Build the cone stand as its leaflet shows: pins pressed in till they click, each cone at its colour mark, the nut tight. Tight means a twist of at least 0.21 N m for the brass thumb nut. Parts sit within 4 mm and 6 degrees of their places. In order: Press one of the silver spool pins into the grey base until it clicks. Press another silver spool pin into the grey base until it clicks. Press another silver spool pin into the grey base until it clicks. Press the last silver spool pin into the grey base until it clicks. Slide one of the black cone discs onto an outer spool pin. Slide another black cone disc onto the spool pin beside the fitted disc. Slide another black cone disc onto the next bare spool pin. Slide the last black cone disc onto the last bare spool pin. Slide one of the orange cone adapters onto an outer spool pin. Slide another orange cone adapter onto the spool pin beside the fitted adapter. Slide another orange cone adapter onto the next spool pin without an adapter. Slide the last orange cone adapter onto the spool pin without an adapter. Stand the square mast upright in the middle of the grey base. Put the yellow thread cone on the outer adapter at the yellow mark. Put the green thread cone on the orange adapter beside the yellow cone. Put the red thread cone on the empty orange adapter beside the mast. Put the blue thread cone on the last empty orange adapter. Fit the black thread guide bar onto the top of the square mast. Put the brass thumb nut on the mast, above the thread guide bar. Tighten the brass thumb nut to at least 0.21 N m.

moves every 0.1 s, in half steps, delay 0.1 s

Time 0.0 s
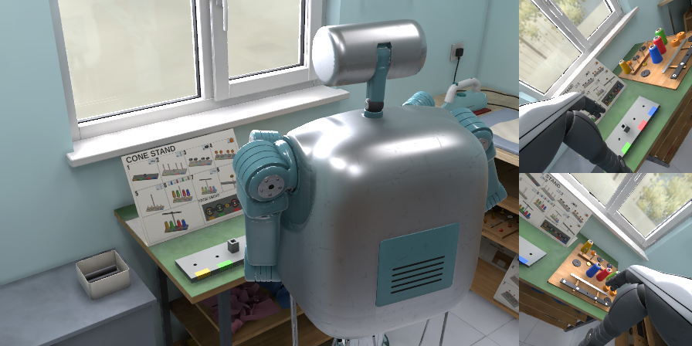C527 R591679632500600500464500593096t515488623i521606624m504606625e645680581 L495687592500600500536500407096t515512623i521394624m504394625e500694525

hold
L485500495e480500497
L462500489500496500500e454502492
L435502482500494500500e429500482
L416502477500494500500e406496472
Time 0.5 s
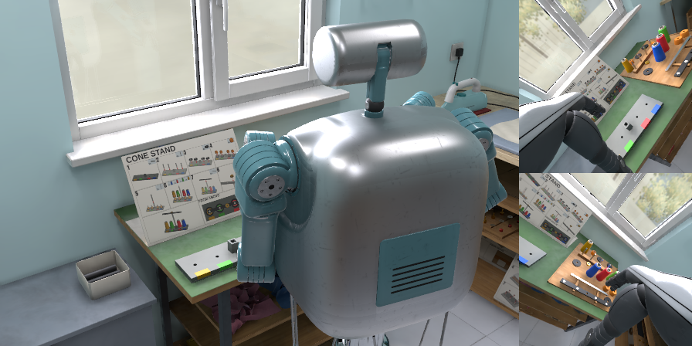C527 R591679632500600500464500593096t515488623i521606624m504606625e645680581 L490687590500600500538500407096t515512623i521394624m504394625e496695524

L406500474500494500500e391488463
L404500473500492500500e406486457
L404500473500490500500e437488458
L404500473500492500500
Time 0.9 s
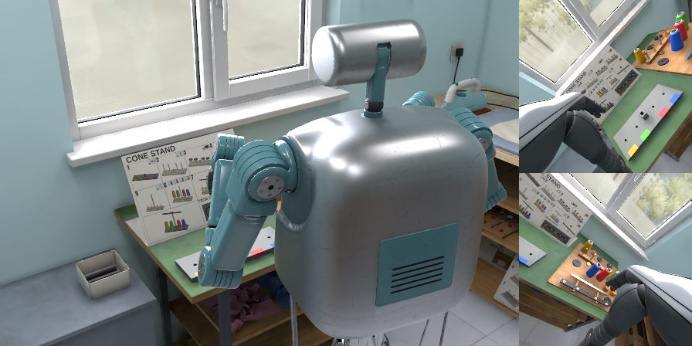C527 R591679632500600500464500593096t515488623i521606624m504606625e645680581 L470687585500600500543500410096t515512623i521394624m504394625e476693517

L403500471500492500500
L403502471500492500500
L404502473500492500500
L406502474500492500500
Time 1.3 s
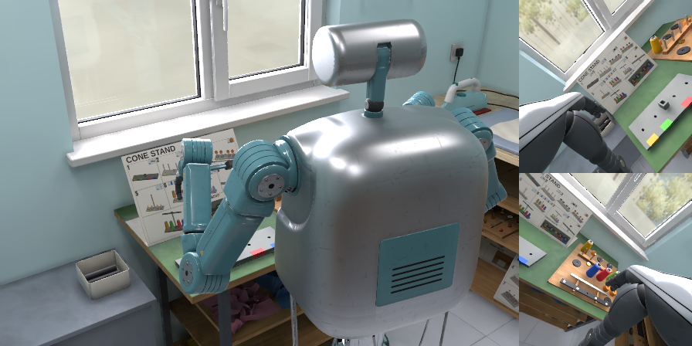C527 R591679632500600500464500593096t515488623i521606624m504606625e645680581 L450687579501600500548500412096t515512623i521394624m504394625e467691509

L419500478501492502500
L437500481
L461500487499496503500
L483500494
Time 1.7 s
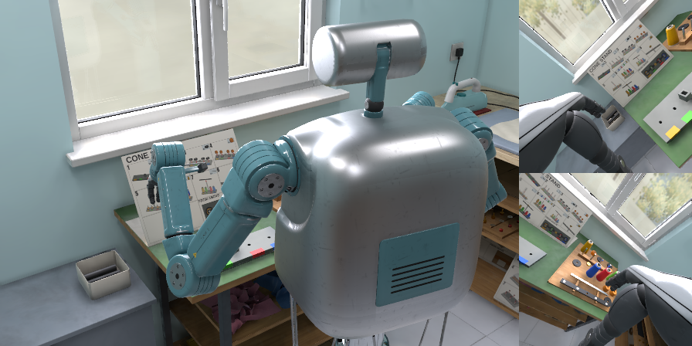C527 R591679632500600500464500593096t515488623i521606624m504606625e645680581 L434687575500600500551500414096t515512623i521394624m504394625e462688505

hold
L500500500500500500500
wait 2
B501498504
B503494514
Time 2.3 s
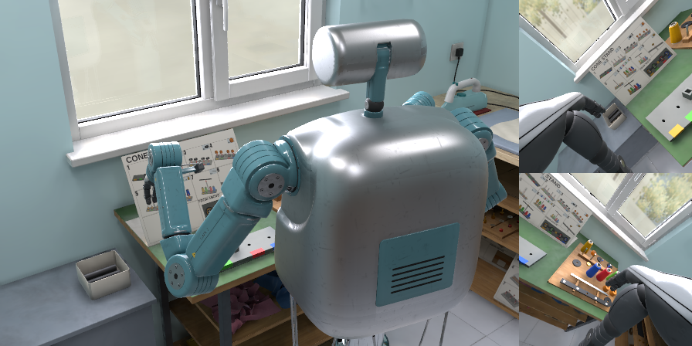C527 R591679632500600500464500593096t515488623i521606624m504606625e645680581 L433687574500600500552500415096t515512623i521394624m504394625e461688504

B506489527
B510483541
B513478552
B516474561
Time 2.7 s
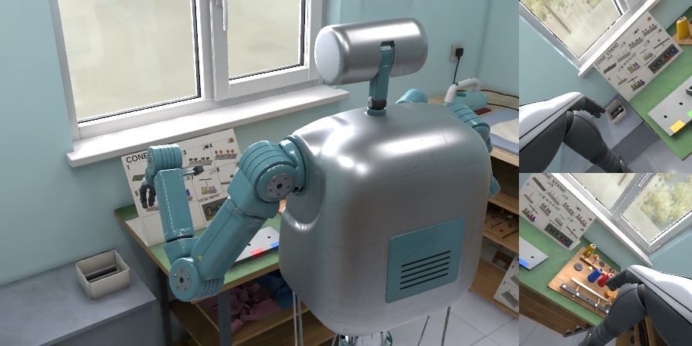C527 R585679638500600500457500590096t515488623i521606624m504606625e642680591 L432687568500600500559500419096t515512623i521394624m504394625e465688501

B517472568
B518471572
B519470573
B519471572
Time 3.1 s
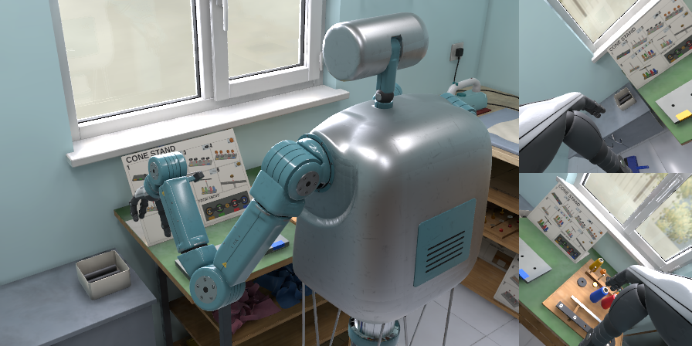C527 R567679652500600500439500580096t515488623i521606624m504606625e633680618 L431687553500600500574500432096t515512623i521394624m504394625e478688493

B517473568
B515475561
B513478552
B510483542
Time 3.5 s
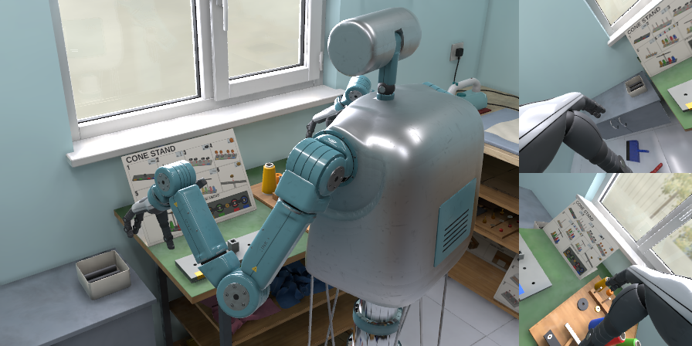C527 R546679662500600500424500565096t515488623i521606624m504606625e617680643 L433687538500600500586500449096t515512623i521394624m504394625e491688489

B507488529
L499502498 B503494515
hold
hold
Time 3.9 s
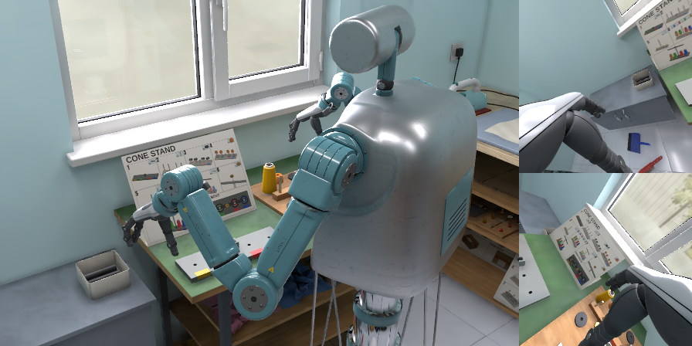C527 R535679666500600500418500558096t515488623i521606624m504606625e609680653 L435687531500600500591500458096t515512623i521394624m504394625e498688487

hold
hold
hold
hold
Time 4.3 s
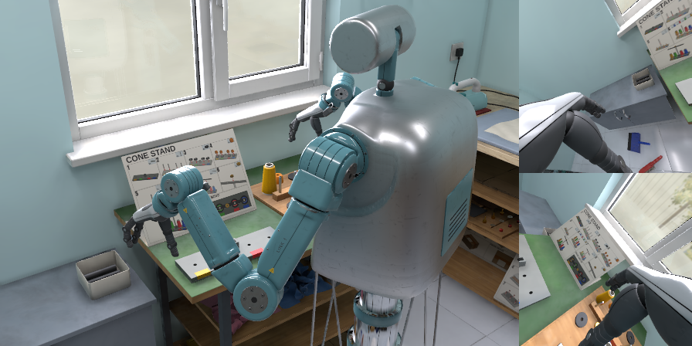C527 R535679665500600500418500558096t515488623i521606624m504606625e609680652 L436687531500600500590500457096t515512623i521394624m504394625e498688487

hold
R500506500e501504502 L500506500e499504496
R500518500e504514505 L500518500e497514493
R500530500e503524507 L500530500e496526491
R498540501e503534507 L500540500e497536493
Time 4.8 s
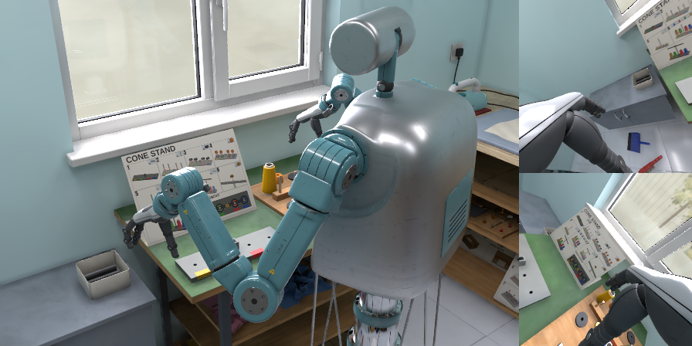C527 R536681665500600500418500558096t515488623i521606624m504606625e609681653 L436689531500600500591500457096t515512623i521394624m504394625e498689487

R498550501e507540506 L498550501e499542492
R500556500e508544503 L498554501e501544491
R500552500e506544504 L500552500e499544492
R501548502e502544506 L500548500e500544494
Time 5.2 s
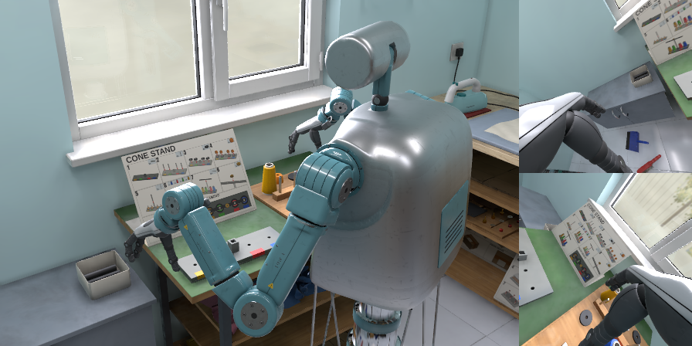C527 R535691665500600500418500558096t515488623i521606624m504606625e611689654 L435699531500600500590500457096t515512623i521394624m504394625e498698485

R501546502e500542506 L500546500e496544495
R500544500e498542507 L500544500499500498500e494544496
R500544500499500498500e498542507 L500544500e494542496
R500544500e500540506 L500544500e497542497
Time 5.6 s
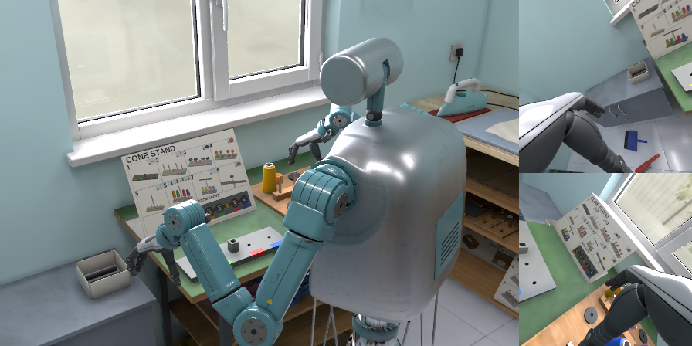C527 R535701666500600500418500558096t515488623i521606624m504606625e611699655 L436709531500600500591499458096t515512623i521394624m504394625e497708483

R500542500e502540506 L500544500e499542496
R500538500e500538506 L500540500e496540495
R500538500e501538508 L500538500e496538495
R498540501e498538507 L500538500e496540495
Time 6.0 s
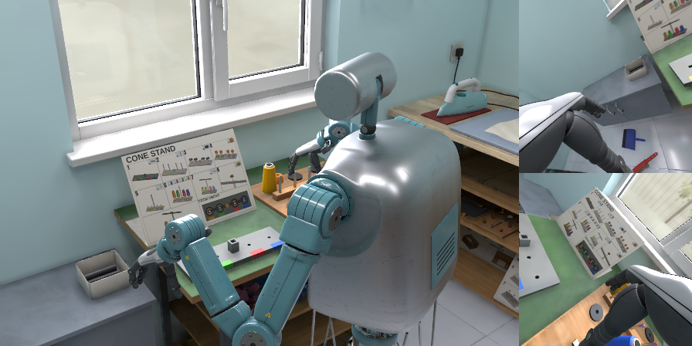C527 R535710665501600500418501558096t515488623i521606624m504606625e611707656 L435718531501600500591499457096t515512623i521394624m504394625e497716482

R496546501497500499500e498542505 L500540500e496540495
R497552503497500497500e497544503 L500542500e497540493
R495556504e497544503 L500540500e497540493
R494552502499500496500e495544504 L500536500e495538491
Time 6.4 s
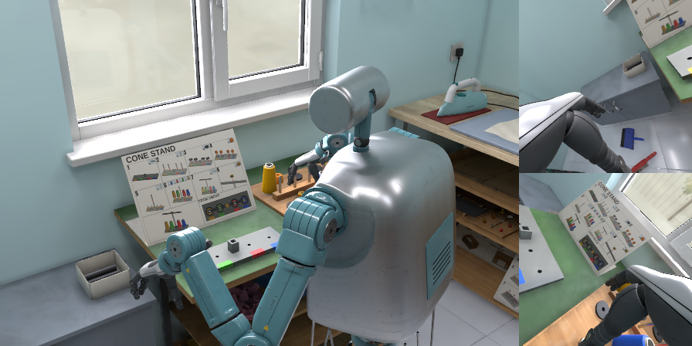C527 R535720666502600499418502558096t515488623i521606624m504606625e611716658 L435727531501600500590499457096t515512623i521394624m504394625e496725481

R496542501499500496500e490540508 L500530500e491534493
R498528501e489532511 L500520500501500502500e488526492
Le493512492
L502500499
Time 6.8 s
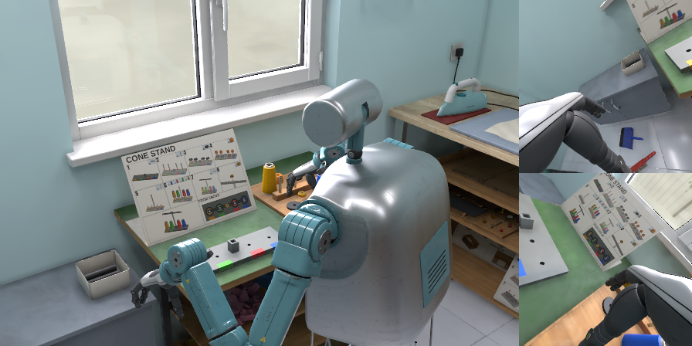C527 R534729666504600498418504558096t515488623i521606624m504606625e609724659 L435733531500600500590500457096t515512623i521394624m504394625e494732480

R500500500
hold
hold
hold
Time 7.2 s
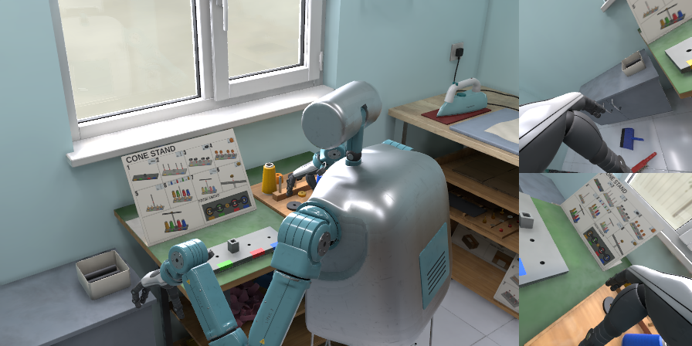C527 R534729666504600498418504558096t515488623i521606624m504606625e609725659 L436733531500600500591500458096t515512623i521394624m504394625e494732479

Ri499500500m500493500
Ri497500500m500467494
Ri495500500m501445473
Ri495500500m502451457
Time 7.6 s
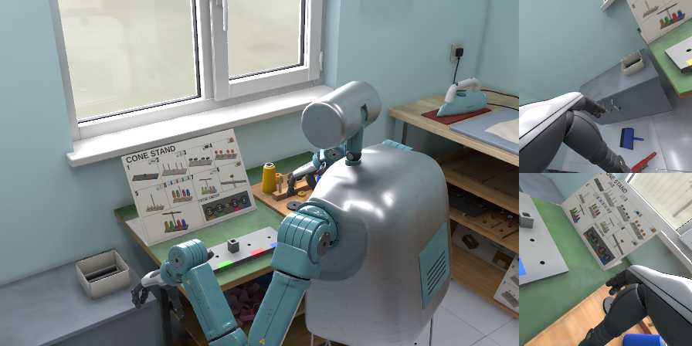C527 R534729666504600498418504558091t515488623i519606624m504582622e609725659 L436733531500600500591500458096t515512623i521394624m504394625e494732479

Rm502474462
Rm501492479
Rm500497492
Rm500500494
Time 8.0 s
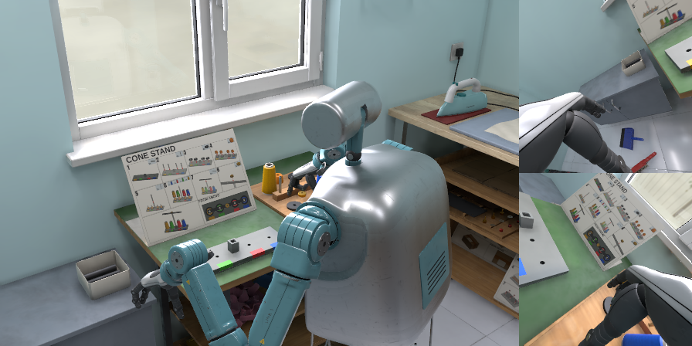C527 R534729666504600498418504558071t515488623i515605624m506544579e609725659 L436733531500600500591500458096t515512623i521394624m504394625e494732479

hold
Re519472523
Re538442543
Re543426550 L500500500
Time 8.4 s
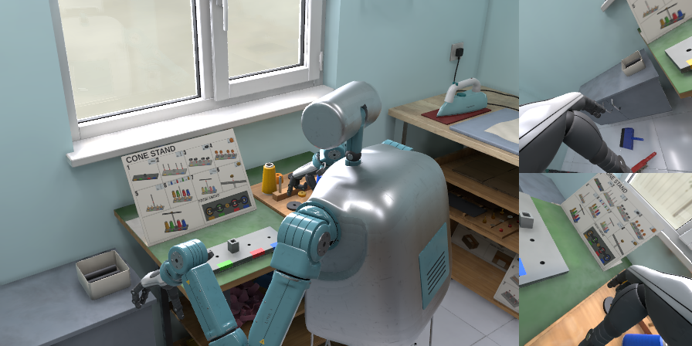C527 R534729666504600498419504558072t515488623i515605624m506544574e611723661 L436733531500600500591500458096t515512623i521394624m504394625e494732479

Re537422546
Re531418542
Re527418537
Re520420531
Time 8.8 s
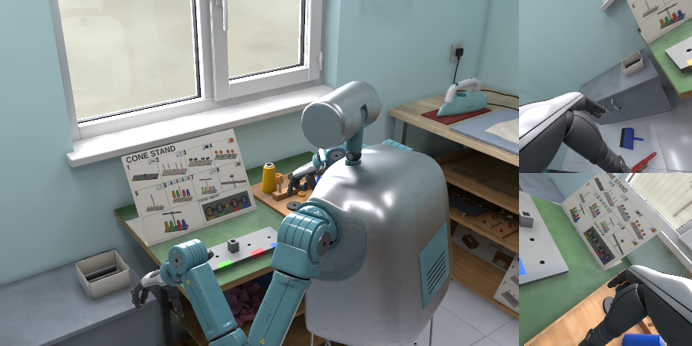C527 R534729666504600498419505558072t515488623i515605624m506544574e618706671 L436733531500600500591500458096t515512623i521394624m504394625e494732479

Re514426525
Re510434520
Re506444515
Re502452512
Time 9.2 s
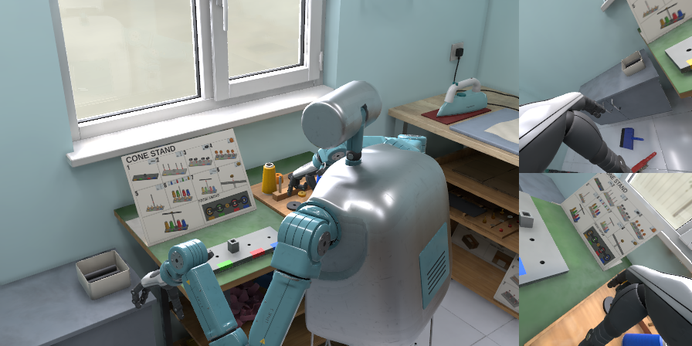C527 R534729666504600498419504558072t515488623i515605624m506544574e621691676 L436733531500600500591500458096t515512623i521394624m504394625e494732479

Re502458510
hold
hold
hold
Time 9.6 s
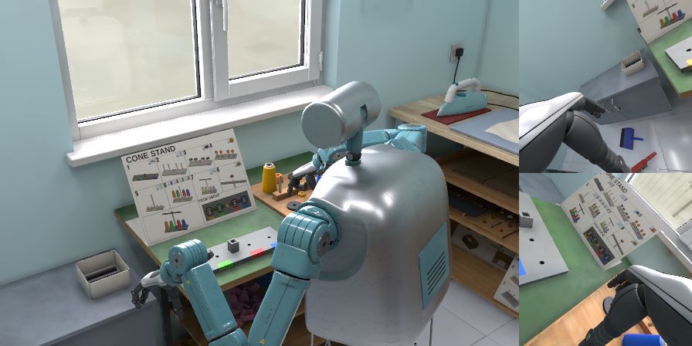C527 R534729666504600498419504558072t515488623i515605624m506544574e622683678 L436733531500600500591500458096t515512623i521394624m504394625e494732479

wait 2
R499488520
R497478542
R494480567
R494490584501502502500t500503501i500492502
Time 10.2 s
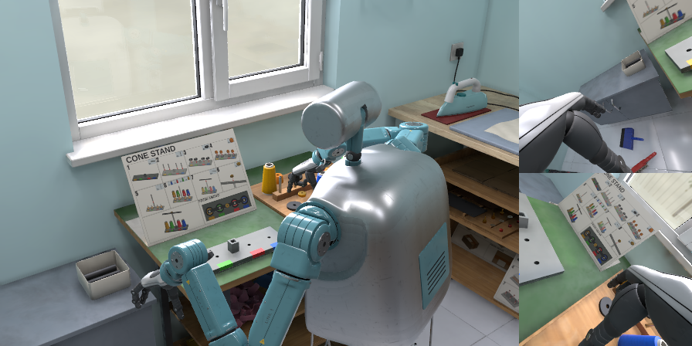C527 R534727670504600498418504558072t515488623i515605624m506544574e623681678 L436733531500600500591500457096t515512623i521394624m504394625e494732479

R492498595t500508502i500486502
R491504600501502504500t500511501i500484497
R491506598t500512500i500489493
R492510597t500509498i500490486
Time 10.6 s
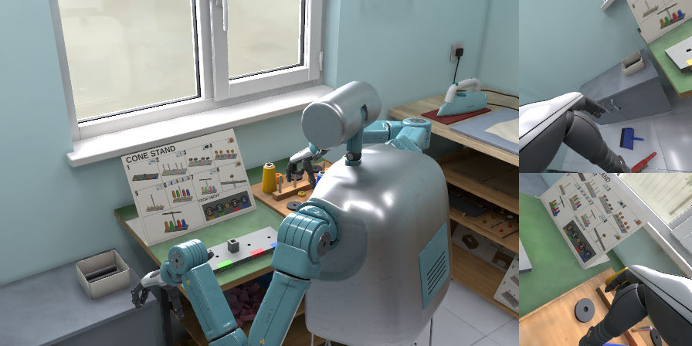C527 R532726690503600498419503559057t515495625i515591625m506544574e624678678 L436733531500600500591500457096t515512623i521394624m504394625e494732479

R493512593503500503500t500509493i501489486
R493516586t500512485i501490490
R493524576503502501500t500510485i501490496
R495534564503502501500t501510489i501494499e478520504
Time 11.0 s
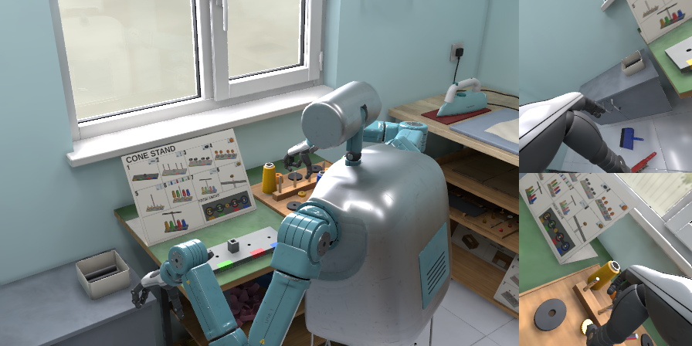C527 R531729709501600498419502559034t516510617i516576609m506544574e621682679 L436733531500600500591500457096t515512623i521394624m504394625e494732479

R496542540t501510495i501495500
R498542518t500506499i500499500
R500530504t500503499i501493498m500500499
R501512502t500498500i500499500m500500501
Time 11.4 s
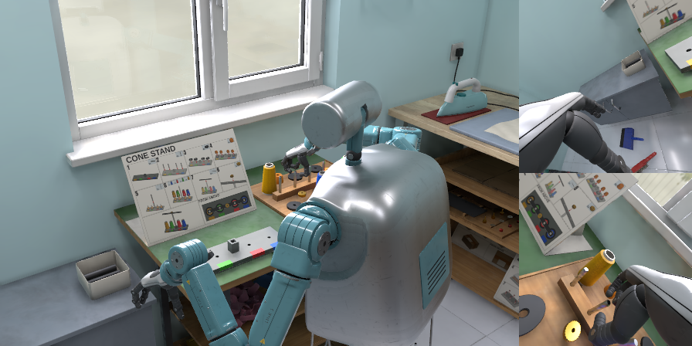C527 R530737718500600499419501559019t516522607i517569608m506544574e617686679 L436733531500600500591500457096t515512623i521394624m504394625e494732479

Rt501502499m500500501
Rt501506499i501497499m500500499
Rt501512496i502489495m500500497
Rt500501500i500501500m500499500
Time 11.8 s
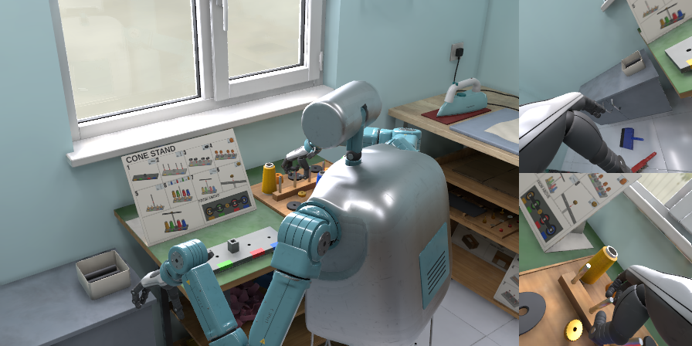C527 R530738719500600500419501559016t517524606i518567607m506544574e618687679 L436733531500600500591500457096t515512623i521394624m504394625e494732479

Ri499506502m500500502
Rm500500502
Rt500498501i499503501
R498500501
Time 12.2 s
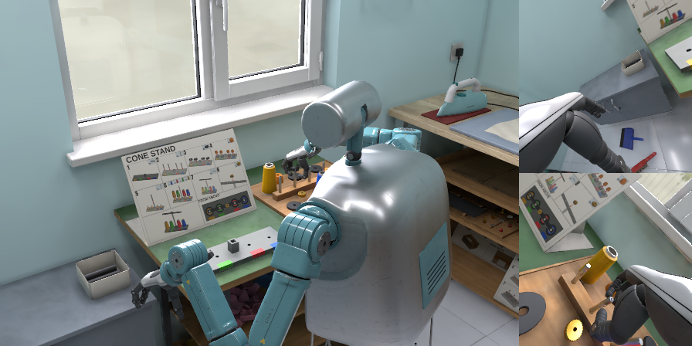C527 R530738719500600500420501559014t517526606i518568607m506544574e618687679 L436733531500600500591500458096t515512623i521394624m504394625e494732479

R497500503t500502500i500497500
Rt500505500i500495500
hold
Ri501495500
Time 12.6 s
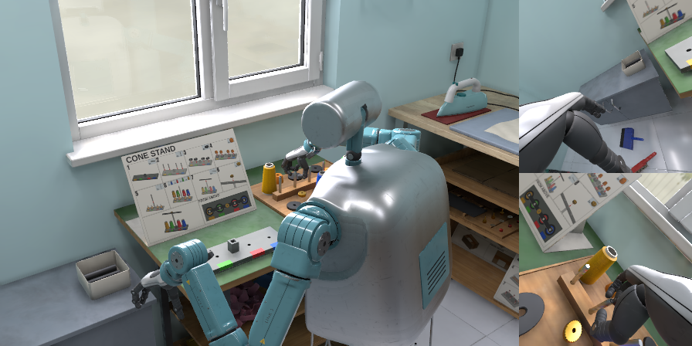C527 R530738719500600500420501559012t517528606i517566608m506543574e617687679 L436733531500600500591500458096t515512623i521394624m504394625e494732479

Ri501495500
Rt500501500i500495500
Rt500502500i500495500
Rt500503500i500495500
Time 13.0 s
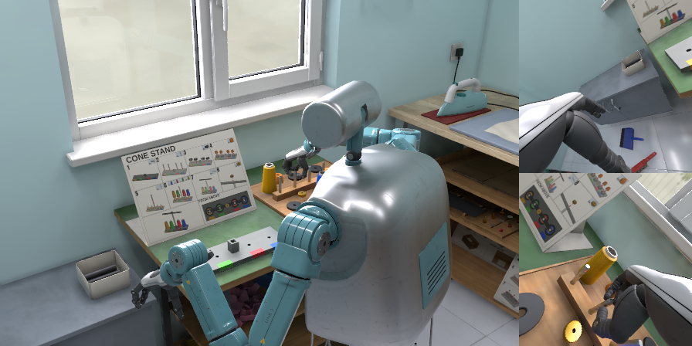C527 R530738719500600500420501559006t517531606i518560608m506543574e617687679 L436733531500600500591500458096t515512623i521394624m504394625e494732479

Rt501504500i501495500
Rt501504500i501495500
Rt500500499i500499499
Rt500503498i500496497m500500498
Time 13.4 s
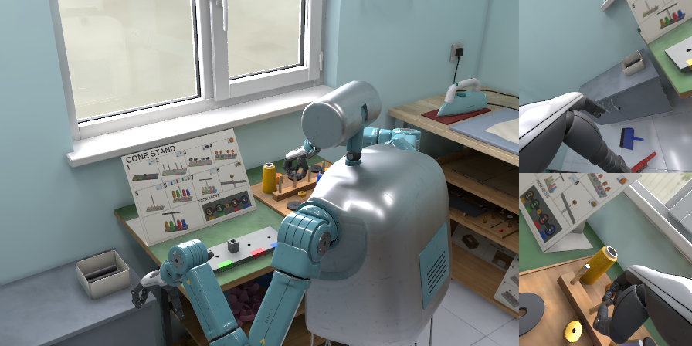C527 R530738719500600500420501559000t518534607i519556609m506543574e617687679 L436733531500600500591500458096t515512623i521394624m504394625e494732479

R500500500t501506496i501493495m500500497
Rt501508496m500500497
Rt501509496i502491495m500500497
R499494498m500500497
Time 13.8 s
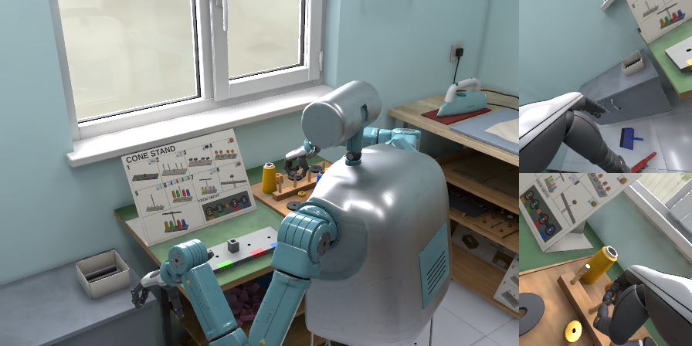C527 R530738719500600500420501559000t518535606i519555608m506544571e617687679 L436733531500600500591500458096t515512623i521394624m504394625e494732479

R500470500m500500497
R499442498i501491495m500500497
R491424487
R480422469m500500497
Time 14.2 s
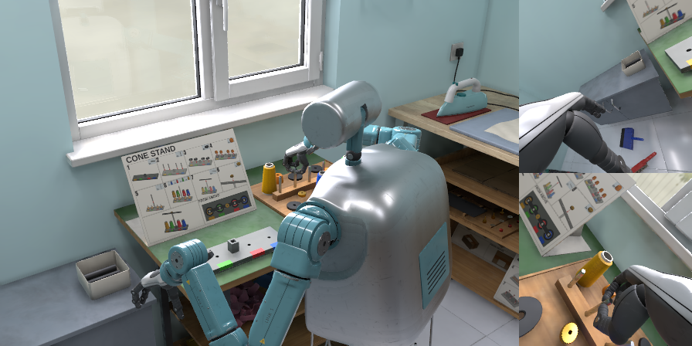C527 R529732719500600500419500559000t518535606i519555608m506544568e617685680 L436733531500600500591500458096t515512623i521394624m504394625e494732479

R465436447500498500500
R451456429501496502500m500500497
R442478415
R438492410500496500500
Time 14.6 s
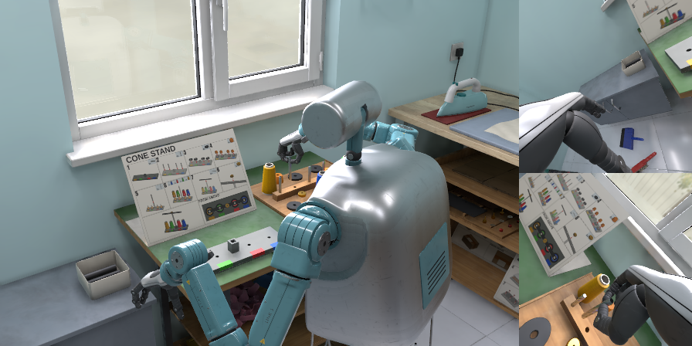C527 R523719709500600500419500558000t518535606i519555608m506544564e613685681 L436733531500600500591500458096t515512623i521394624m504394625e494732479

R437500409500496500500m500501499
R436504407499496503500e434528502
R437506404499494503500e428526498
R435506405e421528494
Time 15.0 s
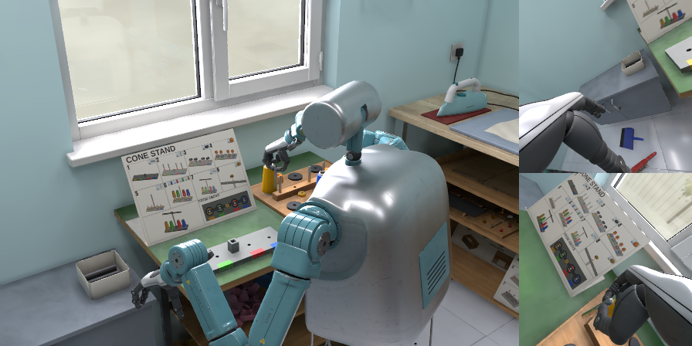C527 R509718690499600500417499556000t518535606i519555608m506544563e600692682 L436733531500600500591500458096t515512623i521394624m504394625e494732479

R436508407501496502500
R436508407501496502500
R438506406500496500500
R438506406500496500500
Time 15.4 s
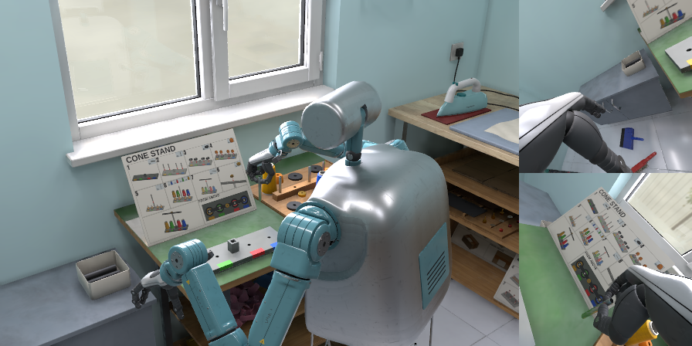C527 R495720670498600500416498554000t518535606i519555608m506545563e582698680 L436733531500600500591500458096t515512623i521394624m504394625e494732479

R436508407501494502500
R436508407
R435508405501496502500
R435506405501496502500e416502449
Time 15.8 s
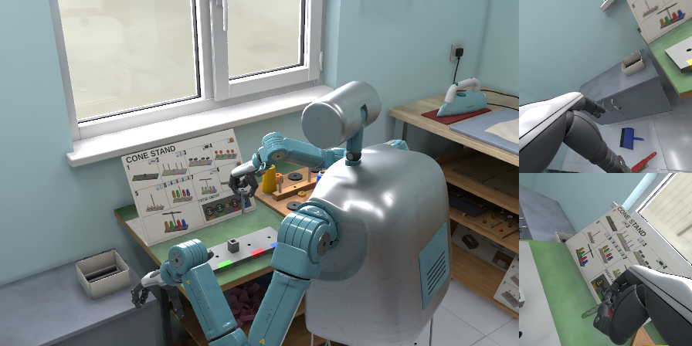C527 R482721650497600501414497551000t518535606i519555608m506545563e563702672 L436733531500600500591500458096t515512623i521394624m504394625e494732479

R438506406501496502500e422498447
R439508408501496502500e426498441
R439508408501496502500e432498434
R440508410501494502500e437494432
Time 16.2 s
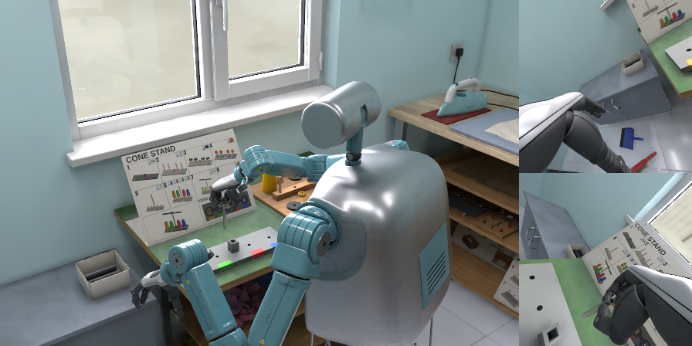C527 R468723630497600501413496549000t518535606i519555608m506545563e545702660 L436733531500600500591500458096t515512623i521394624m504394625e494732479

R443510413e444492432
R445512418499496503500e451490435
R450514425500496504500e458478446
R458520437e463468461
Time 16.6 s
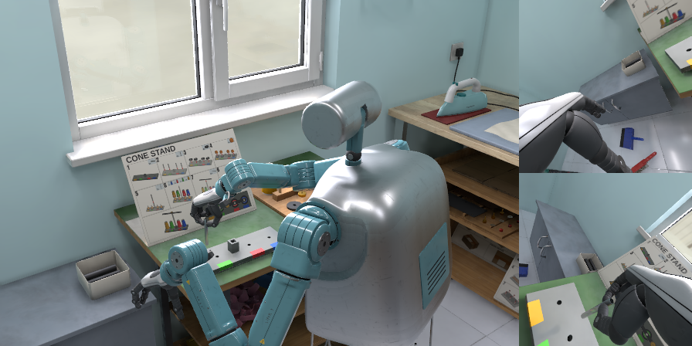C527 R455725612496600501411496546000t518535606i519555608m506545563e533700646 L436733531500600500591500458096t515512623i521394624m504394625e494732479

R471532458501498502500e476476477
R483540479e489488489
R495528491e499496498
hold
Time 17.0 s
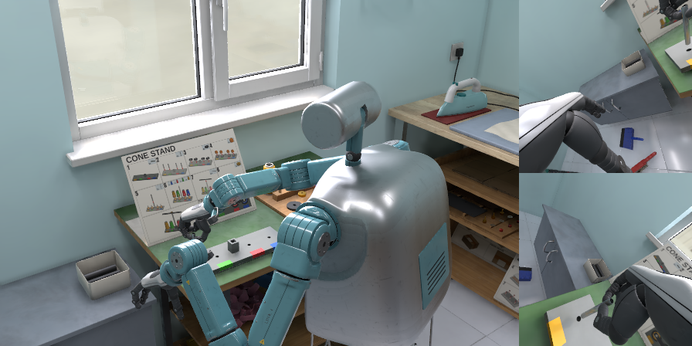C527 R449732602495600502411494544000t518535606i519555608m506545563e527695640 L436733531500600500591500458096t515512623i521394624m504394625e494732479

hold
hold
Rt500508496
hold
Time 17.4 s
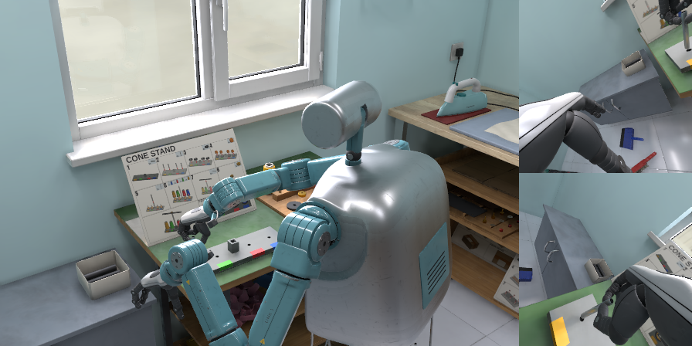C527 R449733602494600502411494544000t518535606i519555608m506545563e527695640 L436733531500600500591500457096t515512623i521394624m504394625e494732479

hold
R499504503503500497500
R500508504507500495500e492486497
hold
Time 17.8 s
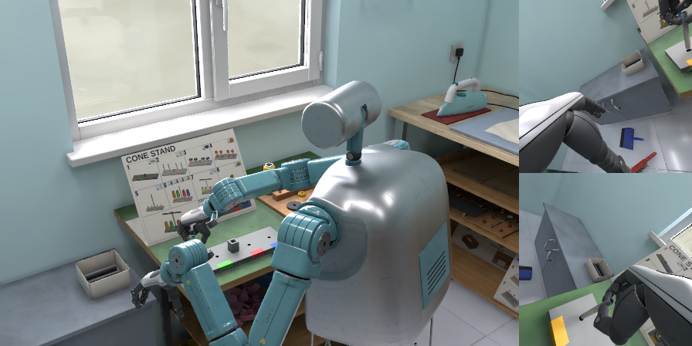C527 R449733602496600503410495544000t518535606i519555608m506545563e527695639 L436733531500600500591500458096t515512623i521394624m504394625e494732479

R499500503504500499500
R500500500
R500500500500500500500
hold
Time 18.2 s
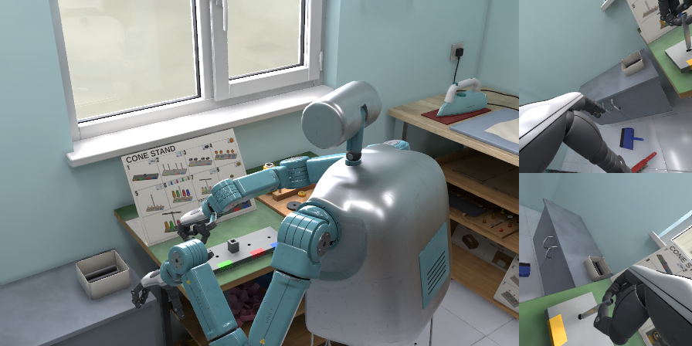C527 R449734602497600506410495544000t518535606i519555608m506545563e526693639 L436733531500600500591500458096t515512623i521394624m504394625e494732479

hold
R499504498
R499508496e498492501
R499510498e497488503
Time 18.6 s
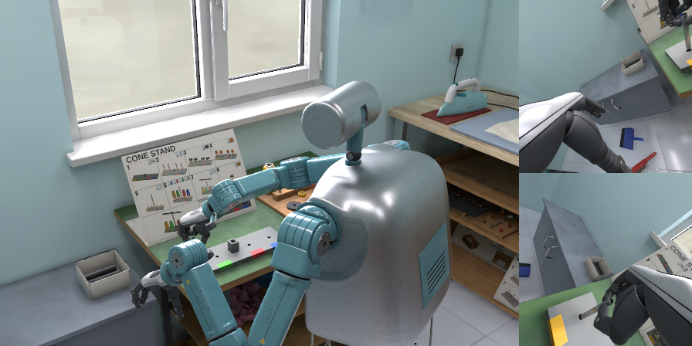C527 R448735602497600505410495544000t518535606i519555608m506545563e526694639 L436733531500600500591500458096t515512623i521394624m504394625e494732479

R500510500e497488503
R500510500e499490503
R500510500e499492503
Re499496503
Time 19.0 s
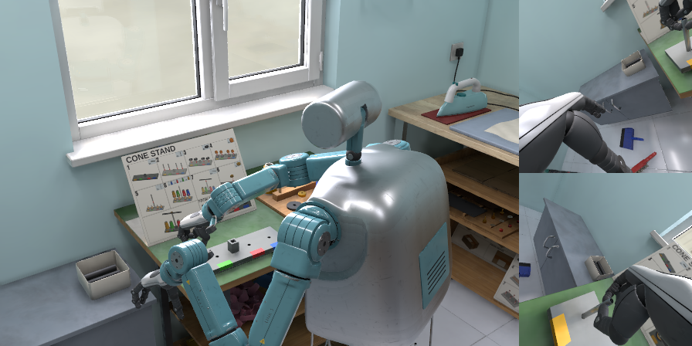C527 R448736602497600505410495544000t518535606i519555608m506545563e526691639 L436733531500600500591500458096t515512623i521394624m504394625e494732479

hold
hold
hold
R500508500t500509496i502489493
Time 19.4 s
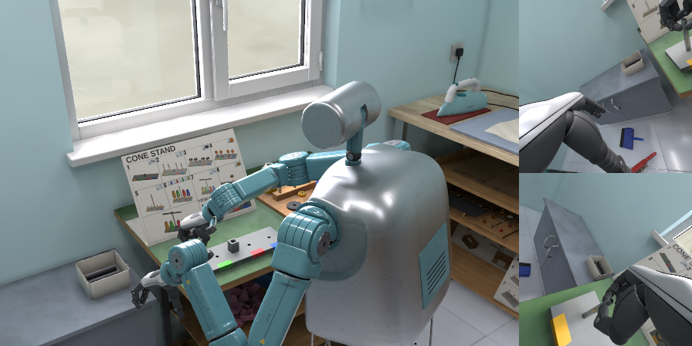C527 R448737602497600505410495544000t518535606i519555608m506545563e525691640 L436733531500600500591500458096t515512623i521394624m504394625e494732479

R500514500
R500516500
R500518500t501509496
R500522500
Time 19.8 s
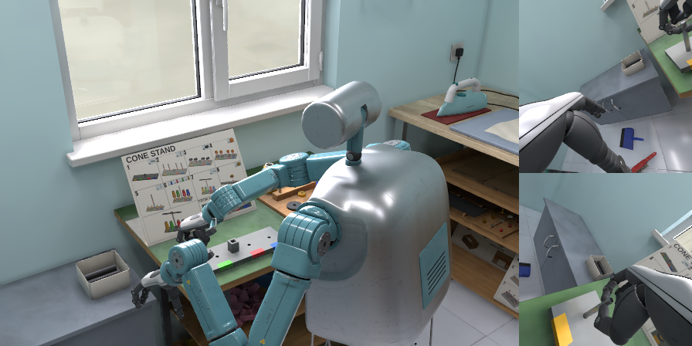C527 R448738602496600505410494544000t517535606i522554608m506545563e525691640 L436733531500600500591500458096t515512623i521394624m504394625e494732479

R503524501
hold
hold
hold
R502504499
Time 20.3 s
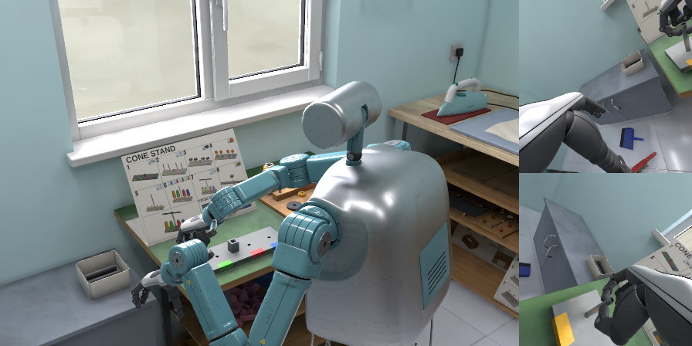C527 R448739602496600505410494544000t517535605i522554607m506545563e526692639 L436733531500600500591500457096t515512623i521394624m504394625e494732479

R502494499
R500492500t503510496
hold
hold
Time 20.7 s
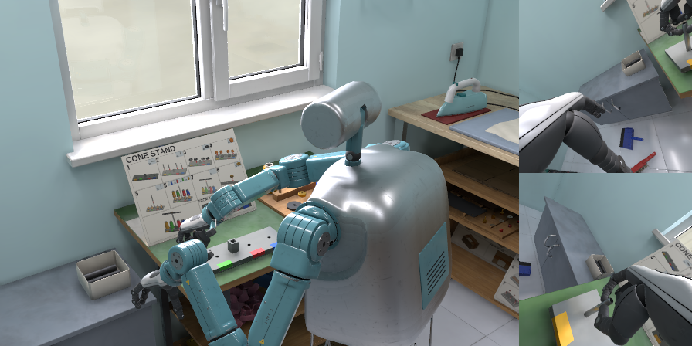C527 R448739602497600505410495544000t517535606i522554608m506545563e526692640 L436733531500600500591500458096t515512623i521394624m504394625e494732479

hold
Rt502507497i499491494
Rt501502499i499497498
Rt499500500i499501500
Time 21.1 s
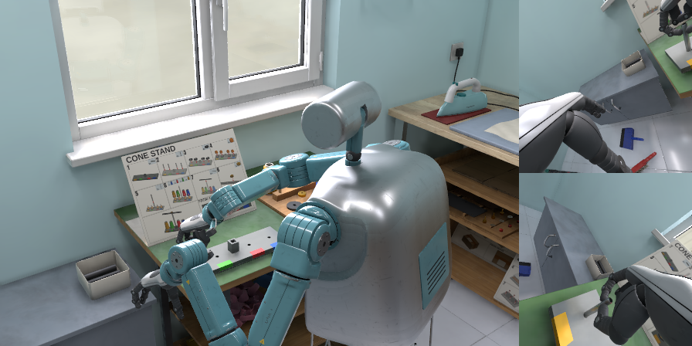C527 R448739602497600505410495544000t518535607i524553608m506545563e526692640 L436733531500600500591500457096t515512623i521394624m504394625e494732479

Rt499499500i498502500
Rt500498500i500502500
Rt500497499i500503499
Rt500495500i500508500m500499503
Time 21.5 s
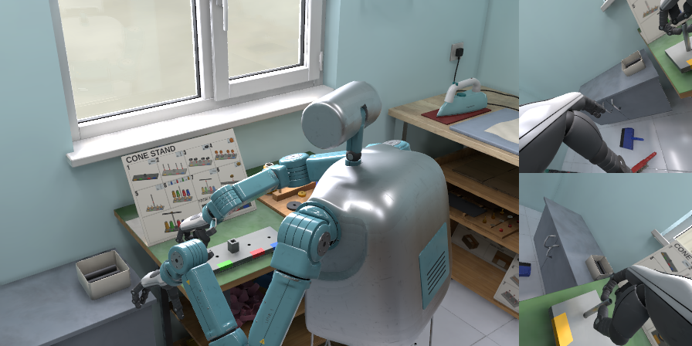C527 R448738602497600505410495544002t517533607i523556609m506545563e526692640 L436733531500600500591500458096t515512623i521394624m504394625e494732479

Rt500491500i499512500m500499507
Rt500494500i497510500m500499508
Ri496505500m500500506
R503498503m500500505
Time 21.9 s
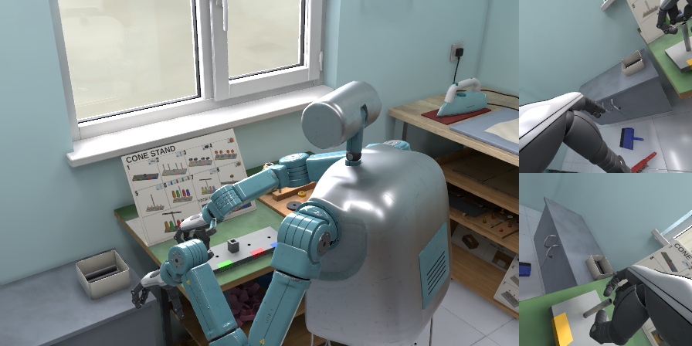C527 R448738602497600505410495544015t517525606i521568608m506543570e526692640 L436733531500600500591500458096t515512623i521394624m504394625e494732479

R514486518i497500499
R528474539500502500500
R543474561e534488566
R555482577499504498500e548490580
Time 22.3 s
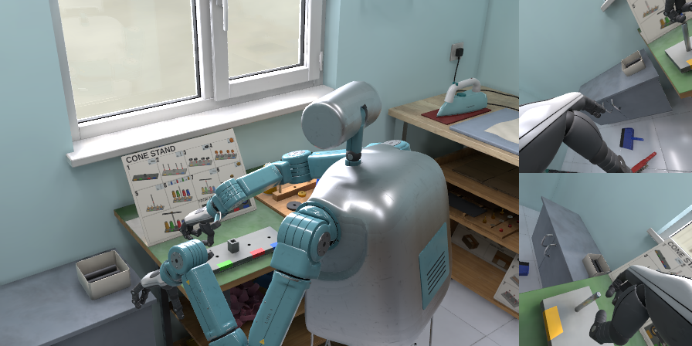C527 R452735607497600505411495545016t517525606i517568607m506543574e528691644 L436733531500600500591500457096t515512623i521394624m504394625e494732479

R563490587e560496584
R568494592497504499500e570500582
R568496594497504499500e578498579
R568496594499504498500e581496572
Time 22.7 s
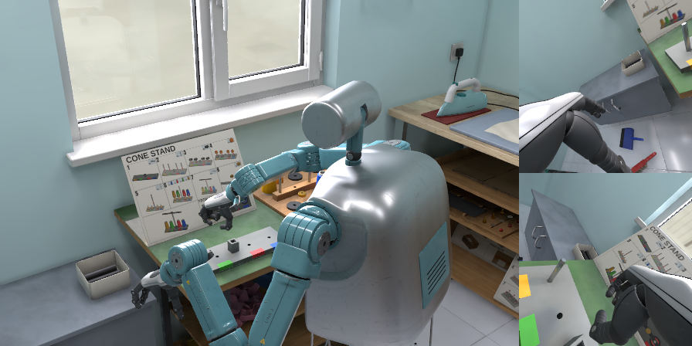C527 R466732626497600504412495547016t517525606i517568607m506543574e540690661 L436733531500600500591500457096t515512623i521394624m504394625e494732479

R568498592499504496500e585492564
R568496592499504498500
R568496594499504498500
R568498594499504498500
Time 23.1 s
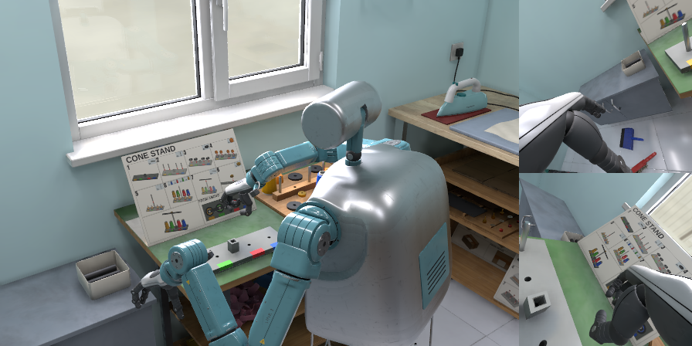C527 R481731645497600504413496549016t517525606i517568607m506543574e559688676 L436733531500600500591500457096t515512623i521394624m504394625e494732479

R568498592497504499500
R568496592497504499500e601476530
R568496594499504498500e600472521
R566496594499504498500e597474512
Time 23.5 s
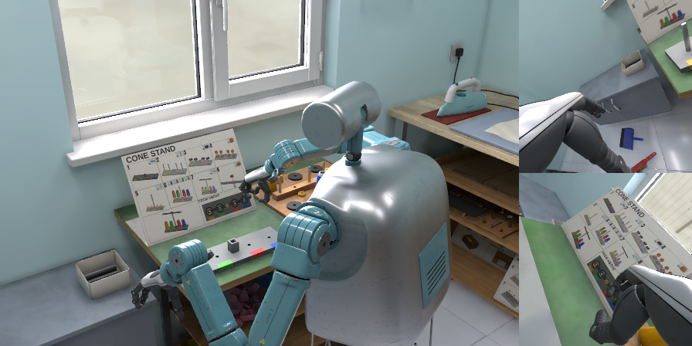C527 R495731665498600503415497552016t517525606i517568607m506543574e581686683 L436733531500600500591500457096t515512623i521394624m504394625e494732479

R568496592499504498500
R568496592499504498500
R568496594497504499500
R568496594
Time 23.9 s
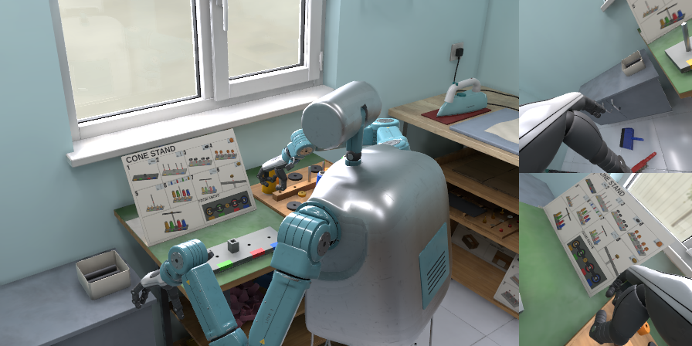C527 R510730684499600502416498554016t517525606i517568607m506543574e601680684 L436733531500600500591500457096t515512623i521394624m504394625e494732479

R568496594500504500500
R568498592500504500500
R568496592499504498500
R567498590497504499500
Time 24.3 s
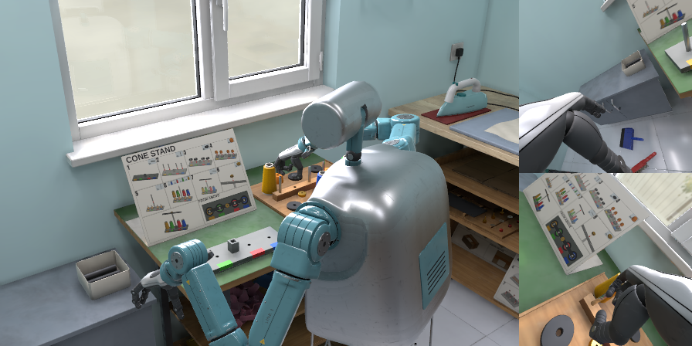C527 R524729704499600501417499556016t517525606i517568607m506543574e616676682 L436733531500600500591500457096t515512623i521394624m504394625e494732479

R563502587
R559506582500504500500
R555514575
R549524565499504498500
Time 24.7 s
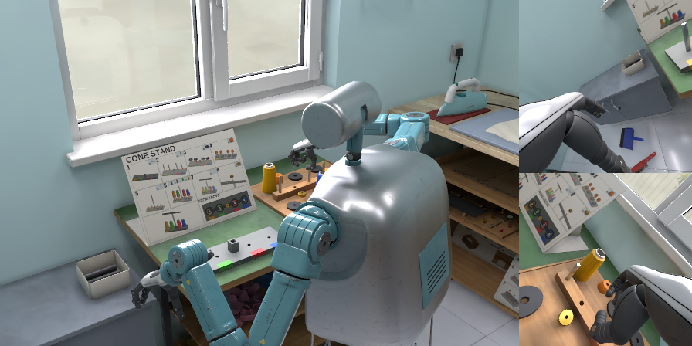C527 R538730722500600500419500558016t517525606i517568607m506543574e623674679 L436733531500600500591500457096t515512623i521394624m504394625e494732479

R532538543
R515544522
R505532507
R503512501
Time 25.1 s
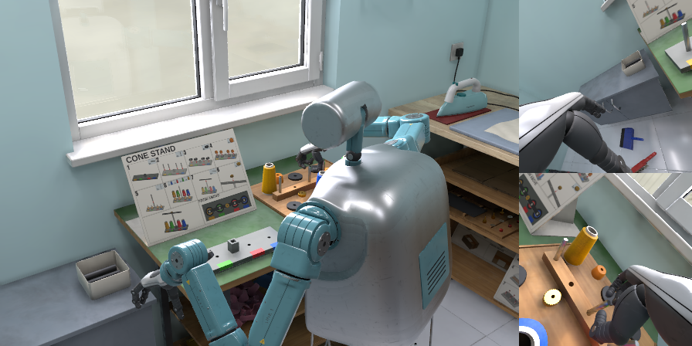C527 R544738730500600499420501559016t517525606i517568607m506543574e623675679 L436733531500600500591500458096t515512623i521394624m504394625e494732479

hold
hold
hold
Rt501505500i501495500
hold
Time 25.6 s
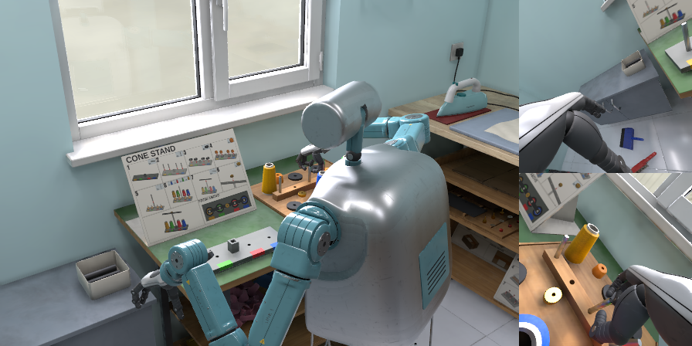C527 R544738730500600499420501559016t517525606i517568607m506543574e623675679 L436733531500600500591500457096t515512623i521394624m504394625e494732479

Ri500495500
Rt500502500i500495500
hold
Rt500502500i501495500
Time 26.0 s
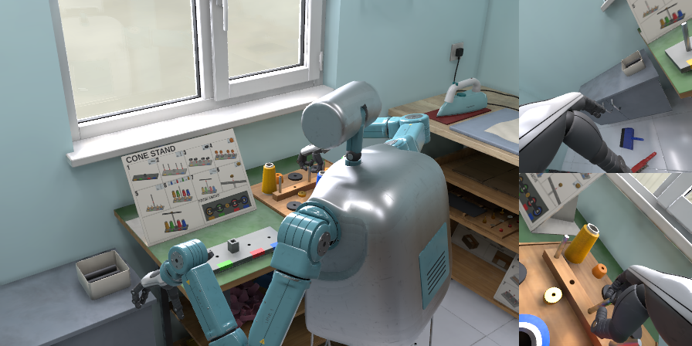C527 R544738730500600499420501559007t518530606i518562608m506543574e623675679 L436733531500600500591500458096t515512623i521394624m504394625e494732479

Rt500503500i501495500
Rt500503500i501495500
Rt500504500i500495500
Ri500495500
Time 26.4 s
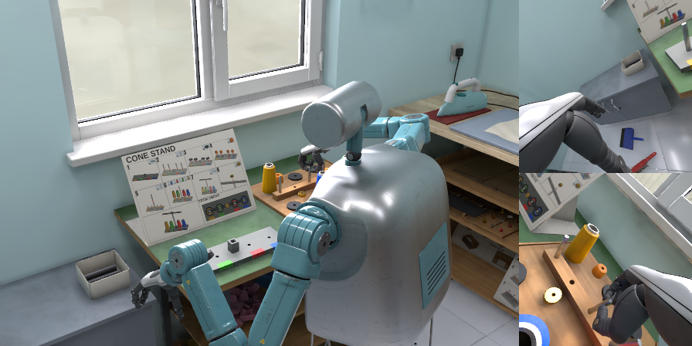C527 R544738730500600499420501559001t518533607i519556608m506543574e623675679 L436733531500600500591500458096t515512623i521394624m504394625e494732479

Rt500501499i500499499
Rt501504497i501496497m500500498
Rt501507495i502493495m500500497
Rt501507496m500500497
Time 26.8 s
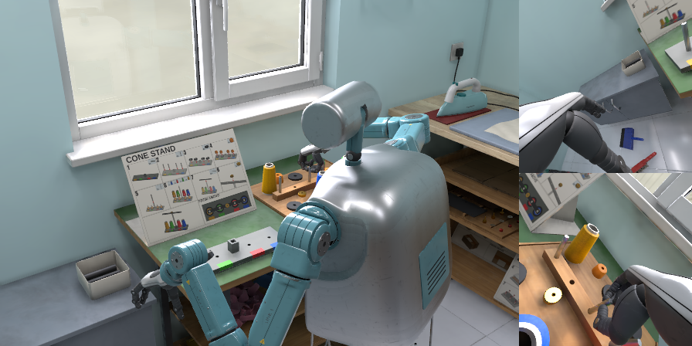C527 R544738730500600499420501559000t518534606i519555608m506543573e623675679 L436733531500600500591500458096t515512623i521394624m504394625e494732479

Rt500508496i501491495m500500497
R500484500m500500497
R500458500m500500497
R490444485m500500497
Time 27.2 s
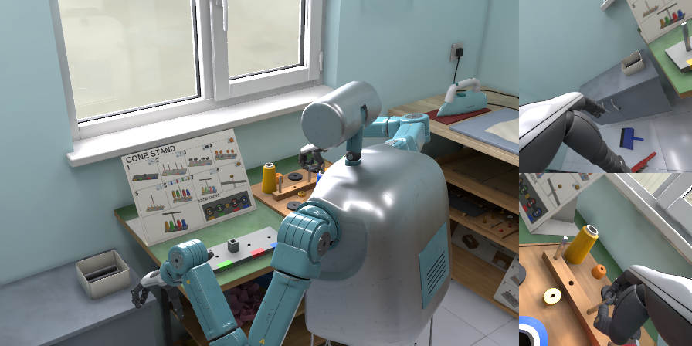C527 R544736730500600499420501559000t518535606i519555608m506543569e624675679 L436733531500600500591500458096t515512623i521394624m504394625e494732479

R471446458500502500500
R455460434500504500500m500500497
R446474420501504502500
R443486413501504502500
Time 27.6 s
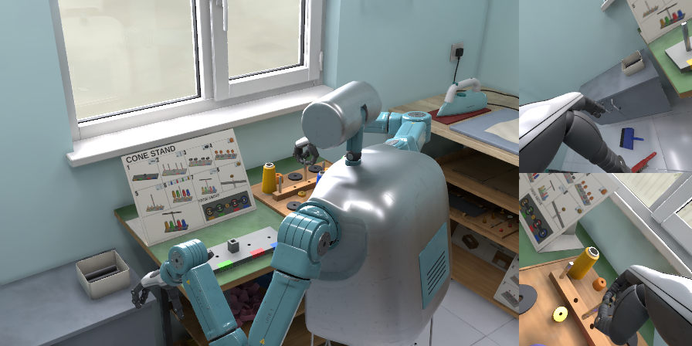C527 R537726720500600500421500561000t517535606i519555608m507543565e624673678 L436733531500600500591500458096t515512623i521394624m504394625e494732479

R440492410t501508497m500501498e473502513
R439494408500504500500
R439494408501504502500
R438496406
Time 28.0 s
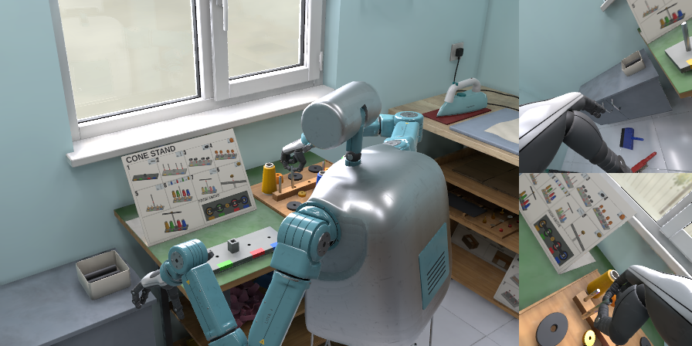C527 R524724701499600501422499563000t517535606i519555608m507544563e618674681 L436733531500600500591500458096t515512623i521394624m504394625e494732479

R439496408500504500500
R439496408500504500500
R439496408501504502500
R438494406
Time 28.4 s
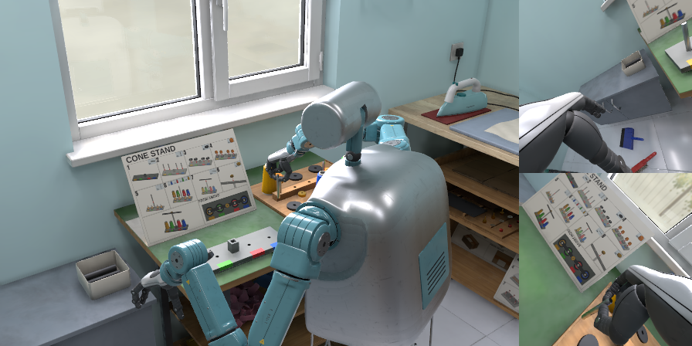C527 R511723682498600501424498565000t517535606i519555608m507544563e604678684 L436733531500600500591500458096t515512623i521394624m504394625e494732479

R438494406501504502500e397510499
R439496408
R439496408500504500500
R439496408500504500500
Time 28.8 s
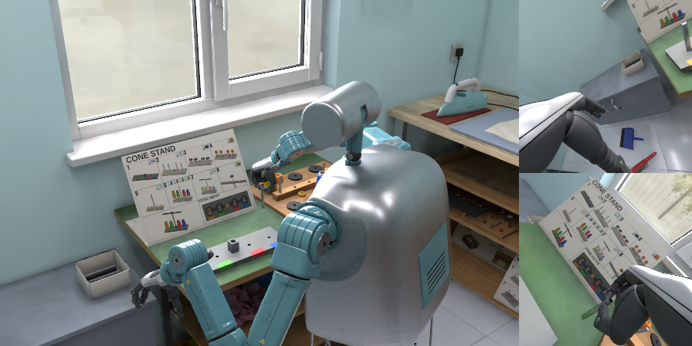C527 R498722662497600502426497567000t517535606i519555608m507544563e583681684 L436733531500600500591500458096t515512623i521394624m504394625e494732479

R438494406501504502500
R439494408501504502500e392504454
R439496408e397502445
R440496410501504502500e403500439
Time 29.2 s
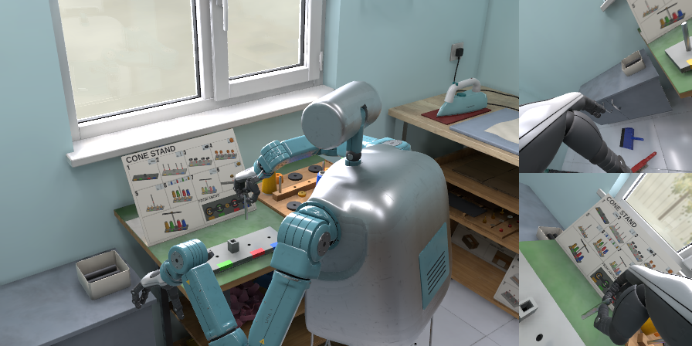C527 R485721642497600502428496570000t517535606i519555608m507544563e559684677 L436733531500600500591500458096t515512623i521394624m504394625e494732479

R442500411e411502431
R446504416501504502500e422498431
R450508421e432482434
R454518430501502502500e443484441
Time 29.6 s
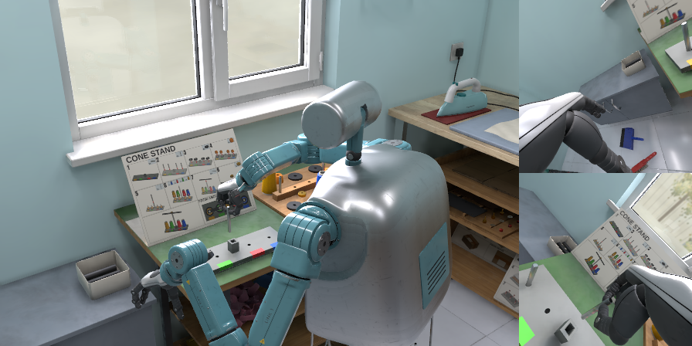C527 R472722624496600503430495572000t517535606i519555608m507544563e540684663 L436733531500600500591500458096t515512623i521394624m504394625e494732479

R460528440501502502500
R473540459
R488546479
R495538493
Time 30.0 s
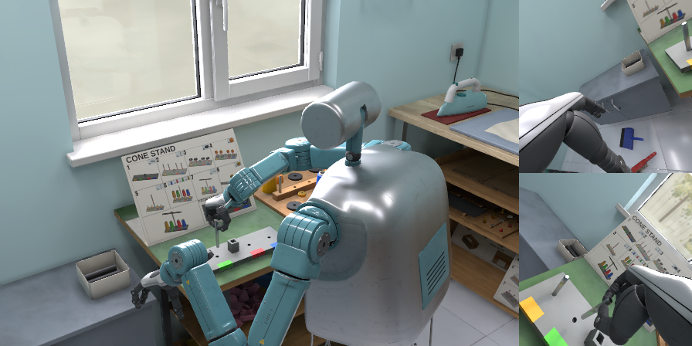C527 R465729613496600504431495572000t517535606i519555608m507544563e530683652 L436733531500600500591500458096t515512623i521394624m504394625e494732479

R499520498
hold
hold
hold
hold
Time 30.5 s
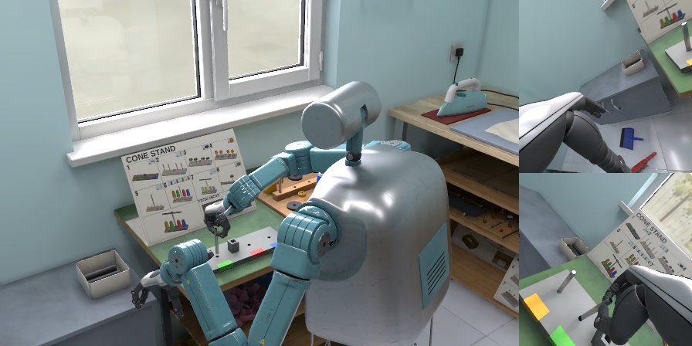C527 R465732613496600503431494572000t517535606i519555608m507544563e530686650 L436733531500600500591500457096t515512623i521394624m504394625e494732479

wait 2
R498504501
R499510503
R499512503
R501510502
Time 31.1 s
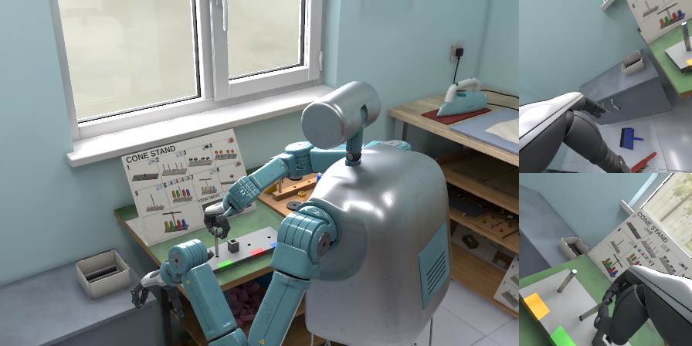C527 R465734613496600503431495572000t517535606i519555608m507544563e530687650 L436733531500600500591500458096t515512623i521394624m504394625e494732479

R500510500
R500510500
R500510500
R500508500
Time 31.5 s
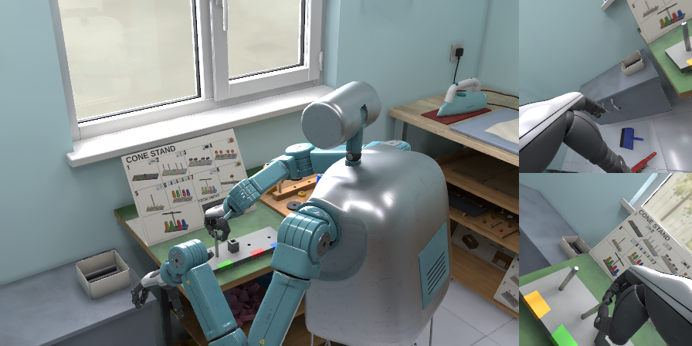C527 R465736613496600503431495572000t517535606i519555608m507544563e530688650 L436733531500600500591500458096t515512623i521394624m504394625e494732479

R500506500
Rt501507497i502490494m500501500
hold
hold
R500508500t501509496i502489493
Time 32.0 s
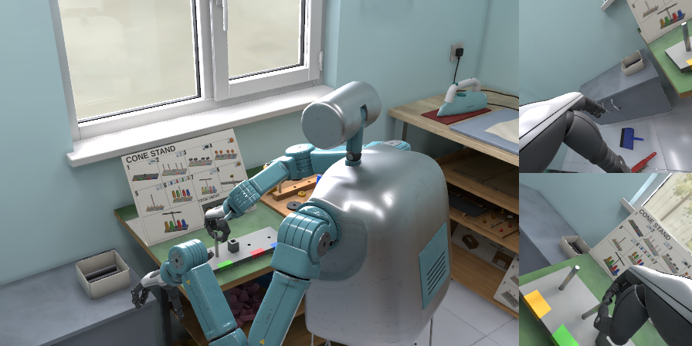C527 R465737613495600503431494572000t517535606i519555608m507545563e530689650 L436733531500600500591500458096t515512623i521394624m504394625e494732479

R500514500
R500518500i502489492
R499518498
R502522499t502509496
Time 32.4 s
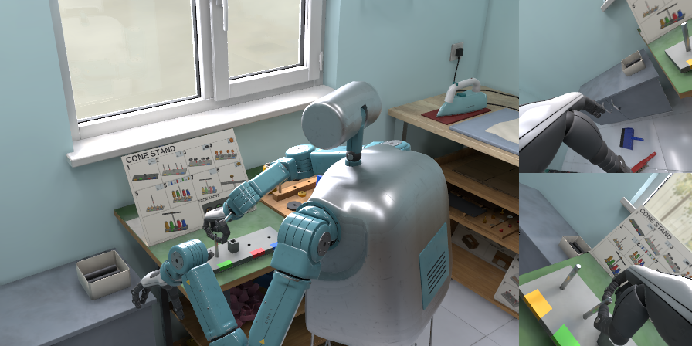C527 R464738613495600503431494572000t517535606i519555608m507545563e531689650 L436733531500600500591500458096t515512623i521394624m504394625e494732479

R502522499e501504497
R501518502
hold
hold
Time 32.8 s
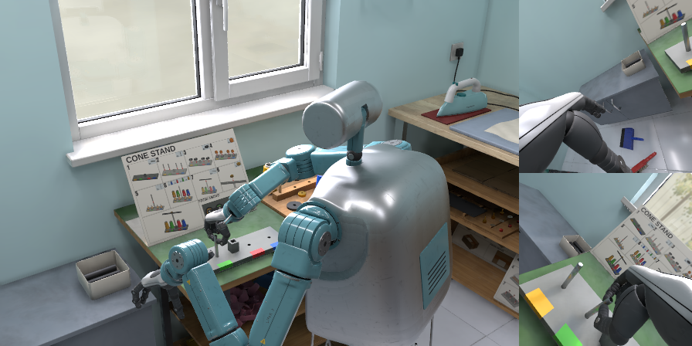C527 R464739613495600503431494572000t517535605i519555607m507545563e531689650 L436733530500600500591500457096t515512623i521394624m504394625e494732479

hold
R503504501
R503494501
R500492500
hold
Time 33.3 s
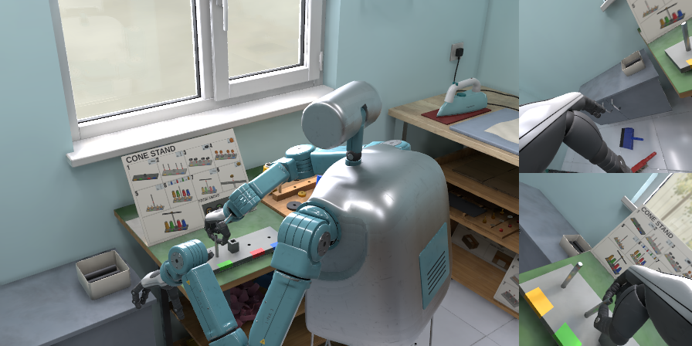C527 R465739613496600503431495572000t517535606i519555607m507545563e531689650 L436733531500600500591500458096t515512623i521394624m504394625e494732479

hold
hold
Rt501507497i502492495
Rt500503499i500497498
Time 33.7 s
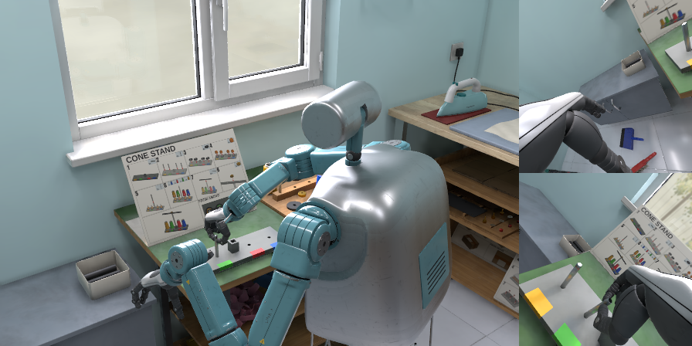C527 R465739613496600503431495572000t518534606i519554607m507545563e531689650 L436733531500600500591500458096t515512623i521394624m504394625e494732479

Rt500499500i500501500
Rt500499500i499501500
Rt500498500i500502500
Rt500497499i500502499
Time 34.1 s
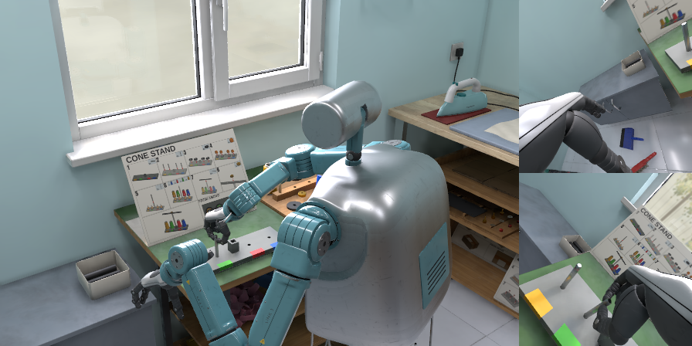C527 R464738613495600503431494572002t517533607i519556608m507545563e531689650 L436733531500600500591500458096t515512623i521394624m504394625e494732479

Rt500494499i499507499m500499502
Rt499491501i498512500m500499505
Rt500495500m500500506
Rm500500506
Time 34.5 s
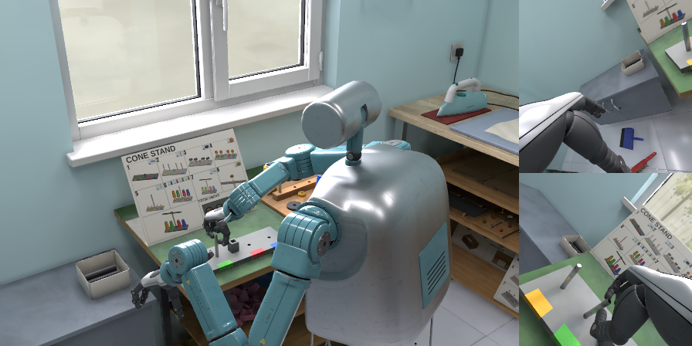C527 R464738613496600503431494572014t517525607i517565608m507544566e531689650 L436733531500600500591500458096t515512623i521394624m504394625e494732479

R501498502m500500505
R508478510500502500500t500501500m500499504
R518458523500504500500m500499503
R533456547500506500500
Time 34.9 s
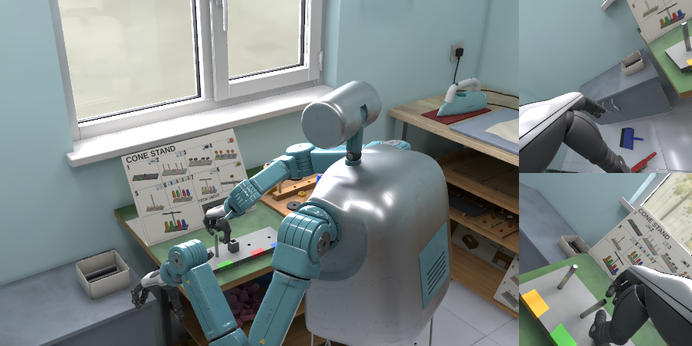C527 R466735614496600503432495573016t517525606i517569608m507544573e531688651 L436733531500600500591500458096t515512623i521394624m504394625e494732479

R548464569500508500500e543478561
R559476580499510498500e554482569
R561482586499510498500e564488567
R563490587499510498500e575494566
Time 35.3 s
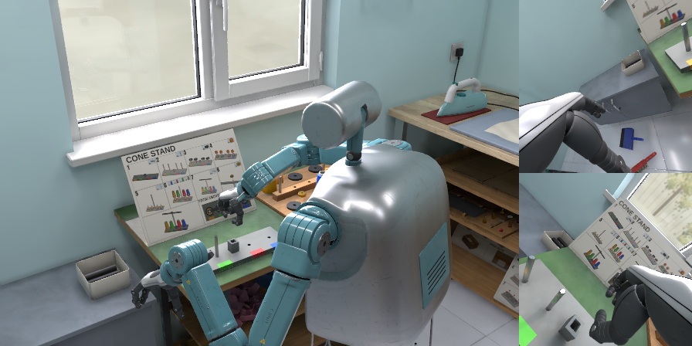C527 R476728629496600503436495577015t517525606i517569608m507543574e539684663 L436733531500600500591500457096t515512623i521394624m504394625e494732479

R565494591499510498500e581492561
R565498591499512498500e586492557
R565496591499512498500
R564496589499510498500
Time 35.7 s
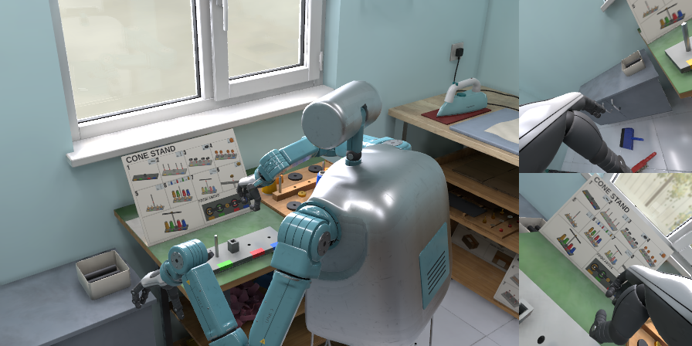C527 R490727648496600503442496582015t517525606i517569608m507543574e557683676 L436733531500600500591500457096t515512623i521394624m504394625e494732479

R564496589499510498500
R565498591499510498500
R567498590499512498500e599482522
R567496590499512498500e598478516
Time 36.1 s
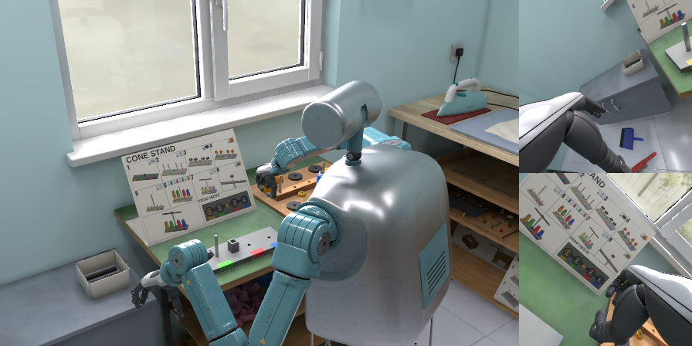C527 R504726667498600502449497586015t517525606i517569608m507543574e578681683 L436733531500600500591500457096t515512623i521394624m504394625e494732479

R564496589499510498500e597480508
R565496591499510498500
R565496591499512498500
R565496591498512501500
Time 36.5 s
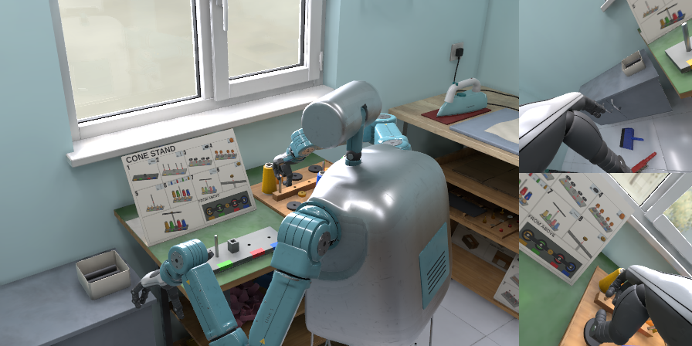C527 R518725686499600502456498590015t517525606i517569608m507543574e598677685 L436733531500600500591500457096t515512623i521394624m504394625e494732479

R565498591500510500500
R567496590499510498500
R564496589499510498500
R564496589500512500500
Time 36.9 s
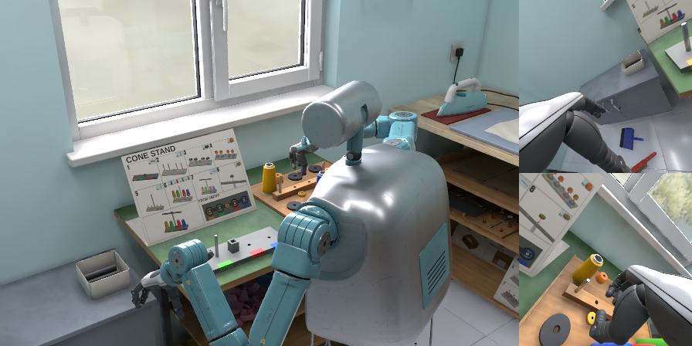C527 R532724705499600501463499593015t517525606i517569608m507543574e614674682 L436733531500600500591500457096t515512623i521394624m504394625e494732479

R565498591500512500500
R563500587500510500500
R562504583500510500500
R558510578500510500500
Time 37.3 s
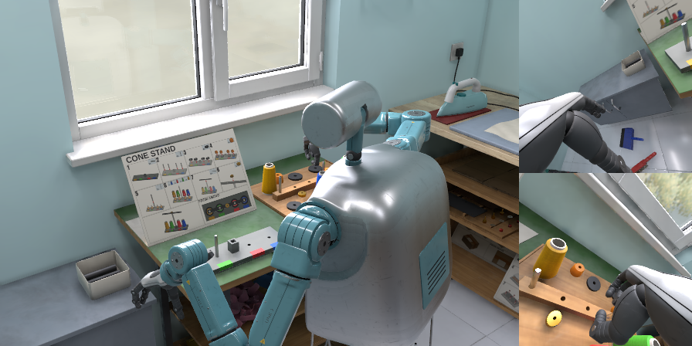C527 R546724723500600500470500595015t517525606i517569608m507543574e624672679 L436733531500600500591500457096t515512623i521394624m504394625e494732479

R554520574499508498500
R543534563499506498500
R533546547500506500500
R519552527
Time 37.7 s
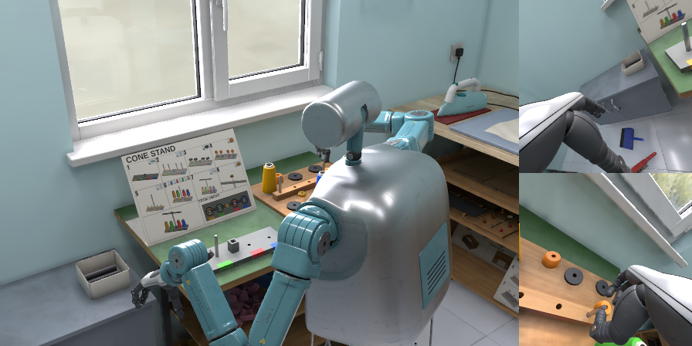C527 R557730738500600499475501597015t517525606i517569608m507543574e626672678 L436733531500600500591500457096t515512623i521394624m504394625e494732479

R511550511502502499500
R503532503
R500512500
hold
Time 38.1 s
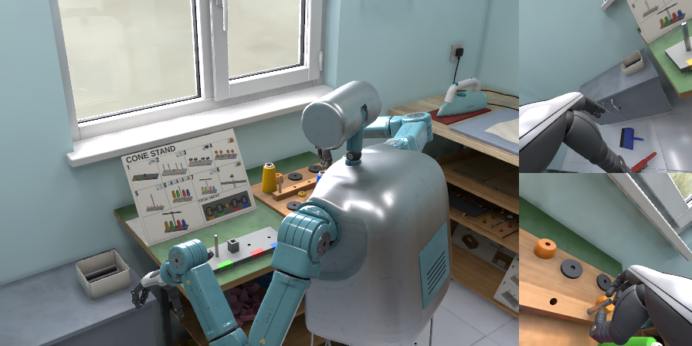C527 R559738740500600499477501597015t517525606i517569608m507543574e625673678 L436733531500600500591500458096t515512623i521394624m504394625e494732479

hold
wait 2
R497500499t500503500i500497500
Rt500505500i500495500
Ri500495500
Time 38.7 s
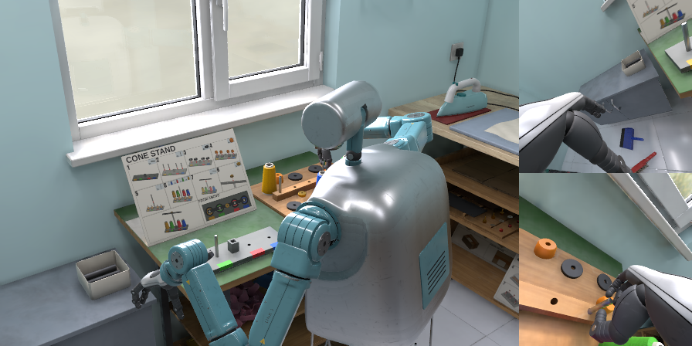C527 R558738740500600500477500597013t517527606i517567608m507543574e625674678 L436733531500600500591500458096t515512623i521394624m504394625e494732479

Ri500495500
Ri500495500
Rt501502500i501495500
Rt501503500i501495500
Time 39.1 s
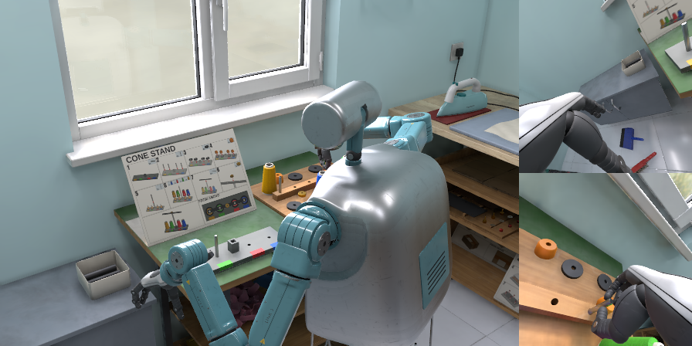C527 R558738740500600500477500597006t517531606i518561608m507543574e625674678 L436733531500600500591500458096t515512623i521394624m504394625e494732479

Rt500503500i501495500
Rt500503500i501495500
Rt499503500i500495500
Rt500500499i500498499
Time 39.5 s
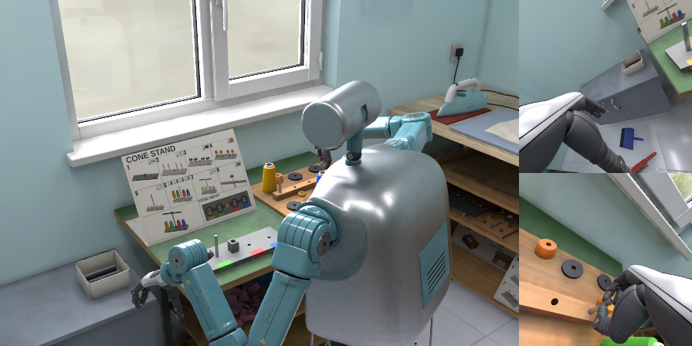C527 R558738740500600500477500597001t518534607i519555609m507543574e625674678 L436733531500600500591500458096t515512623i521394624m504394625e494732479

Rt501503497i501496496m500500498
Rt501507496i501493495m500500497
Rt501508496m500500497
Rt500508496i502491495m500500497
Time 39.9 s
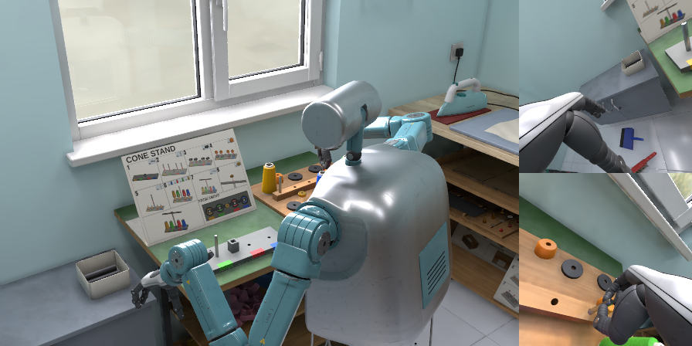C527 R558738740500600500477500597000t518534606i519555608m507543572e625674678 L436733531500600500591500458096t515512623i521394624m504394625e494732479

Rt500508496m500500497
Rm500500497
Ri501491495m500500497
hold
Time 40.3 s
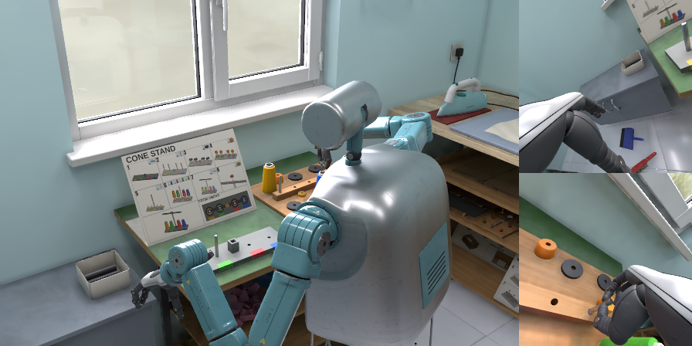C527 R558738740500600500477500597000t518535606i520555608m507544568e625674678 L436733531500600500591500457096t515512623i521394624m504394625e494732479

R500494500m500500497
R500472500
R496448495
R483444472500496500500m500501498
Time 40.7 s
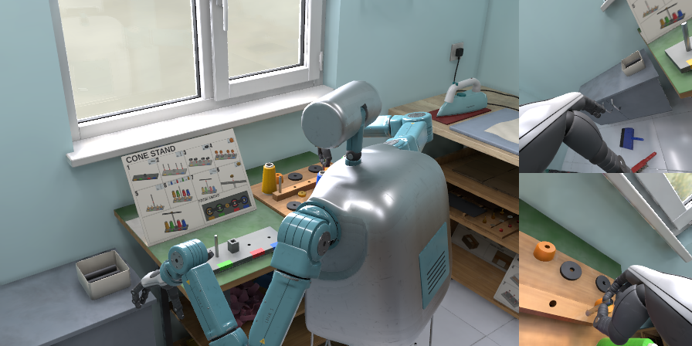C527 R558735740500600500477500597000t518535606i519555608m507544565e625673678 L436733531500600500591500458096t515512623i521394624m504394625e494732479

R466456445500490500500t501507497
R454472425500488500500t501508497
R448484415501488502500m500501499
R444494410501486502500
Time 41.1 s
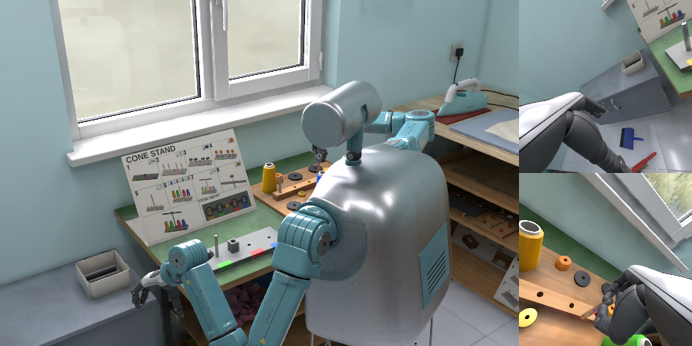C527 R551726728500600501470499595000t518535606i519555608m507545563e627672677 L436733531500600500591500458096t515512623i521394624m504394625e494732479

R443498408500486500500
R443498406500486500500t500506497e475502514
R443498406500484500500t500504498i501494496
R443498406501484502500t500505498
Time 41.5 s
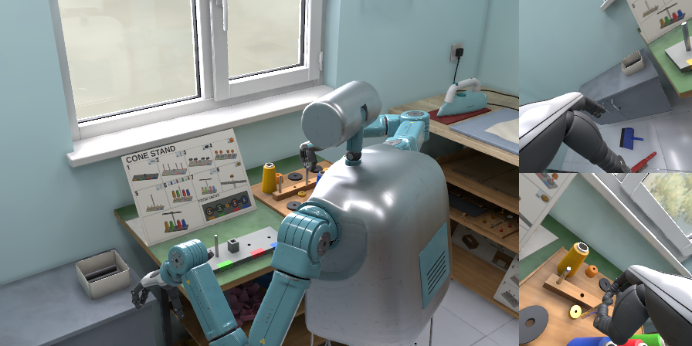C527 R538726708499600502461498592000t518535606i519555608m507545562e623672679 L436733531500600500591500458096t515512623i521394624m504394625e494732479

R444502406498486501500i501493496
R443500406498486501500t500506497
R443500406500484500500t501507497i502492495
R443500406501484502500i502491495
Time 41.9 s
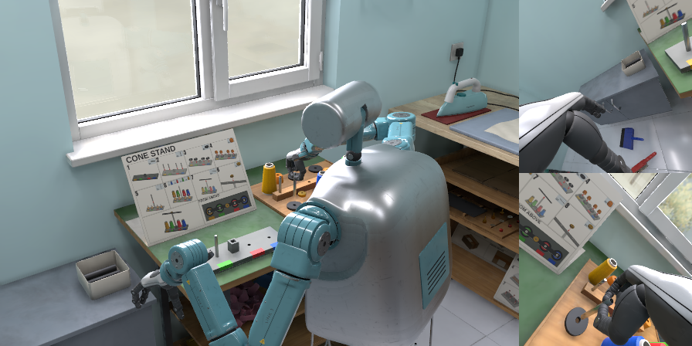C527 R526726689498600501451498587000t518535606i519555608m507545562e613675683 L436733531500600500591500458096t515512623i521394624m504394625e494732479

R443500406501486502500t501508496i502491494e419514512
R443500406500486500500e409510507
R443498408500484500500e404512501
R443498406501484502500e402516495
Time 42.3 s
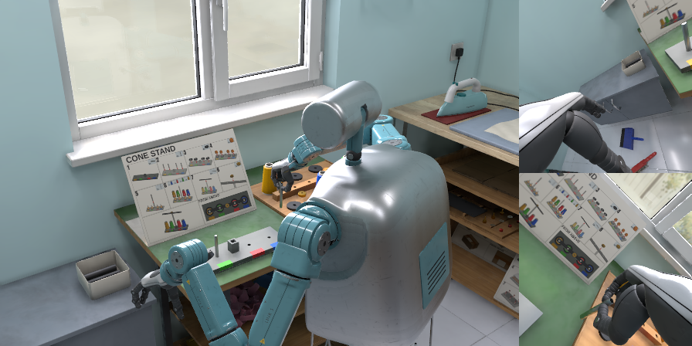C527 R514725669497600502442497581000t518535606i519555608m507545562e596678685 L436733531500600500591500458096t515512623i521394624m504394625e494732479

R443500406501486502500e396516486
R443500408501486502500e397514477
R447500411501486502500e403512471
R448502415500486500500e408512467
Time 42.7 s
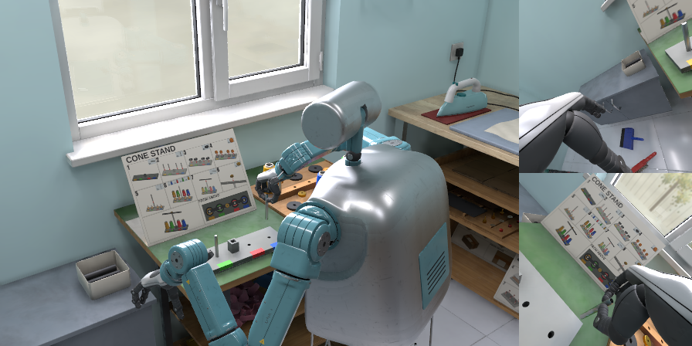C527 R502725649496600503433495574000t518535606i519555608m507545562e574681683 L436733531500600500591500458096t515512623i521394624m504394625e494732479

R450506421500486500500e415510462
R455512427501488502500e427512462
R463516437501490502500e441514463
R475528456e463518471
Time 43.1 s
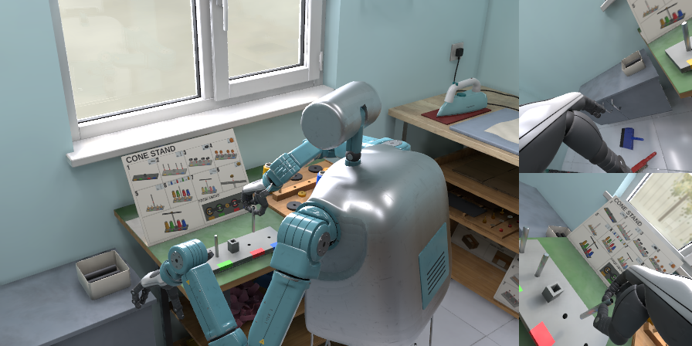C527 R491727633496600503427495568000t518535606i519555608m507545562e556684675 L436733531500600500591500458096t515512623i521394624m504394625e494732479

R487536477500496500500
R495526491
hold
hold
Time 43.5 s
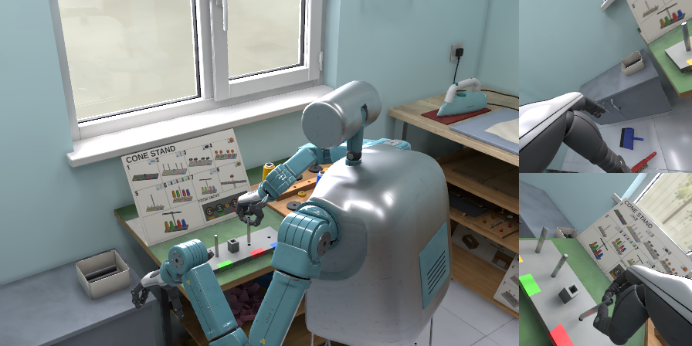C527 R489733629496600503425495566000t518535606i519555608m507545562e551687671 L436733531500600500591500457096t515512623i521394624m504394625e494732479

hold
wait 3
R500500500504500500500
R500502500508500499500
R500504500510500498500
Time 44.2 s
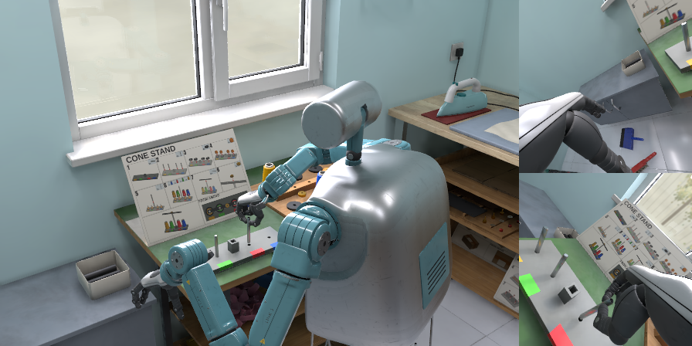C527 R489733629495600505425493566000t518535606i519555608m507545562e551687671 L436733531500600500591500458096t515512623i521394624m504394625e494732479

R500506500507500497500
R501504502504500499500
hold
hold
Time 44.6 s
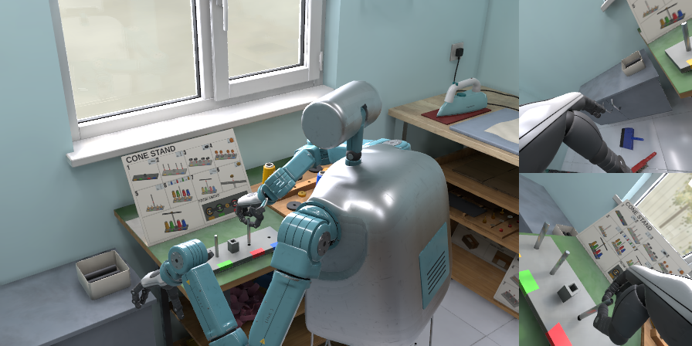C527 R489734629497600509425491566000t518535606i519555608m507545562e549687670 L436733531500600500591500458096t515512623i521394624m504394625e494732479

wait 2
R500504500
R500508500
R500510500
R502510499
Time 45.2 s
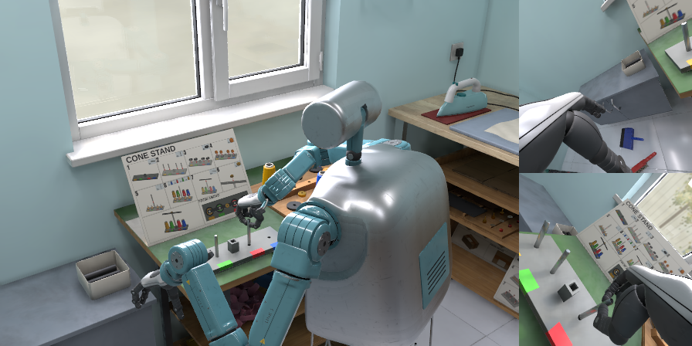C527 R489735629497600509425491566000t518535606i519555608m507545562e549688670 L436733531500600500591500458096t515512623i521394624m504394625e494732479

R502510499
R500510500
hold
Rt501506498
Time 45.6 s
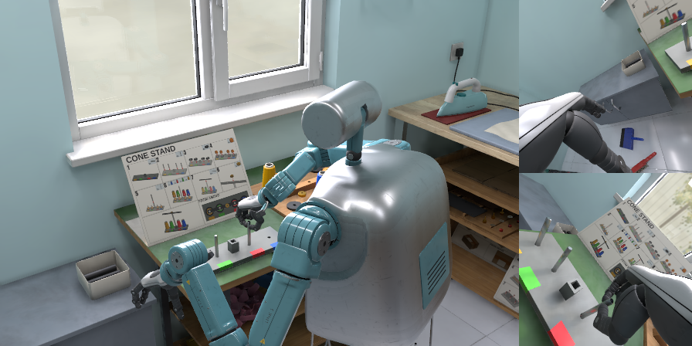C527 R489737629497600509425491566000t518535606i519555608m507545562e549689670 L436733531500600500591500458096t515512623i521394624m504394625e494732479

Rt501507497
hold
R500504500t501509496i502490493
R500508500i502489492
R500512500t501510496
R500514500
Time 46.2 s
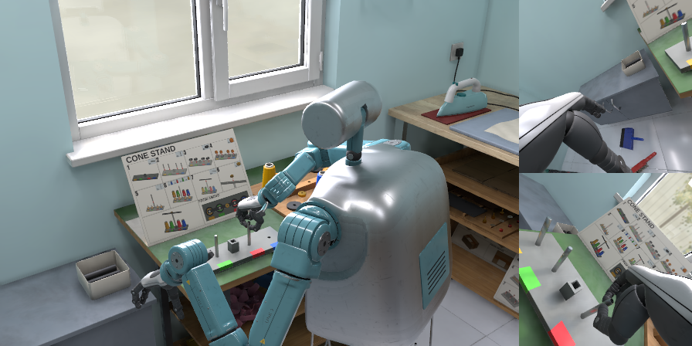C527 R489737629497600509425491566000t518535606i519555608m507545562e549689670 L436733531500600500591500458096t515512623i521394624m504394625e494732479

R502518499
R502520499
R503522501
hold
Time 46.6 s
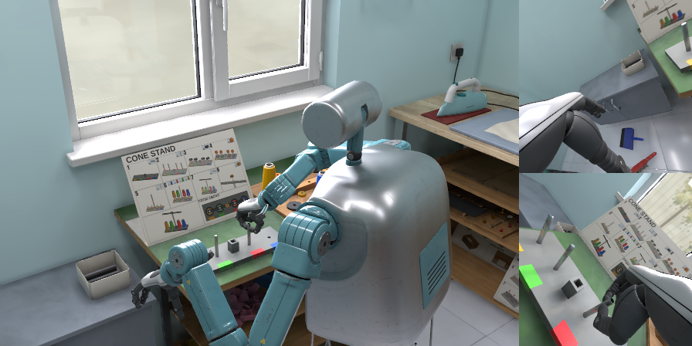C527 R489739629496600509425491566000t518535606i519555608m507545562e550690669 L436733531500600500591500457096t515512623i521394624m504394625e494732479

hold
hold
R502504499
R502494499
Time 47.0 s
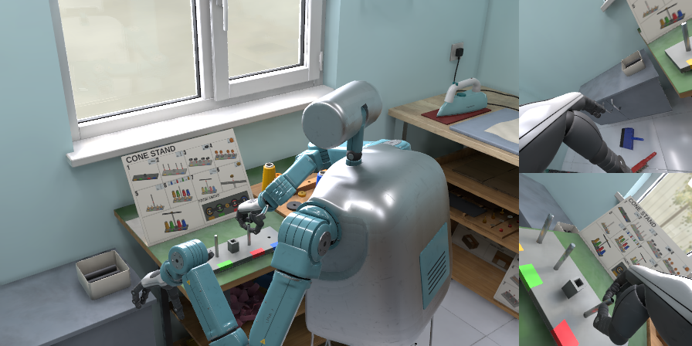C527 R489739629496599509425491566000t518535606i519555607m507545562e550691669 L436733530500600500591500458096t515512623i521394624m504394625e494732479

R500492500
Rt501508497i502490494
R500494500t501509496i502489493
Rt501510495
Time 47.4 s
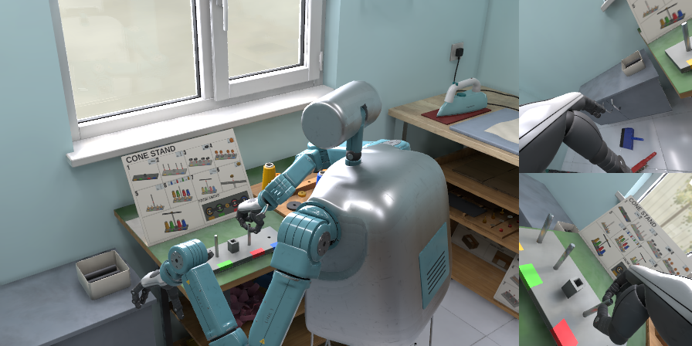C527 R489739629497600509425492566000t518535607i519554608m507545562e550691669 L436733531500600500591500458096t515512623i521394624m504394625e494732479

Rt501507496i501491494
Rt500503499i499496498
Rt499500500i498501500
Rt499499500i498502500
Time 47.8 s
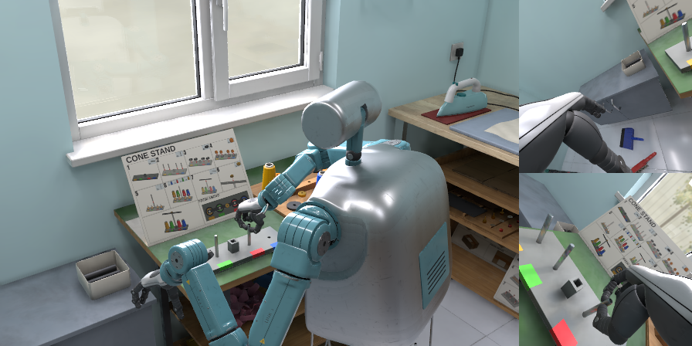C527 R489738629497600509425491566001t519534607i521554609m507545562e550690669 L436733531500600500591500458096t515512623i521394624m504394625e494732479

Rt500498500i500502500
Rt500497500i499502499
Rt500494499i499507499m500499502
Rt499491500i498512499m500499505
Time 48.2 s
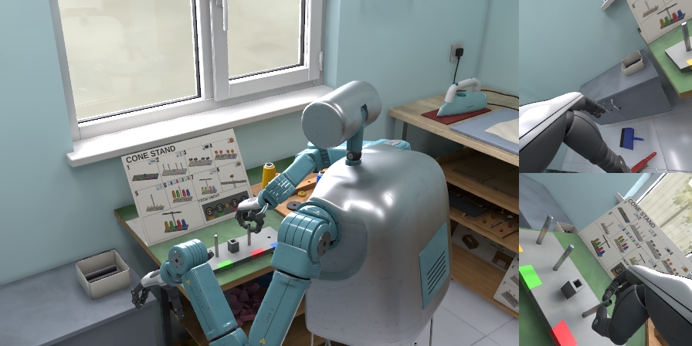C527 R489738629497600509425491566005t518531607i519557608m507545562e550690669 L436733531500600500591500458096t515512623i521394624m504394625e494732479

Rt499494501m500499506
Rt499498500m500500506
R501496502m500500506
R501474508500498500500t500501499i499500500m499500505e504478511
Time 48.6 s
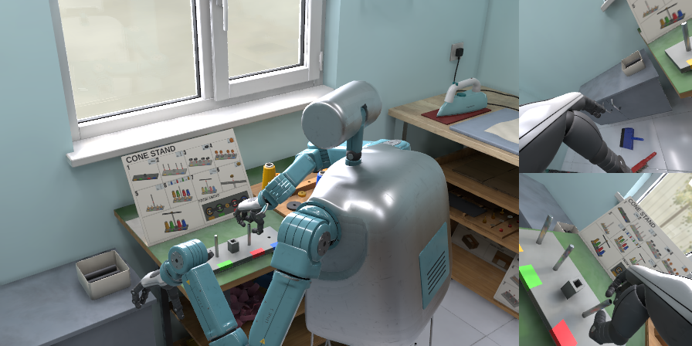C527 R489738629497600509425491566017t517524607i518568608m507544570e550690669 L436733531500600500591500458096t515512623i521394624m504394625e494732479

R506450521500494500500e515462522
R516450554499486498500e554458546
R526466584497476497500e599464563
R533482603497472497500e629470562
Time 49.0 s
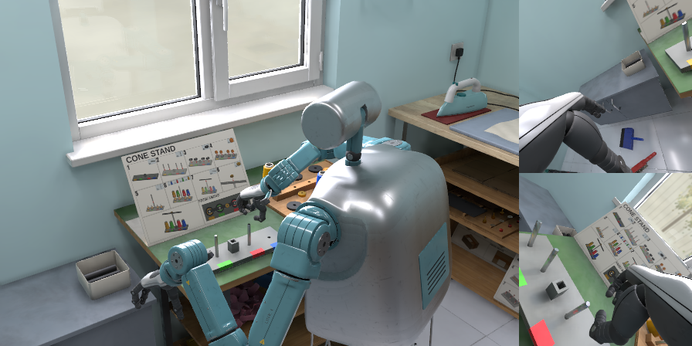C527 R491730637497600509420492560016t517525607i517569608m506544574e555684674 L436733530500600500591500457096t515512623i521394624m504394625e494732479

R535494609497470497500e636474548
R536498610497470497500
R535500613495470498500
R534500611495468498500
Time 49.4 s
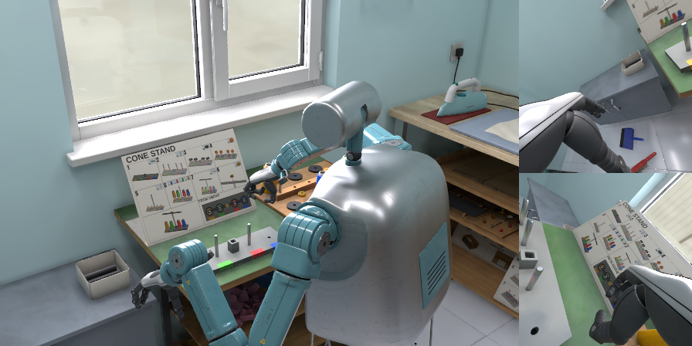C527 R499728659498600505409496541016t517525607i517569608m506544574e582678685 L436733531500600500591500457096t515512623i521394624m504394625e494732479

R534500611497468497500
R534500611497468499500
R534500611497468499500
R534500611497470499500
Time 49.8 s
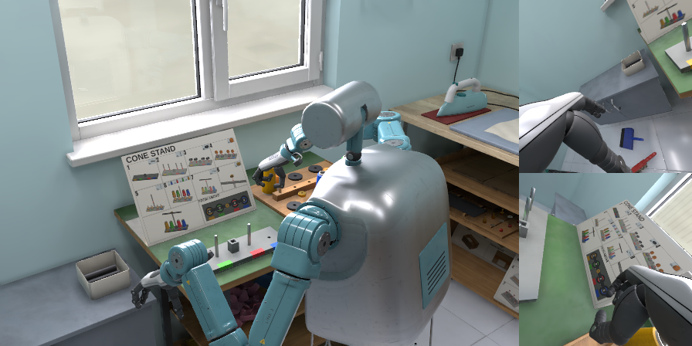C527 R506728683498600502402498519016t517525607i517569608m506544574e602675685 L436733531500600500591500457096t515512623i521394624m504394625e494732479

R533502609497470499500
R531514597499472498500e498500501
R525530581499476498500e484506502
R515544550499484498500
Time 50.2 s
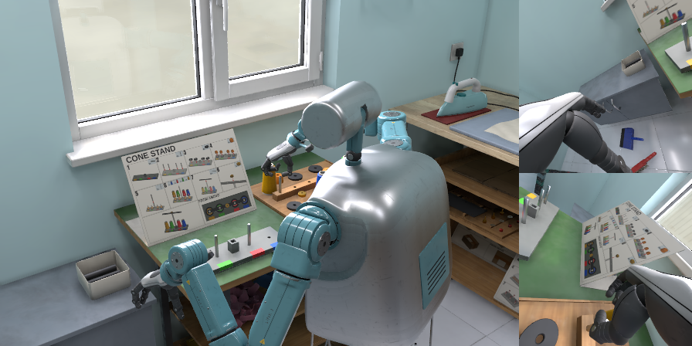C527 R514730705499600500400499499016t517525607i517569608m506544574e606675684 L436733531500600500591500457096t515512623i521394624m504394625e494732479

R508552521
R501536504
hold
hold
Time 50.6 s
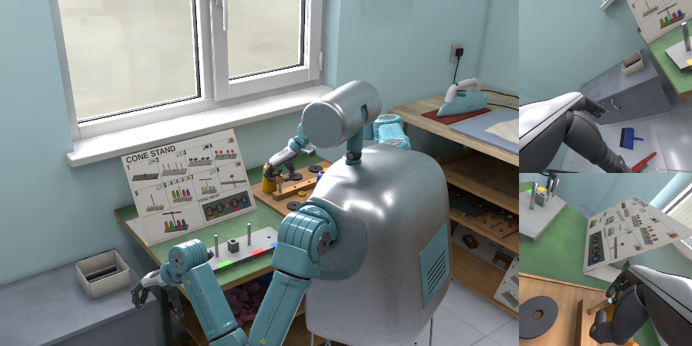C527 R515738709500600499400500494016t517525607i517569608m506544574e603678685 L436733531500600500591500457096t515512623i521394624m504394625e494732479

hold
hold
R502500499
R504500499t500503500i500497500
Rt500505500i500495500
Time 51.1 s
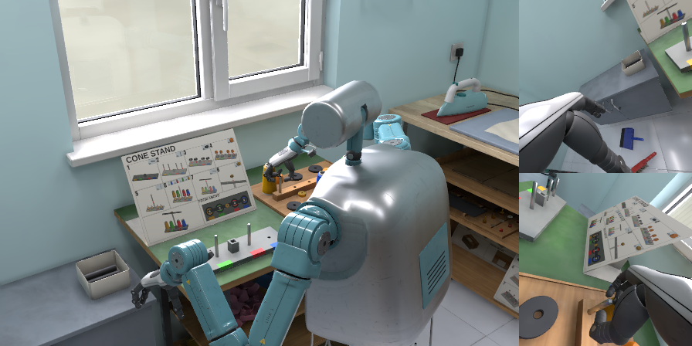C527 R515738709500600500400500494016t517525607i517568608m506544574e603678684 L436733531500600500591500458096t515512623i521394624m504394625e494732479

hold
Ri500495500
Rt500502500i500495500
Ri501495500
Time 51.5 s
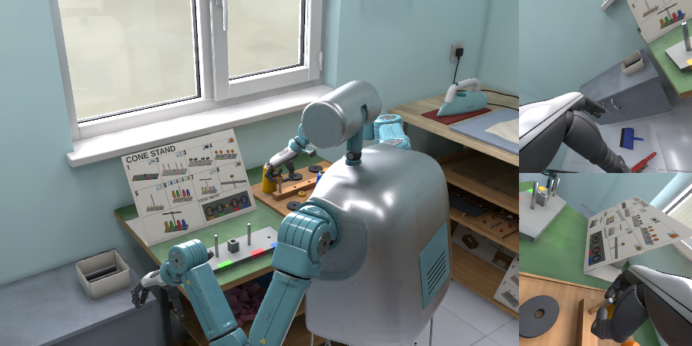C527 R515738709500600500400500494008t517530607i518563608m506544574e603678684 L436733531500600500591500458096t515512623i521394624m504394625e494732479

Rt501502500i501495500
Rt501503500i501495500
Rt500504500i500495500
Ri500495500
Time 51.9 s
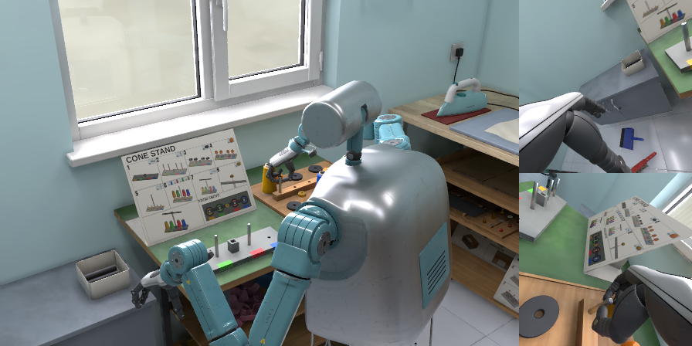C527 R515738709500600499400500494003t518533607i519557608m506544574e603678684 L436733531500600500591500458096t515512623i521394624m504394625e494732479

Rt500501499i500499499
Rt500502498i501497497
Rt501505497i502494496m500500497
Rt501507496i502492495
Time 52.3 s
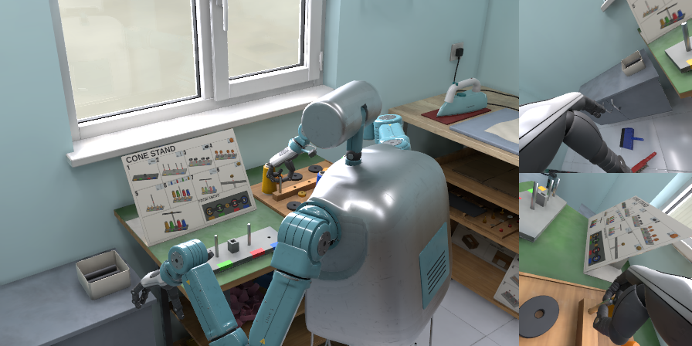C527 R515738709500600499400500494001t518534606i519556607m506544573e603678684 L436733531500600500591500457096t515512623i521394624m504394625e494732479

Rm501500497
Rt501508496i501491496m501500497
Rm500500497
Rt501505498i499494497m500500497
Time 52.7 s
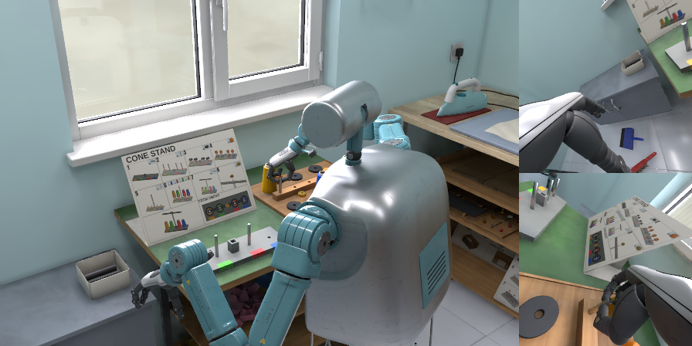C527 R515738709500600500400500494000t518535606i522555608m507544569e603678684 L436733531500600500591500458096t515512623i521394624m504394625e494732479

Rt501503499i498496498m500500497
Rm500500497
Ri500496498m500500497
R500484500m500501498
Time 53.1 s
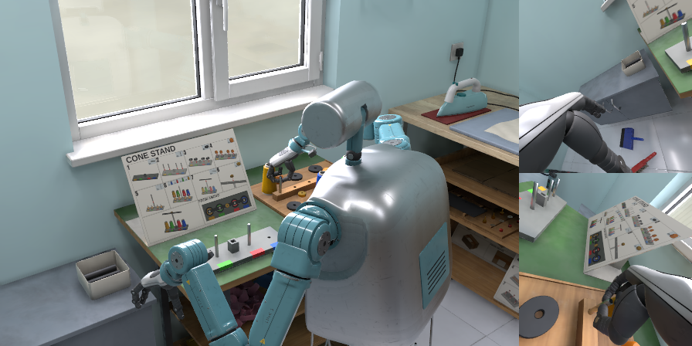C527 R515738709500600499400500494000t518534606i519555608m506544565e603678684 L436733531500600500591500458096t515512623i521394624m504394625e494732479

R500460500
R498446484500504500500
R493448453500516500500t500504498
R491462426501526502500i501495497m500500499
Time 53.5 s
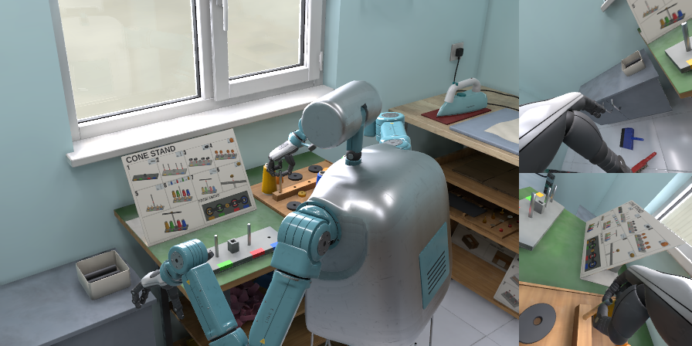C527 R515730706500600500400500497001t518534606i519555608m506545564e605676684 L436733531500600500591500457096t515512623i521394624m504394625e494732479

R488478408501532502500t501506497i501494496
R485488401501536502500i501493496
R485494399499538503500t501507497
R485496399499536503500t501508496i502492495e476498505
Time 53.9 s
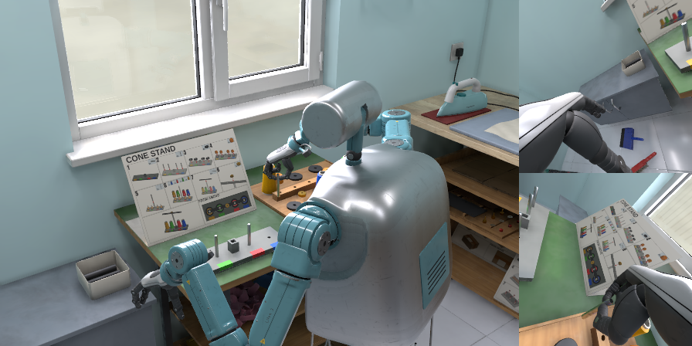C527 R512726687499600501402499521000t518534606i519555608m506545563e609673684 L436733531500600500591500458096t515512623i521394624m504394625e494732479

R485498399499536503500e458500508
R485498399499538503500t501509496i501491495
R485500401501538502500
R486500403501536502500
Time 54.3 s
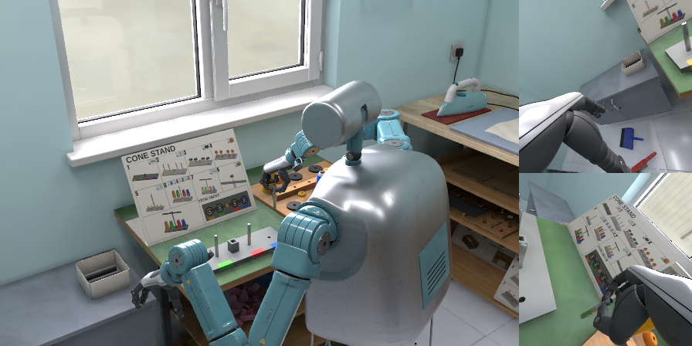C527 R509725666497600501411497546000t518535606i519555608m506545563e601674685 L436733531500600500591500458096t515512623i521394624m504394625e494732479

R487504404499534503500
R488508413499532503500e387518484
R489512421501530502500e386518475
R492520439503522501500
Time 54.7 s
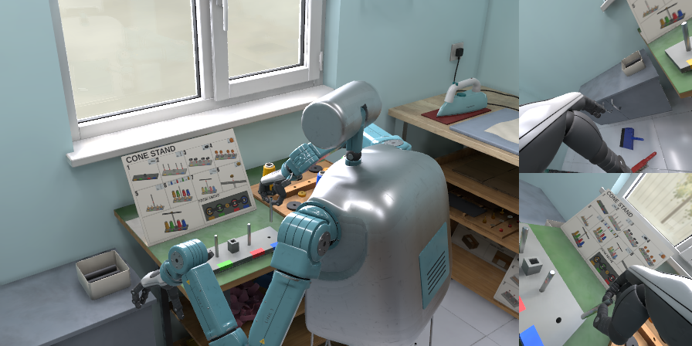C527 R506726647496600503425495566000t518535606i519555608m507545563e579678684 L436733531500600500591500458096t515512623i521394624m504394625e494732479

R495534464500514500500
R498534484
Rt501506497i502493496
R499504498t501504498i501495497
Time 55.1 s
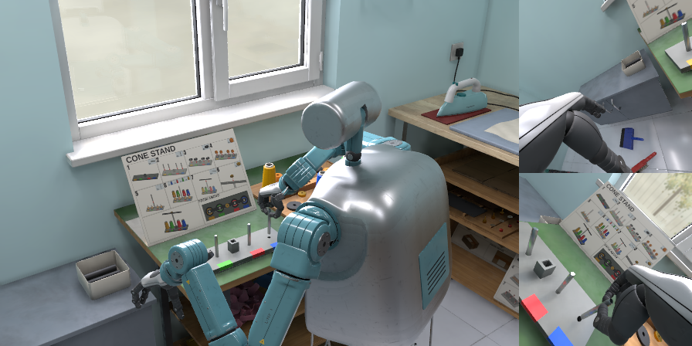C527 R505732639495600503431495572000t518535606i519555608m507545563e566683680 L436733531500600500591500458096t515512623i521394624m504394625e494732479

hold
hold
Rt500504498
hold
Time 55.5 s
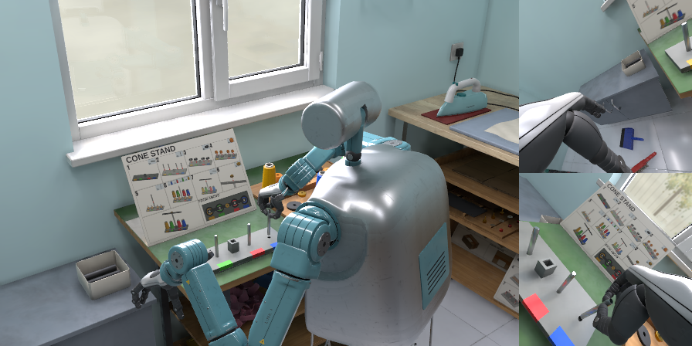C527 R505732639495600503431495572000t519534606i519554608m506545563e566684680 L436733531500600500591500457096t515512623i521394624m504394625e494732479

Rt500505498
hold
Ri501494497
hold
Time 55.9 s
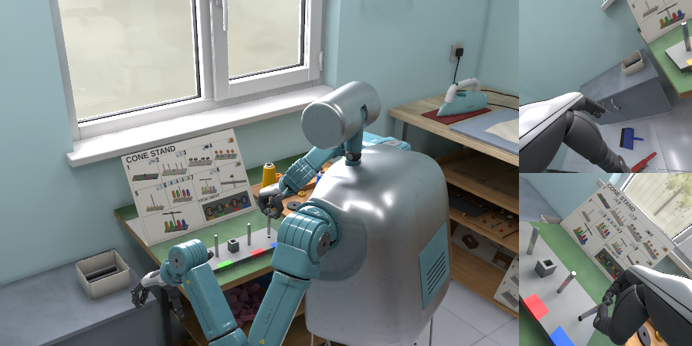C527 R505732639495600503431495572000t518534606i519554608m506545563e566684680 L436733531500600500591500458096t515512623i521394624m504394625e494732479

R500504500502502499500
R498508501505502496500
R498510501505500496500t500506497i501494496
hold
Rt501506497
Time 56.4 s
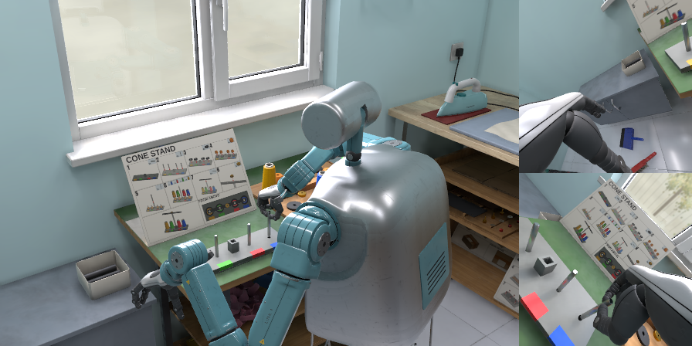C527 R505734640497600506431494572000t518534606i519554608m507545563e565684679 L436733531500600500591500458096t515512623i521394624m504394625e494732479

Ri501493496
Rt501507497
hold
hold
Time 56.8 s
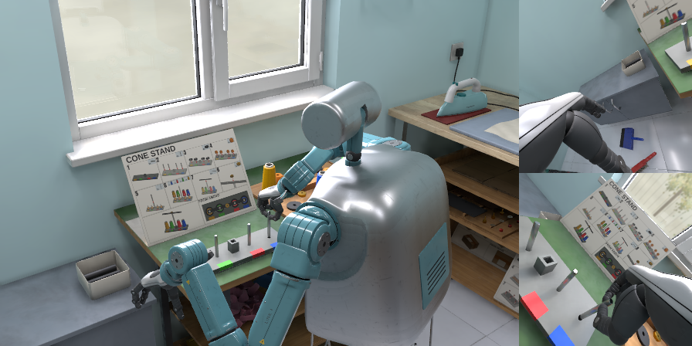C527 R505734640497600506431494572000t518534606i519554608m507545563e565684679 L436733531500600500591500458096t515512623i521394624m504394625e494732479

R500502500
R501506497
R501510497
R499510498
R500510500
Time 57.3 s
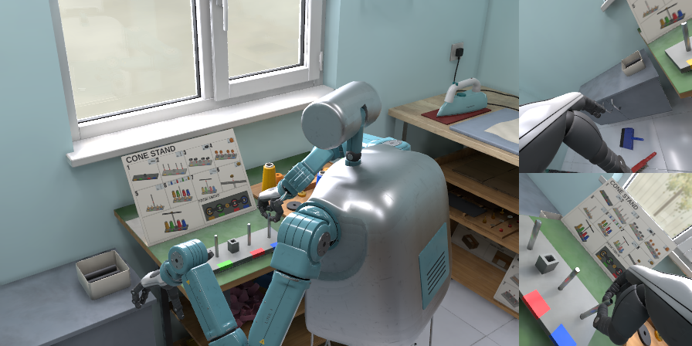C527 R505735639497600506431494572000t518534606i519554608m507545563e564685679 L436733531500600500591500458096t515512623i521394624m504394625e494732479

R500508500
R500506500
hold
Rt501508497i502492495
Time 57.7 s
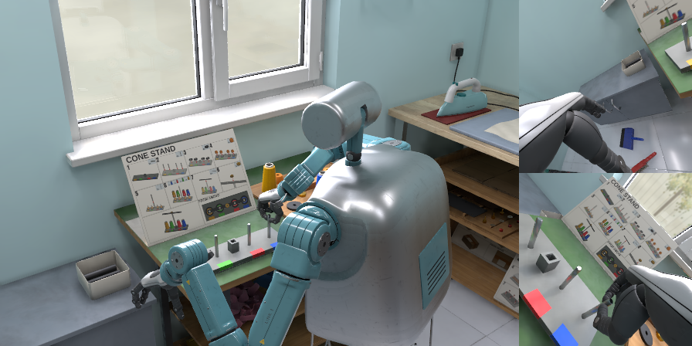C527 R505737639497600506431494572000t518534606i519554608m507545563e565686679 L436733531500600500591500458096t515512623i521394624m504394625e494732479

Rt501509496i502491494
Rt501510496i502490494
R501508502t501511495i502489493
R501512502
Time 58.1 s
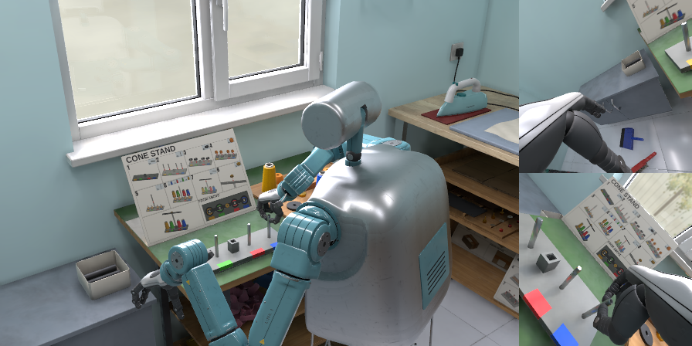C527 R505737639497600506431494572000t518534606i519554608m506545563e564686679 L436733531500600500591500458096t515512623i521394624m504394625e494732479

R500516500
R502516499
R502520499
R501522502
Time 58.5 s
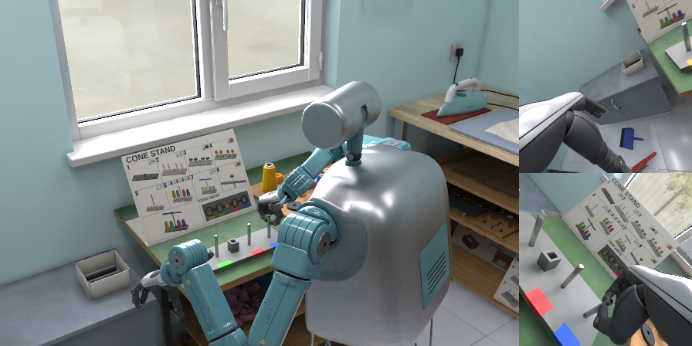C527 R505738639497600506431494572000t518534606i519554608m507545563e565687679 L436733530500600500591500458096t515512623i521394624m504394625e494732479

hold
hold
hold
hold
R502502499
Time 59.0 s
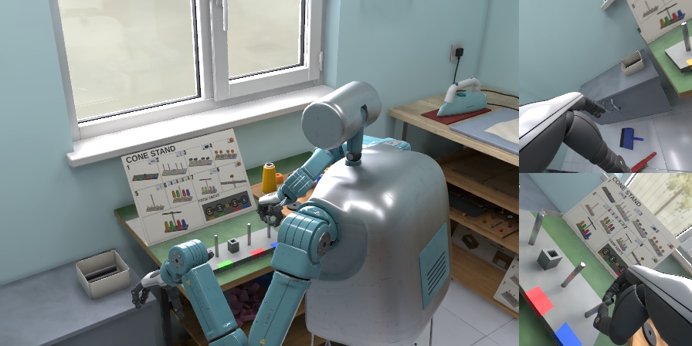C527 R504740639497600506431494572000t518535606i519554607m507545563e565688679 L436733531500600500591500457096t515512623i521394624m504394625e494732479

R502494499e496490501
R500492500
hold
R500496500
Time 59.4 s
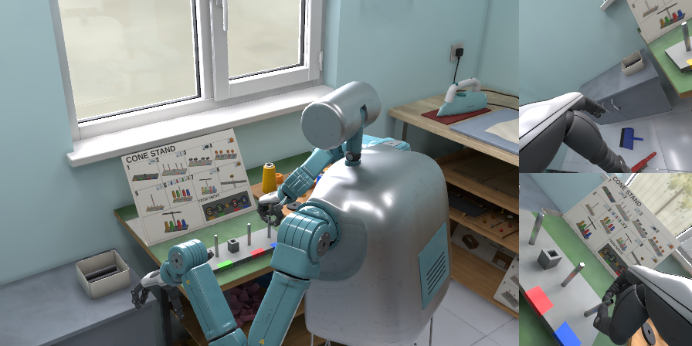C527 R505739639498600506431494572000t518535607i519554608m507545563e565687679 L436733531500600500591500458096t515512623i521394624m504394625e494732479

hold
Rt501508496i502492495
Rt500503499i500497499
Rt500499500i499500500
Rt500499500i500501500
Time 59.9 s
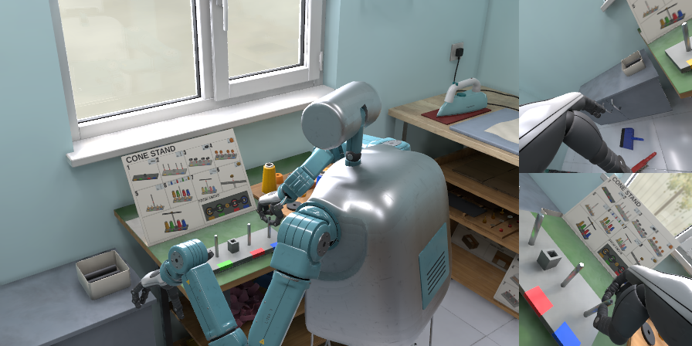C527 R505739639497600506431494572000t518534607i519554609m507545563e565687679 L436733531500600500591500458096t515512623i521394624m504394625e494732479

Rt500498499i500502499
Rt500498499i500502499
Rt500494500i499507499m500500502
Rt499490500i498512500m500499506
Rt499494500m500498507
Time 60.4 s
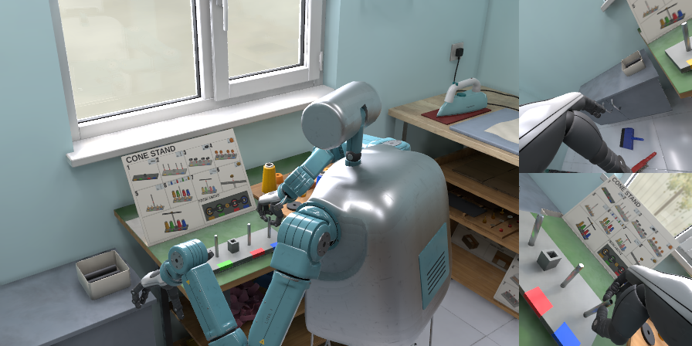C527 R505738639497600506431494572006t518530606i518558608m506545563e565686679 L436733531500600500591500457096t515512623i521394624m504394625e494732479

Rt499499500i499506500m500499507
R500496500t500501500m500500505
R500478500m500501504
R500456500
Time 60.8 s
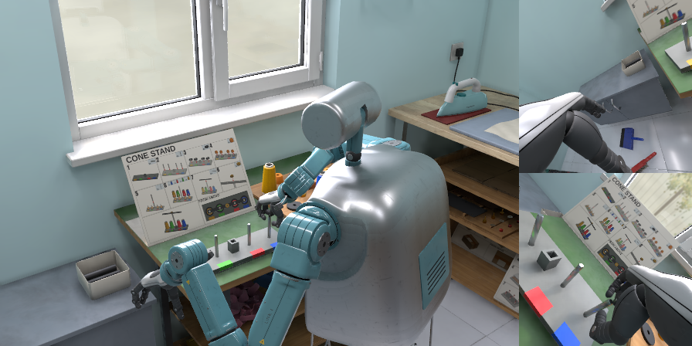C527 R505738639497600506431494572016t517525607i517569608m506543572e565686679 L436733531500600500591500458096t515512623i521394624m504394625e494732479

R500448500
R500452500
R500470500
R500490500
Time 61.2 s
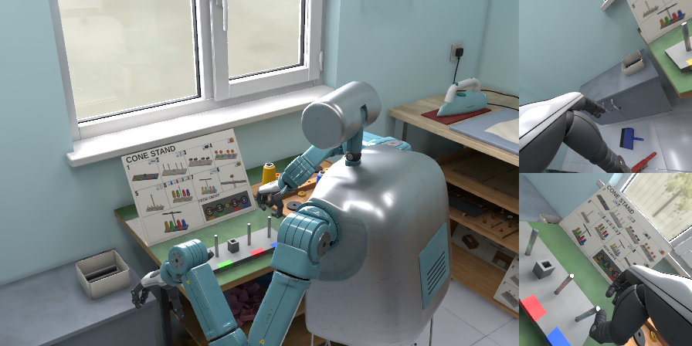C527 R505729639497600506431494572016t517525607i517569608m506544574e564682680 L436733531500600500591500458096t515512623i521394624m504394625e494732479

hold
hold
Rt500500501i500501502m500500501
Rt501494509i500508511m499500512
Rt500482517i502522517m498514535
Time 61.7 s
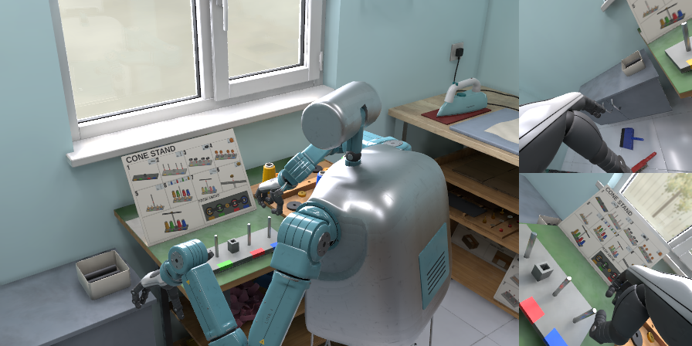C527 R505727639497600506431494572017t517525607i517570610m506544575e564681680 L436733531500600500591500458096t515512623i521394624m504394625e494732479

Rt501471515i502531512m499537546
Rt498471506i505525503m501557535
Rt498482500i506513499m502541516
Rt498492499m501526501
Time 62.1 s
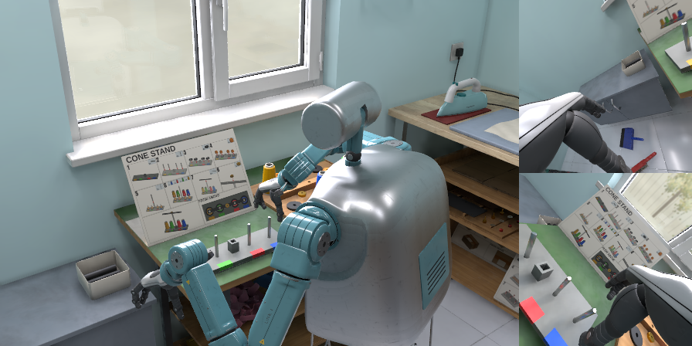C527 R505727639497600506431494572087t517494624i520603624m505589626e564681680 L436733531500600500591500458096t515512623i521394624m504394625e494732479

Rt499496499m500512499
Rm500507499
hold
hold
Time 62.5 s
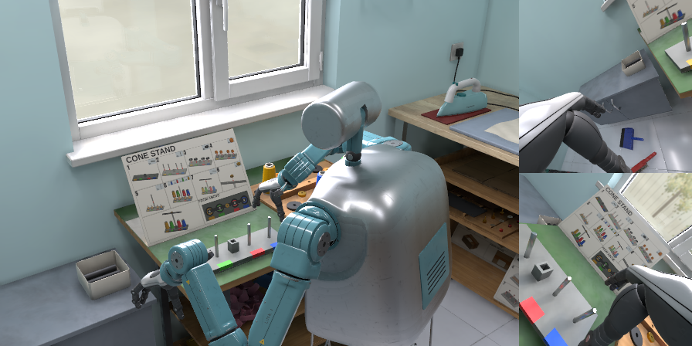C527 R505727639497600506431494572096t515488623i524606624m506606625e564681680 L436733531500600500591500458096t515512623i521394624m504394625e494732479

R503478514
R508458531e532466516
R514458559499500498500
R519468583
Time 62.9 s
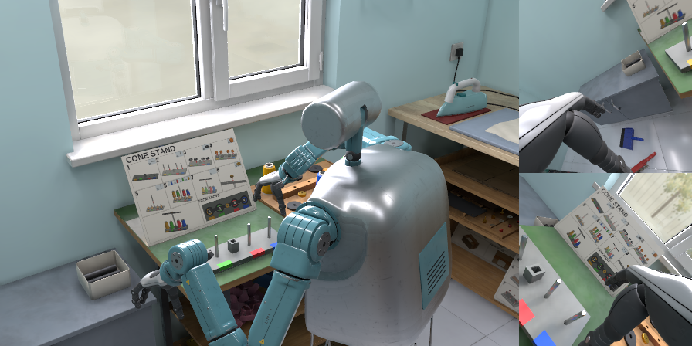C527 R506722644497600506431494572096t515488623i524606624m506606625e567678681 L436733531500600500591500457096t515512623i521394624m504394625e494732479

R523482598497500499500
R525490604t500509502i500493501m500497500
R525498608t500514502i500488501m500491500
R525502608498500501500t500515501i500485501m500488500
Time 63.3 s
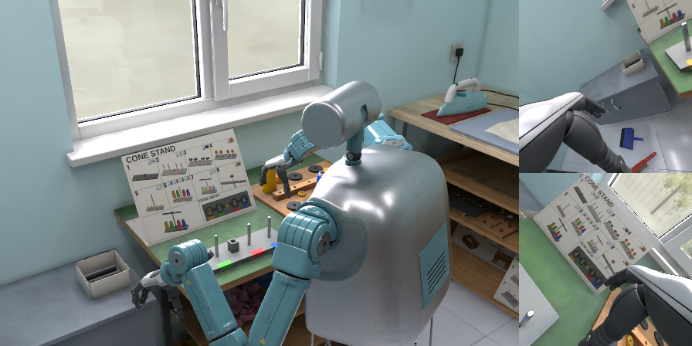C527 R511718664499600504431496572095t515492624i524601625m506604625e587674686 L436733531500600500591500457096t515512623i521394624m504394625e494732479

R525504608t500505500i500494500m500488500e580488495
R527504610t500504500i500496500m500495500
R527504610500500500500i500498500m500495500
R526504608497502499500t500507500m500499500
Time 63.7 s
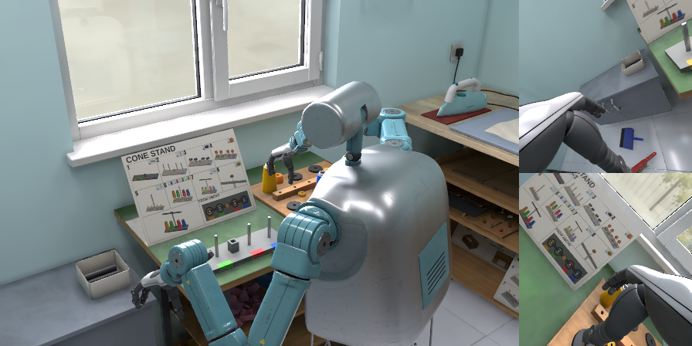C527 R516719688499600503431497572073t516503624i524590625m506592625e605672685 L436733531500600500591500457096t515512623i521394624m504394625e494732479

R525504608t500501500m500498500
R525504608t500504500i500497500m500497500
R525504610500500500500t499498500i500499500m500498500
R525504608
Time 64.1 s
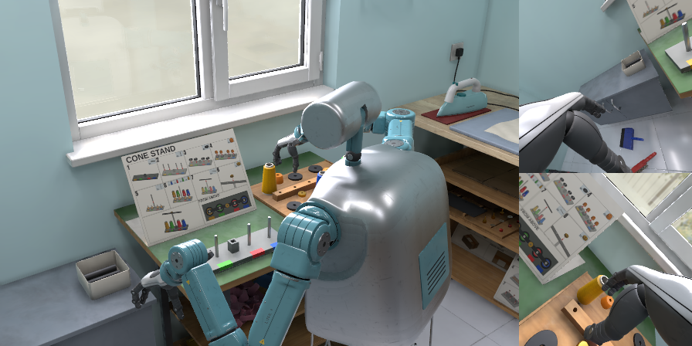C527 R522720711499600502431498573066t516507625i524588625m506589625e612672683 L436733531500600500591500457096t515512623i521394624m504394625e494732479

R524506607500500500500t500498500i500501500
R525510604500500500500i500501500e484498504
R524516600500500500500e478500504
R523522594500500500500e469504508
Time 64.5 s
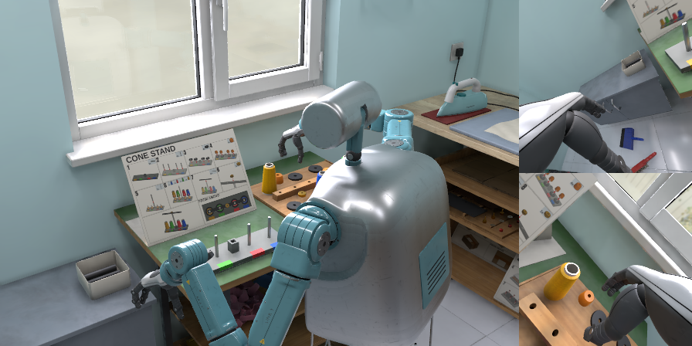C527 R527722733500600500431500573068t515505625i524588625m506588625e611673683 L436733531500600500591500458096t515512623i521394624m504394625e494732479

R519540583499500498500
R515552567
R509558541
R505554518
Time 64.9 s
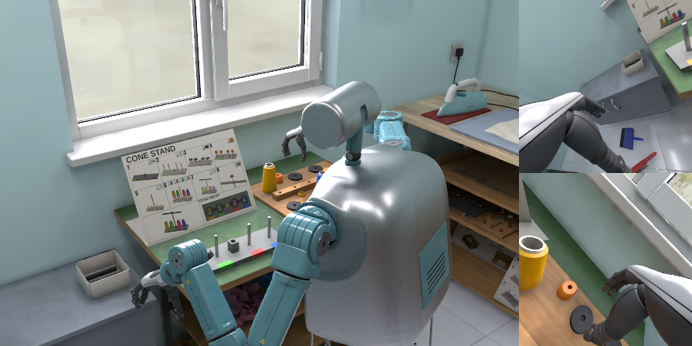C527 R531731749500600499431501573068t515505625i524588625m506588625e603675685 L436733531500600500591500458096t515512623i521394624m504394625e494732479

R501534504
R500514500
hold
hold
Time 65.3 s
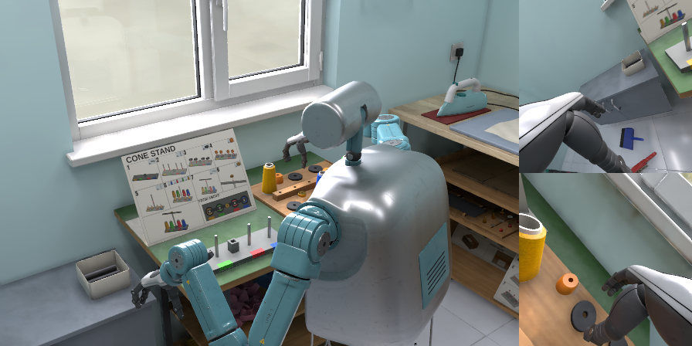C527 R532737750500600500431500573068t515505625i524588625m506588625e601678685 L436733531500600500591500457096t515512623i521394624m504394625e494732479

hold
R499520498
R499542498
R499554498
R500552500
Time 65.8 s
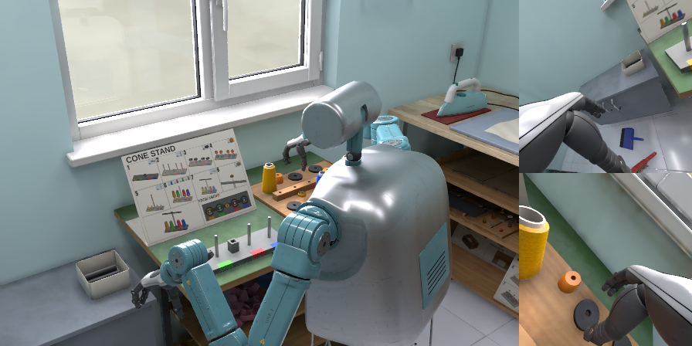C527 R532741750500600500431500573068t515505625i524588625m506588625e600679685 L436733531500600500591500458096t515512623i521394624m504394625e494732479

R500542500
R500532500
R500516500
hold
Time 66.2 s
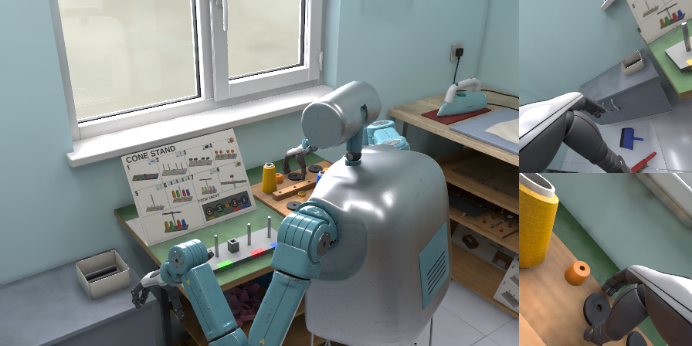C527 R532750750500600500431500573068t515505625i524588625m506588625e598683684 L436733531500600500591500458096t515512623i521394624m504394625e494732479

Rm500501500
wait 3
Rt500502500i500497500m500497501
R500500500t500504500i500495500m500495501
Rt500504500i500495500m500495500
Rt500504500i500495500m500495500
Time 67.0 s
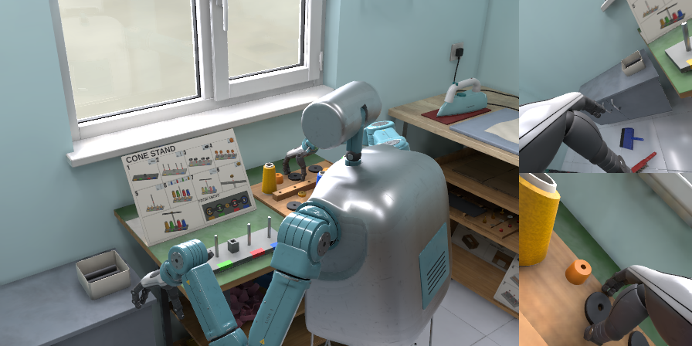C527 R532750750500600500431500573065t515507625i524586625m506587625e598683684 L436733531500600500591500458096t515512623i521394624m504394625e494732479

Rt500504500i500495500m500495500
Rt500504500i500495500m500495500
Rt500504500i500495500m500495500
Rt500499500i500500499m500495500
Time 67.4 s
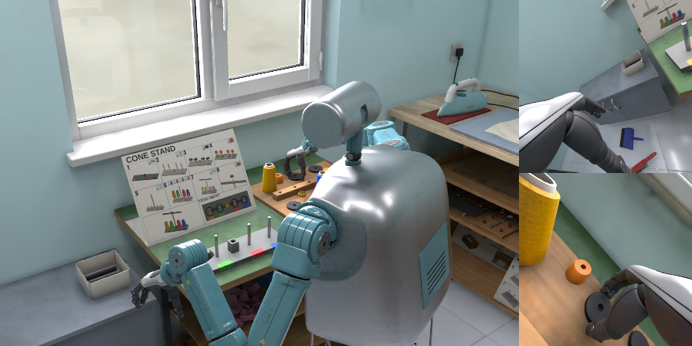C527 R532750750500600500431500573054t515511625i524580625m506581625e598683684 L436733531500600500591500458096t515512623i521394624m504394625e494732479

Rt500500499i500499500m501500500
Rt500505500i500498500m500499500
Rt500510499i500496500m500497499
hold
Rt500510499i499495499m500495499
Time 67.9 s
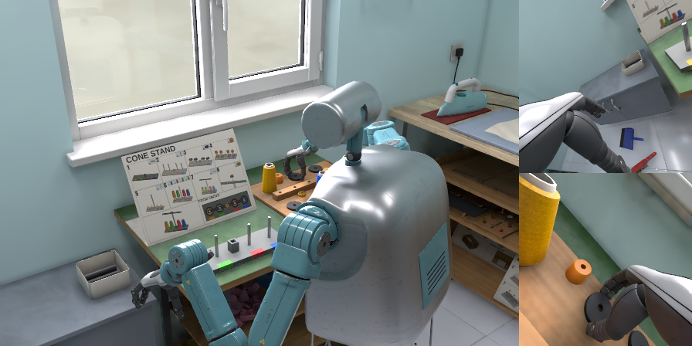C527 R532750750500600500431500573052t515512624i524579625m506580625e598683684 L436733531500600500591500457096t515512623i521394624m504394625e494732479

Ri499494500
hold
Rt501509500
R500496500
R500488500
R500476496
R504468483
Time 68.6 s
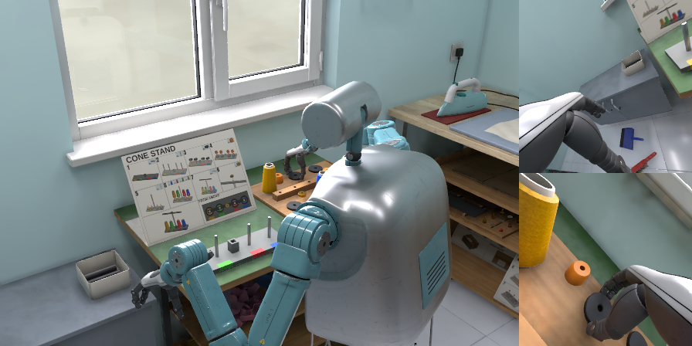C527 R532749750500600500431500573051t515512625i524578626m506579625e599683684 L436733531500600500591500458096t515512623i521394624m504394625e494732479

R508468460
R512470437
R516478419
R517484410
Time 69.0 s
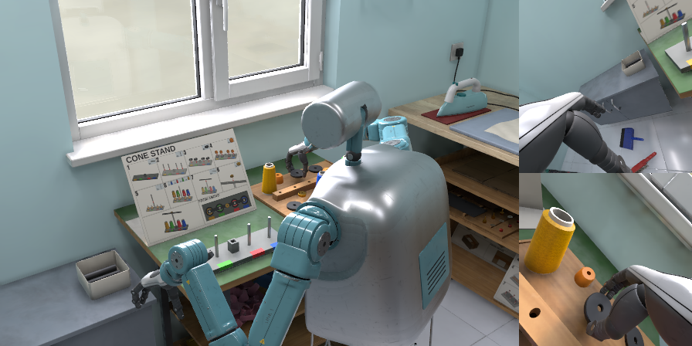C527 R533742740500600500431500573051t515512625i524578626m506579625e607679684 L436733531500600500591500457096t515512623i521394624m504394625e494732479

R516492419
R514500437
R508514465
R501524487
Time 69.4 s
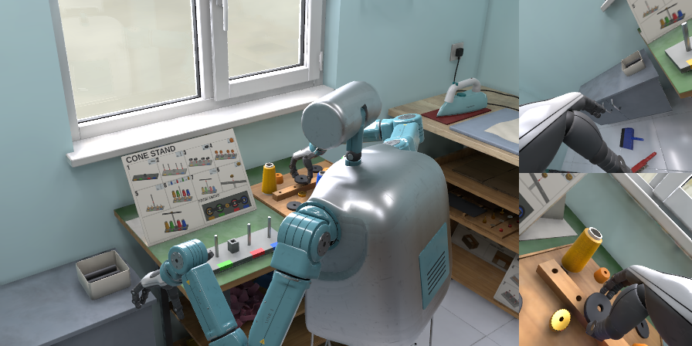C527 R537741725500600501431500573051t515512625i524578626m506579625e619676681 L436733531500600500591500457096t515512623i521394624m504394625e494732479

R499526498
R500522500
hold
R502514499497500499500
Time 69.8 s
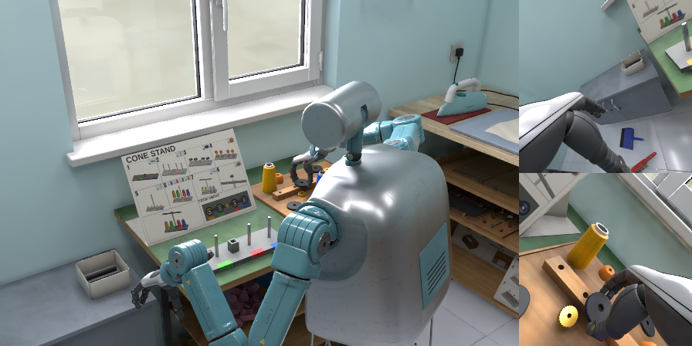C527 R536744724500600500431500573051t515512625i524578626m506579625e619677681 L436733530500600500591500458096t515512623i521394624m504394625e494732479

hold
hold
R499482496
R495454491
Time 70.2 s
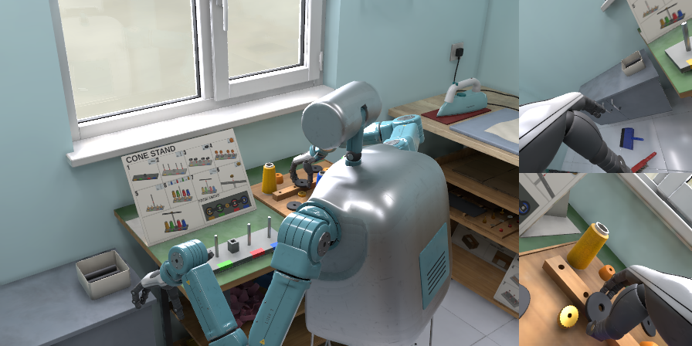C527 R536744724500600499431500573051t515512625i524578626m506579625e618677681 L436733530500600500591500458096t515512623i521394624m504394625e494732479

R481432473500498500500
R467432453500496500500
R453442434500494500500e481488507
R445458423500492500500e474488510
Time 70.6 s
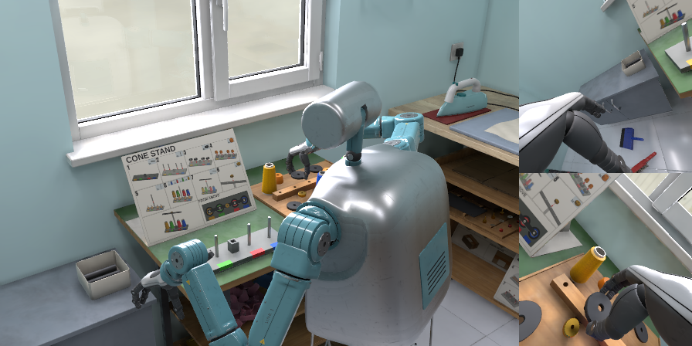C527 R531732717500600499430500571051t515512625i524578626m506579625e619675681 L436733531500600500591500458096t515512623i521394624m504394625e494732479

R440470416500492500500
R436478411500492500500
R435482409500494500500
R437486409500494500500
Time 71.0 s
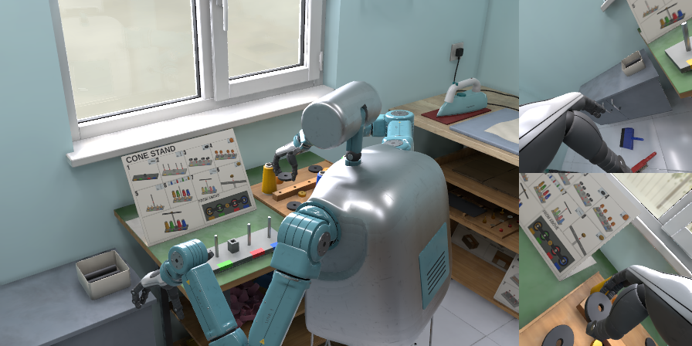C527 R518725699500600500426500567051t515512625i524578626m506579625e612674683 L436733531500600500591500458096t515512623i521394624m504394625e494732479

R435488409498492501500
R435488409498492501500
R434488407500492500500e413502503
R434486407500492500500e409498498
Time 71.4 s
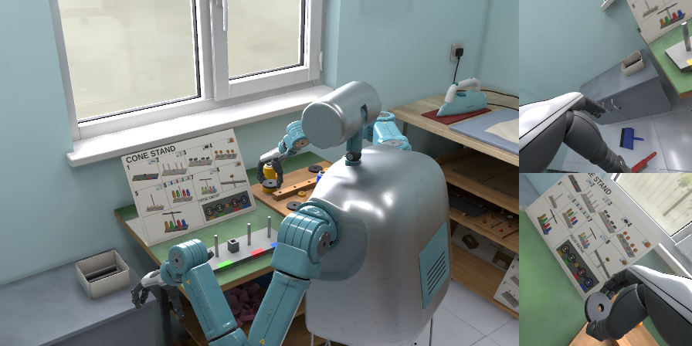C527 R505723680500600499423500564051t515512625i524578626m506579625e597675685 L436733531500600500591500458096t515512623i521394624m504394625e494732479

R435486409500492500500e405498492
R435488409500492500500e402500484
R434488407500492500500e401498478
R436486407500492500500
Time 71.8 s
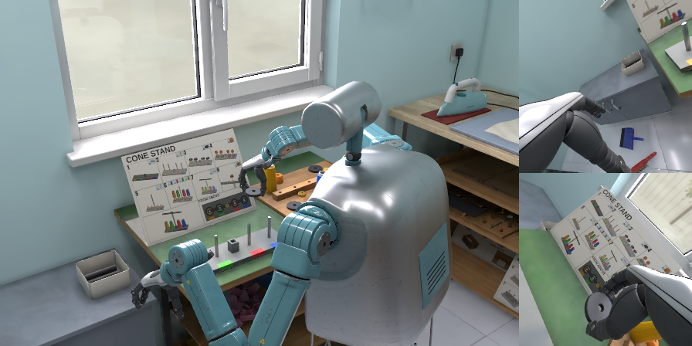C527 R490720660500600500419500559051t515512625i524578626m506579625e577675684 L436733531500600500591500458096t515512623i521394624m504394625e494732479

R437486409500492500500
R435486409498492501500
R435486409499492503500e410492449
R434488407501492502500t501510499m500497500e413488441
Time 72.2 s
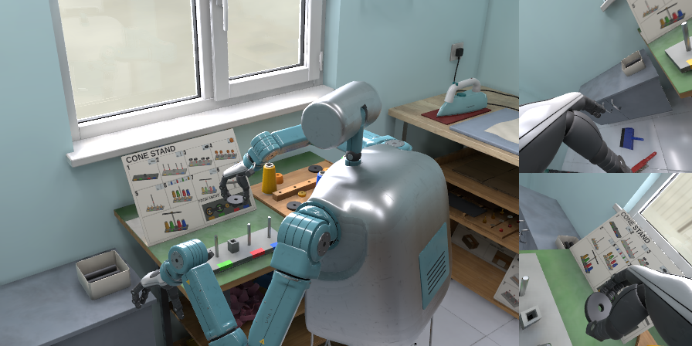C527 R477717641500600499416501554051t515512625i524578626m506579625e556675677 L436733531500600500591500458096t515512623i521394624m504394625e494732479

R437488409500492500500e417488435
R437486409500492500500
R438488410501492502500
R438488412501494502500
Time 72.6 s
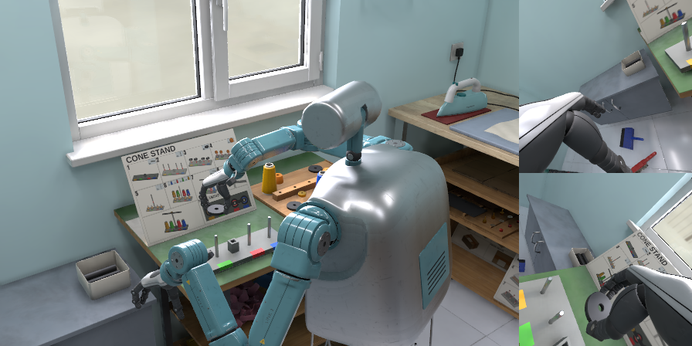C527 R463714621501600500413501549051t515512625i524578626m506579625e538672663 L436733531500600500591500458096t515512623i521394624m504394625e494732479

R442488417499494503500
R447492424499494503500e456478429
R459508443500494500500e468474444
R474518465e482488464
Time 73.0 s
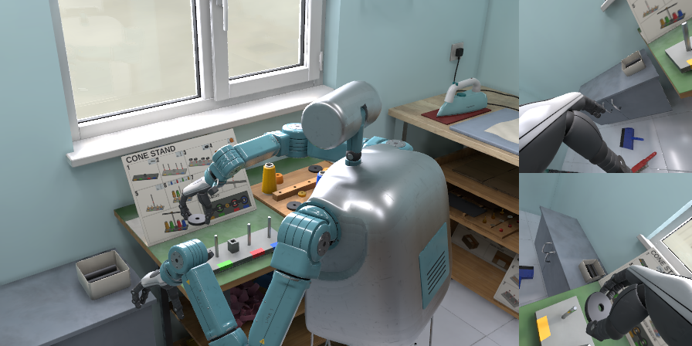C527 R451713605500600500411500546051t515512625i524578626m506579625e526670647 L436733531500600500591500458096t515512623i521394624m504394625e494732479

R488516485
hold
R500500500499500503500
hold
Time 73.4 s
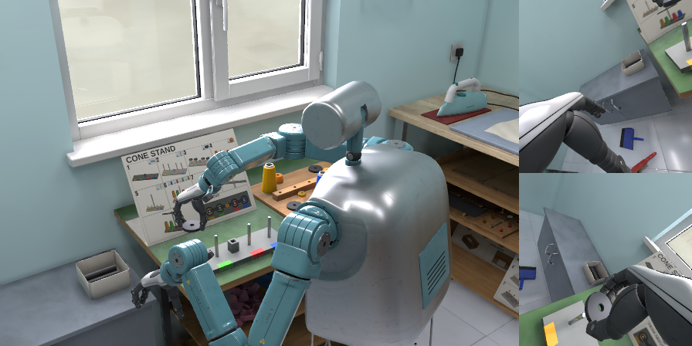C527 R448715601500600500411500545051t515512625i524578626m506579625e523669642 L436733531500600500591500457096t515512623i521394624m504394625e494732479

hold
hold
hold
R500528500502500499500
R499554498504500499500
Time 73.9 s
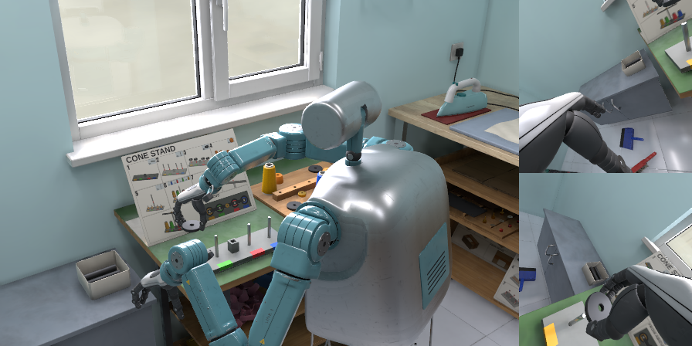C527 R448715601499600499411500545051t515512625i524578626m506579625e523669643 L436733531500600500591500458096t515512623i521394624m504394625e494732479

R499562496504500499500
R499552496504500499500
R500542500
R500536500
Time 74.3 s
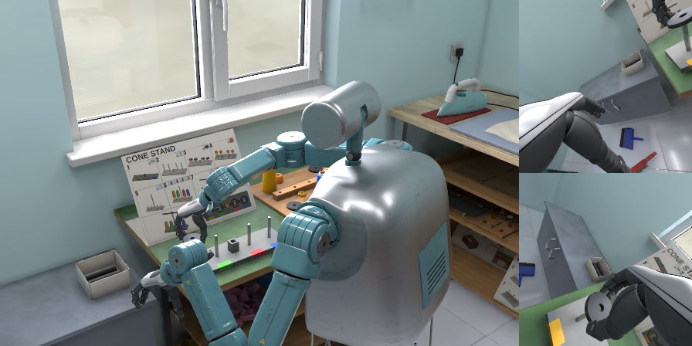C527 R448728601501600502411500545051t515512625i524578626m506579625e523675641 L436733531500600500591500458096t515512623i521394624m504394625e494732479

R502546499e504534499
R502558499e505546496
R503564501e506552493
R503560501e510554492
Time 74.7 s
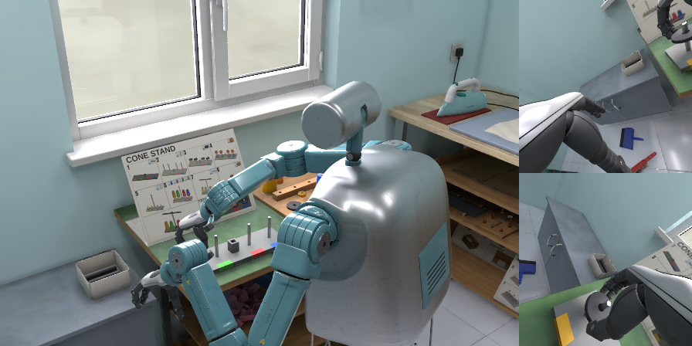C527 R448738601501600502411500545051t515512624i524578626m506579625e523682640 L436733531500600500591500457096t515512623i521394624m504394625e494732479

R502548499e508544493
R500534500
R500520500
hold
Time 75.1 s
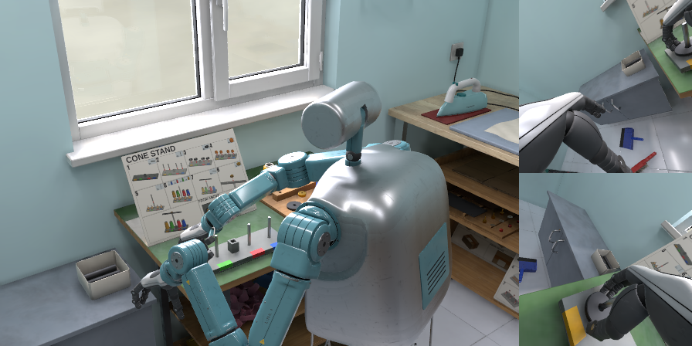C527 R449747601501600502411500545051t516512624i524578626m506579625e525691638 L436733531500600500591500458096t515512623i521394624m504394625e494732479

hold
hold
Rt500507499i500496499
Rt500502500i500499500m500499500
Rt500499500i500501500m500501500
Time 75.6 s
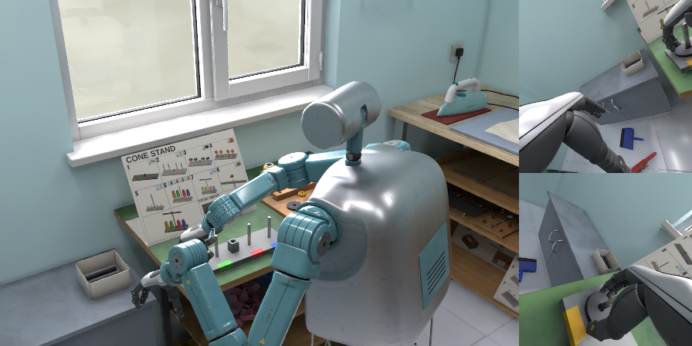C527 R449748601501600502411499545052t515512624i524579626m506579625e525691638 L436733531500600500591500458096t515512623i521394624m504394625e494732479

Rt500499500m500502500
Rt500498500i500502500m500502500
Rt500498500i500503500m500502500
Rt500495500i500508500m500505500
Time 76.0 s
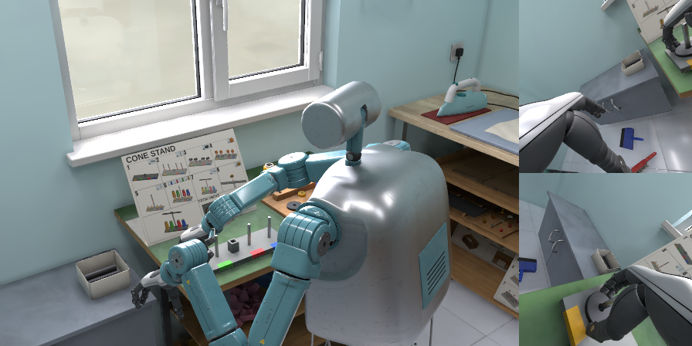C527 R449748601501600502411500545055t515510624i524580626m506581626e525691638 L436733531500600500591500458096t515512623i521394624m504394625e494732479

Rt500496500i499510500m500506500
Rm500504500
Ri499505499
R500496500i500500499
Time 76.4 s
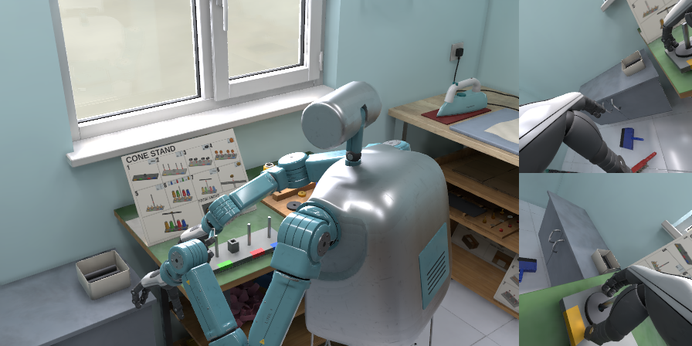C527 R449748601501600502411500545067t515506624i523589626m506587626e525691638 L436733531500600500591500458096t515512623i521394624m504394625e494732479

R500472500i501497500m501501500
R500444500
R501424504
R506414510500502500500t500501500i500499500
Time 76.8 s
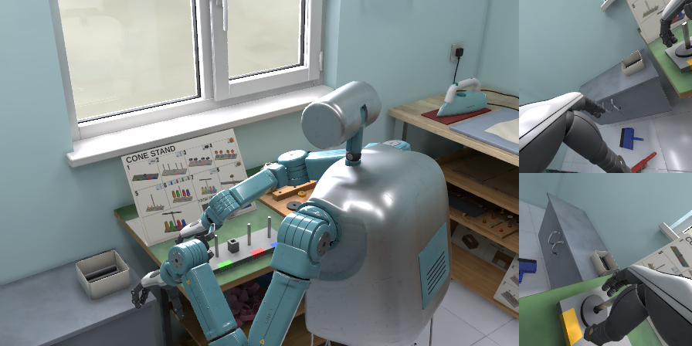C527 R449742601501600502411500545067t515506624i524588625m507588626e525689639 L436733531500600500591500457096t515512623i521394624m504394625e494732479

R515416527500504500500e505452530
R525424544500508500500
R537440563500512500500
R547456576499514498500
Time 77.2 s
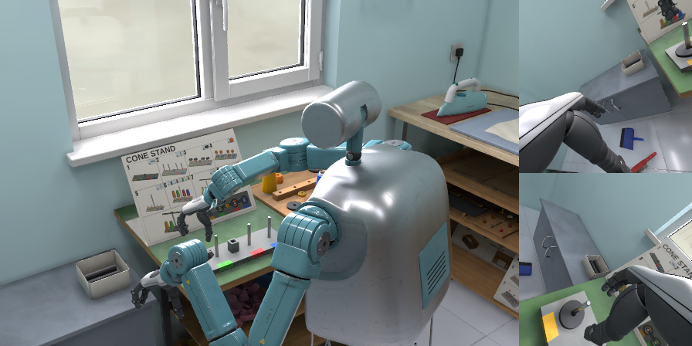C527 R452725606500600502412499547066t515506624i524587625m507588626e526680646 L436733531500600500591500457096t515512623i521394624m504394625e494732479

R553472587499516498500
R557484592500516500500e553492572
R557494594500516500500e561494569
R558498595499518498500e565498563
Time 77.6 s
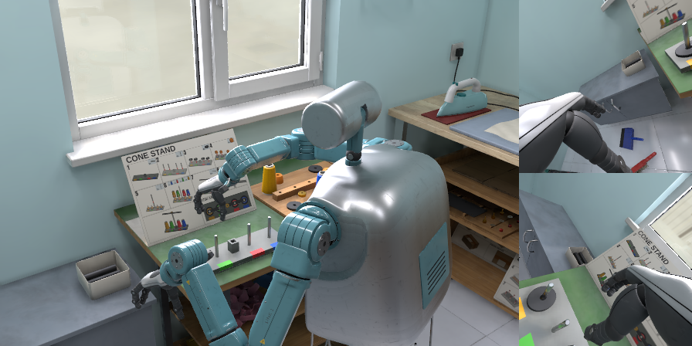C527 R463718624500600502418499557066t515506624i524587625m507588626e536677660 L436733531500600500591500457096t515512623i521394624m504394625e494732479

R558500595499518498500e567500558
R560502595501518497500
R558500595501518497500
R557498594500516500500
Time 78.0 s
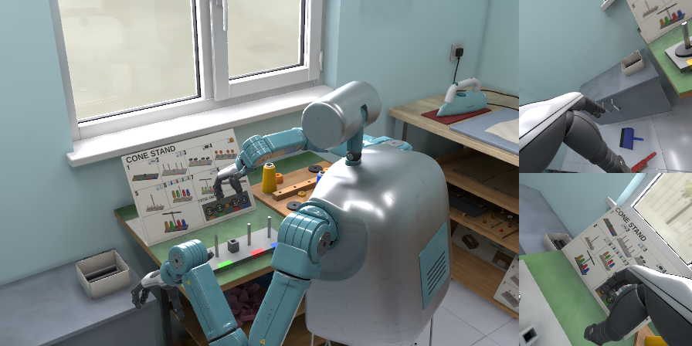C527 R475717644501600502426499567066t515506624i524587625m507588625e550677673 L436733531500600500591500457096t515512623i521394624m504394625e494732479

R557500594500516500500
R558500595500518500500e579492534
R558500595500518500500e579492527
R557498594500516500500e580492523
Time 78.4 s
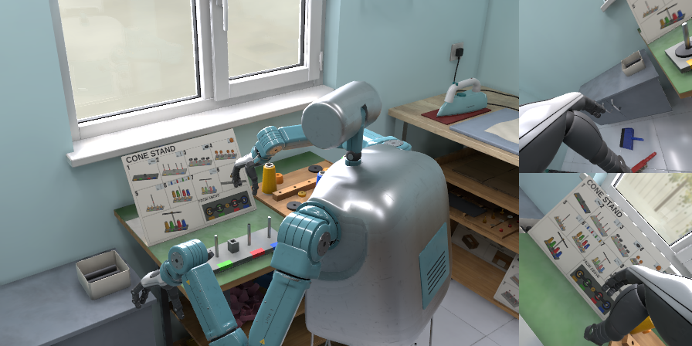C527 R488717664501600501435499576066t515506624i524587625m507588626e567677681 L436733531500600500591500457096t515512623i521394624m504394625e494732479

R557500594499516498500e577494517
R558500595500518500500e573494512
R558500595500518500500e572494509
R559500593500518500500
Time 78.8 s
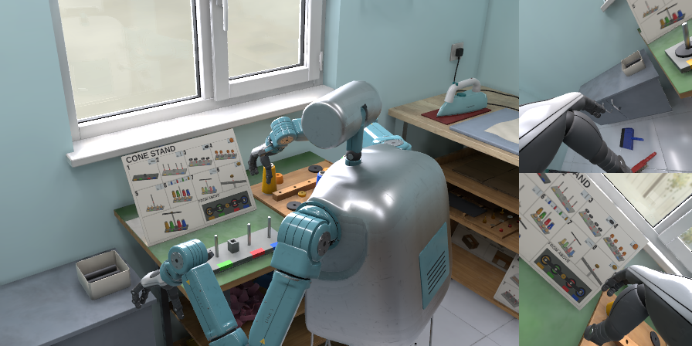C527 R500717684500600501444500583066t515506624i524587625m507588626e584676685 L436733531500600500591500457096t515512623i521394624m504394625e494732479

R557500594500518500500
R558500595500516500500
R558498595500516500500
R560498595500518500500
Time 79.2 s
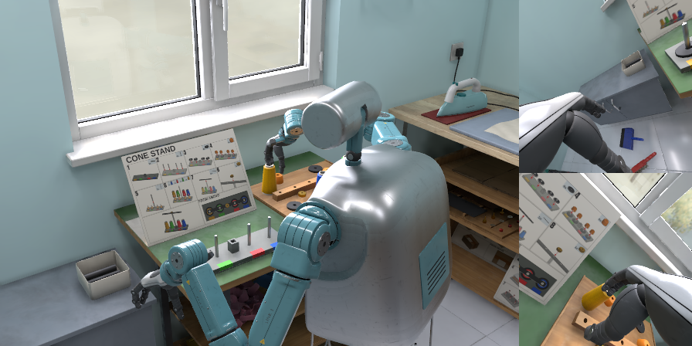C527 R513717704501600500455500589066t515506624i524587625m507588625e597675685 L436733531500600500591500457096t515512623i521394624m504394625e494732479

R557500594500518500500
R557500594500518500500e533488496
R557500594502516499500
R558498595502516499500
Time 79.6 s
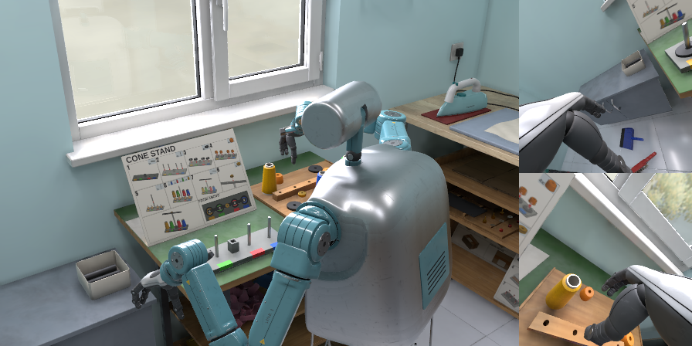C527 R525717724501600499467501594066t515506624i524587625m507588625e605674685 L436733531500600500591500457096t515512623i521394624m504394625e494732479

R558500595501518502500
R557502594501518502500
R557506592500516500500
R553512589502516499500
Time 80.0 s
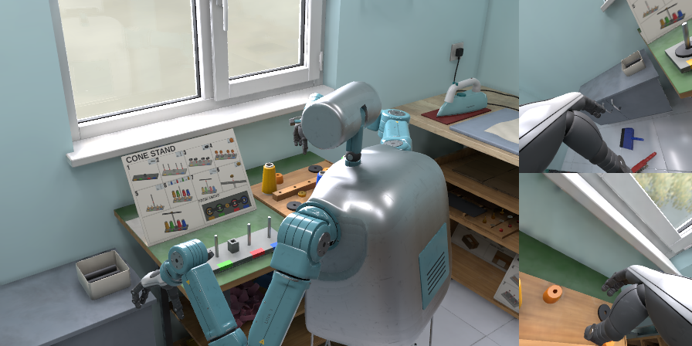C527 R538717744500600499479501598066t515506624i524587625m507588625e607673684 L436733531500600500591500457096t515512623i521394624m504394625e494732479

R551524581502516499500
R546538575502514499500
R536554559502510499500
R525566542503508501500
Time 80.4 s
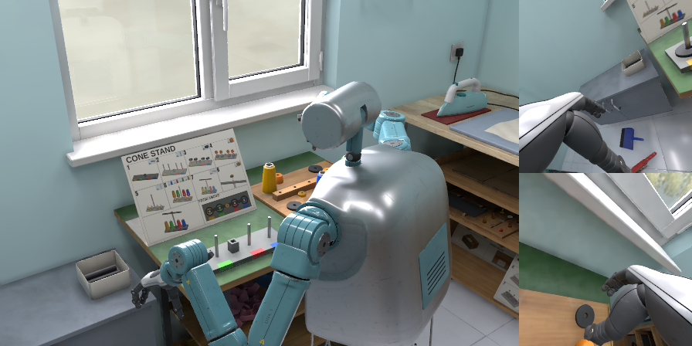C527 R549722761500600499490501600066t515506624i524587625m507588626e603675685 L436733531500600500591500458096t515512623i521394624m504394625e494732479

R513568523
R504558509
R499534503e491506499
R497512499500500500500
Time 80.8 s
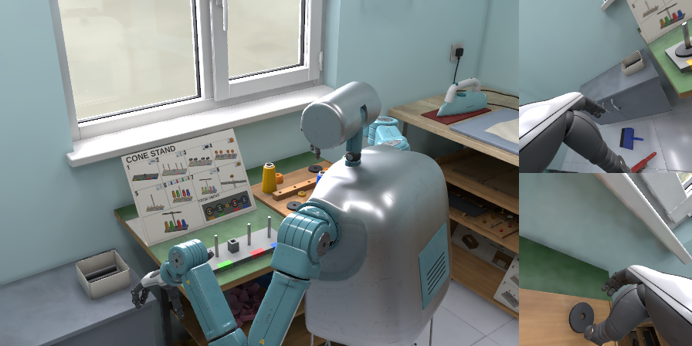C527 R553735767500600500494500600066t515506624i524587625m507588625e599680685 L436733531500600500591500457096t515512623i521394624m504394625e494732479

hold
hold
hold
hold
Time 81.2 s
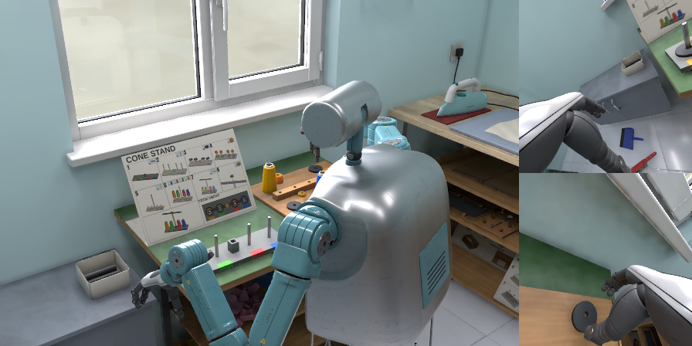C527 R553737767500600499494501600066t515506624i524587625m507588626e598680685 L436733531500600500591500457096t515512623i521394624m504394625e494732479

R503520501
R503542501
R503554501
R500552500
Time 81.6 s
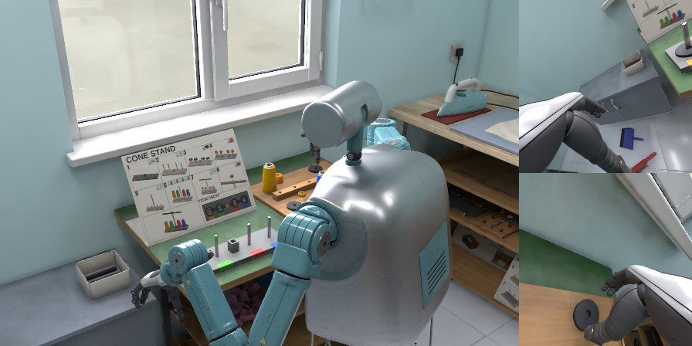C527 R553741767500600499494501600066t515506624i524587625m507588626e598681685 L436733531500600500591500458096t515512623i521394624m504394625e494732479

R499544498
R500532500
R500516500
R500506500
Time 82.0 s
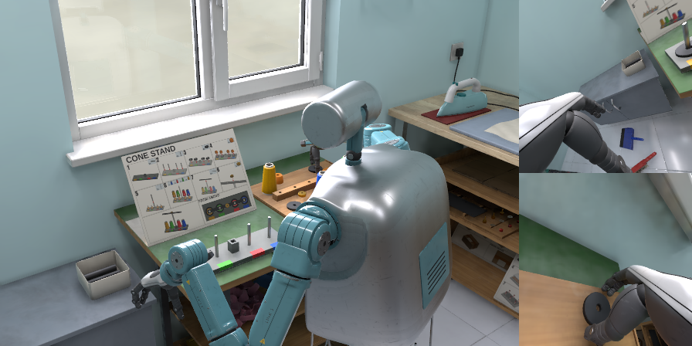C527 R553750767500600499494501600066t515506624i524587625m507588625e595685684 L436733531500600500591500457096t515512623i521394624m504394625e494732479

hold
Rm499500500
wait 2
R502500499t500503500i500497500m500497500
Rt500505500i500495500m500495500
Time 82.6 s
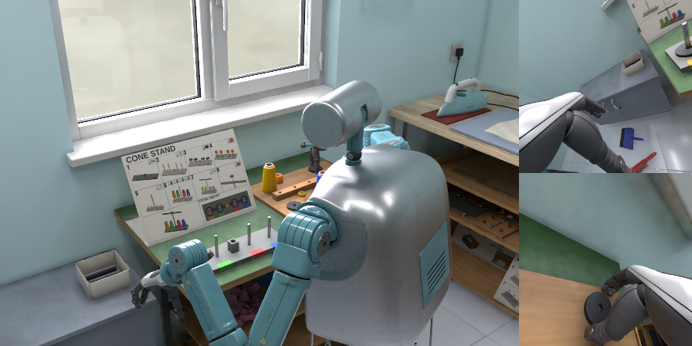C527 R553750767500600500494500600065t515506624i524587625m506588625e595686684 L436733531500600500591500458096t515512623i521394624m504394625e494732479

Rt500505500i500495500
Rt500505500i500495500m500495500
Rt500504500i500495500m500495500
Rt500504500i500495500m500495500
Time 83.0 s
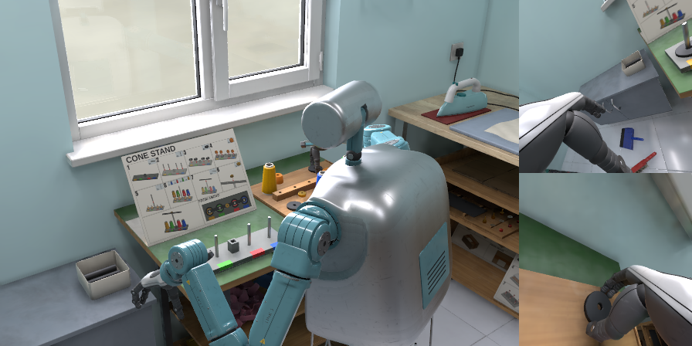C527 R553750767500600500494500600055t515512624i524581625m506582625e595686684 L436733531500600500591500457096t515512623i521394624m504394625e494732479

Rt500499500i499500500m500495500
Rt500502500i499499500m501500500
Rt500507500i499497500m500499500
Rt500511499i500496499m500498499
Rt500509499
Rt501509499i500495499m500496499
Ri500494500
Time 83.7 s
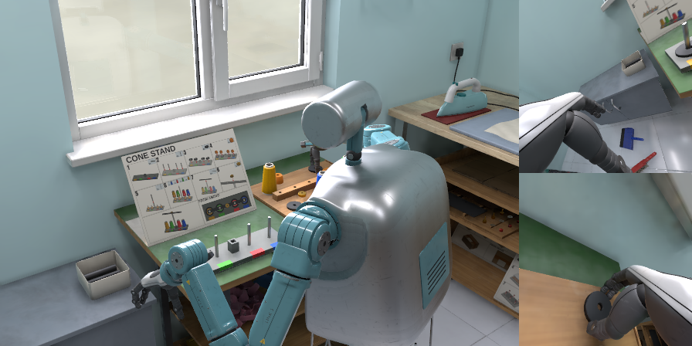C527 R553750767500600499494501600052t515513624i524580625m506580625e595686684 L436733531500600500591500458096t515512623i521394624m504394625e494732479

hold
R498494501i499495500
R500486500
R499472496500498500500
R498462488500494500500
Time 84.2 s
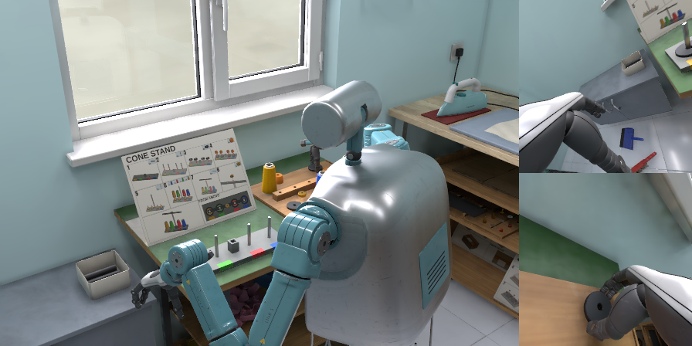C527 R553748767500600500494500600052t515513624i524580625m506579625e595685684 L436733531500600500591500458096t515512623i521394624m504394625e494732479

R493456464500486500500
R489458438500476500500
R485472418500466500500
R484490410498462501500
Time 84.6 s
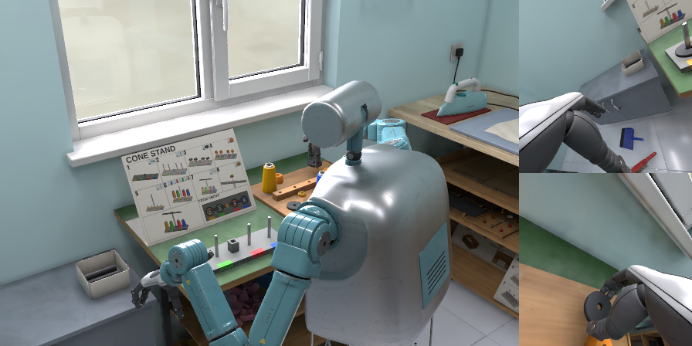C527 R551740758500600500481500598051t515513624i524580625m506579625e606681684 L436733531500600500591500457096t515512623i521394624m504394625e494732479

R483502406496460500500
R481504407496462500500
R482506415498464501500
R487508428498470501500
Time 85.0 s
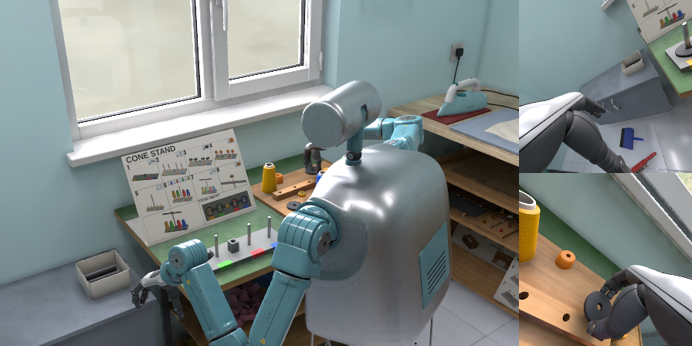C527 R547739739500600500455500589051t515513624i524580625m506579625e619677680 L436733531500600500591500458096t515512623i521394624m504394625e494732479

R492520456498482501500
R496530484
R499530498
R500522500
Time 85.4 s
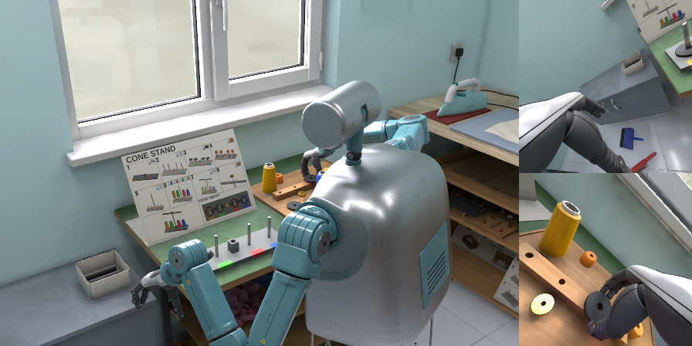C527 R546744731500600499445501584051t515513624i524580625m506579625e622676679 L436733531500600500591500458096t515512623i521394624m504394625e494732479

R502514499
hold
hold
hold
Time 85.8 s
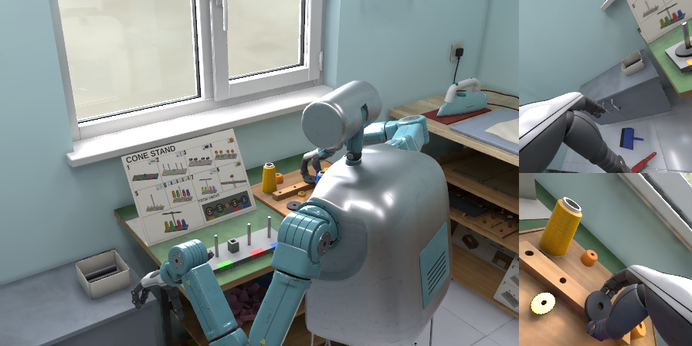C527 R546745731500600500445500584051t515513624i524580625m506579624e622677679 L436733530500600500591500457096t515512623i521394624m504394625e494732479

R497484493
R489458483497498499500
R472442461500496500500
R458444437500496500500
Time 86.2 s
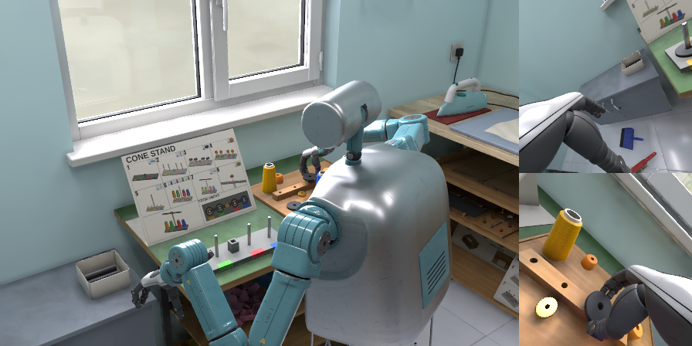C527 R544739729500600499444501583052t515513624i524580625m506579625e623676679 L436733531500600500591500458096t515512623i521394624m504394625e494732479

R446456422500496500500
R442468415500494500500e478498510
R440474410500494500500
R437478409500494500500
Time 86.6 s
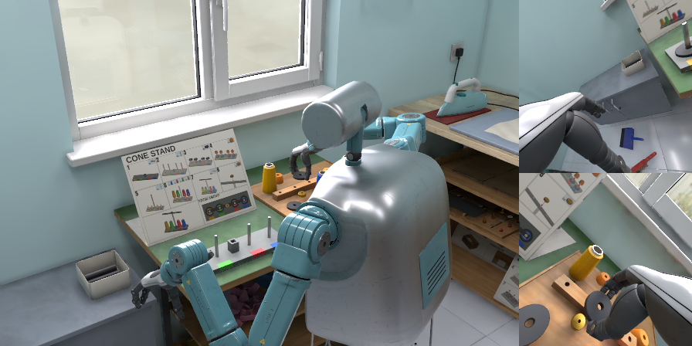C527 R533731712500600500441500581052t515513624i524580625m506579625e621675680 L436733531500600500591500458096t515512623i521394624m504394625e494732479

R435482405497494499500
R435484405497494499500
R436482407500494500500
R438482406500494500500
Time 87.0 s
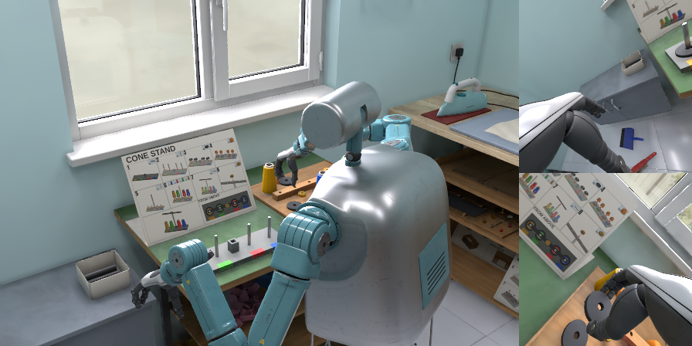C527 R519727692500600499438501578052t515513624i524580625m506579625e610677683 L436733531500600500591500458096t515512623i521394624m504394625e494732479

R438482406500494500500
R436484407500494500500e406508502
R436484407498494501500e399506494
R436482407498494501500e397504488
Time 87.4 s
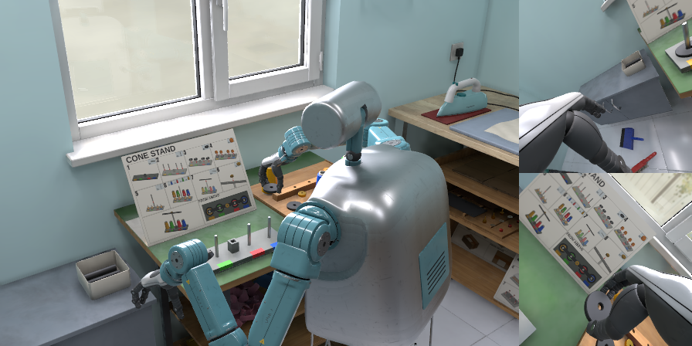C527 R506723672500600499435501576052t515513624i524580625m506579625e592680685 L436733531500600500591500458096t515512623i521394624m504394625e494732479

R438482406500494500500t499509500i500495500e394504481
R436482407500492500500e393500473
R436482407500492500500e394498464
R438484406500494500500e397496456
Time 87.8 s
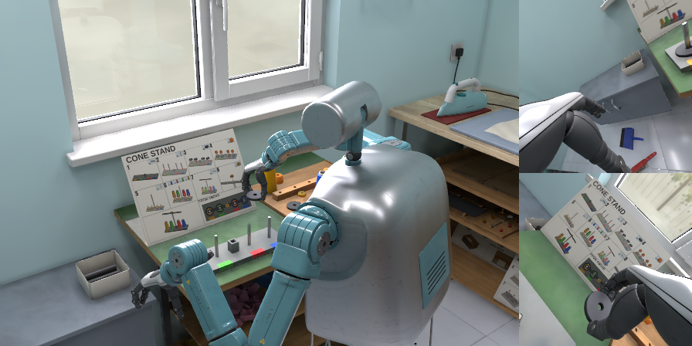C527 R492719653500600499431501572052t514513625i524580626m506579625e569681681 L436733531500600500591500458096t515512623i521394624m504394625e494732479

R438482406500494500500e401494448
R438482406500494500500e407492442
R439484408500494500500t502509499m500496500e414490437
R440484410499494503500e422474436
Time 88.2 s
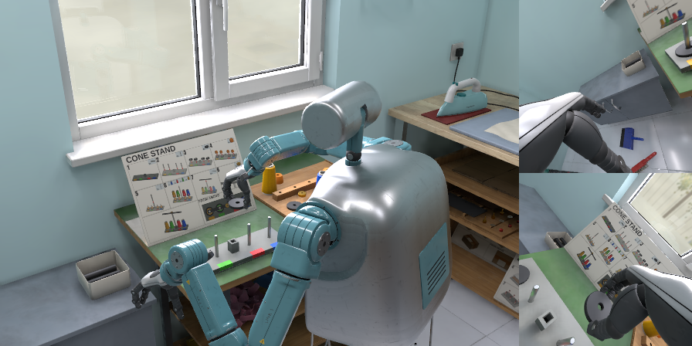C527 R479715633500600499428501570052t514513625i525580626m506579625e548680671 L436733531500600500591500458096t515512623i521394624m504394625e494732479

R443486413499494503500e431450437
R446488422501494502500e442448439
R461502442e460474451
R476516464498498501500
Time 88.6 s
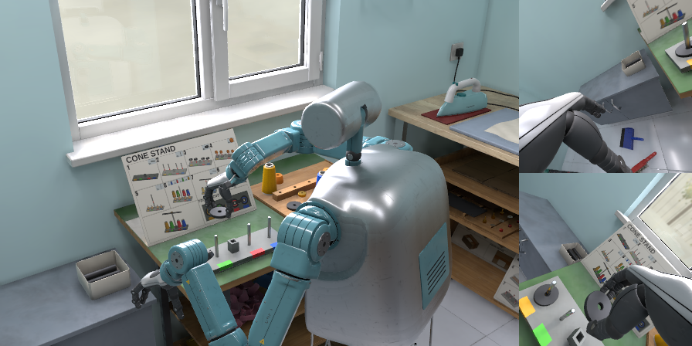C527 R467713615500600500425500567051t515513625i525580626m506579625e533672658 L436733531500600500591500458096t515512623i521394624m504394625e494732479

R489514483
R498506494
hold
hold
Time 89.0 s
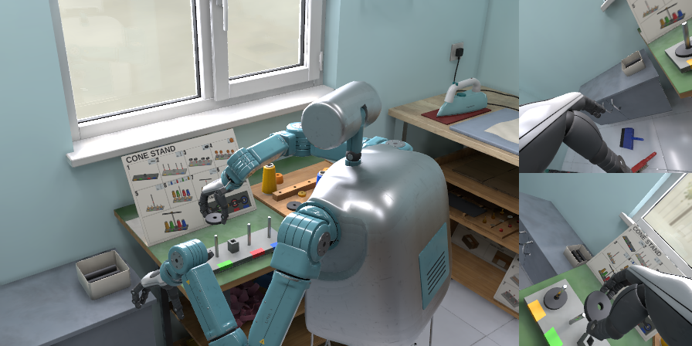C527 R465715612500600499425501566051t515513625i525580626m506579625e530672653 L436733531500600500591500457096t515512623i521394624m504394625e494732479

hold
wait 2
R498528501502500499500
R497554499
R499560498504500499500
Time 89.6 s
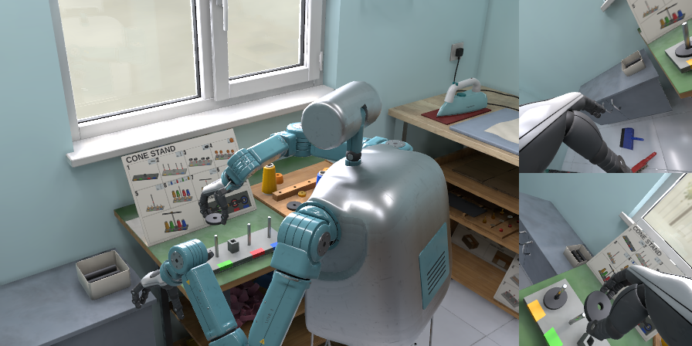C527 R465717612500600499425501566051t515513625i525580626m506579625e530673653 L436733531500600500591500458096t515512623i521394624m504394625e494732479

R500552500
R500542500
R500538500
R500546500e501518497
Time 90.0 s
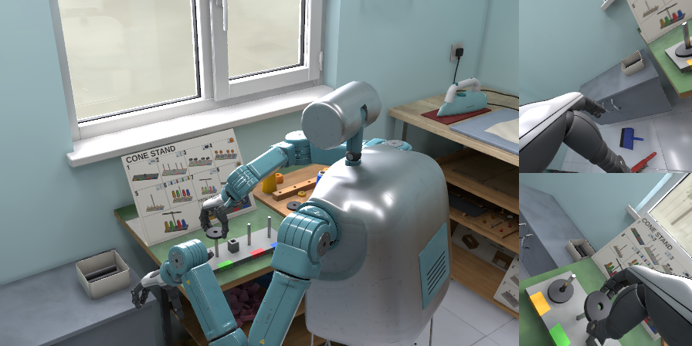C527 R465729612501600501425500566051t515513625i525580626m506579625e530679652 L436733531500600500591500458096t515512623i521394624m504394625e494732479

R502558499e503522497
R502562499
R502560499
R500548500
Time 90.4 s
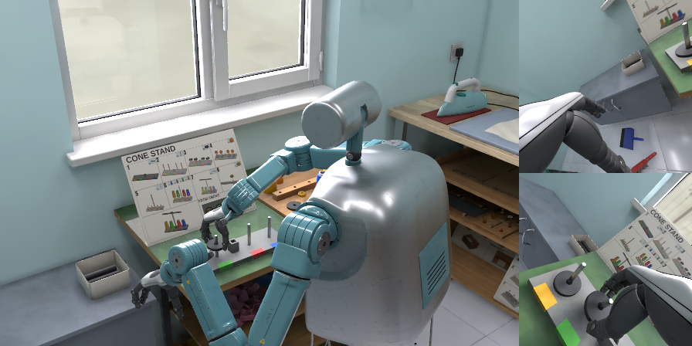C527 R465740612501600501425500566051t515513625i525580626m506579625e530684651 L436733531500600500591500458096t515512623i521394624m504394625e494732479

R500534500
R499518498
R500506500
hold
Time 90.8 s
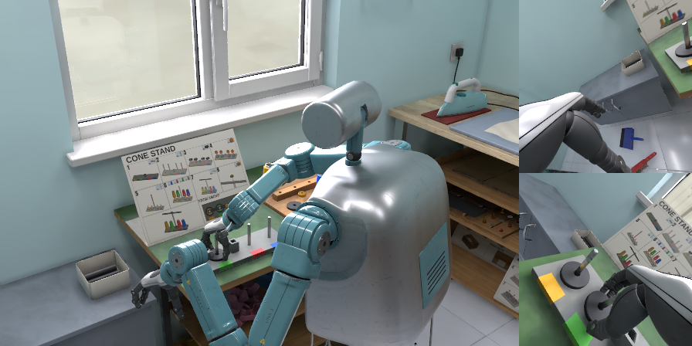C527 R465748612501600501425500566051t515513625i524580626m506579625e531689650 L436733531500600500591500457096t515512623i521394624m504394625e494732479

hold
Rt500504500i500498500m500498500
Rt500501500i500501500m500500501
Rt500499500m500501500
Rt500498500i500502500m500502500
Rt500498500i500502500m500503500
Rt500497500i500503500m500504500
Rt500494500i500507500m500508500
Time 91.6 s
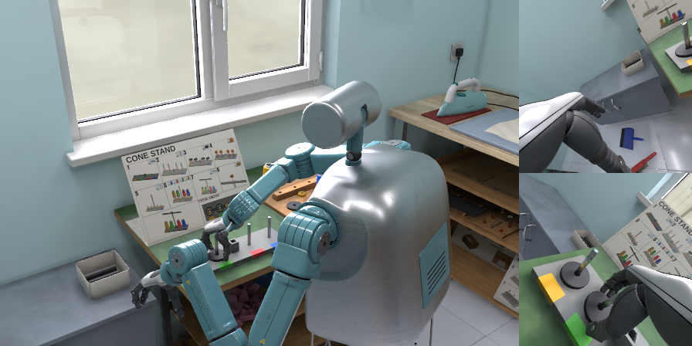C527 R465748612500600501425500566056t515511625i525582626m506581625e531689650 L436733531500600500591500458096t515512623i521394624m504394625e494732479

Rt500494500i499507500m500508500
Ri499506500m500507500
Rt500500499i499502500
R500486500t500501500i500499500m501503500
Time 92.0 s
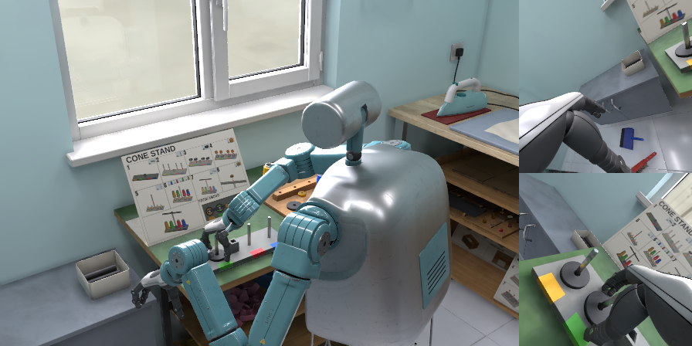C527 R465748612500600501425500566069t515505625i524590626m506589625e531689650 L436733531500600500591500458096t515512623i521394624m504394625e494732479

R500460500i500498500m501501500
R505434507m500498500e499462513
R513420517499504498500i500499500m500497500e504454522
R524422534499508498500e516456535
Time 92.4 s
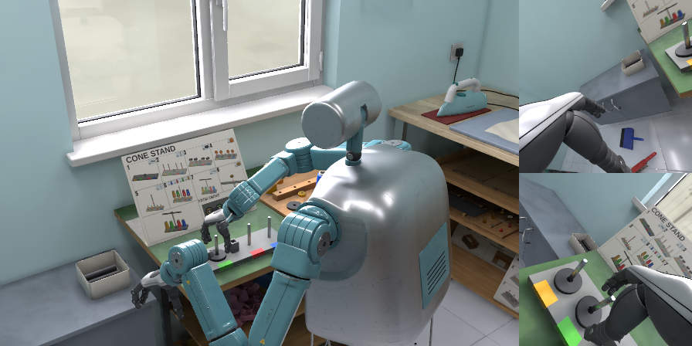C527 R466738613500600501425500567068t515506625i524588626m507590625e531685652 L436733531500600500591500457096t515512623i521394624m504394625e494732479

R538434550500510500500
R551452566500514500500
R559468576500516500500
R564484583499518498500e562490560
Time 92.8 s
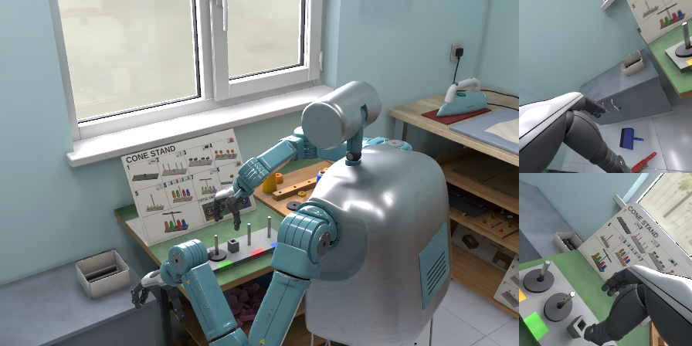C527 R474725624500600500431500573067t515506625i524588626m507588625e537678661 L436733531500600500591500457096t515512623i521394624m504394625e494732479

R565494584499520498500e567492558
R565502586499520498500e575496555
R567504586500518500500
R568504587502518499500
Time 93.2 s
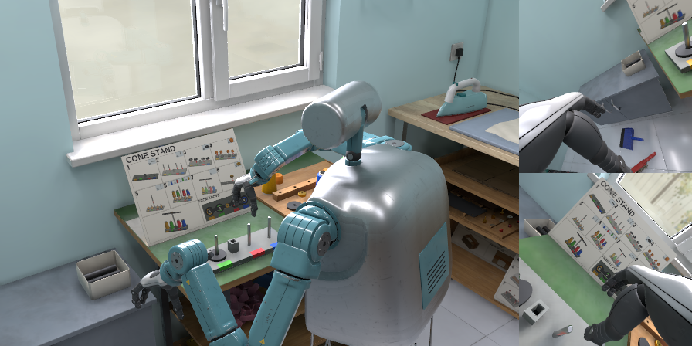C527 R488724642500600500442500581067t515506625i524588626m507588625e551676674 L436733531500600500591500457096t515512623i521394624m504394625e494732479

R568504587502520499500
R567504586499520498500e588494535
R567504586499520498500e592492529
R565504586500518500500e594494522
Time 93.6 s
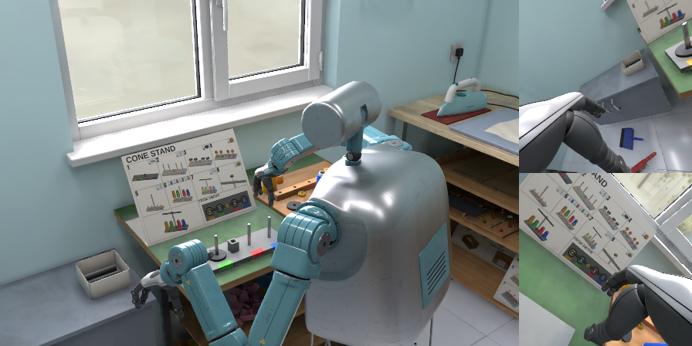C527 R503725660500600500454501589067t515506625i524588626m507588625e570676682 L436733531500600500591500457096t515512623i521394624m504394625e494732479

R565504586500518500500e594494515
R564508583500518500500e589496509
R563510581500518500500e584496502
R562516577500518500500e576498497
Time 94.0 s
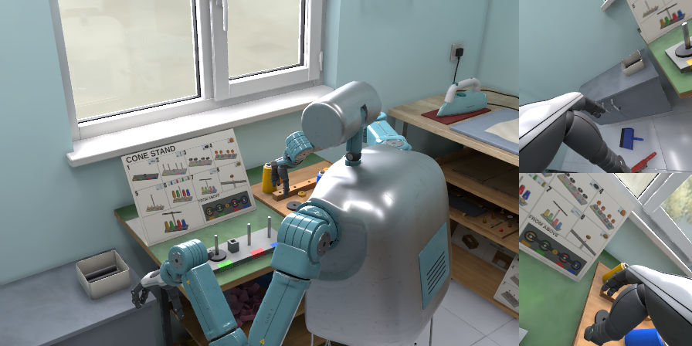C527 R517726678500600499466501594067t515506625i524588626m507588625e590675686 L436733531500600500591500457096t515512623i521394624m504394625e494732479

R555526571500516500500e566500494
R542536554502512499500
R525546531
R509540513500502500500
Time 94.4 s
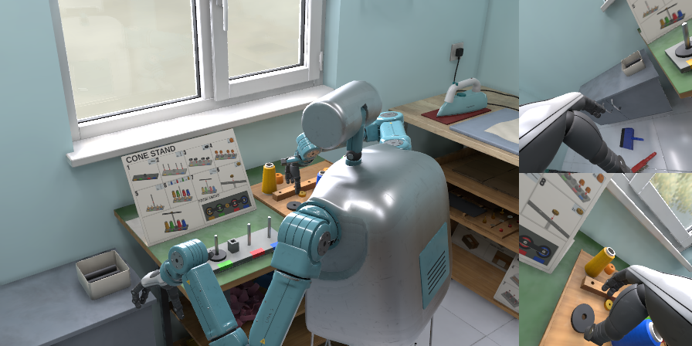C527 R528732691500600500476500597067t515506625i524588626m507588625e604675685 L436733531500600500591500457096t515512623i521394624m504394625e494732479

R503520503
hold
hold
hold
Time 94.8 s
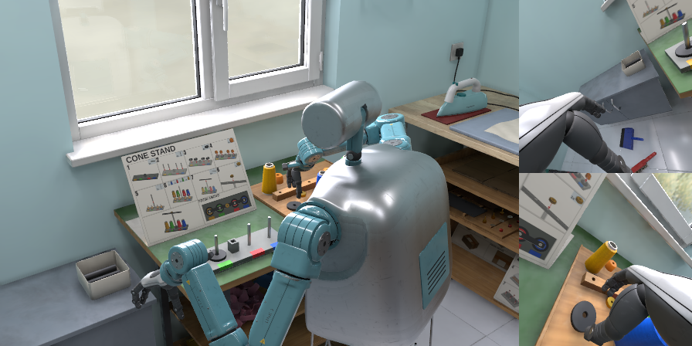C527 R528736692500600499476501597067t515506625i524588626m507588625e605677684 L436733531500600500591500458096t515512623i521394624m504394625e494732479

hold
R498522501
R498544501
R500556500
R502554499
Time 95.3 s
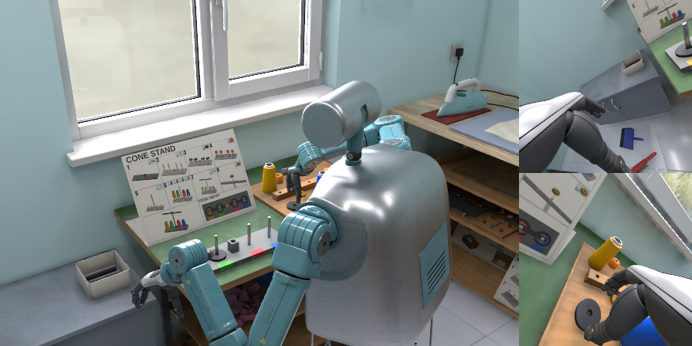C527 R528742692500600499476501597067t515506625i524588626m507588625e605678684 L436733531500600500591500458096t515512623i521394624m504394625e494732479

R499544498
R499532498
R500518500
hold
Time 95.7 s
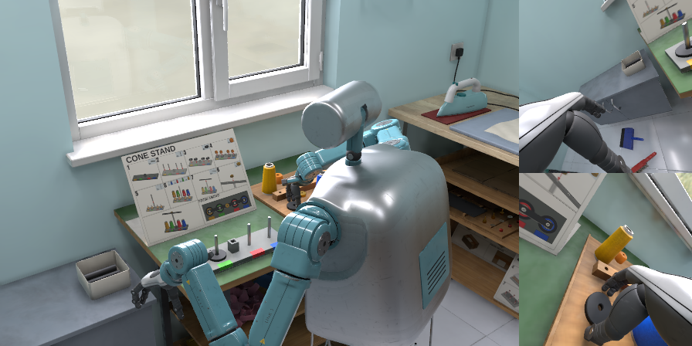C527 R528750692500600500476500597066t515506625i524588626m507588625e603682684 L436733531500600500591500458096t515512623i521394624m504394625e494732479

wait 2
Rm500499501
R500502500t500504500i500498500m500497500
Rt501508500i500496500m500496500
Rt500508500m500495500
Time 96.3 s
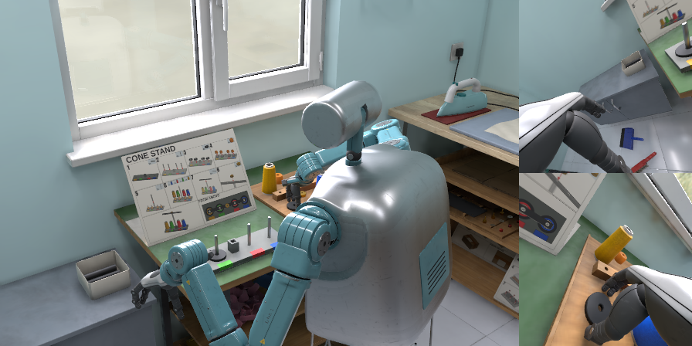C527 R528750692500600500476500597064t515508625i524587626m507587625e603682684 L436733531500600500591500458096t515512623i521394624m504394625e494732479

Rt500507500i500495500m500495500
Rt500506500i500494500m500494500
Rt500506500
Rt500507499i500496500m500494500
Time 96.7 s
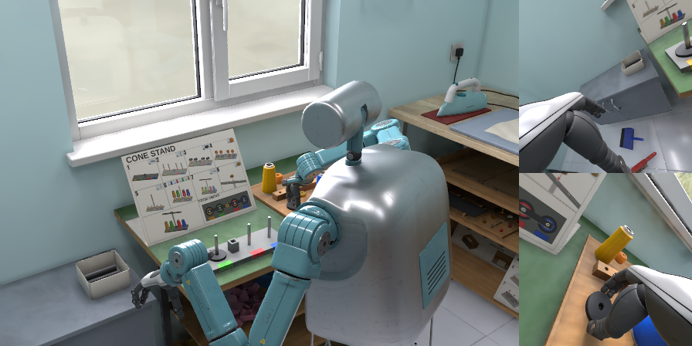C527 R528750692500600500476500597053t515513625i524582626m507582625e603682684 L436733531500600500591500458096t515512623i521394624m504394625e494732479

Rt500508499i500496500
hold
R502502499t500508499i500496499m500494499
R502498499
R502490499
R501476502
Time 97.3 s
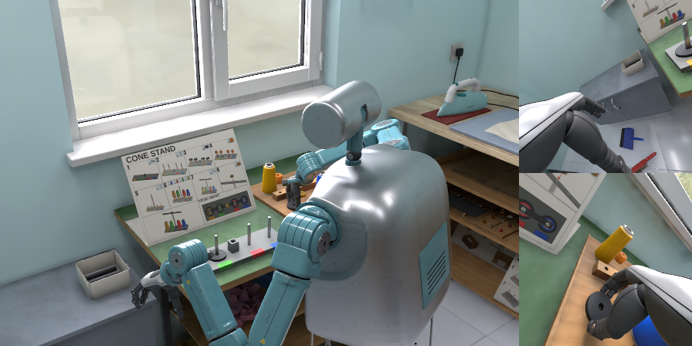C527 R528750692500600499476501597052t515514624i524580625m507581625e603682684 L436733531500600500591500458096t515512623i521394624m504394625e494732479

R498464507
R492454524500494500500
R486454546500490500500
R482470571500484500500e507478502
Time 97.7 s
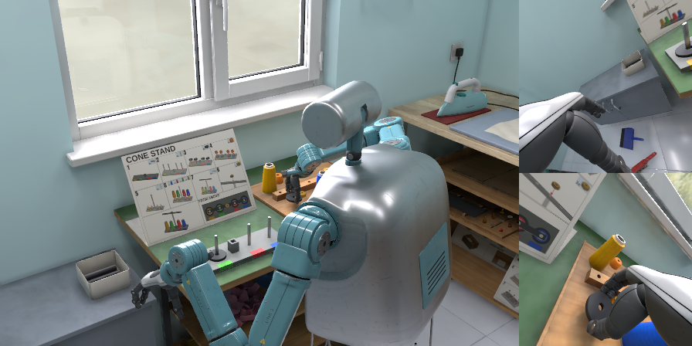C527 R527742696500600500474500596052t515514624i524580625m507581625e605680684 L436733531500600500591500457096t515512623i521394624m504394625e494732479

R478490583500480500500
R481502578501482502500
R484510560501486502500
R491520531
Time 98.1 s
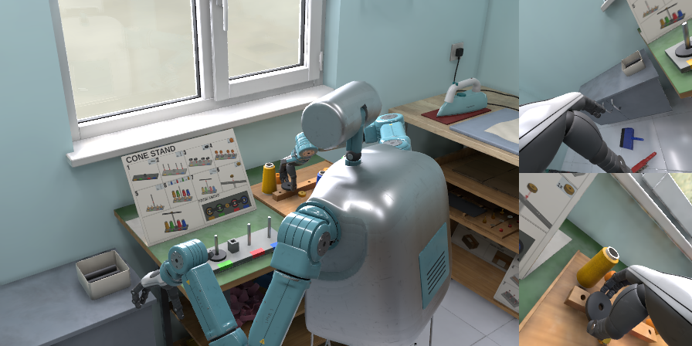C527 R523740712500600499462501592052t515514624i524580625m507581625e605677684 L436733531500600500591500458096t515512623i521394624m504394625e494732479

R495526510
R500526500500500500500
R500520500t501509499i499497500
R502514499
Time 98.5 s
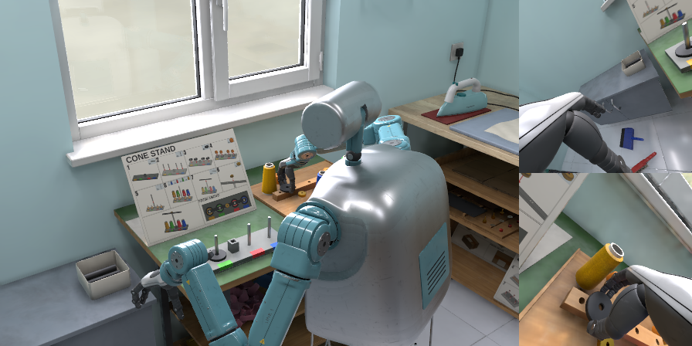C527 R522744714500600499460501592052t515513624i524580625m507580625e604678684 L436733531500600500591500457096t515512623i521394624m504394625e494732479

hold
hold
hold
R502482499
R501454497
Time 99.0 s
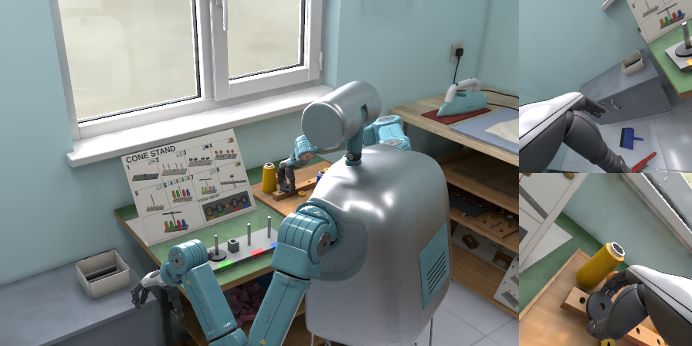C527 R522745714499600499460500592051t515513624i524580625m507580625e604679684 L436733530500600500591500457096t515512623i521394624m504394625e494732479

R495424491500498500500
R493412481500496500500
R484420459500492500500
R476436437500490500500e486478503
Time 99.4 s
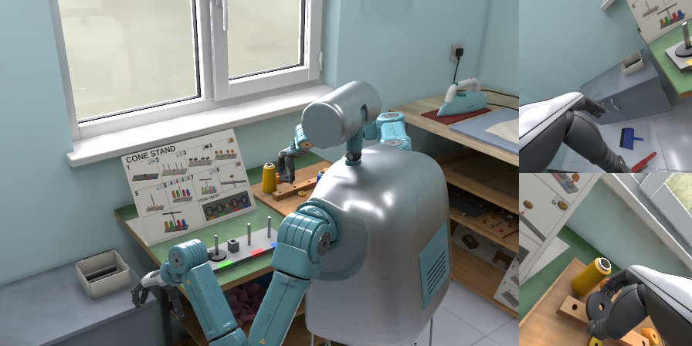C527 R522731712500600499459501591052t516514624i524580625m507581625e605675684 L436733531500600500591500458096t515512623i521394624m504394625e494732479

R468458416500486500500e478482504
R464474407500484500500
R462486401499482498500
R461486399499482498500
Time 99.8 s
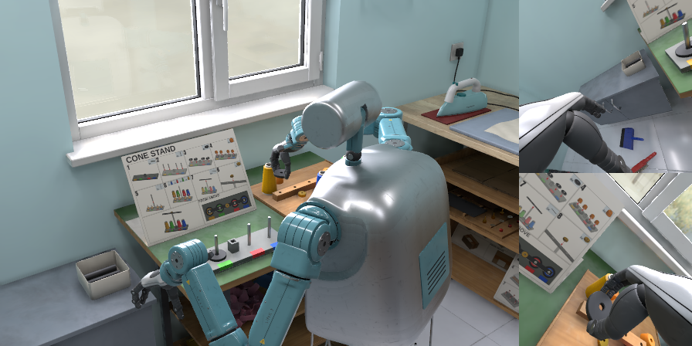C527 R515721696499600500450500587052t516514624i524580625m507581625e601672685 L436733531500600500591500458096t515512623i521394624m504394625e494732479

R461486399498482501500
R461486399498482501500e438494500
R461488399500482500500e430492497
R461486399500484500500e424492493
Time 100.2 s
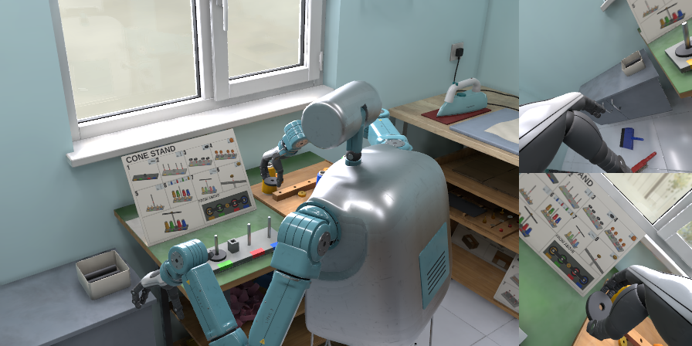C527 R507718675499600499439500579052t516514624i524580625m507581625e590672686 L436733531500600500591500458096t515512623i521394624m504394625e494732479

R461484399498484501500e420494486
R461486399497482499500e418494482
R462486401499482498500e416492477
R462486401500482500500e413492469
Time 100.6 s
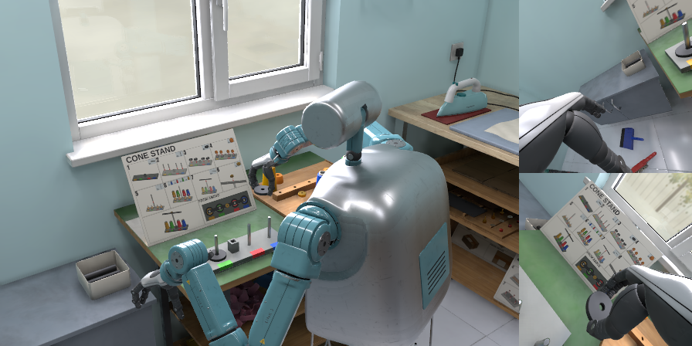C527 R499715653500600499430501571052t516514624i524580625m507581625e573670683 L436733531500600500591500458096t515512623i521394624m504394625e494732479

R463486403498482501500e418492465
R465490409498484501500e423494461
R474504433500488500500
R485520461
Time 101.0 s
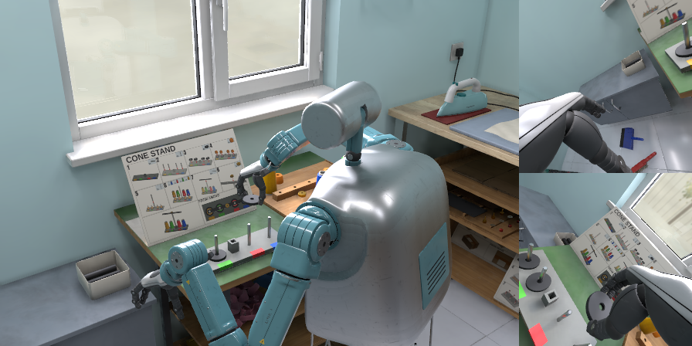C527 R491713633500600499421501562052t516514624i524580625m507581625e555669676 L436733531500600500591500458096t515512623i521394624m504394625e494732479

R494518483498498501500
hold
hold
hold
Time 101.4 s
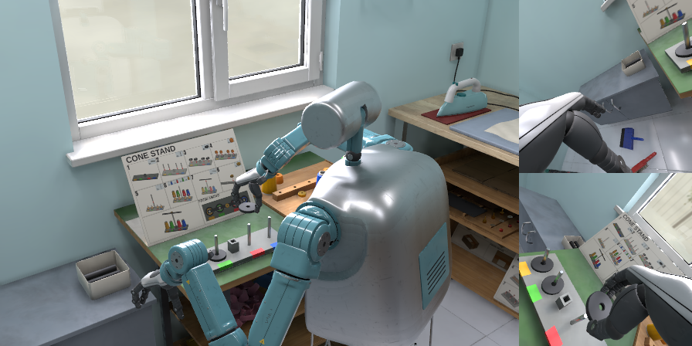C527 R489715627500600499420501560052t516514624i524580625m507581625e551670674 L436733531500600500591500457096t515512623i521394624m504394625e494732479

hold
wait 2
R502528499502500499500
R502554499506500498500
R502562499
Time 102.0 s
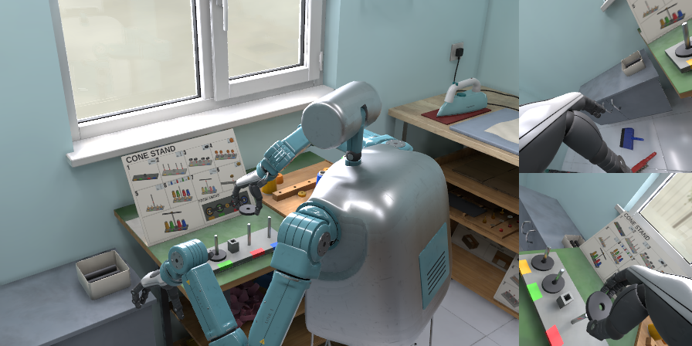C527 R489719627500600499420501560052t516514624i524580625m507581625e551671674 L436733531500600500591500458096t515512623i521394624m504394625e494732479

R500554500504500499500
R500544500e499518496
R500536500e499512498
R500544500
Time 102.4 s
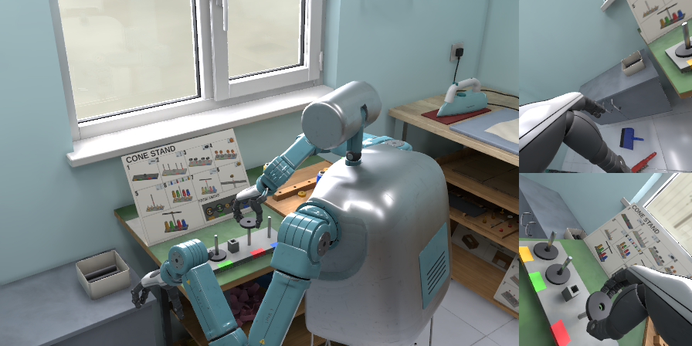C527 R489730628501600502420500560052t516514624i524580625m507581625e550677673 L436733531500600500591500458096t515512623i521394624m504394625e494732479

R500556500
R498562501
R500560500
R500548500
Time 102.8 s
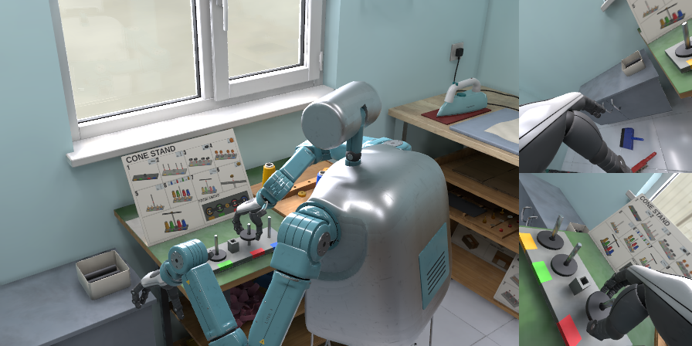C527 R489742628502600502420500560052t516514624i524580625m507581625e550683672 L436733531500600500591500458096t515512623i521394624m504394625e494732479

R500534500
R500518500
hold
Rt500508499m500494499
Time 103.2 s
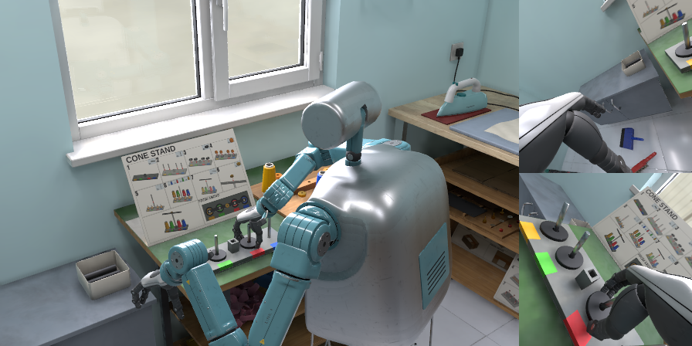C527 R489748628501600502420500560052t516514624i524580625m507581625e551688671 L436733531500600500591500457096t515512623i521394624m504394625e494732479

hold
Rt500506500i500498500m500495499
Rt500502500i500499500m500499500
Rt500499500i500501500m500501500
Rt500499500i500502500m500502500
R500502500t500498500i500503500m500502500
Rt500498500i500503500m500503500
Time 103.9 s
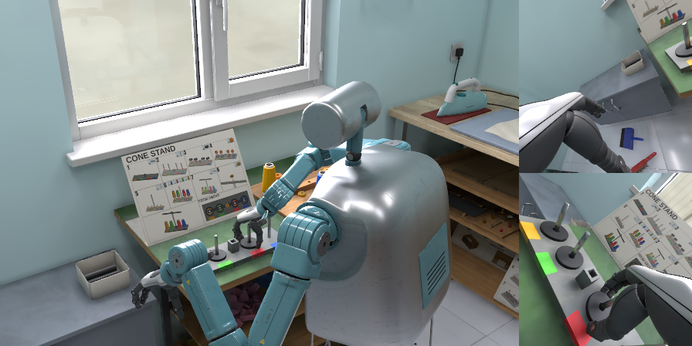C527 R489748628501600502420500560054t515512624i524581625m507582625e551688671 L436733531500600500591500458096t515512623i521394624m504394625e494732479

Rt500494500i500506500m500506500
Rt500493500i500507500m500506500
Rt500494500i500506500m500505500
Rt500498500m500504500
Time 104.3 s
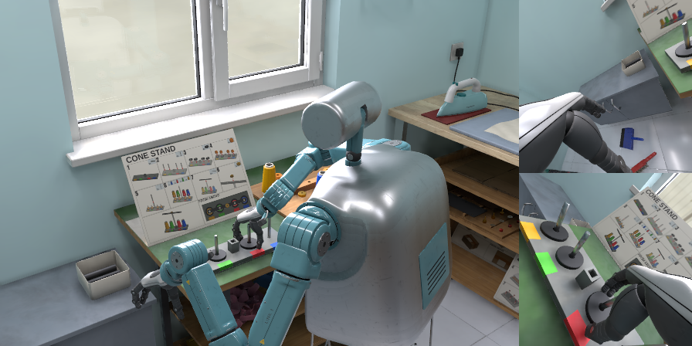C527 R489748628501600502420500560064t515507624i524587625m507587625e551688671 L436733531500600500591500458096t515512623i521394624m504394625e494732479

R500496500t500501500e498490501
R500474500e497478503
R500446500i500499500m499499500e498468507
R501424504i500498500m500497500e502460510
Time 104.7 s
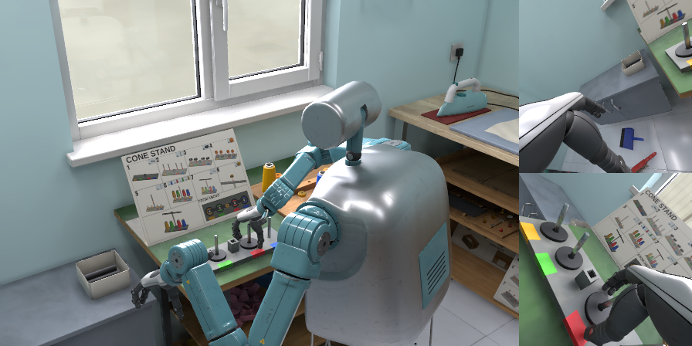C527 R489746628501600502420500560069t515506624i524590625m507590625e550686671 L436733531500600500591500458096t515512623i521394624m504394625e494732479

R506414510500504500500e504454511
R516416526500512500500e515452518
R527424543500518500500
R538440560499526498500
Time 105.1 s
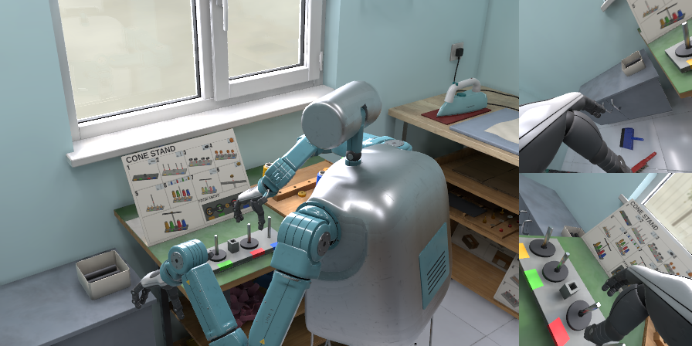C527 R491729630501600502422500563066t515506624i524588625m507588625e552677674 L436733531500600500591500457096t515512623i521394624m504394625e494732479

R548456574499532498500
R554472584500536500500
R555484588502536499500e572488530
R558492589502538499500e574490525
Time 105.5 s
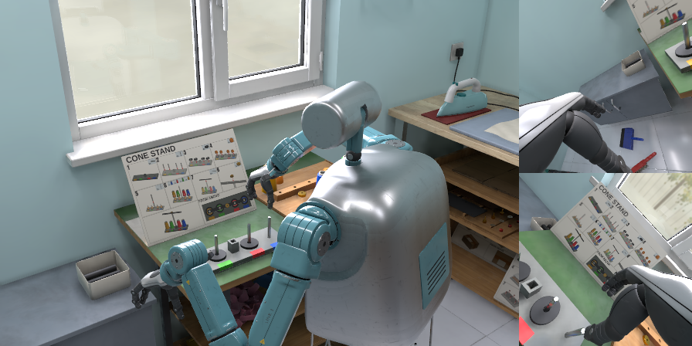C527 R500719645501600501437500578066t515506624i524588625m507588625e564672680 L436733531500600500591500457096t515512623i521394624m504394625e494732479

R557496587500538500500e574494521
R557500587500538500500e575498516
R556500590500538500500
R557498587502538499500
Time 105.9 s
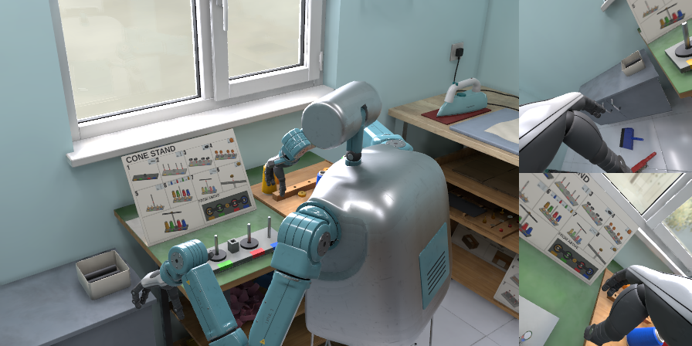C527 R513718663501600500461500592066t515506624i524588625m507588625e580671685 L436733531500600500591500457096t515512623i521394624m504394625e494732479

R560500584502538499500
R562500579500538500500
R567500573500536500500
R573500566500536500500
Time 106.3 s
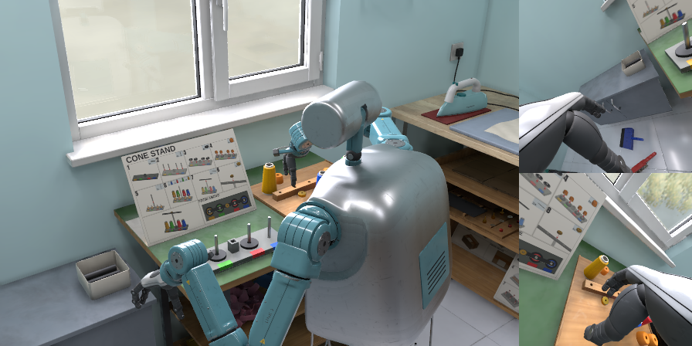C527 R525717681501600500488500599066t515506624i524588625m507588625e595671686 L436733531500600500591500457096t515512623i521394624m504394625e494732479

R576500559502538499500
R581498550502538499500
R586498544500538500500
R589498536500538500500
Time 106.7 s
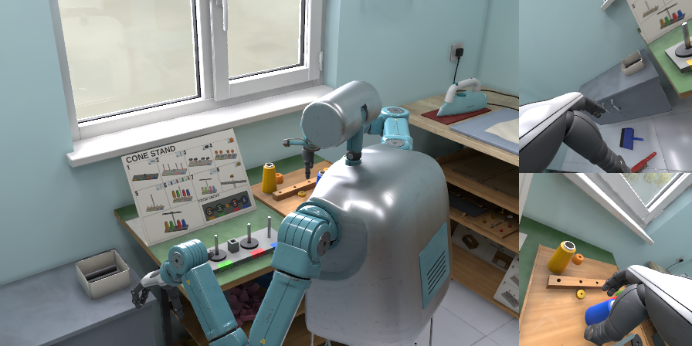C527 R542717694501600500516500599066t515506624i524588625m507588625e609671684 L436733531500600500591500457096t515512623i521394624m504394625e494732479

R593500531500538500500
R597500523499538498500
R601498517499538498500
R604498514502538499500
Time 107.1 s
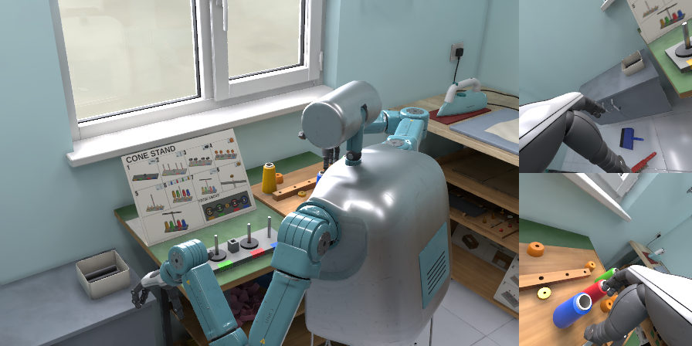C527 R561717700500600499542500591066t515506624i524588625m507588625e623670679 L436733531500600500591500457096t515512623i521394624m504394625e494732479

R606500513500538500500
R604506514500536500500e566498455
R601512512500536500500e559502454
R594524511500534500500e552504456
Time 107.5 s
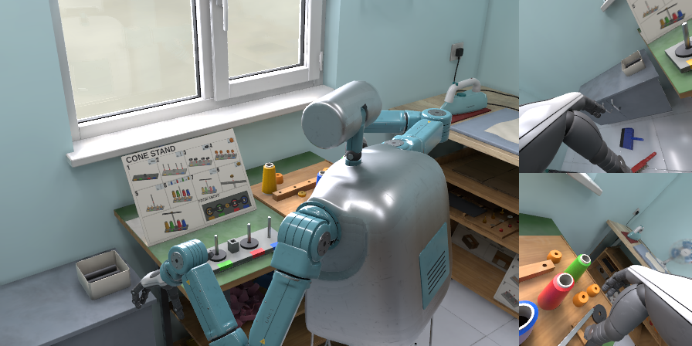C527 R584717703500600499565500576066t515506624i524588625m507588625e638668670 L436733531500600500591500457096t515512623i521394624m504394625e494732479

R588536511499532498500e544498459
R570552509499524498500e528496472
R550564507499518498500
R527564503502510499500
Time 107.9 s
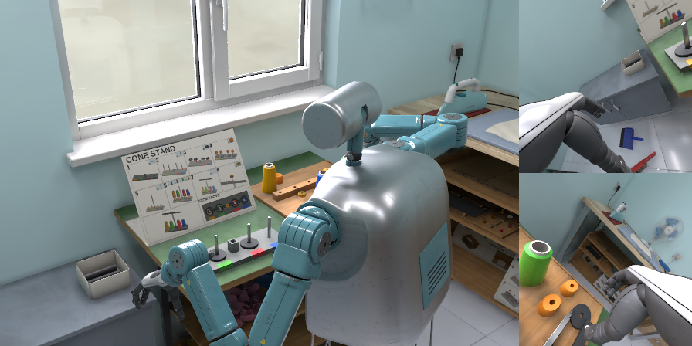C527 R602725705500600499581501559066t515506624i524588625m507588625e648669661 L436733531500600500591500457096t515512623i521394624m504394625e494732479

R513558499
R500534500
R500512500
hold
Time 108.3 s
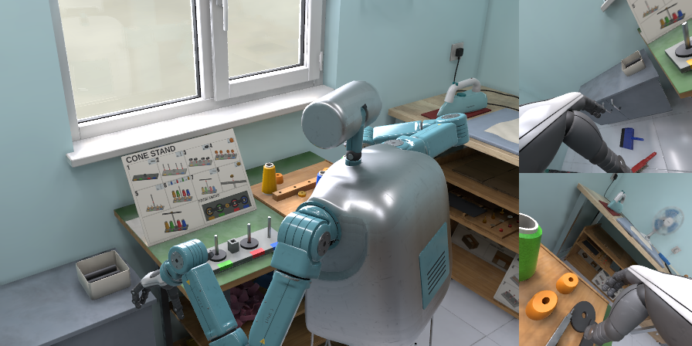C527 R606736706501600499583500555066t515506624i524588625m507588625e647668662 L436733531500600500591500457096t515512623i521394624m504394625e494732479

hold
hold
R498522501
R500542500
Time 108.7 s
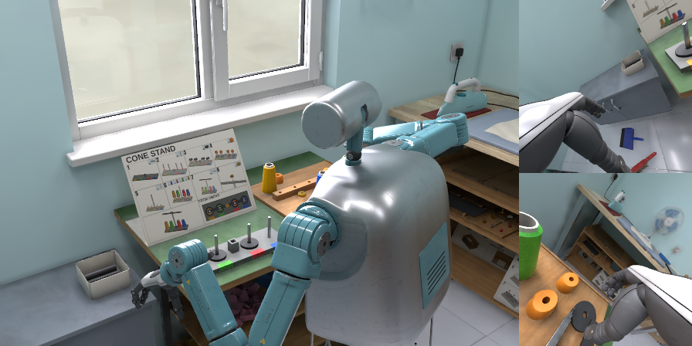C527 R606736706500600500583500556066t515506624i524588625m507588625e648668661 L436733531500600500591500457096t515512623i521394624m504394625e494732479

R500554500
R501552502
R500544500
R500532500
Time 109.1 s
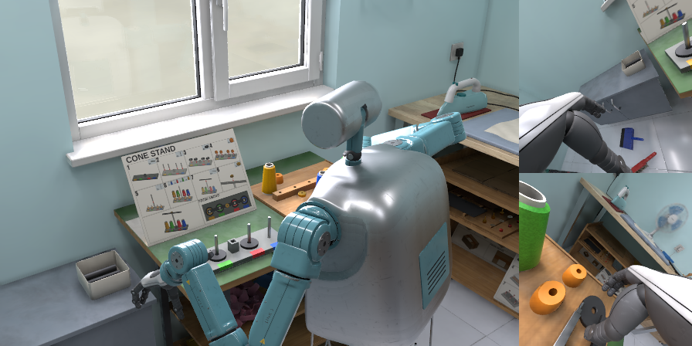C527 R606746706500600499583500556066t515506624i524588625m507588625e645669664 L436733531500600500591500458096t515512623i521394624m504394625e494732479

R500518500
R500506500
hold
hold
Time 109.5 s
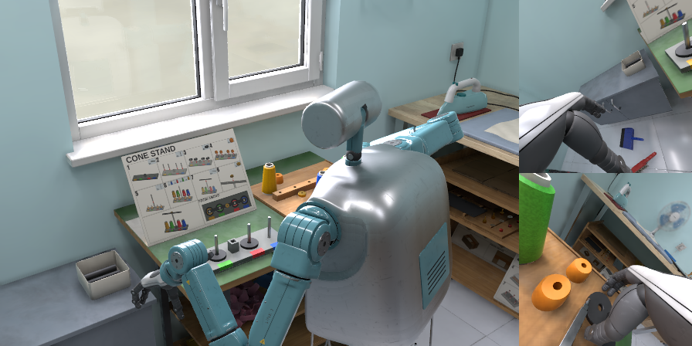C527 R606751706500600500583500556066t515506624i524588625m507588625e643669666 L436733531500600500591500457096t515512623i521394624m504394625e494732479

hold
R500502500t500503500i500496500m500497500
Rt500505500i500494500m500495500
Ri500494500
Rt500505500i500495500m500495500
Rt500505500i500495500m500495500
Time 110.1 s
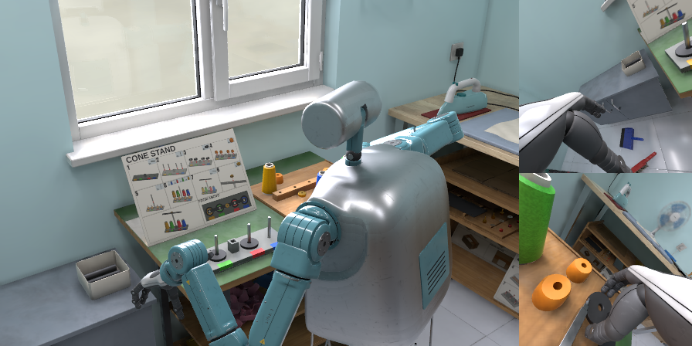C527 R606750706500600500583500556059t515508624i524582625m507584625e643669666 L436733531500600500591500458096t515512623i521394624m504394625e494732479

Rt500505500i500495500m500495500
Rt500505500i500495500m500496500
Rt500501500i500495500m500500501
Rt500503500i500499500m500499500
R500502500t500508500i500498500m500498500
R503500507t501510500i500497500m500497500
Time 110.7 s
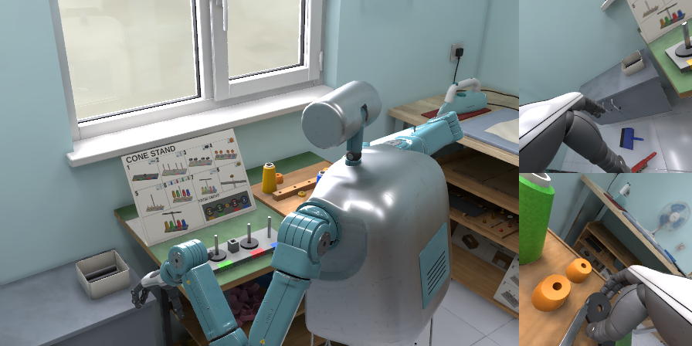C527 R606750706500600500583500555054t515510624i524579625m507579625e643669666 L436733531500600500591500458096t515512623i521394624m504394625e494732479

R506498515
R509498522t501510499i499495499m500495499
R509498524
R507494519t500509499
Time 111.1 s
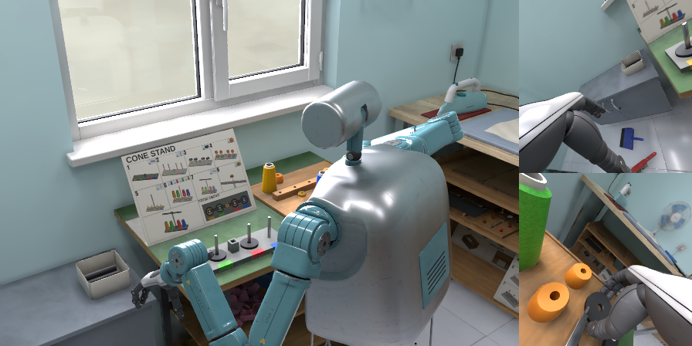C527 R607750709500600499583500555052t515512624i524579625m507579625e643669666 L436733531500600500591500457096t515512623i521394624m504394625e494732479

R504488511
R502476506e513506489
R497466503500496500500e513502489
R487458505500484500500e514500486
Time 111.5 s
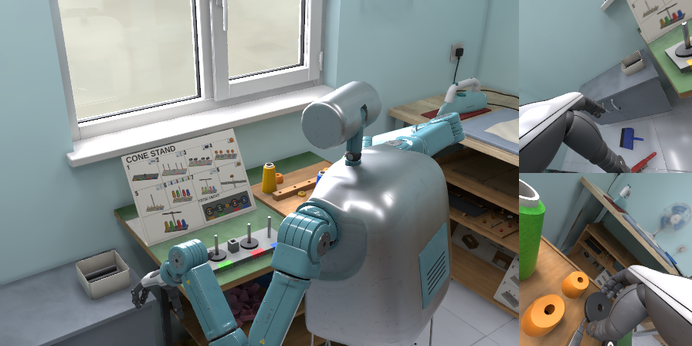C527 R608747711500600499583500556052t515512624i524579625m507579625e644669665 L436733531500600500591500457096t515512623i521394624m504394625e494732479

R477458507500470500500e509492490
R471470507500462500500e509496490
R467482508500460500500
R468492510500460500500
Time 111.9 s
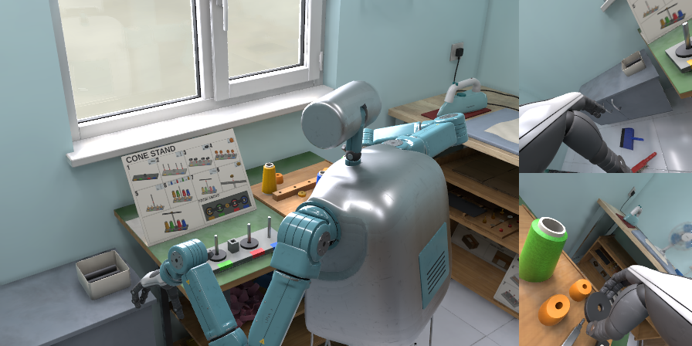C527 R603739713500600499569500573052t515512624i524579625m507579625e647668662 L436733531500600500591500458096t515512623i521394624m504394625e494732479

R467498508500460500500
R469500508500462500500
R469502508501462502500
R469502510501460502500
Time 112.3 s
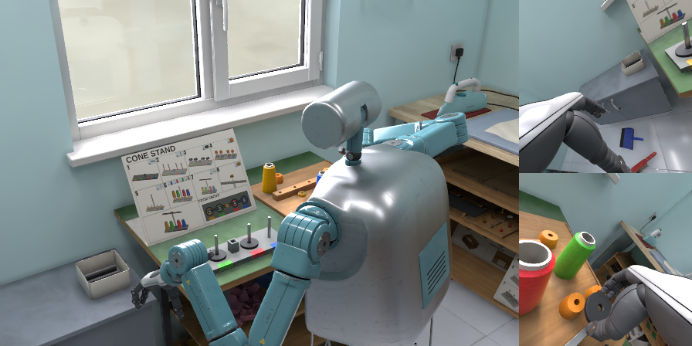C527 R596739715501600499545500589052t515512624i524579625m507579625e647668662 L436733531500600500591500458096t515512623i521394624m504394625e494732479

R469502510500460500500
R469502510500462500500
R471504507500466500500
R482514505500478500500
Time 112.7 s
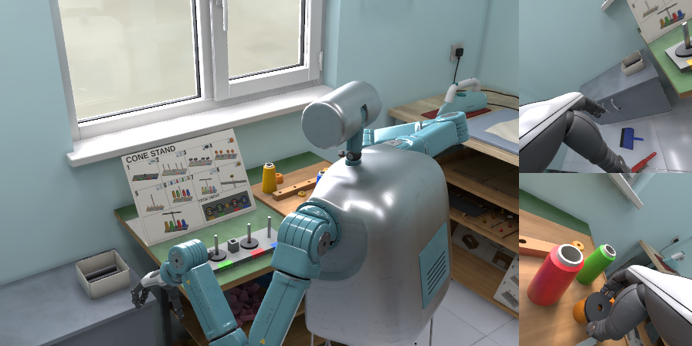C527 R589739717501600500518500598052t515512624i524579625m507579625e647667662 L436733531500600500591500458096t515512623i521394624m504394625e494732479

R494526500
R500528500499498503500
R500524500
R500516500500500500500
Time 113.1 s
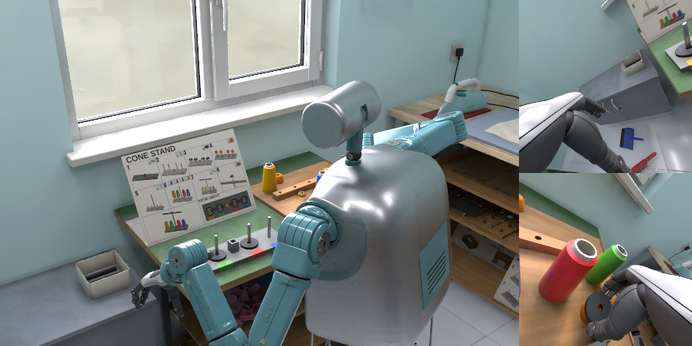C527 R588743717500600500511500599052t515511624i524578625m507578625e646667663 L436733531500600500591500457096t515512623i521394624m504394625e494732479

hold
hold
R502504499
hold
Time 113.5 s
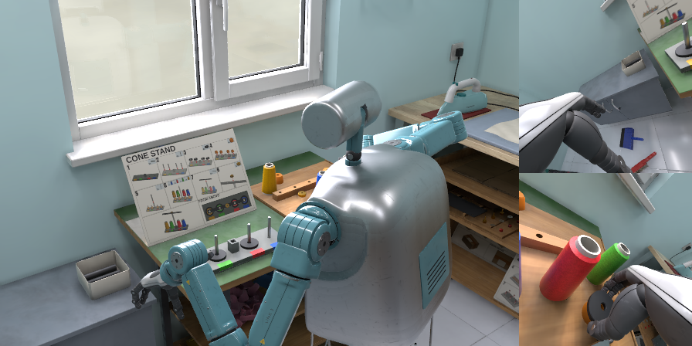C527 R588745717501600500511500599048t515514624i524577625m507577625e646668663 L436733531500600500591500458096t515512623i521394624m504394625e494732479

R502500499t501509499i500495500m500495499
R502478499e511506489
R500448500e517504483
R496422500e515496483
R492410497500498500500e510492488
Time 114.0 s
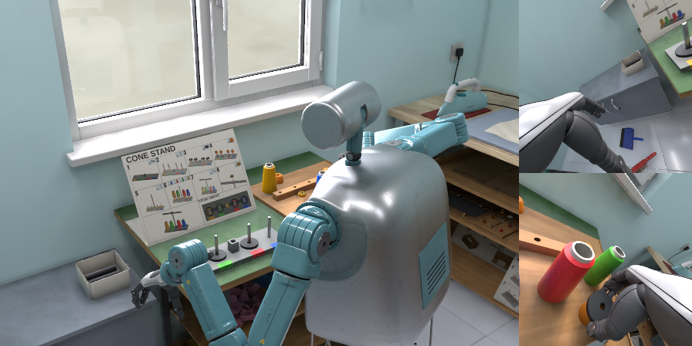C527 R588740717501600500511500599051t515512624i524578625m506578625e648668661 L436733531500600500591500457096t515512623i521394624m504394625e494732479

R479408489500494500500e506496493
R460414479500490500500e494502507
R433440466500484500500
R412470455500480500500
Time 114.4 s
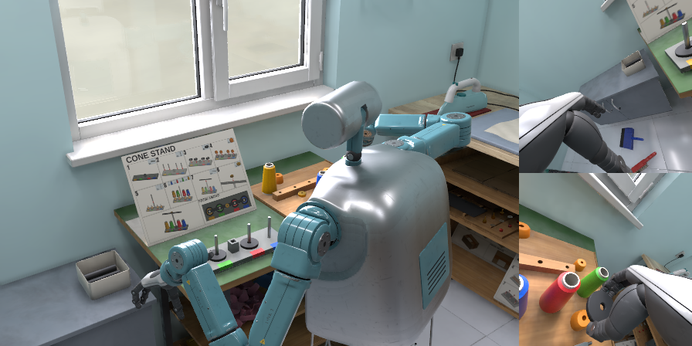C527 R583721715500600500507500600051t515512624i524578625m506578625e649667660 L436733531500600500591500457096t515512623i521394624m504394625e494732479

R401490448498478501500
R399496444497476499500
R399496444499476498500
R397494445500476500500
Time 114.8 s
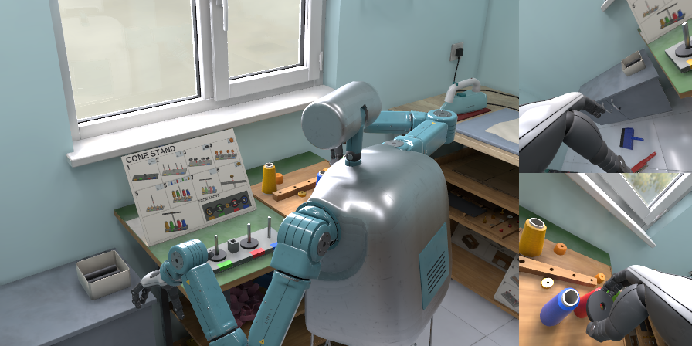C527 R564717704501600499491501600051t515512624i524578625m506578625e639668670 L436733531500600500591500458096t515512623i521394624m504394625e494732479

R398496447501476502500
R400496446498476501500
R404496440498476501500e409502535
R410494432498476501500
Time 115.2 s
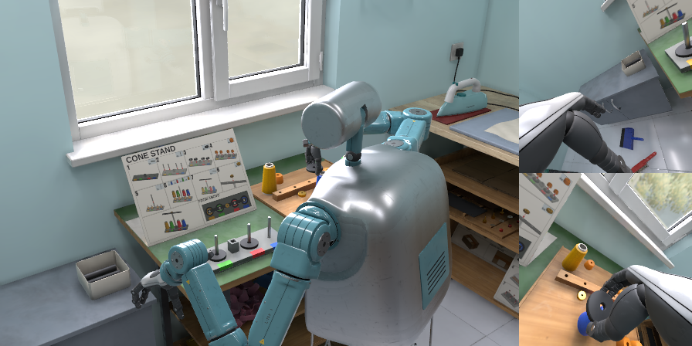C527 R542716693501600500474501597051t515512624i524578625m506578625e621671680 L436733531500600500591500458096t515512623i521394624m504394625e494732479

R422492419501474502500
R432494408501474502500
R441494403500476500500
R447494401500476500500e405496504
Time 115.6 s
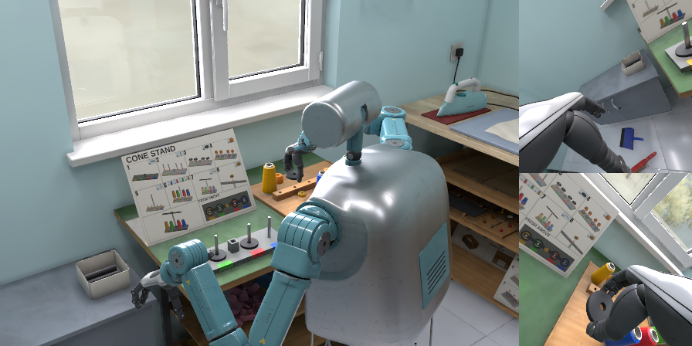C527 R525715676500600500457500590051t515512624i524578625m506578625e602671685 L436733531500600500591500458096t515512623i521394624m504394625e494732479

R448494398498476501500e402492497
R448494398498476501500e398496490
R449494400498476501500e397496482
R450498404500478500500e401480476
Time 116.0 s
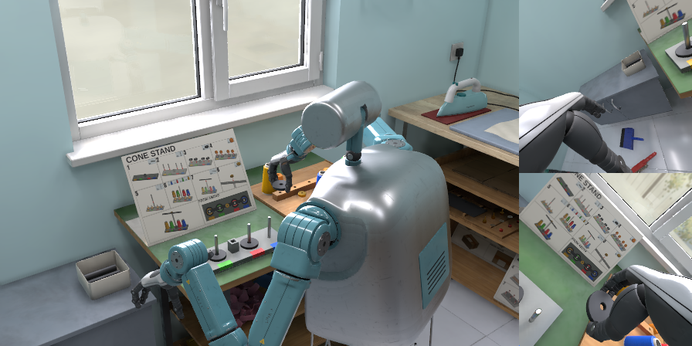C527 R513713655500600500442500581051t515512624i524578625m506578625e581671685 L436733531500600500591500458096t515512623i521394624m504394625e494732479

R460508425500482500500e424480476
R476520454500488500500
R490520478
R495510493498498501500
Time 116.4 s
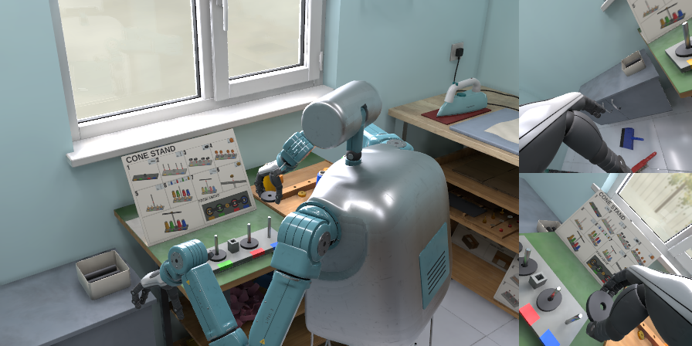C527 R505715639501600500432500573051t515512624i524578625m506578625e564668681 L436733530500600500591500458096t515512623i521394624m504394625e494732479

hold
hold
hold
hold
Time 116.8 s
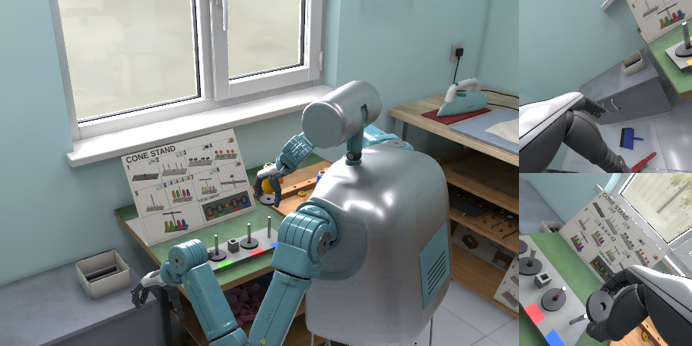C527 R504716638500600500431501572051t515512624i524578625m506578625e564669680 L436733531500600500591500457096t515512623i521394624m504394625e494732479

hold
R503526501498500501500
R503552503496500501500
R503562503
R501556502496500501500
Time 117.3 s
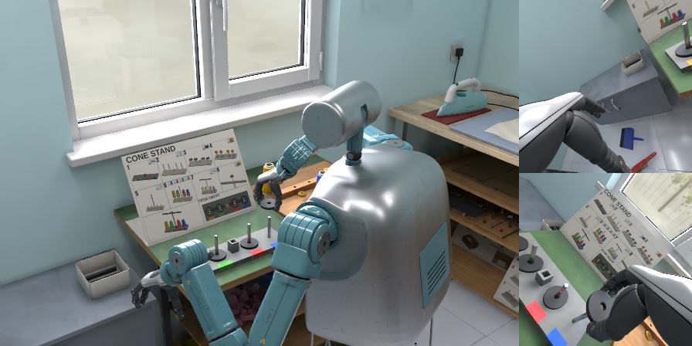C527 R505722639500600498431501572051t515512624i524578625m506578625e565673681 L436733531500600500591500457096t515512623i521394624m504394625e494732479

R500546500
R500536500e499512498
R500540500
R500552500
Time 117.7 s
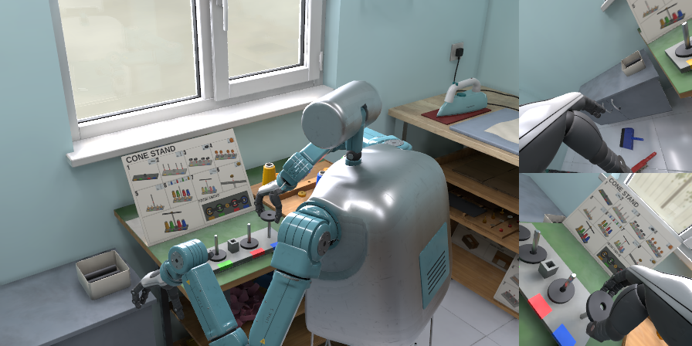C527 R505732639500600497431502572051t515512624i524578625m506578625e566678681 L436733531500600500591500457096t515512623i521394624m504394625e494732479

R500560500
R499558498
R499546498
R500532500
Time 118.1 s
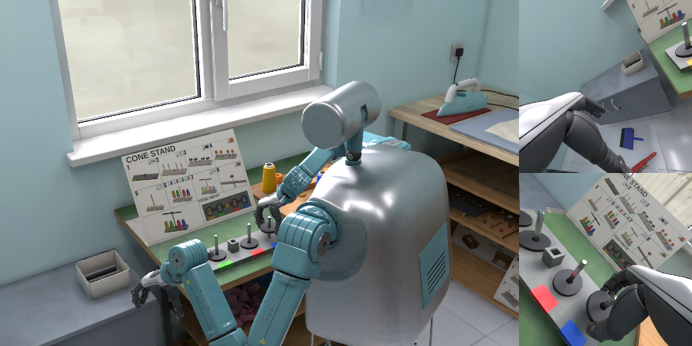C527 R505743639500600497431502572051t515512624i524578625m506578625e566685680 L436733531500600500591500458096t515512623i521394624m504394625e494732479

R500518500
hold
hold
Rt500508500i499496500m500496500
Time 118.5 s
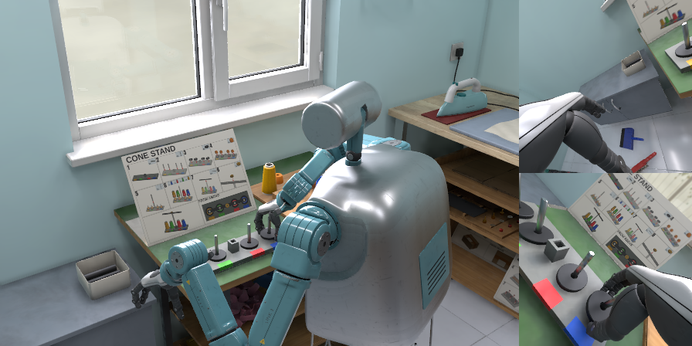C527 R504748639499600497431502572051t515512624i524578625m506578625e567687679 L436733531500600500591500457096t515512623i521394624m504394625e494732479

Rt500503500i500499500m500499500
Rt500499500i500501500m500501500
Rt500499500i500502500m500502500
Rt500499500i500502500m500502500
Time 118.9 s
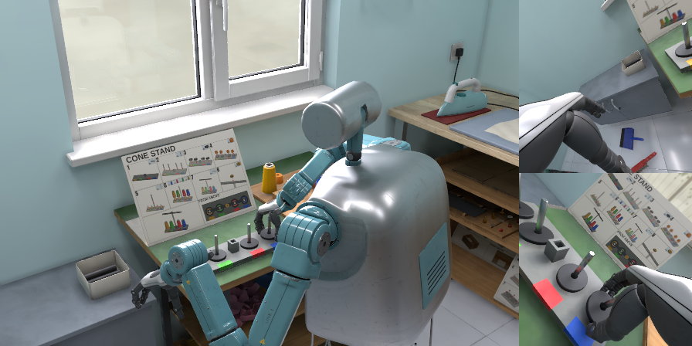C527 R504748639499600497431502572053t515510624i524579625m506578625e567687679 L436733531500600500591500458096t515512623i521394624m504394625e494732479

Rt500498500i500503500m500503500
Rt500495500i500508500m500507500
Ri500510500m500509501
Rt500498500i499509500m500509501
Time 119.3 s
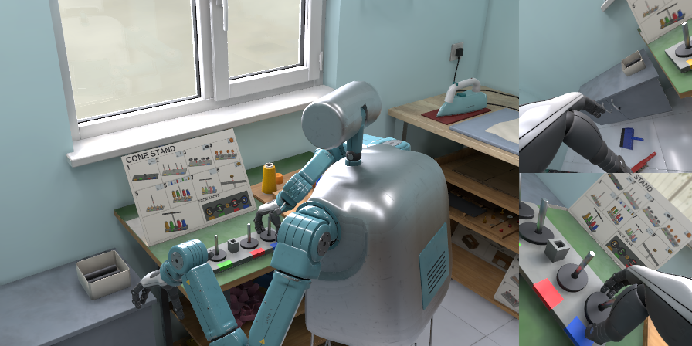C527 R504748639499600497431502572062t515507624i524584625m506583624e567687679 L436733531500600500591500458096t515512623i521394624m504394625e494732479

Rm501508501
Rt500501500i500499500
hold
Ri500497500m500504501
hold
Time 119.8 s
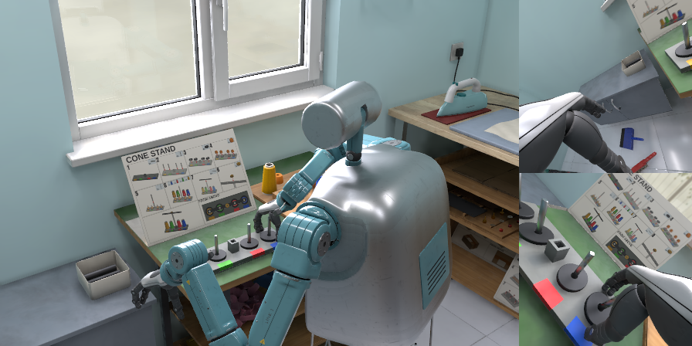C527 R505747639499600497431501572067t515506624i524588625m507589625e567687679 L436733531500600500591500458096t515512623i521394624m504394625e494732479

Rm500503501
hold
Rm500502501
R501498502
R501476508m500501501e502478506
R501450519
R502432540m500498499
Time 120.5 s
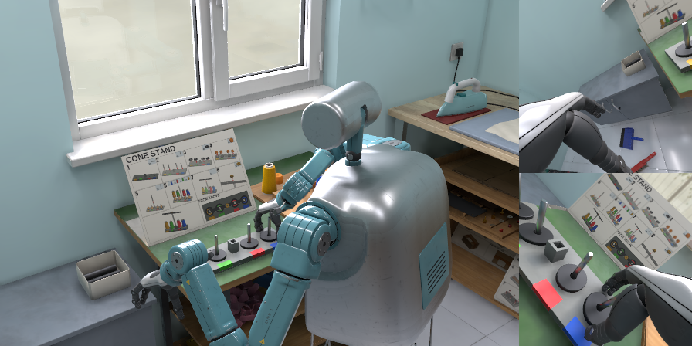C527 R505746639499600497431502572067t515506624i524587625m507591626e567686680 L436733531500600500591500457096t515512623i521394624m504394625e494732479

R505432564m500497499
R507442585502500499500
R509452595t500503500i500497500m500498500
R510462603t500505500i500495500m500495500e577470511
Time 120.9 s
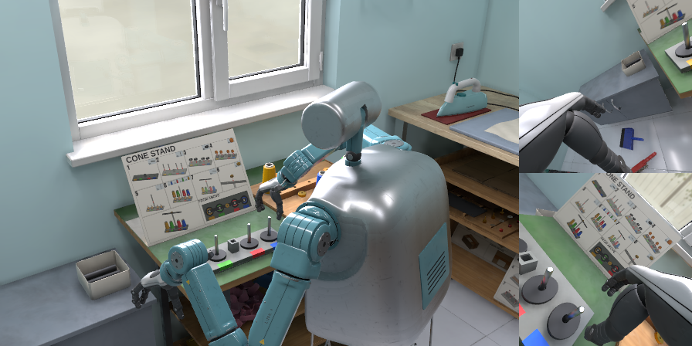C527 R506732652500600497431502572066t515506624i524587625m507588625e578677684 L436733531500600500591500457096t515512623i521394624m504394625e494732479

R510470610m500495500e573470506
R509474612t500504500i500498500m500498500e565480503
R509476612t500501500m500498500
R511476612m500499500
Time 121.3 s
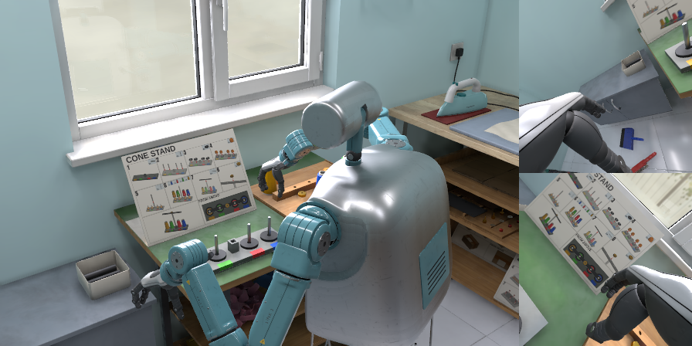C527 R508725674500600497431502572057t515511624i524583625m507583625e593671686 L436733531500600500591500457096t515512623i521394624m504394625e494732479

R511474612
R511476612502500499500
R509476612
R509478612503500501500
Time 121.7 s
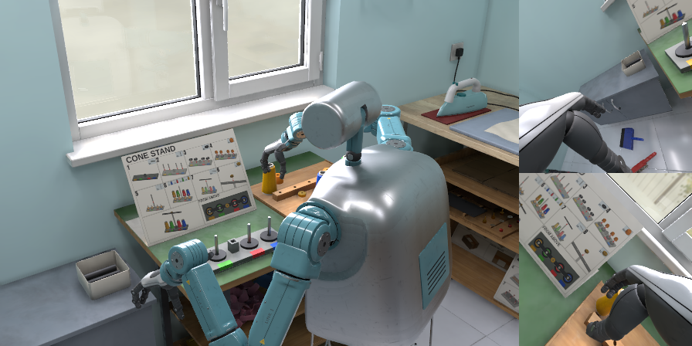C527 R510720698500600497431502572056t515511624i524583625m506583625e601670685 L436733531500600500591500457096t515512623i521394624m504394625e494732479

R511480612e494490500
R510488610e485490501
R509496606
R507518596504502499500
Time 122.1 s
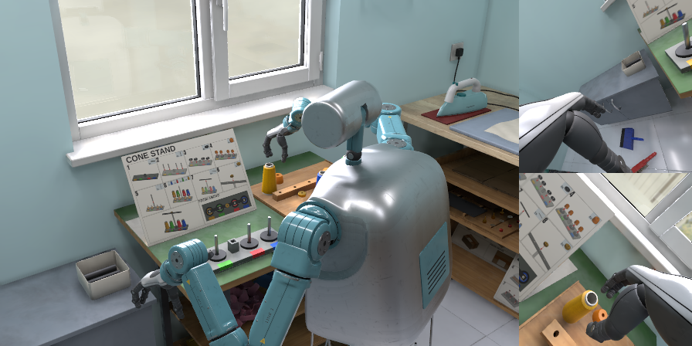C527 R512716722500600498431501572056t515511624i524583625m506583625e600668685 L436733531500600500591500457096t515512623i521394624m504394625e494731479

R507538585
R507560562
R504574537
R500574517
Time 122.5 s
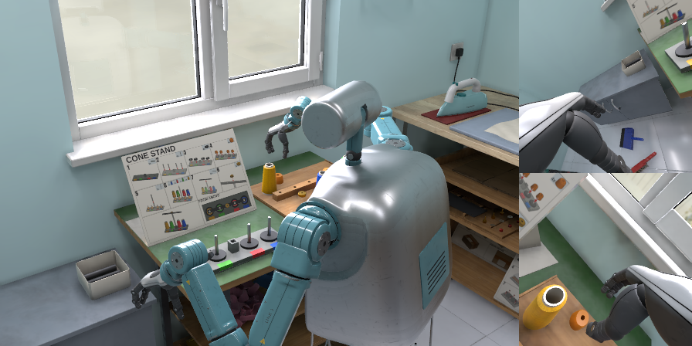C527 R514723739500600499431501573056t515511624i524583625m506583625e593671686 L436733531500600500591500458096t515512623i521394624m504394625e494732479

R500562504
R500538500
hold
hold
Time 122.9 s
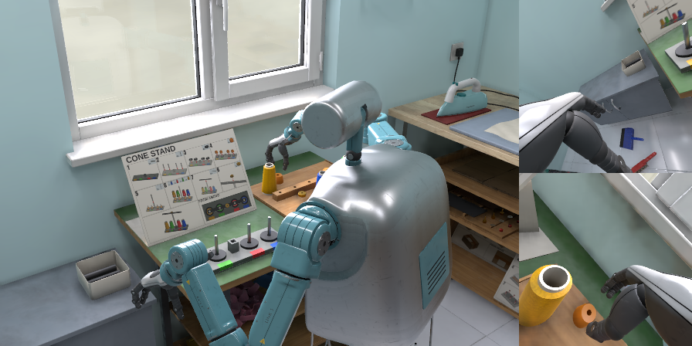C527 R514736742500600499431501573056t515511624i524583625m506583625e591676685 L436733531500600500591500457096t515512623i521394624m504394625e494732479

hold
hold
R502518499
R502534499
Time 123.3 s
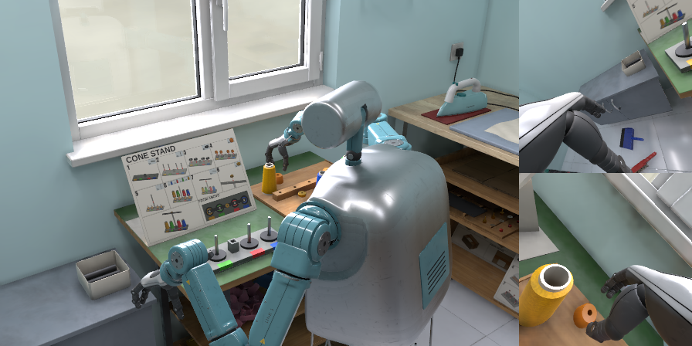C527 R514736742500600500431500573056t515511624i524583625m506583625e591676685 L436733531500600500591500457096t515512623i521394624m504394625e494732479

R502546499
R500546500e491512499
R500542500
R500534500
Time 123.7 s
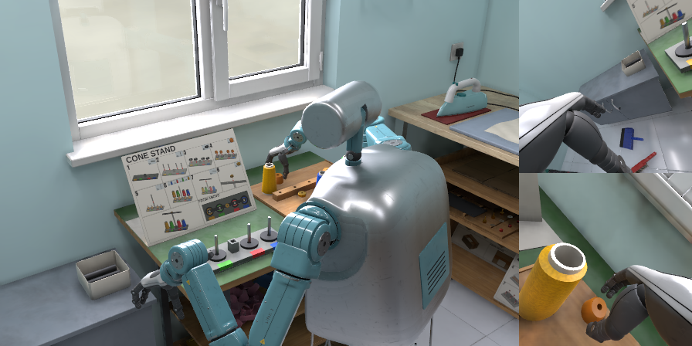C527 R515745742501600500431501573056t515511624i524583625m506583625e590679685 L436733531500600500591500458096t515512623i521394624m504394625e494732479

R500520500
hold
hold
Rt500503500i500497500m500497500
Rt500505500i500495500m500495500
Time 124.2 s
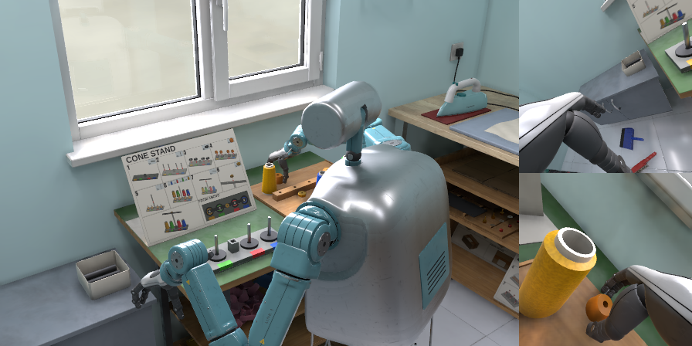C527 R514749742500600500431501573056t515511624i524582625m506582625e589681685 L436733531500600500591500458096t515512623i521394624m504394625e494732479

Ri500495500m500495500
Rt500504500i500495500m500495500
Rt500504500i500495500m500495500
Rt500504500i500495500m500495500
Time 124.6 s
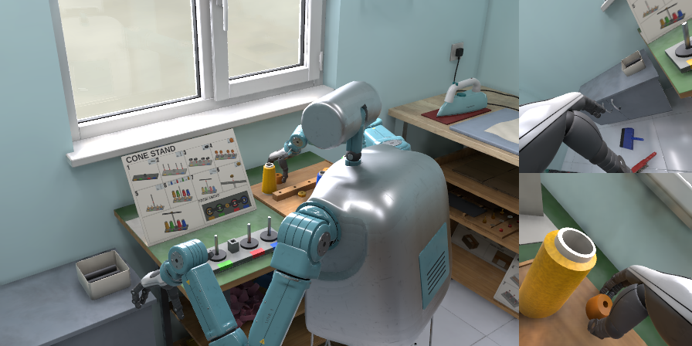C527 R514749742500600500431501573044t515516624i524576625m506576625e589681685 L436733531500600500591500458096t515512623i521394624m504394625e494732479

Rt500504500i500495500m500495500
Rt500504500i500495500m500495500
Rt500499500i500495500m500495500
Rt500503500i500499500m500499500
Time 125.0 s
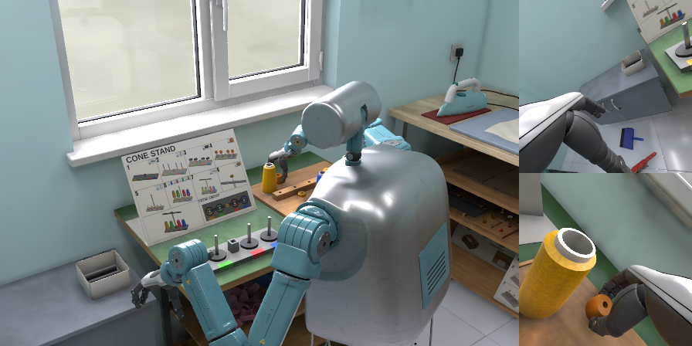C527 R514749742500600500431501573036t515519624i524571626m506571626e589681685 L436733531500600500591500458096t515512623i521394624m504394625e494732479

Rt501509498i500498499m500498498
Rt501515497i499497499m500496498
Ri499495498
Ri499493499m500493498
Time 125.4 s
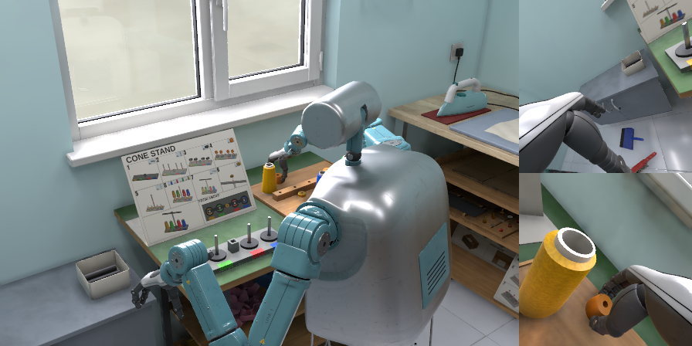C527 R515749742500600500431501573034t515521624i524571625m506571625e589681685 L436733531500600500591500457096t515512623i521394624m504394625e494732479

Rt501512498
hold
hold
R500472500
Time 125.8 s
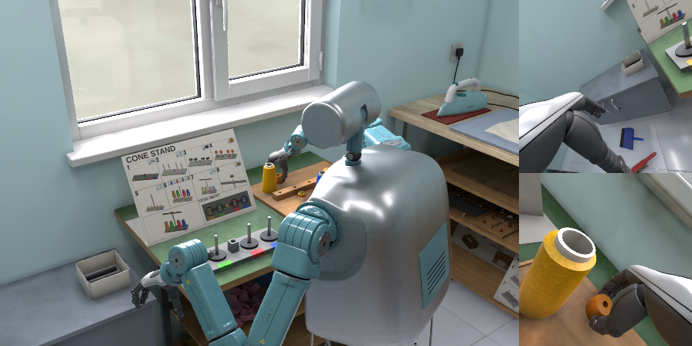C527 R514749742500600500431501573034t515521624i524570626m507570625e589681685 L436733531500600500591500458096t515512623i521394624m504394625e494732479

R500442500
R500420500
R499412498
R497408493500498500500
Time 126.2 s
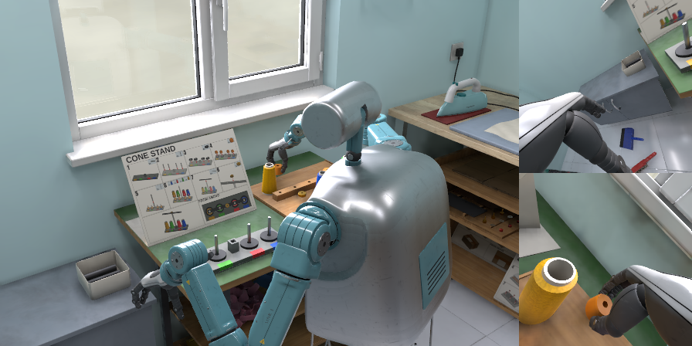C527 R514736742500600500432500573034t515521624i524570626m507570625e591677685 L436733531500600500591500458096t515512623i521394624m504394625e494732479

R491410482e511462500
R480420460500496500500
R470432439498496501500
R463452420498494501500
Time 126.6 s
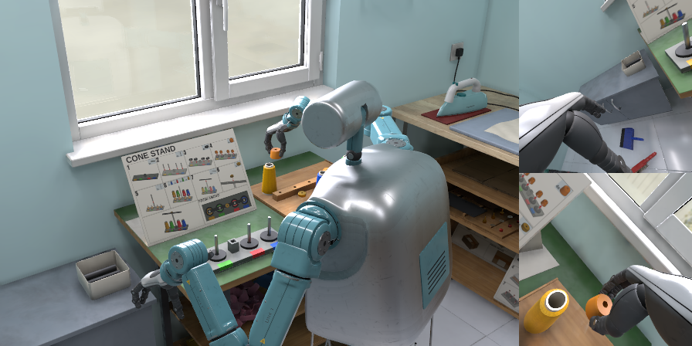C527 R512718735500600500430500571034t515521624i524570626m507570625e594670686 L436733531500600500591500458096t515512623i521394624m504394625e494732479

R458468409500494500500
R456482403499494498500
R453492400499492498500e478490500
R452500396498492501500e472490500
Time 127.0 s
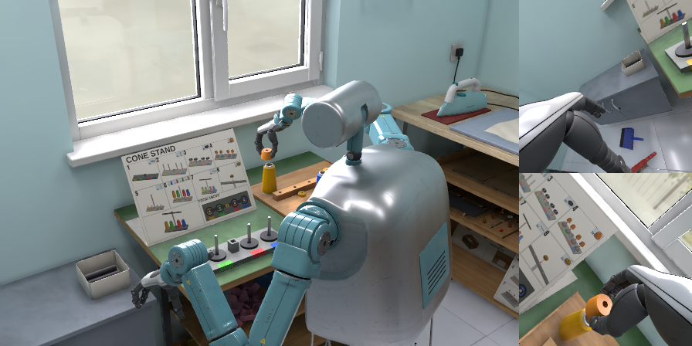C527 R503712716500600500427500568034t515521624i524570626m507570625e593668686 L436733531500600500591500458096t515512623i521394624m504394625e494732479

R452500398498492501500
R452500396500492500500
R452500396500492500500
R454502398497492499500
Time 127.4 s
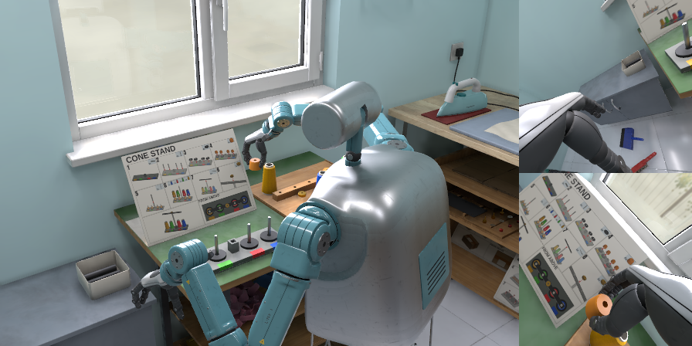C527 R492712694500600500423500564034t515521624i524570626m507570625e586666686 L436733531500600500591500458096t515512623i521394624m504394625e494732479

R454502398497492499500e440492489
R452502398500492500500e434490485
R452500396500492500500e430492480
R452500396500492500500e429496476
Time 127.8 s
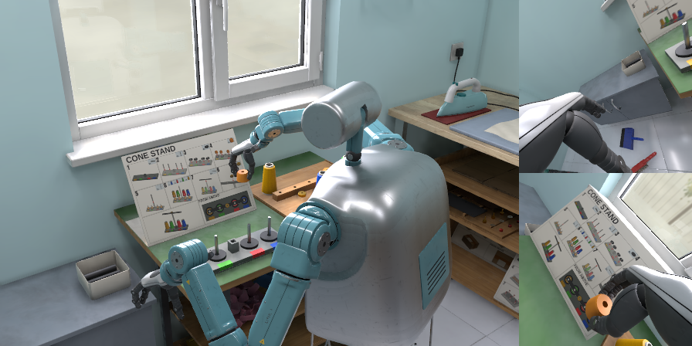C527 R482712673500600500420500560034t515521624i524570626m507570625e573665683 L436733531500600500591500458096t515512623i521394624m504394625e494732479

R452500398500492500500e426496470
R454502398500494500500e424496465
R454502398498494501500e424496459
R452500398498492501500
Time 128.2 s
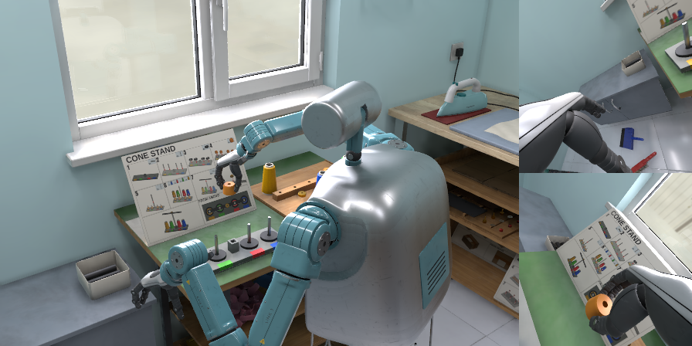C527 R472713651500600500417501555034t515521624i524570626m507570625e557664677 L436733531500600500591500458096t515512623i521394624m504394625e494732479

R452500398500492500500
R453502396500492500500
R454502398500492500500e430496435
R453500400500492500500e434494429
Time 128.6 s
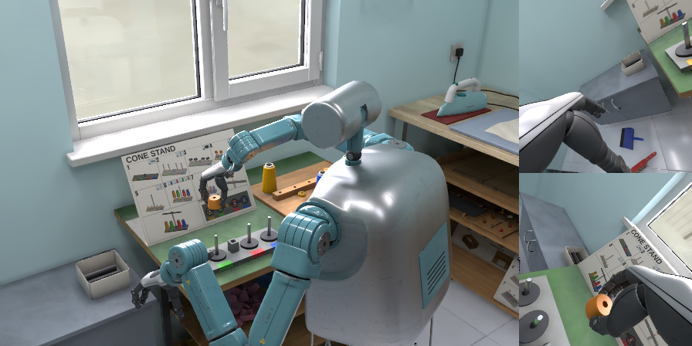C527 R462713629501600499414501551034t515521624i524570626m507570625e541665666 L436733531500600500591500458096t515512623i521394624m504394625e494732479

R454500404501494502500e442498428
R458502407499494503500e449502428
R462506414499494503500
R471514436500494500500
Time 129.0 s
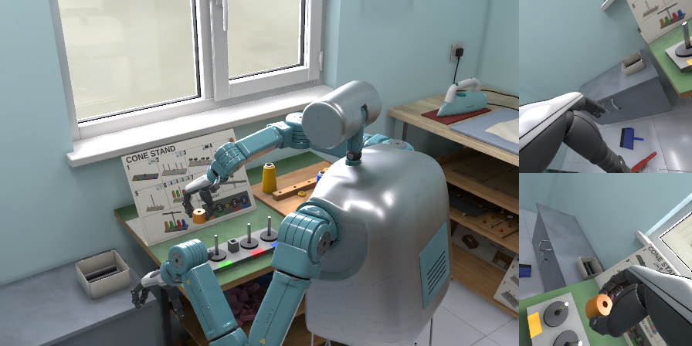C527 R452713609501600499411501547034t515521624i524570626m507570625e528664651 L436733531500600500591500458096t515512623i521394624m504394625e494732479

R480522460
R491518482
R498508494
hold
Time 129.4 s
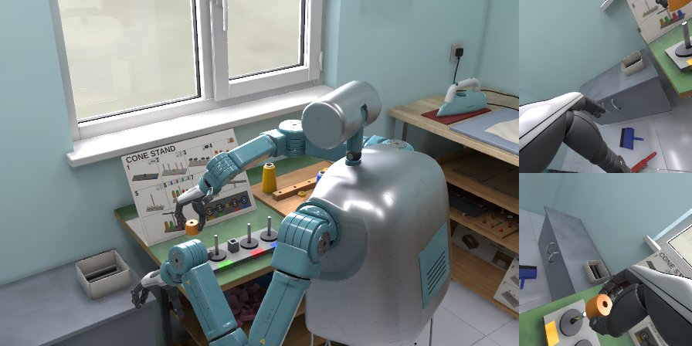C527 R449717602501600500411501545034t515521624i524570626m507570625e523666642 L436733531500600500591500458096t515512623i521394624m504394625e494732479

hold
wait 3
R500522500499500503500
R502544499498500505500
R502550499497500503500
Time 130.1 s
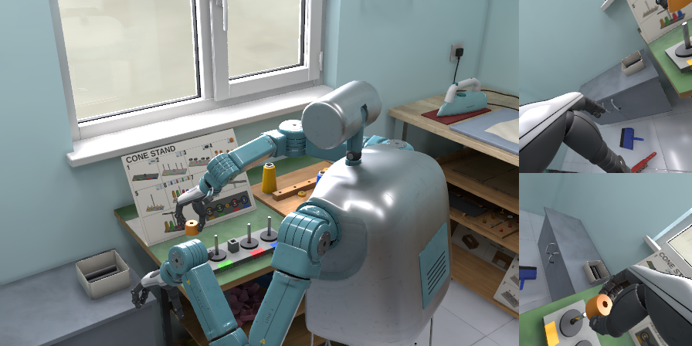C527 R448718602500600499411500545034t515521624i524570626m507570625e524667643 L436733531500600500591500458096t515512623i521394624m504394625e494732479

R500540500e504540505
R500534500e503538501
R500532500
R500540500
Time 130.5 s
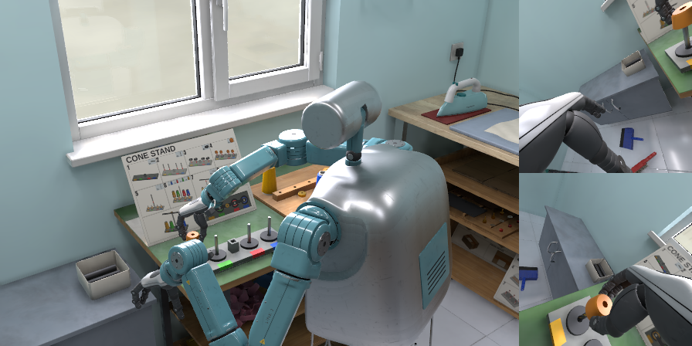C527 R449727602499600498411500545034t515521624i524570626m507570625e524675644 L436733531500600500591500457096t515512623i521394624m504394625e494732479

R502550499e503538497
R502556499e507550495
R500552500e507546495
R500542500e505534496
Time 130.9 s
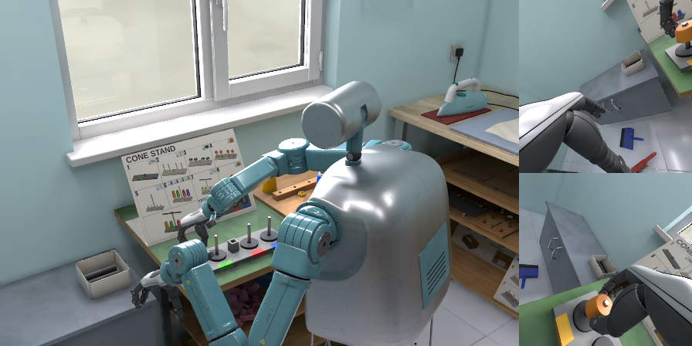C527 R449737602499600498411500545034t515521624i524570626m507570625e525683643 L436733531500600500591500458096t515512623i521394624m504394625e494732479

R502530499e506526498
R500514500
R500504500
hold
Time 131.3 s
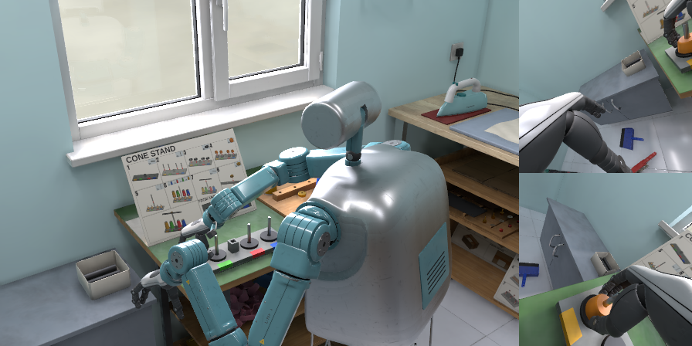C527 R449744602499600498411500545034t515521624i524570626m507570625e526688642 L436733531500600500591500458096t515512623i521394624m504394625e494732479

hold
Rt501506499i500496499m500497499
Rt500499500i500499500m500499500
Ri500501500m500501500
Rt500499500i500502500m500502500
Rt500498500i500503500m500503500
Rt500497500i500503500m500503500
Rt500493500i500508500m500508500
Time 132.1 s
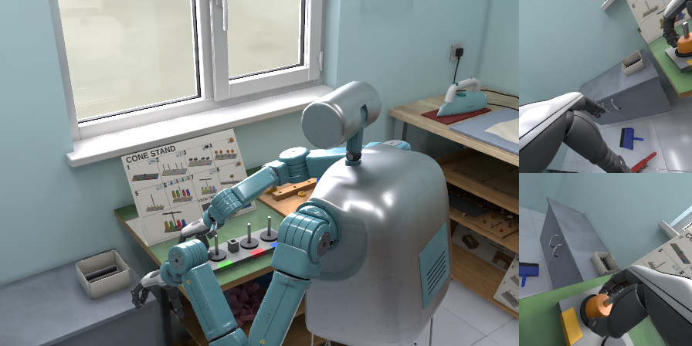C527 R449744602499600498411500545040t515518624i524573626m507573625e526688642 L436733531500600500591500458096t515512623i521394624m504394625e494732479

Rt500495500
hold
hold
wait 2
R501484502
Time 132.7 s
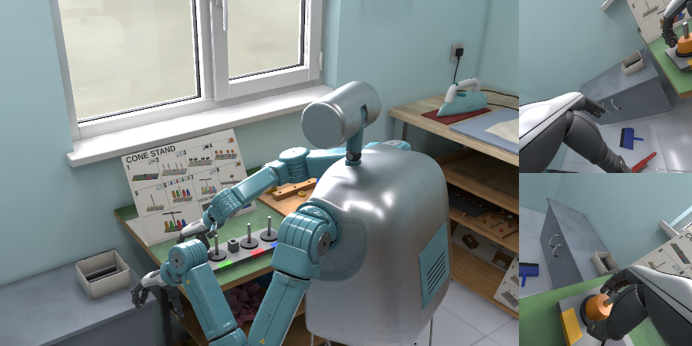C527 R449744602499600498411500545052t515513624i524580626m507580625e526688642 L436733531500600500591500458096t515512623i521394624m504394625e494732479

R501458504
R505432509
R513416517
R527424537500502500500e517458545
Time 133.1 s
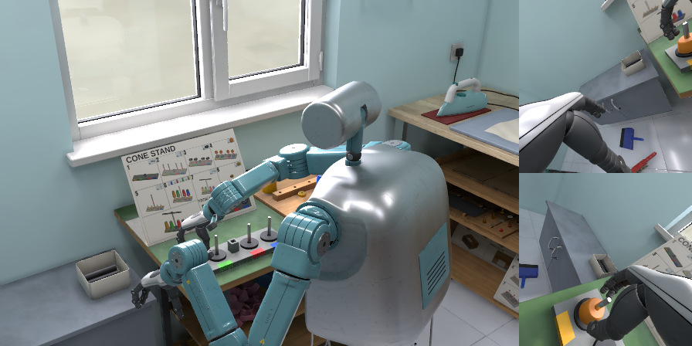C527 R449736602498600498411499545052t515513624i524581626m507580625e526685644 L436733531500600500591500457096t515512623i521394624m504394625e494732479

R545450562e536470565
R558474578500502500500e552486579
R563492587499504498500e563498581
R566502588e571502578
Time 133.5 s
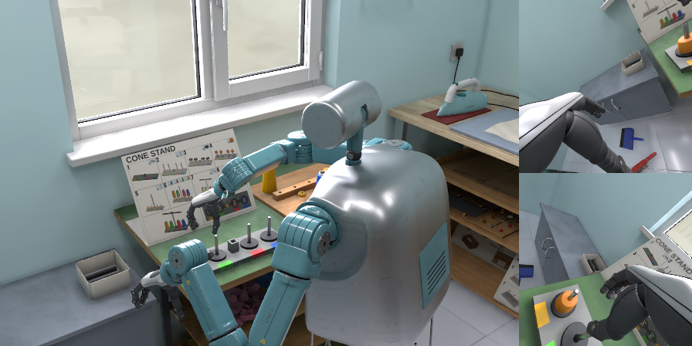C527 R458724614497600498411499546052t515513624i524581626m507580625e533679656 L436733531500600500591500457096t515512623i521394624m504394625e494732479

R567504590e577500573
R567502590501502497500e583498566
R567500590502504499500e587498559
R566502588500504500500e591498553
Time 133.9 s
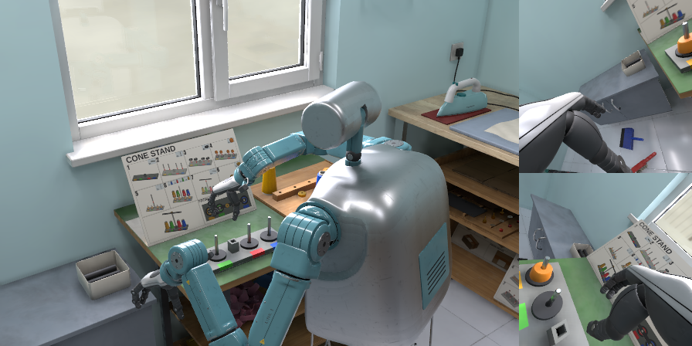C527 R472724633498600498412499547052t515513624i524581626m507580625e549679672 L436733531500600500591500457096t515512623i521394624m504394625e494732479

R566502588499504498500e595496547
R566500588e596494538
R566500588501504497500e600492532
R567502590e601492523
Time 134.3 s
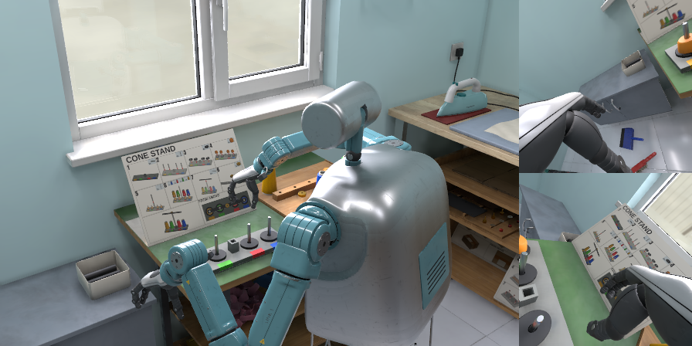C527 R487724651498600498413499550052t515513624i524581626m507580625e570678682 L436733531500600500591500457096t515512623i521394624m504394625e494732479

R565502591e600490515
R566502588500502500500e597490508
R566502588500504500500e595490502
R566502588499504498500e588490496
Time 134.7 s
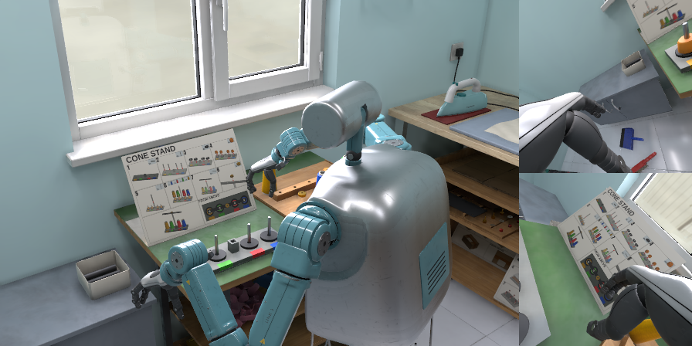C527 R501725670499600499414500551052t515513624i524581626m507580625e591676685 L436733531500600500591500457096t515512623i521394624m504394625e494732479

R567500590499504498500e580488491
R566500588502504499500
R566502588
R566502588500502500500
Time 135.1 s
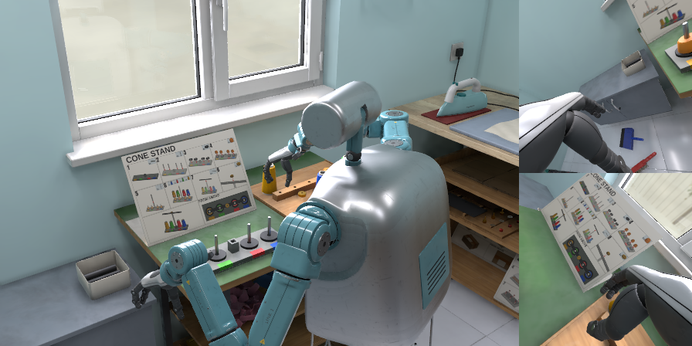C527 R515725689499600499415500553052t515513624i524581626m507580625e609674684 L436733531500600500591500457096t515512623i521394624m504394625e494732479

R567500590500504500500
R567500590
R566502588500504500500
R564502589
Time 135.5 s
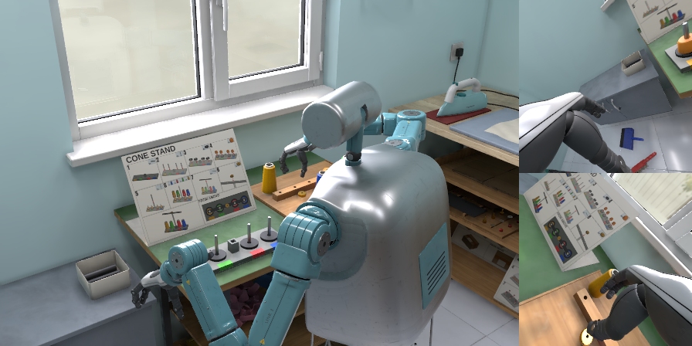C527 R529725708499600499416500555052t515513624i524581626m507580625e621672680 L436733531500600500591500457096t515512623i521394624m504394625e494732479

R567502590501504497500
R567500590
R566500588502502499500
R566500588502502499500
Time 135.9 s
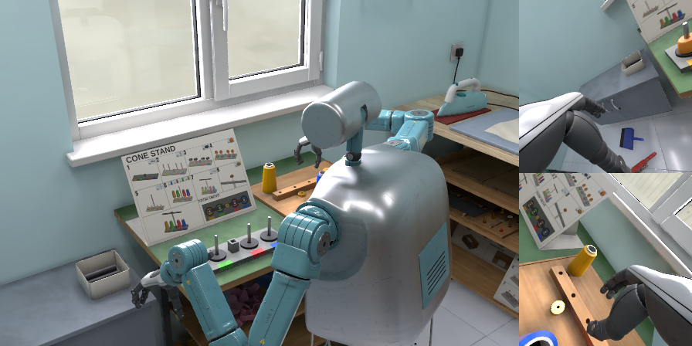C527 R544725726500600499418501557052t515513624i524581626m507580625e626671678 L436733531500600500591500457096t515512623i521394624m504394625e494732479

R566502588502504499500
R563510585
R557522577500502500500
R543538556
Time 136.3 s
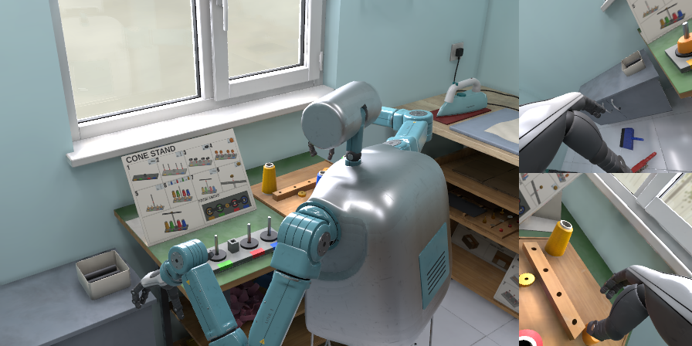C527 R558726745500600499419500559052t515513624i524581626m507580625e624672678 L436733531500600500591500457096t515512623i521394624m504394625e494732479

R522552530502502499500
R508544510
R503522501
hold
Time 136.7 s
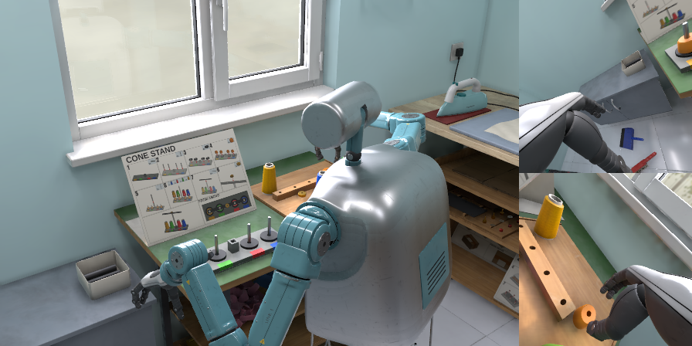C527 R564735753500600499419500559052t515513624i524581626m507580625e620675680 L436733531500600500591500458096t515512623i521394624m504394625e494732479

R500500500
hold
hold
R500516500
R501534502
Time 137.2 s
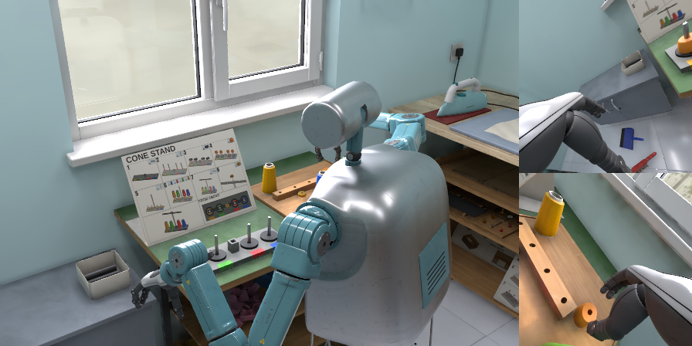C527 R564736753500600500420500559052t515513624i524581626m507580625e620675680 L436733531500600500591500457096t515512623i521394624m504394625e494732479

R501546502
R498546501
R500542500
R499536498
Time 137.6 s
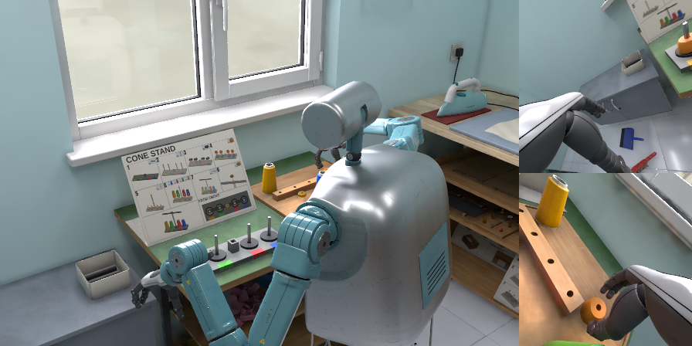C527 R564745753500600499420500560052t515513624i524581626m507580625e618678681 L436733531500600500591500457096t515512623i521394624m504394625e494732479

R500522500
R500506500
hold
Rt500504500i500497500m500497500
Rt500506500i500495500m500495500
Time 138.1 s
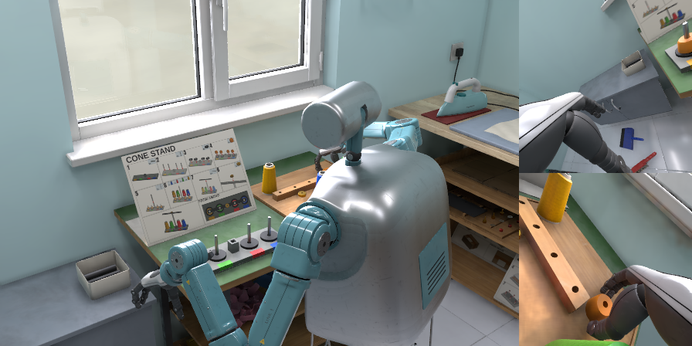C527 R564749753500600500420500559052t515513624i524581626m507580625e617679681 L436733531500600500591500458096t515512623i521394624m504394625e494732479

Rt500506500i500495500m500495500
Rt500504500i500494500m500495500
Rt500504500i500494500m500495500
Ri500494500m500495500
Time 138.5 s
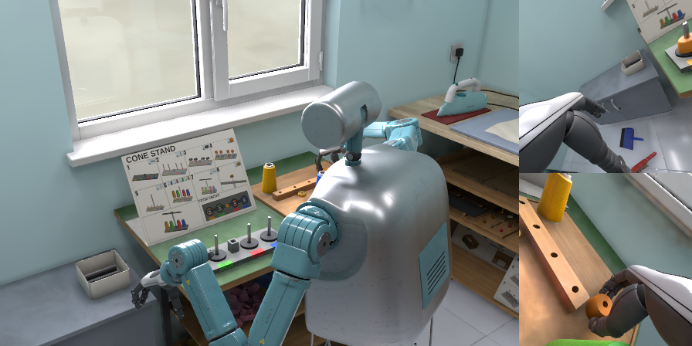C527 R564749753500600500420500559041t515519624i524575626m507575625e617679681 L436733531500600500591500458096t515512623i521394624m504394625e494732479

Rt500499500i500494500m500495500
Rt500501500i499498500m500499500
Rt501508499i499497499m500499499
Rt501514498i499496499m500497499
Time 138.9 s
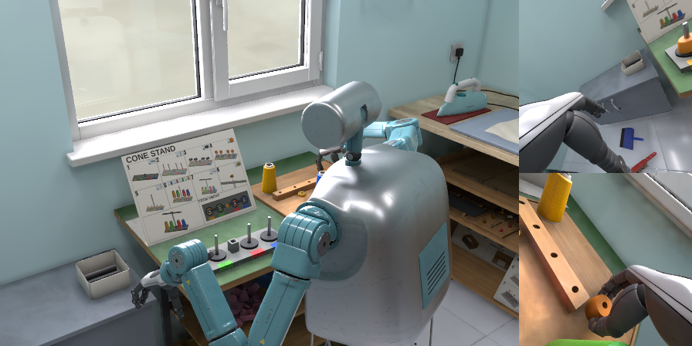C527 R564749753500600500420500559037t515518624i524570626m507570625e617679681 L436733531500600500591500458096t515512623i521394624m504394625e494732479

Rt501515497i499494498m500496498
Rt501514497i499492498m500494498
Rm499493498
hold
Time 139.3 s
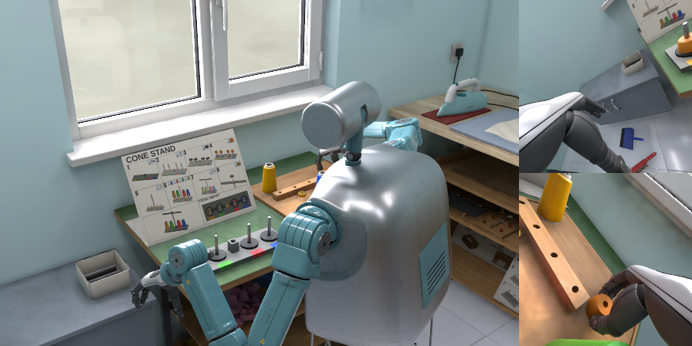C527 R564749753500600500420500559034t515521624i524571625m506571625e617679681 L436733531500600500591500458096t515512623i521394624m504394625e494732479

hold
R497474497
R492446490
R481430473
R469432454
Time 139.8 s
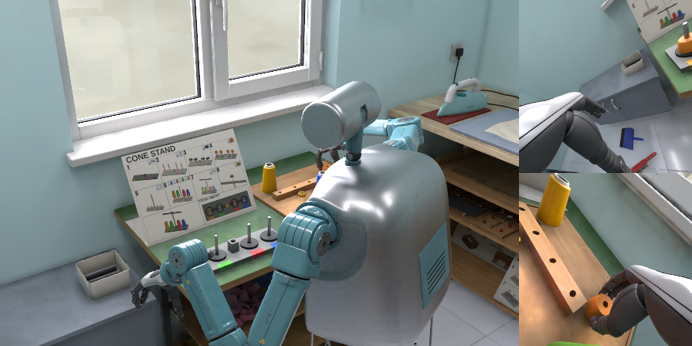C527 R563743752500600500420500559034t515521624i524570625m506570625e619677680 L436733531500600500591500457096t515512623i521394624m504394625e494732479

R456444436
R447458424497502499500
R441470418
R438478412500502500500
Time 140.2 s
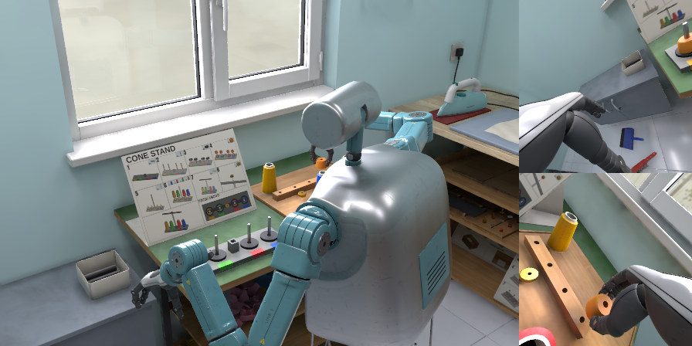C527 R554731739500600500420500560034t515521624i524570625m506570625e626672678 L436733531500600500591500458096t515512623i521394624m504394625e494732479

R438484410
R437486409498502501500
R437488409
R437488409498502501500
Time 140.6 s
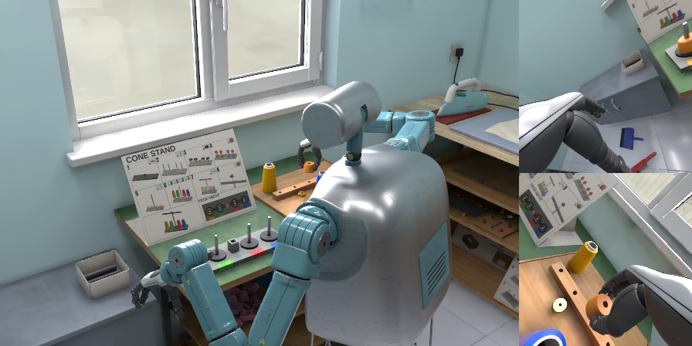C527 R541727721500600500421500561034t515521624i524570625m506570625e626672677 L436733531500600500591500458096t515512623i521394624m504394625e494732479

R437488409
R435488409e460506518
R435490409498502501500
R435488409
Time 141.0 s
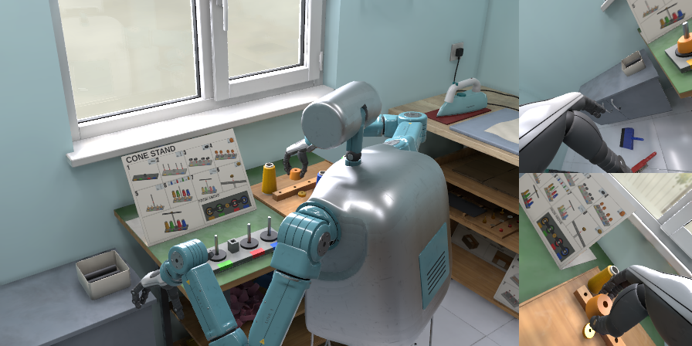C527 R528725701500600499421500562034t515521624i524570625m506570625e620674680 L436733531500600500591500458096t515512623i521394624m504394625e494732479

R437488409
R437486409
R437488409500502500500
R437488409e402508508
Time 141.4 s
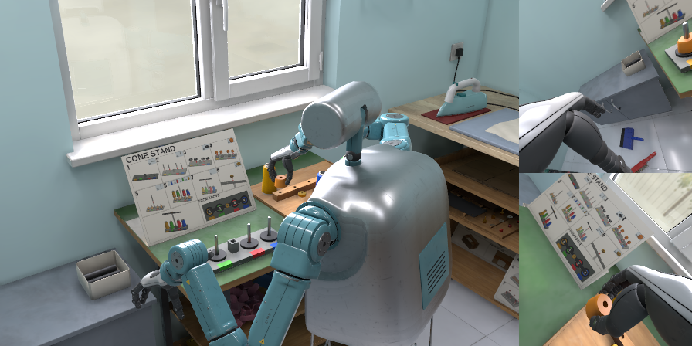C527 R514722682500600499422500563034t515521624i524570625m506570625e605677684 L436733531500600500591500458096t515512623i521394624m504394625e494732479

R437488409e395504500
R438488410500502500500e389506491
R438490410e386506482
R437488409e387502475
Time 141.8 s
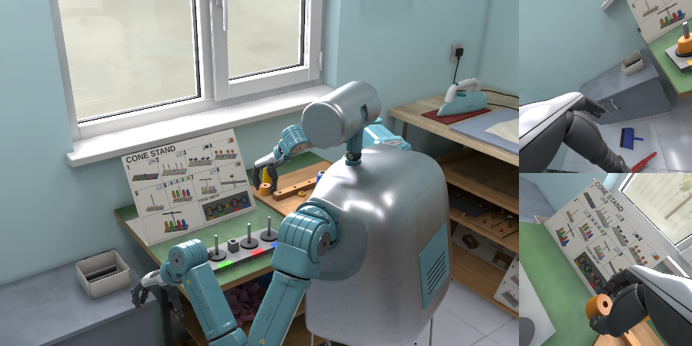C527 R500720663500600499423500564034t515521624i524570625m506570625e583678685 L436733531500600500591500458096t515512623i521394624m504394625e494732479

R437488409e390500465
R437488409500502500500e391498456
R437488409e396496448
R438488410e402494441
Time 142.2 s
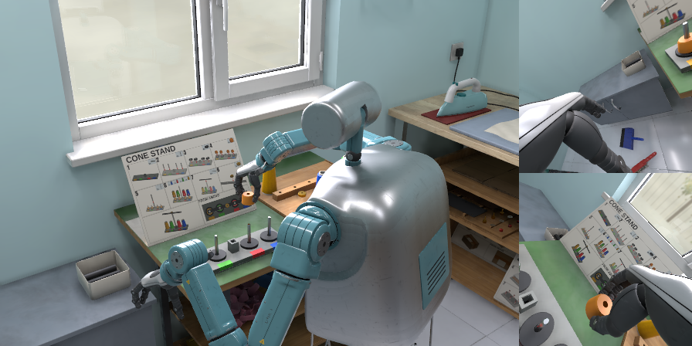C527 R487717644500600499424500565034t515521624i524570625m506570625e559679678 L436733531500600500591500458096t515512623i521394624m504394625e494732479

R438488412500502500500e411492436
R441490413e418492431
R442490417e428478431
R447494424499500503500t500513498m501495499e441468435
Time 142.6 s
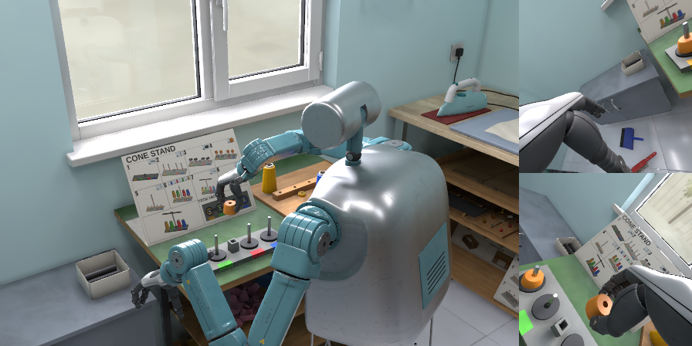C527 R474715625501600499425501566034t515521624i524570625m506570625e540677664 L436733531500600500591500458096t515512623i521394624m504394625e494732479

R461506444e460482451
R478518466
R490516485
R496506495500500500500
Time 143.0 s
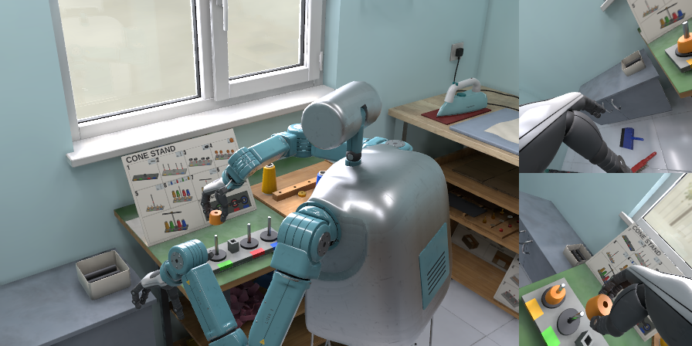C527 R465716613500600499425501566034t514521624i524570625m507571625e530674654 L436733530500600500591500458096t515512623i521394624m504394625e494732479

hold
hold
hold
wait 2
R500522500
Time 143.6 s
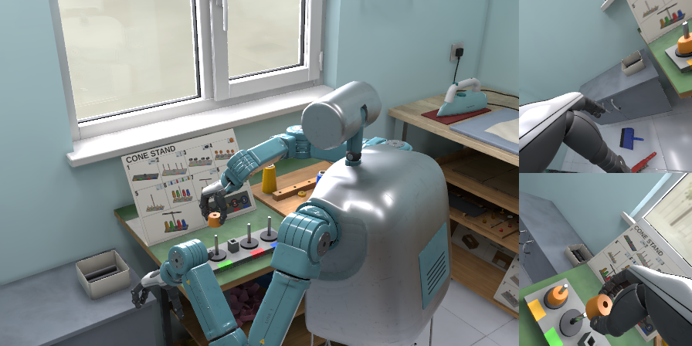C527 R464717612500600499425501566034t514521624i524570625m507571625e530674653 L436733531500600500591500457096t515512623i521394624m504394625e494732479

R501544497502500499500t502513497m500494498
R499548498
R499538498
R500532500
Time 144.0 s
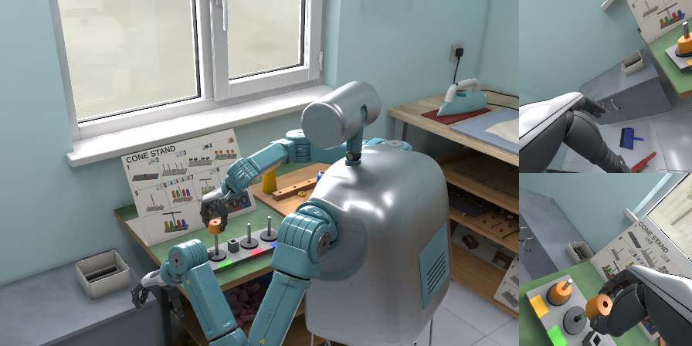C527 R464724612501600500425501566034t514521624i524570625m507571625e530678653 L436733531500600500591500458096t515512623i521394624m504394625e494732479

R500532500
R500542500
R502552499e501520497
R502554499
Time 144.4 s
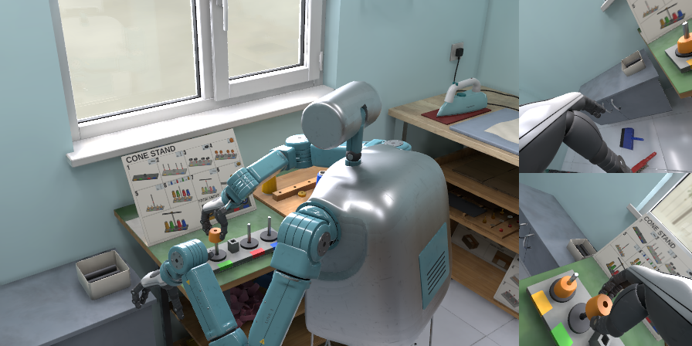C527 R464731612500600500425500566034t514521624i524570625m507570625e530682652 L436733531500600500591500458096t515512623i521394624m504394625e494732479

R502552499
R500542500
R500528500
R500514500
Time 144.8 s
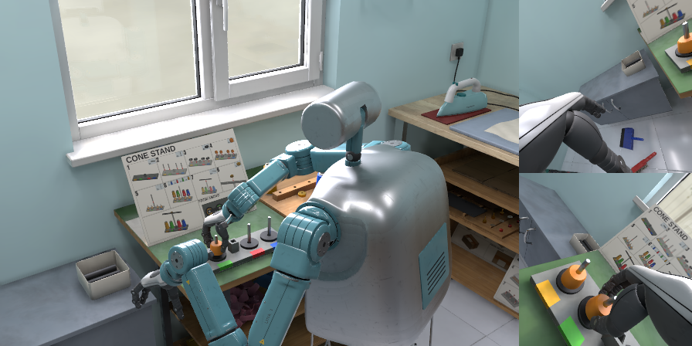C527 R465742612501600500425500566034t514521624i524570625m507570625e531687651 L436733531500600500591500458096t515512623i521394624m504394625e494732479

Rt503513497i499492498
hold
hold
Rt501507499i499496499m500497499
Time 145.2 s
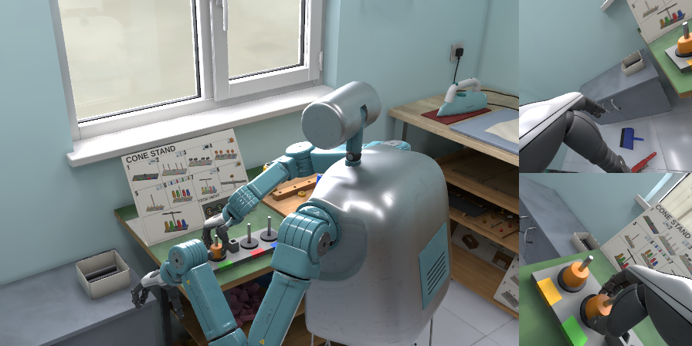C527 R465744612500600500425500566034t515521624i524570625m507570625e531688651 L436733531500600500591500457096t515512623i521394624m504394625e494732479

Rt499500500i499500500m500500501
Rt499499500i500501500m500501500
Rt500499500i500502500m500502500
R500502500502500499500t500498500i500502500m500502500
Rt500497500i500503500m500503500
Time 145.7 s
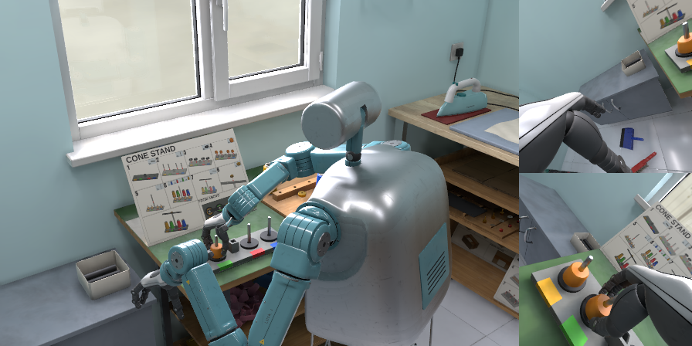C527 R465744612500600500425500566038t514519624i524572625m507572625e531688651 L436733531500600500591500458096t515512623i521394624m504394625e494732479

R500500500t500493500i500508500m500508500
Rt501495500
hold
hold
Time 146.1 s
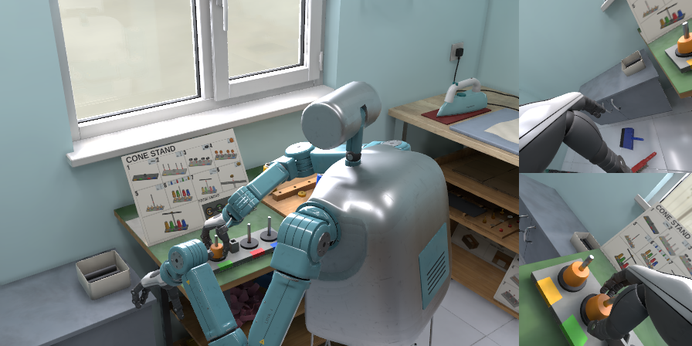C527 R465744612501600501425500566051t515513624i524580625m507580625e531688651 L436733531500600500591500458096t515512623i521394624m504394625e494732479

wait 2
R501484502
R504458505
R515436518
R528426534500502500500e523458543
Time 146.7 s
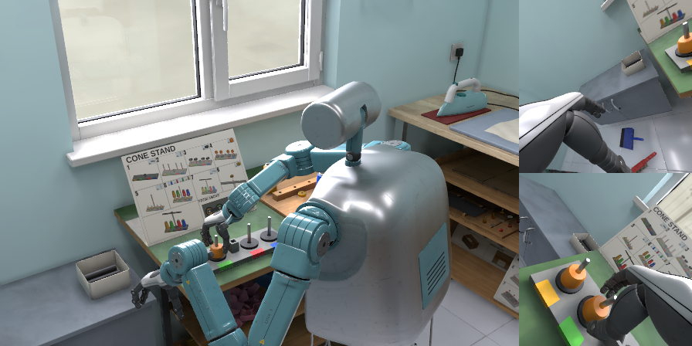C527 R465740612500600501425500566052t515513624i524580625m507581625e531686652 L436733531500600500591500458096t515512623i521394624m504394625e494732479

R541432551e536458555
R553446565e550468564
R564462576e565480569
R568476583499502498500e582488573
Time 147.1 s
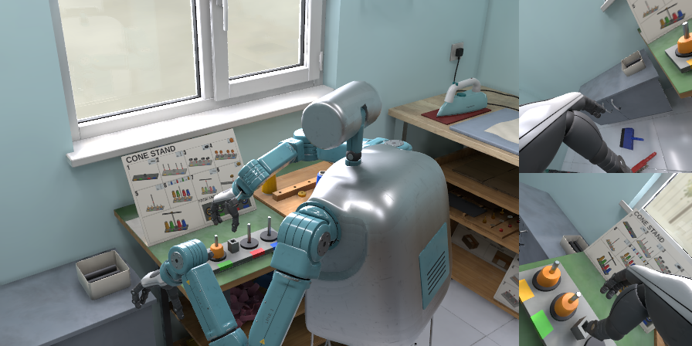C527 R473726622500600501425500567052t515513624i524581625m507581625e538679663 L436733531500600500591500457096t515512623i521394624m504394625e494732479

R572486588e590490568
R572494588500502500500e599492563
R572496588e606492553
R572496588499502498500e612492545
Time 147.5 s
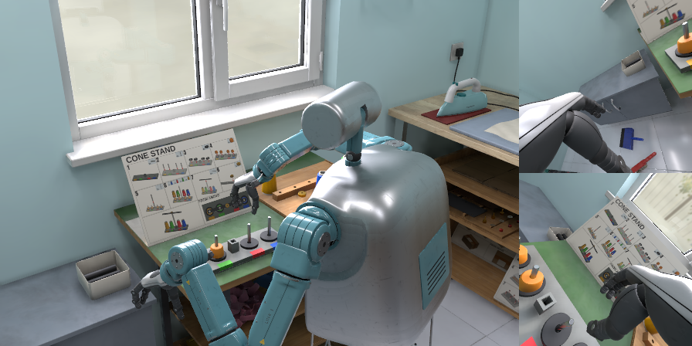C527 R488722640500600500426500567052t515513624i524581625m507581625e557676677 L436733531500600500591500457096t515512623i521394624m504394625e494732479

R573496590e617492536
R573496590499502498500e620492527
R572494588500502500500e622490515
R574494585500502500500e622488505
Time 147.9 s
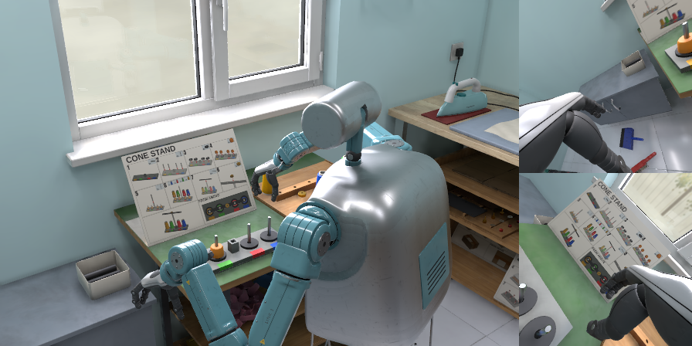C527 R504721659500600500427500568052t515513624i524581625m507581625e582675685 L436733531500600500591500457096t515512623i521394624m504394625e494732479

R577496584
R581496582500502500500
R582496580
R585494577502502499500
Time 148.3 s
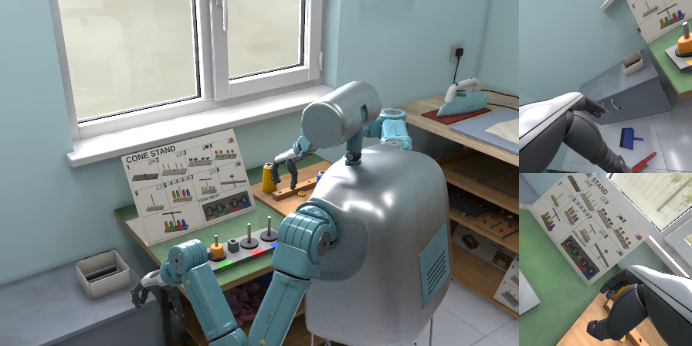C527 R521720677500600500428500569052t515513624i524581625m507581625e609673684 L436733531500600500591500457096t515512623i521394624m504394625e494732479

R590494572
R592494567499502498500
R594494565
R597494561500502500500
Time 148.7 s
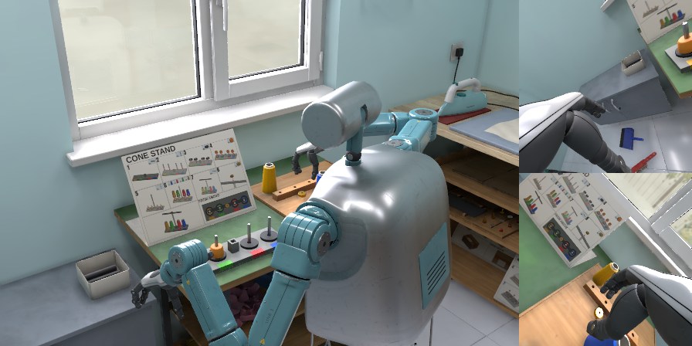C527 R540719692500600500428500570052t515513624i524581625m507581625e631670675 L436733531500600500591500457096t515512623i521394624m504394625e494732479

R600494558500504500500e573490440
R601494556e565496441
R600494554e557496442
R602494553500502500500e544496449
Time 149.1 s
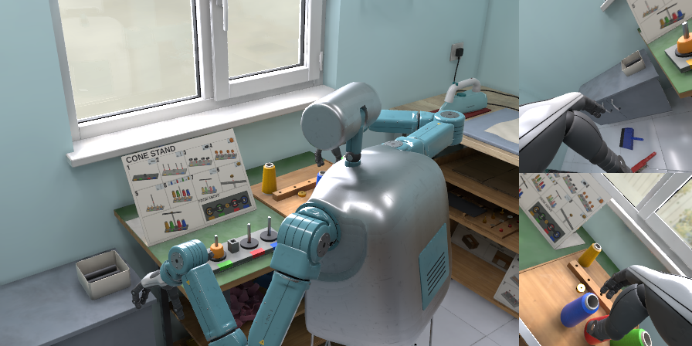C527 R560718704500600500430500571052t515513624i524581625m507581625e646667662 L436733531500600500591500458096t515512623i521394624m504394625e494732479

R599498552
R597500553500502500500
R596512549
R589524547
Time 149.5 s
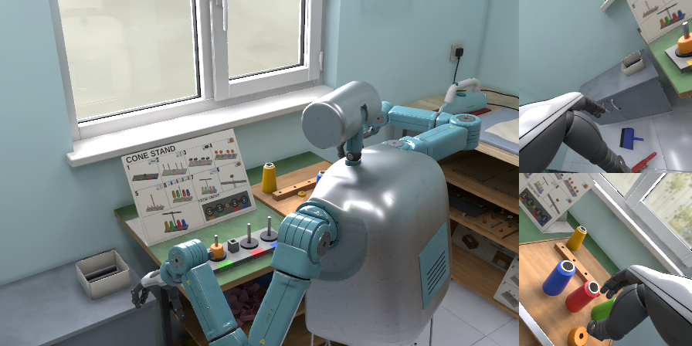C527 R582717715500600499430500572052t515513624i524581625m507581625e655666652 L436733531500600500591500457096t515512623i521394624m504394625e494732479

R575540540e509512486
R559558531e504516494
R538566520500502500500e499514503
R519566510e495510508
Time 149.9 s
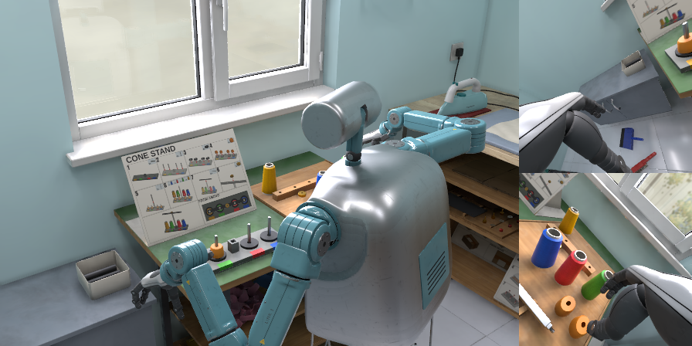C527 R598725723500600499431500572052t515513624i524581625m507581625e657668649 L436733531500600500591500457096t515512623i521394624m504394625e494732479

R506550504
hold
R500504500
hold
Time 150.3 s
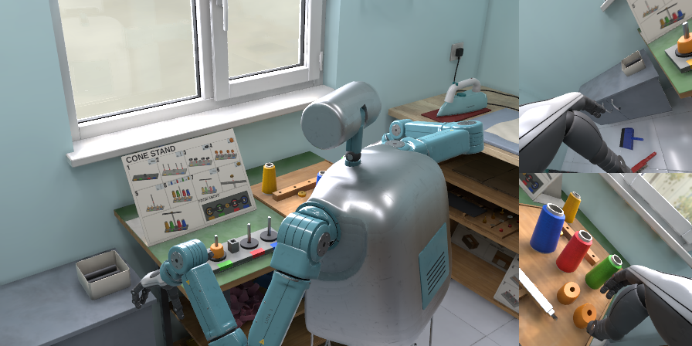C527 R601735725500600499431500573052t515513624i524581625m507581625e656670650 L436733531500600500591500458096t515512623i521394624m504394625e494732479

hold
hold
R502518499
R502536499
R500546500
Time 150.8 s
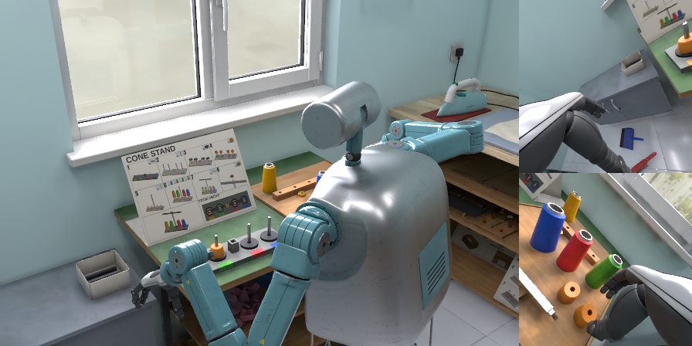C527 R601737725500600499431500573052t515513624i524581625m507581625e656670651 L436733531500600500591500458096t515512623i521394624m504394625e494732479

R499546498
R499542498
R500536500
R500520500
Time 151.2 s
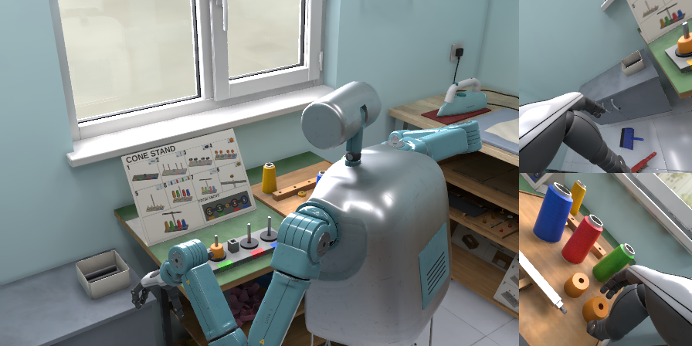C527 R601746725500600499431500573052t515513624i524581625m507581625e654671653 L436733531500600500591500458096t515512623i521394624m504394625e494732479

R500506500
hold
Rt500504500i500497500m500497500
Rt500506500i500495500m500495500
Rt500506500i500495500m500495500
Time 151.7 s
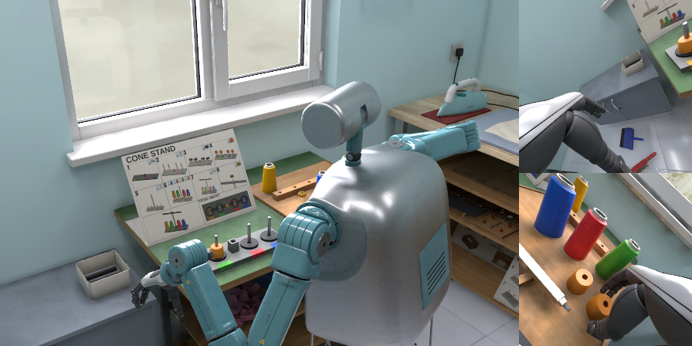C527 R601749725500600499431500573051t515514624i524580625m507580625e654671654 L436733531500600500591500458096t515512623i521394624m504394625e494732479

Rt500504500i500495500m500495500
Rt500504500i500495500m500495500
Ri500495500m500495500
Rt500503500i500495500m500495500
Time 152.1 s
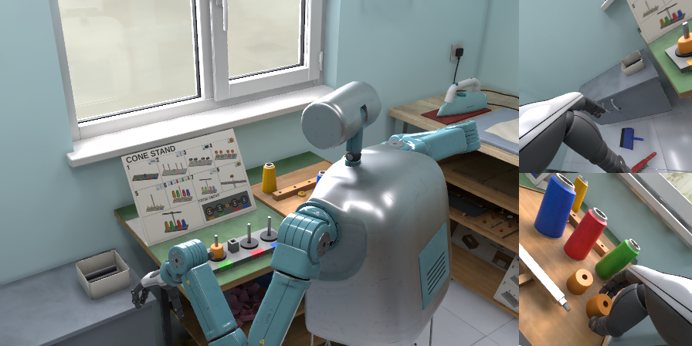C527 R601749725500600499431500573038t515520624i524573625m507573625e654671654 L436733531500600500591500458096t515512623i521394624m504394625e494732479

Rt500502500i499499500m500499500
Rt500507499i499498499m500498499
Rt501513498i499496499m500496498
Rt501513497i499494499m499495498
Rt501513497i499493499m499493498
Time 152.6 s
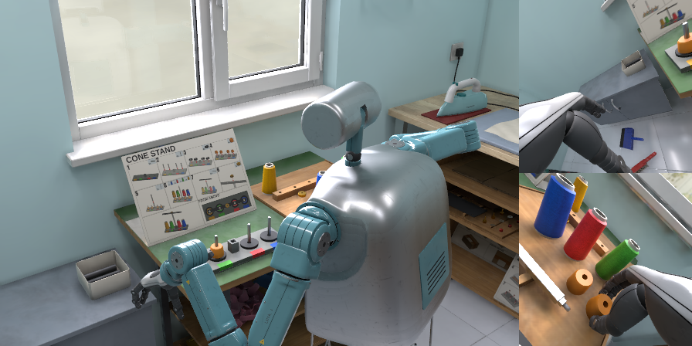C527 R601749725500600499431500573035t515522624i524571625m507571625e654671654 L436733531500600500591500458096t515512623i521394624m504394625e494732479

hold
Ri499492498m500493498
hold
R500496500
R500472500
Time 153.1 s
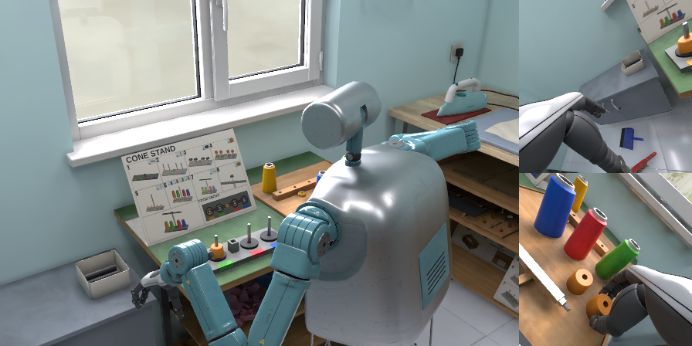C527 R601749725500600499431500573034t515522624i524571625m506571625e654671654 L436733531500600500591500458096t515512623i521394624m504394625e494732479

R500442500
R497422499e514494480
R494412496e514494480
R478412487e509488486
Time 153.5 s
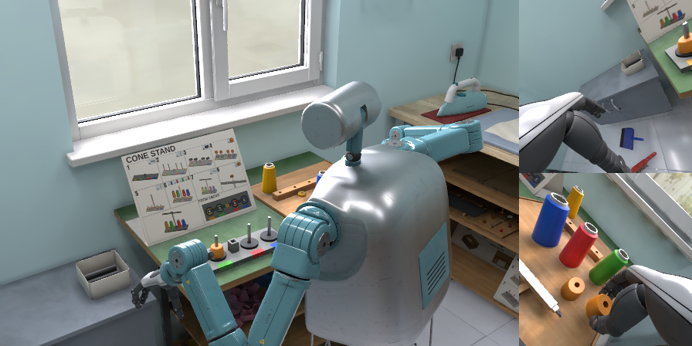C527 R601738725500600499431500573034t515521624i524571625m506571625e656670651 L436733531500600500591500458096t515512623i521394624m504394625e494732479

R460418479500498500500e501486497
R438434468e496488506
R421450457499496498500e491490514
R410466451t500513497i500494499e485494523
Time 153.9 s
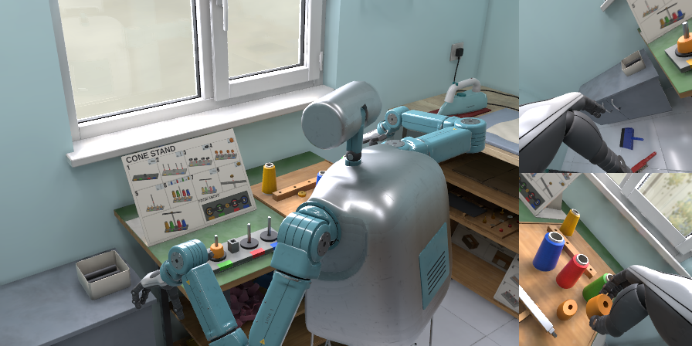C527 R593721720500600500431500572034t515521624i524570625m506571625e657667649 L436733531500600500591500458096t515512623i521394624m504394625e494732479

R404480447500496500500
R402490446498496501500
R401496444498496501500
R399498444499496503500
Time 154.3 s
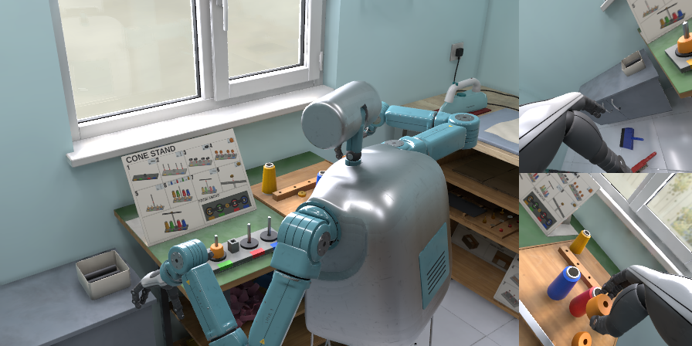C527 R573716710501600499429501570034t515522624i524571625m506571625e652666656 L436733531500600500591500458096t515512623i521394624m504394625e494732479

R399498444499496503500
R400496442500496500500
R402498439500496500500
R405498436500496500500
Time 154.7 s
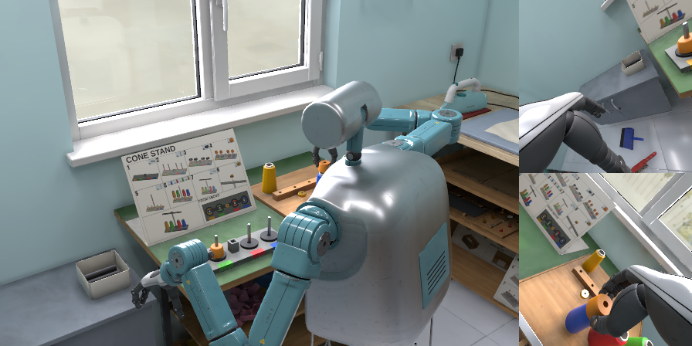C527 R552716698500600499427501568034t515522624i524571625m506571625e641667667 L436733531500600500591500458096t515512623i521394624m504394625e494732479

R408498433499496503500
R413496429498494501500
R415496423e401510544
R420496419500496500500
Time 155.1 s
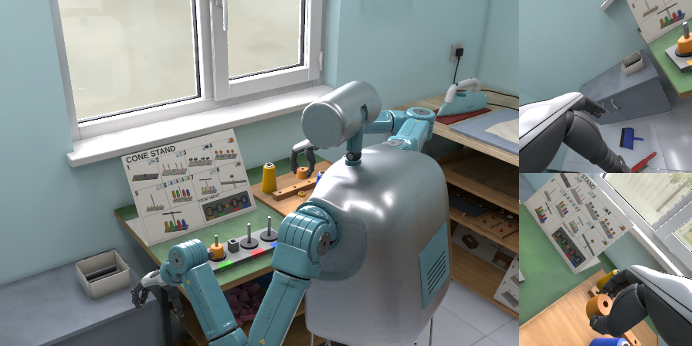C527 R532715684500600499425501566034t515522624i524571625m506571625e623670679 L436733531500600500591500458096t515512623i521394624m504394625e494732479

R423496416501496502500
R428498412500496500500
R431498409500496500500
R434496406500496500500e375500499
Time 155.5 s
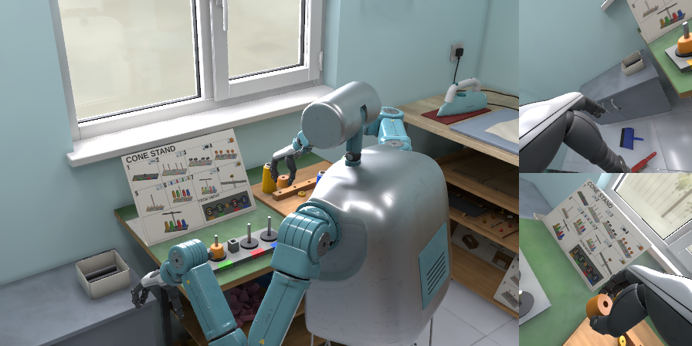C527 R515714666500600499423501564034t515522624i524571625m506571625e599672685 L436733531500600500591500458096t515512623i521394624m504394625e494732479

R435496405500496500500e378496489
R437496409500496500500e380496478
R440500410500496500500e385500467
R441500413498496501500e395500461
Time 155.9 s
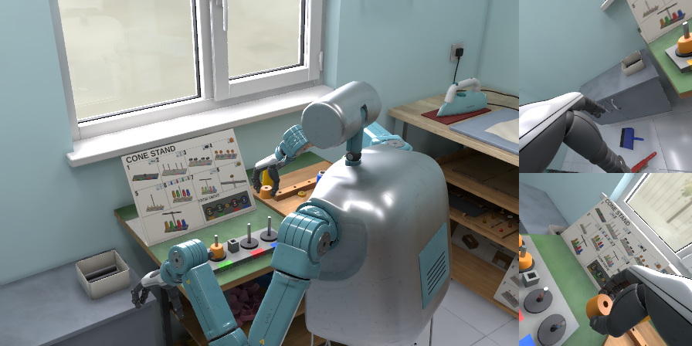C527 R501714646500600499421501562034t515522624i524571625m506571625e573672683 L436733531500600500591500458096t515512623i521394624m504394625e494732479

R446500420499496503500
R460512440
R477522462500498500500
R490518485
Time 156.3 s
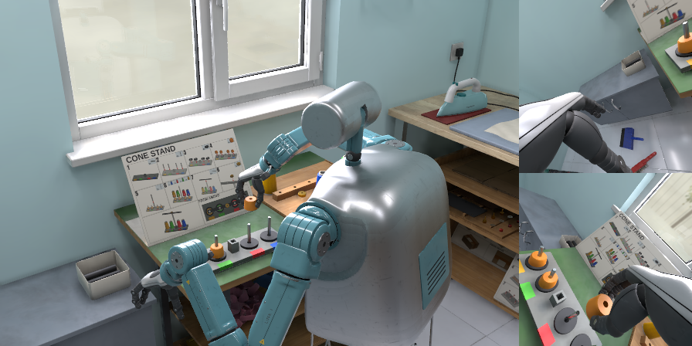C527 R490715630499600499420500560034t515522624i524571625m506571625e553673675 L436733531500600500591500458096t515512623i521394624m504394625e494732479

hold
R500502500
hold
hold
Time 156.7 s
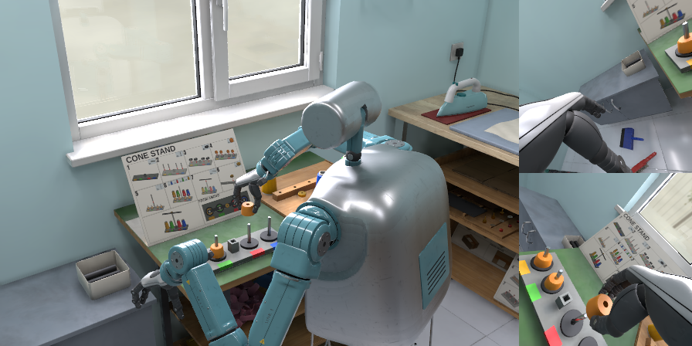C527 R489717628500600499420501559034t515522624i524571625m506571625e551674674 L436733531500600500591500457096t515512623i521394624m504394625e494732479

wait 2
R502522499501500502500
R504542499
R504546499501500502500
R502538499
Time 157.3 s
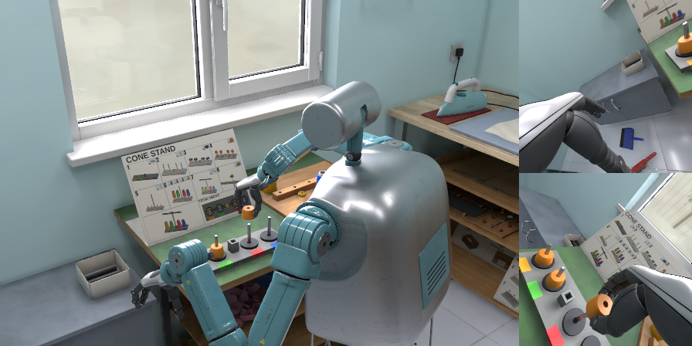C527 R489721628499600499419500559034t515522624i524571625m506571625e552677674 L436733531500600500591500458096t515512623i521394624m504394625e494732479

R500534500
R500532500e502512499
R500542500e501514497
R500550500
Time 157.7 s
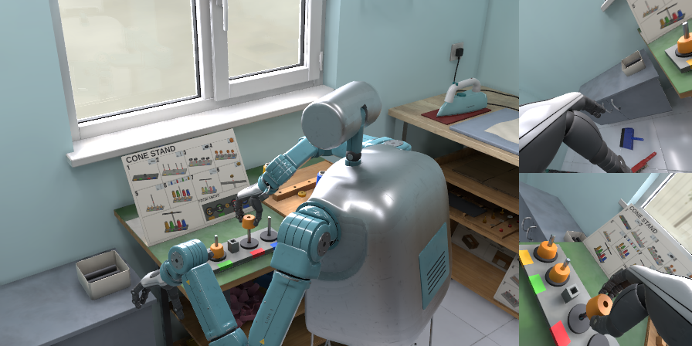C527 R489729628499600499420500559034t515522624i524571625m506571625e552681674 L436733531500600500591500458096t515512623i521394624m504394625e494732479

R500556500
R500552500
R499540498t501513498i498493499
R499528498
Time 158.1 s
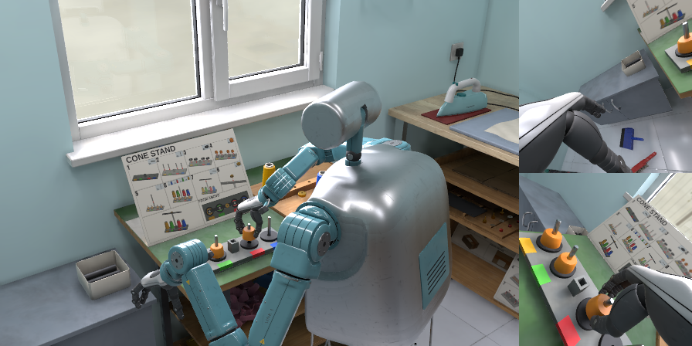C527 R489740628499600499420500559034t515522624i524571625m506571625e553687673 L436733531500600500591500457096t515512623i521394624m504394625e494732479

R500514500
R500506500
hold
hold
Rt500507499i500496499m500497499
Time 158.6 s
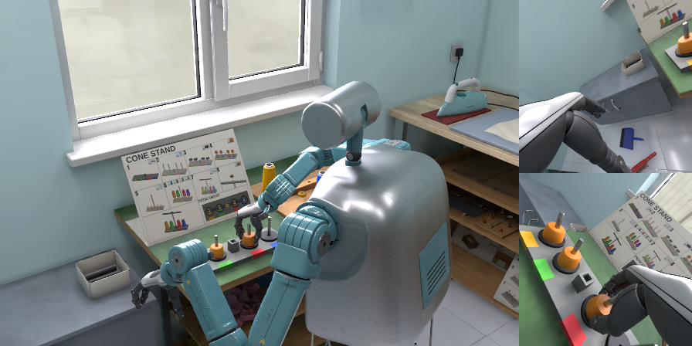C527 R489744628499600499420499559034t515521624i524571626m506571625e553689672 L436733531500600500591500457096t515512623i521394624m504394625e494732479

Rt501500500i500499500m500499500
Rt500499500i500501500m500501500
Rt500499500i500502500m500502500
Rt500498500i500503500m500502500
Rt500497500i500503500m500503500
Rt500492500i500508500m500508500
Rt500494500
hold
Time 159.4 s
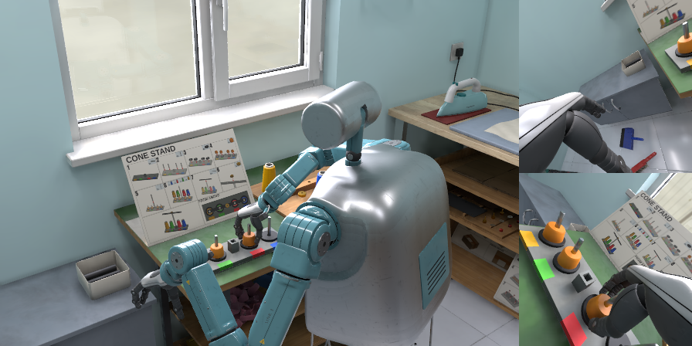C527 R489744628499600499419500559045t515516624i524576626m506576625e553689672 L436733531500600500591500458096t515512623i521394624m504394625e494732479

hold
hold
hold
R500484500
R501456502
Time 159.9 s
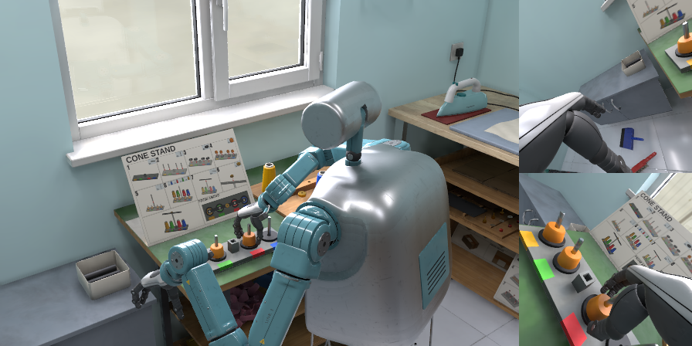C527 R489744628499600499420500559053t515513624i524581626m506581625e553689672 L436733531500600500591500458096t515512623i521394624m504394625e494732479

R505430509500502500500e500458511
R514418518500506500500e508448516
R523420538500512500500
R537432557500518500500
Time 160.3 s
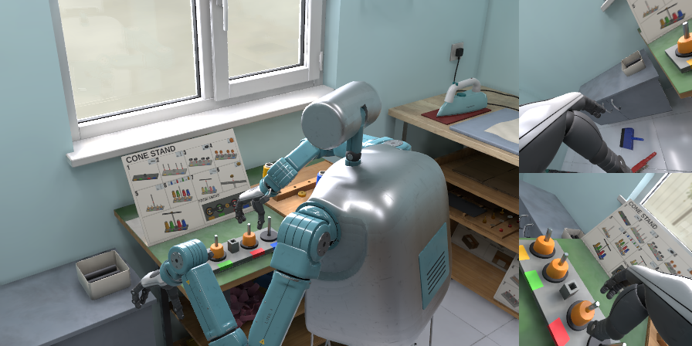C527 R491729630498600499421499562053t515513624i524581626m506581625e554682675 L436733531500600500591500458096t515512623i521394624m504394625e494732479

R549448571499522498500
R555464582501524497500
R560478590501526497500e585480532
R562490594499528498500e594484528
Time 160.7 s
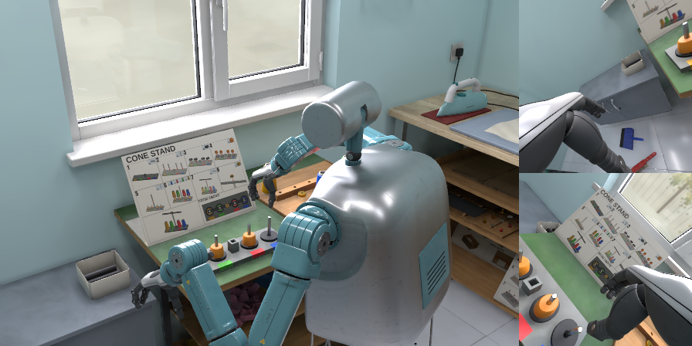C527 R501719646498600499432499574053t515513624i524581626m506581625e567676681 L436733531500600500591500457096t515512623i521394624m504394625e494732479

R564496593500530500500e595492519
R564498593502530499500e592494512
R566498593501530497500
R568498592499530498500
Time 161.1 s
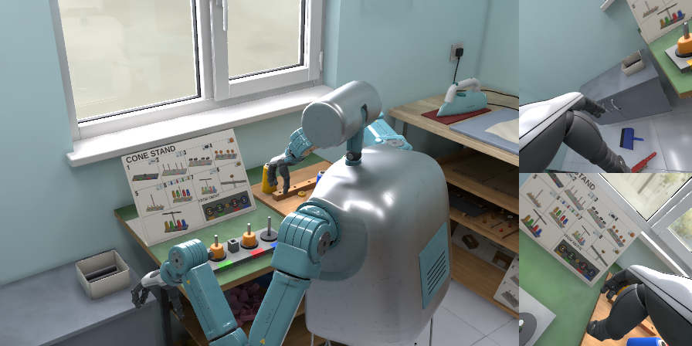C527 R515718666499600500450500586053t515513624i524581626m506581625e587673686 L436733531500600500591500457096t515512623i521394624m504394625e494732479

R572498588500530500500
R577498584502530499500
R582496580501530497500
R585496577499530498500
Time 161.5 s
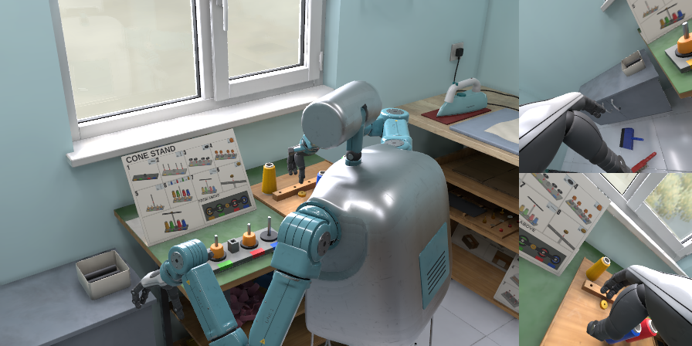C527 R531717684499600500470500595053t515513624i524581626m506581625e607672684 L436733531500600500591500457096t515512623i521394624m504394625e494732479

R589496571500530500500
R594496565502530499500
R596498560501530497500
R598498554499530498500
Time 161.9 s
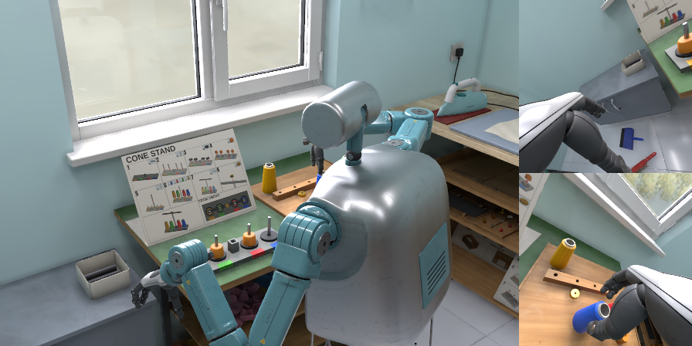C527 R551717699499600500492500600053t515513624i524581626m506581625e625670678 L436733531500600500591500457096t515512623i521394624m504394625e494732479

R599500552500530500500
R599504550500528500500e563496457
R595514547501526497500e553498458
R587526543501526497500e544496464
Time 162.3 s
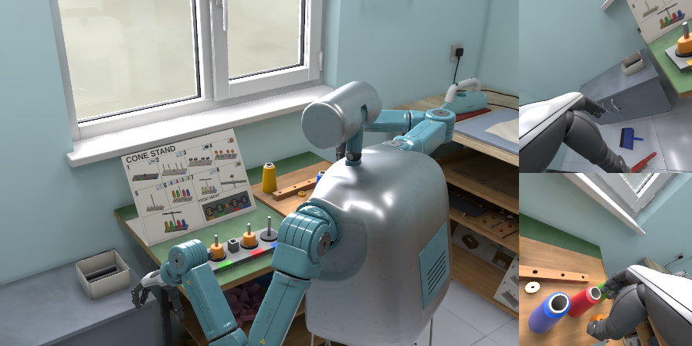C527 R572717709499600499513501599053t515513624i524581626m506581625e639668669 L436733531500600500591500457096t515512623i521394624m504394625e494732479

R576542537499522498500e533496470
R558558529500516500500e521500481
R538568520502510499500
R518564508502506499500
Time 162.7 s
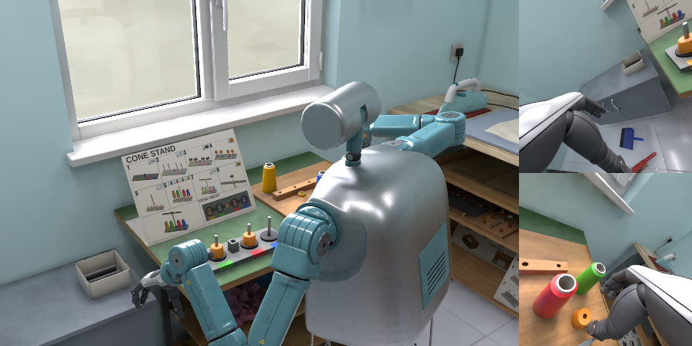C527 R586727717500600499527501596053t515513624i524581626m506581625e646668663 L436733531500600500591500458096t515512623i521394624m504394625e494732479

R506550500
R500524500
hold
hold
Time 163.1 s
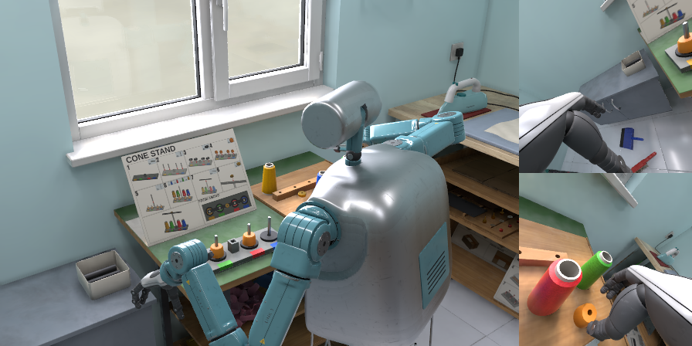C527 R588736717500600499528500596053t515513624i524581626m506581625e645668664 L436733531500600500591500457096t515512623i521394624m504394625e494732479

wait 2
R500516500
R501534502
R501544502
R500546500
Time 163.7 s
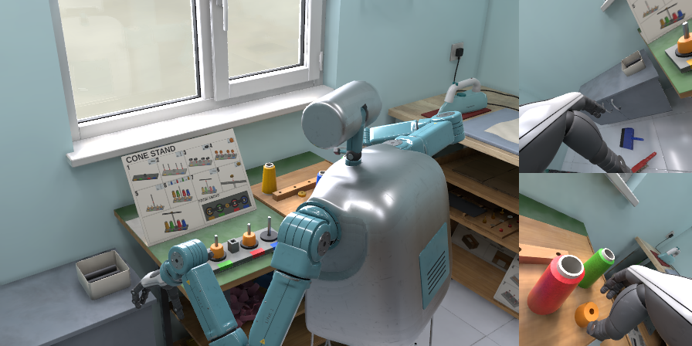C527 R588739717501600500528500596053t515513624i524581626m506581625e645668664 L436733531500600500591500458096t515512623i521394624m504394625e494732479

R499542498
R499536498
R500522500
hold
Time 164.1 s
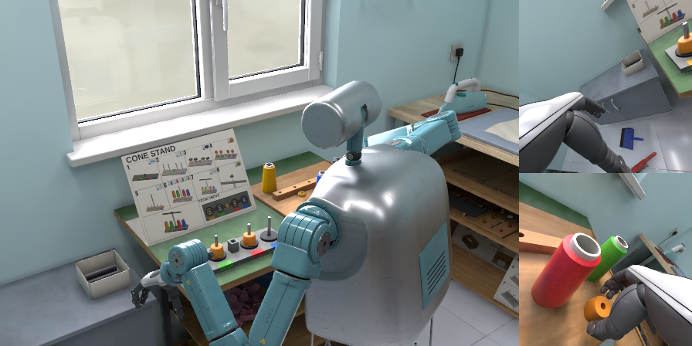C527 R588748717500600499528500596053t515513624i524581626m506581625e642669667 L436733531500600500591500458096t515512623i521394624m504394625e494732479

R500500500
Rt500504500i500497500m501497500
Rt500506500i500495500m501495500
Rt500506500i500495500m500495500
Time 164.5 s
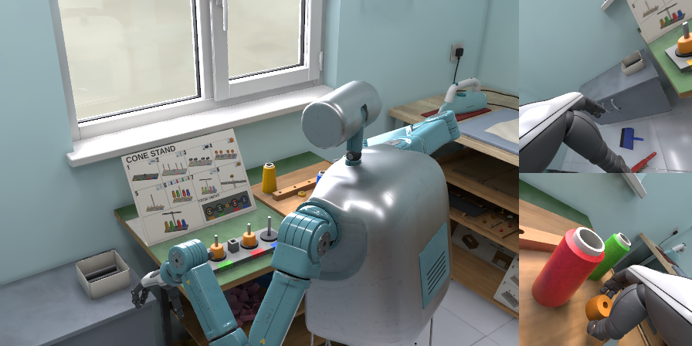C527 R588749717500600500528500596049t515515624i524579626m506579625e642669667 L436733531500600500591500457096t515512623i521394624m504394625e494732479

Rt500505500i500494500m500495500
Rt500504500i500494500m500495500
Rt500504500i500494500m500495500
Rt500504500i500494500m500495500
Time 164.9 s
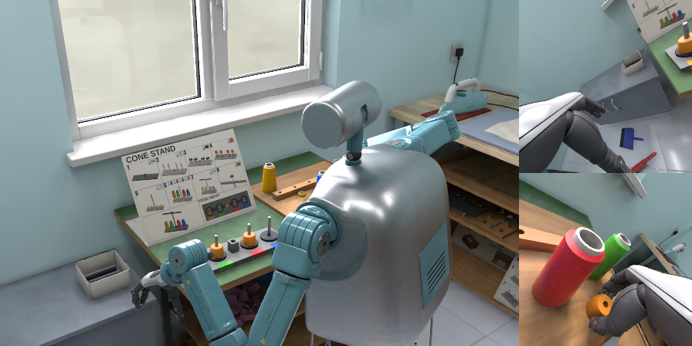C527 R588749717500600500528500596037t515520624i524572626m507573625e642669667 L436733531500600500591500458096t515512623i521394624m504394625e494732479

Rt500501500i500498500m500499500
Rt501506499i499497499m500498499
Rt501512497i499495498m500496498
Rt501514497i499493498m500495498
hold
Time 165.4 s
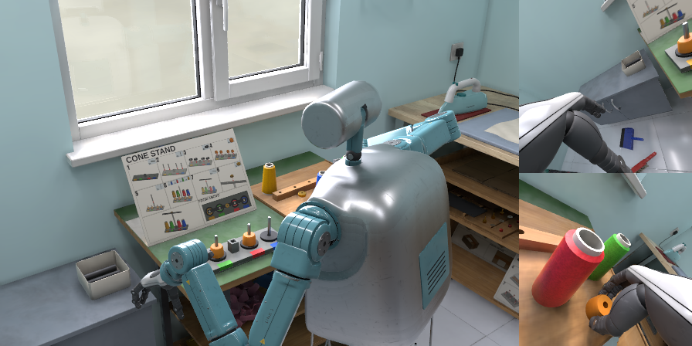C527 R588749717500600500528500596035t515521624i524571626m507571625e642669667 L436733531500600500591500458096t515512623i521394624m504394625e494732479

Rt501513498i499492499m500494499
hold
hold
R500472500
R500442500
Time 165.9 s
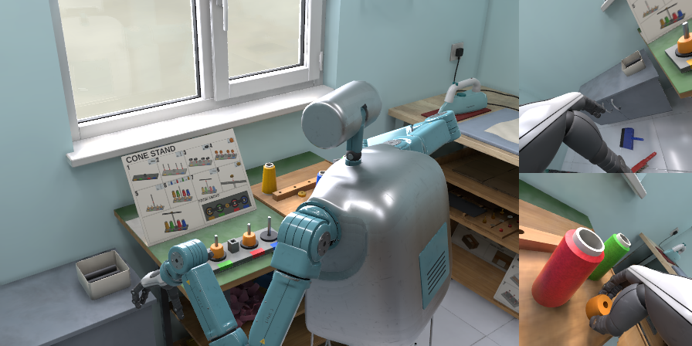C527 R588748717501600499528500596034t515521624i524570626m507571625e642669667 L436733531500600500591500458096t515512623i521394624m504394625e494732479

R500422500
R497414499
R490410497500498500500e516502485
R482410492500494500500
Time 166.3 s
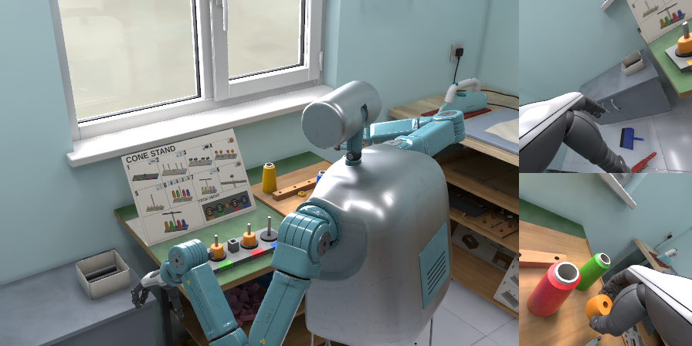C527 R588731717500600500528500596034t515521624i524570626m507571625e645667664 L436733531500600500591500458096t515512623i521394624m504394625e494732479

R459424477498488501500
R435442465498482501500
R417466457500476500500
R407488452499474498500
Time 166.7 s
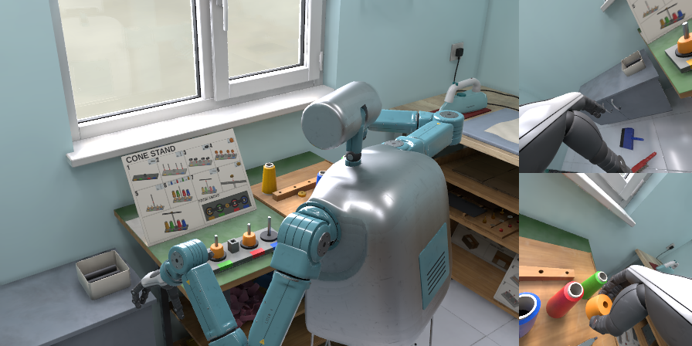C527 R577717712500600499518501598034t515521624i524570626m507571625e644668665 L436733531500600500591500458096t515512623i521394624m504394625e494732479

R403498447499472498500
R403498447500472500500
R403498447500472500500
R403498447498472501500
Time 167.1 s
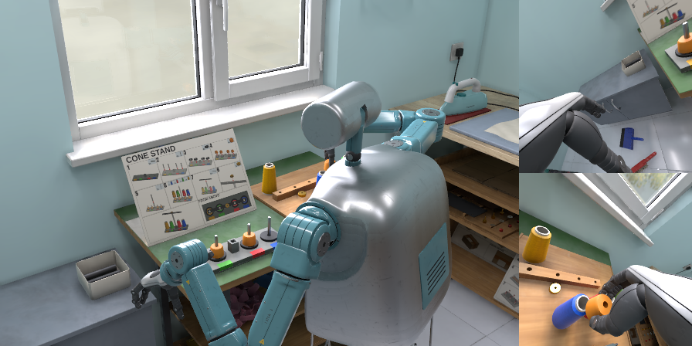C527 R557716701501600500498500600034t515521624i524570626m507571625e633669674 L436733531500600500591500458096t515512623i521394624m504394625e494732479

R403496447498472501500
R404496445500472500500e419502533
R410498438500472500500
R419496428501472502500
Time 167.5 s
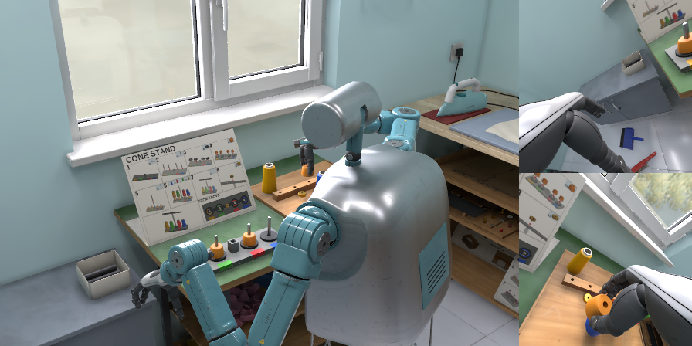C527 R536715690501600500477501597034t515521624i524570626m507571625e615671682 L436733531500600500591500458096t515512623i521394624m504394625e494732479

R432498417498472501500
R441496409498472501500
R447496402500472500500e419498506
R449496402500472500500
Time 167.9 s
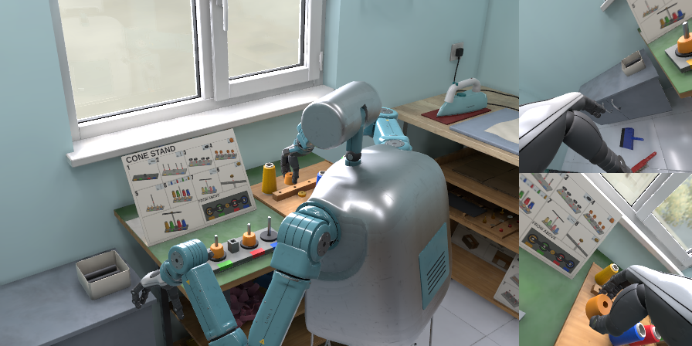C527 R522714672501600500458501591034t515521624i524570626m507571625e598672686 L436733531500600500591500458096t515512623i521394624m504394625e494732479

R449496402498472501500
R449496402498472501500
R450496404500472500500e405486481
R453500411500474500500e414474477
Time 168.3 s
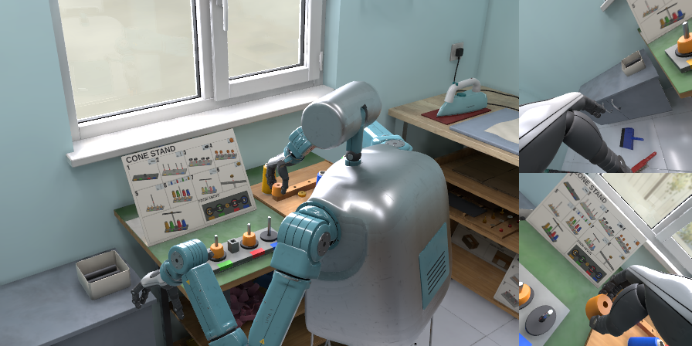C527 R511714651501600500440501580034t515521624i524570626m507571625e578672685 L436733531500600500591500458096t515512623i521394624m504394625e494732479

R467512436498482501500e441486480
R481524462498490501500
R492518484
hold
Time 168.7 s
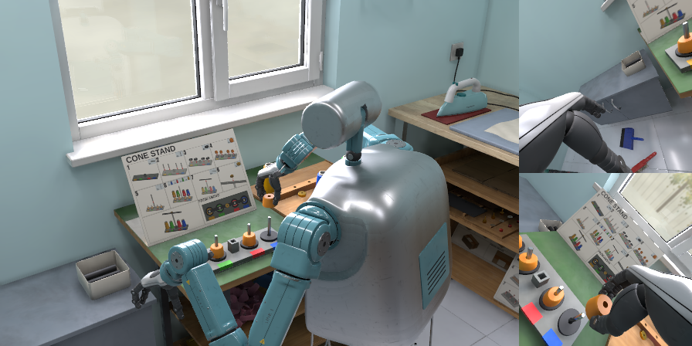C527 R505716639501600500431501573034t515521624i524570626m507571625e564670681 L436733531500600500591500458096t515512623i521394624m504394625e494732479

hold
R500500500
hold
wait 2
R502522499
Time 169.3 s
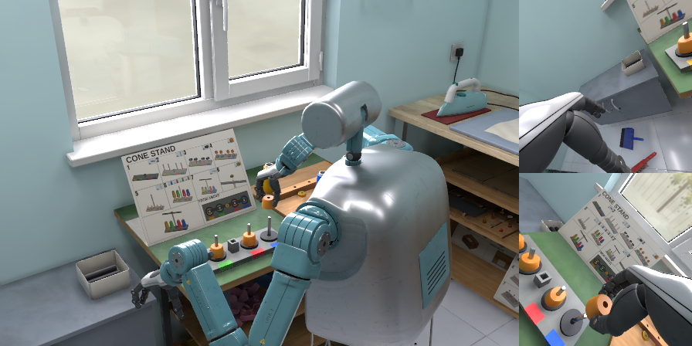C527 R504717639501600500431501573034t515521624i524570626m507571625e564670680 L436733531500600500591500458096t515512623i521394624m504394625e494732479

R504544499501500502500
R503548501
R503540501
R502534499
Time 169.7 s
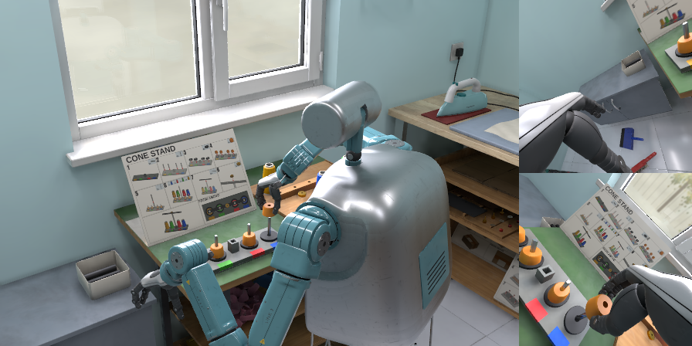C527 R505725639500600500431500573034t515521624i524570626m507571625e564675680 L436733531500600500591500457096t515512623i521394624m504394625e494732479

R499532498
R500540500
R500552500e499520496
R500556500e499524496
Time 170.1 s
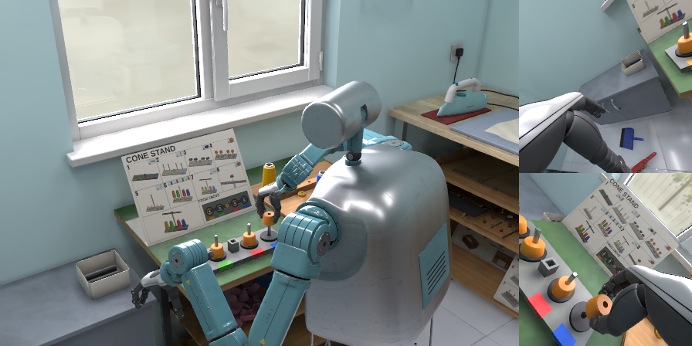C527 R505733638500600500431500573034t515521624i524570626m507571625e565679680 L436733531500600500591500458096t515512623i521394624m504394625e494732479

R497552499e500526496
R500540500
R500528500
R500516500
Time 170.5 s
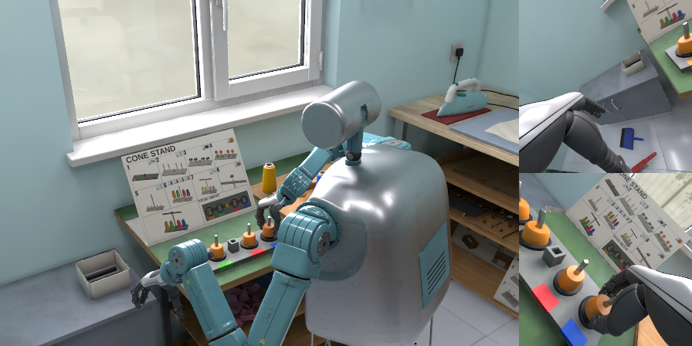C527 R505743638500600500431500573034t515521624i524570626m507571625e565684679 L436733531500600500591500458096t515512623i521394624m504394625e494732479

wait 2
Rt501507499i500496499m500497499
Rt500499500i500499500m500499500
Ri500501500m500501500
Rt500499500i500502500m500502500
Rt500498500i500503500m500503500
Rt500497500i500503500m500503500
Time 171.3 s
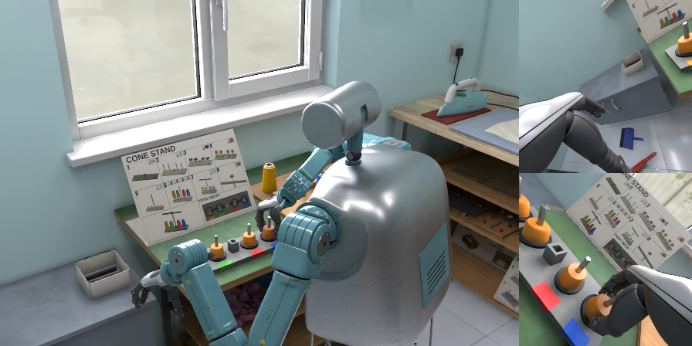C527 R505744638500600500431500573038t515519625i524572626m507572625e565685679 L436733531500600500591500458096t515512623i521394624m504394625e494732479

Rt500493500i499509500m500508500
hold
hold
Rt501499500i500501500
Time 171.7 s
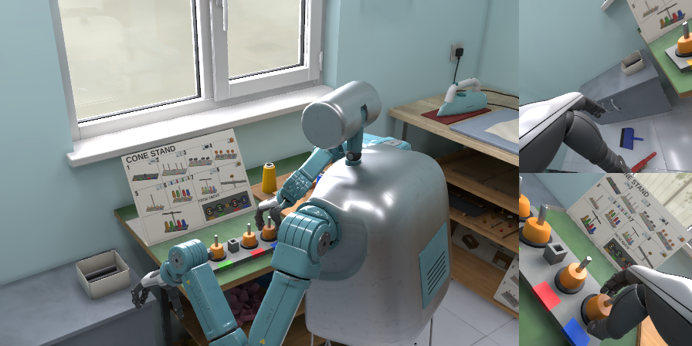C527 R505744638500600500431500573052t515513625i524581626m507580625e565685679 L436733531500600500591500458096t515512623i521394624m504394625e494732479

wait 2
R500488500
R500466500
R500450500
R500448500
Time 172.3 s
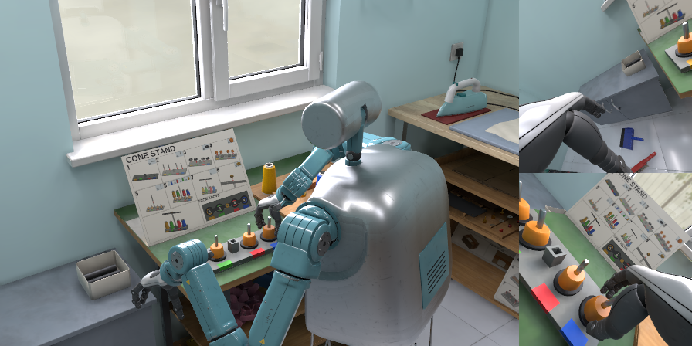C527 R505741638500600500431500573053t515512625i524581626m507581625e565684679 L436733531500600500591500458096t515512623i521394624m504394625e494732479

R500460500
hold
hold
R500500500
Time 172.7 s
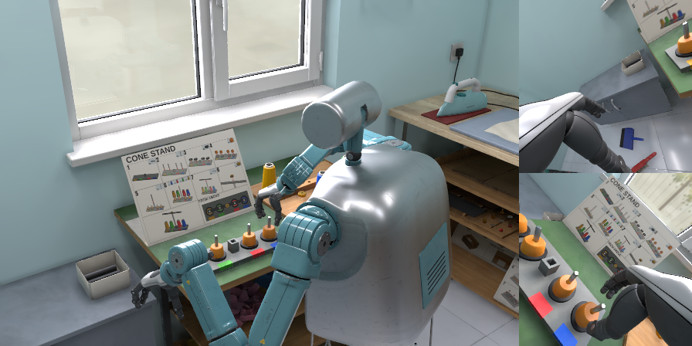C527 R505733638500600500431500573053t515513625i524581626m507581625e565680680 L436733531500600500591500458096t515512623i521394624m504394625e494732479

hold
R500494500 L500494500
R500482500e510520494 L500482500e498478490
R500464500503500501500e521532483 L500464500e497454482
R502450499e524526478 L501450497e497442482
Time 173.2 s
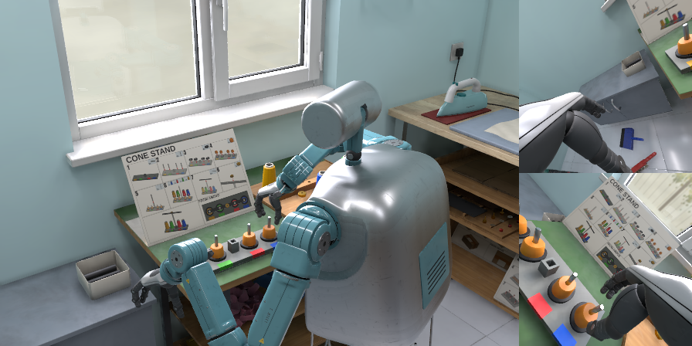C527 R505731638500600500431500573053t515513625i524581626m507581625e565681680 L436732531500600500591500457096t515512623i521394624m504394625e493730479

R502444499e520516475 L502444499e492440486
R500450500e519508476 L500448500e495444487
R498456501e516502475 L500454500e498446488
R500460500e516502475 L500460500e502450489
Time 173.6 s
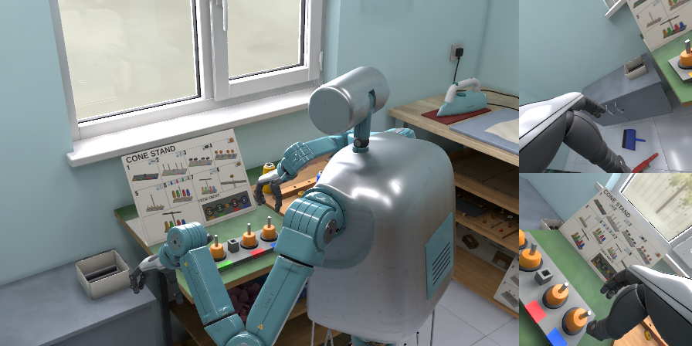C527 R505720638499600501431499573053t515513625i524581626m507581625e570685674 L436720530500600500591500458096t515512623i521394624m504394625e492718476

R500466500500500500500e516508470 L498466501e505452490
R498480501e518518468 L498480501e508460488
R498496501e511526474 Le506478489
R500502500500500500500e504518488
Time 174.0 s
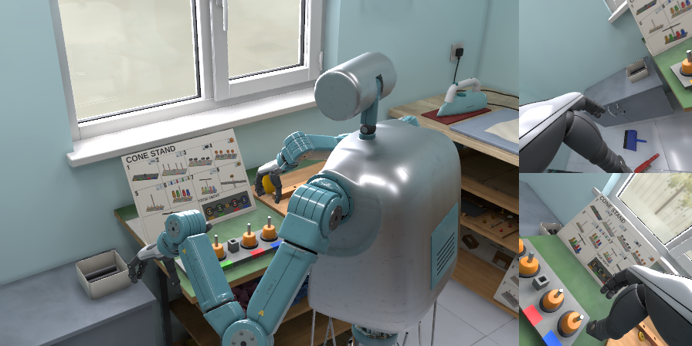C527 R505712638500600500431499573053t515513625i524581626m507581625e573687668 L436713531500600500591500457096t515512623i521394624m504394625e493707473

Re499508498
hold
hold
R513488517
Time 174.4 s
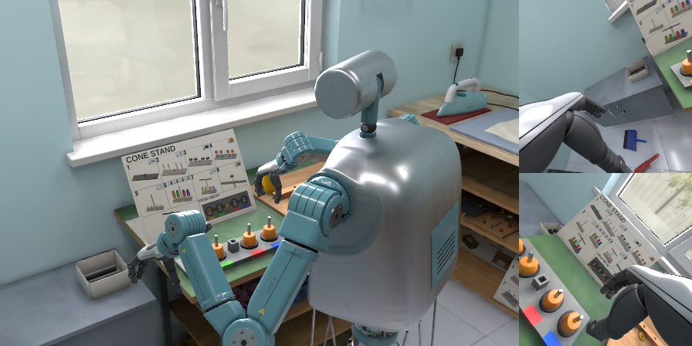C527 R505713639500600500431500573053t515513625i524581626m507581625e573689667 L436713531500600500591500458096t515512623i521394624m504394625e493707473

R527480541
R543484567499502498500
R553494582499504498500t500503500i500497500m500497500
R559502591500506500500t500509500i500492500m500491500
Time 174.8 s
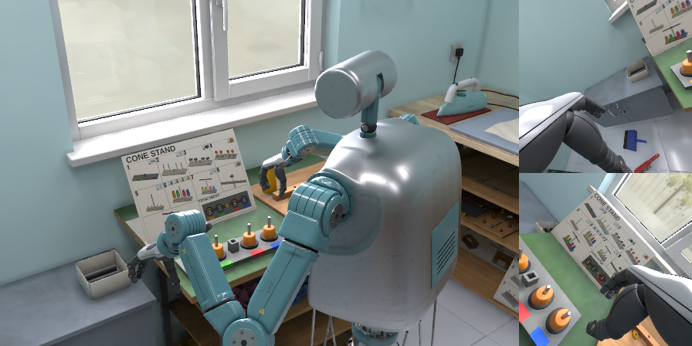C527 R510710646500600500432500573053t515512625i524581626m507581625e581686671 L436713531500600500591500457096t515512623i521394624m504394625e493707473

R559508593t500512500i500488500m500488500e617456526
R564510593500504500500t500504499i500498499m500498499
R571512590500506500500i500497500m500499500
R577514584t500503500i500497500m500497500
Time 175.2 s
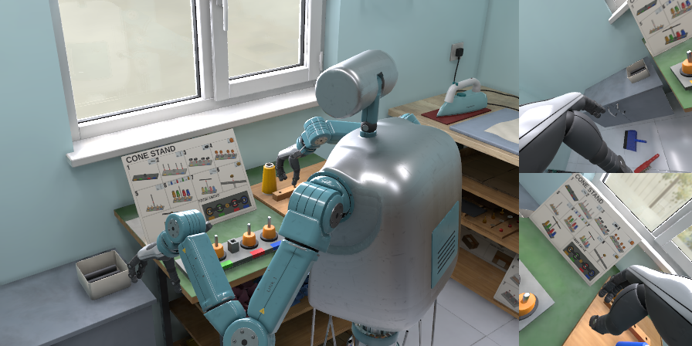C527 R523711666500600500434500575034t516522624i524571626m507571625e605678676 L436713531500600500591500457096t515512623i521394624m504394625e493706473

R583514575500504500500t500504500i500495500m500496500
R590512566500504500500t500500501m500498500
R597512557500506500500t499500500 L500500500
R602514547t500505499i500497499m500497499
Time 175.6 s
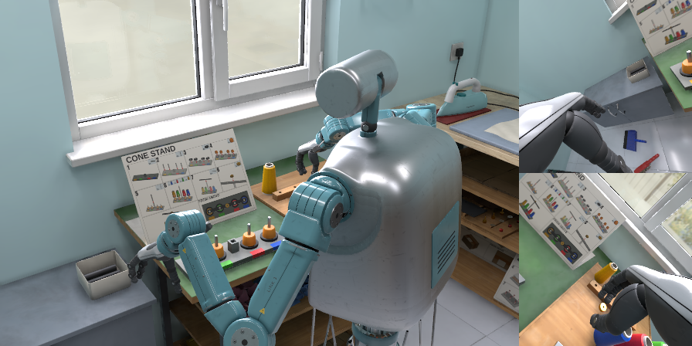C527 R540714682500600500436500577030t516524624i524568626m507569625e629661674 L436713531500600500591500457096t515512623i521394624m504394625e493707473

R604516537500504500500t500503500i500501500m500499500e563376457
R604522531500504500500t500501500i500501500e545400455
R596530527500504500500
R581546522500504500500
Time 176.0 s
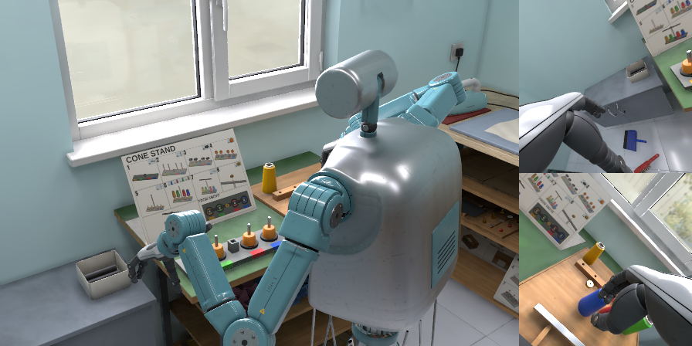C527 R562718690500600500439500579027t515526624i524568625m507568625e642636666 L436713531500600500591500457096t515512623i521394624m504394625e493707473

R564560516
R538564511500502500500
R515558505
R503536501
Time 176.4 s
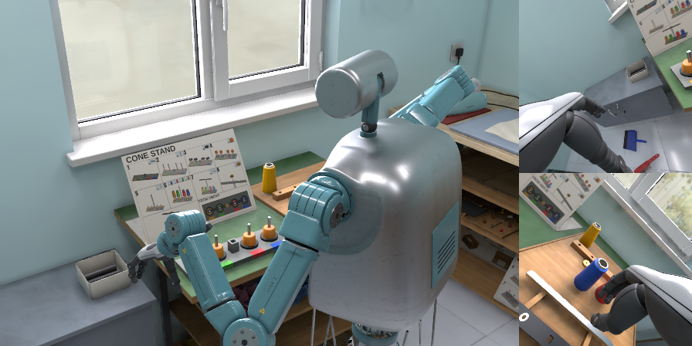C527 R576729694500600500440500580028t515525624i524568625m507568625e645633663 L436713531500600500591500457096t515512623i521394624m504394625e493707473

hold
hold
hold
hold
R500518500
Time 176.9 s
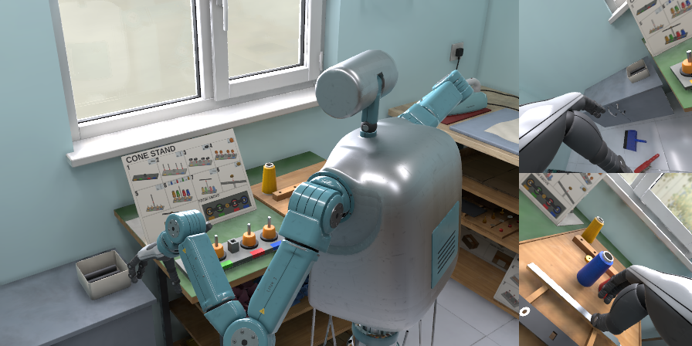C527 R576734694500600500441500580028t515525624i524568625m507568625e644637664 L436713531500600500591500458096t515512623i521394624m504394625e493707473

R501538497
R502548499
R500548500
R500544500
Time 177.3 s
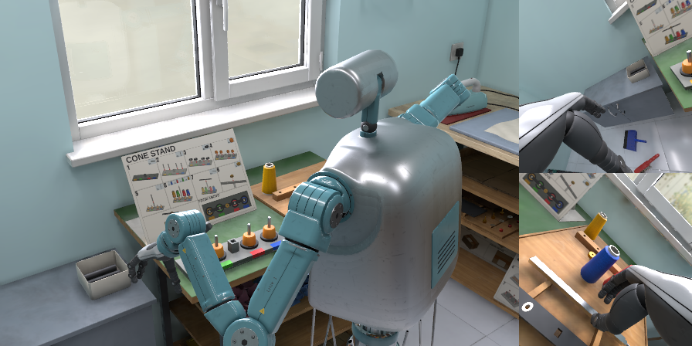C527 R577740694500600500441500580028t515525624i524568625m507568625e643641666 L436713531500600500591500457096t515512623i521394624m504394625e493707473

R500538500
R500524500
hold
hold
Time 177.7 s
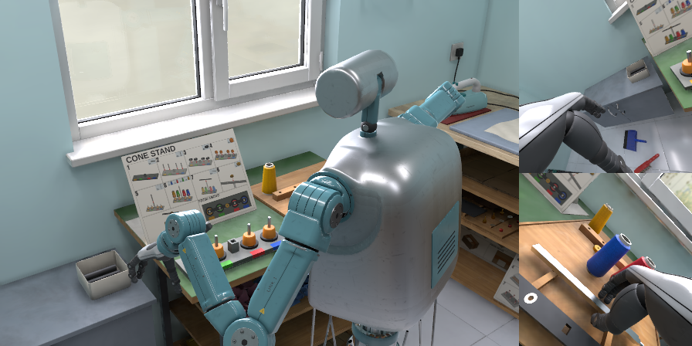C527 R577748694500600500441500580028t515525624i524568625m507568625e641647668 L436713531500600500591500457096t515512623i521394624m504394625e493707473

Rt500502500i500497500m500497500
Rt500504500i500495500m500495500
Rt500504500m500495500
Rt500504500i500495500m500495500
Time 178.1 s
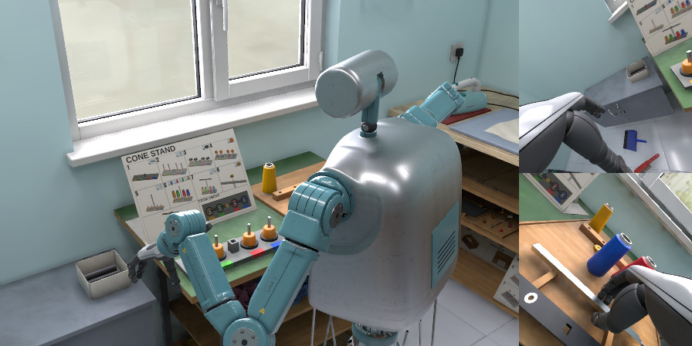C527 R577748694500600500441500580021t515528624i524565625m507565625e641647668 L436713531500600500591500458096t515512623i521394624m504394625e493707473

Rt500504500i500495500m500495500
Rt500504500i500495500m500495500
Rt500504500i500495500m500495500
Rt500504500i500495500m500495500
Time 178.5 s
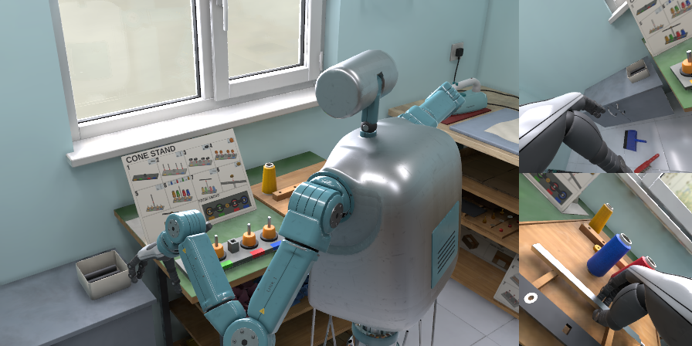C527 R577748694500600500441500580011t516532624i524559626m507559625e641647668 L436713531500600500591500458096t515512623i521394624m504394625e493707473

Rt500499500m500499500
Rt500509497i499496498m499496497
Rt502519493i498492496m499492495
Rt503527489i497489495m499489494
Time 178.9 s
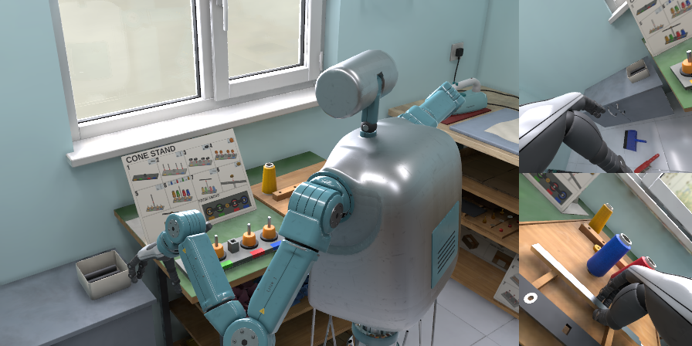C527 R577748694500600500441500580008t515533624i524556625m506556625e641647668 L436713531500600500591500457096t515512623i521394624m504394625e493707473

Rt503525490
Rm499489495
hold
Ri498488495
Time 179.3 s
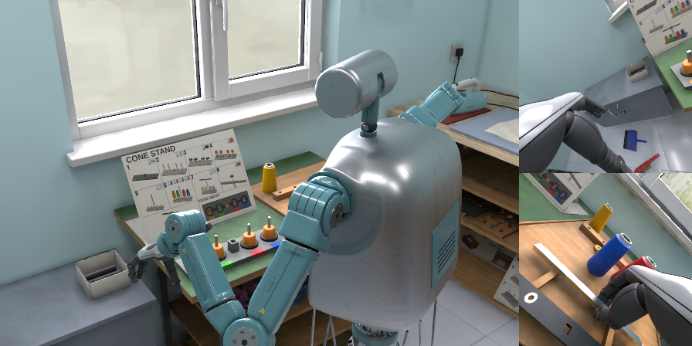C527 R577748694500600500441500580006t516535624i523557625m507556625e641647668 L436713531500600500591500458096t515512623i521394624m504394625e493707473

hold
R499494498
R499470498
R498442501
R492420501502498499500
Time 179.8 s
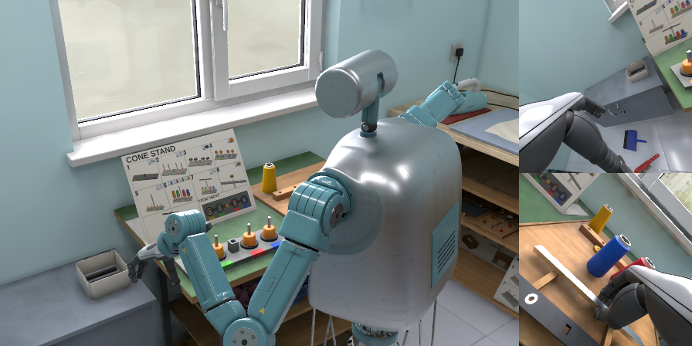C527 R577746693500600500441500580006t516535624i523557625m506556625e641645668 L436713531500600500591500458096t515512623i521394624m504394625e493707473

R480410499506496500500
R461412498514490497500
R442422494520486497500
R425442495525482497500
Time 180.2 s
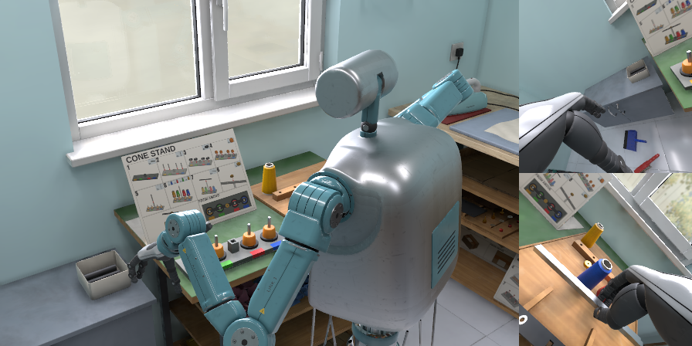C527 R572728694501600506438496578006t516535624i523556625m506556625e644636664 L436713531500600500591500458096t515512623i521394624m504394625e493707473

R414458494528478496500
R412466495530478495500
R412468495530478495500
R412466493533478496500
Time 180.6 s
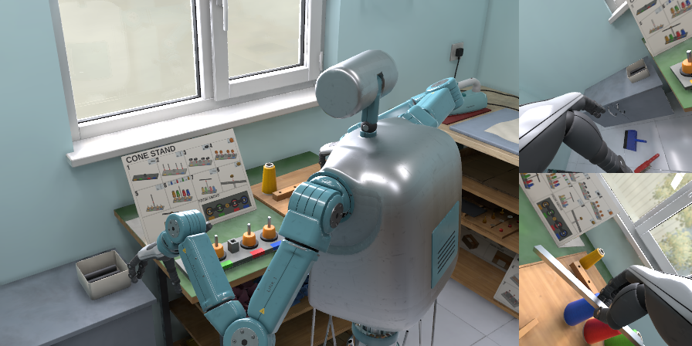C527 R555718693503597526427484566006t516535624i523556625m506556625e639645669 L436713531500600500591500458096t515512623i521394624m504394625e493707473

R412466493533478496500
R412466495531478497500t502524490
R414470493530478495500
R419470484530478495500
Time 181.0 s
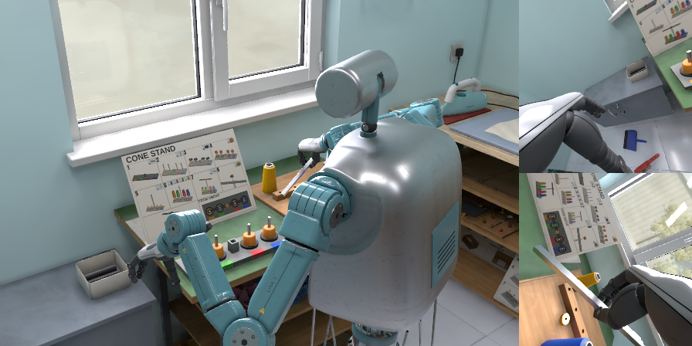C527 R537711693500588547417474549006t516535624i523556625m506556625e628662674 L436713531500600500591500458096t515512623i521394624m504394625e493707473

R425472471531478497500
R435474454533478496500e435544504
R446478437532478494500e436540501
R450480425530478495500e436542495
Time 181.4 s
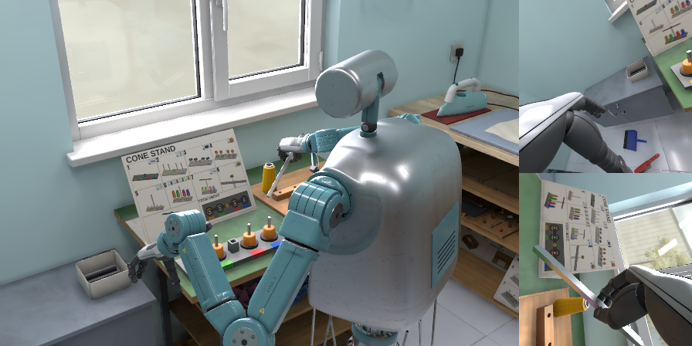C527 R520704688494575566409469528006t515535624i523556625m506556625e614674676 L436713531500600500591500458096t515512623i521394624m504394625e493707473

R454482419531478497500e434544489
R456480418531478497500e433540487
R456482418530478495500e430536484
R456482418530478495500e428532480
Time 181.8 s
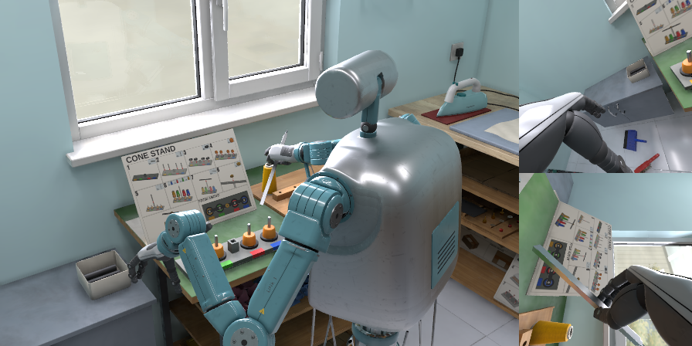C527 R510699673485559579405468506006t515535624i523556625m506556625e600683674 L436713531500600500591500458096t515512623i521394624m504394625e493707473

R456482418530478495500e429528478
R456482420530478495500e429522476
R455482421530478495500e430516475
R455482421530478495500e432510473
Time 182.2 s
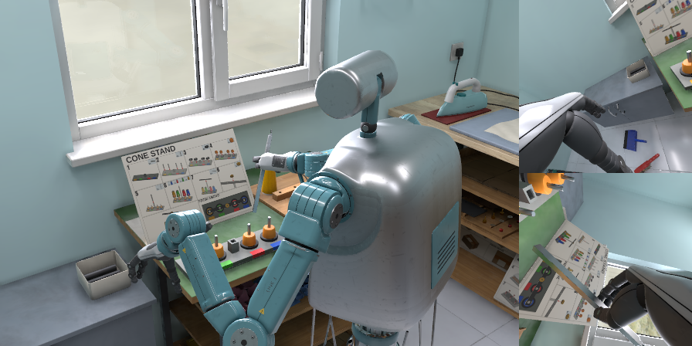C527 R500695656474541587405473484006t515535624i523556625m506556625e585689670 L436713531500600500591500458096t515512623i521394624m504394625e493707473

R456482420530478495500t501523491e434506472
R457482422530478495500e435502471
R457482422530478495500e435498471
R457482422530478495500e437494471
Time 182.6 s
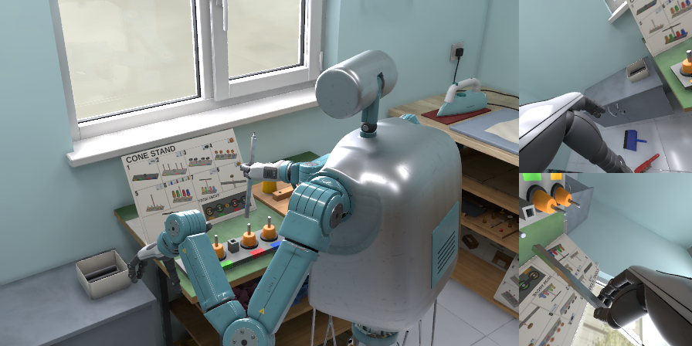C527 R490690639461522589408483464006t515535624i523556625m506556625e570691664 L436713531500600500591500458096t515512623i521394624m504394625e493707473

R458488424530478495500e444492470
R461512432526480496500e459498471
R468538444522482496500
R481554467514490497500
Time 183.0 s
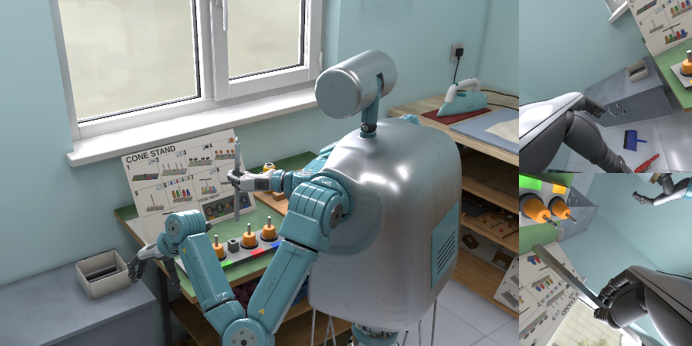C527 R480688623448505585414496448006t515535624i523556625m506556625e559690658 L436713531500600500591500458096t515512623i521394624m504394625e493707473

R493556488
R499536498500498500500
hold
R500502500
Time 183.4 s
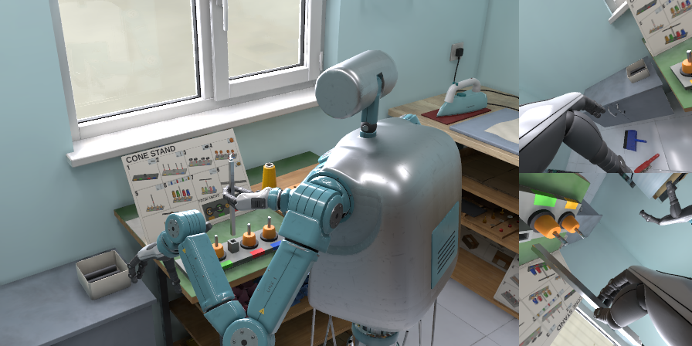C527 R478698619445500583417500445006t515535624i523556625m506556625e559693655 L436713531500600500591500457096t515512623i521394624m504394625e493707473

hold
hold
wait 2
R501510502502502499500
R499520503501504497500
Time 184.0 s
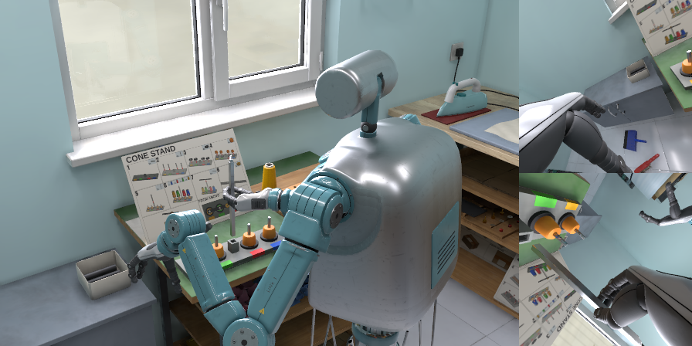C527 R477698619444500583417500444006t515535624i523556625m506556625e559694655 L436713531500600500591500458096t515512623i521394624m504394625e493707473

R498520501501504497500
R499514498
hold
R500504500
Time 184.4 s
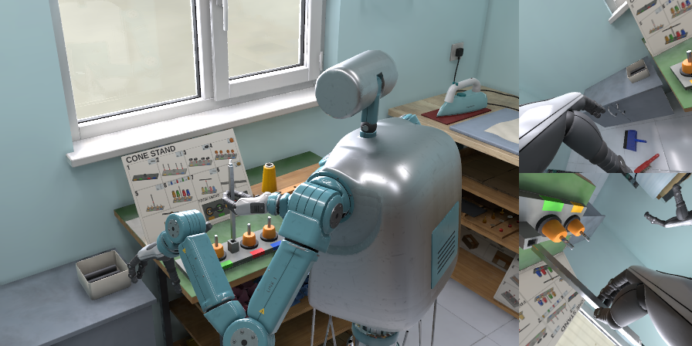C527 R477702619446500584416502446006t515535624i523556625m506556625e559695653 L436713531500600500591500458096t515512623i521394624m504394625e493707473

hold
R500500500
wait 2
R500502500
R500506500e496498500
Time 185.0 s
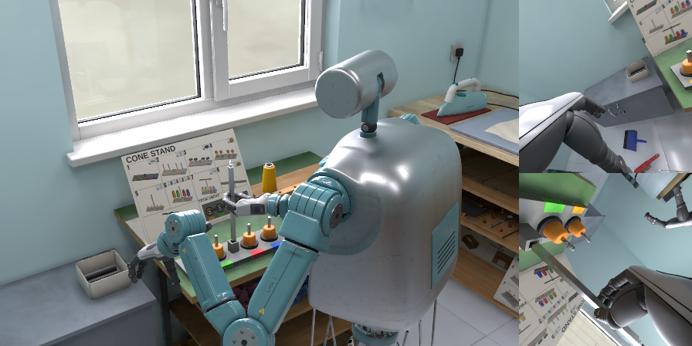C527 R477702619446500584416502446006t515535624i523556625m506556625e559695653 L436713531500600500591500458096t515512623i521394624m504394625e493707473

R500508500e497498499
R497508499e499500498
R499510498e501502497
R500510500
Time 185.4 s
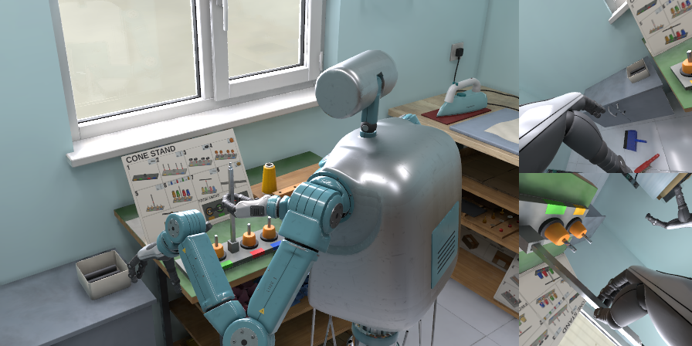C527 R477704619446500584416502446006t515535624i523556625m506556625e559695653 L436713531500600500591500458096t515512623i521394624m504394625e493707473

hold
hold
hold
R500510500
R500520500
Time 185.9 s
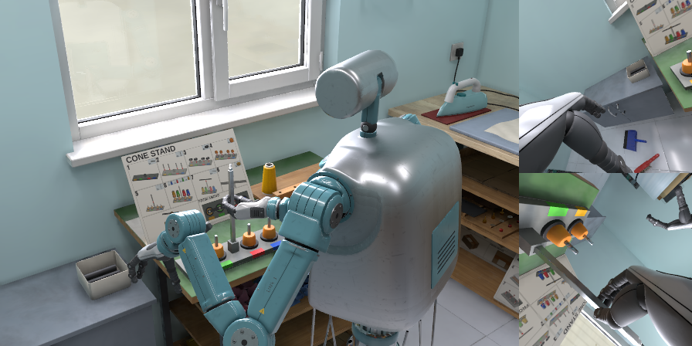C527 R477705619446500584416502446006t515535624i523556625m506556625e559696653 L436713531500600500591500458096t515512623i521394624m504394625e493707473

R502524499498502501500
R500524500
R500526500
R501524502
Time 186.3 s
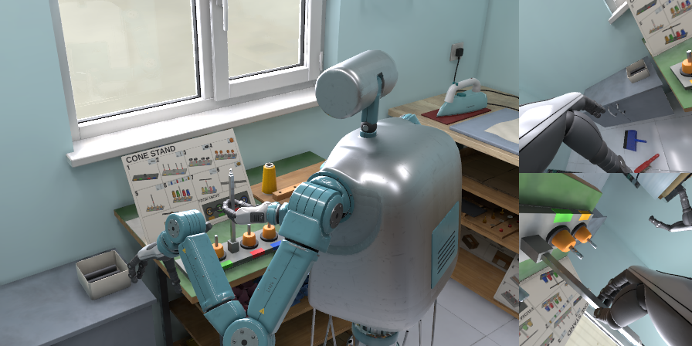C527 R477710619447501585415501447006t515535624i523556625m506556625e560698652 L436713531500600500591500458096t515512623i521394624m504394625e493707473

hold
R500506500
hold
hold
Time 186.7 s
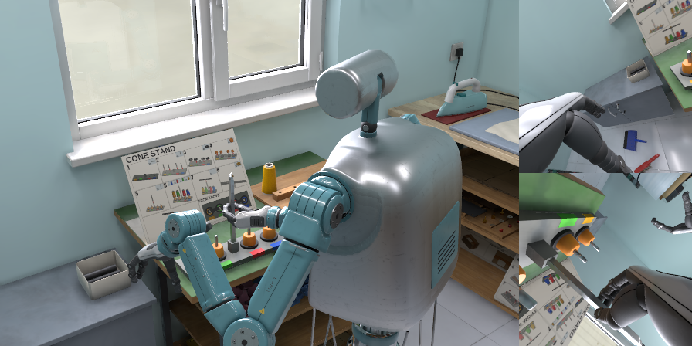C527 R477712619447500585415500447006t514535624i523556625m506556625e561699651 L436713531500600500591500458096t515512623i521394624m504394625e493707473

Rt502518494i499492497m499491496
Rt501506498i500497499m500497499
Rt500499500i500501500m500501500
Rt500499500i500501500m500501500
R503504501t500499500i500502500m500502500
Rt501498500i500502500m500502500
Rt501495500i500506500m500507500
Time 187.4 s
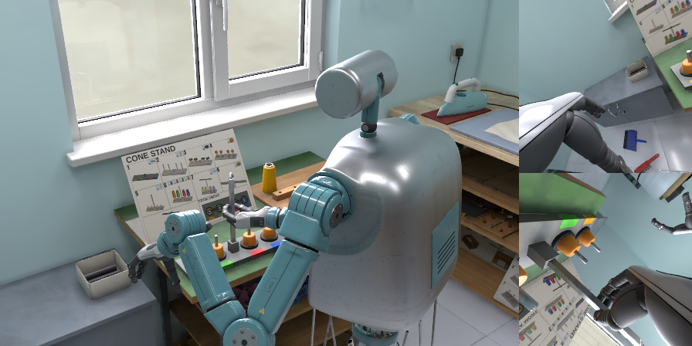C527 R477713619447501585415501447011t514532624i523558625m506558625e561699651 L436713531500600500591500458096t515512623i521394624m504394625e493707473

Rt501490500i500512500m500512500
Rt501488500i500514500m500514500
Rt500492500
Rt500496500
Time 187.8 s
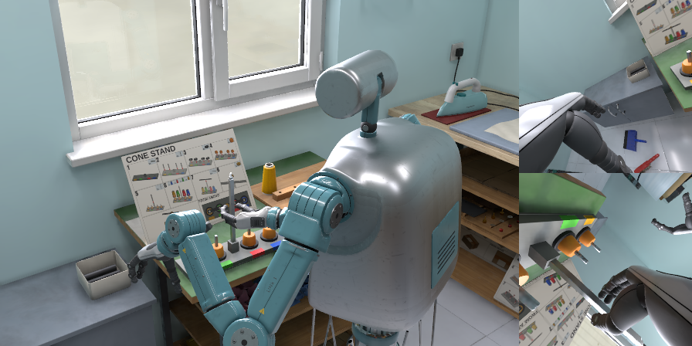C527 R477713619447501585415501447031t515523624i523570625m506570625e561699651 L436713531500600500591500457096t515512623i521394624m504394625e493707473

Ri501501500
R501500497
R512500480
R524500463e493512481
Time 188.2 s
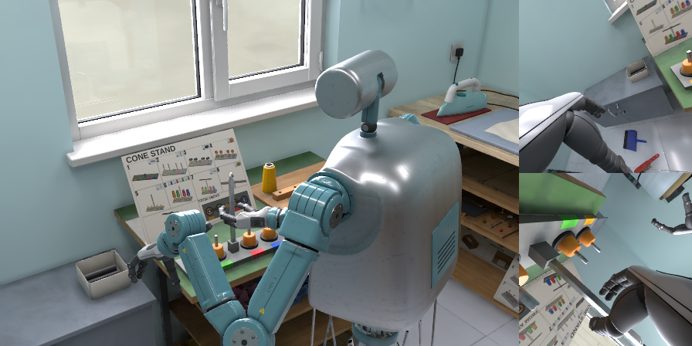C527 R478713619447501585415501447040t515519624i524574625m506575625e561699651 L436713531500600500591500458096t515512623i521394624m504394625e493707473

R528500455
R525498458
R516500475
hold
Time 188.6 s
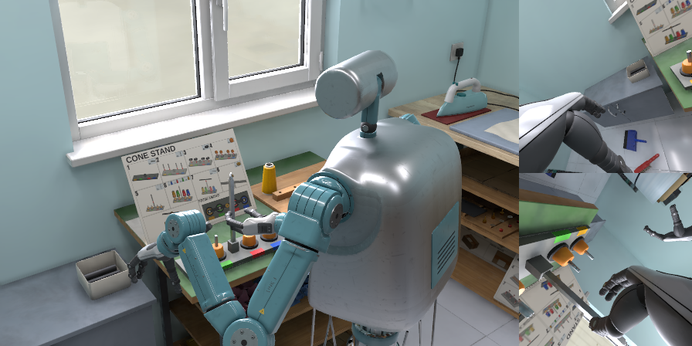C527 R483713610447501585415501447040t515519624i524574625m506575625e560702647 L436713531500600500591500458096t515512623i521394624m504394625e493707473

hold
hold
R524492512
R549484528
R562478551492506501500e547488549
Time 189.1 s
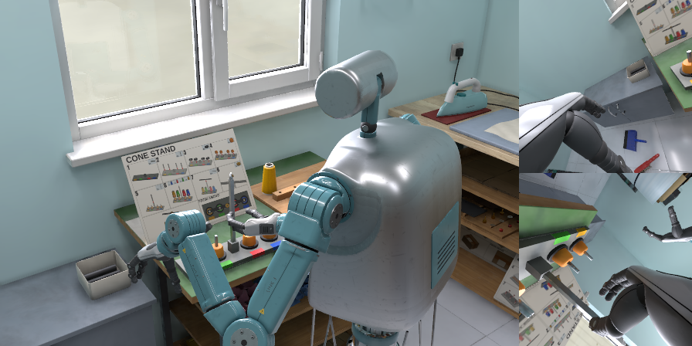C527 R485713610447501585415501447040t515519624i524574625m506575625e561703647 L435713530500600500591500458096t515512623i521394624m504394625e493707473

R561478569482512503500e552484551
R545482577474518504500e550484547
R528486579470522505500e545486538
R516488575468522506500
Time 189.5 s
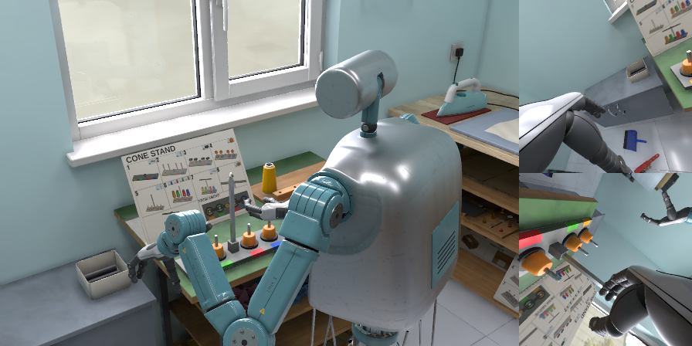C527 R497709623453510588412494453040t515519624i524574625m506575625e572700657 L436713531500600500591500457096t515512623i521394624m504394625e493707473

R509490574467522504500t500497500i500503500m500503500
R504492571467522504500t500492500i500509500m500508500
R504494571469522503500t500492500m500508500
R503494569469522503500e526478524
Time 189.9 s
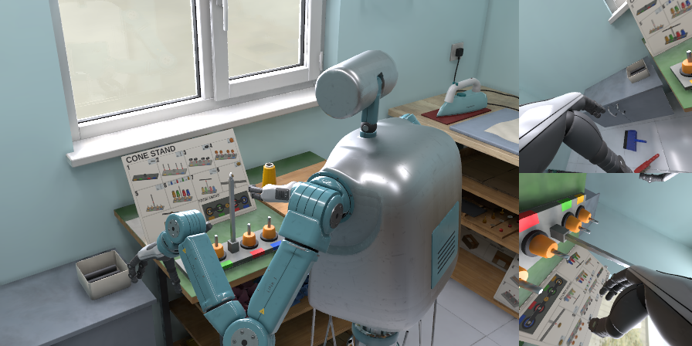C527 R500707639466530589406482471046t515516624i524578625m506578625e580696663 L436713531500600500591500457096t515512623i521394624m504394625e493707473

R501494570467520504500e525474525
R500494573467520504500e526474524
R502494572467522504500e528476522
R502492572467522504500e527476520
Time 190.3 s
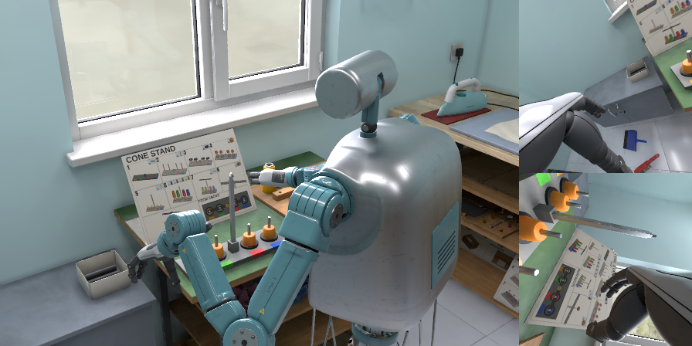C527 R501707654479550584404475491057t515511624i524583625m506583625e586692668 L436713531500600500591500457096t515512623i521394624m504394625e493707473

R502494572468520506500e527474520
R502494572468520506500
R502494572467520504500
R502494572467520504500
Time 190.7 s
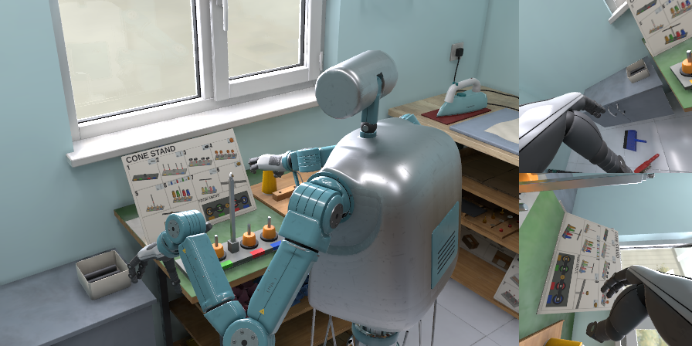C527 R502706669489568572405471512057t515511624i524583625m506583625e591686673 L436713531500600500591500457096t515512623i521394624m504394625e493707473

R503494574469522503500
R503494574469522503500
R503496574467520504500
R503496574467520504500
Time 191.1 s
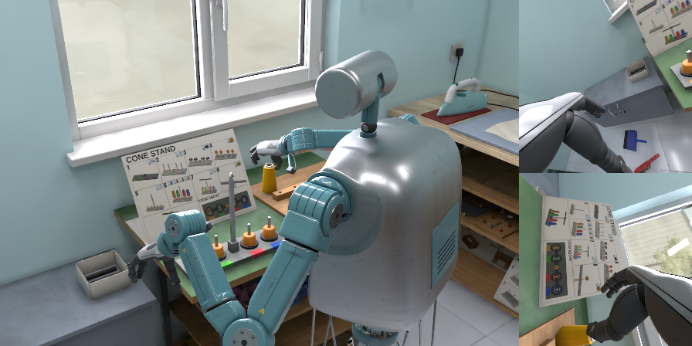C527 R503706684497583555409475534057t515511624i524583625m506583625e595682675 L436713531500600500591500457096t515512623i521394624m504394625e493707473

R503496576467520504500
R503498574467520504500
R503500576470522505500
R503504576470522505500e491484505
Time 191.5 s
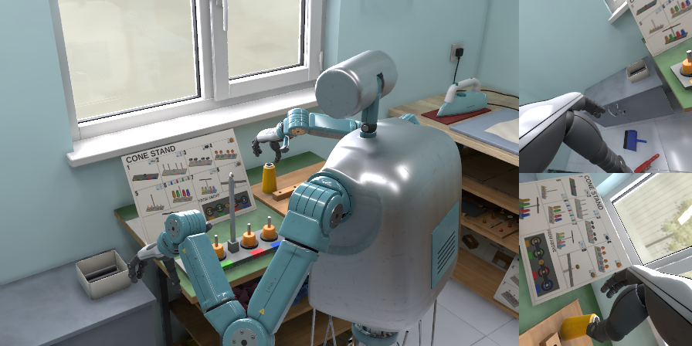C527 R504706699501594533416483552057t515511624i524583625m506583625e596678677 L436713531500600500591500457096t515512623i521394624m504394625e493707473

R503512574467520504500
R505520573467520504500
R505532569472520504500
R503544548482514503500
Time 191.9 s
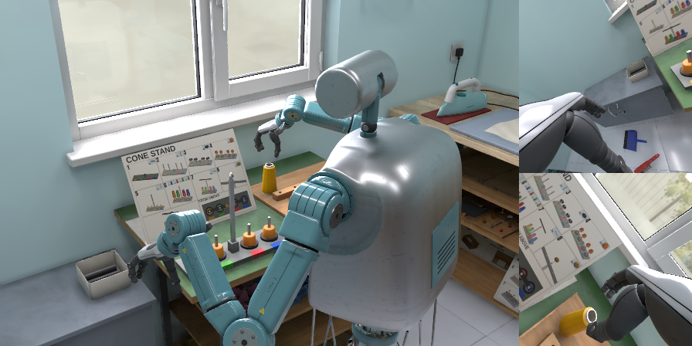C527 R505708714501600509426495567057t515511624i524583625m506583625e593676677 L436713531500600500591500458096t515512623i521394624m504394625e493707473

R500552523492506501500
R501536508498502501500
hold
hold
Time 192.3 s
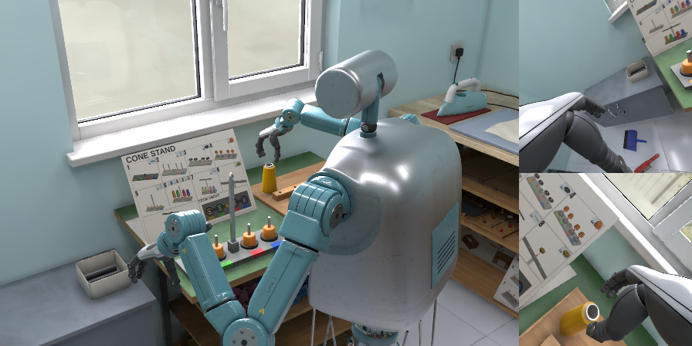C527 R506717720500600500431500572057t515511624i524583625m506583625e590678676 L436713531500600500591500458096t515512623i521394624m504394625e493707473

hold
hold
R500528500
R503552501
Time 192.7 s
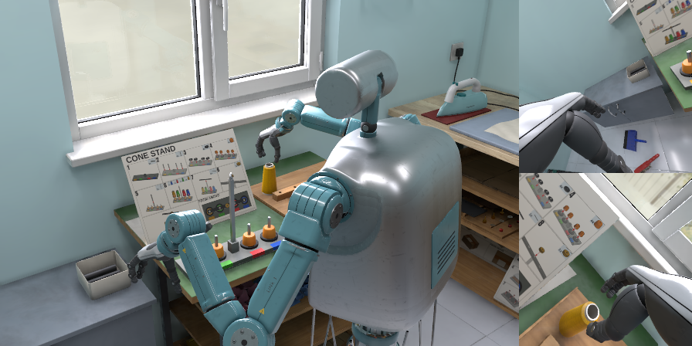C527 R506717720500600500431500572057t515511624i524583625m506583625e590678676 L436713531500600500591500458096t515512623i521394624m504394625e493707473

R502562499
R501554502
R500534500
hold
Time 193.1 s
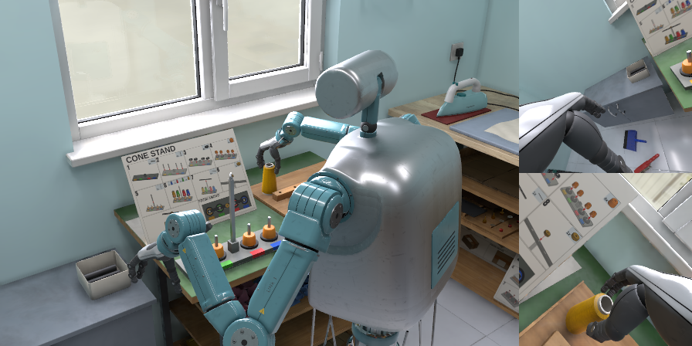C527 R506729721500600500431500572057t515511624i524583625m506583625e590682674 L436713531500600500591500458096t515512623i521394624m504394625e493707473

hold
Rt501504500i500497500m500497500
R500500500t501507500i500495500m500495500
Ri500495500m500495500
Rt500504500i500495500m500495500
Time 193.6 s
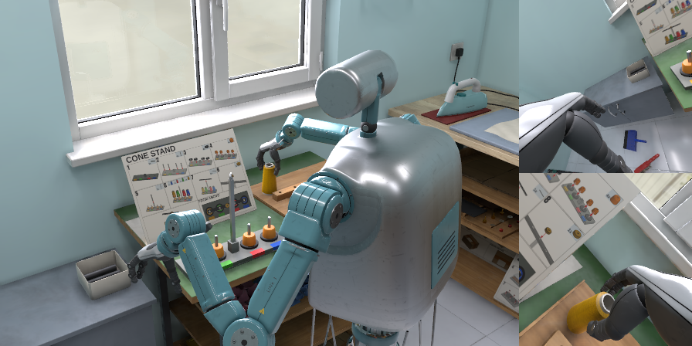C527 R506730720500600500431500572051t515514624i524580625m506581625e590683674 L436713531500600500591500458096t515512623i521394624m504394625e493707473

Rt500504500i500495500m500495500
Ri500495500m500495500
Rt500503500i500495500m500495500
Rt500498500i499500500m500498500
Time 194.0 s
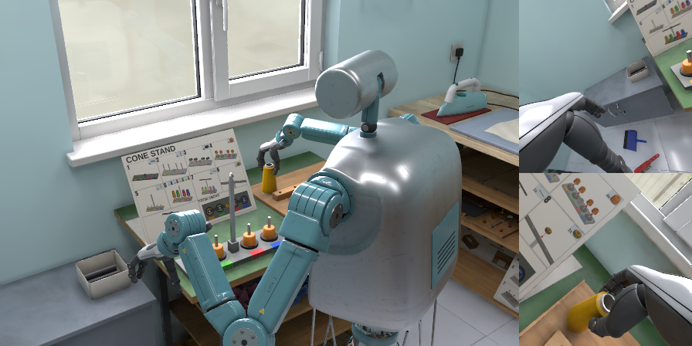C527 R506730720500600500431500572041t515518624i524575625m506574625e590683674 L436713531500600500591500458096t515512623i521394624m504394625e493707473

Rt500505499i499498499m500498499
Rt501512498i499495499m500496498
Rt501517497i499493499m500494498
hold
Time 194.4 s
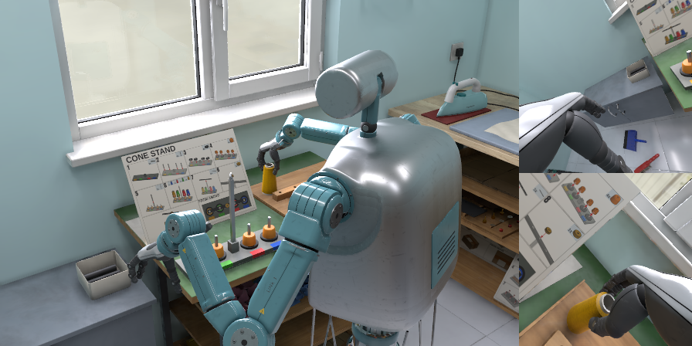C527 R506730720500600500431500572039t516519624i524573625m506573625e590683674 L436713531500600500591500458096t515512623i521394624m504394625e493707473

Rt501516497i499492499m500492498
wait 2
R500472500
R500444500
R499420498
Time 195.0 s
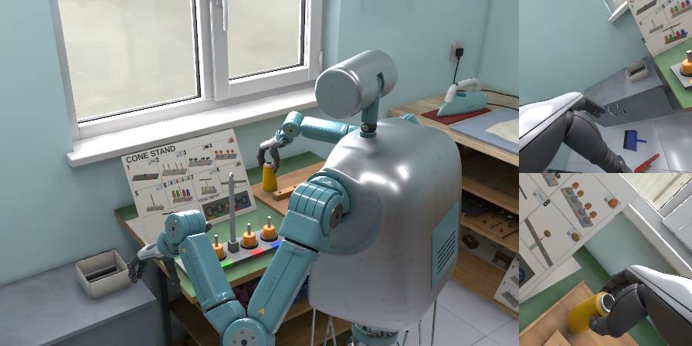C527 R506726720500600500431500572038t516520624i523573625m506573625e590682674 L436713531500600500591500457096t515512623i521394624m504394625e493707473

R498414494
R491412482500498500500e492466514
R480418465500496500500e487468509
R470434443499494498500
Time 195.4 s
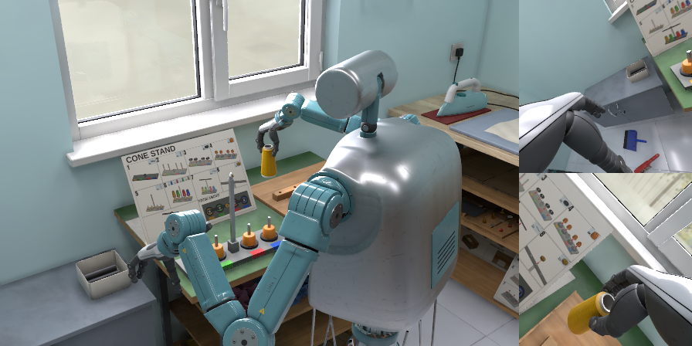C527 R505709718500600500430499572038t516520624i523573625m506572625e590676677 L436713531500600500591500458096t515512623i521394624m504394625e493707473

R461450427499492498500
R454468415500490500500
R452478409498490501500
R451490405498490501500
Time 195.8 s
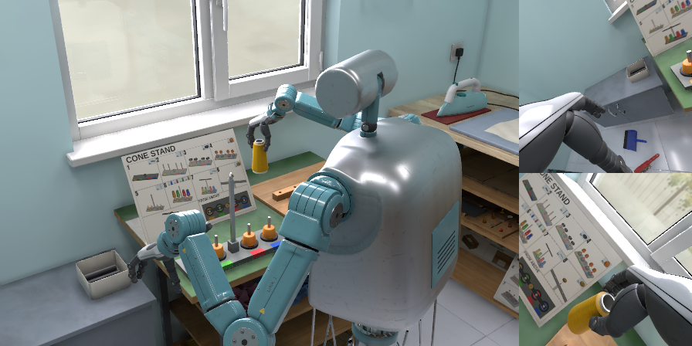C527 R496699702500600501426500567038t516520624i524573625m506572625e584673677 L436713531500600500591500458096t515512623i521394624m504394625e493707473

R448496404500490500500
R449500402500490500500
R450500404500490500500e447504480
R450502404500488500500e445502478
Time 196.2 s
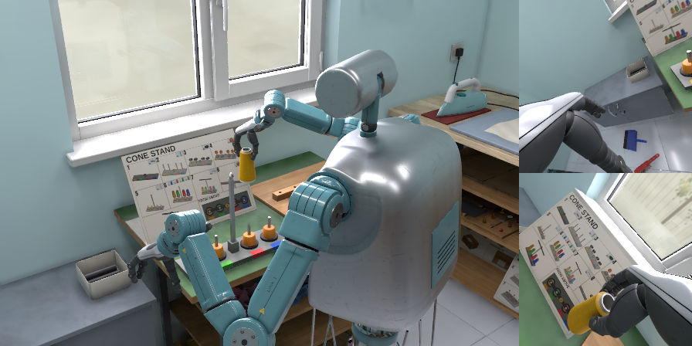C527 R485698681500600500421500562038t516520624i524573625m506572625e574676674 L436713531500600500591500458096t515512623i521394624m504394625e493707473

R447502402500488500500
R449500402498490501500t500515497i500492498m500493498
R450500404498490501500
R451502401500488500500
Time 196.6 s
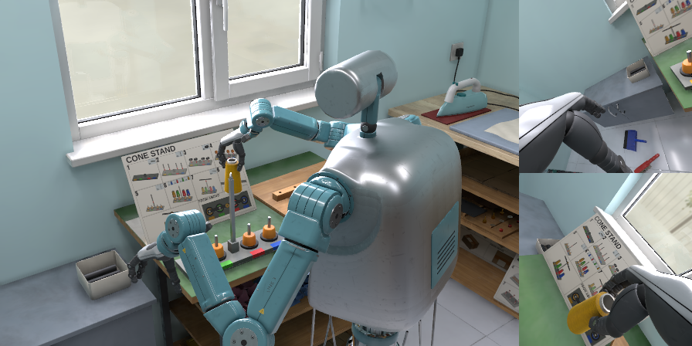C527 R474699661500600500417500555038t515520624i524573625m506572625e562677668 L436713531500600500591500458096t515512623i521394624m504394625e493707473

R453500400500490500500
R455500400500490500500
R456500401500490500500e445492451
R457502399500488500500e448490447
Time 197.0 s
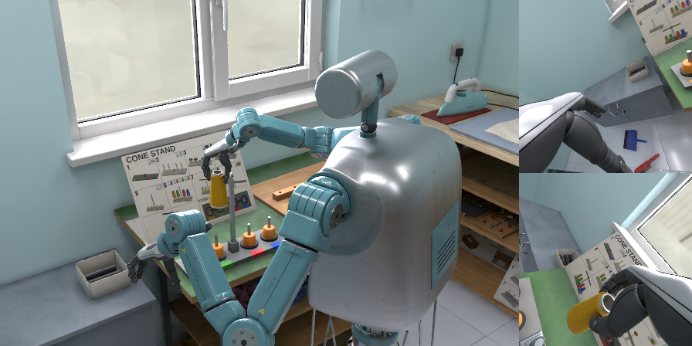C527 R464699640500600500413500549038t515520624i525573625m506572625e549677658 L436713531500600500591500458096t515512623i521394624m504394625e493707473

R459500398500490500500e448490443
R463502398500490500500e451492440
R466502400500490500500e455488440
R466502402499490503500e459472449
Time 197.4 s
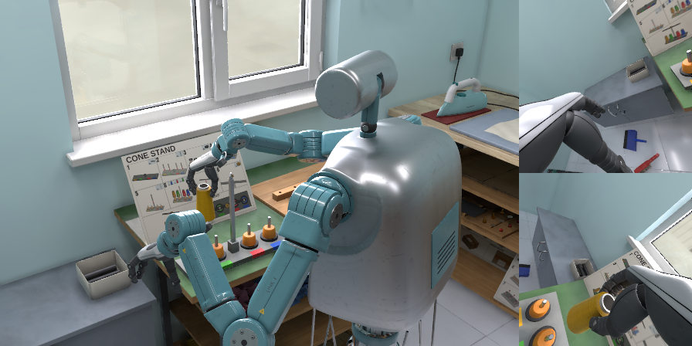C527 R455700619501600500409501542038t515520624i525573625m506572625e538675646 L436713531500600500591500458096t515512623i521394624m504394625e493707473

R467504410499490503500e465458458
R477516436e475464473
R487524462500496500500e486478486
R494520485e496492495
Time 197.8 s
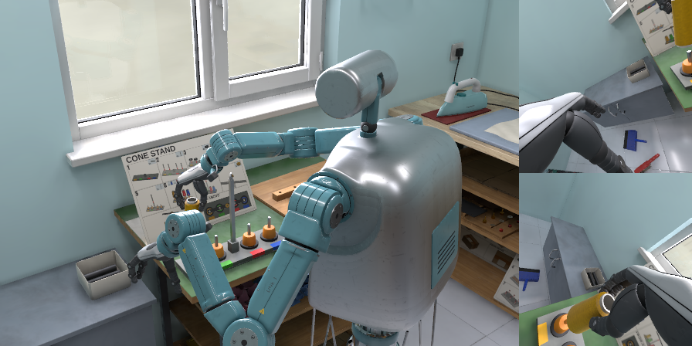C527 R450702602500600501407500537038t515520624i525573625m506572625e530668637 L436714530500600500591500458096t515512623i521394624m504394625e493707473

hold
hold
hold
R500498500
Rt502516497
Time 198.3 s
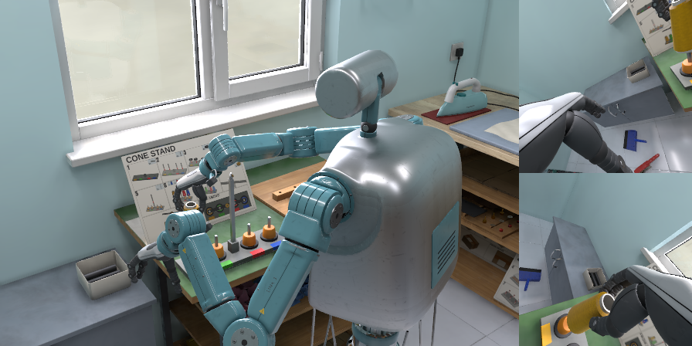C527 R449704601500600500407500536038t515520624i525573625m506572625e530667636 L436713531500600500591500458096t515512623i521394624m504394625e493707473

hold
hold
R499522503e502502506
R500544504e504502509
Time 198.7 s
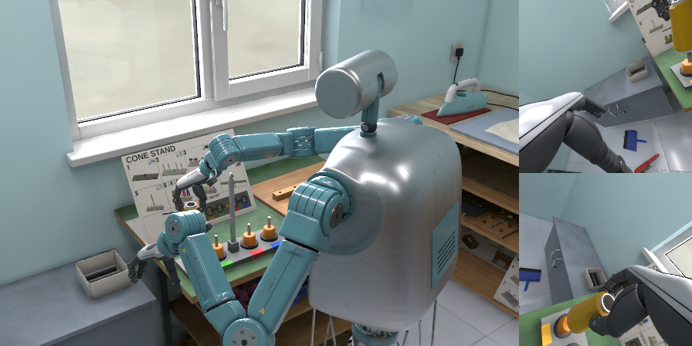C527 R449704601500600500407500536038t515520624i525573625m506572625e530667636 L436713531500600500591500458096t515512623i521394624m504394625e493707473

R500558506e506500510
R501560502e503504503
R500562500e506518498
R500560500e507528495
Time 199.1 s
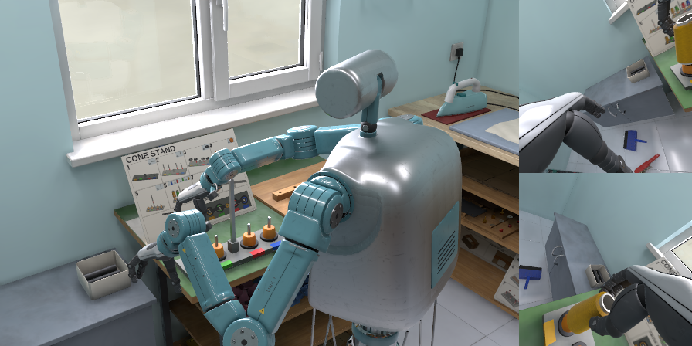C527 R449716602500600500407500536038t516520624i525573625m506572625e530668638 L436713531500600500591500458096t515512623i521394624m504394625e493707473

R500548500e507524495
R500532500e503516497
R500516500e502508499
hold
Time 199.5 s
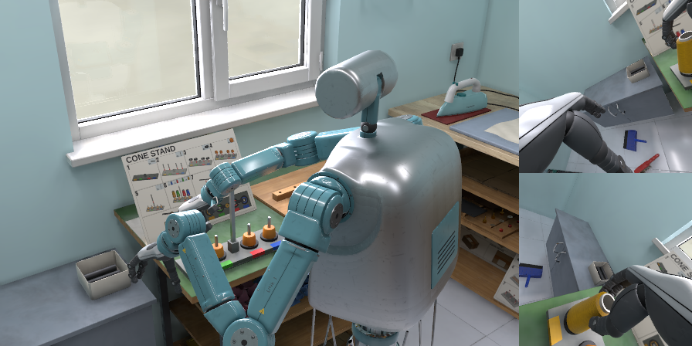C527 R449725602500600500407500536038t516520624i525573625m506572625e531672636 L436713531500600500591500457096t515512623i521394624m504394625e493707473

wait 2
Rt501508499i499496500m500497500
Rt500501500i500499500m500499500
Rt500499500i500501500m500501500
Rt500499500i500502500m500502500
Rt500498500i500502500m500502500
Rt500497500i500503500m500503500
Rt500493500i500506500m500507500
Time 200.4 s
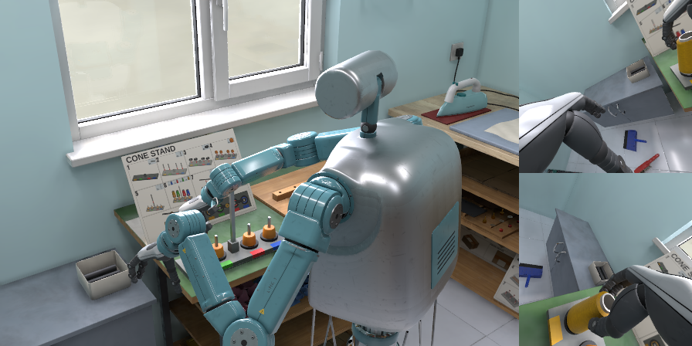C527 R449725602500600500407500536042t515517624i525575625m506575625e531673636 L436713531500600500591500458096t515512623i521394624m504394625e493707473

Rt500495500
Ri499504500
hold
R500484500
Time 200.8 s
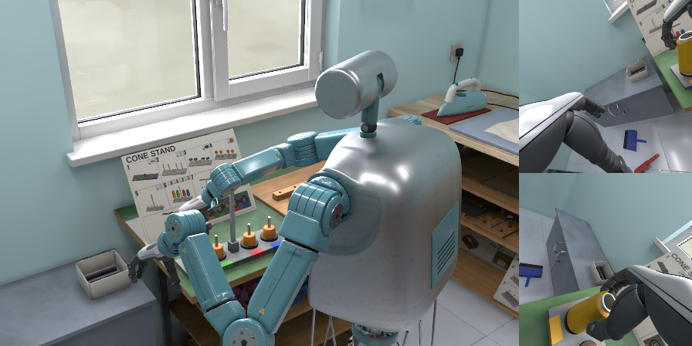C527 R449725602500600500407500536054t515512624i524581625m507581625e531673636 L436713531500600500591500457096t515512623i521394624m504394625e493707473

R500456500
R501430504e495454515
R503414507e495436521
R510416526e504440533
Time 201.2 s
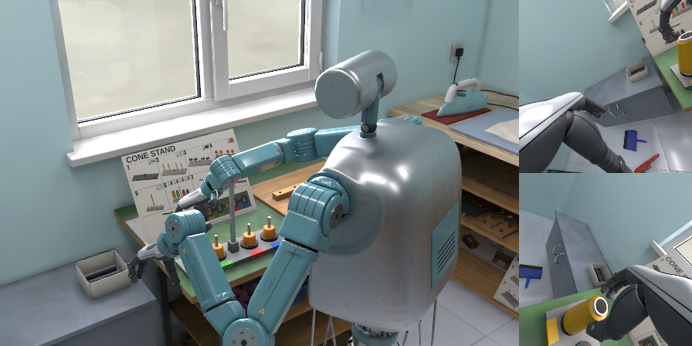C527 R449717602500600500407500536055t515512624i524582625m507582625e531668638 L436713531500600500591500458096t515512623i521394624m504394625e493707473

R518430551499502498500e518458547
R526456578497504499500e533478562
R534488594500504500500
R538508603500504500500
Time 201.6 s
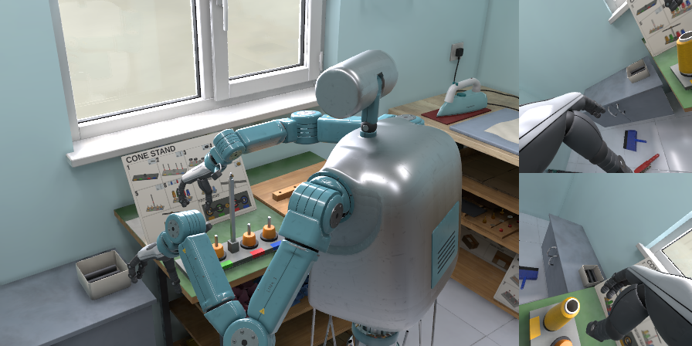C527 R453703612500600500407500538055t515512624i524582625m507582625e534659647 L436713531500600500591500457096t515512623i521394624m504394625e493707473

R538516605499504498500
R544516603499504498500
R551516598500506500500
R563512591
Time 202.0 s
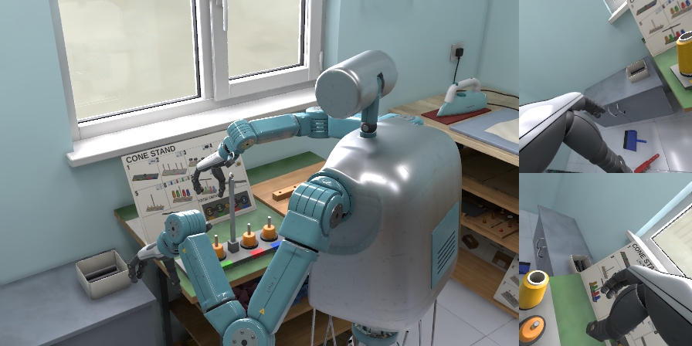C527 R461705634500600500408500540055t515512624i524582625m507582625e547661662 L436713531500600500591500457096t515512623i521394624m504394625e493707473

R575508583500504500500
R583506575501504497500
R586504572501506497500
R586504572
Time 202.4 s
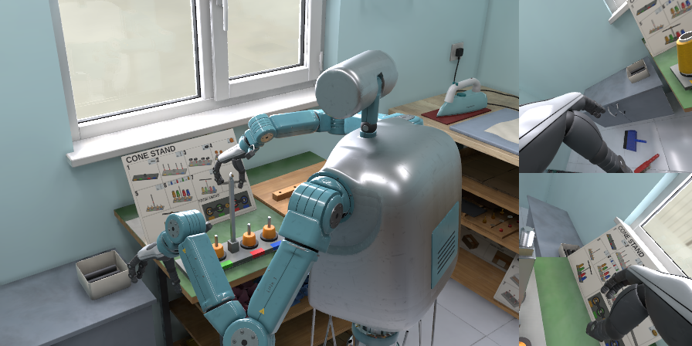C527 R476707652500600500410500543055t515512624i524582625m507582625e565663674 L436713531500600500591500457096t515512623i521394624m504394625e493707473

R586504574500504500500e600490532
R586506574500504500500e602486525
R586504574499506498500e601486517
R586506572e600486509
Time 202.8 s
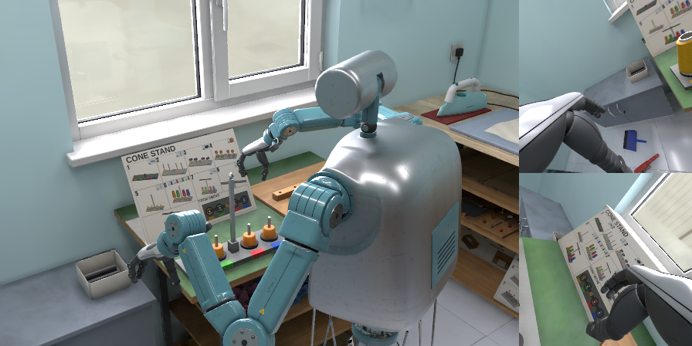C527 R495708667499600501411499546055t515512624i524582625m507582625e586662680 L436713531500600500590500457096t515512623i521394624m504394625e493707473

R586504572500504500500
R586504572500504500500
R586504572499506498500
R586504574
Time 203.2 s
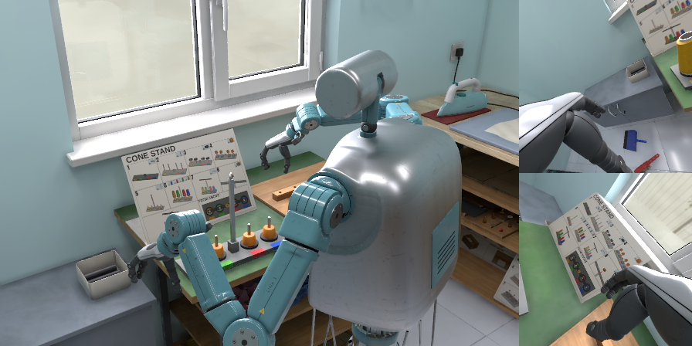C527 R513709682500600500413500549055t515512624i524582625m507582625e608659681 L436713531500600500591500457096t515512623i521394624m504394625e493707473

R586506574500504500500
R586504574500506500500
R586504574
R584504575500504500500
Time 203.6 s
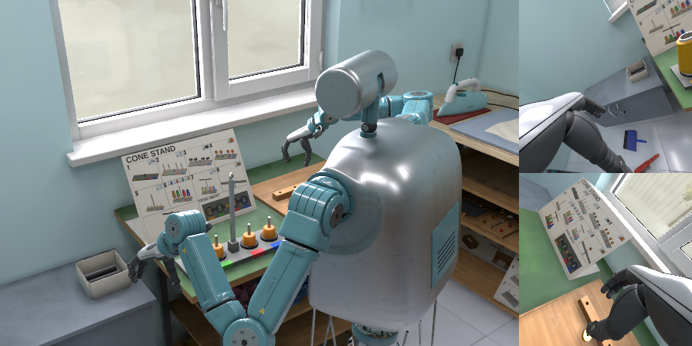C527 R532710698500600500415500552055t515512624i524582625m507582625e625654677 L436713531500600500591500457096t515512623i521394624m504394625e493707473

R586506574500504500500
R586504572500506500500
R586504572
R586504572500504500500
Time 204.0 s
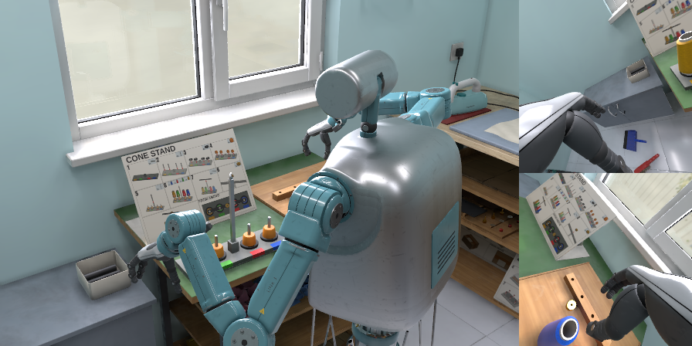C527 R550711713500600500416500555055t515512624i524582625m507582625e636650671 L436713531500600500591500457096t515512623i521394624m504394625e493707473

R586506574500506500500
R586506572
R583506571502504499500
R569516557502504499500
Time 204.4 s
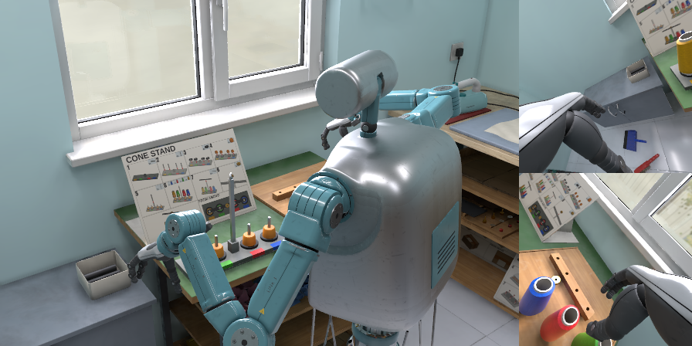C527 R569712728499600499418500557055t515512624i524582625m507582625e641648668 L436713531500600500591500457096t515512623i521394624m504394625e493707473

R544530537
R522532517
R507518508
hold
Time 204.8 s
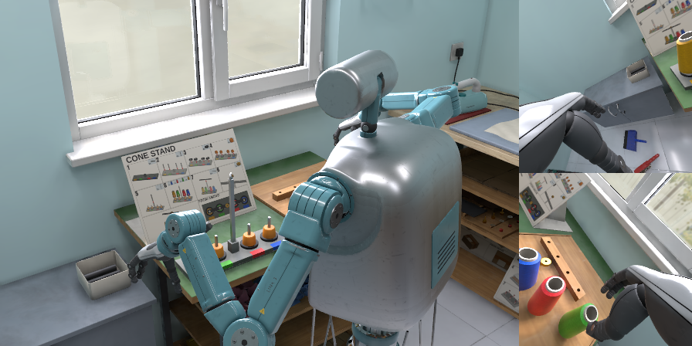C527 R579717737500600500419500559055t515512624i524582625m507582625e640649669 L436713531500600500591500457096t515512623i521394624m504394625e493707473

hold
hold
hold
R499526498
R501552497
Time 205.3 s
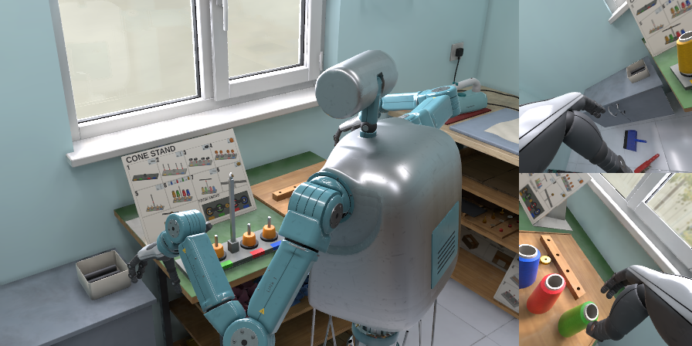C527 R579718737500600500419500559055t515512624i524582625m507582625e640649669 L436713531500600500591500457096t515512623i521394624m504394625e493707473

R501562497
R500554500
R500532500
hold
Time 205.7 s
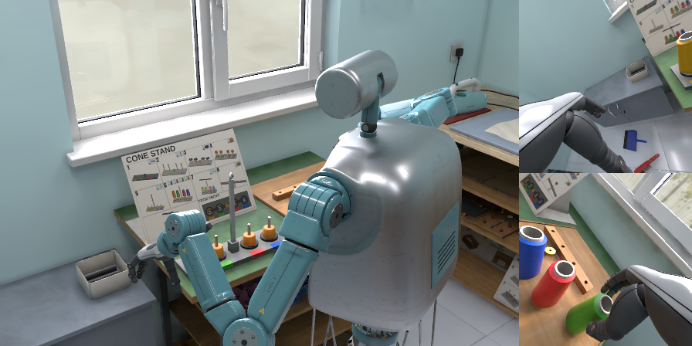C527 R580729737500600500419500559055t515512624i524582625m507582625e637651671 L436713531500600500591500458096t515512623i521394624m504394625e493707473

hold
Rt500504500i500497500m500497500
Rt500506500i500495500m500495500
Rt500506500i500495500m500495500
Rt500504500i500495500m500495500
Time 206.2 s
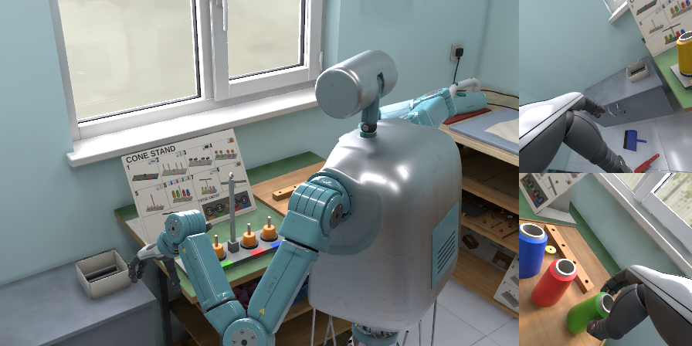C527 R579730737500600500419500559049t515515624i524579625m507579625e637652671 L436713531500600500591500457096t515512623i521394624m504394625e493707473

Rt500504500i500495500m500495500
R500502500t500504500i500495500m500495500
Rt500499500i500498500m500495500
Rt500503500m500498500
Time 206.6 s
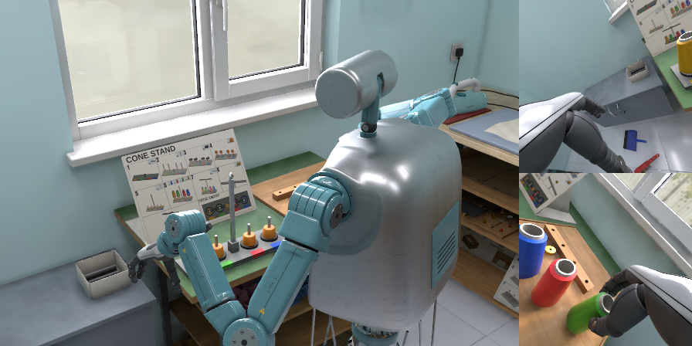C527 R579730737500600500419500559040t515518625i524573625m506573626e637652671 L436713531500600500591500458096t515512623i521394624m504394625e493707473

Rt500510498i500496499m500497498
Rt501517497i499494499m500495498
Rt501517497i499493499m500494498
R500500500i499492499m500492498
hold
Rt501516497
hold
R500496500
R500470500
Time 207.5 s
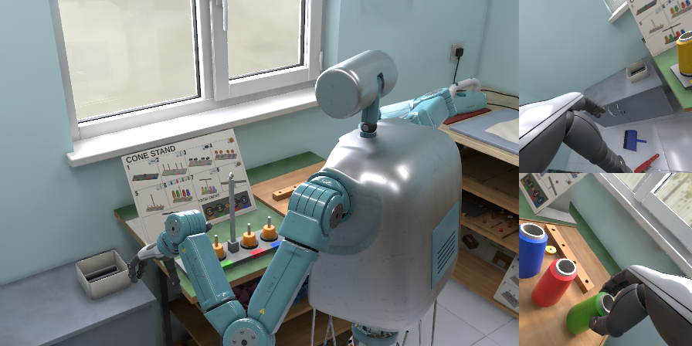C527 R580730737500600500419500559037t515520624i524573625m507572625e637652671 L436713531500600500591500458096t515512623i521394624m504394625e493707473

R498440501
R498418501
R497408499e523488487
R495404491
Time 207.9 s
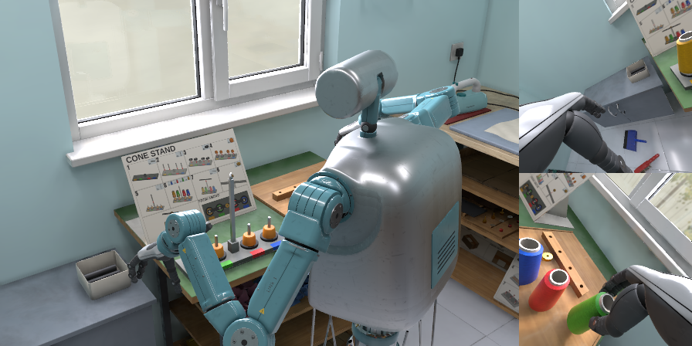C527 R579719737500600500419500559037t515520624i524573626m507572625e640649669 L436713531500600500591500458096t515512623i521394624m504394625e493707473

R485404482
R469412465500502500500
R451428446500504500500
R437446430500504500500
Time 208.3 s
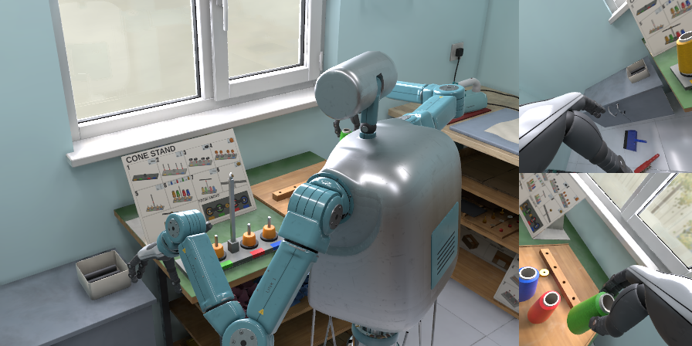C527 R576700733500600501420500559037t515520624i524573626m507572625e644646666 L436713531500600500591500457096t515512623i521394624m504394625e492707473

R427462423498504501500
R425468417498506501500
R425470417498506501500
R425468417500504500500
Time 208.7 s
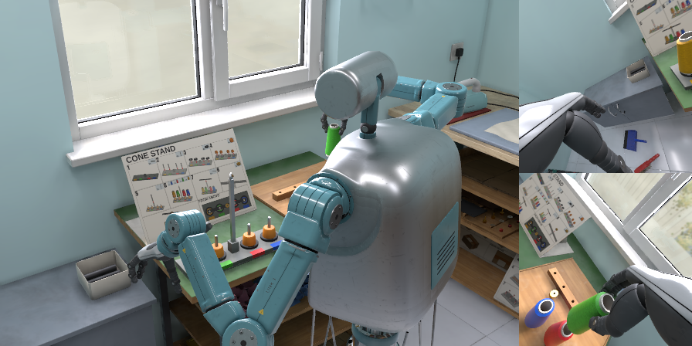C527 R562690717500600500422500562037t515520624i524573626m507572625e643645666 L436713531500600500591500458096t515512623i521394624m504394625e492707473

R425468417500504500500
R425468417498504501500
R425470417498506501500e435514538
R425468417e423506538
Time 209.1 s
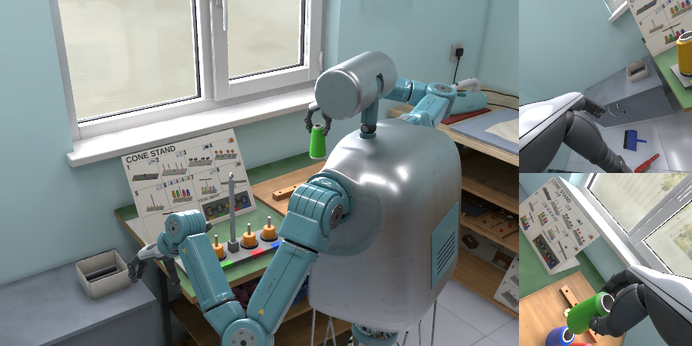C527 R546683700500600501424500565037t515520624i524573626m507572625e635648672 L436713531500600500591500458096t515512623i521394624m504394625e492707473

R425468417500504500500
R425470417500504500500
R423470416498504501500
R425468417498506501500
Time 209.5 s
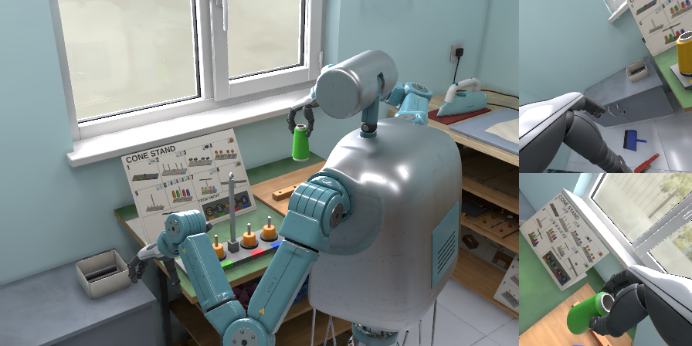C527 R530677682500600501426500568037t515520624i524573626m507572625e617650679 L436713531500600500591500458096t515512623i521394624m504394625e493707473

R425466417500506500500
R425468417500504500500e374478497
R425470415500504500500e381462486
R427468417500504500500e392442475
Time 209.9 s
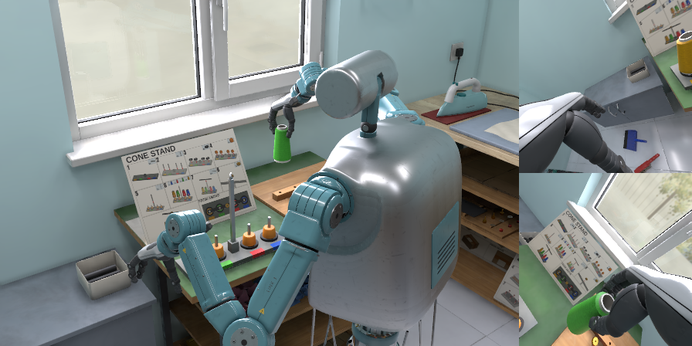C527 R514670665500600500429500571037t515520624i524573626m507572625e591648682 L436713531500600500591500458096t515512623i521394624m504394625e493707473

R427468417500504500500e403424465
R425468417500504500500e412414455 Le502502499
R425468417500504500500e416420444
R425468417499504503500e419430435
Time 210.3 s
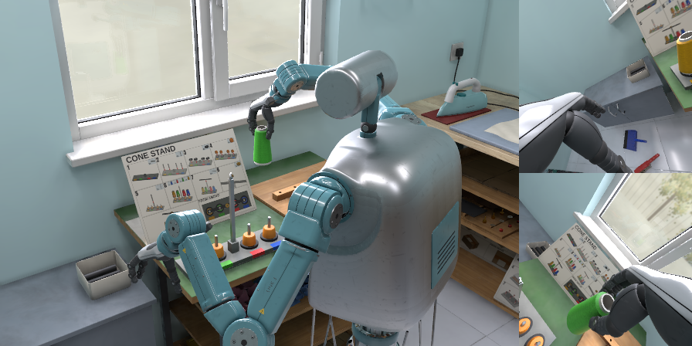C527 R498664647500600500432500573037t515520624i524573626m507572625e569633675 L436713531500600500591500458096t515512623i521394624m504394625e493707473

R427468417499504503500e421444428
R427468417501504502500t502516497e420460421
R425468417500504500500e425460411
R426476419500504500500e437462409
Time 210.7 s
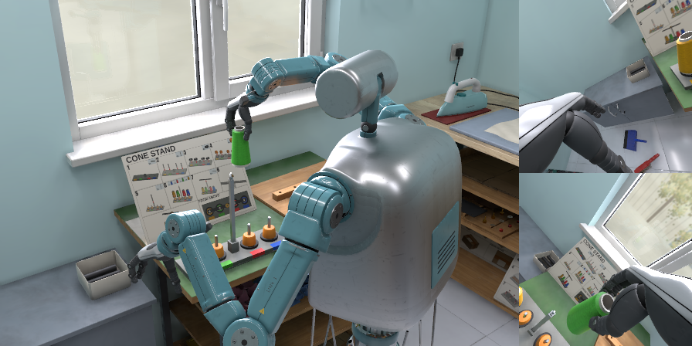C527 R482657630500600500434500575037t515520624i524573626m507572625e552621660 L436713531500600500591500458096t515512623i521394624m504394625e493707473

R431486421501504502500e441476407
R447524439501504502500e454506436
R464564462499502503500e464530469
R483584483
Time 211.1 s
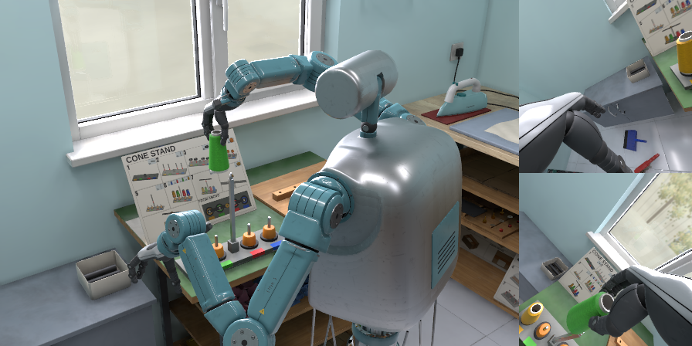C527 R468656614501600501437500577037t516520624i524573626m507572625e539617642 L436713530500600500591500458096t515512623i521394624m504394625e493707473

R495584493
R499582496
R500582500
R500582500
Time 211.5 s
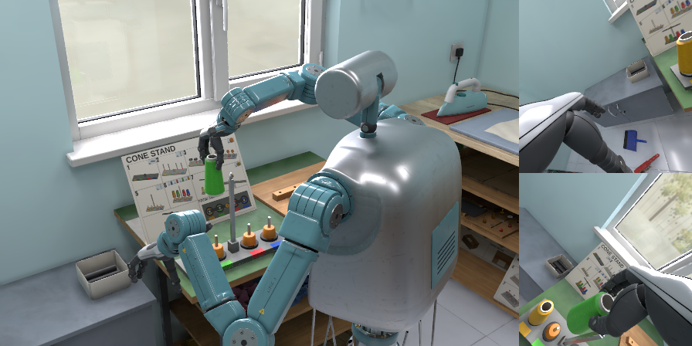C527 R465673611500600500437500578037t516520624i524573626m507572625e535625642 L436713531500600500591500457096t515512623i521394624m504394625e493707473

R501582502
R500580500
R500580500
R500574500
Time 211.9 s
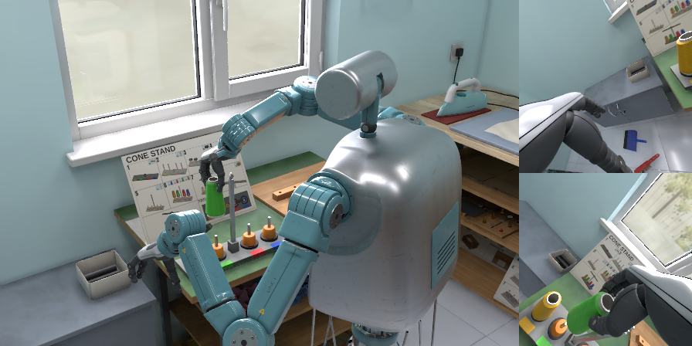C527 R465691612500600500437500578037t516520624i524573626m507572625e533635644 L436713531500600500591500457096t515512623i521394624m504394625e493707473

R500562500
R502536499
hold
R500500500
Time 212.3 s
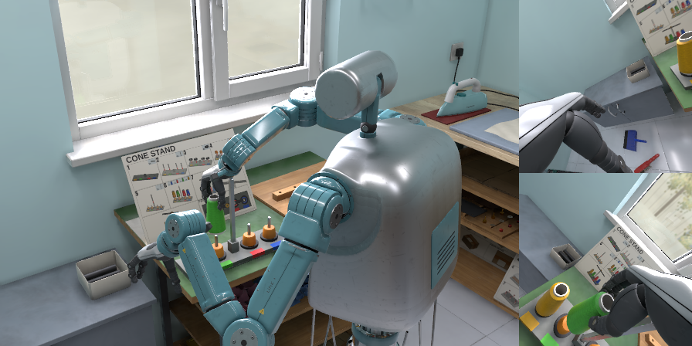C527 R465704611500600500437500577037t516520624i524573626m507572625e532642644 L436713531500600500591500458096t515512623i521394624m504394625e493707473

hold
hold
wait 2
R501520502501502502500
R500542506500502504500
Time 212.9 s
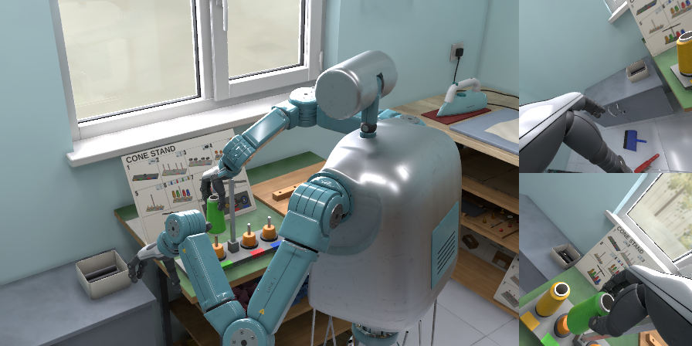C527 R465704612499600500437500578037t516520624i524573626m507572625e532643644 L436713531500600500591500457096t515512623i521394624m504394625e493707473

R500556504e497528499
R501560502e496530495
R502560499e495532493
R500558500e498532494
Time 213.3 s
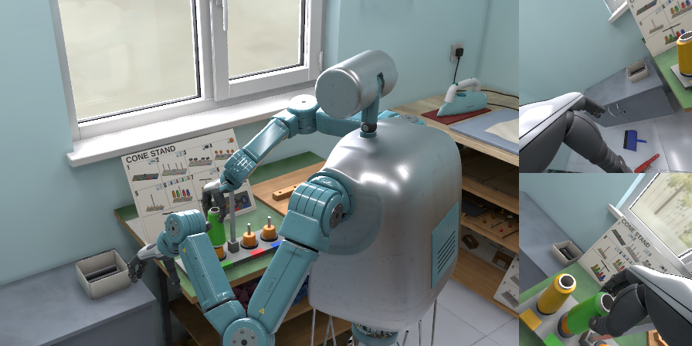C527 R465716612498600500438499578037t516520624i524573626m507572625e531648644 L436713531500600500591500458096t515512623i521394624m504394625e493707473

R500546500
R500530500
R500514500
R500506500
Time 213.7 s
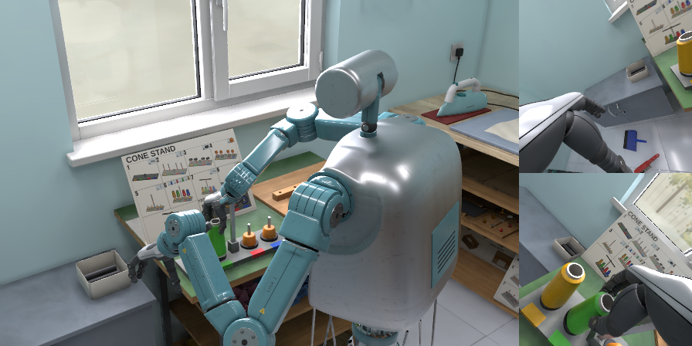C527 R465724612498600500437499578037t516520624i524573626m507572625e531654643 L436713531500600500591500458096t515512623i521394624m504394625e493707473

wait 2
Rt500508499i499496499m500497499
Rt500499500i500499500m500499500
Ri500501500m500501500
Rt500499500i500502500m500502500
Rt500499500i500502500m500503500
Rt500497500i500503500m500503500
Rt500493500i500507500m500507500
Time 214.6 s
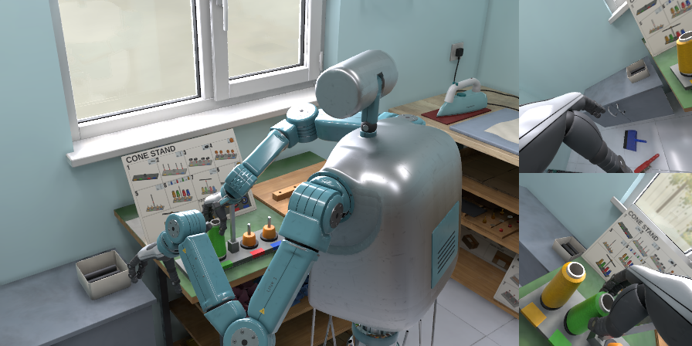C527 R465725612498600500437499578042t516518625i524575626m507575625e531654643 L436713531500600500591500458096t515512623i521394624m504394625e493707473

Rt500494500
Rt499497500
hold
R500484500
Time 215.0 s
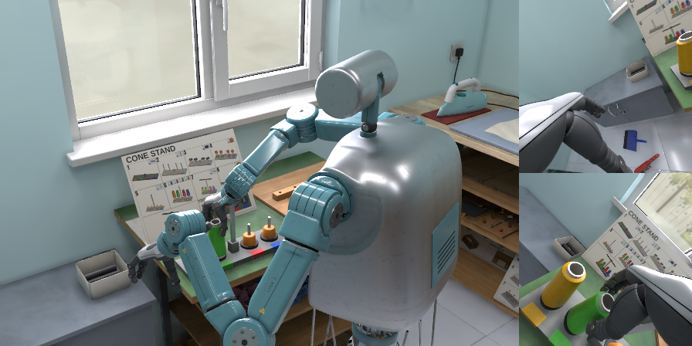C527 R465725612498600500437499578054t516512625i524582626m507581625e531654643 L436713531500600500591500457096t515512623i521394624m504394625e493707473

R500456500
R500428500
R500412500e505444509
R500408500
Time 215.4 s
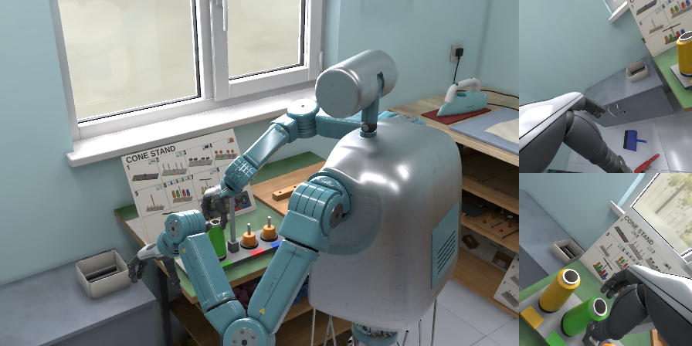C527 R465717612498600500437499578055t515512625i524582626m507582625e531650644 L436713531500600500591500457096t515512623i521394624m504394625e493707473

R500406500
R500406500
R500406500
R505408509e514444503
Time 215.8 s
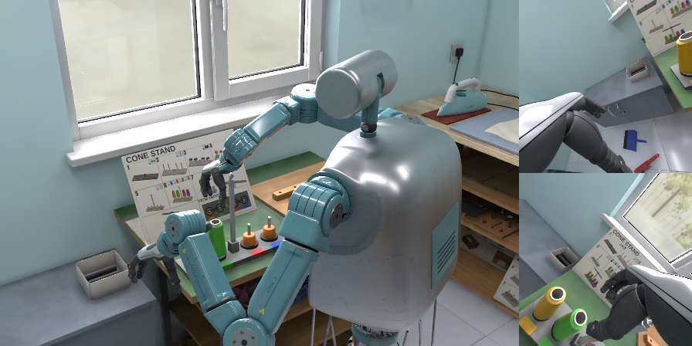C527 R465697612498600500437499578055t515512625i524582626m507582625e533639645 L436713531500600500591500457096t515512623i521394624m504394625e493707473

R519412521503498501500e524446517
R537428539e538458537
R557454559503500501500
R569482574503498503500
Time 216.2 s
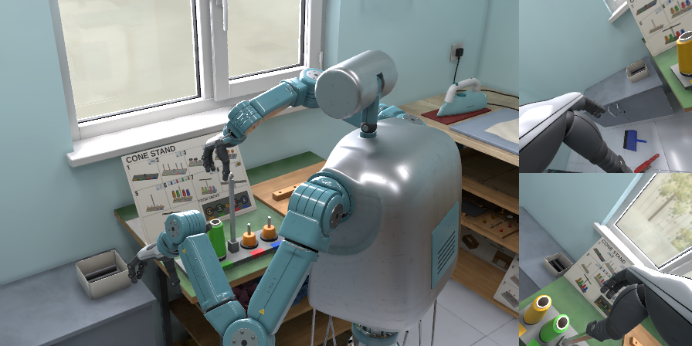C527 R469679616497600501437497577055t515512625i524582626m507582625e538629649 L436713530500600500591500457096t515512623i521394624m504394625e493707473

R576504580505498502500
R578520581505498502500e582508573
R578530579e586514568
R576532580503500501500e593518563
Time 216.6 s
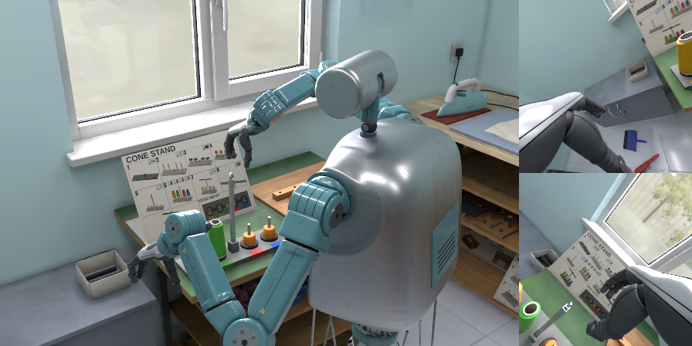C527 R485678633494600504436493576055t515512625i524582626m507582625e554628665 L436713531500600500590500457096t515512623i521394624m504394625e493707473

R577534582505498502500
R578532581505498502500
R578532579505498502500
R576532580e619530531
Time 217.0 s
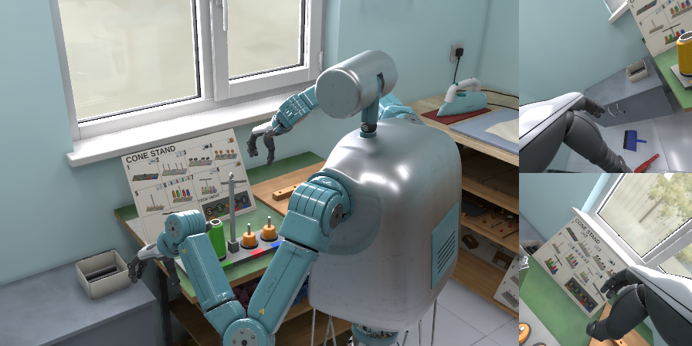C527 R501685650492599507435489575055t515512625i524582626m507582625e576633677 L436713531500600500591500457096t515512623i521394624m504394625e493707473

R576534580505500502500e623528519
R578532579505498502500
R578532579503498503500
R578534581503498503500
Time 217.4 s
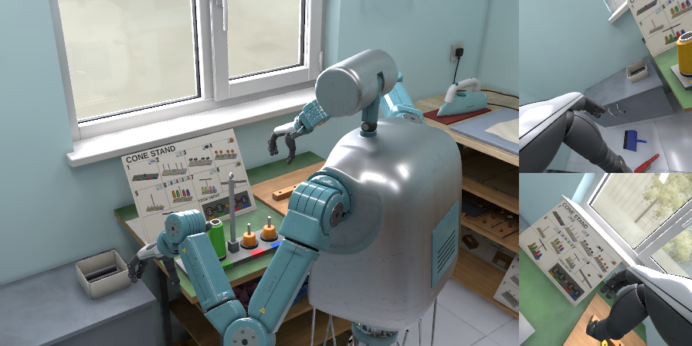C527 R517692667490599510434485574055t515512625i524582626m507582625e602640681 L435713531500600500591500457096t515512623i521394624m504394625e493706473

R577532582505498502500
R578532581505500502500
R578532581503500503500
R578532579503498503500e595528446
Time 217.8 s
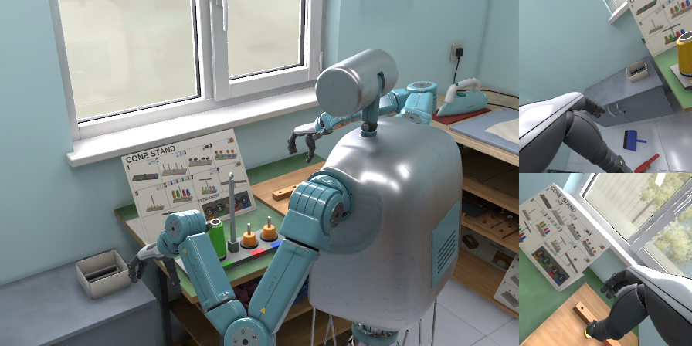C527 R534699684487598513434482573055t515512625i524582626m507582625e628648675 L436713531500600500591500457096t515512623i521394624m504394625e493706473

R576532580506498504500e582524445
R576532580e566520449
R575532578503500503500
R571532573503498503500
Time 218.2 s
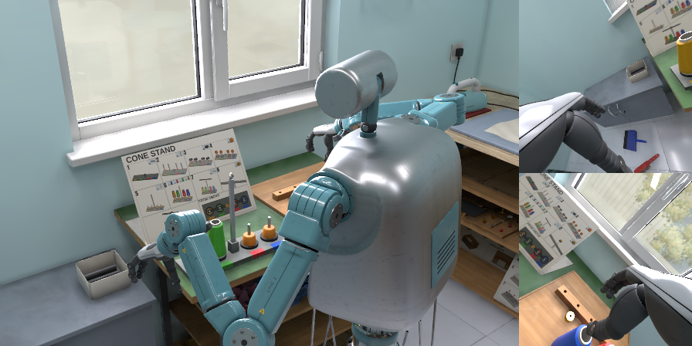C527 R550705701485598516433478571055t515512625i524582626m507582625e646653664 L435713531500600500591500458096t515512623i521394624m504394625e493707473

R568534570505498502500
R555536558505500502500
R538542539
R521534520
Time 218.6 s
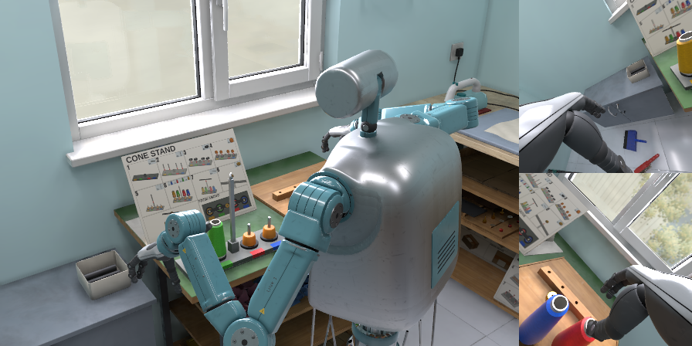C527 R564713715483597518433475570055t515512625i524582626m507582625e652654658 L436713531500600500591500457096t515512623i521394624m504394625e493707473

R507518508500500500500
hold
hold
R499500498
hold
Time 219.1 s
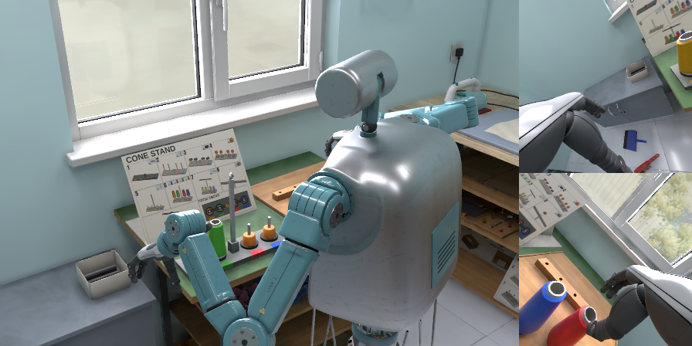C527 R567717718483597519433475570055t515512625i524582626m507582625e652654659 L436713531500600500591500457096t515512623i521394624m504394625e493707473

hold
R500526500
R500550500
R500560500
R500554500
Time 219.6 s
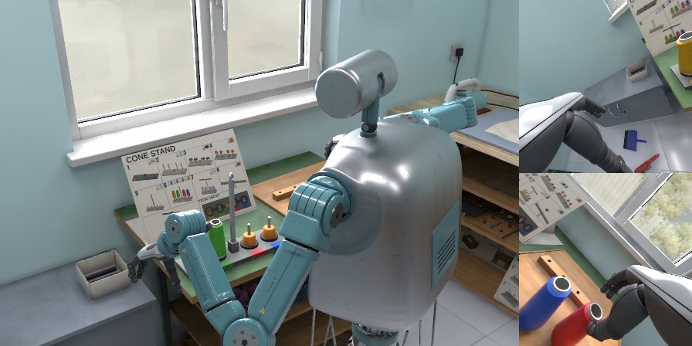C527 R567722718483597518433475570055t515512625i524582626m507582625e651655660 L436713531500600500591500458096t515512623i521394624m504394625e493707473

R500532500
hold
hold
Rt500504500i500497500m500497500
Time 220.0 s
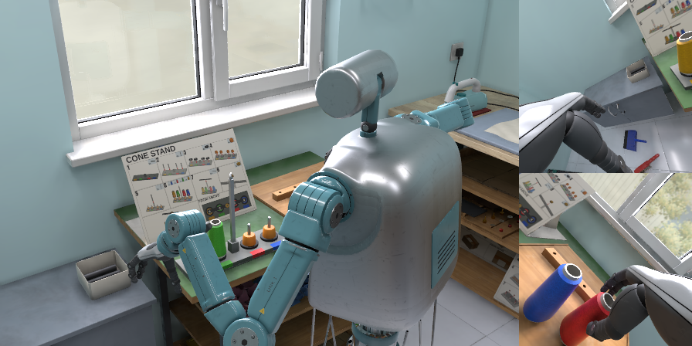C527 R567730718483597519433475570055t515512625i524582626m507582625e648656662 L436713531500600500591500457096t515512623i521394624m504394625e493707473

Rt500506500i500495500m500495500
Ri500495500m500495500
Rt500505500i500495500m500495500
Rt500504500i500494500m500495500
Rt500504500i500494500m500495500
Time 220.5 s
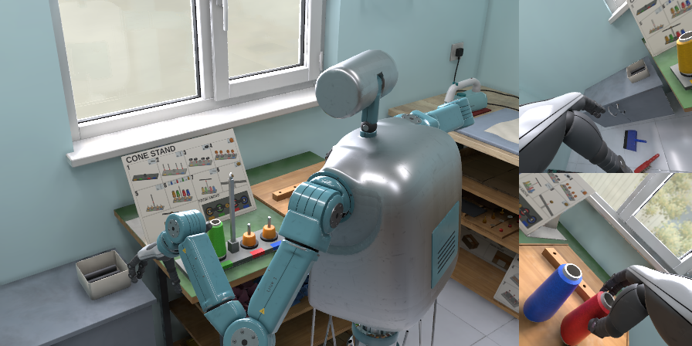C527 R567730718483597519433475570044t515517625i524576626m507576625e649656662 L436713531500600500591500457096t515512623i521394624m504394625e493707473

Rt500502500i499498500m500499500
Rt501509498i499497499m500497499
Rt501515497i499494498m500495498
Rt501516497i499493499m500493498
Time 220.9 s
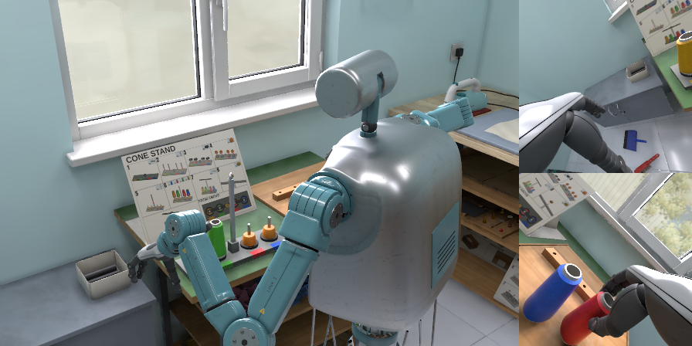C527 R567730718483597518433475570040t515519624i524574626m507574625e649656662 L436713531500600500591500458096t515512623i521394624m504394625e493707473

Rt501516497i499491499m500492498
R500496500t501516497
R500472500i499491498
R500444500
R499422498
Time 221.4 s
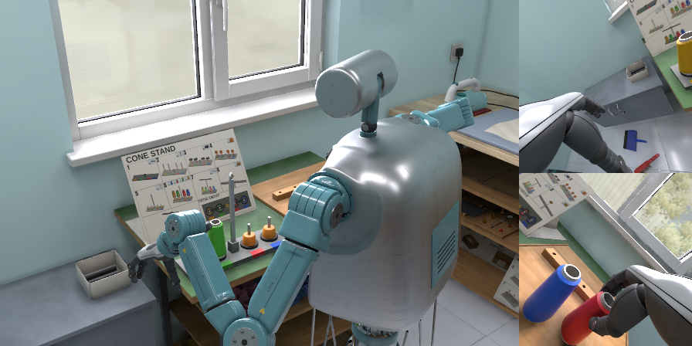C527 R567728718483597518433475570039t515519624i524573626m507573625e649655661 L436713531500600500591500458096t515512623i521394624m504394625e493707473

R500412500e517486478
R500410500e518492480
R500410500
R497408499
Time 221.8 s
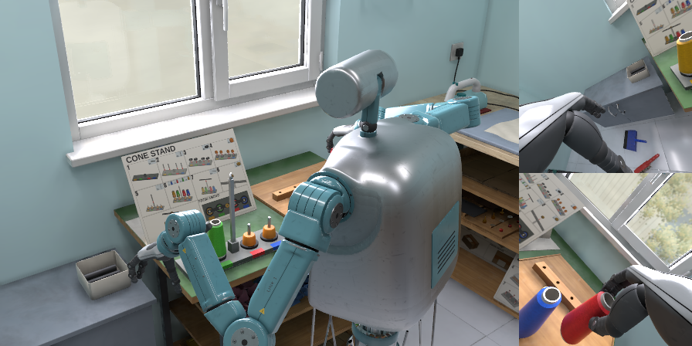C527 R567710718483597519433475570039t515519624i524573625m507573625e653652657 L436713531500600500591500458096t515512623i521394624m504394625e493706473

R496410495
R485412484501498502500
R474418471
R459432454500498500500
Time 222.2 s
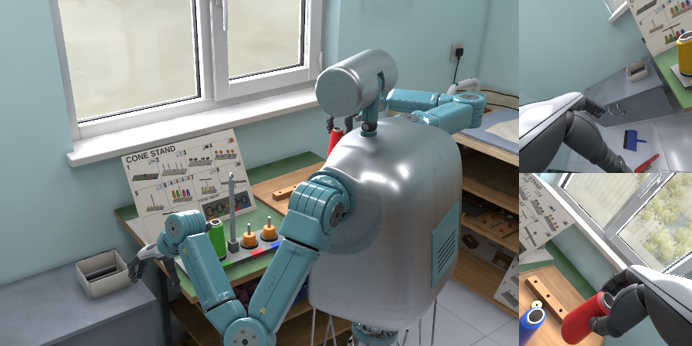C527 R566691716482597519433474569039t515519624i524573625m507573625e655650656 L436713531500600500591500457096t515512623i521394624m504394625e493706473

R446448437500496500500
R437466426500496500500e470500529
R433480421500496500500e462502536
R428490418500496500500
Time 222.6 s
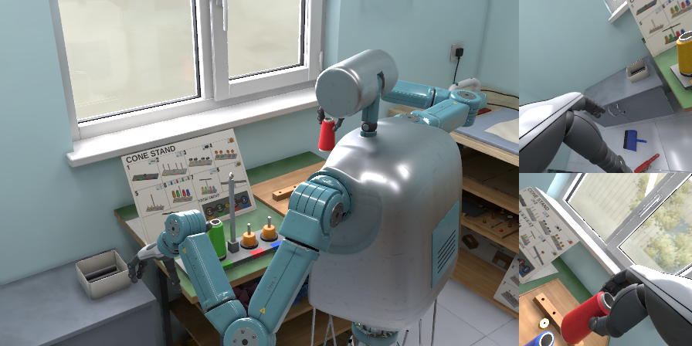C527 R555679704482597518431474568039t515519624i524573625m507573625e651650660 L436713531500600500591500458096t515512623i521394624m504394625e493707473

R427496417500494500500
R428502414
R428502414498494501500
R426502415498494501500
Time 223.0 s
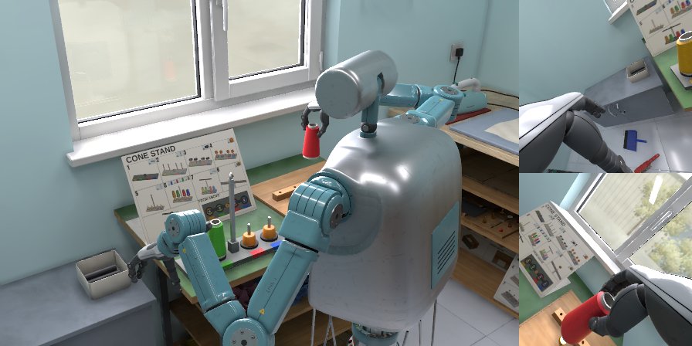C527 R540678686481597518429474566039t515519624i524573625m507573625e639649670 L436713531500600500591500458096t515512623i521394624m504394625e493707473

R426502415500494500500e389486547
R428502414500494500500
R428500414
R428502414499496498500
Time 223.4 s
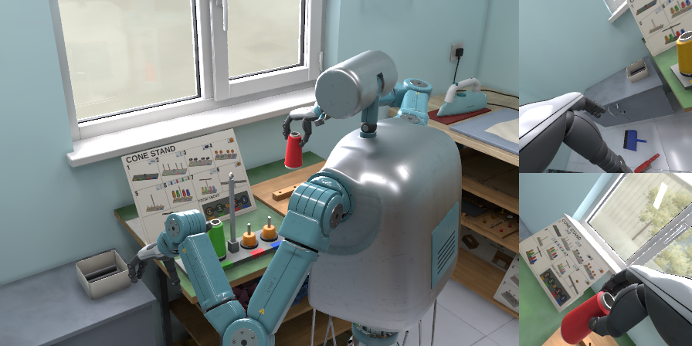C527 R524679668480597517427474563039t515519624i524573625m507573625e617646679 L436713531500600500591500458096t515512623i521394624m504394625e493707473

R426502415499494498500
R427504417500494500500e365484490
R429506416500494500500
R432514419
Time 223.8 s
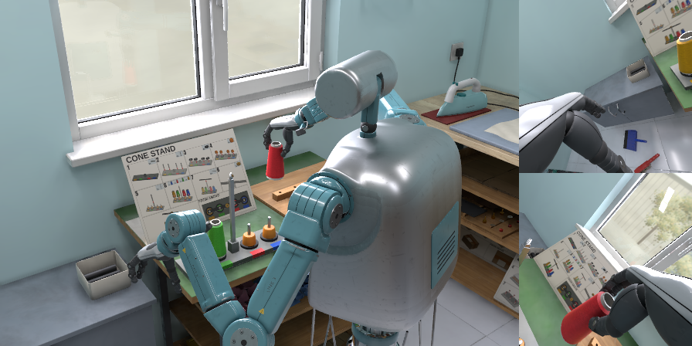C527 R509680650481597516424475560038t515519624i524573625m507573625e587644681 L436713531500600500591500458096t515512623i521394624m504394625e493707473

R436524424500496500500
R444538432500496500500e409516464
R452552441499496503500e425522462
R465566458
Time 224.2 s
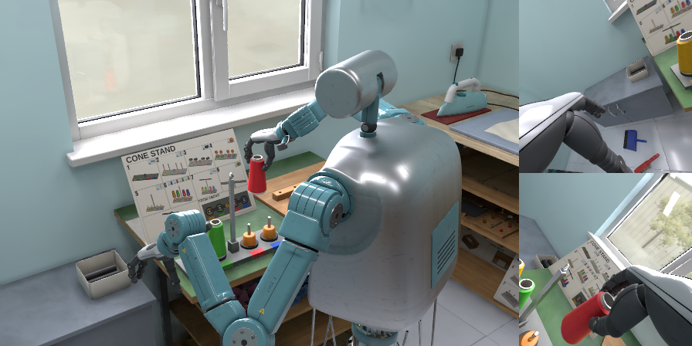C527 R495684634481597516423475558038t515519624i524573625m507573625e564645674 L436713531500600500591500458096t515512623i521394624m504394625e493707473

R477572473500498500500
R489570487500498500500
R496560495
R502534499
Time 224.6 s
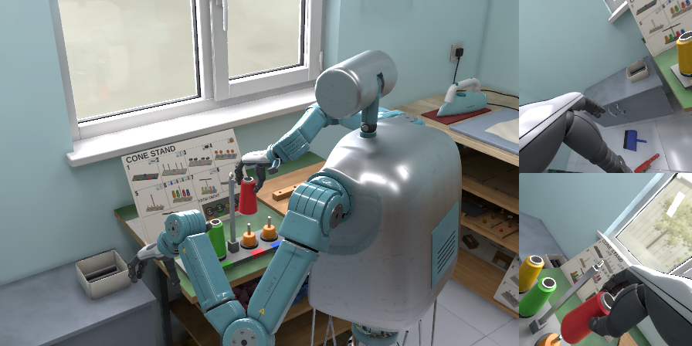C527 R489699628480597515422475557038t515519624i524573625m507573625e555653670 L436713531500600500591500458096t515512623i521394624m504394625e493707473

R502512499
hold
hold
hold
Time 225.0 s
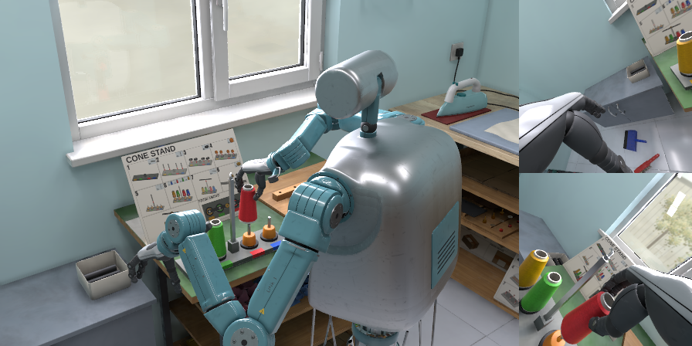C527 R489704628480597515422475557038t515519624i524573625m507573625e556656669 L436713531500600500591500458096t515512623i521394624m504394625e493707473

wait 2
R501520502499500496500e499502498
R499542503498500494500
R499556503
R500562500499500498500
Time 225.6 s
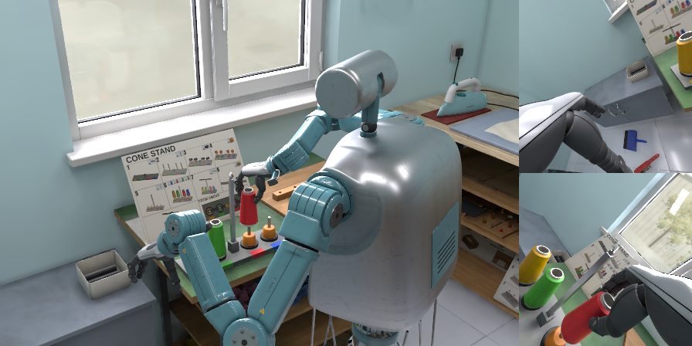C527 R489708628482597514421477557038t515519624i524573625m507573625e556657669 L436713531500600500591500458096t515512623i521394624m504394625e493707473

R502562499
R500556500e500528494
R500544500e499518496
R500532500
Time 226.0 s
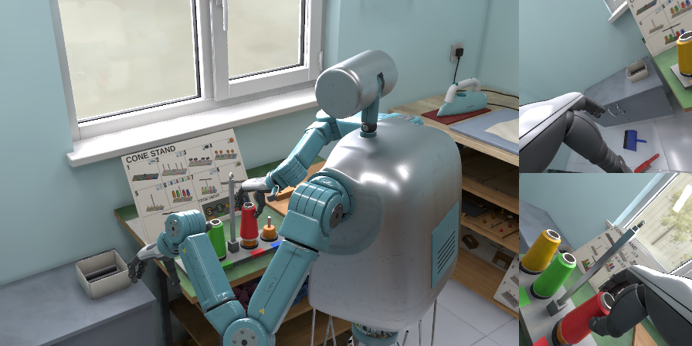C527 R489721628483597514421478557038t515519624i524573625m507573625e556665668 L436713531500600500591500458096t515512623i521394624m504394625e493707473

R500516500
R500504500
hold
hold
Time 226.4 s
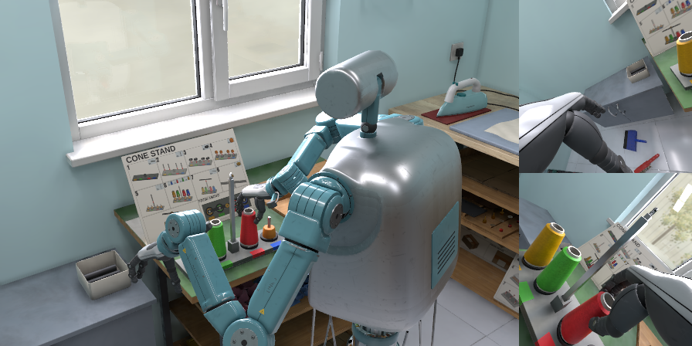C527 R489725628482597514421477557039t515519624i525573626m507573625e556667668 L436713531500600500591500457096t515512623i521394624m504394625e493707473

Rt500509499i500496500m500496499
Rt501500500i500499500m500499500
Rt500499500i500501500m500501500
Rt500499500i500502500m500502500
Rt500498500i500502500m500502500
Rt500497500i500503500m500503500
Rt500493500i499506500m500507500
Rt500495500
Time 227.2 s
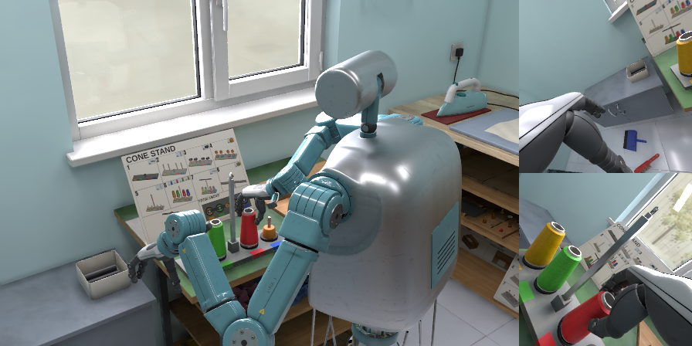C527 R489725628483597514421478557045t515516625i525576626m507576625e556667668 L436713531500600500591500458096t515512623i521394624m504394625e493707473

Rt500498500
Ri500502500
R505490507i500501500
R516472520
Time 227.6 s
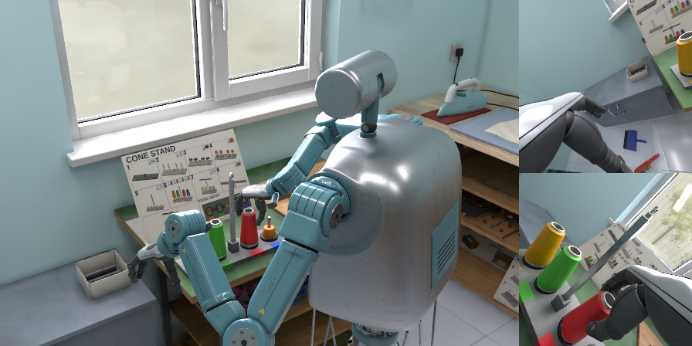C527 R489725628483597514421478557055t515512625i524581626m507582625e556667668 L436713531500600500591500458096t515512623i521394624m504394625e493707473

R533466541
R552474563e576470546
R566484577e600472549
R570488582501500502500e613474544
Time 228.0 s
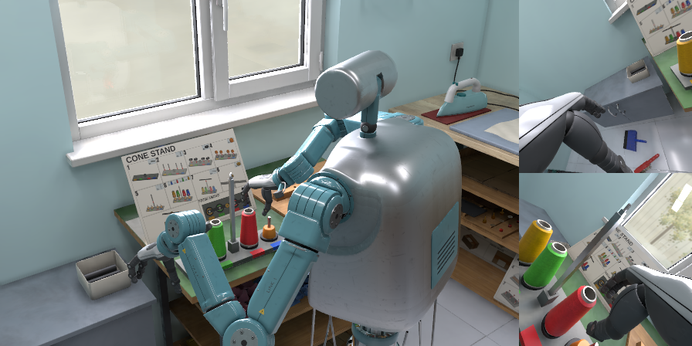C527 R496720636482597514421478557055t515512625i524582626m507582625e565662674 L436713531500600500591500457096t515512623i521394624m504394625e493707473

R571492584e622478534
R571492584e629478523
R571492584e633478511
R570492582501500502500e634480498
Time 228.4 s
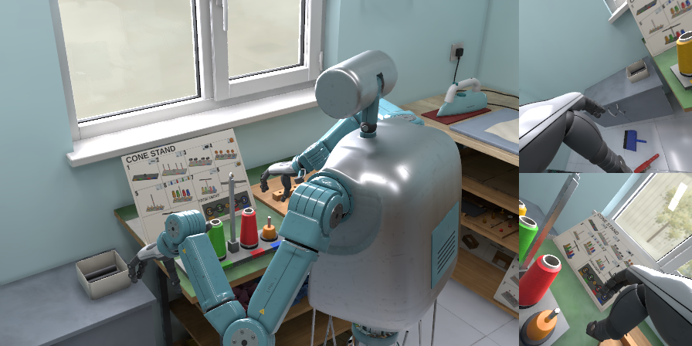C527 R511717654481597514421477557055t515512625i524582626m507582625e591657682 L436713531500600500591500457096t515512623i521394624m504394625e493707473

R570492582
R571492584
R571492584
R571492584
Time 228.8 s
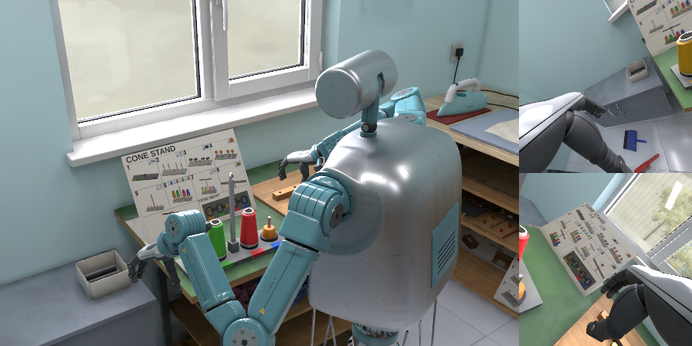C527 R526716671481597515421476557055t515512625i524582626m507582625e620654679 L436713531500600500591500457096t515512623i521394624m504394625e493707473

R571490584501502502500
R571490584
R570494582
R568496581
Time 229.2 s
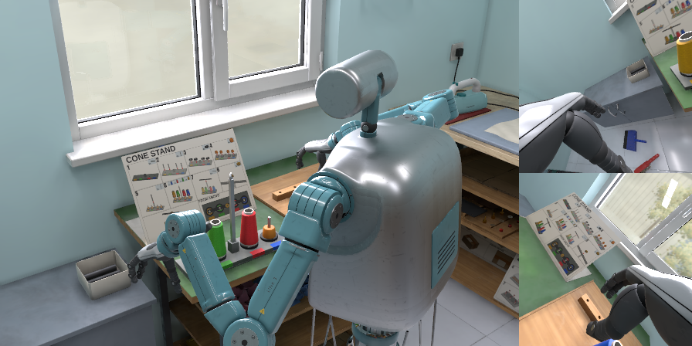C527 R541714689480597515422475557055t515512625i524582626m507582625e640652668 L436713531500600500591500457096t515512623i521394624m504394625e493707473

R556506566501500502500e537500473
R535522542e517506487
R517526521
R505516509
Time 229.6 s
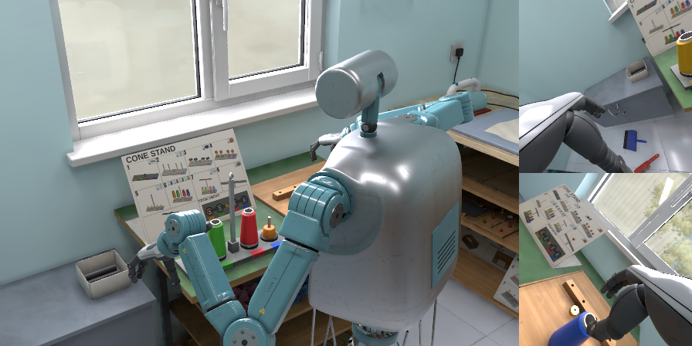C527 R553715702479597515422474557055t515512625i524582626m507582625e648651662 L436713531500600500591500457096t515512623i521394624m504394625e493707473

hold
hold
hold
hold
R500526500
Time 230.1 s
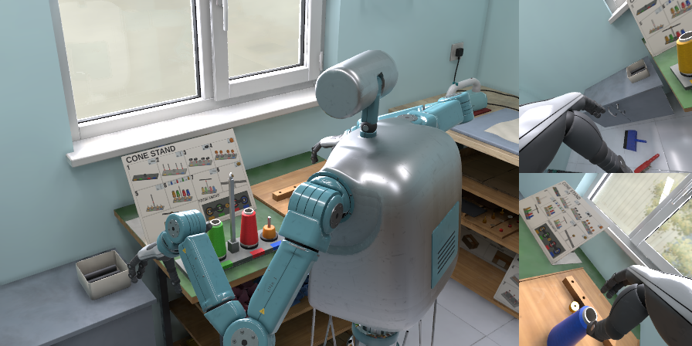C527 R554717703479597515422474557055t515512625i524582626m507582625e648652662 L436713531500600500591500457096t515512623i521394624m504394625e493707473

R502552499
R502562499
R499554498
R499532498
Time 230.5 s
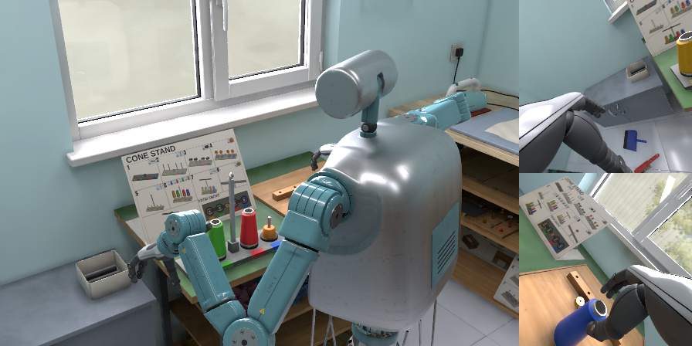C527 R554726703479597515422474557055t515512625i524582626m507582625e646653665 L436713531500600500591500458096t515512623i521394624m504394625e493707473

R500512500
hold
Rt500503500i500497500m500497500
Rt500505500i500495500m500495500
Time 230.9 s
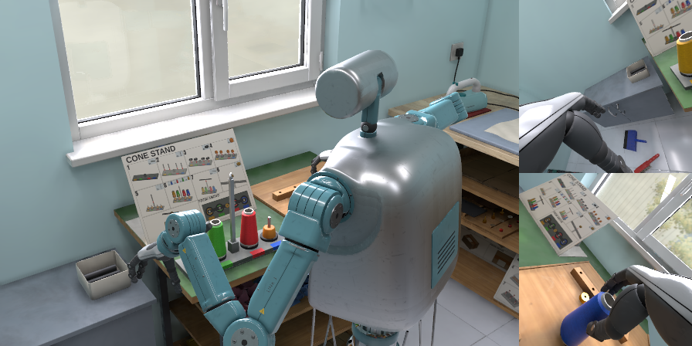C527 R554730703479597515422474557055t515512625i524582626m507582625e644654666 L436713531500600500591500457096t515512623i521394624m504394625e493707473

Rt500505500i500495500m500495500
Rt500505500i500495500m500495500
Rt500504500i500495500m500495500
Rt500504500i500495500m500495500
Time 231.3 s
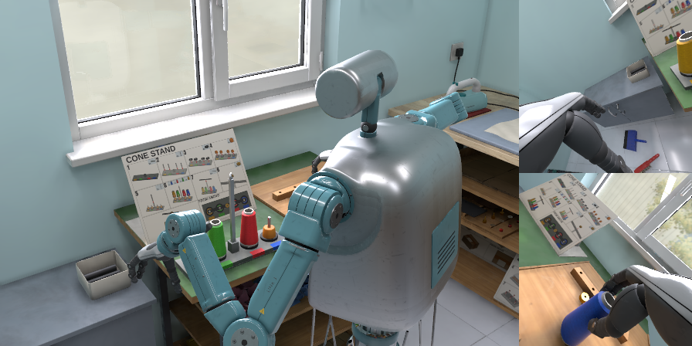C527 R554730703479597515422474557043t515517625i524575626m507576625e644654666 L436713531500600500591500458096t515512623i521394624m504394625e493707473

Rt500499500i500499500m500498500
Rt500506499i500497499m500498499
Rt501513498i499495499m500496498
Rt501518497i499493499m500493498
Rt501516497i499493499
R499496498t501517497i499491498m499492498
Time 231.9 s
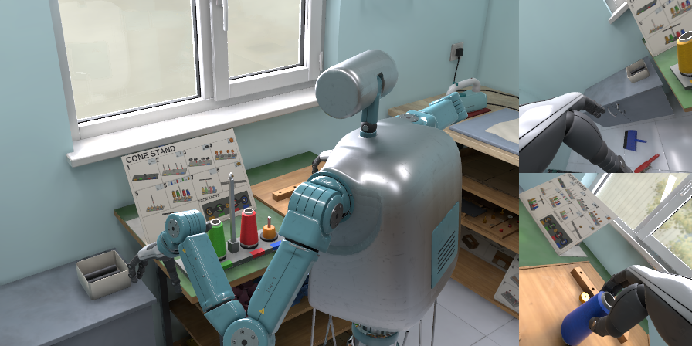C527 R554730703479597515422474557039t515519624i524573625m507574625e644654666 L436713531500600500591500457096t515512623i521394624m504394625e493707473

R488478492t501516497
R474458482500502500500
R450454466500504500500
R429460450500504500500
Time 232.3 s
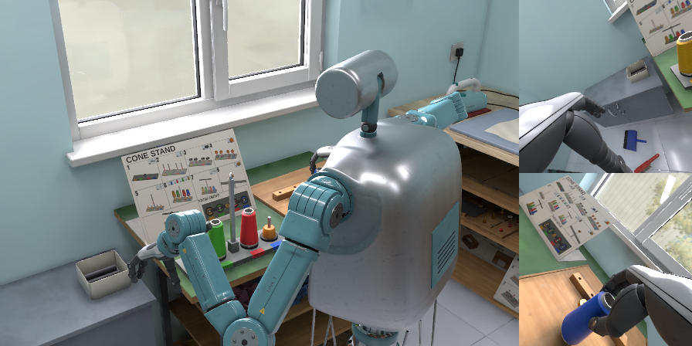C527 R550724700479597515423474558039t515519624i524573625m506573625e644653666 L436713531500600500591500457096t515512623i521394624m504394625e493707473

R416466442500504500500
R412470438500506500500
R410474434500506500500
R411474431500506500500e388488543
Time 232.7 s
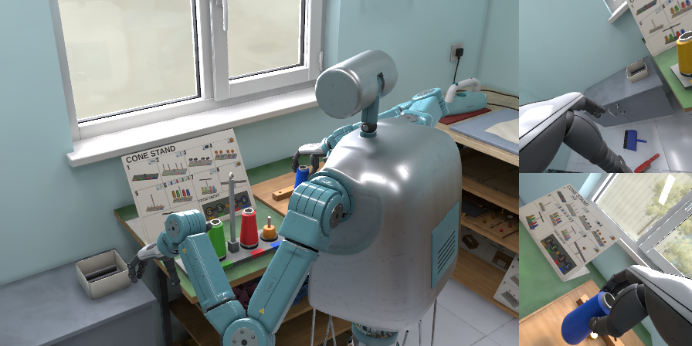C527 R532717688480597516425474561039t515519624i524573625m506573625e632653674 L436713531500600500591500458096t515512623i521394624m504394625e493707473

R416474427500506500500
R421470423502506499500
R431470415500506500500
R440468410500506500500e377486502
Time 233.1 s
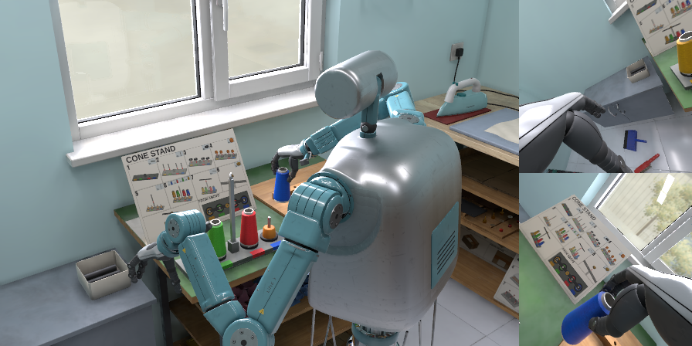C527 R515712673481597517428474564039t515519624i524573625m506573625e607650681 L436713531500600500591500458096t515512623i521394624m504394625e493707473

R456466401500506500500e379486491
R471464397500506500500e387484484
R484466397500506500500
R489470406500506500500
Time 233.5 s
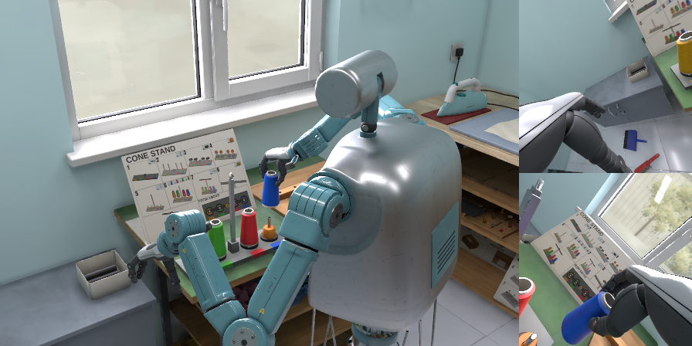C527 R506705652482597518431474568039t515519624i524573625m506573625e583648681 L436713531500600500591500458096t515512623i521394624m504394625e493707473

R492490428500504500500
R495508455
R499512481
R500504496
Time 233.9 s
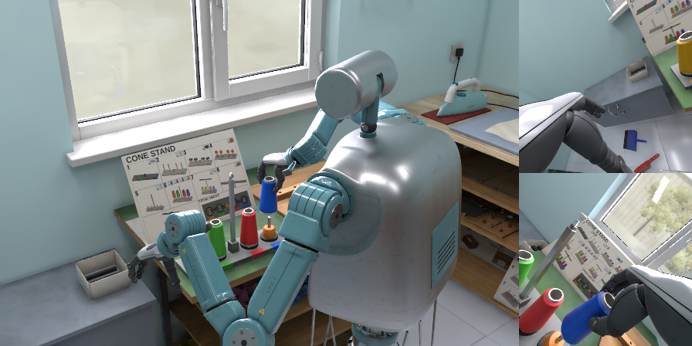C527 R505703638482597518433474569039t515519624i524573625m506573625e566648675 L436713531500600500591500458096t515512623i521394624m504394625e493707473

R500500500
hold
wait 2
R500500500500502500500
hold
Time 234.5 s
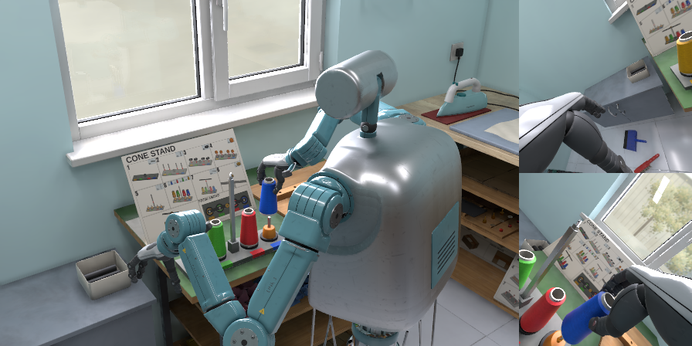C527 R505704638482597518433474569039t515519624i524573625m506573625e565649675 L436713531500600500591500457096t515512623i521394624m504394625e493707473

hold
R500522500499500496500
R501544502498500494500e497516499
R501558502e495524498
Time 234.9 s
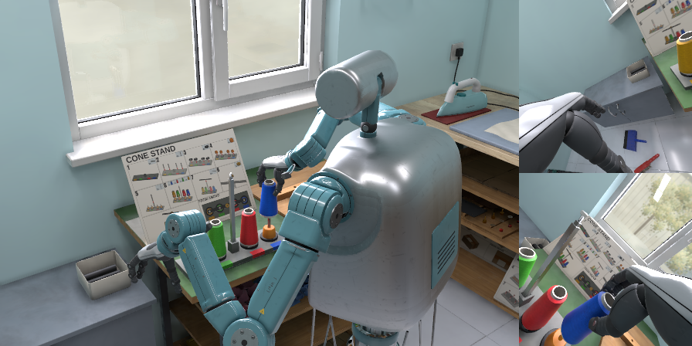C527 R505707638484597518433476570039t515519624i524573625m506573625e564650675 L436713531500600500591500458096t515512623i521394624m504394625e493707473

R500560500
R500562500
R500558500
R500546500
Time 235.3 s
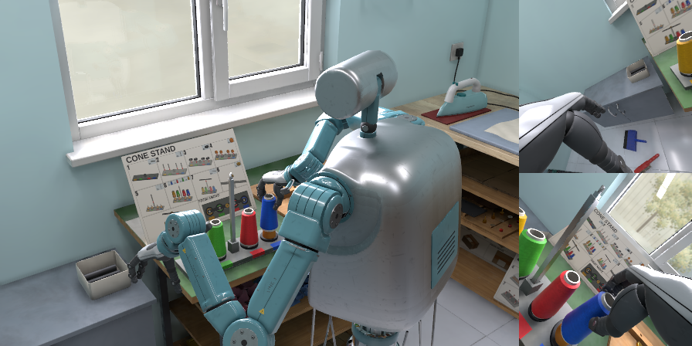C527 R505720638485597518433477570039t515519624i524573625m506573625e563657674 L436713531500600500591500458096t515512623i521394624m504394625e493707473

R500532500
R500516500
Re497496499
hold
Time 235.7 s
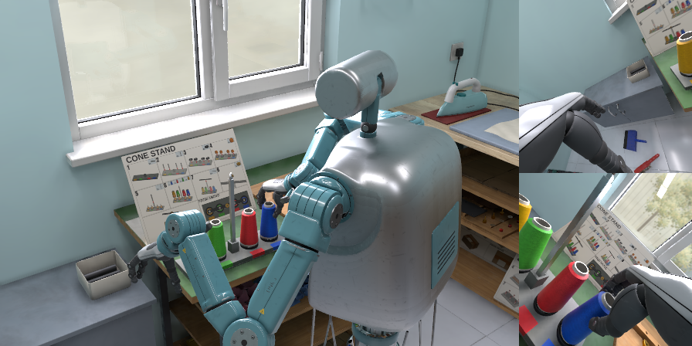C527 R505725638484597518433476570039t515519624i524573625m506573625e563661673 L436713531500600500591500457096t515512623i521394624m504394625e493707473

Rt500516497m501493499
Rt500512498i499494499m501495499
Rt500504500i500498500m500498500
Rt500499500i500501500m499500500
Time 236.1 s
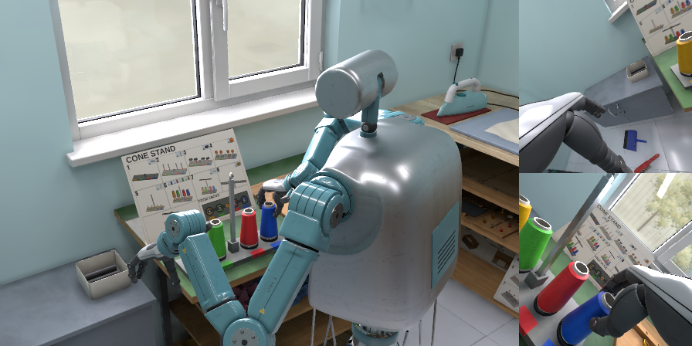C527 R505725638484597518433476570041t514518625i524574625m506574625e563660673 L436713531500600500591500458096t515512623i521394624m504394625e493707473

Rt500499500i500501500m499501500
R502504499t500498500i500502500m500502500
Rt500498500i500502500m500502500
Rt501495500i500506500m500506500
Rt501495500i500506500m500506500
Rm501505500
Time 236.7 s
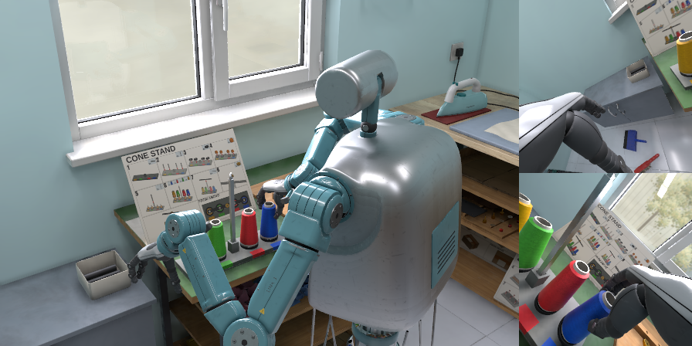C527 R505726638484597518433477570047t515515625i524577625m506577626e563661673 L436713531500600500591500457096t515512623i521394624m504394625e493707473

hold
R500496500
R500476500
R500454500
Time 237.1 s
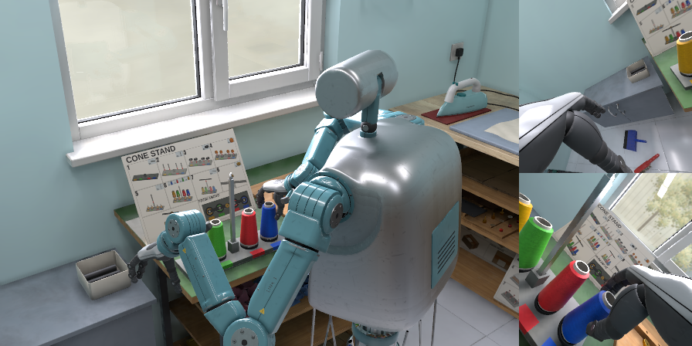C527 R505725638484597518433477570055t515512625i524582625m506582626e563661673 L436713531500600500591500457096t515512623i521394624m504394625e493707473

R500446500
R500452500e502468506
R500472500
R498490501
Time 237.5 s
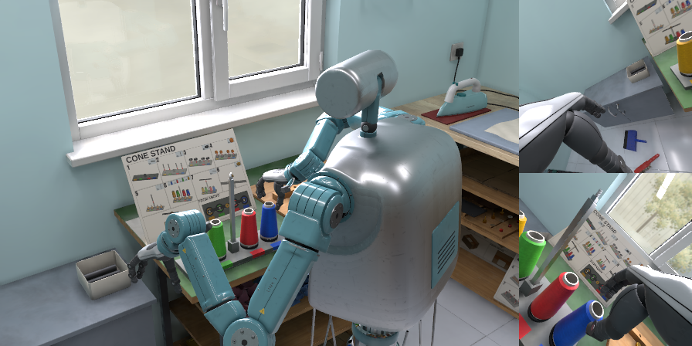C527 R505715638484597517433477570055t515511625i524582625m506582626e564655674 L436713531500600500591500457096t515512623i521394624m504394625e493707473

hold
R500500500
Re505510502 L500498500
R499488498500498500500e527550503 L500488500e499482492
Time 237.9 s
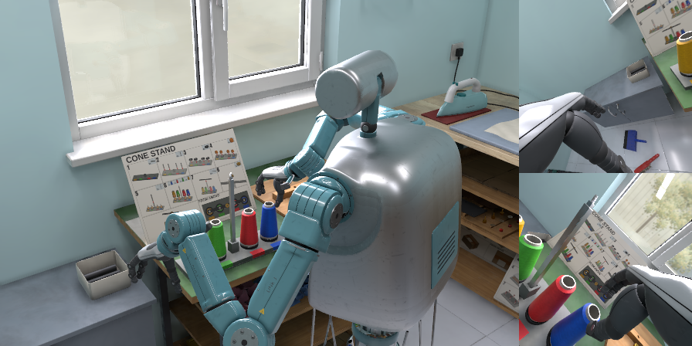C527 R505714638484597518433477570055t515511625i524582625m506582626e563654674 L436713531500600500591500457096t515512623i521394624m504394625e493707473

R499470498e547584495 L502472499e497462486
R502458499e554592479 L502458499e497448486
R503458501e553584465 L500456500e499446487
R499468503e546578452 L498464501e500450489
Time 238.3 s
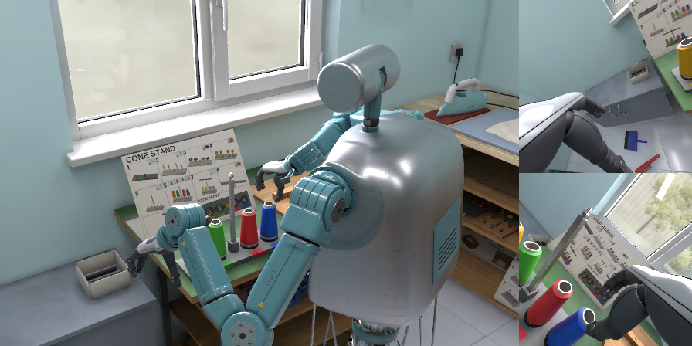C527 R505708638484597517432477569055t515511625i524582625m506582626e571668673 L436708531500600500591500457096t515512623i521394624m504394625e492700471

R499484503e537584445 L500482500e500466489
R501498502e524568456 L500496500e499486492
Re511536479 Le499498496
hold
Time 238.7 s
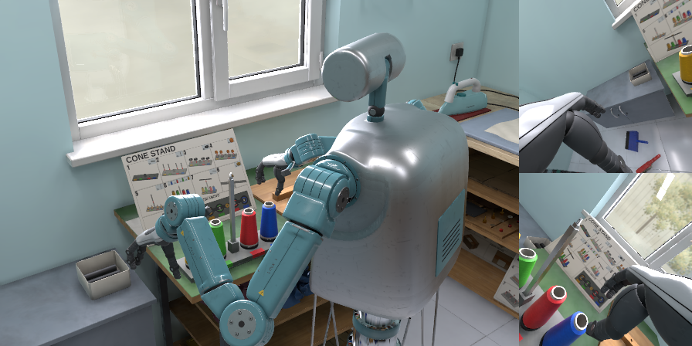C527 R505704638485597517432477570055t515511625i524582625m506582626e579683663 L436703530500600500591500458096t515512623i521394624m504394625e492693469

hold
R501498502500502500500
R509492518497502499500
R520488540
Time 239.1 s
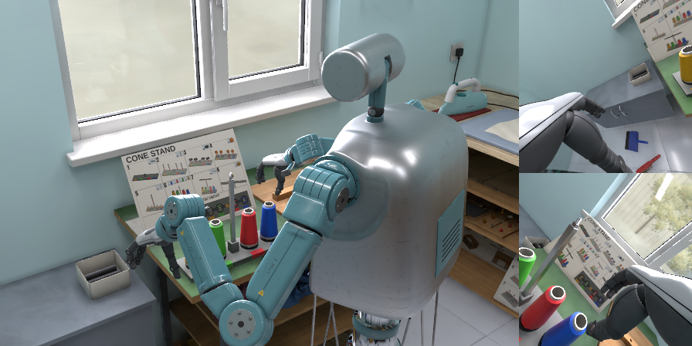C527 R505704639485597517433477570055t515511625i524582625m506582626e579685662 L436703531500600500591500458096t515512623i521394624m504394625e492693468

R533496564497502497500
R542508580497504497500
R545516588495504498500e595462534
R545522590494504496500t500504500i500497500m500497500e598454531
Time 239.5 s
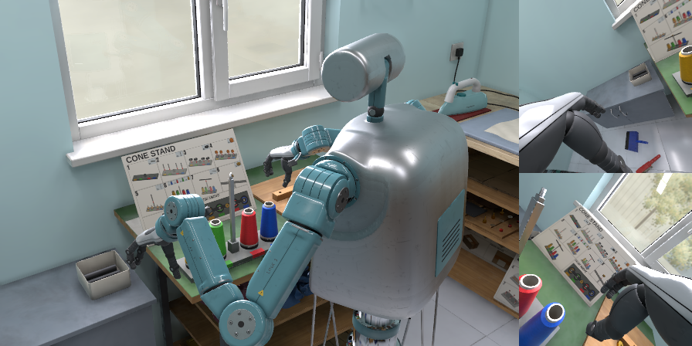C527 R513704653487598515433480572055t515511625i524582625m506582626e591681668 L436703531500600500591500457096t515512623i521394624m504394625e492693468

R548526591494504496500t500506500i500495500m500495500e594450522
R552528589496504495500i500495500m500495500
R558528585496504495500t500505500i500495500m500494500
R566530577494504496500t500504500i500496500
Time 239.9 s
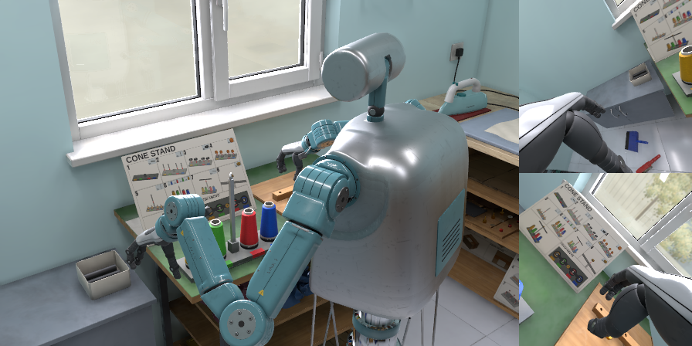C527 R523710672491599511435485574045t515517625i524577625m506577626e611670673 L436703531500600500591500457096t515512623i521394624m504394625e492692468

R576534565494504496500t500504499i500498500m500498499
R584534551494504496500t500501500i500499500m500499500
R592534533494506496500t500503500i500498500m500497500
R598534520494506496500t499500500i500499500m500499500
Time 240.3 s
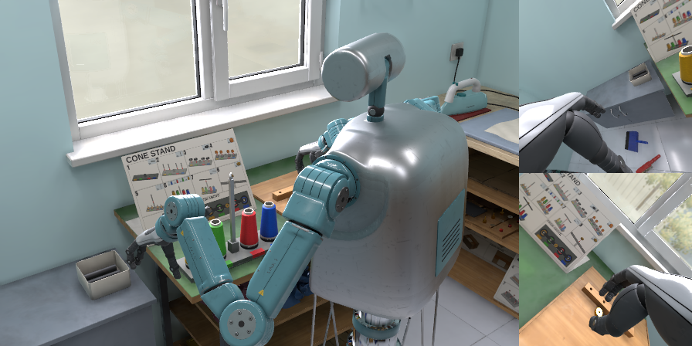C527 R540716684494600507437491577038t516520624i524574625m506574625e628657672 L436703531500600500591500457096t515512623i521394624m504394625e492692468

R598534505494504496500
R600532492494504496500t500499500m500501500
R597532484494504496500
R594532483494504496500
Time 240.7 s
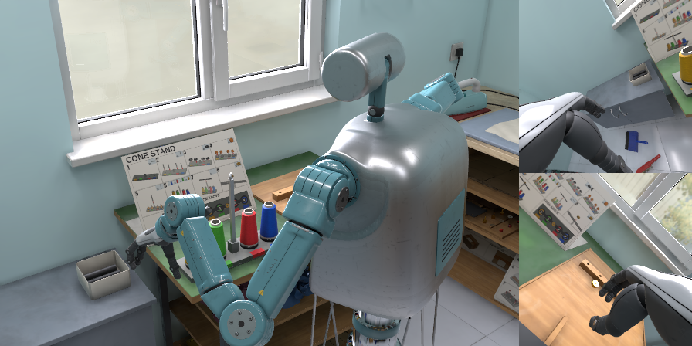C527 R561724684497600503439495579037t515521624i524573625m506573625e639640669 L436703531500600500591500457096t515512623i521394624m504394625e492692468

R588532483
R580532486497502497500
R558536488497502497500
R534540493
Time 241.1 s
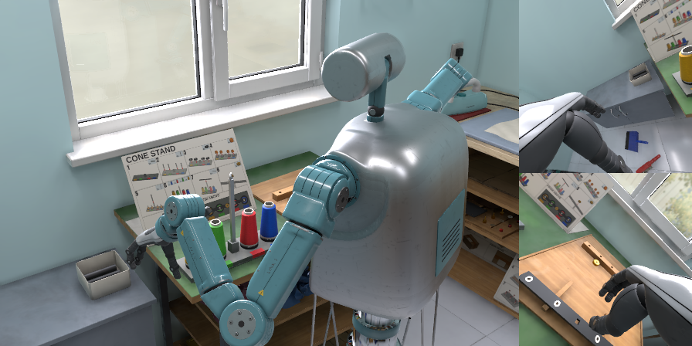C527 R579730681499600501441499580037t515521624i524573625m506573625e642628666 L436703531500600500591500457096t515512623i521394624m504394625e492692468

R514528497
R504510499499500498500
hold
hold
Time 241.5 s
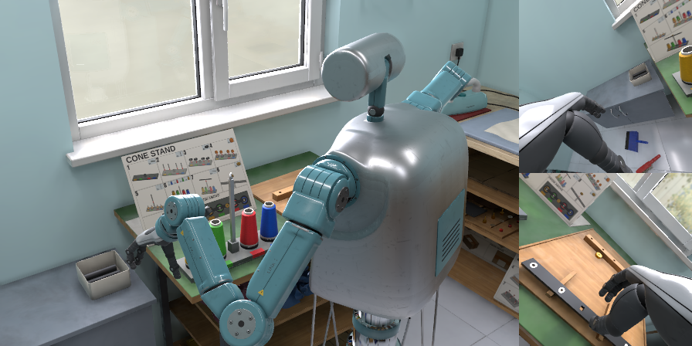C527 R582735680500600500441500581037t515521624i524573625m506573625e642631667 L436703531500600500591500457096t515512623i521394624m504394625e492692468

hold
R500518504
R500536506
R499546503
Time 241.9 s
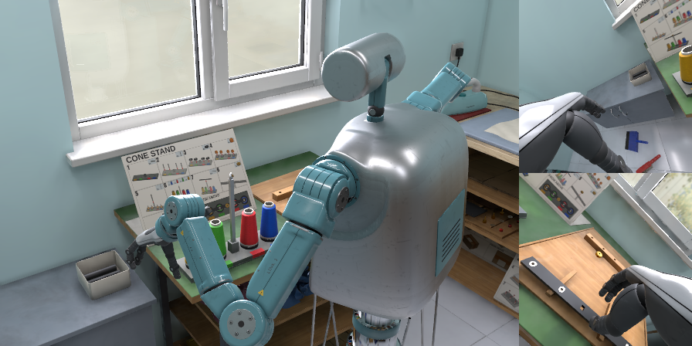C527 R582737680500600500441500581037t515521624i524573625m506573625e642632667 L436703531500600500591500457096t515512623i521394624m504394625e492692468

R500546500
R500544500
R500536500
R500520500
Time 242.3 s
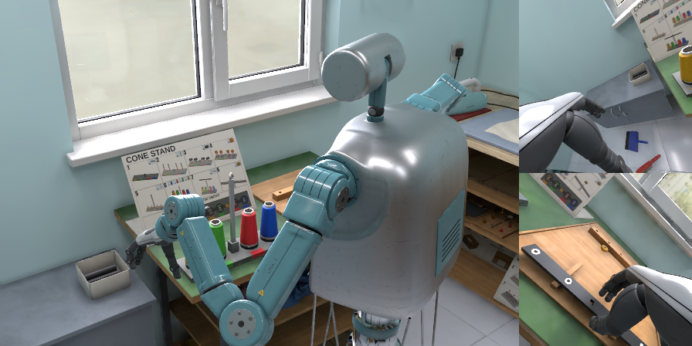C527 R582747680500600500441500581037t515521624i524573625m506573625e641641668 L436703531500600500591500457096t515512623i521394624m504394625e492692468

hold
hold
R500500500t500503500i500497500m500497500
Rt500505500i500495500m500495500
Rt500505500i500495500m500495500
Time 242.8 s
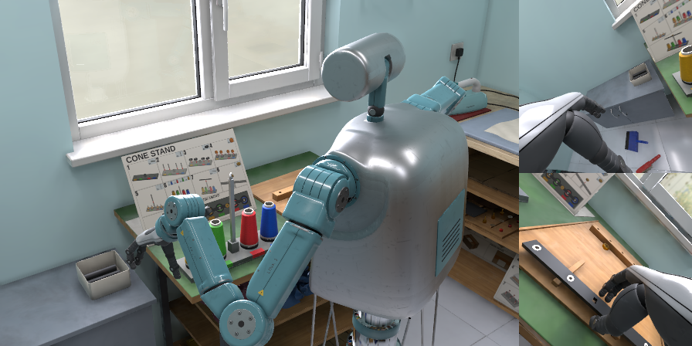C527 R582748680500600500441500581034t515522624i524571625m506571625e641643668 L436703531500600500591500457096t515512623i521394624m504394625e492692468

Rt500505500i500495500m500495500
Rt500504500i500495500m500495500
Rt500504500i500495500m500495500
Rt500504500i500495500m500495500
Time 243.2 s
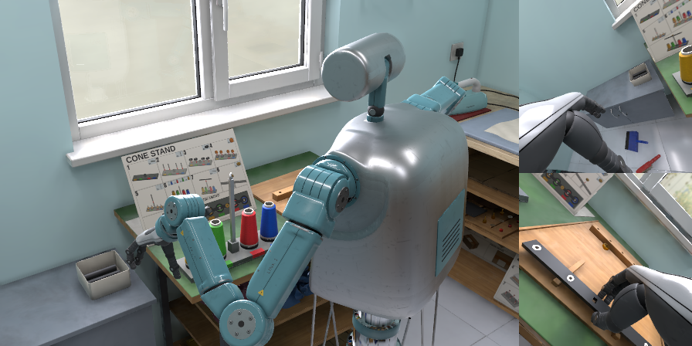C527 R582748680500600500441500581022t515528624i524565625m506565625e641643668 L436703531500600500591500457096t515512623i521394624m504394625e492692468

Rt499500500i500495500m500495500
Rt500504499i499498499m500499499
Rt501511497i499497498m500497498
Rt502517495i499495498m500495497
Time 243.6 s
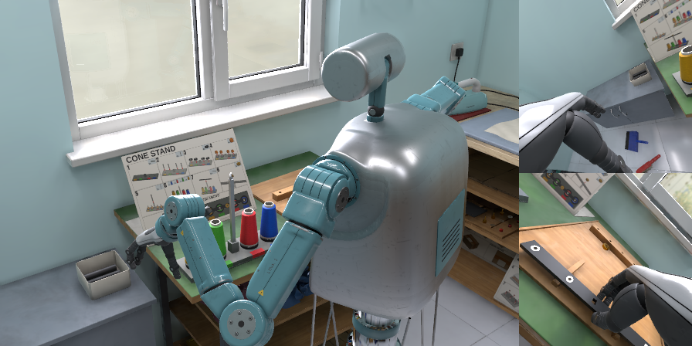C527 R582748680500600500441500581019t515528625i524562625m507562625e641643668 L436703531500600500591500457096t515512623i521394624m504394625e492692468

Ri499494498m499494497
Rt501515496i499492498m499493497
Rm499492497
hold
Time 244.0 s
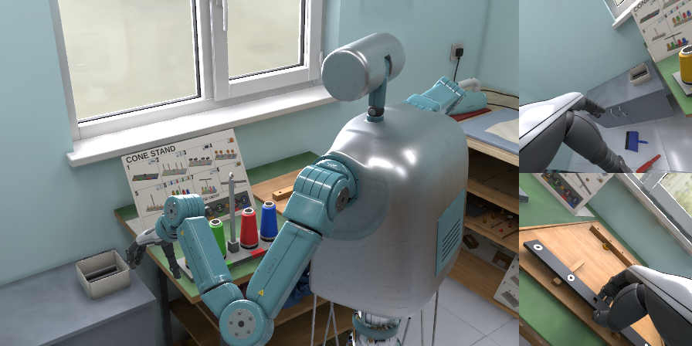C527 R582748680500600500441500581017t516530624i524562625m506562625e641643668 L436703531500600500591500458096t515512623i521394624m504394625e492692468

hold
R490476502
R475450503
R450434504500502500500
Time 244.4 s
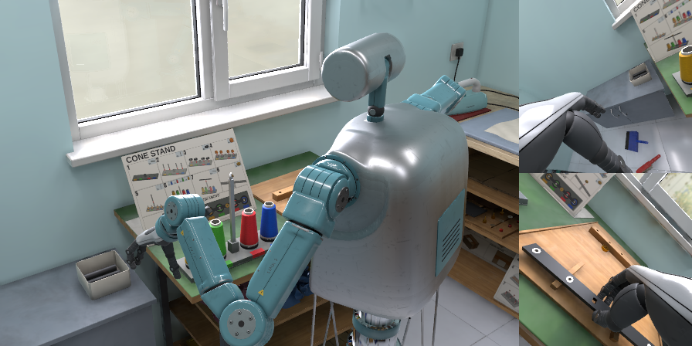C527 R580745681500600500441500581017t515530624i524562625m506562625e641642668 L436703531500600500591500457096t515512623i521394624m504394625e492692468

R429434506
R415436507
R410438507
R406438506
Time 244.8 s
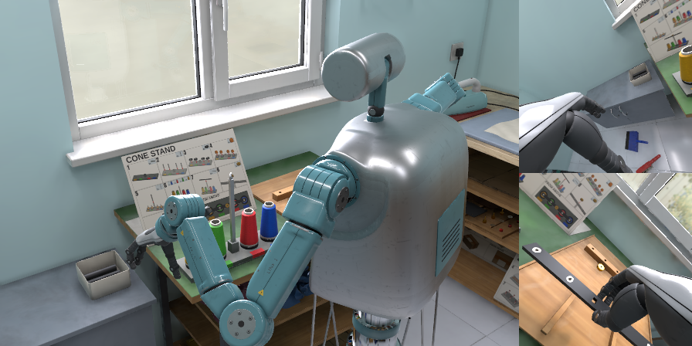C527 R565731682500600500442500581017t515530624i524562625m506562625e640640669 L436703531500600500591500458096t515512623i521394624m504394625e492692468

R404438507
R403440505
R403440499e434560519
R404438490501502502500
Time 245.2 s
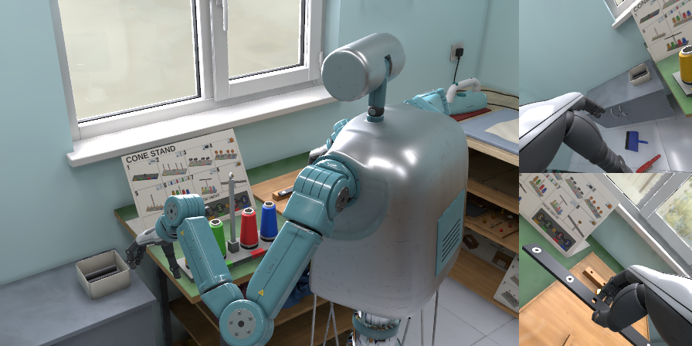C527 R545719683500600500442500581017t515530624i524562625m506562625e633652672 L436703531500600500591500458096t515512623i521394624m504394625e492692468

R406438478
R410440466
R414440456
R419442445
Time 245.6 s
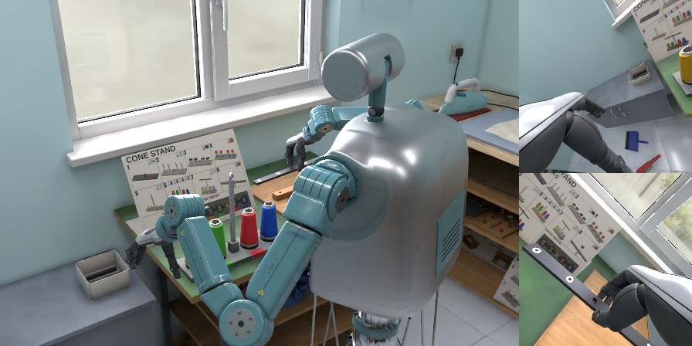C527 R525706678499600500442500582017t515530624i524562625m506562625e614663675 L436703531500600500591500458096t515512623i521394624m504394625e492692468

R424444435
R431448426e384508489
R435450420500502500500e387496486
R438452417e389474485
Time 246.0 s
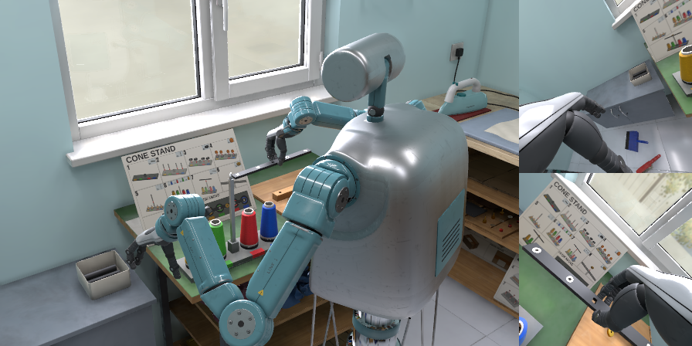C527 R510694664499600500443500582017t515530624i524562625m506562625e591668674 L436703531500600500591500458096t515512623i521394624m504394625e492692468

R439452414e394450485
R442452415e400432481
R442452415e404424473
R442454417m500494498e409416464
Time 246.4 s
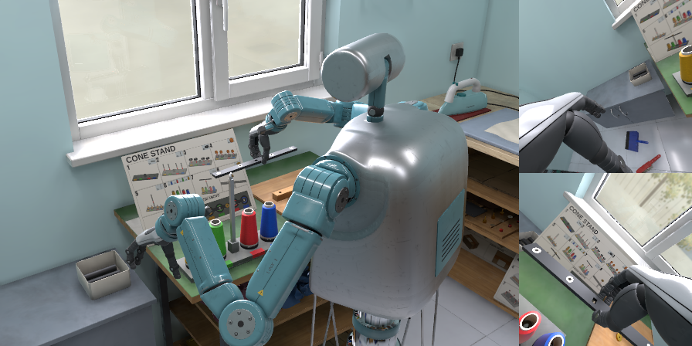C527 R497684646500600500443500582017t515530624i524562625m506562625e568659671 L436703531500600500591500458096t515512623i521394624m504394625e492692468

R443456419e417416457
R445456423e427414451
R450462427e439418448
R462482446e458440458
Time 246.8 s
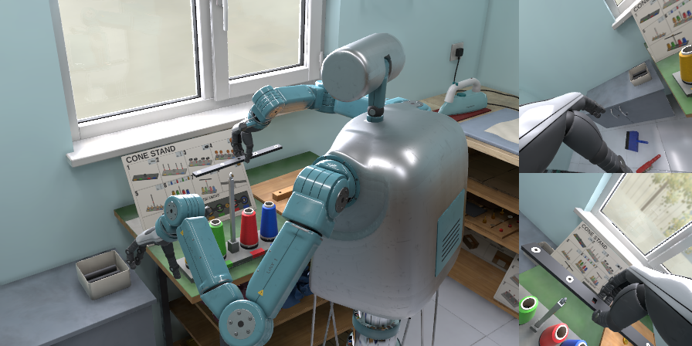C527 R485675629500600500443500582017t515530624i524562625m506562625e550641663 L436703531500600500591500458096t515512623i521394624m504394625e492692468

R476504466498502501500e477466474
R489510487e488486485
R497504497500500500500
hold
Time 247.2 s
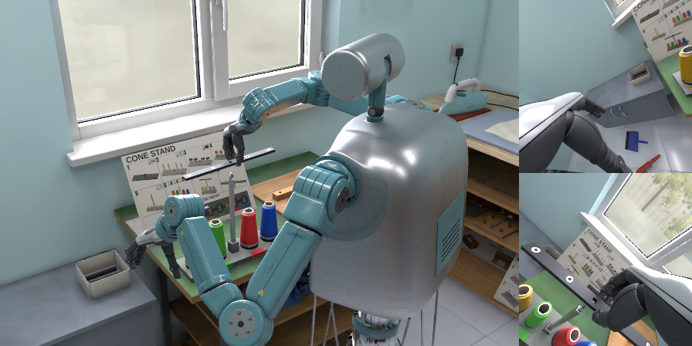C527 R480675623500600500444500583017t515530624i524562625m506562625e544632656 L436703531500600500591500458096t515512623i521394624m504394625e492693468

hold
hold
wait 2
R501510497499500503500e504500505
R501522497498498505500e507500508
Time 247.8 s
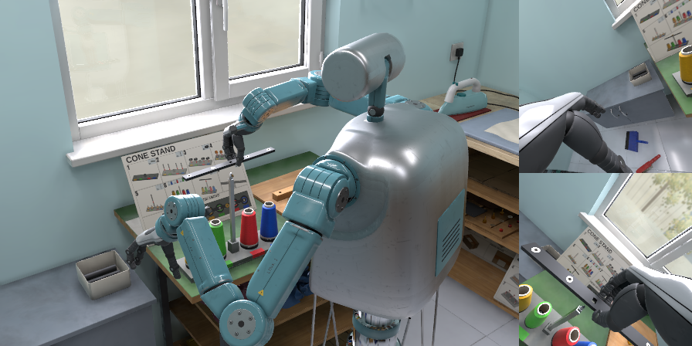C527 R480675623500600500444500583017t515530624i524562625m506562625e544632656 L436703531500600500591500457096t515512623i521394624m504394625e492692468

R501526497498498505500e507500508
R502524499498500505500e507500508
R502520499
R500516500
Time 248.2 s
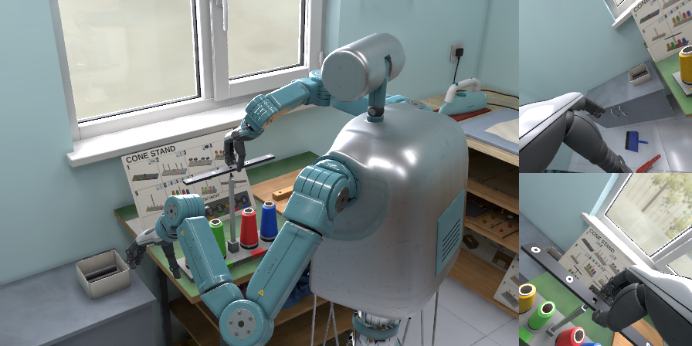C527 R480680623496600499443499582017t515530624i524562625m506562625e545632657 L436703531500600500591500457096t515512623i521394624m504394625e492693468

R500514500
R500512500
R500508500
hold
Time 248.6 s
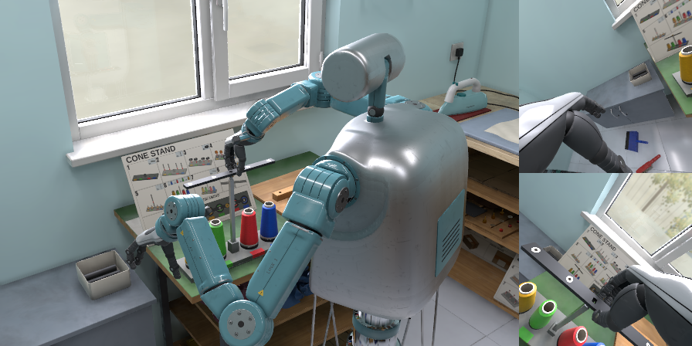C527 R480683623496600498443499582017t515530624i524562625m506562625e545634658 L436703531500600500591500457096t515512623i521394624m504394625e492693468

hold
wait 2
R500502500
R499506498501500502500
R499508498
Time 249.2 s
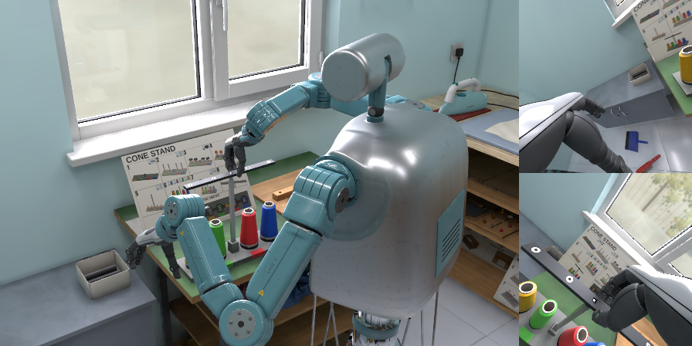C527 R480683623496600498443499582017t515530624i524562625m506562625e545634658 L436703531500600500591500457096t515512623i521394624m504394625e492693468

R500508500
R500508500
R500508500
R500508500
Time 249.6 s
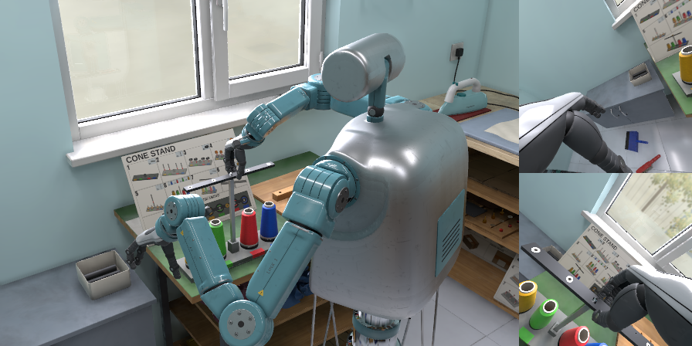C527 R480685623495600499443498582017t515530624i524562625m506562625e545635658 L436703531500600500591500457096t515512623i521394624m504394625e492693468

R500508500
hold
hold
R500502500
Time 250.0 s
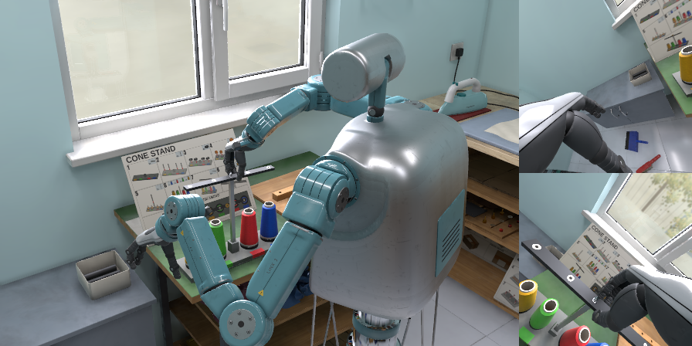C527 R480686623495600499443498582017t515530624i524562625m506562625e545636658 L436703531500600500591500457096t515512623i521394624m504394625e492693468

hold
Rt500511497i499494498m500495498
Rt500504499i500498499m500498499
Rt500499500i500501500m500501500
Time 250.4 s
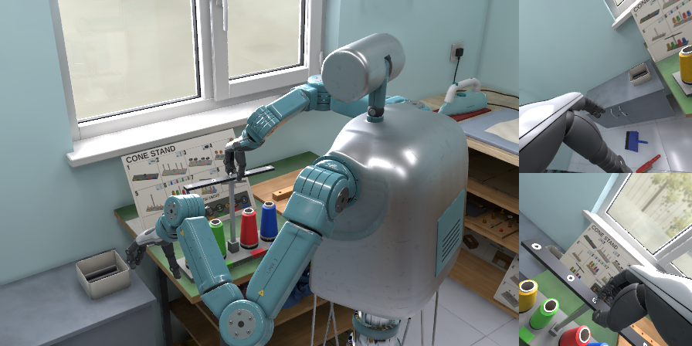C527 R480686623495600499443498582017t515530624i524562625m506562625e545636658 L436703531500600500591500458096t515512623i521394624m504394625e492693468

Rt500499500i500502500m500501500
Rt500498500i500502500m500502500
Rt500498500i500502500m500503500
Rt500495500i500506500m500506500
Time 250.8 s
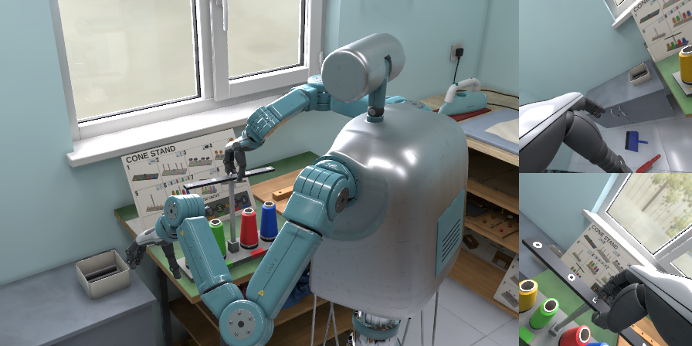C527 R480687623495600499443498582022t515528624i524564625m506565625e545636658 L436703531500600500591500457096t515512623i521394624m504394625e492693468

Rt500493500i500508500m500508500
hold
hold
hold
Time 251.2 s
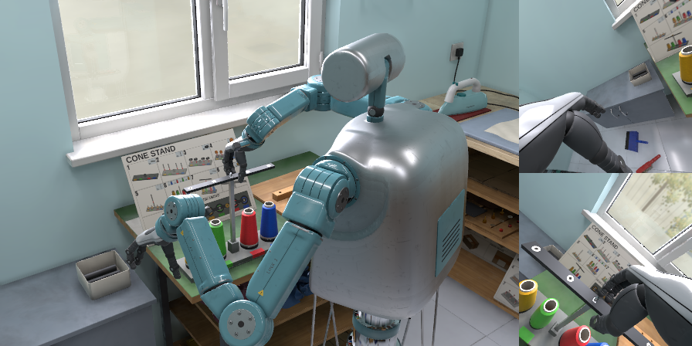C527 R480687623495600499443498582036t515521624i524572625m506573625e545636658 L436703531500600500591500457096t515512623i521394624m504394625e492693468

hold
R501496502
R505474507500502500500
R511452517500508500500
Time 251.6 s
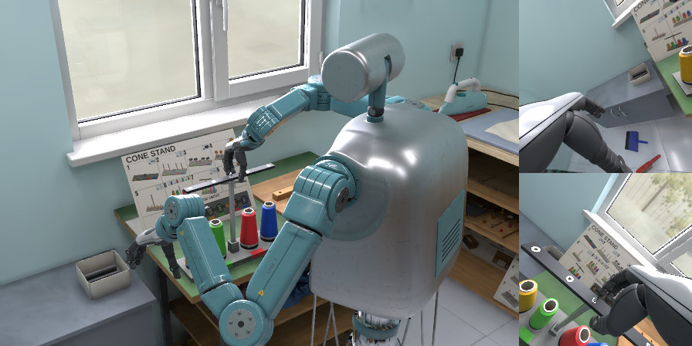C527 R480686623495600499443498582037t515521624i524573625m506573625e545636658 L436703531500600500591500458096t515512623i521394624m504394625e492693468

R524450540499520498500e524456519
R538464560499532498500e535442523
R545482573499538498500e542440525
R546498575499538498500t500498500i499503500m500502500e543452522 Le500500500
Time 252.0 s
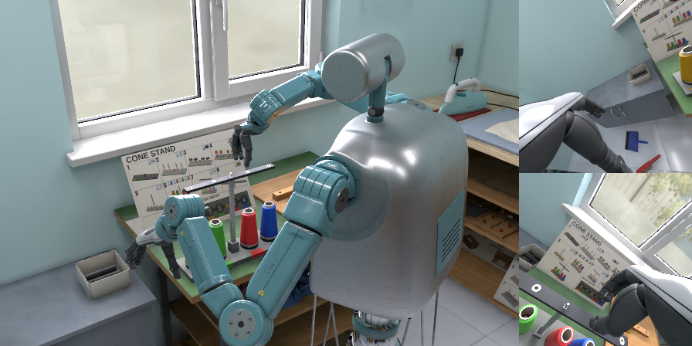C527 R486677632495600499458499591037t515521624i524573625m506573625e550628661 L436703531500600500591500457096t515512623i521394624m504394625e492693468

R546508575499538498500t500497500m500503500e541470523
R546516575499538498500i500503500e538478520
R546518575499538498500e536490521
R546520575499540498500e537504524
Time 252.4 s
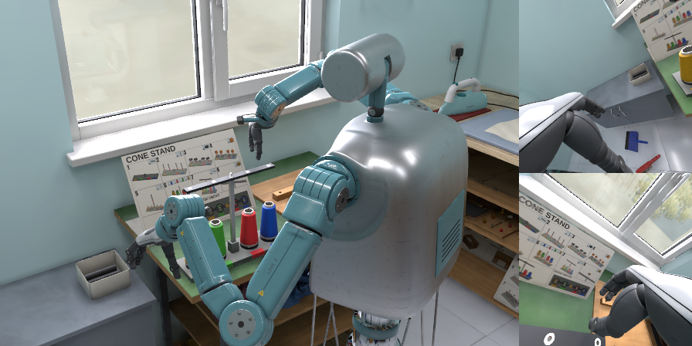C527 R496679648496600499485500599043t515518624i524576625m507576625e559620666 L436703531500600500591500457096t515512623i521394624m504394625e492693468

R546520575499540498500
R546522575501538497500
R546522575501538497500e534498517
R546522575499538498500e533492513
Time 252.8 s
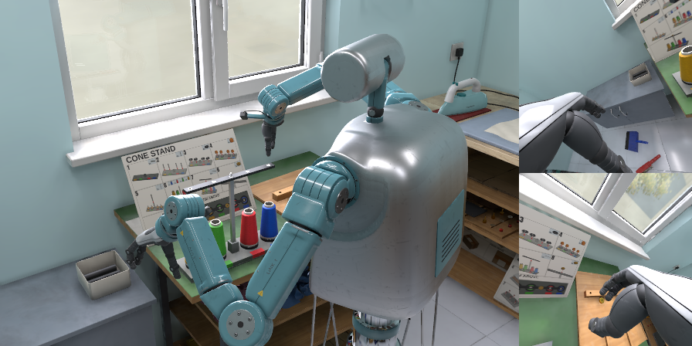C527 R506684664497600500513500599043t515518624i524576625m507576625e567622671 L436703531500600500591500457096t515512623i521394624m504394625e492693468

R545520573500538500500e534502515
R546522575499538498500e532518518
R546522575499538498500e532518516
R546522575499538498500e528514513
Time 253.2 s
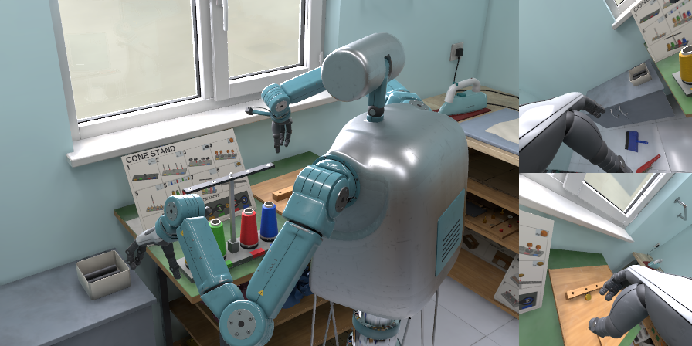C527 R516688680498600500541501591043t515518624i524576625m507576625e574623674 L436703531500600500591500458096t515512623i521394624m504394625e492692468

R546524575501538497500
R546526575501538497500
R546536575500538500500
R545544573500536500500
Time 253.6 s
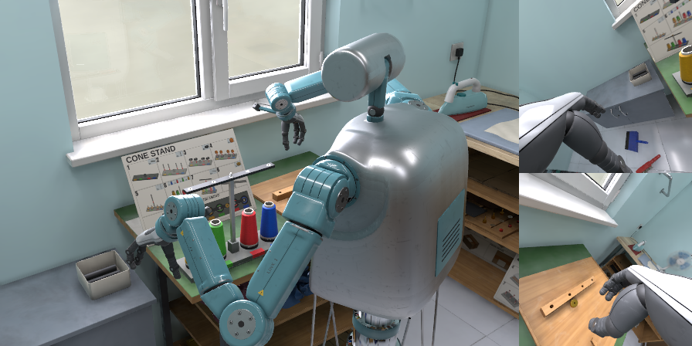C527 R526693695499600500565501576043t515518624i524576625m507576625e580627677 L436703531500600500591500457096t515512623i521394624m504394625e492692468

R540554566501534497500
R535564557501530497500
R527572541500522500500
R519578527500514500500
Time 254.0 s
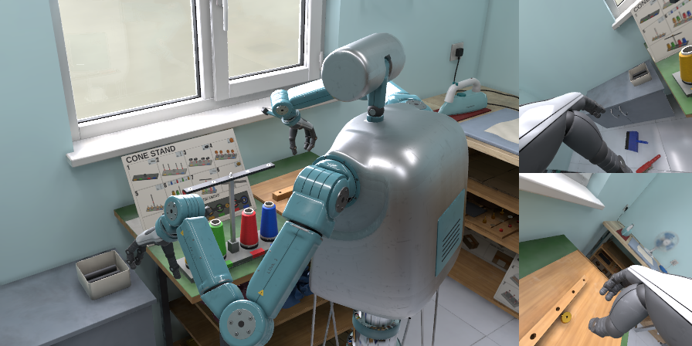C527 R535706709500600499581500559043t515518624i524576625m507576625e581634678 L436703531500600500591500457096t515512623i521394624m504394625e492692468

R510580515
R502580506503502501500
R498578501
R500578500
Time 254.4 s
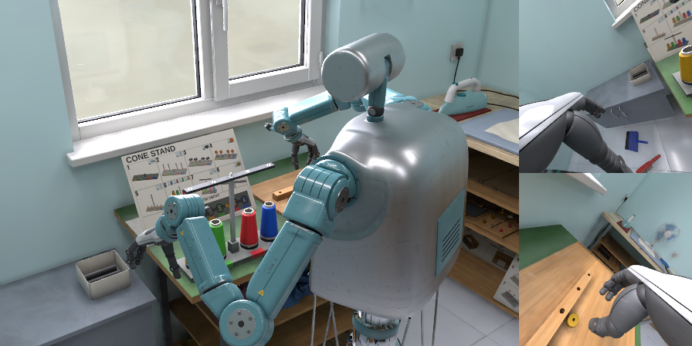C527 R536723711500600500584500555043t515518624i524576625m507576625e578643678 L436703531500600500591500458096t515512623i521394624m504394625e492692468

R500572500500500500500e476534488
R500560500
R497534499
hold
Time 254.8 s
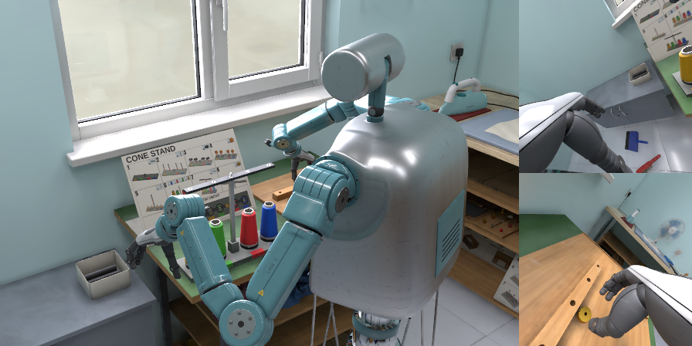C527 R536737711500600500584500555043t515518624i524576625m507576625e574651675 L436703531500600500591500458096t515512623i521394624m504394625e492693468

hold
hold
hold
R501518502
R501538504
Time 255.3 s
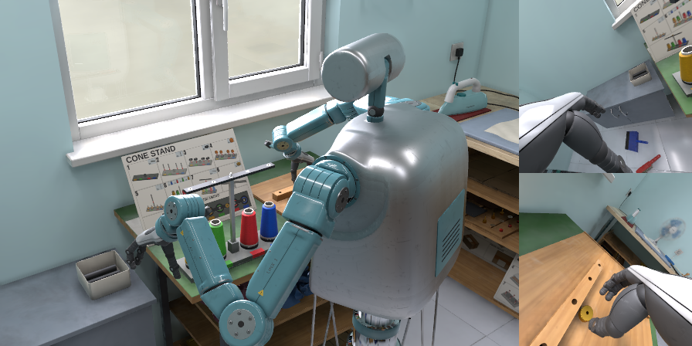C527 R536737711500600500584500555043t515518624i524576625m507576625e573652675 L436703531500600500591500457096t515512623i521394624m504394625e492693468

R499546503
R498544501
R500538500
R500528500
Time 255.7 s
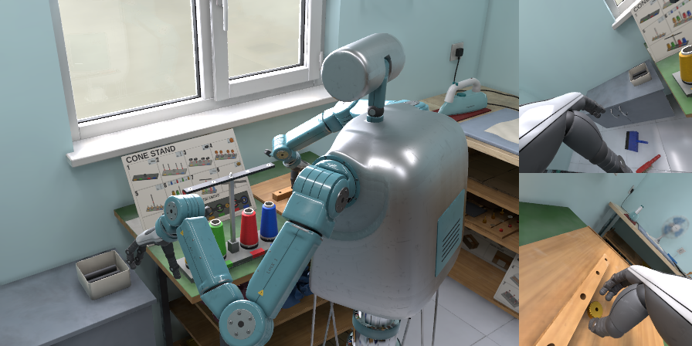C527 R536747712500600500584500555043t515518624i524576625m507576625e570658672 L436703531500600500591500458096t515512623i521394624m504394625e492693468

R500514500
hold
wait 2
Rt500506500i500495500m500495500
hold
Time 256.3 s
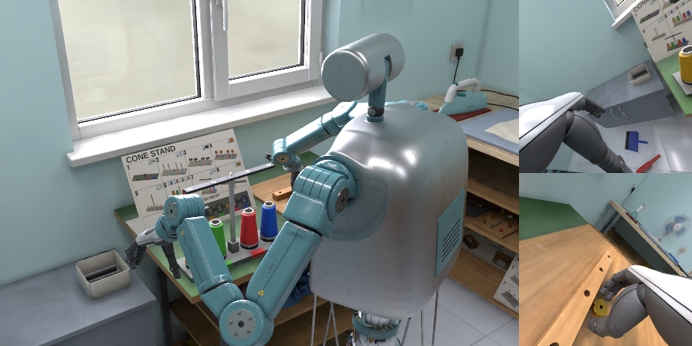C527 R536750712500600500584500555043t515518624i524576625m507576625e569661671 L436703531500600500591500457096t515512623i521394624m504394625e492693468

Rt500505500i500495500m500495500
Rt500504500i500495500m500495500
Rt500504500i500495500m500495500
Rt500504500i500495500m500495500
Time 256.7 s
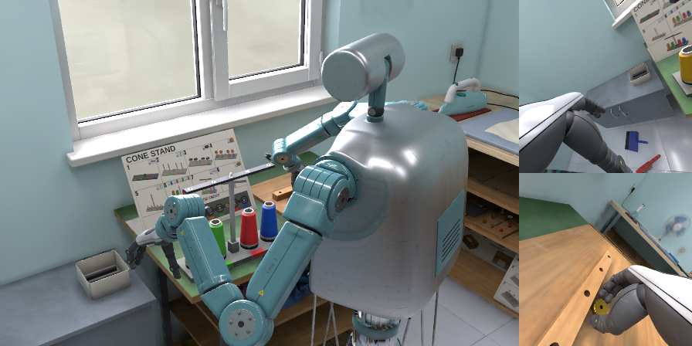C527 R536749712500600500584500555031t515524624i524570625m506570626e569661671 L436703531500600500591500458096t515512623i521394624m504394625e492693468

Rt500505500i500495500m500494500
Rt500499500i500498500m500499500
Rt501505499m500498499
Rt501511497i499497499m500496498
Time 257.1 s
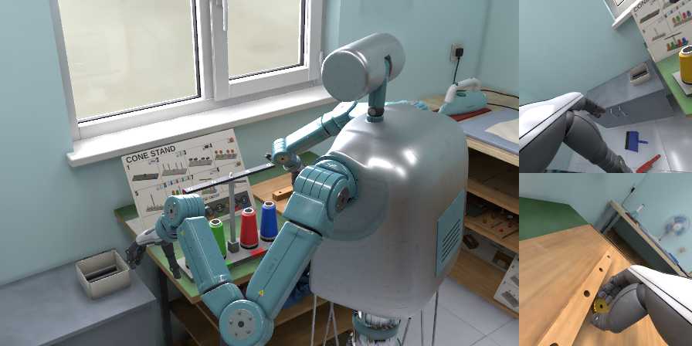C527 R537749712500600500584500555025t515525625i524566626m507566626e569661671 L436703531500600500591500457096t515512623i521394624m504394625e492693468

Rt501515496i499495498m500494497
Ri499494498
Ri499493498m499493497
R500484500
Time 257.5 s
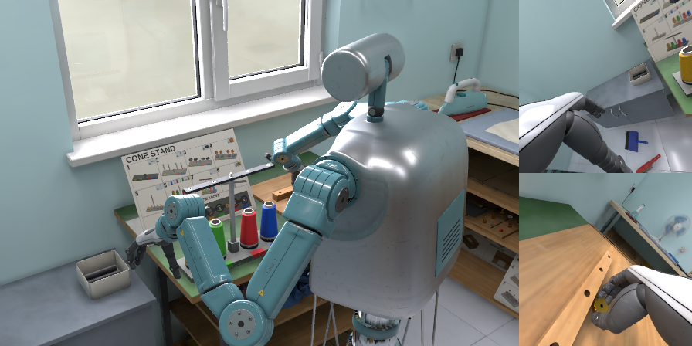C527 R536750712500600500584500555023t515527624i524566625m507566625e569661671 L436703531500600500591500458096t515512623i521394624m504394625e492693468

R500458500
R498432501
R501416502e524442523
R500408500
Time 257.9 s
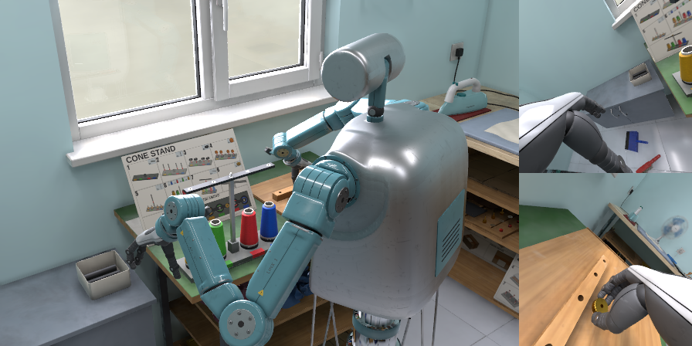C527 R536742712500600500584500555023t515528624i524566625m506565625e572656674 L436703531500600500591500457096t515512623i521394624m504394625e492693468

R499408498500498500500
R494410490500492500500
R488410479499482498500
R480418469499472498500e522452507
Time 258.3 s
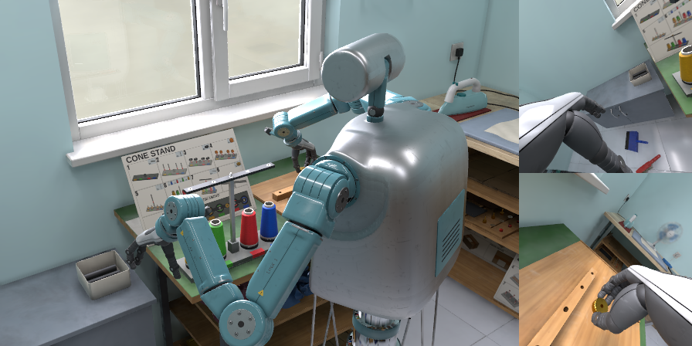C527 R536722711499600500582500557023t515528624i524566625m506565625e578644677 L436703531500600500591500457096t515512623i521394624m504394625e492693468

R475432463500466500500e519452504
R473448457498462501500
R473458457497462499500
R473464457499462498500
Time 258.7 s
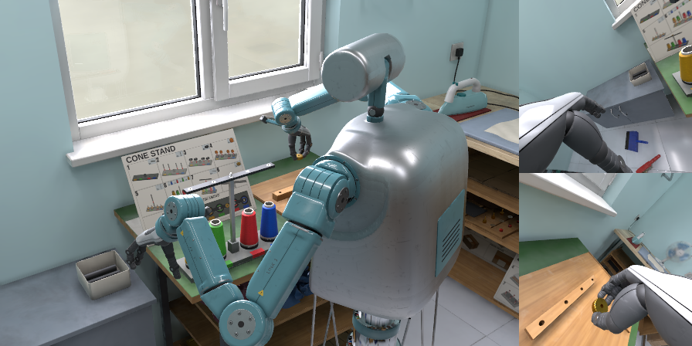C527 R531707703499600500566500575023t515528624i524566625m506565625e582634679 L436703531500600500591500458096t515512623i521394624m504394625e492693468

R473470457500462500500
R473474457500462500500
R473478457500462500500
R470478456500462500500
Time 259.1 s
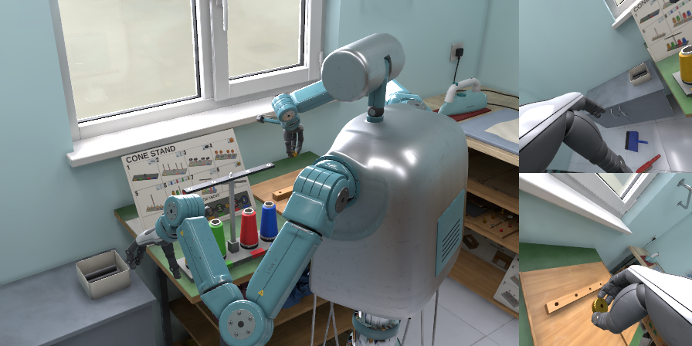C527 R525701694500600500543500590023t515528624i524566625m506565625e583631678 L436703531500600500591500457096t515512623i521394624m504394625e492693468

R472480455498462501500e497484497
R473482457498460501500e501482497
R473482457500460500500e497484497
R473482457500462500500
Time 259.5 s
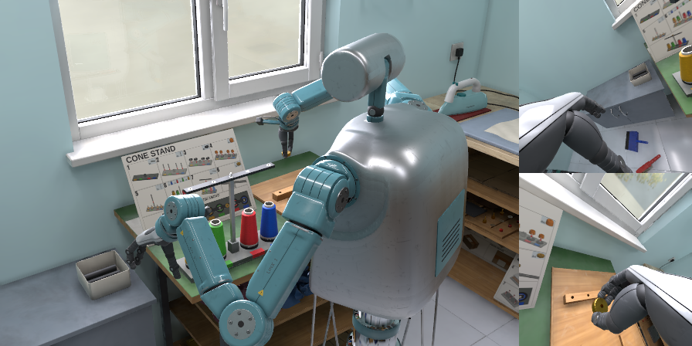C527 R519696685500600500515500599023t515528624i524566625m506565625e583628678 L436703531500600500591500458096t515512623i521394624m504394625e492692468

R473484457500462500500
R473482457498462501500
R473482457498462501500
R473480457500462500500
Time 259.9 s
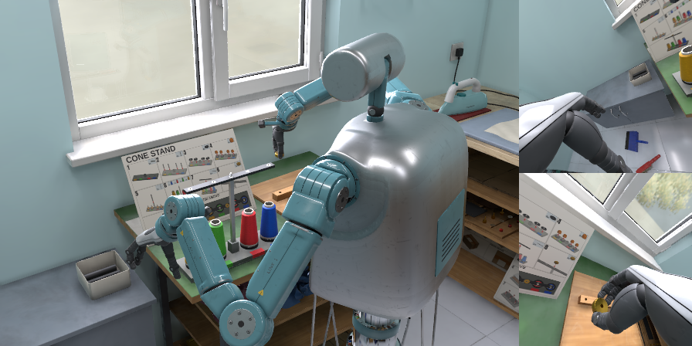C527 R513693676500600500487500599023t515528624i524566625m506565625e582625677 L436703531500600500591500458096t515512623i521394624m504394625e492692468

R473482457500462500500
R473482457500462500500e493482494
R473482457500462500500
R473482457500462500500
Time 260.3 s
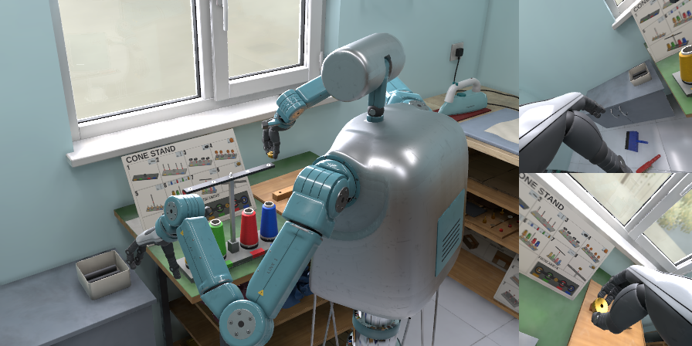C527 R507689667500600500460500592023t515528624i524566625m506565625e581623676 L436703531500600500591500457096t515512623i521394624m504394625e492693468

R473482457498462501500
R473482457498460501500
R473482457498460501500
R473482457500462500500
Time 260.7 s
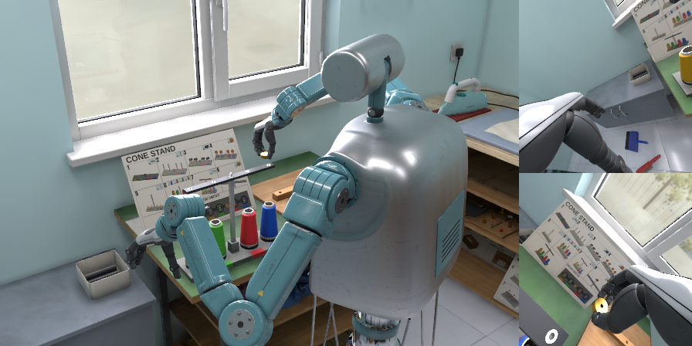C527 R501685658500600500436500576023t515528624i524566625m506565625e579621676 L436703531500600500591500457096t515512623i521394624m504394625e492693469

R473482457500462500500
R473480457500462500500e489488494
R473482457498462501500t500513497i499493498m501494498e488484492
R471482458498462501500e486490492
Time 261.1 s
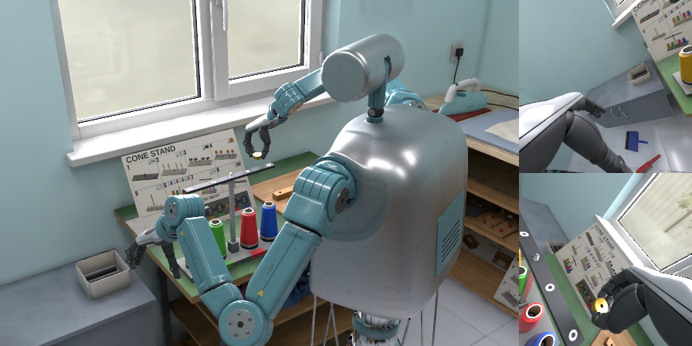C527 R496681648500600500417500555023t515528624i524566625m506565625e577619674 L436703531500600500591500458096t515512623i521394624m504394625e492693468

R473484457500462500500
R473482457500462500500
R473482457499462503500
R473482457498462501500
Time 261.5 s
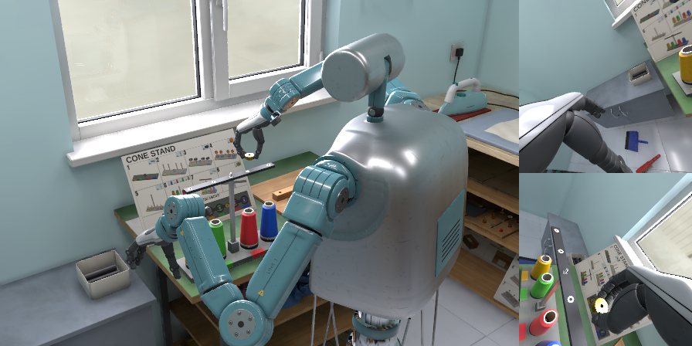C527 R489678639500600500405500530023t514527624i524565625m507565625e573618673 L436703531500600500591500458096t515512623i521394624m504394625e492693468

R473482457500462500500
R473482457500460500500
R473484457500462500500e473498487
R473482457498462501500e473496485
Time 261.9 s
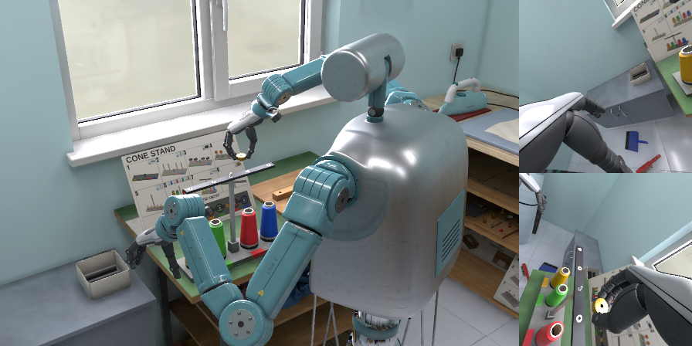C527 R484674630500600500400500502023t514527624i524565625m507565625e568618671 L436703531500600500591500458096t515512623i521394624m504394625e492693468

R473484457499462503500
R477494462501466502500
R483510472500476500500
R490514485500486500500
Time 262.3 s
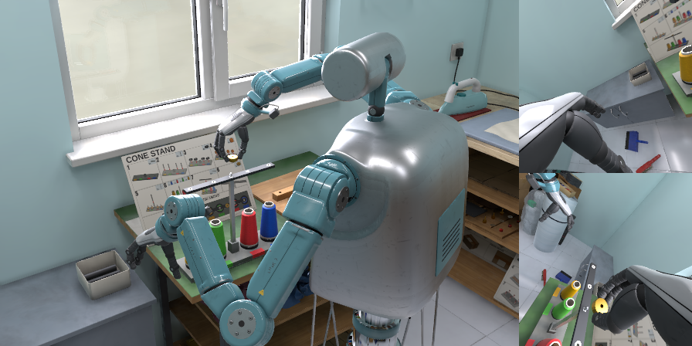C527 R478671621500600500403500475023t514527624i524565625m507565625e562618667 L436703531500600500591500458096t515512623i521394624m504394625e492692468

R496508495500494500500
hold
hold
Rt502513496
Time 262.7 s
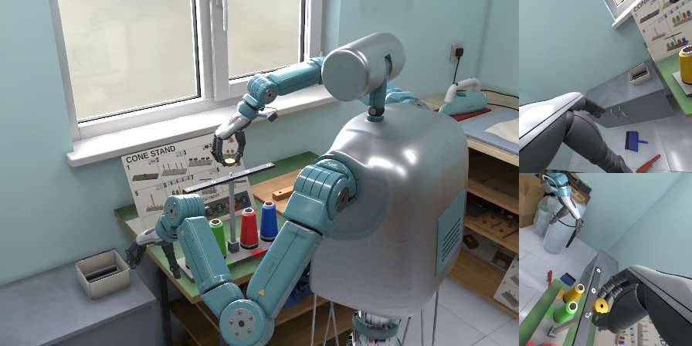C527 R477673619500600500405500469023t514527624i524565625m507565625e560620667 L436703531500600500591500457096t515512623i521394624m504394625e492692468

R500500500
hold
hold
R503514501501500502500
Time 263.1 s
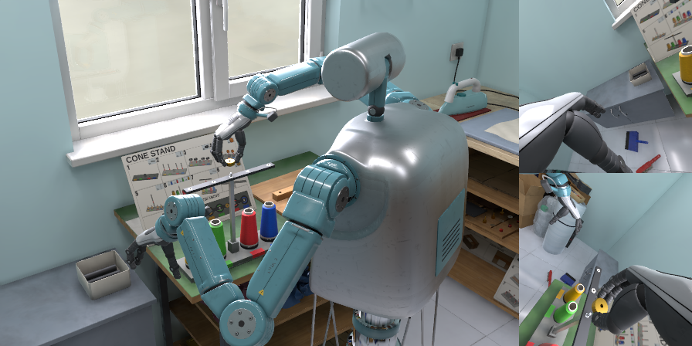C527 R477673619500600500405500469023t515527624i524565625m507565625e560620667 L436703531500600500591500457096t515512623i521394624m504394625e492692468

R503526503501500504500
R501526504
R501518502
R500516500
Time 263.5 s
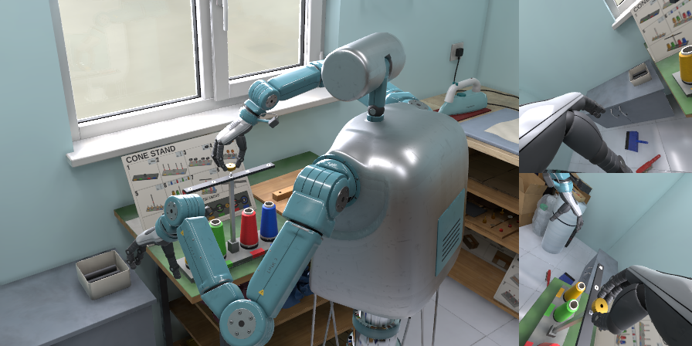C527 R477677620498600501405499469023t515527624i524565625m507565625e561622668 L436703531500600500591500457096t515512623i521394624m504394625e492692468

R500514500
R500510500
R500510500
R500510500
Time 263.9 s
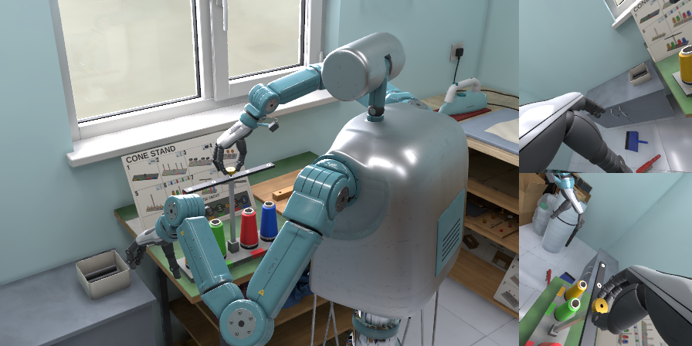C527 R477680620498600501405499469023t515527624i524565625m507565625e560624668 L436703531500600500591500457096t515512623i521394624m504394625e492692468

R500508500
R500506500
Rt503513497i498493498
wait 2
R500502500502526499500
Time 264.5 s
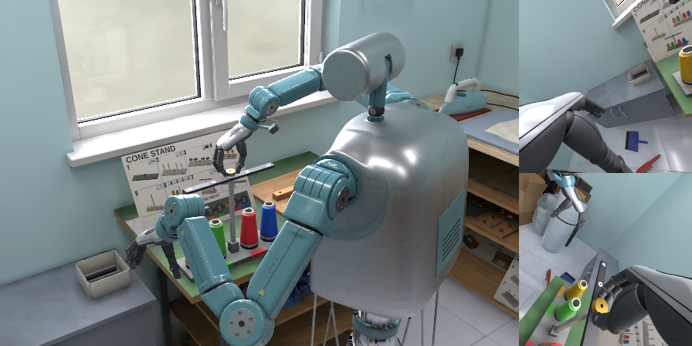C527 R477681620498600501405498469023t515527624i524565625m507565625e560624668 L436703531500600500591500457096t515512623i521394624m504394625e492692468

R500504500502556499500e485472482
R502504499500580500500
R500504500500596500500
R500504500500602500500e442478445
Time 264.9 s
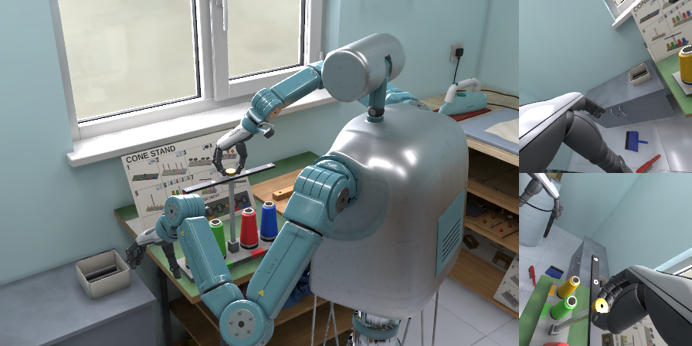C527 R477682620499600501400499502023t515527624i524565625m507565625e557620665 L436703531500600500591500457096t515512623i521394624m504394625e492693468

R499504498500604500500
R500504500502604499500
R500504500502604499500e434502423
R500504500501604497500
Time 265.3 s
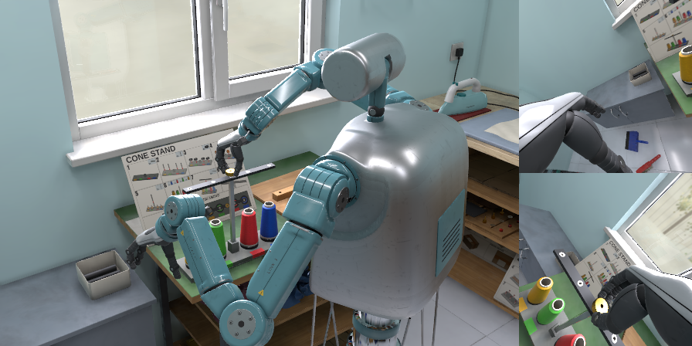C527 R477682620500600501428499570023t515527624i524565625m507565625e545617653 L436703531500600500591500458096t515512623i521394624m504394625e492692468

R500502500499604498500
R499502498500602500500e450550436
R500504500502600499500
R502504499501588497500
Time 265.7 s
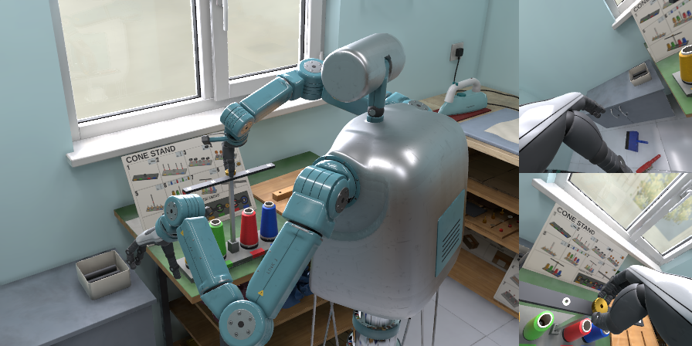C527 R477681620501600500495500600023t515527624i524565625m507565625e534622639 L436703531500600500591500458096t515512623i521394624m504394625e492693468

R502504499499570498500e477506447
R501502497500542500500
hold
R500502500t501512498i499494499m499495499
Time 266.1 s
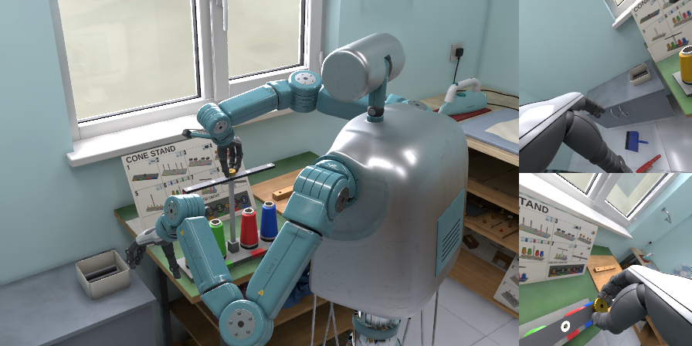C527 R477682620502600500544499590023t515527624i524565625m507565625e529626629 L436703531500600500591500458096t515512623i521394624m504394625e492692468

Rt501513497
Rt501510498i499495499
R500504500t501503499i500498499m500498499
Rt501499500i500500499m501500500
Rt501499500i500501500m501501500
Rt500498500i500502500m501502500
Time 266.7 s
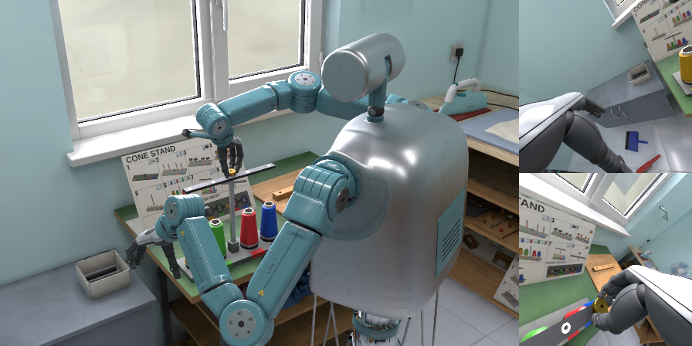C527 R477682620502600500545499589025t515526624i524566625m507566625e529626629 L436703531500600500591500457096t515512623i521394624m504394625e492693468

Ri500503500m500503499
Rt500494500i500506500m500507500
Rt500494500i500507500m500508500
hold
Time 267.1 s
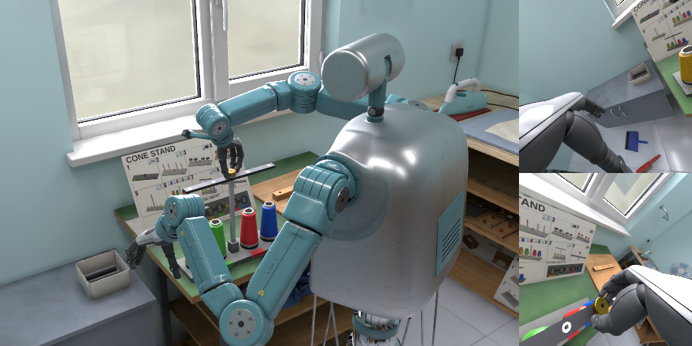C527 R477682620502600500545499589034t515522624i524571625m507571625e529626629 L436703531500600500591500457096t515512623i521394624m504394625e492693468

Rm499502500
R500500500500496500500
R500500500500470500500
R501498502500440500500e521494548
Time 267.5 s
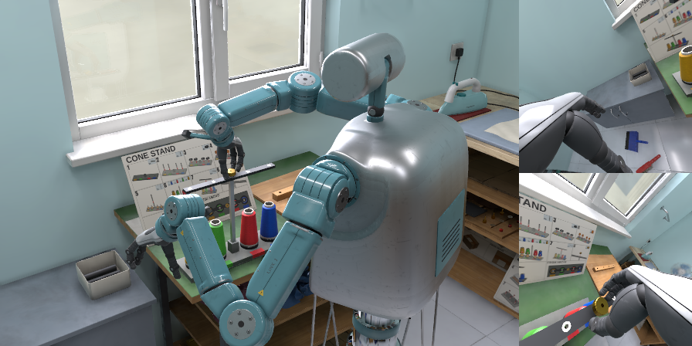C527 R477682620502600500541499591041t515519624i524575625m506575625e529626629 L436703531500600500591500458096t515512623i521394624m504394625e492693468

R501498502499412503500
R499498503499396503500e544468575
R499498503498388501500
R500500500498388501500
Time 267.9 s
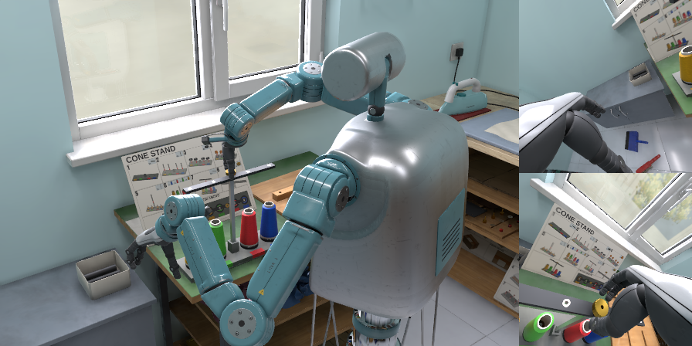C527 R477682620500600501476499597041t515519624i524575625m506575625e535622641 L436703531500600500591500457096t515512623i521394624m504394625e492692468

R500502500498388501500
R500500500498386501500
R499500498497386499500
R499500498497388499500e561520558
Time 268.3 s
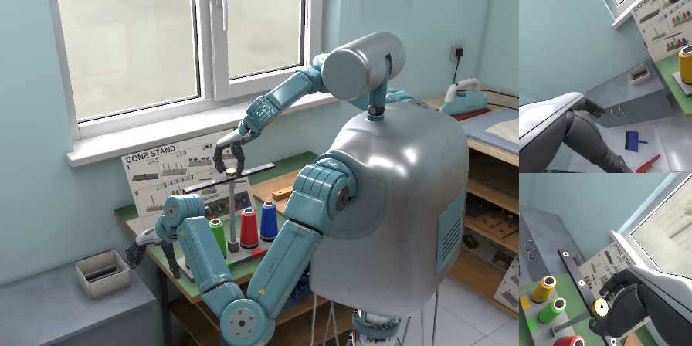C527 R477682620500600500412500548041t515519624i524575625m506575625e548621658 L436703531500600500590500457096t515512623i521394624m504394625e493692468

R500500500498398501500
R498500501498408501500
R498498501498412501500
R500500500498414501500
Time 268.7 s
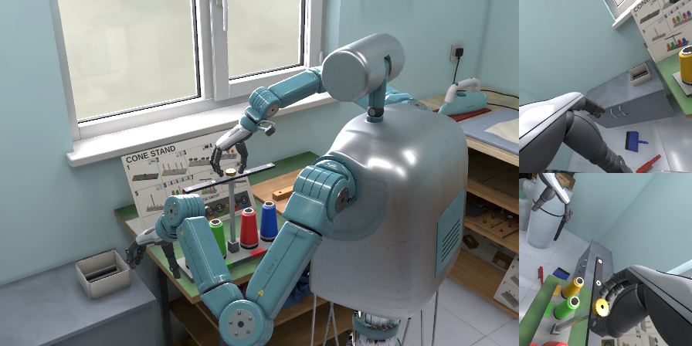C527 R477682620500600500403500477041t515519624i524575625m506575625e559626667 L436703531500600500591500457096t515512623i521394624m504394625e492693468

R500500500498416501500e489552500
R498500501500410500500e471576486
R500502500500398500500
R502504499500400500500
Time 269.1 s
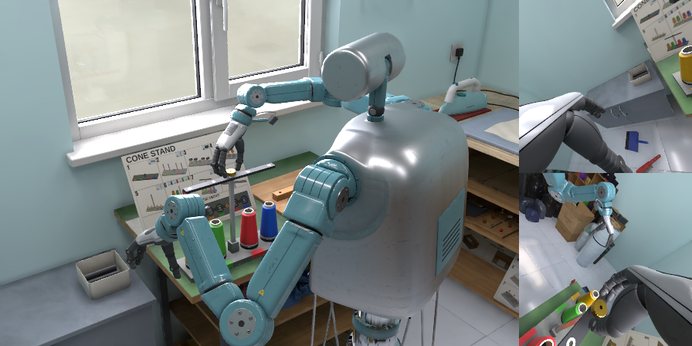C527 R477681620500600500436500423041t515519624i524575625m506575625e557637667 L436703531500600500591500458096t515512623i521394624m504394625e492692468

R501500497501412502500t500501500i500501500
R501500497501440502500t500506500i500496500m500495500
hold
R501500502502494499500m500495500
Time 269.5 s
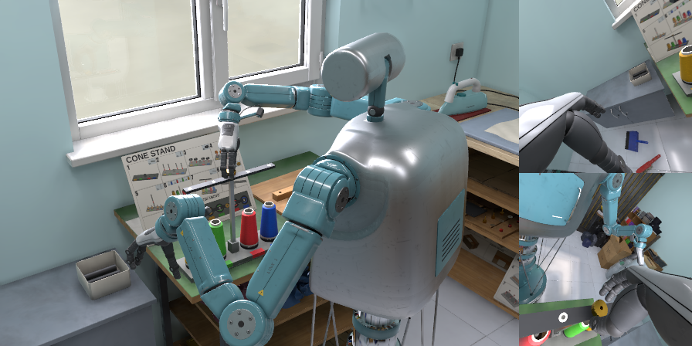C527 R477681619499600499485498401036t515522624i524573625m506572625e546643659 L436703531500600500591500458096t515512623i521394624m504394625e492692468

Rt500504500i500496500m500495500
Rt500504500m500495500
Rt500504500i500497500m500495500
Rt500499500i500496500m500498500
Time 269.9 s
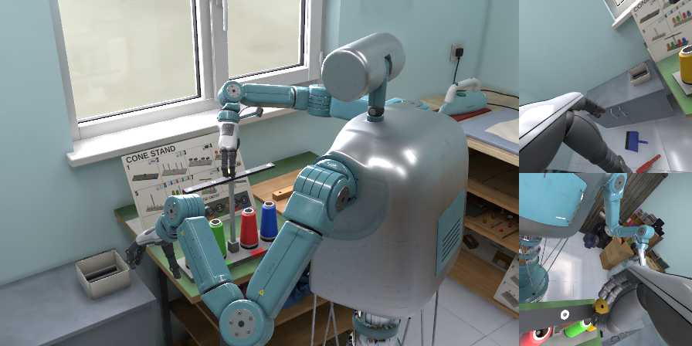C527 R477681619500600499486499401026t515526625i524568625m506566626e545642658 L436703531500600500591500458096t515512623i521394624m504394625e492692468

Rm500501500
R500502500500518500500i500496501
R498502501500546500500i500496501
R499500503500572500500i500495500e550490545
R499500503500590500500t500506499i499499499m500497499
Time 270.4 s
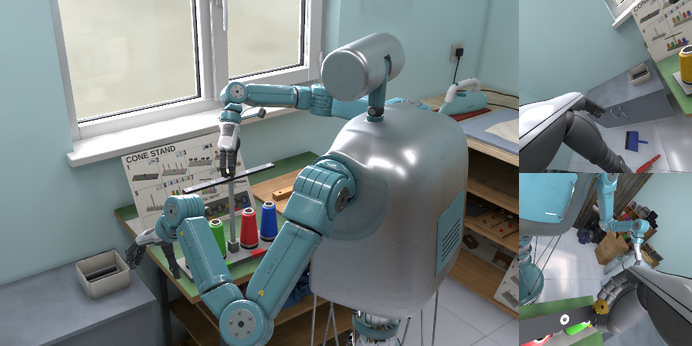C527 R477682619500600500471500404026t515524625i524564626m506567626e549643661 L436703531500600500591500457096t515512623i521394624m504394625e492692468

R500500500500596500500t501510498i499498498m500495498
R499498498498594501500t501514497i499496498m500493498
R500498500498592501500
R500498500498592501500m500492497
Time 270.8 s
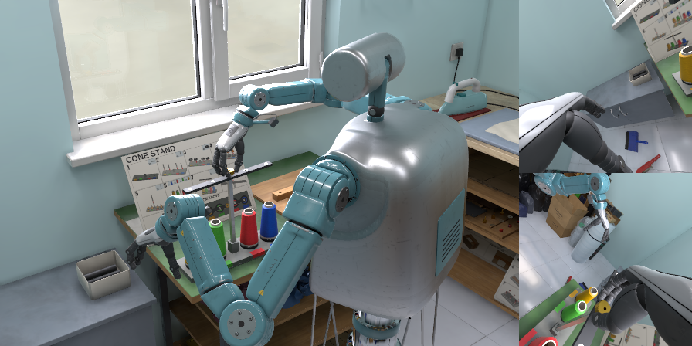C527 R477682620500600501418500443021t515527624i523561624m506567625e558637669 L436703531500600500591500457096t515512623i521394624m504394625e492692468

R498498501498594501500i499496499m500491497
R498498501500598500500t501512497
R499500503500604500500
R499500503500608500500
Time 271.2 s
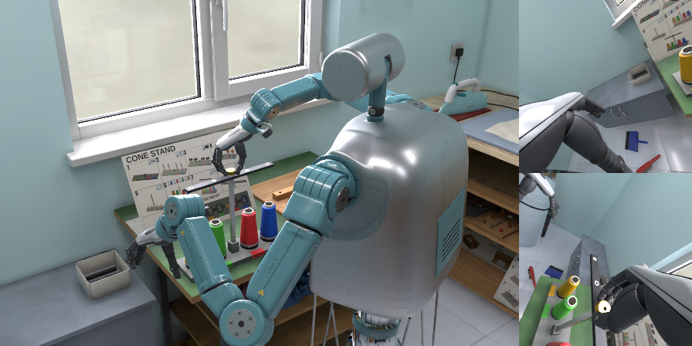C527 R477682620500600500400500507021t515528624i523561624m507566625e556631667 L436703531500600500591500458096t515512623i521394624m504394625e492692468

R499500503500610500500
R500500500500610500500e432492430
R502500499499608498500e436486424
R504500499501608497500e441468413
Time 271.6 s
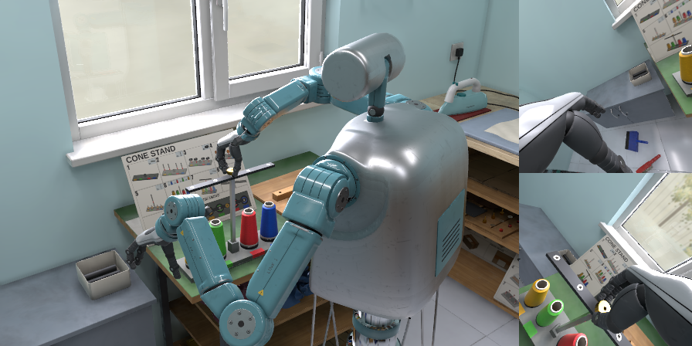C527 R476682620499600499435500576021t515528624i523561624m507567625e544630655 L436703531500600500591500458096t515512623i521394624m504394625e492692468

R503500501501608497500e451474416
R502498499502596499500
R502498499500580500500
R502500499500550500500
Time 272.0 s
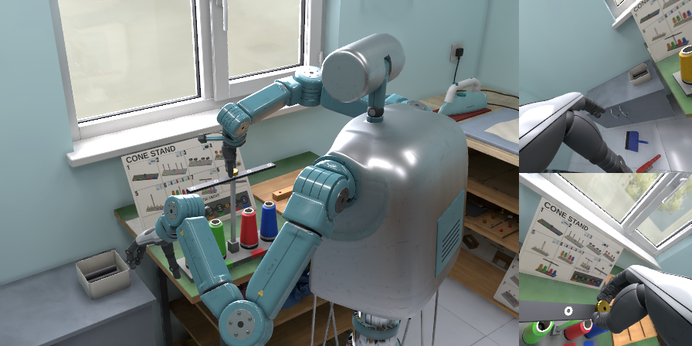C527 R477682620500600500504500600021t515528624i523561624m507567625e533626639 L436703531500600500591500458096t515512623i521394624m504394625e492693469

hold
hold
hold
R494492500
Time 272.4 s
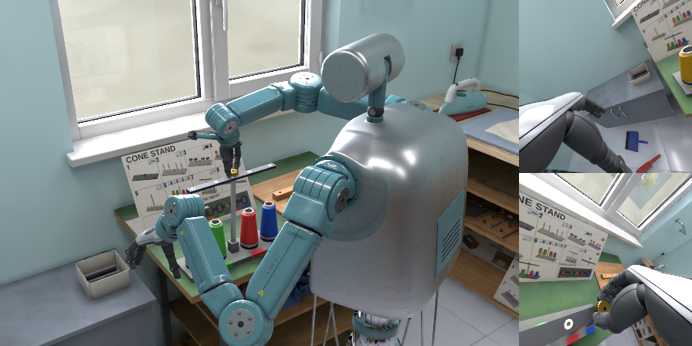C527 R477682620500600500526500597021t515528624i523561624m507566625e531628635 L436703531500600500591500457096t515512623i521394624m504394625e492693468

R489484498t502509498i500498500m499493498
R490474497t501508498i500499500m499494498
R496470500t500505499i500499500m500496499e501474491
R500478500t500502500m500499500 L500500500
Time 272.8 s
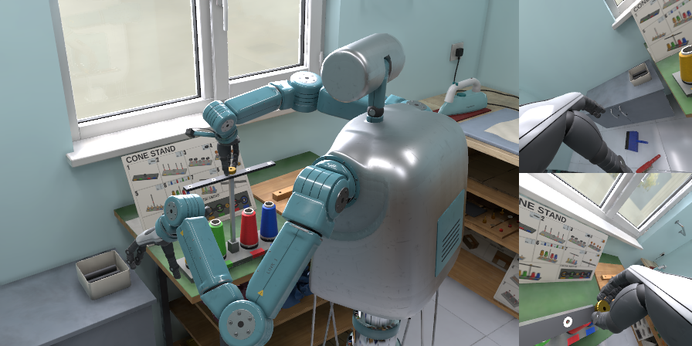C527 R475679620500600500526500597021t516527624i524561625m506566626e530627633 L436703531500600500591500458096t515512623i521394624m504394625e492693468

R502490499t499500500i500500499m501500500
Rt499499500i500501500m500501500
Rt500499500i500502500m500502500
Rt500495500i500508501m500505500
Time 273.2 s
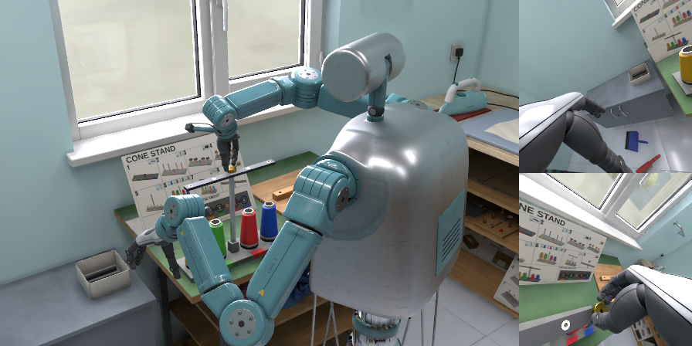C527 R475676620500600500526500597022t515526625i524561624m507567626e531624633 L436703531500600500591500458096t515512623i521394624m504394625e492692468

Rt500490500i500514501m500510500
Ri500513500m500508499
hold
Ri500503500
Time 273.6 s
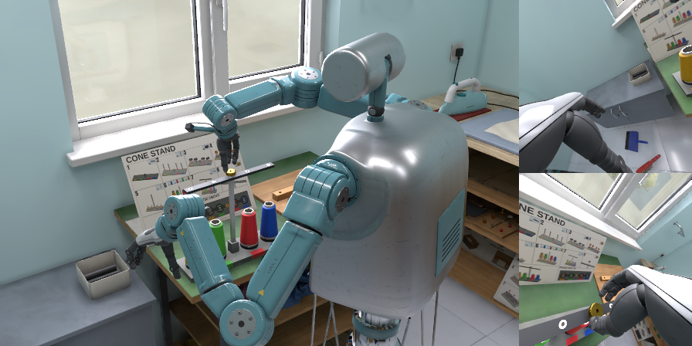C527 R475676620500600500526500597042t515518625i524574626m506576626e531624633 L436703531500600500591500457096t515512623i521394624m504394625e492692468

hold
hold
hold
hold
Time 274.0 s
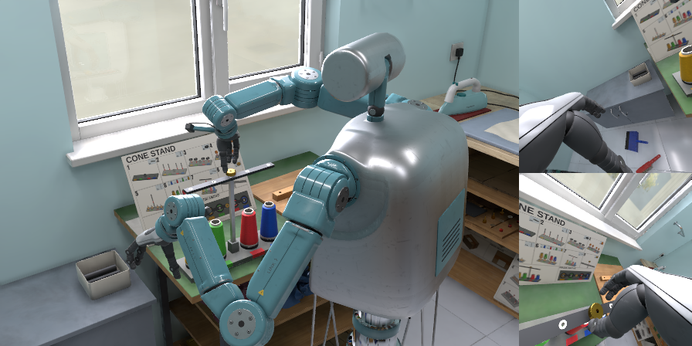C527 R475676620500600500526500597046t515516625i524577625m506577625e531624633 L436703531500600500591500457096t515512623i521394624m504394625e492692468

hold
hold
R502500499500472500500
R502500499500442500500
R504498500500418500500e539462556
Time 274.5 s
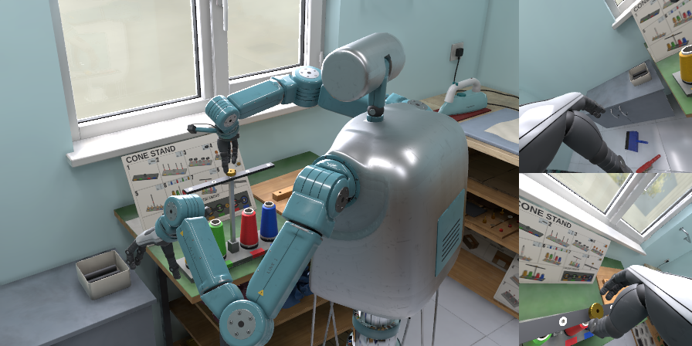C527 R475676620500600500512500599046t515516625i524577625m506577625e531624635 L435703531500600500591500457096t515512623i521394624m504394625e492692468

R504500500500404500500e548458563
R504500500500398500500
R503500503500396500500
R503500501498396501500
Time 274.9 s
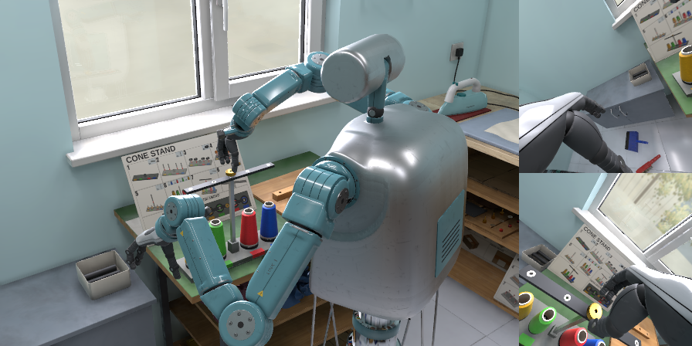C527 R476676620500600500445500584046t515516625i524577625m506577625e541617647 L436703531500600500591500457096t515512623i521394624m504394625e492693469

R500500500497394499500
R499500498499394498500
R498500501500396500500e554526552
R498500501498402501500
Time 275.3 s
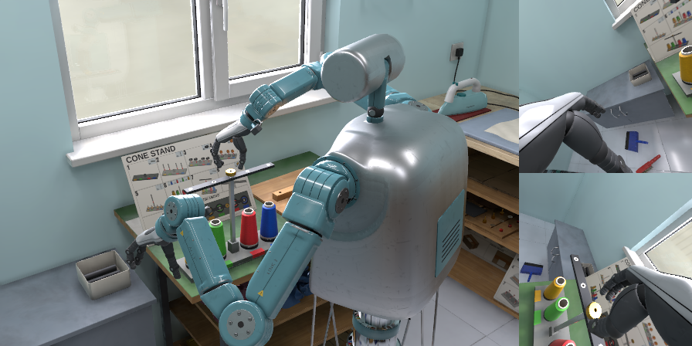C527 R477676620501600501402501521046t515516625i524577625m506577625e553621662 L436703531500600500591500457096t515512623i521394624m504394625e492693469

R498500501498408501500
R498502501498410501500
R498500501498408501500
R500500500498406501500
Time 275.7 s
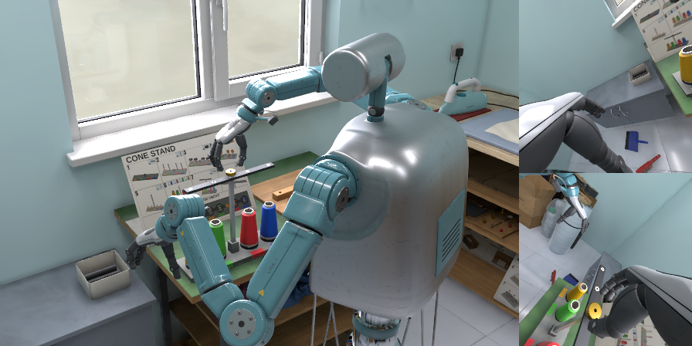C527 R476676620500600500411500455046t515516625i524577625m506577625e559628668 L436703531500600500591500457096t515512623i521394624m504394625e492692468

R500500500500400500500
R499500498500402500500
R501500497500414500500
R501506497500438500500
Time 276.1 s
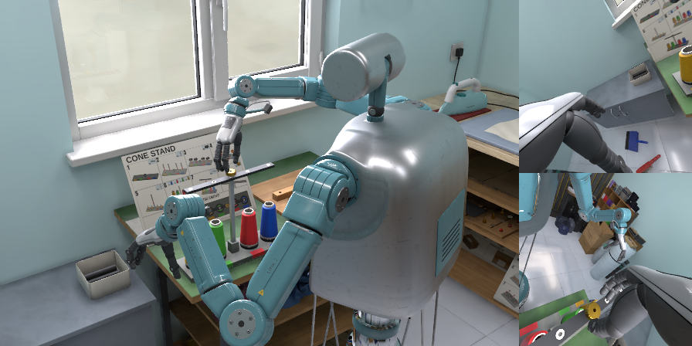C527 R476676620500600499460499408046t515516625i524577625m506577625e552637664 L436703531500600500591500458096t515512623i521394624m504394625e492692468

R500518500500470500500
R500526500502492499500
R501528502
R500520500t500506500i500495500m500496500
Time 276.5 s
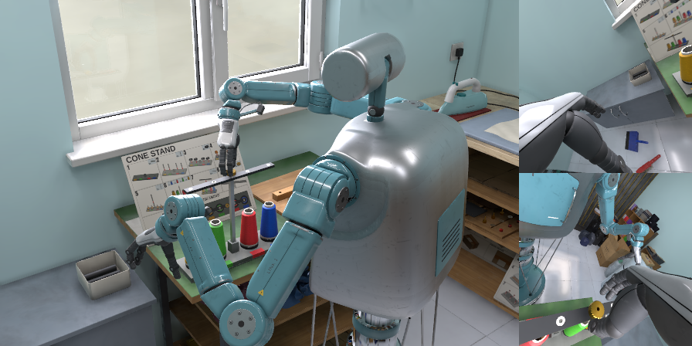C527 R477680619500600499480499402046t515516625i524577625m506577625e546640659 L436703531500600500591500457096t515512623i521394624m504394625e492692468

hold
Rt500506500i500495500m500496500
Rt500505500i500495500m500496500
Rt500504500i500495500m500496500
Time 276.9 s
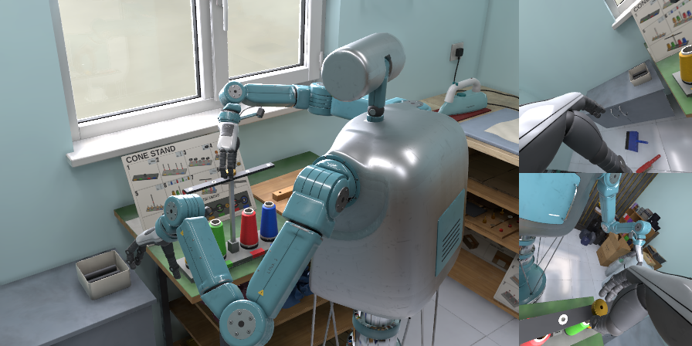C527 R477682619500600500480500402035t515522625i524572625m506573625e546642659 L436703531500600500591500458096t515512623i521394624m504394625e492692468

Rt500504500i500495500m500496500
Rt500505500i500495500m500496500
Rt500505500i500494500m500496501
R500500500500514500500t500500499i500499500m500496501
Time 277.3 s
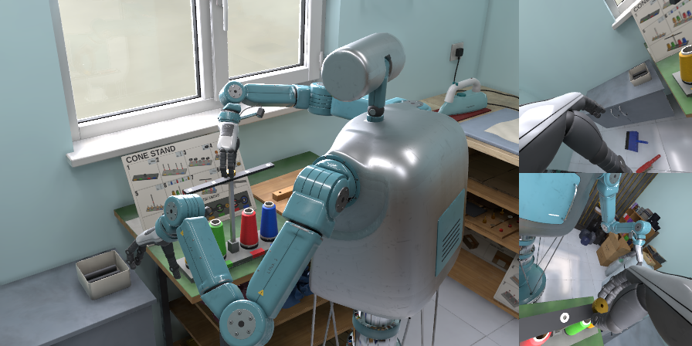C527 R477682619500600500480500402026t515526625i524566626m506568625e546642659 L436703531500600500591500458096t515512623i521394624m504394625e492692468

R500500500500542500500m500495500e533492530
R501502502500570500500t501506499i500496499m500499499
R499500503500586500500t501512498i499493498m500498498e553468542
R498500501500592500500t502516497i499491498m500497498
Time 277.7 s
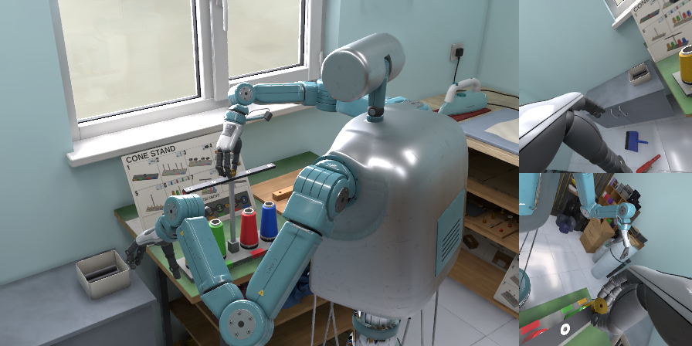C527 R477682620500600500446500416024t514526624i524565626m506565625e552640664 L436703531500600500591500457096t515512623i521394624m504394625e492693468

R500500500498590501500t503516496m500494498
R500500500498588501500e520446507
R500500500498590501500i498491497e504470499
R500500500500596500500
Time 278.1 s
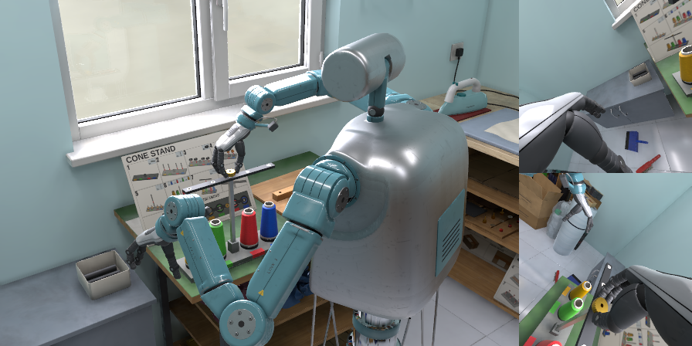C527 R477682620500600500406501466022t514528624i525565626m507565625e559630668 L436703531500600500591500457096t515512623i521394624m504394625e492693468

R498500501500602500500
R498500501500608500500
R499500503500616500500
R499500503500620500500
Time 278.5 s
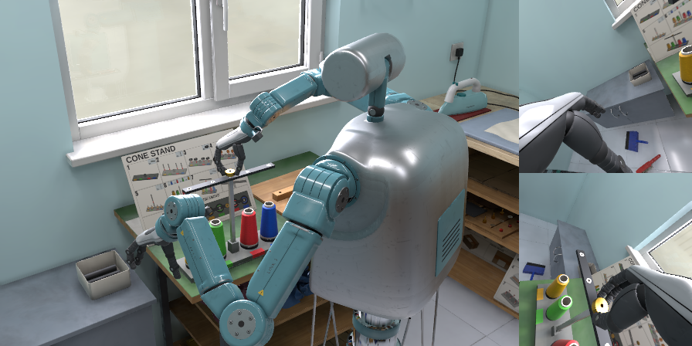C527 R477682620500600499408501539022t514528624i524565626m507565625e553627664 L436703531500600500591500458096t515512623i521394624m504394625e492693468

R501500502502620499500e426496419
R502500499502620499500e433494414
R502500499501618497500e443490413
R504500499501604497500t505515496
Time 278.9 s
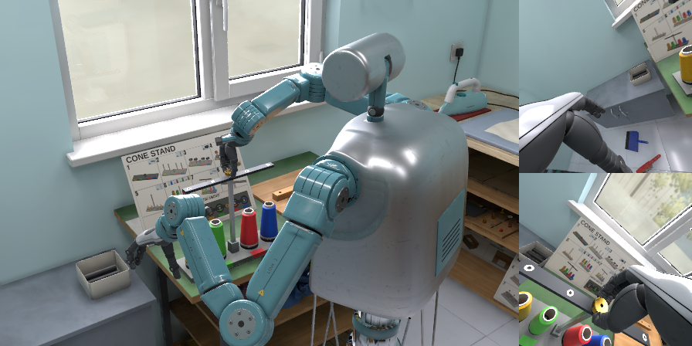C527 R476682620499600499470500595022t514528624i524565626m507565625e539625649 L436703531500600500591500458096t515512623i521394624m504394625e492692468

R504500499501584497500
R504500499500550500500
R502500499500520500500
hold
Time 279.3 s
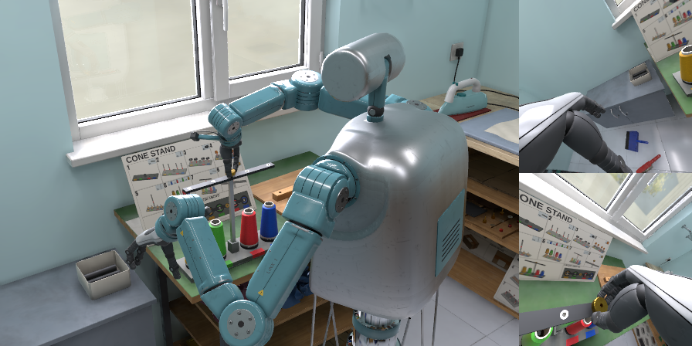C527 R477682620499600500520501598022t516528624i524565626m507565625e531627636 L436703531500600500591500458096t515512623i521394624m504394625e492692468

hold
Rt502512497i499492498m499496498
Rt501504499i499497499m500498499
Rt500499500i500501500m500501500
Rt500499500i500501500
Rt500499500i500502500m500502500
Rt500498500i500502500m500503500
Rt500495500i500506500m500505500
Rt500492500i500508500m500508500
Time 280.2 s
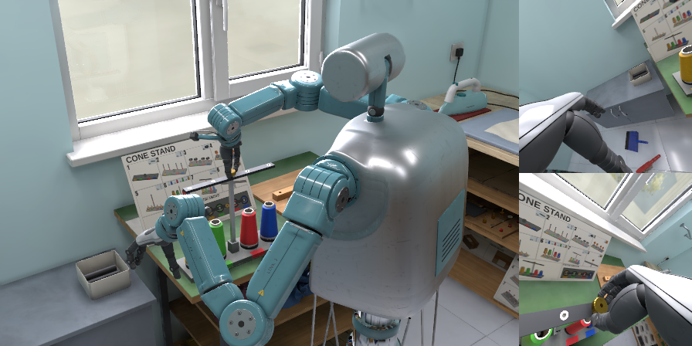C527 R477682620500600500520500598027t515525625i524568626m506567625e531627636 L436703531500600500591500458096t515512623i521394624m504394625e492692468

Rt500494500
Rt500497500
hold
Ri499500500
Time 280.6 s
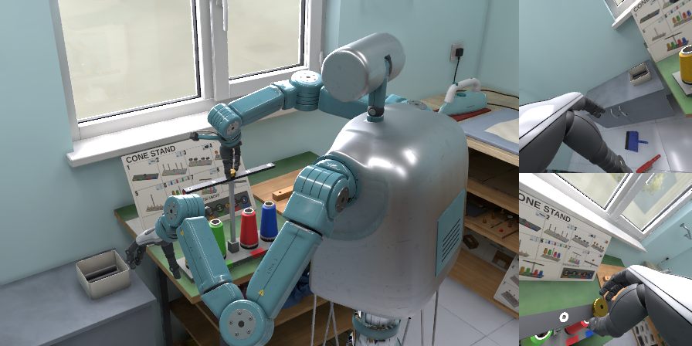C527 R477682620500600500520500598042t515518625i524576626m507575625e531628636 L436703531500600500591500457096t515512623i521394624m504394625e492692468

R500500500500496500500
R498498501500472500500e511486517
R498498501500442500500e524466534
R499498503500412500500e538452550
R500498500500394500500
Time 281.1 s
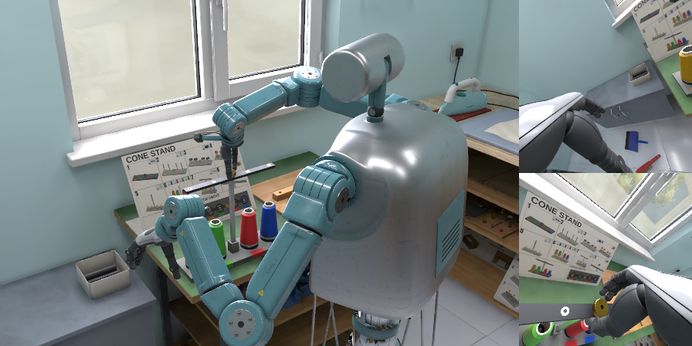C527 R477682620500600500499500600042t515518625i523576626m507575625e534624639 L436703531500600500591500457096t515512623i521394624m504394625e492693469

R500498500500384500500
R498498501498382501500
R499498498498382501500
R499500498498384501500
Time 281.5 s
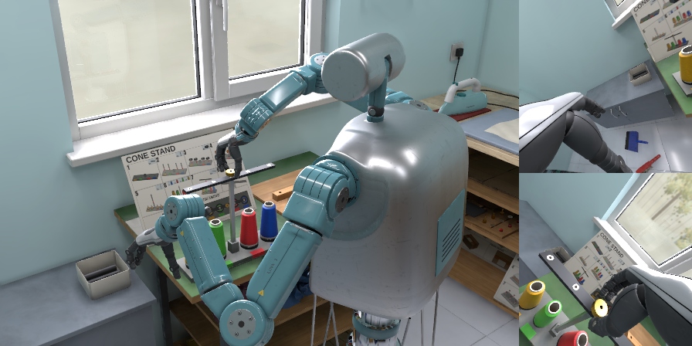C527 R476682620500600500427500568042t515518625i523576626m506575625e546620655 L436703531500600500591500457096t515512623i521394624m504394625e492693468

R499500498498392501500e557522553
R500500500498400501500
R498500501498408501500
R498500501498412501500
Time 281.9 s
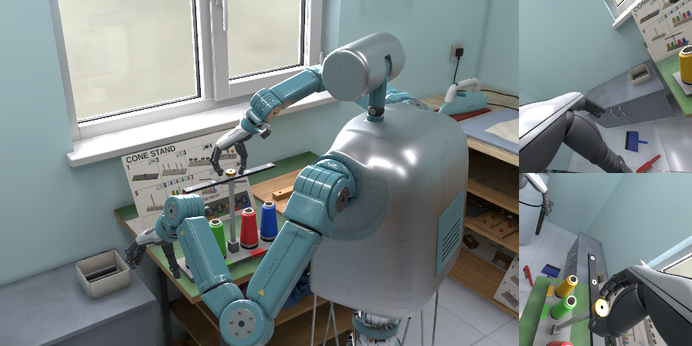C527 R477681620501600500400501495042t515518625i523576626m506575625e558624666 L436703531500600500591500457096t515512623i521394624m504394625e492692468

R498500501498416501500
R498500501500412500500e483562496
R500500500501406502500e462584480
R502502499500406500500
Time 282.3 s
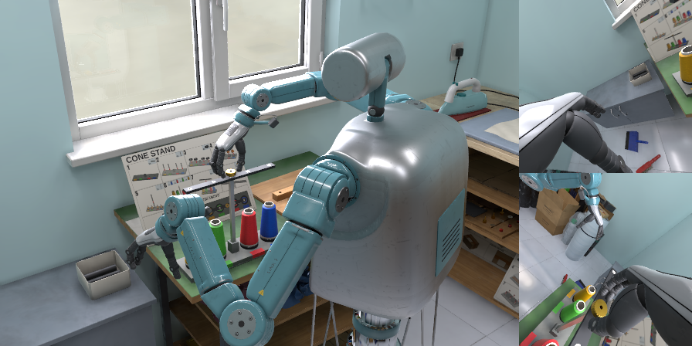C527 R477681620500600500423500437042t515518625i523576626m506575625e558634668 L436703531500600500591500458096t515512623i521394624m504394625e492692468

R502502499500412500500
R499498498500428500500t500505500i500495500m500496500
R501500497500460500500t500506500i500494500m500495500
R500500500500486500500t500506500i500494500m500495500
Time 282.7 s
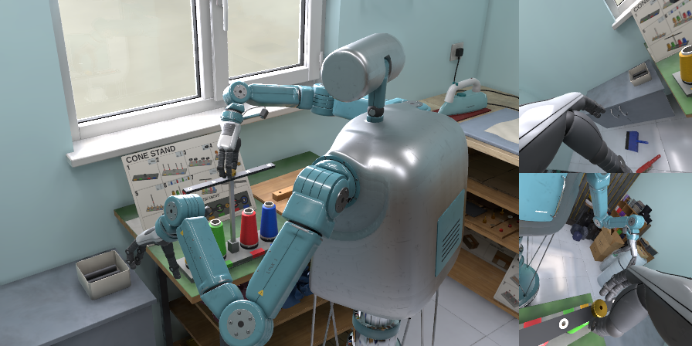C527 R477681619500600499474499403040t515519625i523574626m506574625e548643660 L436703531500600500591500458096t515512623i521394624m504394625e492693469

Rt500505500i500494500m500495500
Rt500505500i500494500m500495500
Rt500505500i500494500m500495500
Rt500500499i500498499m500495500
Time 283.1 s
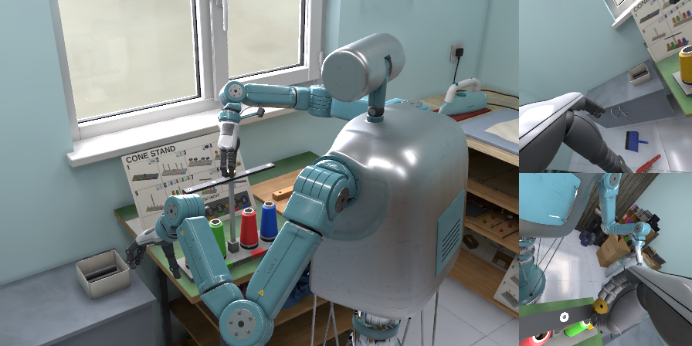C527 R477681619500600499480499402026t515526625i523567626m506568625e546643659 L436703531500600500591500457096t515512623i521394624m504394625e492693469

Rt500503499i500497499m500499500
Rt501509498i500496499m500499499
Rt501515497i499494499m500497498
R500500500500510500500t501515496i499493498m500495498
R500500500502538499500i499492498
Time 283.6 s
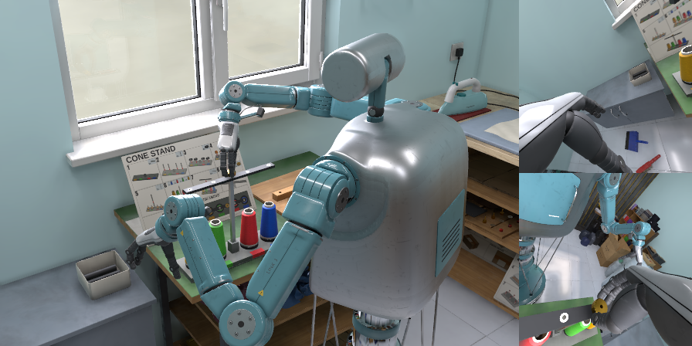C527 R477681619500600499480499402023t515527624i524565626m507566625e546643659 L436703531500600500591500458096t515512623i521394624m504394625e492693469

R501502502502566499500i499491498m499494498
R499500503500584500500
R499500503500594500500t503514497
R498502501500596500500e538462526
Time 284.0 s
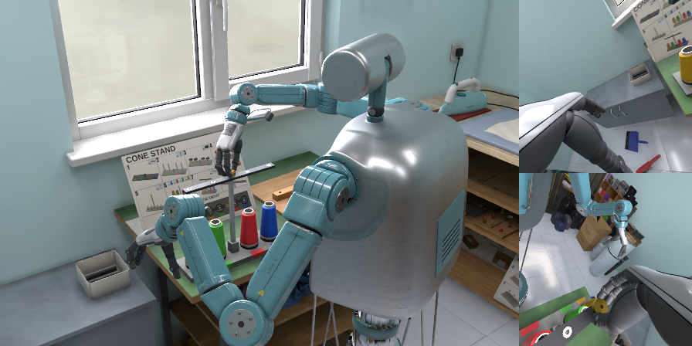C527 R477681620500600500442500419022t514527624i524564626m506566625e554642665 L436703531500600500591500457096t515512623i521394624m504394625e492693469

R500502500498594501500
R500502500498596501500e503478501
R501502502500600500500
R499502503500604500500
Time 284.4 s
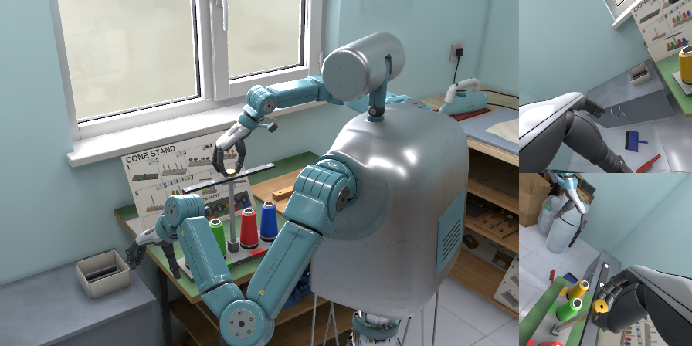C527 R477681620500600500403500474022t514527624i524564626m506565625e559635669 L436703531500600500591500457096t515512623i521394624m504394625e492692468

R498502501500610500500
R498502501500616500500e433484442
R499502503500618500500
R501502502501620497500e428478418
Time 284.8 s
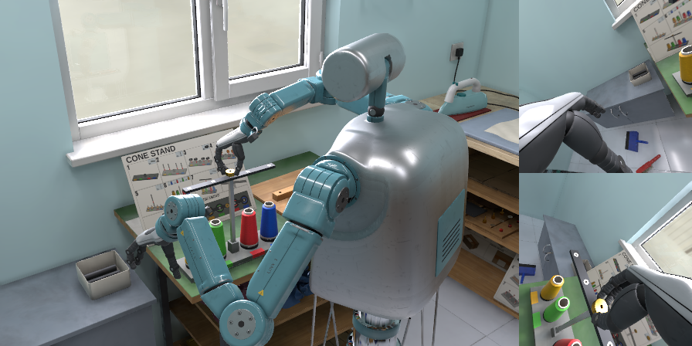C527 R476681620500600499414500550022t515527624i524564626m506565625e549632661 L436703531500600500591500458096t515512623i521394624m504394625e492693469

R504502500500620496500e434450407
R503502501501616497500e445452408
R502500499502602499500
R502500499502582499500
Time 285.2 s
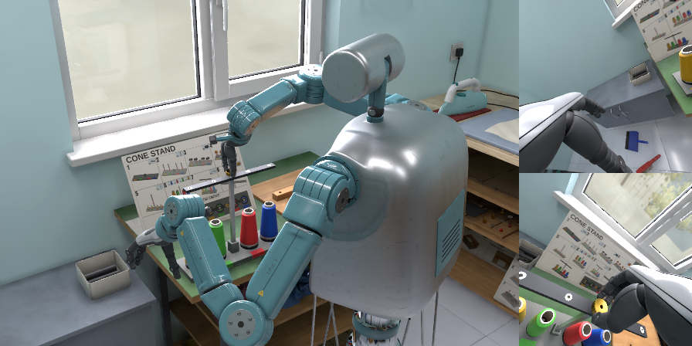C527 R477681621500600499481501598022t515527625i524564626m506565625e536625644 L436703531500600500591500458096t515512623i521394624m504394625e492693469

R502502499500548500500
hold
hold
R500502500499500498500
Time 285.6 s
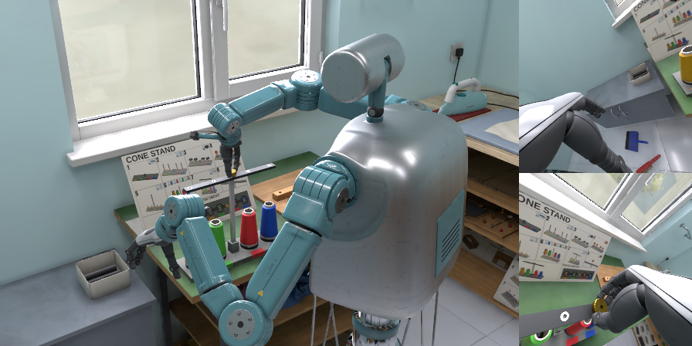C527 R477681620499600500520500598022t515527625i524564626m506565625e531627636 L436703531500600500591500458096t515512623i521394624m504394625e492693469

hold
hold
Rt503511497i499494498m500496499
Rt501504499i499498499m500499499
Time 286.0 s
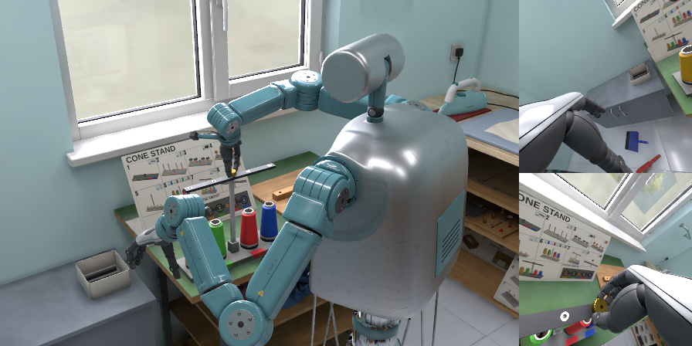C527 R477681620500600500520500598022t515527625i524564626m506565625e531627636 L436703531500600500591500458096t515512623i521394624m504394625e492693469

Rt500499500i500501500m500501500
Rt500499500i500501500
Rt500498500i500502500m500502500
R500500500t500498500i500502500m500503500
Rt500495500i500507500m500506500
Rt500493500i500510500m500508501
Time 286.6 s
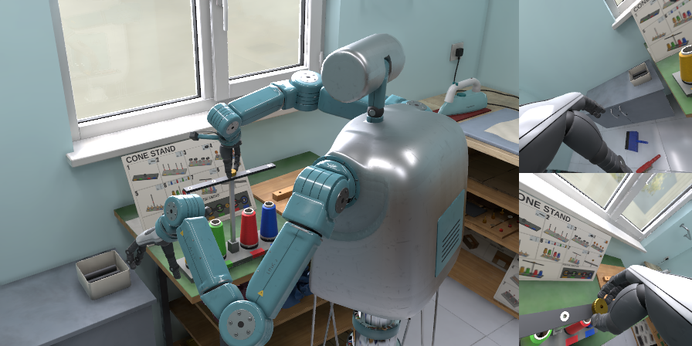C527 R477682620500600500520500598028t515524625i524567626m506568625e531627636 L436703531500600500591500457096t515512623i521394624m504394625e492693469

Rt500495500i500507500
Rm500503500
hold
Rt501500500
R500500500500494500500
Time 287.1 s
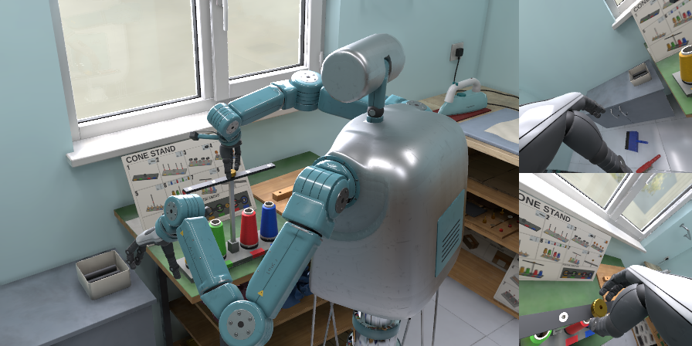C527 R477682620500600500520500598042t514518625i524575626m506575625e531627636 L436703531500600500591500457096t515512623i521394624m504394625e492693469

R500500500500468500500e512486519
R498500501501438502500e524466536
R498500501501412502500e542454553
R500502500500394500500
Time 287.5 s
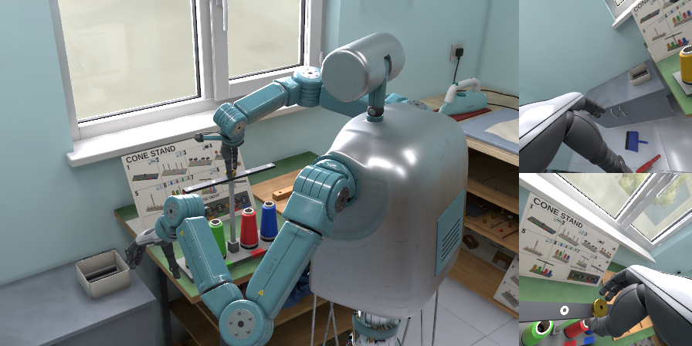C527 R477682620500600500497500600042t515518625i524575626m506575625e534624640 L435703531500600500591500458096t515512623i521394624m504394625e492692468

R500500500499384498500
R500498500500382500500
R499498498498382501500
R499500498498384501500
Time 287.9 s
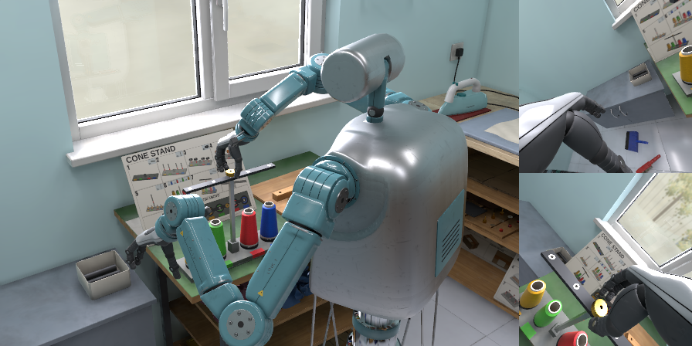C527 R477682620500600500425500567042t515518625i524575626m506575625e546621655 L436703531500600500591500457096t515512623i521394624m504394625e492693469

R498500501498392501500e556520551
R498500501498402501500
R498498501498408501500
R500500500498412501500
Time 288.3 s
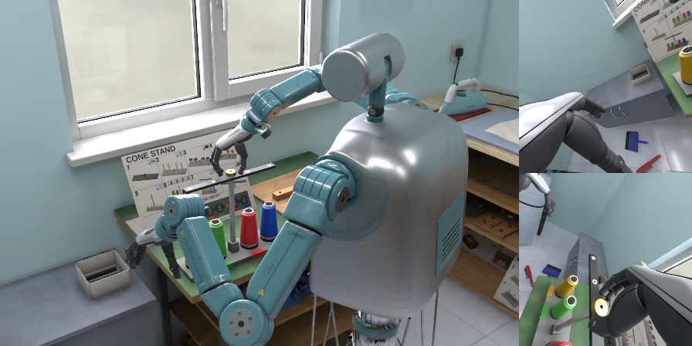C527 R477682620500600501400500493042t515518625i524575626m506575625e558625667 L436703531500600500591500457096t515512623i521394624m504394625e492693468

R498500501498416501500
R497500499500412500500e478566493
R499500498500406500500e459584477
R502502499500406500500
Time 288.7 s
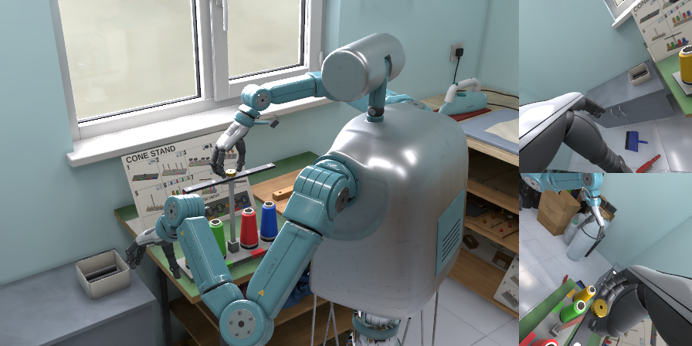C527 R477681620500600500424500435042t515518625i524575626m506575625e558634668 L436703531500600500591500457096t515512623i521394624m504394625e492693469

R502502499500412500500
R501500497500430500500t500505500i500494500m500496500
R499500498500462500500m500495500
Rt500505500i499493500
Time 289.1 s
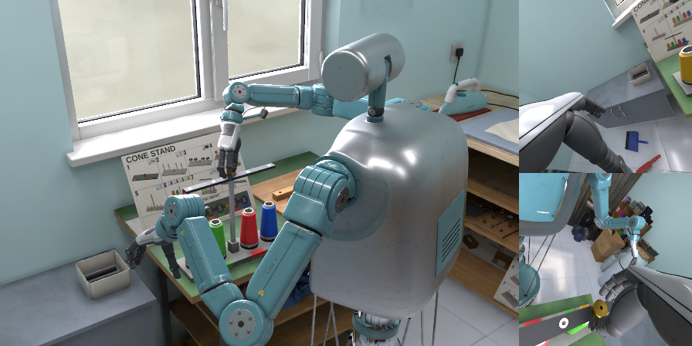C527 R477681619500600499475499403040t515519625i524574626m506574625e548643660 L436703531500600500591500458096t515512623i521394624m504394625e492693469

R501500502t500505500i499493500m501495500
Ri500493500m501495500
Rt500505500i500493500m500495500
Rt500500499i500498499m500495500
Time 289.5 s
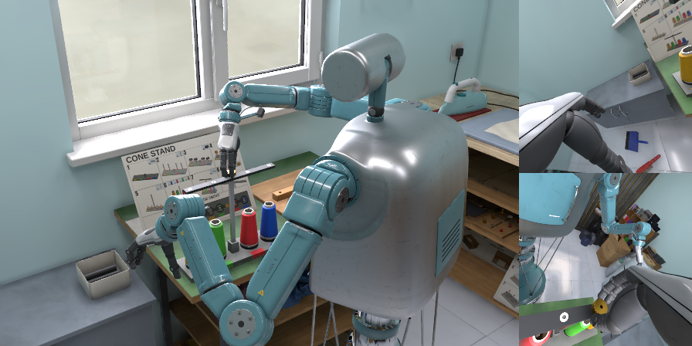C527 R477681619500600499480499402026t515525625i524565626m507568625e546643659 L436703531500600500591500457096t515512623i521394624m504394625e492693469

Rm500495500
R500502500500512500500t500502499i500497499m499500500
R500502500500540500500t500509499i500495499m500500499
R499500503502568499500t501514498i499493499m500497499
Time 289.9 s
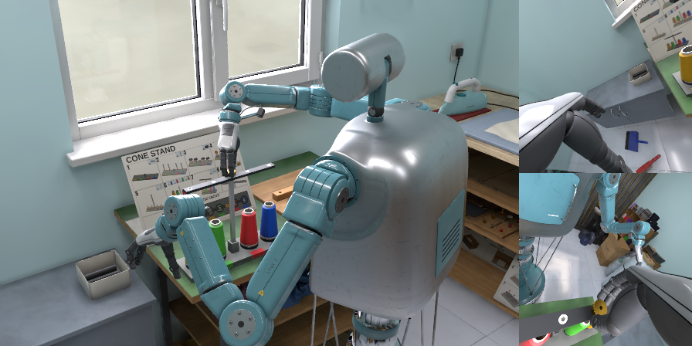C527 R477682619500600499477499403025t515523624i524563625m506564626e547643660 L436703531500600500591500458096t515512623i521394624m504394625e492693469

R499500503500586500500t502516497i498492498m500494498
R498500501500594500500i498491498
R500500500498596501500
R500500500498596501500
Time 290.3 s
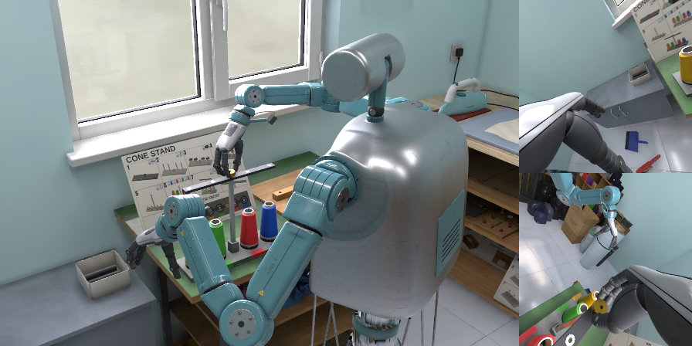C527 R476682620500600501428501431022t514526624i524563626m506565625e557641667 L436703531500600500591500457096t515512623i521394624m504394625e492693469

R501502502498596501500t503514496
R499502503500600500500
R498502501500604500500
R498502501500610500500
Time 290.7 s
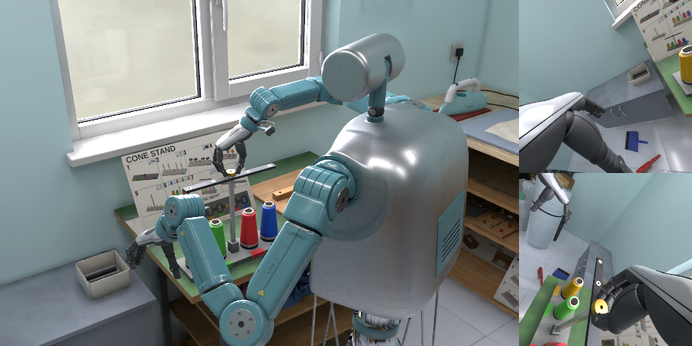C527 R477682620500600500400500494022t514526624i524563626m506564625e558635668 L436703531500600500591500458096t515512623i521394624m504394625e492693469

R501502502500616500500
R501500502499620498500e428492431
R501502502499620498500e427474417
R502502499501620497500e436444407
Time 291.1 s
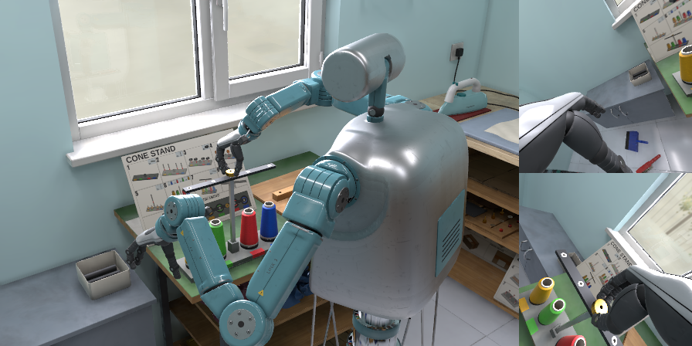C527 R477682620499600499428500569022t514526624i524563626m506564625e545633657 L436703531500600500591500458096t515512623i521394624m504394625e492693469

R504502500501616497500t504515497e445454408
R502500499501600497500
R502500499500578500500
R502502499500544500500
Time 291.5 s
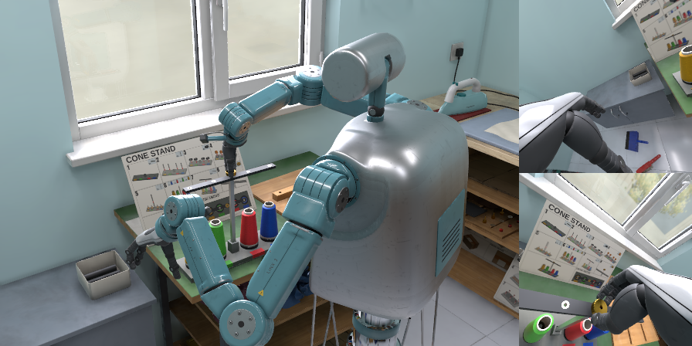C527 R477682620500600500501500600022t515526624i524563626m506564625e533626640 L436703530500600500591500458096t515512623i521394624m504394625e492692469

hold
hold
hold
hold
Rt502510498i499494498m500496498
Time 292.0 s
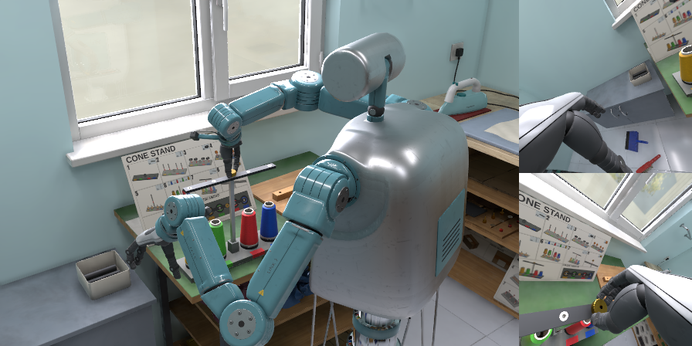C527 R477682620500600500520500598022t515526625i524563626m506564625e531628636 L436703531500600500591500457096t515512623i521394624m504394625e492692469

Rt500503500i500498500m500499500
Rt500499500i500501500m500501500
Rt500499500i500501500m500502500
Rt500498500i500502500m500502500
Rt500498500i500503500m500503500
Rt500495499i499508499m500506500
Rt500493499i499511499m500508500
Rt500496500i499508499m500507500
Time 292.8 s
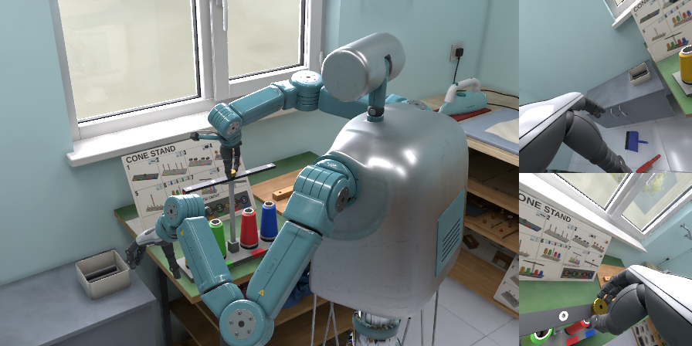C527 R477682620500600500520500598031t515522625i524568626m506569625e531628636 L436703531500600500591500457096t515512623i521394624m504394625e492692469

Rt500499500
R500498500500494500500
R500498500500466500500
R498498501500436500500e524464536
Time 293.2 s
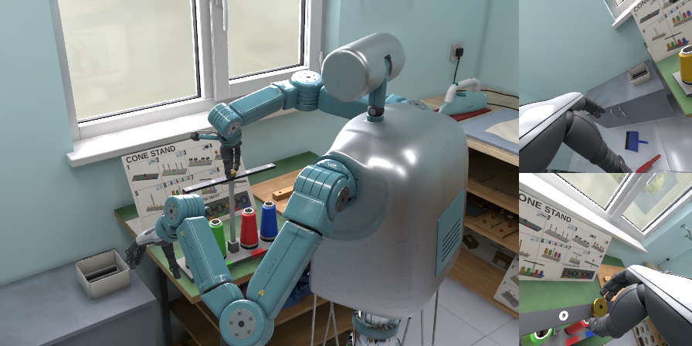C527 R477682620500600500518500598043t515518624i523576625m506575625e532628637 L436703531500600500591500457096t515512623i521394624m504394625e492692469

R498500501500408500500e542450553
R498500501500392500500
R500500500500384500500i500499500
R500498500498382501500
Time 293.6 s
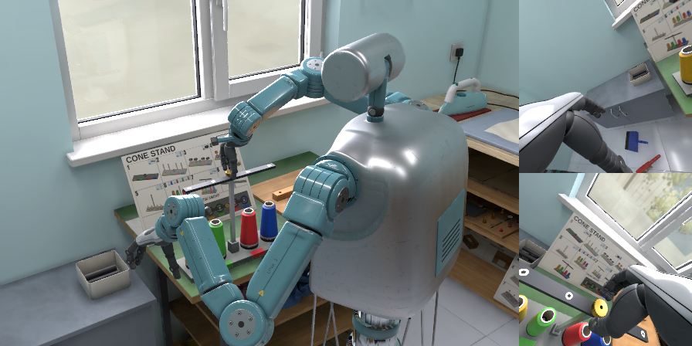C527 R477682620500600500458500591043t515518624i523576625m506576625e539620647 L436703531500600500591500457096t515512623i521394624m504394625e492693469

R499498498498382501500
R499500498498386501500
R499500498498394501500e556522551
R498500501498402501500
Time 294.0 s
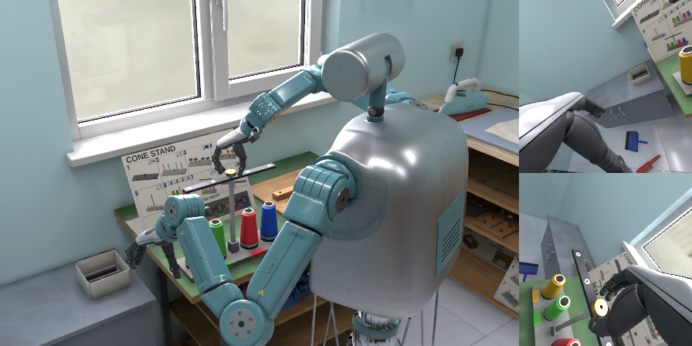C527 R477682620501600500404501528042t515518624i523575625m506576625e553623663 L436703531500600500591500457096t515512623i521394624m504394625e492693469

R498498501498406501500
R498498501498410501500
R498500501498412501500
R497500499500410500500e477570492
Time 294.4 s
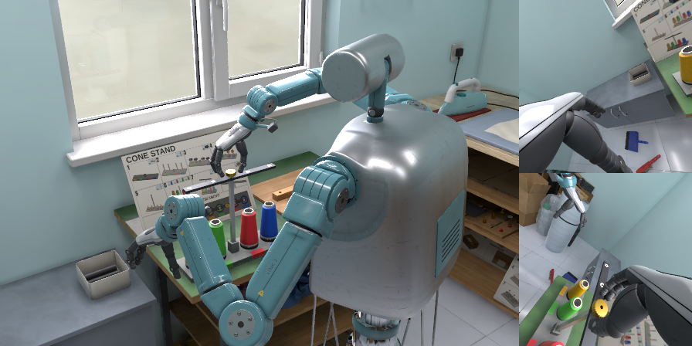C527 R477681620500600500408500460042t515518624i523575625m506576625e559629668 L436703531500600500591500457096t515512623i521394624m504394625e492693469

R499500498500406500500e460584475
R502502499500406500500
R502502499500414500500
R501502497501436502500t500505500i500496500m500495500
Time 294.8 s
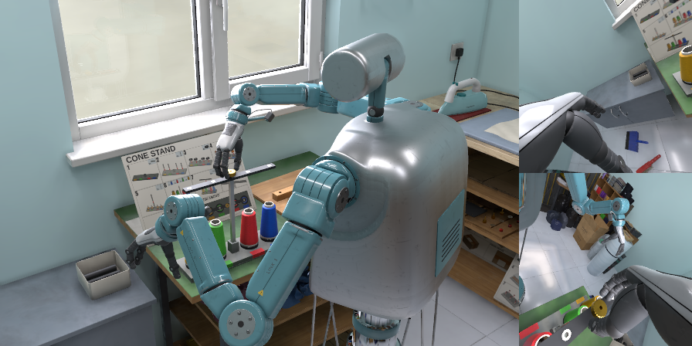C527 R477681620500600500453500412042t515518624i523575625m506576625e552643664 L436703531500600500591500458096t515512623i521394624m504394625e492693469

R500500500501468502500
R501500502500492500500i500496500m500495500
Rt500504500i500496500m500495500
Rt500504500i500496500m500495500
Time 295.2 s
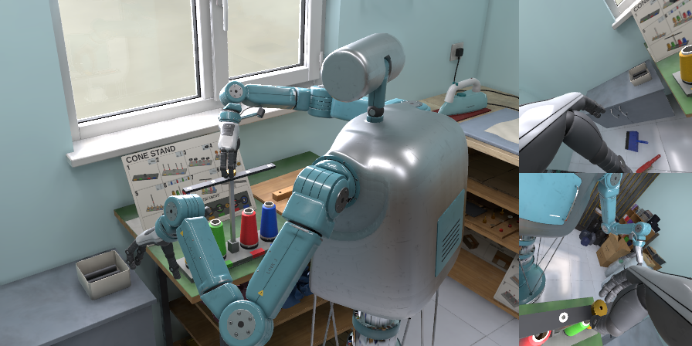C527 R477682619500600499480499402033t515522624i523571625m506571625e547644659 L436703531500600500591500457096t515512623i521394624m504394625e492693469

Rt500504500i500496500m500495500
Rt500504500i500496500m500495500
Rt500499500i500496500m500499500
R500500500500516500500i500496500
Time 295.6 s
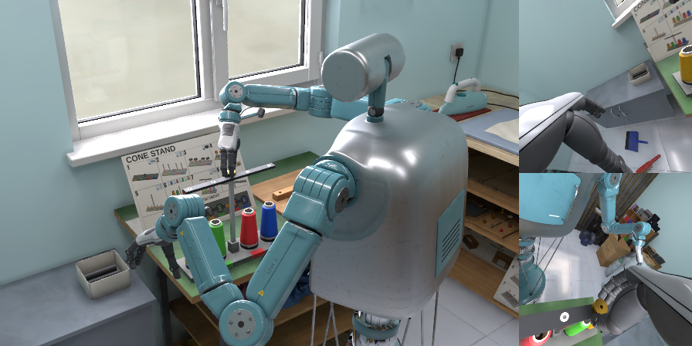C527 R477682619500600499480499402026t515525625i523566625m506566626e547644659 L436703531500600500591500457096t515512623i521394624m504394625e492693469

R498500501502546499500t500504499i501500500m500498499
R499500503502574499500t501510498i500499499m500495498
R499500503500590500500t501514497i499498499m500493498e553478544
R500500500498596501500t502515497i499495499m500493498
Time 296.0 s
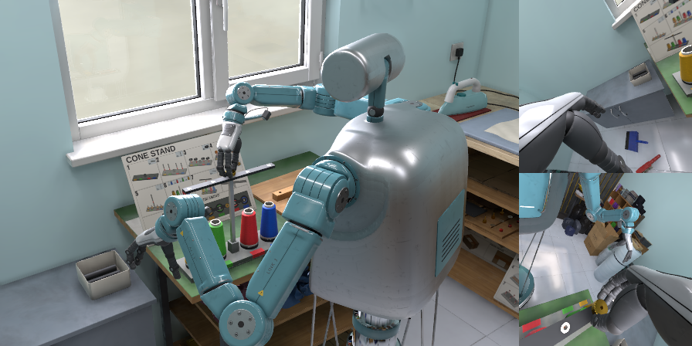C527 R477682620500600501452501412024t515525624i524565625m507565625e552643664 L436703531500600500591500457096t515512623i521394624m504394625e492693469

R500500500498596501500t502513497
R500500500498594501500i499494498m499492497
R500500500498596501500e497482497
R500500500500600500500
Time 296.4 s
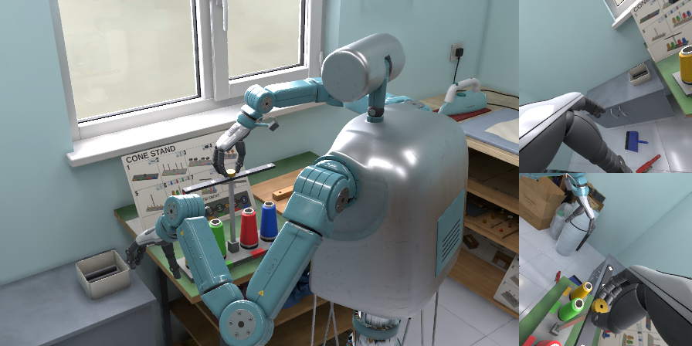C527 R477682620500600500407500463022t515527624i524565625m507565626e559636669 L436703531500600500591500457096t515512623i521394624m504394625e492693469

R498500501500606500500
R499500503500612500500
R499500503500616500500e431484439
R499500503500620500500
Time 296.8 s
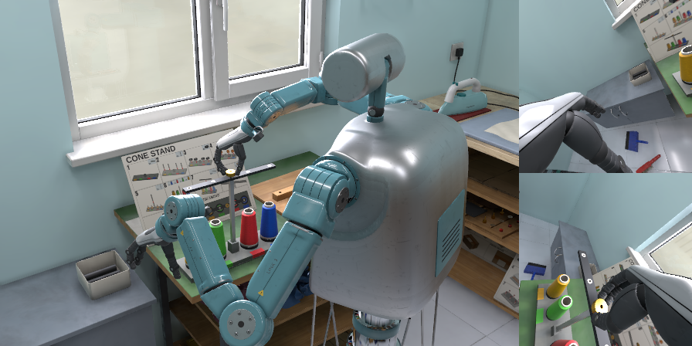C527 R477682620500600500407500537022t515527624i524565625m506565625e552634664 L436703531500600500591500458096t515512623i521394624m504394625e492693469

R500500500499620498500e429472416
R502502499501620497500e438444406
R503500501502614499500e448454409
R503500501502598499500
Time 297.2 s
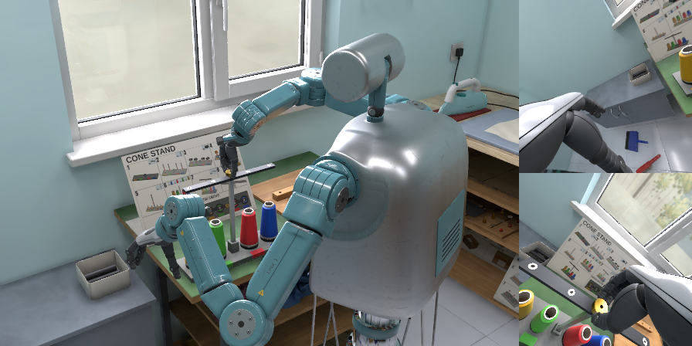C527 R477682620500600499468501595022t515527624i523564625m506564625e538627647 L436703531500600500591500458096t515512623i521394624m504394625e492693469

R502500499502572499500
R502500499500536500500
R502500499500510500500
hold
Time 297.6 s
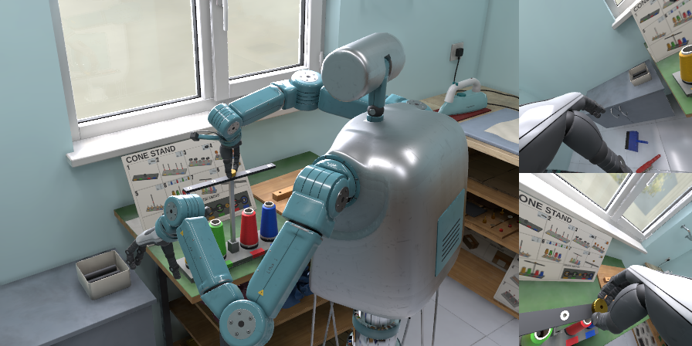C527 R477682620499600500520500598022t515527624i523564625m506564625e531627636 L435703531500600500591500458096t515512623i521394624m504394625e492692469

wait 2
Rt501508498i500497499m500496498
Rt500501500i500499500m500499500
Rt500499500i500501500m500501500
Rt500499500i500502500m500502500
Rt500498500i500502500m500502500
Rt500498500i500503500m500503500
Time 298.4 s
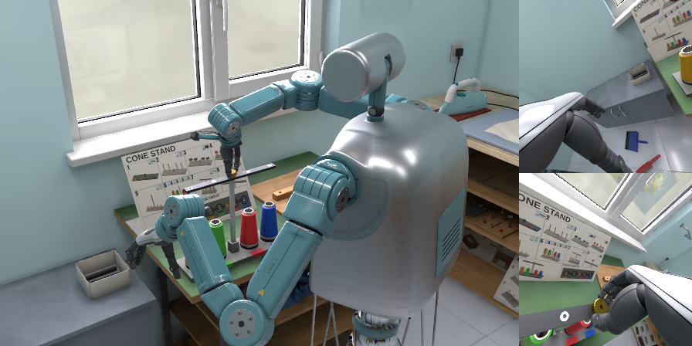C527 R477682620500600500520500598027t515524624i524567625m506567625e531627636 L436703531500600500591500457096t515512623i521394624m504394625e492692469

Rt500493500i500507500m500508500
Rt500494500i500507500m500508500
Rt500496500
Ri500503500
hold
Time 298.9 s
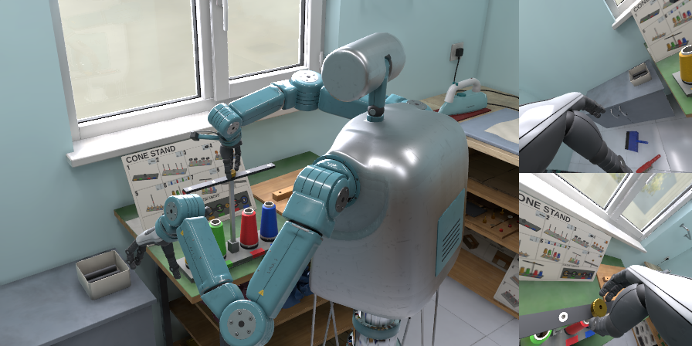C527 R477682620500600500520500598041t515518624i524574625m506575625e531627636 L436703531500600500591500457096t515512623i521394624m504394625e492692469

hold
R500500500500488500500
R498500501500460500500
R498498501500430500500e529464542
R498498501500404500500e544456558
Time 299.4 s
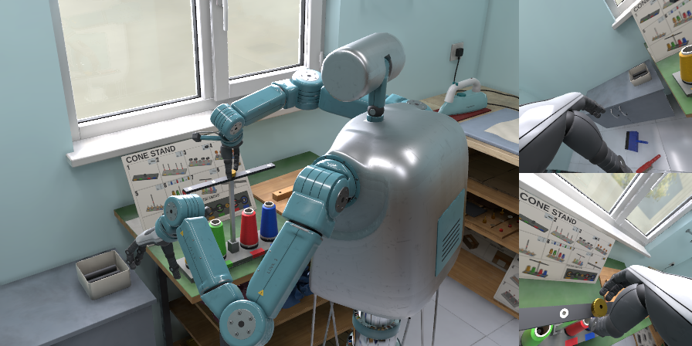C527 R477682620500600500508500600042t515518624i524575625m506575625e533627639 L436703531500600500591500457096t515512623i521394624m504394625e492692469

R500500500500390500500
R500500500500384500500
R499500498498382501500
R499500498498382501500
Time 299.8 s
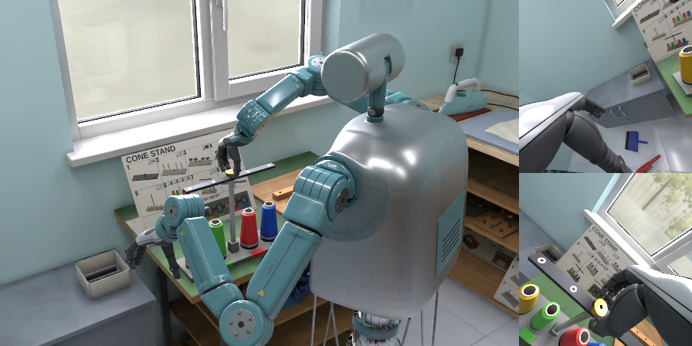C527 R477682620500600500436500577042t515518624i524575625m506575625e543621653 L436703531500600500591500457096t515512623i521394624m504394625e492693469

R499500498498386501500e568516564
R500500500498396501500
R498498501498404501500
R498500501498408501500
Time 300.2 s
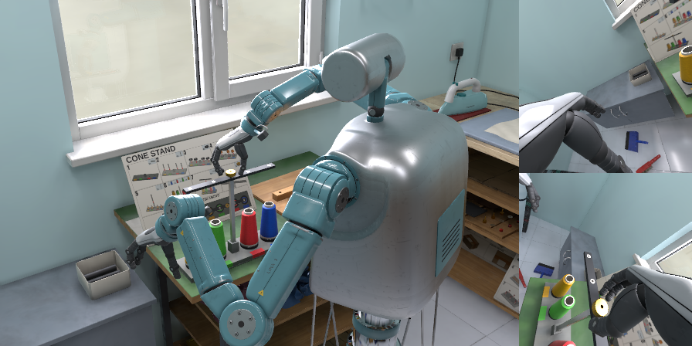C527 R477682620500600500400500506042t515518624i524575625m506575625e557624666 L436703531500600500591500457096t515512623i521394624m504394625e492693469

R498500501498412501500
R498500501500412500500
R497500499500408500500e472576487
R499500498500404500500e457586472
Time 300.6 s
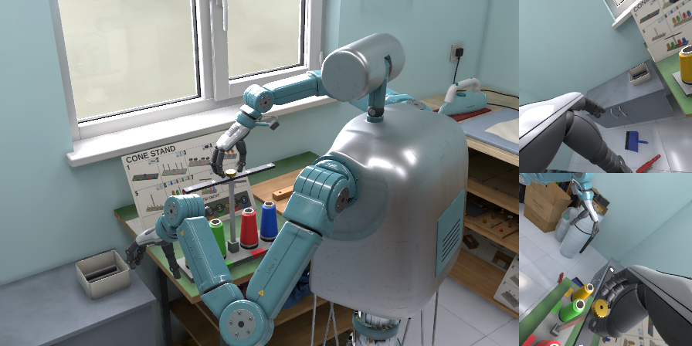C527 R477682620500600500417500444042t515518624i524575625m506575625e559632668 L436703531500600500591500457096t515512623i521394624m504394625e492693469

R502502499500408500500
R502500499500416500500t500502500m500499500
R502500499500442500500t500506500i500496500m500495500
hold
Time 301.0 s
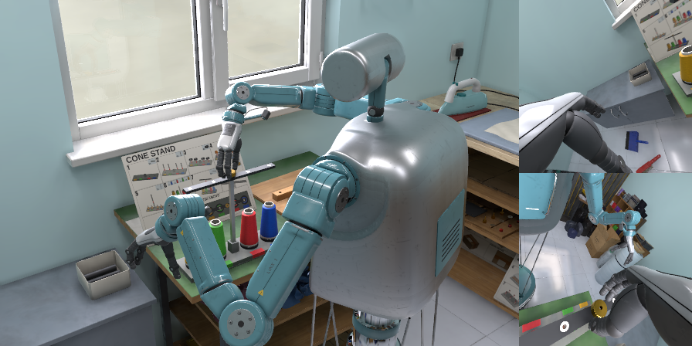C527 R477681619500600499469499405042t515518624i524575625m506575625e549644661 L436703531500600500591500458096t515512623i521394624m504394625e492693469

Rt500505500i500496501m500495500
Rt500504500i500496501m500495500
Rt500504500i500495500m500495500
Rt500504500i500493500m500495500
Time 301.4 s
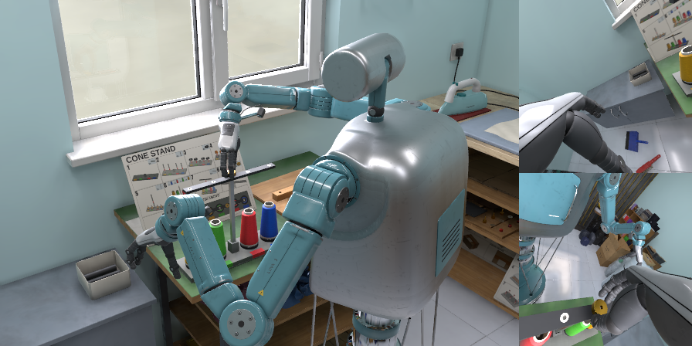C527 R477682620500600499480499402030t515525624i524571626m506569625e547644659 L436703531500600500591500457096t515512623i521394624m504394625e492693469

Rt500500499i500494500m500495500
Ri500494500m500500499
R500502500500522500500t501506499i500498499m500498499
R498502501500552500500t501513498i499498499m500497499
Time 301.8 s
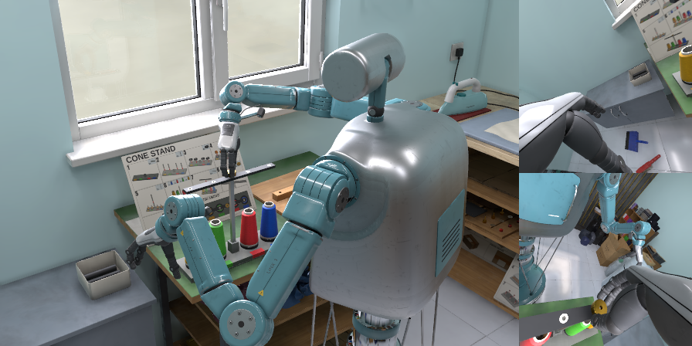C527 R477682619500600500479500402025t515524624i524564626m506565626e547644659 L436703531500600500591500457096t515512623i521394624m504394625e492693469

R501500502500576500500t502514497i499497498m500495498e551488544
R501500502500590500500
R498500501500596500500t502512497i499494498m500493497
R498500501500596500500t502513497
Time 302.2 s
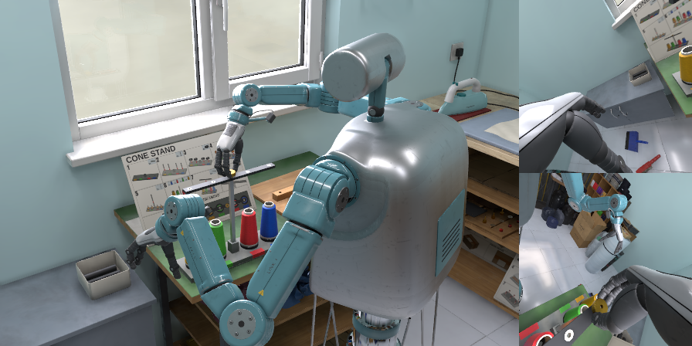C527 R477682620500600500435500424023t515527624i524565625m506565625e556641667 L436703531500600500591500457096t515512623i521394624m504394625e492693469

R500500500498596501500
R500500500498598501500e494482496
R498500501498600501500
R498500501500606500500
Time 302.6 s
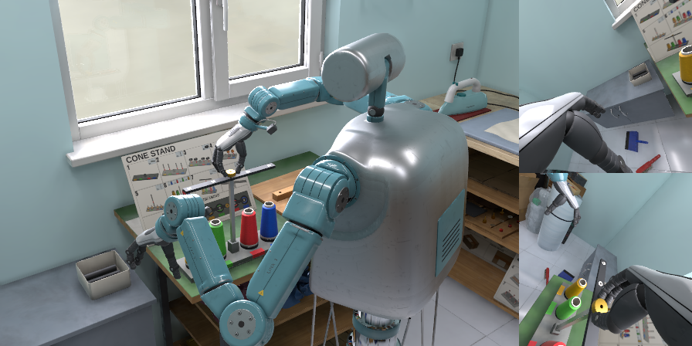C527 R477682620500600500401500483022t515527624i524565625m506565625e559636669 L436703531500600500591500457096t515512623i521394624m504394625e492693469

R499500503500614500500
R499500503500618500500e431484437
R501500502500620500500
R502502499501620497500e430466413
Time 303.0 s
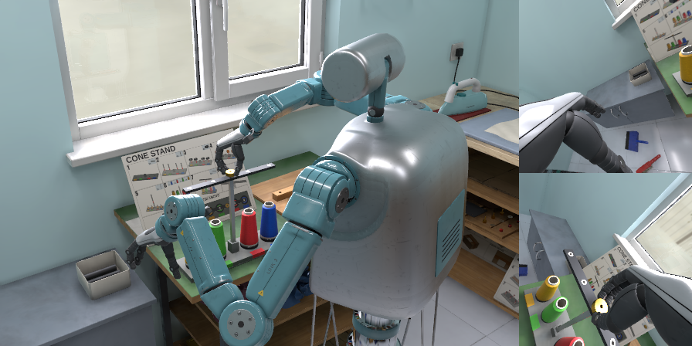C527 R477682620500600499419500559022t515527624i524565625m506565625e547633660 L436703531500600500591500458096t515512623i521394624m504394625e492693469

R502502499501618497500e440438405
R503500501501610497500e450452410
R503500501502594499500
R503500501502566499500
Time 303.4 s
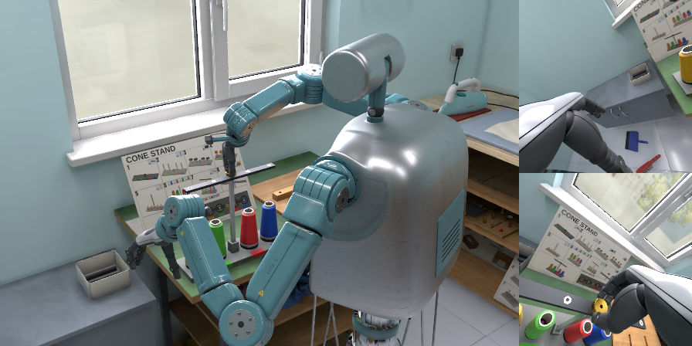C527 R477682620500600499490501600022t515527624i524565625m506565625e535625642 L436703530500600500591500458096t515512623i521394624m504394625e492693469

R502500499500530500500
R500500500500508500500
hold
hold
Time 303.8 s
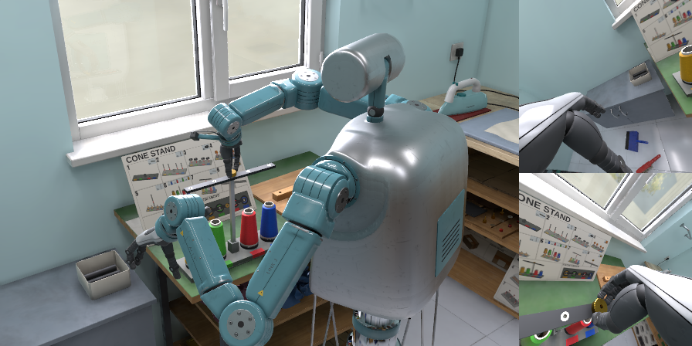C527 R477682620500600500520500598022t515527624i524565625m506565625e531626636 L436703531500600500591500457096t515512623i521394624m504394625e492693469

Rt501507498i499497499m500496499
Rt500501500i500499500m500499500
Rt500499500i500501500m500501500
Rt500499500i500502500m500502500
Rt500498500i500502500m500502500
Rt500498500i500503500m500503500
Rt500493500i500508500m500507500
Rm500507500
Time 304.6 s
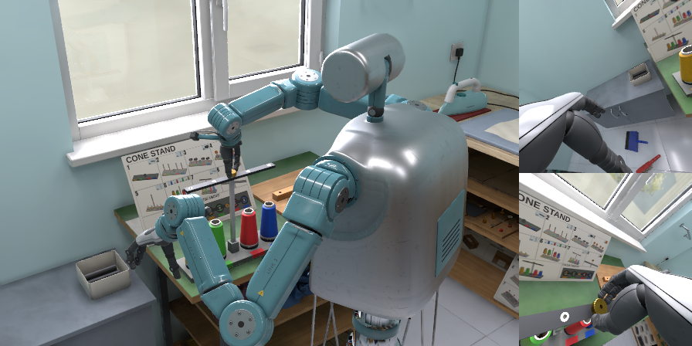C527 R477682620500600500520500598028t515524624i524568625m506568625e531626636 L436703531500600500591500457096t515512623i521394624m504394625e492693469

hold
hold
hold
hold
R500500500500486500500
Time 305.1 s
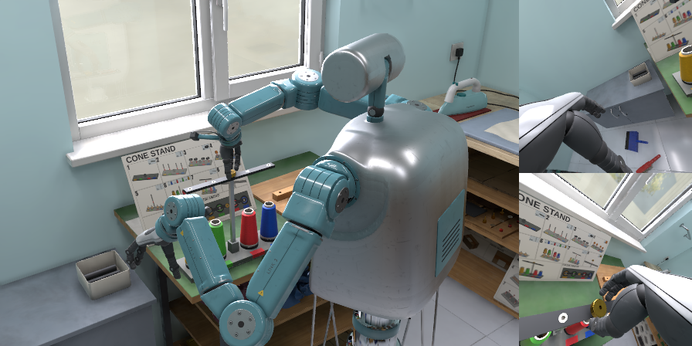C527 R477682620500600500520500598042t515518624i524575625m507575625e531626636 L436703531500600500591500457096t515512623i521394624m504394625e492693469

R500500500500456500500
R498500501500426500500e531470546
R498500501500402500500
R499500498500388500500
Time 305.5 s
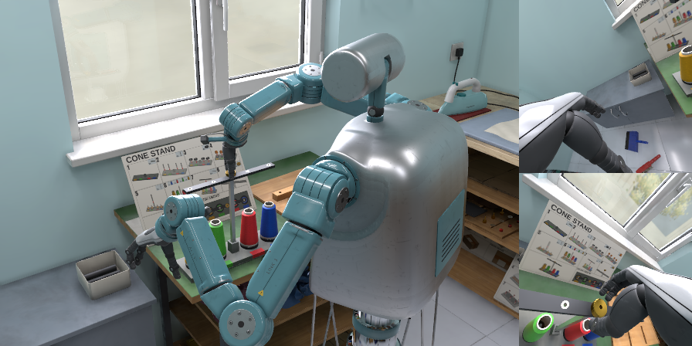C527 R477682620500600500482500598042t515518624i524575625m507575625e535624641 L436703531500600500591500457096t515512623i521394624m504394625e492693469

R499502498498384501500
R500500500498382501500
R500500500498382501500e571510573
R499500498498388501500
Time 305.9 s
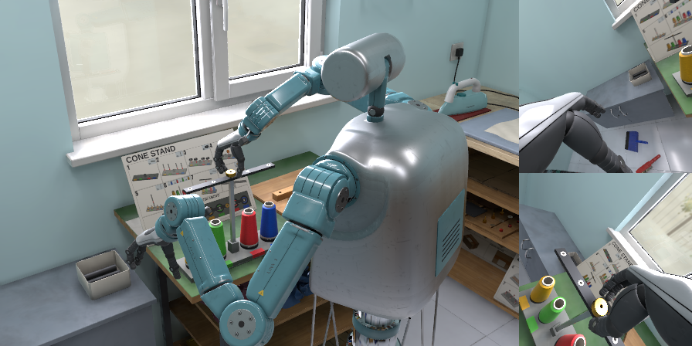C527 R477682620500600500414500551042t515518624i524575625m506575625e547623658 L436703531500600500591500457096t515512623i521394624m504394625e492693469

R499498498498396501500
R498498501498404501500
R498498501498408501500
R498500501498412501500
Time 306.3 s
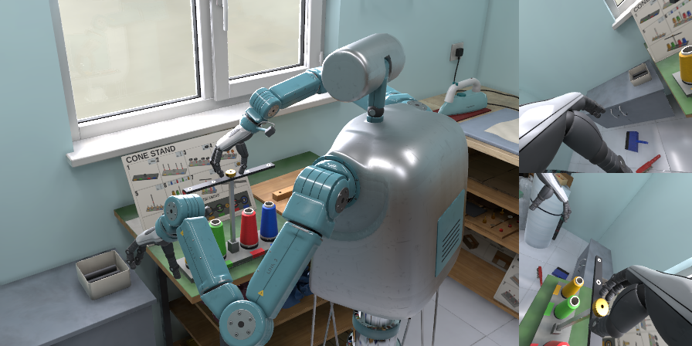C527 R477682620500600500402500478042t515518624i524575625m506575625e559626667 L436703531500600500591500457096t515512623i521394624m504394625e492693469

R497500499498412501500
R497500499500408500500e471576486
R500500500500404500500e456580470
R503502501500408500500
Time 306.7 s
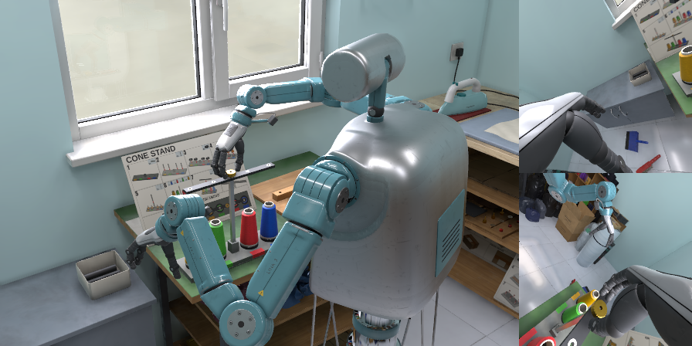C527 R477682619500600500436500423042t515518624i524575625m506575625e557637667 L436703531500600500591500458096t515512623i521394624m504394625e492693469

R502500499501418502500t500502500i500499500m500498500
R501500497501446502500t500506500i500495500m500495500
R499502498500478500500m500495500
Rt500505500i500495500m500495500
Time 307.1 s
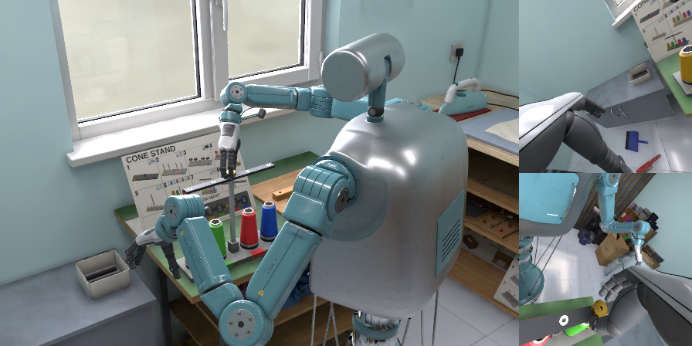C527 R477682619499600499479499402035t515522624i524572625m506572625e547644660 L435703531500600500591500458096t515512623i521394624m504394625e492693469

R501500502502500499500t500504500i500495500m500495500
Rt500504500i500495500m500495500
Rt500504500i500495500m500495500
Rt500499500i500495500m500499500
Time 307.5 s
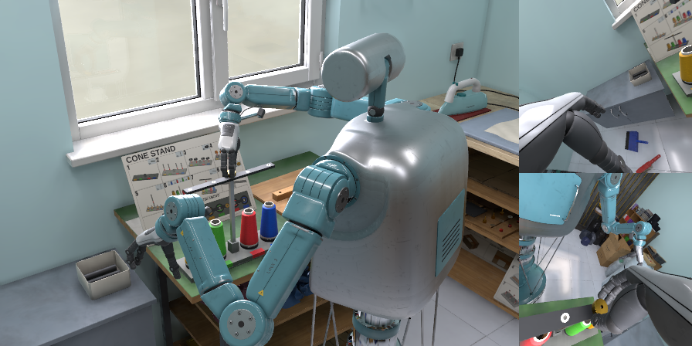C527 R477682619500600500480500402025t515526625i524566625m506566626e547644659 L436703531500600500591500457096t515512623i521394624m504394625e492693469

R500500500500502500500t500502500i500499500m500499500
R500500500500526500500t501508498i499499499m500497498
R498502501500556500500t501514497i499497499m500495498
R499502503500580500500t502511497e551488544
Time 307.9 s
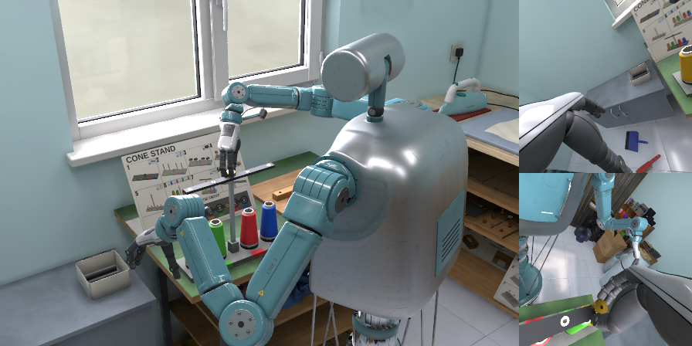C527 R477682619500600500468500405024t515526624i524565625m507566625e548644660 L435703531500600500591500457096t515512623i521394624m504394625e492693469

R499500503500592500500i499496499
R500500500500596500500t502511497i499495498m499494498
R500500500498594501500t501513497i499494498m499493498
R500500500498594501500
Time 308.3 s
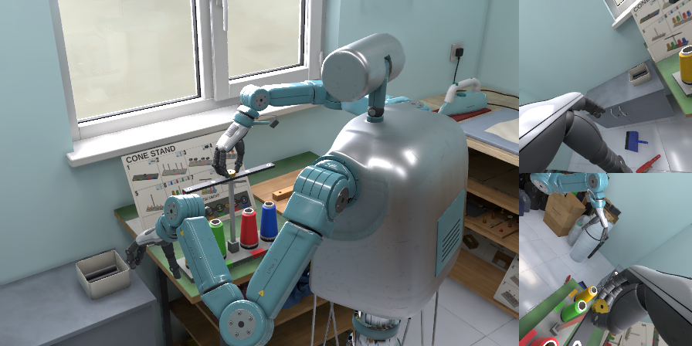C527 R477682620500600501416501445023t515527624i524564625m506565625e558640668 L436703531500600500591500457096t515512623i521394624m504394625e492693469

R501500502498598501500e491482493
R498500501500602500500
R498500501500608500500
R499500503500614500500
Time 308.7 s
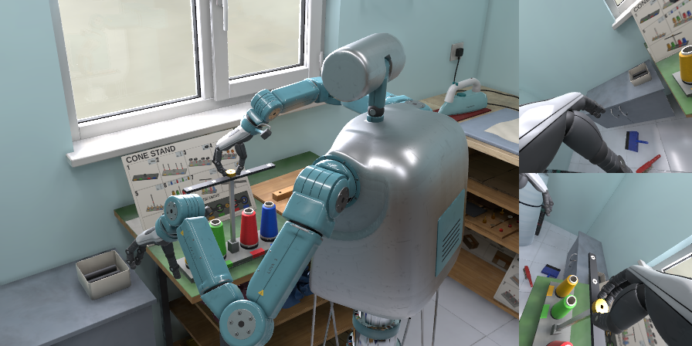C527 R477682620500600500401500513023t514527624i524564625m506565625e557635667 L436703531500600500591500458096t515512623i521394624m504394625e492693469

R499500503500618500500e431488437
R501502502500620500500e429488427
R502502499499620498500e433460414
R502502499501618497500e441432403
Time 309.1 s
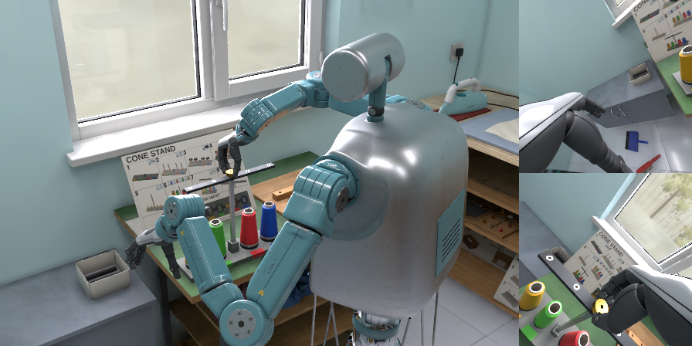C527 R477682620499600499444500583022t514527624i524564625m506565625e543633655 L436703531500600500591500458096t515512623i521394624m504394625e492693469

R503500501501608497500
R503500501502592499500
R502500499500562500500
R502500499500528500500
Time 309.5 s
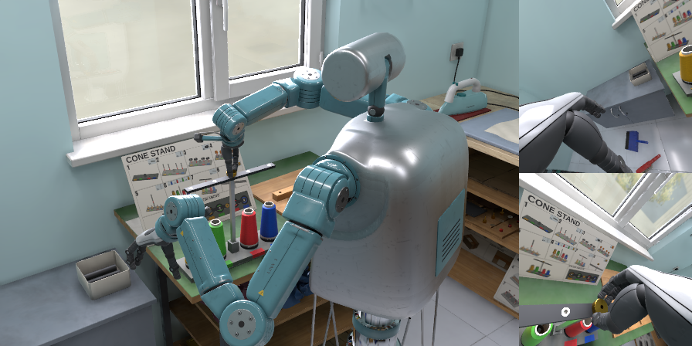C527 R477682620500600500514500599023t514527624i524564625m506565625e533626639 L436703531500600500591500458096t515512623i521394624m504394625e492692469

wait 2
Ri499495499m500494498
Rt501506499i500498500m500497499
Rt500499500i500500499m499500500
Ri500501500m500501500
Rt500499500i500502500m500502500
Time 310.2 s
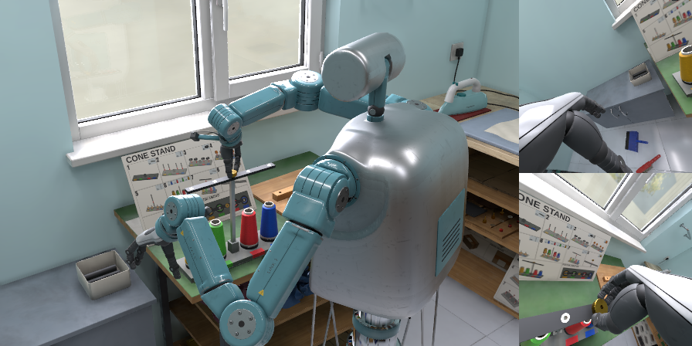C527 R477682620500600500520500598025t514525624i524565625m505566625e531627636 L436703531500600500591500457096t515512623i521394624m504394625e492692469

Rt500498500i500502500m500503500
Rt500497500i500503500m500503500
Rt500492500i500509500m500509500
hold
Rt501496500m501505500
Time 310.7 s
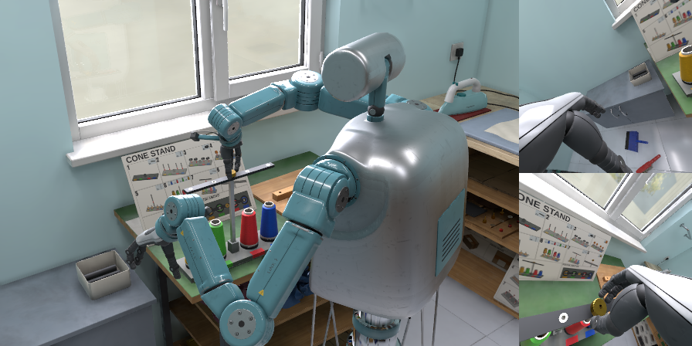C527 R477682620500600500520500598038t514520624i524572625m506573626e531628636 L436703531500600500591500457096t515512623i521394624m504394625e492693469

Ri500502500
hold
hold
R500500500500480500500
R498500501500450500500
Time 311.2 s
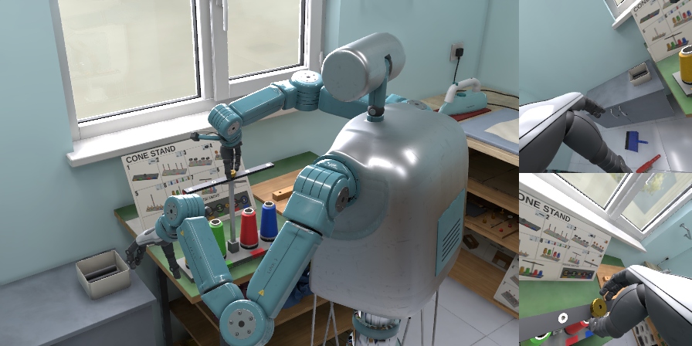C527 R477682620500600500519500598043t515517624i524576625m507576625e531628636 L436703531500600500591500458096t515512623i521394624m504394625e492693469

R498500501500420500500e533460547
R498500501500398500500
R500500500500386500500
R500500500498384501500
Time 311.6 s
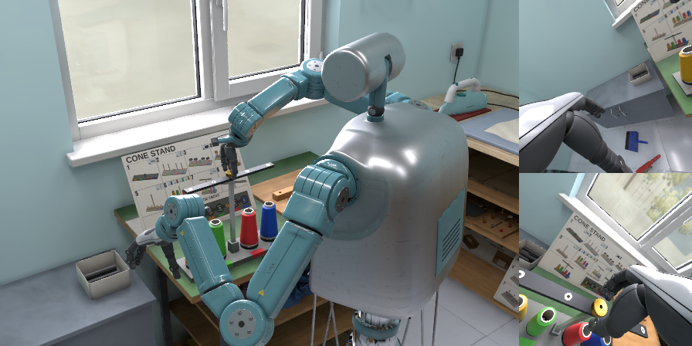C527 R477682620500600500458500591043t515517624i524576625m507576625e538622645 L436703530500600500591500457096t515512623i521394624m504394625e492693469

R499498498498384501500
R499498498500382500500
R499500498500388500500e563520559
R500500500498398501500
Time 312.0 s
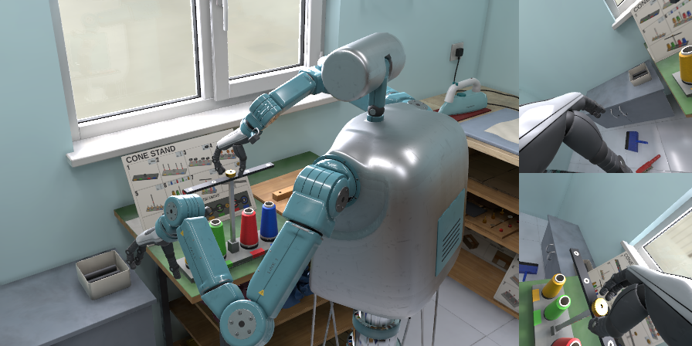C527 R477682620501600501404500528043t515517624i524576625m507576625e552624662 L436703531500600500591500457096t515512623i521394624m504394625e492693469

R498500501498406501500
R498498501498410501500
R498500501498412501500
R498500501498410501500
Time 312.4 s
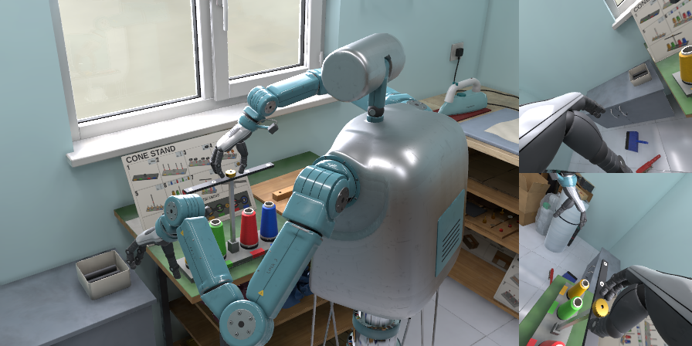C527 R477682620500600501408500460043t515517624i524576625m507576625e559628668 L436703531500600500591500457096t515512623i521394624m504394625e492693469

R497500499500406500500e468580482
R499500498500404500500
R502504499500410500500
R502500499500422500500
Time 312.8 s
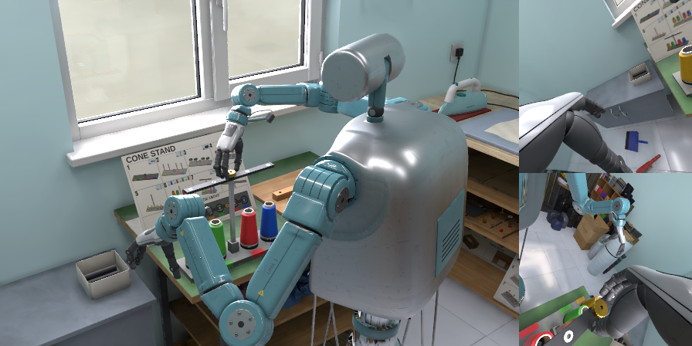C527 R477682620500600500453500412043t515517624i524576625m507576625e554642665 L436703531500600500591500458096t515512623i521394624m504394625e492693469

R504500499500452500500
hold
hold
hold
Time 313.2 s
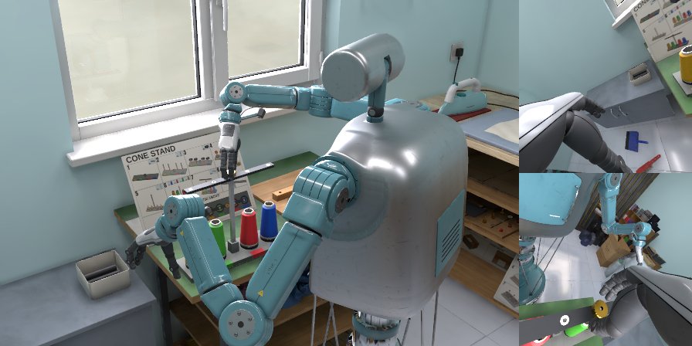C527 R477682619500600499480499402043t515517624i524576625m507576625e547643659 L436703531500600500591500457096t515512623i521394624m504394625e492693469

hold
R500504500
Rt500503500i500498500m500497500
R501504502t500506500i500496500m500495500
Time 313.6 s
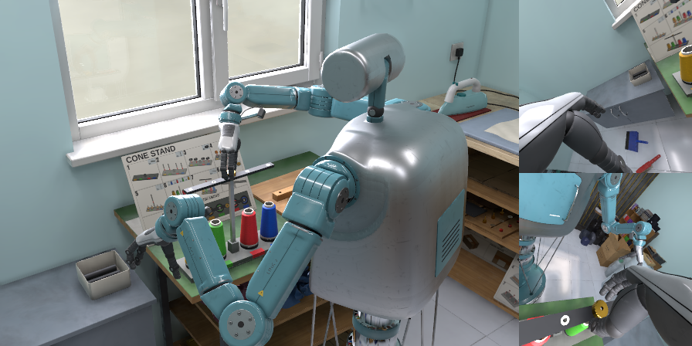C527 R477682619500600499480499402043t515518624i524576625m507576625e547643659 L436703531500600500591500458096t515512623i521394624m504394625e492693469

Rm500495500
Rt500505500i500496500m500495500
Rt500504500i500496500m500495500
Rt500504500i500496500m500494500
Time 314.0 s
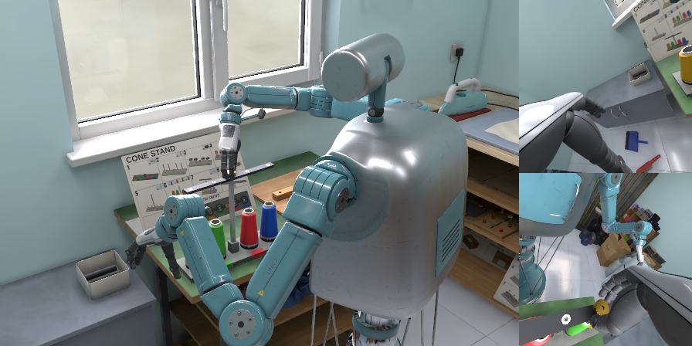C527 R477683620500600499480499402031t515524624i524571625m507569626e547644660 L436703531500600500591500457096t515512623i521394624m504394625e492693469

Rt500504500i500496501m500494500
Rt500499500i500496501m500499500
Ri500495500
Ri500493499
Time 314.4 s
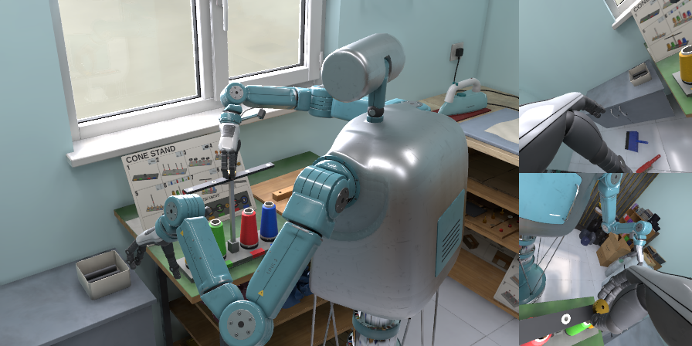C527 R477683620500600499480499402026t515524625i524566626m507566626e547644660 L436703531500600500591500457096t515512623i521394624m504394625e492693469

Rt500501500i500493500
Rt500508498i499497499m500496498
Rt502522494i498492497m499490496
Rt503533488i497487494m499485494
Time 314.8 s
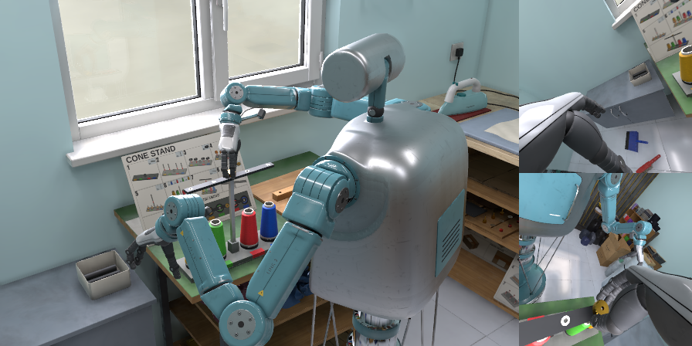C527 R477683620500600499480499402024t515525624i524562626m507565625e547644660 L436703531500600500591500457096t515512623i521394624m504394625e492693469

Rt504535486i497483493m499484493
R500500500500502500500m499483493
R500500500500520500500
R500500500500544500500
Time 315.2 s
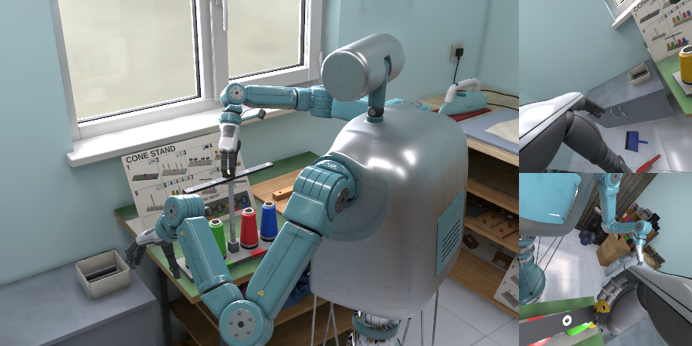C527 R477683619500600499478499403020t515527624i523561625m506564625e547644660 L436703531500600500591500458096t515512623i521394624m504394625e492693469

R501500502500566500500
R501500502500578500500
R498500501500584500500t504536484i498482492m500481491
R498500501500586500500t504537483i498481492
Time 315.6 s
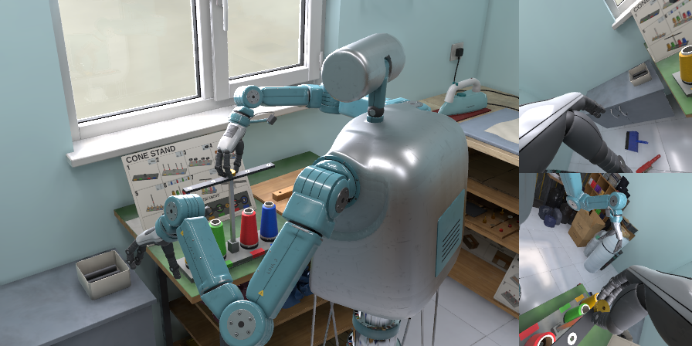C527 R477683620500600500434500425020t515527624i523561625m506564625e555643666 L436703531500600500591500457096t515512623i521394624m504394625e492693469

R500500500498576501500t504537484e523466515
R500498500498562501500i496483493
R500498500498538501500
hold
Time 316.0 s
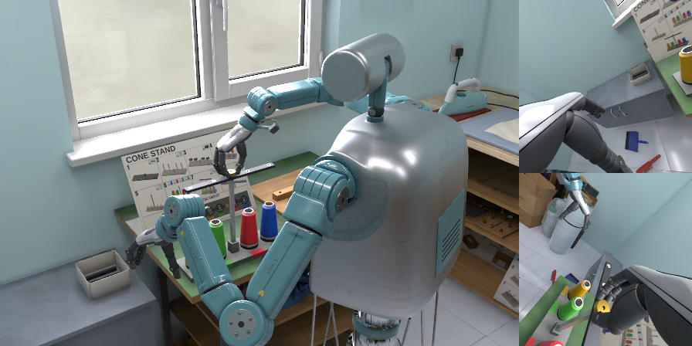C527 R477683620499600500406499466019t514527624i526559624m508565625e560637669 L436703531500600500591500457096t515512623i521394624m504394625e492693469

hold
R500498500499500498500t507538483i495485494
hold
hold
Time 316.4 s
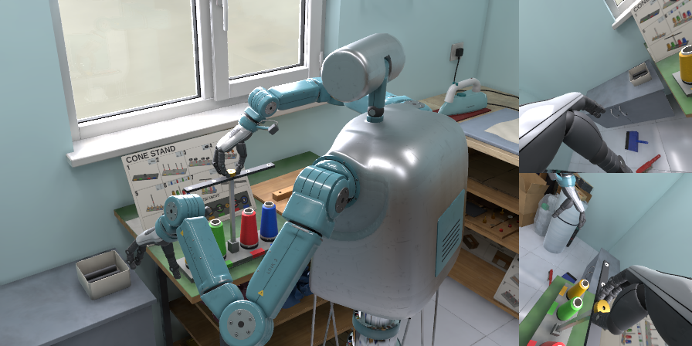C527 R477683620500600499405500468020t514527624i524560625m507565625e560636669 L436703531500600500591500457096t515512623i521394624m504394625e492693469

R500500500500520500500
R500500500500542500500
R500500500500560500500
R501500502502570499500
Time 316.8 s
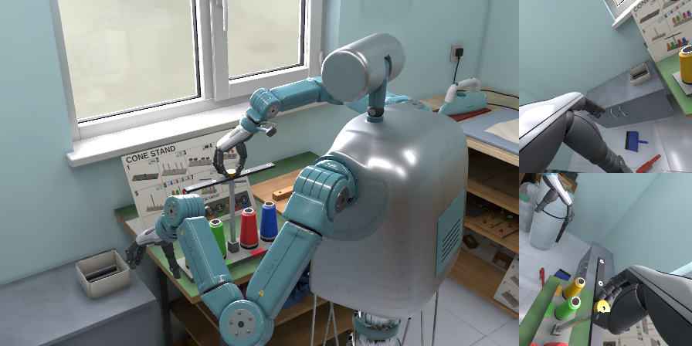C527 R477683620500600499401500488020t514527624i523560625m507565625e559636669 L436703531500600500591500457096t515512623i521394624m504394625e492693469

R501500502500574500500
R500500500500574500500e460486468
R500500500499564498500
R500500500500552500500
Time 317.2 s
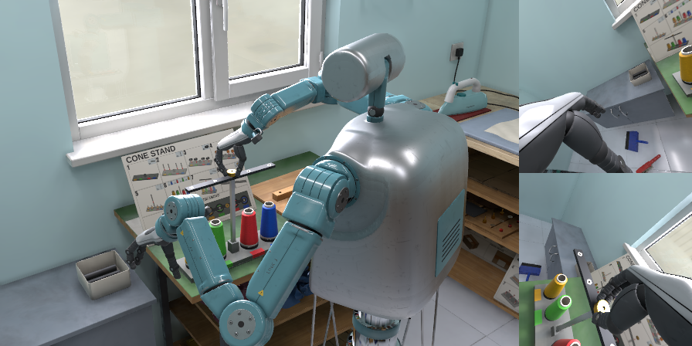C527 R477683620500600500408500539020t514527624i523560625m507565625e553633664 L436703531500600500591500458096t515512623i521394624m504394625e492693469

R500500500500530500500
hold
hold
hold
hold
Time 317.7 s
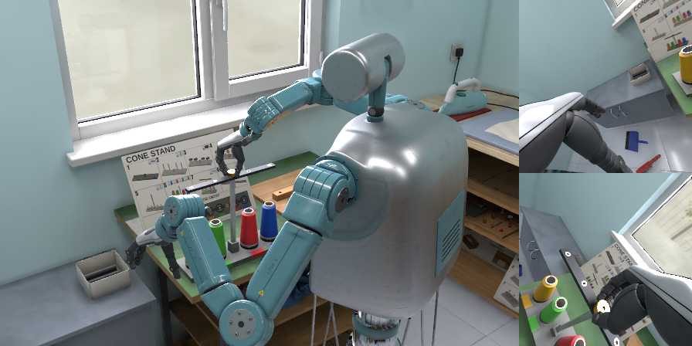C527 R477683620499600500417500555020t514527624i523560625m507565625e548633661 L436703531500600500591500457096t515512623i521394624m504394625e492693469

R500500500500512500500
R501500502500524500500
R500500500499532498500t508538483i497483493m498480491
R502500499499538498500e474490471
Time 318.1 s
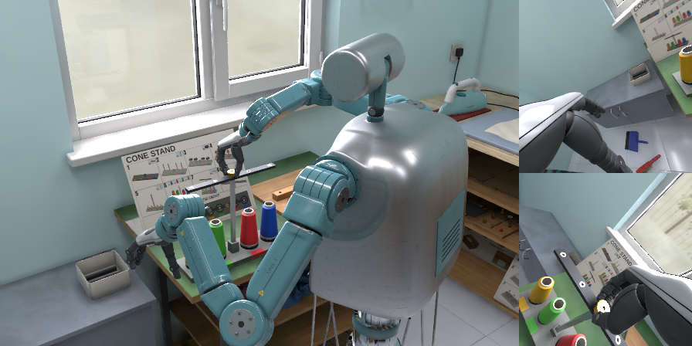C527 R477683620499600500423500564020t514527624i523560625m507565625e547633659 L436703531500600500591500458096t515512623i521394624m504394625e492693469

R502500499500542500500
R500500500500542500500
R500500500500540500500
R500500500502540499500e480478469
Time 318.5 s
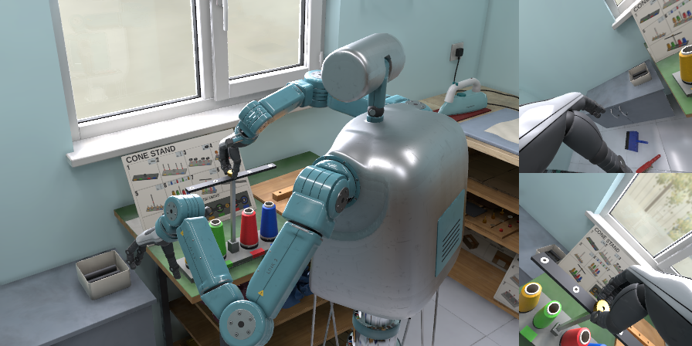C527 R477683620500600499445500584020t517527624i523561625m506564625e542632654 L436703531500600500591500458096t515512623i521394624m504394625e492693469

R502500499502542499500t504538483e479460463
R500500500500540500500e479468463
R501500502500536500500e484478470
R501500502500528500500e488480475
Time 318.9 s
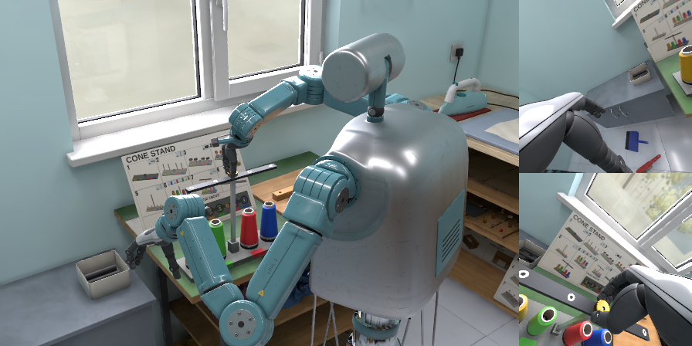C527 R477683620499600500472500596019t517527624i523560625m506564625e537627647 L436703530500600500591500458096t515512623i521394624m504394625e492693469

R500500500500516500500t503537483i498483493
hold
hold
hold
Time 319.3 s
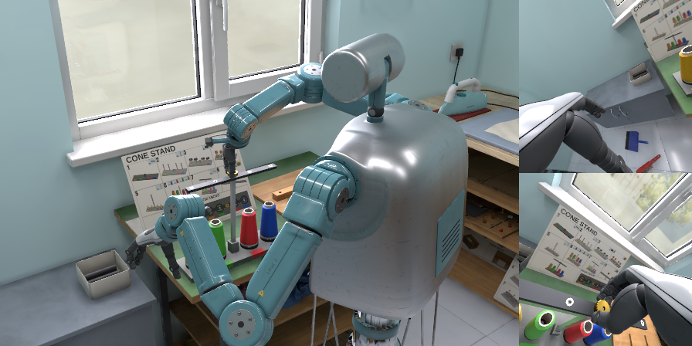C527 R477683620499600500482500598019t516528624i524560625m506564625e536624643 L436703531500600500591500458096t515512623i521394624m504394625e492693469

hold
R502500499499510498500
R502500499499522498500e490492480
R500500500500530500500
R500500500500534500500
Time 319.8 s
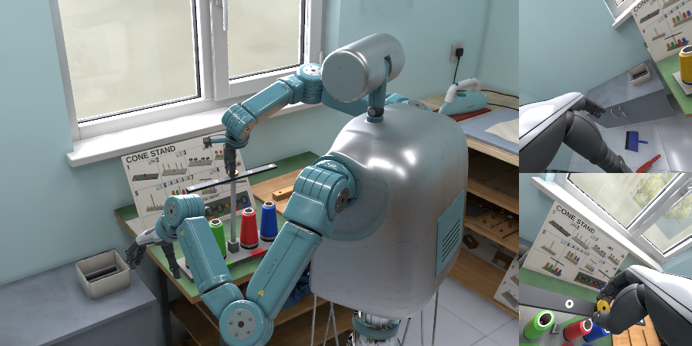C527 R477683620500600500489500599019t515528624i524560625m506565625e535624642 L436703531500600500591500458096t515512623i521394624m504394625e492693469

R501500502500538500500e486520480
R502500499500538500500
R502500499500538500500
R502500499500538500500t508537484i497485494m498479490
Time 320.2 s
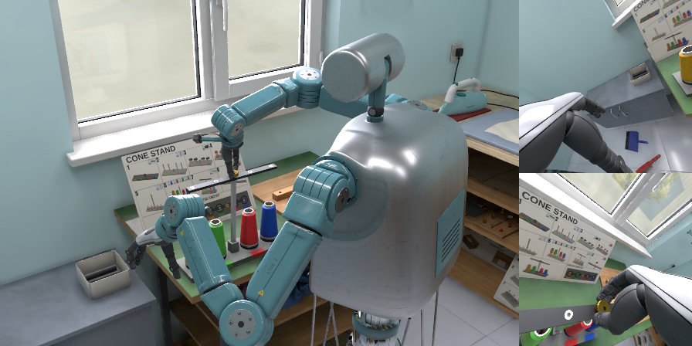C527 R477683620500600500515500599019t512528624i524559625m507565625e532626637 L436703531500600500591500458096t515512623i521394624m504394625e492693469

R500500500500534500500
R501498502500526500500e494500483
R502498499500516500500t511537483m501478489
hold
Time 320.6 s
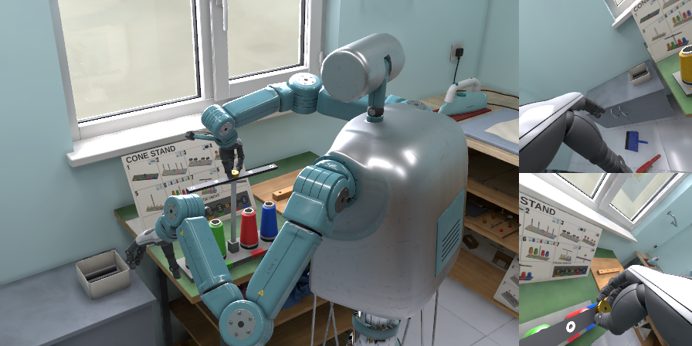C527 R477683620500600500537500593018t511528624i523558624m503565625e530628632 L435703531500600500591500458096t515512623i521394624m504394625e492693469

hold
hold
hold
Rt504519494i499494498m503488495
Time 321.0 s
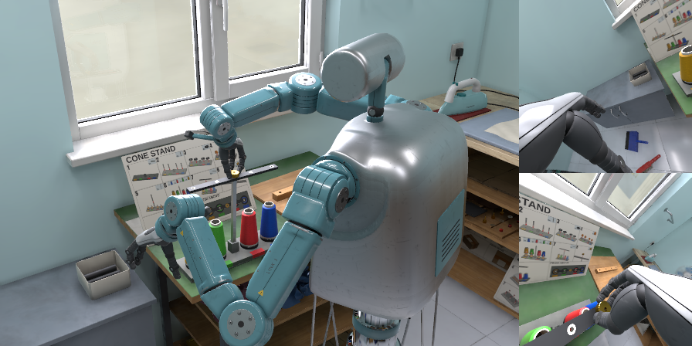C527 R477683620500600500540500592017t513529623i523557624m501565625e529628632 L435703531500600500591500457096t515512623i521394624m504394625e492693469

Rt499500500i500499500m500499500
Rt500499500i500501500m499501500
R500500500t501499500i500501500m499501500
Rt501499500i500502500m499502500
Rt501498500i500503500m499502500
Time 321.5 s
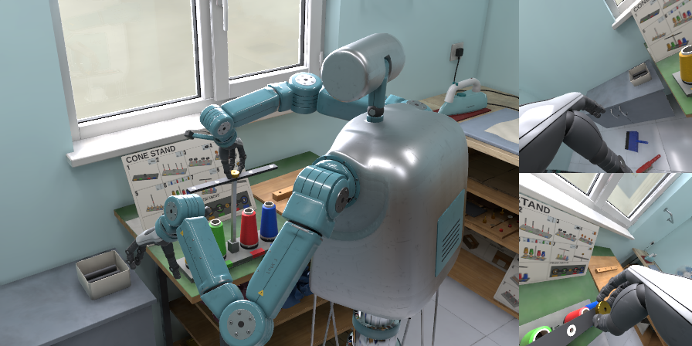C527 R477683620500600500540500592022t512526624i523559625m501567626e529628632 L436703531500600500591500457096t515512623i521394624m504394625e492693469

Rt501493500i500513500m501509499
Rt502491500i500519500m503510500
Rt502494500i500514500m503507500
Ri500505500m504501500
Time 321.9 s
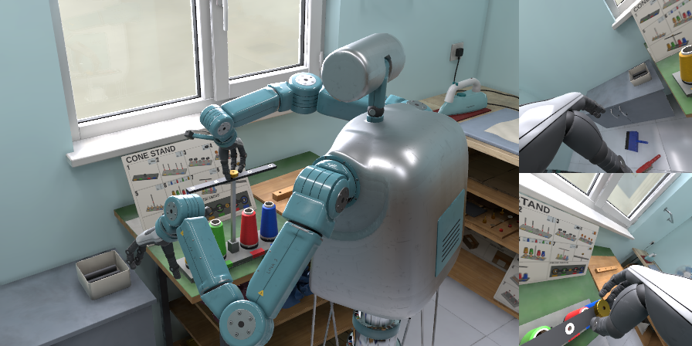C527 R477683620500600500540500592042t514518624i524575625m502576625e529628632 L436703531500600500591500457096t515512623i521394624m504394625e492693469

Ri500500501
Rm502499500
hold
hold
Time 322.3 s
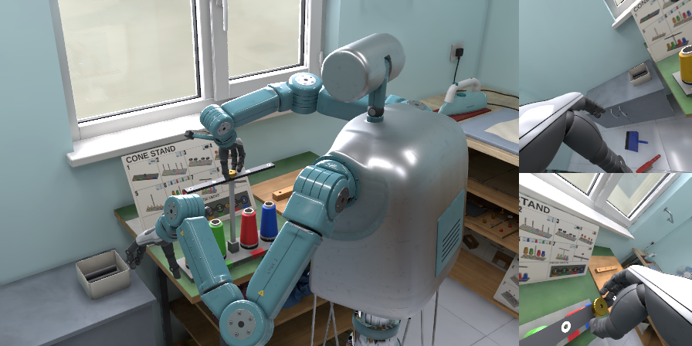C527 R477683620500600500540500592044t515517624i523577626m506576625e529628632 L436703531500600500591500457096t515512623i521394624m504394625e492693469

hold
hold
R500500500500476500500
R500498500500450500500
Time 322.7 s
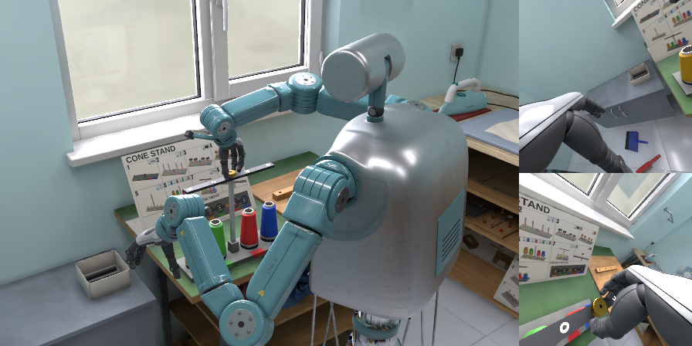C527 R477683620500600500539500592044t515517624i523577626m506576625e529628632 L436703531500600500591500458096t515512623i521394624m504394625e492693469

R501498502498430501500
R500498500498418501500e531490559
R498498501500412500500
R498498501500414500500
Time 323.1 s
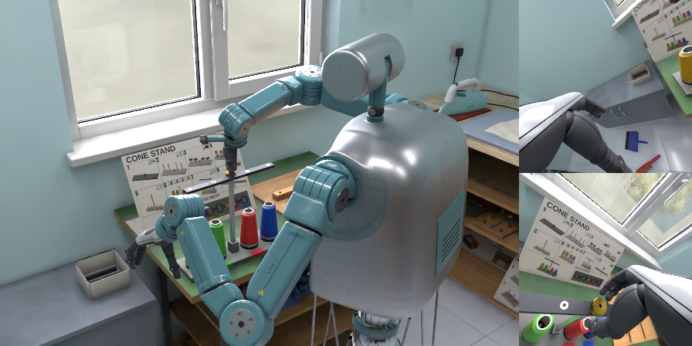C527 R477682620500600500486500599044t515517624i523577626m506576625e534625641 L436703531500600500591500457096t515512623i521394624m504394625e492693469

R498498501500424500500
R500500500500438500500
R500500500500464500500
hold
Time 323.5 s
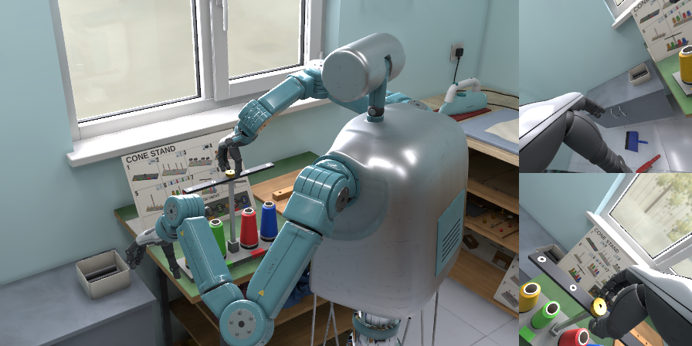C527 R477682620500600500439500579044t515517624i523577626m506576625e542624652 L436703531500600500591500457096t515512623i521394624m504394625e492693469

R499500498498500501500
hold
hold
hold
R498502501
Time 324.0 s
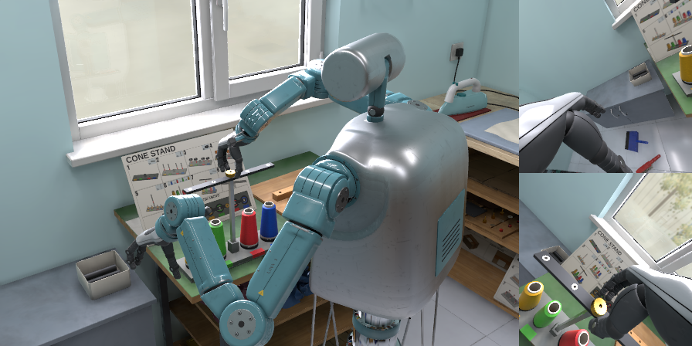C527 R477682620500600500438500578044t515517624i523577626m506576625e543624653 L436703531500600500591500457096t515512623i521394624m504394625e492693469

R496506501t500502501i500496500m500497500
Rt500504501i500494500m500495500
Rt500505500i500494500m500495500
Rt500505500i500494500m500495500
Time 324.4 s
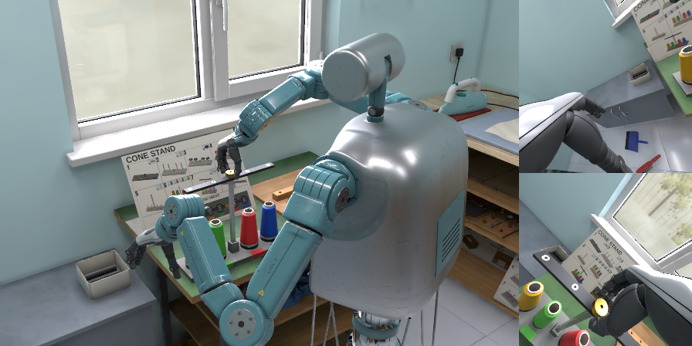C527 R477683620500600500438500578038t515520625i523572626m506573625e543625653 L436703531500600500591500457096t515512623i521394624m504394625e492693469

Rt500505500i500494500m501495500
Rt500504500i500494500m501495500
Rt500505500i500494500m500495500
Rt500501500m500495500
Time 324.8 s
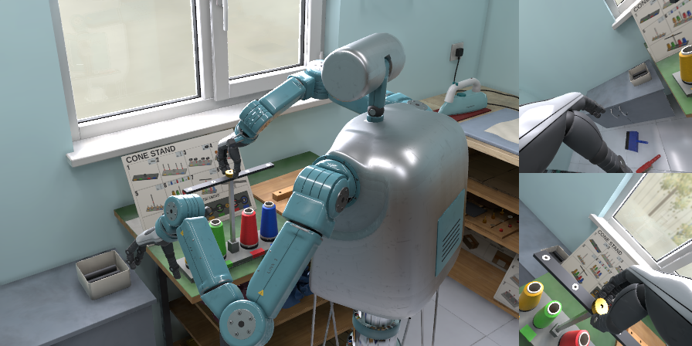C527 R477683620500600500438500578026t515524625i524565626m507566625e543625653 L436703531500600500591500457096t515512623i521394624m504394625e492693469

Ri500499500m500495500
Rt500504499i500497499m500499499
Rt502519495i499490497m499494497
Rt503532489i498484494m499488494
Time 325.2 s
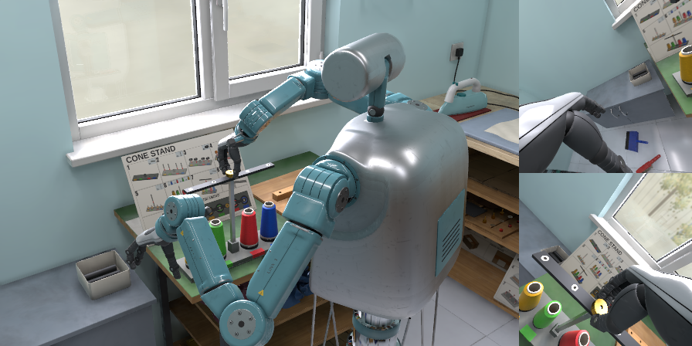C527 R477683620500600500438500578024t515524625i524564626m507564625e543625653 L436703531500600500591500457096t515512623i521394624m504394625e492693469

Rt504536486i497481493m499485493
Rt504535486m499484493
Rt505536485i496480492m499484492
R499500498500502500500m499483492
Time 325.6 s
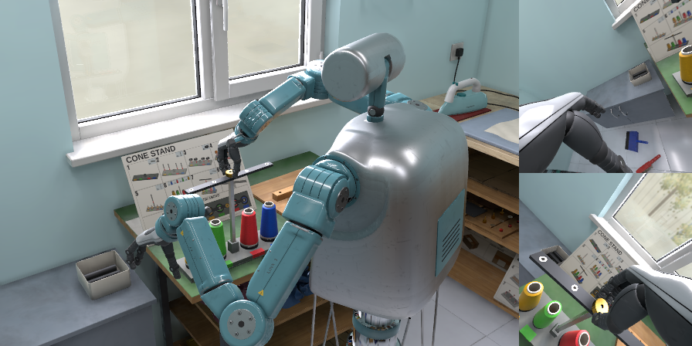C527 R477683620500600500438500578021t514527624i525563626m506563625e543625653 L436703531500600500591500457096t515512623i521394624m504394625e492693469

R500500500500510500500t506537484i496479492m500483492
R500498500500522500500e486494482
R500498500500532500500t506538483m500482492
R500500500500536500500i496478491
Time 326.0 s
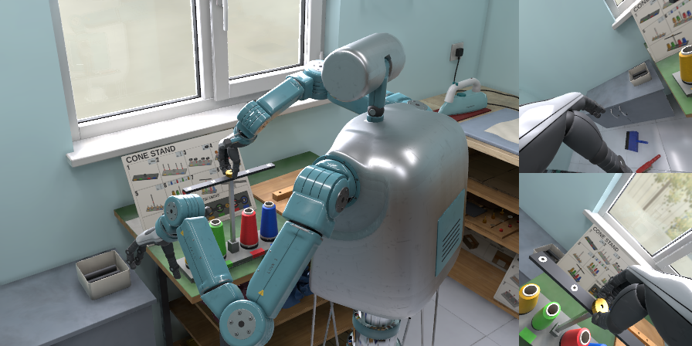C527 R477683620500600500447500585020t514527624i525563626m506563625e542624652 L436703531500600500591500458096t515512623i521394624m504394625e492693469

R500500500500534500500
R500500500500530500500
R500500500500518500500t510539483i495480492m499481491
hold
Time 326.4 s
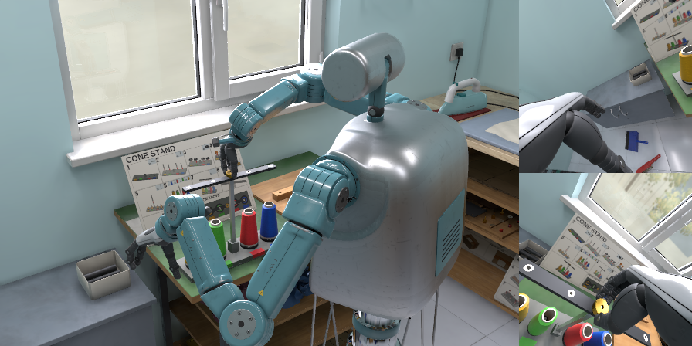C527 R477683620499600500468500595019t510528624i526561625m506563625e538625647 L436703531500600500591500458096t515512623i521394624m504394625e492693469

hold
hold
Rt513539482
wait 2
Rt507521494i497489496m499490496
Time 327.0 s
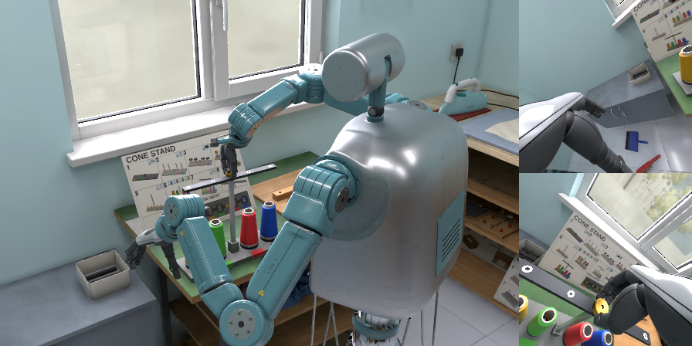C527 R477683620499600500468500595020t511527624i525561626m506564625e537625646 L436703531500600500591500457096t515512623i521394624m504394625e492693469

Rt499500500i500499500m500499500
Rt500499500i500501500m500501500
Rt500499500i500502500m500501500
R500500500t501499500i500502500m500502500
Rt501498500i500503500m500503500
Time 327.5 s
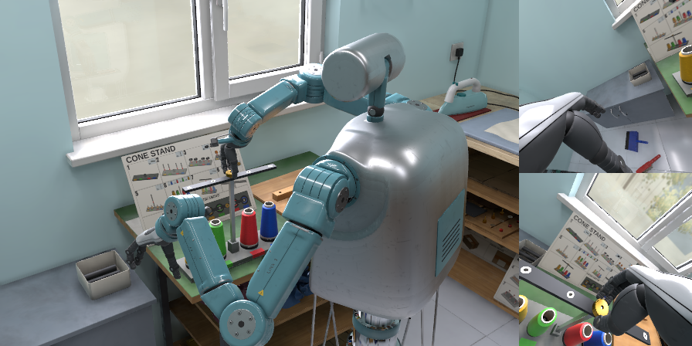C527 R477683620499600500468500595025t509524624i525564626m506565626e537625646 L436703531500600500591500457096t515512623i521394624m504394625e492693469

Rt503494500i500510500m500508500
Rt504494500i499511500m500508500
Rt504496500i499507500
Rt503499500
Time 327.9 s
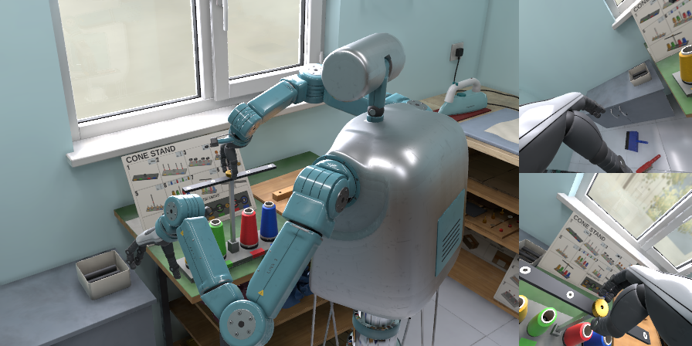C527 R477683620500600500468500595039t513519624i525574626m506573626e537625646 L436703531500600500591500457096t515512623i521394624m504394625e492693469

hold
Rt501501500
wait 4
R498498501
Rt500503500i499495499m500496499
Rt500505500i499493499m500494499
R498500501i500494500m500495500
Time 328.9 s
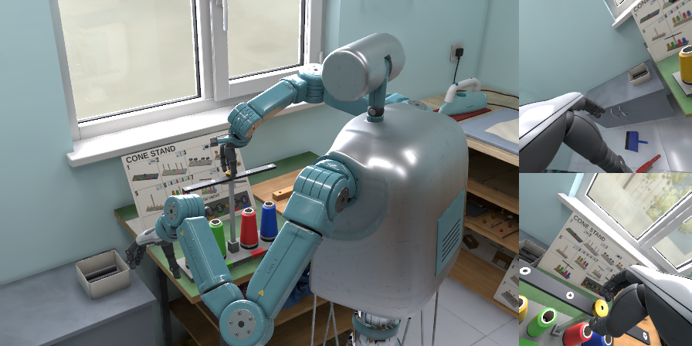C527 R476683620500600500468500595038t515520624i524573626m506574625e537625646 L436703531500600500591500457096t515512623i521394624m504394625e492693469

Rt500504500i500496500m500496500
Rt500504500i500496500m500496500
Rt500504500i500495500m500495500
Rt500501500i500495500m500495500
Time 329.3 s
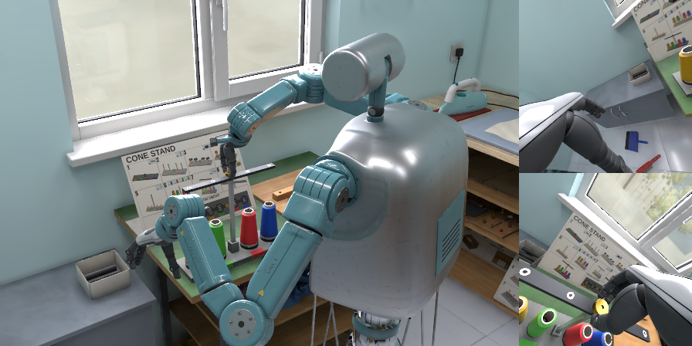C527 R476682620500600500468500595027t515525624i524566625m506567625e537625646 L436703531500600500591500457096t515512623i521394624m504394625e492693469

Rt500501500i500499500m501500500
Rt501517496i499495498m500494498
Rt503532488i498488495m499488494
Rt504539482i497482493m499482491
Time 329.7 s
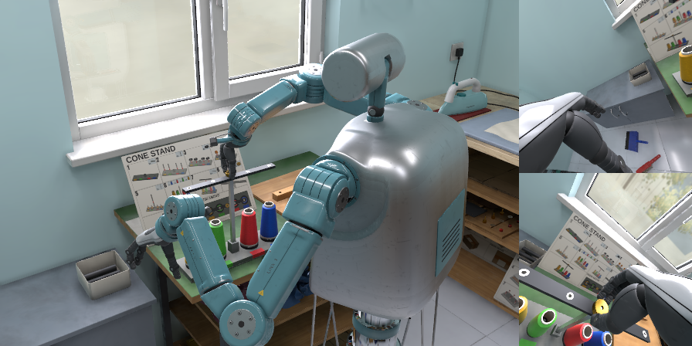C527 R476682620500600500468500595023t515526625i524564625m507566625e537625646 L436703531500600500591500457096t515512623i521394624m504394625e492693469

Rt504537483
Ri497480493m499480491
hold
hold
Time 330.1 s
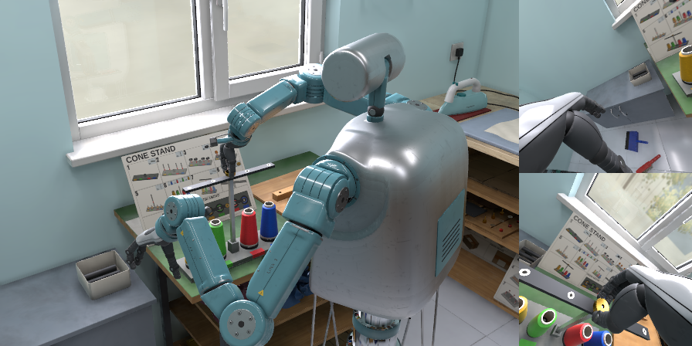C527 R476683621500600500468500595020t515529624i524563625m506566625e537625646 L436703531500600500591500457096t515512623i521394624m504394625e492693469

hold
R500500500500516500500
R500500500500532500500e485488472
R500500500499538498500e486484469
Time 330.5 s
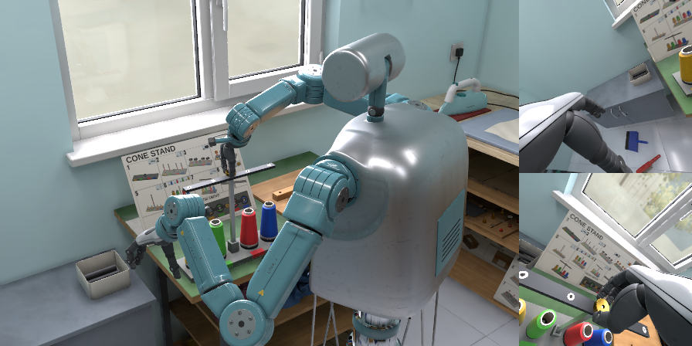C527 R476683620499600500476500597019t514529624i525562625m505565625e537626645 L436703531500600500591500458096t515512623i521394624m504394625e492693469

R501500502500536500500
R501500502500522500500t509537483i496483493
hold
hold
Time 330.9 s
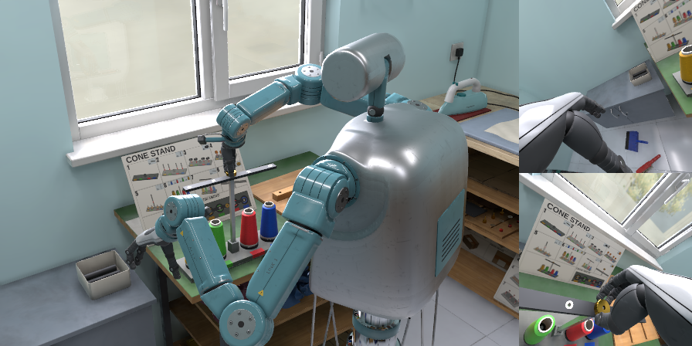C527 R476683621499600500495500600019t510529624i524561625m505566625e534624640 L435703531500600500591500458096t515512623i521394624m504394625e492693469

Rt512537483i497484493
hold
Rt513538483
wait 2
R503498501500514500500
R503498501500524500500t514538482e489522489
R501500502500520500500
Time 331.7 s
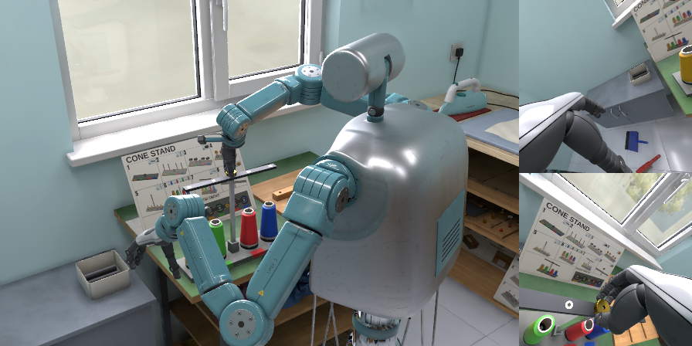C527 R476683621500600500498500600019t510528624i524560625m505566625e534624640 L436703531500600500591500458096t515512623i521394624m504394625e492693469

R501500502
hold
hold
Rt515538482i496483493m500480490
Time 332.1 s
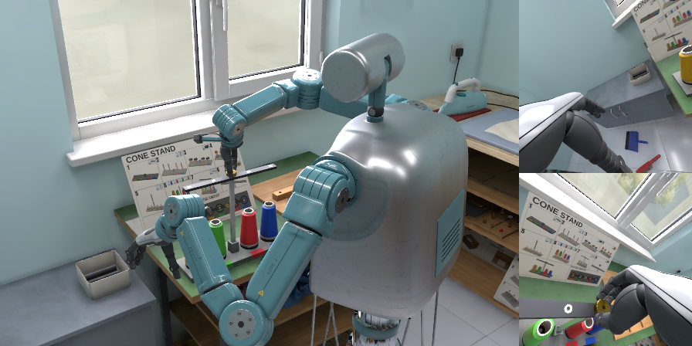C527 R476683621500600500506500600019t510529624i525560625m505566625e533627639 L436703531500600500591500458096t515512623i521394624m504394625e492693469

hold
hold
R501498502500490500500t508521494i498491497m501489496
R501498502500480500500t499500500i501500500m500500501e509484512
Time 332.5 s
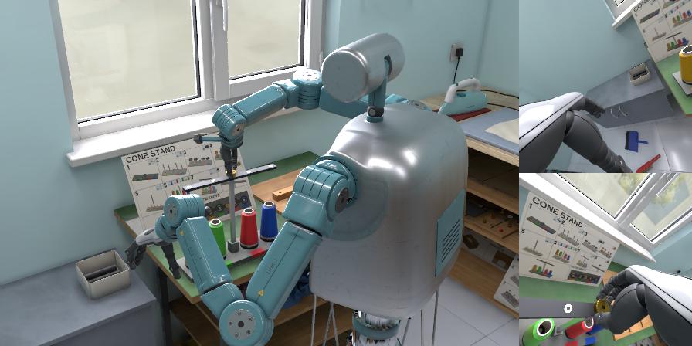C527 R476683621500600500506500600019t511528624i524561625m505565625e533627639 L436703531500600500591500458096t515512623i521394624m504394625e492693469

R501500502500486500500t499499500i500501500m500501500
Rt499499500i500501500m499502500
R499500498t500499499i500502499m500502499
R499500498500500500500t500499500i500502500m500503500
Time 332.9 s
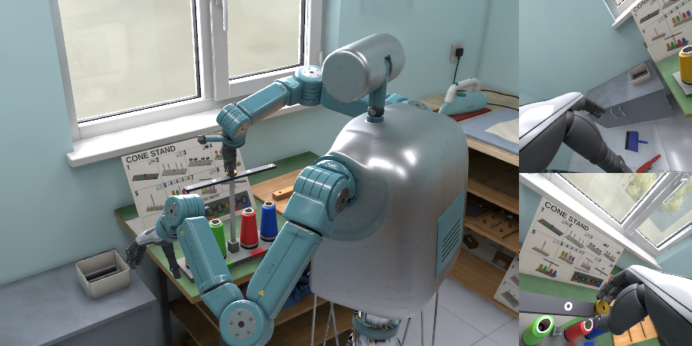C527 R476683621500600500496500600024t510525624i525562625m505567626e534625640 L436703531500600500591500457096t515512623i521394624m504394625e492693469

Rt502493500i500510500m500508500
Rt503490500i499514500m501511500
Rt504492500i499511500m501507500
Rt503497500m501502500
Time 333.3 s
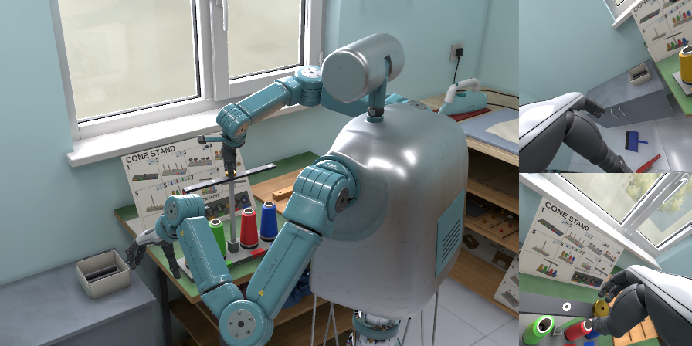C527 R476683621500600500496500600039t512519624i525572625m505575625e534625640 L436703531500600500591500457096t515512623i521394624m504394625e492693469

hold
R500496500
R500478500e503478497
R501456497e506464493
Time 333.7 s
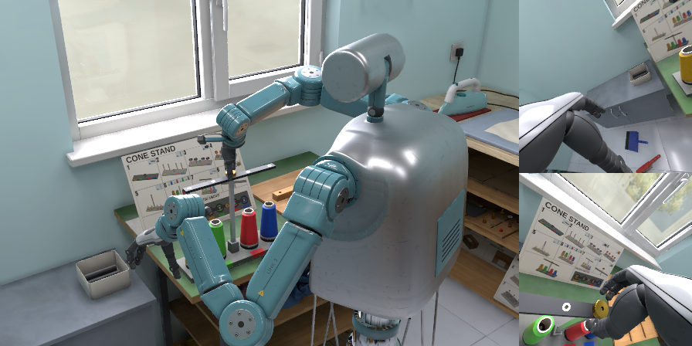C527 R476682621500600500496500600046t515516624i524577625m506577625e534625640 L436703531500600500591500457096t515512623i521394624m504394625e492693469

R511446485
R521448471
R528456457e502468484
R535464446e502464478
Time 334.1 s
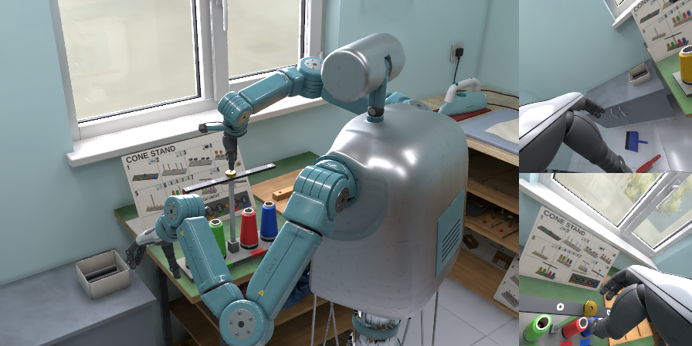C527 R478672618499600500496500600046t515516624i524577625m506577625e535618639 L436703531500600500591500457096t515512623i521394624m504394625e492693469

R541468439e502468478
R542470441e503466475
R536476448e504464473
R527480459e503472475
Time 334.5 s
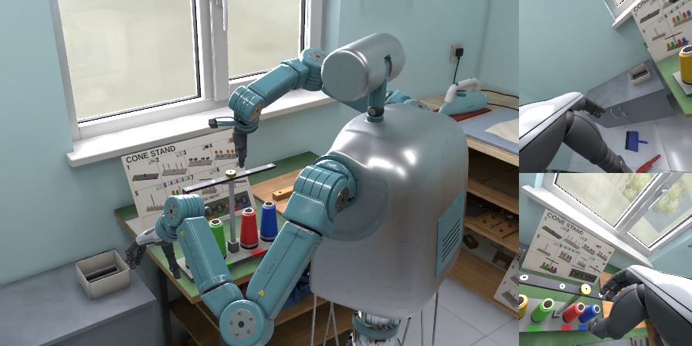C527 R486665605499600500496500600046t515516624i524577625m506577625e535611634 L436703531500600500591500457096t515512623i521394624m504394625e492693469

R515490477e501486487
R505496492
hold
hold
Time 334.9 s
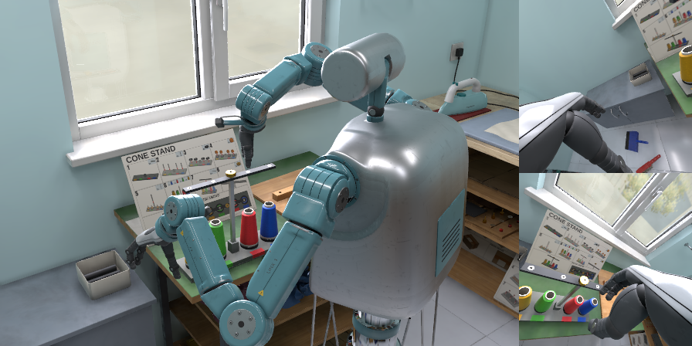C527 R490662600500600500496500600046t515516624i524577625m506577625e536607630 L436703531500600500591500458096t515512623i521394624m504394625e492693469

hold
hold
hold
hold
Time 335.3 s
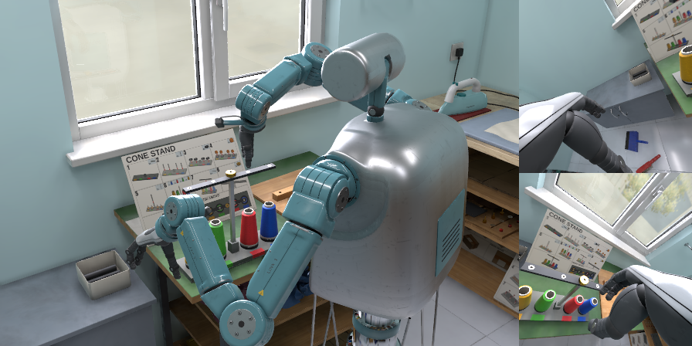C527 R490662600500600500496500600046t515516624i524577625m506577625e536607630 L436703531500600500591500457096t515512623i521394624m504394625e492693469

hold
hold
hold
hold
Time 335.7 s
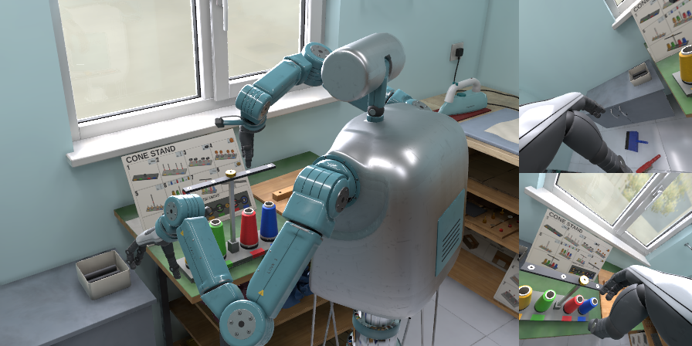C527 R490662600500600500496500600046t515516624i524577625m506577625e536607630 L436703531500600500591500457096t515512623i521394624m504394625e492693469

done
